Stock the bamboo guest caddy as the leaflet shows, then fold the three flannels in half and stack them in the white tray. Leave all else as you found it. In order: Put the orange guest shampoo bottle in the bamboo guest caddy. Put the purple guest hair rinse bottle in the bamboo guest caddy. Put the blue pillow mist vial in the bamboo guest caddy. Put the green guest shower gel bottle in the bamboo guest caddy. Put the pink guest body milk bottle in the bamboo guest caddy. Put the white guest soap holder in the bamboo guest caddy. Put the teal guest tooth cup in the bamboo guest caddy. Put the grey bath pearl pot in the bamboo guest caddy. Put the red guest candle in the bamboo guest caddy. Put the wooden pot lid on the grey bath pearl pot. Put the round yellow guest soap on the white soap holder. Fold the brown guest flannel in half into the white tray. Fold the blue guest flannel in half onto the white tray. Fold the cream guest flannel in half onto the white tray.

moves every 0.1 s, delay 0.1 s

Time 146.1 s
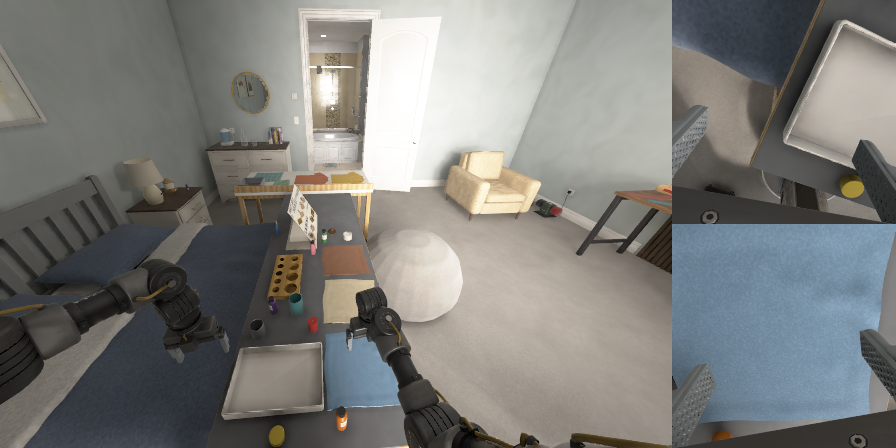C531 R525691361500600500597500525110e548646288 L404667339500600500597500525110e378582288 E486531

hold
E491502
E468508
E435516
E401524
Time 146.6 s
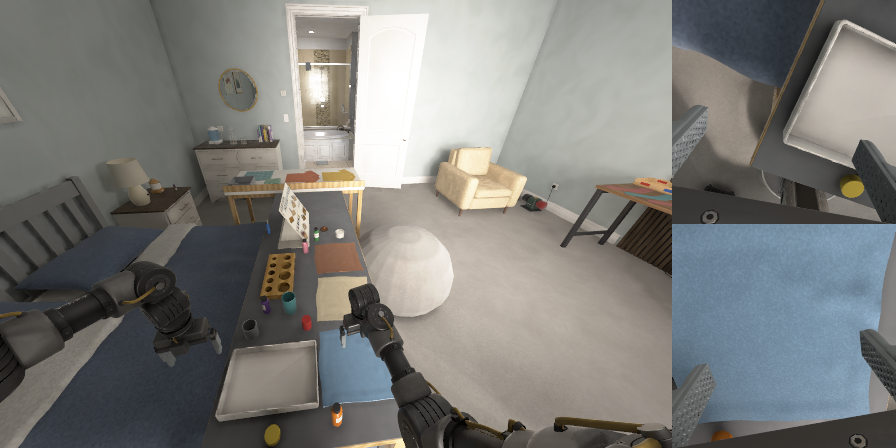C532 R515691363500600500595500532110e544645291 L396666332500600500595500531110e374581279 E482532

E376531
E363534
E365533
E382529
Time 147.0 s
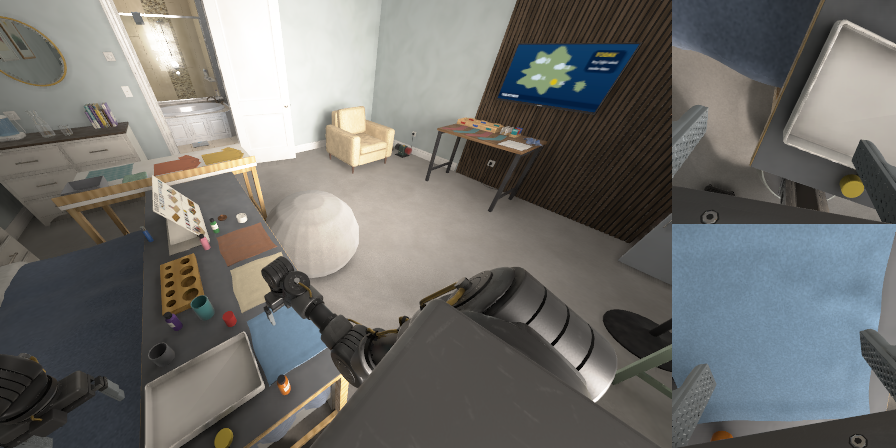C540 R446688354500600500567500575110e506642305 L358664268500600500567500574110e364578211 E452540

E411522
E447513
hold
hold
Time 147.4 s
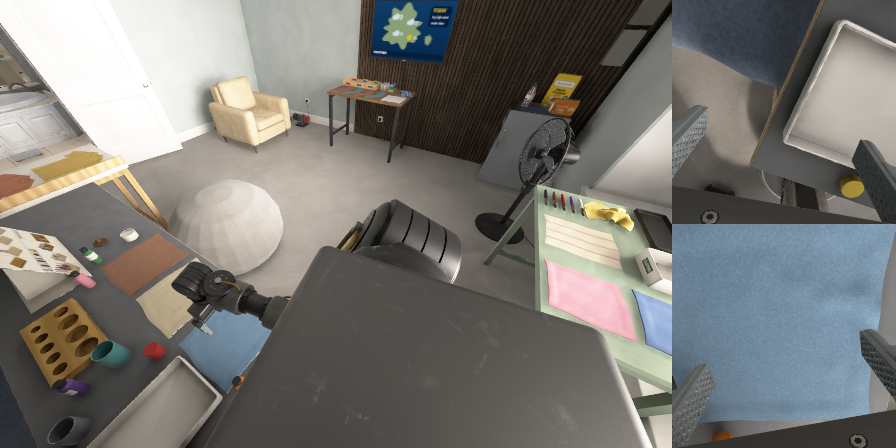C545 R403686326500600500534500594110e477640303 L353662214500600500535500594110e380576163 E431545

hold
hold
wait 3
R497498502501499501500
R491493505504496503500
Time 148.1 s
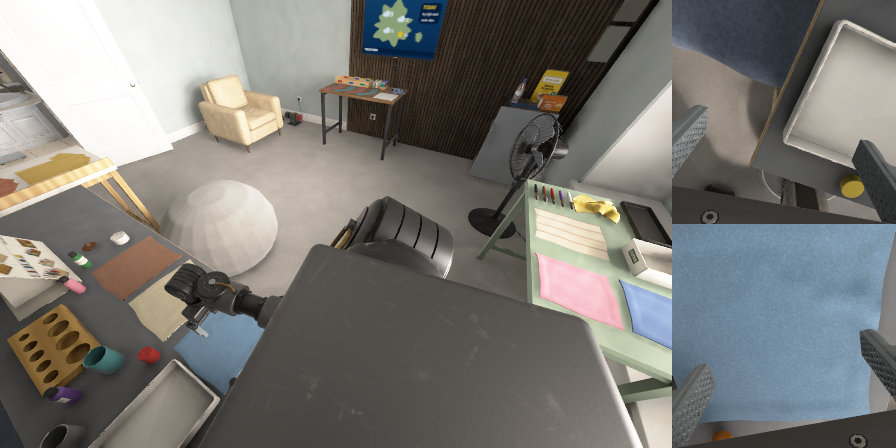C545 R402686325500600500533500594110e476640303 L354662212500600500534500594110e381576162 E430545

R483486510508492507500
R475479514512487510500
R468471515515483513500
R460463513518478515500
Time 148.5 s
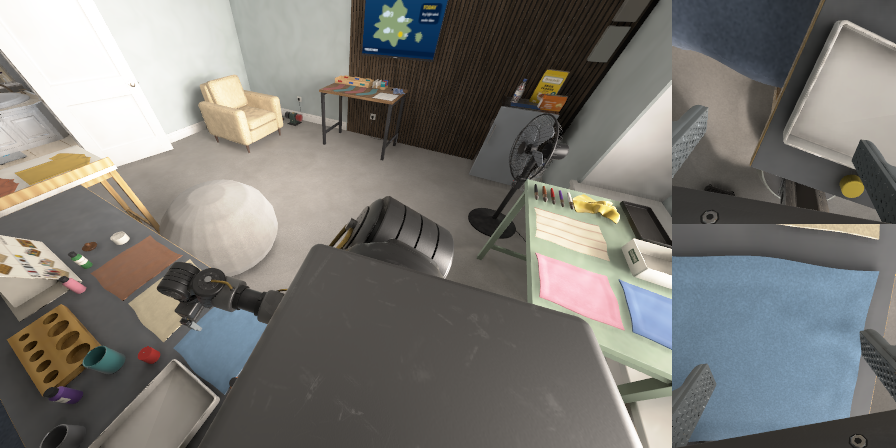C545 R394679329488599512521490597110e476639307 L354662212500600500534500594110e381576162 E430545

R457457508520474517500
R456453499522469518500
R458452487523465518500e498486537
R464454475523461517500e498482541
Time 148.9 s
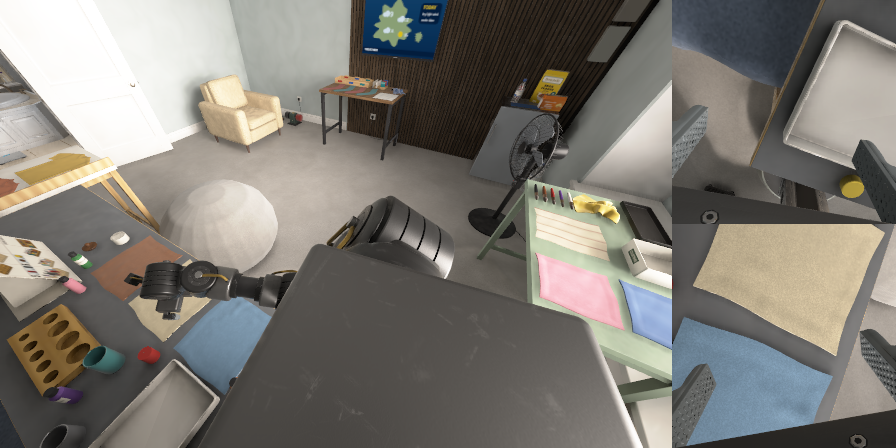C545 R377661331458586529488463592110e475636319 L354662212500600500534500594110e381576162 E430545

R473460464521459515500e498478544
R484470455517460512500e498474545
R497482453510463509500e497468546
R511494458503468504500e497462547
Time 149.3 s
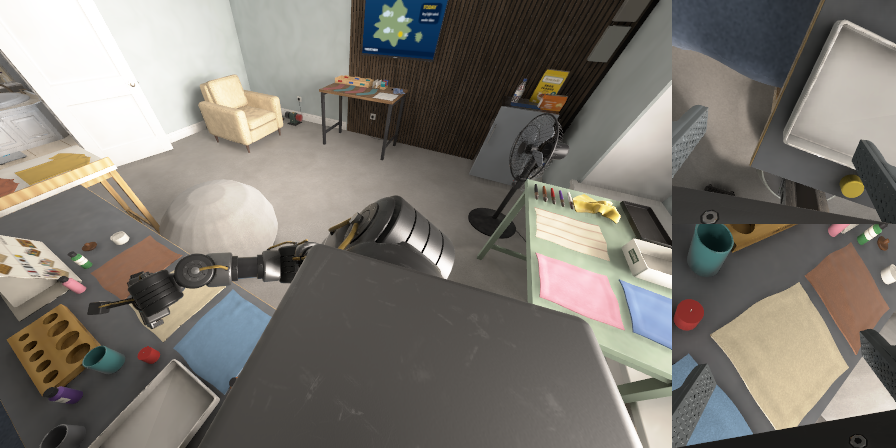C545 R367647316428567519455435562110e473627336 L354661212500600500534500594110e381576162 E430545

R525506470496476497500e496455547
R536515487491485490500e497452544
R545521504489493484500e500451541
R551523518489500479500e503452537
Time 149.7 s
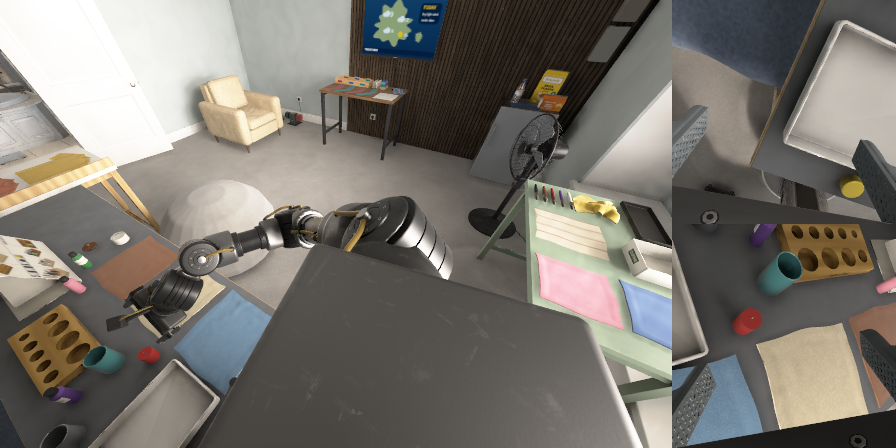C545 R378650306430571494436441549110e472610355 L354662212500600500534500594110e381576162 E430545

R556523529491506477500e505454531
R561521537493511475500e508456528
R564518543495515474500e510458525
R563513544496518475500e512463521
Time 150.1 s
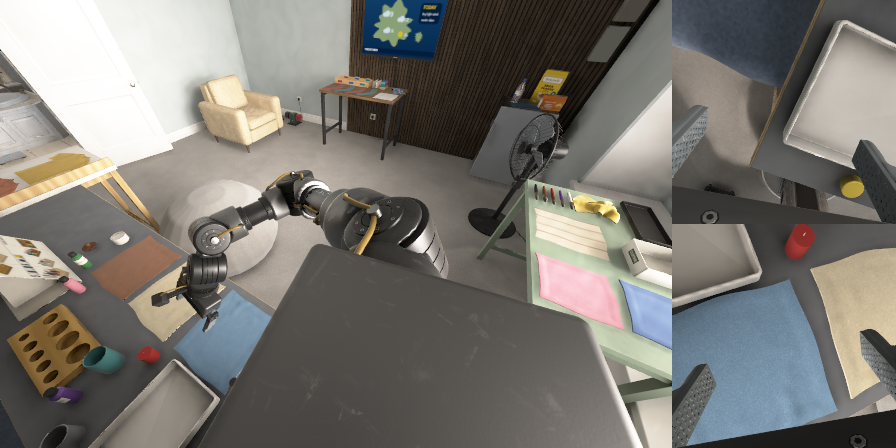C545 R401659318455589490427470561110e475592369 L354662212500600500534500594110e381576162 E430545

R562509544498520476500e513467518
R560505541499520478500e513472514
R554501535501519481500e512475512
R546499529501517484500e511481509
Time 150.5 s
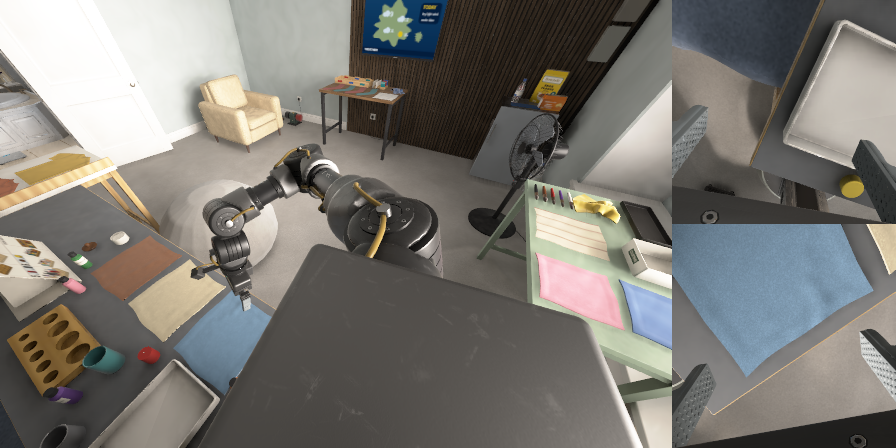C545 R429662337485599497443494582110e482576378 L354662212500600500534500594110e381576162 E430545

R537498523501514487500e508485506
R527498517501511490500e505489504
R517498510501507494500
R507499504501503497500
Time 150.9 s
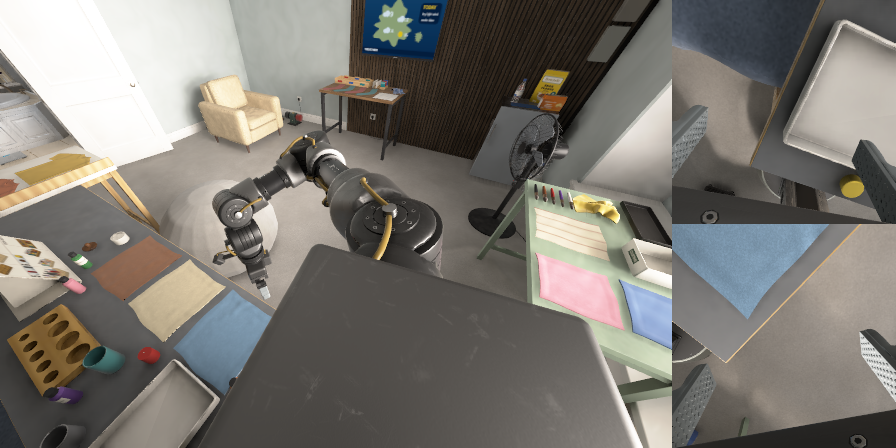C545 R440662344498600499455500590110e485572380 L354662212500600500534500594110e381576162 E430545

hold
R500500500
hold
hold
L510499507500502500460e499497502
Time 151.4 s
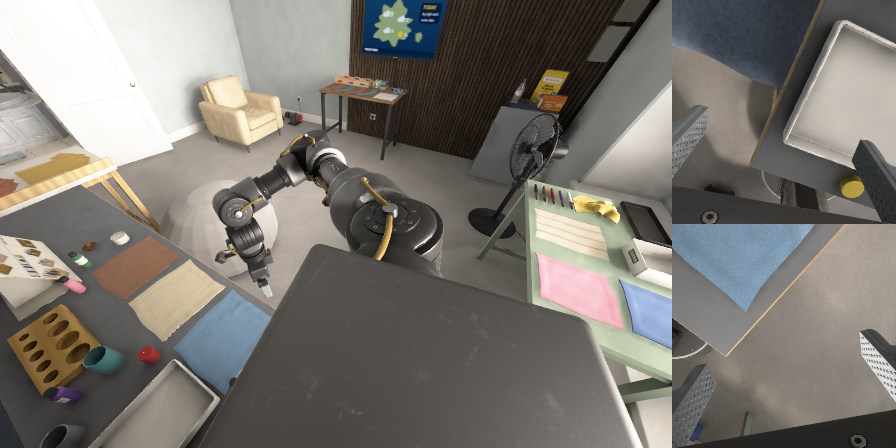C545 R441661345500600500457500590110e485571380 L354662212500600500534500594110e381576162 E430545

L521500514500504500500e498493505
L531500521500506500500e497488510
L536500525500506500500e496483517
L541500530500507500500e497484522
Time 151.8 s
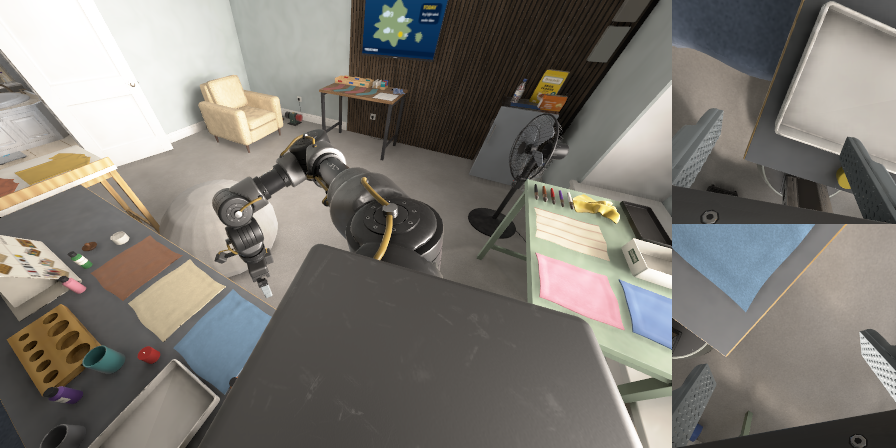C545 R441661345500600500457500590110e485571380 L361662217500600500538500592082e380574164 E430545

L543501532500508500500e499491526
L544501533500509499500e501499530
L544502533500509499500e503503534
L543503534500509500500e504498540
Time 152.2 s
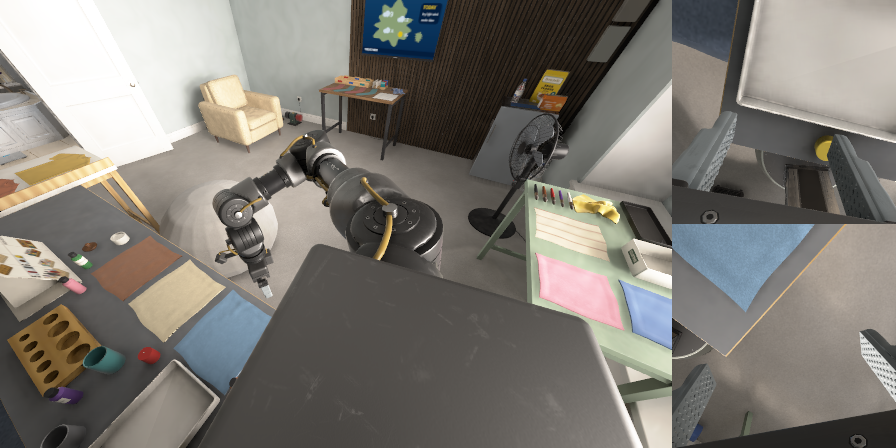C545 R441662345500600500457500590110e485571380 L377662230500600500548500588070e379570174 E430545

L542504535500509500500e506497542
L542503536500510500500e509501544
L541503537500510500500e512507542
L541505537500510500500e515508544
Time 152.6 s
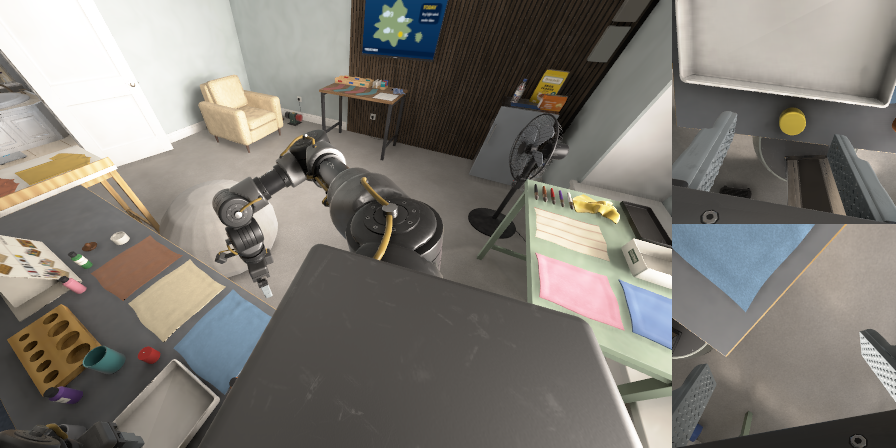C545 R441662345500600500457500590110e485571380 L395663244500600500559500581070e382570191 E430545

L539506537500509499500e517506543
L539506538500509499500
L538507539500510500500
L537508539500510500500
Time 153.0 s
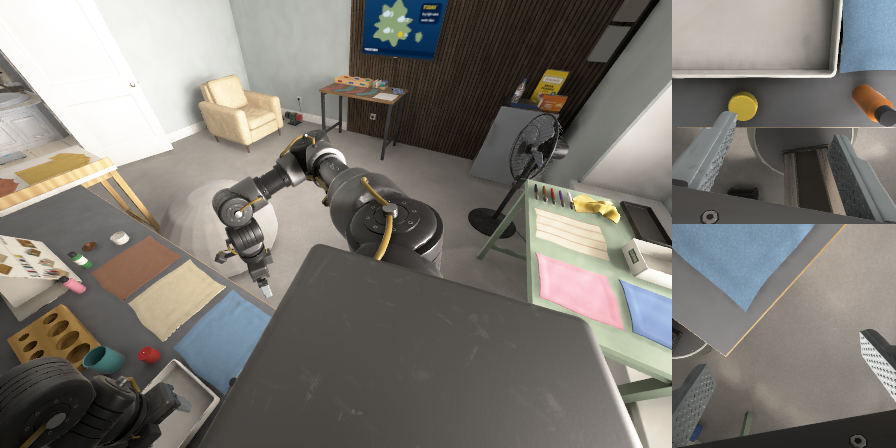C545 R441661345500600500457500590110e485571380 L411666260500600500569500572070e389573210 E430545

L535511538501509500500
L530516534501508500500
L524519528501506500500
L518518522500505500500
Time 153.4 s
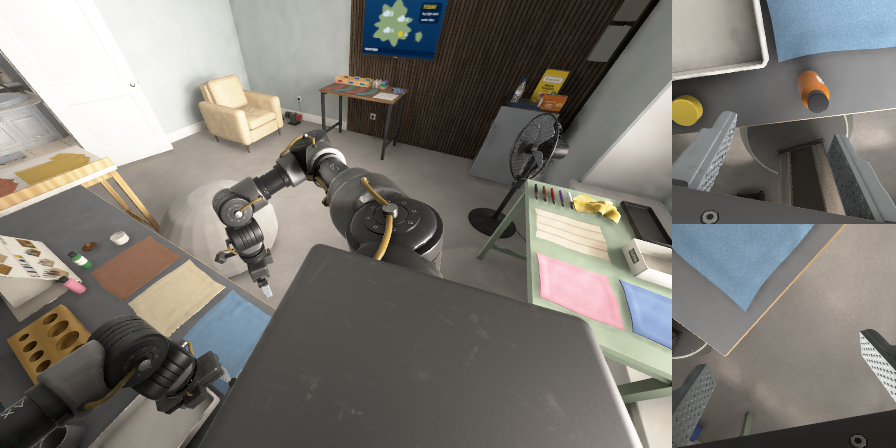C545 R441661345500600500457500590110e485571379 L425670275500600500578500562070e400577226 E430545

L512513515500503500500
L507507509
hold
hold
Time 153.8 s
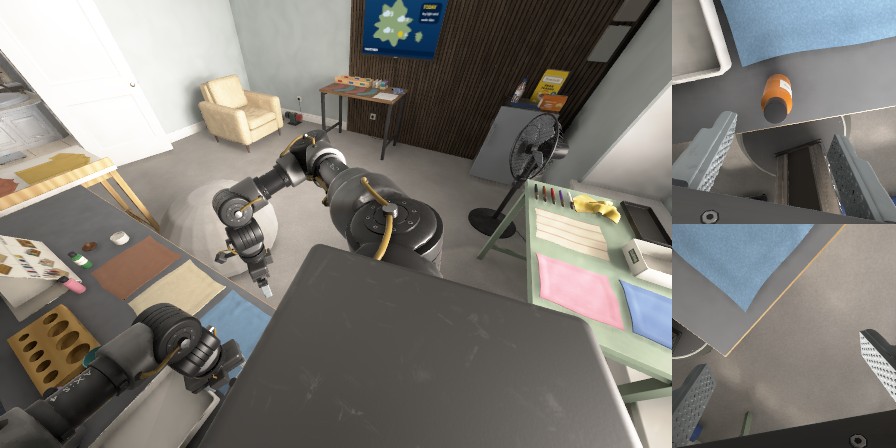C545 R441661345500600500457500590110e485571380 L431676282500600499581500558070e408582233 E430545

hold
hold
L498506498500500500482
L497513497500498500500
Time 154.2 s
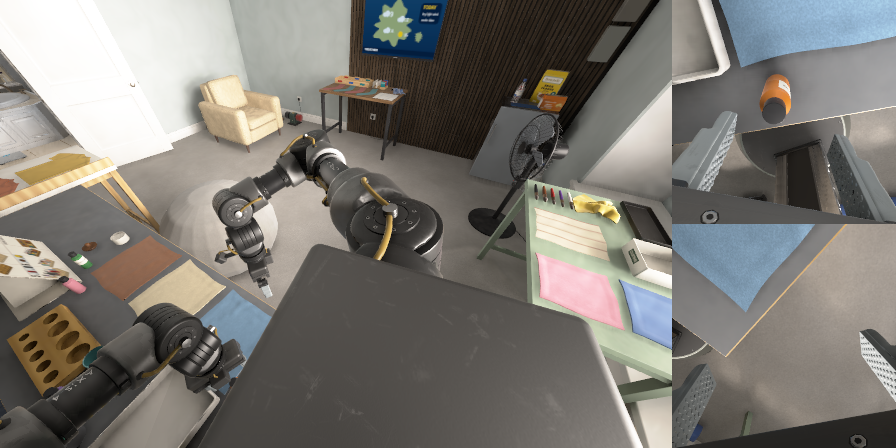C545 R441661345500600500457500590110e485571380 L431676282500600500581500558070e408582233 E430545

L496521496500497500500
L496525496501496500500
L497528497e507524495
L499528499e510526495
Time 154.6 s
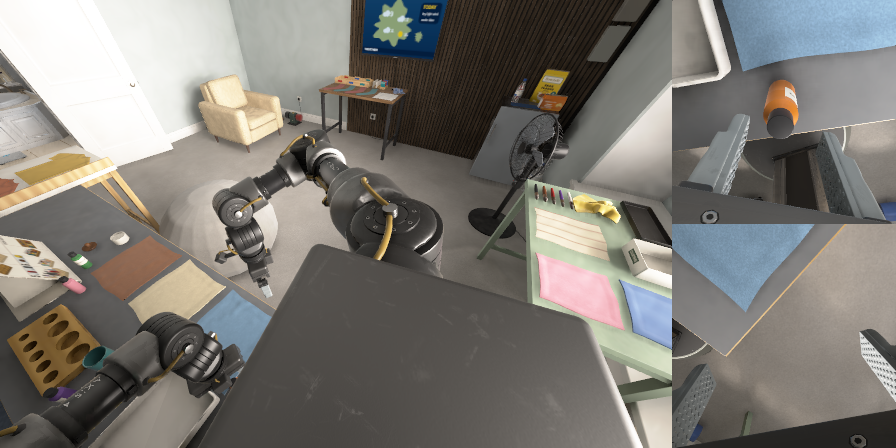C545 R441661345500600500457500590110e485571380 L429685281500600500579500562052e409589231 E430545

L501528499e512524498
L501527499e512522499
L500521500e510518499
L499515500e508514498
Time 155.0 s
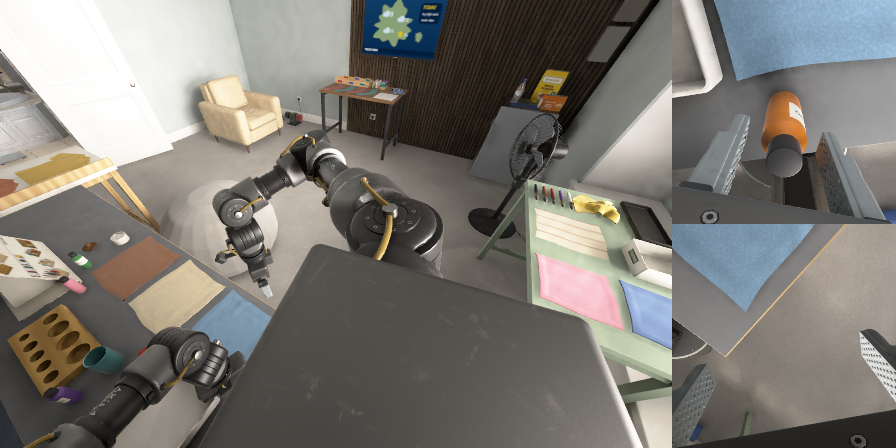C545 R441662345500600500457500590110e485571380 L429695281501600500578500562052e413597230 E430545

L499507500e504508499
hold
hold
hold
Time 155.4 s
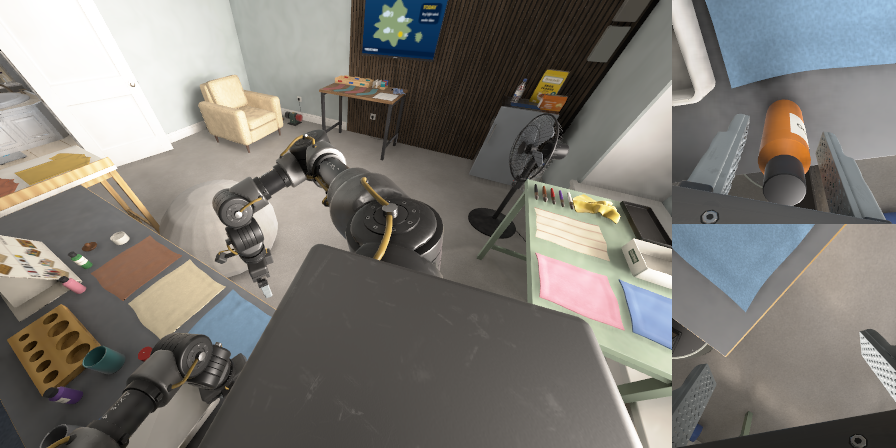C545 R441661345500600500457500590110e485571380 L429699281500600500578500562052e415600229 E430545

hold
L500500499500500500468
hold
hold
hold
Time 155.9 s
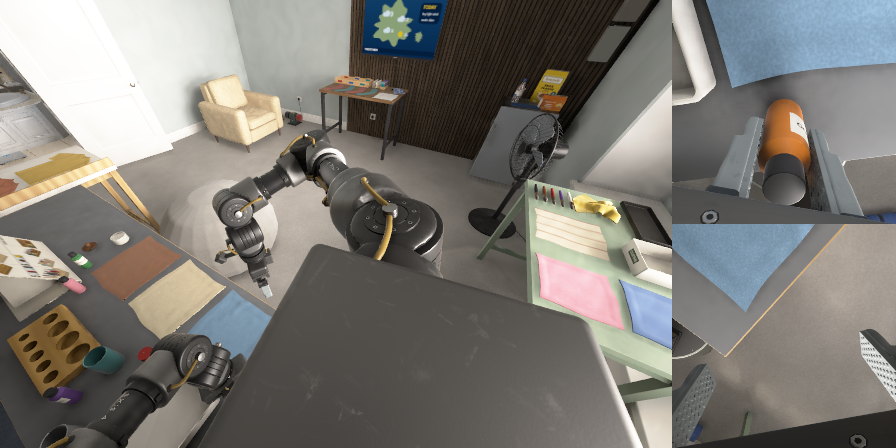C545 R441661345500600500457500590110e485571380 L429699281500600500578500562031e415600229 E430545

hold
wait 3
L500489500
L500477500
L500466500
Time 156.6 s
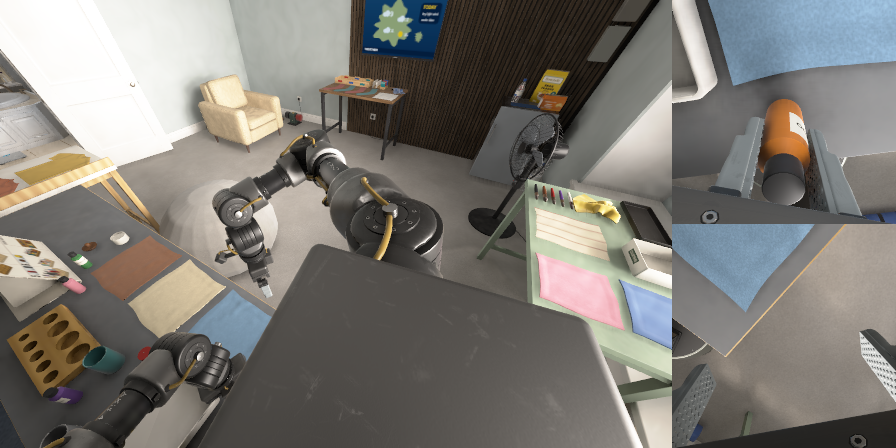C545 R441661345500600500457500590110e485571380 L429697281500600500578500562031e414600229 E430545

L500461498
L496459490
L490461481e473471487
L485467471e469463484
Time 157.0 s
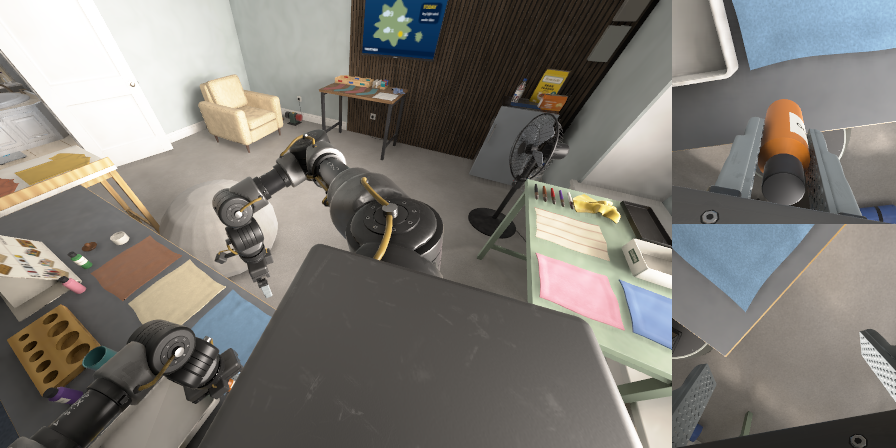C545 R441662345500600500457500590110e485571380 L427679277500600501578500562031e404589225 E430545

L482474463499499500500e468464477
L480481458e470474469
L479486456499498499500e472476466
L479490454500497499500e474478463
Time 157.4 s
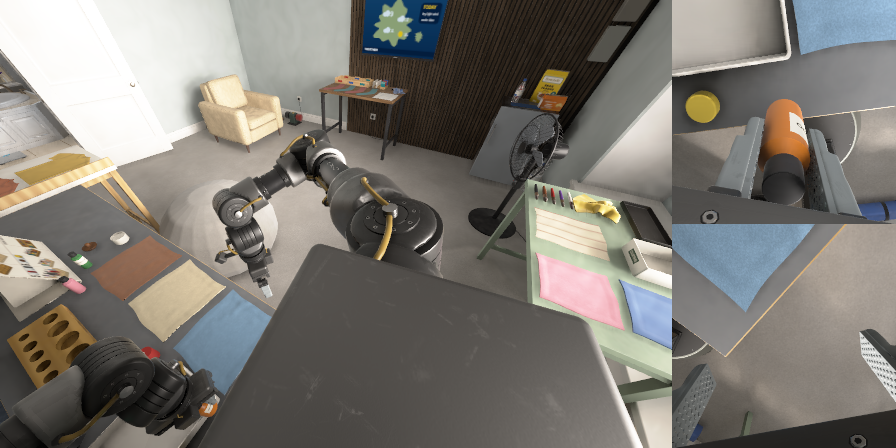C545 R441662345500600500457500590110e485571380 L419670261500600500578500563031e392577214 E430545

L480492454500497500500
L481494454500497500500
L481495454499496500500
L481496454499496499500
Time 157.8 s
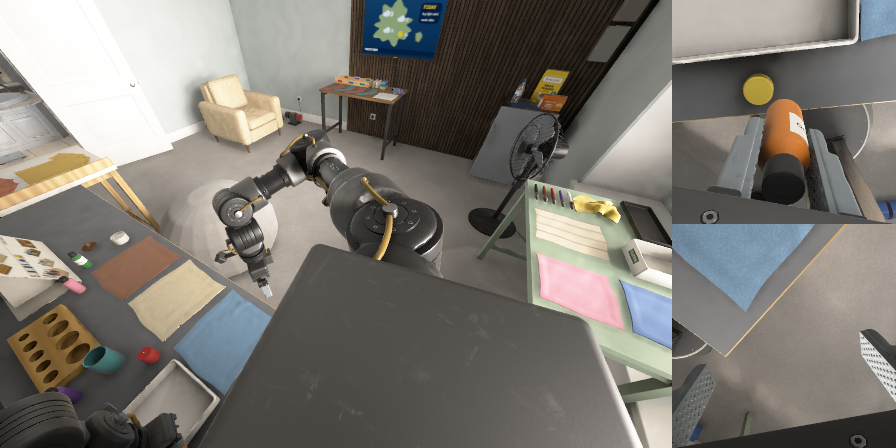C545 R441661345500600500457500590110e485571380 L413668245500600501575500566031e385573201 E430545

L481496454500496500500
L483497459500497500500
L486498464500497500500e494492463
L489499472e497494472
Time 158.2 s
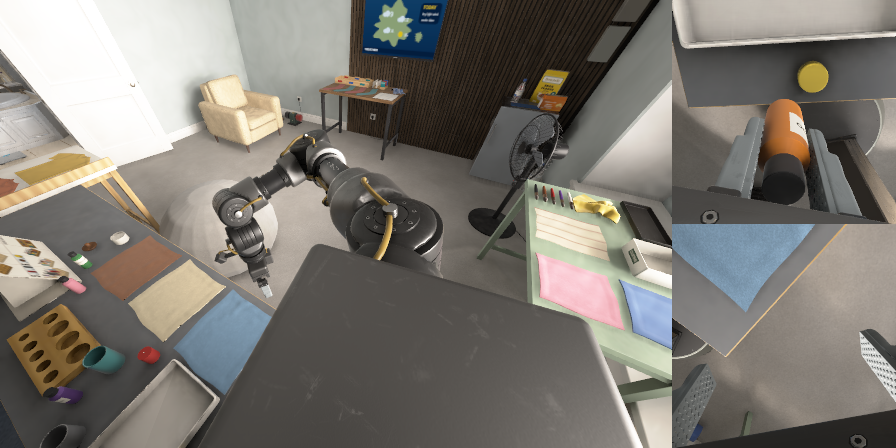C545 R441661345500600500457500590110e485571380 L405666228500600500572500570031e380571181 E430545

L492500479499498500500
L496500489
L499500496
hold
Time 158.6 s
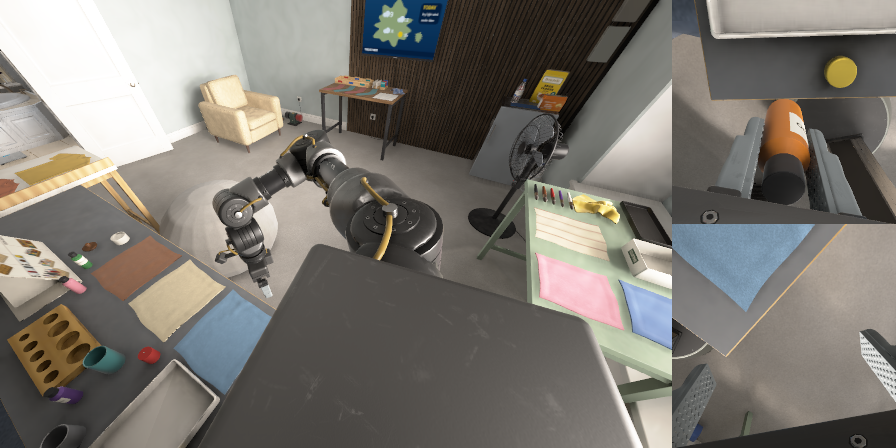C545 R441662345500600500457500590110e485571380 L403667220500600500570500572031e379570172 E430545

L500500500
hold
E507500
E527500
E558500
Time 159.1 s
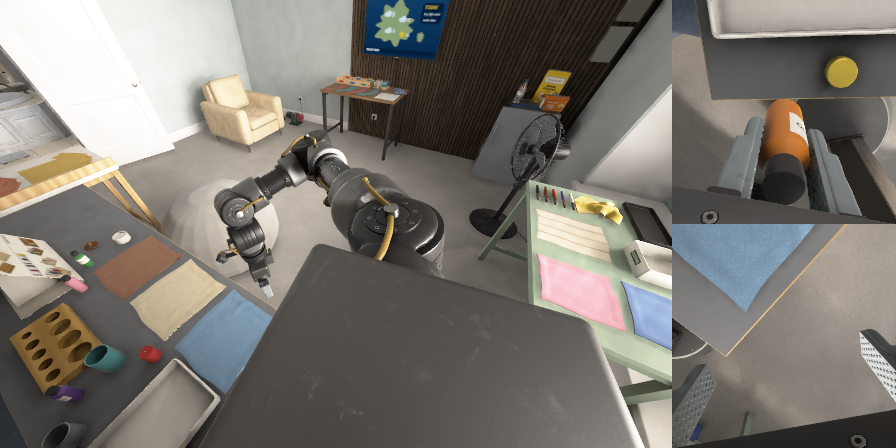C545 R443662345500600500458500591110e487571380 L402667221500600500571500571031e379570174 E431545

E591500
E620500
E640500
E650500
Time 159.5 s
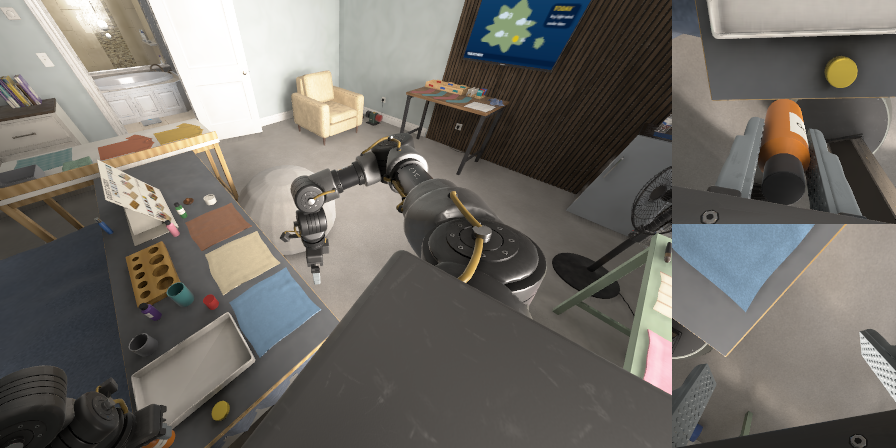C545 R492662358500600500496500600110e546571373 L407667259500600500592500538031e366570224 E453545

E647500
E632500
E607500
E574500
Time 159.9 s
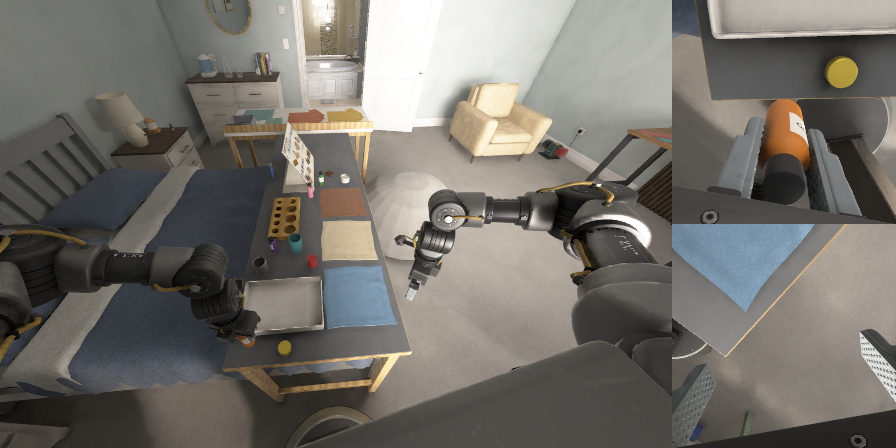C545 R568662339500600500554500584110e621571320 L442667307500600500597500478031e388570302 E489545

hold
hold
hold
hold
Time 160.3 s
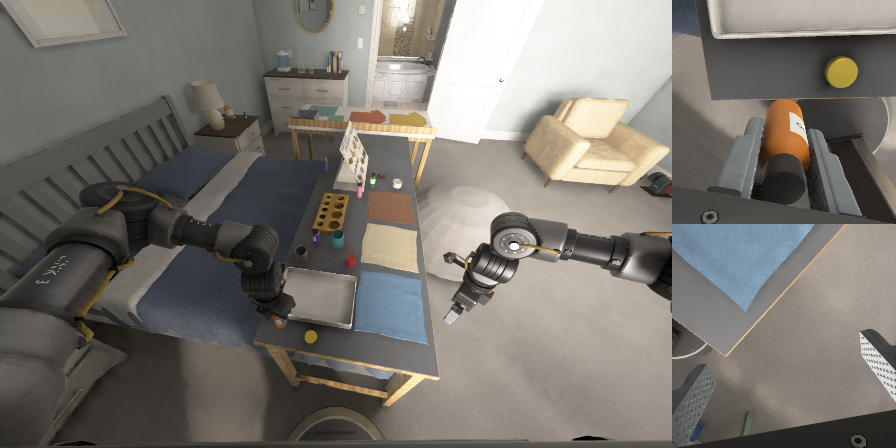C545 R588662324500600500569500572110e636571295 L458667317500600500591500459031e404570322 E500545

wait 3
B500500499
B500500495
B500500489
B500500482
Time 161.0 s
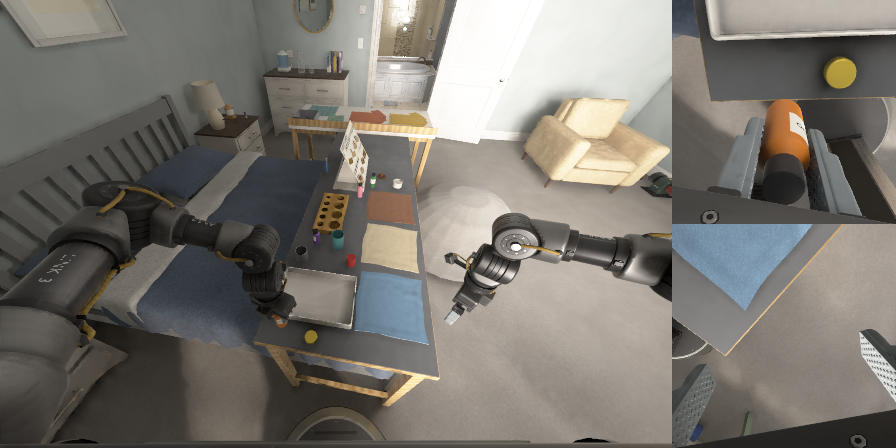C545 R588662324500600500570500572110e636571295 L458667317500600500591500459031e404570322 E500545

B500500475
R501500499 B500500470
R501500499 L501499500 B500500464
B500500458
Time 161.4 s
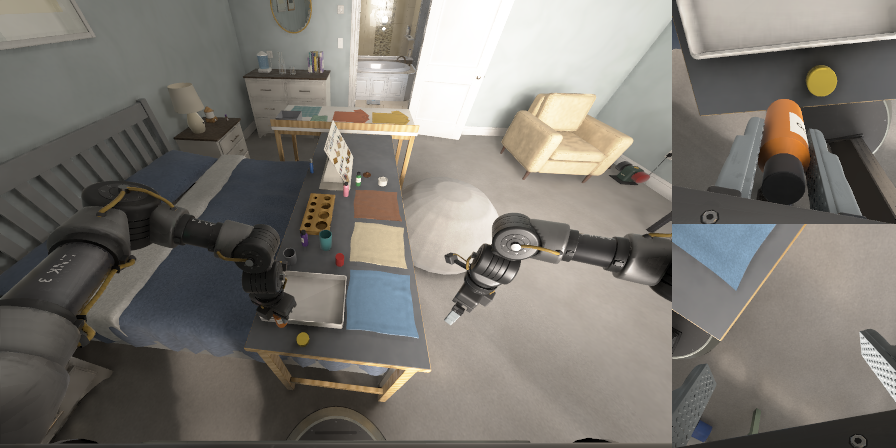C545 R588662323500600500570500572110e635571296 L458667317500600500591500459031e403570321 E500545

R501500499 B500500453
L501500500 B500500447
B500500442
L501500499500501500500 B500500438
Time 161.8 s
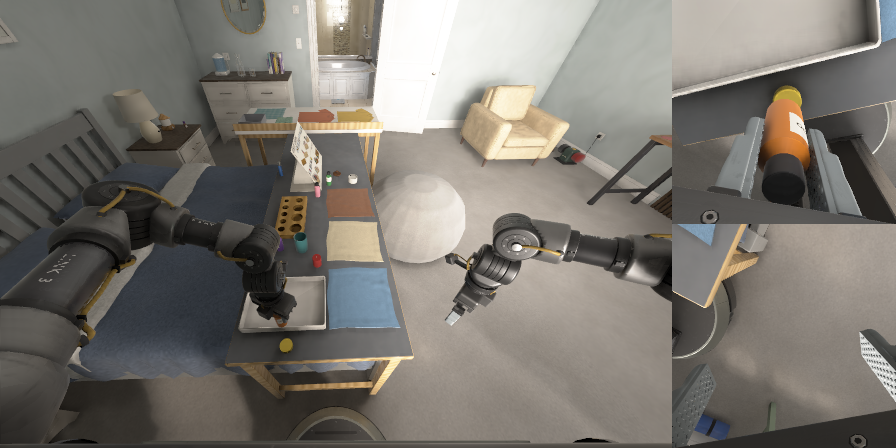C545 R589662323500600500570500572110e635571297 L458667317500600500591500459031e403570320 E500545

B500500433
R500499499500501500500 L500499499 B500500429
B500500427
L501499500 B500500423
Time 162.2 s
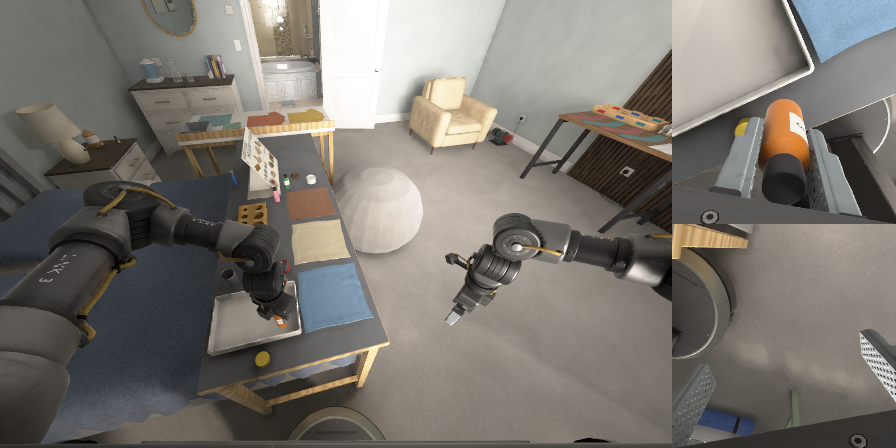C545 R588662323500600500570500571110e636571294 L458667317500600500591500458031e405570322 E500545

B500500420
R501500500 B500500419
B500500416
R500500499 B500500415
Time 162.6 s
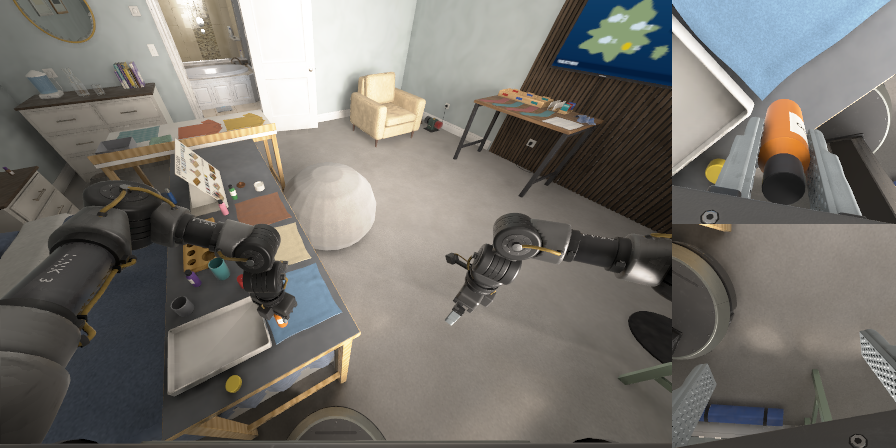C545 R589662323500600500570500571110e634571298 L458667317500600500591500458031e402570319 E500545

B500500415
B500500415
B500500413
B500500413
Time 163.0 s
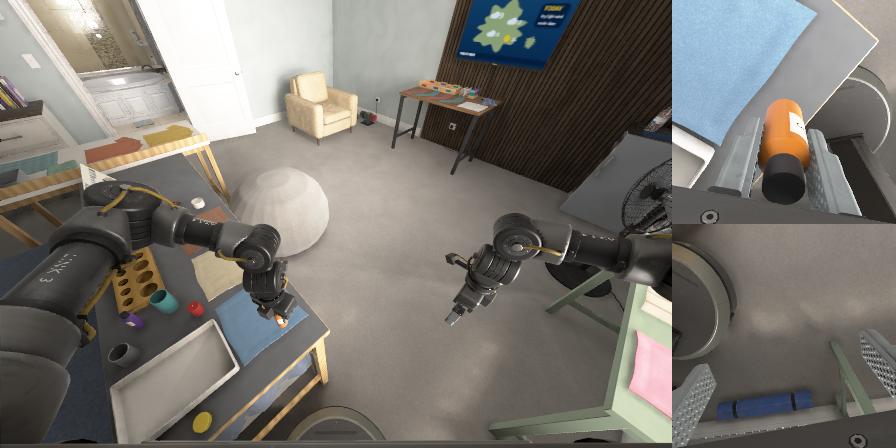C545 R588662323500600500570500571110e634571299 L458667317500600500591500458031e401570319 E500545

B500500416
B500500418
B500500419
B500500422
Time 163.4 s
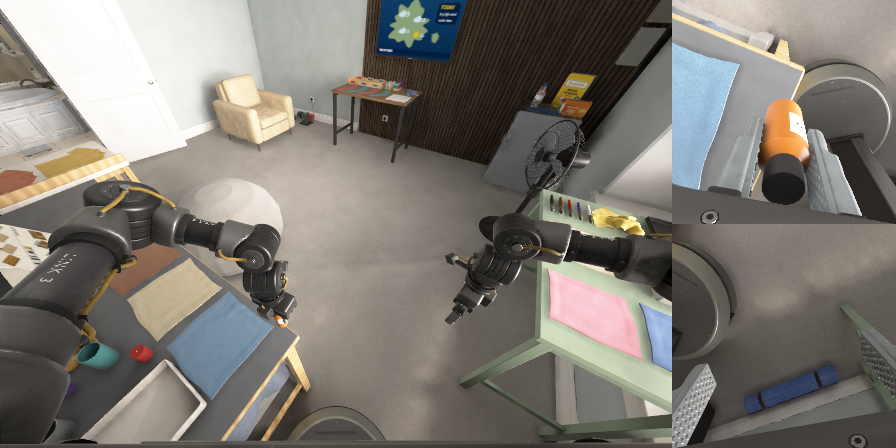C545 R588662323500600500570500571110e634571298 L458667317500600500591500458031e402570319 E500545

B500500424
B500500428
B500500431
B500500435
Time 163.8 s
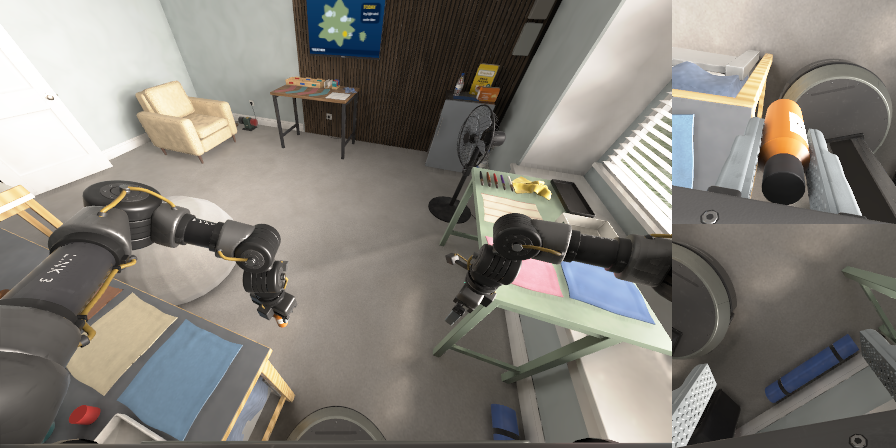C545 R588662323500600500570500571110e636571294 L458667317500600500591500458031e405570322 E500545

B500500439
B500500445
L499500500 B500500450
B500500455
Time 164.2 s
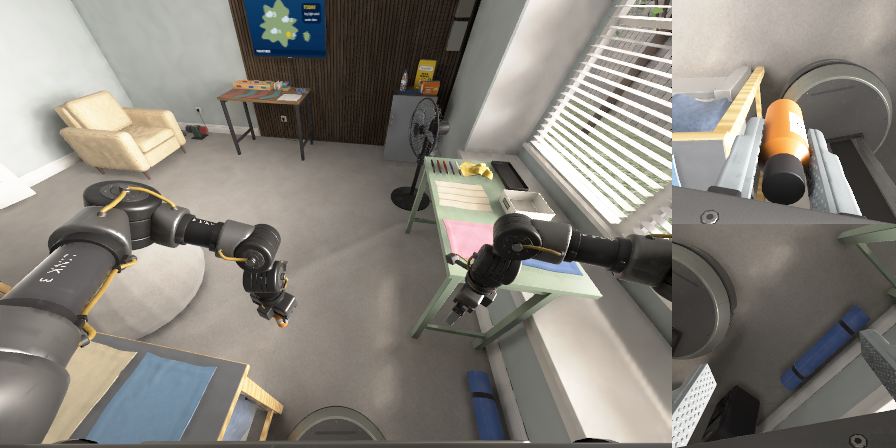C545 R588662323500600500570500571110e635571297 L458666317500600500591500458031e403570320 E500545

R499500501 B500500461
L499500499 B500500466
B500500472
B500500478
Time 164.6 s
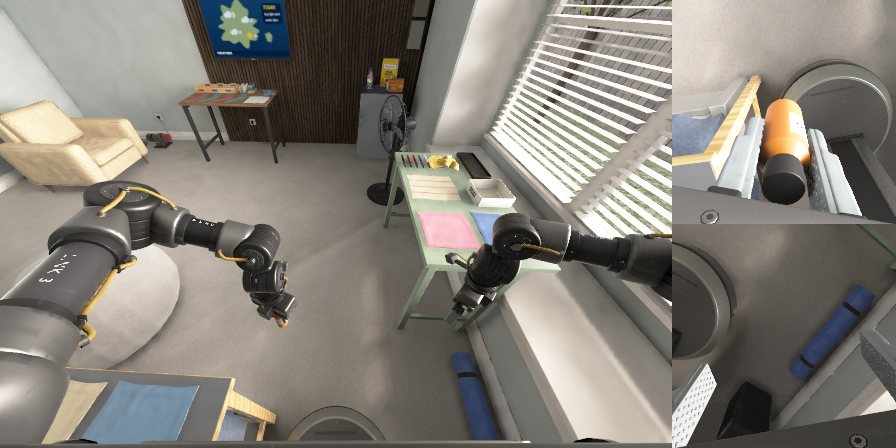C545 R588662323500600500570500571110e635571296 L458667317500600500591500458031e404570321 E500545

R499499500500499500500 L499499500 B500500484
L498499500 B500500491
B501500497
R499500500 L499500500 B507500500
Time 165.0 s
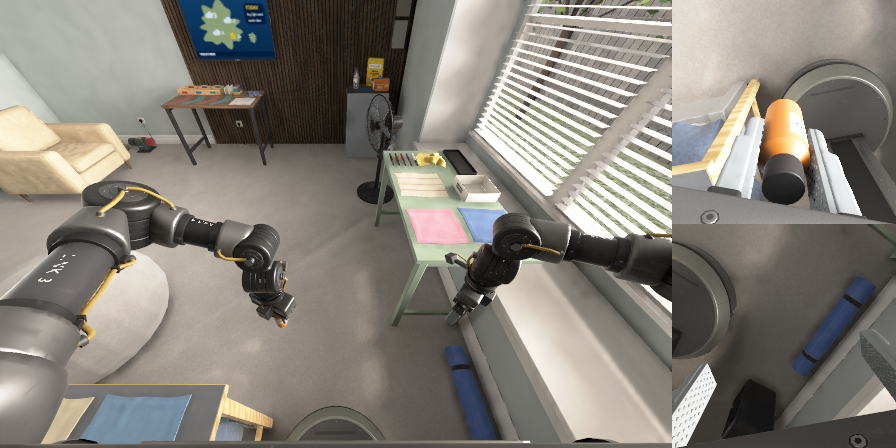C545 R588662324500600500570500572110e636571295 L458666317500600500591500458031e404570322 E500545

B518500500
L500501502500499500500 B529500500
B539500501
B548500501
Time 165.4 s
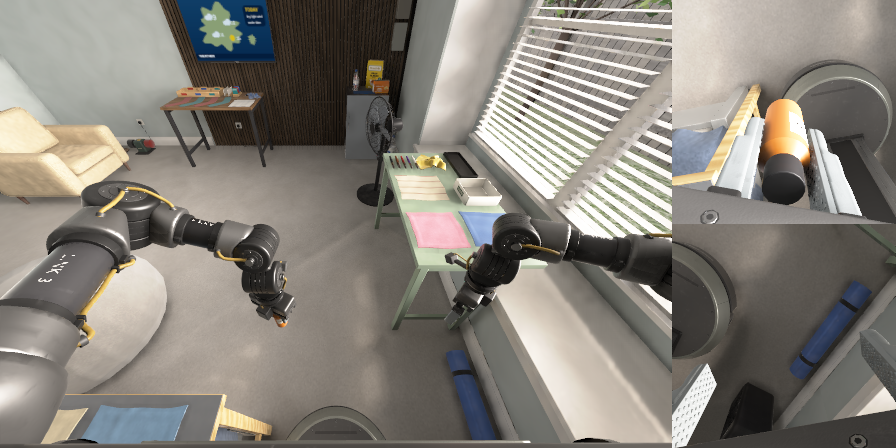C545 R588661324500600500570500572110e636572294 L458666318500600501591500459031e404570322 E500545

B556500500
B560500500
B564500500
B566500500
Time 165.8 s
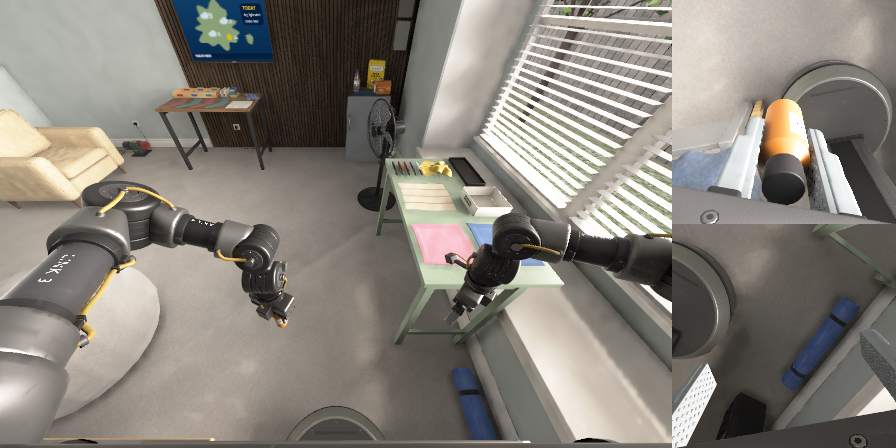C545 R588662324500600500570500572110e636571291 L458667317500600500591500459031e404570319 E500545

B566500500
B563500500
B560500500
B554500500
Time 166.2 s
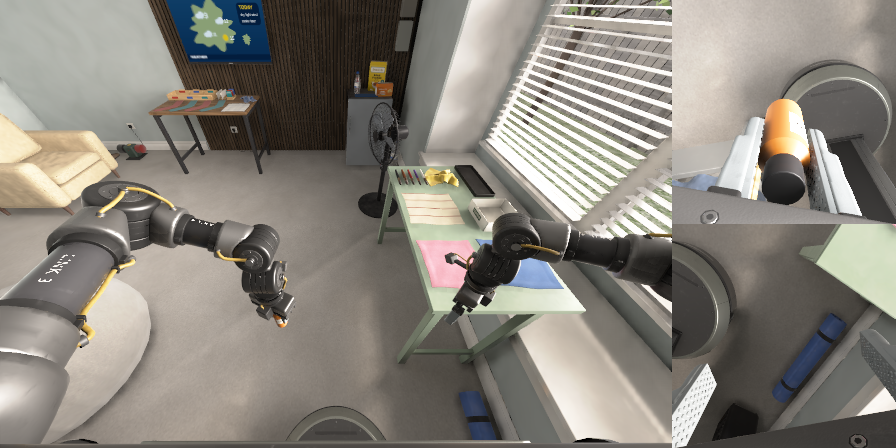C545 R588662323500600500570500572110e636571291 L458667317500600500591500459031e404570318 E500545

B545500500
B537500500
B526500500
B516500500
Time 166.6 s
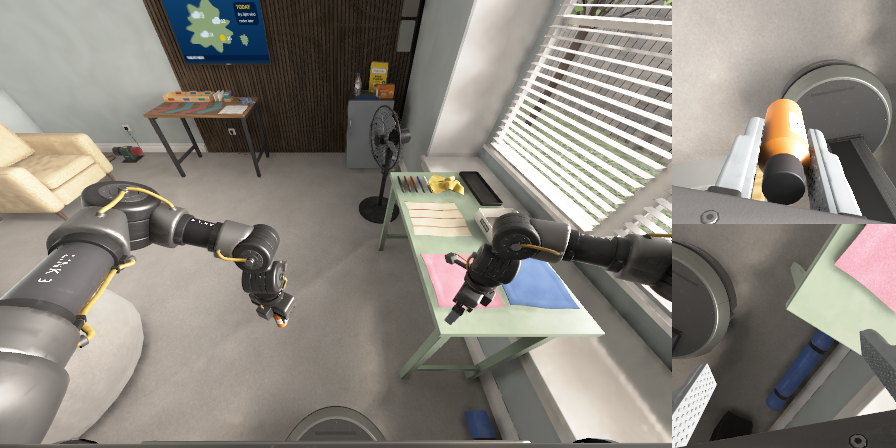C545 R588662323500600500570500572110e636571292 L458667317500600500591500459031e404570319 E500545

B506500501
B502500504
B504500510
B508500516
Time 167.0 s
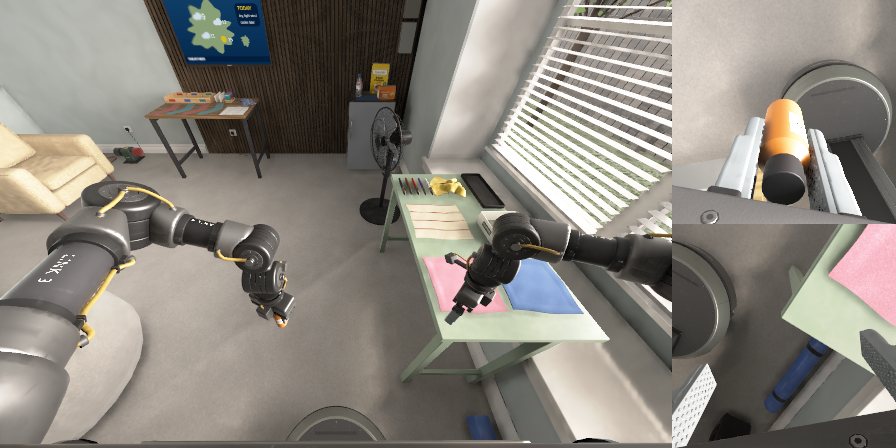C545 R588661324500600500570500572110e636571296 L458666317500600500591501459031e404570323 E500545

B512500521
R498501504 B515500527
B518501532
L499500499 B521501537
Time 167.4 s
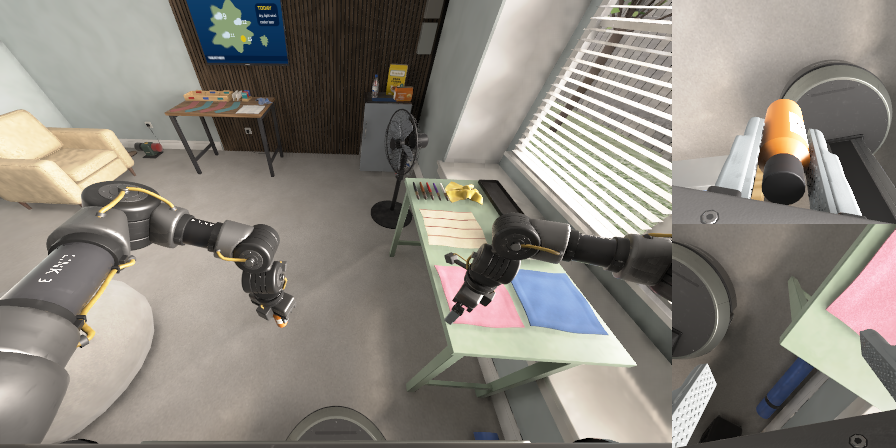C545 R588662323500600500570500572110e637571291 L458667317500600500591500459031e405570322 E500545

B524501541
B527501546
B530501551
B533502557
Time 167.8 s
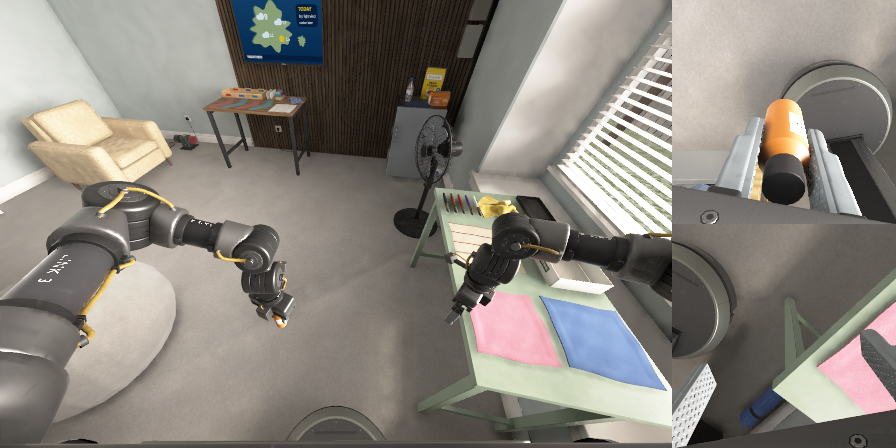C545 R588661324500600500570500572110e637571291 L458667317500600500591500459031e406570323 E500545

L499500501 B535502561
R498500501 B536502563
B539503567
B541503571
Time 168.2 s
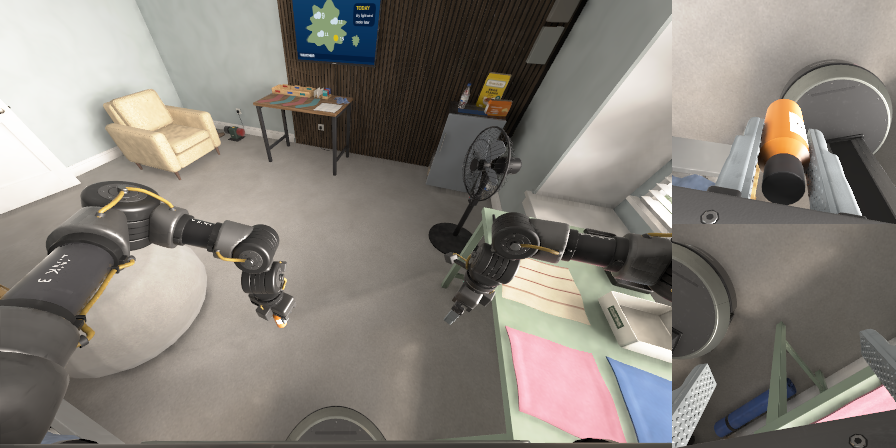C545 R588662324500600500570500572110e638571289 L457667317500600500591500459031e407570322 E500545

L499500500 B543503574
B544503575
B545503578
R498499500 B547504581
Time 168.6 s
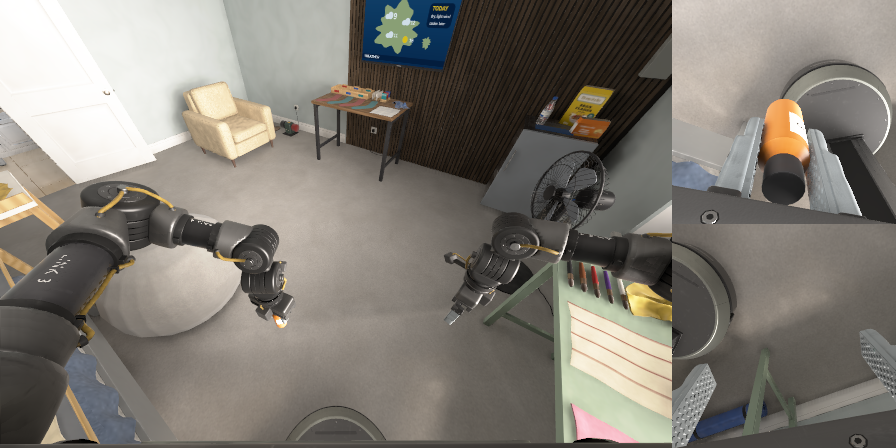C545 R588662324500600500570500572110e638571288 L457667317500600500591500459031e407570322 E500545

B548504585
B549504585
B550504584
B550504586
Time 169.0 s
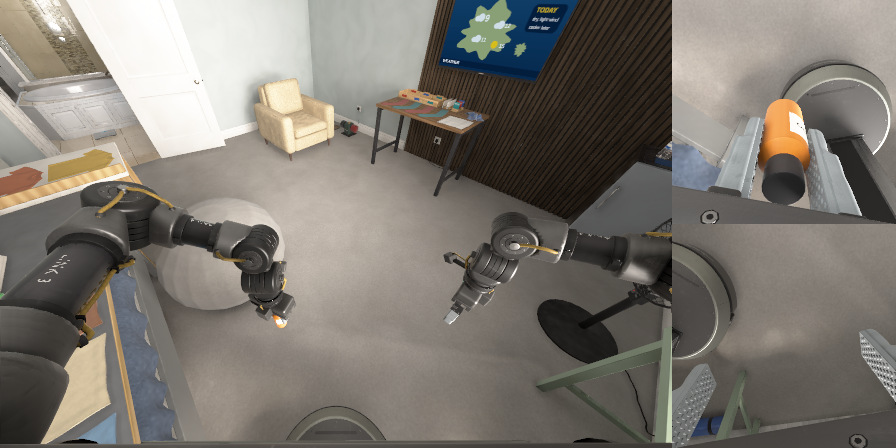C545 R588662324500600500570500572110e636571295 L457667317500600500591500459031e404570322 E500545

B550505587
B550505586
B549504583
B549504583
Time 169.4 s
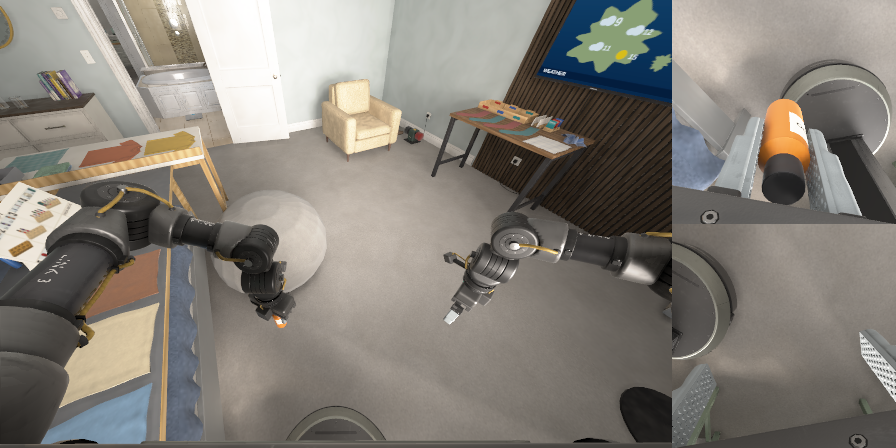C545 R587662324500600500570500572110e638571288 L457667317500600500591500459031e407570322 E500545

B549505584
B547504581
R499499499 B546504579
B544504577
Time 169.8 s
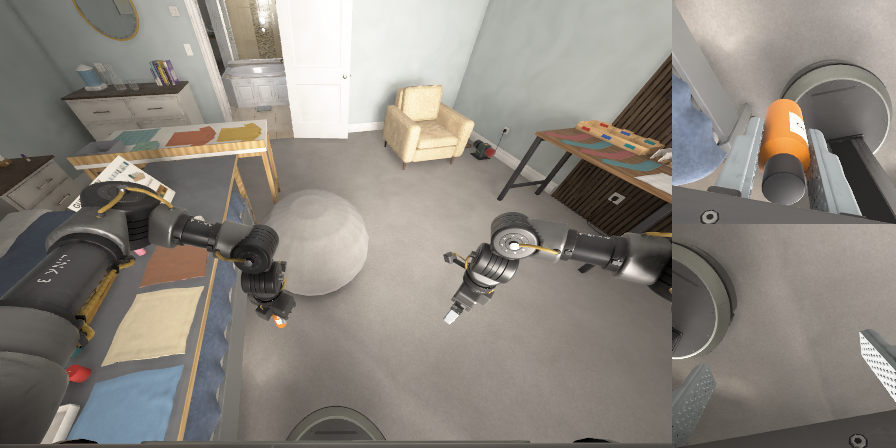C545 R587662324500600500570500572110e637571288 L457667317500600500591500459031e407570322 E500545

B544504576
B542504570
B540504568
B538503564
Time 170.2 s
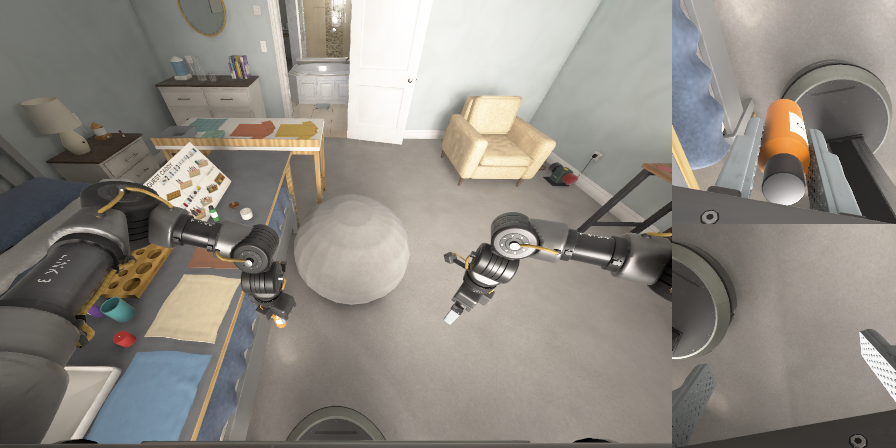C545 R588662324500600500570500572110e638571289 L457667317500600500591500459031e407570322 E500545

B535503558
R500499498 B533503555
B531503551
B529502545
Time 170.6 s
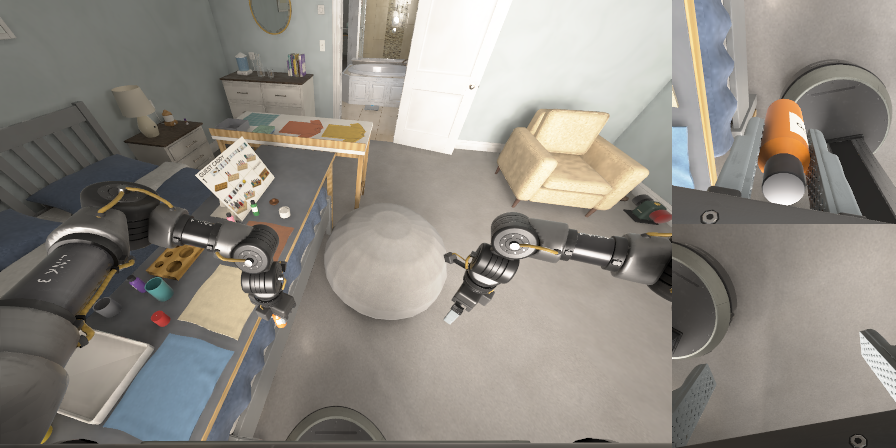C545 R588662324500600500570500572110e637571290 L457667317500600500591500459031e406570322 E500545

B526502539
R501500499 B523502534
L501499499 B520501530
B516501524
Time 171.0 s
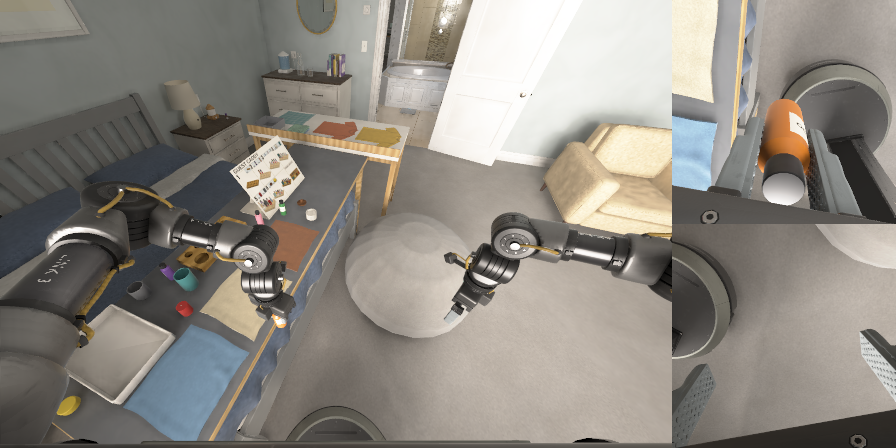C545 R588662323500600500570500572110e637571292 L458667317500600500591500459031e405570321 E500545

B513501521
B510501517
R501499498 L501499499 B508501513
R501500499 B505501508
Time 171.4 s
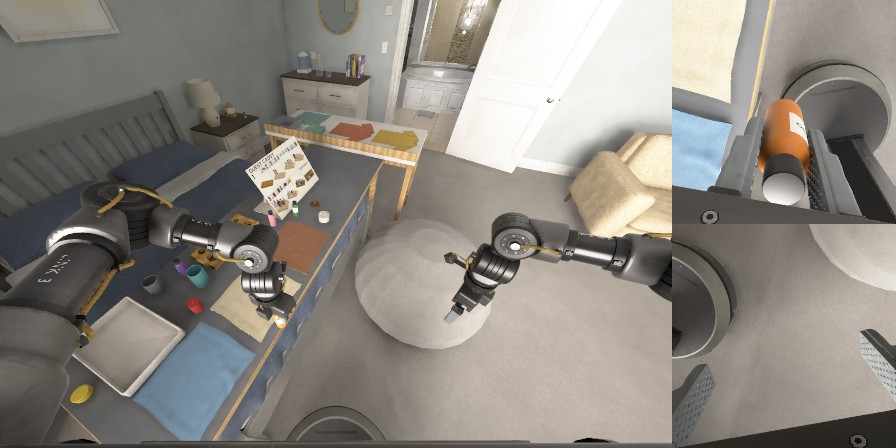C545 R588662324500600500570500572110e636571294 L458667317500600500591500459031e405570322 E500545

hold
hold
hold
hold
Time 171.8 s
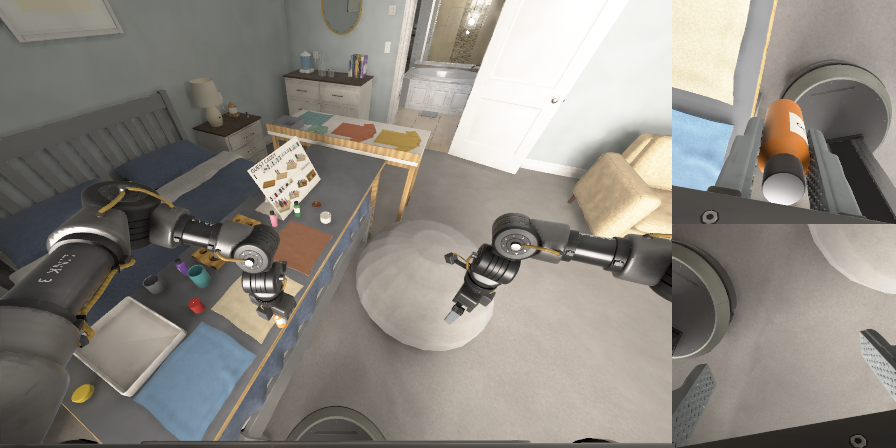C545 R588662324500600500570500572110e636571295 L458666317500600500591500459031e404570322 E500545

hold
hold
hold
L500500500
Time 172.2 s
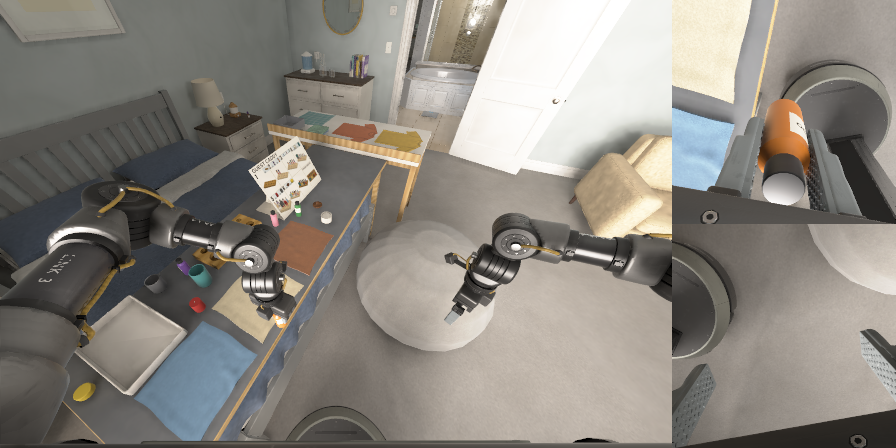C545 R588662323500600500570500572110e636571294 L458667317500600500591500459031e405570322 E500545

hold
hold
B500500500
B503500498
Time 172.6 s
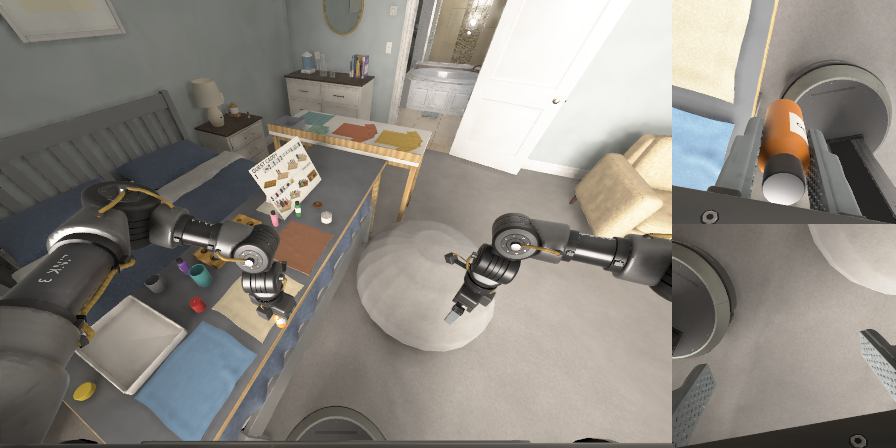C545 R588662324500600500570500572110e636571295 L458667317500600500591500459031e404570322 E500545

B510500494
B520500486
B529499476
R501502503 B537498466
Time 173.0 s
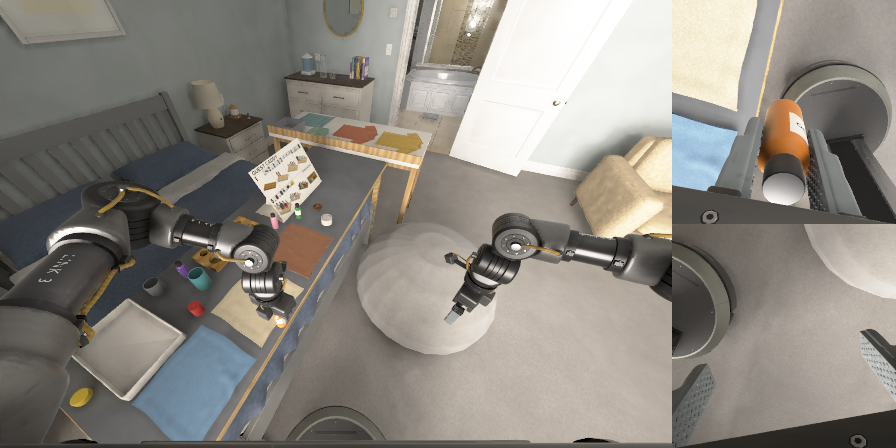C545 R588661324500600500570500572110e636572295 L458666318500600501591500459031e404570322 E500545

L502501503 B545498461
B552497459
B559496455
B563496454
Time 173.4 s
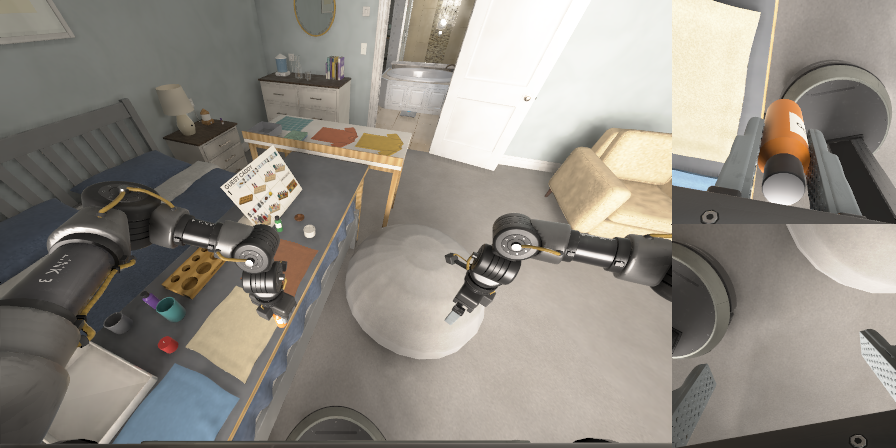C545 R588661324500600500570500572110e636572295 L458667317500600500591500459031e405570323 E500545

B566495455
L501500501 B568495454
B570495456
B570495458
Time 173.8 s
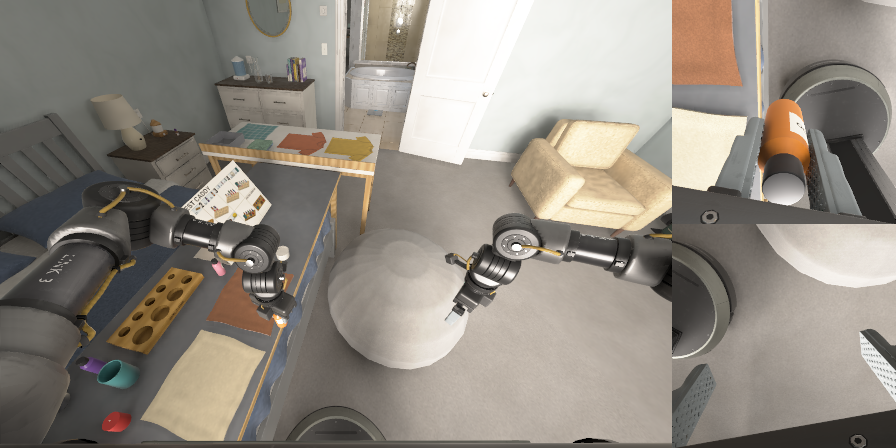C545 R589662323500600500570500572110e636571293 L458667317500600500591500459031e403570317 E500545

B568496459
B565496463
B560496466
B555497469
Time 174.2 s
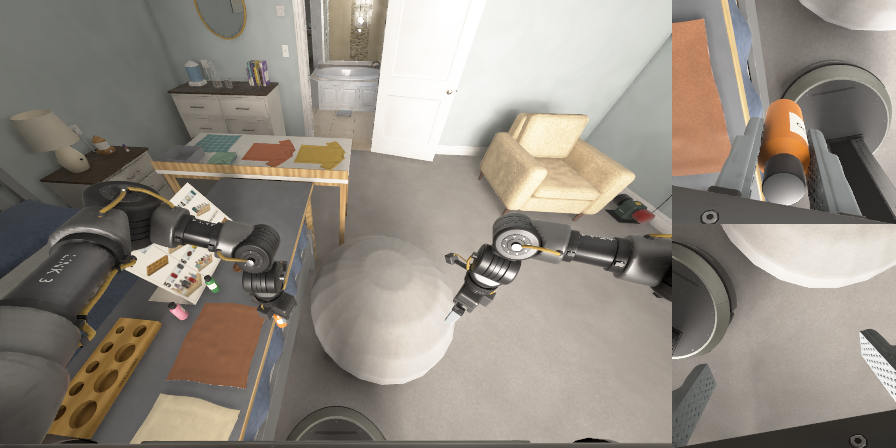C545 R588662323500600500570500572110e635571292 L458667317500600500591500459031e403570317 E500545

B547497475
B539498479
B531498483
R499499498 L498499497 B523498489
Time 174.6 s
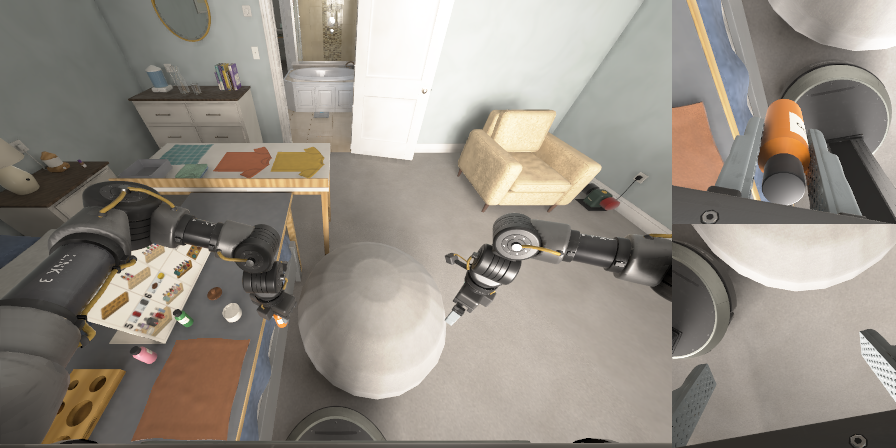C545 R588662323500600500570500572110e636571292 L458667317500600500591500459031e404570319 E500545

B514498494
hold
R499498498
hold
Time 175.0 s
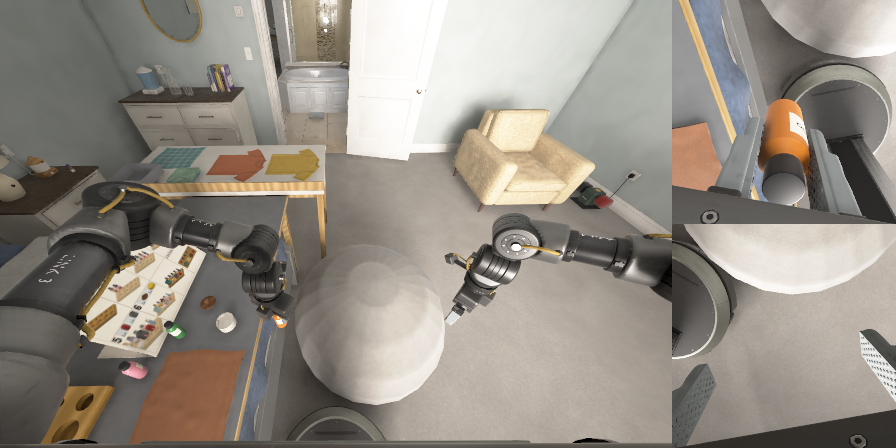C545 R588662323500600500570500572110e636571293 L458667316500600500591500459031e404570321 E500545

hold
hold
hold
hold
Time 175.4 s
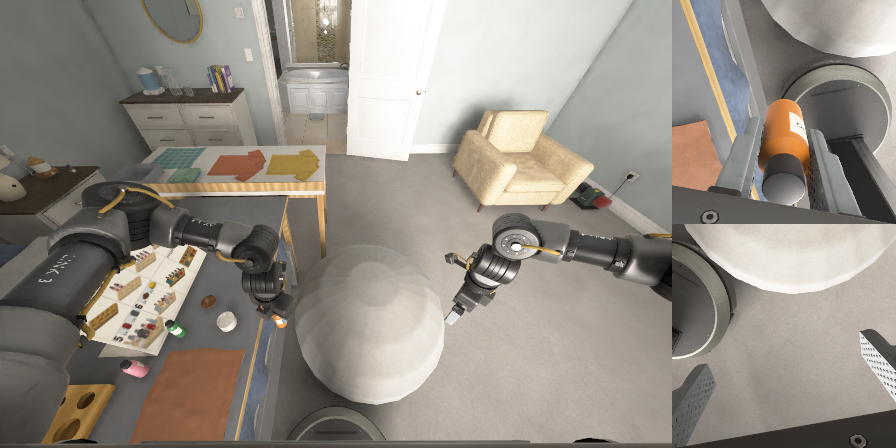C545 R588662324500600500570500572110e636571295 L458667317500600500591500459031e404570322 E500545

hold
hold
L488499496500499500500 B500500500
L476500493500498500500
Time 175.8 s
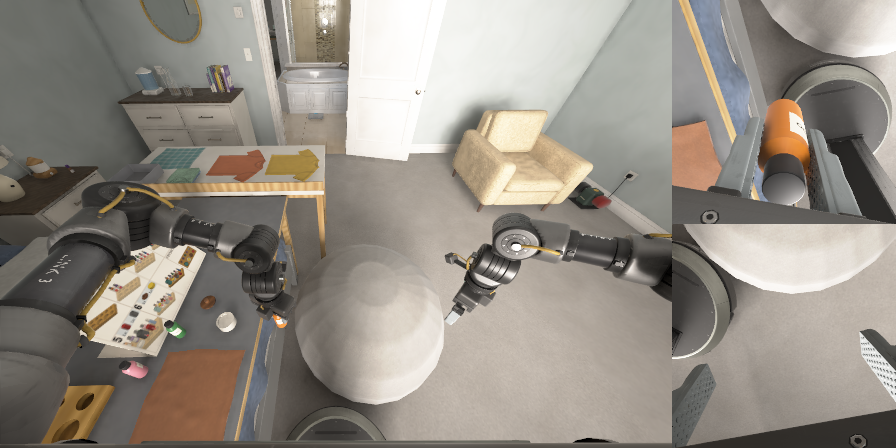C545 R588662324500600500570500572110e636571295 L458667317500600500591500459031e405570322 E500545

L465500490500497500500
L458500487500497500500
L453499484500496500500
L450500482500496500500e450496471
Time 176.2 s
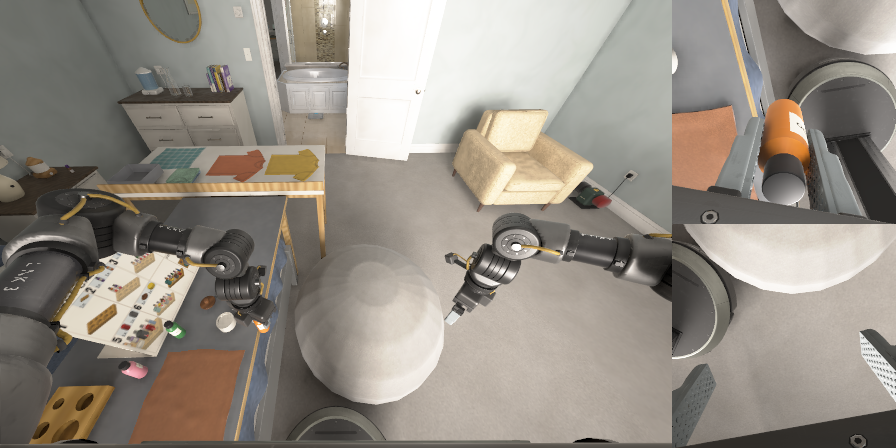C545 R588662323500600500570500572110e636571294 L443667312500600500593500463031e392570317 E500545

L449500481500496500500e450493467
L449500480500495500500
L450499479499495500500
L449500478499495500500
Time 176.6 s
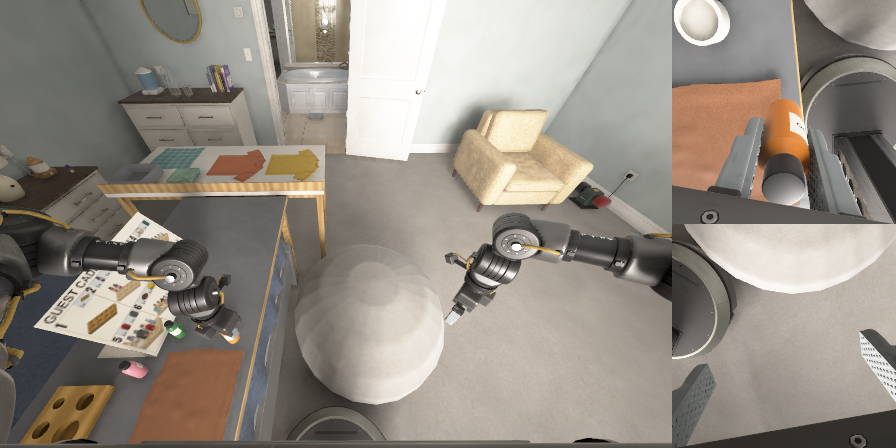C545 R588662323500600500570500572110e636571294 L422666304500600500595500469031e371568303 E500545

L450500478500496500500
L451500477500496501500
L452499476500496501500
L451500475500495500500
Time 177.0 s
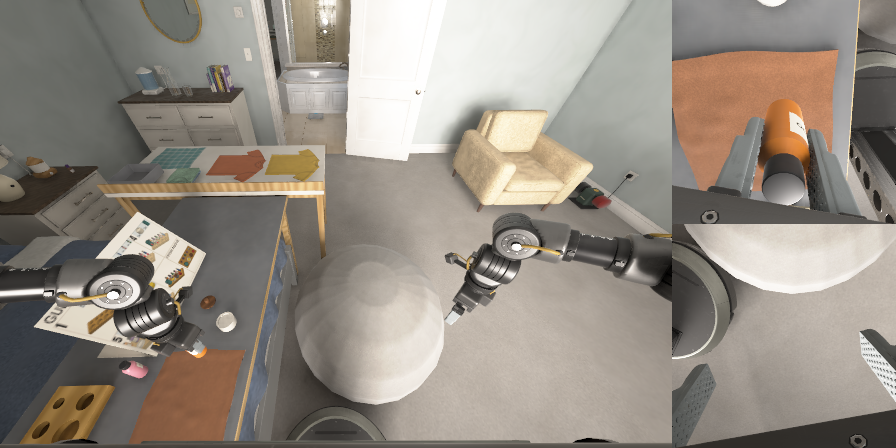C545 R588661324500600500570500572110e637571294 L400666294500600500597500476031e351565277 E500545

L451500474500496500500
L452500473500496500500
L453500471500497500500
L455500471500497500500
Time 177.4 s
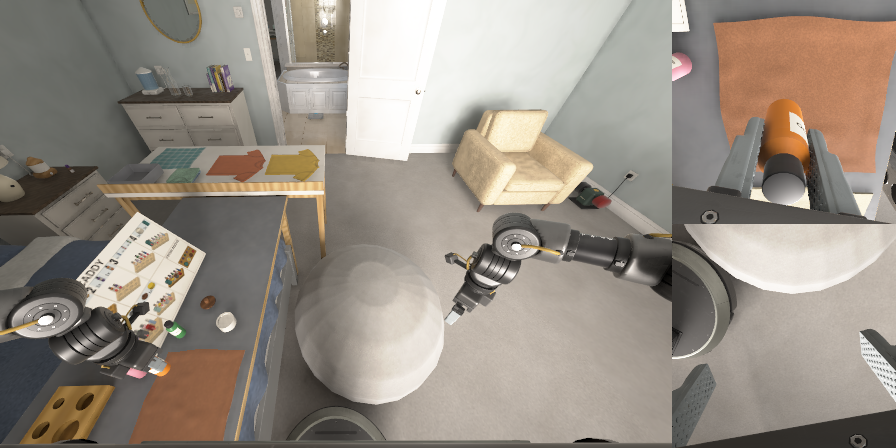C545 R588662324500600500570500572110e636571294 L382667284500600500598500481031e343563257 E500545

L455501470500497501500
L456501470500497501500
L456501468500497500500e501493446
L456501467500497500500e502494449
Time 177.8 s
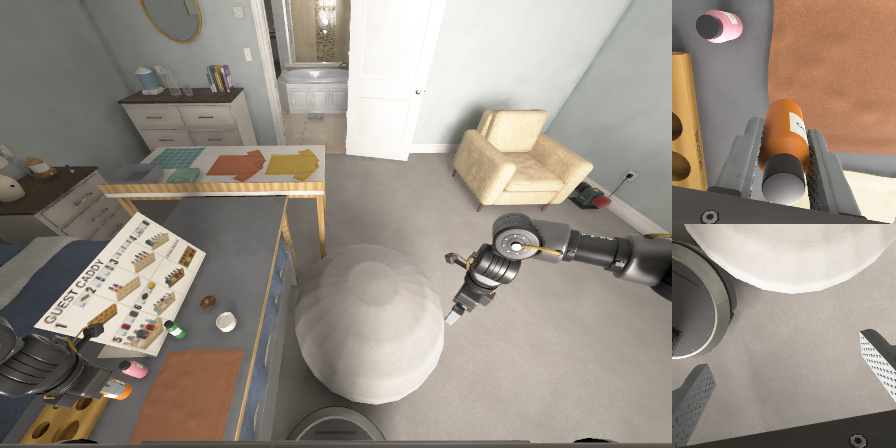C545 R588662323500600500570500572110e636571294 L364667272500600500599500484031e340559234 E500545

L457502466501496500500
L458502465
L459502466500497500500
L459502465499497500500
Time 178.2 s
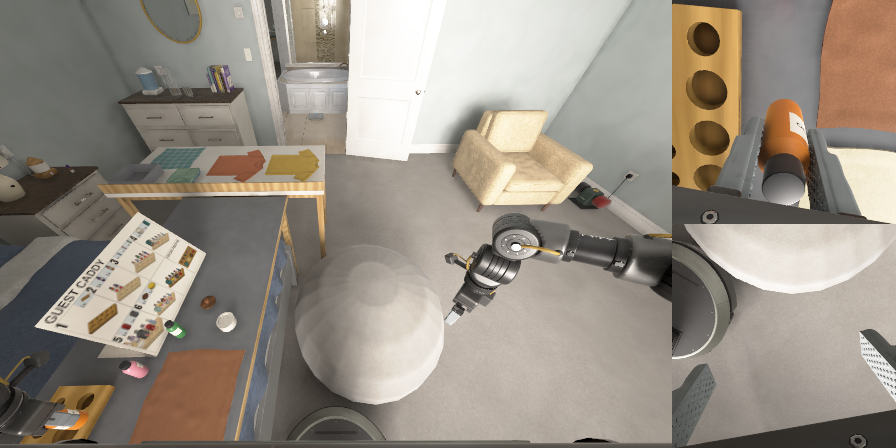C545 R588662324500600500570500572110e636572295 L347668258500600501599500488031e342557215 E500545

L459502464500496501500e506496473
L461503464500497501500e507499478
L462504462500497501500
L463506461
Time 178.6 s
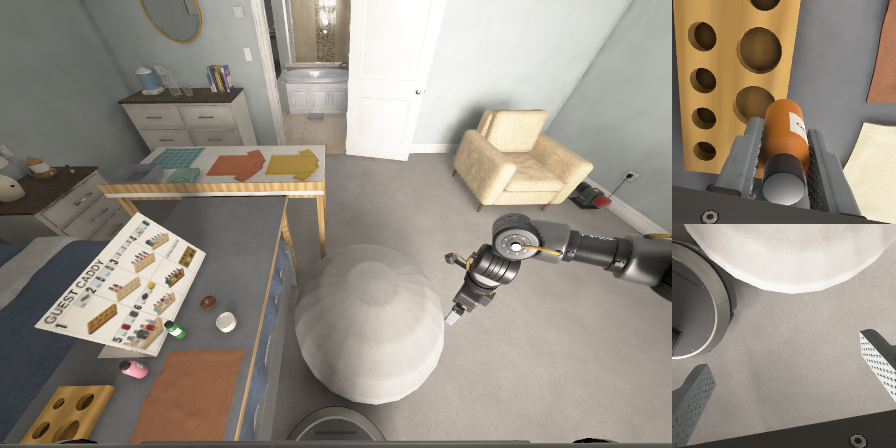C545 R588662323500600500570500572110e636571294 L330669243500600500600500493031e344555204 E500545

L464509460500499500500
L466511460500499500500
L467515461500498501500
L470519463500498501500
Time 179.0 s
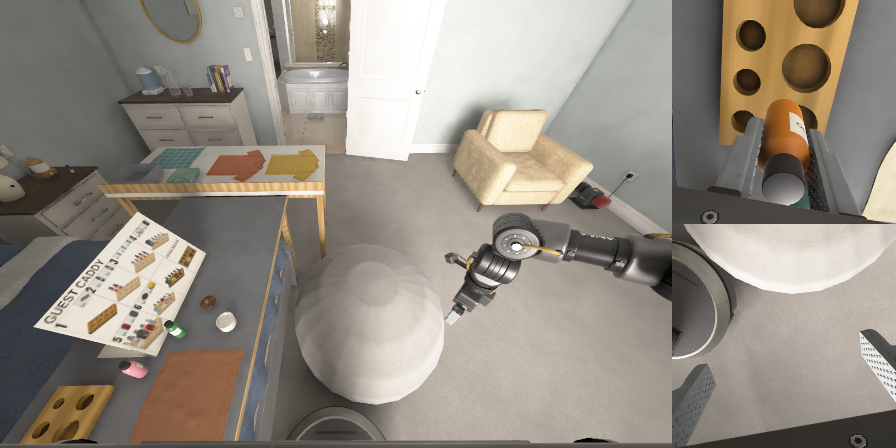C545 R588661324500600500570500572110e636571294 L316673227500600500600500495031e345555201 E500545

L479518475
L486513487500500501500e501519498
L490510494500500502500e509531482
L496512494500499500500e514542477
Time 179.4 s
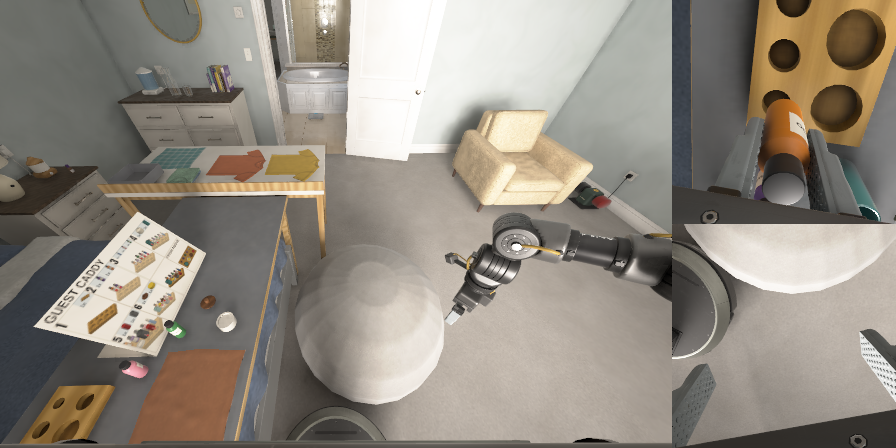C545 R588661323500600500570500572110e637571294 L308680218499600500600501496031e345560202 E500545

L500514494e511537487
L499515494e507532496
L496517496e508533500
L498515498e506528501
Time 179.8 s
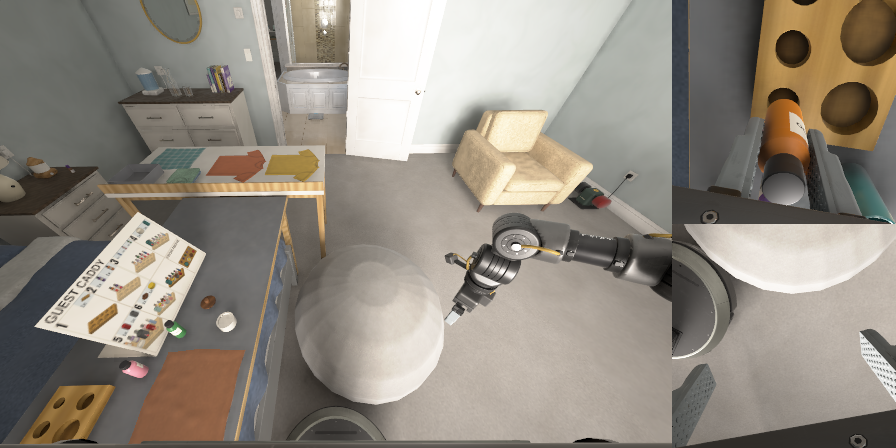C545 R588662324500600500570500572110e636571295 L306686216500600501600500497031e350575196 E500545

L500508500e502514502
Le500503501
hold
L500499500500500500500
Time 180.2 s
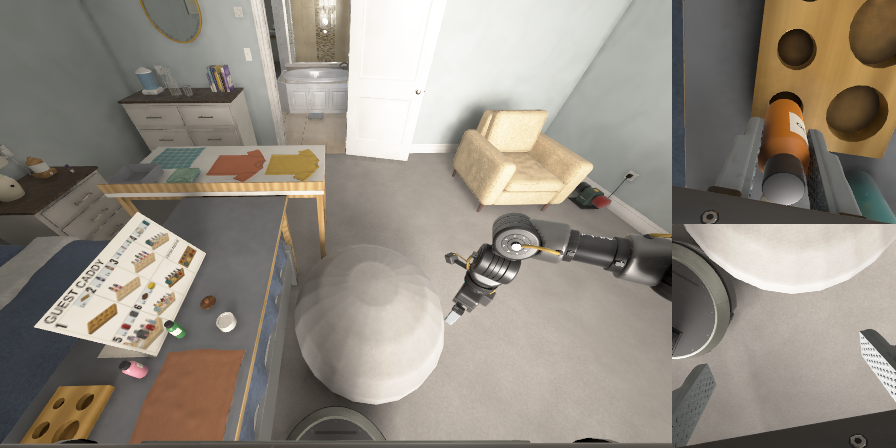C545 R588662324500600500570500572110e636572294 L306689215500600500600500497031e352583196 E500545

L500499500
L500500500
L500502500
L501504501
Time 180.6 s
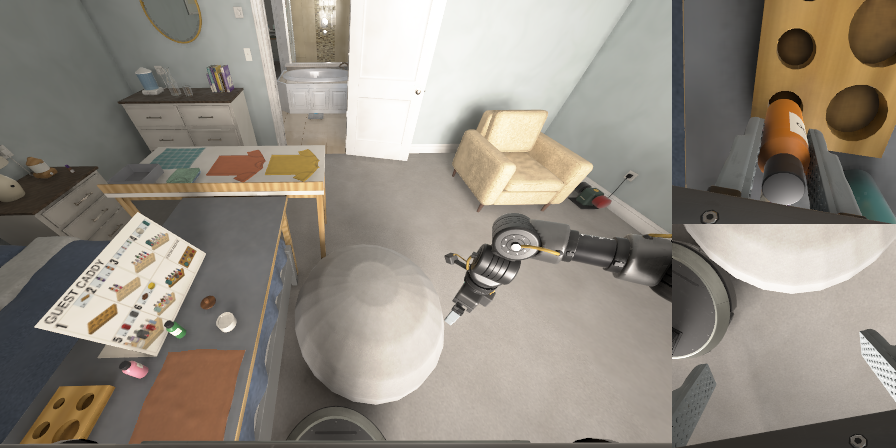C545 R588662323500600500570500572110e636572294 L306689215500600500600500497031e352583196 E500545

L501505502
L501506501
L501506501
L501506500
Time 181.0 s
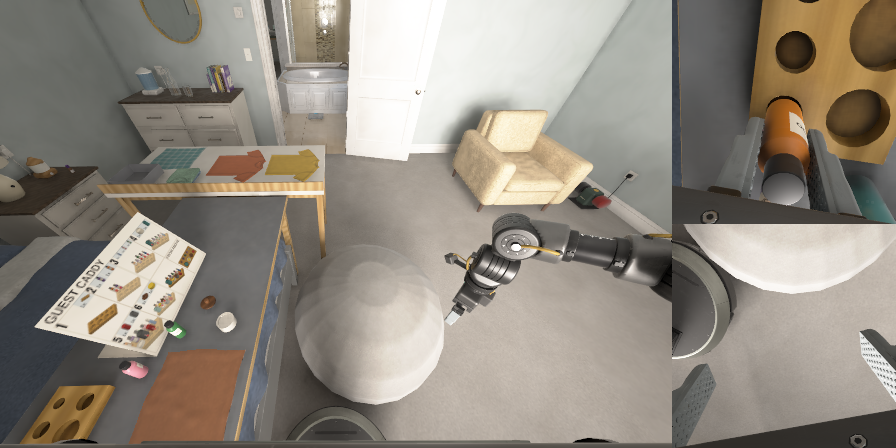C545 R588662324500600500570500572110e636572294 L306692216500600500600500497031e352585197 E500545

L501505500
L500505500
L500506500
L500506500
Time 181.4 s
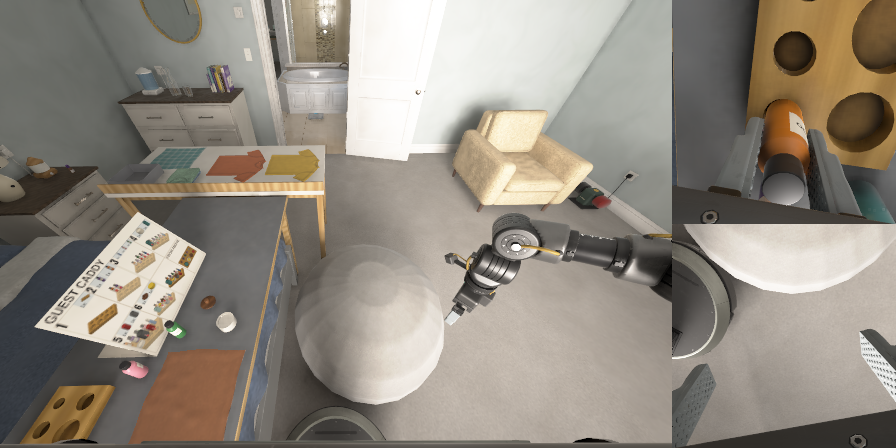C545 R588662324500600500570500572110e636572295 L306694216500600500600500497031e353588198 E500545

L500506499
L500505499
L500506500
L500506500
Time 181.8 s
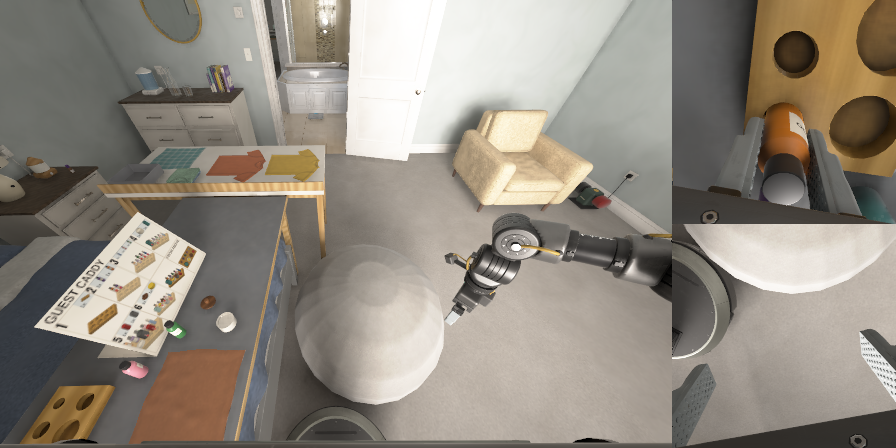C545 R588662324500600500570500572110e636572294 L307697216500600500600500497031e354592199 E500545

L500506501
L500505500
L500500500
hold
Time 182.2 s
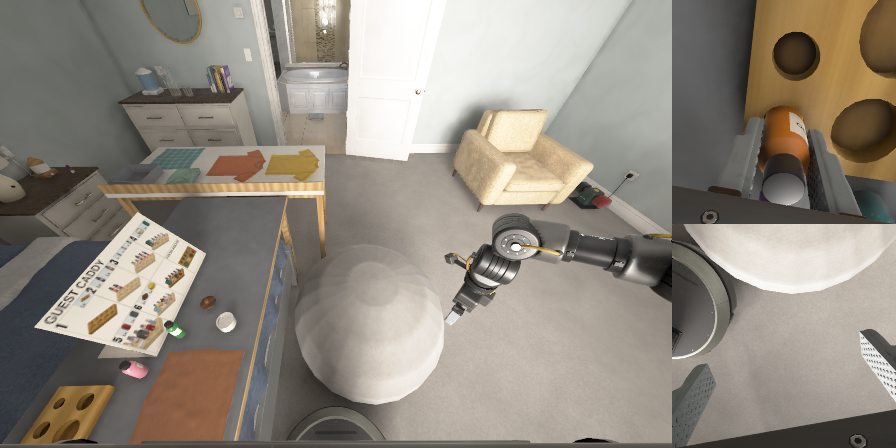C545 R588662324500600500570500572110e636572294 L306698216499600500600501497031e354595201 E500545

hold
hold
hold
hold
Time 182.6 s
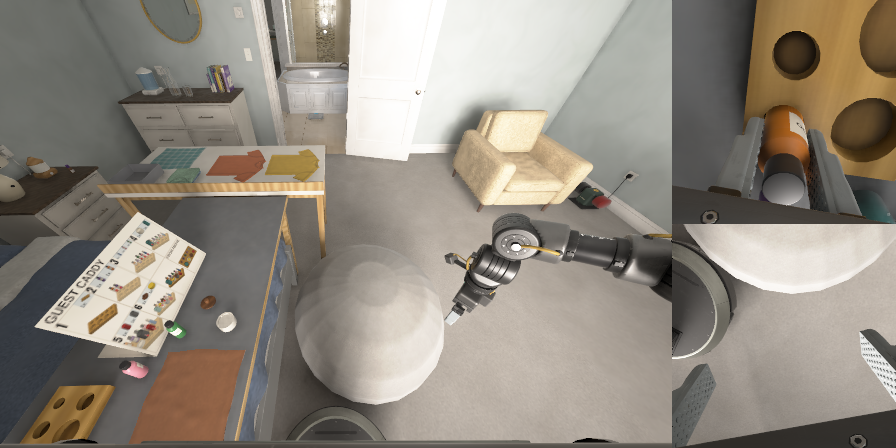C545 R588662324500600500570500572110e636572294 L306698216500600500600500497031e355594200 E500545

L500500500500500500523
hold
hold
hold
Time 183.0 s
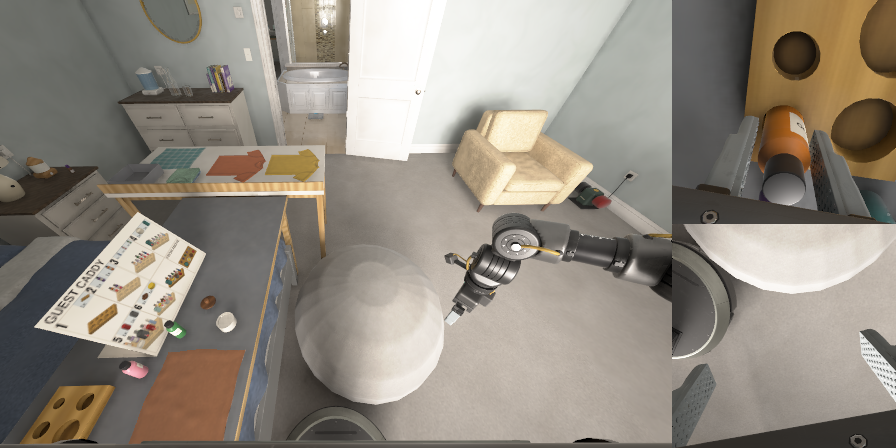C545 R588662324500600500570500572110e636572294 L307698216500600500600500497046e355594200 E500545

hold
hold
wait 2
L500489500
L500477500e499489487
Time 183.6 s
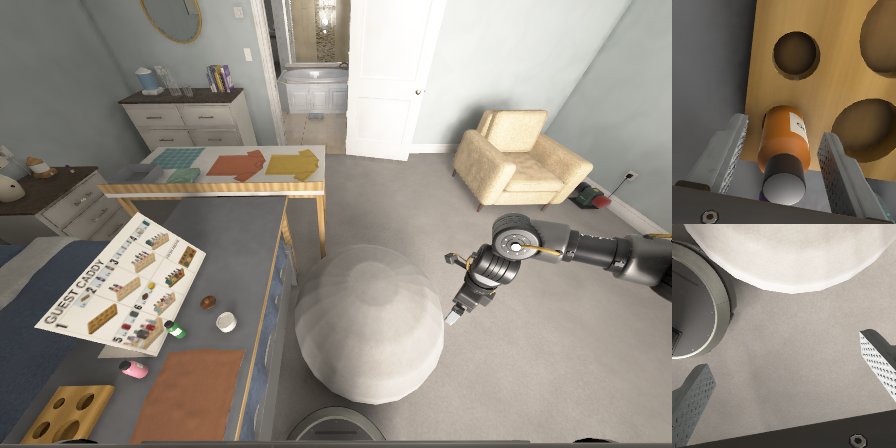C545 R588662324500600500570500572110e636572294 L306698216500600500600500497054e355594200 E500545

L500468499500498500500
L501467496500495500500
L502471488500490500500
L502478479500486499500
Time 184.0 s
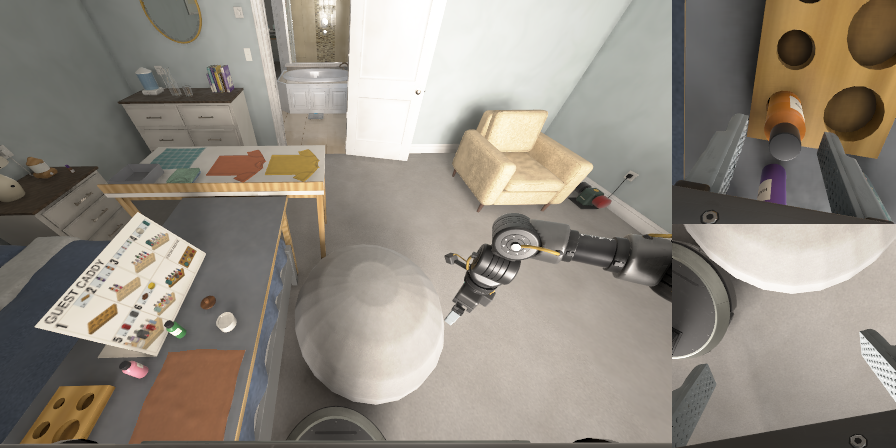C545 R588662324500600500570500572110e636572294 L306687215499600500600501500054e355588193 E500545

L502488475500483499500
L502496476500482500500
L502501477500482500500
L502502477500483500500
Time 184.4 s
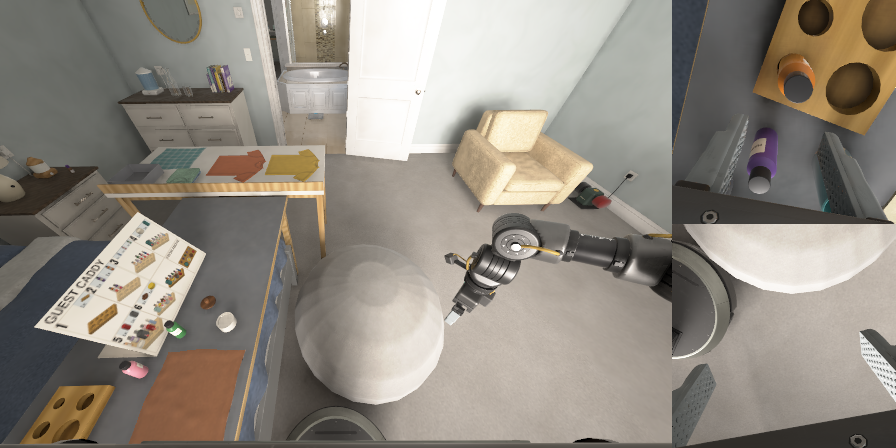C545 R588662324500600500570500572110e636572295 L307681206500600500598500522054e358585186 E500545

L502502477500483500500
L502502476500483500500
L502503478500484500500
L502504481500486500500
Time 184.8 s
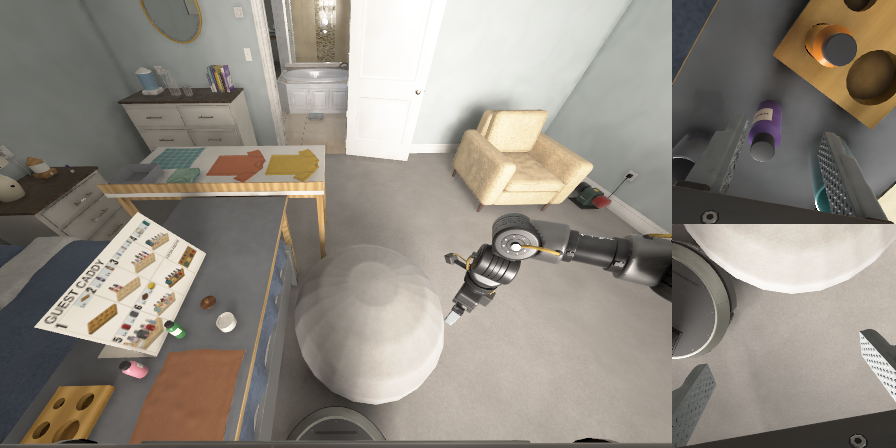C545 R588662323500600500570500572110e636572294 L308681197500600500589500545054e361586183 E500545

L502504485500489500500
L501503489500492500500
hold
hold
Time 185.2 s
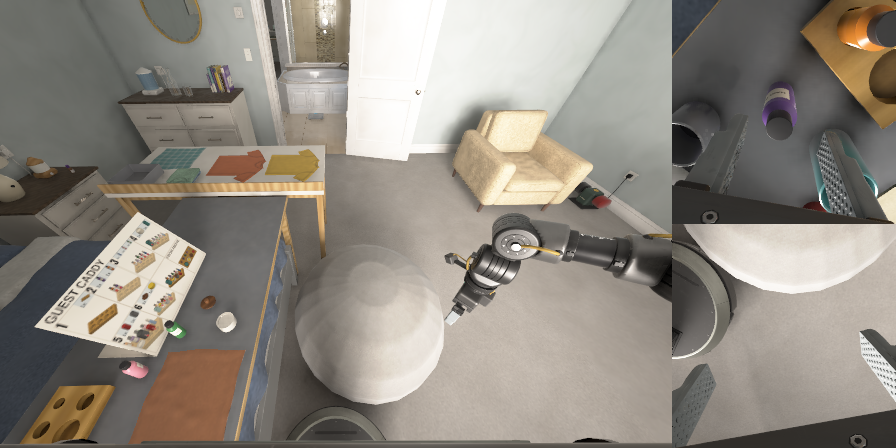C545 R588662324500600500570500572110e636572295 L309683190500600500581500559054e362588181 E500545

L500500500
hold
hold
L499506500
L499512500
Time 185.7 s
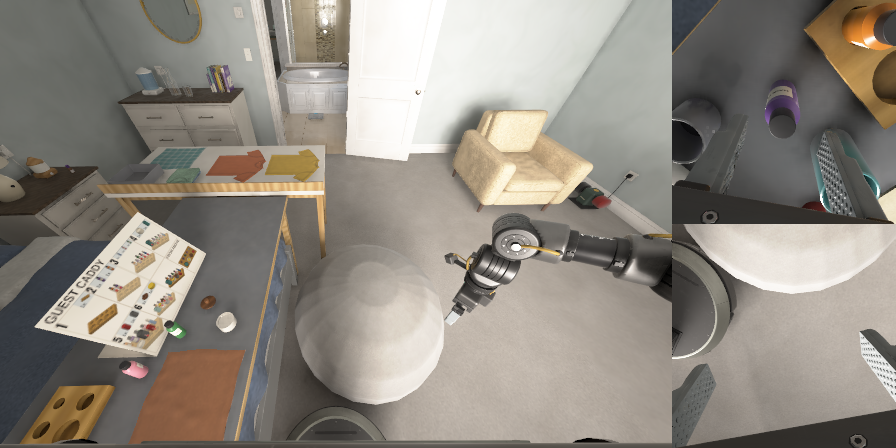C545 R588662324500600500570500572110e636572295 L309684190500600500580500560054e362588182 E500545

L499520500
L499524500
L499527500
L500526500e499521520
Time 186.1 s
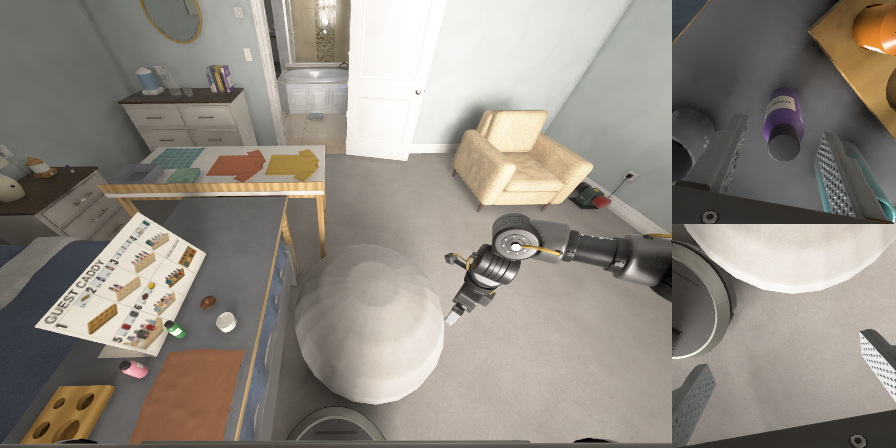C545 R588662324500600500570500572110e636572294 L308692190500600500580499560054e361592186 E500545

L500521500e501519519
L501514500
L500507500
hold
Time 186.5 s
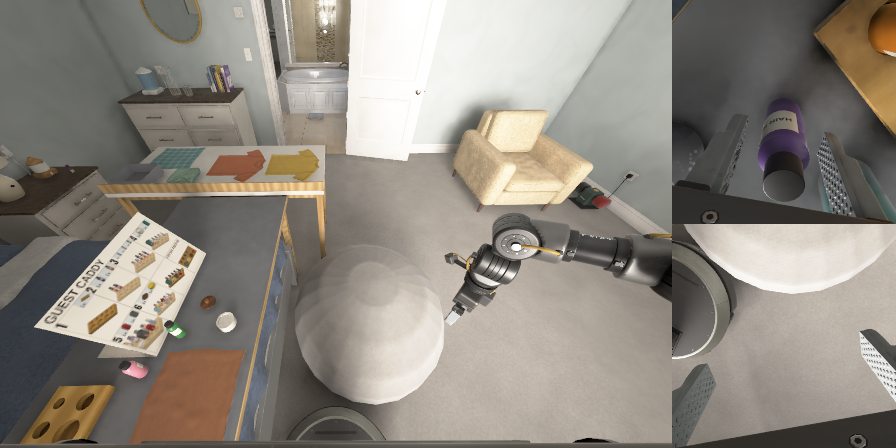C545 R588662324500600500570500572110e636571294 L309700190500600500580499560054e360599194 E500545

hold
hold
L500500500500499500466
hold
hold
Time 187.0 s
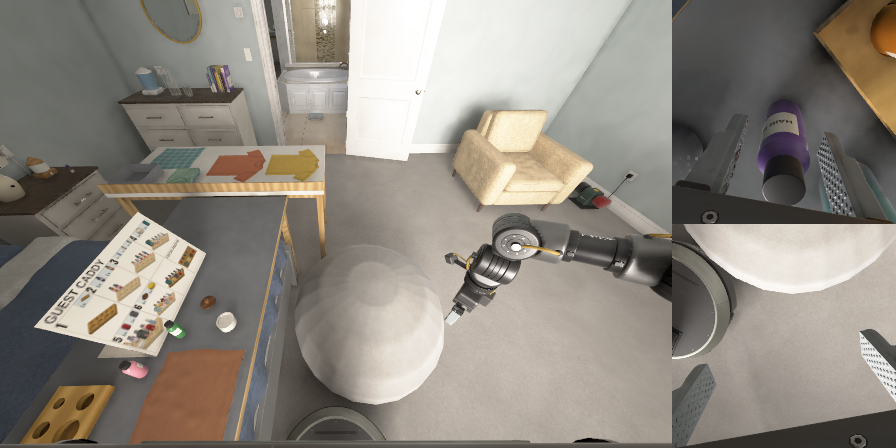C545 R588662324500600500570500572110e636572295 L308700190500600500580500560054e360599194 E500545

hold
hold
hold
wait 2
L501493500500505500500
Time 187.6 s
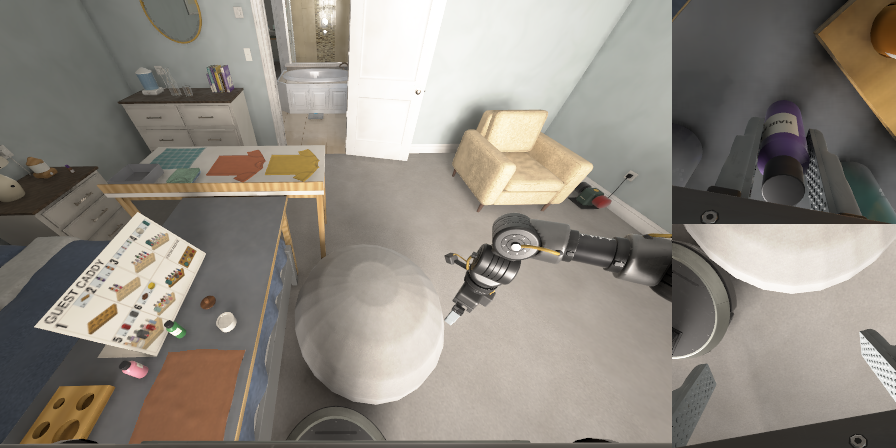C545 R588662324500600500570500572110e636572294 L308700190500600500580500561031e360599195 E500545

L501486500500509500500
L500480499500512500500
L501478499500514500500
L501477500500517500500
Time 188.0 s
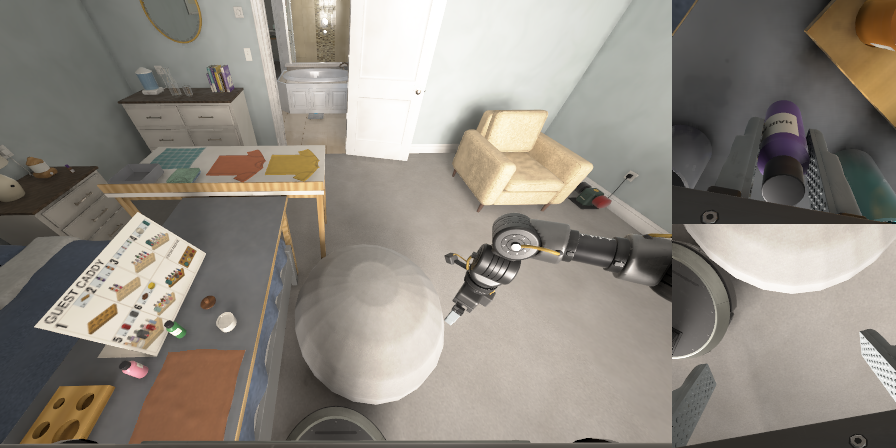C545 R588662324500600500570500572110e636572294 L308695190500600500586500552031e361596189 E500545

L500477500500519500500
L500479501500519500500
L500481502500518500500
L500483504500518500500
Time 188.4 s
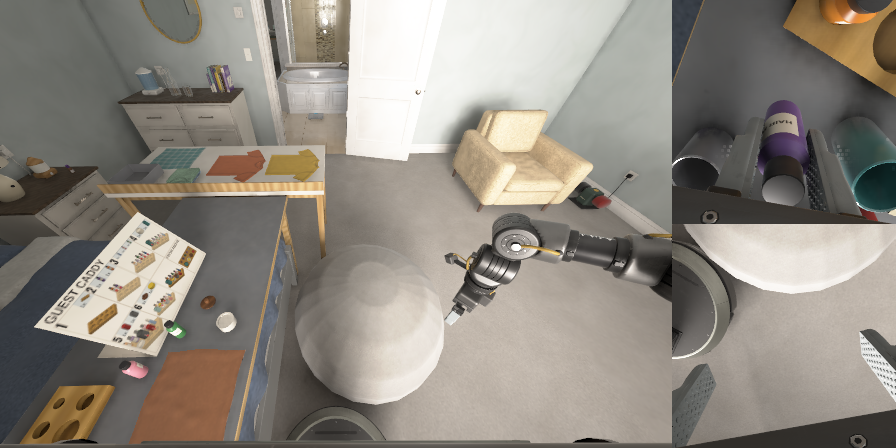C545 R588662324500600500570500572110e636572294 L308686190500600500596500528031e362590183 E500545

L500483505500519500500
L500484507500519499500
L500485510501519499500
L499486512501518500500
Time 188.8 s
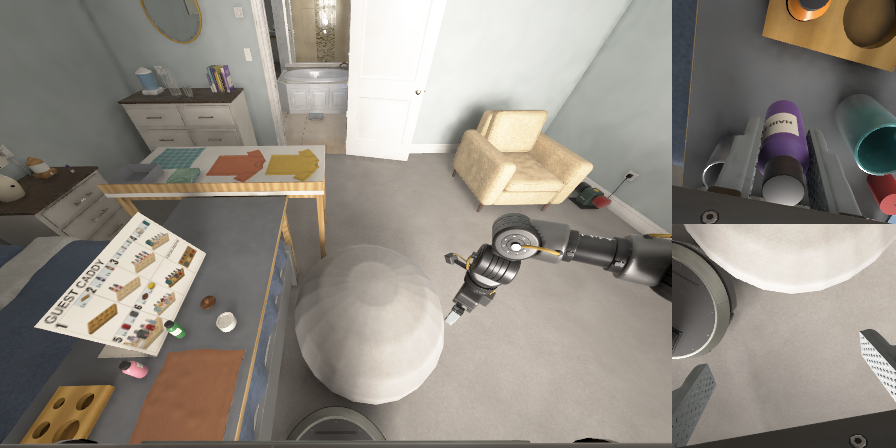C545 R588662324500600500570500572110e636572295 L308678192500600500600500499031e361582180 E500545

L500487511500518500500
L500488512500519500500
L500491512500519500500
L499493512500519500500
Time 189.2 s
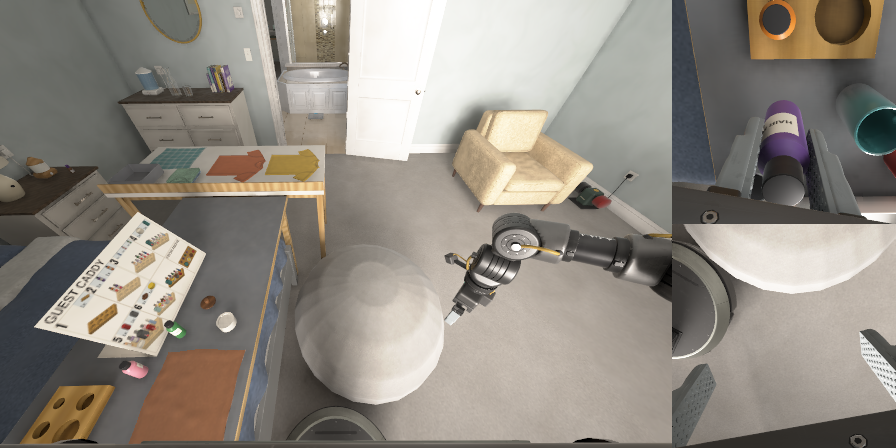C545 R588662324500600500570500572110e636572295 L308674197500600500597500476031e360579180 E500545

L499495513500518500500
L499497512500518500500
L500499511500518500500
L500499511500519500500
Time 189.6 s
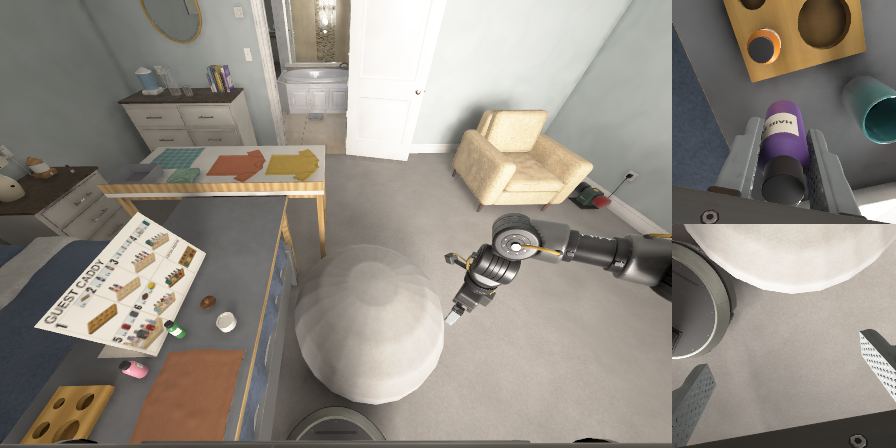C545 R588662323500600500570500572110e636572294 L308672202500600500587500451031e358575181 E500545

L500499512500519500500
L499499512500519500500
L499499513500518500500
L499499513500518500500e495499507
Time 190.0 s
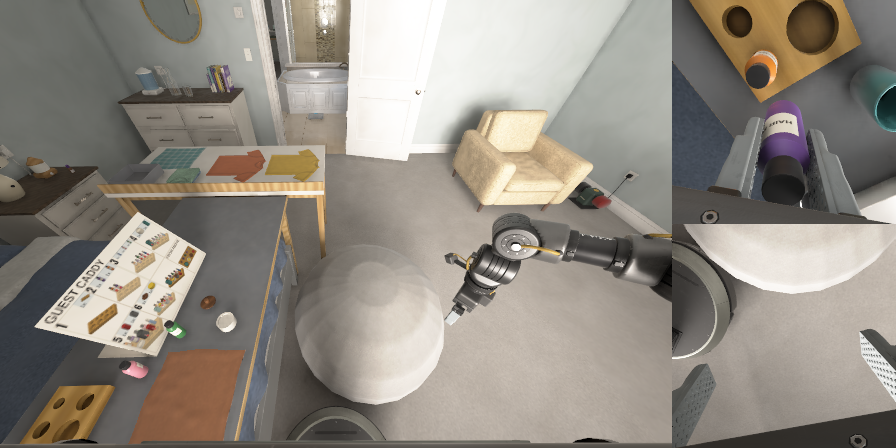C545 R588662324500600500570500572110e636572295 L308672206500600500571500430031e356573184 E500545

L499499513500519500500
L499499513501519500500
L499500513500519500500
L499500513500518500500
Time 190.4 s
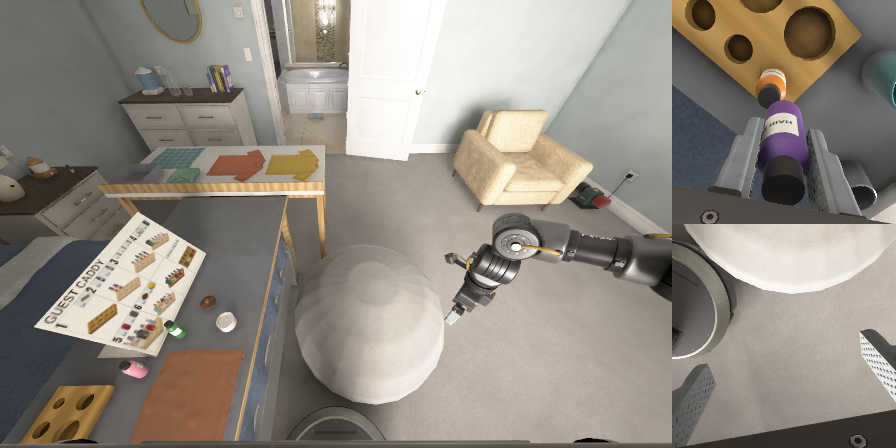C545 R588662324500600500570500572110e636571294 L307671212500600500550500413031e354572186 E500545

L499499514500519500500
L499499513500518500500
L499499512500518500500
L499500511500518500500
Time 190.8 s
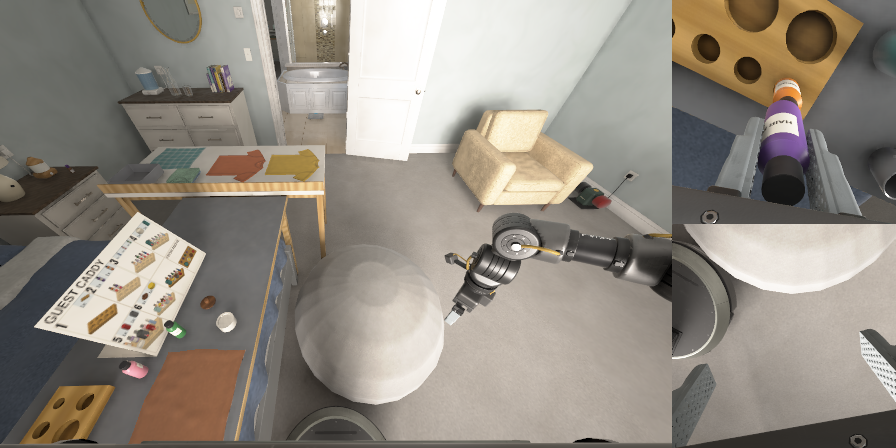C545 R588662323500600500570500572110e636571294 L307671217500600500525500403031e351569190 E500545

L499500511500519500500
L500499510500519500500
L500499510500519500500e497499506
L500500510500519500500e497499507
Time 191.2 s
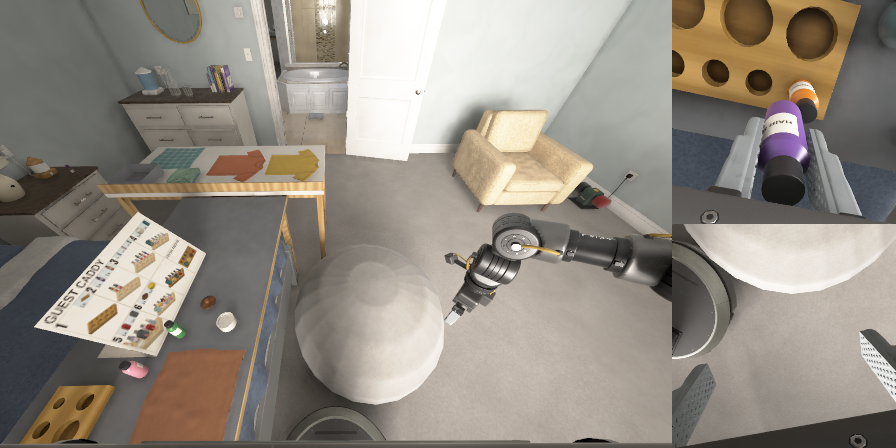C545 R588662324500600500570500572110e636571294 L306671222500600500499500400031e349567194 E500545

L500502509500519500500
L500504509500518500500
L500506510500518500500
L500508509500519500500
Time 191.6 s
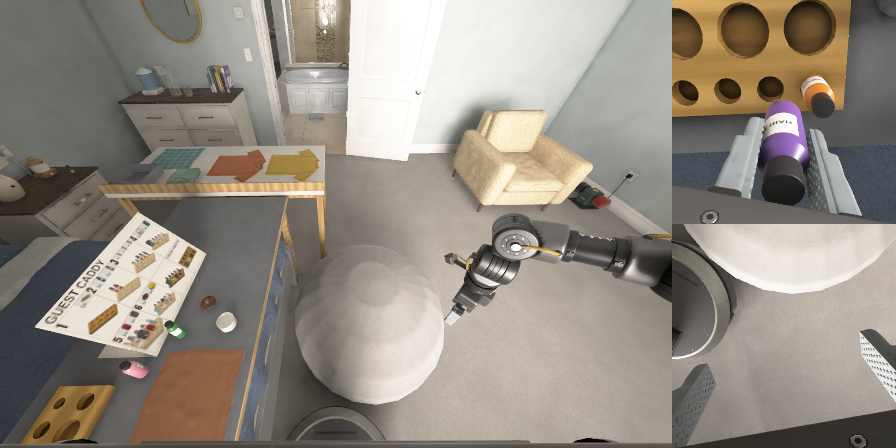C545 R588662324500600500570500572110e636572295 L306672226500600500473500404031e347567198 E500545

L499510507501519500500
L499513505500519500500
L499514504500517500500e497507511
L499516502500513500500e502515504
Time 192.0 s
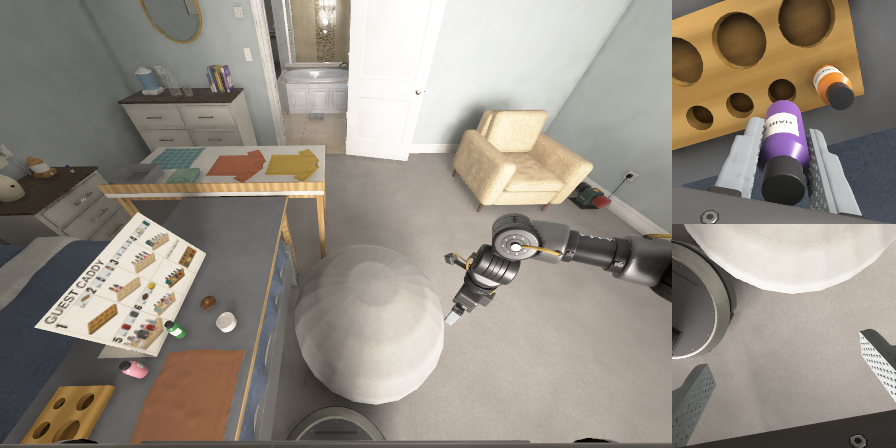C545 R588662324500600500570500572110e636572295 L306678229500600500445500416031e345567204 E500545

L499517500500509501500e507534494
L500520499500507500500e513544492
L502521500500505500500e513544496
L502521500500504500500e511537502
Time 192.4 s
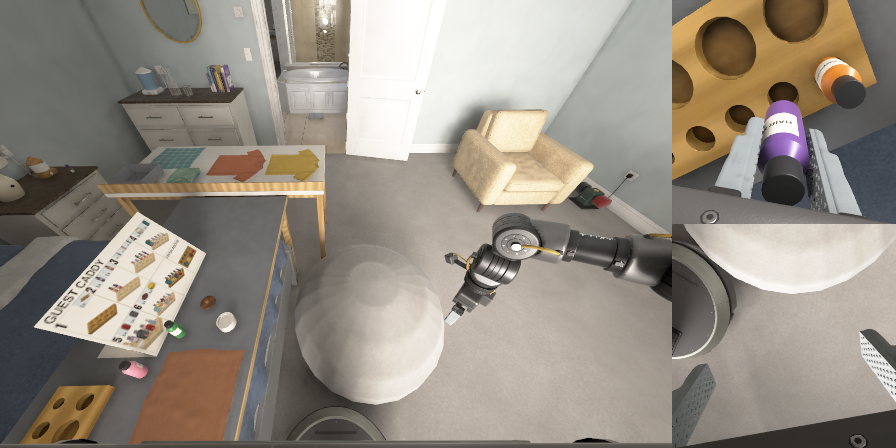C545 R588662324500600500570500572110e636571294 L306685229500600500435500424031e349582202 E500545

L501517501500503500500e508527504
L501509500e504514503
L500501500500501500500
hold
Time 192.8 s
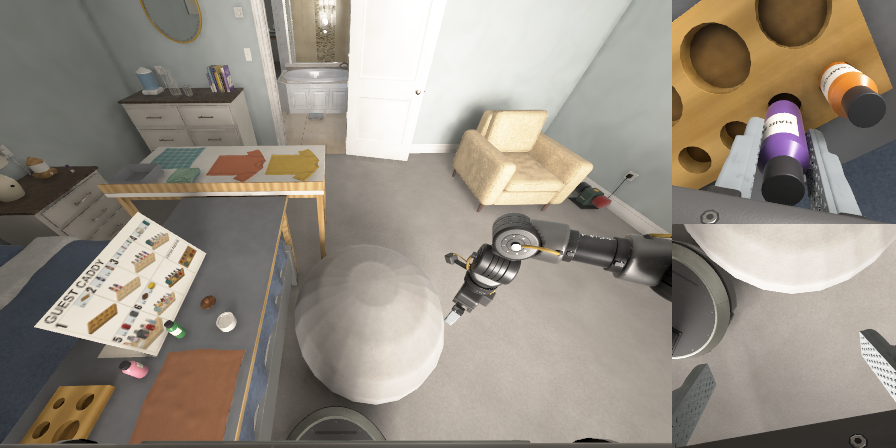C545 R588662323500600500570500572110e636571294 L306691229500600500432500427031e351589203 E500545

hold
hold
L500500500
L500501500
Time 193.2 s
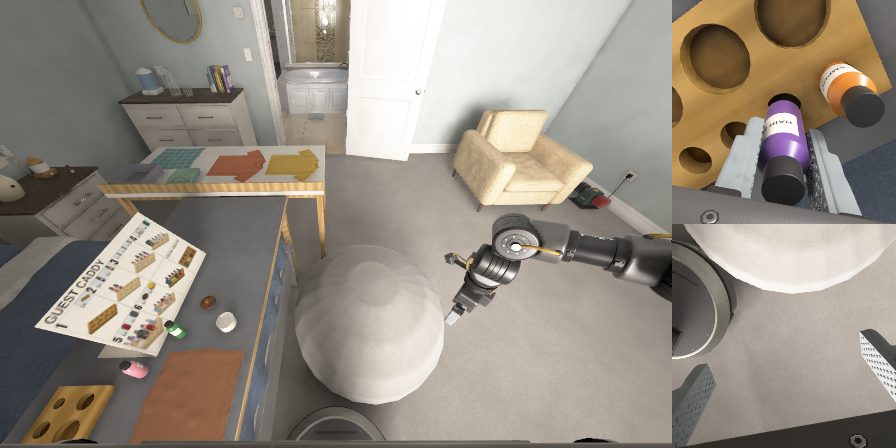C545 R588662324500600500570500572110e636572295 L306691229500600500432500427031e351589204 E500545

L501503499
L501504499
L501504499
L501504499
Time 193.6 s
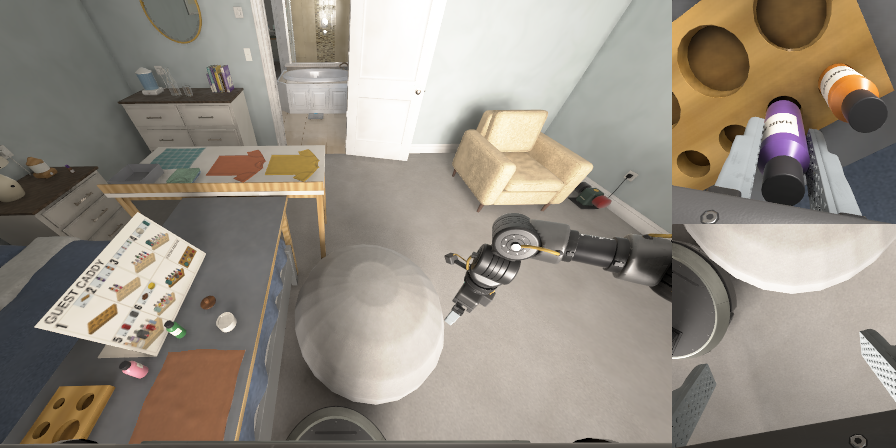C545 R588662324500600500570500572110e636572294 L306692229500600500432500427031e351590204 E500545

L501505499
L501506500
L500505500
L500505500
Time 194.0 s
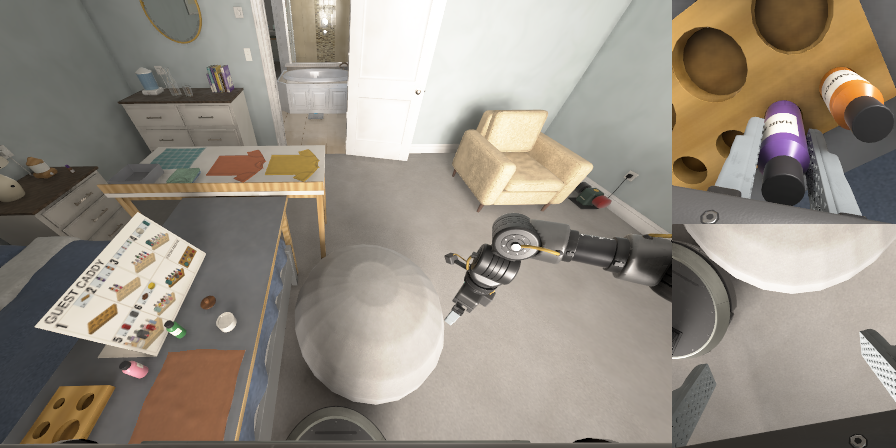C545 R588662324500600500570500572110e636572294 L306694229500600500432500427031e352593205 E500545

L500505500
L500505500
L500505500
L500505500
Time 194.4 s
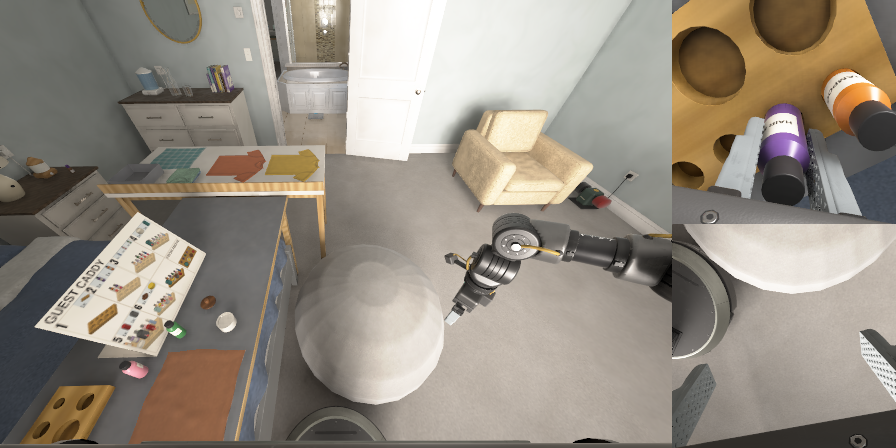C545 R588662324500600500570500572110e636572294 L306696229500600500432500427031e353595206 E500545

L501505500
L500505499
L500505500
L500500500
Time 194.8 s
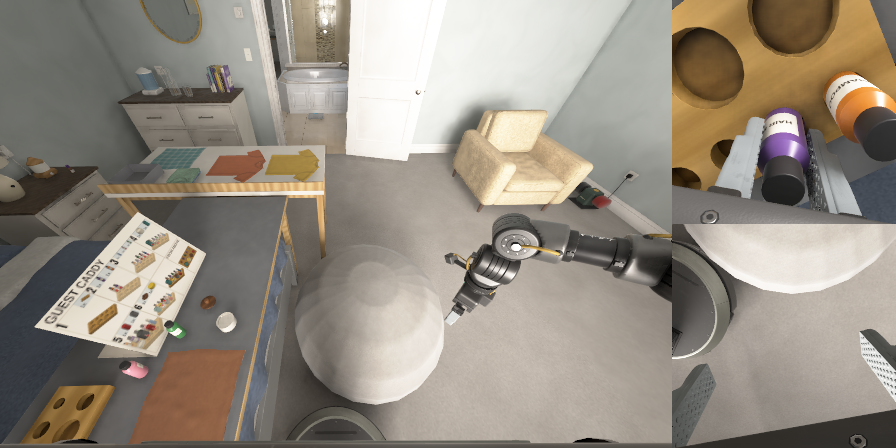C545 R588662324500600500570500572110e636572294 L306698229500600500432500427031e354597207 E500545

hold
hold
hold
hold
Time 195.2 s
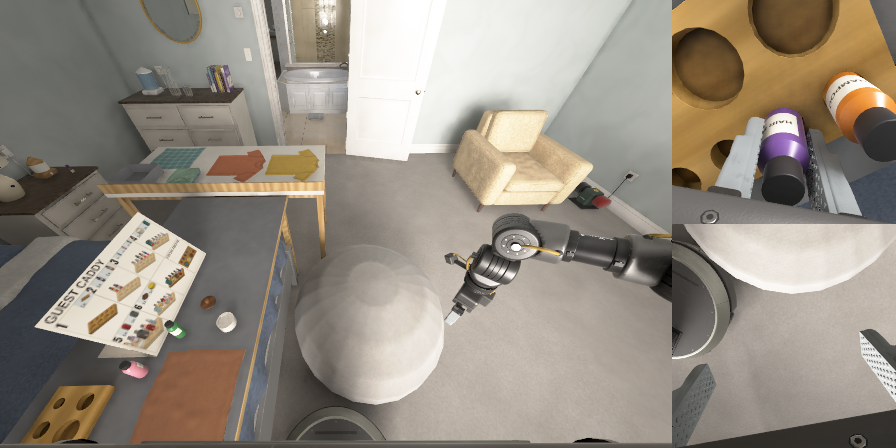C545 R588662324500600500570500572110e636572294 L307698229500600500432500427031e354598207 E500545

hold
L500500500500500500515
hold
hold
hold
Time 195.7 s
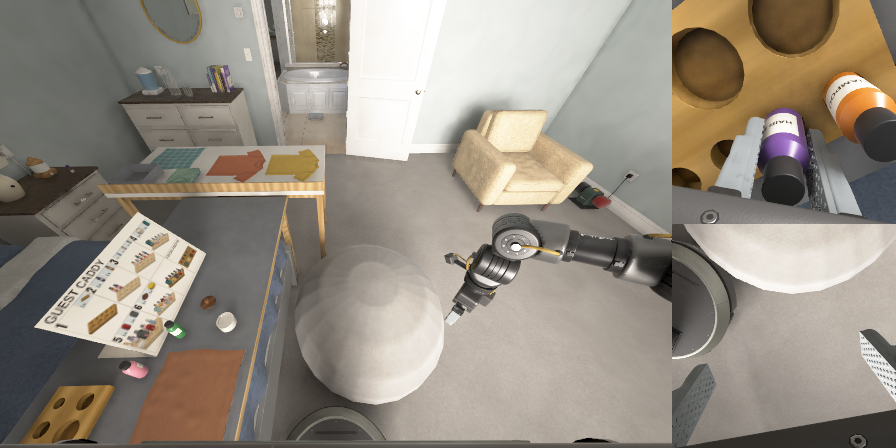C545 R588662324500600500570500572110e636572294 L307698229500600500432500427034e354598207 E500545

hold
hold
L500488500e501497493
L500475500e501493485
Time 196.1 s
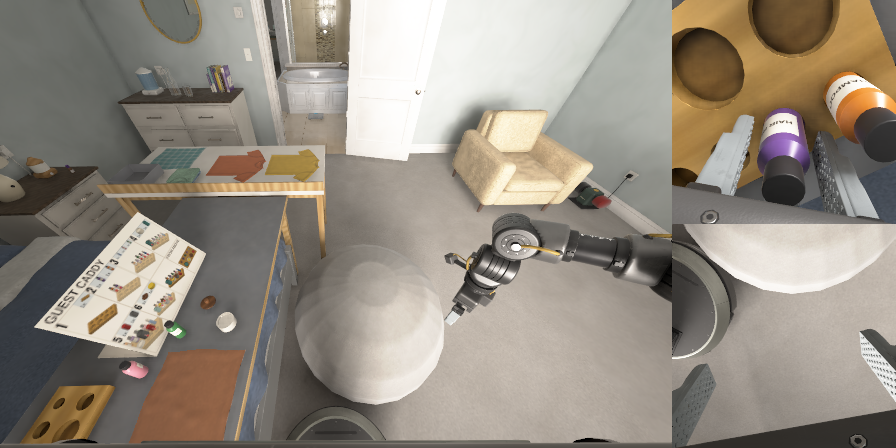C545 R588662324500600500570500572110e636572294 L307698229500600500432500427046e354598207 E500545

L499463502502501501500e502486477
L498459506505503502500e502480474
L496461514510506505500e503482473
L495468523513508506500
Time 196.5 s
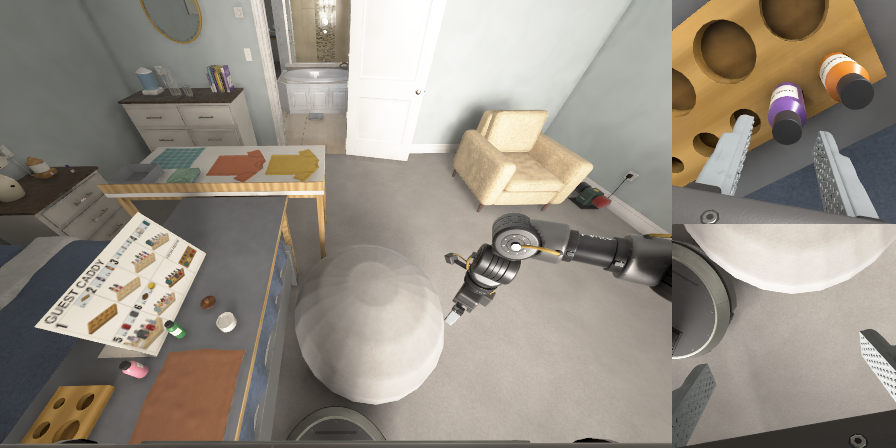C545 R588662324500600500570500572110e636572295 L306683231497600505430501429046e355593199 E500545

L493476529515508507500
L492483531515508508500
L491487532516509508500
L491489533516509508500e508512496
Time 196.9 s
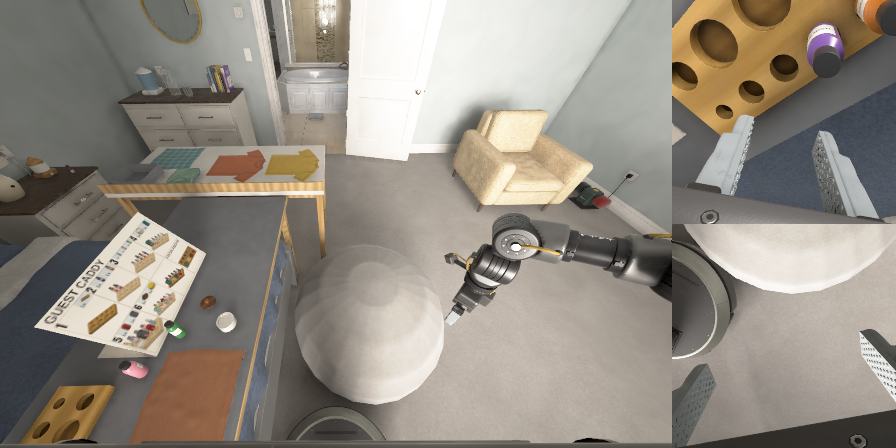C545 R588662323500600500570500572110e636572294 L303673242488596525422507438046e357590191 E500545

L491491535516509508500e507514500
L491493535515508508500e506514502
L492494534515508508500e505514504
L492495533515509508500e505515506
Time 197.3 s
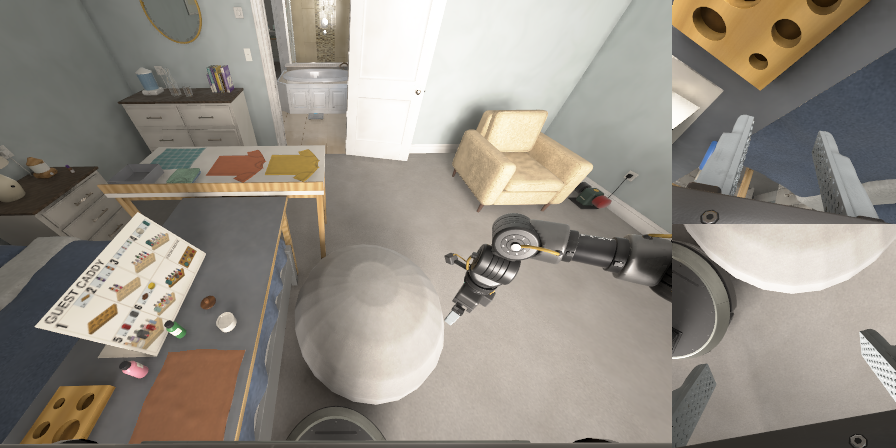C545 R588662323500600500570500572110e636572294 L298670258482585549413510452046e360596191 E500545

L493496532516509508500
L493497532516509508500
L494497531515508508500
L494497531515508508500
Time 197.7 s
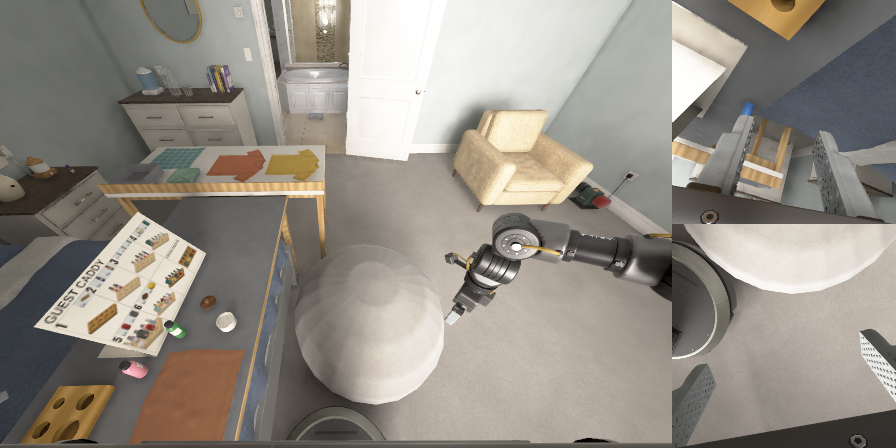C545 R588662324500600500570500572110e636571295 L296668269481572567407509464046e361601194 E500545

L495497531515508507500
L496496531515509507500
L496496528514508507500
L496497524512507507500
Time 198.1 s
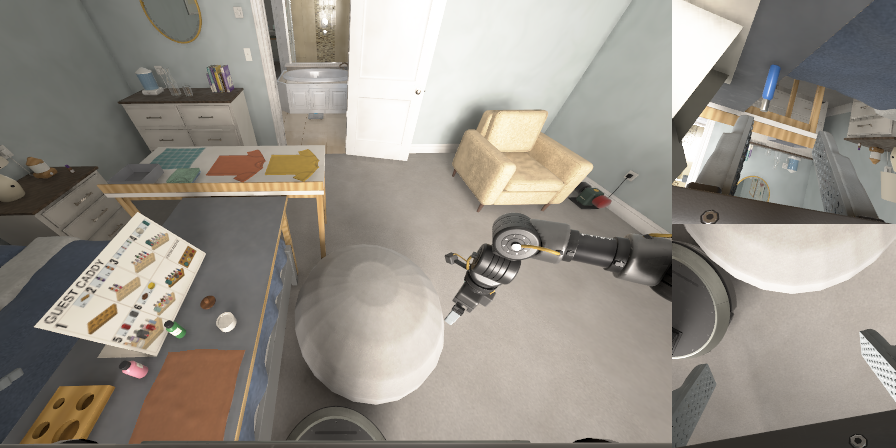C545 R588662324500600500570500572110e636571294 L294667282483555582403505477046e360604201 E500545

L498498518509505505500
L499498513507503504500
L499498507504502502500
hold
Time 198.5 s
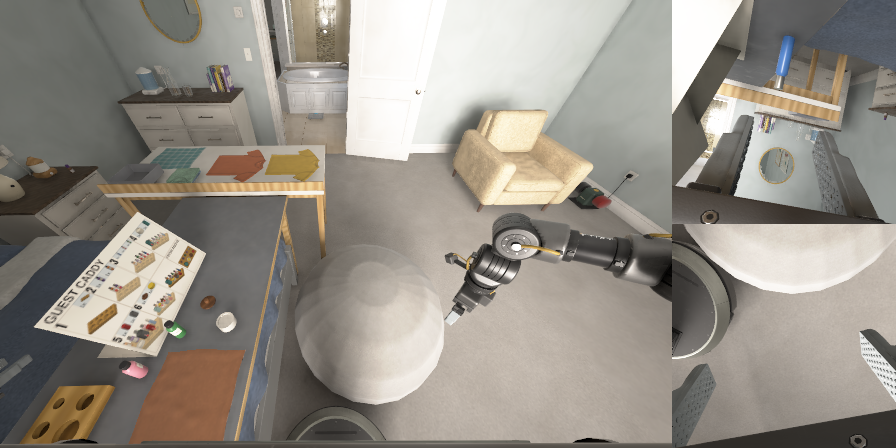C545 R588662323500600500570500572110e636571294 L293666289485543589401500484046e358606209 E500545

L500500500500500500500
hold
hold
L500499499
R500502500
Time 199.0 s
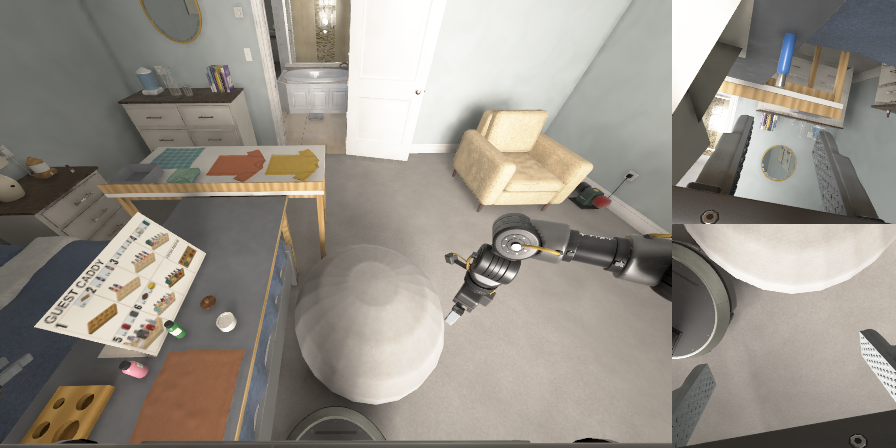C545 R588662324500600500570500572110e636571294 L293666289486542589401500484046e358606210 E500545

R500505500e500505500 Le501505499
R500508500e500508500 L500500500e501508497
R500510500e500510500 Le501510494
R500511500e500512500 Le501510492
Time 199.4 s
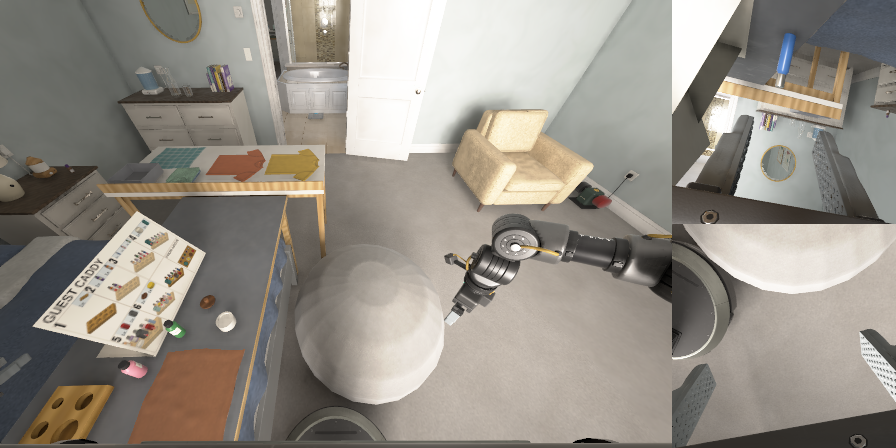C545 R588662324500600500570500572110e636572295 L293665289486542589401500484046e358606210 E500545

R500514500e500514500 L500499500e501512491
R500516500e500517500 Le501513491
R501518500e500518500 Le500514490
R501520500e500520500 Le500515490
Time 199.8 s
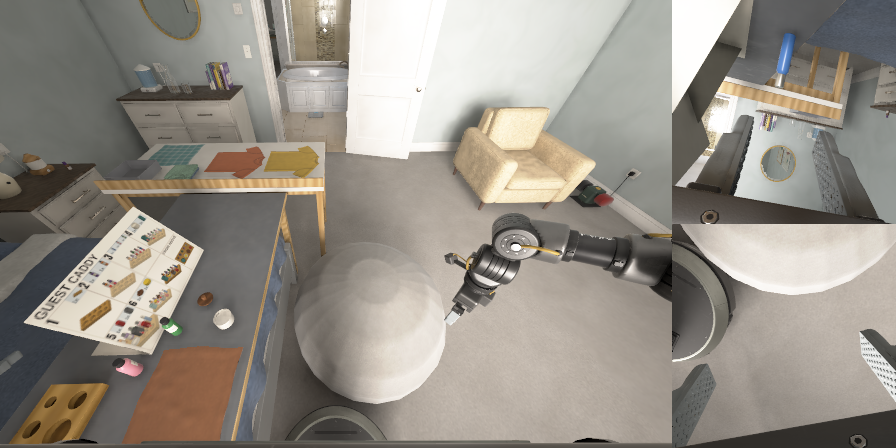C545 R588662324500600500570500572110e636573295 L292658289485543589401500484046e358606205 E500545

R500521500e500521500 Le500516490
R500522500e500523500 Le500516491
R500523500e500523500 Le500516492
R500523500e500523500 Le499515492
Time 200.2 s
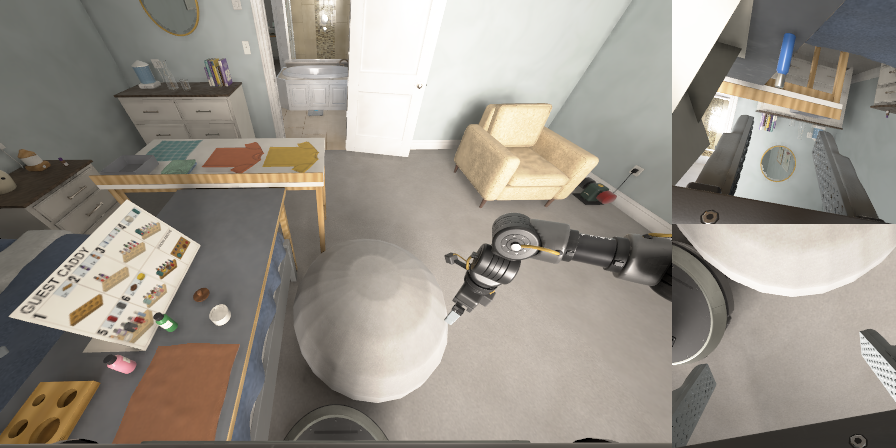C545 R588662324500600500570500572110e636571295 L292650289486543589401500484046e358603202 E500545

R500523500e500523500 Le499516493
R500523500e500523500 Le499516493
R500523500e500523500 Le499516494
R500522500e500522500 Le498515495
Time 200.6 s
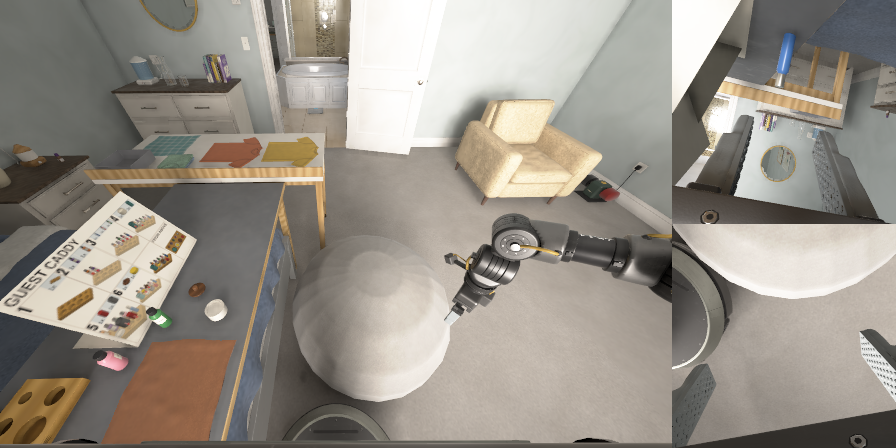C545 R588662324500600500570500572110e636572295 L292640289485543589401500484046e358600199 E500545

R500521500e500521500 Le498515495
R500520499e501520500 Le498514496
R500518500e501519500 Le498513496
R500516500e500516500 Le498511497
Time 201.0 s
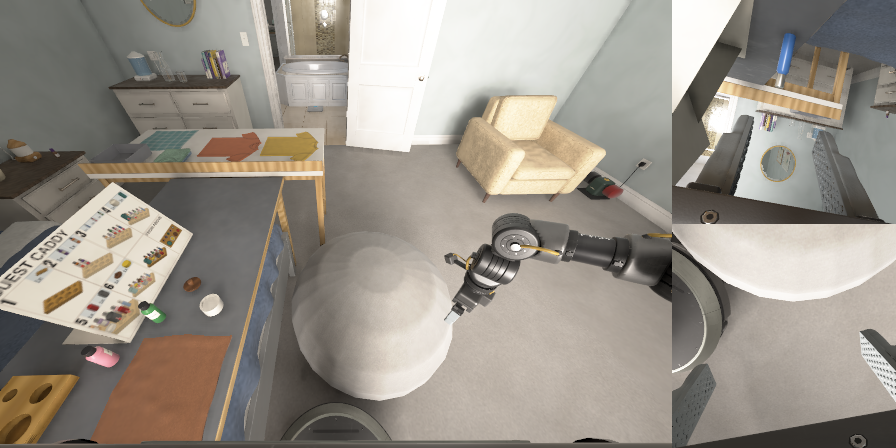C545 R588662323500600500570500572110e636572295 L292630289486543589401500484046e357597197 E500545

R500514500e500514500 Le499509498
R500511500e500512499 L500501500e499507499
R500509500e500510499 Le499506499
R500507500
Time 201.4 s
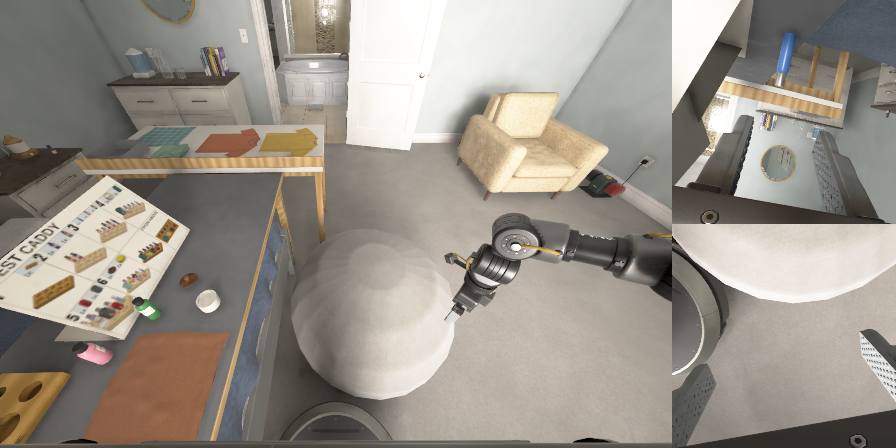C545 R588662324500600500570500572110e636572294 L292625289485543589401500484046e357595196 E500545

R500505500
hold
hold
hold
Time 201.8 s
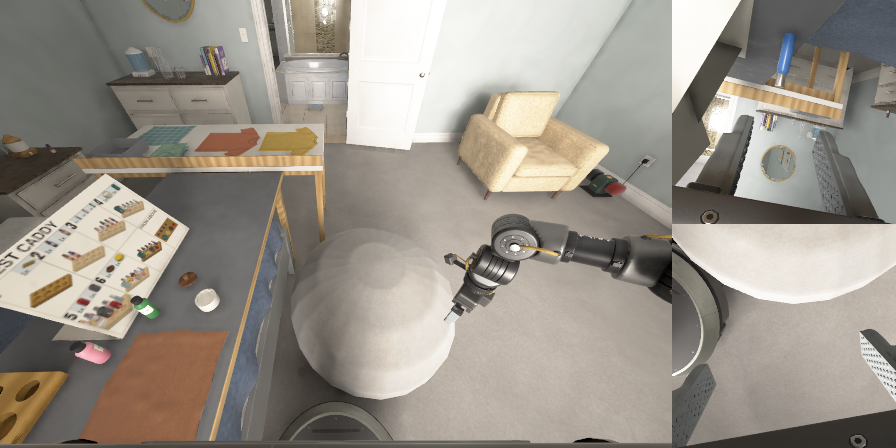C545 R588663324500600500570500572110e636572294 L292624289486543589401500484046e357594196 E500545

Re501501500 L500500500e500502499
R500502500 Le500503499
R501505500e501506500 L500499500e499505499
R501509500e500509500 Le499506499
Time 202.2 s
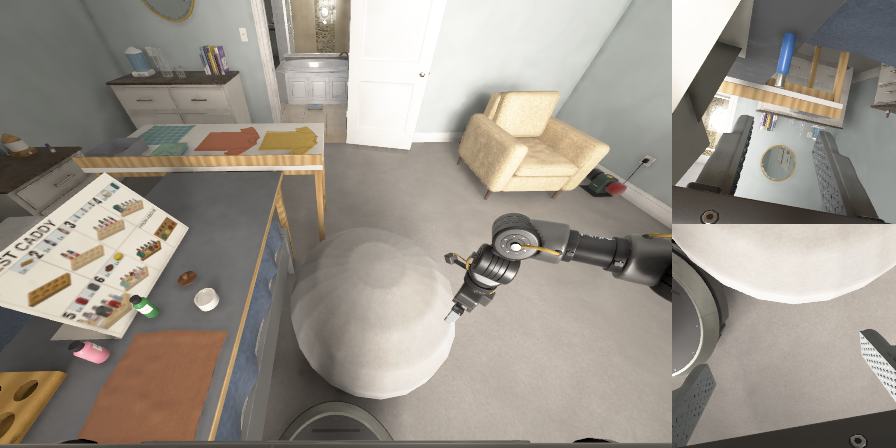C545 R588662324500600500570500572110e636571295 L292623289486542589401500484046e357594196 E500545

R500514499e500514500 Le498508498
R500516500e500516500 Le498509498
R500518500e500518500 Le498511498
R500519500e500520500 Le497512499
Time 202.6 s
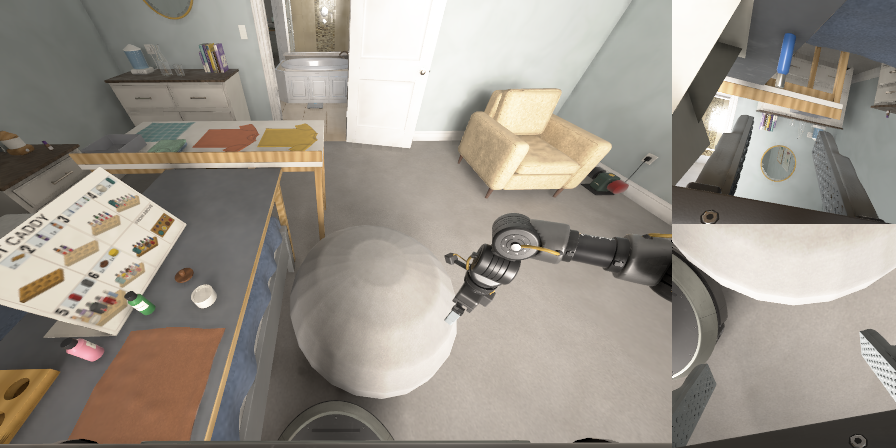C545 R588662324500600500570500572110e636571295 L292617289486542589401500484046e356591195 E500545

R500521500e500522500 Le497513499
R500522500e500522500 Le497513499
R500522500e500521500 Le497513499
R500521500e500521500 Le497512500
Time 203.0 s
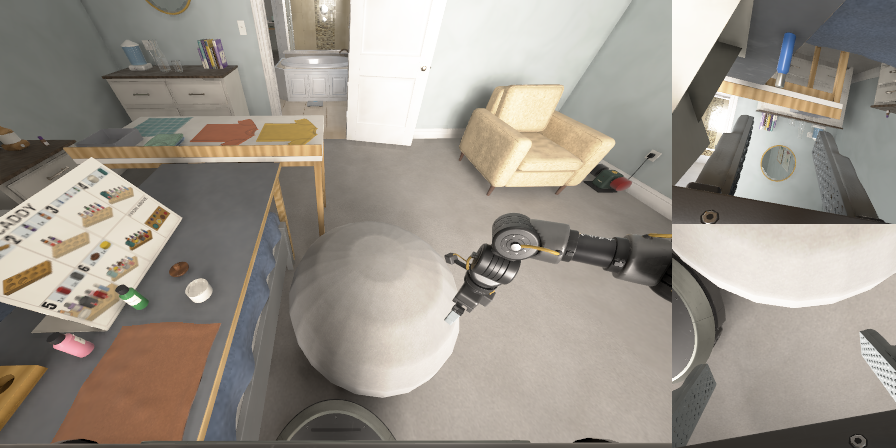C545 R588662324500600500570500572110e636570295 L292609289486543589401500484046e355587194 E500545

R500519500e500519500 Le497511500
R500516500e500516500 Le497509500
R500514500e500514500 Le498508500
R500510500e500511500 L500501500e498506500
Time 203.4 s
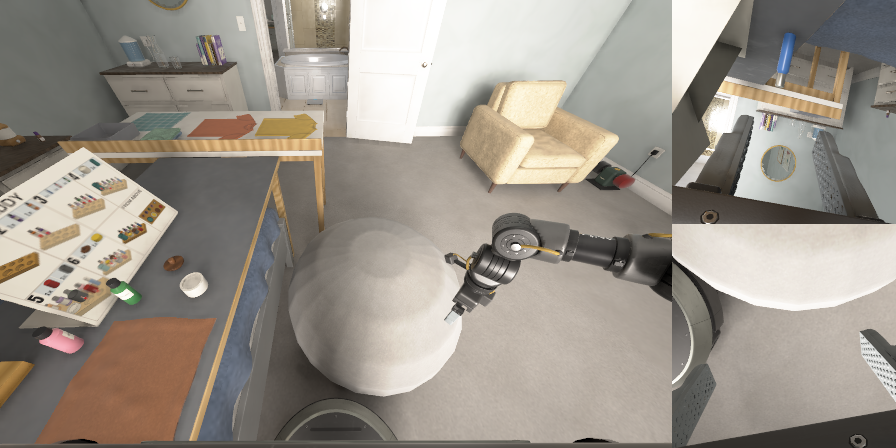C545 R588662324500600500570500572110e636571295 L292601289486542589401500484046e353584194 E500545

R500507500 Le499504500
hold
hold
hold
hold
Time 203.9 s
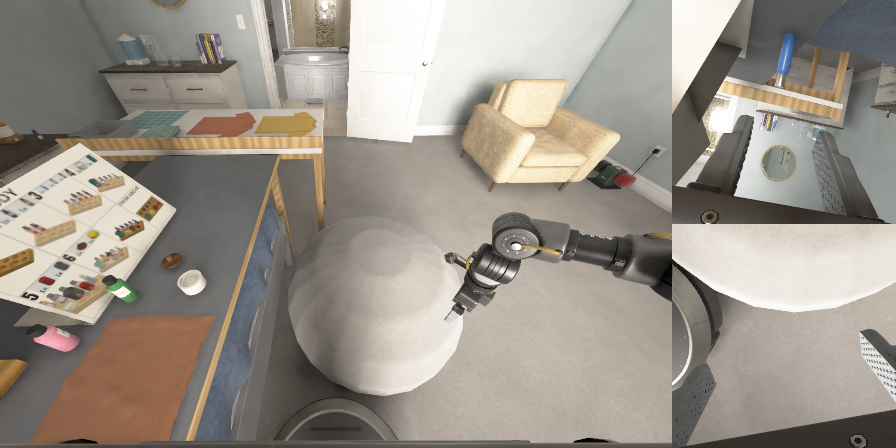C545 R588662324500600500570500572110e636571295 L292599289486542589401500484046e353584194 E500545

L499501509500500500504
L498503518
R500501500 L496505526
L495507530
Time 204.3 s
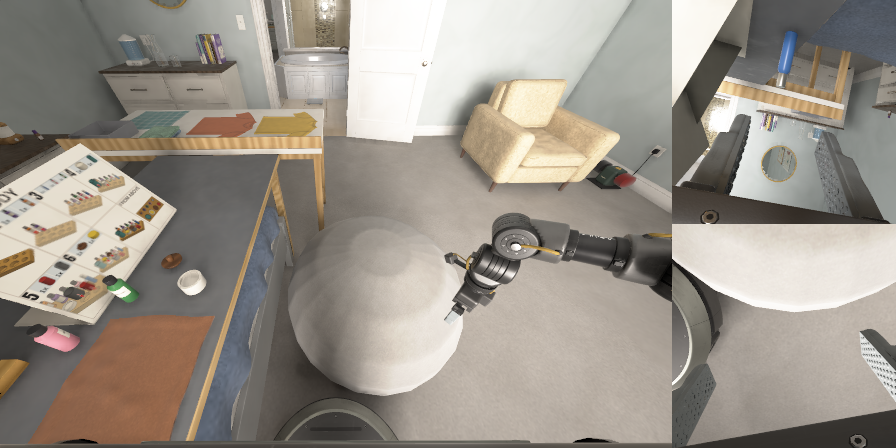C545 R588662324500600500570500572110e636571295 L292599294486542589401500484050e352583197 E500545

L495509533e491500524
L495512535e492501526
L494513536e493500526
L494515536e492498527
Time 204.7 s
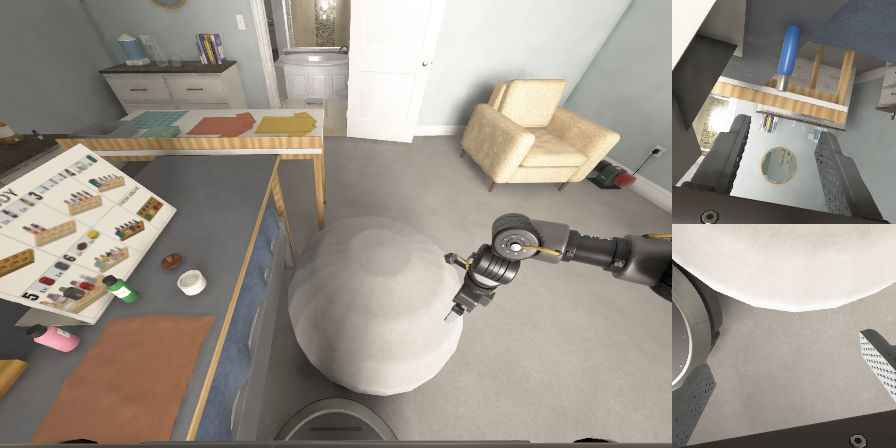C545 R588662324500600500570500572110e636572295 L289604308486542589401500484050e348583206 E500545

L494516534
L495517533
L495518529
L496518525
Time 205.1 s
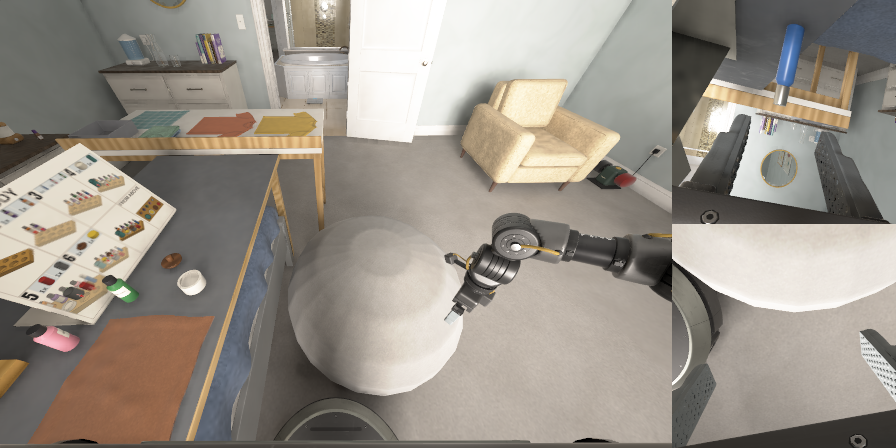C545 R588662324500600500570500572110e636571295 L287610322486543589401500484050e345581217 E500545

L497515518
L498511512
L499506506
hold
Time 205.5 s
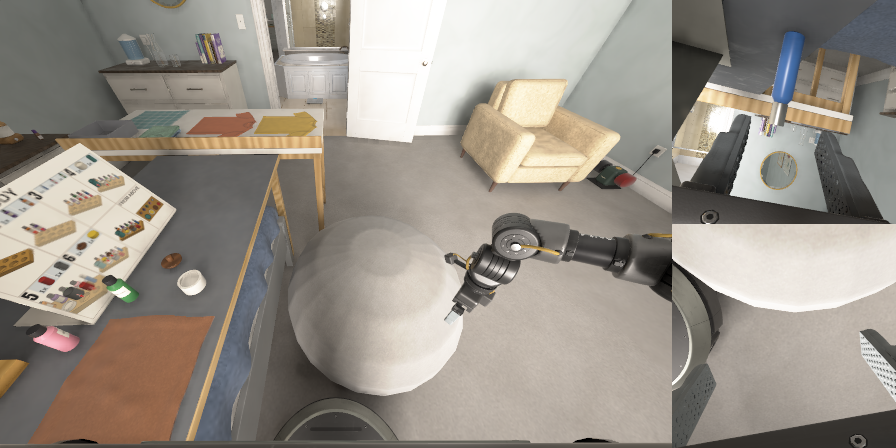C545 R588662324500600500570500572110e636571295 L286616329486543589401500484050e343580224 E500545

L500500500
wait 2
L500500500
Le499494498
Le497487496
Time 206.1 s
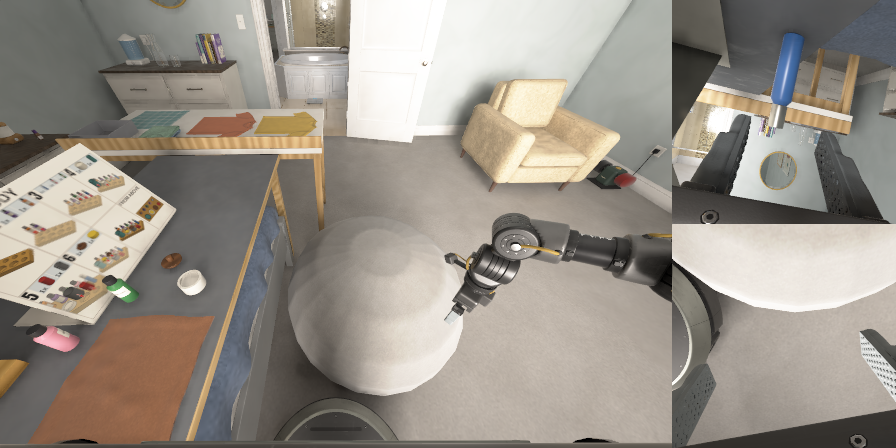C545 R588662324500600500570500572110e636572295 L285616329486542589401500484050e343580225 E500545

Le496484496
Le497485497
Le497484498
Le497484499
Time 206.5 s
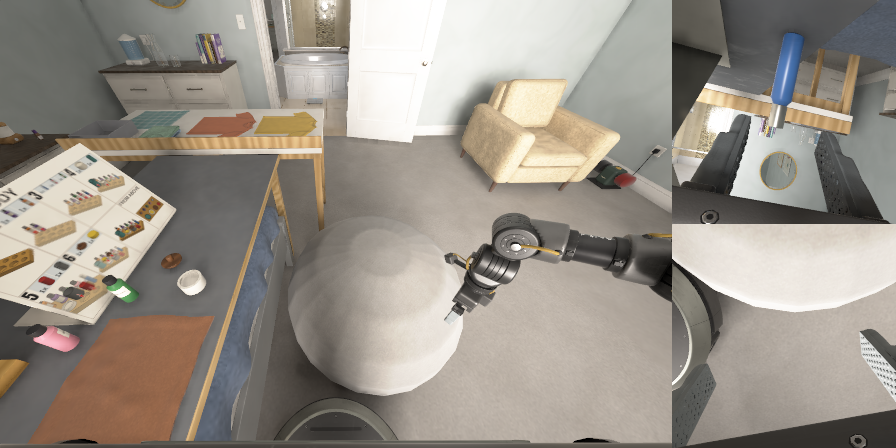C545 R588662324500600500570500572110e636572295 L286616329486542589401500484050e342574224 E500545

Le497485501
Le498487501
Le498486502
Le498487503
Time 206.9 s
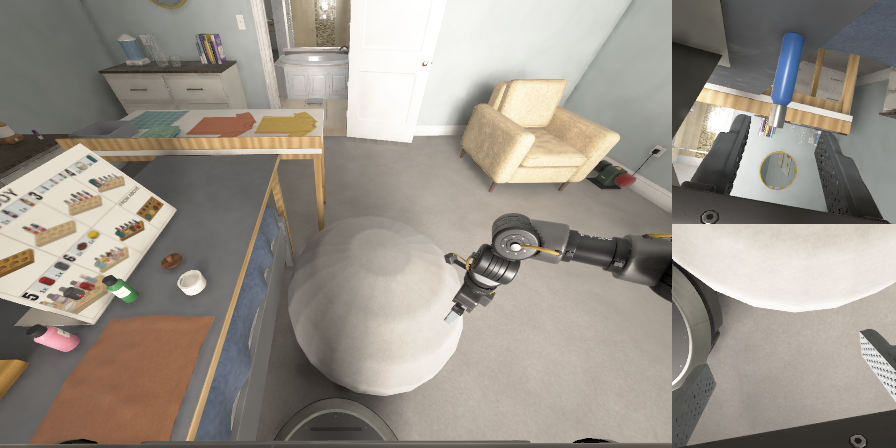C545 R588662324500600500570500572110e636571295 L286616329486543589401500484050e341568224 E500545

L500500501e499487504
Le499490504
Le499490504
Le499490504
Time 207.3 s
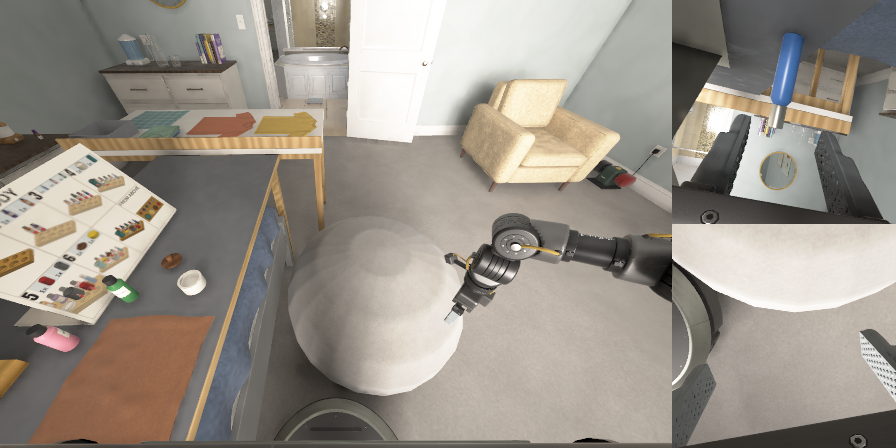C545 R588662324500600500570500572110e636571295 L285616329486543589401500484050e340563225 E500545

Le499491504
Le499492503
hold
Le499494504
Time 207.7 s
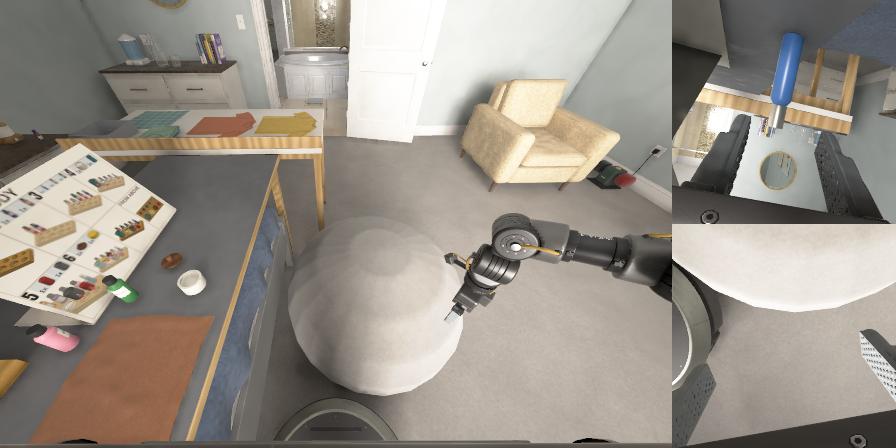C545 R588662324500600500570500572110e636572295 L285616329486543589401500484050e340559228 E500545

Re500500500 Le499493506
hold
Re501501500 Le500495504
L500499500
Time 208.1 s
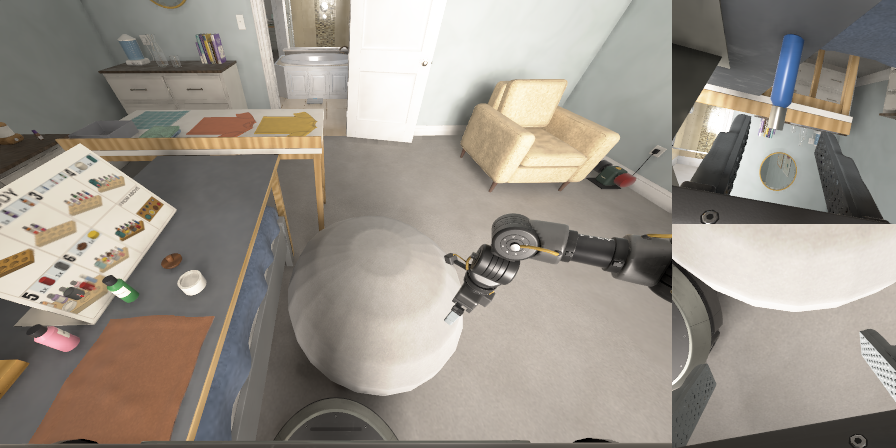C545 R588662324500600500570500572110e636572295 L285616329486543589401500484050e340558229 E500545

Re500501500 Le500495505
hold
Re500501500 Le500495505
hold
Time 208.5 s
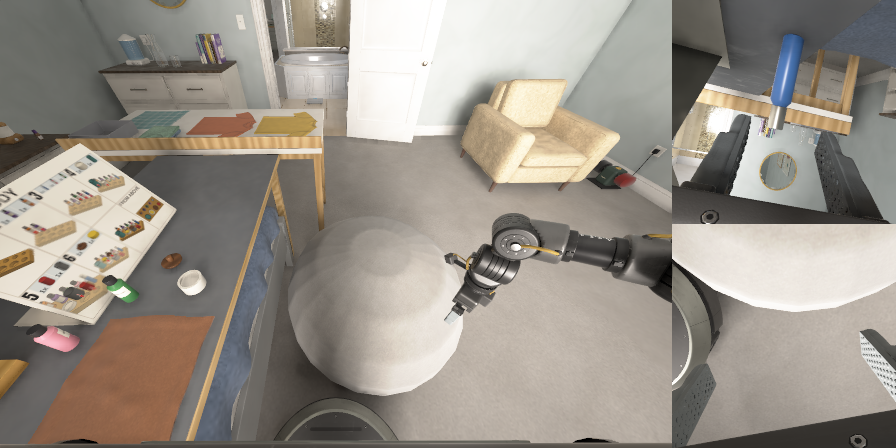C545 R588662324500600500570500572110e636572294 L285616329486542589401500484050e340556231 E500545

hold
hold
hold
L500504505
L500508511
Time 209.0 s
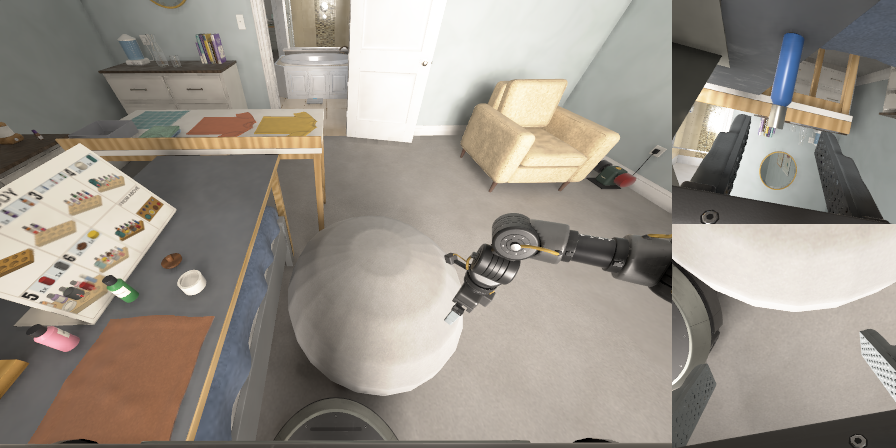C545 R588662324500600500570500572110e636572295 L285616329486542589401500484050e340555232 E500545

L500513518
L498516522
L498517525
L497516525
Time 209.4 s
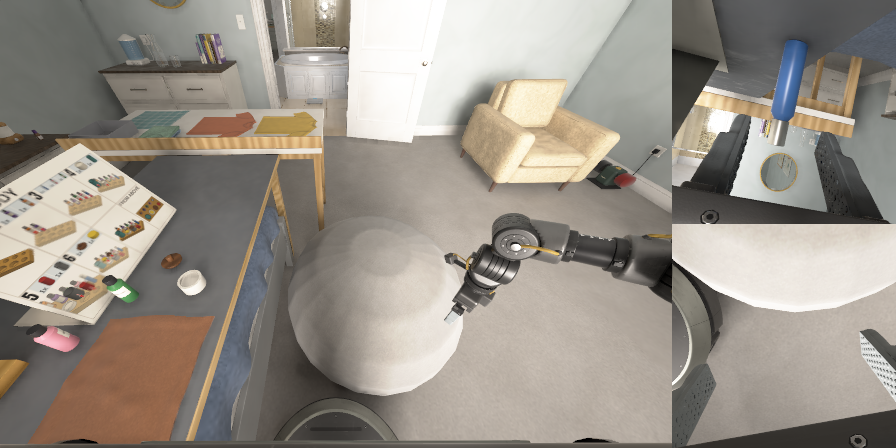C545 R588662324500600500570500572110e636572294 L285621335486543589401500484050e340560238 E500545

L497515525
L497514525
L497510520
L498506514
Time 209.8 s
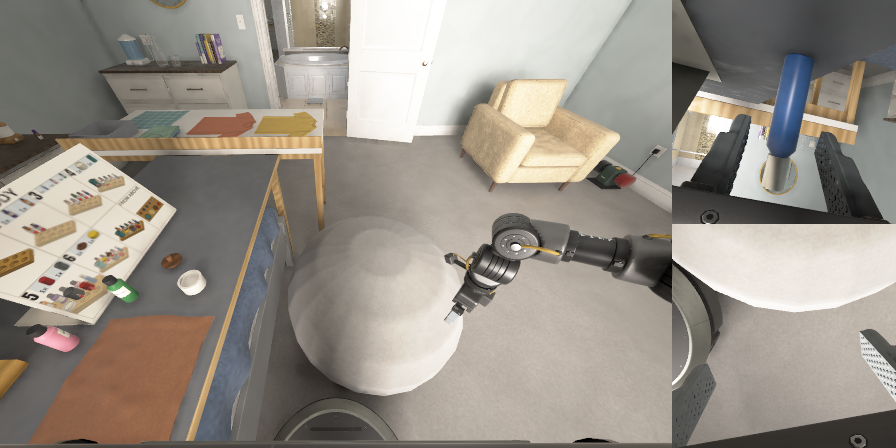C545 R588662324500600500570500572110e636572294 L284627346486543589401501485050e342570250 E500545

L499503506
hold
L500500500
hold
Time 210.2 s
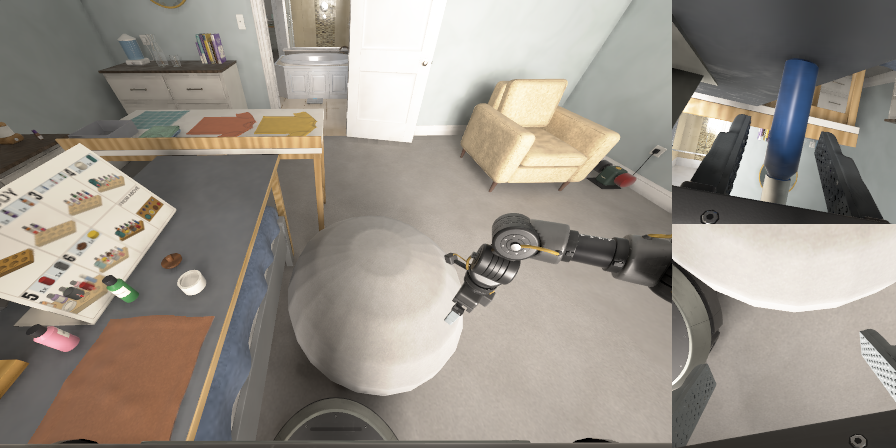C545 R588662324500600500570500572110e636572295 L283629349486542589401500484050e344573254 E500545

hold
L500500500500500500461
hold
hold
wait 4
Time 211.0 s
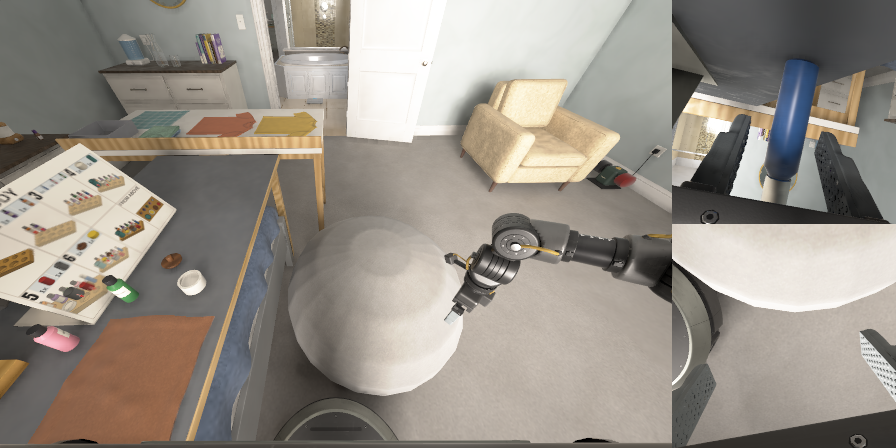C545 R588662324500600500570500572110e636572294 L283629349486542589401500484050e344573254 E500545

hold
hold
hold
hold
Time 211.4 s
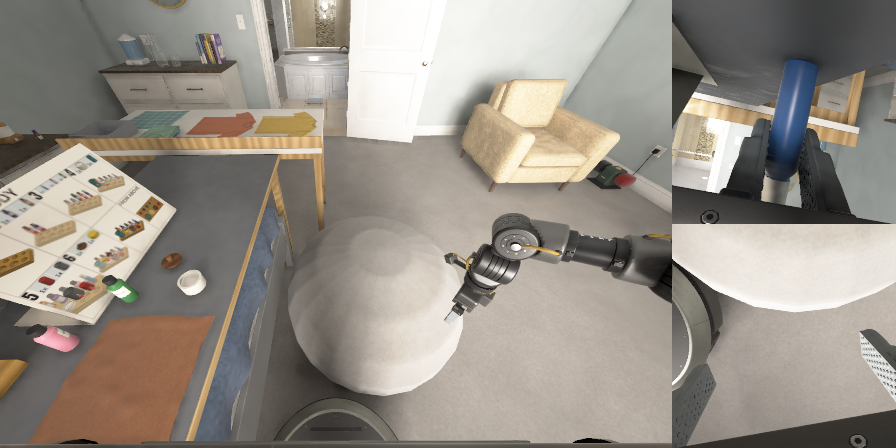C545 R588662324500600500570500572110e636572294 L283629349486542589401500484022e344573254 E500545

hold
L500489499
L500478497
L500470489
L502468481
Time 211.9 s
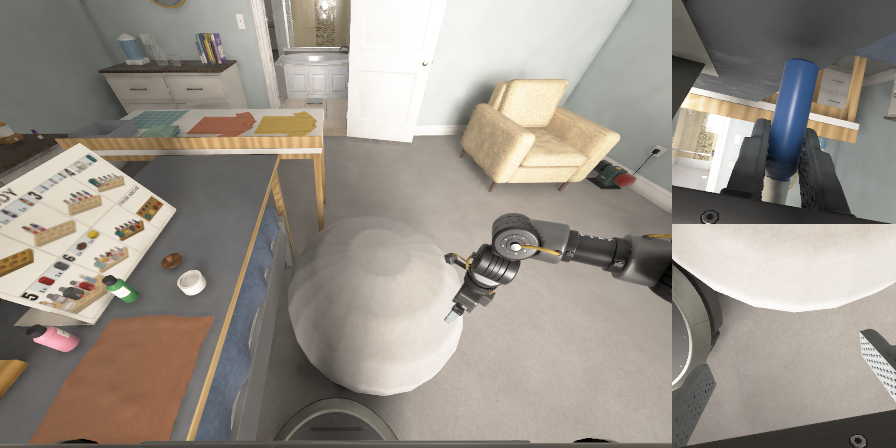C545 R588662323500600500570500572110e636572294 L283624349486542589401500484022e343570252 E500545

L502471471
L503476462
L504482456
L505486454500500500500
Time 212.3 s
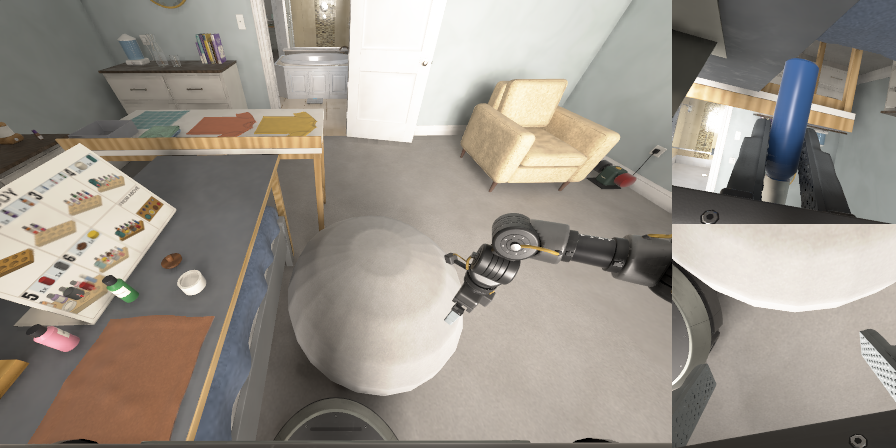C545 R588662324500600500570500572110e636572294 L284613336485542589401500484022e340558237 E500545

L506490454500497500500e502472464
L506493454500494500500
L507494454500492500500
L507495454500491500500
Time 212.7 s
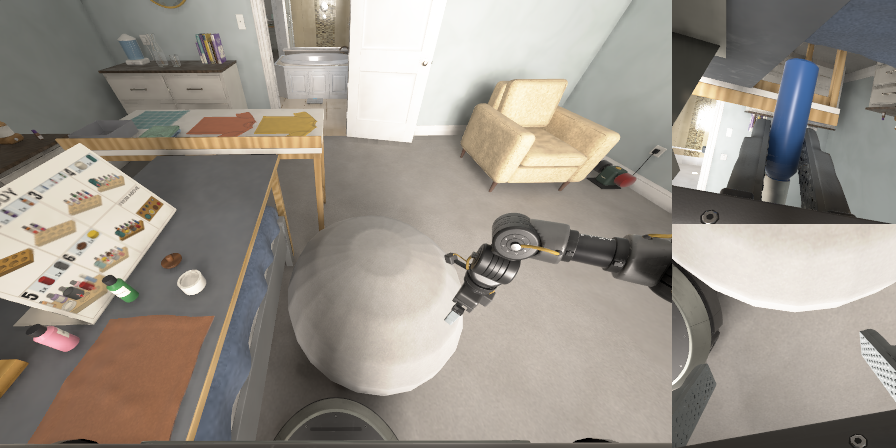C545 R588662324500600500570500572110e636572294 L287609317480543588403500478022e341547221 E500545

L508496453500490500500
L510497454500489500500
L511498459500487499500e512482470
L510499464500486499500e512486473
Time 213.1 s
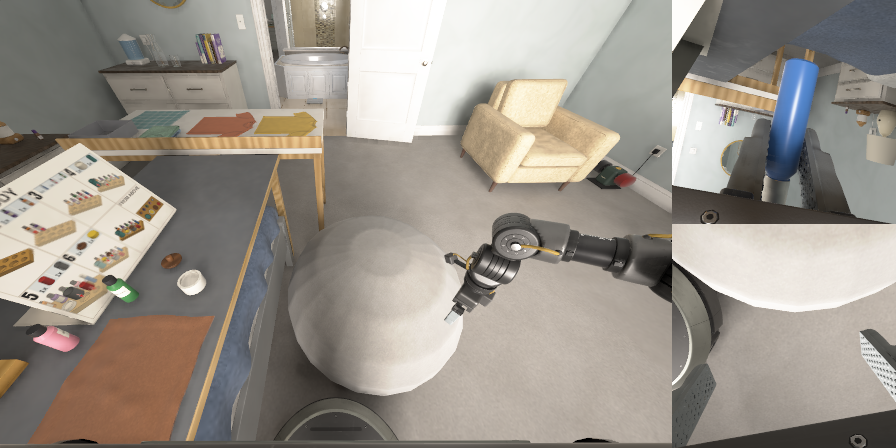C545 R588662324500600500570500572110e636572295 L290607298466542584407500463022e345536208 E500545

L509501470500485500500
L509502475500484500500
L509502479500484500500
L509503480500484500500
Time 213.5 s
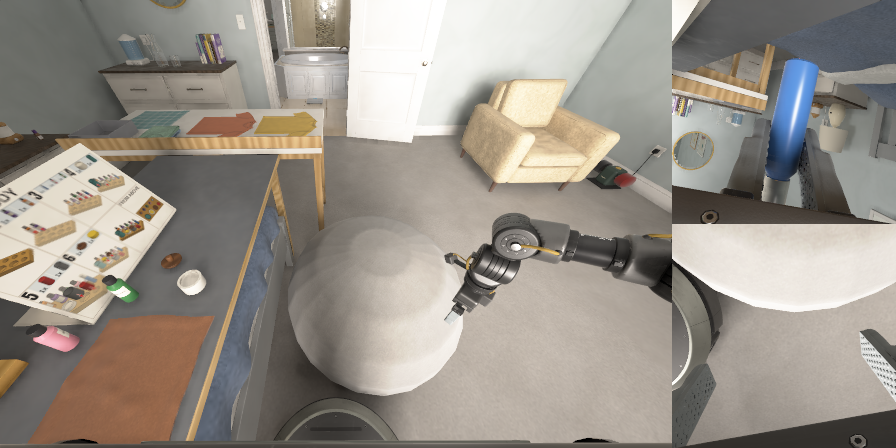C545 R588662324500600500570500572110e636572294 L294608286449542575418500443022e350531199 E500545

L509504481500484500500
L509505483500484500500
L509506484500483500500
L509508484500484500500
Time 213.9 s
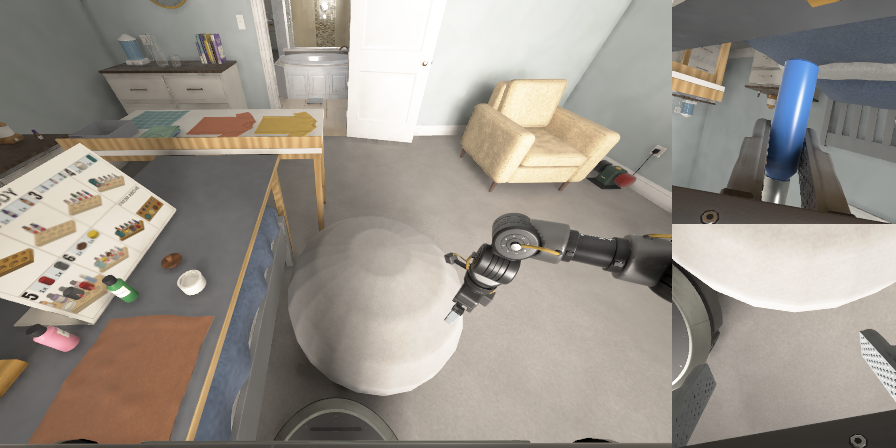C545 R588662324500600500570500572110e636572295 L298609279433542561433500426022e351530196 E500545

L508514486500486500500
L506519488500489500500
L504521492500492500500
L503519495499495500500
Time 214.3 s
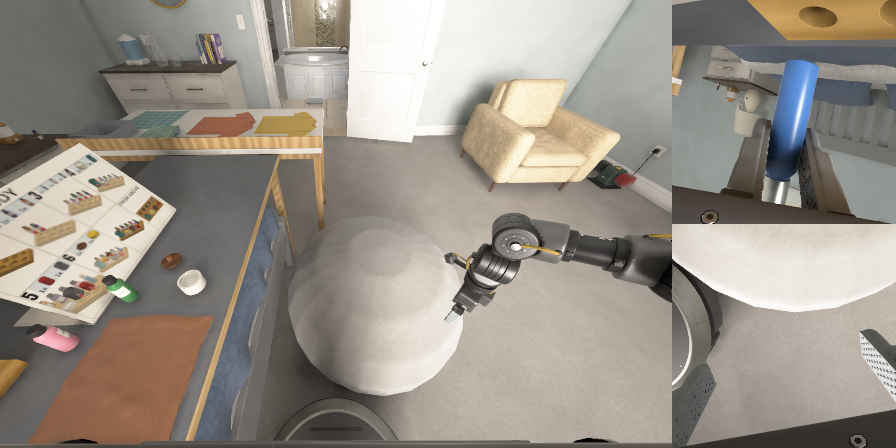C545 R588662324500600500570500572110e636572294 L301615273423542548447501415022e349533197 E500545

L502511498
L501503499500499501500
L500500499
hold
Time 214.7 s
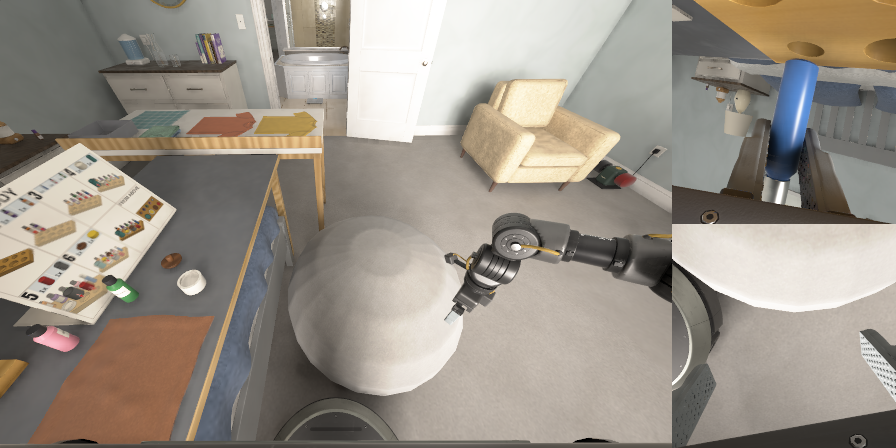C545 R588662324500600500570500572110e636572294 L302619272421542545450500413022e347537200 E500545

hold
L500501500
L500502500
L499504501
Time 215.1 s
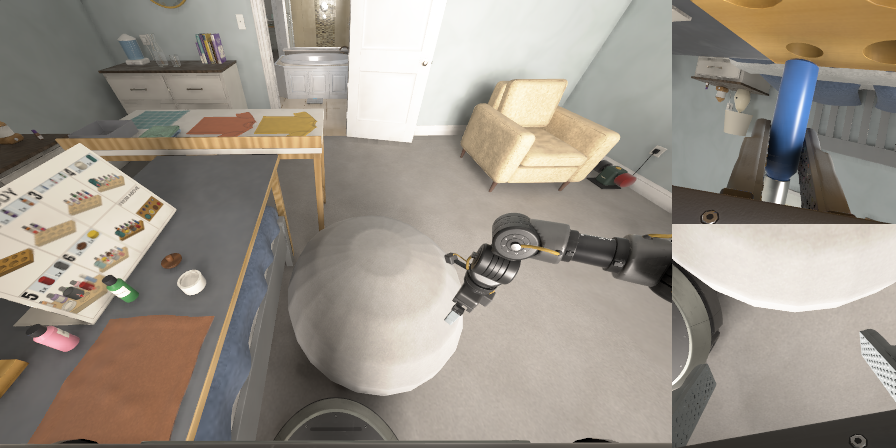C545 R588662324500600500570500572110e636572294 L302620272421542545450500413022e347538200 E500545

L499504501
L499505500
L500505499
L501505500
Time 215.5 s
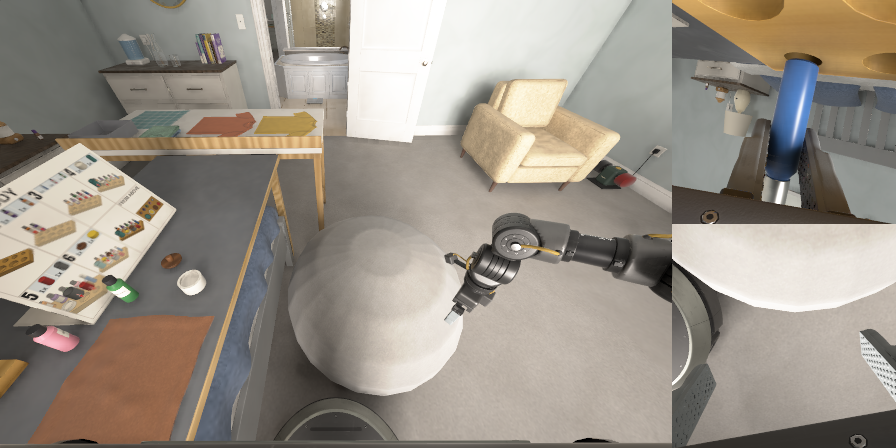C545 R588662324500600500570500572110e636572294 L301622272421542545450500413022e347539201 E500545

L501505500
L500506500
L500506500
L500505500
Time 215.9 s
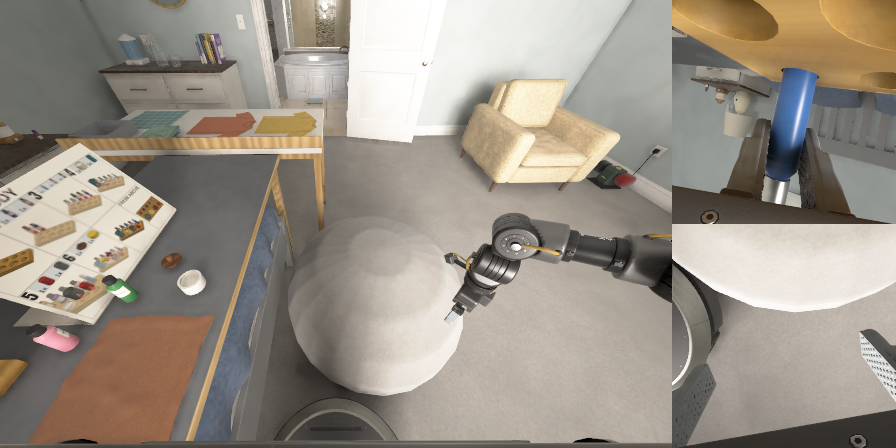C545 R588662324500600500570500572110e636572294 L301624272421542545450500413022e346541204 E500545

L500505500e499506500
L500505500
L500505500
L500506500
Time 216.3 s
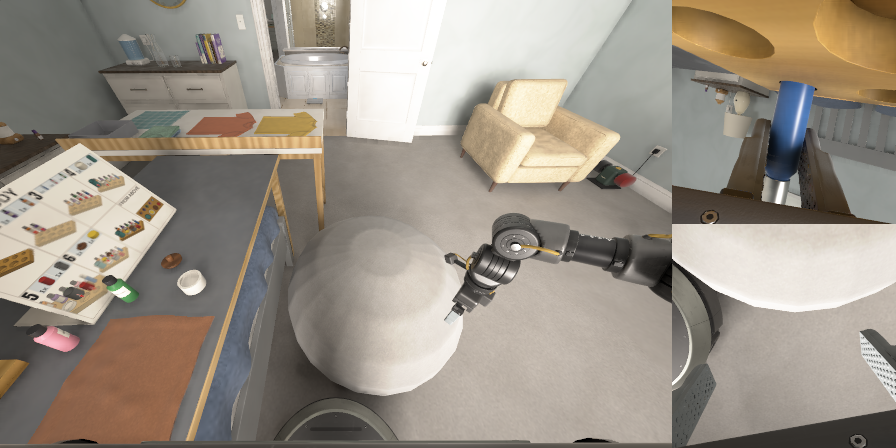C545 R588662324500600500570500572110e636572294 L301626272421542545450500413022e345543204 E500545

L500506500
L500500500
hold
hold
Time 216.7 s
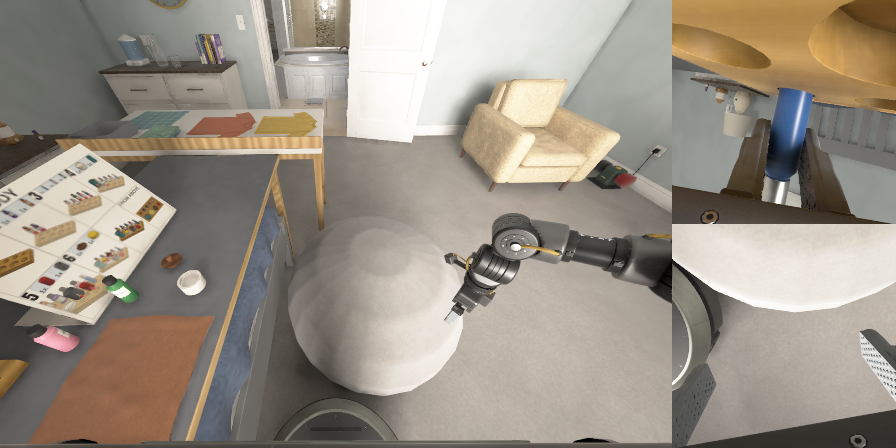C545 R588662324500600500570500572110e636572294 L301627272421542545450500413022e344544205 E500545

hold
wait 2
L500500500500500500530
hold
hold
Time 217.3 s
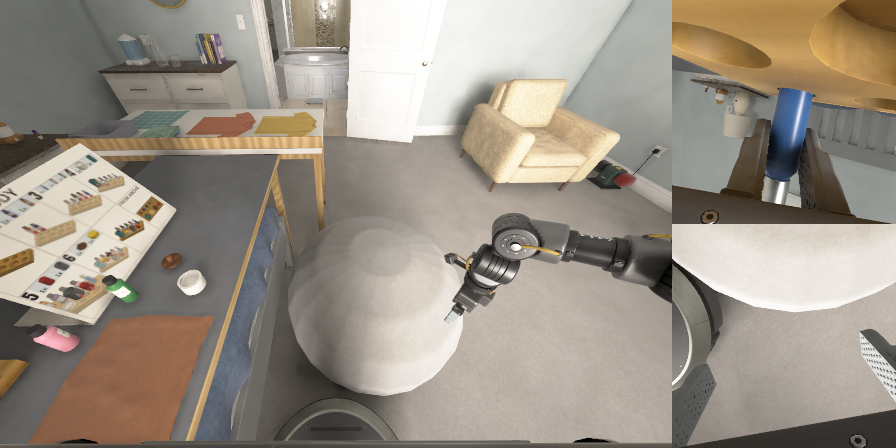C545 R588662324500600500570500572110e636572294 L301627272421542545450500413022e345543205 E500545

hold
hold
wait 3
R500499500 L500499500
R500495500e500495500 L500495500e500494499
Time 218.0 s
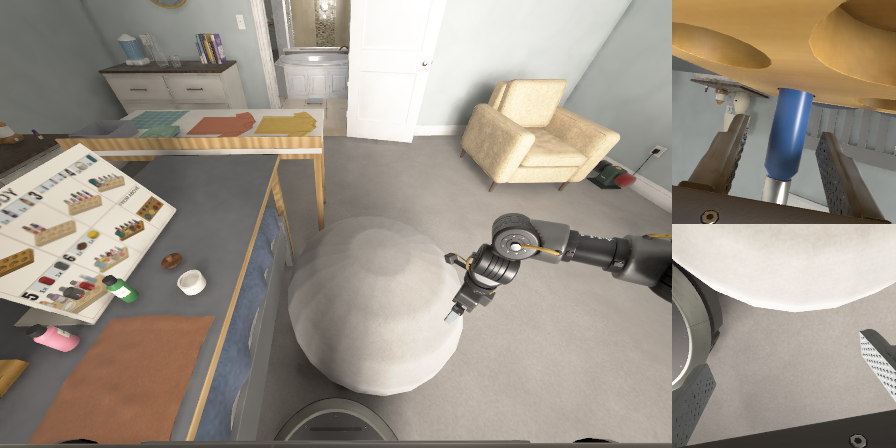C545 R588662324500600500570500572110e636572294 L301627272421542545450500413052e345543205 E500545

R500488500e500487500 L500487500e500487499
R500480500e500480500 L501479499e500479499
R500474500e500476500 L501474499e501474497
R500474500e501477500 L500474500e501475496
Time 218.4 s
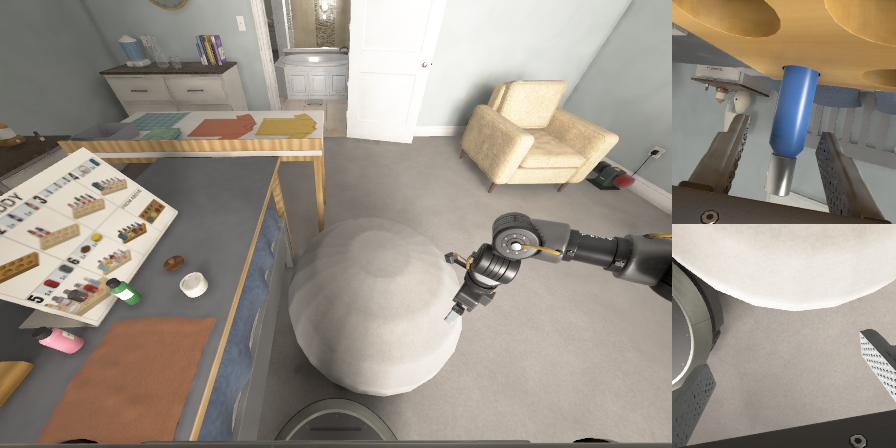C545 R588661324500600500570500572110e636570295 L301626272421542545450500413052e345542204 E500545

R500477500e501479500 L500477500e501478497
R500481499e500481500 L500481500e500480499
R500483499e500482500 L500483500e500482500
R500483500e500483500 L500483501e499483500
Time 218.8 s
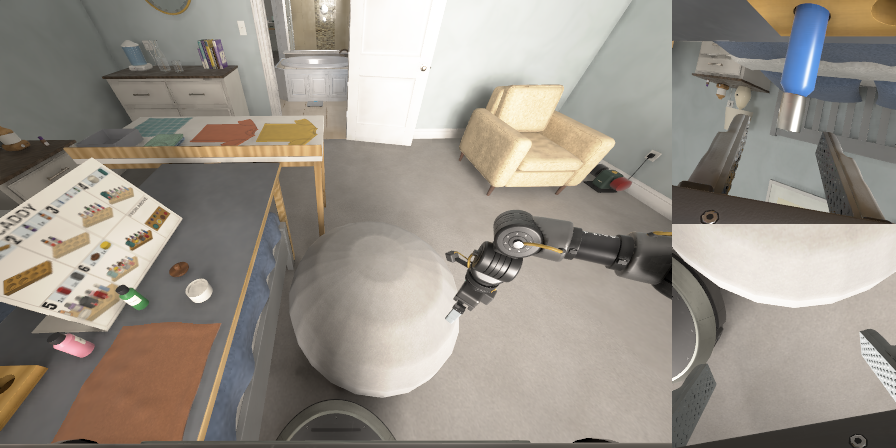C545 R588660324500600500570500572110e636571295 L301625272421542545450500413052e345542203 E500545

R500482500e500482500 L500483500e499482501
R500482500e500482500 L500483500e499481501
R500483500e500483500 L500482500e500482500
R501483500e500483500 L500482500e500482499
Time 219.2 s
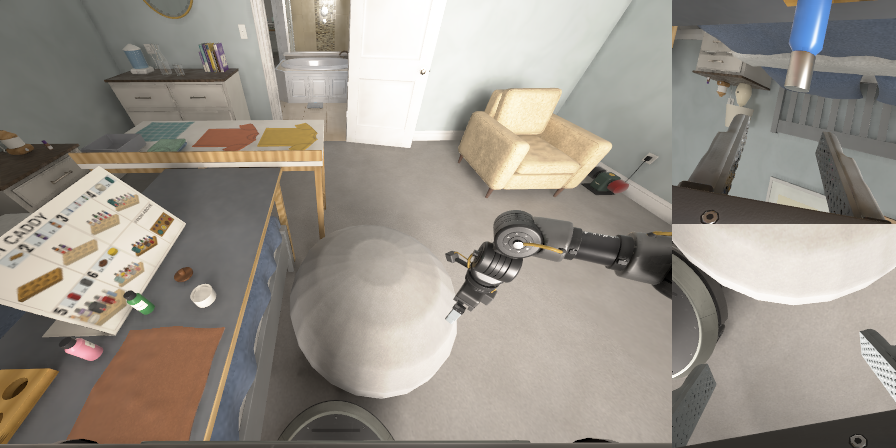C545 R588660324500600500570500572110e636570295 L301625272421542545450500413052e345542204 E500545

R501485500e500484500 L500484500e499484500
R500490500e499487500 L500491500e497489505
hold
hold
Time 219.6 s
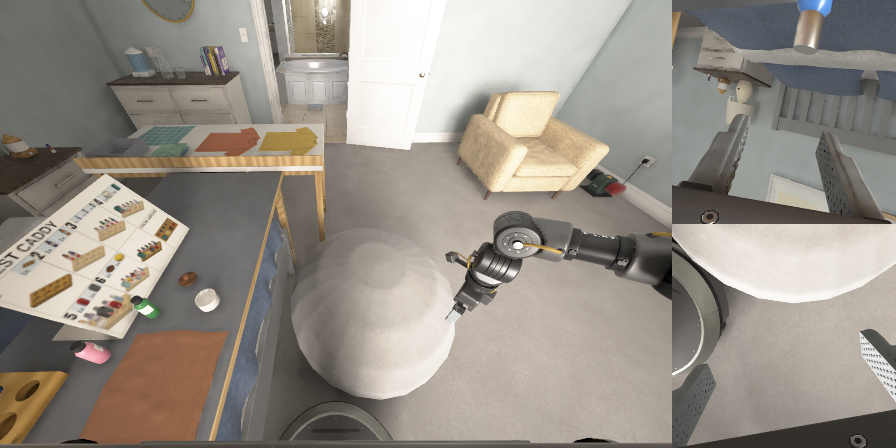C545 R588661324500600500570500572110e636571295 L301626272421542545450500413052e345543204 E500545

hold
hold
hold
L505499499500497497500
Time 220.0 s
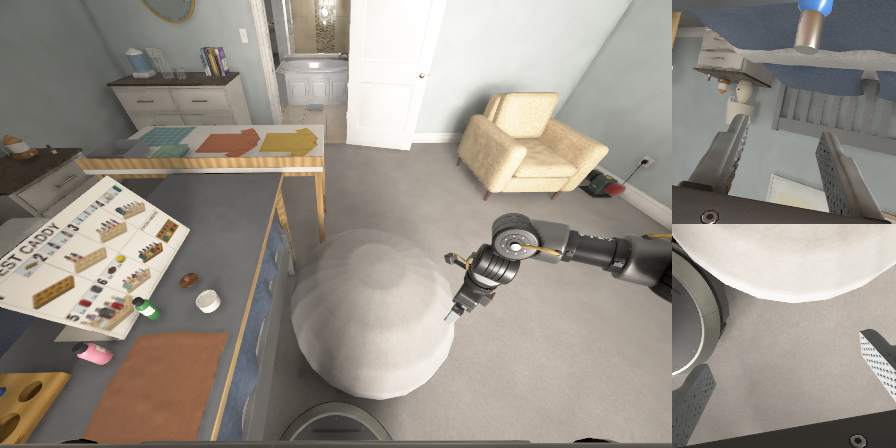C545 R588662324500600500570500572110e636572294 L301627272421542545450500413052e345544205 E500545

R500500500 L509500499500494493500
L513500499501492490500
L516501499501491489500
L519501499501490487500e502485503
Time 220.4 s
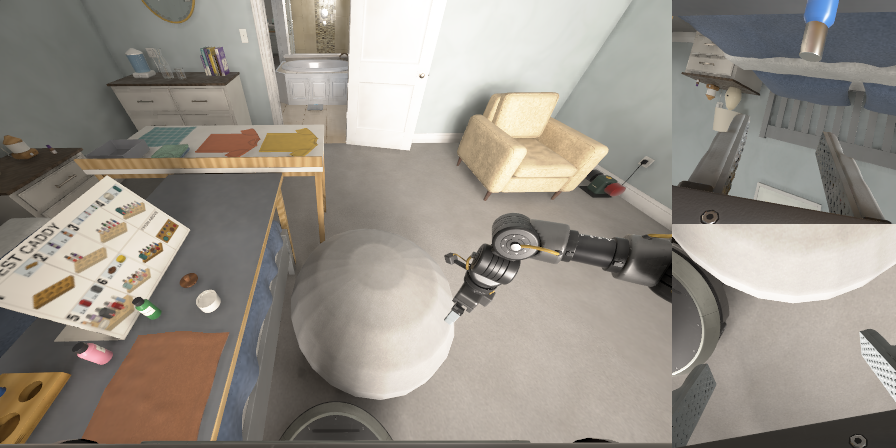C545 R588662324500600500570500572110e636572294 L304627272422548540456504410052e346541203 E500545

L521501499500489486500e499485512
L522501499500488486500e497489517
L522501498500487486500
L522501498500487486500
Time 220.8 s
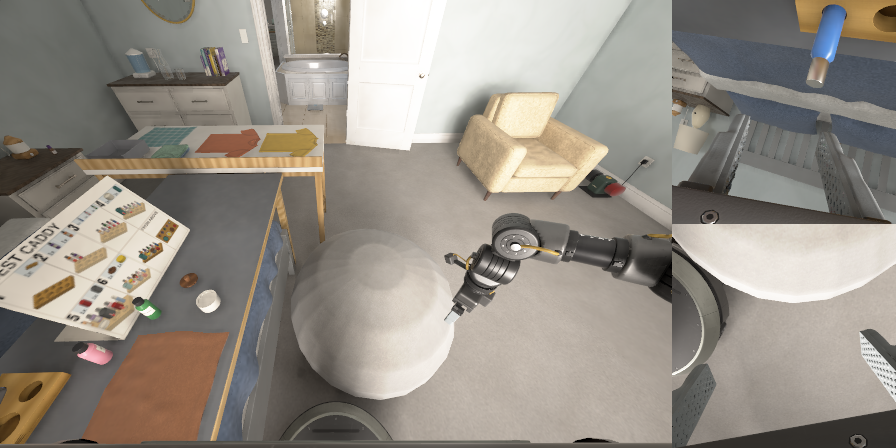C545 R588662324500600500570500572110e636572295 L313628272427561530471512405052e346536206 E500545

L522502498500487486500
L523503500500487486500
L524503502500487486500
L525503505500487486500
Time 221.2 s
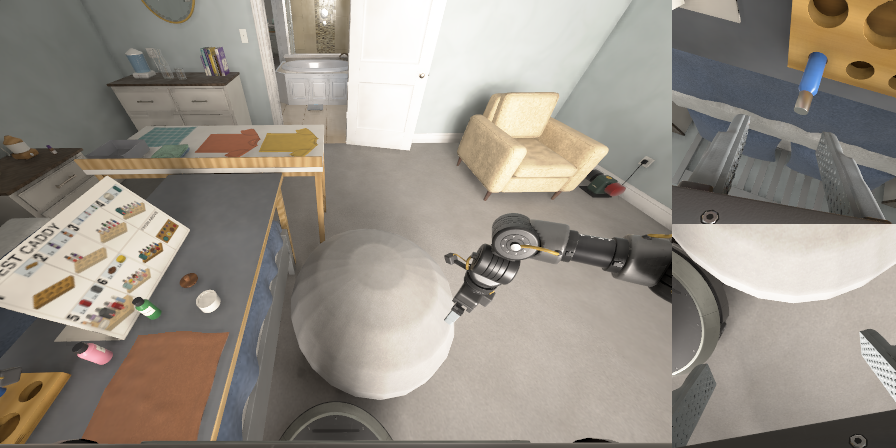C545 R588662324500600500570500572110e636572294 L322628272436575519491517402052e343537215 E500545

L526504507500488486500e496505521
L527504510500488485500e497504522
L528504512500488485500e497506521
L528503515501488486500e497508520
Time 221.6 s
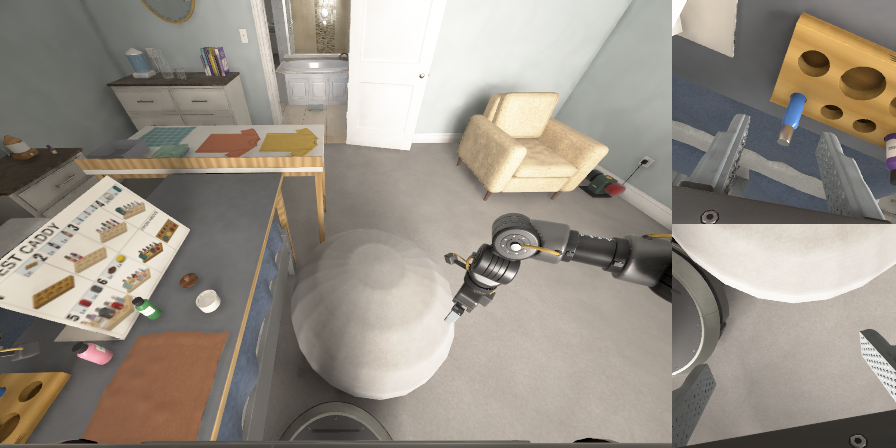C545 R588662324500600500570500572110e636572294 L332629274449586509512517402052e342539223 E500545

L529504517501488486500e498507522
L528504519501488486500e498511520
L528503520500488486500e498513520
L525502519500490488500e499511519
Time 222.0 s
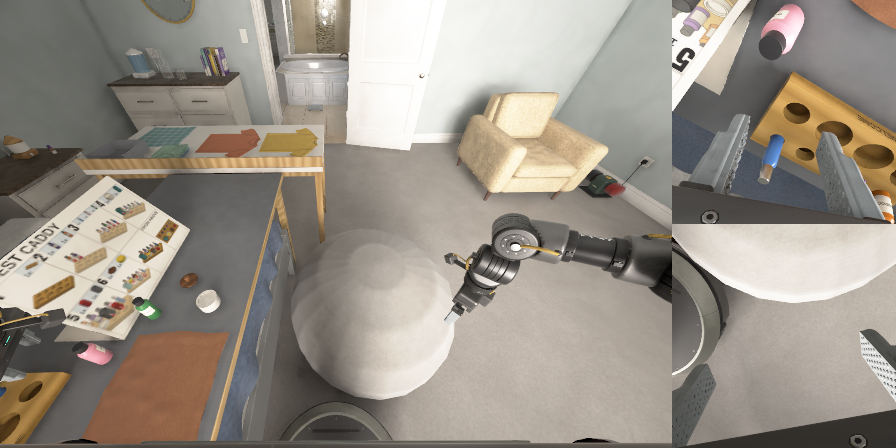C545 R588662324500600500570500572110e636572294 L344631281466594503531515406052e340542231 E500545

L522503517500492491500e499508518
L519503517501493492500e500505515
L517503516501494493500e501502515
L514502515501495494500e501500513
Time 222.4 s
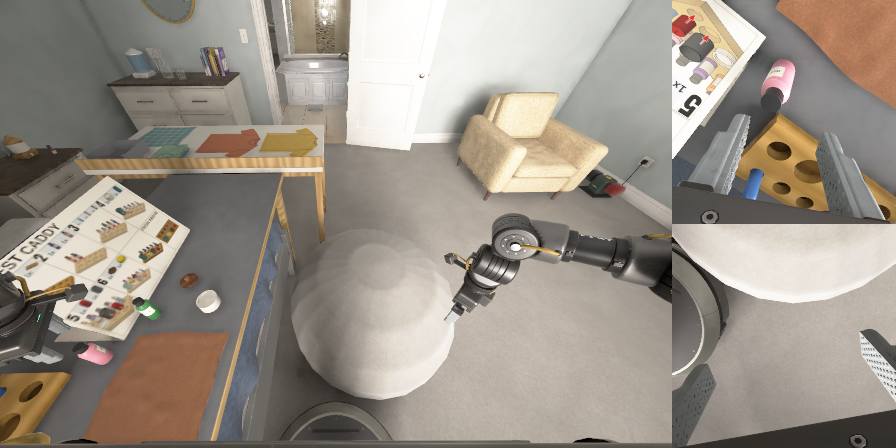C545 R588662324500600500570500572110e636572294 L353632288480598500545509411052e340546239 E500545

L512502514501496496500e503488516
L511502515501497496500
L512503514500497496500
L512502515500497496500e506480520
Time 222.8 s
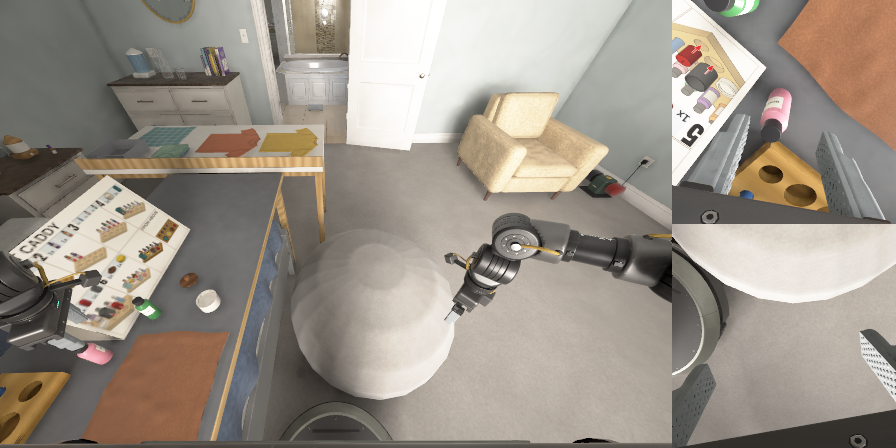C545 R588662324500600500570500572110e636572295 L358633294487599500551507414052e341542246 E500545

L512504519501496495500e508480523
L514508531501493491500
L514512540501492490500
L507516542
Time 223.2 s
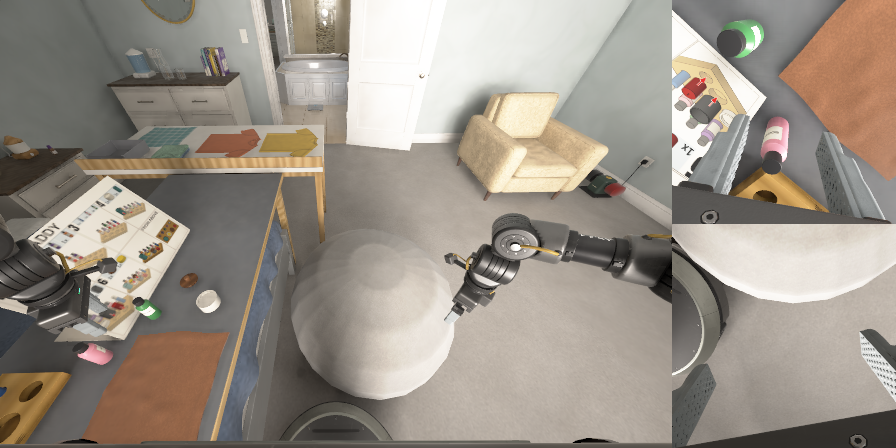C545 R588662324500600500570500572110e636572295 L364636305497600500558502419052e346533261 E500545

L500517536
L496514526
L495510516
L497505508
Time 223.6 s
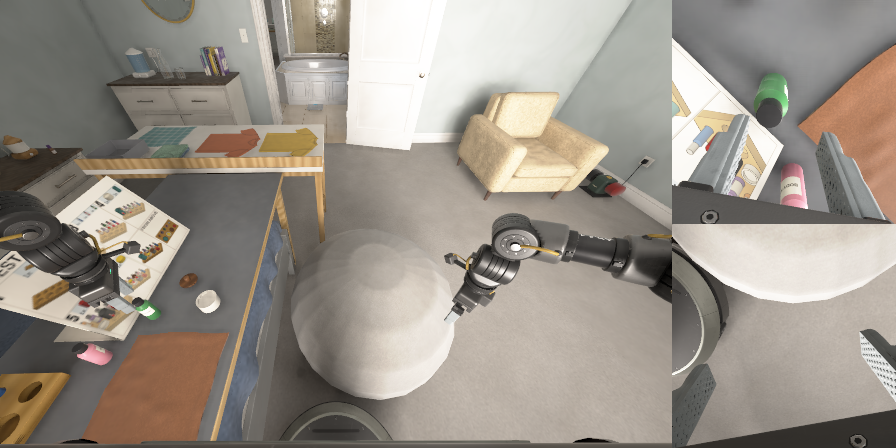C545 R588662323500600500570500572110e636572294 L364642318500600499560500420052e351533273 E500545

hold
hold
hold
hold
hold
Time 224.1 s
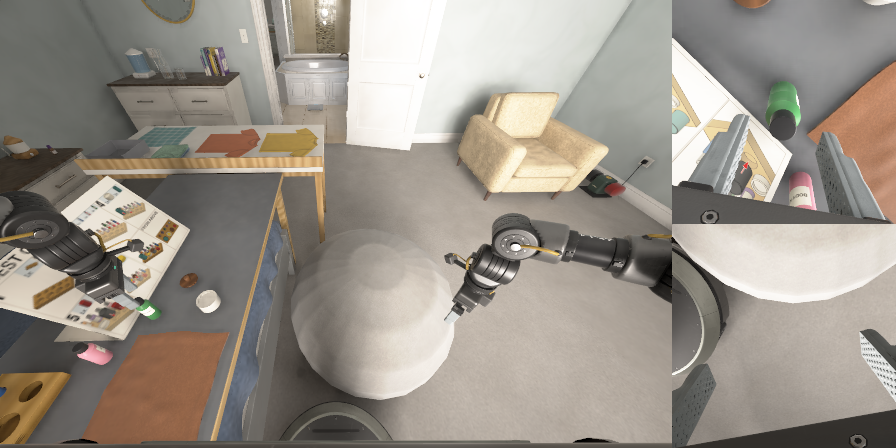C545 R588662324500600500570500572110e636572294 L364643320500600500560500420052e351533274 E500545

L499499499
L499499499
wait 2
L500506500
L500513500
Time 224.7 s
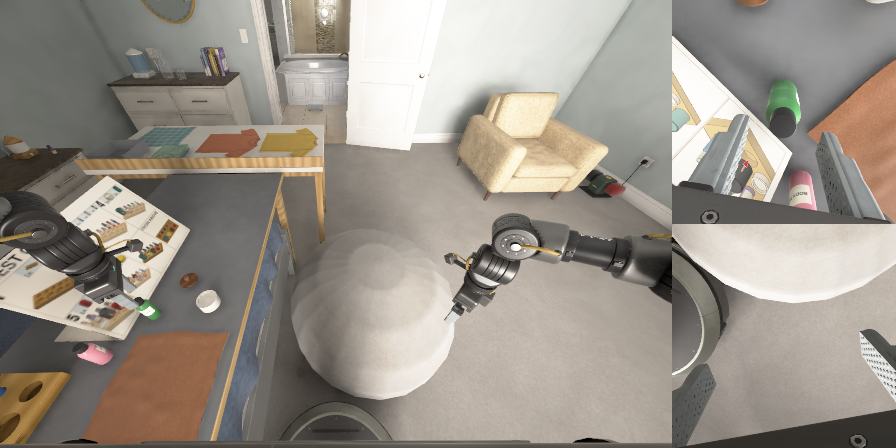C545 R588662324500600500570500572110e636572294 L364643319500600500560500420052e351534274 E500545

L500521500
L500525500
L500527500
L500526500e506509514
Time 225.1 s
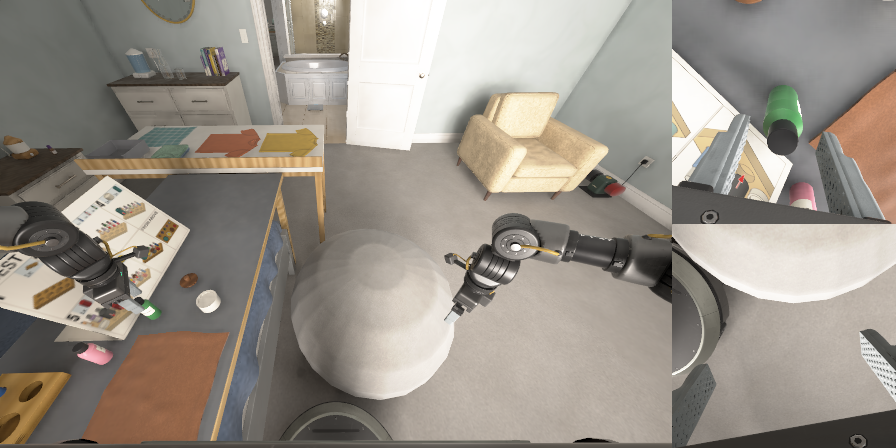C545 R588662324500600500570500572110e636572294 L364650319500600500560500420052e352537277 E500545

L500520500e506505512
L500514499
L500506500
hold
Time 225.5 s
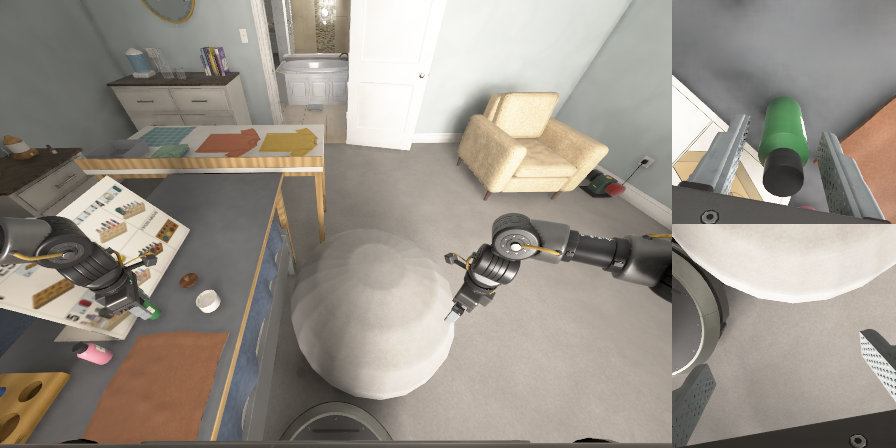C545 R588662323500600500570500572110e636572294 L364659319500600500560500420052e354540281 E500545

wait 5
L500500500
hold
hold
L501500500500500500468
hold
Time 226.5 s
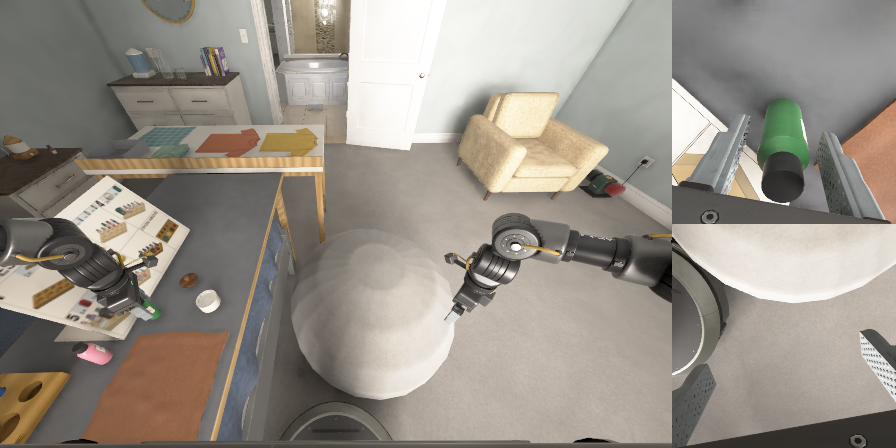C545 R588662324500600500570500572110e636572294 L364659319500600500560500420052e354541282 E500545

hold
hold
hold
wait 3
L501488500500498500500
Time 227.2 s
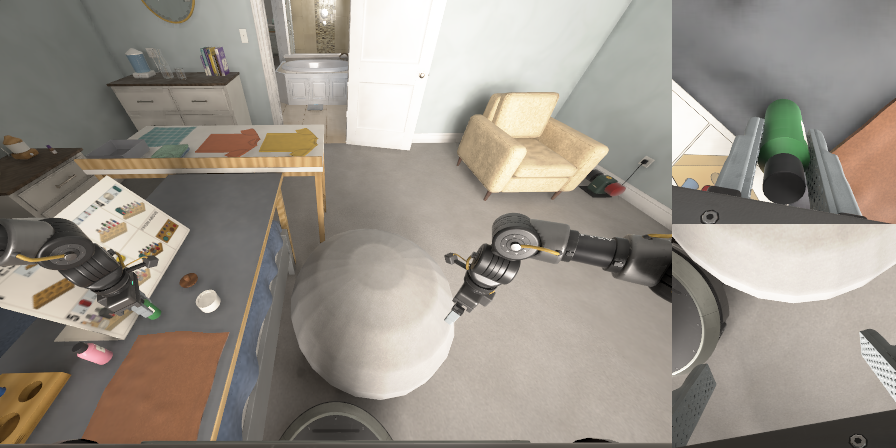C545 R588662324500600500570500572110e636572294 L364659319500600500560500420031e354541282 E500545

L502476499500497500500
L503468497500494500500
L505468493500490500500
L506474483500486500500
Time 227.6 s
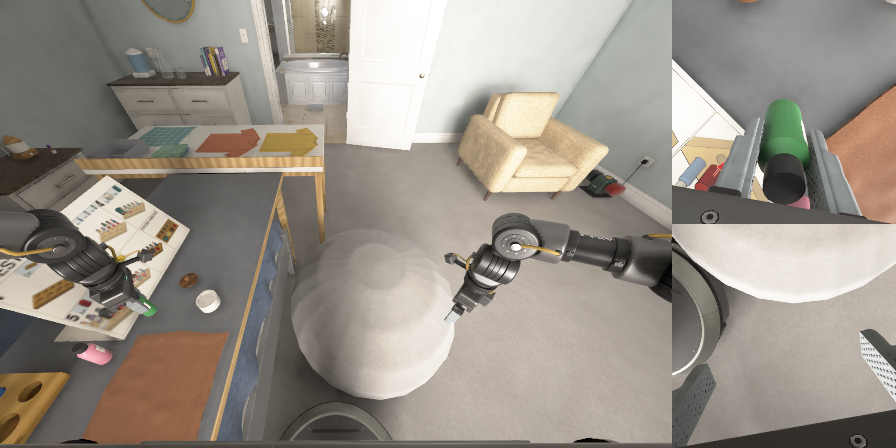C545 R588662323500600500570500572110e636572294 L364651319500600500564500423031e353536278 E500545

L506481472499483500500
L506486460499482499500
L506488454500482499500
L506493457500484500500
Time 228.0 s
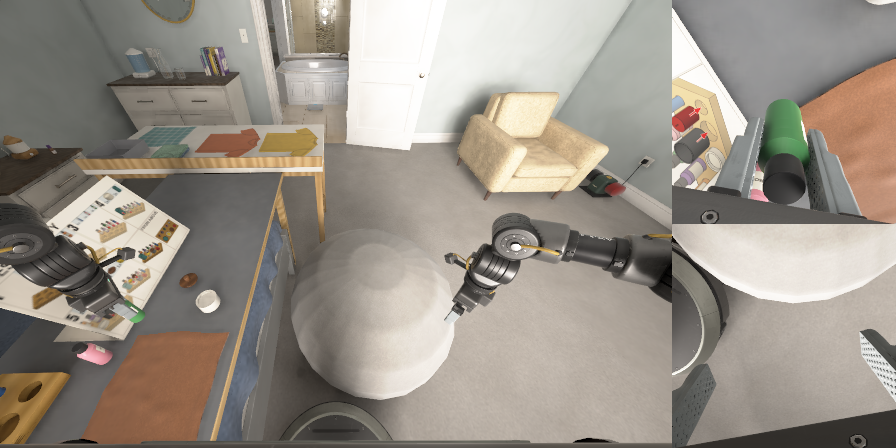C545 R588662323500600500570500572110e636572294 L367642308500600500580500439031e348534265 E500545

L505496462499485500500
L503497467499486500500e491517466
L500499470499487500500e495505472
L498500472500487500500
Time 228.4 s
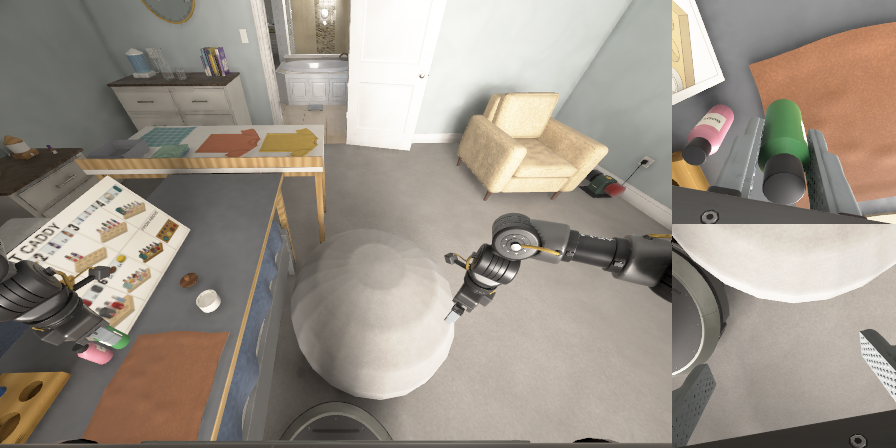C545 R588662324500600500570500572110e636572294 L369640293500600501591500458031e342541247 E500545

L493500470500485501500
L488499467499483500500
L481499465499482500500
L477499466500481500500
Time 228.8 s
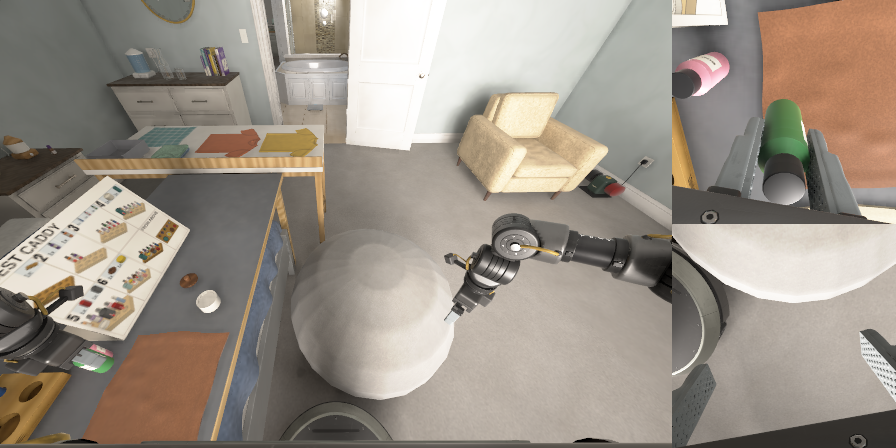C545 R588662324500600500570500572110e636572294 L366641281500600500598500478031e342533239 E500545

L473499466500481500500
L471500468500481500500
L468500469500481500500
L465500469500482500500
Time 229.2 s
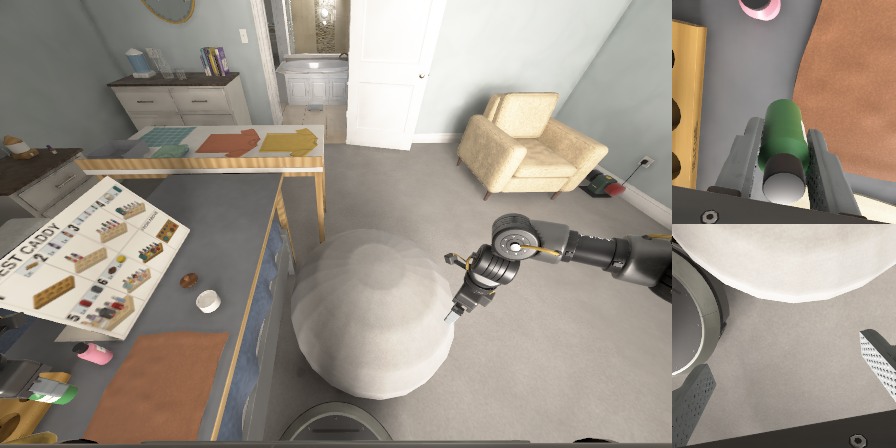C545 R588662324500600500570500572110e636572294 L356640267500600500600500505031e346520232 E500545

L460501469500483500500
L456502471500483500500
L453503474500484501500
L451504477500484501500
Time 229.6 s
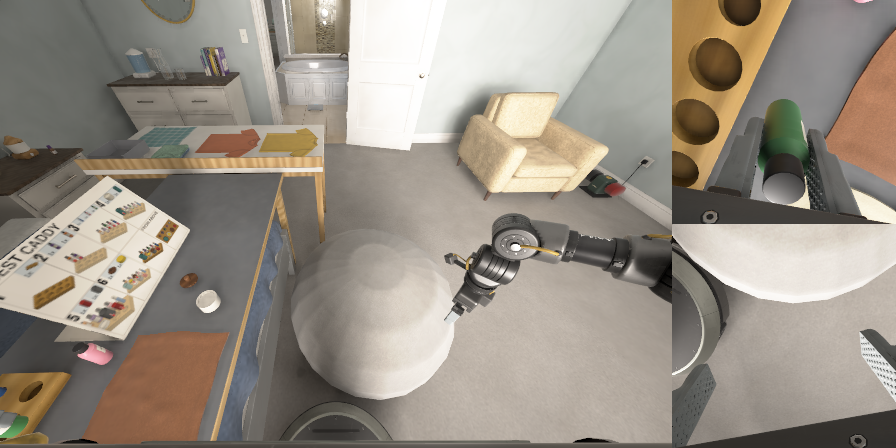C545 R588662324500600500570500572110e636572294 L340641255500600500595499530031e348516226 E500545

L451505480500485500500
L450506482500486500500
L452508485499489501500
L457510489500491501500
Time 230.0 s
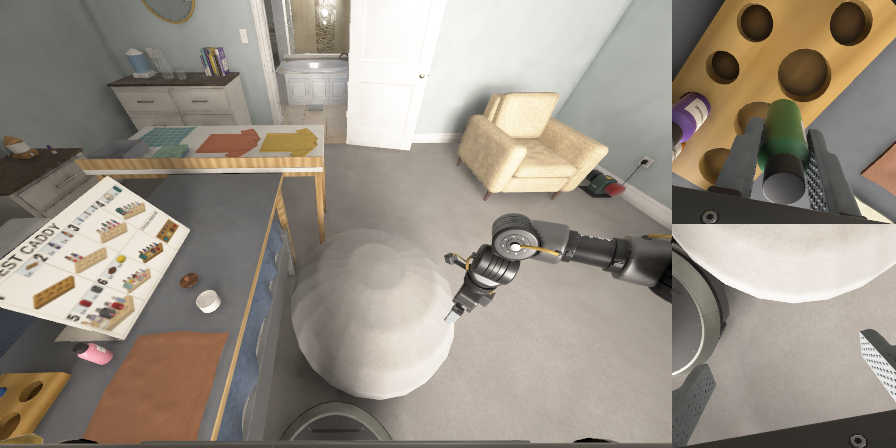C545 R588662324500600500570500572110e636572294 L320643246501600500587499550031e347520224 E500545

L467513493500494501500
L481516497
L492515499500499500500
hold
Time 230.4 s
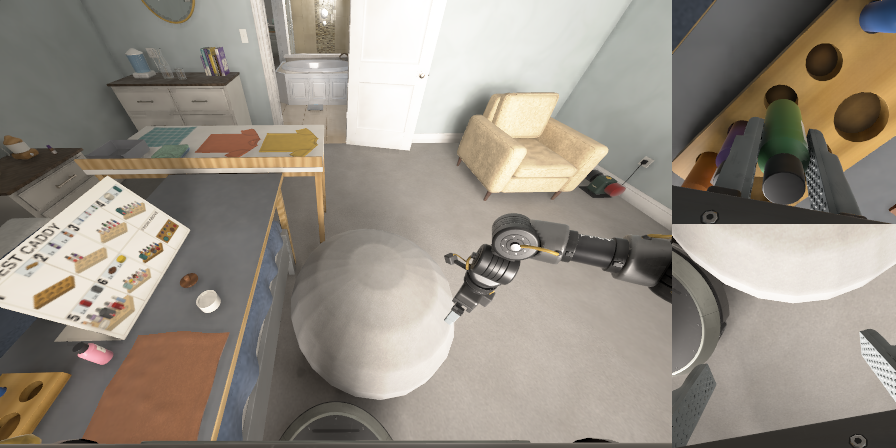C545 R588662324500600500570500572110e636572294 L307648242500600500582500557031e344528225 E500545

hold
L501499500
hold
hold
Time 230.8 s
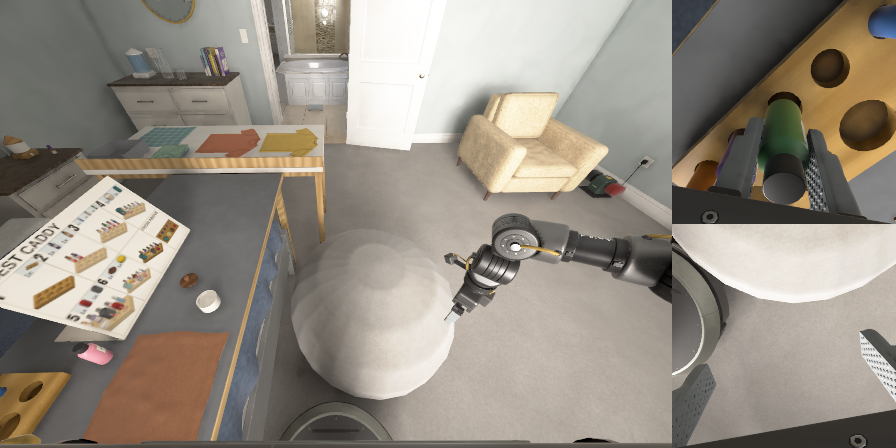C545 R588662324500600500570500572110e636572294 L306650243500600500582500558031e343530226 E500545

L500502501
L500503501
L500504502
L500504501
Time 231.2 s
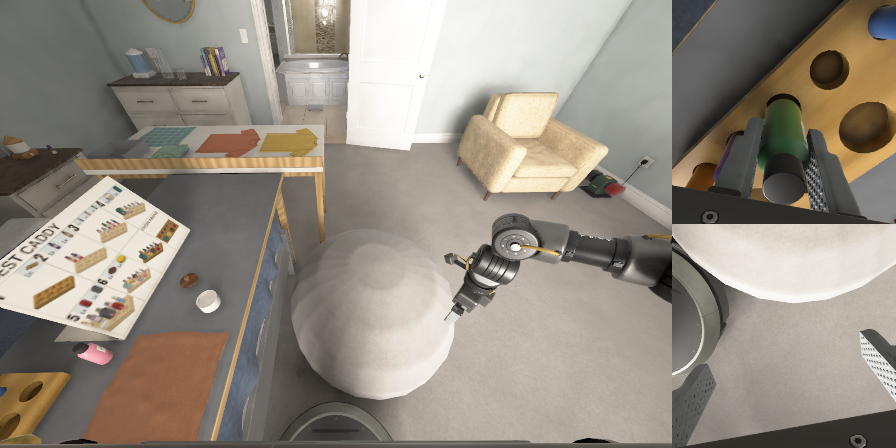C545 R588662324500600500570500572110e636572294 L306651243500600500582500558031e343531226 E500545

L500505501
L499505500
L500505500
L500504500
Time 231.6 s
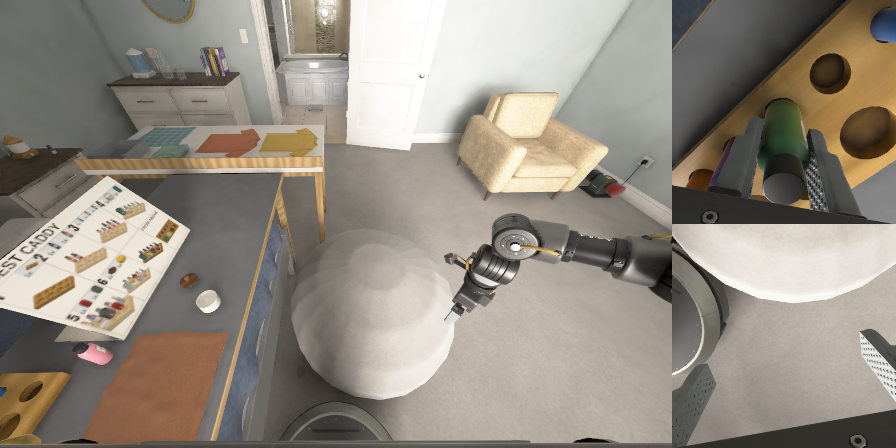C545 R588662324500600500570500572110e636572294 L306653243500600500582500558031e343533227 E500545

L500505500
L500505500
L501505500
L500505500
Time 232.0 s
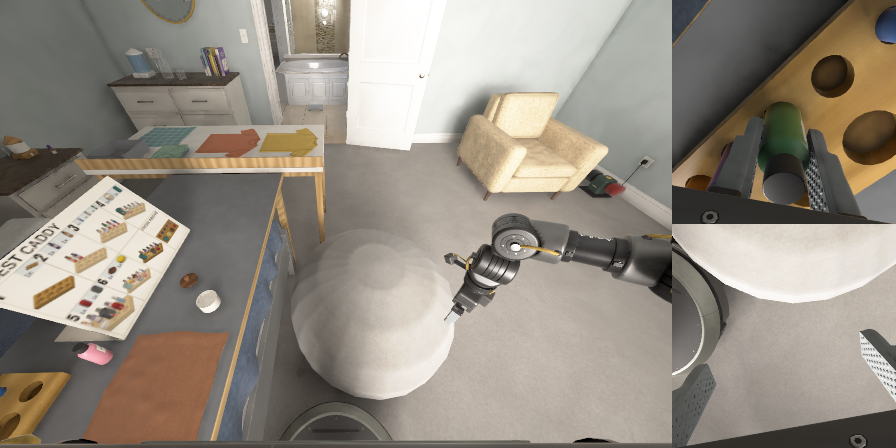C545 R588662324500600500570500572110e636572294 L306656243500600500582500558031e342535227 E500545

L500505500
L500505500
L500505500
L500505500
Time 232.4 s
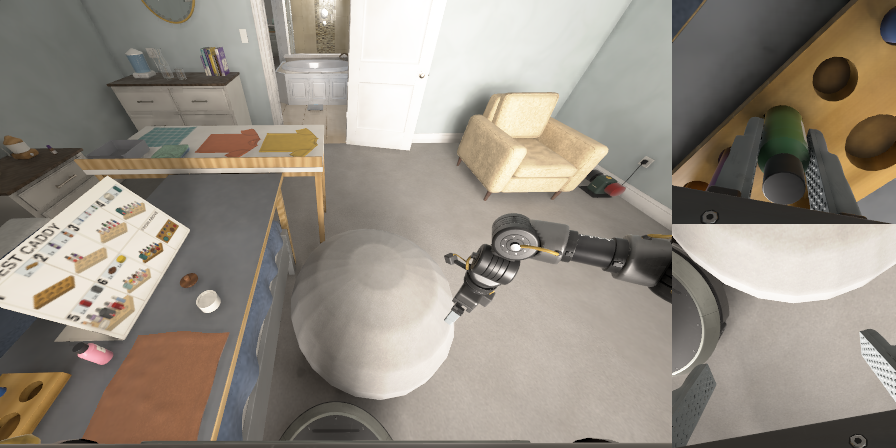C545 R588662324500600500570500572110e636572294 L306658243500600500582500558031e342536227 E500545

L500500500
hold
L500500500
hold
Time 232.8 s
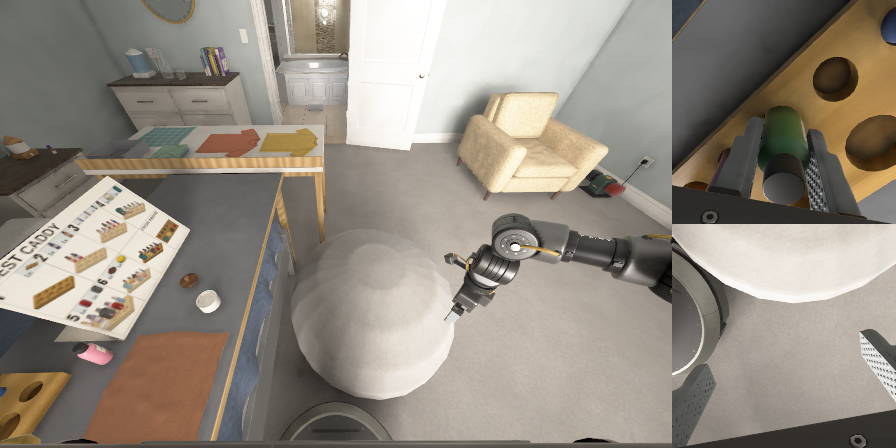C545 R588662324500600500570500572110e636572294 L306658243500600500582499558031e342537227 E500545

hold
hold
L500500500500500500515
hold
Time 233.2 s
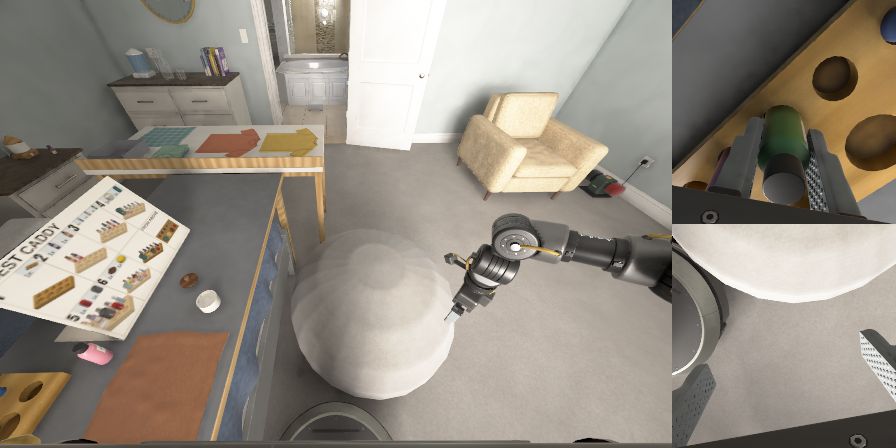C545 R588662324500600500570500572110e636572294 L306658243500600500582500558031e342537227 E500545

hold
hold
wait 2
L500489500
L500477500
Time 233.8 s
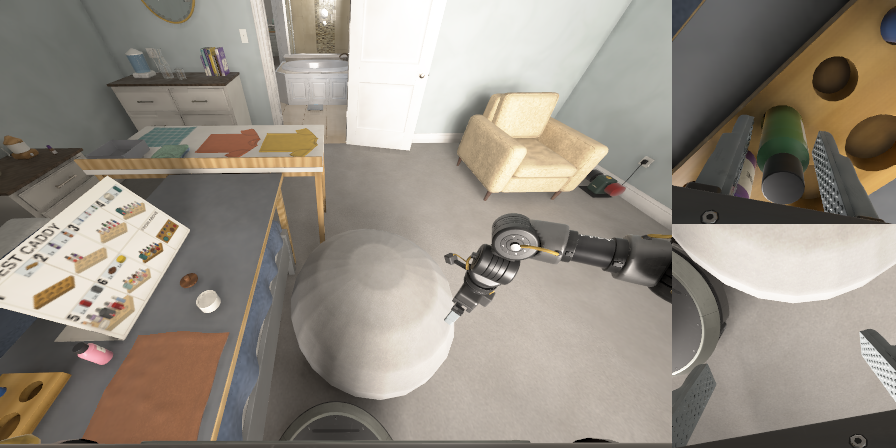C545 R588662324500600500570500572110e636572294 L306658243500600500582500558046e342537227 E500545

L501465501
L505462504500499500500
L515467515499497500500
L526477526499496500500
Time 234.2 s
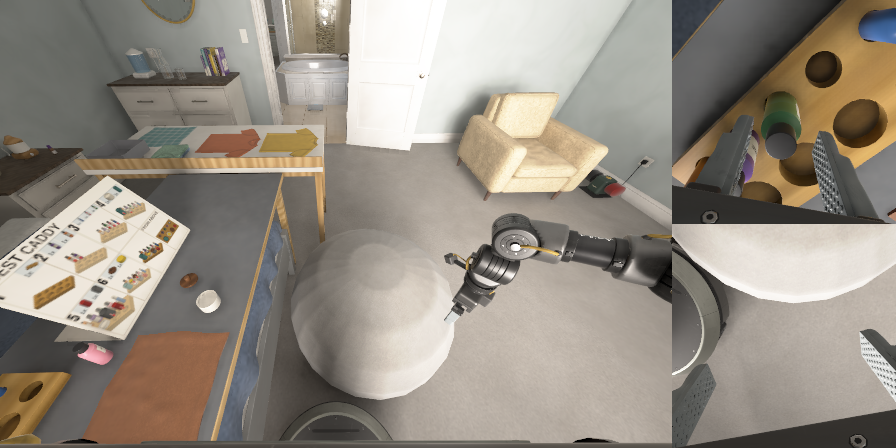C545 R588662324500600500570500572110e636572295 L306646244500600501581500558046e344527225 E500545

L533489534500496500500
L535497535500495500500
L537500535500495499500
L538501535500495499500
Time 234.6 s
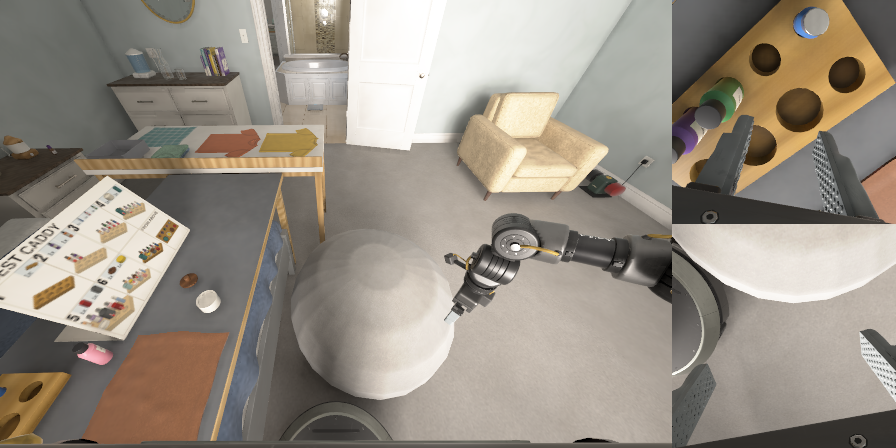C545 R588662324500600500570500572110e636572294 L318640256499600500578501563046e346521226 E500545

L537501535500495500500
L536501536500495500500
L534501537500496499500
L532502538500496499500
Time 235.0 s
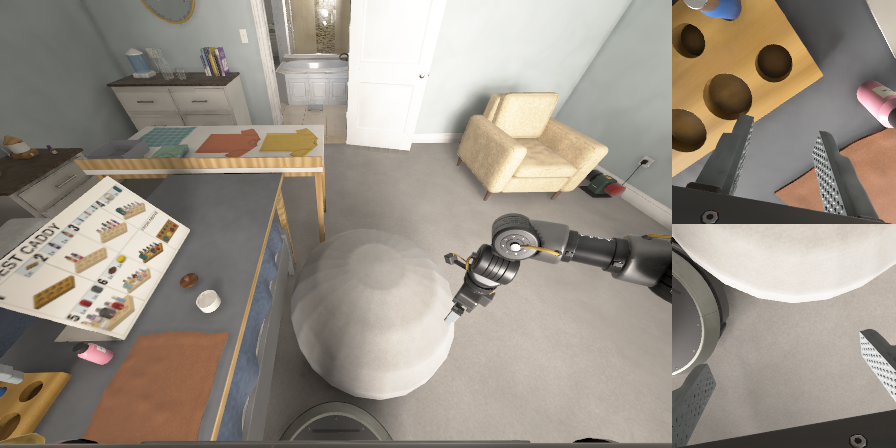C545 R588662324500600500570500572110e636572295 L333640271499600500573501568046e345525229 E500545

L528505536500496500500
L522507532500497500500
L515508526500497500500
L510506519
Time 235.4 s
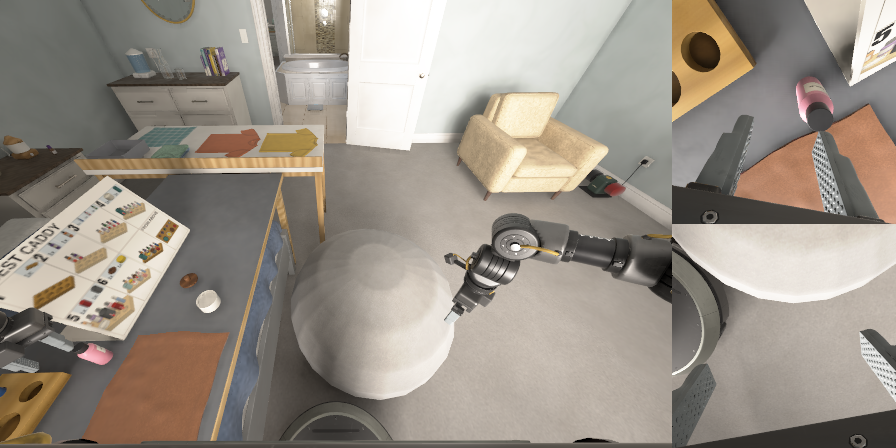C545 R588662324500600500570500572110e636572294 L345641285500600500569501572046e341537235 E500545

L506504510
hold
hold
hold
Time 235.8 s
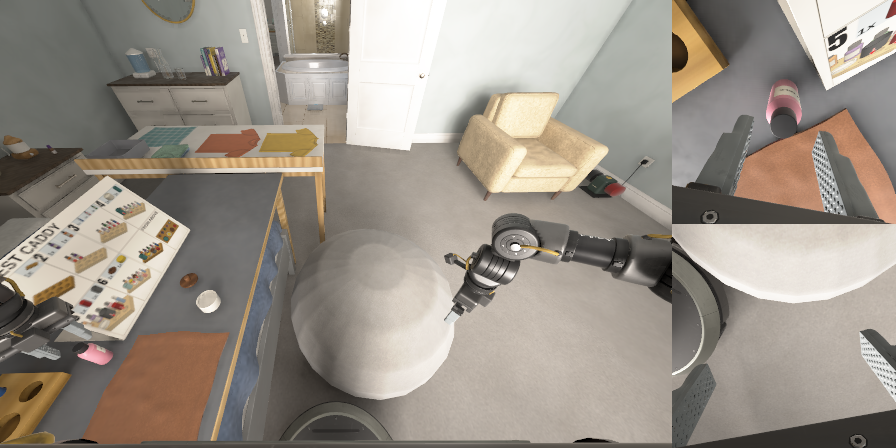C545 R588662324500600500570500572110e636572294 L347643290500600499568501573046e340546238 E500545

L500506501
L499513501
L499520500
L499524500
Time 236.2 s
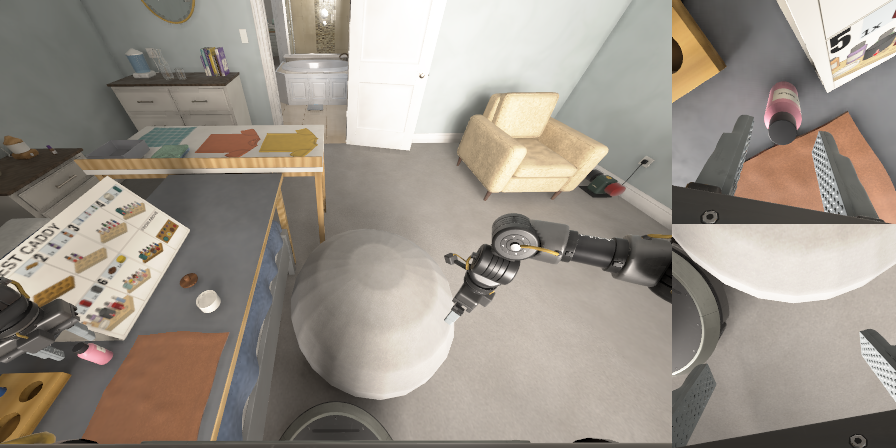C545 R588662324500600500570500572110e636572294 L347647291500600499568501573046e340548238 E500545

L500528500
L500527499
L501521499
L501513500
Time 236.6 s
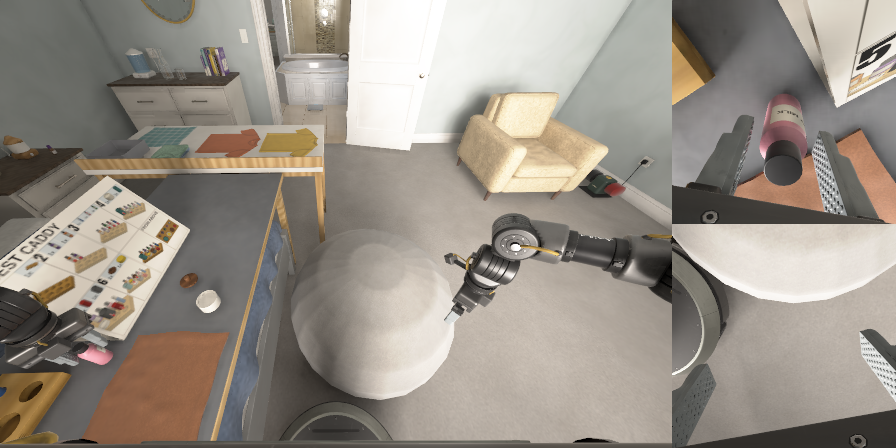C545 R588662324500600500570500572110e636572294 L347658290500600499568501573046e340558239 E500545

L500506501
L500502500
L500500500
hold
hold
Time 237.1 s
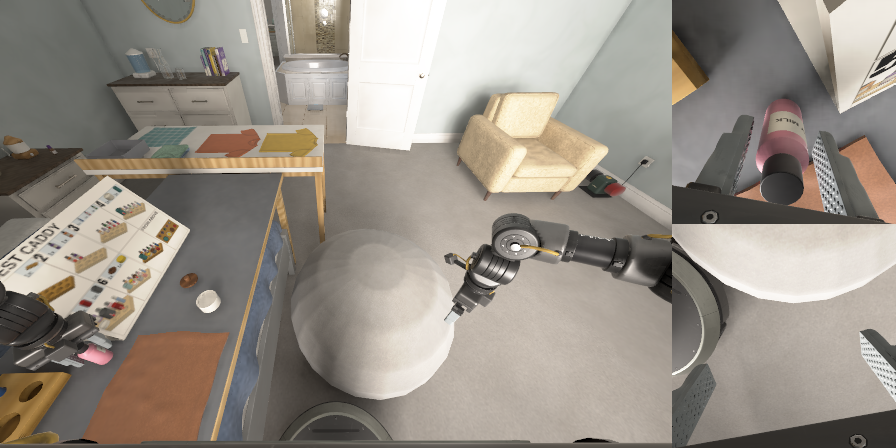C545 R588662324500600500570500572110e636572294 L347660291500600500568501573046e340559240 E500545

L500500500500500500474
hold
hold
hold
hold
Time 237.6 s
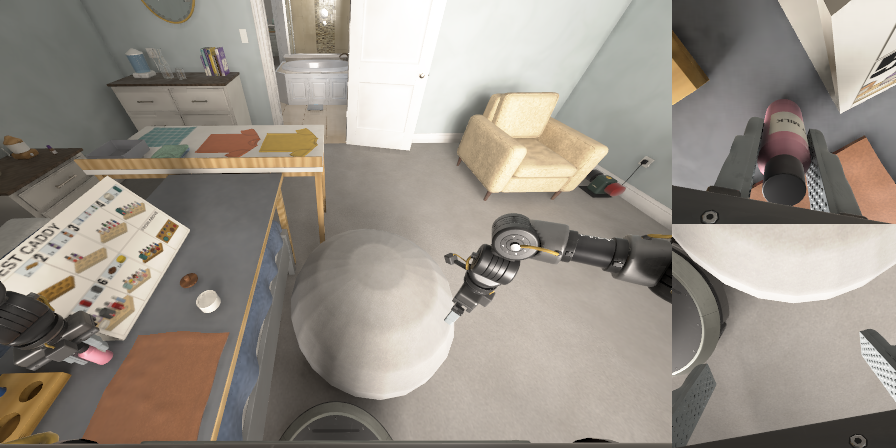C545 R588662324500600500570500572110e636572294 L347660291500600500568501573031e340559240 E500545

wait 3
L501488499500501500500
L501477497500503500500
L501470495500507500500
L502470492500510500500
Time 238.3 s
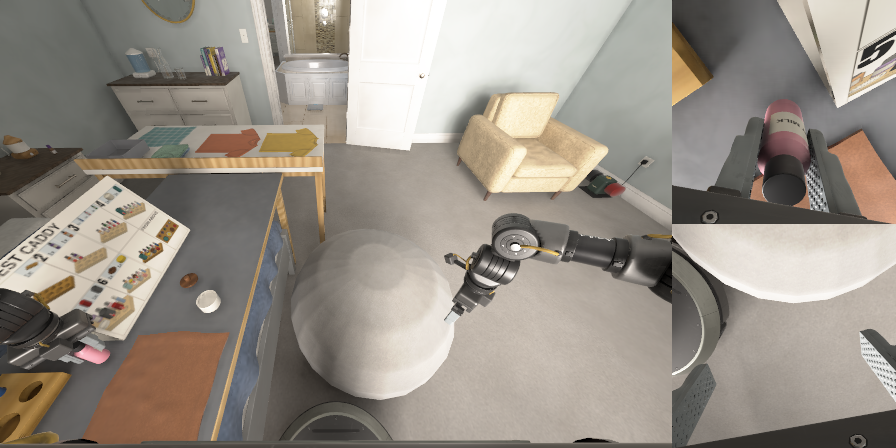C545 R588662323500600500570500572110e636572294 L347656290499600500569501572031e340555239 E500545

L500475489500514500500
L498482487500516499500e505463498
L496487486500518499500e505468496
L494489484500518500500e505472494
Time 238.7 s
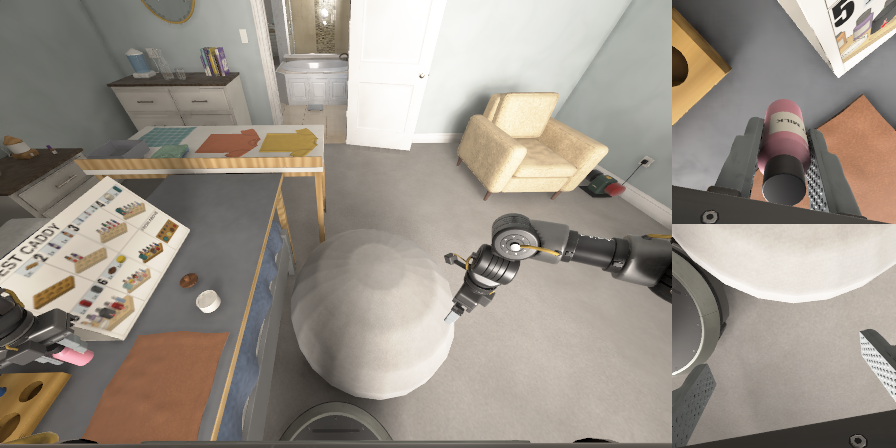C545 R588662324500600500570500572110e636572294 L347645286500600500583501556031e341537237 E500545

L493491484500518500500e505475494
L493493483500518500500
L493495484500518500500
L492496485500518500500
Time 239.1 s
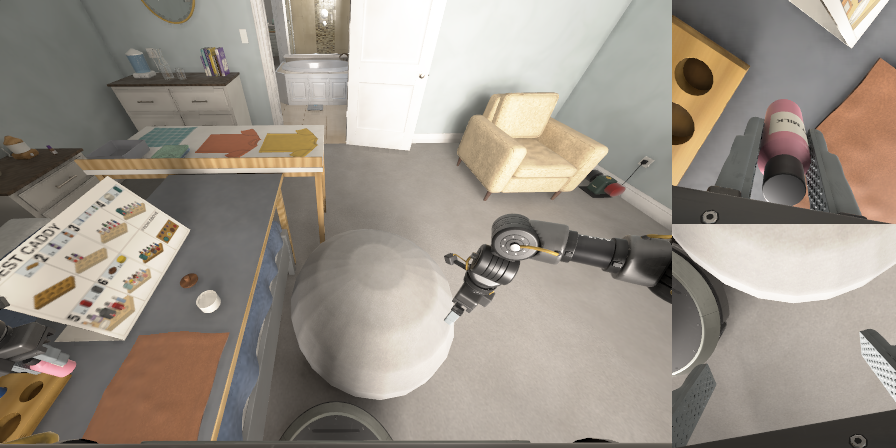C545 R588662324500600500570500572110e636572295 L345642280500600500594501535031e343530235 E500545

L490497486500518500500
L488498486500518500500
L487498485500518500500
L486498485500518500500
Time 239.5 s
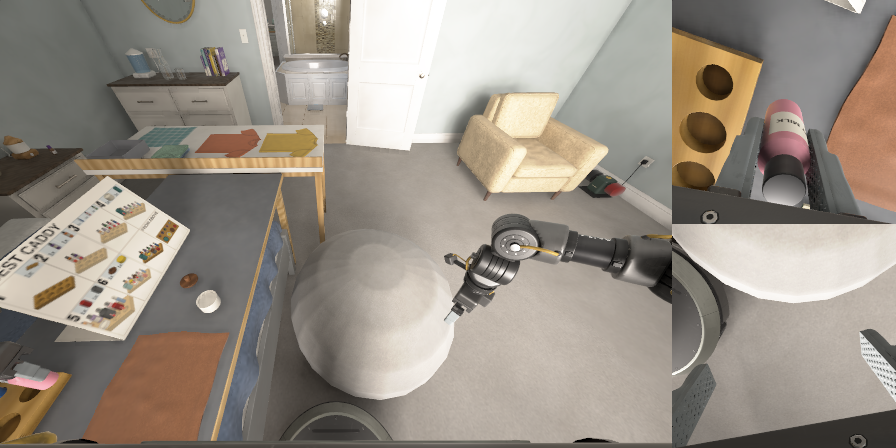C545 R588662324500600500570500572110e636572294 L341641274500600500599500510031e345524233 E500545

L484498486500517500500
L483498486500518500500
L481498487500518500500
L480499487500518500500
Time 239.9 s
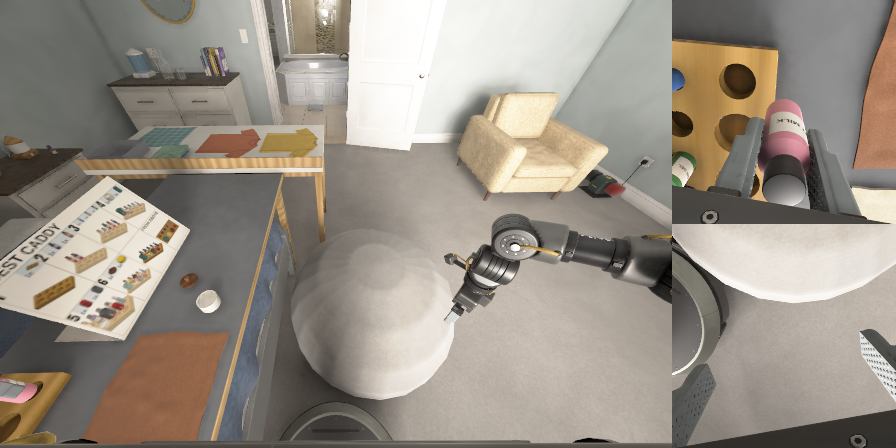C545 R588662324500600500570500572110e636572294 L335641268500600500599500485031e346521232 E500545

L480499488500518500500
L479499488500518501500
L477499489500518501500
L476500490500518500500
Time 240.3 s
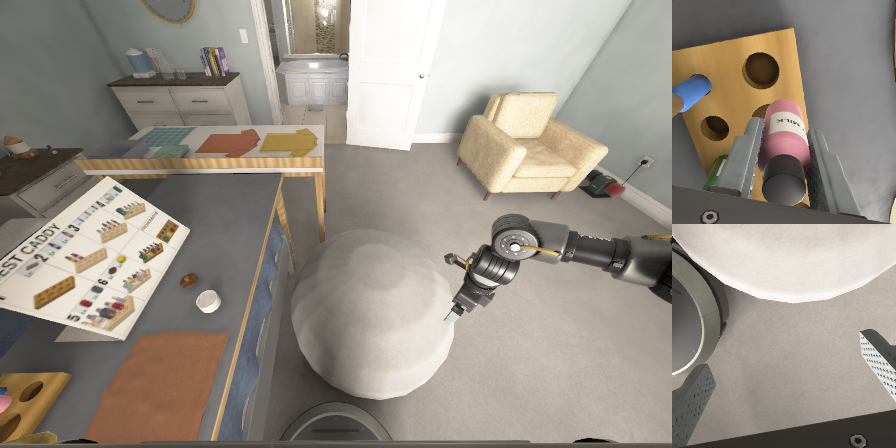C545 R588662324500600500570500572110e636572294 L326640263500600500592500460031e347519231 E500545

L471500490499518500500
L467501491500518501500
L467502491500518501500
L471505493500517500500
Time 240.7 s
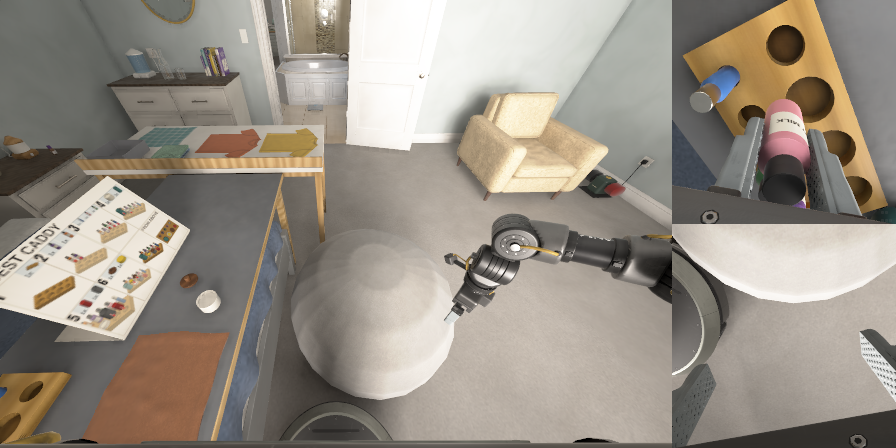C545 R588662324500600500570500572110e636572294 L315640259500600500578500438031e346521233 E500545

L480513496500512500500
L488520499500507501500
L495523499500504501500
L498520500
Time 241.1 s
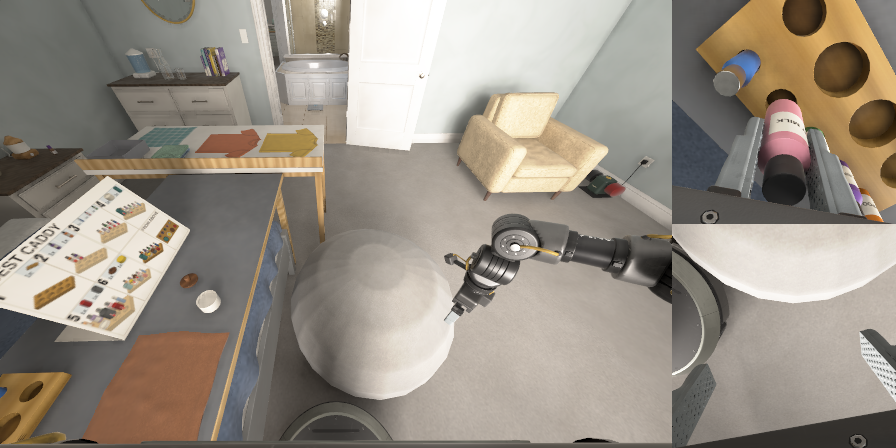C545 R588662324500600500570500572110e636572294 L306645257500600500566500425031e344527235 E500545

L499512500500500500500
hold
L501500500
hold
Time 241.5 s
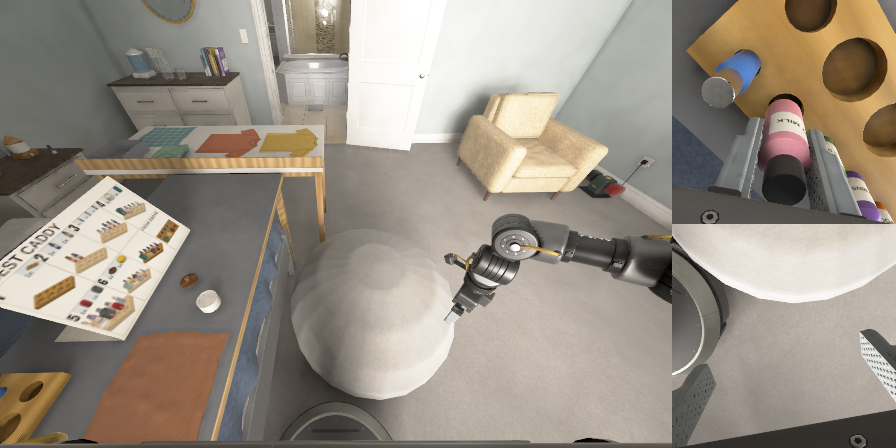C545 R588662324500600500570500572110e636572294 L305651257500600500565500424031e343532235 E500545

hold
L500500500
L500502500
L501504500
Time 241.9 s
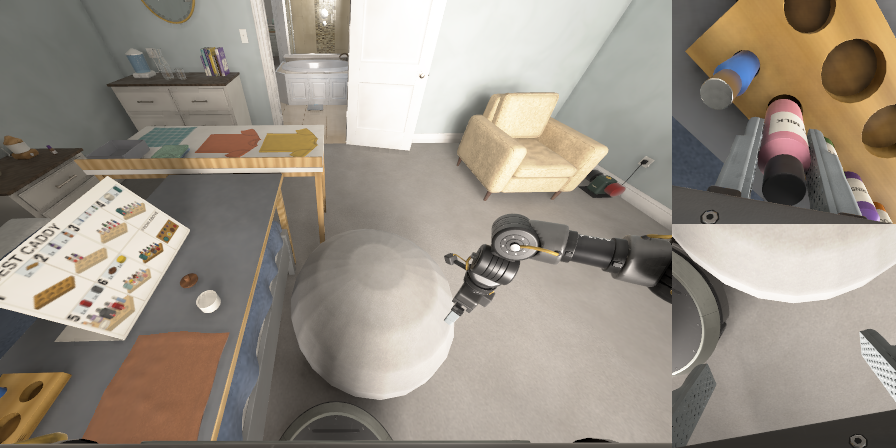C545 R588662324500600500570500572110e636572294 L305651257500600500565500424031e342532235 E500545

L501505499
L501505499
L500505500
L500505500
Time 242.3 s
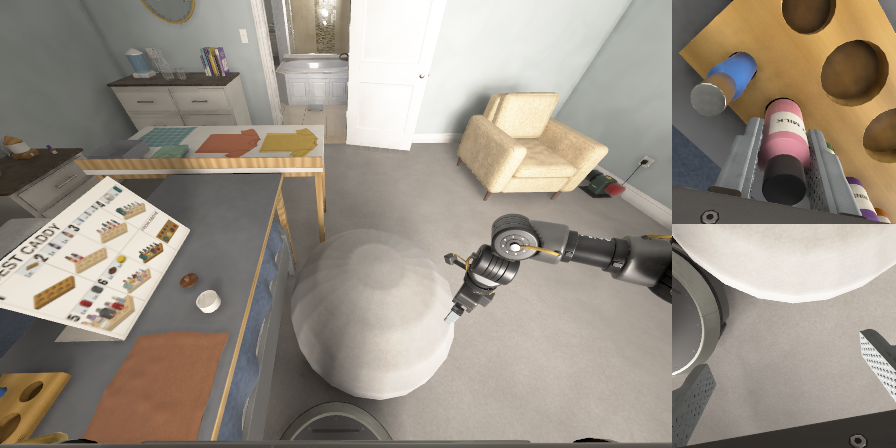C545 R588662324500600500570500572110e636572294 L306654257500600500565500424031e342534235 E500545

L500505500
L501505500
L501505500
L500505500
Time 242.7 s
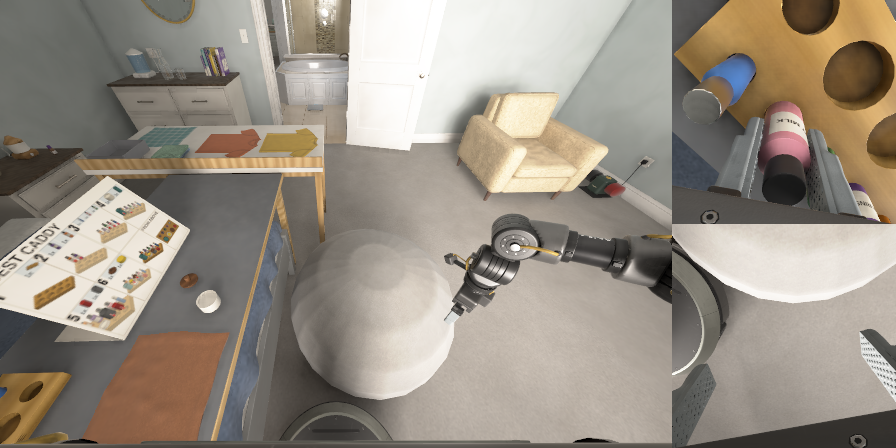C545 R588662324500600500570500572110e636572294 L306656257500600500565500424031e342536235 E500545

L500505500
L500505500
L500506500
L500506500
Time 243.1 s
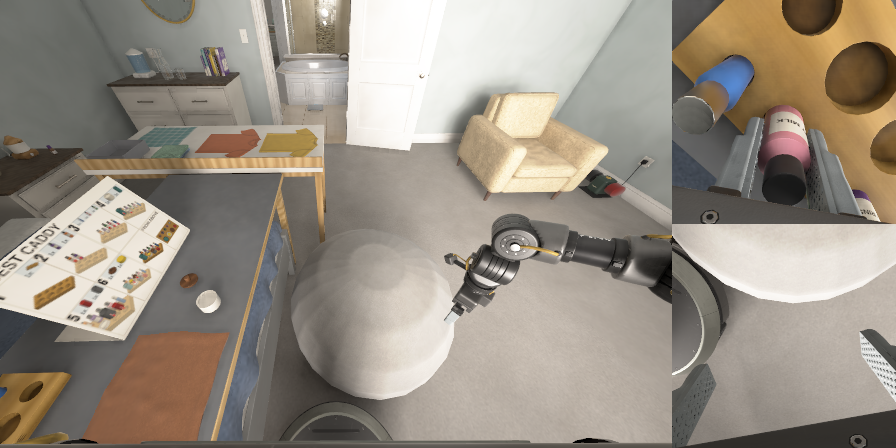C545 R588662324500600500570500572110e636572294 L306658257500600500565500424031e341538236 E500545

L501505500
L500500500
hold
L500500500
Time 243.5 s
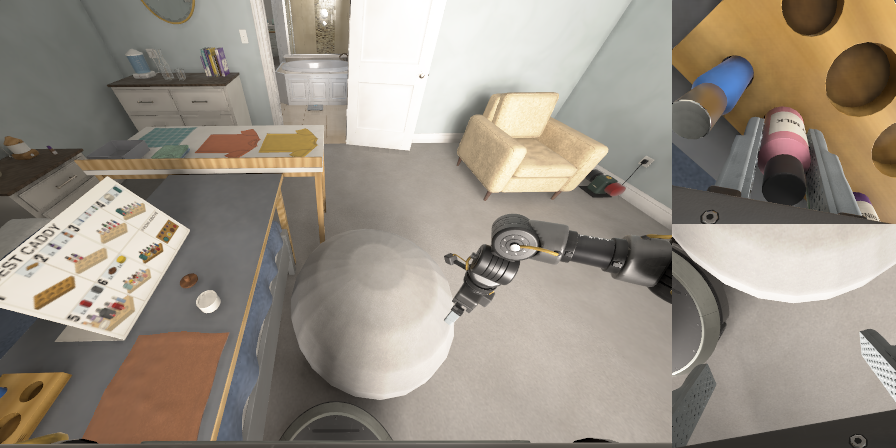C545 R588662324500600500570500572110e636572294 L305658257499600500565501424031e341539236 E500545

hold
hold
hold
L500500500500500500514
L500500500500500500510
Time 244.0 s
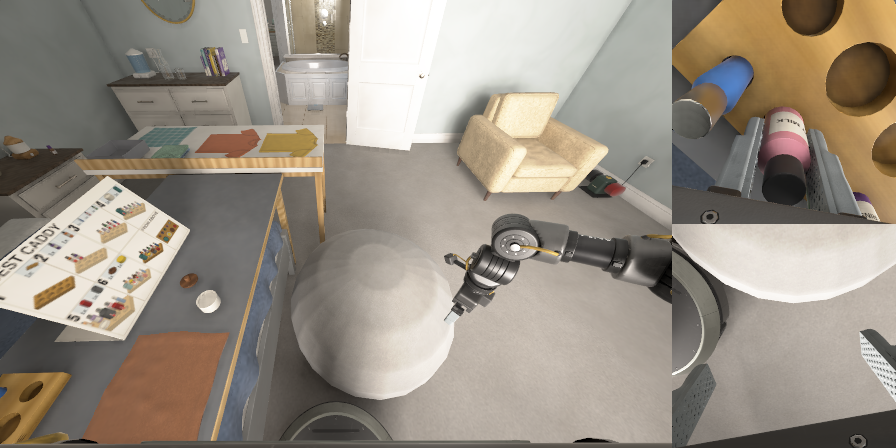C545 R588662324500600500570500572110e636572294 L306658257499600500565500424031e341539236 E500545

hold
hold
hold
hold
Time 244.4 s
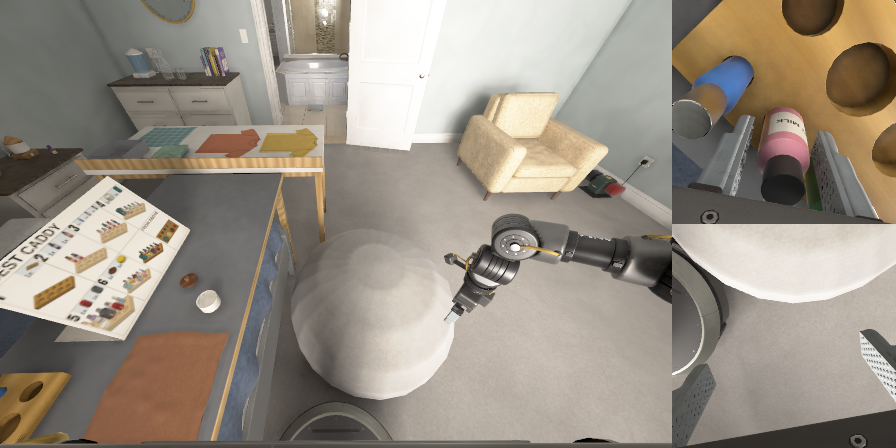C545 R588662324500600500570500572110e636572294 L306658257499600500565500424045e341539236 E500545

hold
hold
hold
L500488500
L501475500
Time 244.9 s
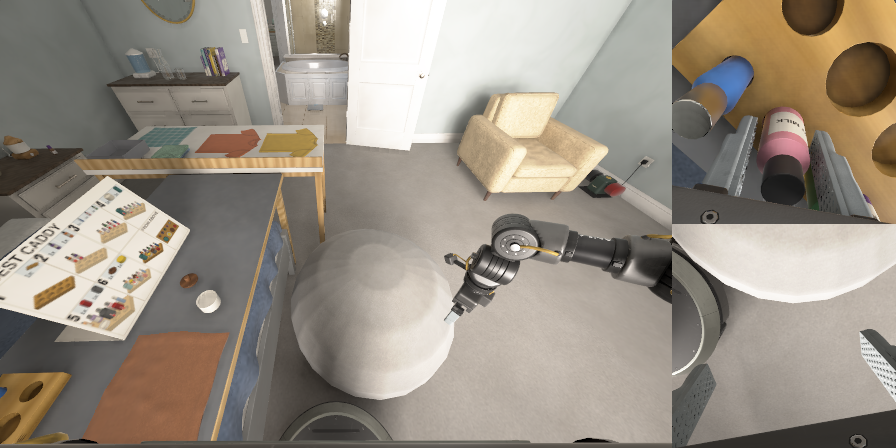C545 R588662324500600500570500572110e636572294 L306658257500600500565500424041e341539236 E500545

L503463501
L509461502500499499500
L522468508500497499500
L534479513500496499500
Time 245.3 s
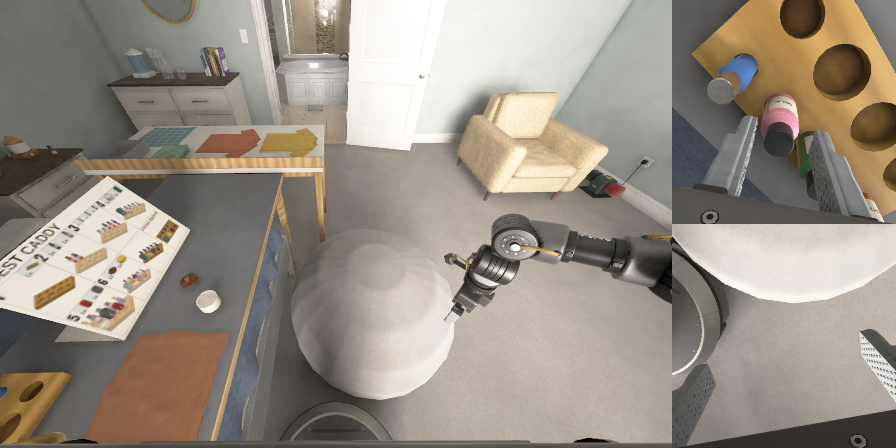C545 R588662324500600500570500572110e636572295 L310643258500600500566500425041e345524234 E500545

L527491511
L511497505
hold
hold
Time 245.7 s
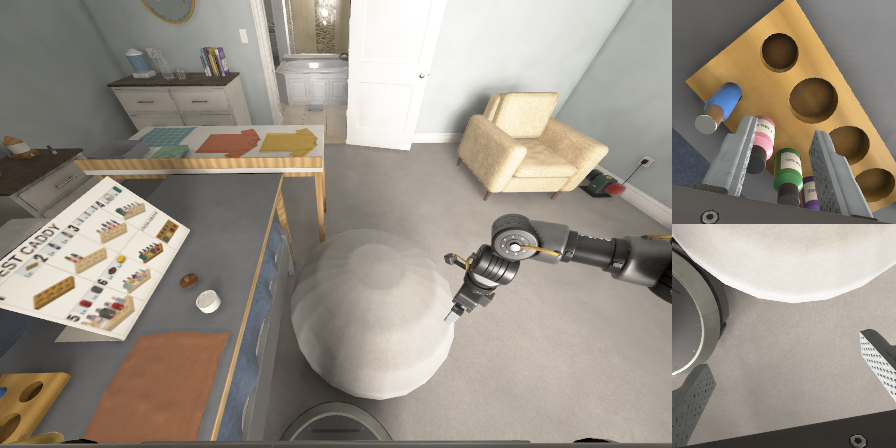C545 R588662324500600500570500572110e636572294 L316640261500600500568500426041e346521234 E500545

hold
hold
L519500510500497500539
L538500520500494500500
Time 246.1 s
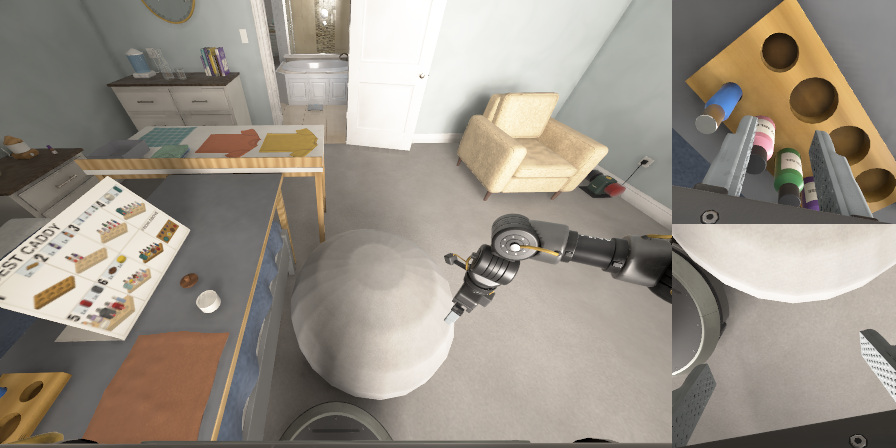C545 R588662324500600500570500572110e636572294 L317640261500600500568500427041e346521234 E500545

L547500526500493500500
L547501527500493500500
L546502528500493500500
L545502530500493500500e496512513
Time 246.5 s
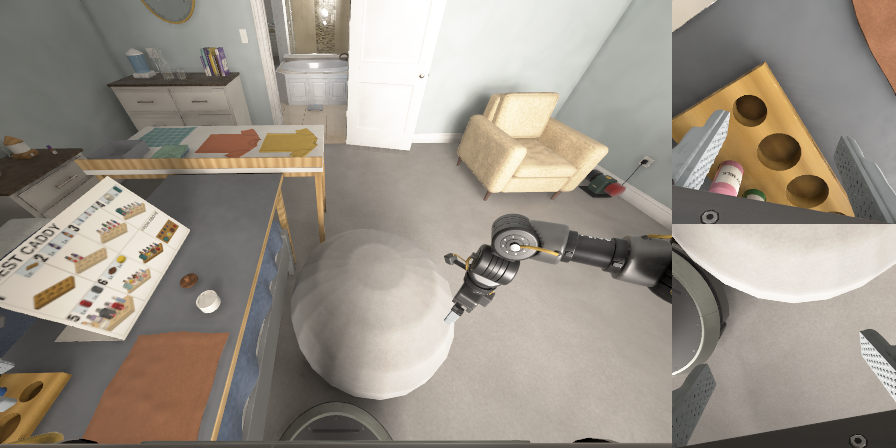C545 R588662324500600500570500572110e636572294 L335641272500600500575500434080e346521235 E500545

L544502531500494499500e495517516
L543502530500494499500
L542502530500494500500
L538502528500494500500e493535516
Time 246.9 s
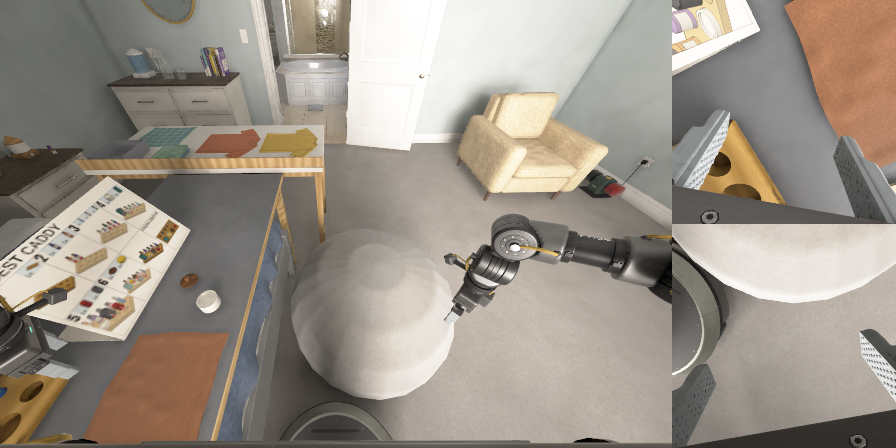C545 R588662324500600500570500572110e636572294 L353642285500600500581500441080e344527240 E500545

L534503526500495500500e495532519
L529502523500495500500e501516527
L527501522500495500500e509494538
L530501526500494499500e517478550
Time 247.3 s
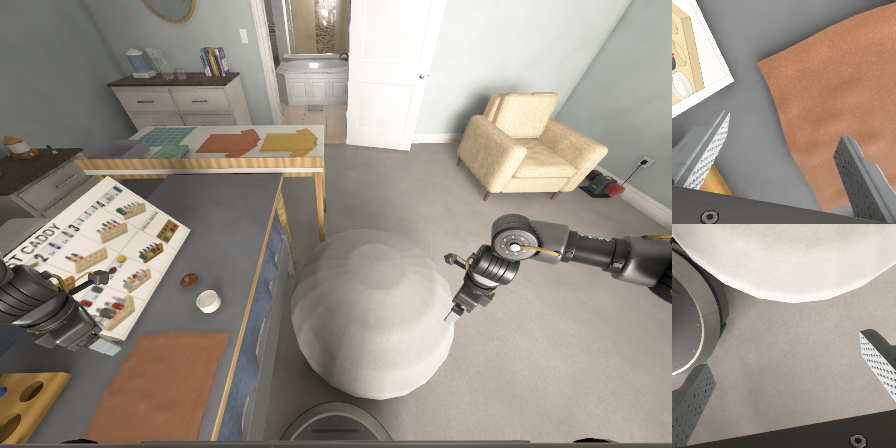C545 R588662324500600500570500572110e636572294 L367643295499600500585500447080e343539249 E500545

L537503532500493499500e524478560
L540505536501493499500e529485562
L541507537501493499500e531492558
L539508537501492499500e533498554
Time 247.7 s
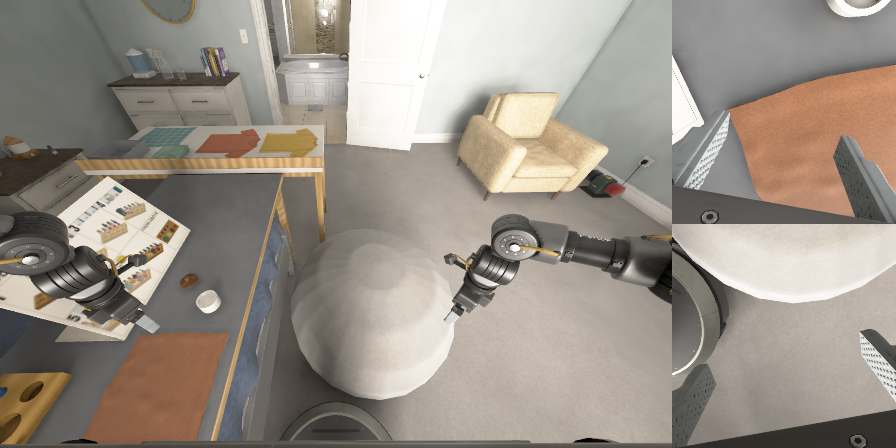C545 R588663324500600500570500572110e636572294 L381645307500600500590500456080e351531272 E500545

L538510537501492500500e533503550
L535513536501493500500e532508545
L530516531500494499500e530510538
L522518524500496499500e531505533
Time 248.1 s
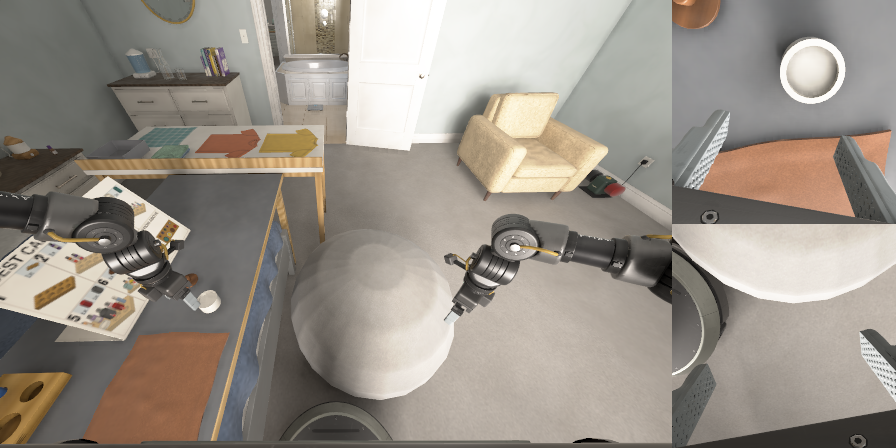C545 R588662324500600500570500572110e636572294 L396650322500600500594500466080e365532293 E500545

L515516518501497500500e536496531
L508511511e531492523
L504504505e516495511
Le505498503
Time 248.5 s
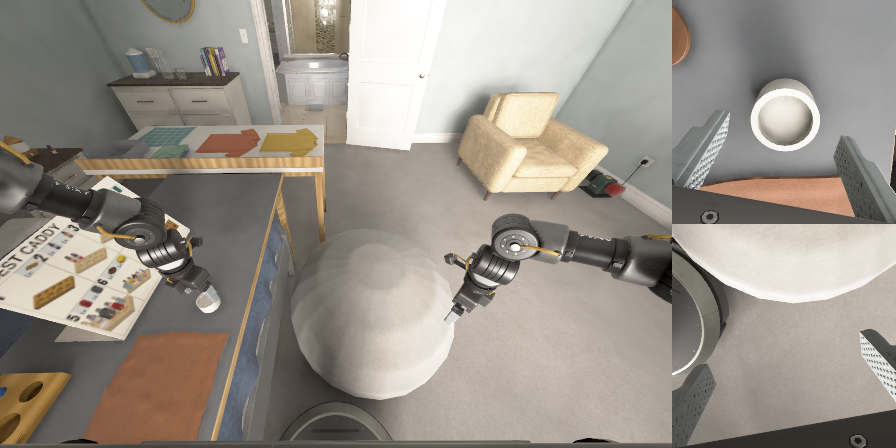C545 R588662323500600500570500572110e636572294 L402655328500600500595500469080e378531306 E500545

hold
hold
hold
hold
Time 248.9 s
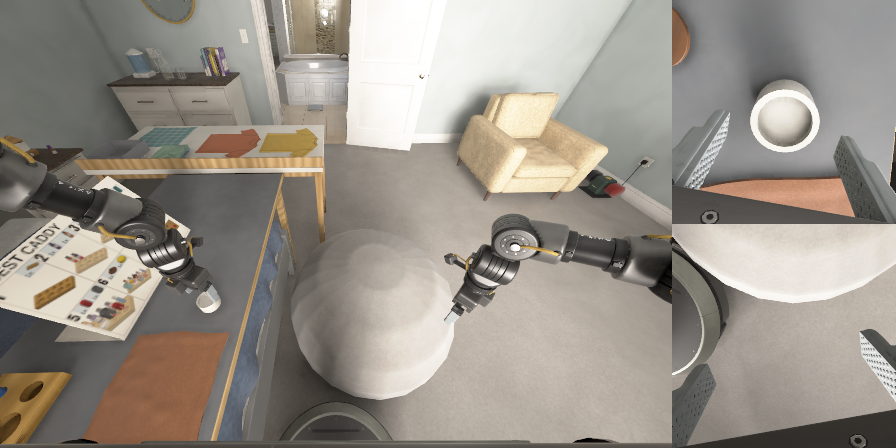C545 R588662324500600500570500572110e636572294 L402655328500600500595500469080e380531307 E500545

R500502500 L500502500
R500509500e500509500 L500509500e499509499
R500517500e500517500 L500517500e499518499
R500521500e500522500 L500521500e499522499
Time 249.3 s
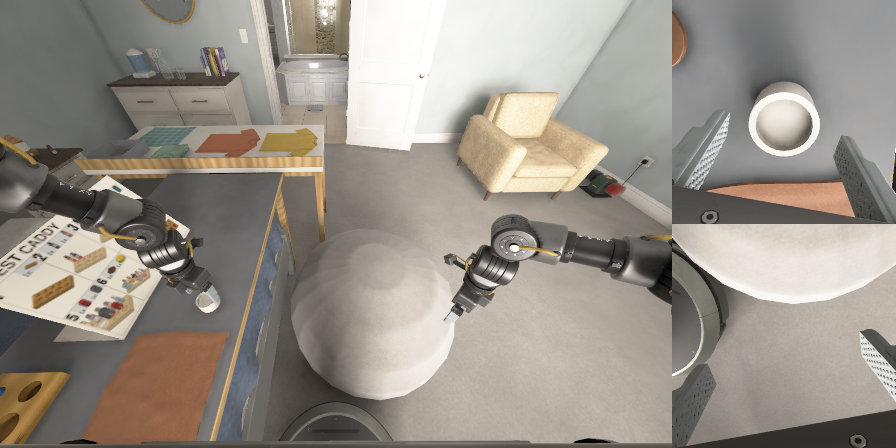C545 R588663324500600500570500572110e636572295 L402656328500600500595500469080e379531307 E500545

R500518500e500519500 L500518501e500518499
R500512499e500513500 L500512500
hold
R500500500
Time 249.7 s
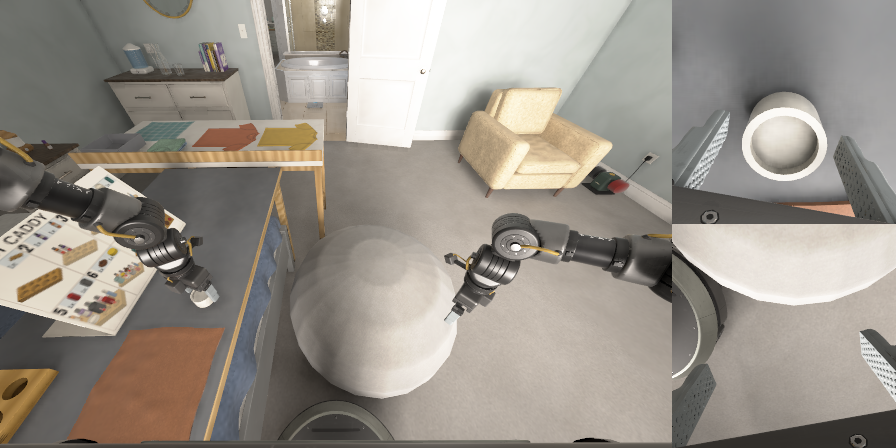C545 R588662323500600500570500572110e636572294 L402655328500600500595500469080e379531306 E500545

hold
hold
hold
L500500500500500500466
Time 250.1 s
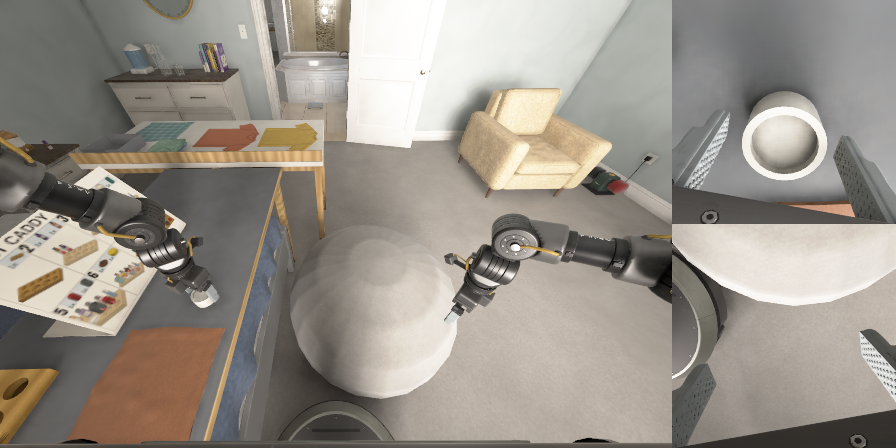C545 R588662323500600500570500572110e636572294 L402655328500600500595500469080e379531307 E500545

hold
hold
hold
hold
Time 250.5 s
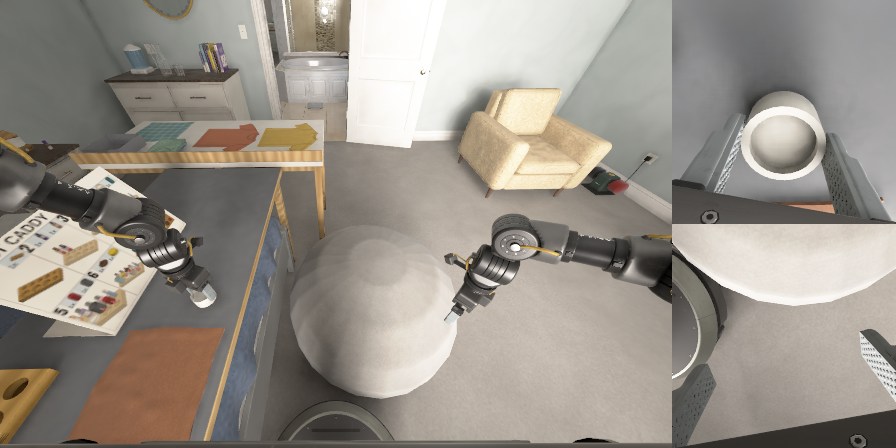C545 R588662324500600500570500572110e636572294 L402655329500600500595500469057e379531307 E500545

hold
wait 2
L497489497e491494491
L492478493e481489481
L484473485500499499500
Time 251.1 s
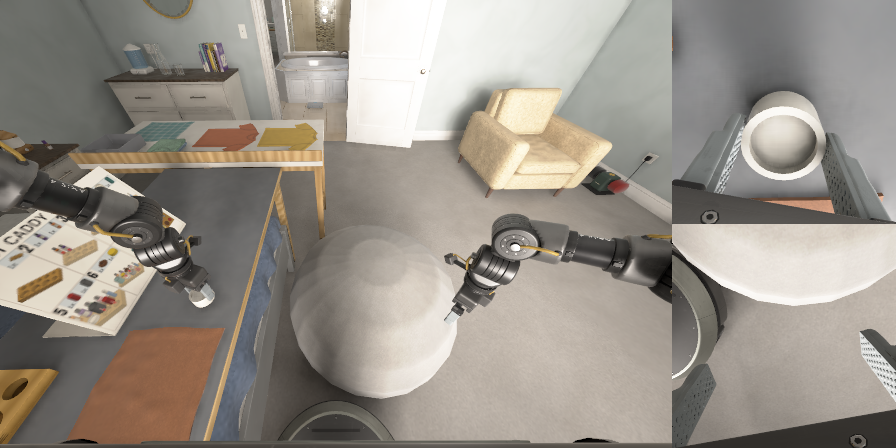C545 R588662323500600500570500572110e636572294 L401652328500600500595500469057e378530305 E500545

L476475476500498500500
L469480467499497500500
L466485462499497500500
L464490459499497500500
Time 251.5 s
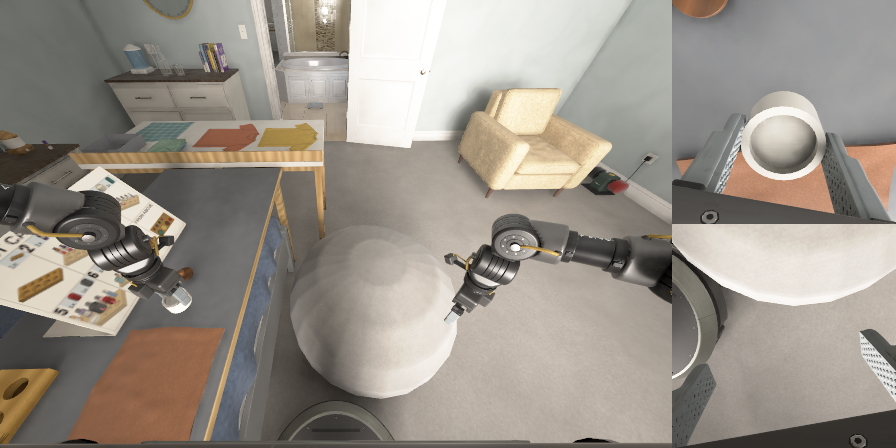C545 R588662324500600500570500572110e636572294 L391643317500600500596500472057e367524292 E500545

L464492458500497500500
L464494458
L465495458500498500500
L464497458499497501500e478505443
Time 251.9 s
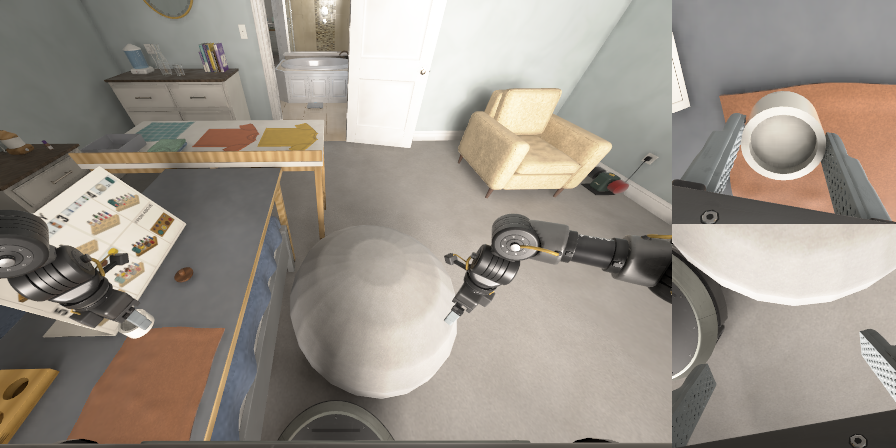C545 R588662324500600500570500572110e636572294 L376640301501600501597499475057e353524270 E500545

L465498457499497501500e486499448
L465499457499497501500e493491455
L465500457500496500500e500483463
L465500456500496501500
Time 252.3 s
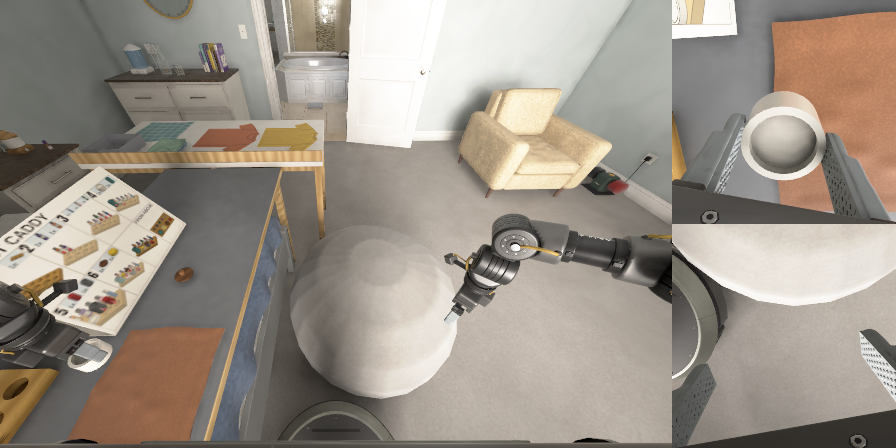C545 R588662324500600500570500572110e636572294 L362640283501600500598499479057e346524248 E500545

L465499455499496501500
L466499456499496501500
L465500456500496500500
L465501457500496500500
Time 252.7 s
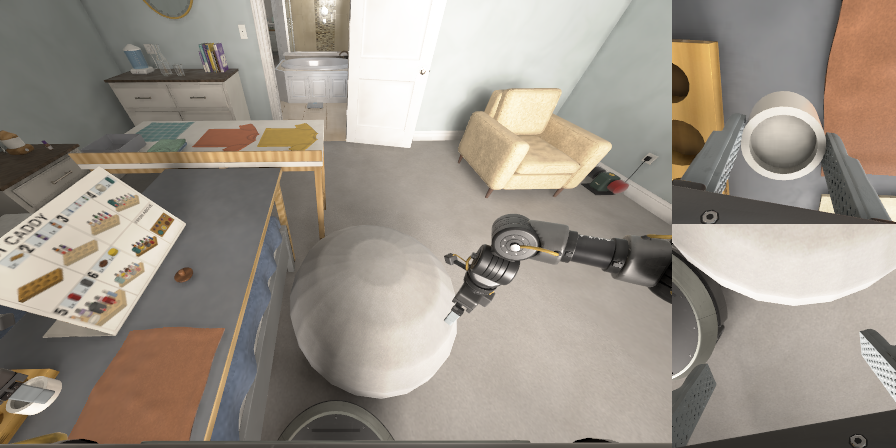C545 R588662323500600500570500572110e636572294 L348640265500600500599500485057e348516237 E500545

L465501457500496500500
L464501458
L463501459
L466503464499499501500
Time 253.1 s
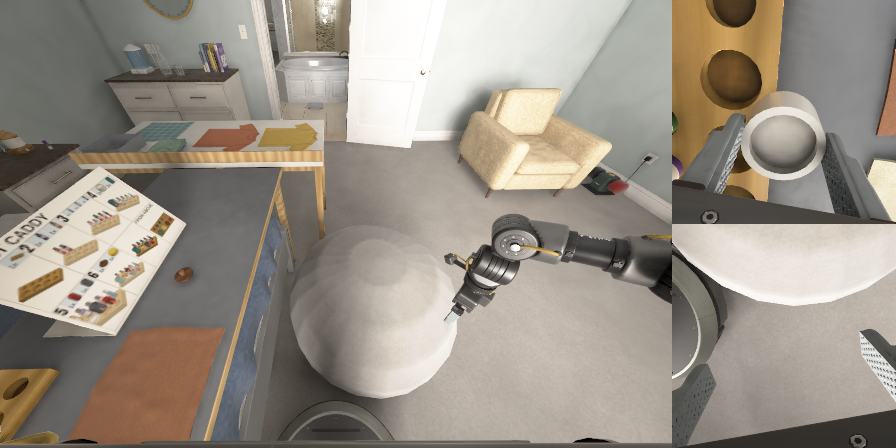C545 R588662324500600500570500572110e636572294 L334641248501600500599499489057e350513230 E500545

L472506470
L481512480
L490515490
L497510496
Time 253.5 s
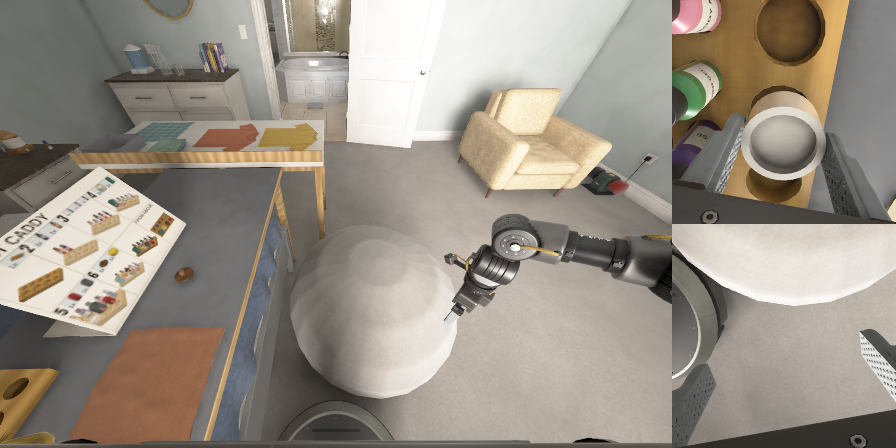C545 R588662324500600500570500572110e636572294 L323645237500600500599500490057e348517227 E500545

L500504499
hold
L501499500
hold
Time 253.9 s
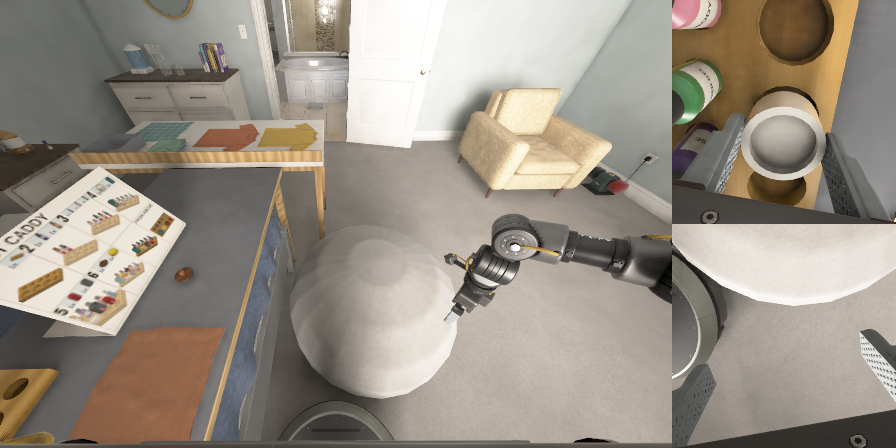C545 R588662324500600500570500572110e636572294 L323646237500600499599500490057e347518227 E500545

L500500500
L500502500
L500504500
L500504500
L501505501
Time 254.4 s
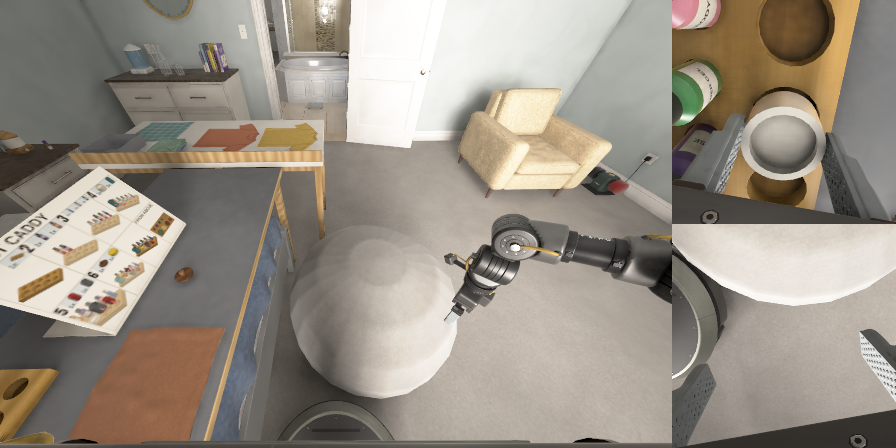C545 R588662324500600500570500572110e636572294 L323647237500600499599500490057e347519227 E500545

L501505501
L500505500
L500504499
L500504500
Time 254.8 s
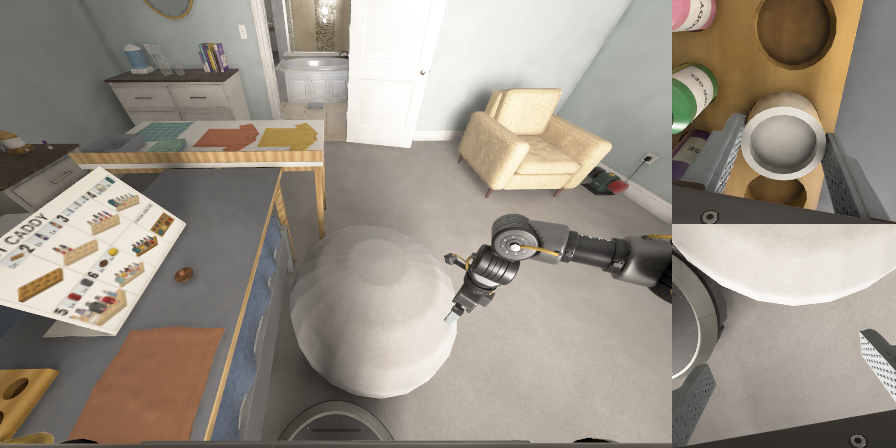C545 R588662324500600500570500572110e636572294 L323649237500600499599500490057e346521227 E500545

L500504500
L500505500
L500505500
L500505500
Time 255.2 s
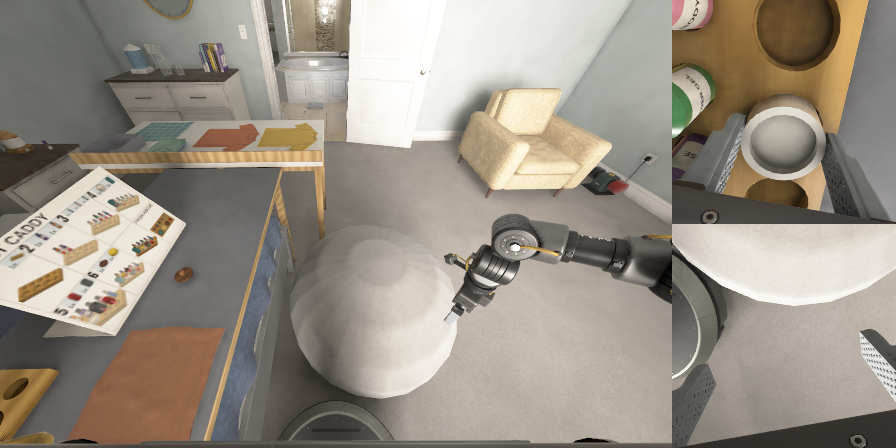C545 R588662324500600500570500572110e636572294 L323652237500600499599500490057e345523227 E500545

L500504500
L501504500
L500499500
hold
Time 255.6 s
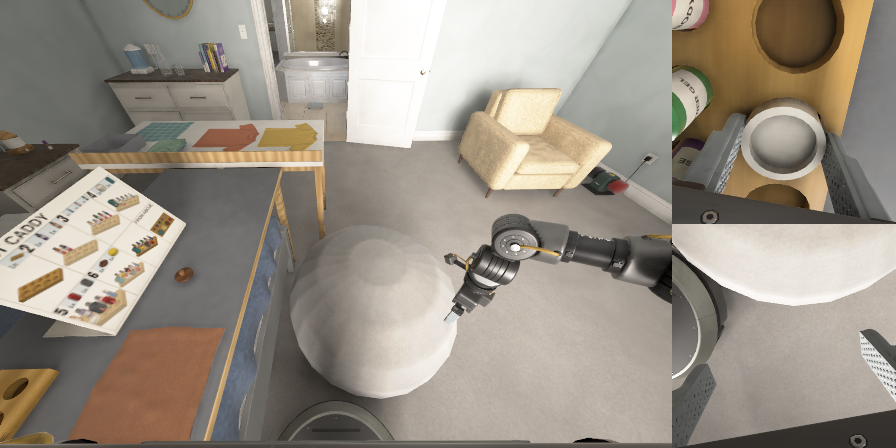C545 R588662324500600500570500572110e636572294 L323653237500600500600500490057e345524227 E500545

hold
hold
L501499500
hold
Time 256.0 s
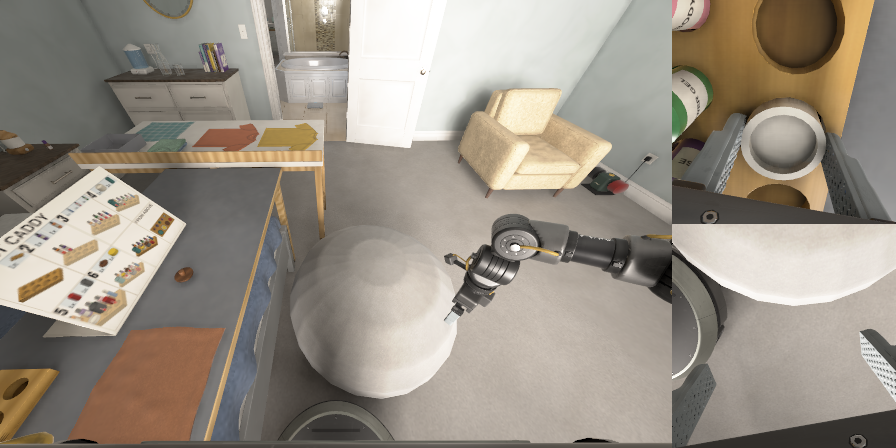C545 R588662323500600500570500572110e636572294 L323653237500600499599500490057e345524227 E500545

L501500500500500500515
hold
hold
hold
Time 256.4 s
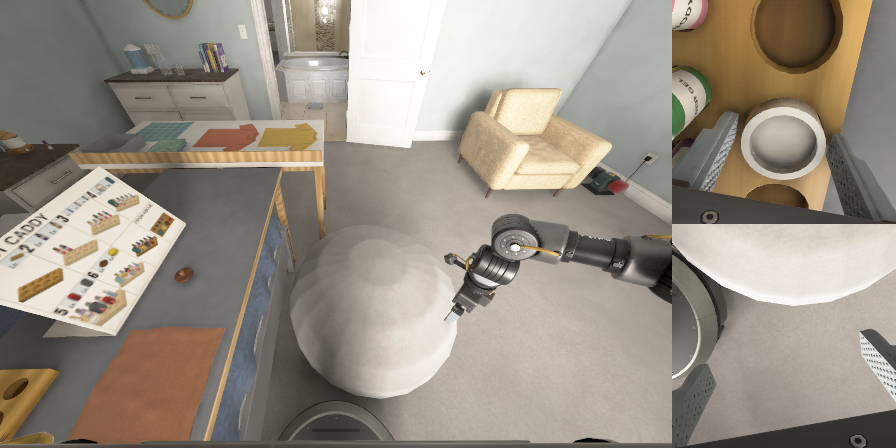C545 R588662324500600500570500572110e636572294 L323653237500600499599500490072e345524227 E500545

hold
hold
L500488500501500500506
L501477500
L504468496500496500500
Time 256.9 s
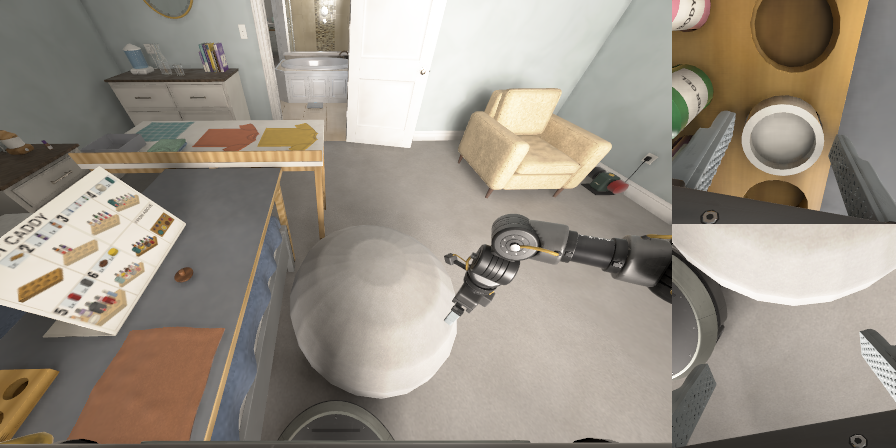C545 R588662323500600500570500572110e637572294 L323650237500600500600500490072e346523227 E500545

L509467490500491499500
L512469479500487500500
L514475469501484500500
L513485465501482500500
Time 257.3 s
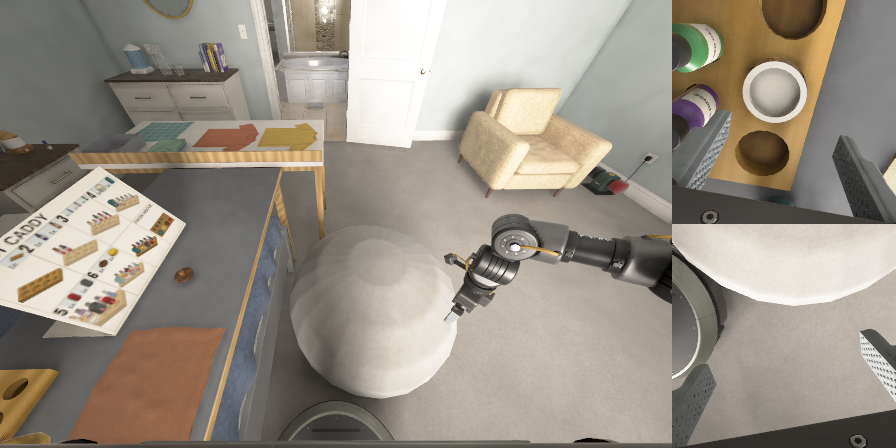C545 R588662323500600500570500572110e636572294 L327637231500600500600500504078e351511223 E500545

L510493467500482499500
L507498469500482499500
L506499471500482500500
L506499471500482500500
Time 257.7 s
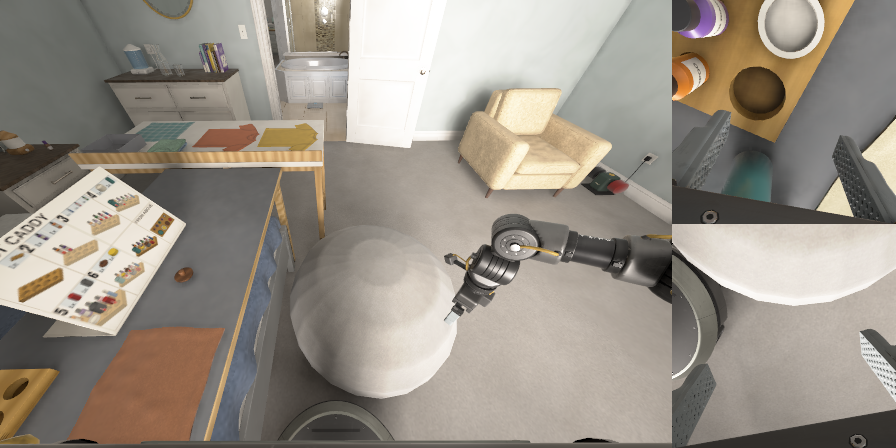C545 R588662324500600500570500572110e636572294 L331635218500600501596500529078e355506216 E500545

L505499469500482500500
L504499467500482500500
L504500464500482500500
L503502464500484500500
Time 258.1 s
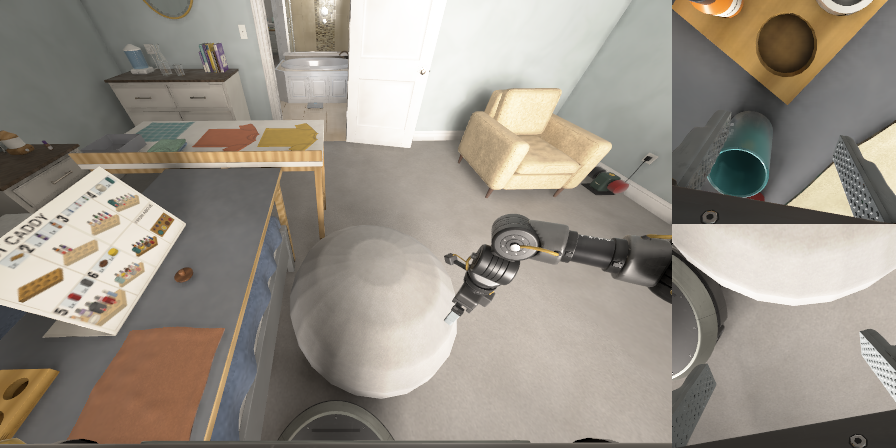C545 R588662324500600500570500572110e636572294 L333634205500600501585500553078e357506209 E500545

L502503466500486500500
L502503471499489500500
L501503478499492500500
L501502488
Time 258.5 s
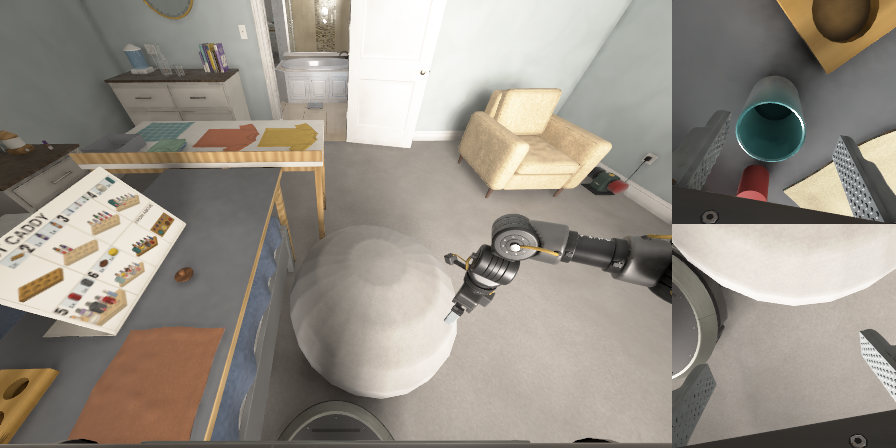C545 R588662324500600500570500572110e636572295 L334636191500600501573500568078e359508200 E500545

L500501496500498500500
hold
hold
hold
L500511501
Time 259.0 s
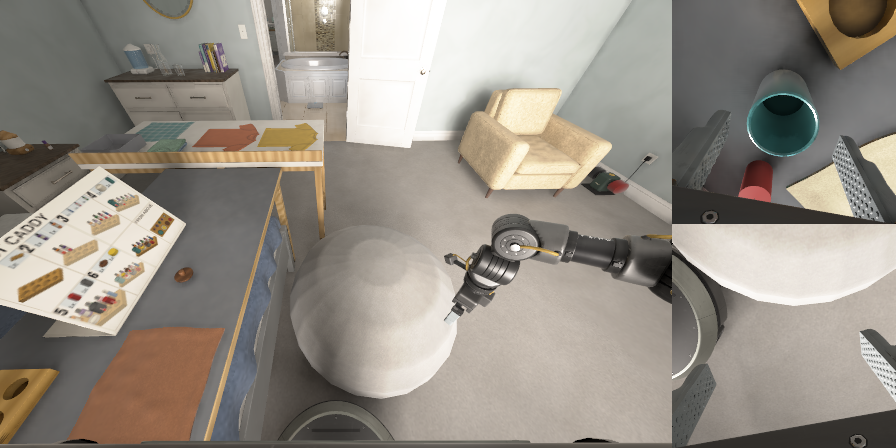C545 R588662324500600500570500572110e636572294 L334636190500600501572500570078e360508199 E500545

L500522501
L499528501
L499526500
L500517500
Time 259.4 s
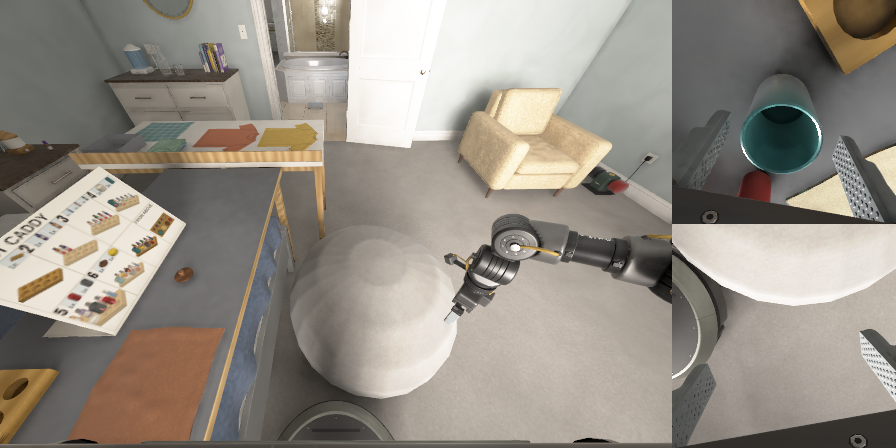C545 R588662324500600500570500572110e636572294 L334643190500600501572500570078e356514198 E500545

L500506500
hold
hold
hold
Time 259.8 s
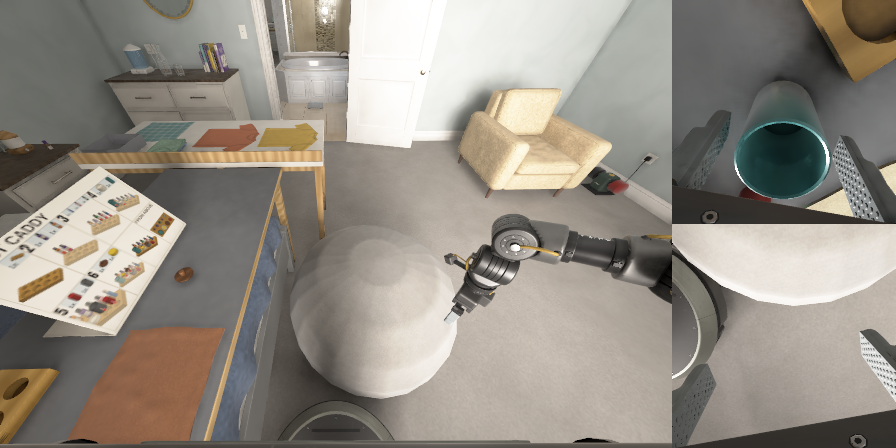C545 R588662324500600500570500572110e636572294 L334647190500600501572500570078e355518198 E500545

L500500500500500500468
hold
hold
hold
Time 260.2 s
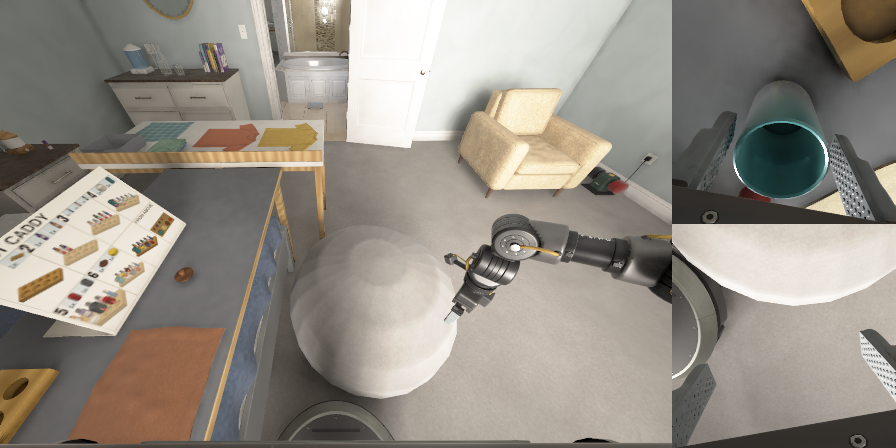C545 R588662324500600500570500572110e636572294 L334647190500600501572500570063e355518198 E500545

hold
hold
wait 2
L500492500
L500484501
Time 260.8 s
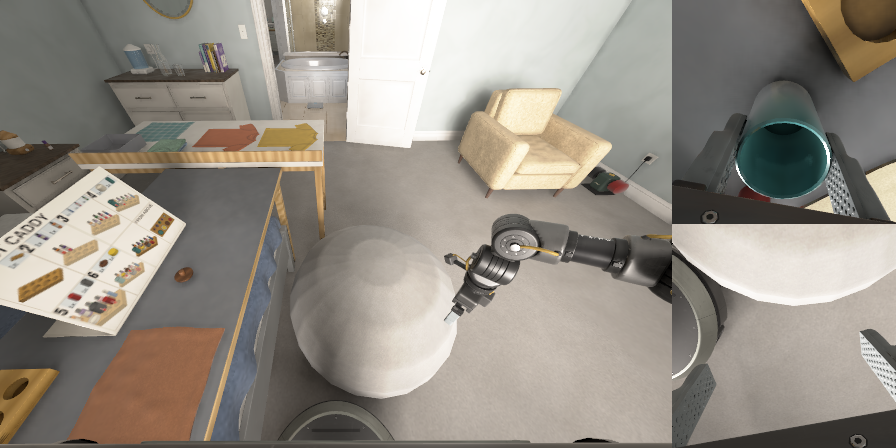C545 R588662324500600500570500572110e636572294 L334646190500600501572500570056e355517198 E500545

L500476503
L499473507
L495476516
L491483526e501486518
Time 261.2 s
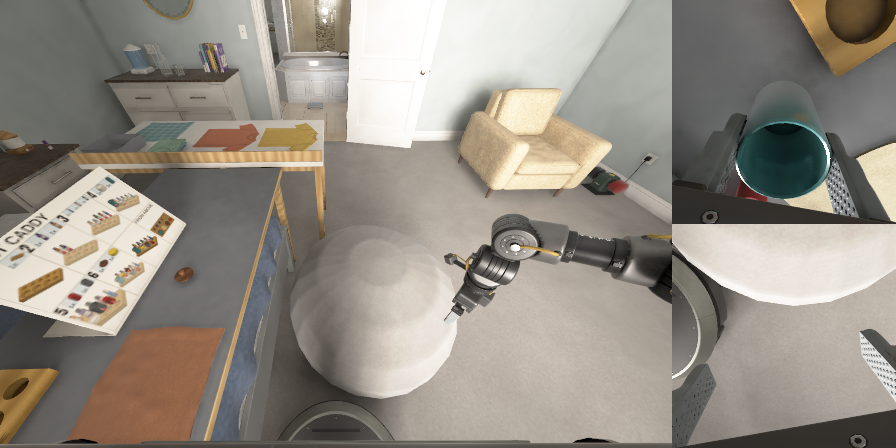C545 R588662324500600500570500572110e636572295 L334638192499600500572500570056e358510200 E500545

L489491532
L488495534
L487498534
L487500532
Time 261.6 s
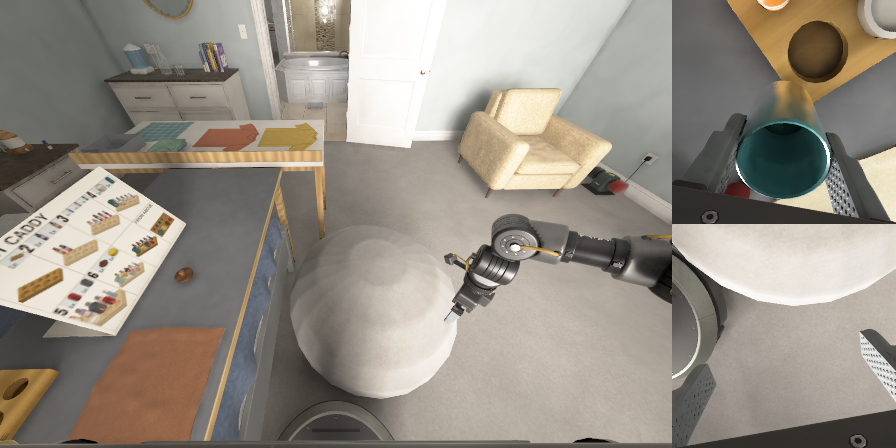C545 R588662323500600500570500572110e636572294 L329634205500600500572500570056e358507206 E500545

L489503529
L490505525
L494509516
L497511508
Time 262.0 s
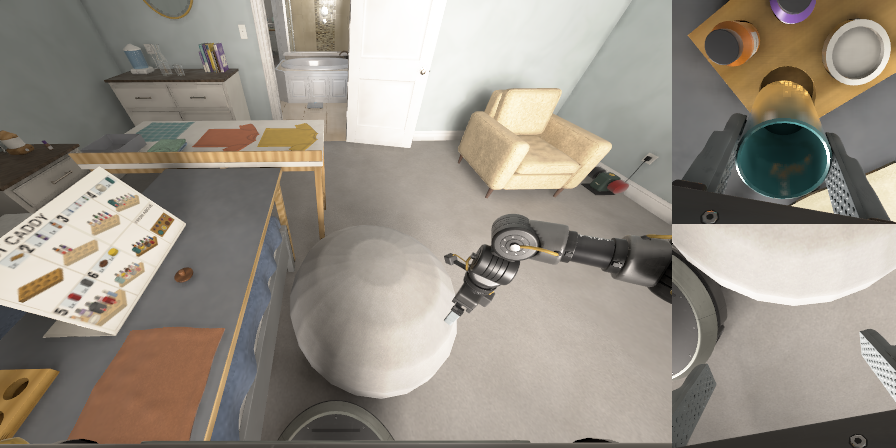C545 R588662323500600500570500572110e636572294 L324636216500600500572500570056e355509212 E500545

L500508502
hold
hold
L500499500
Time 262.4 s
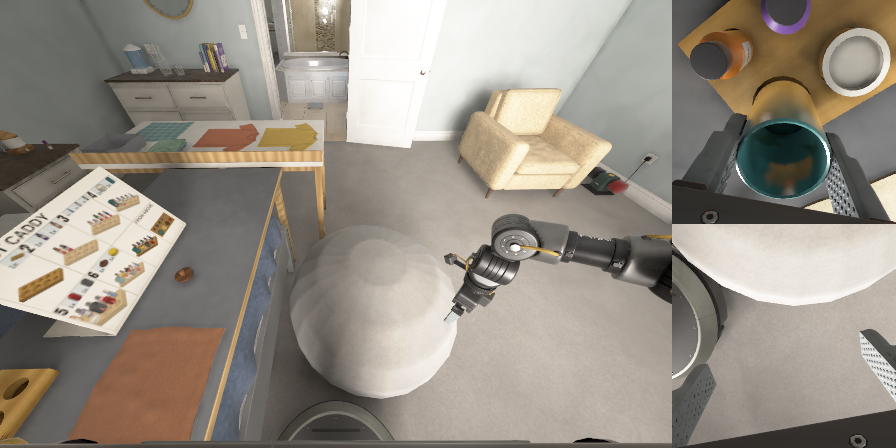C545 R588662324500600500570500572110e636572295 L324638217500600501572500570056e353511213 E500545

hold
L499500500
L499502500
L500503500
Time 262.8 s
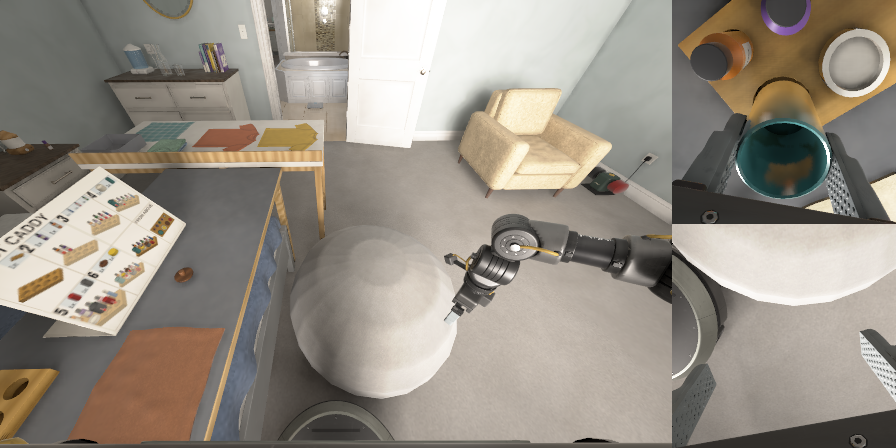C545 R588662324500600500570500572110e636572294 L324639217500600501572500570056e353511213 E500545

L500504500
L500504500
L500505500
L500505500
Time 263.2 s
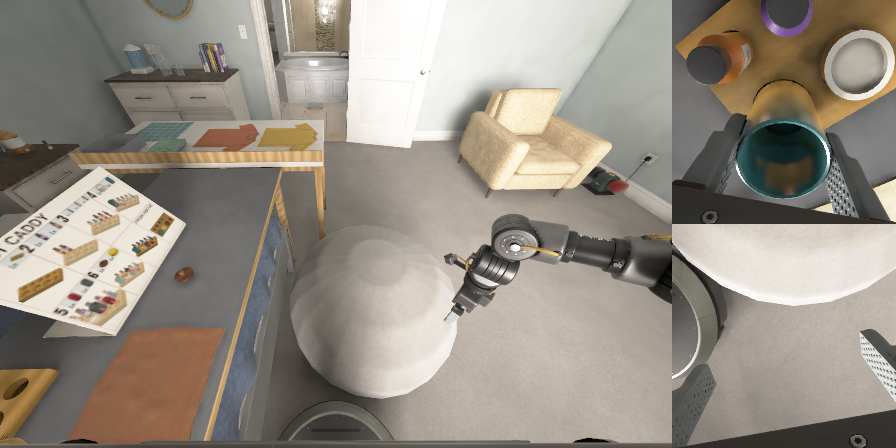C545 R588662324500600500570500572110e636572294 L324641217500600500572500570056e352513213 E500545

L500505500
L500504500
L500504500
L500505500
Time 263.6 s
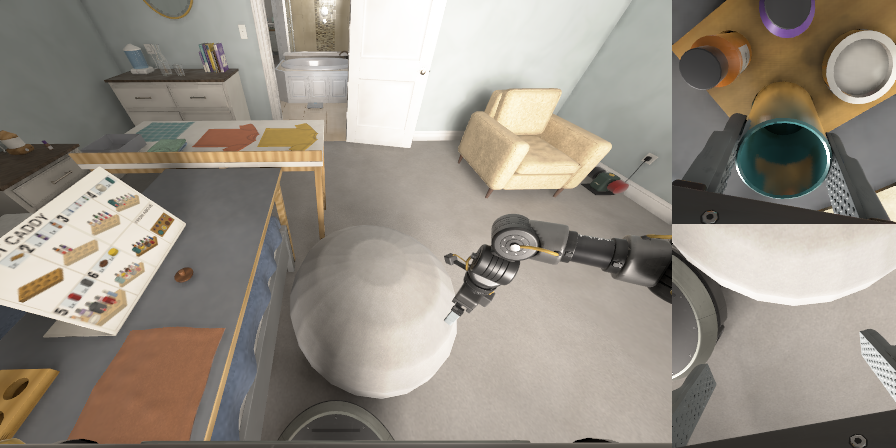C545 R588662324500600500570500572110e636572294 L324643217500600501572500570056e351515213 E500545

L500505500
L500505500
L500504500
L500504500
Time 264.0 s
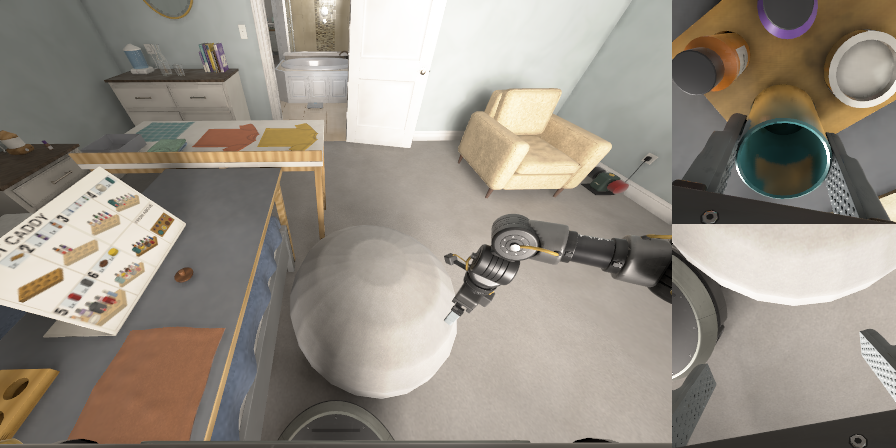C545 R588662324500600500570500572110e636572294 L324645217500600501572500570056e350517213 E500545

L500504500
L500499500
hold
hold
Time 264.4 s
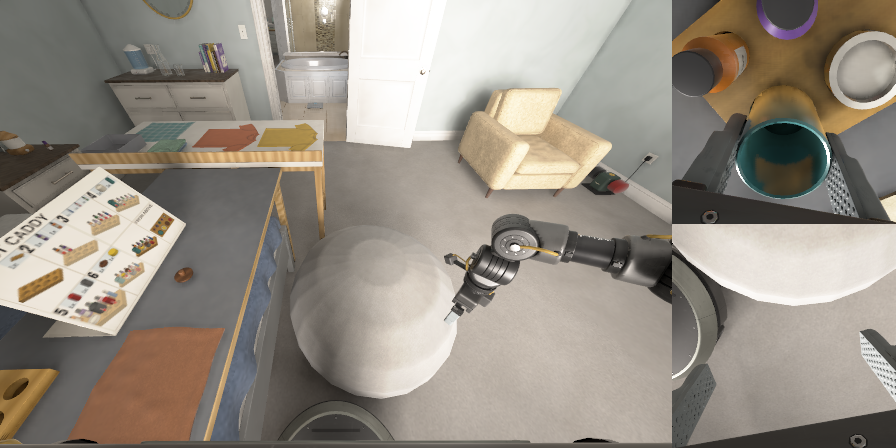C545 R588662324500600500570500572110e636572294 L323645218500600501572500570056e350517213 E500545

L501500500
hold
hold
L500500500500500500517
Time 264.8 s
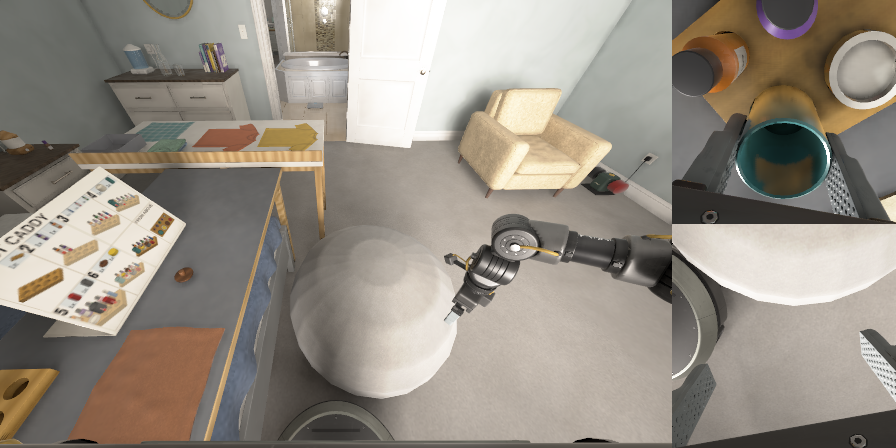C545 R588662324500600500570500572110e636572294 L324645218500600501572500570056e350517213 E500545

hold
hold
hold
hold
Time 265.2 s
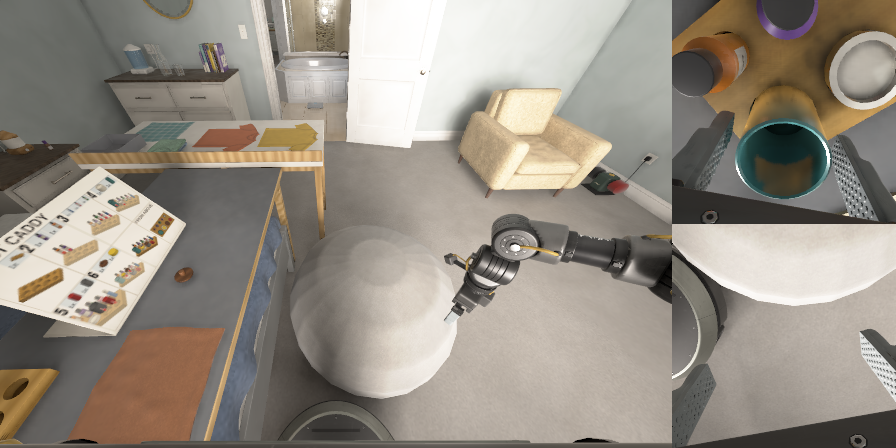C545 R588662324500600500570500572110e636572294 L324645218500600501572500570073e350517213 E500545

hold
L500488500
L500476498
L499467491500501500500
L498468481
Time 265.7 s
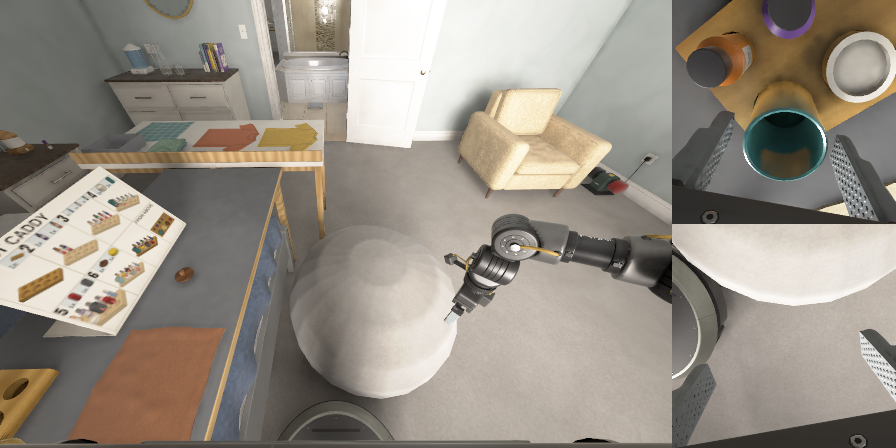C545 R588662323500600500570500572110e636572294 L324639217500600501572500570073e352513213 E500545

L493477467500502499500
L488488455500503499500
L481499451500503500500
L476505452500503500500
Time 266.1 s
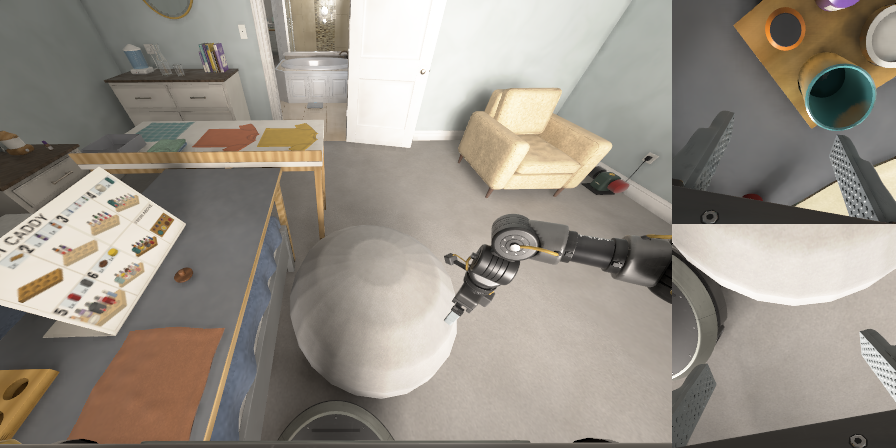C545 R588662323500600500570500572110e636572294 L320631203500600501574499567073e356507208 E500545

L473508454499503500500
L472509455499503500500
L472511455500503501500
L473513455500503501500
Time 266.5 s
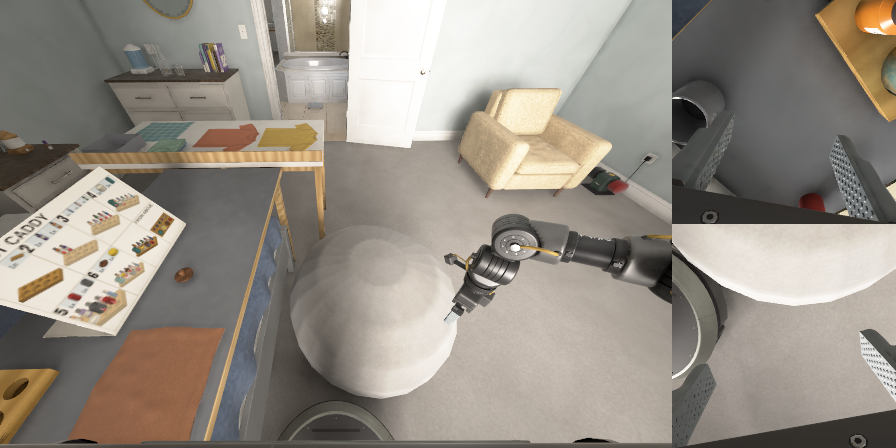C545 R588662323500600500570500572110e636572294 L309634184501600500577499564073e354516201 E500545

L477515459499503500500
L481515466499503500500e498535480
L485514474e501531480
L490510481500501501500e502525482
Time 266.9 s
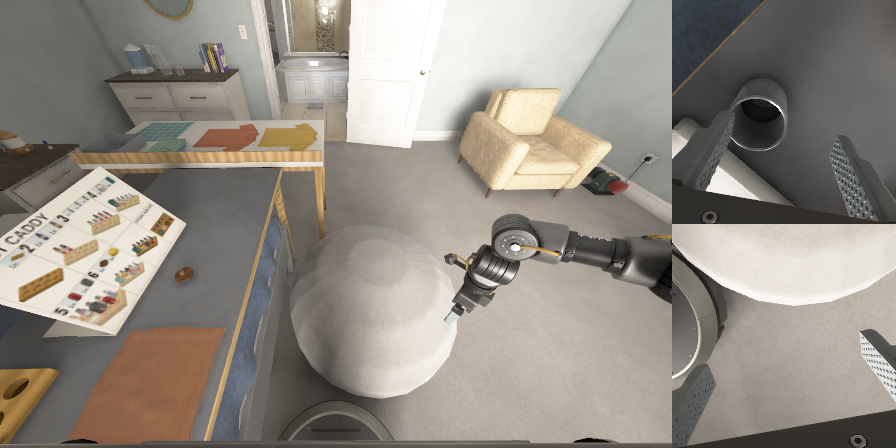C545 R588662324500600500570500572110e636572294 L300641167501600500580499560073e352534191 E500545

L495506489e502514490
hold
hold
hold
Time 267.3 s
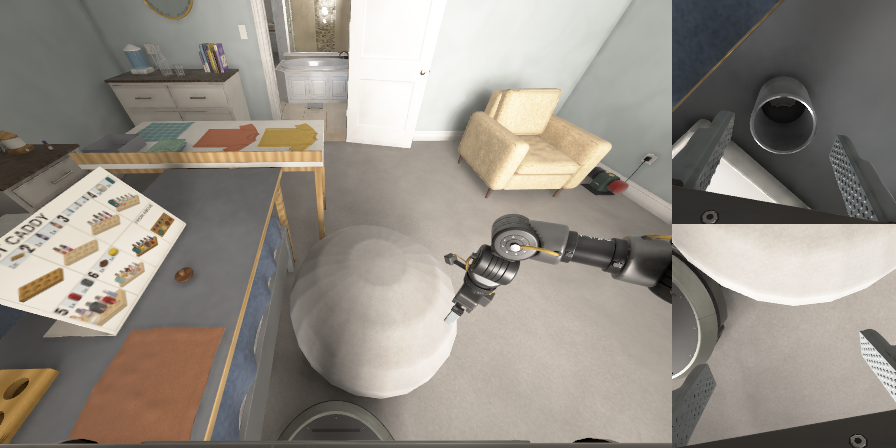C545 R588662324500600500570500572110e636572295 L299643164500600500580499560073e353538189 E500545

hold
L499510500
L499519500
L499524501
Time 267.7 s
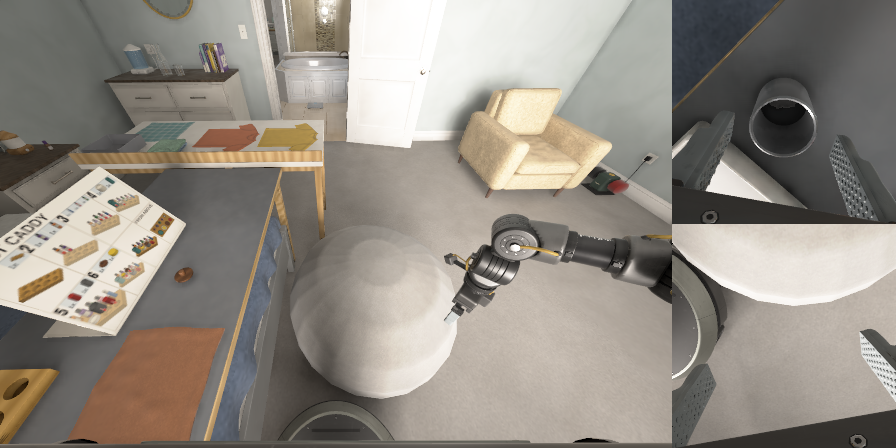C545 R588662324500600500570500572110e636572294 L298645164500600500580500560073e352539188 E500545

L500523500
L501515500
hold
hold
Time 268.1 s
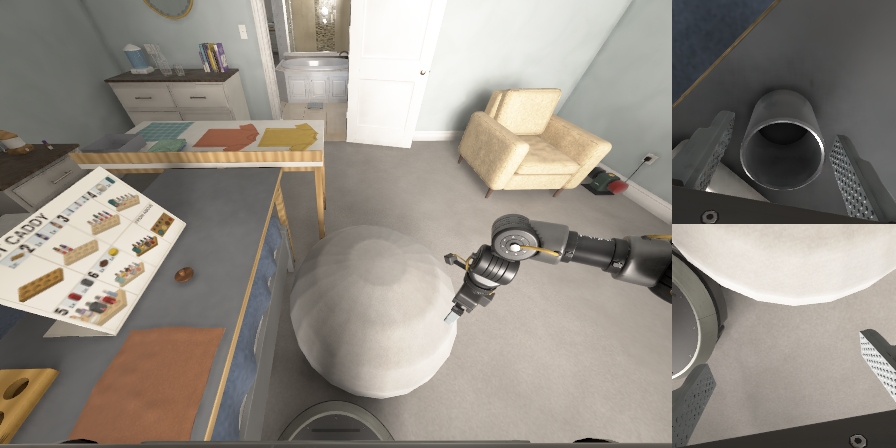C545 R588662324500600500570500572110e636572295 L298653164500600501580500560073e353548186 E500545

hold
hold
L500500500500500500469
L500500500
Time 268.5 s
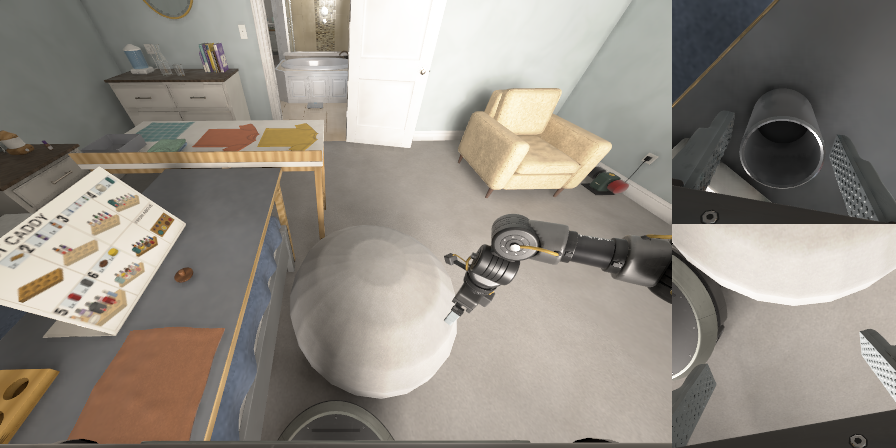C545 R588662324500600500570500572110e636572294 L298653164500600500580500560073e353548186 E500545

hold
hold
hold
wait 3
L500489501e502492498
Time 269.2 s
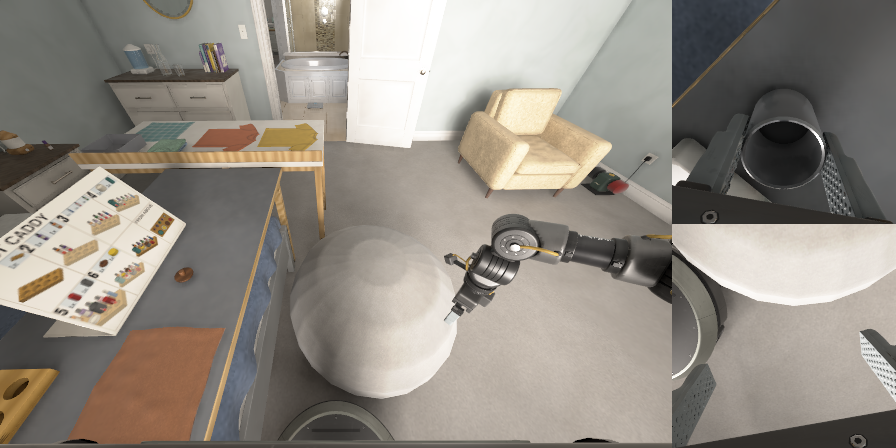C545 R588662324500600500570500572110e636572294 L298653164500600500580500560053e353548186 E500545

L501477503e505483495
L504466506e507471495
L508461511e508465496
L514462520e512457497
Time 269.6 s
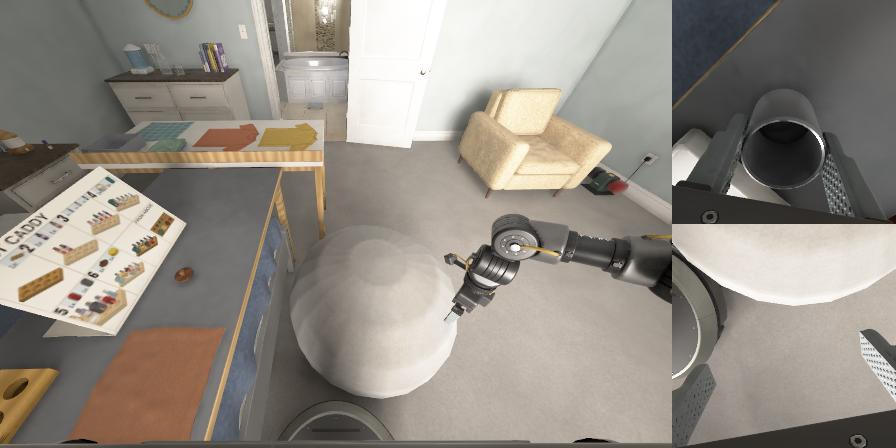C545 R588662324500600500570500572110e636572295 L299645166500600500580500560053e355541184 E500545

L520467529e514457497
L524473536e515459500
L526478539e514464502
L526484542
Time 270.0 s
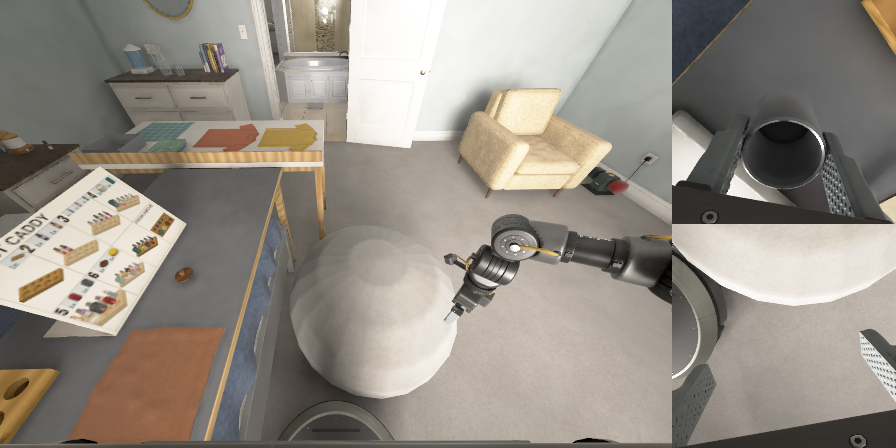C545 R588662324500600500570500572110e636572295 L306631176500600500580501560053e360524183 E500545

L525487544
L524491545
L522492546
L520494547
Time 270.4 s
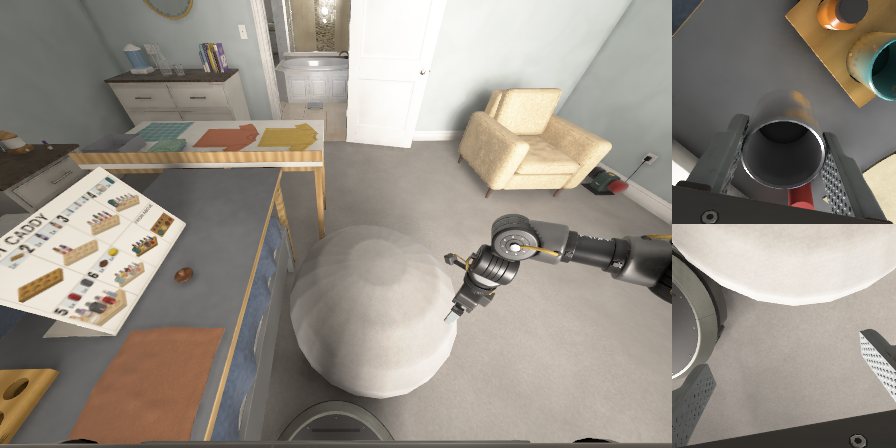C545 R588662324500600500570500572110e636572295 L316625194499600500580501560053e364514185 E500545

L518496549
L514498550
L510500551
L507504551
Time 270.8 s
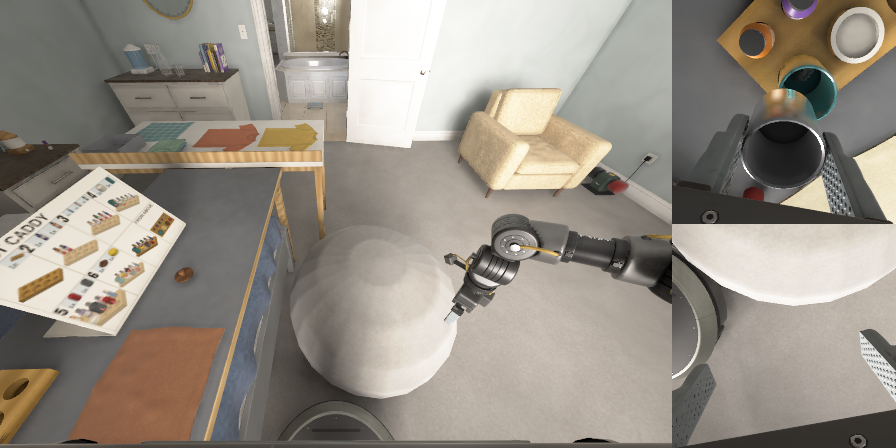C545 R588662324500600500570500572110e636572295 L323623214500600500580500560053e363511189 E500545

L506506552
L503508551
L502511550
L499517548
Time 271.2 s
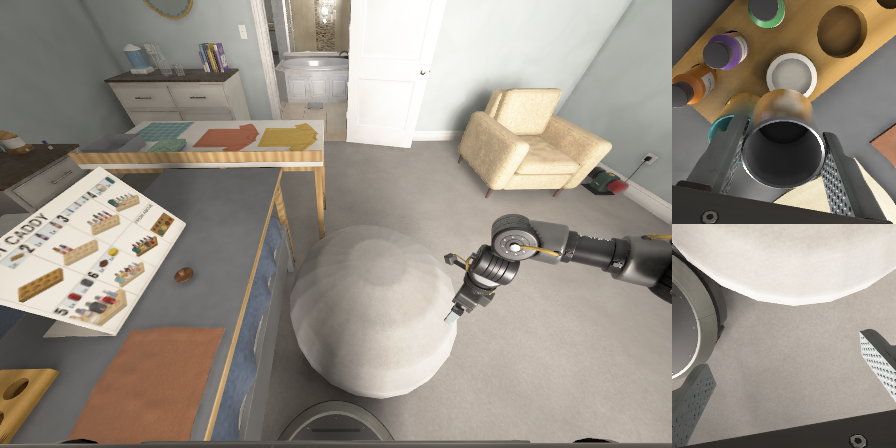C545 R588662324500600500570500572110e636572294 L325626237500600500580500560053e354516202 E500545

L496523544
L494528533
L495530523
L497527512
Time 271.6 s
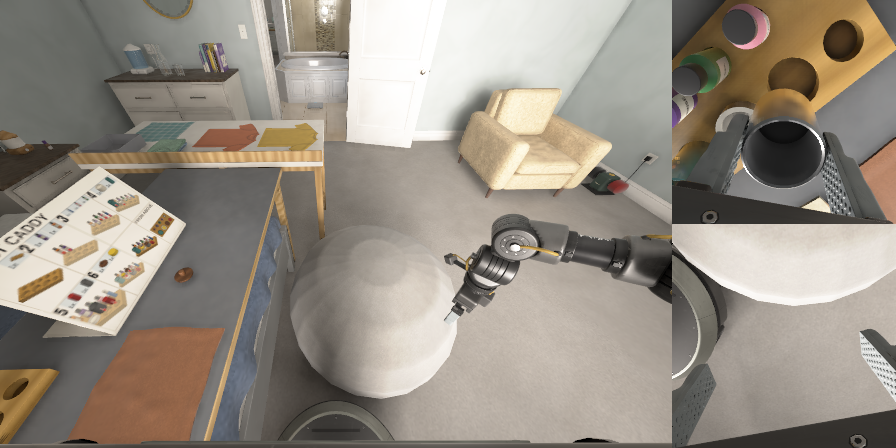C545 R588662323500600500570500572110e636572294 L324634252500600500580500560053e348524211 E500545

L498521505
L500512501
L500504500
hold
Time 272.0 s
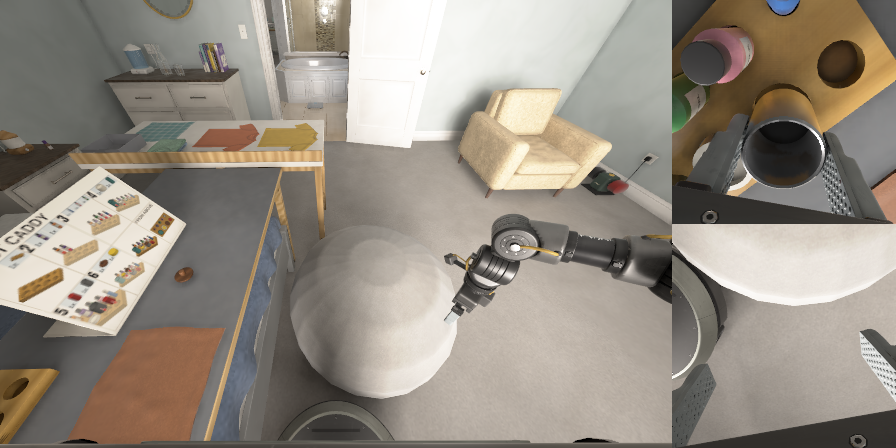C545 R588662324500600500570500572110e636572294 L323644255500600500580500560053e345531216 E500545

hold
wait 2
L500501500
L500503500
L500504500
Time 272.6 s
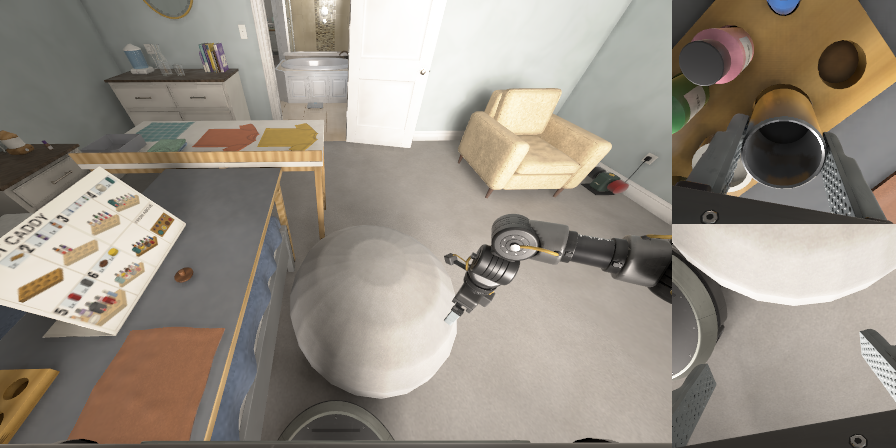C545 R588662324500600500570500572110e636572294 L323644255500600500580500560053e344531216 E500545

L499504501
L500504501
L500504500
L501505500
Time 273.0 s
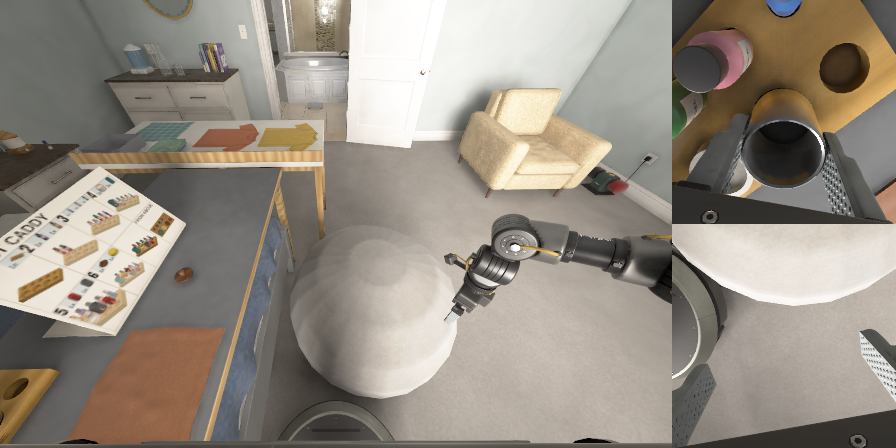C545 R588662324500600500570500572110e636572294 L323646255500600500580500560053e344532217 E500545

L500505500
L500505500
L500504499
L500505499
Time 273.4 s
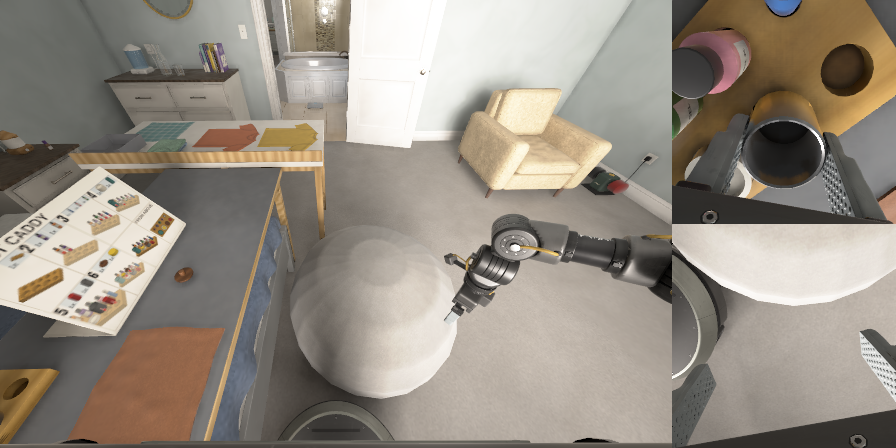C545 R588662324500600500570500572110e636572294 L323648256500600500580500560053e344533217 E500545

L500505500
L500505500
L500505500
L501505500
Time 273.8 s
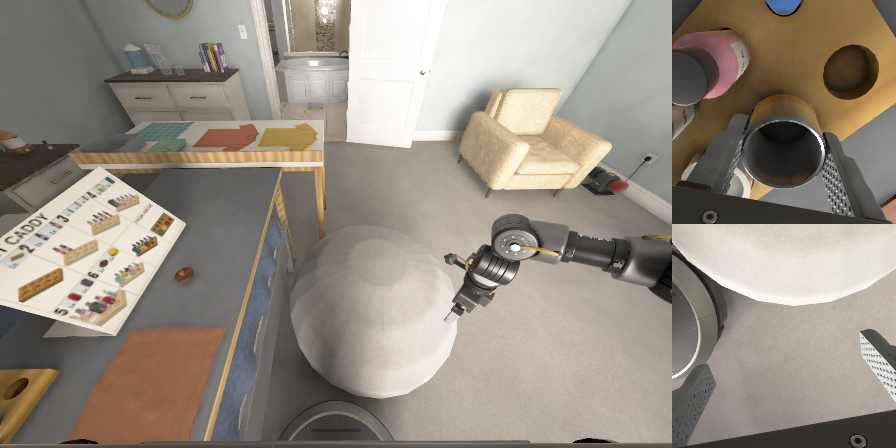C545 R588662324500600500570500572110e636572294 L323650255500600500580500560053e343534218 E500545

L500500500
hold
L500500500
hold
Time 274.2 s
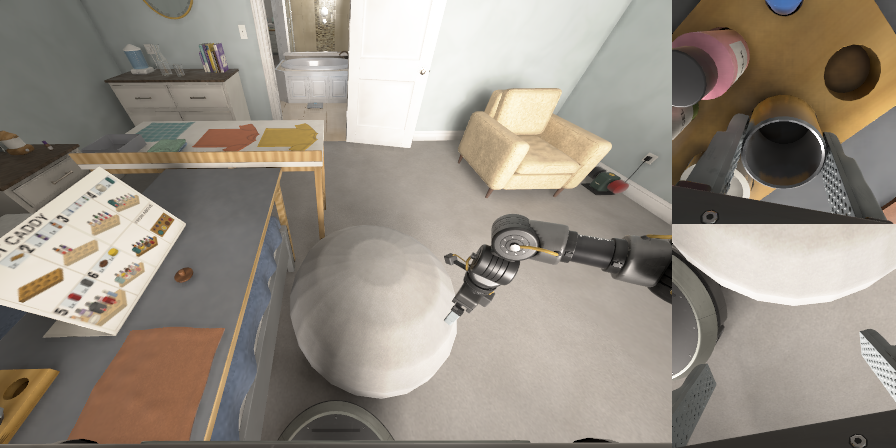C545 R588662324500600500570500572110e636572294 L323650255500600500580500560053e343535218 E500545

hold
hold
L500500500500500500514
L500500500500500500513
hold
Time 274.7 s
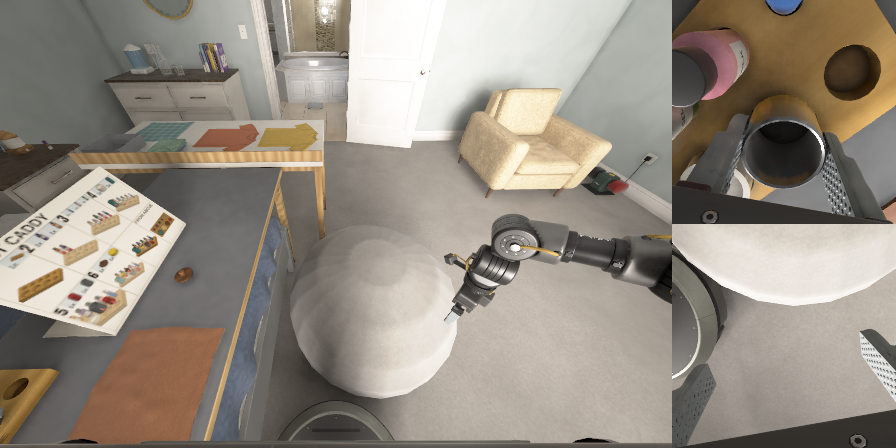C545 R588662324500600500570500572110e636572294 L323650255500600500580500560053e343535218 E500545

hold
hold
hold
L501488500
L502477499
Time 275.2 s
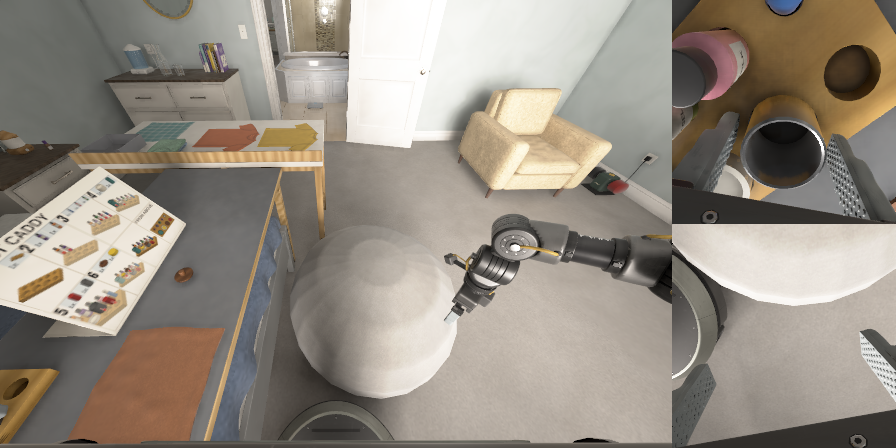C545 R588662324500600500570500572110e636572294 L323650255500600500580500560066e343535218 E500545

L507468496
L514466492
L524470484
L532479475
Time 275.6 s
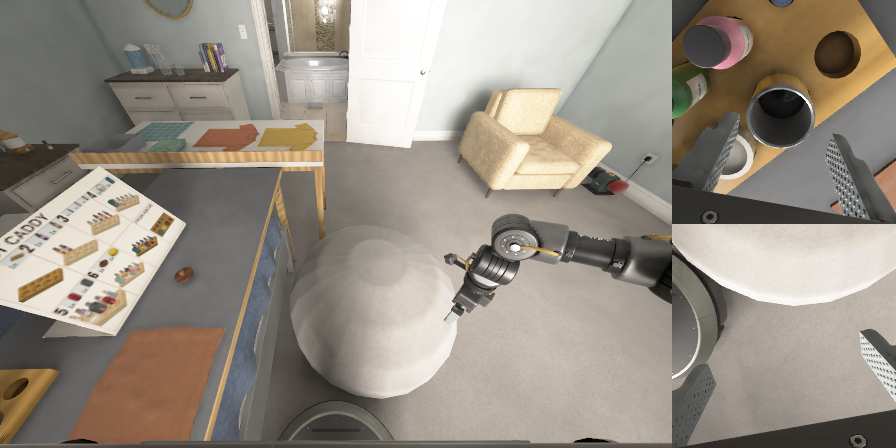C545 R588662324500600500570500572110e636572294 L325639254500600500580500560066e346527213 E500545

L533489466
L530496460
L527501457
L525502455
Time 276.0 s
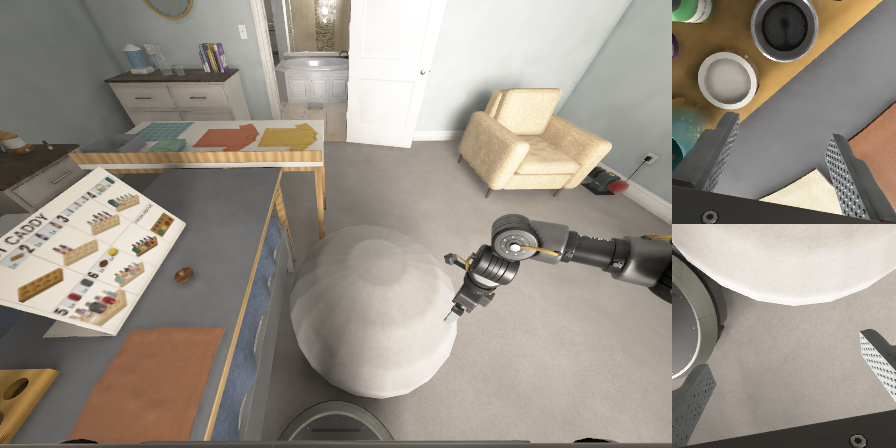C545 R588662324500600500570500572110e636572294 L338633241499600500580500560066e353517202 E500545

L521502453e520491469
L518501452e522492467
L515502451e523494467
L511502450499499499500e523495470
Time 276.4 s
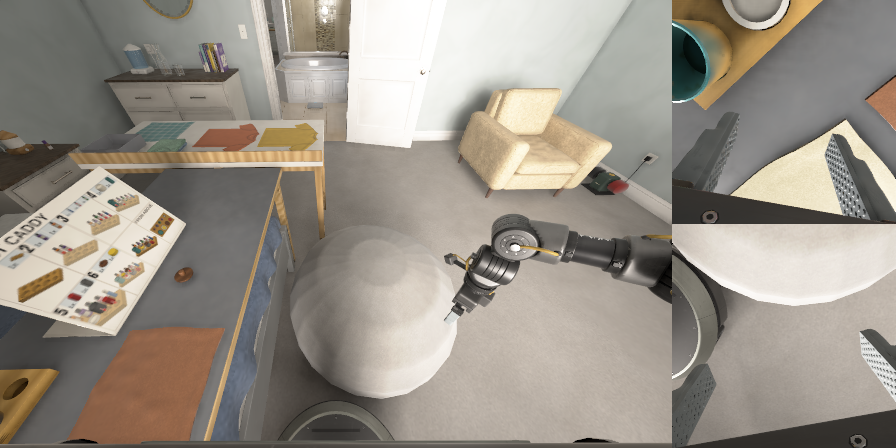C545 R588662323500600500570500572110e636572294 L347634222500600500580500560066e361513190 E500545

L508503449e522496473
L507504449e518490485
L506505449e510486498
L505505450e504487507
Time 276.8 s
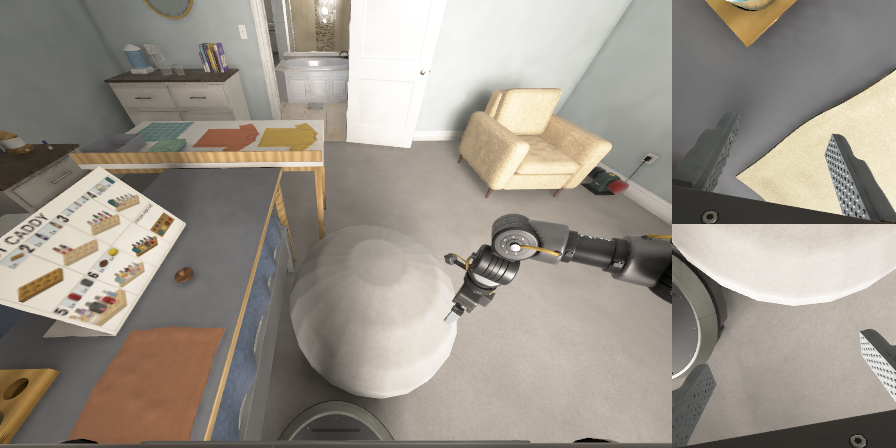C545 R588662324500600500570500572110e636572295 L351636202501600500579500561066e370511179 E500545

L504506449e500493507
L502508450e502501496
L501510455e505509485
L501513462e505514482
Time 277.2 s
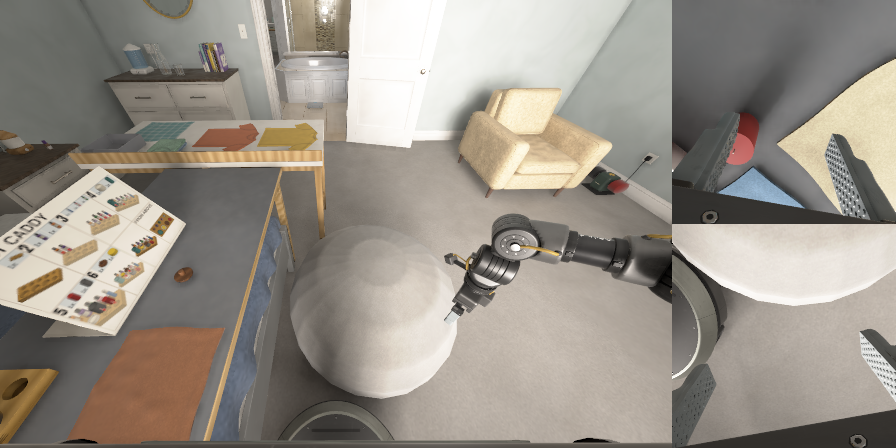C545 R588662323500600500570500572110e636572294 L353638181501600500579500561066e371508180 E500545

L500514471
L500511480
L500506490
hold
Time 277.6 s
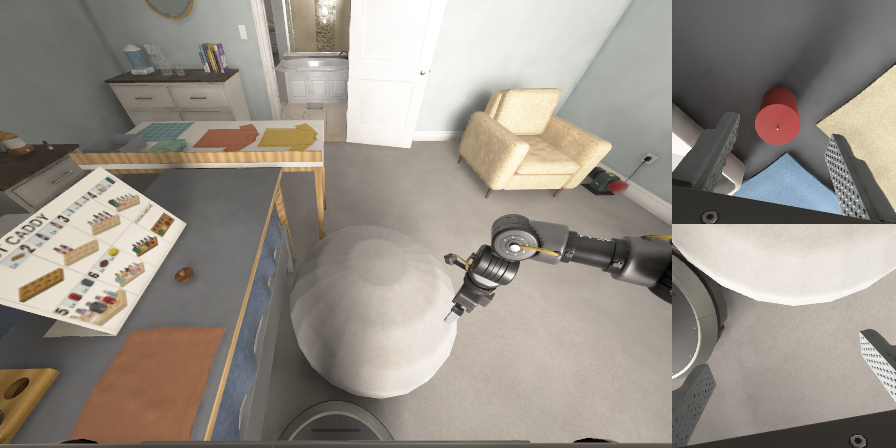C545 R588662324500600500570500572110e636572295 L353644169501600500579500561066e373514174 E500545

L500500500
hold
hold
L499510501500500500490
L499520502
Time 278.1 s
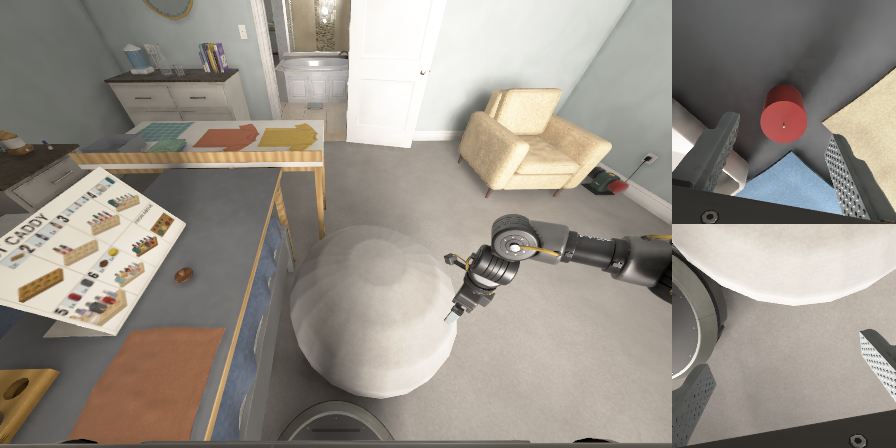C545 R588663323500600500570500572110e636572294 L353645168501600500579500561061e372516173 E500545

L499525502
L500523500
L500515500e499515493
hold
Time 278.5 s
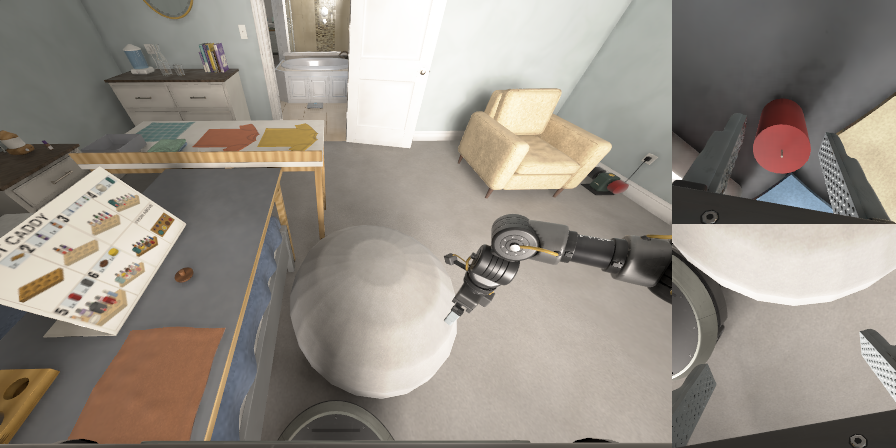C545 R588662324500600500570500572110e636572294 L353654168501600500579500561056e371522172 E500545

hold
hold
hold
L500501500500500500470
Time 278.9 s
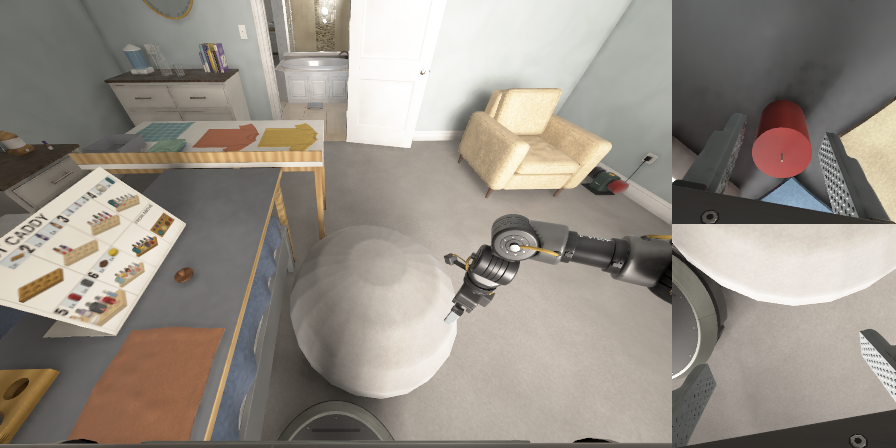C545 R588663324500600500570500572110e636572294 L353654168500600500579500561056e371524170 E500545

hold
L500500500
hold
hold
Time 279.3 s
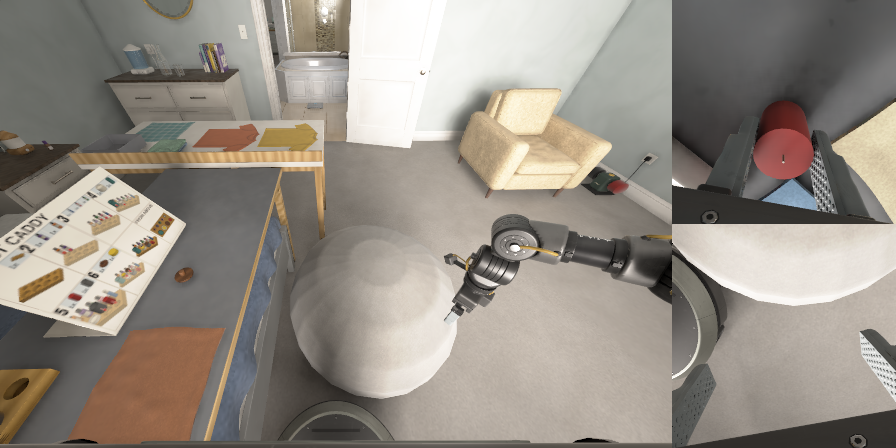C545 R588663324500600500570500572110e636572294 L353655168500600500579500561037e371524170 E500545

hold
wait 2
L500488502
L500477505
L500471515
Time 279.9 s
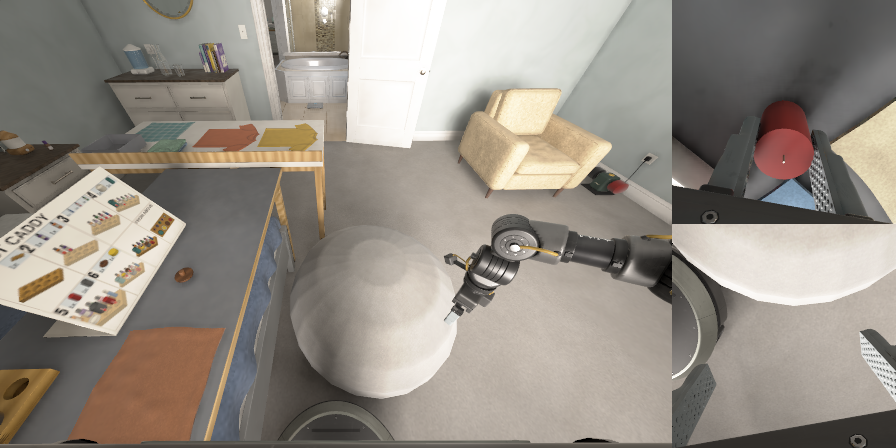C545 R588662324500600500570500572110e636572295 L353653169500600500579500561037e371523171 E500545

L500473527
L499480540
L498487549
L498493553
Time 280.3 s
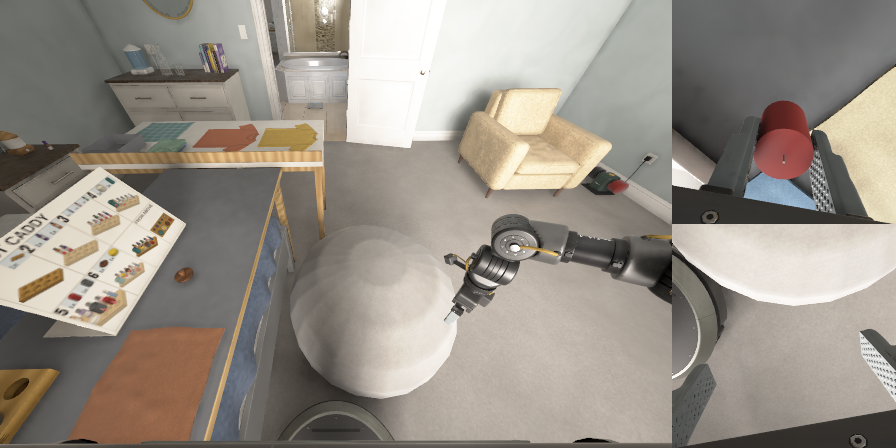C545 R588663324500600500570500572110e636572295 L352642178500600499579500561037e371512177 E500545

L499494552
L499496553501501500500
L498497553
L497498554500501500500
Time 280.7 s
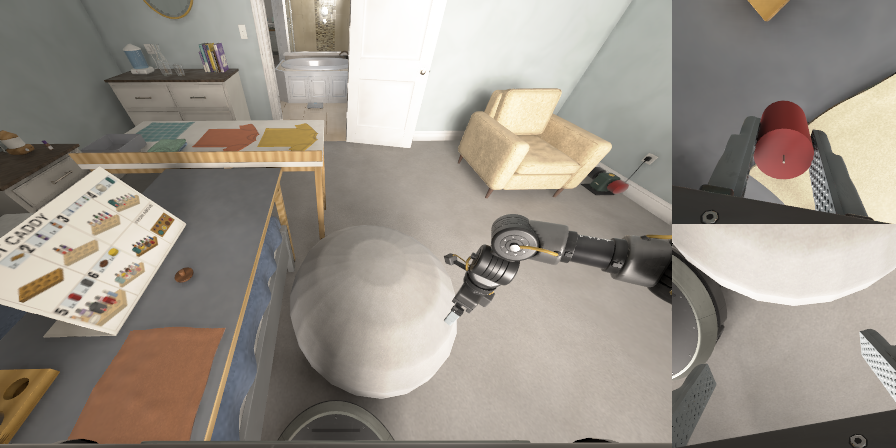C545 R588663324500600500570500572110e636572294 L352640200500600499580500561037e364510188 E500545

L496498554500501500500
L495498554500502500500
L494498553
L494499552501502500500
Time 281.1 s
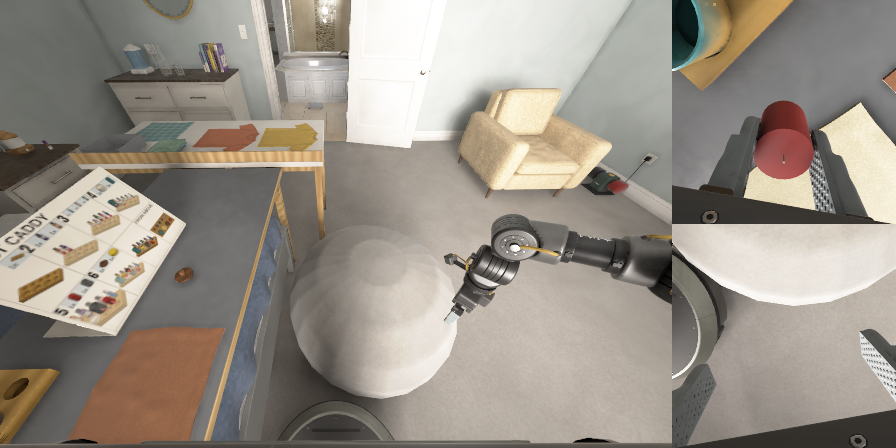C545 R588663323500600500570500572110e636572294 L350639222500600499581500559037e357511201 E500545

L492499553501502500500
L490499552500502500500
L488500552
L483501550500502501500
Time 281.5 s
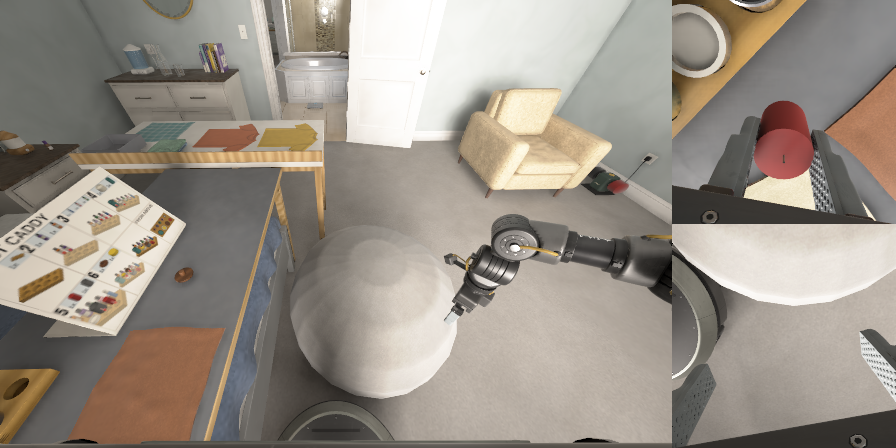C545 R588663324500600500570500572110e636572295 L347638243501600500582500557037e351515212 E500545

L476501546
L469501541501502500500
L464503537501502500500
L465507529
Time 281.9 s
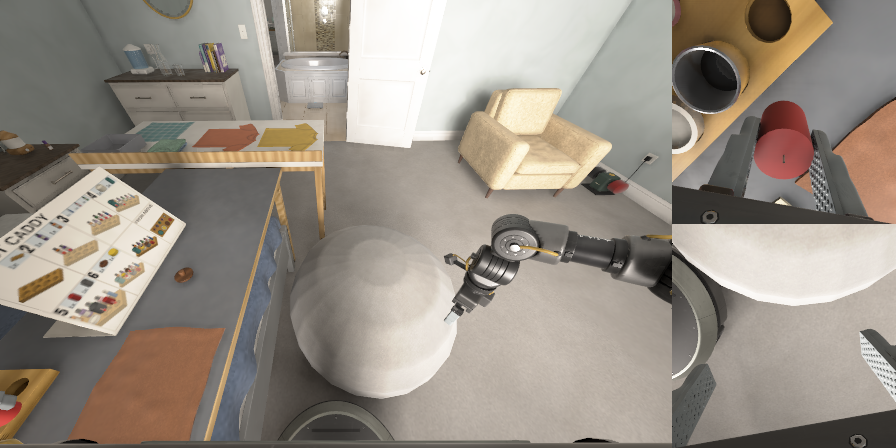C545 R588663323500600500570500572110e636572294 L337639262500600500584500555036e346523222 E500545

L468511521
L476514511500501501500
L484514505
L492509501
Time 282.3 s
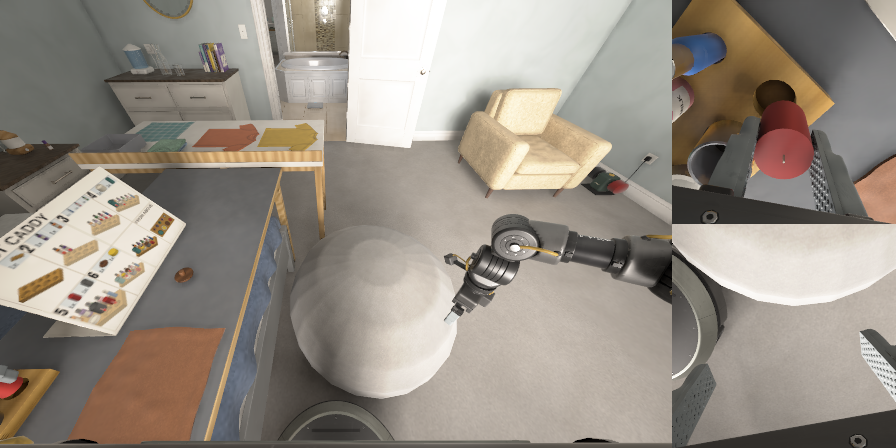C545 R588663323500600500570500572110e636572294 L325643271501600500584500554037e343532228 E500545

hold
hold
hold
L500501500
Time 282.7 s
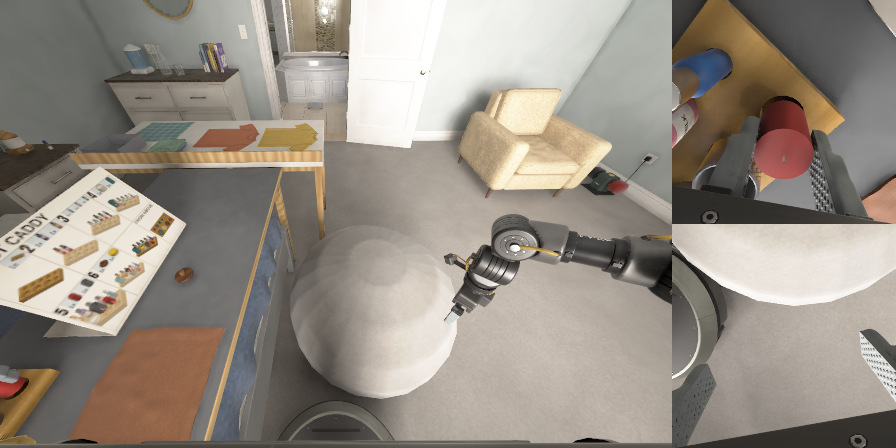C545 R588663324500600500570500572110e636572294 L322645272500600500585500553037e342534229 E500545

L499503500
L499504500
L499504499
L500504499
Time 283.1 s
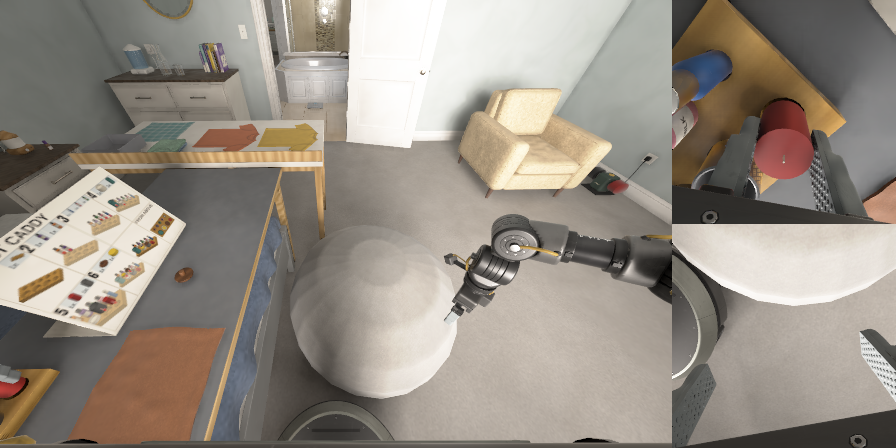C545 R588663324500600500570500572110e636572294 L322646272500600500585500553037e342535230 E500545

L500504500
L500505500
L500505500
L500505500
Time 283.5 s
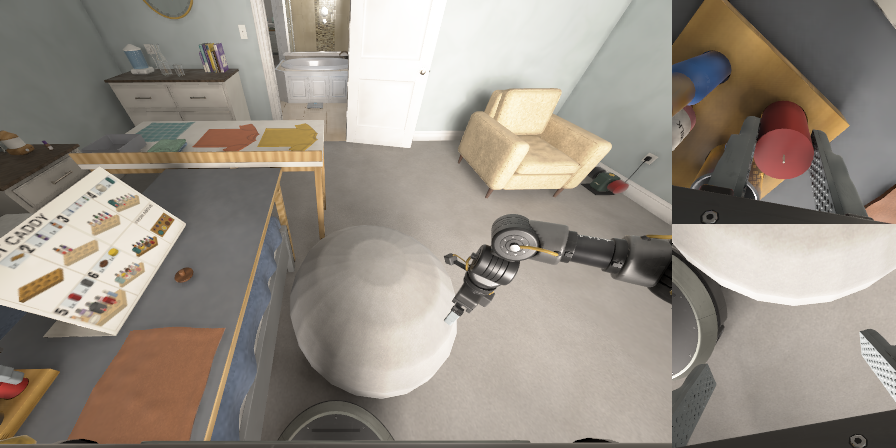C545 R588663324500600500570500572110e636572294 L322648272500600500585500553036e341537230 E500545

L500505500
L501505500
L500505500
L500505500
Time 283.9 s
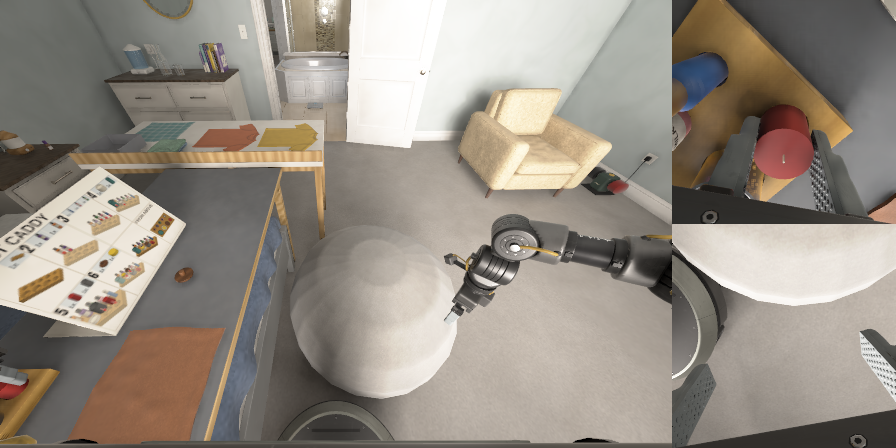C545 R588663324500600500570500572110e636572294 L322651272500600500585500553036e341538231 E500545

L500505500
L500505500
L500505499
L500500500
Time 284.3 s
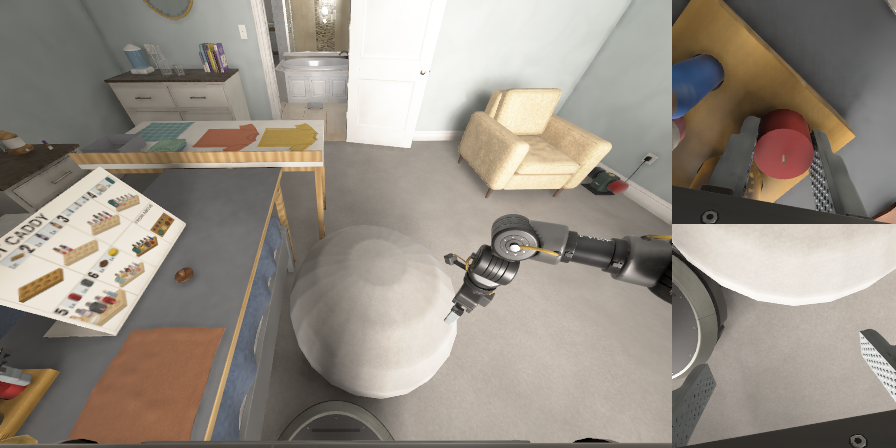C545 R588663324500600500570500572110e636572294 L322652272500600500585500553037e341540231 E500545

hold
hold
hold
hold
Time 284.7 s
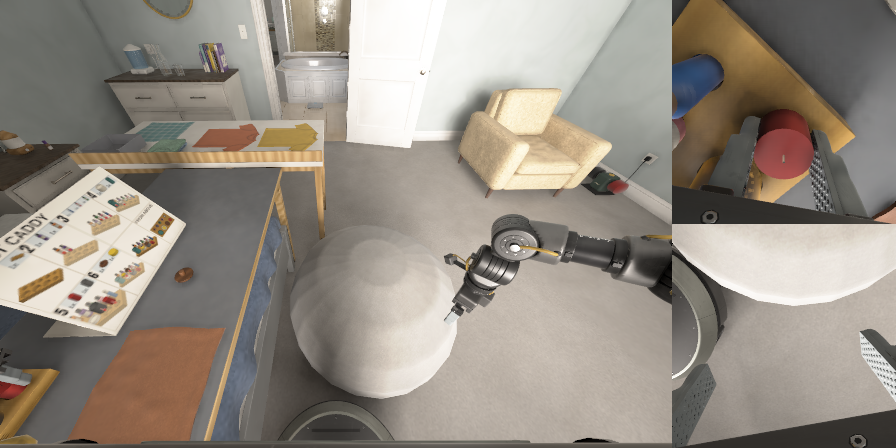C545 R588663323500600500570500572110e636572294 L322652272500600500585500553036e341539231 E500545

hold
L500500499500500500515
L500500499500500500510
hold
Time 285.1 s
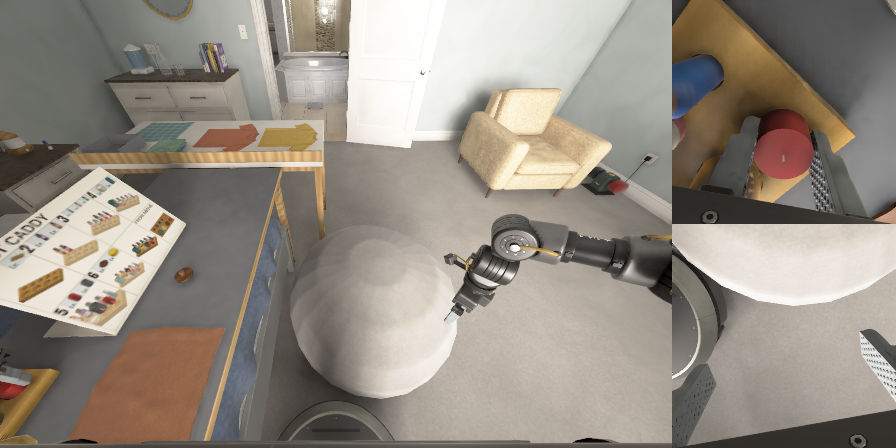C545 R588663324500600500570500572110e636572294 L322652272500600500585500553037e341539231 E500545

hold
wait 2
L500490500
L502480500
L508473501500501500500
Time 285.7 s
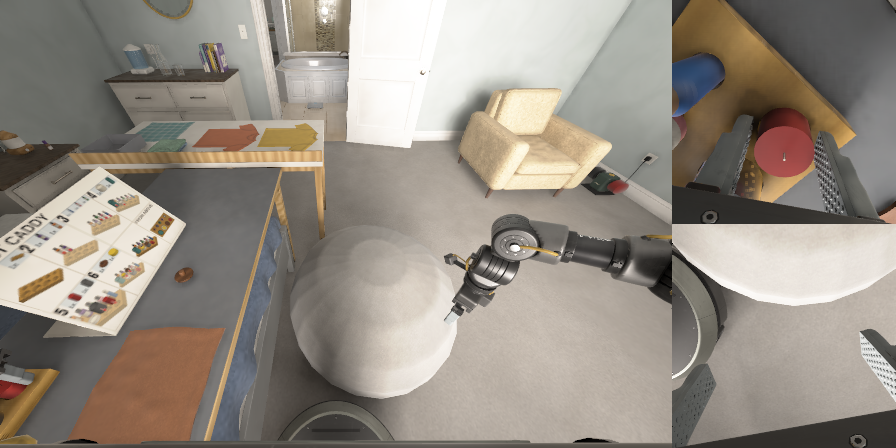C545 R588663323500600500570500572110e636572294 L322651272500600500585500553046e341538231 E500545

L518474503500503499500
L529482505500505500500
L538492508500506500500
L543502510500507500500
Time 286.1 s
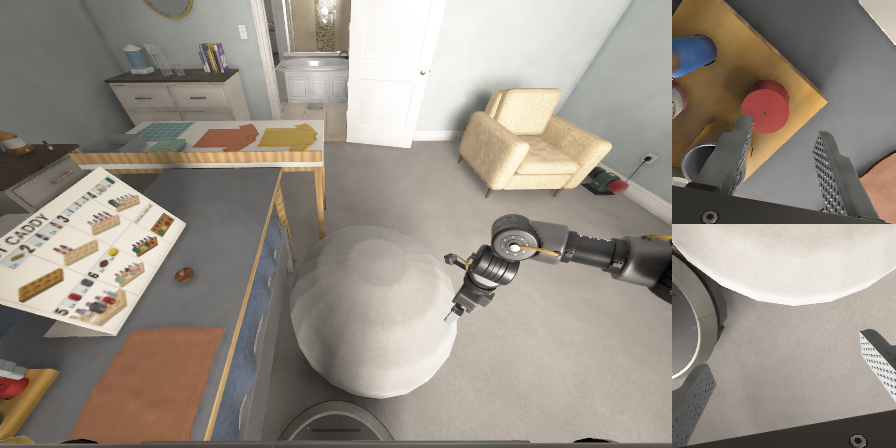C545 R588663324500600500570500572110e636572295 L328642273500600500587500550046e343531228 E500545

L542509512500507499500
L540516513499507499500
L538520515499508500500
L537522518500508500500
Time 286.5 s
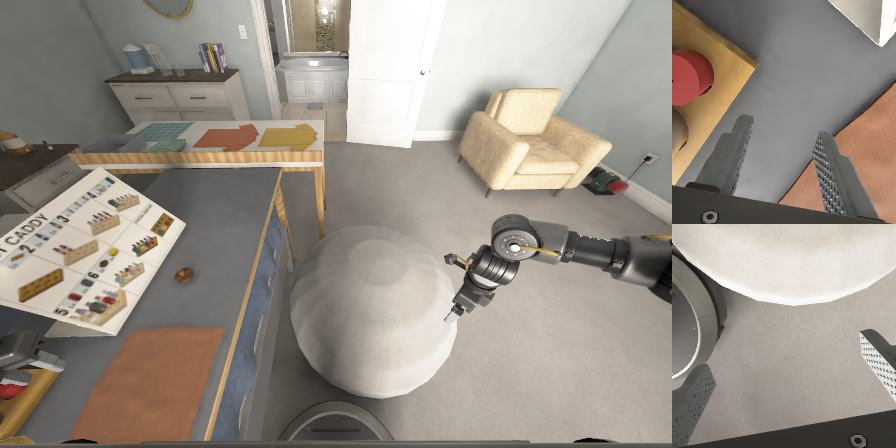C545 R588663324500600500570500572110e636572295 L345644278500600500591500541046e342536231 E500545

L535520521500509500500
L533513526500510500500
L531506531500512500500
L526502536500512500500
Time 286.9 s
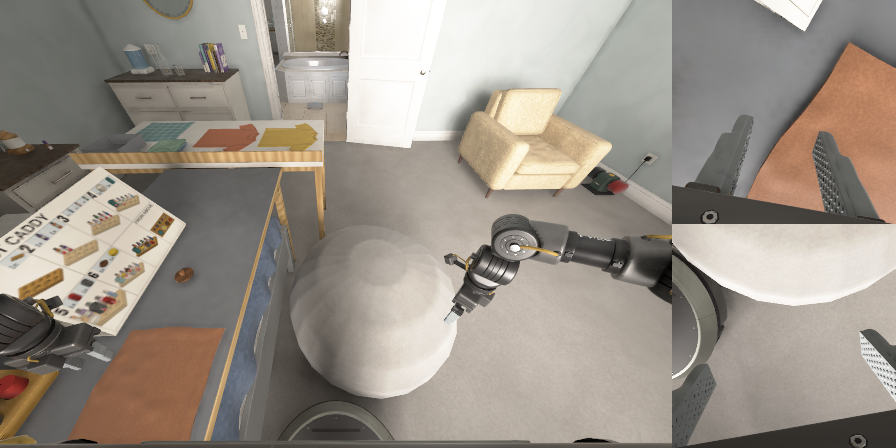C545 R588662324500600500570500572110e636572294 L360652286500600500596500529046e340553238 E500545

L522501539500512500500e508544533
L517500536500511500500e509524536
L512499533500509500500e508508534
L510499530500508500500e508501532
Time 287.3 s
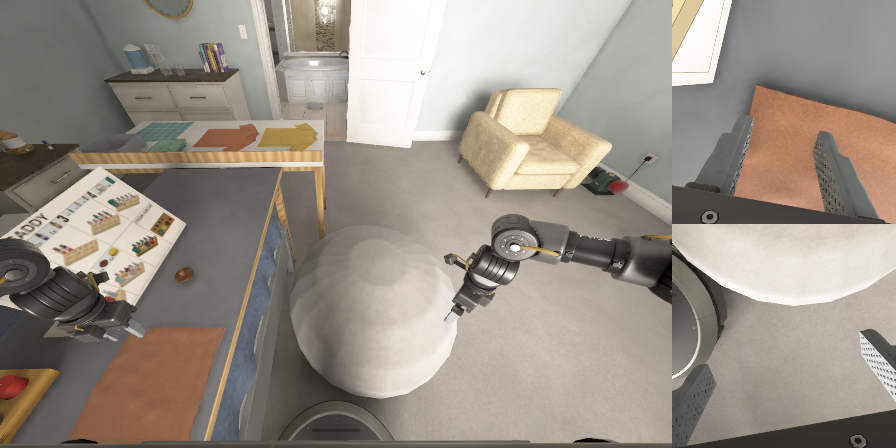C545 R588662323500600500570500572110e636572294 L369653301500600500599500513046e342570250 E500545

L511499534500508500500e510499536
L511498540500508500500e512499538
L510496545500507500500e515496542
L509495544500506500500e516495539
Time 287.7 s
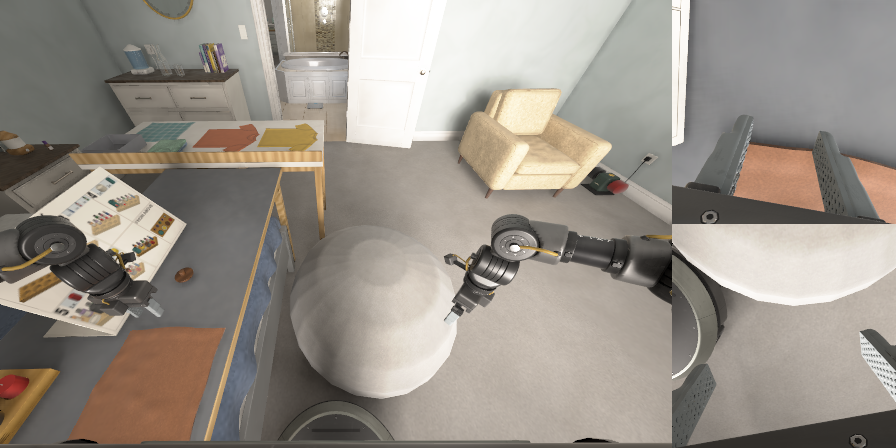C545 R588663324500600500570500572110e636572295 L373652316500600500600500501046e346570265 E500545

L508495545501506500500e518492540
L507496543500506500500e519489537
L504497541500506501500e520487535
L502499536501505501500e519489532
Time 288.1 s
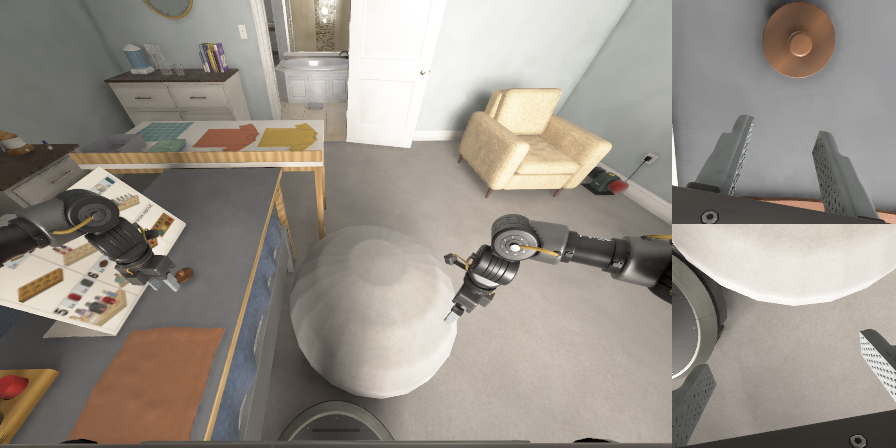C545 R588662324500600500570500572110e636572295 L376650334501600499600499492046e353567281 E500545

L501500528501503500500e515490523
L500500520501502500500e511491516
L499500511e507494511
hold
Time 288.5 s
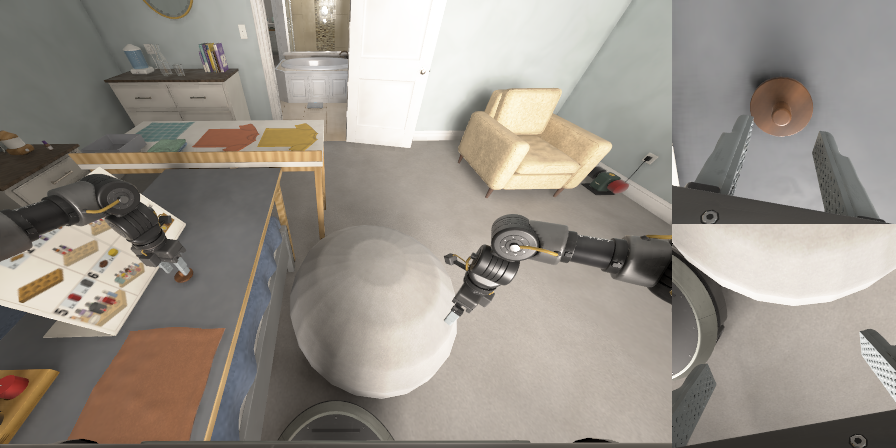C545 R588663323500600500570500572110e636572294 L377650346500600500599500487046e360563292 E500545

hold
L500501499500500500500
hold
L500503500500500500487
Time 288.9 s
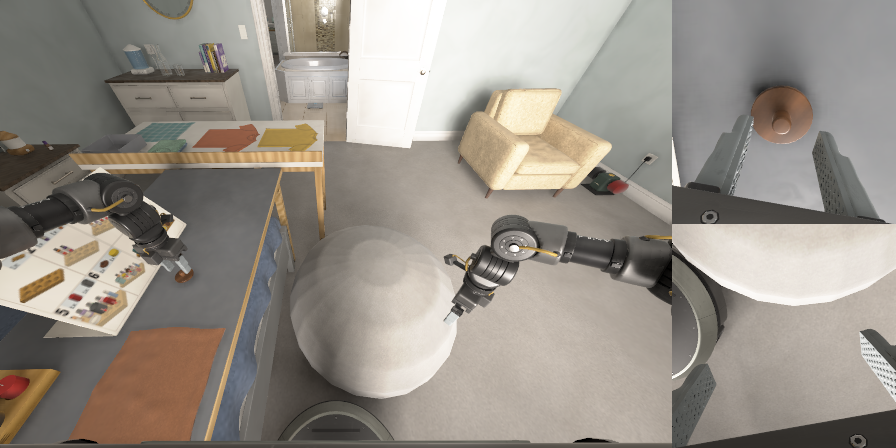C545 R588663324500600500570500572110e636573294 L377651347500600500599500487046e361563293 E500545

L499508501e502500504
L498513501e503499505
L499515501
L500512500
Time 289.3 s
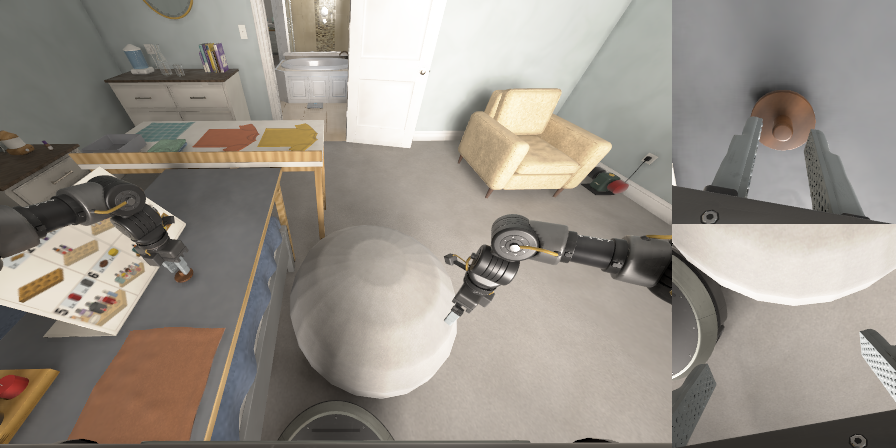C545 R588662323500600500570500572110e636572294 L376654347500600500599500487033e362562294 E500545

hold
L500501500
hold
hold
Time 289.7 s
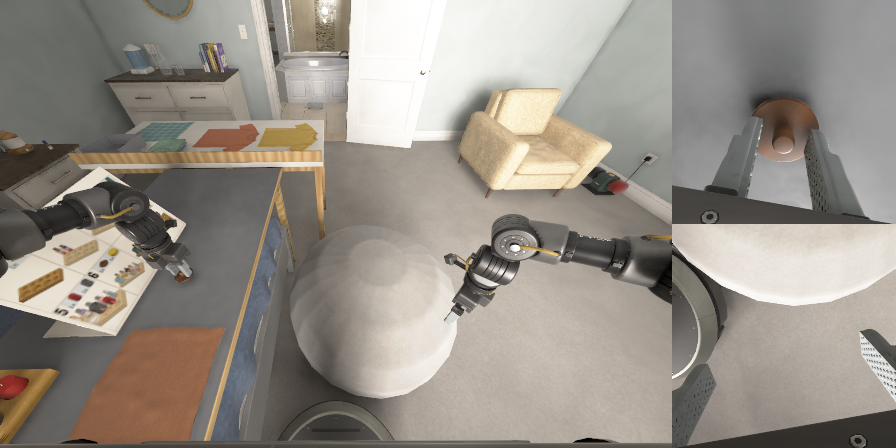C545 R588663324500600500570500572110e636572294 L376657347500600500599500487033e362563294 E500545

L500500500500500500473
hold
hold
hold
hold
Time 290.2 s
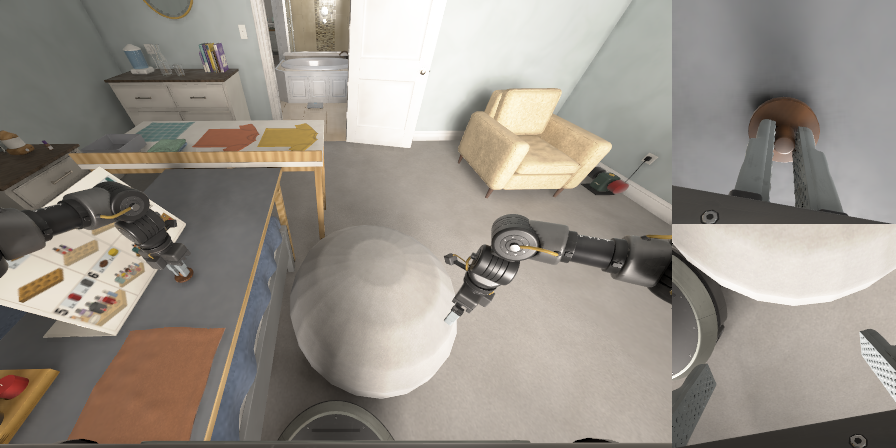C545 R588663324500600500570500572110e636572294 L376657347500600500599500487014e362563294 E500545

hold
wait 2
L500490496
L500481491e492486492
L499483479500498500500e486483484
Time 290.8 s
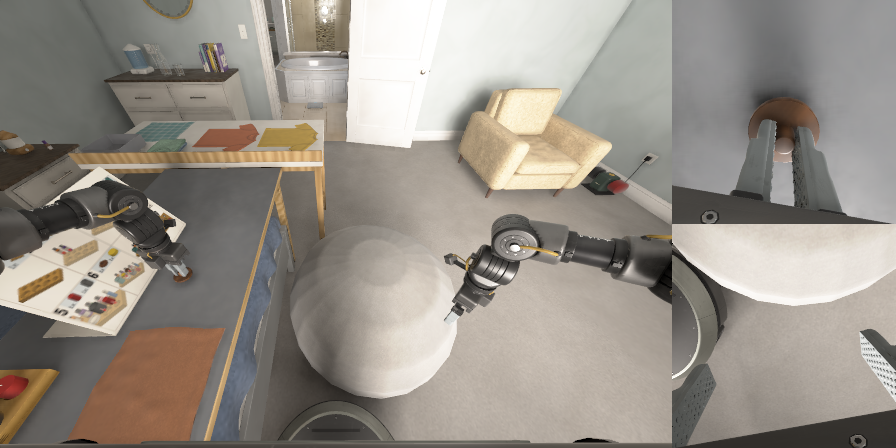C545 R588663323500600500570500572110e636572294 L376654346500600500599500487014e361563293 E500545

L498492466500496500500
L496499457500495500500
L495500453500496500500
L494501452499496499500
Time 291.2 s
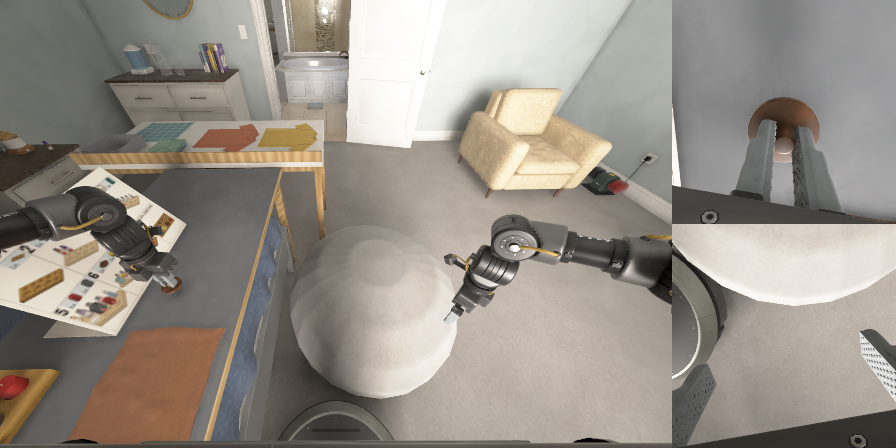C545 R588663324500600500570500572110e636572294 L375652332499600500600501492014e354559284 E500545

L493500452499496499500
L491500453499495500500
L490500453500495500500
L488500454500495500500
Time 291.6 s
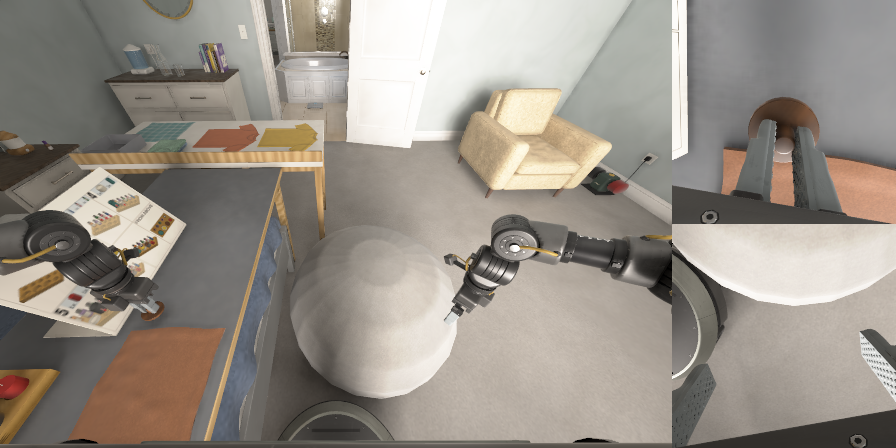C545 R588663324500600500570500572110e636572294 L372652313500600500600500498014e346559267 E500545

L485499455500494500500
L482499455499494500500
L480499456499494500500
L478498458500494500500
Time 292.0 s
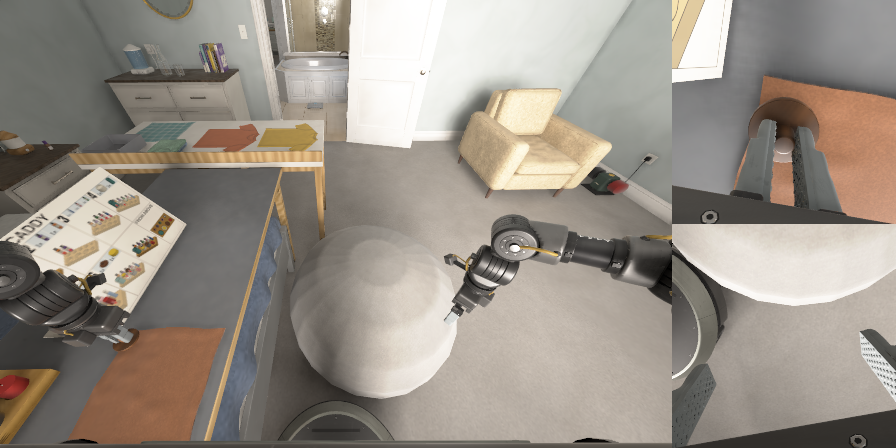C545 R588663324500600500570500572110e636572294 L366651295500600500600500506014e341559248 E500545

L475496459500494500500
L474492460500494500500
L474487463500495500500e504497451
Re500501500 L474481466500496500500e505493454
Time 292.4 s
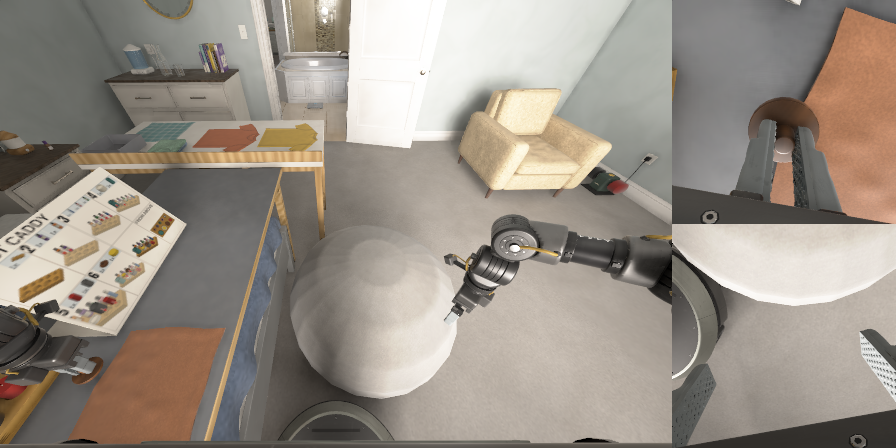C545 R588663324500600500570500572110e636572294 L356649278500600500599500514014e340556228 E500545

L473478468499496499500e507484461
L469478470499496500500e507473467
L466481473500496500500e508470474
L462485477e508473481
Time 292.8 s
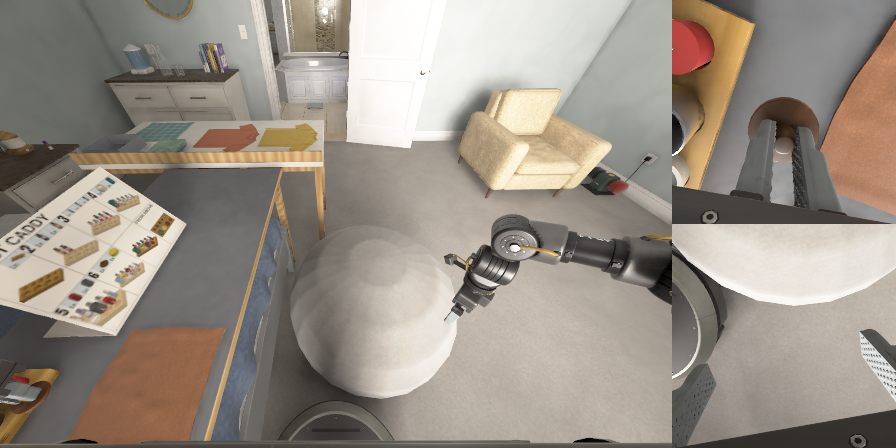C545 R588663324500600500570500572110e636573294 L345641265500600500598500520014e342550211 E500545

L459490480e506483487
L461493484e503494493
L465496487500500501500
L474504491
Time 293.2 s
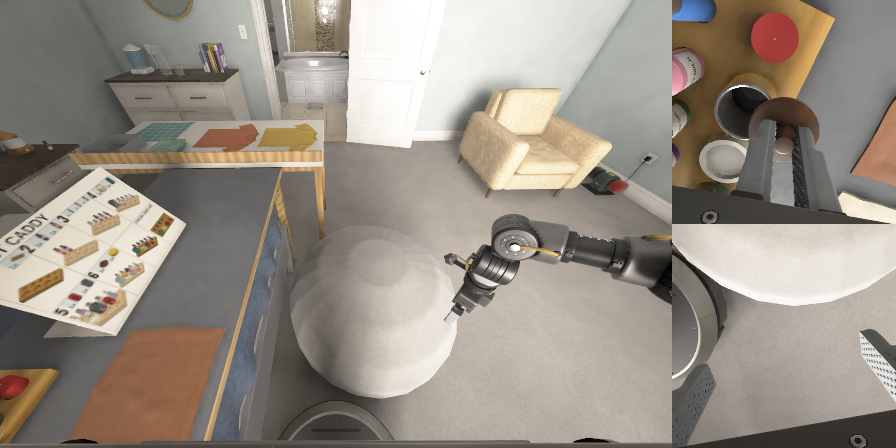C545 R588663324500600500570500572110e636573294 L329636257501600500598499521014e345543205 E500545

L483508495
L492507498
hold
hold
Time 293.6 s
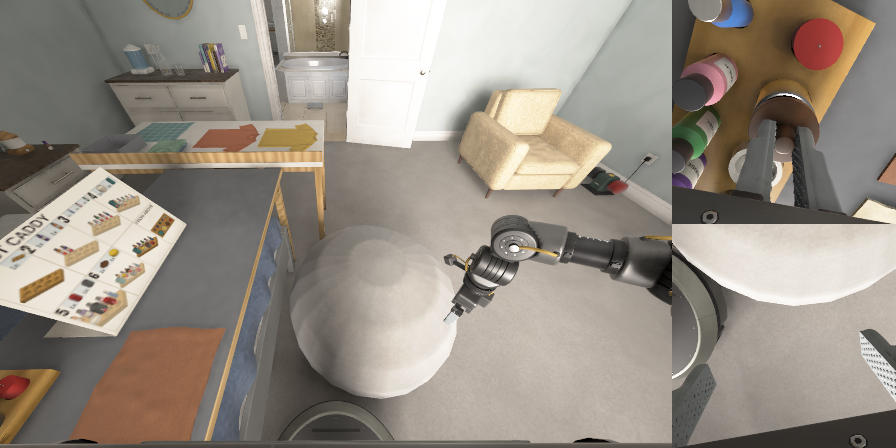C545 R588663323500600500570500572110e636573294 L322639255500600500598500521014e345543205 E500545

hold
hold
L500502500
L500503500
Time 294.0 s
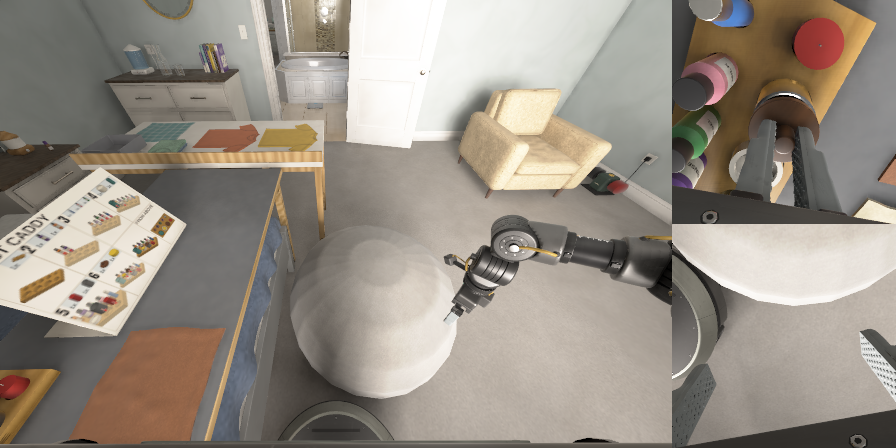C545 R588663324500600500570500572110e636573294 L322639255500600500598500521014e345543205 E500545

L500504500
L500504500
L500504500
L500504500
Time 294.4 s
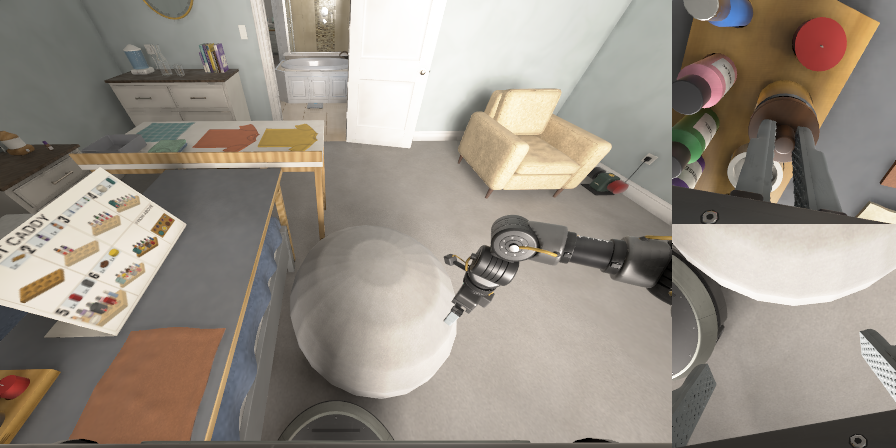C545 R588663324500600500570500572110e636573294 L322641255500600500598500521014e344544206 E500545

L500505500
L500505500
L500505500
L500500500
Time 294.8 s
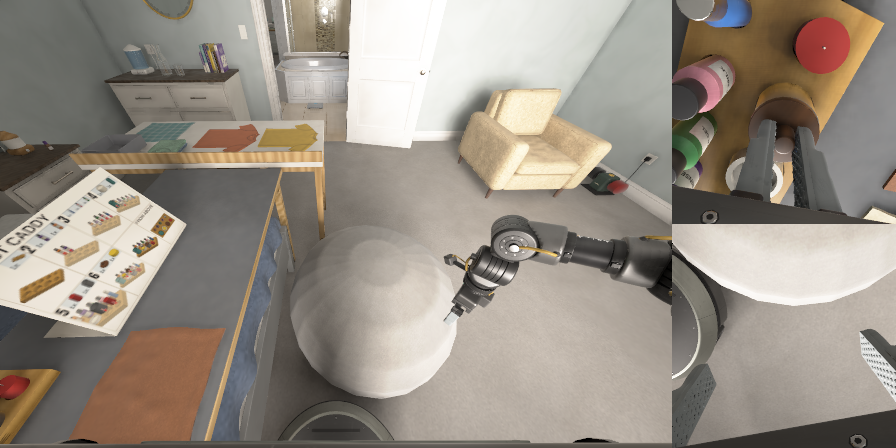C545 R588663324500600500570500572110e636573294 L322643255500600500598500521014e344544206 E500545

hold
hold
hold
hold
hold
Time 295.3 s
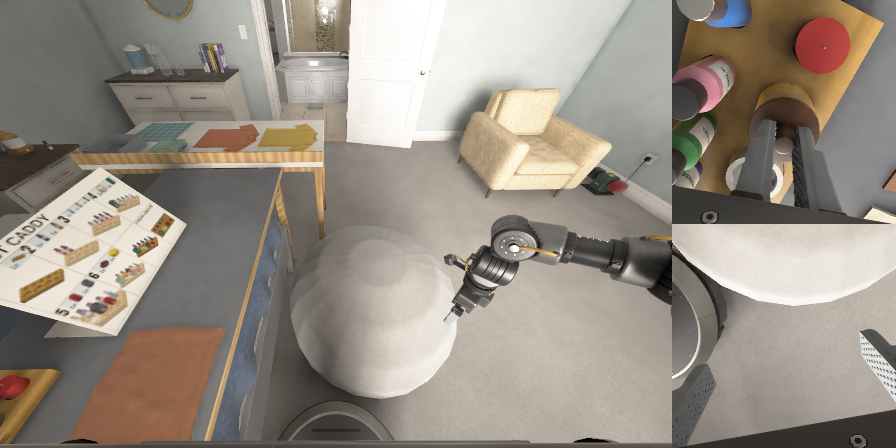C545 R588663324500600500570500572110e636573294 L322643255500600500598500521014e344544207 E500545

L500500500500500500516
hold
hold
hold
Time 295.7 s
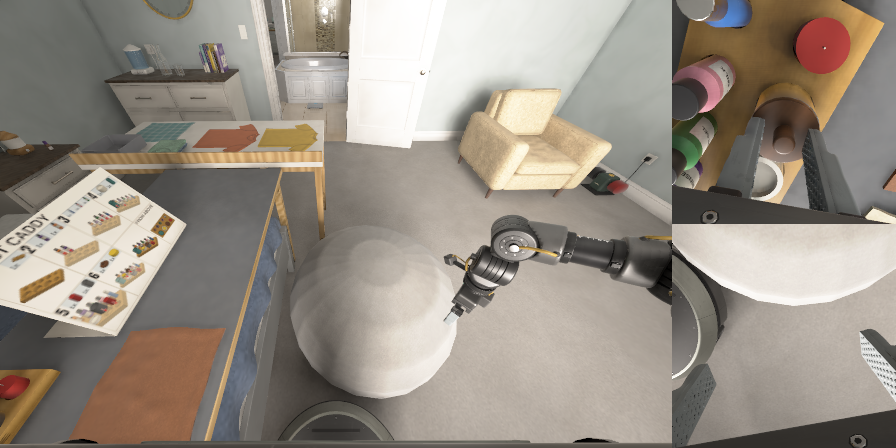C545 R588663324500600500570500572110e636573294 L322643255500600500598500521030e344544206 E500545

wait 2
L501486500500500500534
L501473500
L500466499e504483496
L501469499e504479500
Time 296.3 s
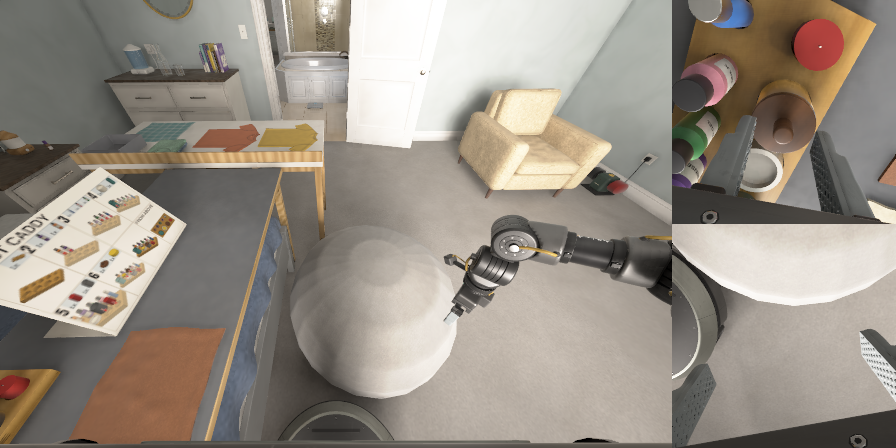C545 R588663323500600500570500572110e636573294 L323637255500600500598500521050e345542205 E500545

L500480500e503484500
Le501493501
hold
L500501500
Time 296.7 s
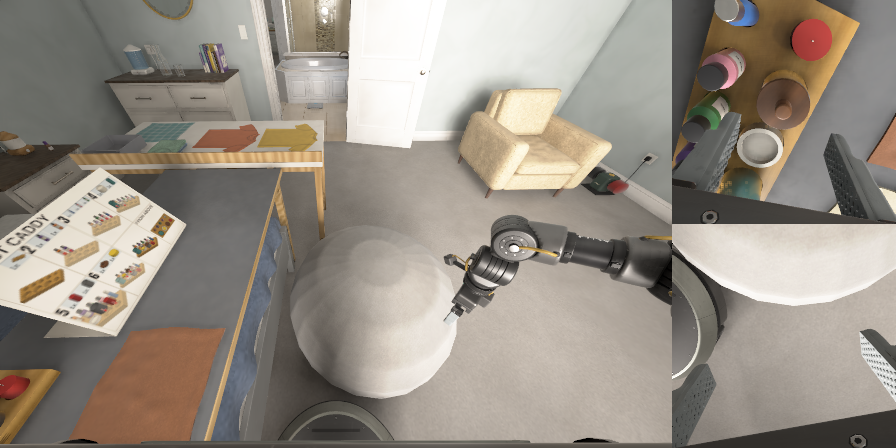C545 R588663324500600500570500572110e636573294 L322629255500600500598500521064e346536204 E500545

hold
B497500500
B488500502
B476500503
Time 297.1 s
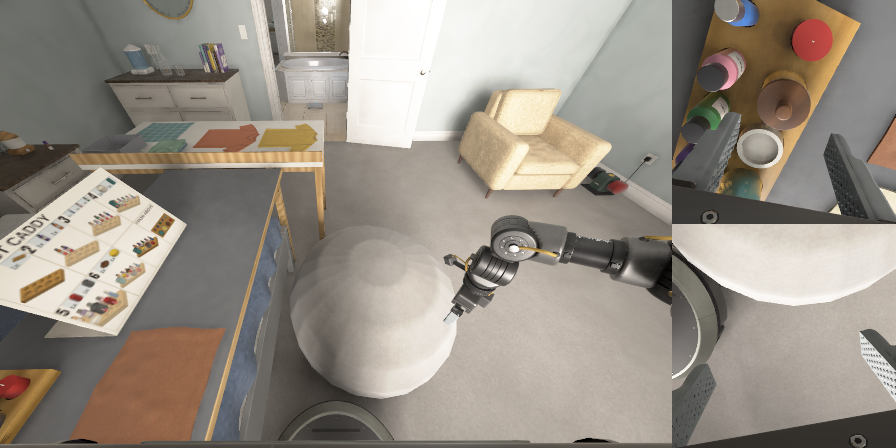C545 R588663323500600500570500572110e636573294 L323629255500600500598500521064e346536204 E500545

B464500504
B453500505
B444500507
B439500509
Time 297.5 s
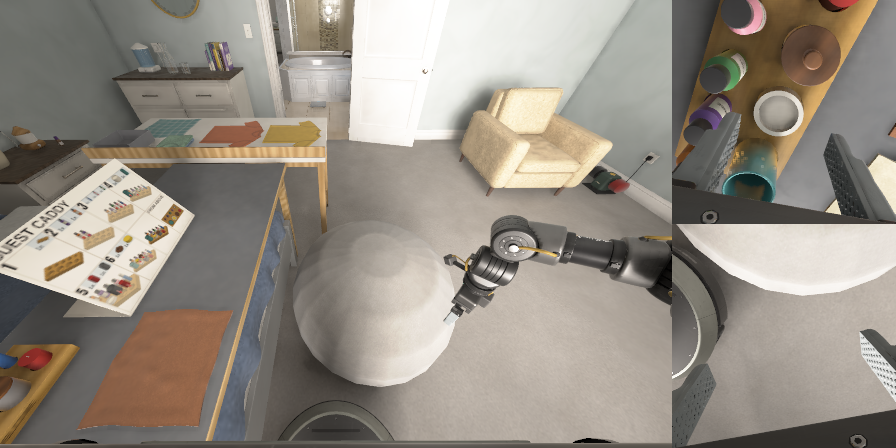C545 R588663323500600500570500572110e636573291 L323629255500600500598500521064e346536200 E500545

B437499509
B435499510
B439500508
B443500507
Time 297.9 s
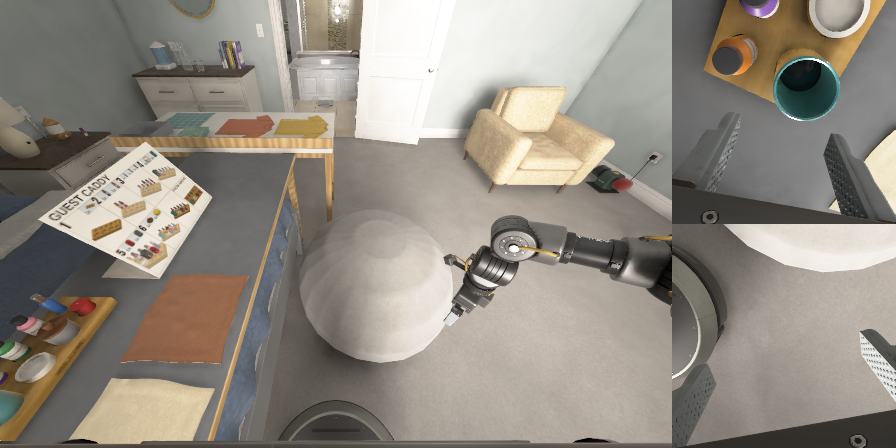C545 R588663324500600500570500572110e636573295 L323629255500600500598500521064e346536205 E500545

B451500507
B462500506
B473500504
B486500503
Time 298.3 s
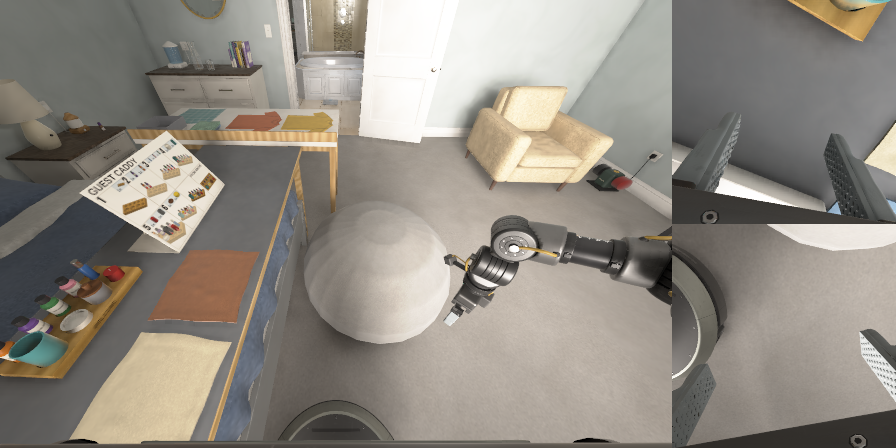C545 R588663324500600500570500572110e636573296 L323629256500600500598500521064e346536206 E500545

B496500505
B500500515
B501500531
R499499500 L499500497 B500500546
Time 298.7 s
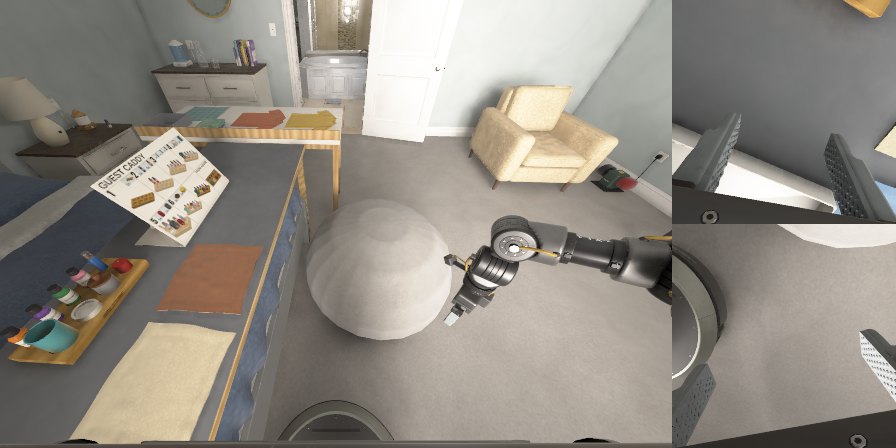C545 R588663323500600500570500572110e636573294 L323629255500600500598500521064e346536204 E500545

R498498499 B500500557
L499500497 B500500565
R499500501 B500500570
B500500573
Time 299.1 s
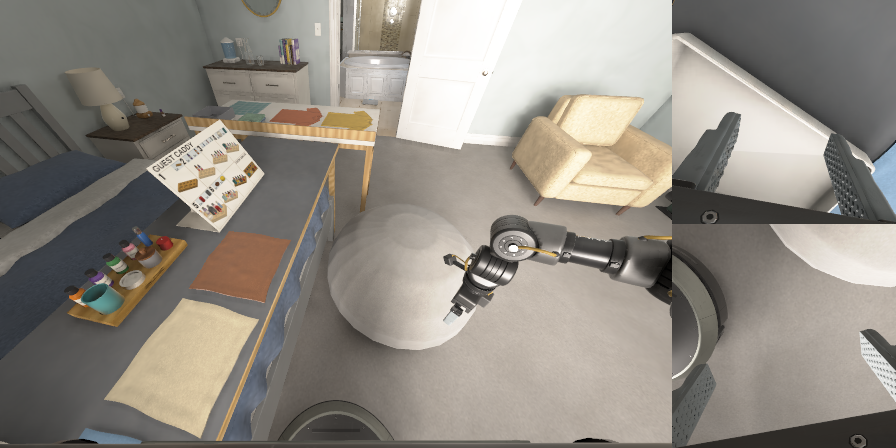C545 R588663324500600500570500572110e636573295 L323629255500600500598500521064e346536205 E500545

B500500570
B500500566
B500500557
B500500546
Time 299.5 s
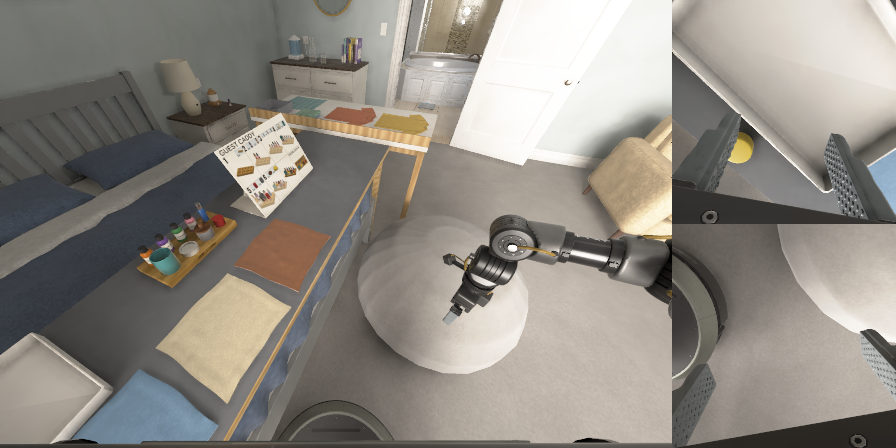C545 R588663324500600500570500572110e634573298 L323629255500600500598500521064e347536201 E500545

R502501500 B500500531
R502501499 L501499501 B500500516
L501500502
R501500499 L501500502
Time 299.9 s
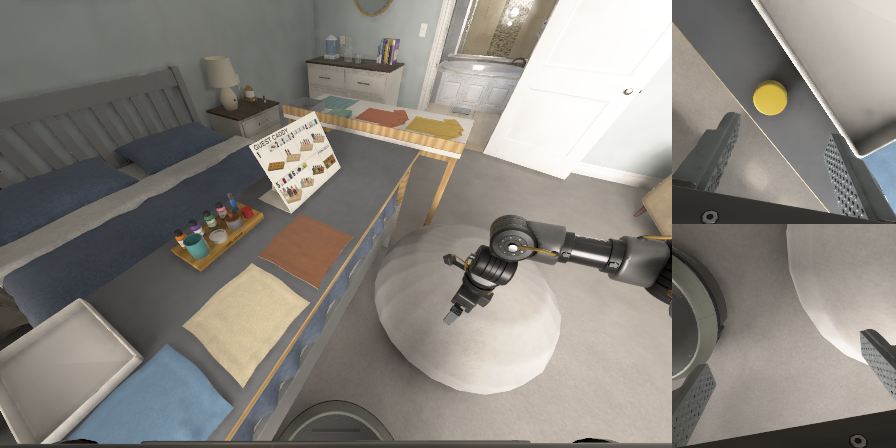C545 R588663324500600500570500572110e636573295 L323629255500600500598500521064e346536204 E500545

hold
hold
hold
L499507498500503500500
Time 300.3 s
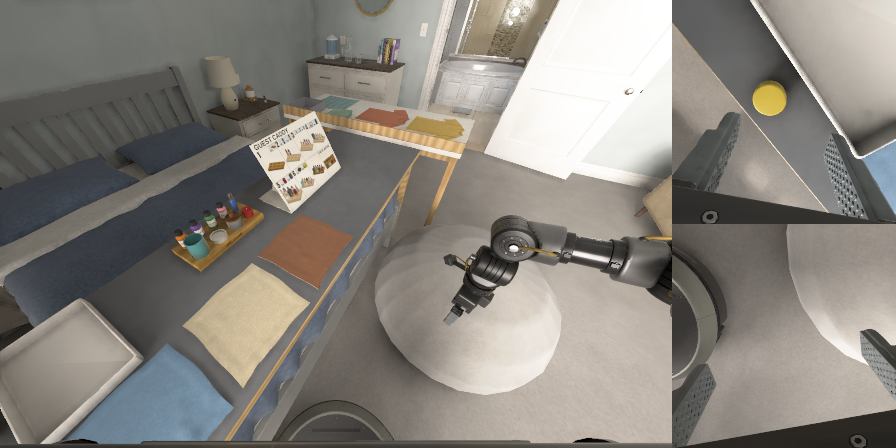C545 R588663324500600500570500572110e636573294 L323629255500600500598500521064e346536204 E500545

L498515495500506500500
L496525493500510500500
L495531492500512500500
L496536493500513500500
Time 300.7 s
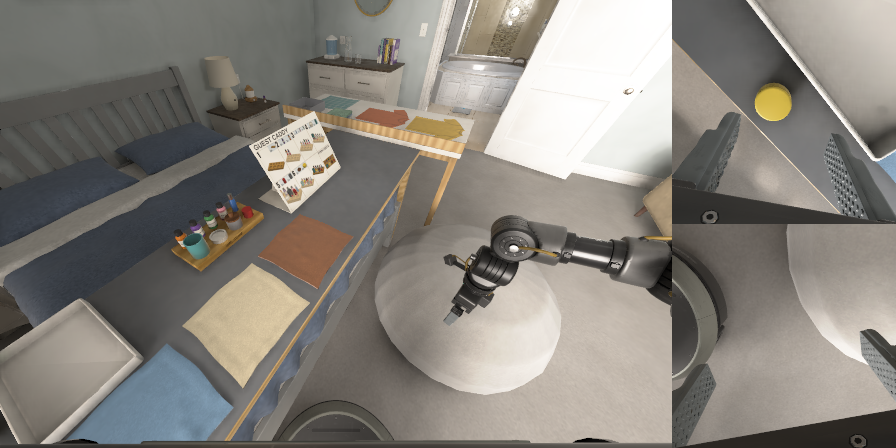C545 R588663324500600500570500572110e636573294 L321637253500600500599500511064e346537205 E500545

L496537494500513500500
L497538495500511500500
L498536496500508500500
L499530498
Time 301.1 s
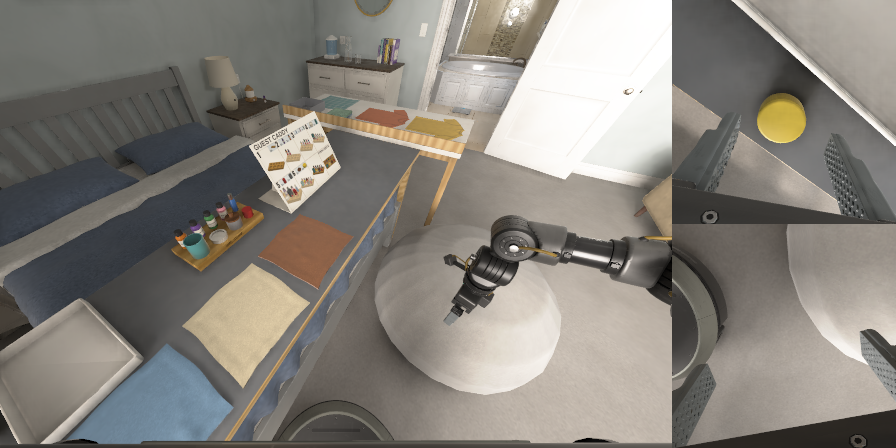C545 R588663324500600500570500572110e636573294 L320652251501600499600499495064e344542210 E500545

L500520500501502501500
L500510500
hold
hold
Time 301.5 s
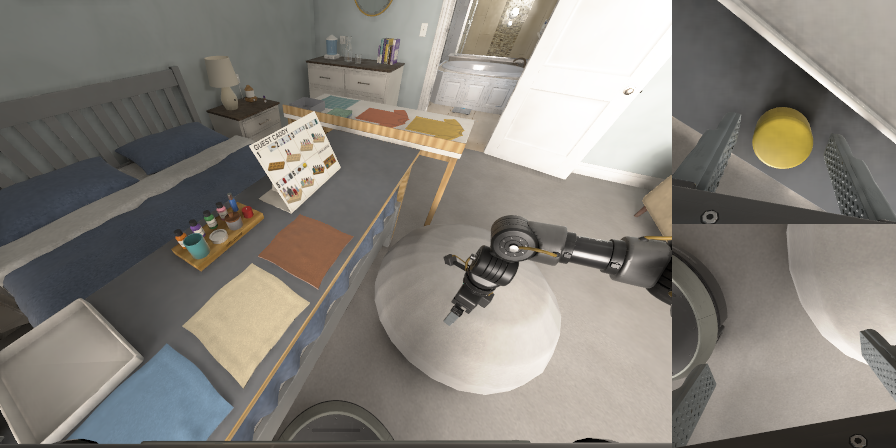C545 R588663324500600500570500572110e636573294 L320659251500600500600500492064e342545213 E500545

hold
hold
L500500500500500500468
hold
hold
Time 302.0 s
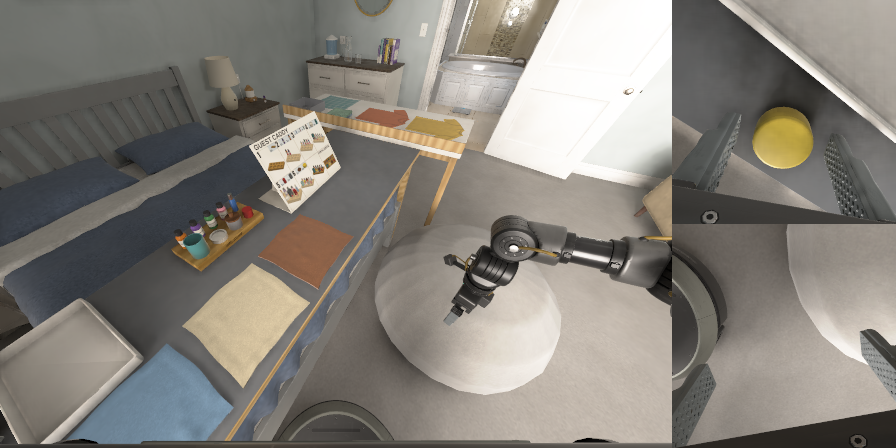C545 R588663324500600500570500572110e636573294 L320659251500600500600500492062e342545213 E500545

hold
hold
hold
hold
L500500500500500500492
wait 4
L500488501
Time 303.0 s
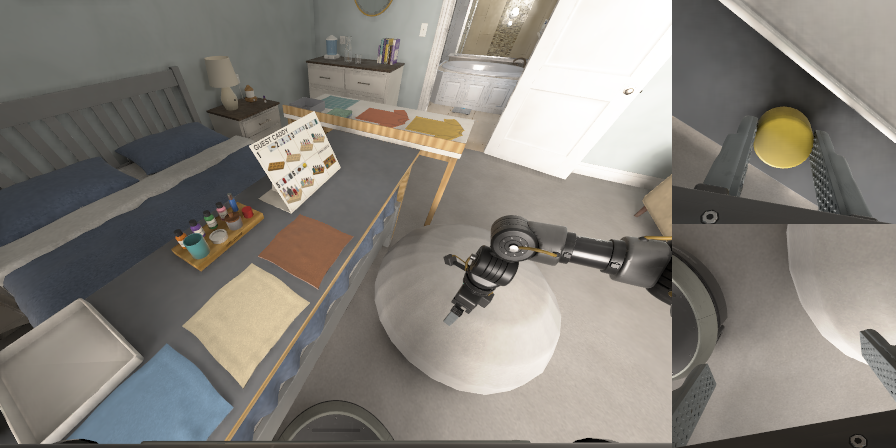C545 R588663324500600500570500572110e636573294 L320659251500600500600500492040e342545213 E500545

L501476502e504493487
L506470509
L512472519
L519480532
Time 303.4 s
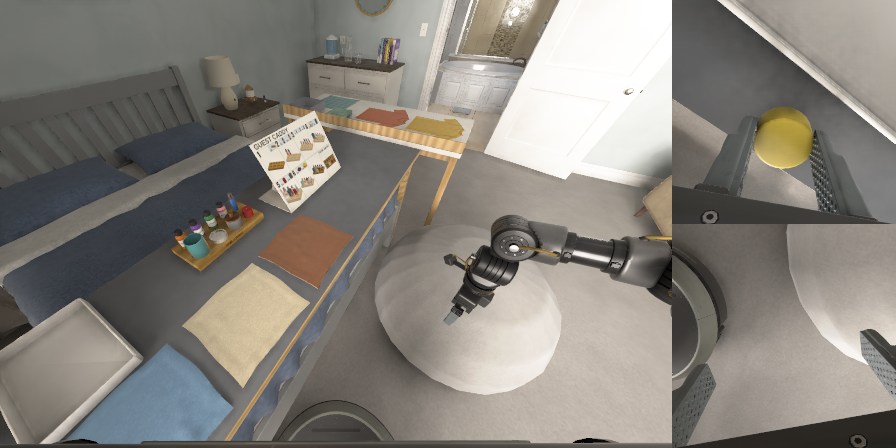C545 R588663324500600500570500572110e636573295 L321651252500600501600501492040e344542210 E500545

L524490541
L527497546499501499500
L528500546500502499500
L529500545500503500500
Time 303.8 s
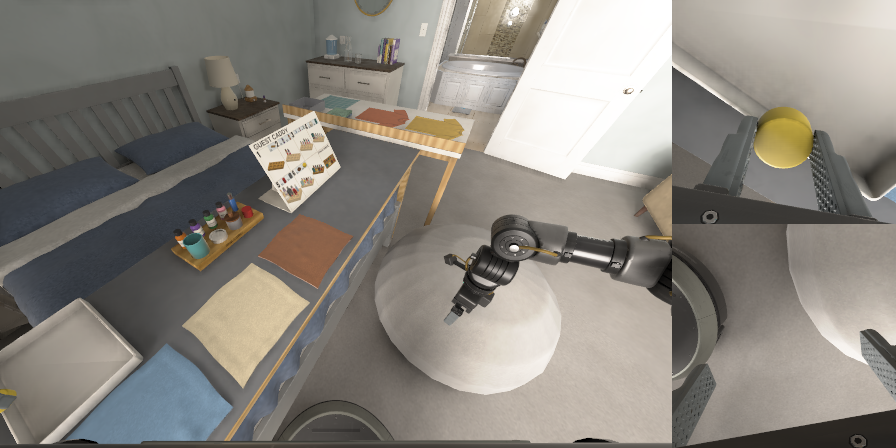C545 R588663324500600500570500572110e636573294 L330646267500600500600500491040e342545217 E500545

L529500545500503500500
L529500545500503500500
L529500545500503500500
L530500545500503500500
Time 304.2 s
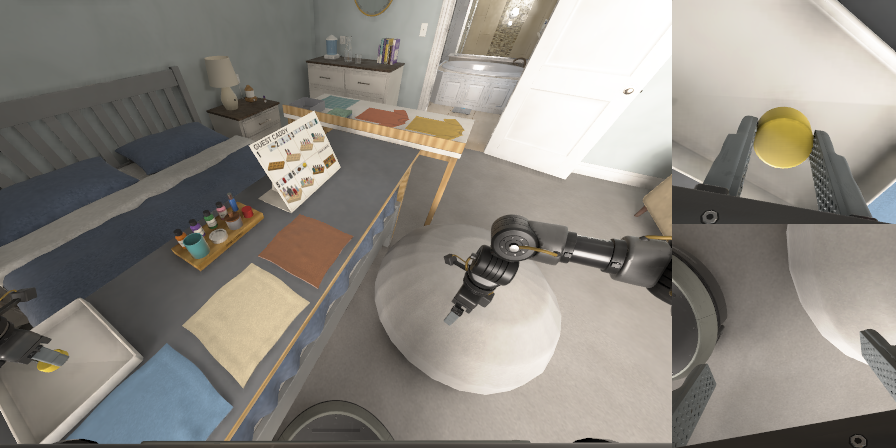C545 R588663324500600500570500572110e636573294 L342646288500600500599500487040e340554235 E500545

L531500545500503500500
L533500543e506517545
L534500540500502500500e509515545
L538500537e510509542
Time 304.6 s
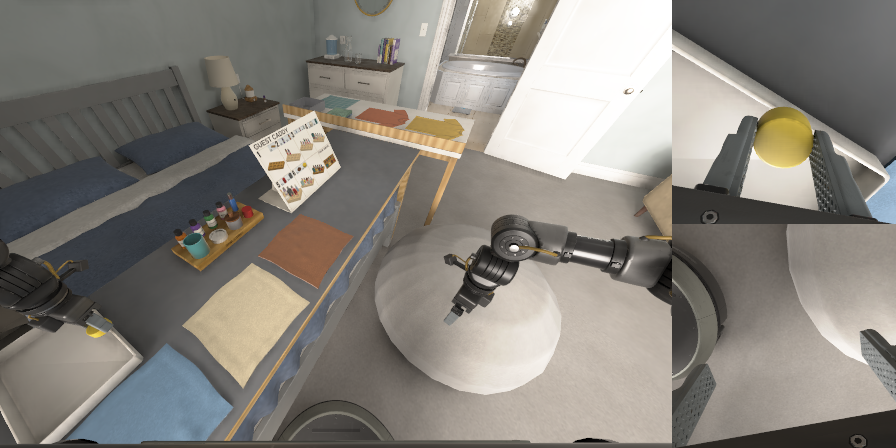C545 R588663324500600500570500572110e636573294 L355646306500600500599500484040e342562253 E500545

L543501532500501500500e512504542
L546500530501501500500e514497543
L546500529500502500500e517493545
L543501531e520490546
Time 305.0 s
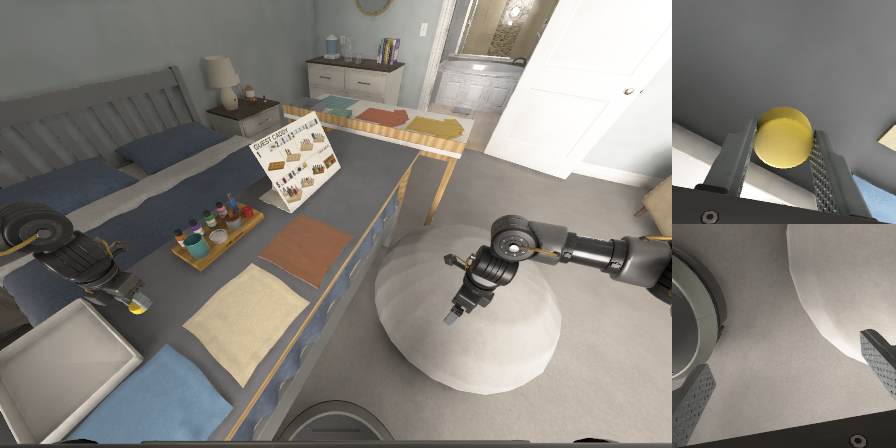C545 R588663324500600500570500572110e636573294 L370647318500600500598500482040e346563266 E500545

L540500535500502500500e524487548
L535499538500502500500e527482546
L531497542500502500500e531482546
L529495544500503500500e534482544
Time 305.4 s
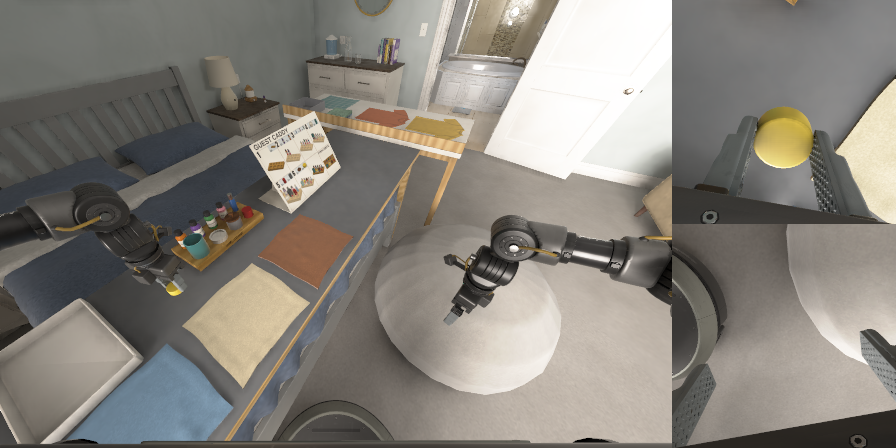C545 R588663323500600500570500572110e636573294 L387647332500600500598500479040e355558285 E500545

L528494545501503500500e537483541
L527493545501503500500
L526492546501503500500
L521493547500503500500
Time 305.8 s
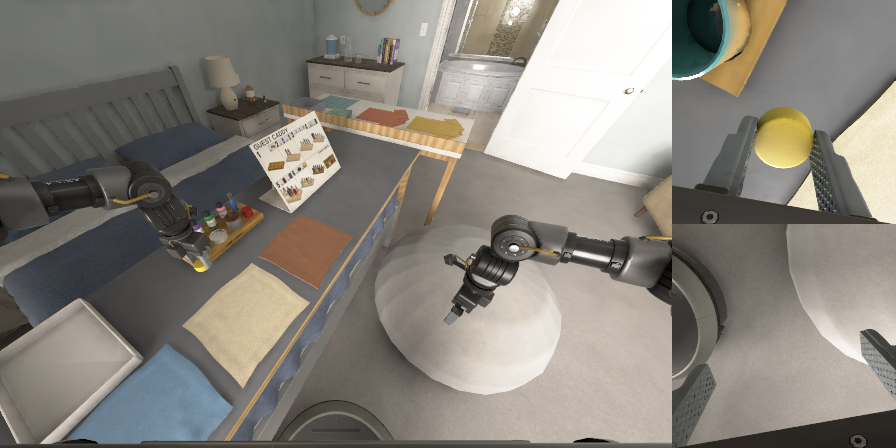C545 R588663324500600500570500572110e636573294 L398644350500600500597500475040e370551303 E500545

L512492549500503500500
L498493549500503500500
L487495548
L479501539501501500500
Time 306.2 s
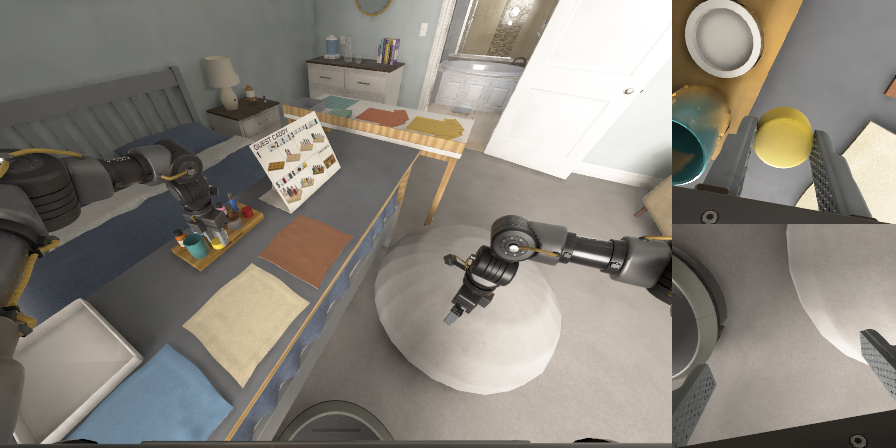C545 R588663323500600500570500572110e636573294 L403642370501600499596499471040e387551316 E500545

L477508529501501501500
L480514519501501501500e537523513
L487515511
L492510505
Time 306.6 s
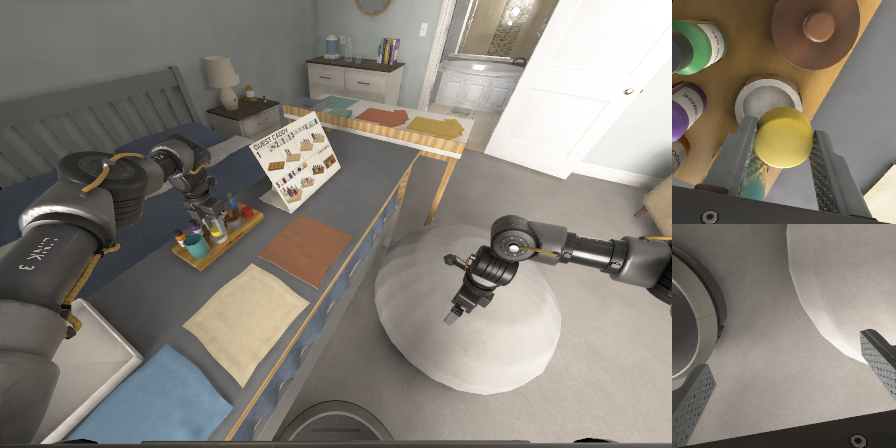C545 R588663323500600500570500572110e636573294 L395644383501600499595499470040e406558324 E500545

hold
hold
L500501499
hold
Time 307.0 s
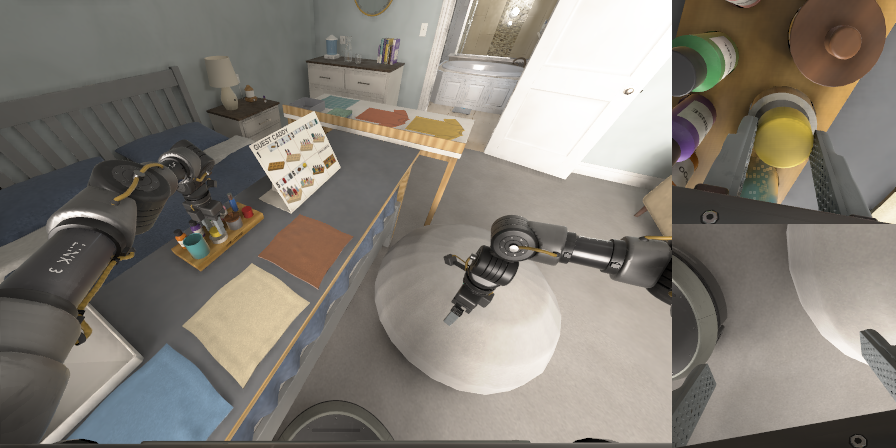C545 R588663324500600500570500572110e636573294 L393646384500600500595500470040e409562325 E500545

L499501500
L498503500
L498505499
L499505499
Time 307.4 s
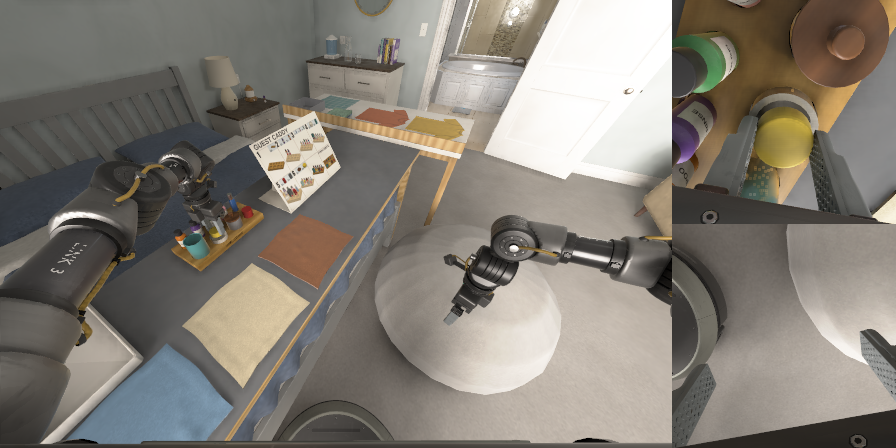C545 R588663323500600500570500572110e636573294 L393647384500600500595500470040e409563325 E500545

L500504500
L500504500
L500505500
L500505500
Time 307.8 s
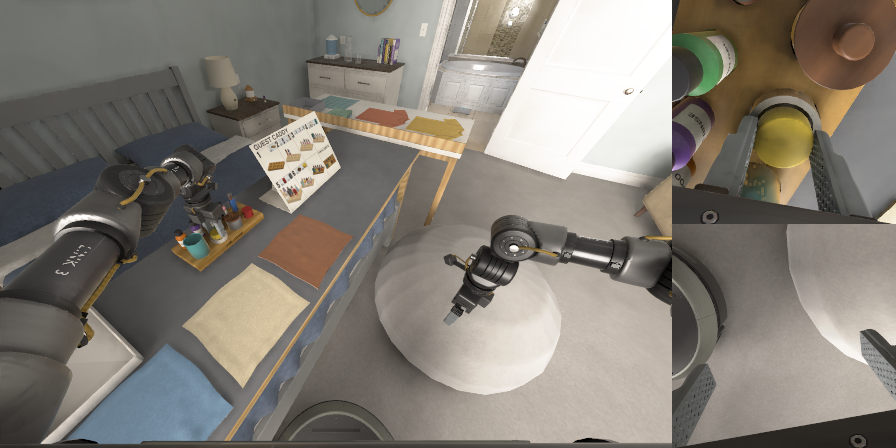C545 R588663323500600500570500572110e636573294 L392649384500600500595500470040e410564325 E500545

L500505500
L500500500
hold
hold
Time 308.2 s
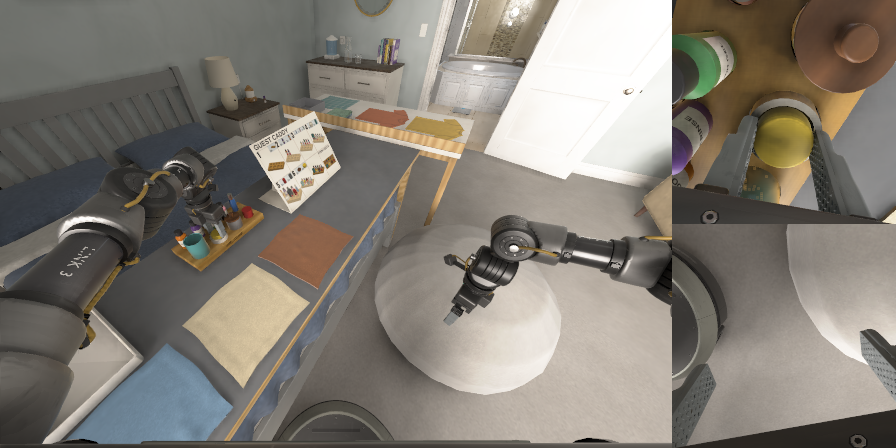C545 R588663324500600500570500572110e636573295 L392650385500600500595500470040e410566325 E500545

L499500499
hold
hold
L500500500500500500514
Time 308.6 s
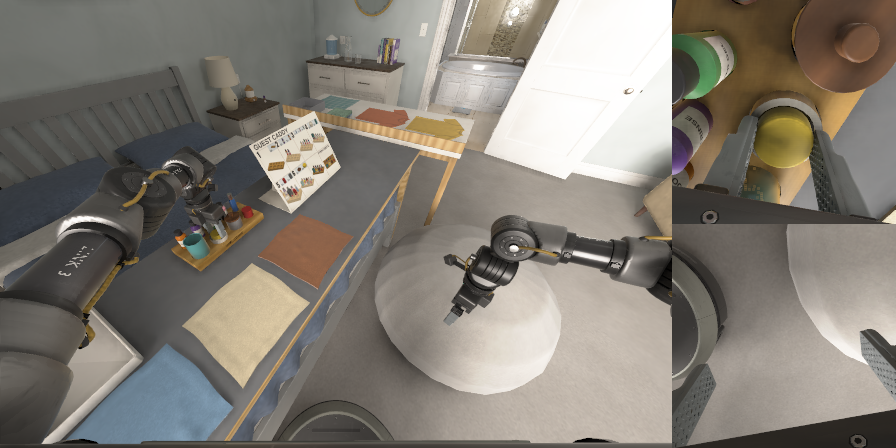C545 R588663324500600500570500572110e636573294 L392650384500600500595500470040e410565325 E500545

L500500500500500500512
hold
hold
hold
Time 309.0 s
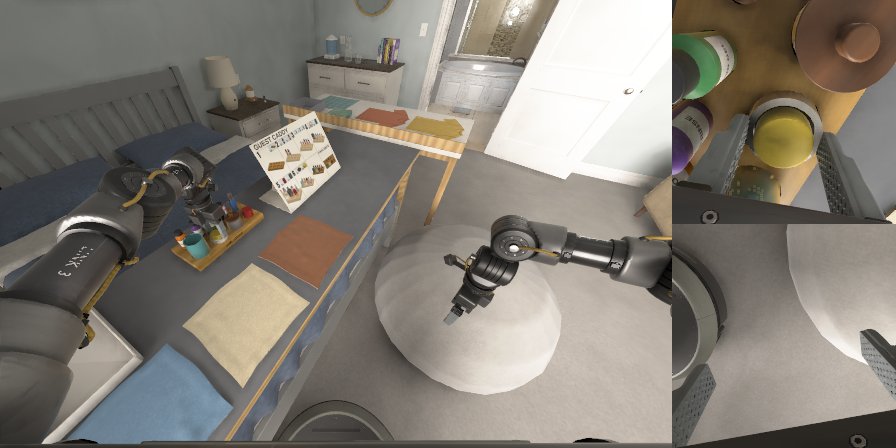C545 R588663324500600500570500572110e636573294 L392650384500600500595500470052e410565324 E500545

hold
R496496505500496500460e495495507 L500488499500500500494
R491491510500492500460e491486514 L500475499
R485486516500489500460e485480521 L503463499
R482483519500486500460e482478523 L508462495500501500500
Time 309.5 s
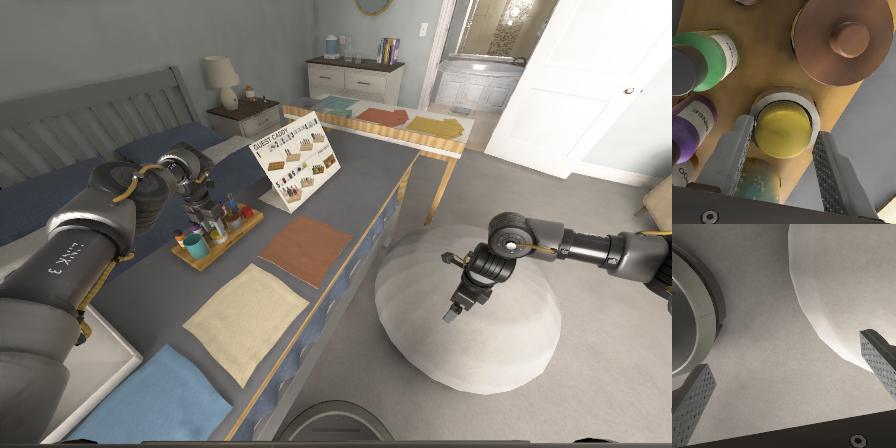C545 R586662325500600500566500575103e634570297 L392646384500600500595500470046e408561324 E500545

R481482522500484500460e479477524 L521465489500502500500
R481481523500483500471e479477522 L534470482500504500500e471466487
R479480524500483500500e478480521 L544476479500506500500e477470488
R478479525500482500500e476479521 L547482479500508500500e490472492
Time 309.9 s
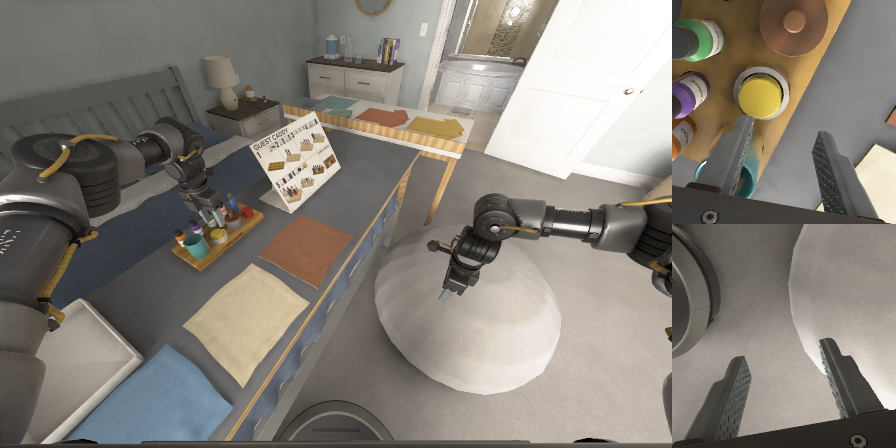C545 R579655334500600500548500588046e627561306 L400632380500600501594500467046e398548321 E500545

R478479526500481500500e473475520 L549486479499509500500e500477496
R477478527501481500500e473477519 L549488479499509499500e505482499
R477478527500481500500e473481517 L550489480499509499500e509486501
R477478526500481500500 L551489481499509499500e516483503
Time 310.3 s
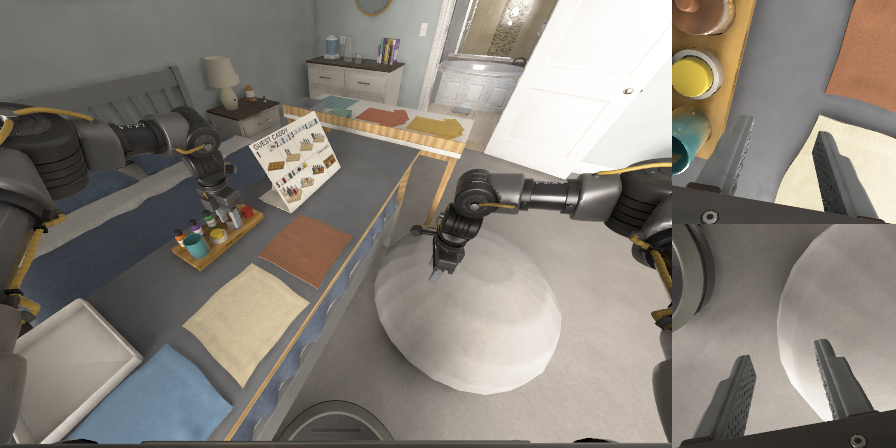C545 R570646344500600500524500597046e616552314 L419625372499600501590501456046e396538318 E500545

R478478526500481500500 L553490481499509500500e522484505
R478479526501481500500e469476513 L553491481499509500500e524488506
R478480525501482500500e468476512 L553492482499509500500e525492506
R478479525500482500500 L553492484500509499500e528494507
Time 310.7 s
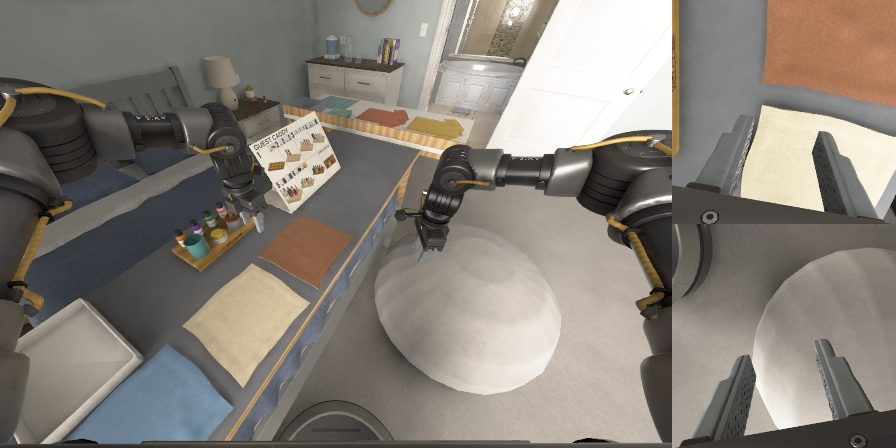C545 R560638355500600500497500600046e604545320 L440621365499600501584501445046e403532320 E500545

R478479524500482500500 L553493484500509499500e531495507
R480480524500483500500 L552495485500508500500e534495506
R480481524501483500500 L554496485500508500500
R481482523501484500500 L554496486500508500500e541492503
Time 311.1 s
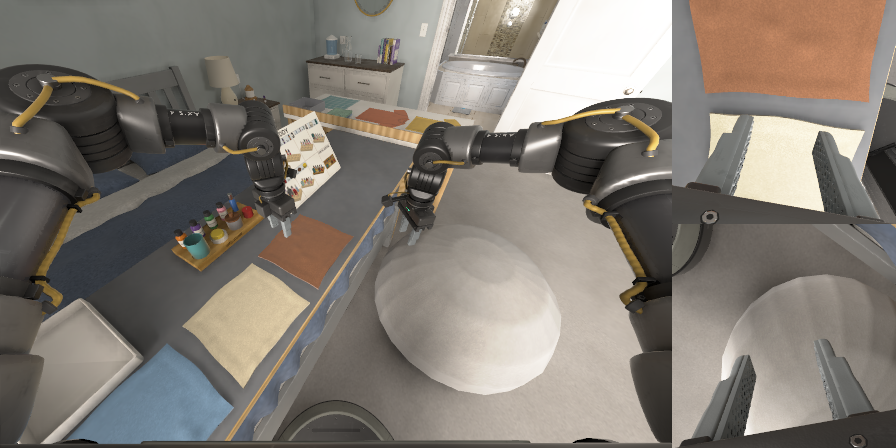C545 R552629365500600500472500596046e591538324 L462618358500600501576501435046e416529323 E500545

R480481523501484500500 L554496486499508499500e545489501
R480481522500484500500 L553497487499508500500e545492499
R483484519500486500500 L547498489500507500500e541498499
R485486517500487500500 L543499490500506500500e536501498
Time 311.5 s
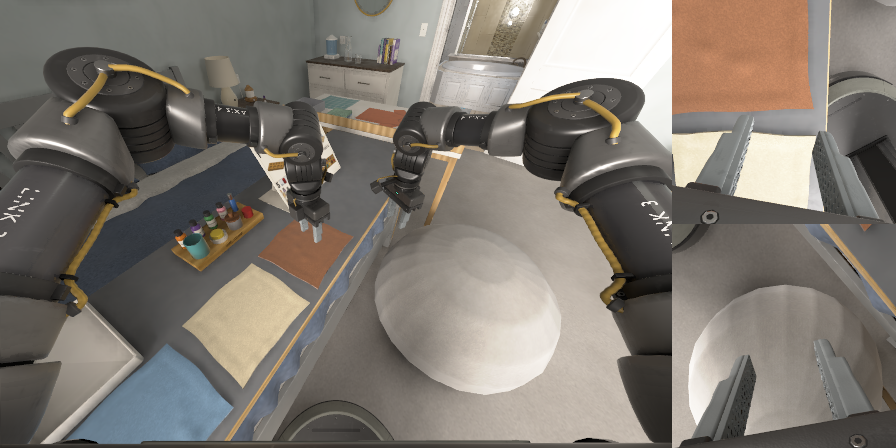C545 R543622374500600500450500587046e577533326 L484617353500600500568500427046e434526324 E500545

R489490513500490500500 L533499492500504499500e527501498
R491492509501493500500 L524500494500503499500
R495495505 L513500497
L505500499
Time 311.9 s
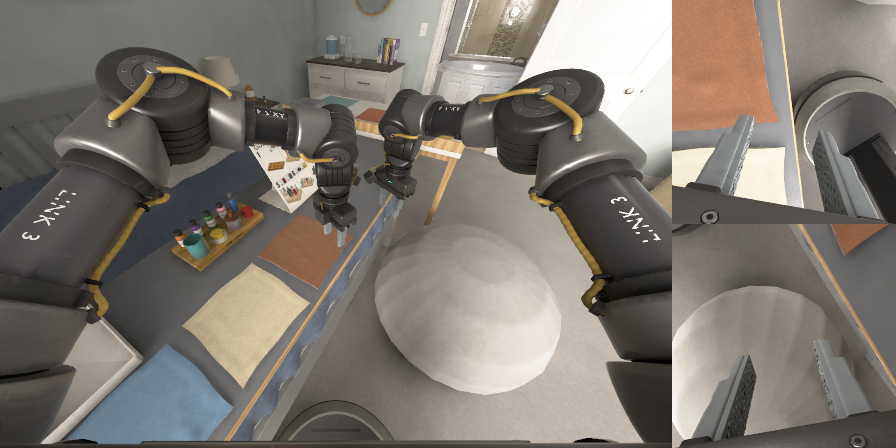C545 R538617380500600500438500578046e567532326 L498616350500600500563500423046e446526323 E500545

hold
hold
B500500499
B500500492
B500500480
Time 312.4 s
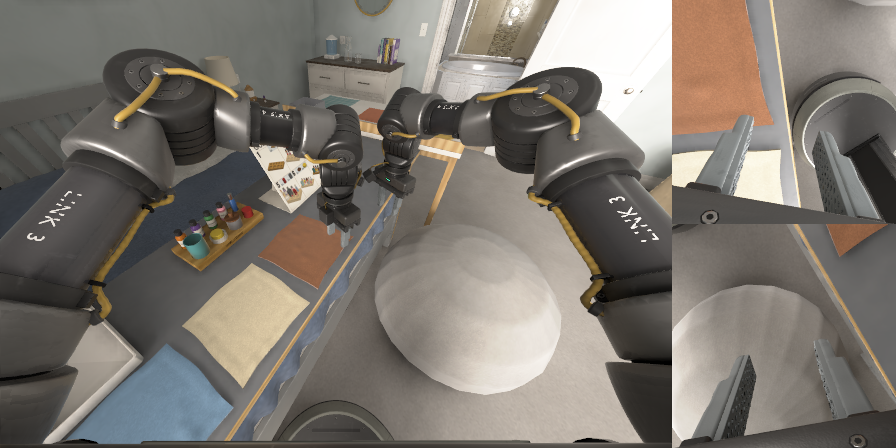C545 R538616380500600500437500578046e567531326 L500616350500600500563500422046e447527323 E500545

B500500465
R503500500 L503500500 B500500451
L503500499500501501500 B500500440
R503500499 L503499499 B500500433
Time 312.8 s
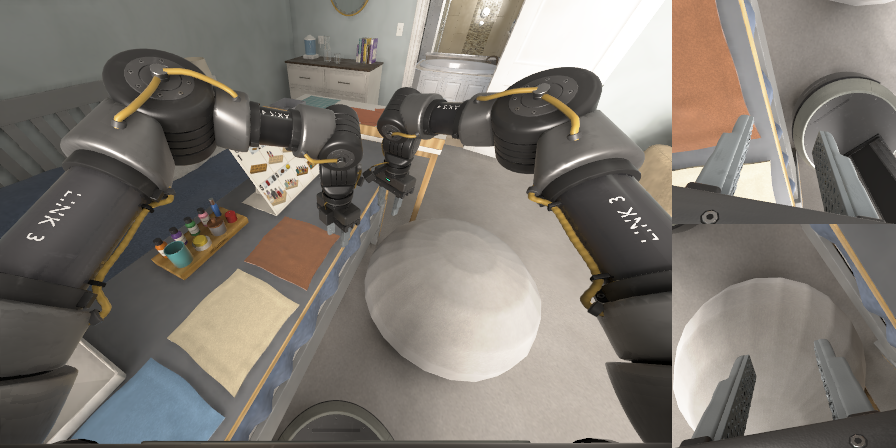C545 R538616380500600500438500578046e567531326 L500616350501600500563500422046e448527323 E500545

B500500429
B500500427
R500499499 B500500428
B500500431
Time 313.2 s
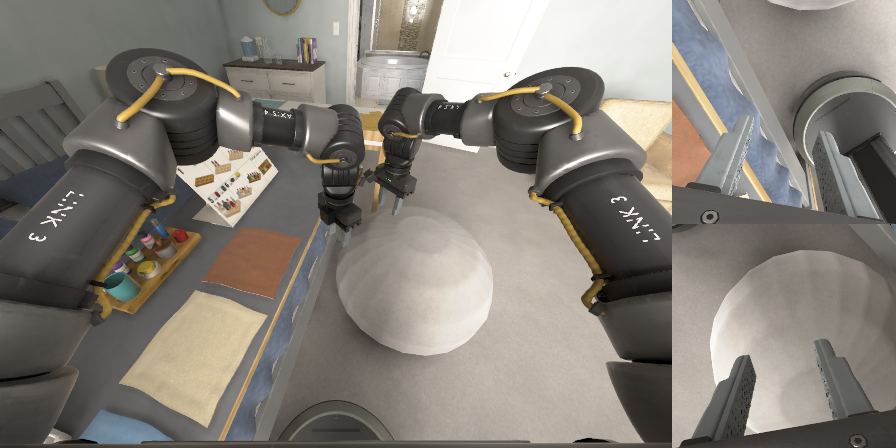C545 R538616380500600500438499578046e567531326 L500616350500600500562500422046e448526323 E500545

B500500439
B500500451
R498500500 L498500500 B500500462
R497500500 B500500477
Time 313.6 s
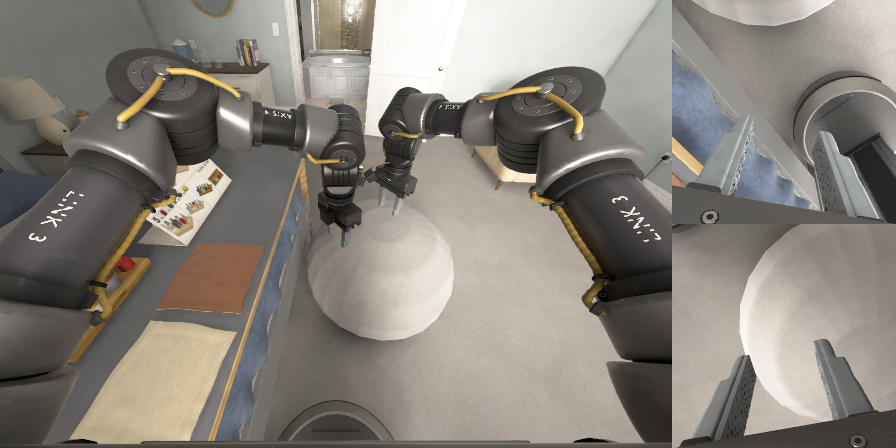C545 R538616380499600500438499578046e567531326 L500616349500600500562500422046e448526323 E500545

R497500500 L497500500 B502500491
R497499500 L497500500 B510500499
R498500501 B525500501
B537500500
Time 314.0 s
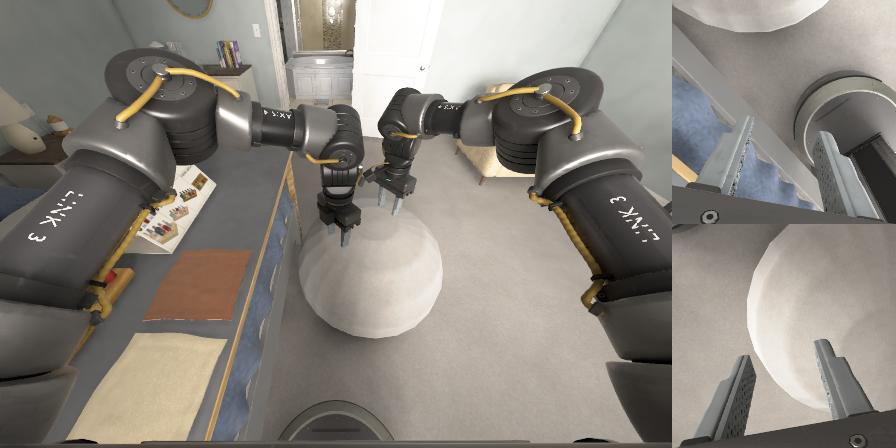C545 R538616381500600501438499578046e567532327 L500616350500600500562501422046e448527324 E500545

B542500500
B539500500
B528500500
B513500501
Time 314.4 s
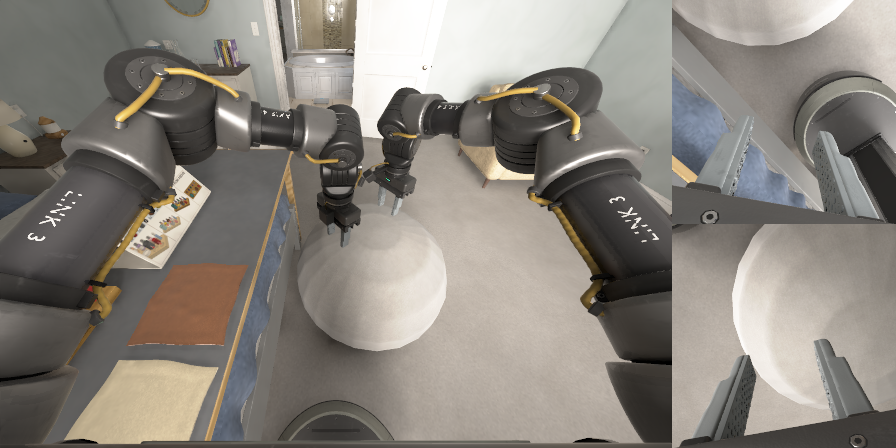C545 R538617380500600500438500578046e567531325 L500617349500600499562500422046e448526322 E500545

B502500506
B499500515
B499500527
R497500499 L498500499500499500500 B499500537
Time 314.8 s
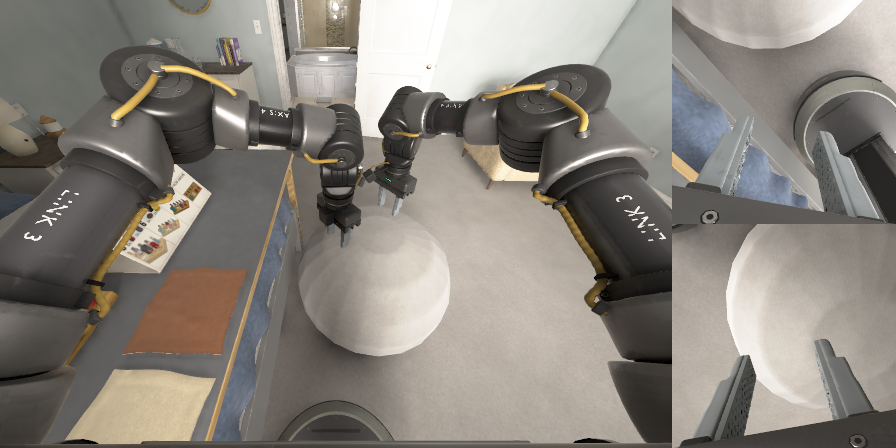C545 R538616379500600500438499578046e568530324 L500616348500600500562500422046e447526321 E500545

B500500546
B501500554
R499500501 L499501501 B500500561
B500500568
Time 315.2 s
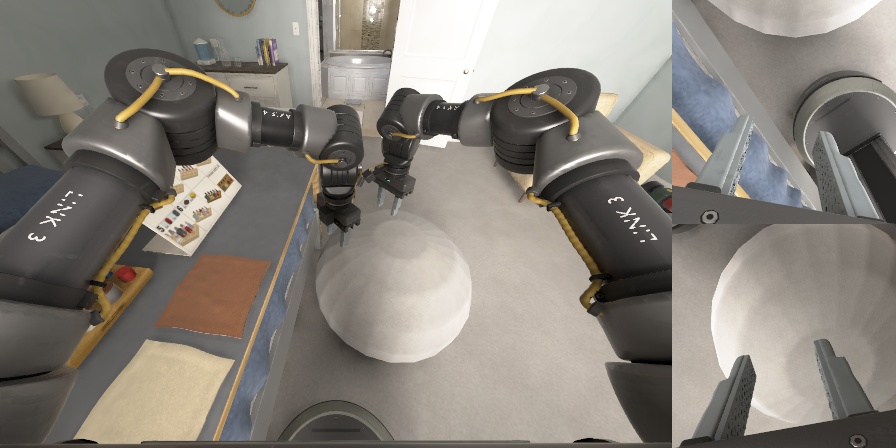C545 R538617380500600500438500578046e566532325 L500617349500600500563500422046e448527322 E500545

R498496496 L498497496 B499500573
R498499500500499500500 B500500578
B500500581
B500500581
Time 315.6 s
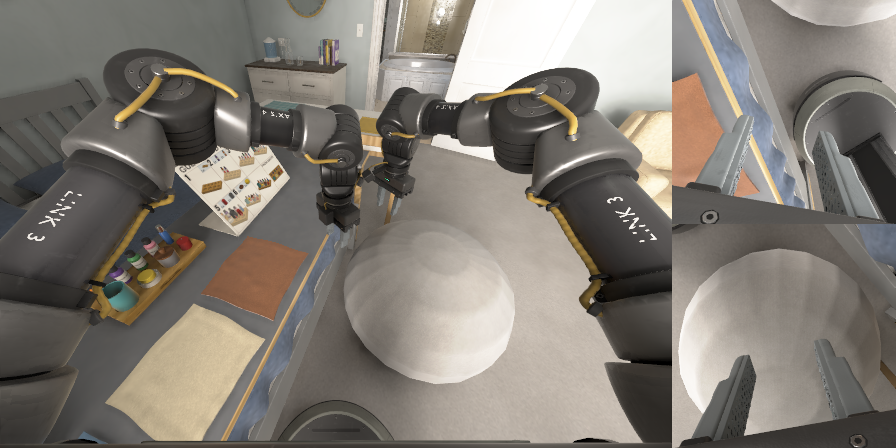C545 R537616381500600500437499578046e566532327 L499616350500600500563500422046e448527324 E500545

B500500580
B500500579
B500500576
B500500572
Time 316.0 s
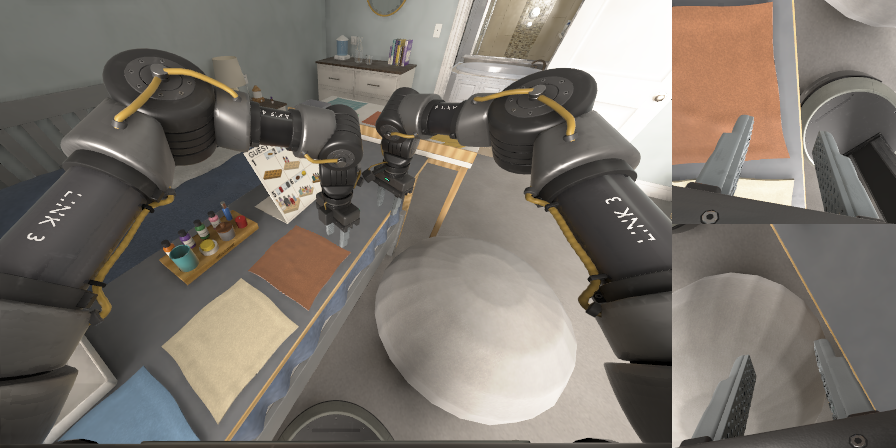C545 R537616381500600500437500578046e566532326 L499616350500600500563500422046e448527323 E500545

B500500566
B500500557
B500500550
R502499499 B500500542
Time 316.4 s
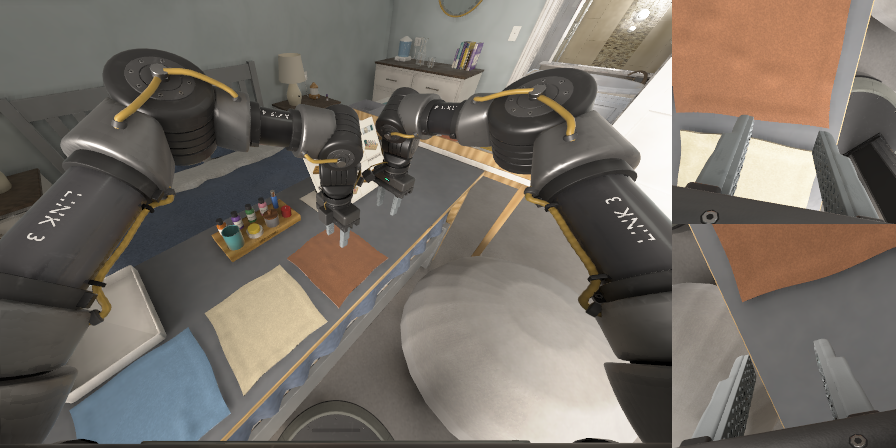C545 R537616380500600500437500578046e564532327 L499617350500600500563500422046e446527322 E500545

R502500499 B500500532
L502500500 B500500521
R502500500500501500500 B500500511
hold
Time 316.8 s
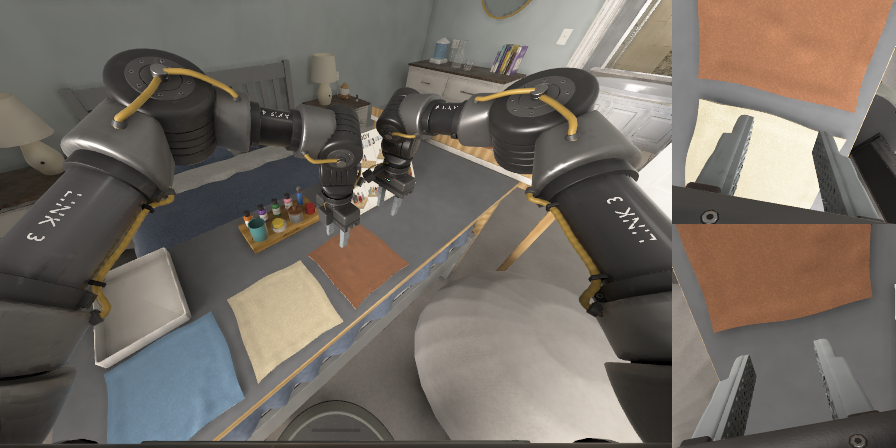C545 R538616380500600500437500578046e566532326 L500616350500600500563500422046e448527323 E500545

R502500499
hold
hold
hold
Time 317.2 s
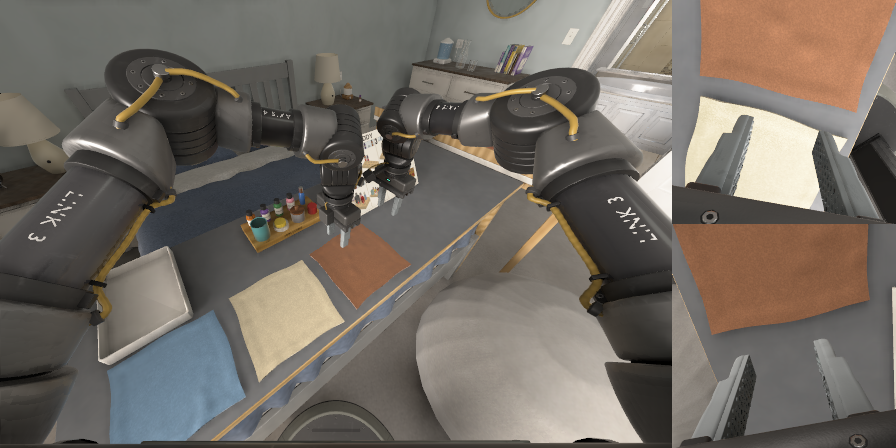C545 R538616380500600500438500578046e566532326 L500616350500600500563500422046e448527323 E500545

R500502500 L500502500
R500507500e500507500 L500507500e500507500
R500514500e500515500 L500514500e500515500
R500522500e500521500 L500522500e500521500
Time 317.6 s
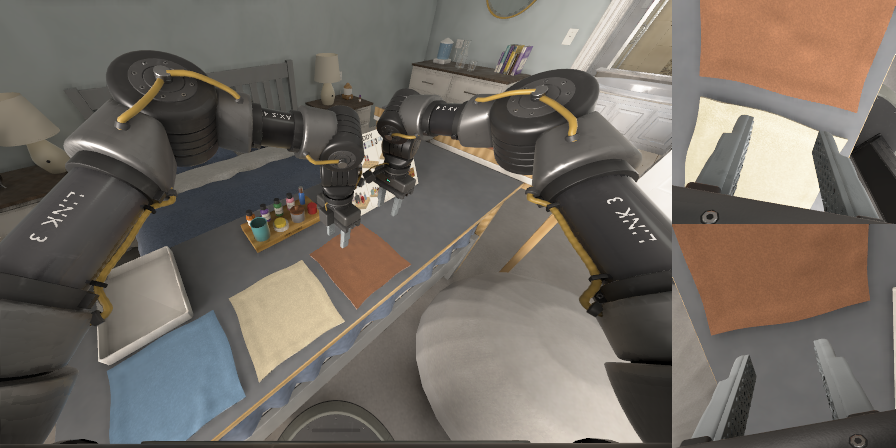C545 R538617380500600500438500578046e567532327 L500617350500600500563500422046e448527323 E500545

R500527500e501524501 L500527500e500525501
R500526500e501524501 L500526500e500524501
R500520500e500520500 L500520500e500520500
R500519499e500520500 L500520499e500520500
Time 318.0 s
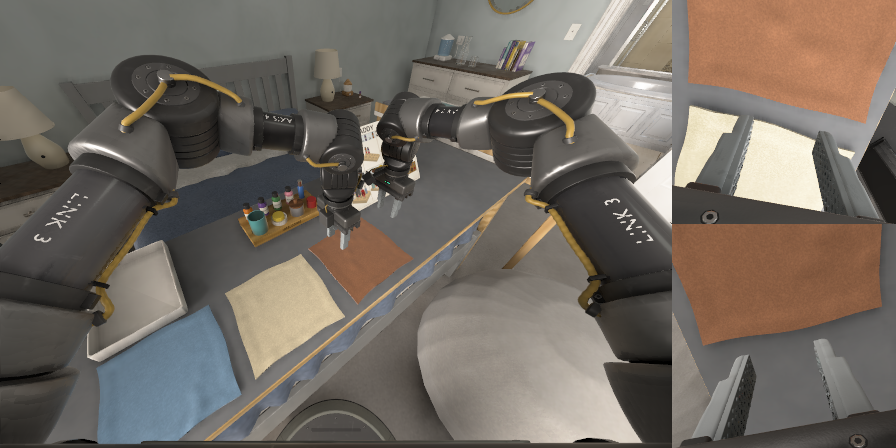C545 R538619380500600500438500578046e567534326 L500619350500600500563500422046e448529323 E500545

R500519499e500521500 L500520499e500521500
R500520500e500521500 L500520500e500521500
R500520500e500520500 L500519500e500520500
R500520500e500520500 L500519500e500520500
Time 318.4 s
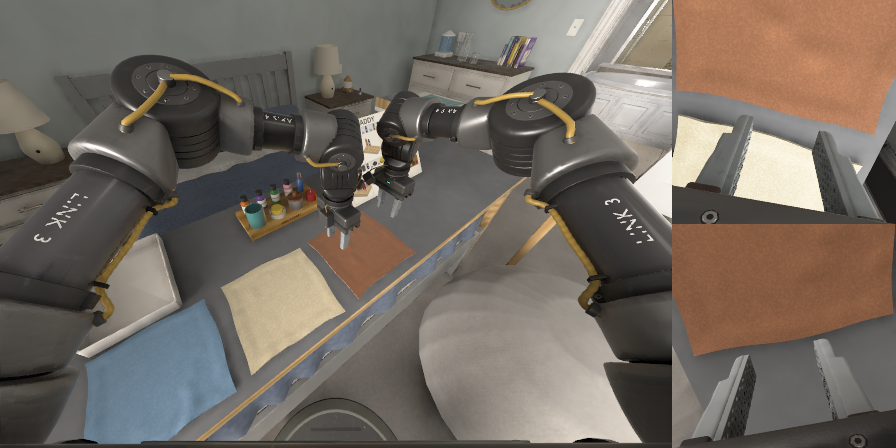C545 R538618380500600500437500578046e567533327 L500618350500600500563500422046e448528323 E500545

R500519500e500520500 L500519500e500520500
R500519500e500520500 L500520500e500520500
R500519499e500519500 L500520499e500519500
R500516500e500517499 L500516499e499517499
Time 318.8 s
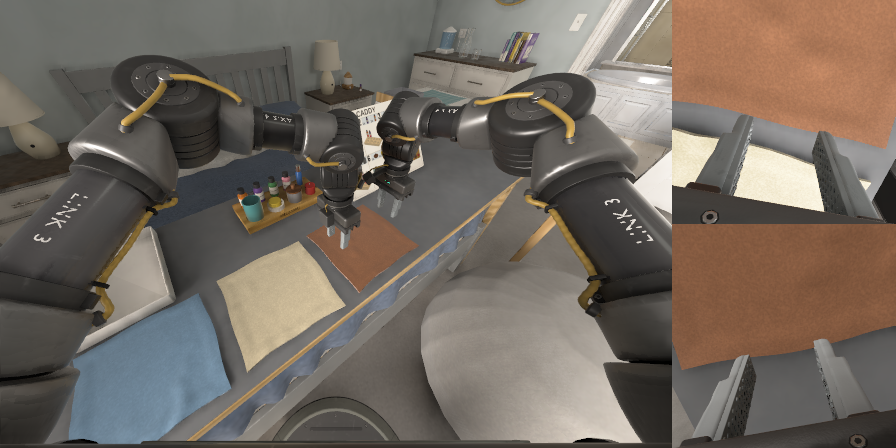C545 R538618380500600500438500578046e567533327 L500618350500600500563500422046e448528323 E500545

R500510500e499512499 L500509500e499512498
hold
hold
hold
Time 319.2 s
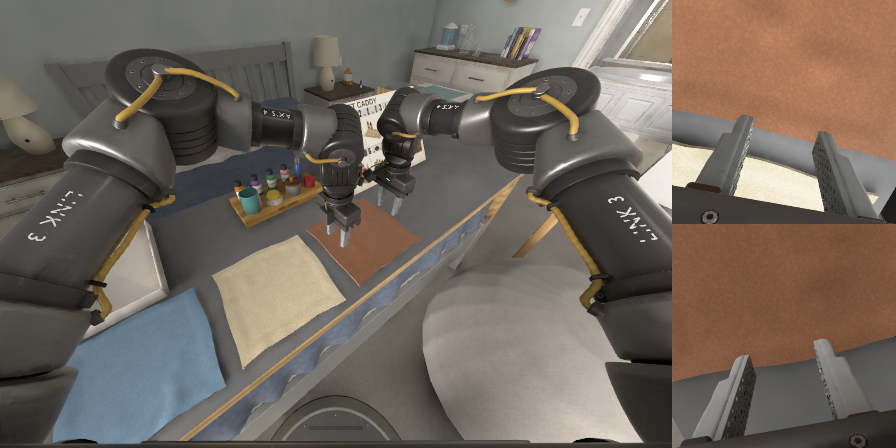C545 R538616380500600500438500578046e566531326 L500616350500600500563500422046e448526323 E500545

hold
L500501500
R500502500 L500502500
R500510500 L500510500
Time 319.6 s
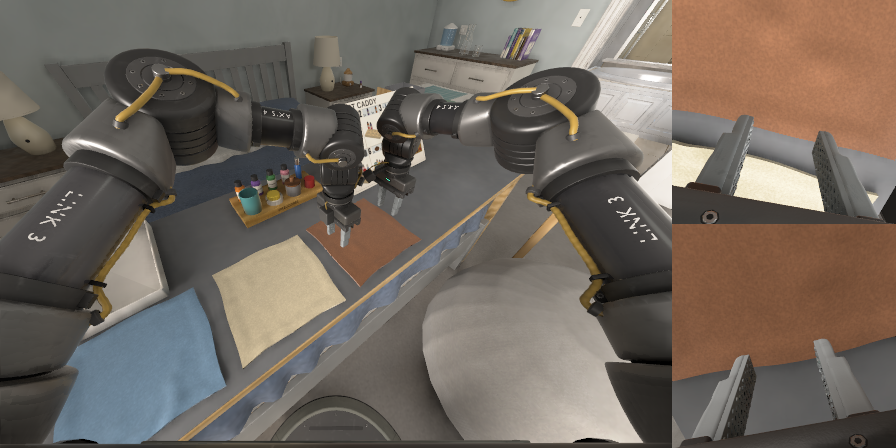C545 R538616380500600500438500578046e566532326 L500616350500600500563500422046e448527323 E500545

R500519500 L500520500
R500525501 L500526500
R499525501 L500525501
R499515500 L500515501
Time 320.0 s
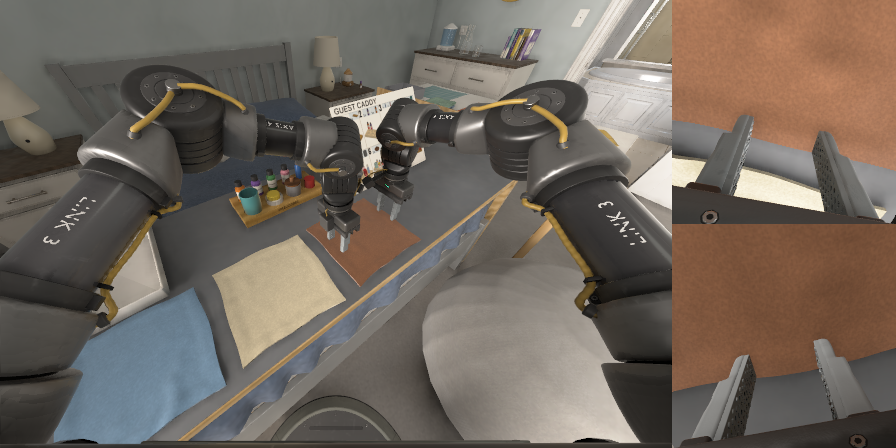C545 R538624381500600500438500578046e566537328 L500624350500600500563500422046e449533324 E500545

R500505499
hold
hold
hold
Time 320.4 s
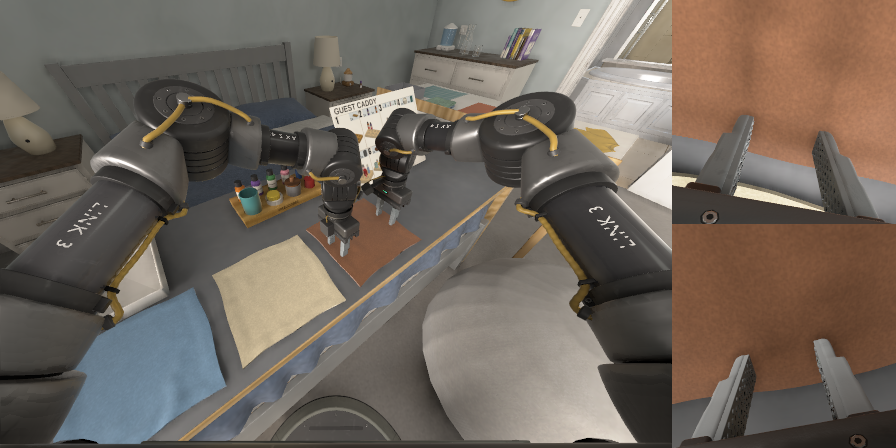C545 R538627381500600500438500578046e567538328 L500627350500600500563500422046e449534325 E500545

hold
hold
hold
R499499500
hold
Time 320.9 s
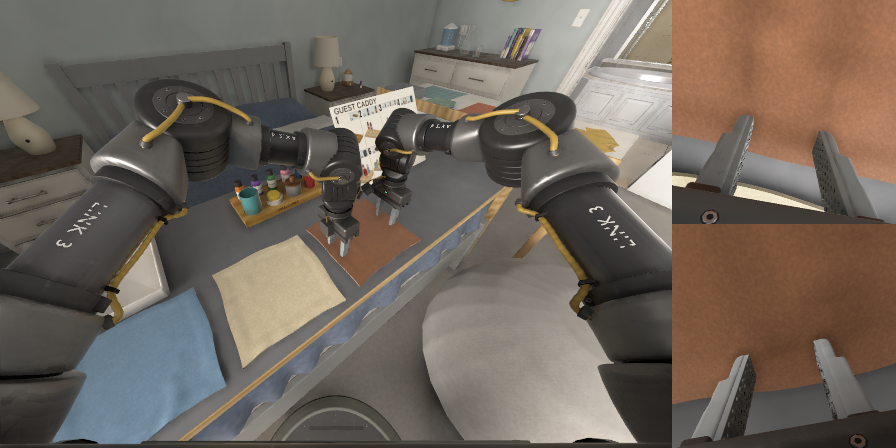C545 R538627381500600500438500578046e567538328 L500627350500600500563500422046e449534325 E500545

R499500500
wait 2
R500501500 L500501499
R500502500 L500502499
R500503500 L500503500
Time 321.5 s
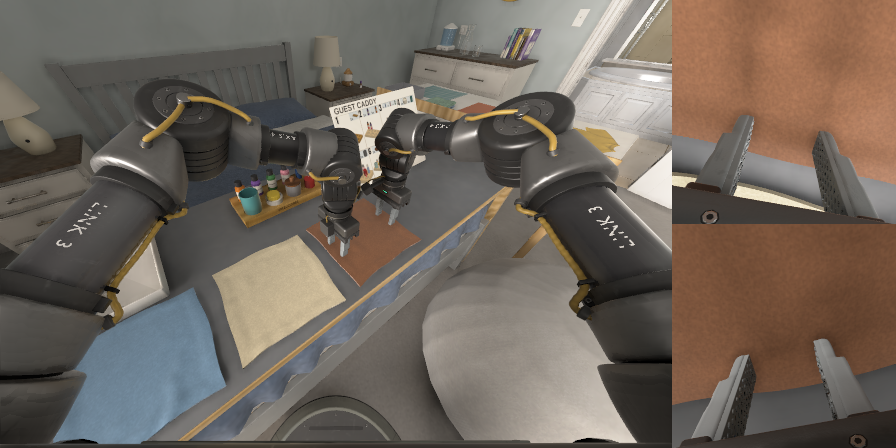C545 R538627381500600500438500578046e566538328 L500627350500600500563500422046e449534325 E500545

R500503500 L500504500
R500503499 L500504500
R500503499 L500503500
R500503500 L500502500
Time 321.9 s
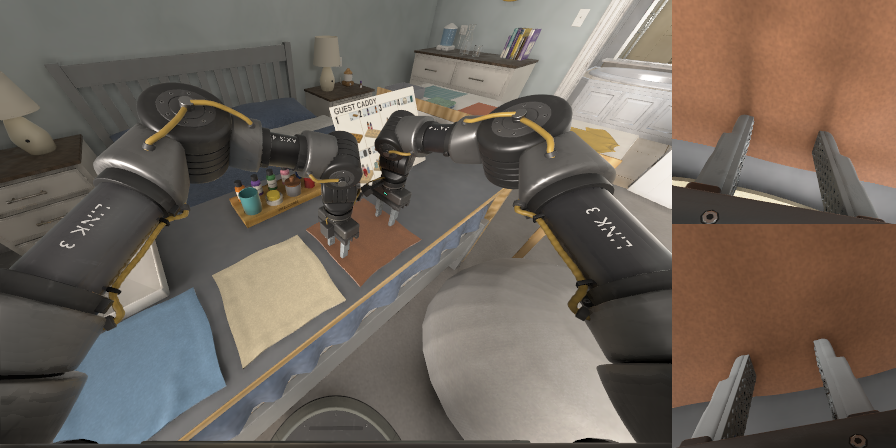C545 R538628380500600500438500578046e566539328 L500628350500600500563500422046e449535325 E500545

L500503500
R500503500
R500500500 L500500500
hold
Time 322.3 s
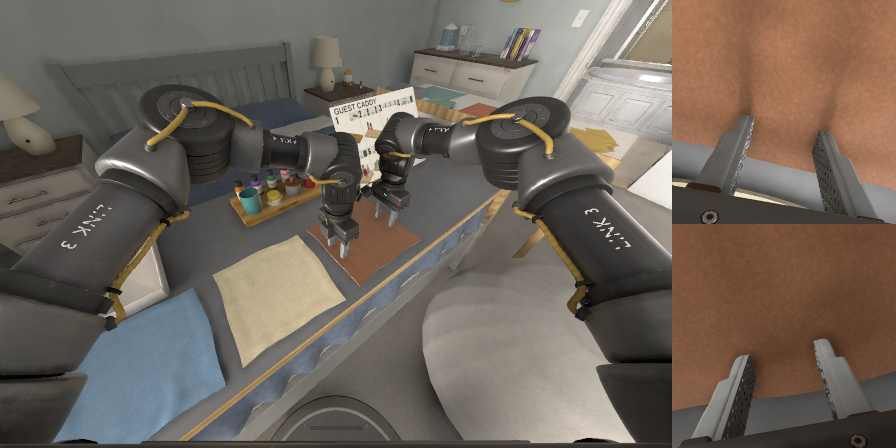C545 R538629381500600500438500578046e566540328 L500629350500600500563500422046e449536325 E500545

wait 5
R499501500 L499501500
R499502500 L499502500
R500503500
L499502500
hold
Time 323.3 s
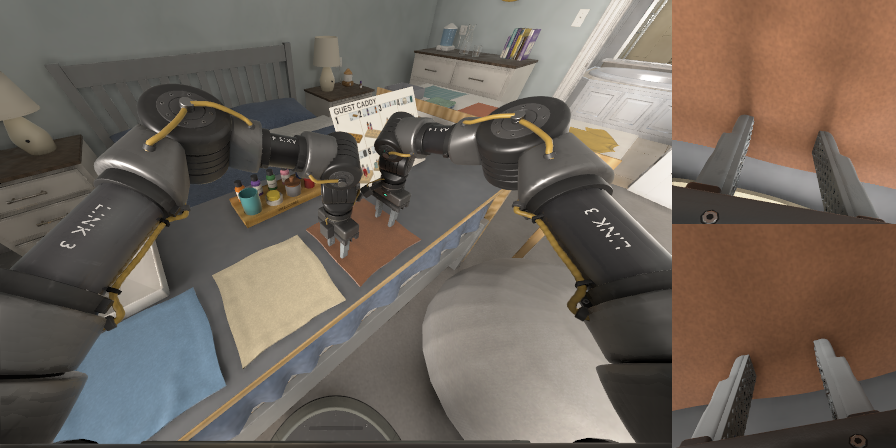C545 R538629381500600500438500578046e566540328 L500629350500600500563500422046e449536325 E500545

hold
L499503500
hold
R500503500
hold
hold
R499504500
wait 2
R500503500499499500497 L499503500500500500497
hold
R499503500500500500500
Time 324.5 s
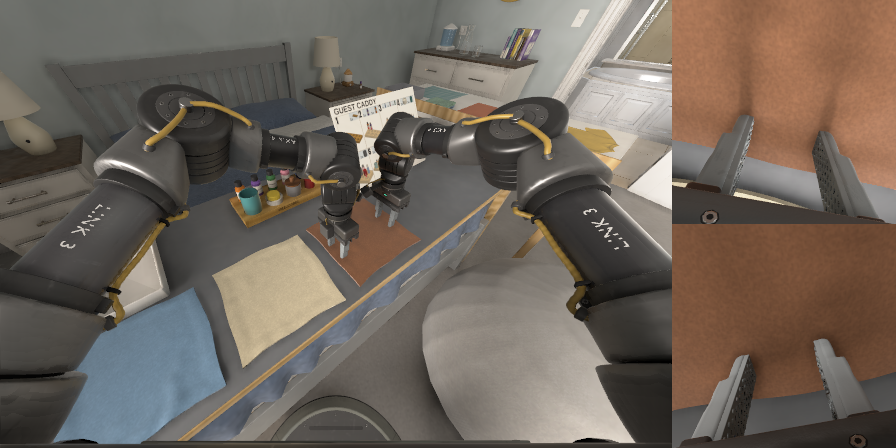C545 R538629381500600500437500578046e566540328 L500629350500600501563500422046e448536326 E500545

R500503500500500500497 L499503500499500500497
hold
R500504500500500500497 L499503500499500500497
hold
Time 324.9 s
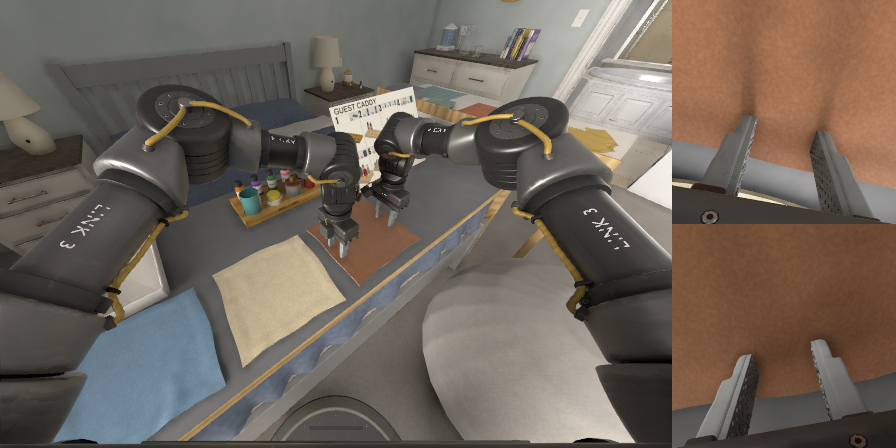C545 R538629381500600500437500578040e566540328 L500629350500600500563500422040e448536326 E500545

R500503501500500500497 L500503500500500501497
hold
R500503501499500500497 L500503500500500500497
hold
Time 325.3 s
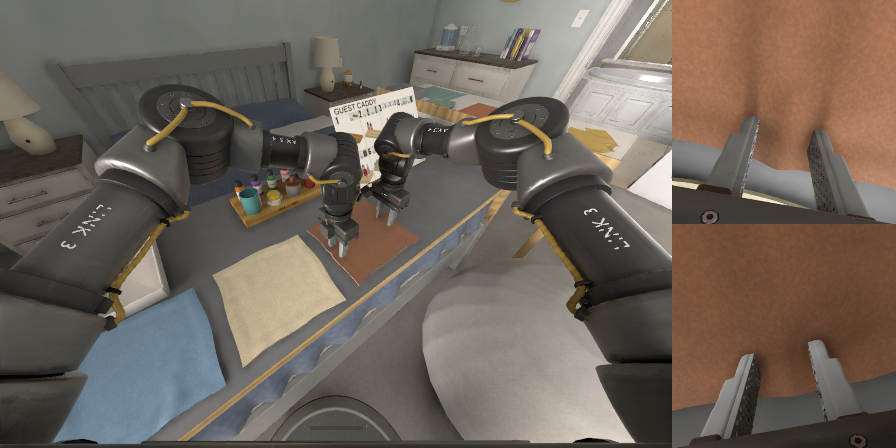C545 R538629381500600500437500578036e566540329 L500629350500600501563501422036e449536326 E500545

R500504500500500500497 L499503500499500500497
hold
R500503500500500500497 L500503500500500500497
hold
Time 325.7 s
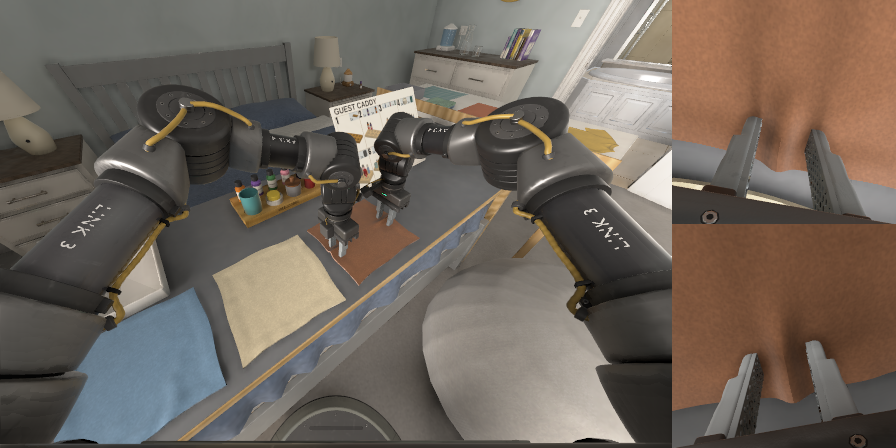C545 R538629381500600500437500578032e566540329 L500629350500600500563500422033e448536326 E500545

R500503501500500500497 L499503501500500500497
hold
R500504500500500500497 L500503500499500500497
hold
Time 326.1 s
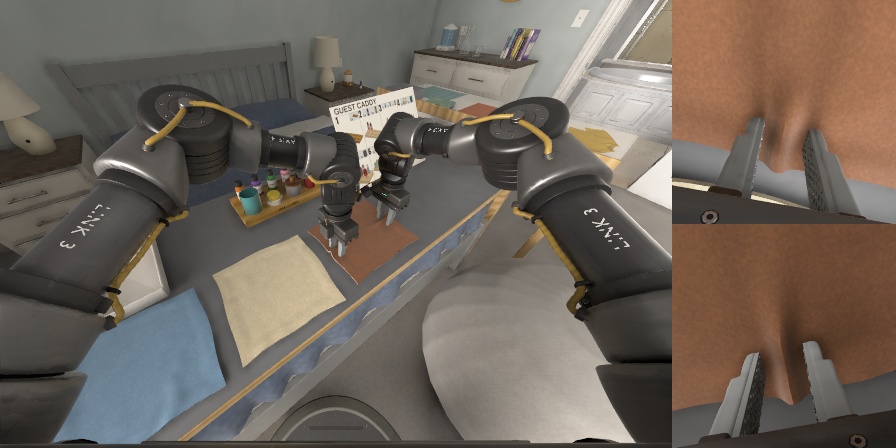C545 R538629381500600501437500578028e566540329 L500629350500600500563500422029e448536326 E500545

R500503500499500500497 L500503500500500500497
hold
R500504501500500500497 L500503501500500500497
hold
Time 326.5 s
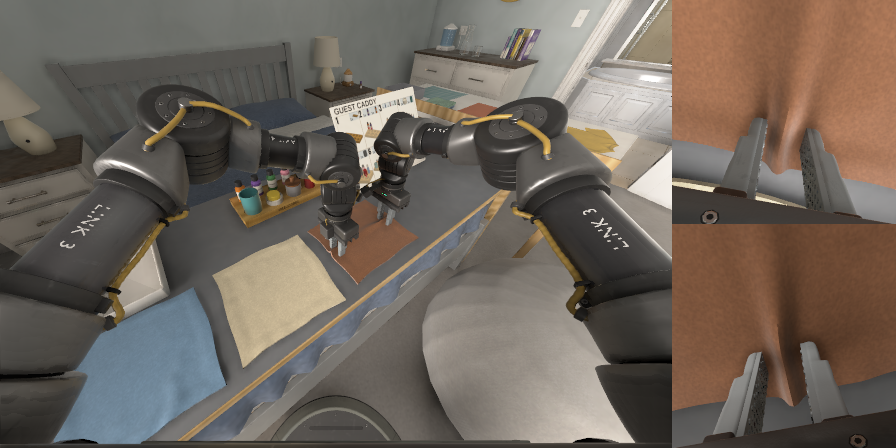C545 R538629381500600500437500578025e566540329 L500629350500600501563500422025e448536326 E500545

R500503500500500500497 L499503501499500500497
hold
R500504501499500500497 L500503500500500500497
hold
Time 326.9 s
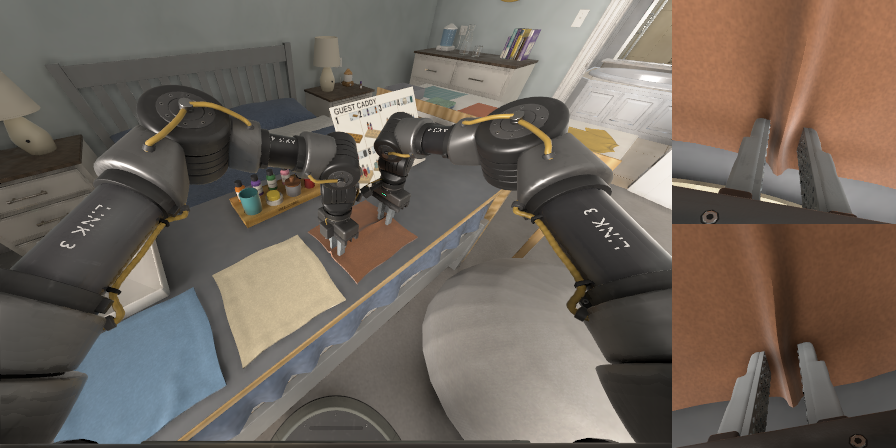C545 R538629381500600500437500578021e566540328 L500629350500600500563500422021e448536326 E500545

R500503501500500500497 L500503500500500500497
hold
R501503500500501500497 L500503500499500500497
hold
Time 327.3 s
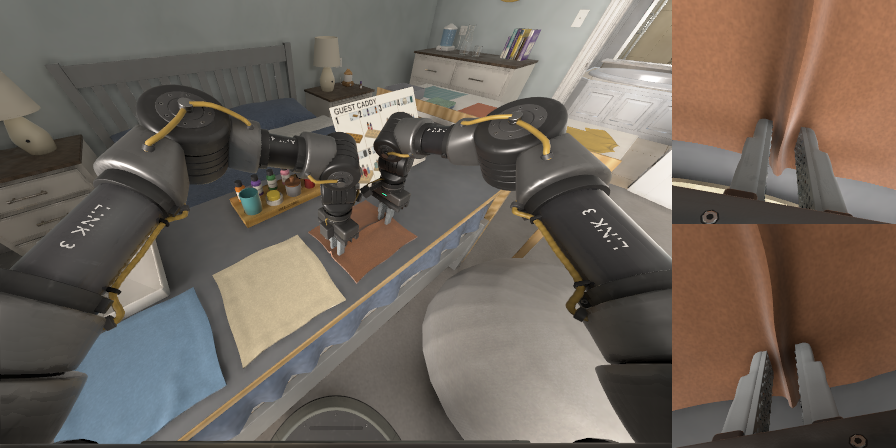C545 R537629381500600500437500578017e566540329 L500629350500600501563500422017e448536326 E500545

R500504500500500500497 L499504501500500500497
hold
R500503500500500500497 L500503500500500501497
hold
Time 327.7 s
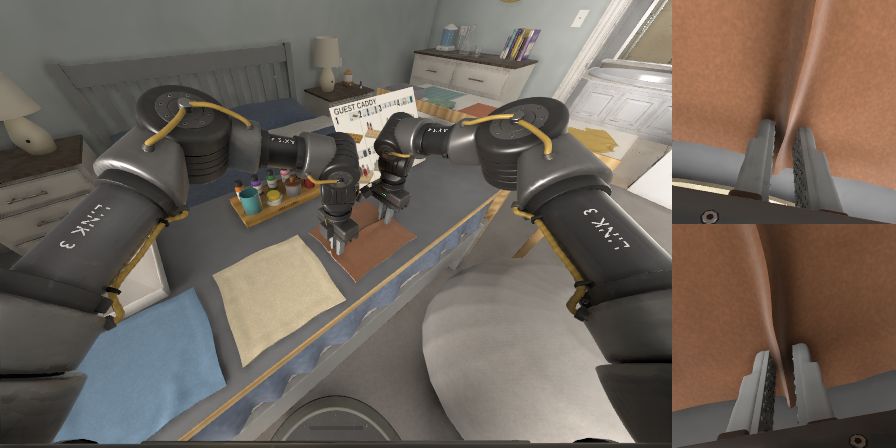C545 R538629381500600501437500578014e566540329 L500629350500600501563500422014e448536326 E500545

R500504501499500500497 L500503500499500500497
hold
R500503501500500500497 L499503501500500500497
hold
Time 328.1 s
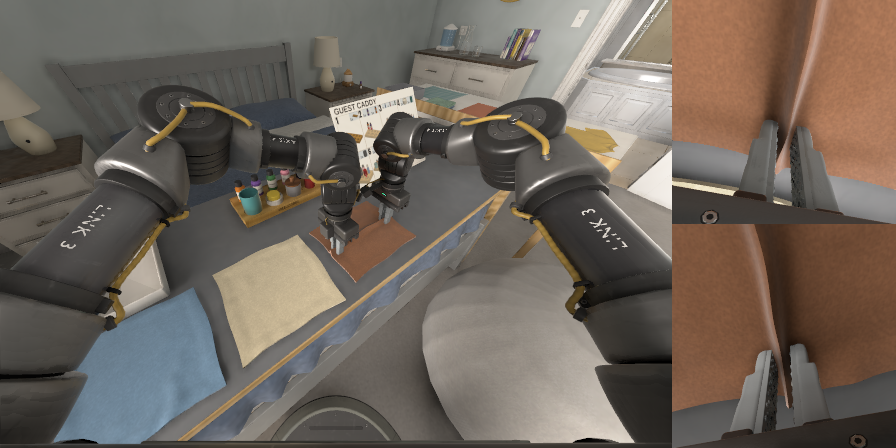C545 R538629381500600500437500578009e565540329 L500629350500600500563500422009e448536326 E500545

R501504500500500500497 L500503500500500500497
hold
hold
hold
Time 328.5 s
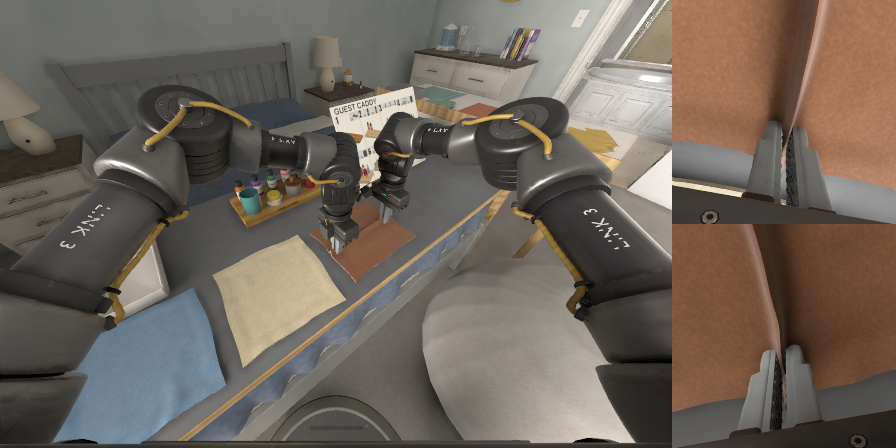C545 R538629381500600500437500578005e566540329 L500629350500600501563500422006e448536326 E500545

R500503500
L500503500499500500507
hold
hold
hold
hold
R501504500
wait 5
R500503500
hold
hold
R501498500499500500504 L500498500500500500504
R501493500 L500491500
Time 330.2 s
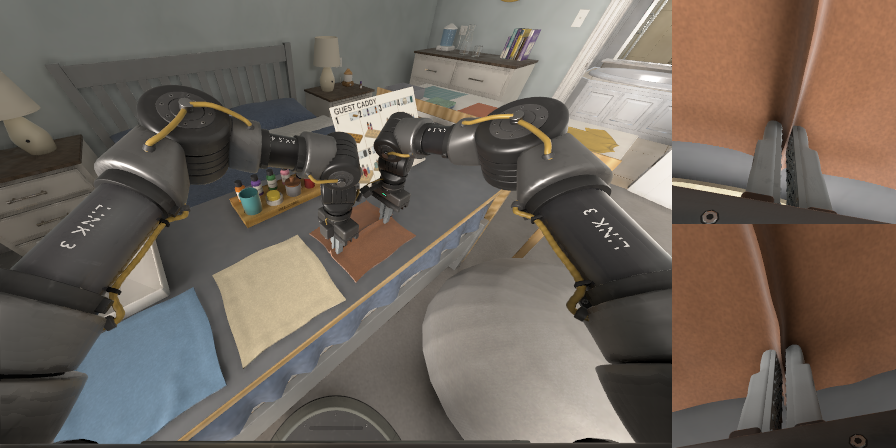C545 R538629381500600500437500578005e566540328 L500629350500600500563500422006e448536326 E500545

R501487501 L500484500
R500481500500500501500 L500478500
R500477499 L499475500500500500504
R500476500 L500474500
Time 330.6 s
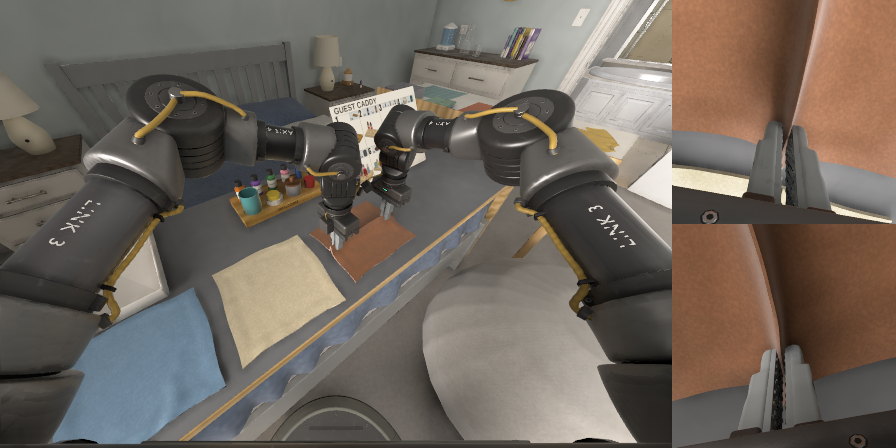C545 R538624381500600499437500578005e566537328 L500623350500600500563500422005e448532324 E500545

R500476500 L500474499
R500476500499500500500 L500474500
R500475500 L500473500501500499500e497479493
R500475499 L500473499e498475491
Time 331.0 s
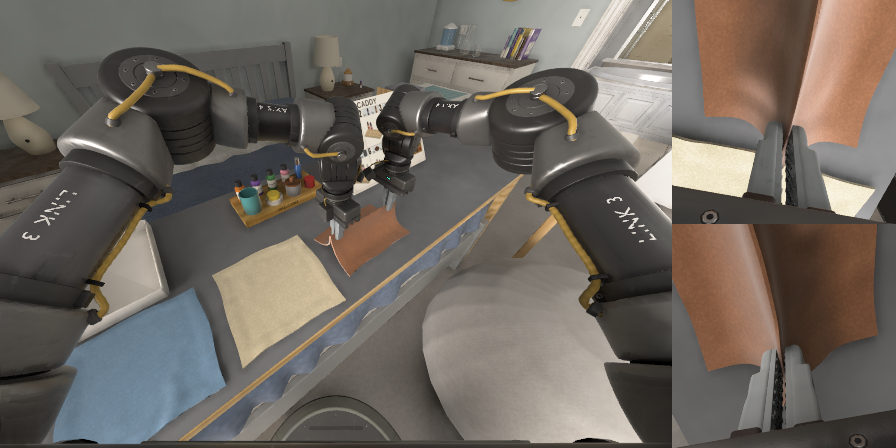C545 R538614381499600499437500578005e566531326 L500612350500600500563500422005e447525323 E500545

R500476499500499501500 L500473498500499500500e499474489
R500476499 L501473496500497500500e499479491
R500477499499498501500 L501474493500496500500e497482492
R498477498499496501500 L502477490500495499500e495484493
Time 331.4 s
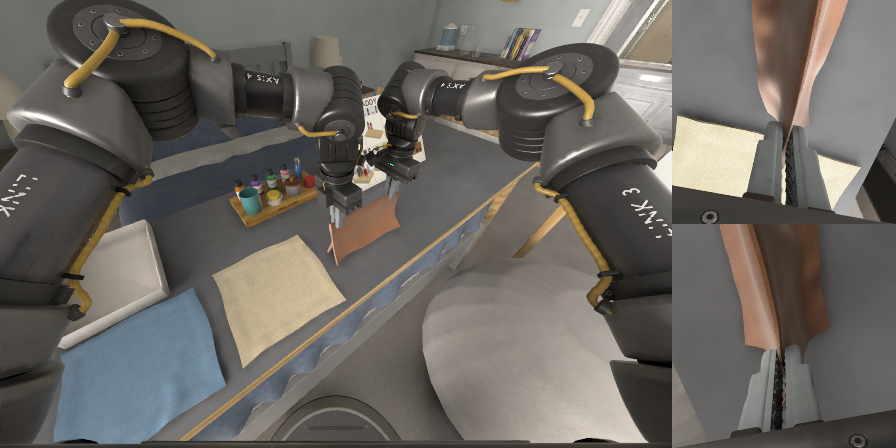C545 R538604380498600499437500577005e565525325 L500601349501600501564500423005e446516319 E500545

R497476496499495500500e494481492 L502479486500494499500
R496475494500494500500e496478491 L503481483500494499500e496484492
R496479491500493500500e500480491 L504485479500494500500e498483491
R496484488500492500500 L504489477500493500500e498486492
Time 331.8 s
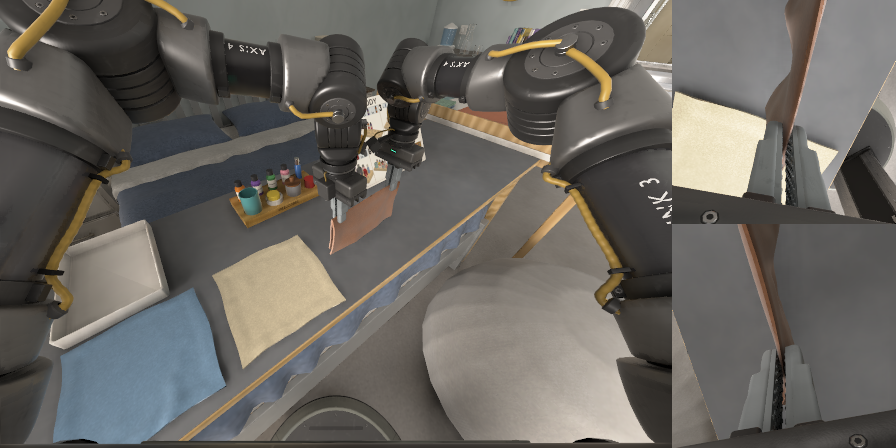C545 R536594379497600498432500573005e562518322 L501592344503600502570499429005e445509316 E500545

R497489485500492500500 L505493475500493501500
R497492482500492500500 L505494475500493500500
R497495481500493500500 L504496476499494500500
R498496482500494500500 L503498479499495500500
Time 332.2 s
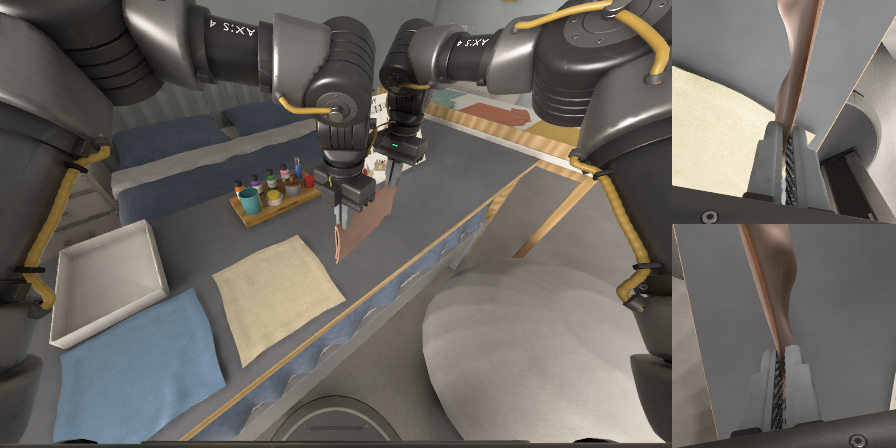C545 R535589373498600497424500565005e566512319 L503589335502600503576500436005e444505313 E500545

R498498485500496500500 L503499483499496500500
R498499489500497500500 L503500488
R499500494 L502500493500499500500
hold
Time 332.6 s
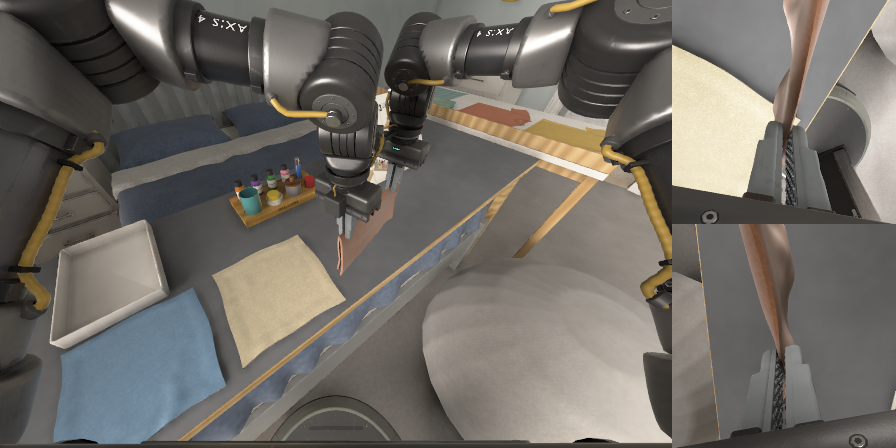C545 R534588367498600497420500560005e571509317 L504588327502600502580500440005e443504313 E500545

hold
hold
hold
hold
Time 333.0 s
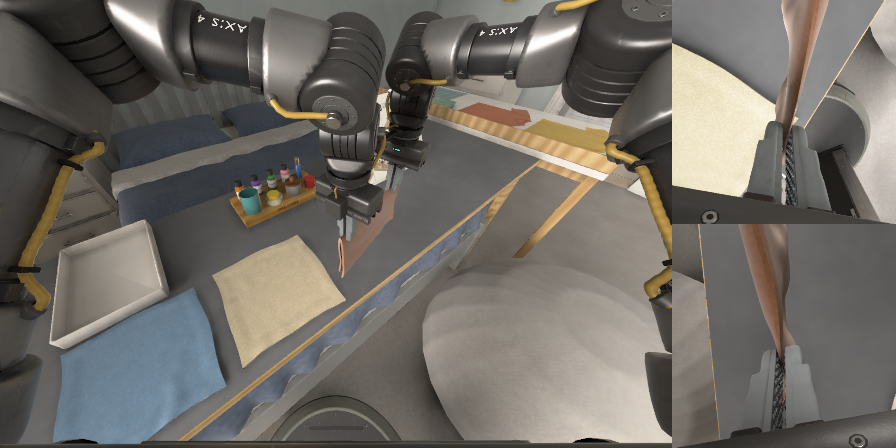C545 R534588366498600497420500560005e572509317 L505588327502600503580500440005e444504313 E500545

hold
hold
hold
hold
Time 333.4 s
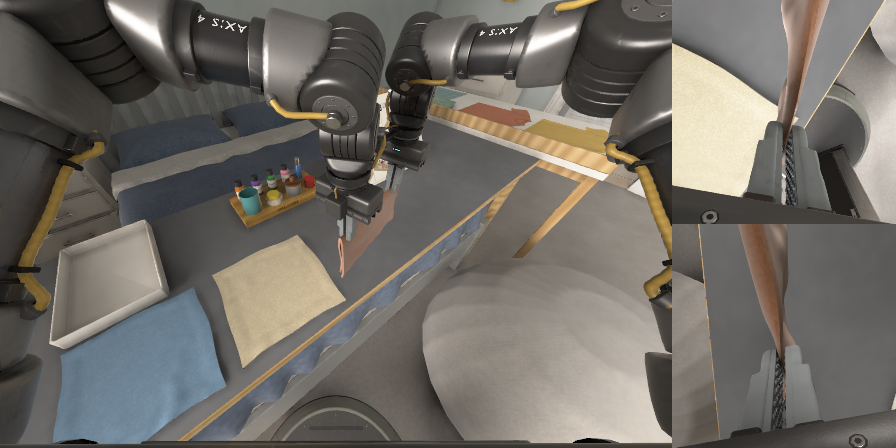C545 R534588366498600497420500560005e572509317 L505588327502600503580500440005e444504313 E500545

hold
hold
hold
hold
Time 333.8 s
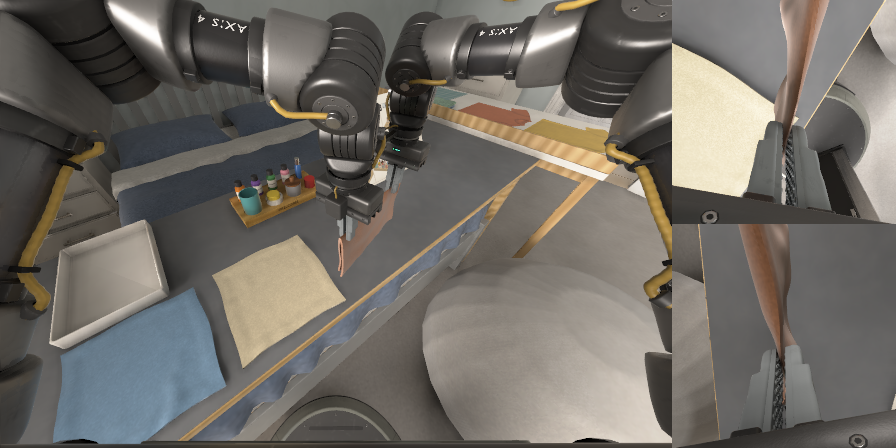C545 R534588366498600497420500560005e572509317 L505588327502600503580500440005e444504313 E500545

hold
hold
hold
hold
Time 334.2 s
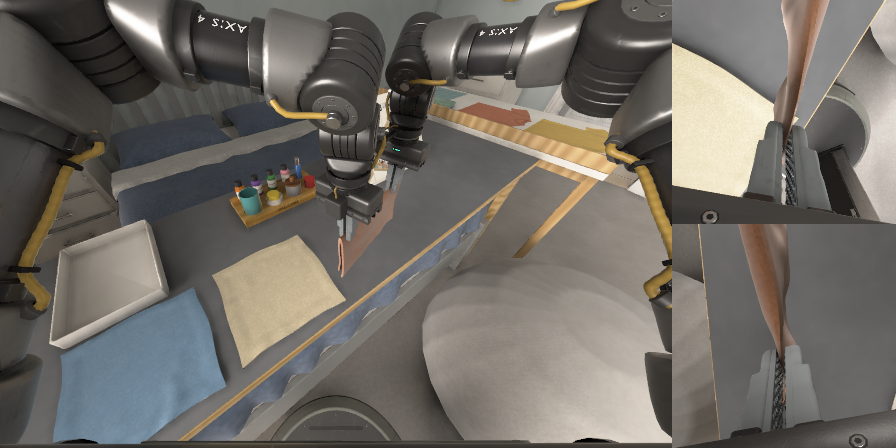C545 R534588366498600497420500560005e572509317 L505588327502600503580500440005e444504313 E500545

hold
hold
hold
B500500503
B500500509
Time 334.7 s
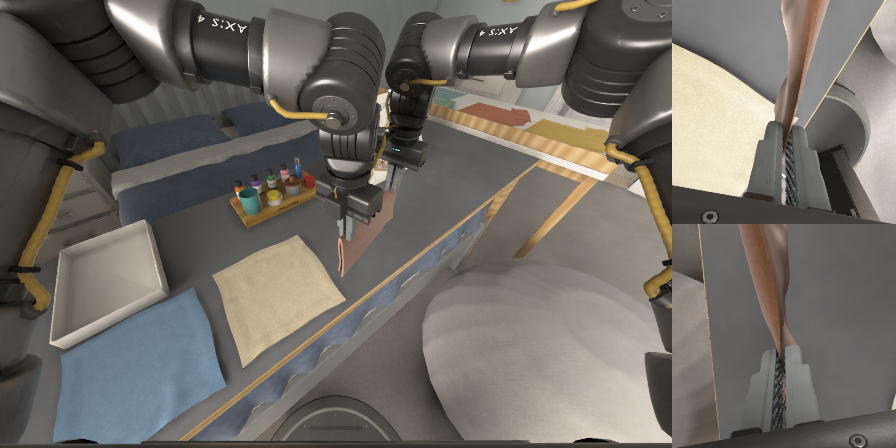C545 R534588366498600497420500560005e572509317 L505588327502600503580500440005e444504313 E500545

B500500519
B500500529
R498500500 L497500500500499500500 B500500538
R498500500 B500500546
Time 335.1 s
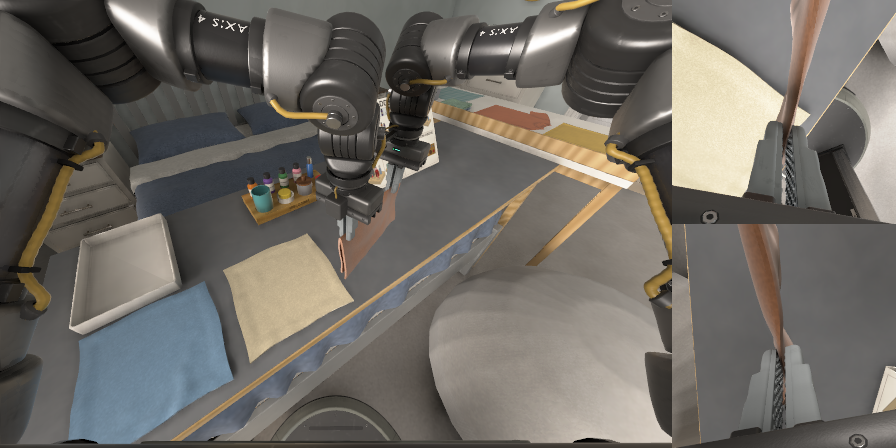C545 R534588366498600497420500560005e573509316 L505588327502600503580500440005e445504314 E500545

R499500500500499500500 B500500554
R499500500 B500500561
B500500567
B500500572
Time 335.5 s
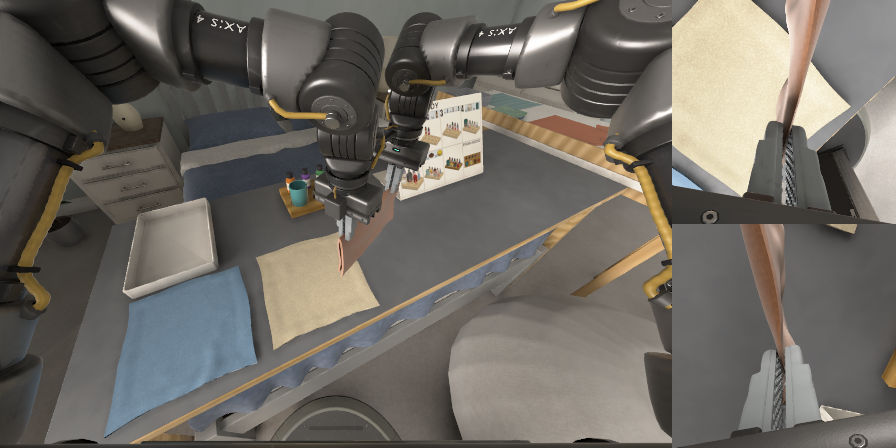C545 R533588366497600497419500559005e574509315 L504588327502600503581500441005e446504314 E500545

B500500576
R499499500 L499499499 B500500580
B500500582
B500500581
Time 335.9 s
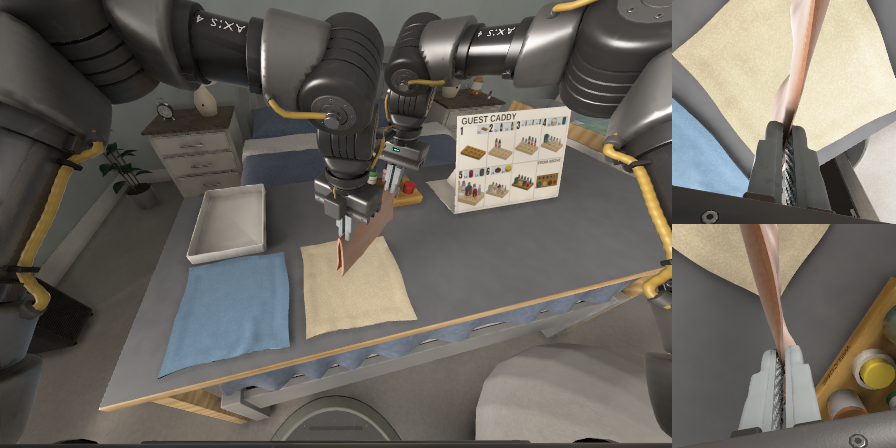C545 R533588366498600497419500559005e574509315 L504588327502600503580500441005e446504315 E500545

B500500583
B500500580
L500500500 B500500577
B500500575
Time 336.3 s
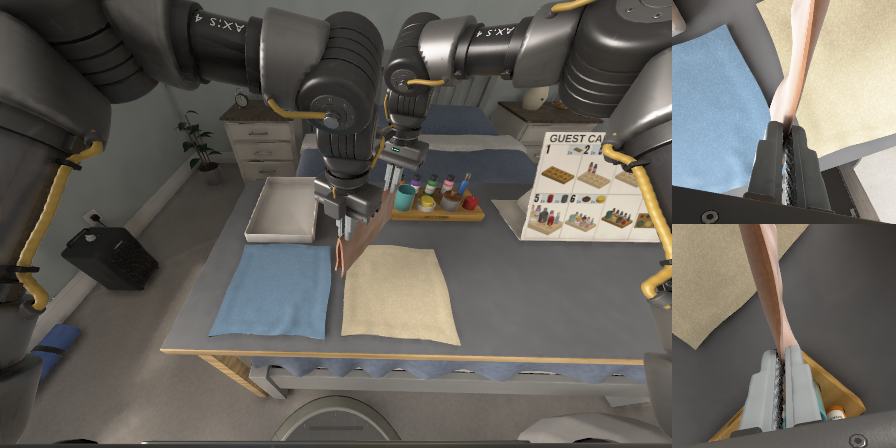C545 R533588366498600497419500559005e574509315 L504588327502600503580500441005e446504315 E500545

R500500499 B500500569
B500500563
B500500557
B500500549
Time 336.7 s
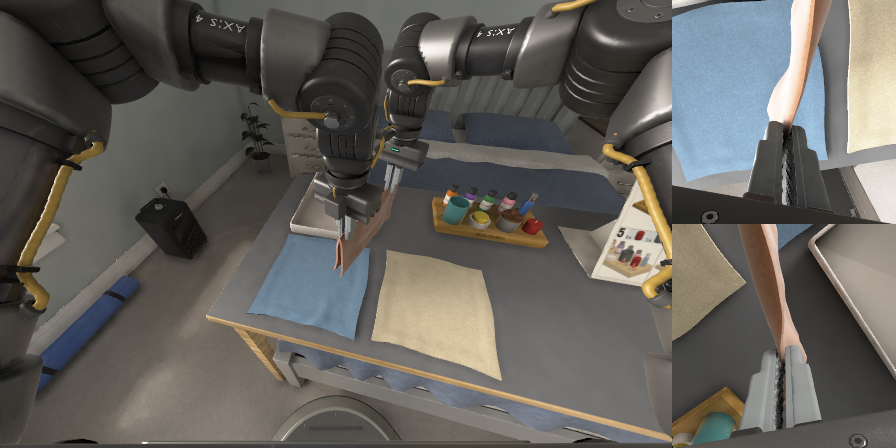C545 R533588366498600497419500559005e573509315 L504588327502600503580500441005e446504314 E500545

R501499500 B500500539
B500500532
R502500499 L502500499 B500500523
B500500513
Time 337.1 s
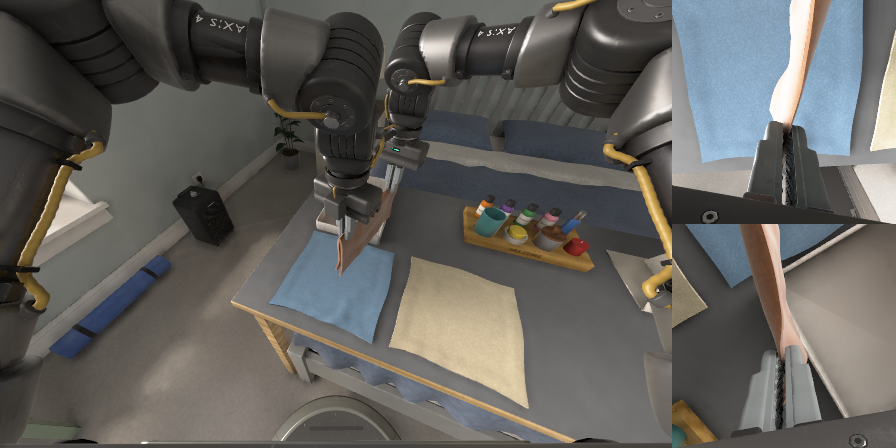C545 R534588366498600497419500559005e571509317 L504588327502600503580500441005e443504313 E500545

R502500499 L502500500
hold
hold
hold
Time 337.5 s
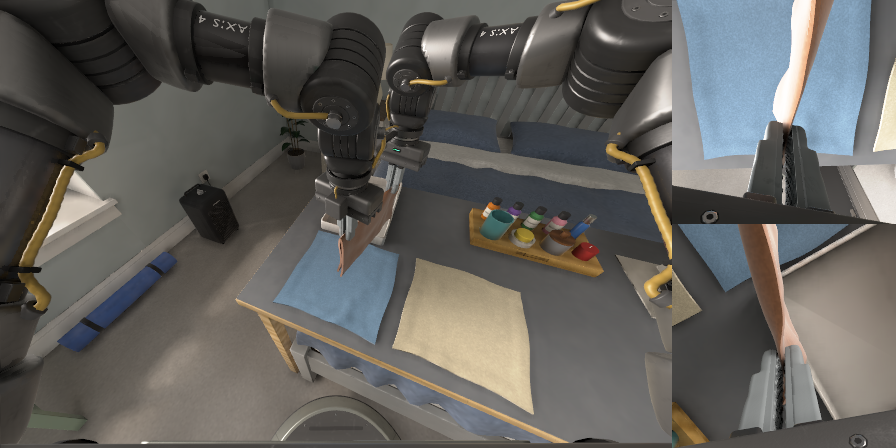C545 R534588366498600497419500559005e572509317 L505588327502600503580500441005e444505313 E500545

hold
hold
hold
hold
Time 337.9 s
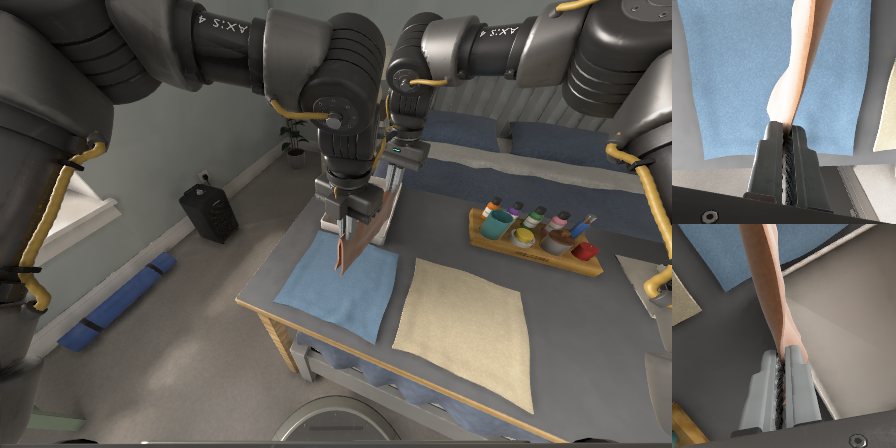C545 R534588366498600497419500559005e572509317 L505588327502600503580500441005e444505313 E500545

hold
hold
hold
hold
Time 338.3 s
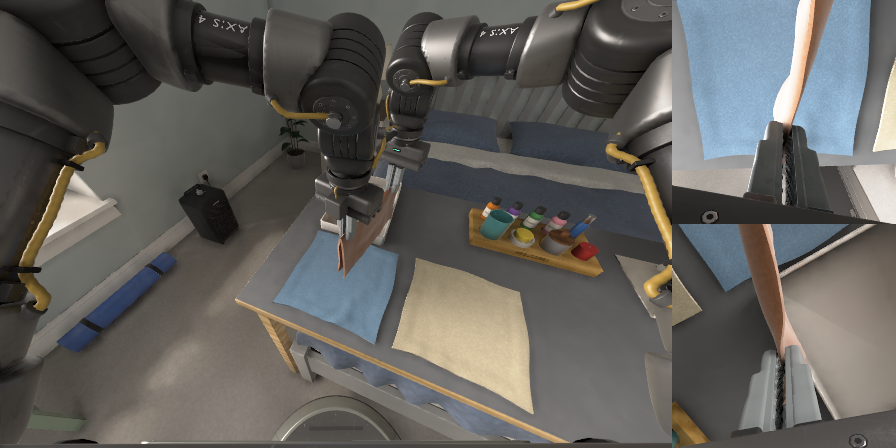C545 R534588366498600497419500559005e572509317 L505588327502600503580500441005e444505313 E500545

hold
hold
hold
hold
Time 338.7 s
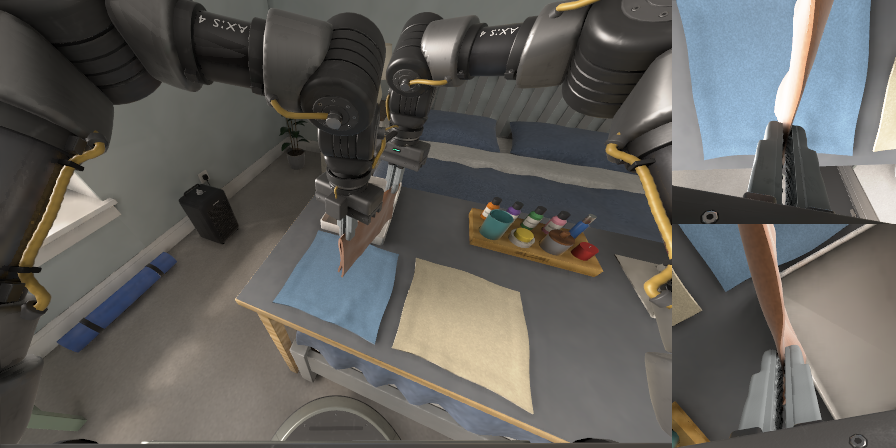C545 R534588366498600497419500559005e572509317 L505588327502600503580500441005e444505313 E500545

hold
hold
hold
hold
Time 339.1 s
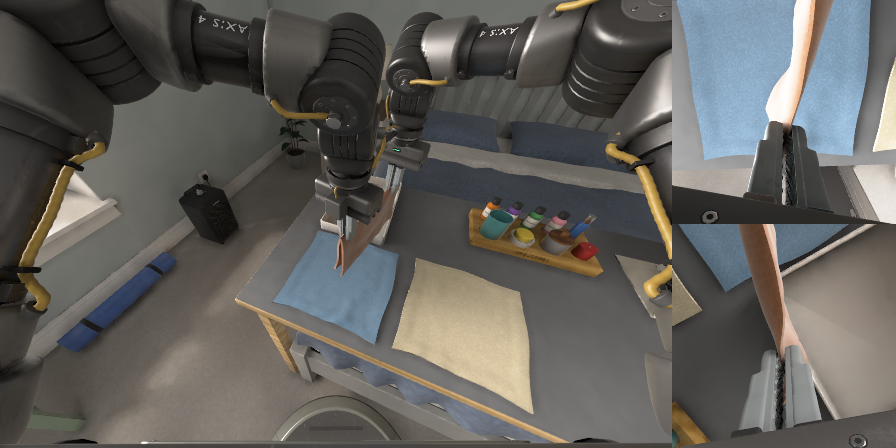C545 R534588366498600497419500559005e572509317 L505588327502600503580500441005e444505313 E500545

hold
hold
hold
hold
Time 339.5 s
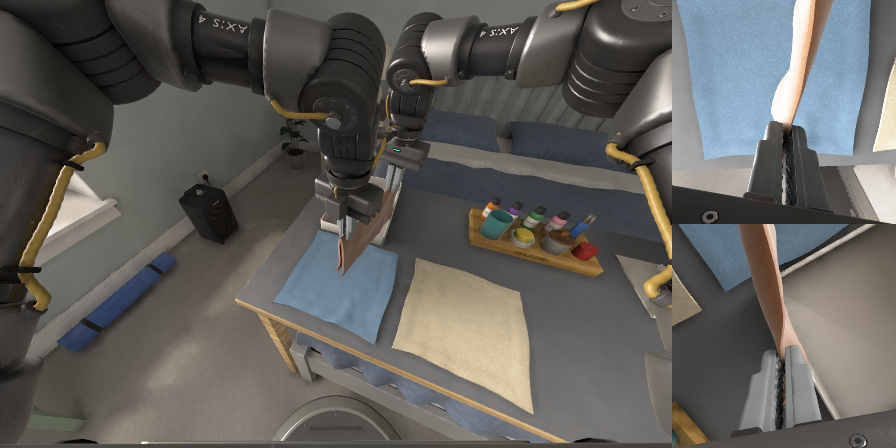C545 R534588366498600497419500559005e572509317 L505588327502600503580500441005e444505313 E500545

hold
R499499508502499501500 L501500506500499500500
R498499516503498503500 L501499513500498500500
R497499521504497504500 L502499518500497500500
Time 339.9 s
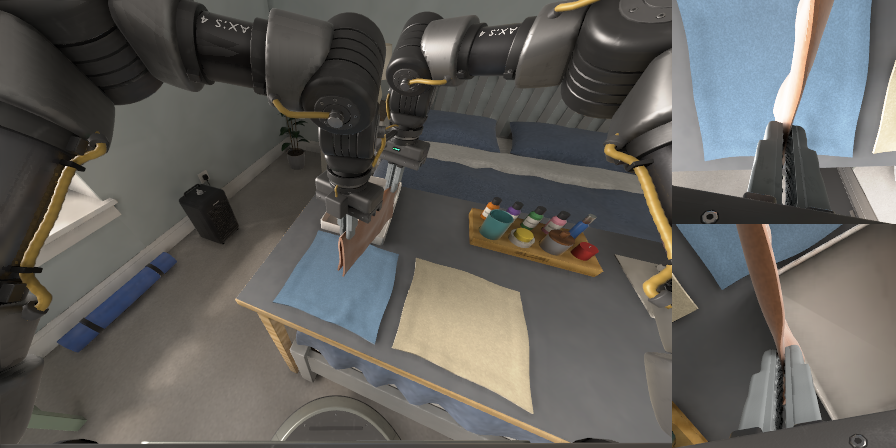C545 R534588368497600499419498558005e572509317 L505588329502600503581500441005e444505313 E500545

R497500522505497505500 L502499519500496499500
R496499524506496505500 L502500520500496499500
R496499525506496505500 L501499521501496499500
R495499527507496505500 L501499522501496500500
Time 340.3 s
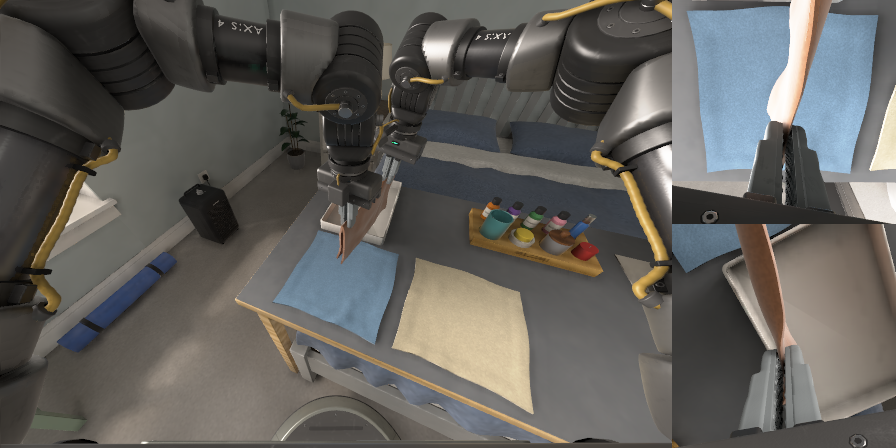C545 R532588377490599505417489554005e571511318 L505588336503600502584499445005e446506314 E500545

R495500528508496506500 L501499524500495500500
R494500530509496507500 L501500526500495500500
R494499533509496508500 L500500529501495499500
R493499535510496508500 L499500530501496499500
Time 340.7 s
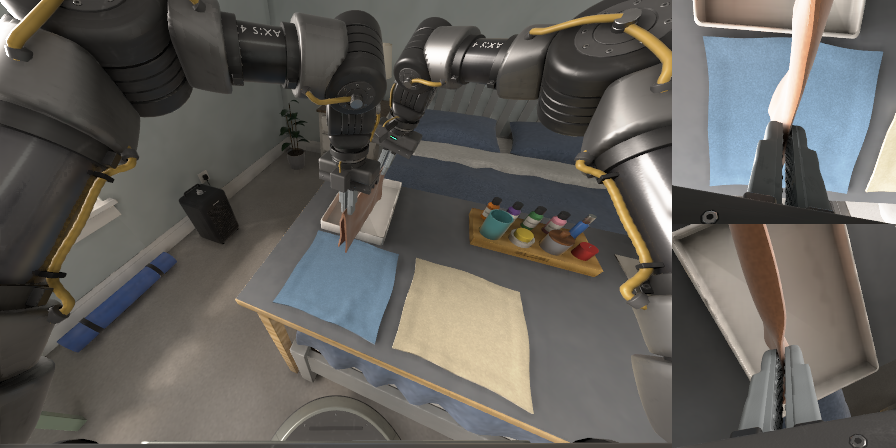C545 R530588389481597514415476547005e570515320 L506588347503600503587499451005e449508314 E500545

R491500536511496508500 L498500533501495499500
R491500539512496509500 L498500535502495499500e520506500
R491501541513497510500 L498501537502496499500e521508499
R491503541513497511500 L497502538503496499500
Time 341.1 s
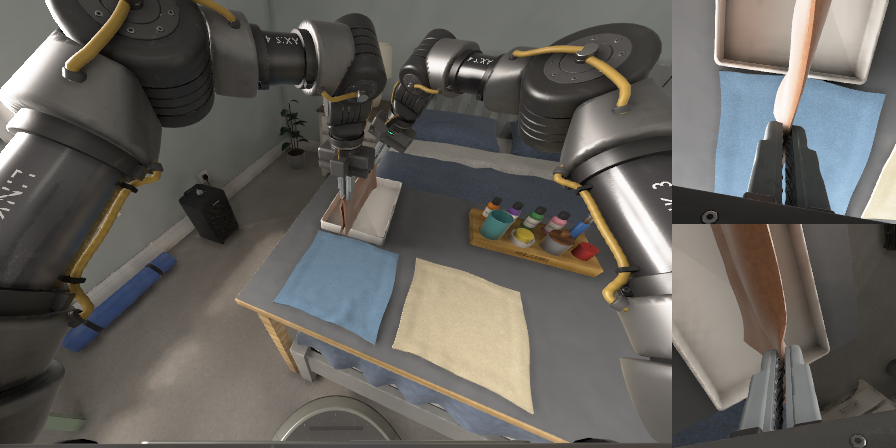C545 R526588404468591526417460538005e569522323 L505588360504600504590498456005e455511315 E500545

R491504539513498511500 L496504537503496499500
R490505534512498510500 L495505531503497499500
R491507527510499508500 L494507525503498499500
R491510519508499506504 L494511517503498499500
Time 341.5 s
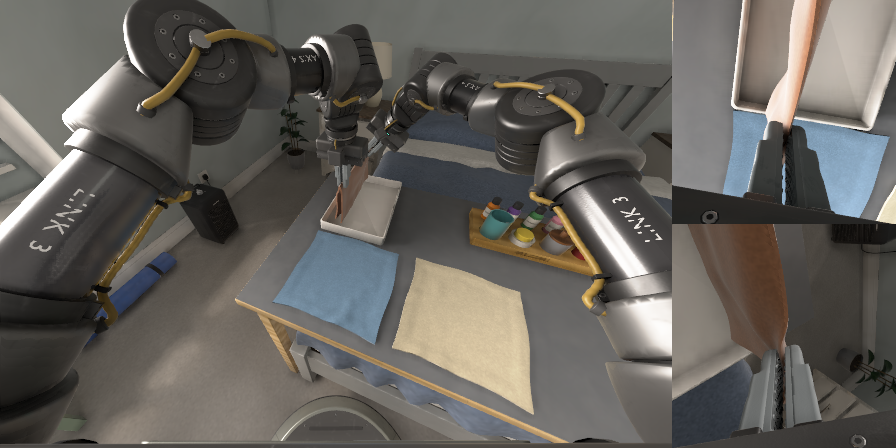C545 R522589419455580539422443527005e568532326 L503589374505600507592498460005e463517315 E500545

R492514513506499504500 L494515511
R493518508 L495517507502499499500
R495517505502500502500 L496517505
R496511502 L497511502
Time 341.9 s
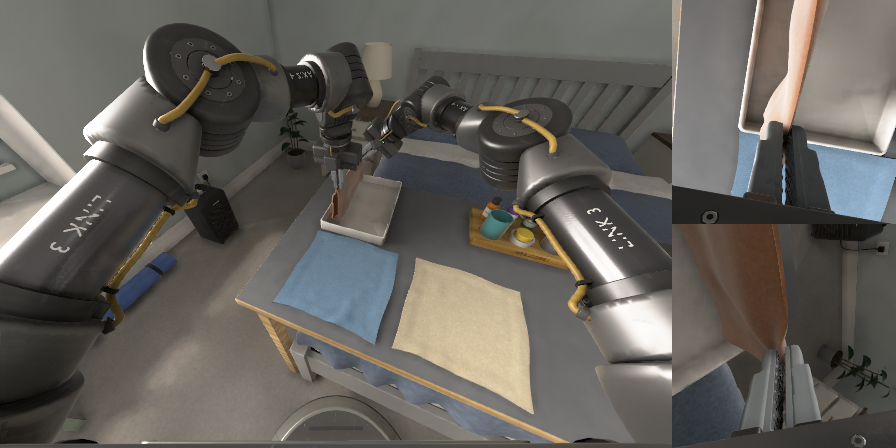C545 R520596424451576544425438523004e566540328 L501596379506599510592498462005e462522317 E500545

hold
R500500500501500500500 L500500499
hold
hold
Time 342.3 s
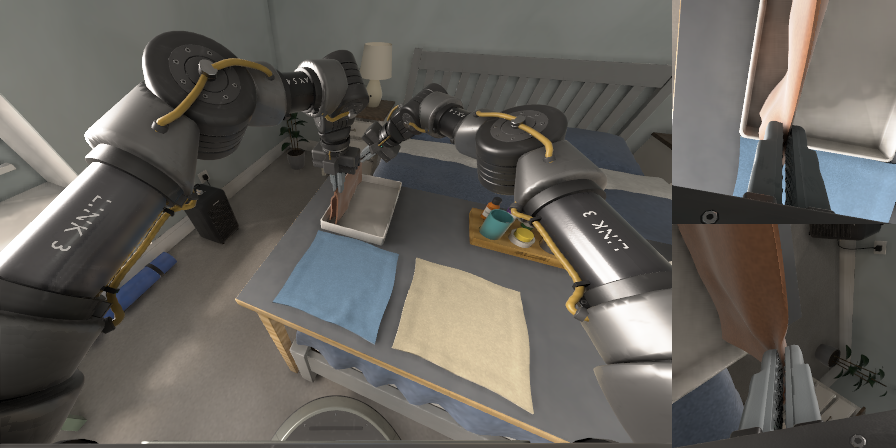C545 R519598424451575545425437522004e566542329 L500598379506599511592498462005e461523319 E500545

hold
hold
hold
hold
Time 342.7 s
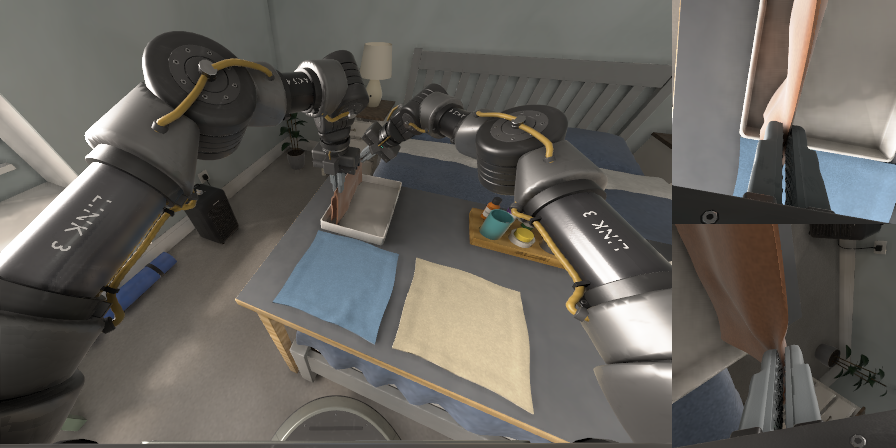C545 R519598424451575545425437522004e566542328 L500598379506599511592498462005e461523319 E500545

R500499500
hold
R499499500
hold
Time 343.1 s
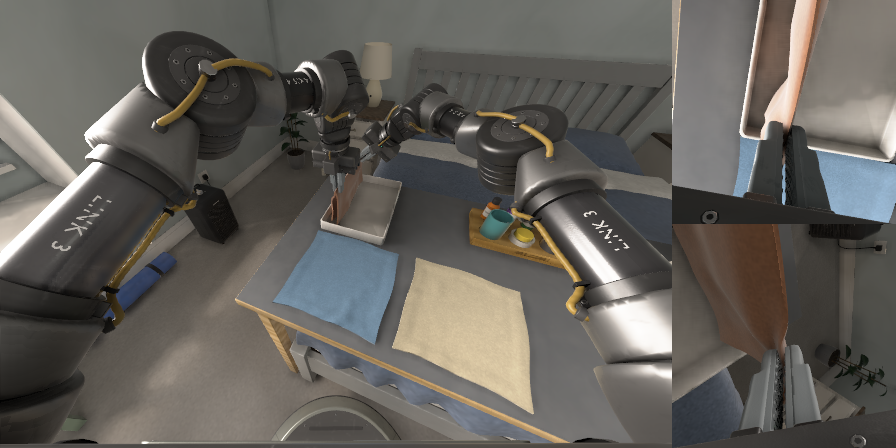C545 R519598424451575545425437522004e566542328 L500598379506599511592498462005e461523319 E500545

hold
hold
hold
hold
hold
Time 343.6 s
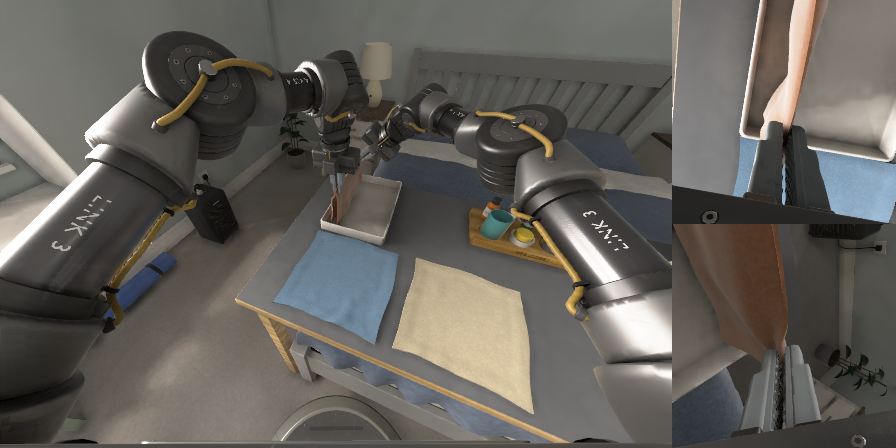C545 R519597424451575545425437522004e566542328 L500598379506599511592498462005e461523319 E500545

hold
R496503501 L496501501
R493507503501500501500 L493503502
R492510503501499501500 L493505502500499500500
R495508502 L496505501
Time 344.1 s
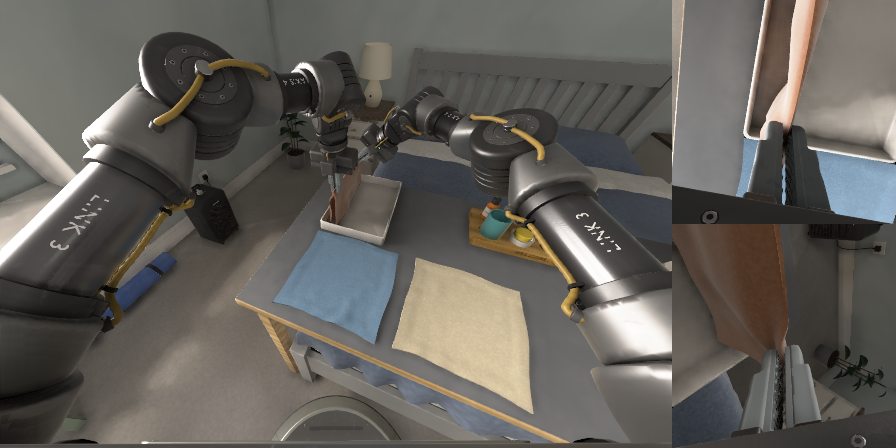C545 R517599425450574545426437522004e565543329 L499598380506599511592498462005e460523319 E500545

R501506500500500499500 L502504499
R506503498500500497500 L506503497501499500500
R510503496499500496500 L511503495
R512503495498500495500 L512504495501499499500
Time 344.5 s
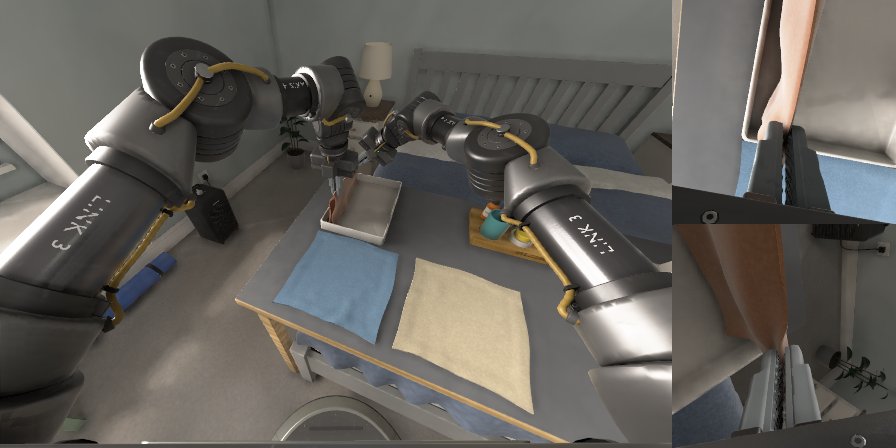C545 R518602425452575544424439521005e563545329 L500600379506599512593499463005e459524320 E500545

R512505495498500495500 L513506494501499498500
R512507496499500495500 L512508495501499498500
R511509496499500495500 L512509495501499498500
R512510495499500496500 L513511495501500498500
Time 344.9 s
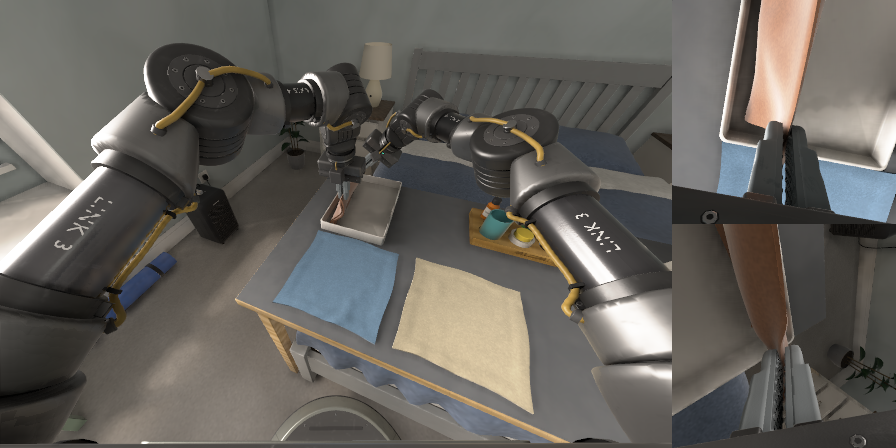C545 R523605423457580543420445523005e566543329 L506604377508599513593497464005e460526320 E500545

R512511495498501496500 L513511495
R512511495498501496500 L512512494501500499500
R512512495497500496500 L512512494502500499500
R512512495497500496500 L512513495502500499500e503503500
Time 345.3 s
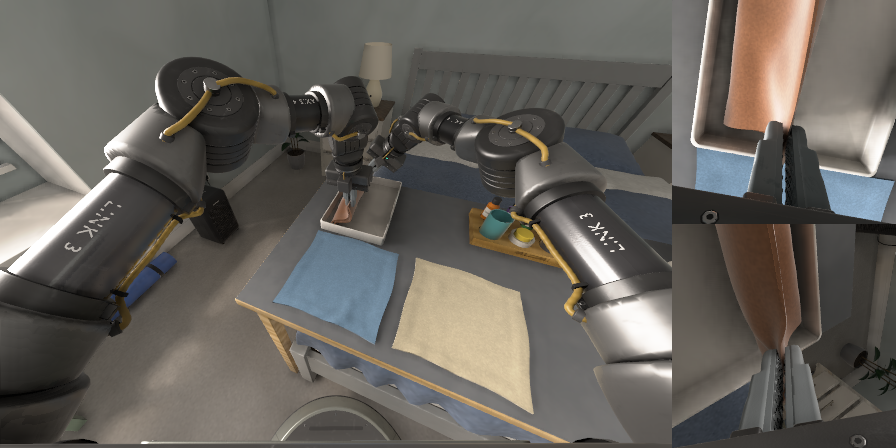C545 R527609421462583541417449525005e567543329 L510608375509598514593496464005e460528321 E500545

R512512495497500496500 L512513495502500499500e505504500
R513512495498500496500 L512513495
R513512495498501496500 L512513495502499499500
R512512496498501496500 L512513495
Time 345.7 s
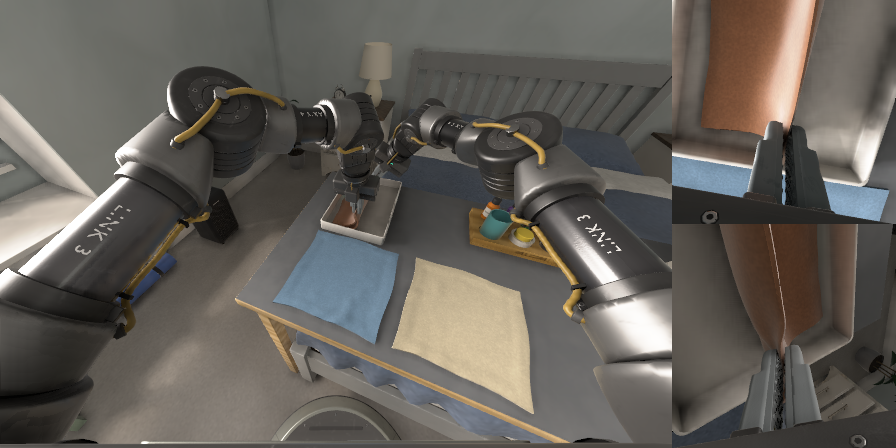C545 R533614419466586538415455526005e568545329 L515613373510598517593496464005e462530321 E500545

R512512495497500496500 L512512495502500499500
R512512495497500496500 L512512495
R511511496498500496500 L512512495502500500500
R511511496498500496500 L511512495e504514501
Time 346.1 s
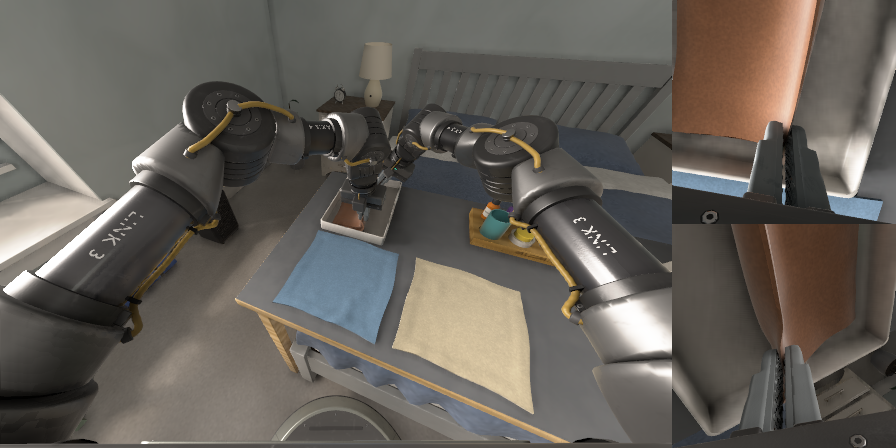C545 R538619417471589535413460529005e568546329 L520618372511597519593496464005e464534321 E500545

R511510496497500496500 L510511495501500499500
R510509496497501497500 L510510495501500499500
R509509496498501497500 L509508496
R509507496499500497500 L509507496
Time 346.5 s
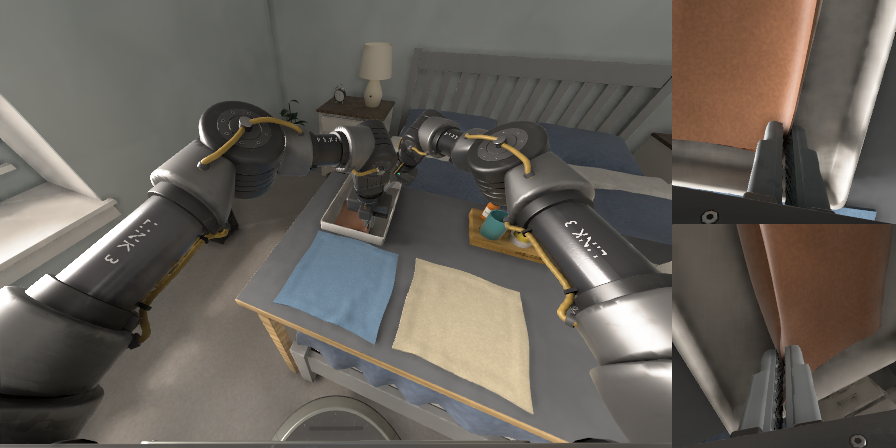C545 R542623416475591532411465530005e568548329 L524623370512597521593496464005e467539321 E500545

R509506496499500497500 L508506497
R507504497499500497500 L506505497
R504503499 L504503498
hold
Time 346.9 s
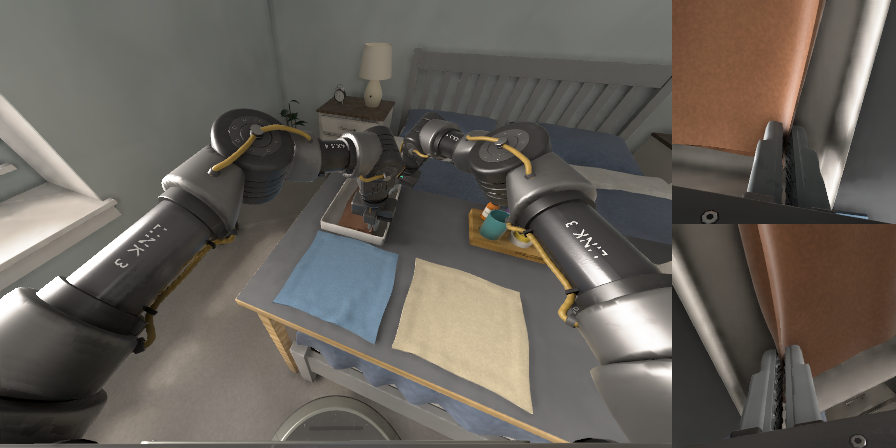C545 R545625414478593530410469531005e568549329 L527625369512597521593497464005e470541320 E500545

hold
hold
R500500500500501500519 L500500500500500500519
R501499500
L501500499
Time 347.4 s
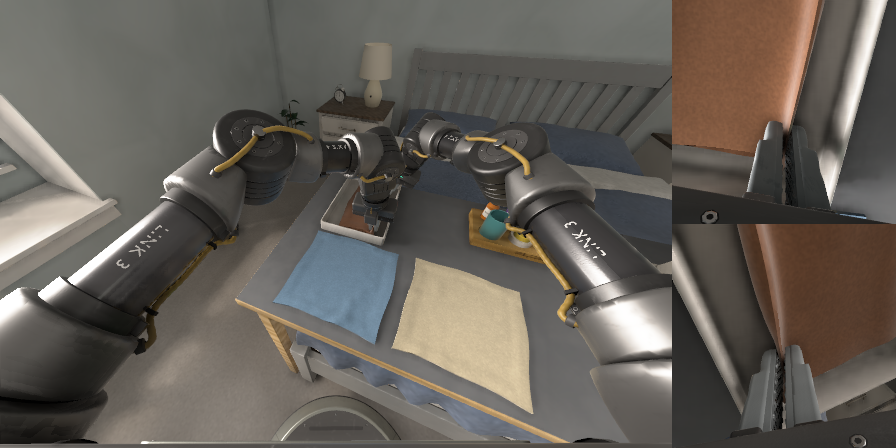C545 R545625414478593530410469531005e568549329 L528625369512597522593497464005e470541320 E500545

R501499500 L501500499
R500499499 L501499500
R500498499
L500499500
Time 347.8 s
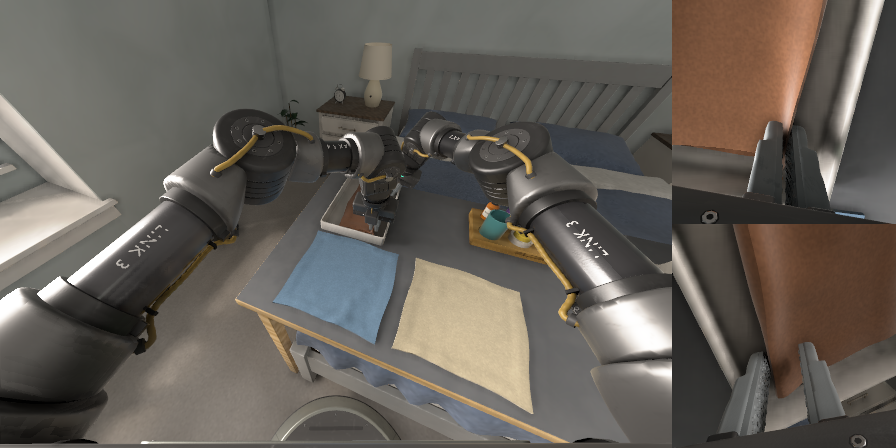C545 R545625414479593530410469531024e569548329 L528625368512597521593497464010e471541320 E500545

hold
hold
hold
R499500500
R500500500
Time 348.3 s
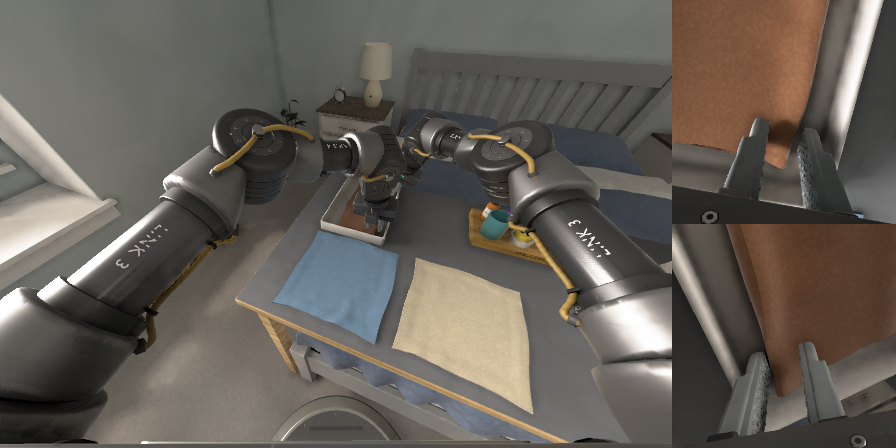C545 R545625414479593530410469531024e569548329 L528625368512597521593497464024e471541320 E500545

L500500500
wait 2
R500493500499499500500 L500493500
R500486500 L500486499499500500500
R499480499499500500500 L499480499
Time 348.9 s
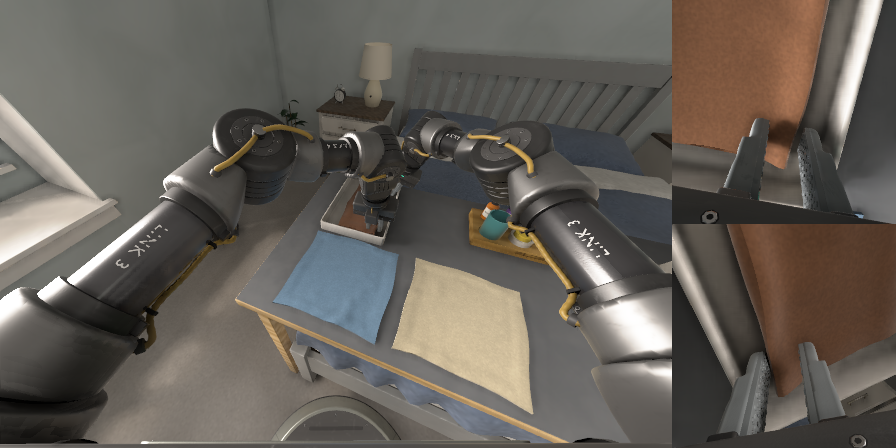C545 R545624414478593530410469531024e568548329 L528624368512597521593497464024e470541320 E500545

R499477498499500500500 L499477499498500501500
R498475496497501501500 L496475497497501501500
R498474493495502501500 L494474494497503502500
R498479486494506502500 L487479490497507503500
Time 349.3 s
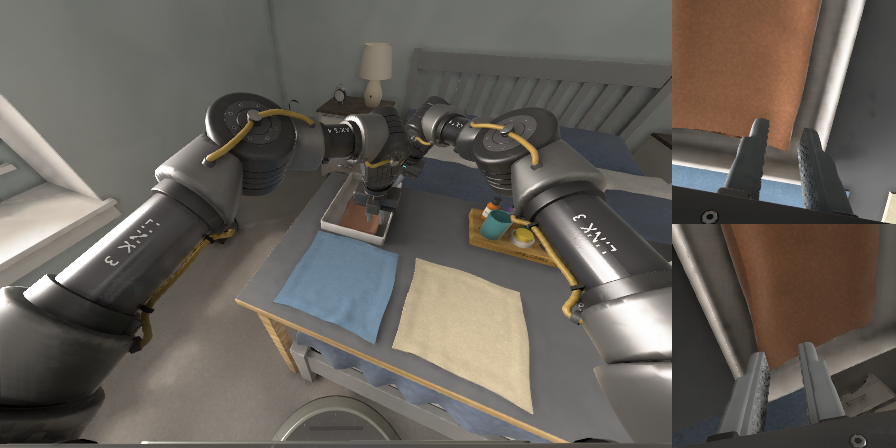C545 R545615414478594528410469532024e567543329 L527615368511598519593496463024e471535319 E500545

R498486479493510501500 L482486487497511504500e484480500
R500491474492513501500 L479492486497513504500
R499493473492513500500 L478494486498514504500
R499494472493514500500 L478494486498515503500
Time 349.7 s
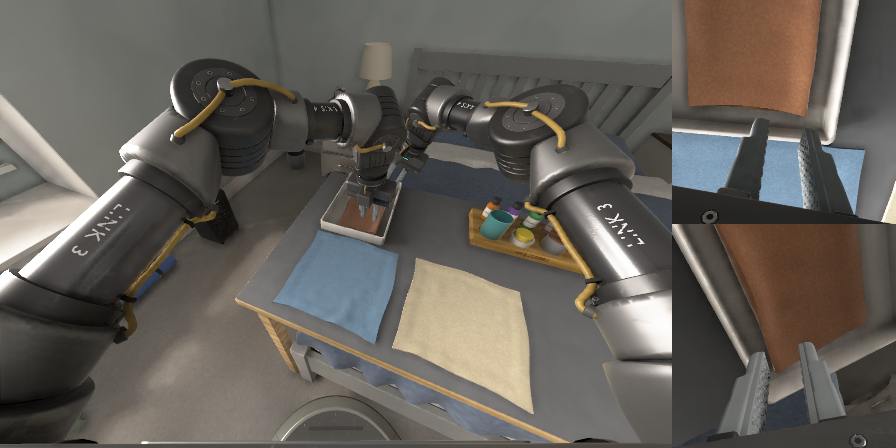C545 R545608406479595522416471546024e570535327 L521609363509599514587499451024e465528319 E500545

R498495471493514500500 L477495486498515503500
R498496469493515500500 L477496487498516503500
R498496467493516499500 L478497487498516503500
R498497466493517499500 L477498487498517503500
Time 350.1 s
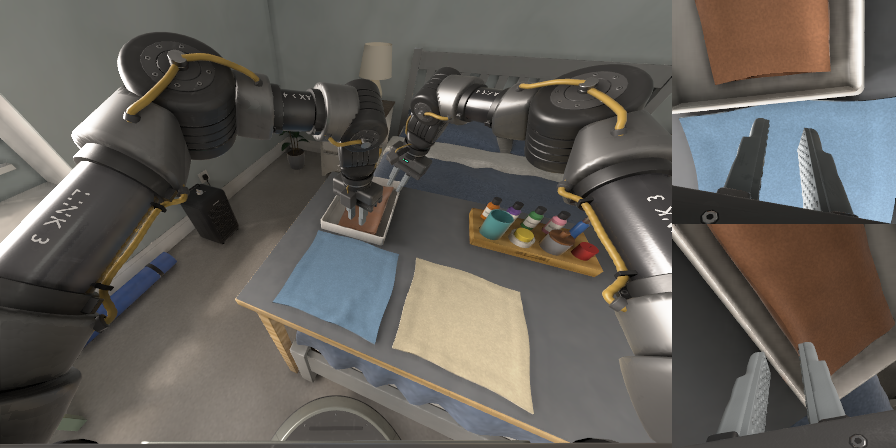C545 R544606394483597516427477564024e579530325 L512606358507599510575502433024e455523320 E500545

R497498464493517499500 L477498487499518503500
R495499462494518499500 L477498487499518503500
R494499459494519499500e516491493 L477499486498518503500
R493500458494518499500e512488493 L478500486498519503500
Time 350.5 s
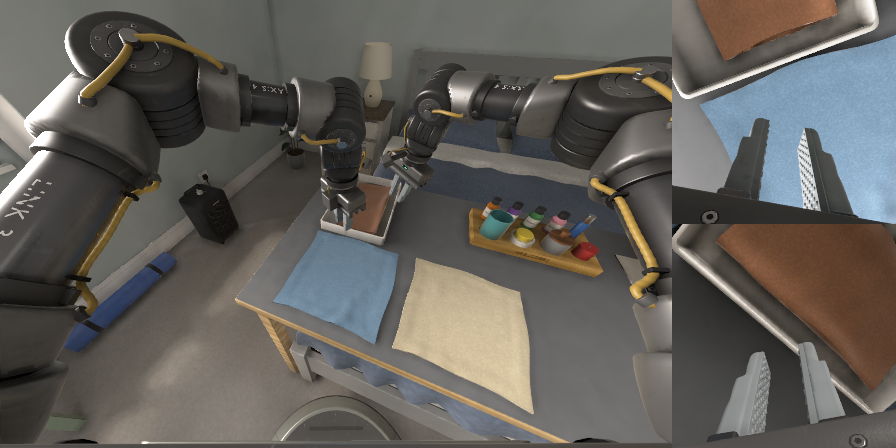C545 R543605380488599511445484582024e587528322 L502606352505600507556503417024e446519320 E500545

R492501457494518499500e508486493 L478501487498519503500
R490502456495518498500e506490495 L479502487499518502500e484490496
R490503457495518498500e503490495 L481502486499518502500e484491497
R489503457495518498500e499490496 L482502487499518502500e485493497
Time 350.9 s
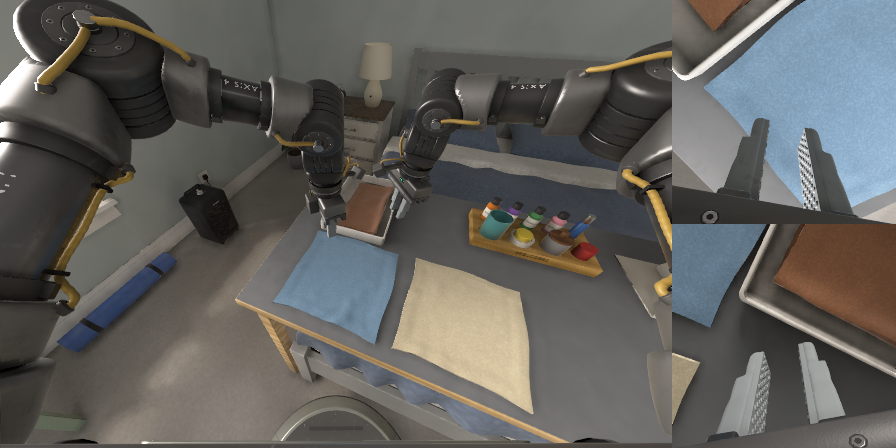C545 R540606362493599507468491594024e591523320 L494606347503600504532503405024e439515319 E500545

R488504457495518498500e498493498 L483503487498518502500
R487505459496517498500e497498500 L484504488498517501500
R487505460497517499500e495494499 L486505489499517501500
R487506462497517499500e490490499 L488506491499516501500
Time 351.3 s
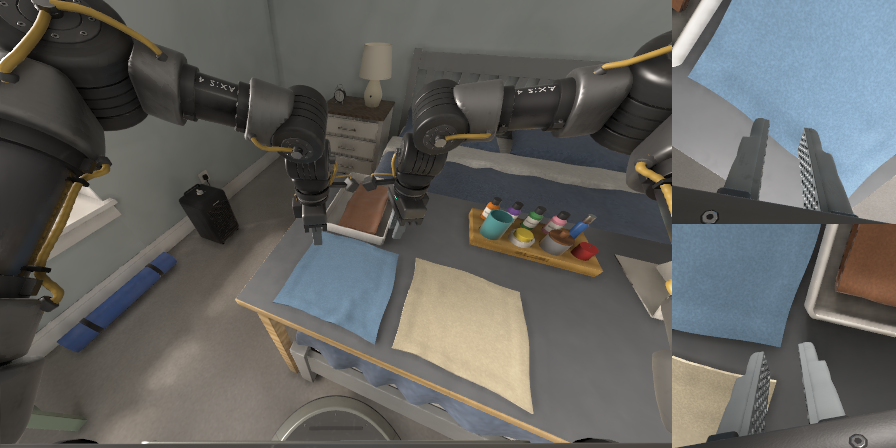C545 R535607345497600503493496600024e591520319 L487608341501600502507501400024e433513318 E500545

R487506462497516498500e488493501 L490506491499516501500
R487508464497516499500e488500503 L492507492499516501500
R488510467498516499500 L493509494499516501500
R490513472499515500500 L495512497500515500500
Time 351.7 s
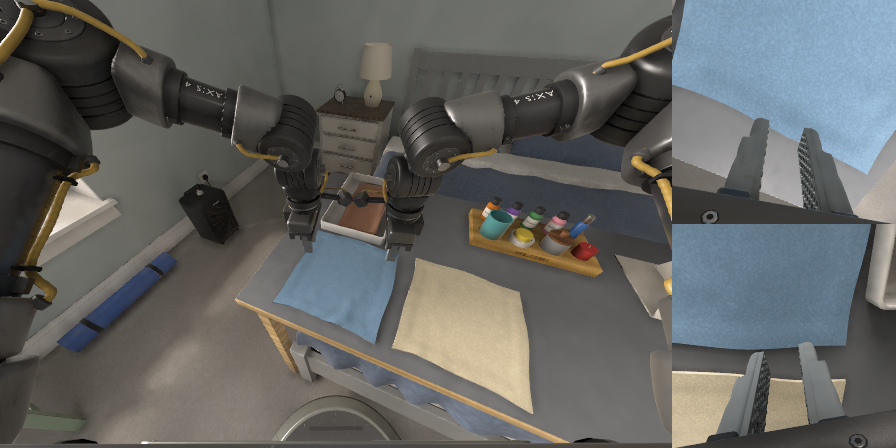C545 R530610330500600501516499599024e587518319 L482610338500600500484500401024e430513318 E500545

R491516477499513500500 L497516498500513500500
R493518483499510500500 L499518500500510500500
R495517489499507500500 L500517500500507500500
R498511495500504500500 L500511501
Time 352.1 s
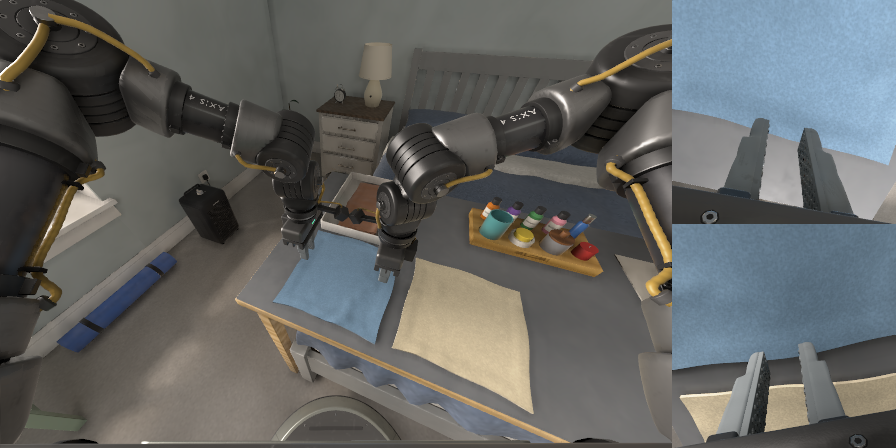C545 R527616320500600500534500594024e583522322 L481616337500600500466500406024e430516320 E500545

L500504500500501500500
R500500499
hold
hold
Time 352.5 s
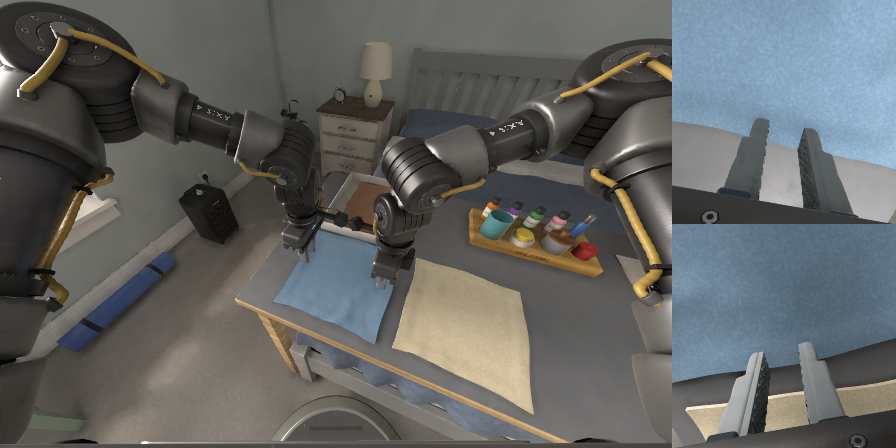C545 R526619319500600500537500593024e581524323 L481619337500600500463500407024e430518321 E500545

R500505500500500500522 L500505500500500500522
R500510500 L500510500
R500513500 L500513500
R500511500 L500511500
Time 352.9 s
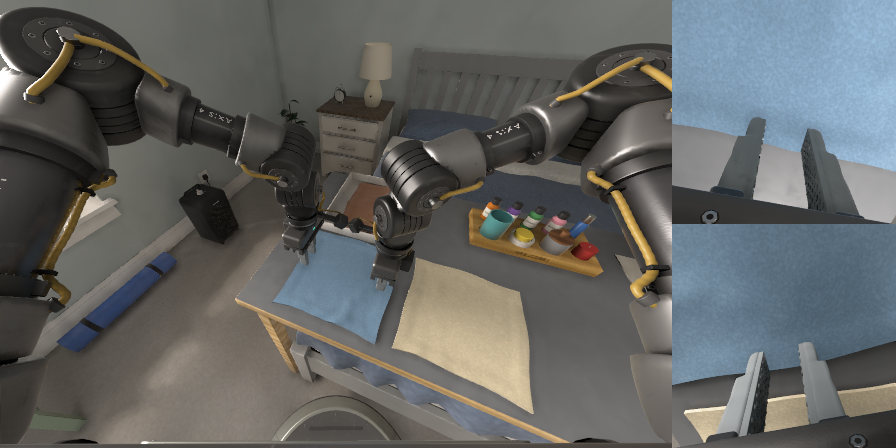C545 R526621319500600500537500593037e581527324 L481621337500600500463500407043e430520322 E500545

R500510500 L500510499
R500508500 L500508499
R500507500 L500507500
R500506500 L500506500
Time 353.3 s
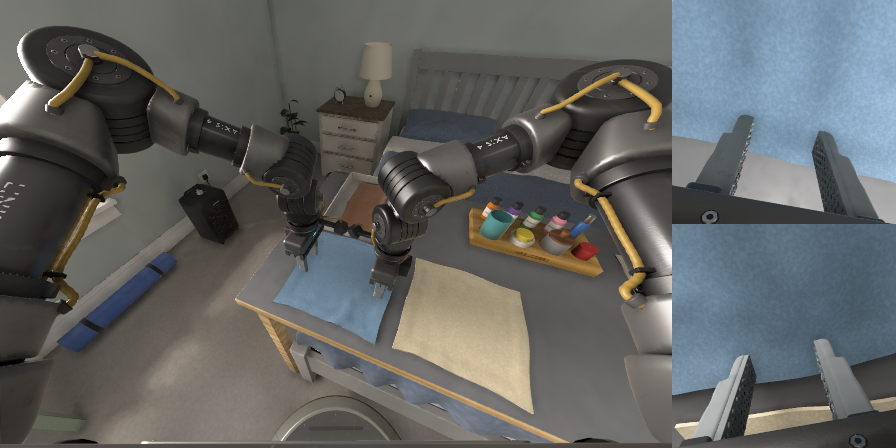C545 R526625319500600500537500593046e580529324 L481625337500600500463500407046e431522322 E500545

R500506499 L500506500
R500505499 L500505499
hold
hold
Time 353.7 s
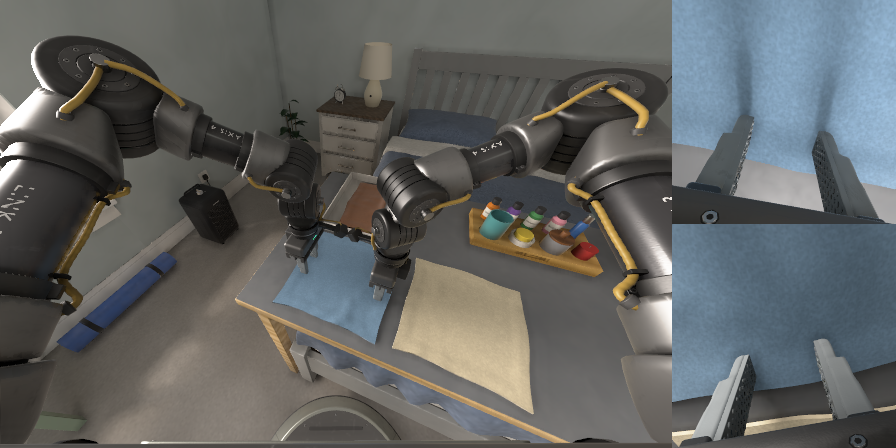C545 R526627319500600500537500593046e580531325 L481628337500600500463500407046e431524323 E500545

R500500500
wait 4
R500501500 L500501500
R500503500
R500504500 L500502500
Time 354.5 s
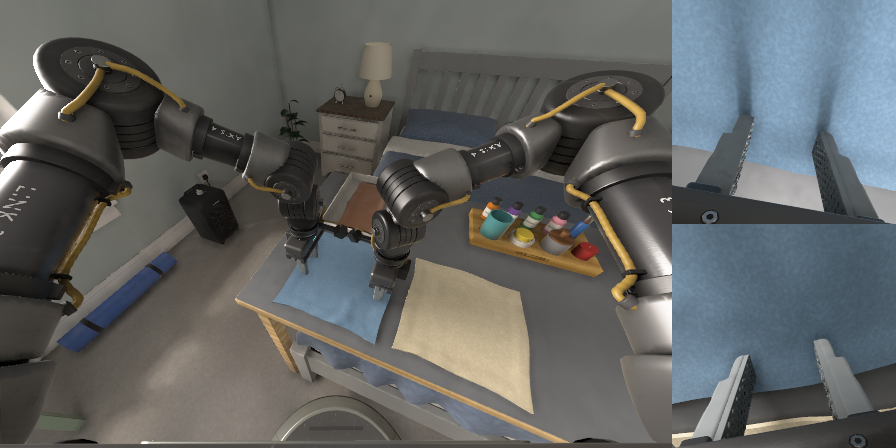C545 R526628319500600500537500593046e580531325 L481628337500600500463500407046e431524323 E500545

R500504500
R500504500 L500501500
R500505500 L500502500
R500504500
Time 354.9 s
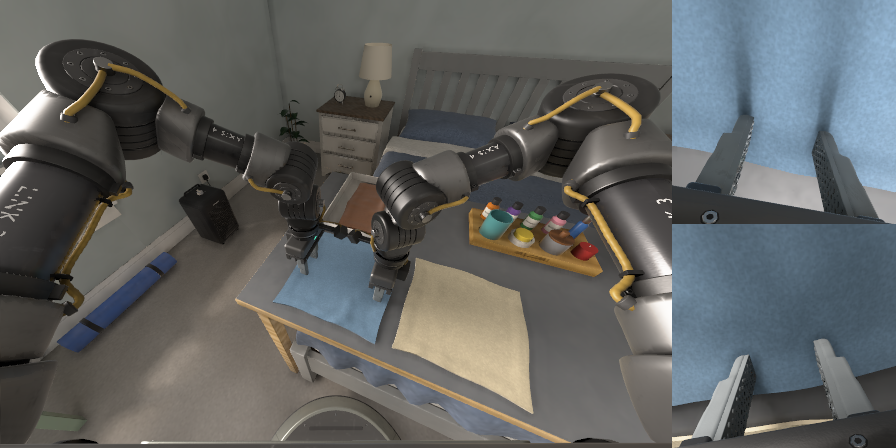C545 R526629319500600500537500593046e580532326 L481628337500600500463500407046e431525323 E500545

hold
hold
hold
L500502500
hold
L500503500
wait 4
R500504500500500500497 L500503500500500500497
R500503500
L500502500
R500504500500500500497
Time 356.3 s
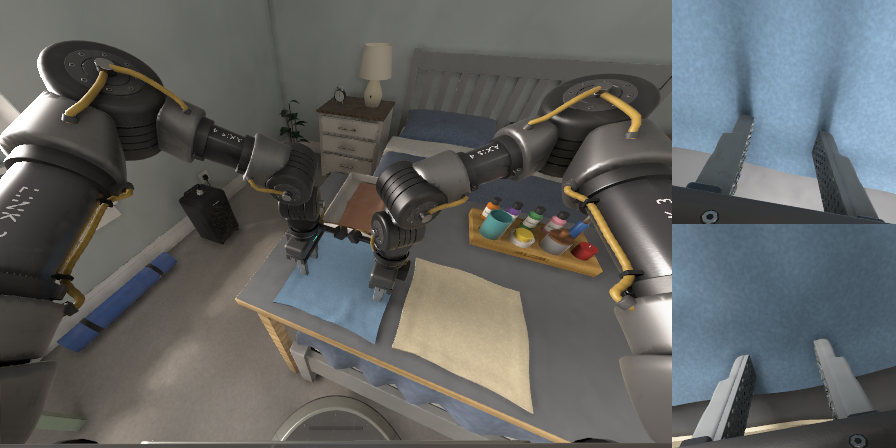C545 R526629319500600500537500593044e580532326 L481629337500600501463500407046e431525324 E500545

L500502501499500500497
R500503501500500500497
L500503501500500500497
R500504501500500500497
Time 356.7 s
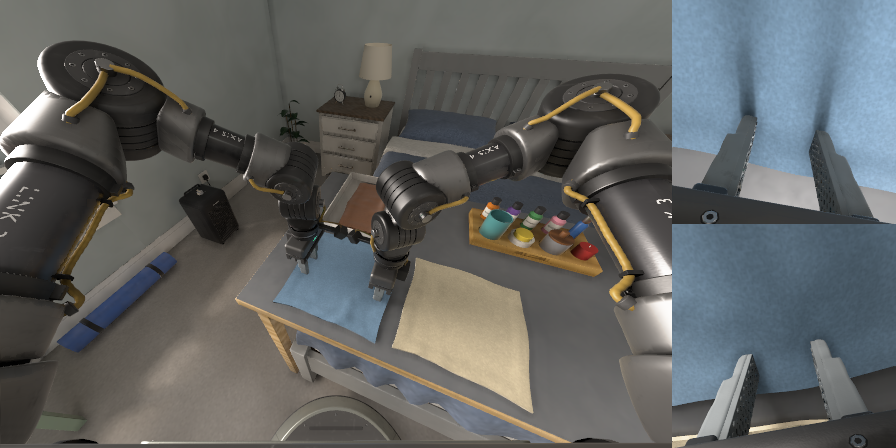C545 R526629319500600500537500593041e580532326 L481628337500600500463500407041e431525324 E500545

L500502500500500500497
R500504501500500500497
L500503500500500500497
R501503501500500500497
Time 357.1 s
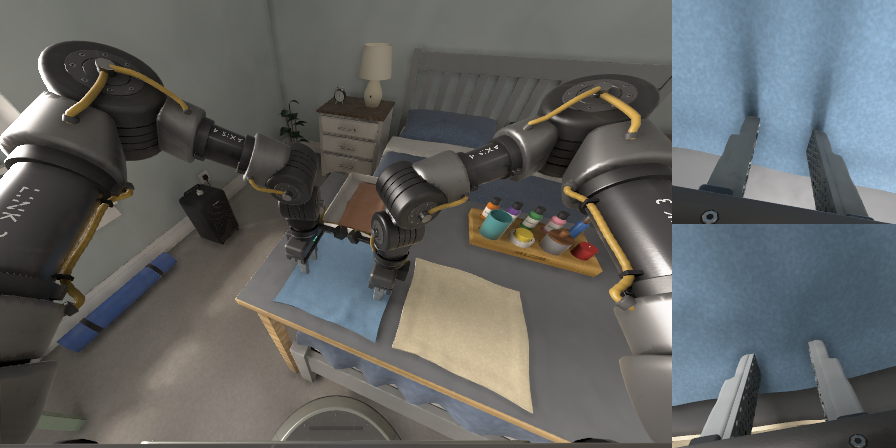C545 R526629319500600500537500593038e580532326 L481629337500600500463500407037e431525324 E500545

L500502501500500500497
R501504501500500500497
L500503501500500500497
R500504501500500500497
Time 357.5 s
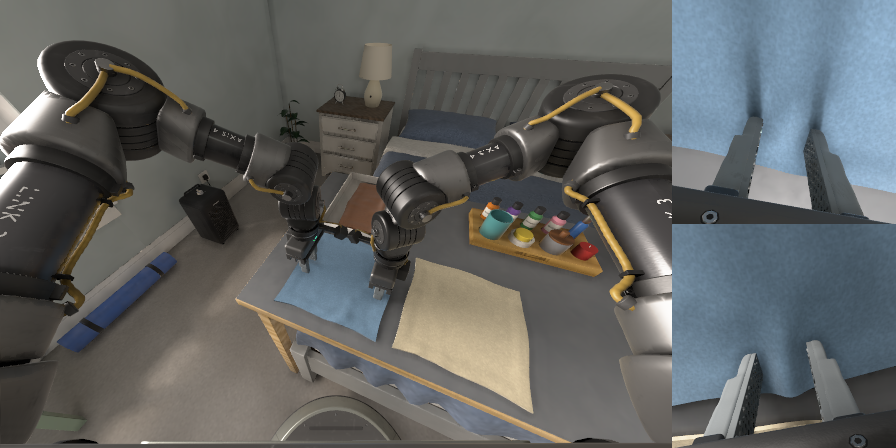C545 R526629319500600500537500593035e580532326 L481629337500600500463500407033e431525324 E500545

L500502500499500500497
R500504501500500500497
L500503501500500500497
hold
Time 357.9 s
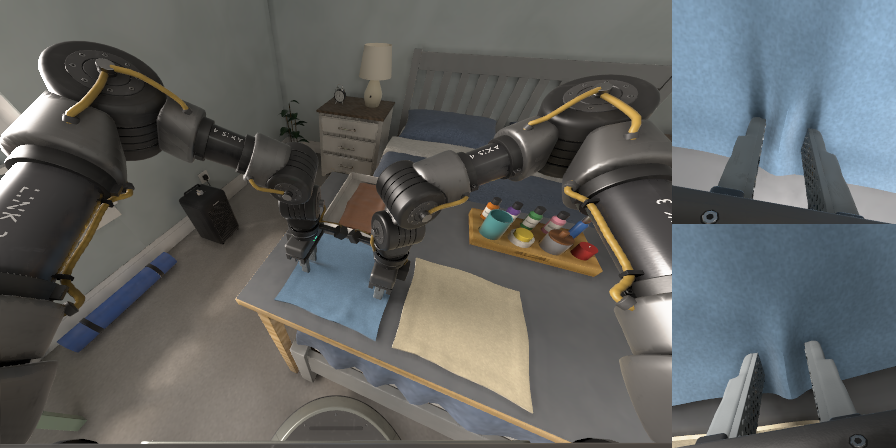C545 R526629319500600500537500593032e580532326 L481629337500600500463500407029e431525324 E500545

R501503501500500500497 L500503501500500500497
hold
R501504501500500500497 L500502501500500500497
hold
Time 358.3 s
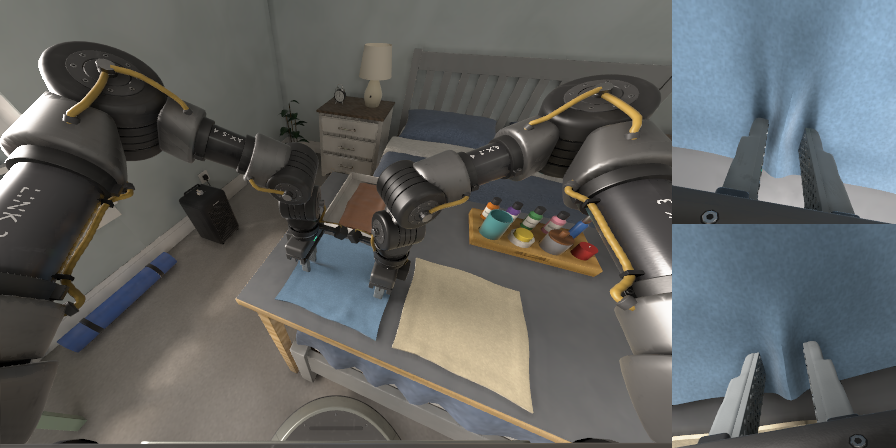C545 R526629319500600500537500593031e581532326 L481629337500600500463500407025e431525324 E500545

R500504500500500500497 L499503500500500500497
hold
R500504500500500500497 L500503500500500500497
hold
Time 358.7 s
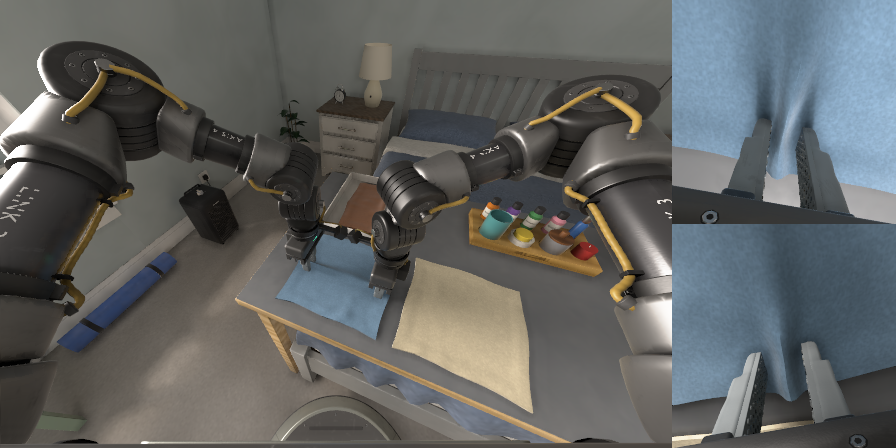C545 R526629319500600500537500593028e580533326 L481629337500600500463500407021e431525324 E500545

R501503501500500499497 L500502501499500500497
R501504501
R501504501500500500497 L500503501500500500497
hold
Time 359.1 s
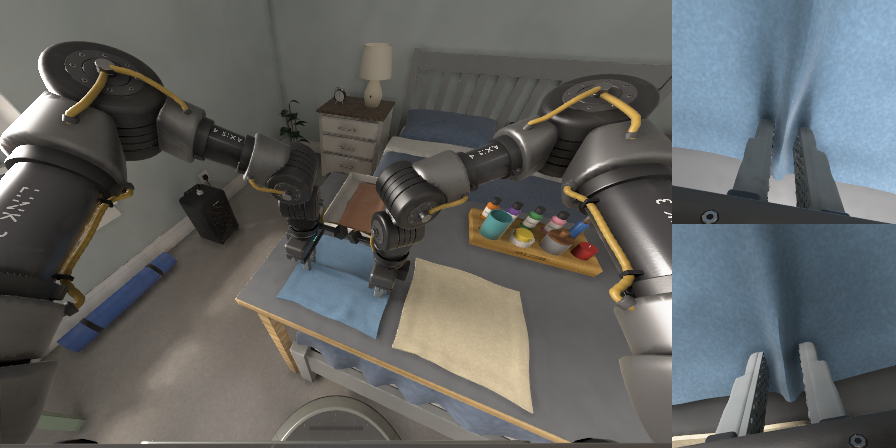C545 R526629319500600500537500593025e580532326 L481629337500600500463500407017e431525324 E500545

R501504501500501500497 L500503500500500500497
hold
R501504501500500500497 L499502501500500500497
hold
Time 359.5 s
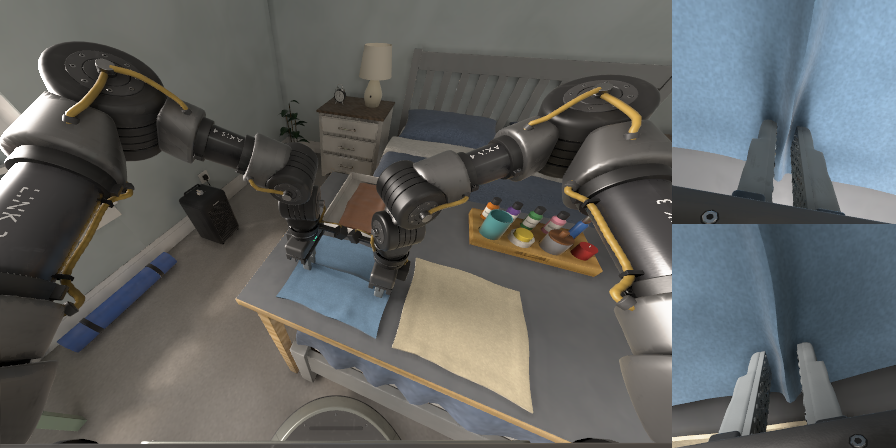C545 R526629319500600500537500593022e580533326 L481629337500600500463500407013e431525324 E500545

R501504501500500500497 L500503501500500500497
hold
R501504501500500499497 L500503500499500500497
hold
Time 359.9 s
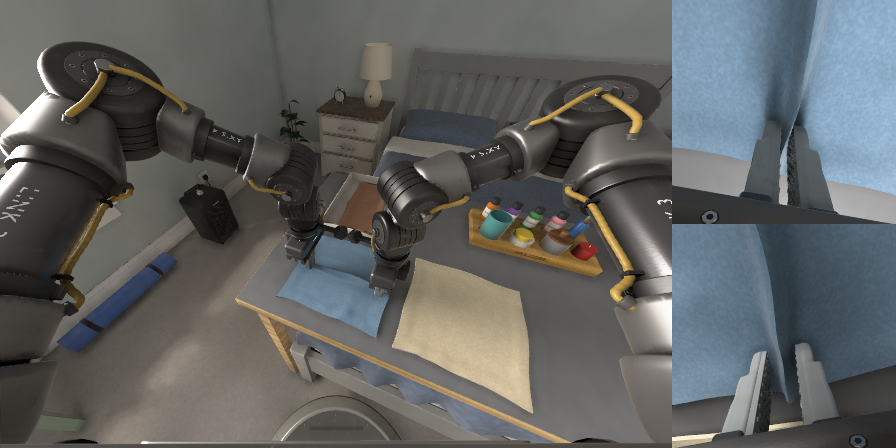C545 R526629319499600500537500593019e581533326 L481629337500600500463501407007e431525324 E500545

R501503501500500500497
hold
R501504500500500500497 L499502500
L499502500500500500507
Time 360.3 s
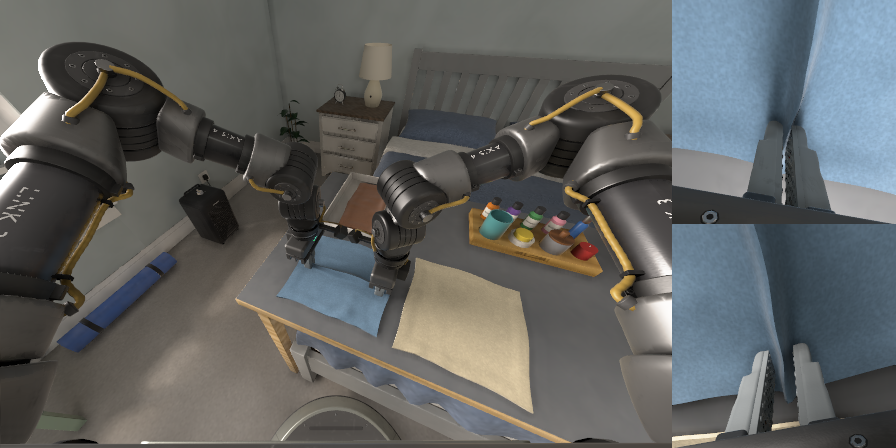C545 R526629319500600500537500593016e581533326 L481629337500600500463500407005e431525324 E500545

R500504500500500499497
L500503500
R501504501500500500497
hold
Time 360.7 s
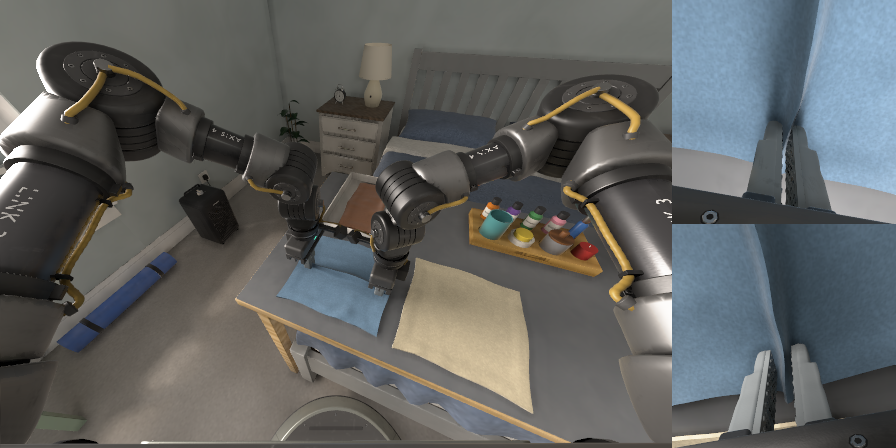C545 R526629319500600500537500593013e580532326 L481629337500600500463500407005e431525324 E500545

R501503501
R501504501500500500497
hold
R501504501500501500497
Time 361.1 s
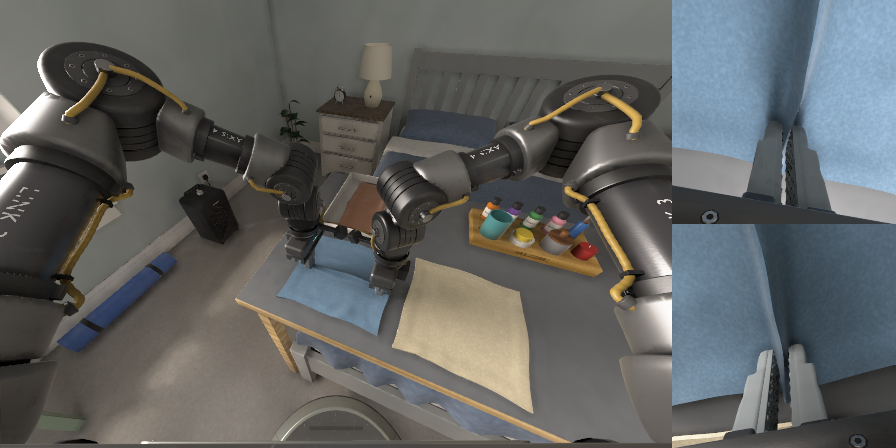C545 R526629319500600500537500593010e581533326 L481629337500600500463500407005e431525324 E500545

hold
R501503500
hold
hold
R501495500500500499497 L499494500500500500504
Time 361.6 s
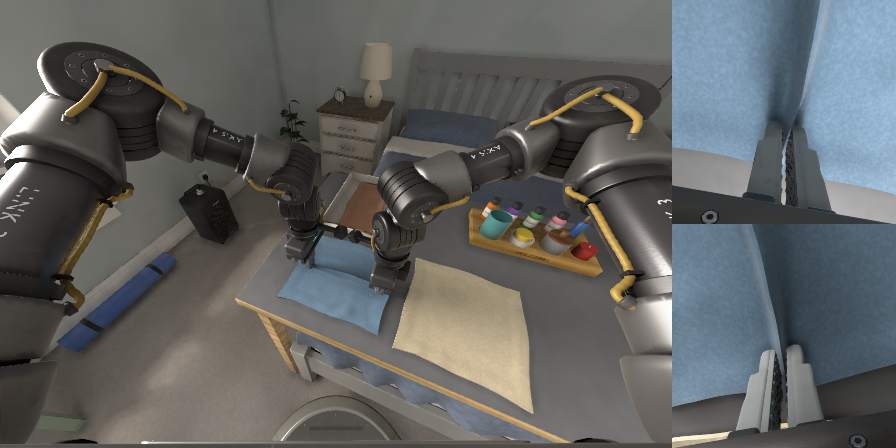C545 R526629319499600500537500593007e581533326 L481629337500600500463500407005e431525324 E500545

R501486501 L499485500
R500480500500499500500 L500479500
R500479499 L500478499
R500478499 L500478500
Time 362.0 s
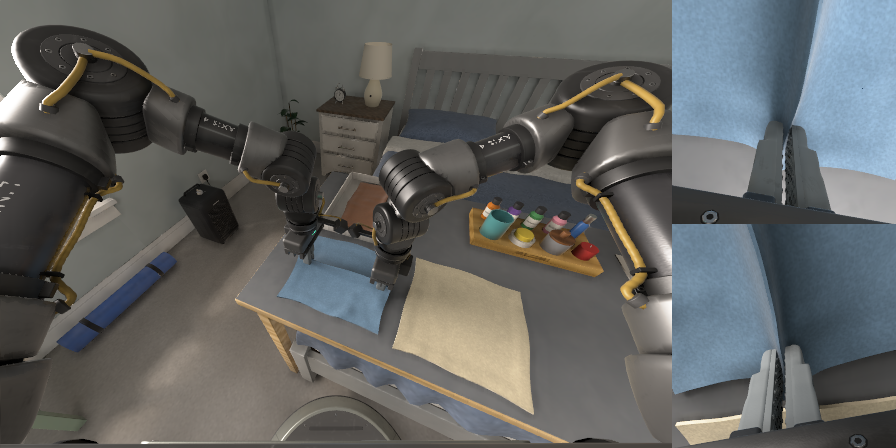C545 R526623319500600500537500593005e581529324 L481623337500600500463500407005e430522322 E500545

R500477500500500500504 L500478501
R500476500 L500476500
R500474500 L500474499499500500500
R501472500500500500500 L500471499e496479490
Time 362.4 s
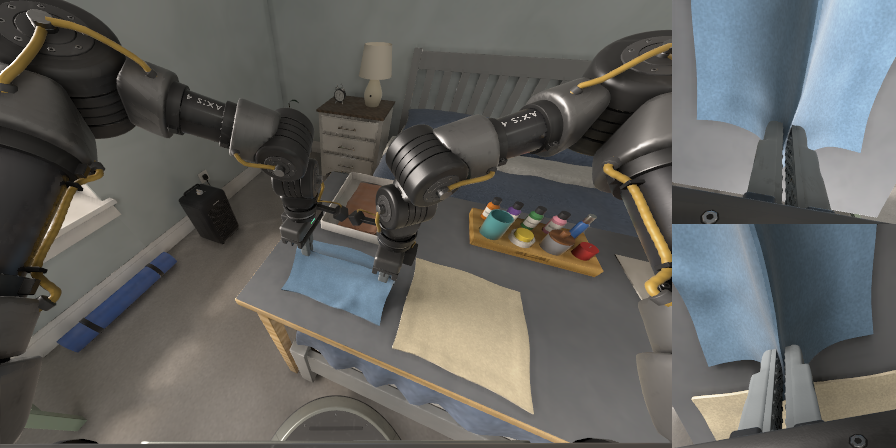C545 R526612319500600500537500593005e583520321 L481611337501600500463500407005e428514319 E500545

R501470501500499501500 L499470500499499499500e496479489
R501469503500498501500 L499468500500497499500
R502467506500496501500e507476485 L499467500500495499500
R503468512500492501500 L499468499499492499500
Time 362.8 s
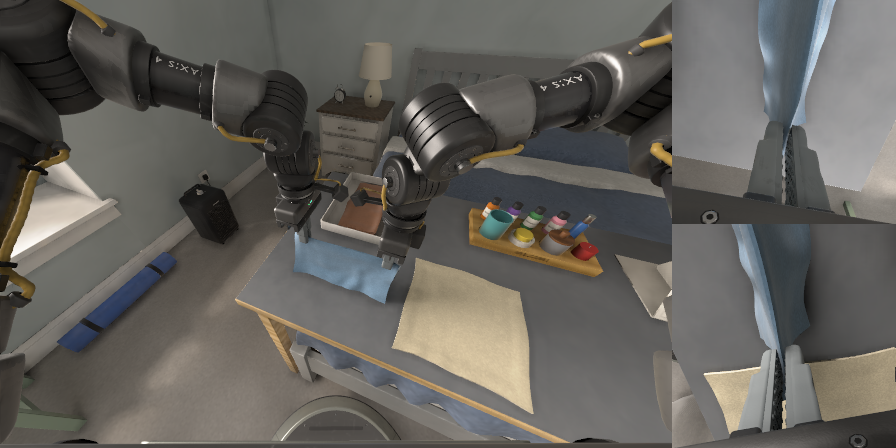C545 R526601320498600500535500594005e586514317 L481600337502600499465500406005e426508315 E500545

R505470517501489501500e506477484 L499471499499489499500
R506479522501487501500e503479486 L500479500499487500500
R506487524502486501500e502486491 L500487500499486500500
R505493526502485501500e501495497 L501493500500485500500
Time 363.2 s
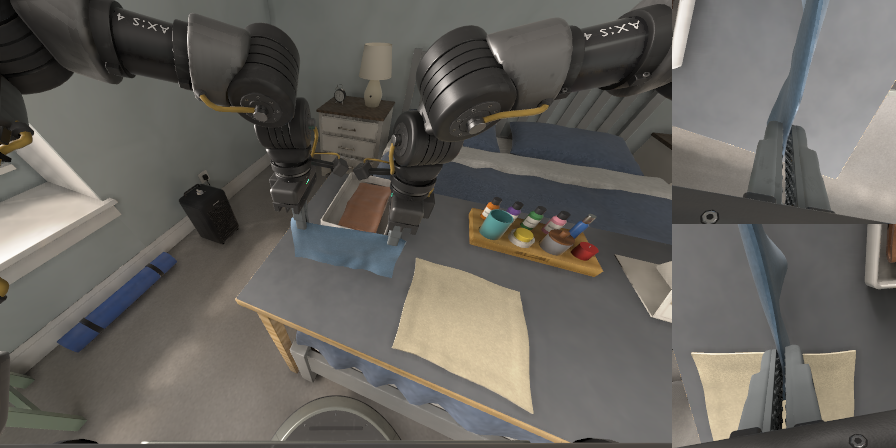C545 R528590327497600501520500598005e588504311 L481590337503600499480499402005e424502311 E500545

R505495527502484501500e501500499 L502495500500484500500
R505496527502484501500e499501500 L503496500500484500500
R504496527502483501500e498501501 L504496500500483500500
R503497528502483501500e495500502 L505497500500483500500
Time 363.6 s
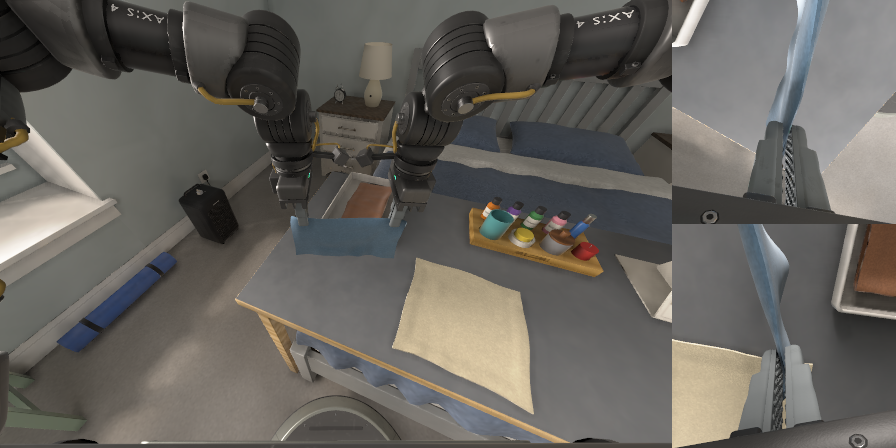C545 R530588338495600502497498600005e589503310 L482587336503600499502499400005e424501311 E500545

R502498529503483501500 L505498501500483500500
R502498530503483501500 L506498502500483499500
R501498530503483501500 L508498502500483499500
R500498531503483501500 L509498503500483500500
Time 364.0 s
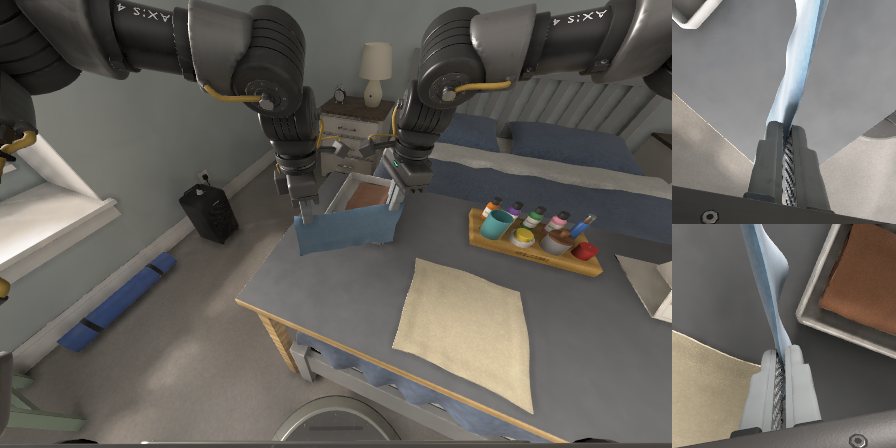C545 R531587352492600504470494595005e586504312 L484587337504600500530499404004e426502312 E500545

R499499532504483501500 L510499504500483500500
R499499534504482501500 L512499506500482500500
R498499535505482502500 L513500508500482499500
R498500537505481502500 L514500510500481499500
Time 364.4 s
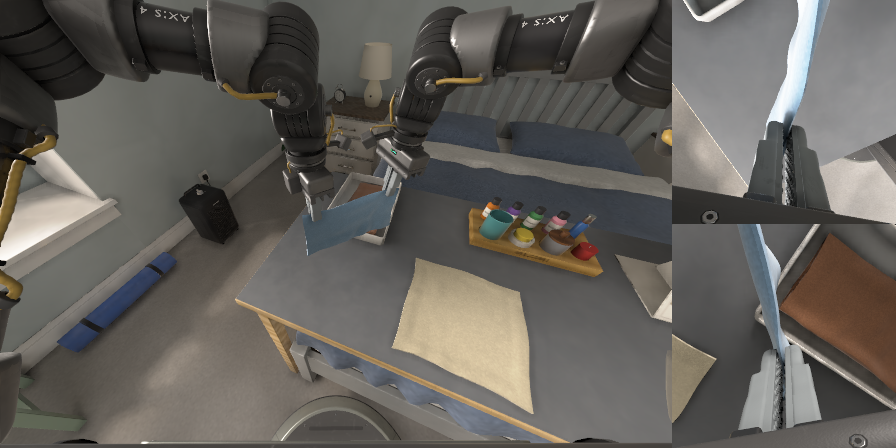C545 R531586364490599506451490586005e581505313 L488586339504600501550499413004e429504313 E500545

R497500537506482502500 L515500512500482500500e517502501
R496500537507483502500 L516500514500482500500
R496499537509483503500 L516500515500482500500
R496500537509483503500 L516500516500483500500e523502500
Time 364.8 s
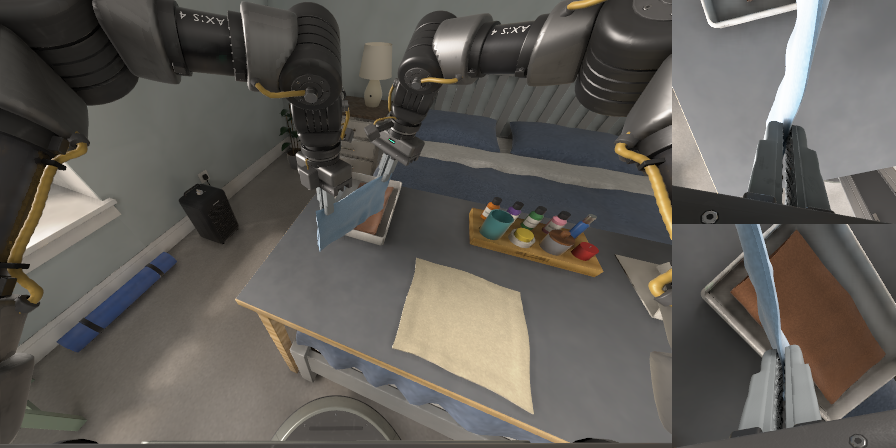C545 R529586379484598510431482570005e574508316 L495586344504600502570498429004e436505314 E500545

R496500537510484503500 L516500519501484500500e526499497
R495500539511485504500 L517499523501484500500e529502497
R495500540512486505500 L516499526501485500500e530508499
R496500542513489506500 L514500531501487500500e531511499
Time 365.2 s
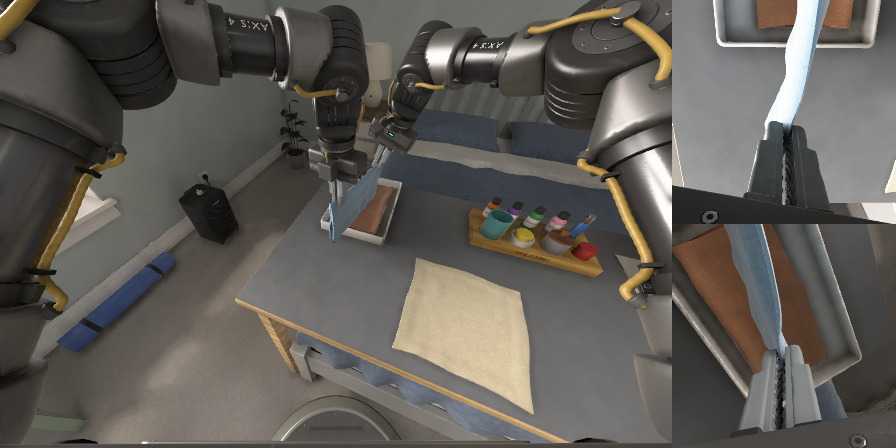C545 R527586394476595519419470550005e569513320 L501586353504600503585498447004e447506314 E500545

R496501544514491508500 L510501535501490499500
R495502542514495509500 L505502537502494499500
R494504540514497510500 L500504536503496499500
R492505536513498511500 L496506533504497499500
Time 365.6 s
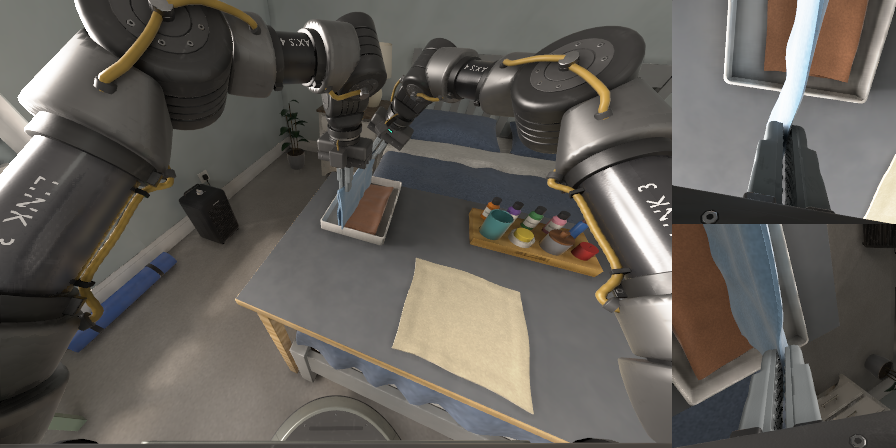C545 R525587411464587532418453533005e568522323 L504586367504600505591498458004e460512314 E500545

R490508531512499510500 L493507528504498499500
R488512524510499508500 L491512522503498499500
R487517517508499506500 L490516515502498499500
R489518510505499504500 L490517509501498499500
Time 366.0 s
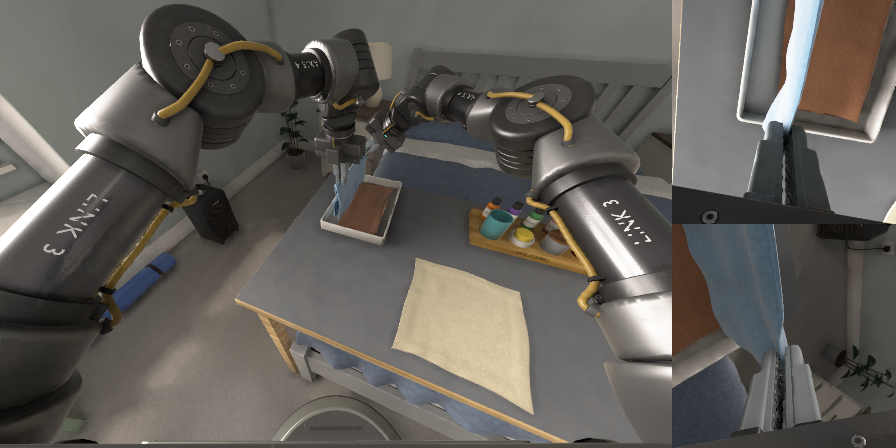C545 R521591423452577543424440523005e568534327 L502590378505599509592499461004e465518315 E500545

R492516506503500503500 L493514505501499499500
R496509503 L496509502
hold
R500499500
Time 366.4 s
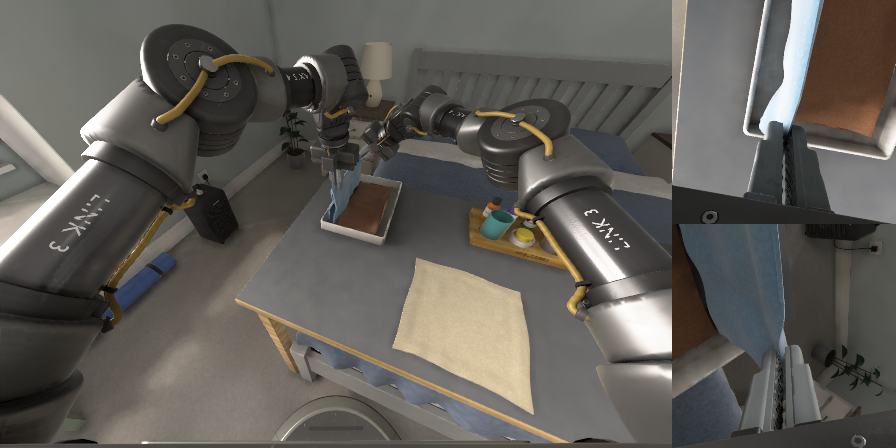C545 R518597425450573545426436521005e567540328 L500596380506599510593498462004e461522318 E500545

hold
hold
hold
hold
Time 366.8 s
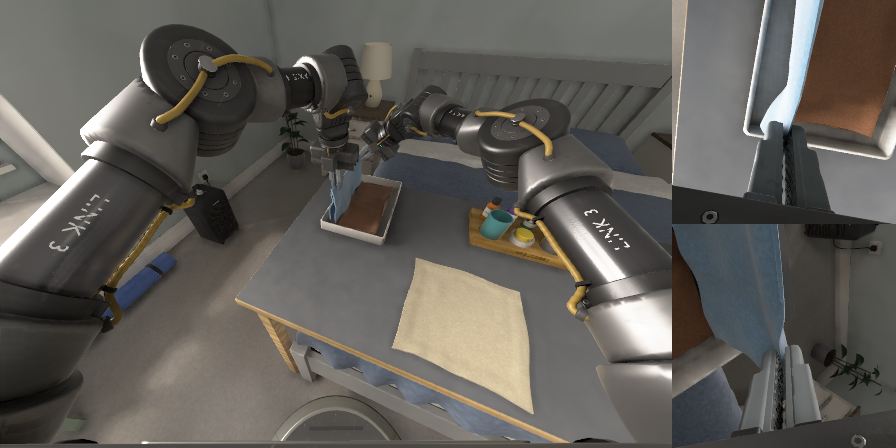C545 R518597425450573545426436521005e567540328 L499595380506599510593498462004e461522318 E500545

hold
hold
hold
hold
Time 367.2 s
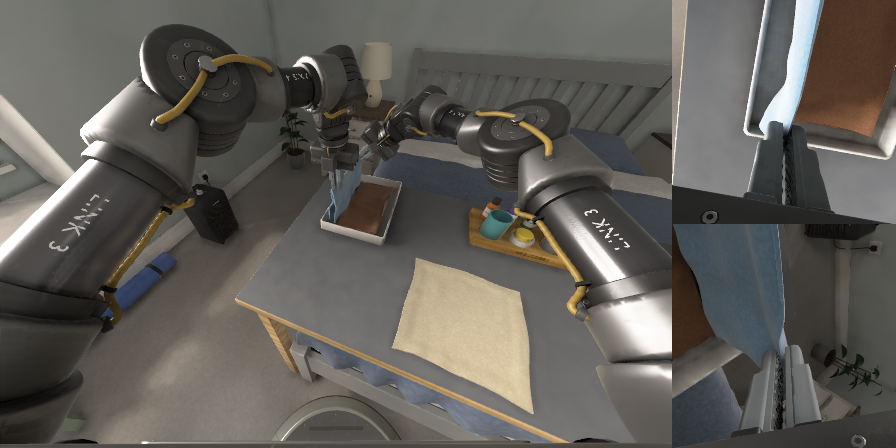C545 R518597425450573545426436521005e567540328 L499595380506599510593498462004e461522318 E500545

hold
hold
hold
hold
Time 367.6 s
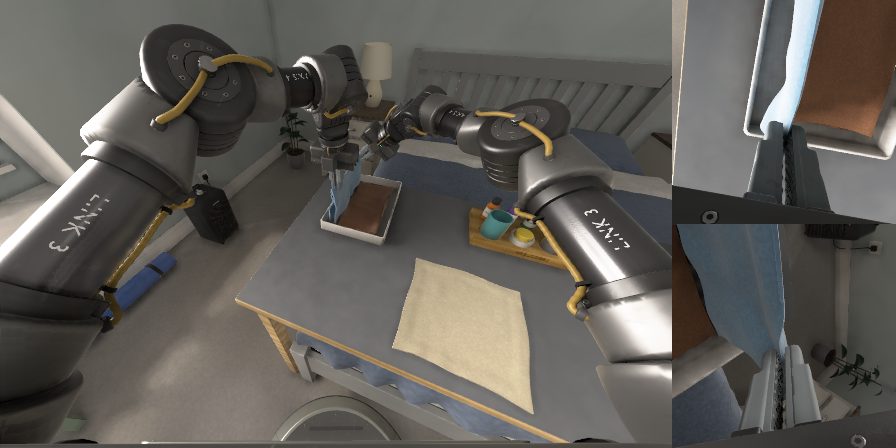C545 R518597425450573545426436521005e567540328 L499595380506599510593498462004e461522318 E500545

hold
hold
hold
R499503500501499500500 L501501499500499500500
R499506501501499499500 L501503499500498500500
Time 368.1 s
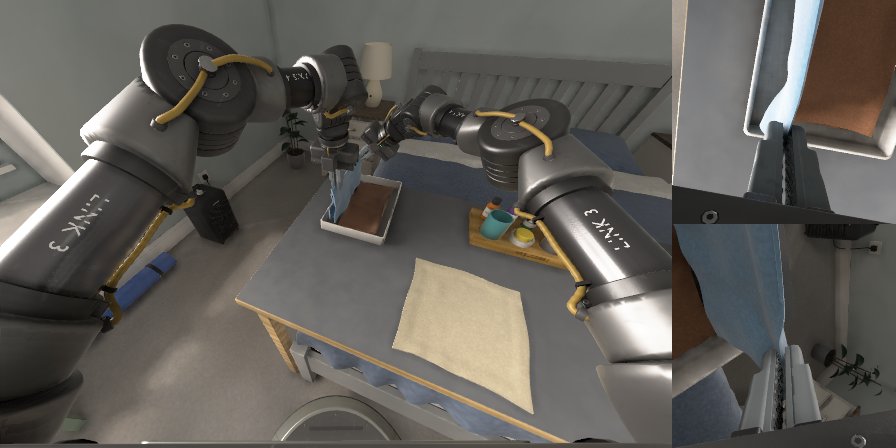C545 R518597425450573545426436521005e567541328 L499595380506599510593498462004e461522318 E500545

R500509501501499498500 L502504499500498500500
R500509501500499498500 L503505499500498500500
R502508499500499497500 L505505498
R505505498499500496500 L506505497
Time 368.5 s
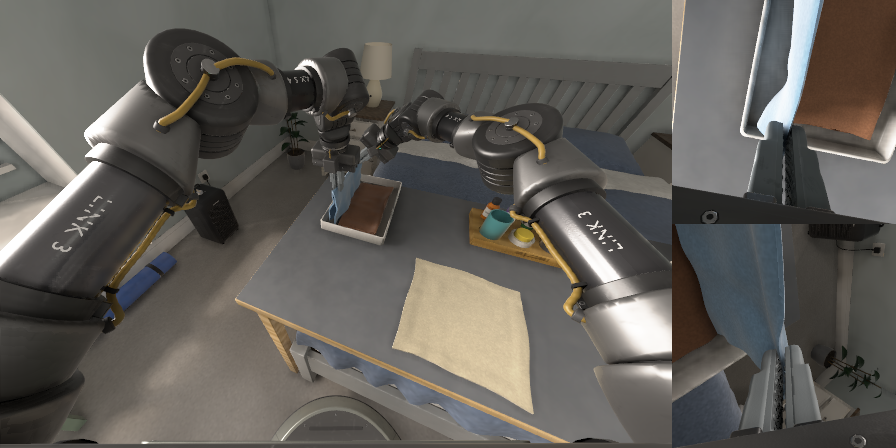C545 R518600425450574545424438519005e566542328 L500597380506599511593498465004e462523318 E500545

R508502498499501496500 L507503497501500499500
R509502497499501496500 L509503496
R511504496498501496500 L509504496501500499500
R512506496498501496500 L511507495501500499500
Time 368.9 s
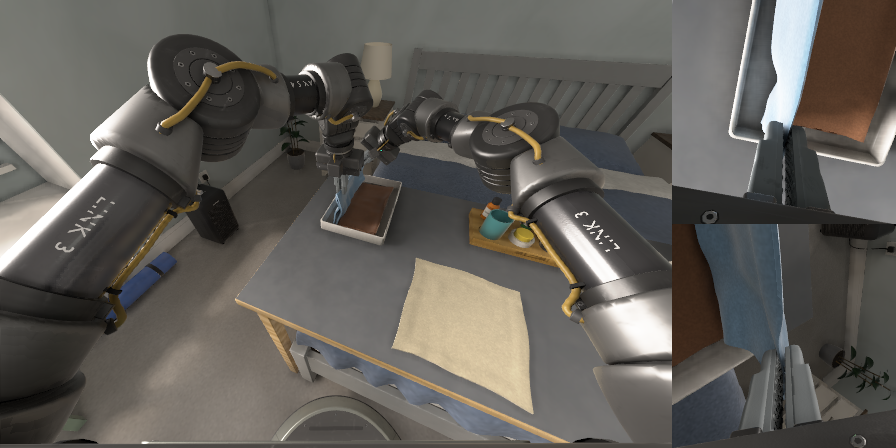C545 R520601424455577544421442521005e565541328 L503599379507599512594498465004e462524319 E500545

R512508496498500496500 L511509495501500498500
R512509495499500496500 L511510495
R512510495498501496500 L511511495501500499500
R512510495498501496500 L512512495502501499500
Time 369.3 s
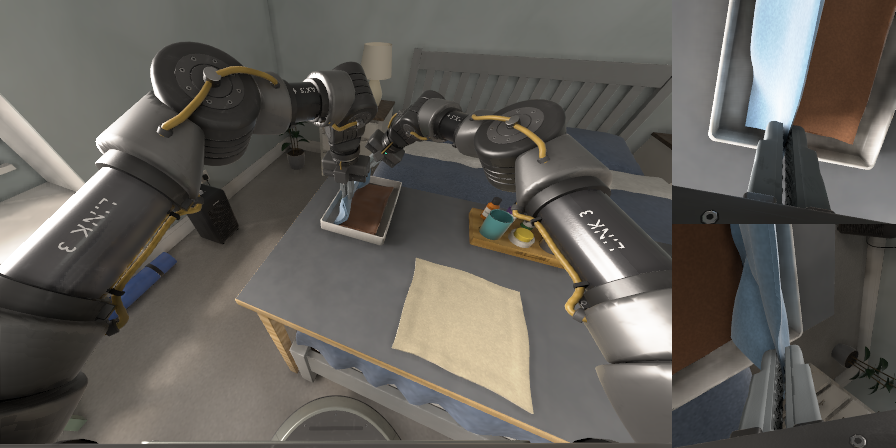C545 R525605422459581542418447523005e567541328 L508602377509599513593497465004e462525319 E500545

R512511495498501496500 L512513495
R512512495498500497500e502506500 L512513495501500499500
R513512495498500497500e503510501 L512513495502500499500
R513512495497500497500e500509501 L512513494
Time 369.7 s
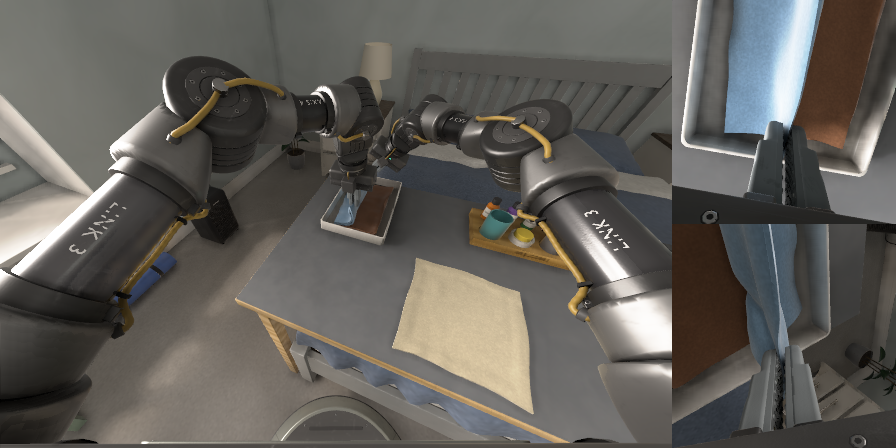C545 R530609420463584540416452525005e569541328 L513607375510598515593496464004e463528320 E500545

R512512495497501496500 L512513494502500499500
R512512495498501496500 L512512495
R511512495498500496500 L512512495502500499500
R512512496498500496500 L512513495
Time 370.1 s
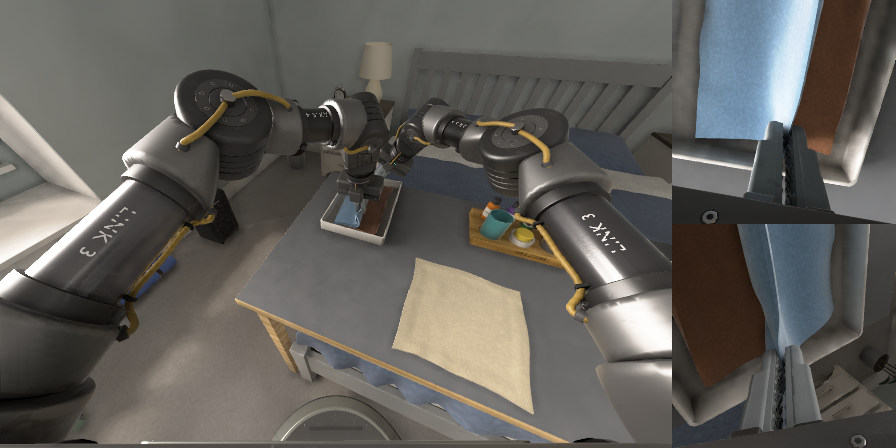C545 R535614418468587537414456527005e570544329 L518613373511598517593496464004e465532320 E500545

R512511496497500496500 L512513495502500499500
R511511496497501496500 L510512495
R510510496497501496500 L510511495502500499500
R510509496497500496500e494506502 L510510495
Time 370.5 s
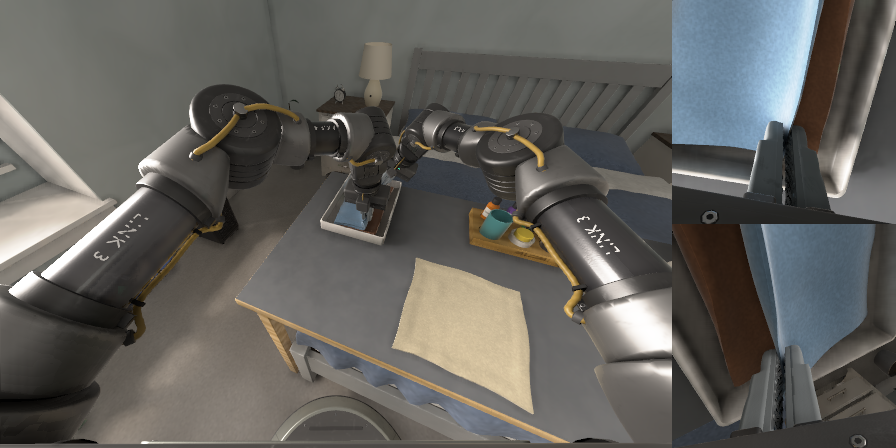C545 R540618417472590534412462529005e569545329 L522618371512597520593496463004e467535320 E500545

R510507496498500496500e496506502 L510508496
R509507496499500496500 L509507496e508510499
R508506497499501497500 L508506497
R507505497 L507505497
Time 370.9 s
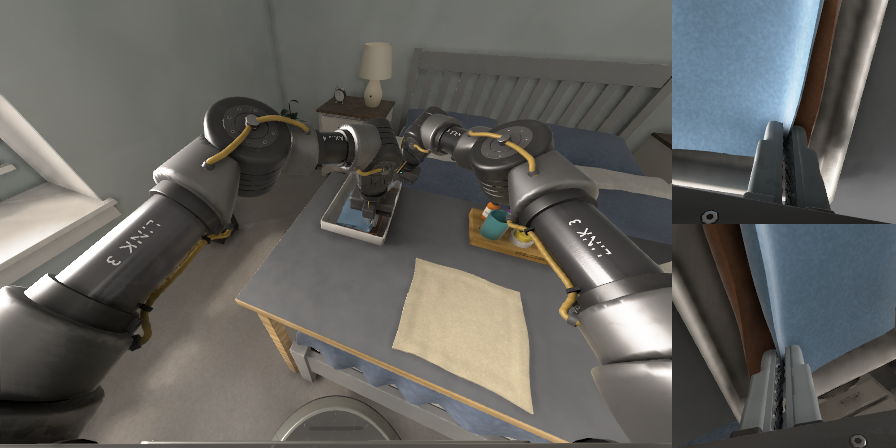C545 R544622415477592532410467530005e568548329 L526622370512597521593496463004e469538320 E500545

R505503498499500498500
L501501499
hold
hold
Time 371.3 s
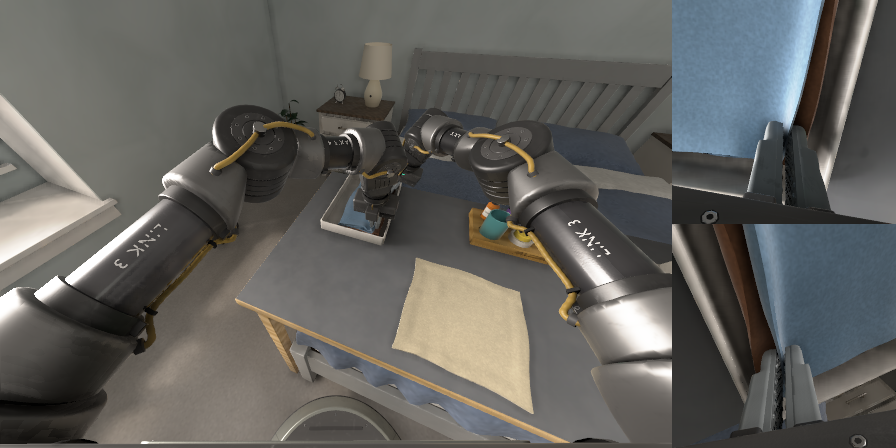C545 R546623414479593530410469531005e568548329 L528623369512597521593496463005e471540320 E500545

R501500500500500500517 L501500499500500500517
L502499499
R502499500 L502499499
R501498499 L502498499
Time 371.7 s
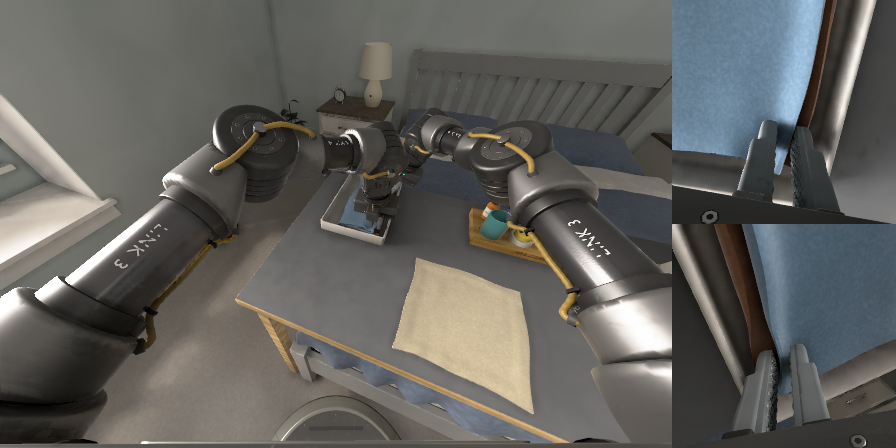C545 R546623414479593530410469531019e568548329 L528623369512597521593496463020e471540319 E500545

R501498499
R501498499 L502498499
hold
hold
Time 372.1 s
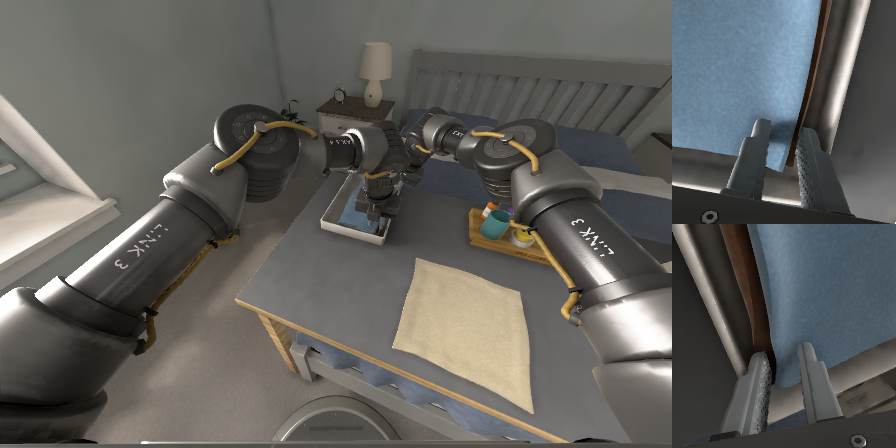C545 R547623414479593530410470531022e569547329 L529622369512597521593496463022e472540319 E500545

R500500500
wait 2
R500493500 L500494500
R499486500 L499486500499500500500
R499480499499500501500 L499480499
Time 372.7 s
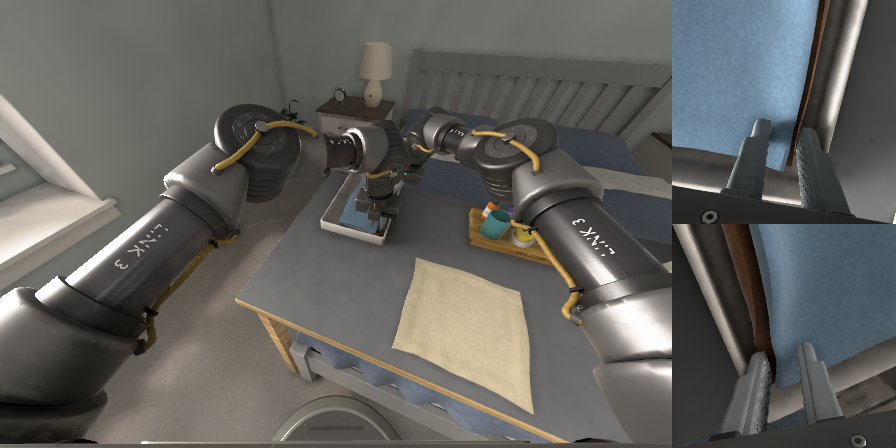C545 R547622414479593530410470531022e569547329 L529622368512597521593496463022e472539319 E500545

R498478497498500501500 L498478498498500501500
R499476494497501501500 L497477494497501502500
R500476489495502501500 L495477490496503502500
R504483479493506501500 L491482484497507503500
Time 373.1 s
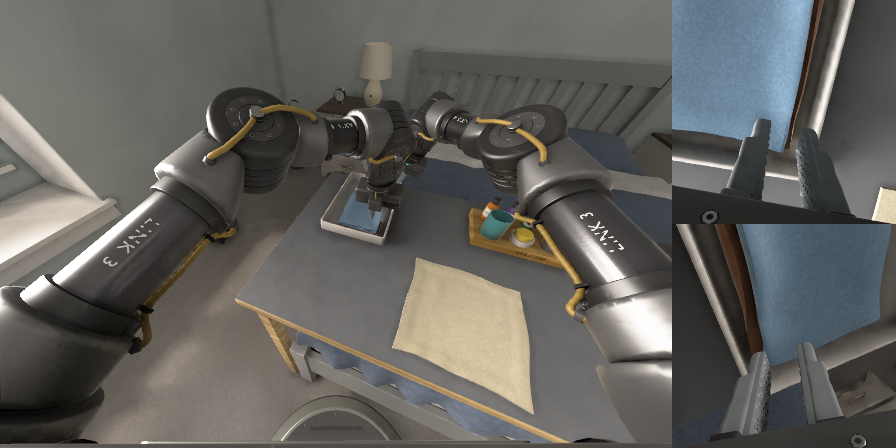C545 R546613413478593528410469532022e569541328 L529613367511598518593496463022e473534318 E500545

R505489471492510501500 L488489479497511504500
R507493466492513500500 L487494477497513504500
R508495464492514500500 L487496477497514504500
R508496461492515499500 L485496477498515504500
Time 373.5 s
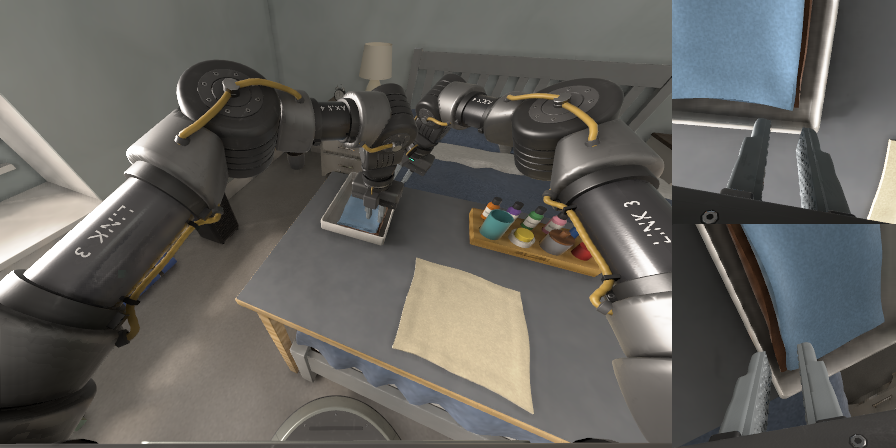C545 R549608401481596521417473548022e581532325 L524607359508599512586499449022e466527318 E500545

R507498459492515499500 L485497476498516504500e483486501
R507498458492516499500 L486497477498516503500e484486500
R507499456492517499500 L486498477498517503500
R507499455493517498500e526492488 L487499477498518503500
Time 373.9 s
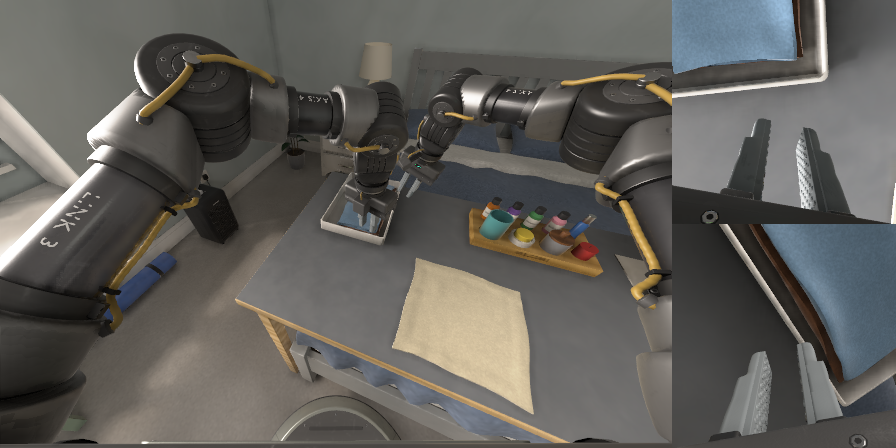C545 R552607387485598515427479565022e591529322 L519606350506599509574502433022e460522319 E500545

R506500453493518498500e525492488 L486500477497518503500
R505501452493518498500e522489487 L487501477497518503500
R504503453494517499500e519491488 L488503479498517502500
R503505456495516499500e516495490 L489504481499516502500
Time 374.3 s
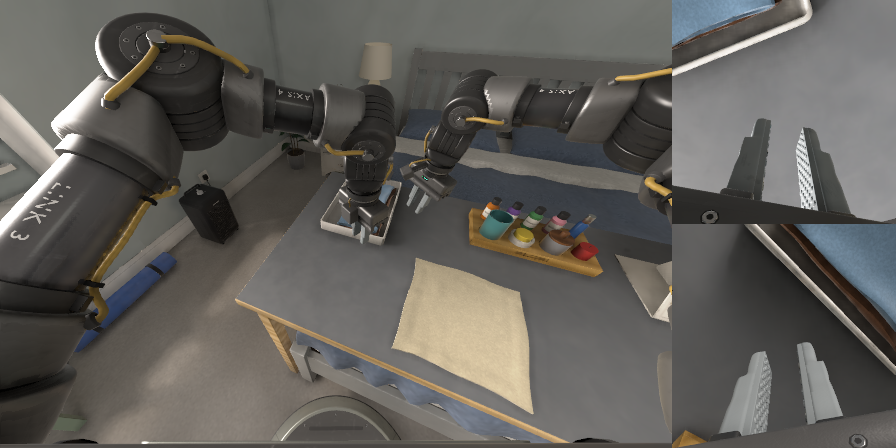C545 R554607368491599510445487583022e601526317 L513606341504600505555502417022e455519319 E500545

R502506459495516498500e512495492 L490505484499515502500
R501507462495515498500e508492493 L492506485498514502500
R500508464496514499500e507495494 L493508486498513502500
R500508467497512499500 L494508487499512501500
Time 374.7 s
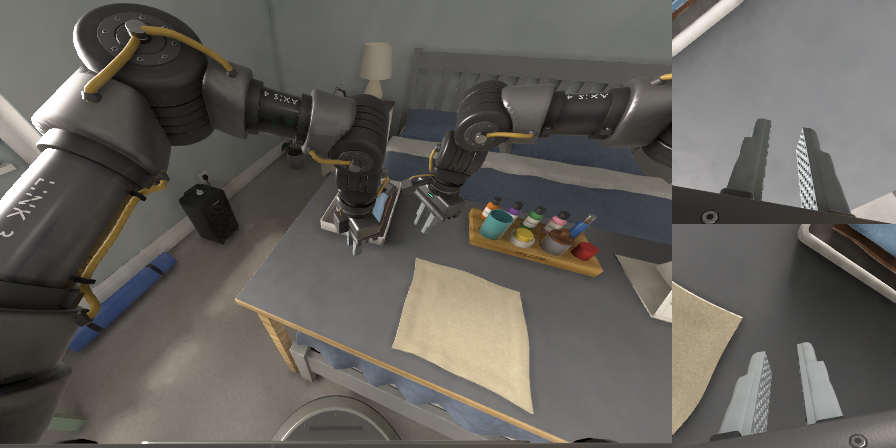C545 R555609351495600506465493593022e607523313 L509608334502600503535502406022e451518319 E500545

R500508469497511499500 L495507489499512501500
R499508471497511499500 L495507490499511501500
R499508474497510499500 L496508490499510501500
R499508476498509498500 L497507491499509500500
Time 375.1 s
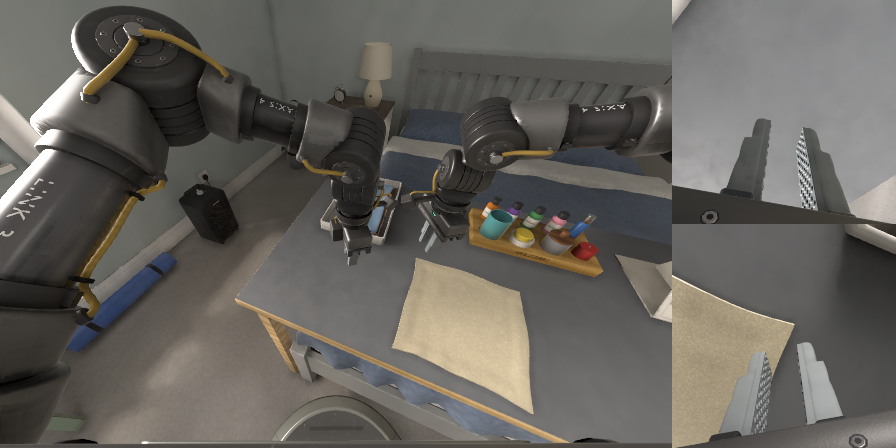C545 R555612339497600503481497598022e610523312 L507612329500600501519501402022e450518319 E500545

R499507477498508498500 L497507492499509500500
R498507479499508499500 L497507493500508500500
R498507480499508499500 L498507493500508501500
R498506482499507499500e499499501 L498506494500507501500
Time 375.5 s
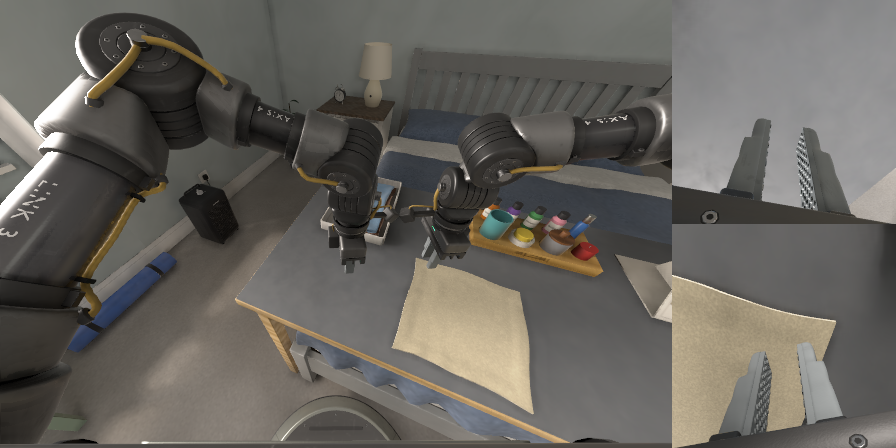C545 R555615329499600501493499600022e610525312 L506615326500600500506500400022e450520320 E500545

R499505484499506499500 L498506494499506500500
R499503490
L499501499500501500500
hold
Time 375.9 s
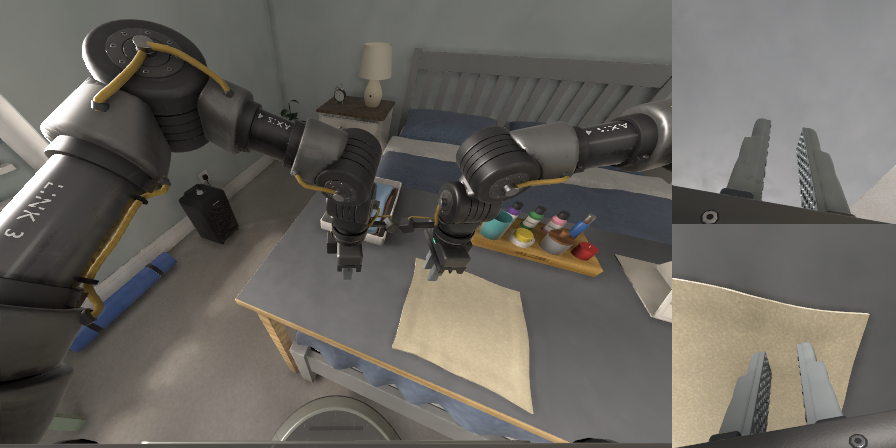C545 R555617323501600500501500600022e609525313 L505617324500600499498499400022e450521321 E500545

hold
hold
B500500497
B500500485
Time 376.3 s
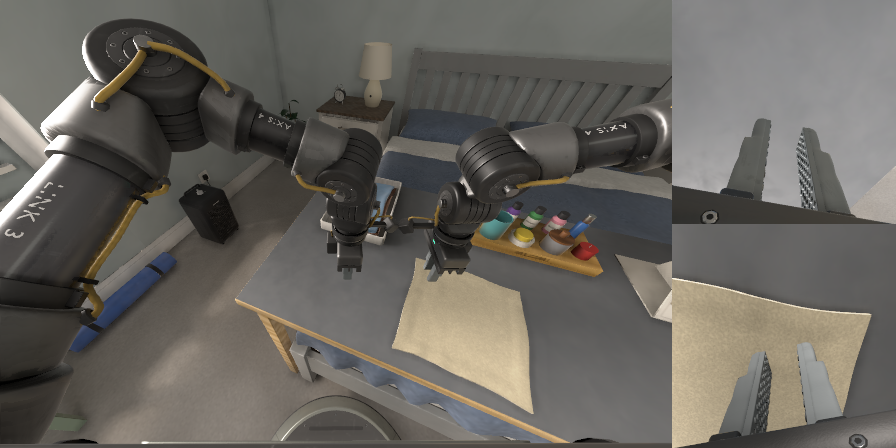C545 R554617323501600500501500600022e609525313 L505617324500600500498500400022e450521320 E500545

B500500469
R502500499 L502500499 B500500453
L503500499 B500500441
R502500499 B500500433
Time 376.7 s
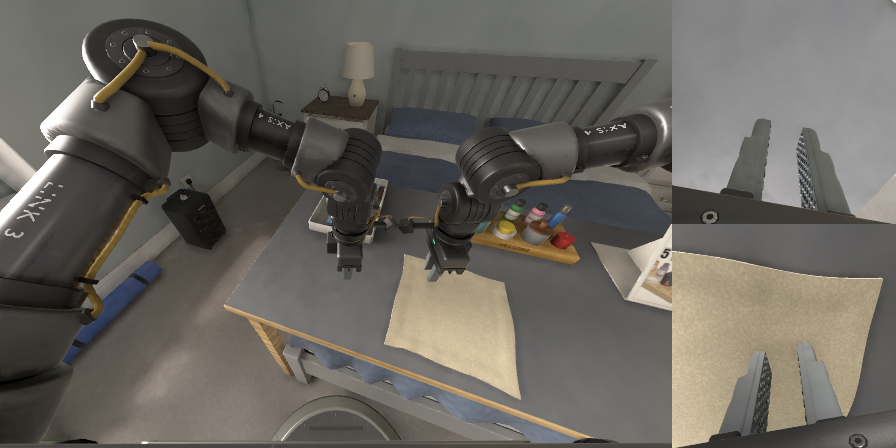C545 R555617323501600500501500600022e610525312 L506617324500600500498500400022e450520320 E500545

B500500429
B500500430
B500500436
B500500444
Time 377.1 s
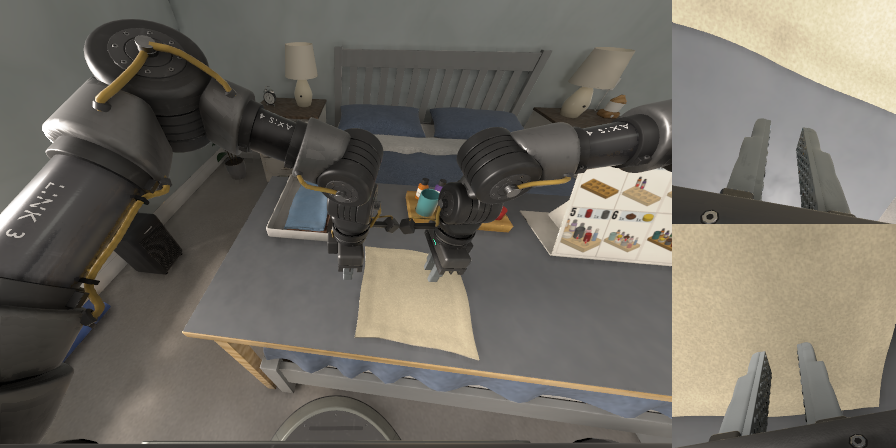C545 R555617323501600500501500600022e610525312 L506617324500600500498500400022e450521320 E500545

B500500457
B500500472
B500500488
R498500501 L498500500
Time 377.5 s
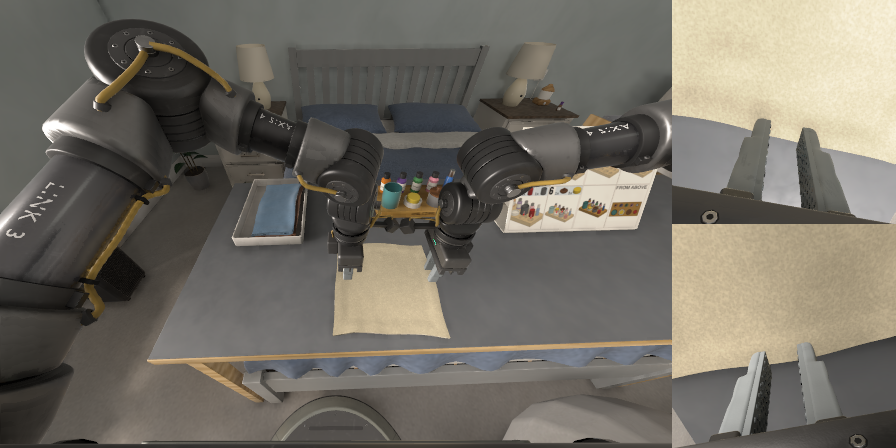C545 R555617323500600500501500600022e609525312 L506617324499600500498500400022e450521320 E500545

hold
R499500500
hold
hold
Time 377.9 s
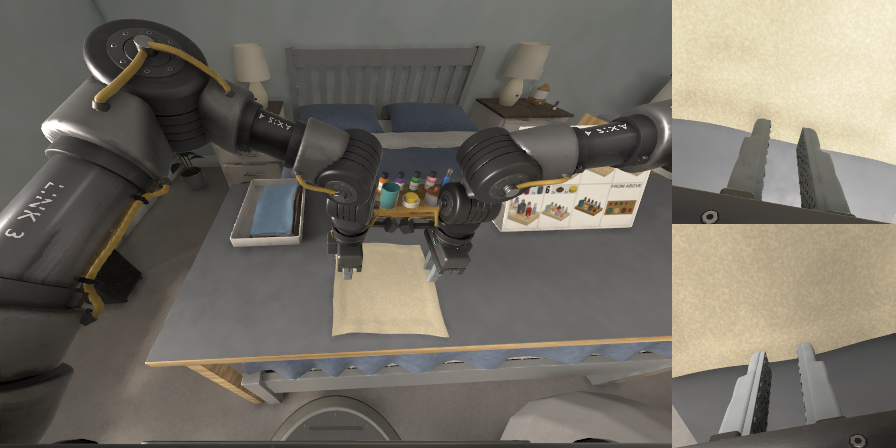C545 R555617323501600500501500600022e610525312 L506617324500600500498500400022e450521320 E500545

R499505500500500500524 L500506500500500500524
R499511500 L499511500500499500500
R499514501 L499514500
R499512501 L500512500
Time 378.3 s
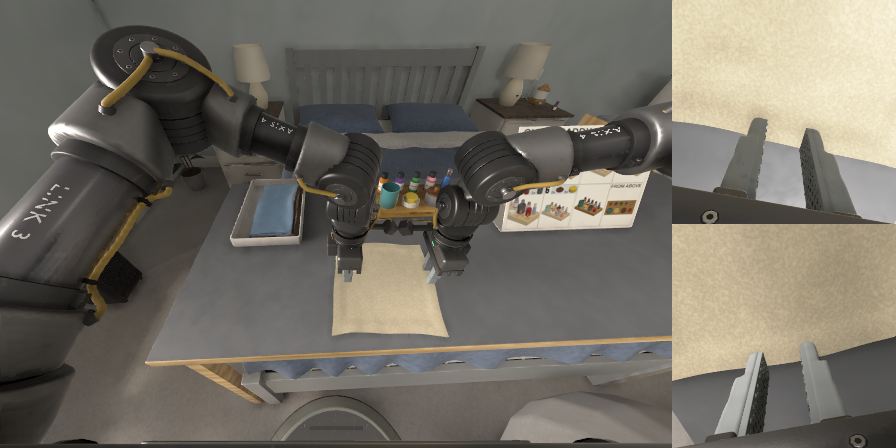C545 R554619323501600500501500600033e609527313 L505619324500600500499500400034e451522321 E500545

R499510500 L500511499
R499509500500499501500 L499509499
R499508500 L499508499
R500508500 L499508500
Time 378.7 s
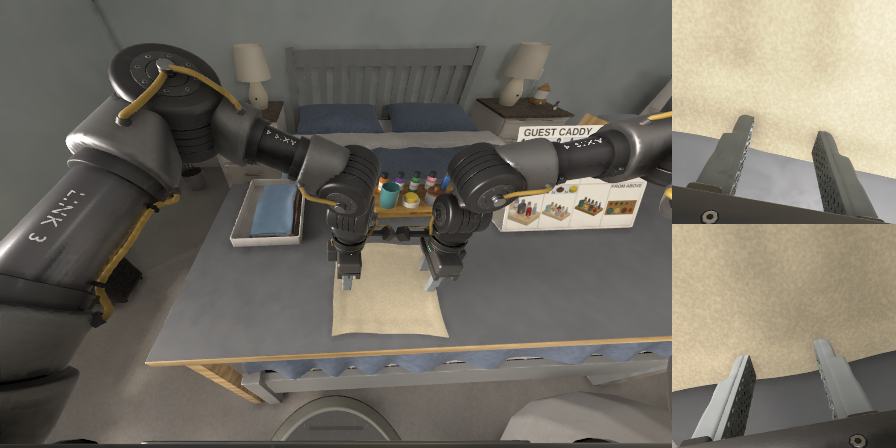C545 R554624323500600500501500600046e609530315 L505624324500600500499500400046e451526322 E500545

R500506500 L500507500
R499506500 L500506500
R499505500 L500505500
R500505500 L499505500
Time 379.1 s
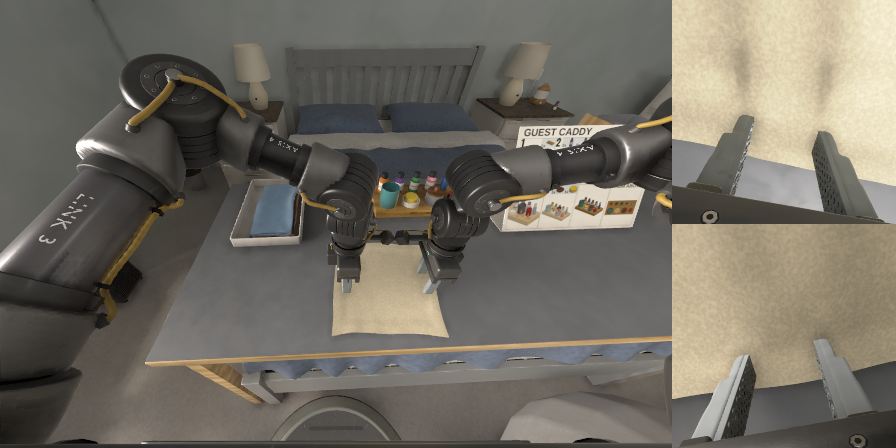C545 R554627323500600500500500600046e609532315 L505627323500600500499500400046e451528323 E500545

hold
hold
hold
hold
hold
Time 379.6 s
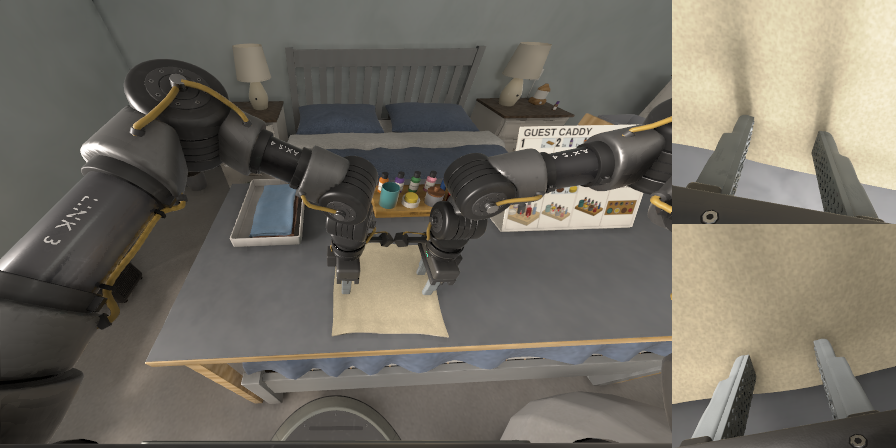C545 R554628323500600500500500600046e609533316 L505628324500600500499500400046e451529323 E500545

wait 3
R501501500 L500501500
R501502500
R500503500 L500502500
R500504500 L500502500
R500505500
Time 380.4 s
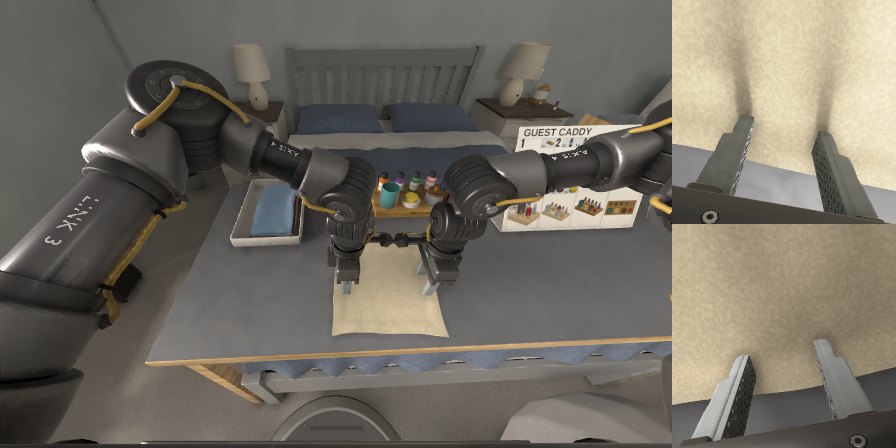C545 R554629323500600500500500600046e609534316 L505628324500600500499500400046e451529323 E500545

L500502500
hold
hold
L500502500
R500503500 L500503500
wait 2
R500503500500500500497 L500502500500499500497
hold
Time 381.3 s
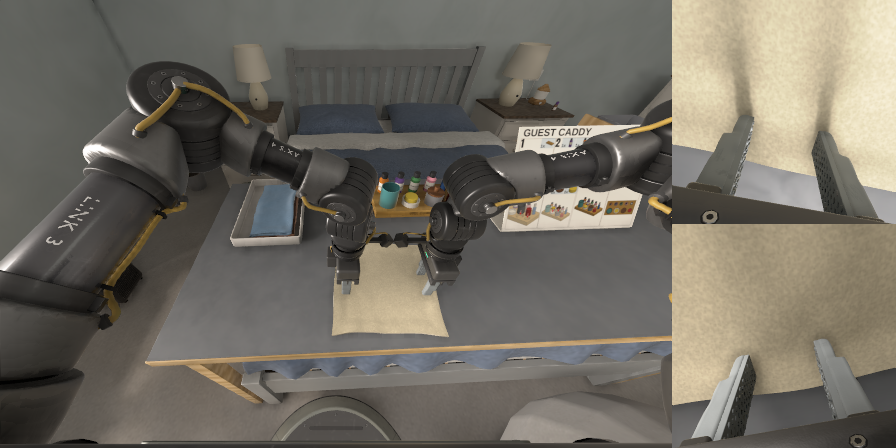C545 R554629324500600500500500600046e609534316 L505629324500600500499500400046e451530323 E500545

R500504500500500500497
L500503500500500500497
R500503500500500500497
L500502500500500500497
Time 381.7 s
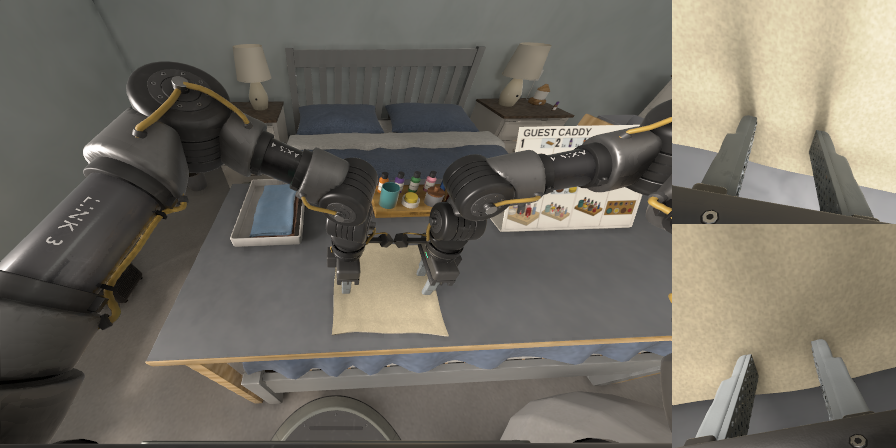C545 R554629324500600500500500600041e609534316 L505629324500600500500500400041e451530324 E500545

R500503500500500500497
R500504500 L500502500499500500497
R500504500500500500497
L500503501500500500497
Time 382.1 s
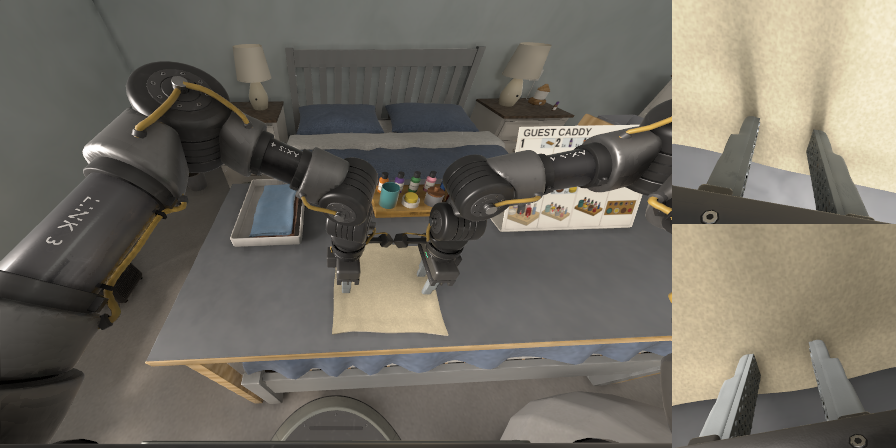C545 R554629323500600500500500600038e609534316 L505629324500600500500500400037e451530324 E500545

R500503501500500500497
L500502501500501500497
R500504501500500500497
L500503501500500500497
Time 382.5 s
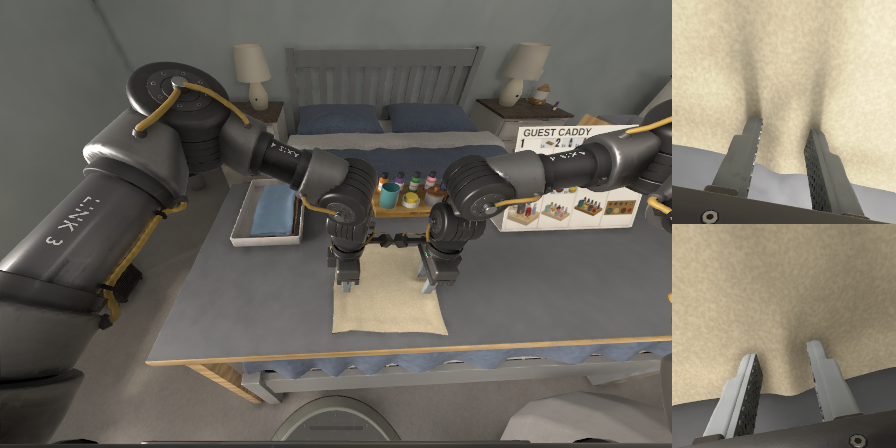C545 R554629323500600500500500600034e608534316 L505629324500600500500500400033e451530324 E500545

R500503500500500500497
L500502500500500500497
R500504501500500500497
L500503501500500500497
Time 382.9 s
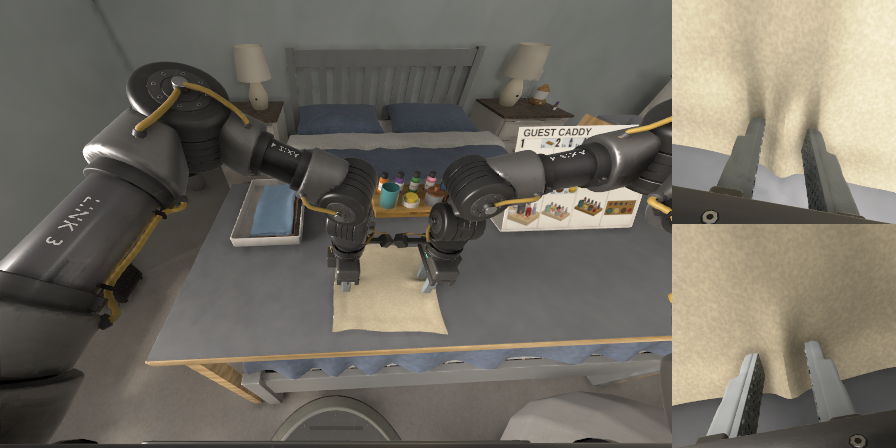C545 R554629323500600500500500600031e608534316 L505629324500600500500500400029e451530324 E500545

R500503501500500500497
L500502501500500500497
R500504501500500500497
L500503501500500500497
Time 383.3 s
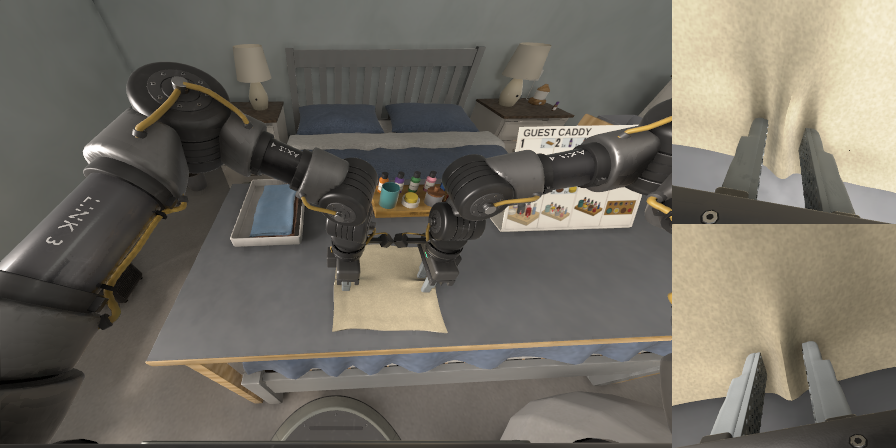C545 R554629324500600500501500600027e608534316 L505629324500600500500500400025e451530324 E500545

R501504500500500501497
L500502500500500500497
R501503500500499500497
L500502501500500500497
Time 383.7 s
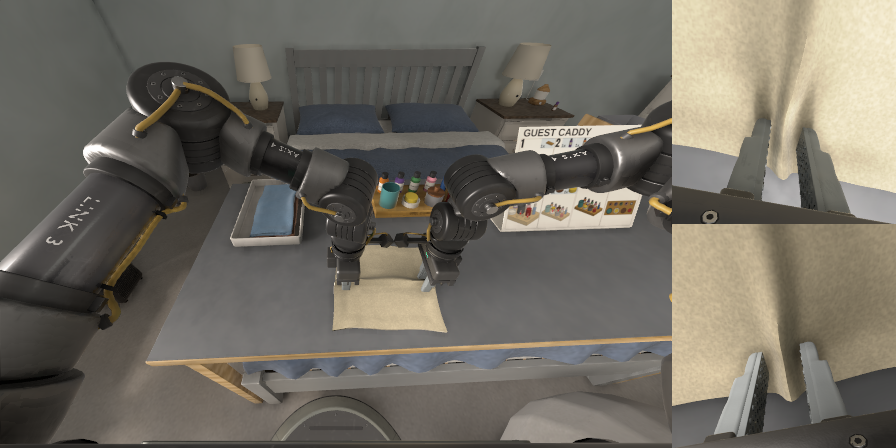C545 R554629323500600500501500600024e609534316 L505629324500600500500500400021e451530324 E500545

R500504501500500500497 L500503501
L500503501500500500497
R500504501500500500497 L500502501
L500502501500500500497
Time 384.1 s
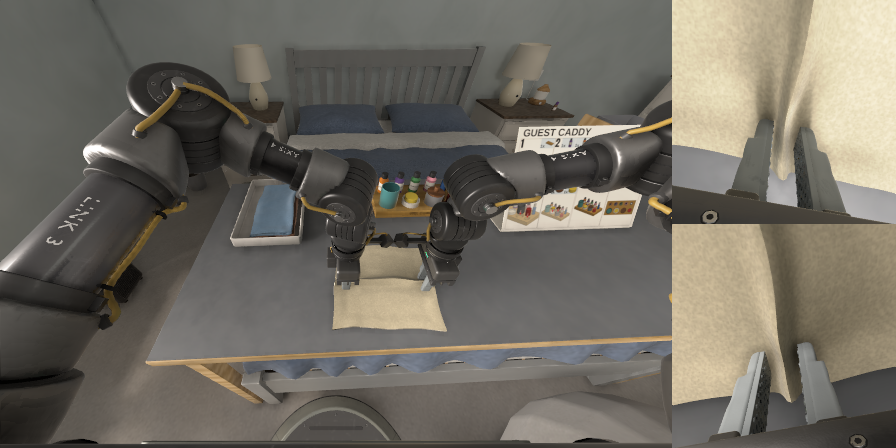C545 R554629324500600500500500600021e609534316 L505629324500600500500500400018e451530324 E500545

R500504500500500500497
L500503501500500500497
R501503500500500500497
L500503501500500500497
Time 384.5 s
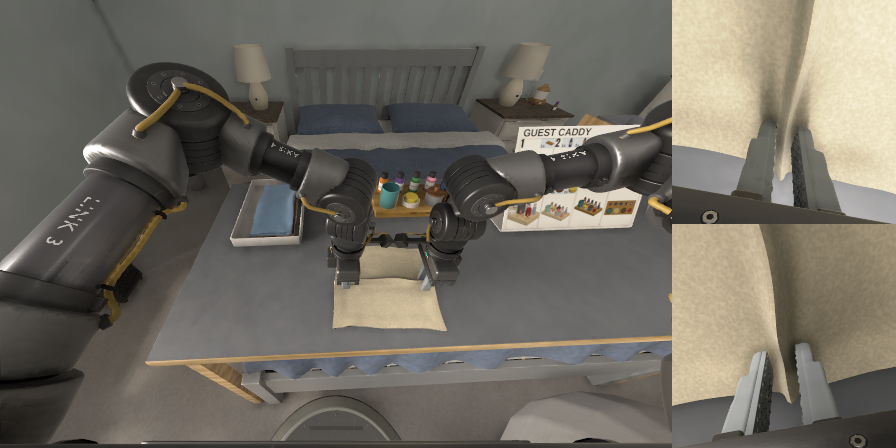C545 R554629323500600500500500600018e609534316 L505629324500600500500500400014e451530324 E500545

R500504501500500500497 L500502501
L500502501500500500497
R500504501500500500497
L500503501500500500497
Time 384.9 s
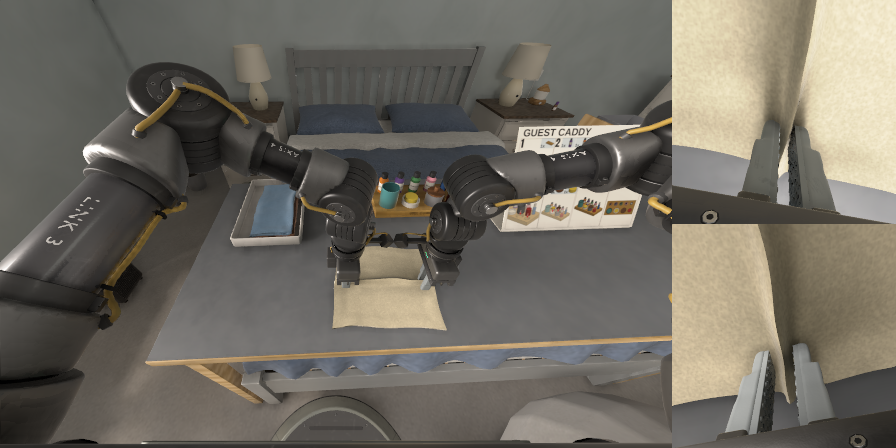C545 R554629323500600500500500600014e609534316 L505629324500600500500500400009e451530324 E500545

R501504501500500500497
hold
R501503501500500500497
hold
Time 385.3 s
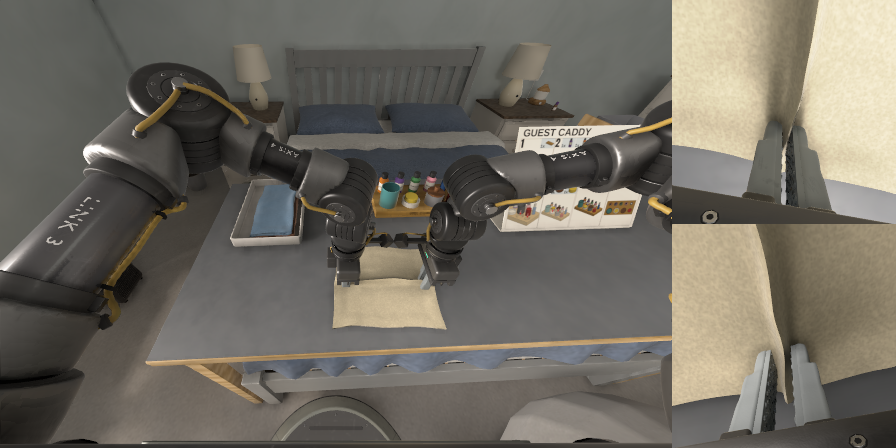C545 R554629324500600500500500600011e609534316 L505629324500600500500500400005e451530324 E500545

R500504501500500500497
L500502501
hold
hold
hold
L500503501
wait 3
L500502501
hold
L500503501
hold
hold
R500496500500500500497 L500495501500500500504
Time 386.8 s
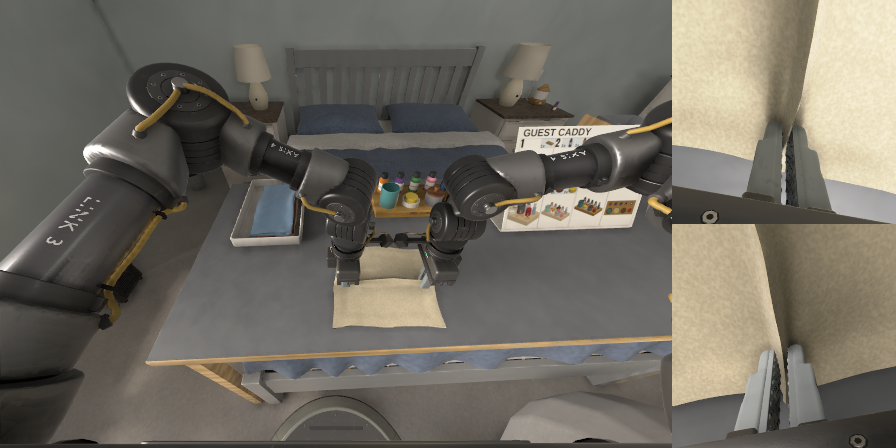C545 R554629324500600500500500600008e609534316 L505629324500600500500500400005e451530324 E500545

R500489500 L500488501
R500484500 L500483500
R500482500 L500482499
R500481499 L500481499
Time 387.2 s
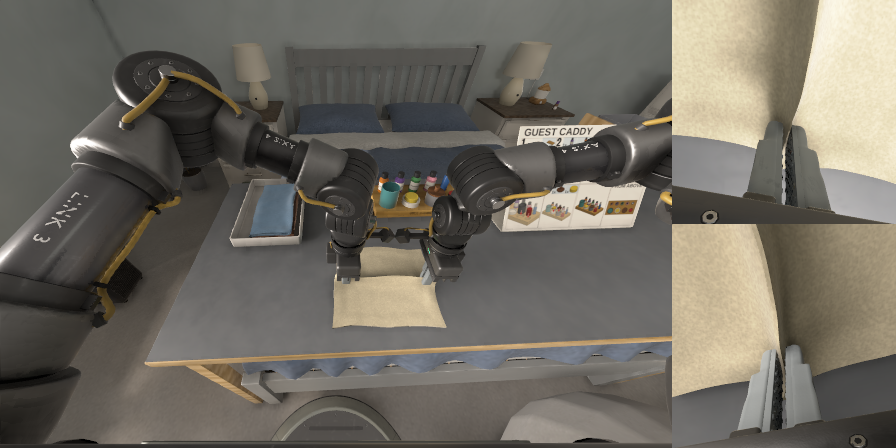C545 R554624323500600500500500600005e609532315 L505624323500600500500500400005e450527322 E500545

R500481500500500500497 L500481500499500500500
R500480500500500500504 L500480500
R500478500e502477491 L500478500500500499500
R500477500500499501500e499472488 L500477499
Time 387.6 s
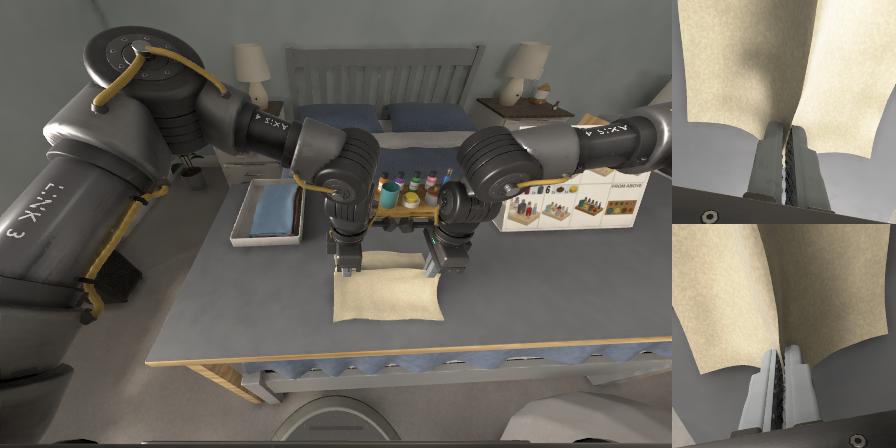C545 R554616323500600500500500600005e610526312 L505615323500600500500500400005e449522321 E500545

R500475500e500474488 L499475499
R500473500e502479488 L499473499
R500471501500499501500 L500471500500499499500
R499470504500497501500 L500470499499497499500
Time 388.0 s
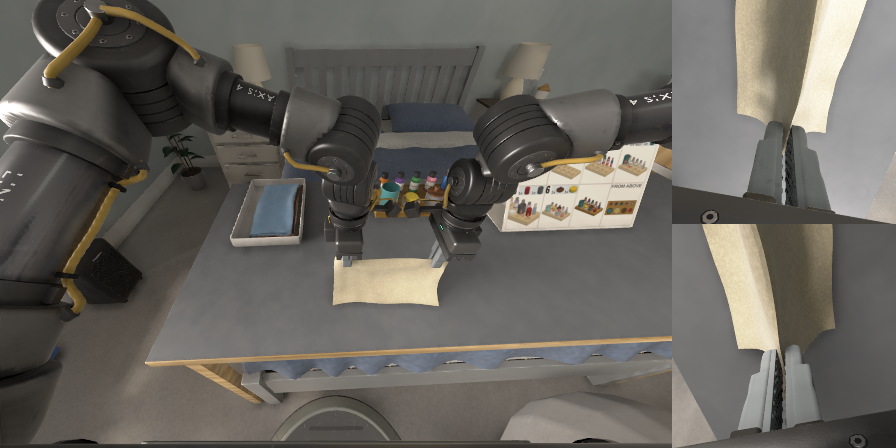C545 R554605323499600500499500600005e610516308 L505605323501600500500500400005e447515318 E500545

R497468508500495501500 L498469499499494499500e492479490
R495470513500492501500 L496470499500491499500
R494474517500489501500e490481494 L495474499500489499500
R493481520500488501500e486480495 L495481499500488499500
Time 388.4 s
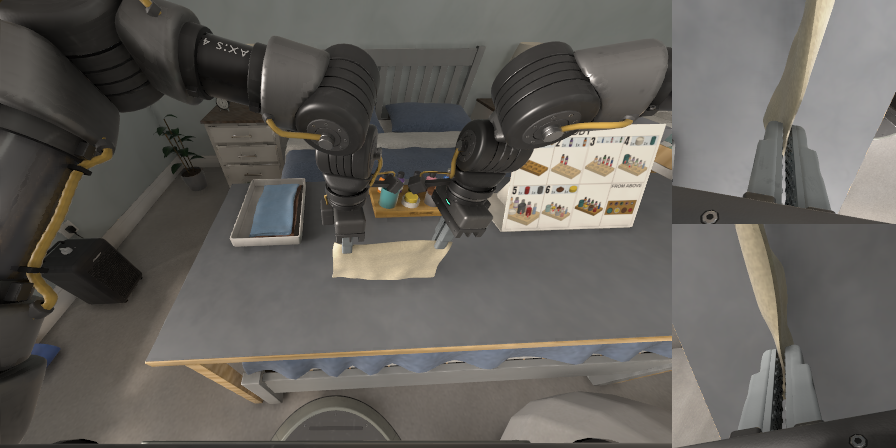C545 R553593327497600500490499600005e610509304 L504592323503600500510500400005e443507315 E500545

R493488522501488501500e486486499 L496487501499488499500
R492492522502488501500e488494503 L496493501499488500500
R491494521502488502500e490498505 L496494503500489500500
R491496520502489502500e490499505 L496495503500489500500
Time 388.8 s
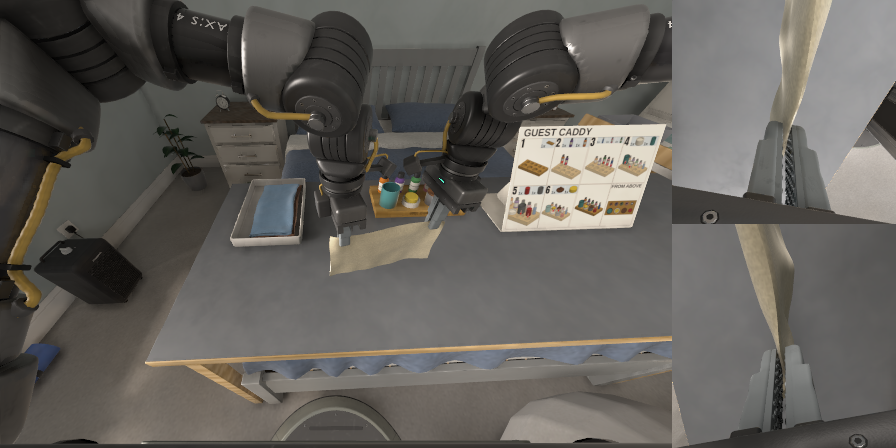C545 R550588336495600501473498596005e605503303 L503588323504600500526499404005e440504313 E500545

R491496519502490502500 L496496503500490499500
R491496518502491501500 L497497503500491500500
R491497518503491501500 L497497504500491500500e498495497
R491498517503491501500 L497498504500491500500e498492495
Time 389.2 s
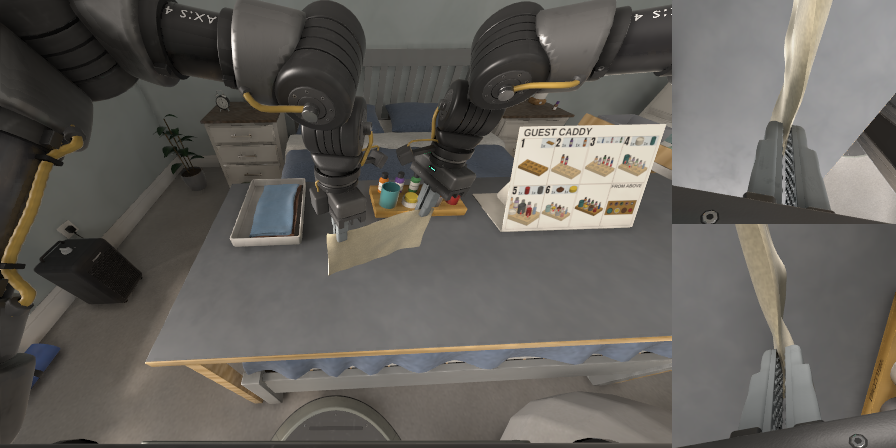C545 R546586344493600502460495592005e601503305 L501586324504600500539499408005e438504313 E500545

R492499516502492501500e492504507 L498498504500492500500e497493495
R491499515502493501500e493505507 L497499503500492500500e498497498
R491499515502493501500 L498498504500492500500
R492498514502493501500 L498499504500493500500
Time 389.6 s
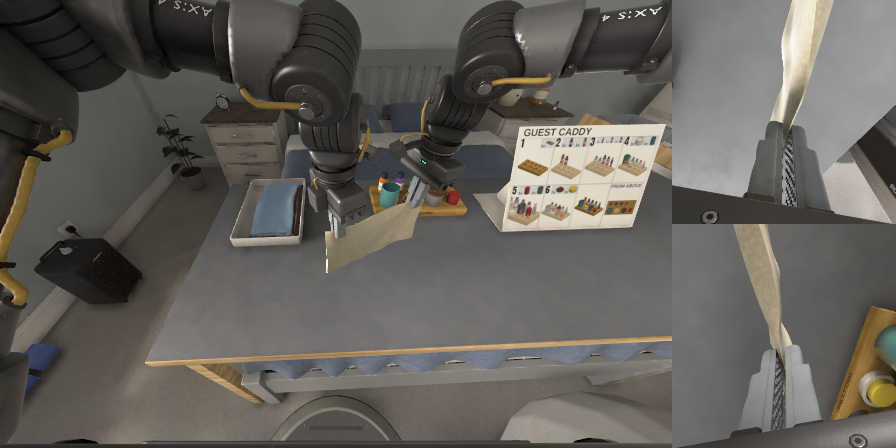C545 R542586350491599504450492586005e596504308 L500585326504600501550499413005e437501312 E500545

R492499513502493501500 L498499504500493500500
R492500513502493501500 L498499503500493499500
R492500513502494501500 L499499503500493499500
R493500512502494501500 L499500504500494500500
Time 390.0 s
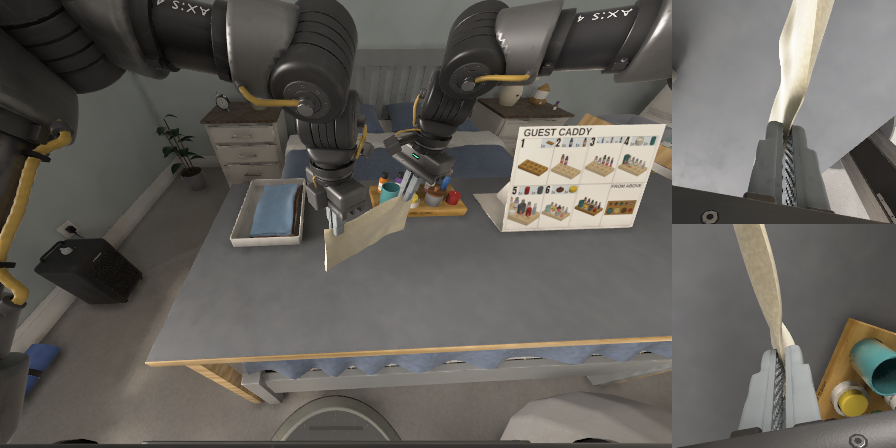C545 R538585357489599506442489580005e592505310 L499585328505600501559498419005e436502312 E500545

R494499510502494501500 L499500504500495500500
R496499506
L499500500500498500500
hold
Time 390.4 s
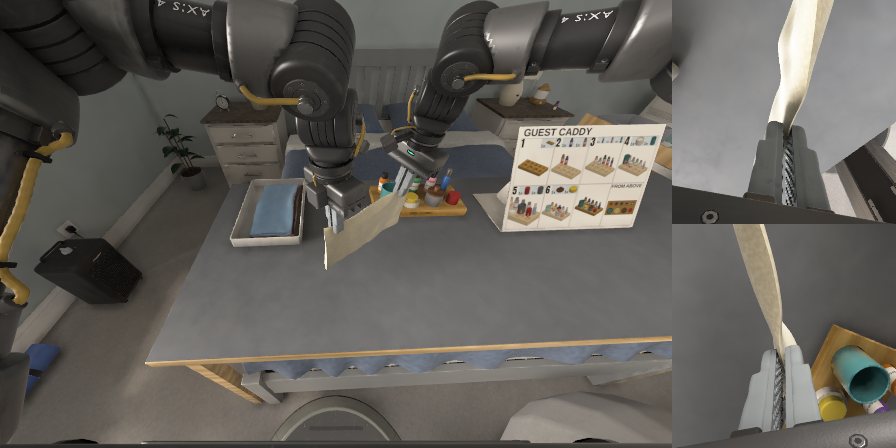C545 R537585359488599506438487577005e590505311 L499585329505600501563498422005e436502312 E500545

R500500500
hold
hold
hold
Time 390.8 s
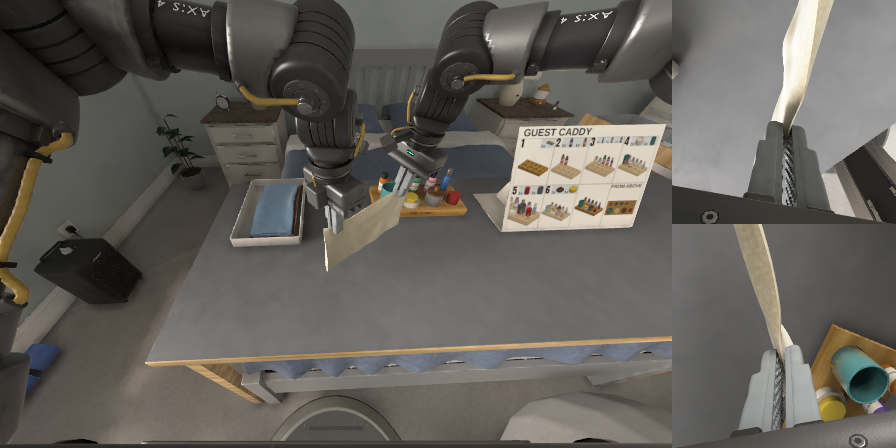C545 R537585359487599507438487577005e590505311 L499585329505600501563498423005e436502312 E500545

L501500500
hold
hold
hold
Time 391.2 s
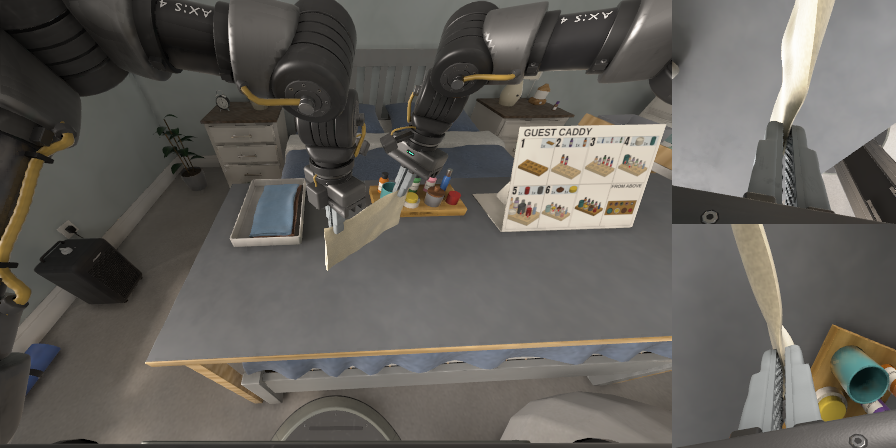C545 R537585359488599507438487577005e590505311 L499585329505600501563498422005e437502312 E500545

hold
hold
hold
hold
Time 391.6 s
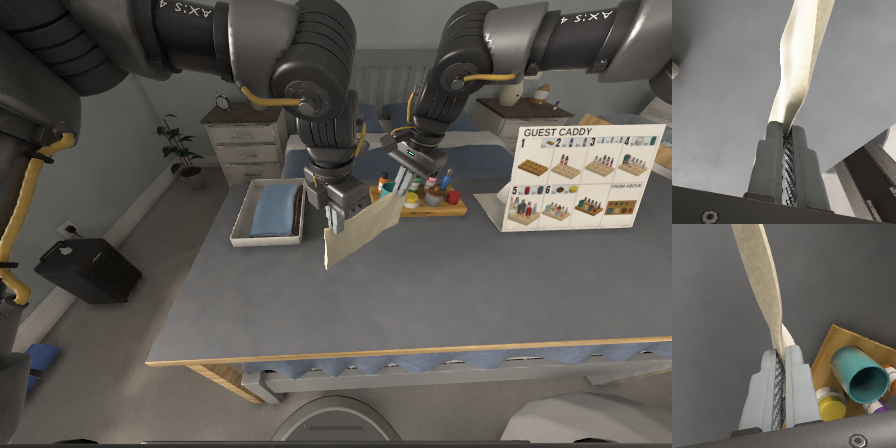C545 R537585359488599507438487577005e590505311 L499585329505600501563498422005e437502312 E500545

B500500508
B500500523
R498500500 B500500540
L497500500 B500500553
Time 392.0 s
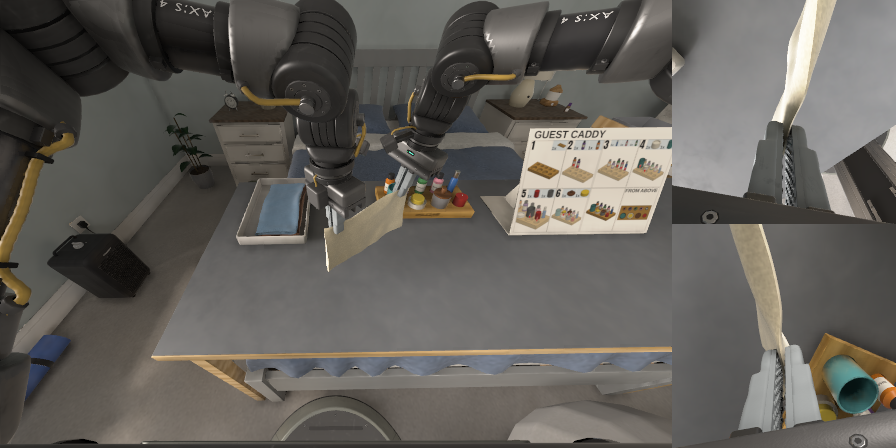C545 R537585360487599507438487577005e591505310 L499585329504600501563498423005e437503313 E500545

R497499500 L497500500500500500504 B500500563
R498499500 B500500569
R499499500501499500500 B500500570
B500500567
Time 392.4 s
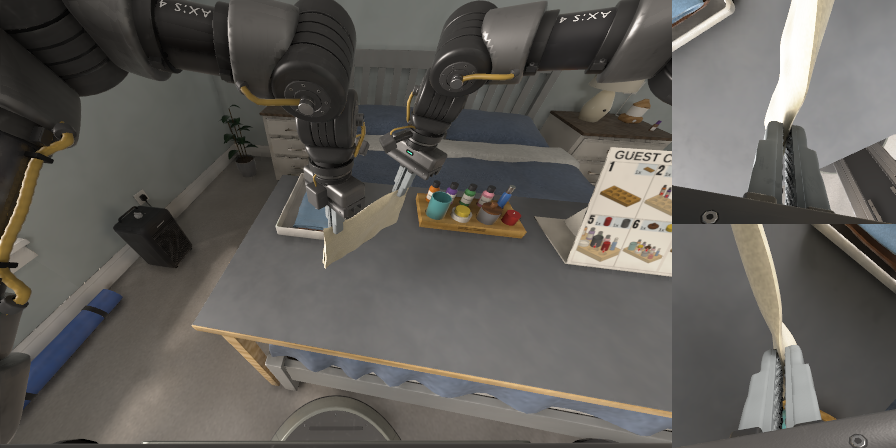C545 R536585360487599507438487577005e592505309 L499585329504600501563498422004e439502314 E500545

B500500561
B500500550
R501500499 B500500535
B500500520
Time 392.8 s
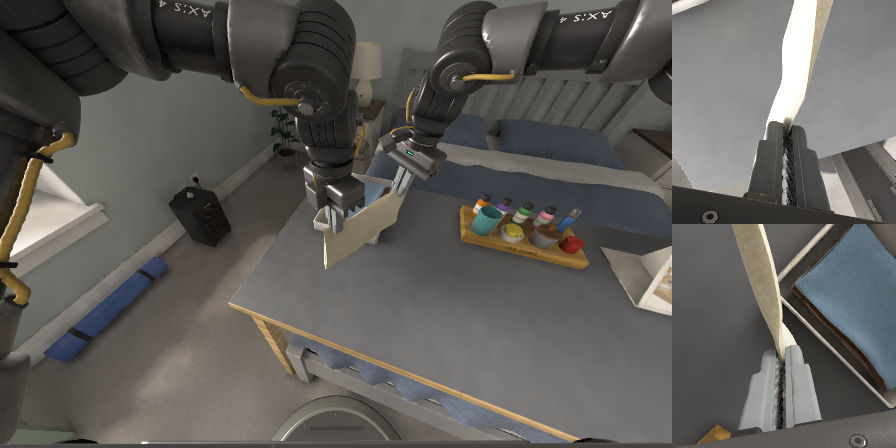C545 R536585360488599507437487577005e591505310 L499585329505600501563498422004e438502313 E500545

R503500499
L503500500
L502500500
hold
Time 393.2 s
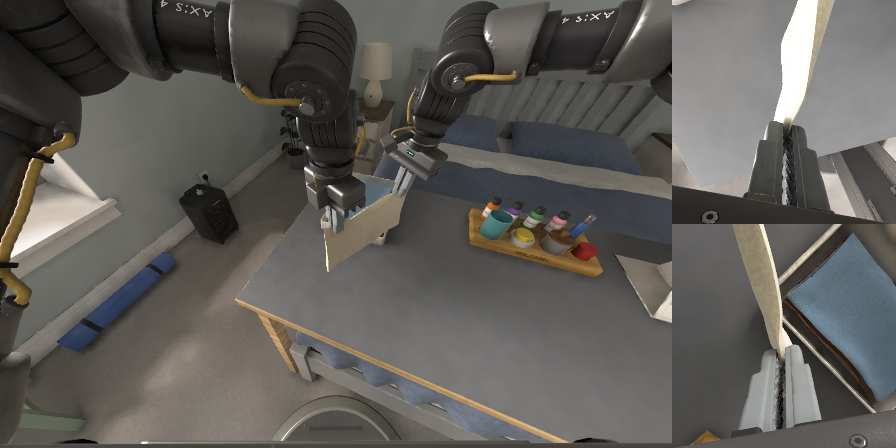C545 R537585359487599507437486577005e590505311 L499585329504600501563498422004e436502312 E500545

hold
hold
hold
hold
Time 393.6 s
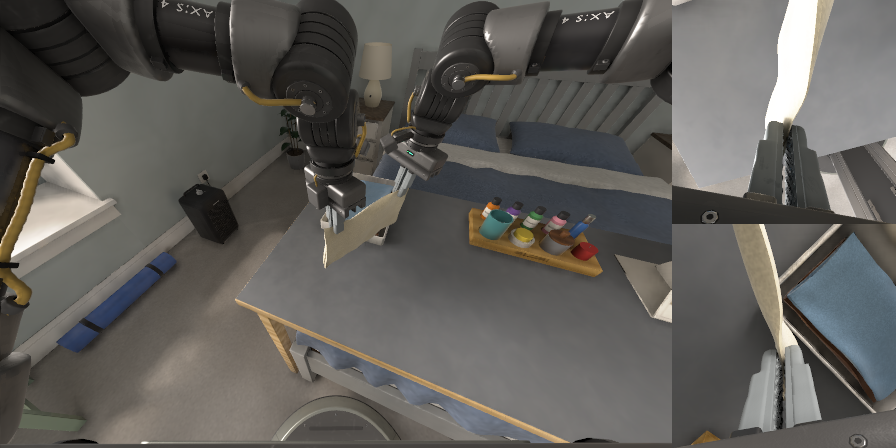C545 R537585359487599507437486577005e590505311 L499585329504600501563498422004e437502312 E500545

hold
hold
hold
hold
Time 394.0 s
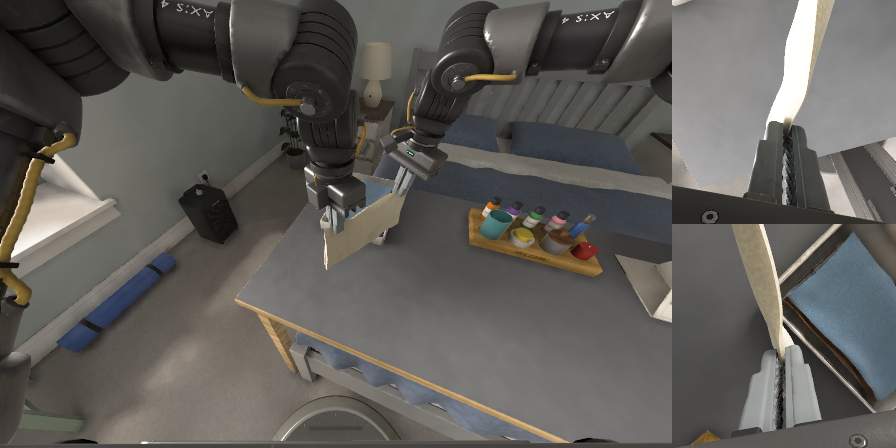C545 R537585359487599507437486577005e590505311 L499585329504600501563498422004e437503312 E500545

hold
hold
hold
hold
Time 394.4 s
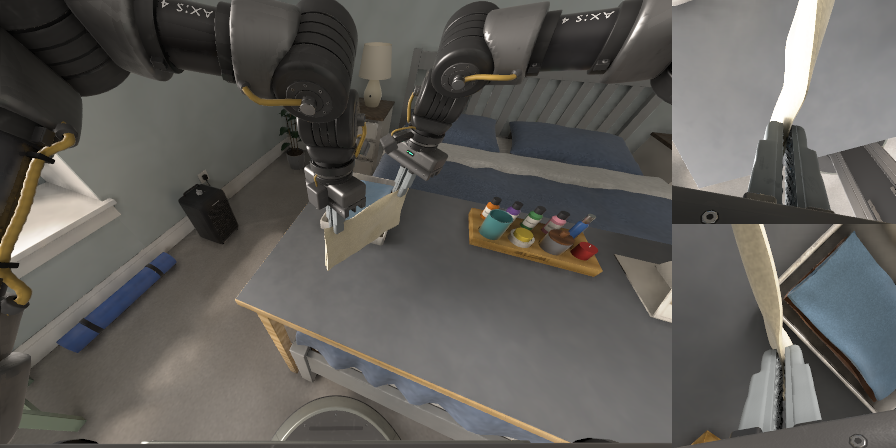C545 R537585359487599507437486577005e590505311 L499585329504600501563498422004e437502312 E500545

hold
hold
hold
hold
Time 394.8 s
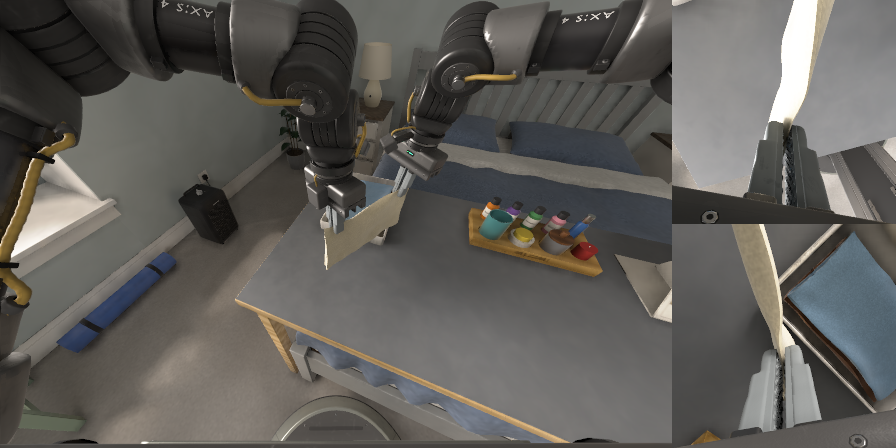C545 R537585359487599507437486577005e590505311 L499585329504600501563498422004e437502312 E500545

hold
hold
hold
hold
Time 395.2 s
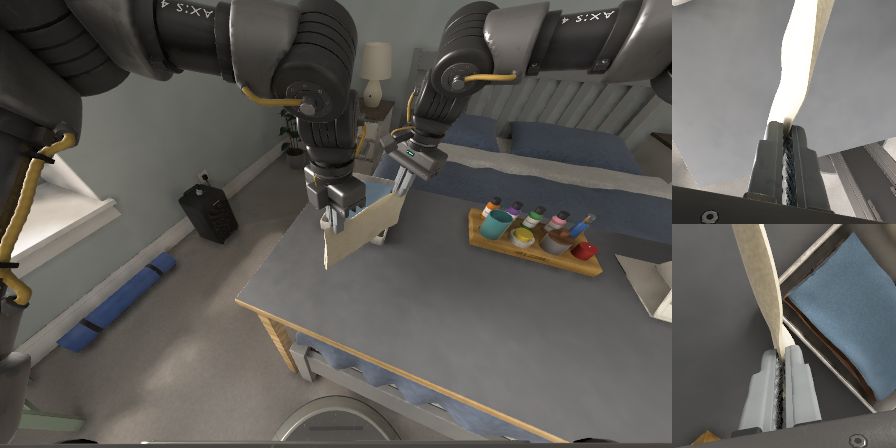C545 R537585359487599507437486577005e590505311 L499585329504600501563498422004e437502312 E500545

hold
hold
hold
hold
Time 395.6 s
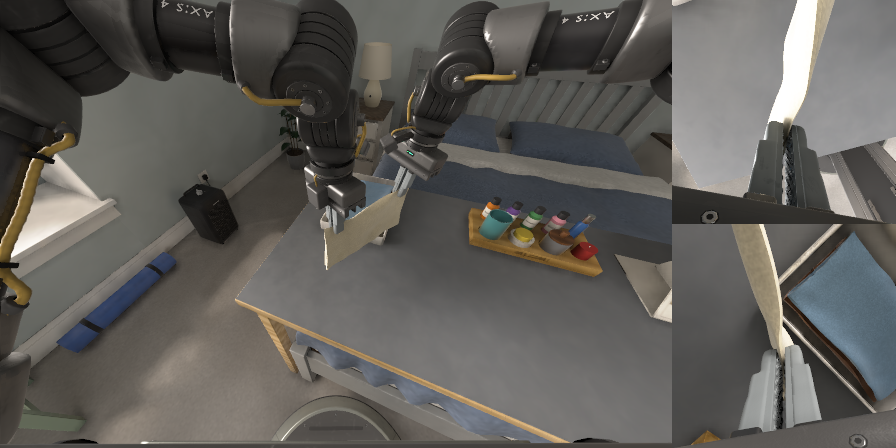C545 R537585359487599507437486577005e590505311 L499585329504600501563498422004e437502312 E500545

hold
hold
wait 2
R499500507501498500500 L502500504500497500500
R498500515502495501500 L503500508500494500500
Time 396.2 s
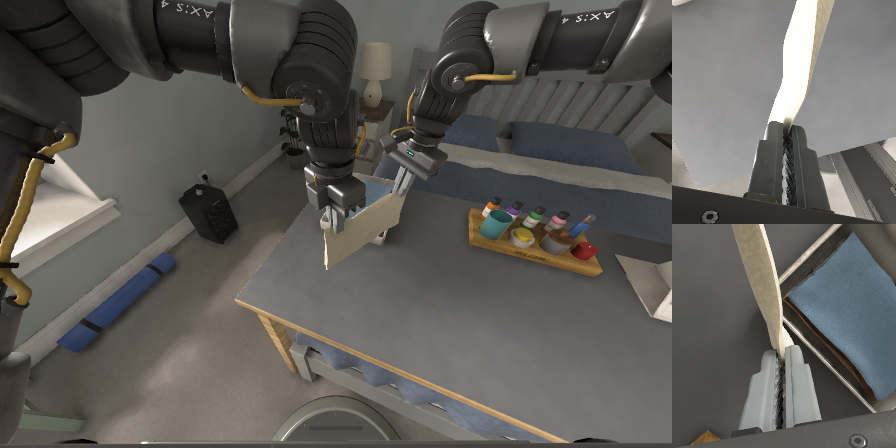C545 R537585360487599507437486576005e590506311 L499585329504600501563498423004e437503312 E500545

R496500519502493501500 L504500511500493500500
R496500521503493501500 L504500512500493500500
R496500522503493501500 L504500512500493500500
R495500523504493502500 L504500513500492500500
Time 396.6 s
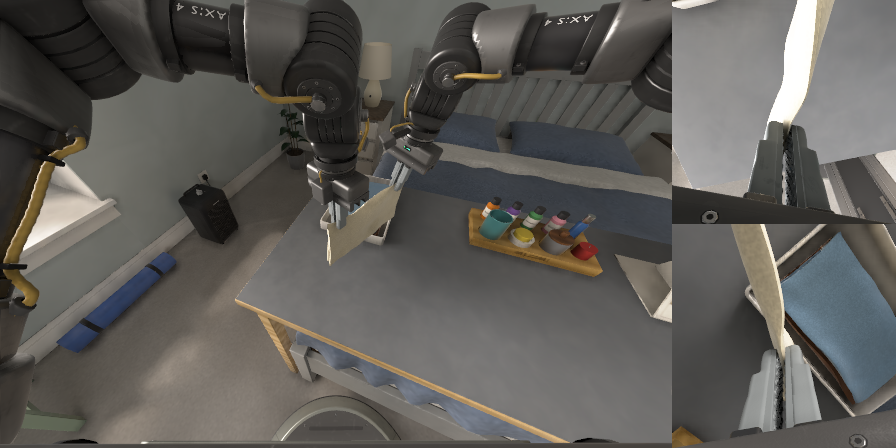C545 R535585366485599509431484571005e587507313 L501585333504600501569498428004e439503313 E500545

R495499525505492502500 L504500516501492500500
R495500527505492502500 L504500518501491501500
R494500528506492503500 L504500519501491501500
R493500530507492503500 L505500521500491500500e514500498
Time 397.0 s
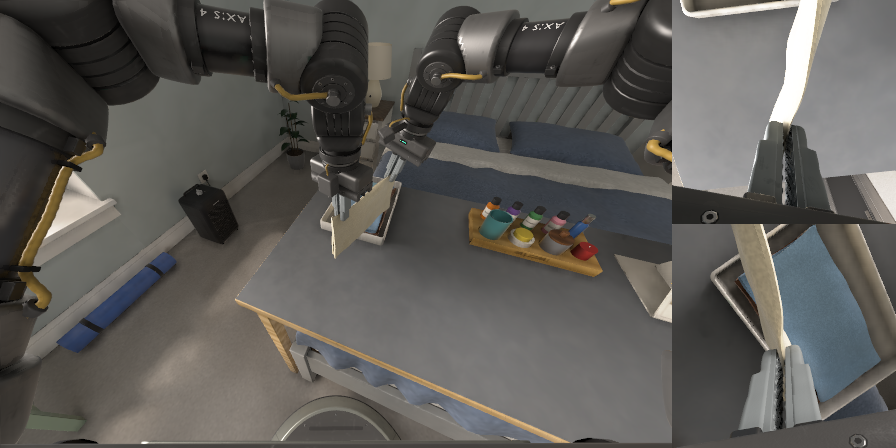C545 R533585378481597513424477561005e581510316 L502585340503600502578499438004e445505314 E500545

R492500533508492504500 L505500523500491499500e515497496
R491500535508492504500 L504500526501491499500e516499497
R491500537509492505500 L503500529502491500500
R491500540511492505500 L503501532501491500500
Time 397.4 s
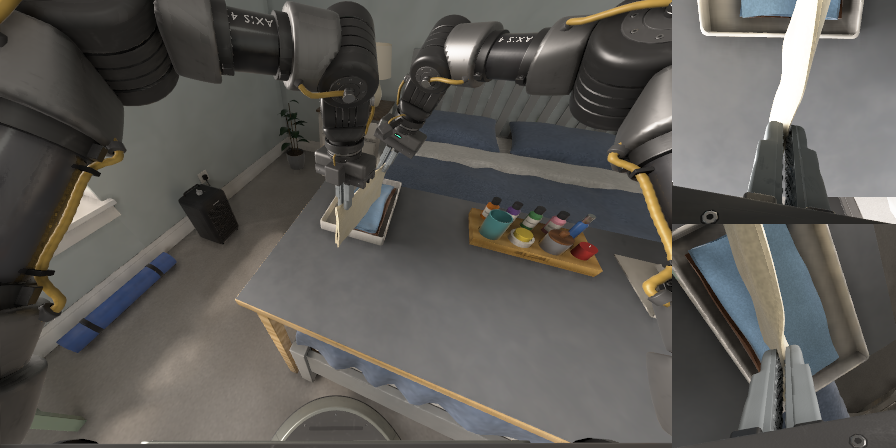C545 R530585390475595519420469551005e576513319 L504585349504600503585498447004e449505313 E500545

R491501542512493506500 L503501535501492499500
R492502542512494507500 L502501536502493499500
R492502539512496508500 L501501534503494499500
R493502534512497508500 L500502530503496499500
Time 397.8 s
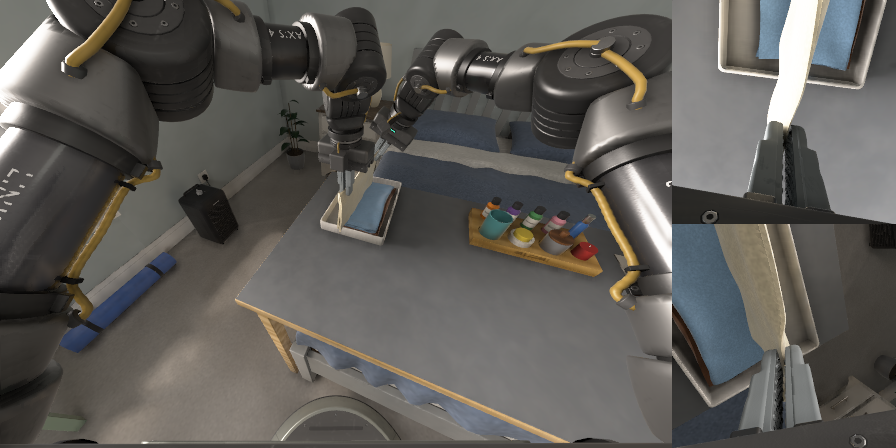C545 R526586406465589529418456536005e571521323 L505586363504600504590498457004e458510313 E500545

R493503530511497508500 L498503526503496499500
R493505526510498507500 L497504523503496499500
R491508521509498506500 L496506519502497499500
R490511516507498505500 L494509514502497499500
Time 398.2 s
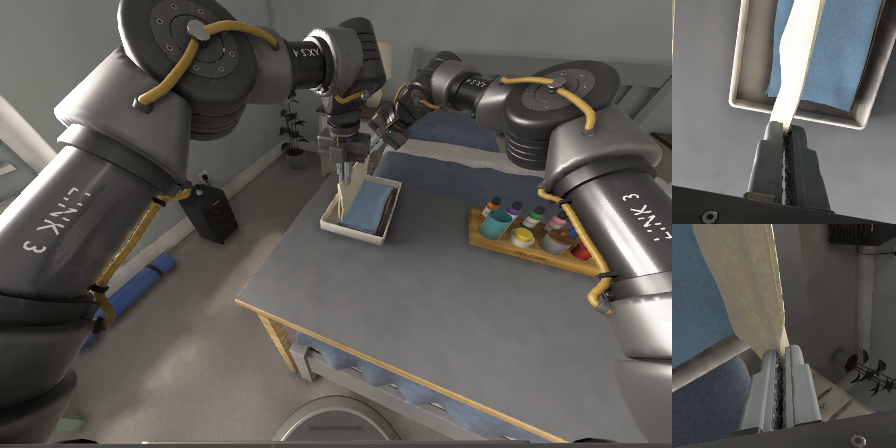C545 R523587419454580540422443526005e569531326 L504587374505600508592499462004e465516314 E500545

R491513511505499503500 L494510509
R492511507504499502500 L495510505501498499500
R495507504 L497506502
R499502502501500501500
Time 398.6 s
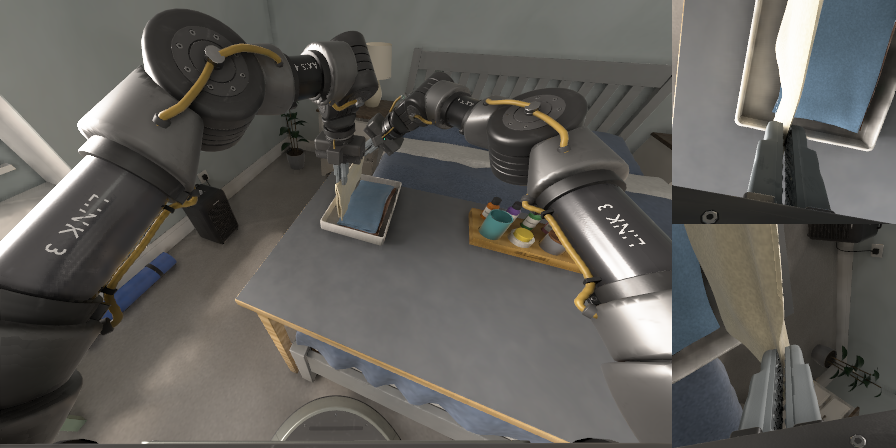C545 R520592424450574544424437519005e568538328 L502591378506599510593498464004e464519316 E500545

hold
hold
hold
R500500500 L500500500
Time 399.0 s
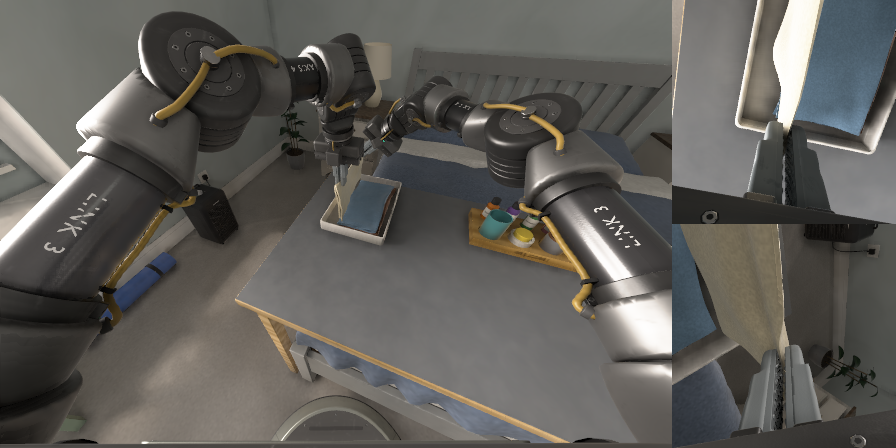C545 R519593424449574545425437519005e568539328 L502591379506599511594498465004e463520316 E500545

hold
hold
hold
hold
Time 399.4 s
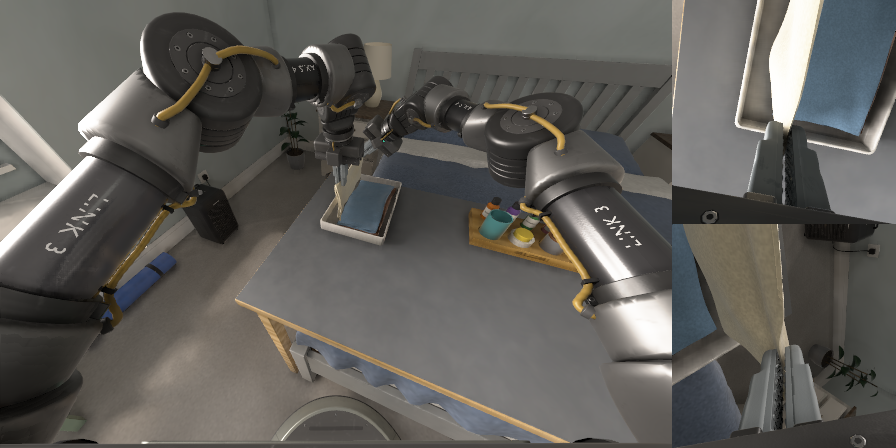C545 R519593424449574545425437519005e568538328 L502591379506599511594498465004e464520316 E500545

hold
hold
hold
hold
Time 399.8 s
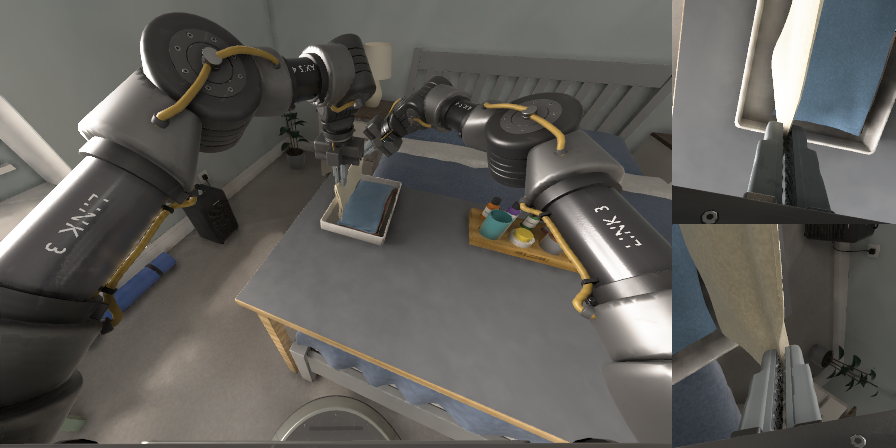C545 R519593424449574545425437519005e568538328 L502591379506599511594498465004e464520316 E500545

hold
hold
hold
hold
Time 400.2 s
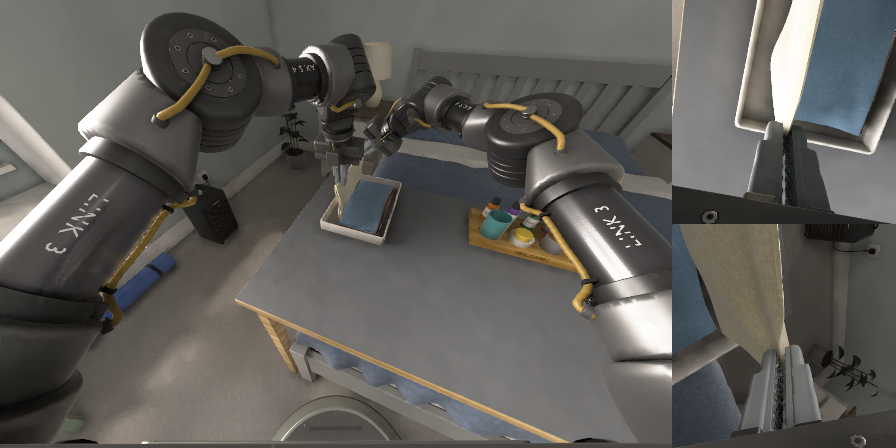C545 R519593424449574545425437519005e568538328 L502591379506599511594498465004e464520316 E500545

R500503500 L500501499
R501507500500500499500 L500503499
R502509500500500498500 L502504499
R503507499500500497500 L503505498
R505504498499500497500 L505504497501500500500
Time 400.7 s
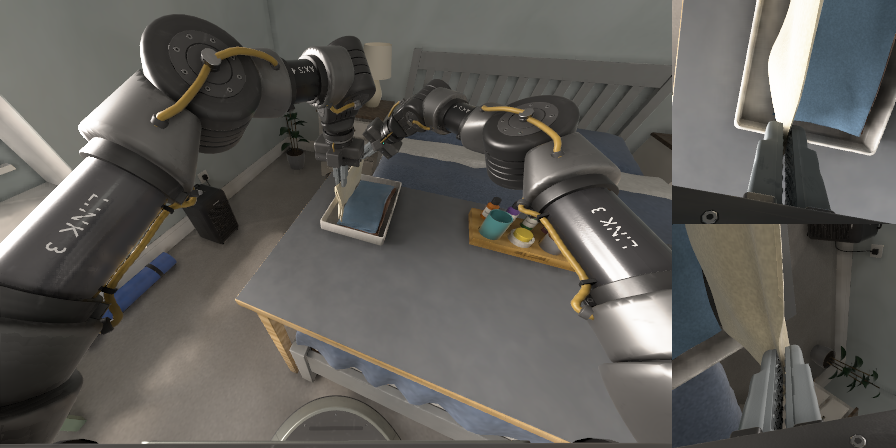C545 R520596424451575545424438519005e568539328 L503593378506599511594498465004e464520317 E500545

R507502498499501497500 L506503497
R507502497499501496500 L508503497
R509503497499501496500 L509504496501500499500
R510505496498501496500 L510506496
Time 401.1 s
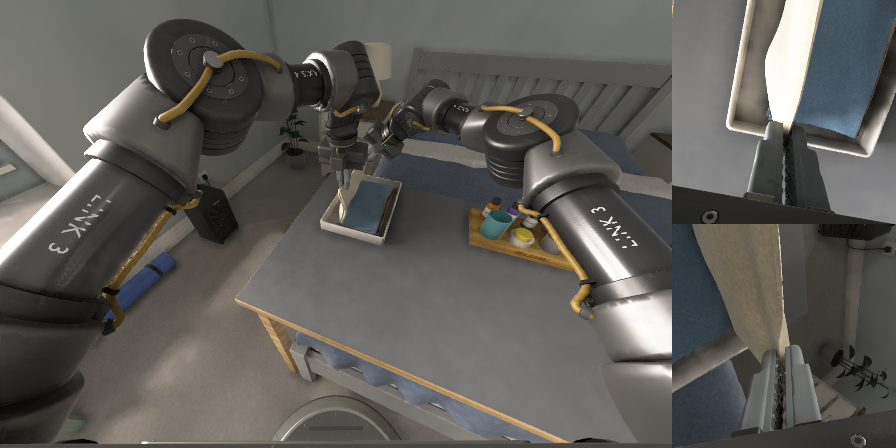C545 R522597423454577544421442521005e568539328 L505594378506599512594498465004e464521317 E500545

R511507496498501496500 L509508496501500498500
R511509496498500496500 L511510495501500498500
R512510496498500496500 L511511495
R512511495498501496500 L512512495501500499500
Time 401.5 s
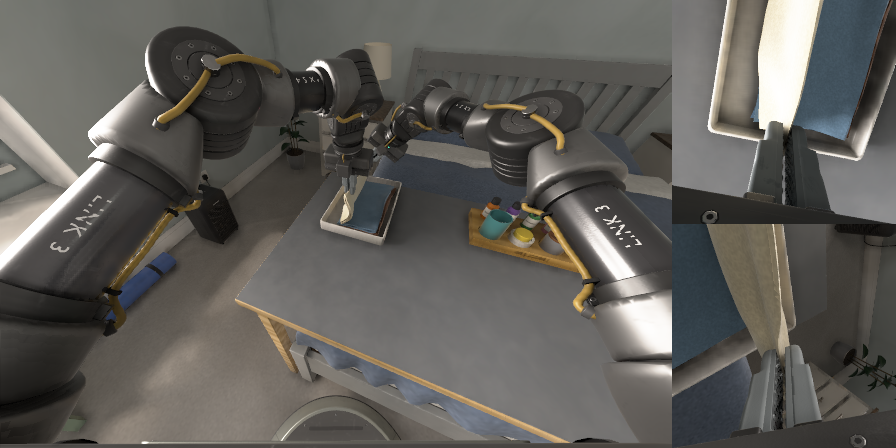C545 R526599422459581542419446523005e569538328 L509597376508599513593497465004e463522318 E500545

R512511495498501496500 L511512495502500499500
R512511495498500497500 L511512495502500499500
R511511495498500497500 L511513495502500499500
R512512495498501497500 L512513495
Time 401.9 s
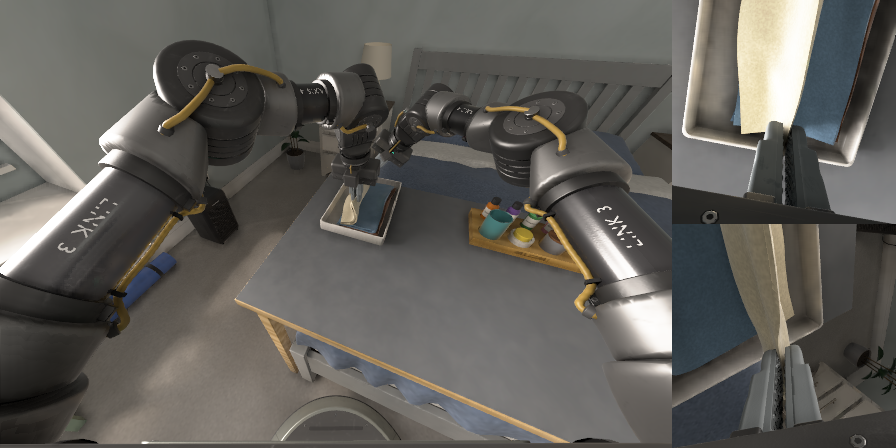C545 R531604420463584540416451525005e570538328 L514602374510598516593497464004e464525319 E500545

R512512495497501496500 L512513495502500500500
R512512496497500496500 L511512495502500500500
R510511496498500496500 L511513495502500500500
R511512496498500496500e498508501 L510512495502500500500
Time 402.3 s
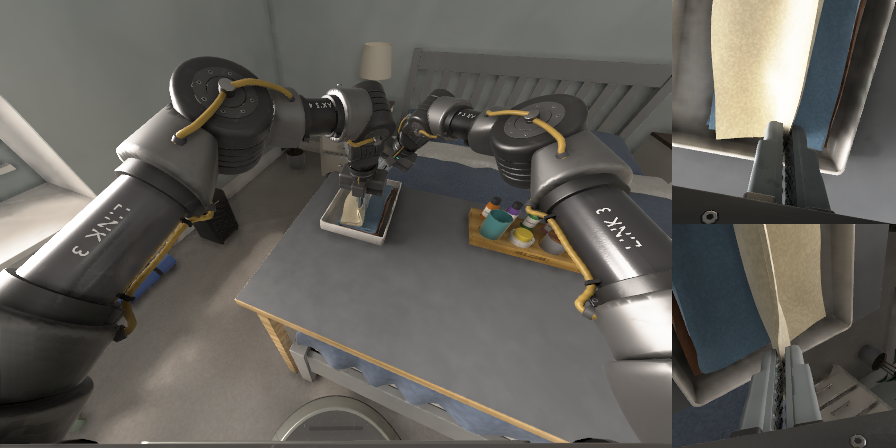C545 R536609418467587537414456527005e571539328 L519608372510598518593497464004e465528319 E500545

R511511496498501496500 L511512495502500500500
R511511495497500496500 L511512495502500500500
R511510495497500496500 L510511496502499500500
R509510496497500497500 L509510496502499501500
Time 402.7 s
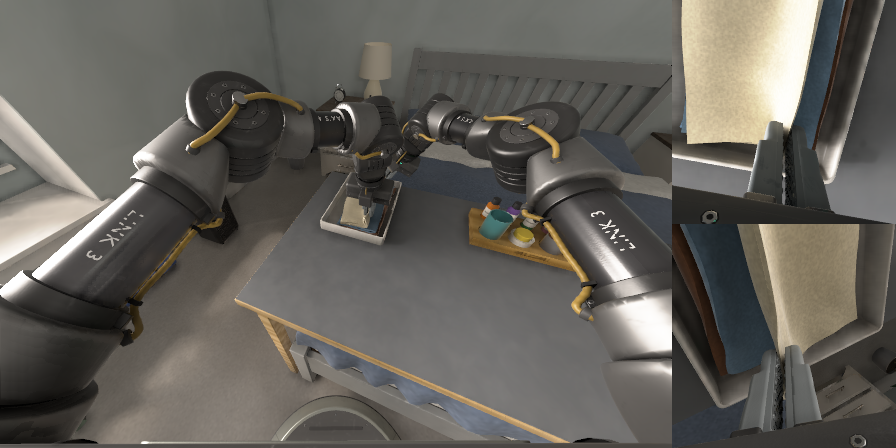C545 R541614416472590534412462529005e571542328 L524614370510597521593498464004e469532319 E500545

R509509497498501497500 L509509496
R508508497499501497500e497507500 L509509496501500501500
R508507497499500498500 L507507497501500501500
R506506497 L506506497
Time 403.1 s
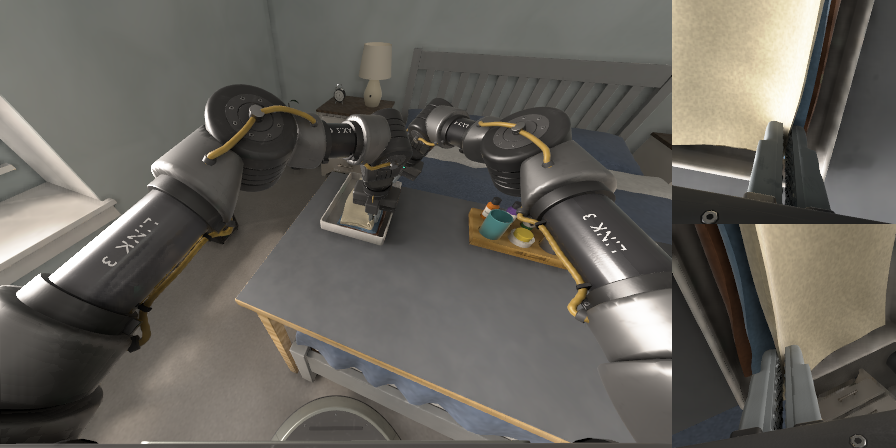C545 R544618414476592531411466530005e570545329 L527617369508597523593500464004e473535318 E500545

R506504498500500499500 L505505498
R503503499 L503503498500500501500
R502501499500500499500
hold
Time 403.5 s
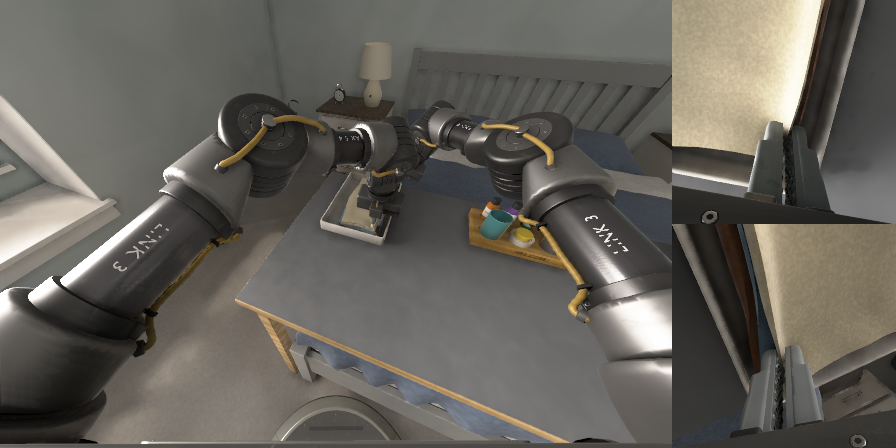C545 R546619414476592531411467530005e572545328 L529619368507597523593502464004e475536317 E500545

hold
L500500500
hold
R500500500500500500519 L501500499500500499519
R501499500
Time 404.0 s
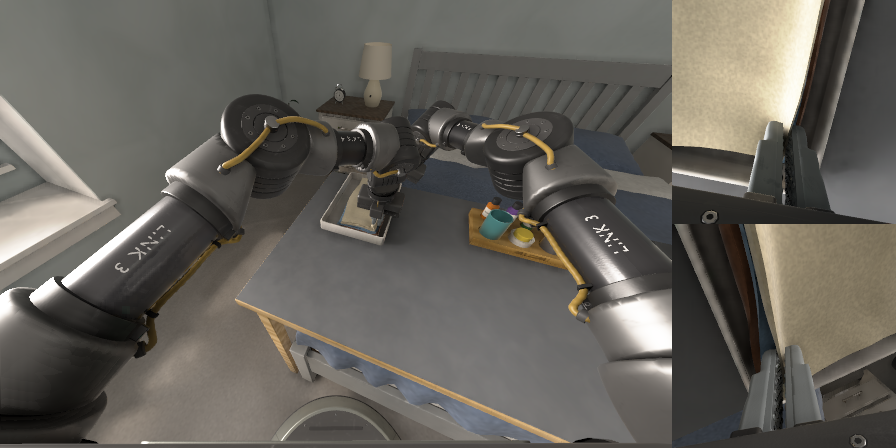C545 R547619414477592531410467530005e572545328 L529619368507597523593502464004e476536317 E500545

R502499500500500499500 L501499499499500498500
R502499499 L502499499
R502499498 L503499499499500498500
R503498499 L503499499
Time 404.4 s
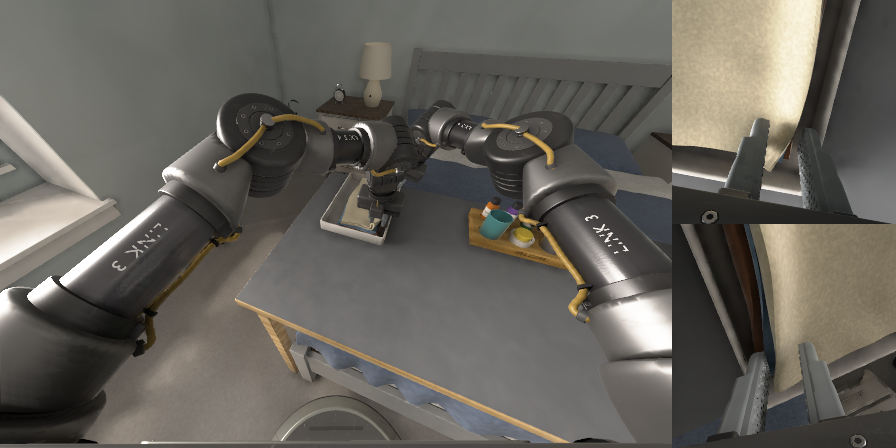C545 R547619414477592531410468530024e572544328 L530619368509597523593500464023e475536317 E500545

R503498499 L502498499499500498500
hold
hold
R499499500499500500500 L500500499
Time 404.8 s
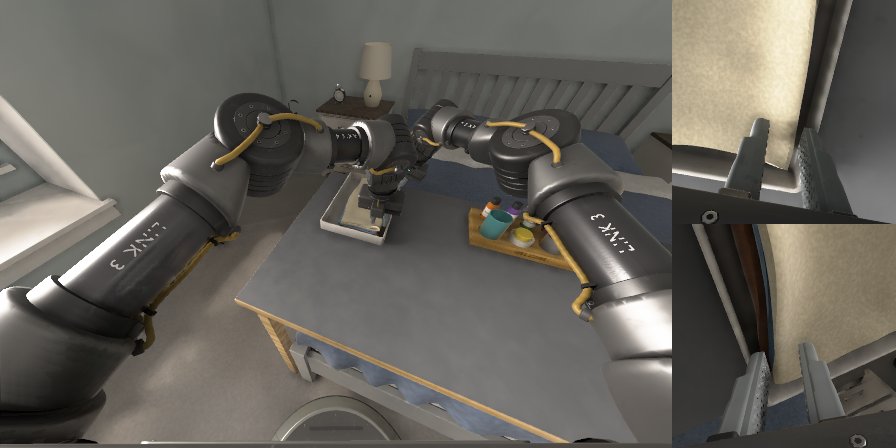C545 R548618413478592531410468530024e573544328 L531618368511597521593497464023e474536318 E500545

hold
R500500500 L500500500
hold
hold
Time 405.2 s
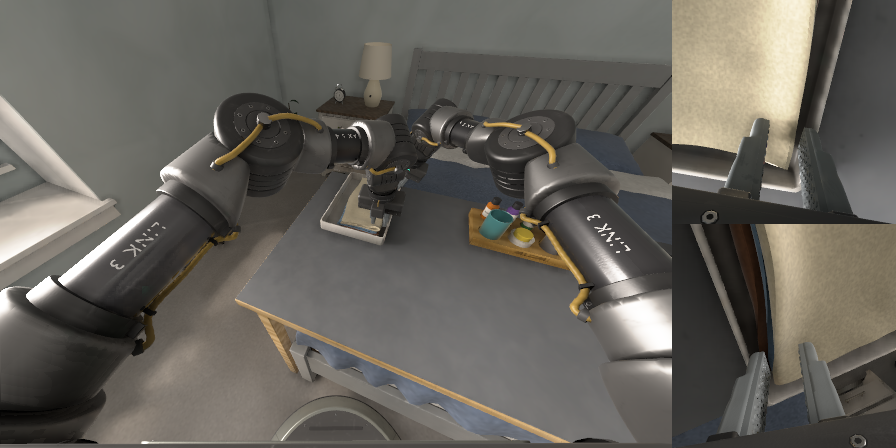C545 R548618413478593530410468531024e572544328 L531618368511597521593497464023e474536318 E500545

hold
hold
R499500500
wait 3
R499492499 L499492500
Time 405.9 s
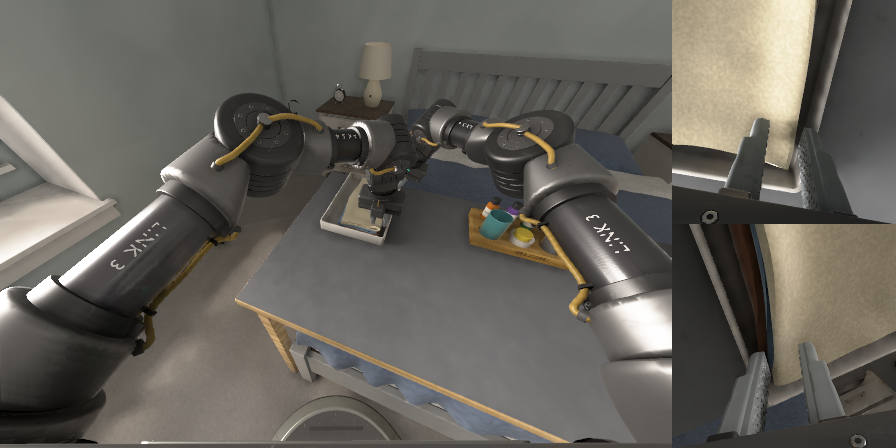C545 R548618413478593530410468530024e572544328 L531618368511597521593497464023e474536318 E500545

R498483499499501499500 L498484499499501500500
R498476498498501499500 L497477498498501501500
R497474496497501499500 L495474497497501501500
R497473491495503500500 L491473494496503502500
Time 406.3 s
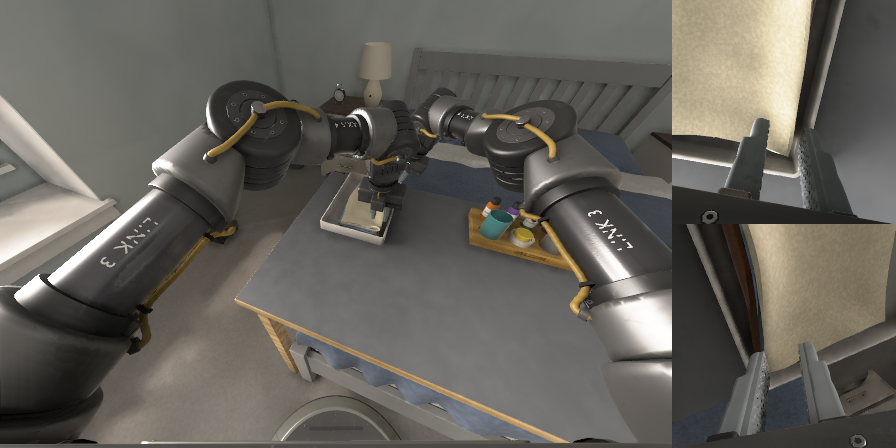C545 R547612413479593529410470532024e570541328 L530612367511597520593497463023e474533317 E500545

R496474487494505500500 L488473491496506502500
R497482490496504500500 L490482492497505502500
hold
R500500499
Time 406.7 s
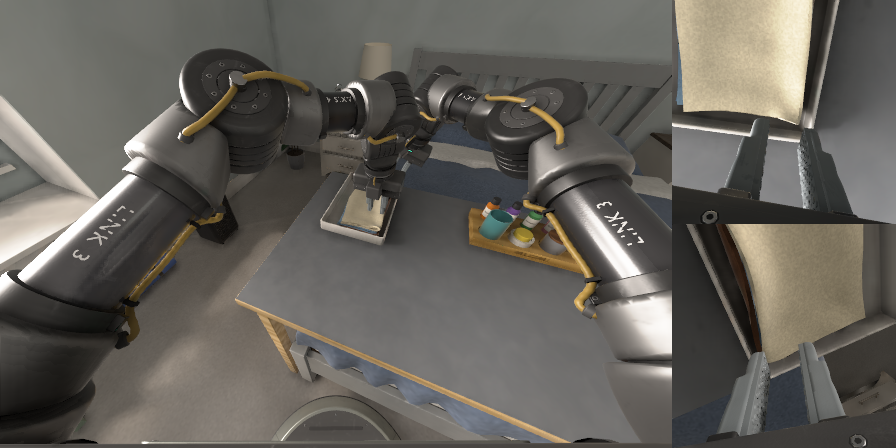C545 R546603409480595524412472538024e568534327 L526603364510598515591497458023e471526316 E500545

hold
hold
hold
hold
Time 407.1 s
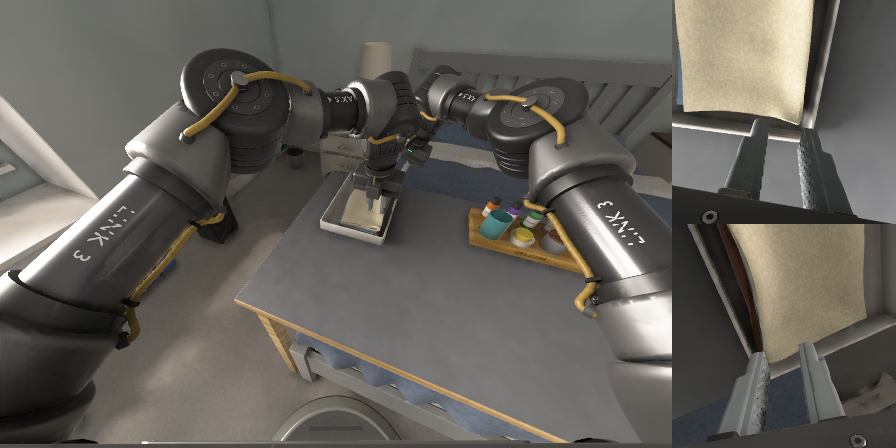C545 R546603409480595524412472538024e567534327 L526603364509599514591498458023e471526316 E500545

R500499500 L499499499
R500499500
hold
hold
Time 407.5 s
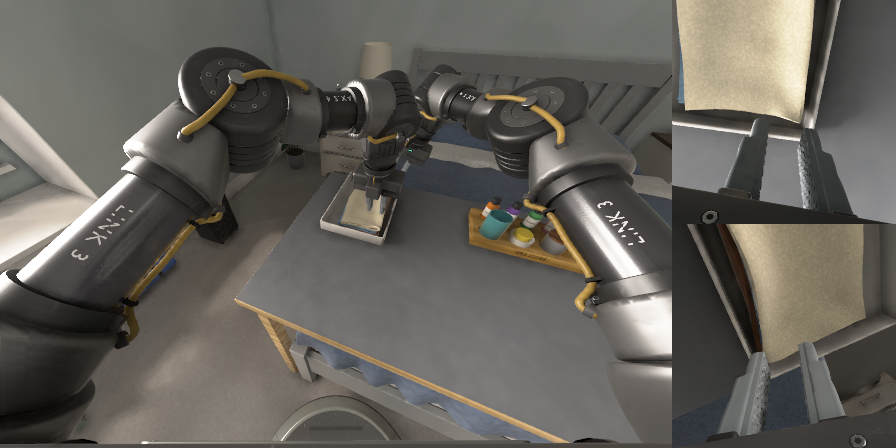C545 R546603409480595524412472538024e567534327 L526603364509599514591498458023e471526316 E500545

hold
hold
R499495488497505500540 L490495492499505501540
R499490476494511500540 L481490484498511503540
R498486468493514500540 L475487479498514503540
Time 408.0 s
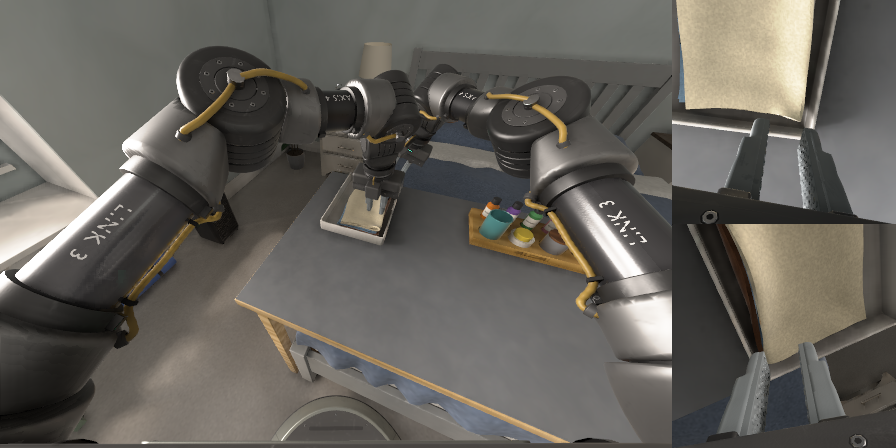C545 R546603407480595523413472541024e568533326 L524603363509599514590498456023e469525316 E500545

R498488465492514500540 L475488478499515503540
R499491464492515500527 L474491478499516503540
R499493463493516501500 L474492479498517504527
R498493461493516500500 L474493478498517504500
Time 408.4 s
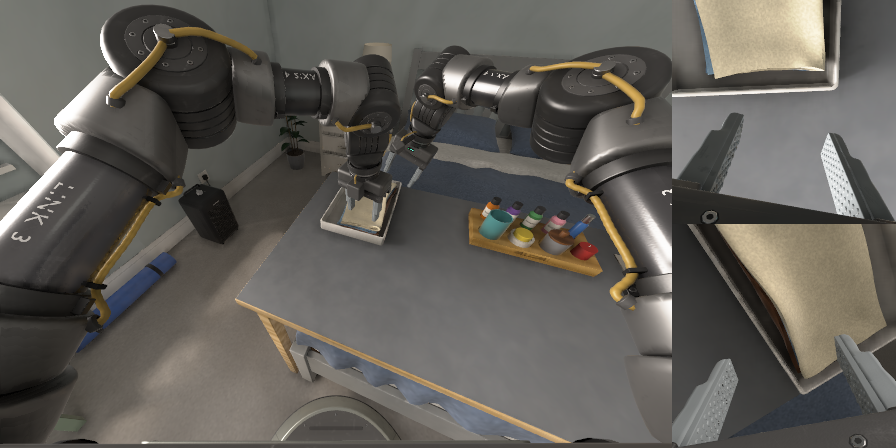C545 R545598392485598516425478562080e582525323 L513598354507599510577501436075e454516318 E500545

R498492458493517500500e523485489 L474492477498517503500
R497492454493518499500e519477486 L472492476498518503500
R496492452493518499500e519477484 L471492476498518503500
R497492451493518499500e516479485 L471492475498518503500
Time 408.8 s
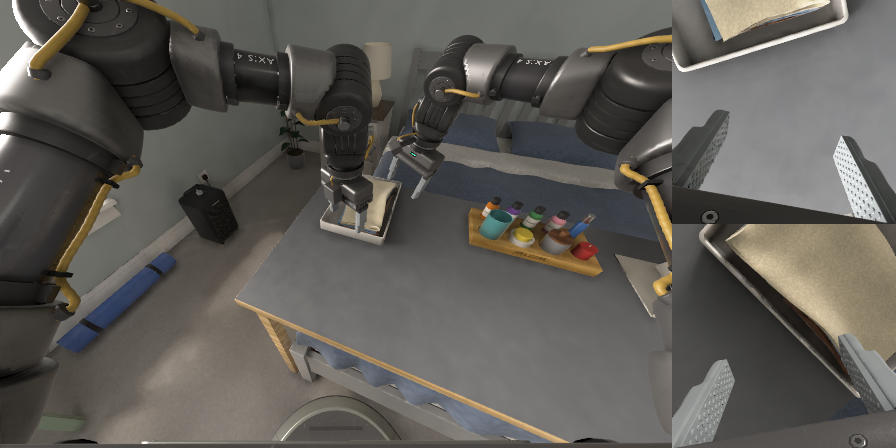C545 R545595377488599512440483578080e589519319 L504595345505600507561503421080e445512317 E500545

R497493451494517499500e514481485 L472493475498517502500
R498493453495516498500e511482486 L472493477498516502500
R498494455495515498500e508481486 L473493479498515502500
R498494458495514499500e507484488 L475493481498514502500
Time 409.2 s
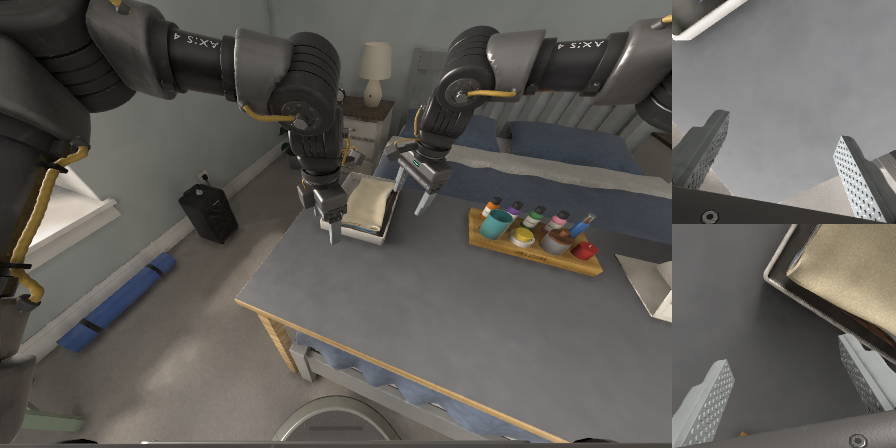C545 R544592358493599508460490591080e595511313 L492592335503600504540503408080e432507315 E500545

R499495460495513499500 L477495482498513502500
R500496463496512499500 L478496484498512501500e480491492
R500497466497511498500 L480496486499510501500
R499497469497510498500 L481496488499509501500
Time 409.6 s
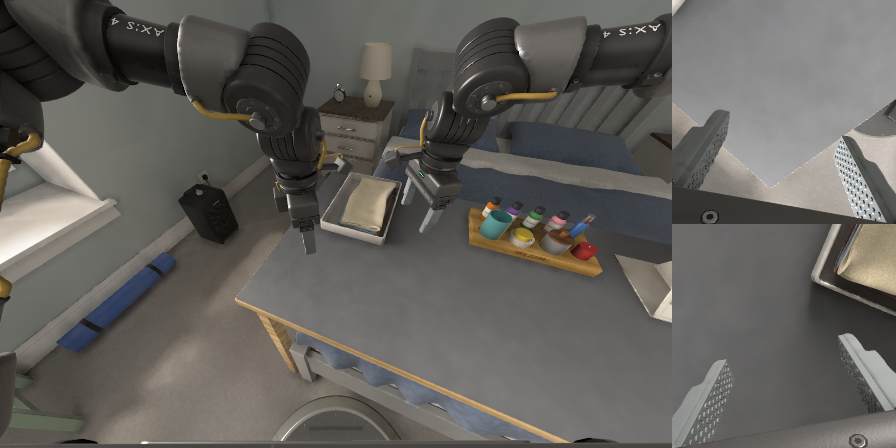C545 R544590342496600504478495597080e599506308 L483590328502600502522501402080e423503312 E500545

R499498471497509499500e503490491 L483497489499508501500
R500498473498508499500e501486489 L485498490499508501500
R501498475498507499500e501488490 L486499491499507501500
R501499476498506499500 L487499491500507500500
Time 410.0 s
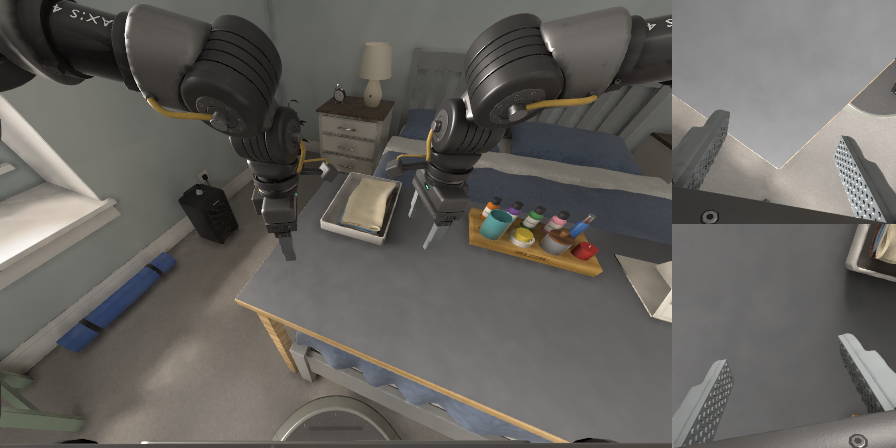C545 R544588330498600502491498600080e600502305 L476589323501600501510500400080e417501309 E500545

R500500478499505499500 L488499492500506500500
R500499480499505499500 L489499493500505500500
R500499483499505499500 L490499495499504501500
R501499489 L494499497
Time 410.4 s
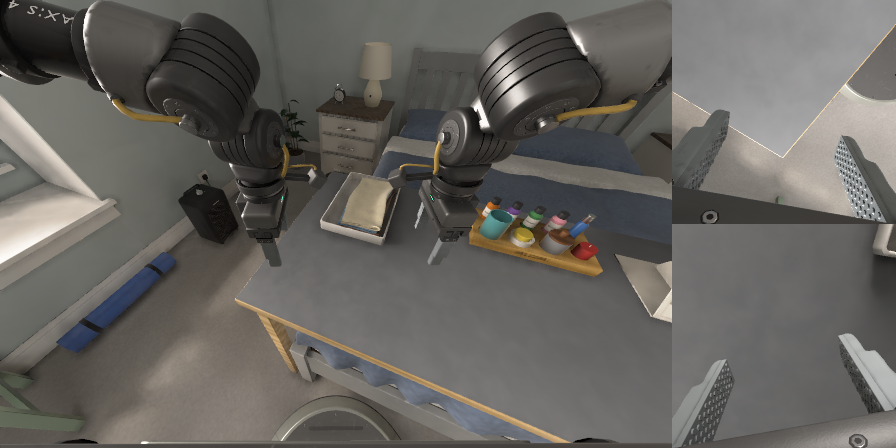C545 R544588320500600500500500600080e601500302 L470588320501600500500500400080e411500307 E500545

L498500498500501500500
R500500499
hold
hold
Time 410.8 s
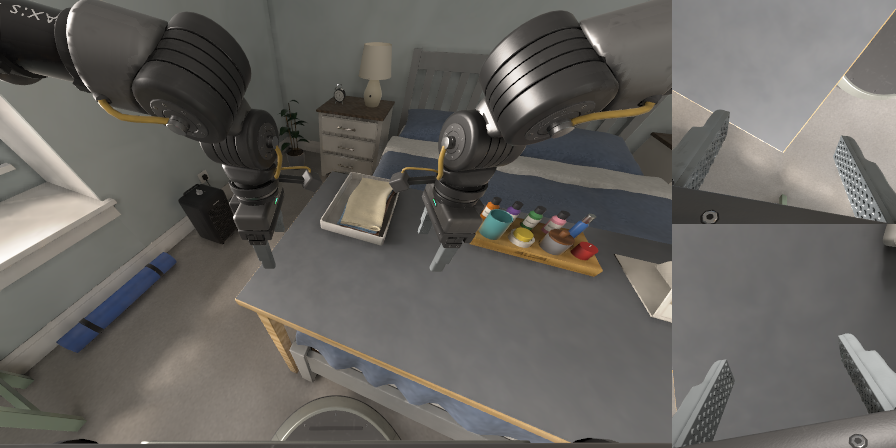C545 R544588318500600500502500600080e602500302 L469588319500600500498500400080e410500307 E500545

R500500500
hold
R501501501 L501500501
hold
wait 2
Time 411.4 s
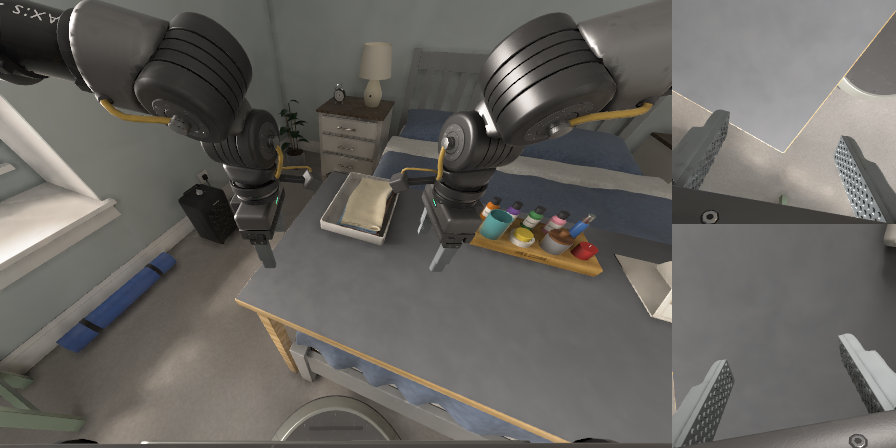C545 R544588318500600500501500600080e602500302 L469588319500600500499500400080e410501307 E500545

hold
hold
hold
hold
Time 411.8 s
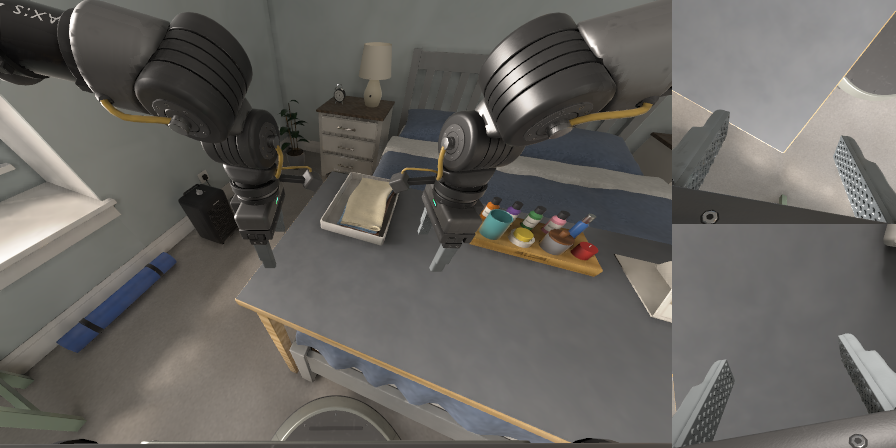C545 R544588318500600500501500600080e602500302 L469588319500600500499500400080e410501307 E500545

hold
hold
hold
hold
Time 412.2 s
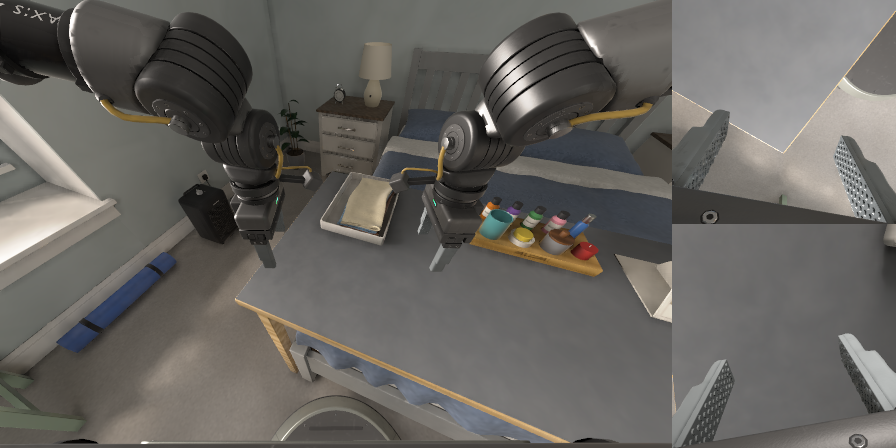C545 R544588318500600500501500600080e602500302 L469588319500600500499500400080e410501307 E500545

done
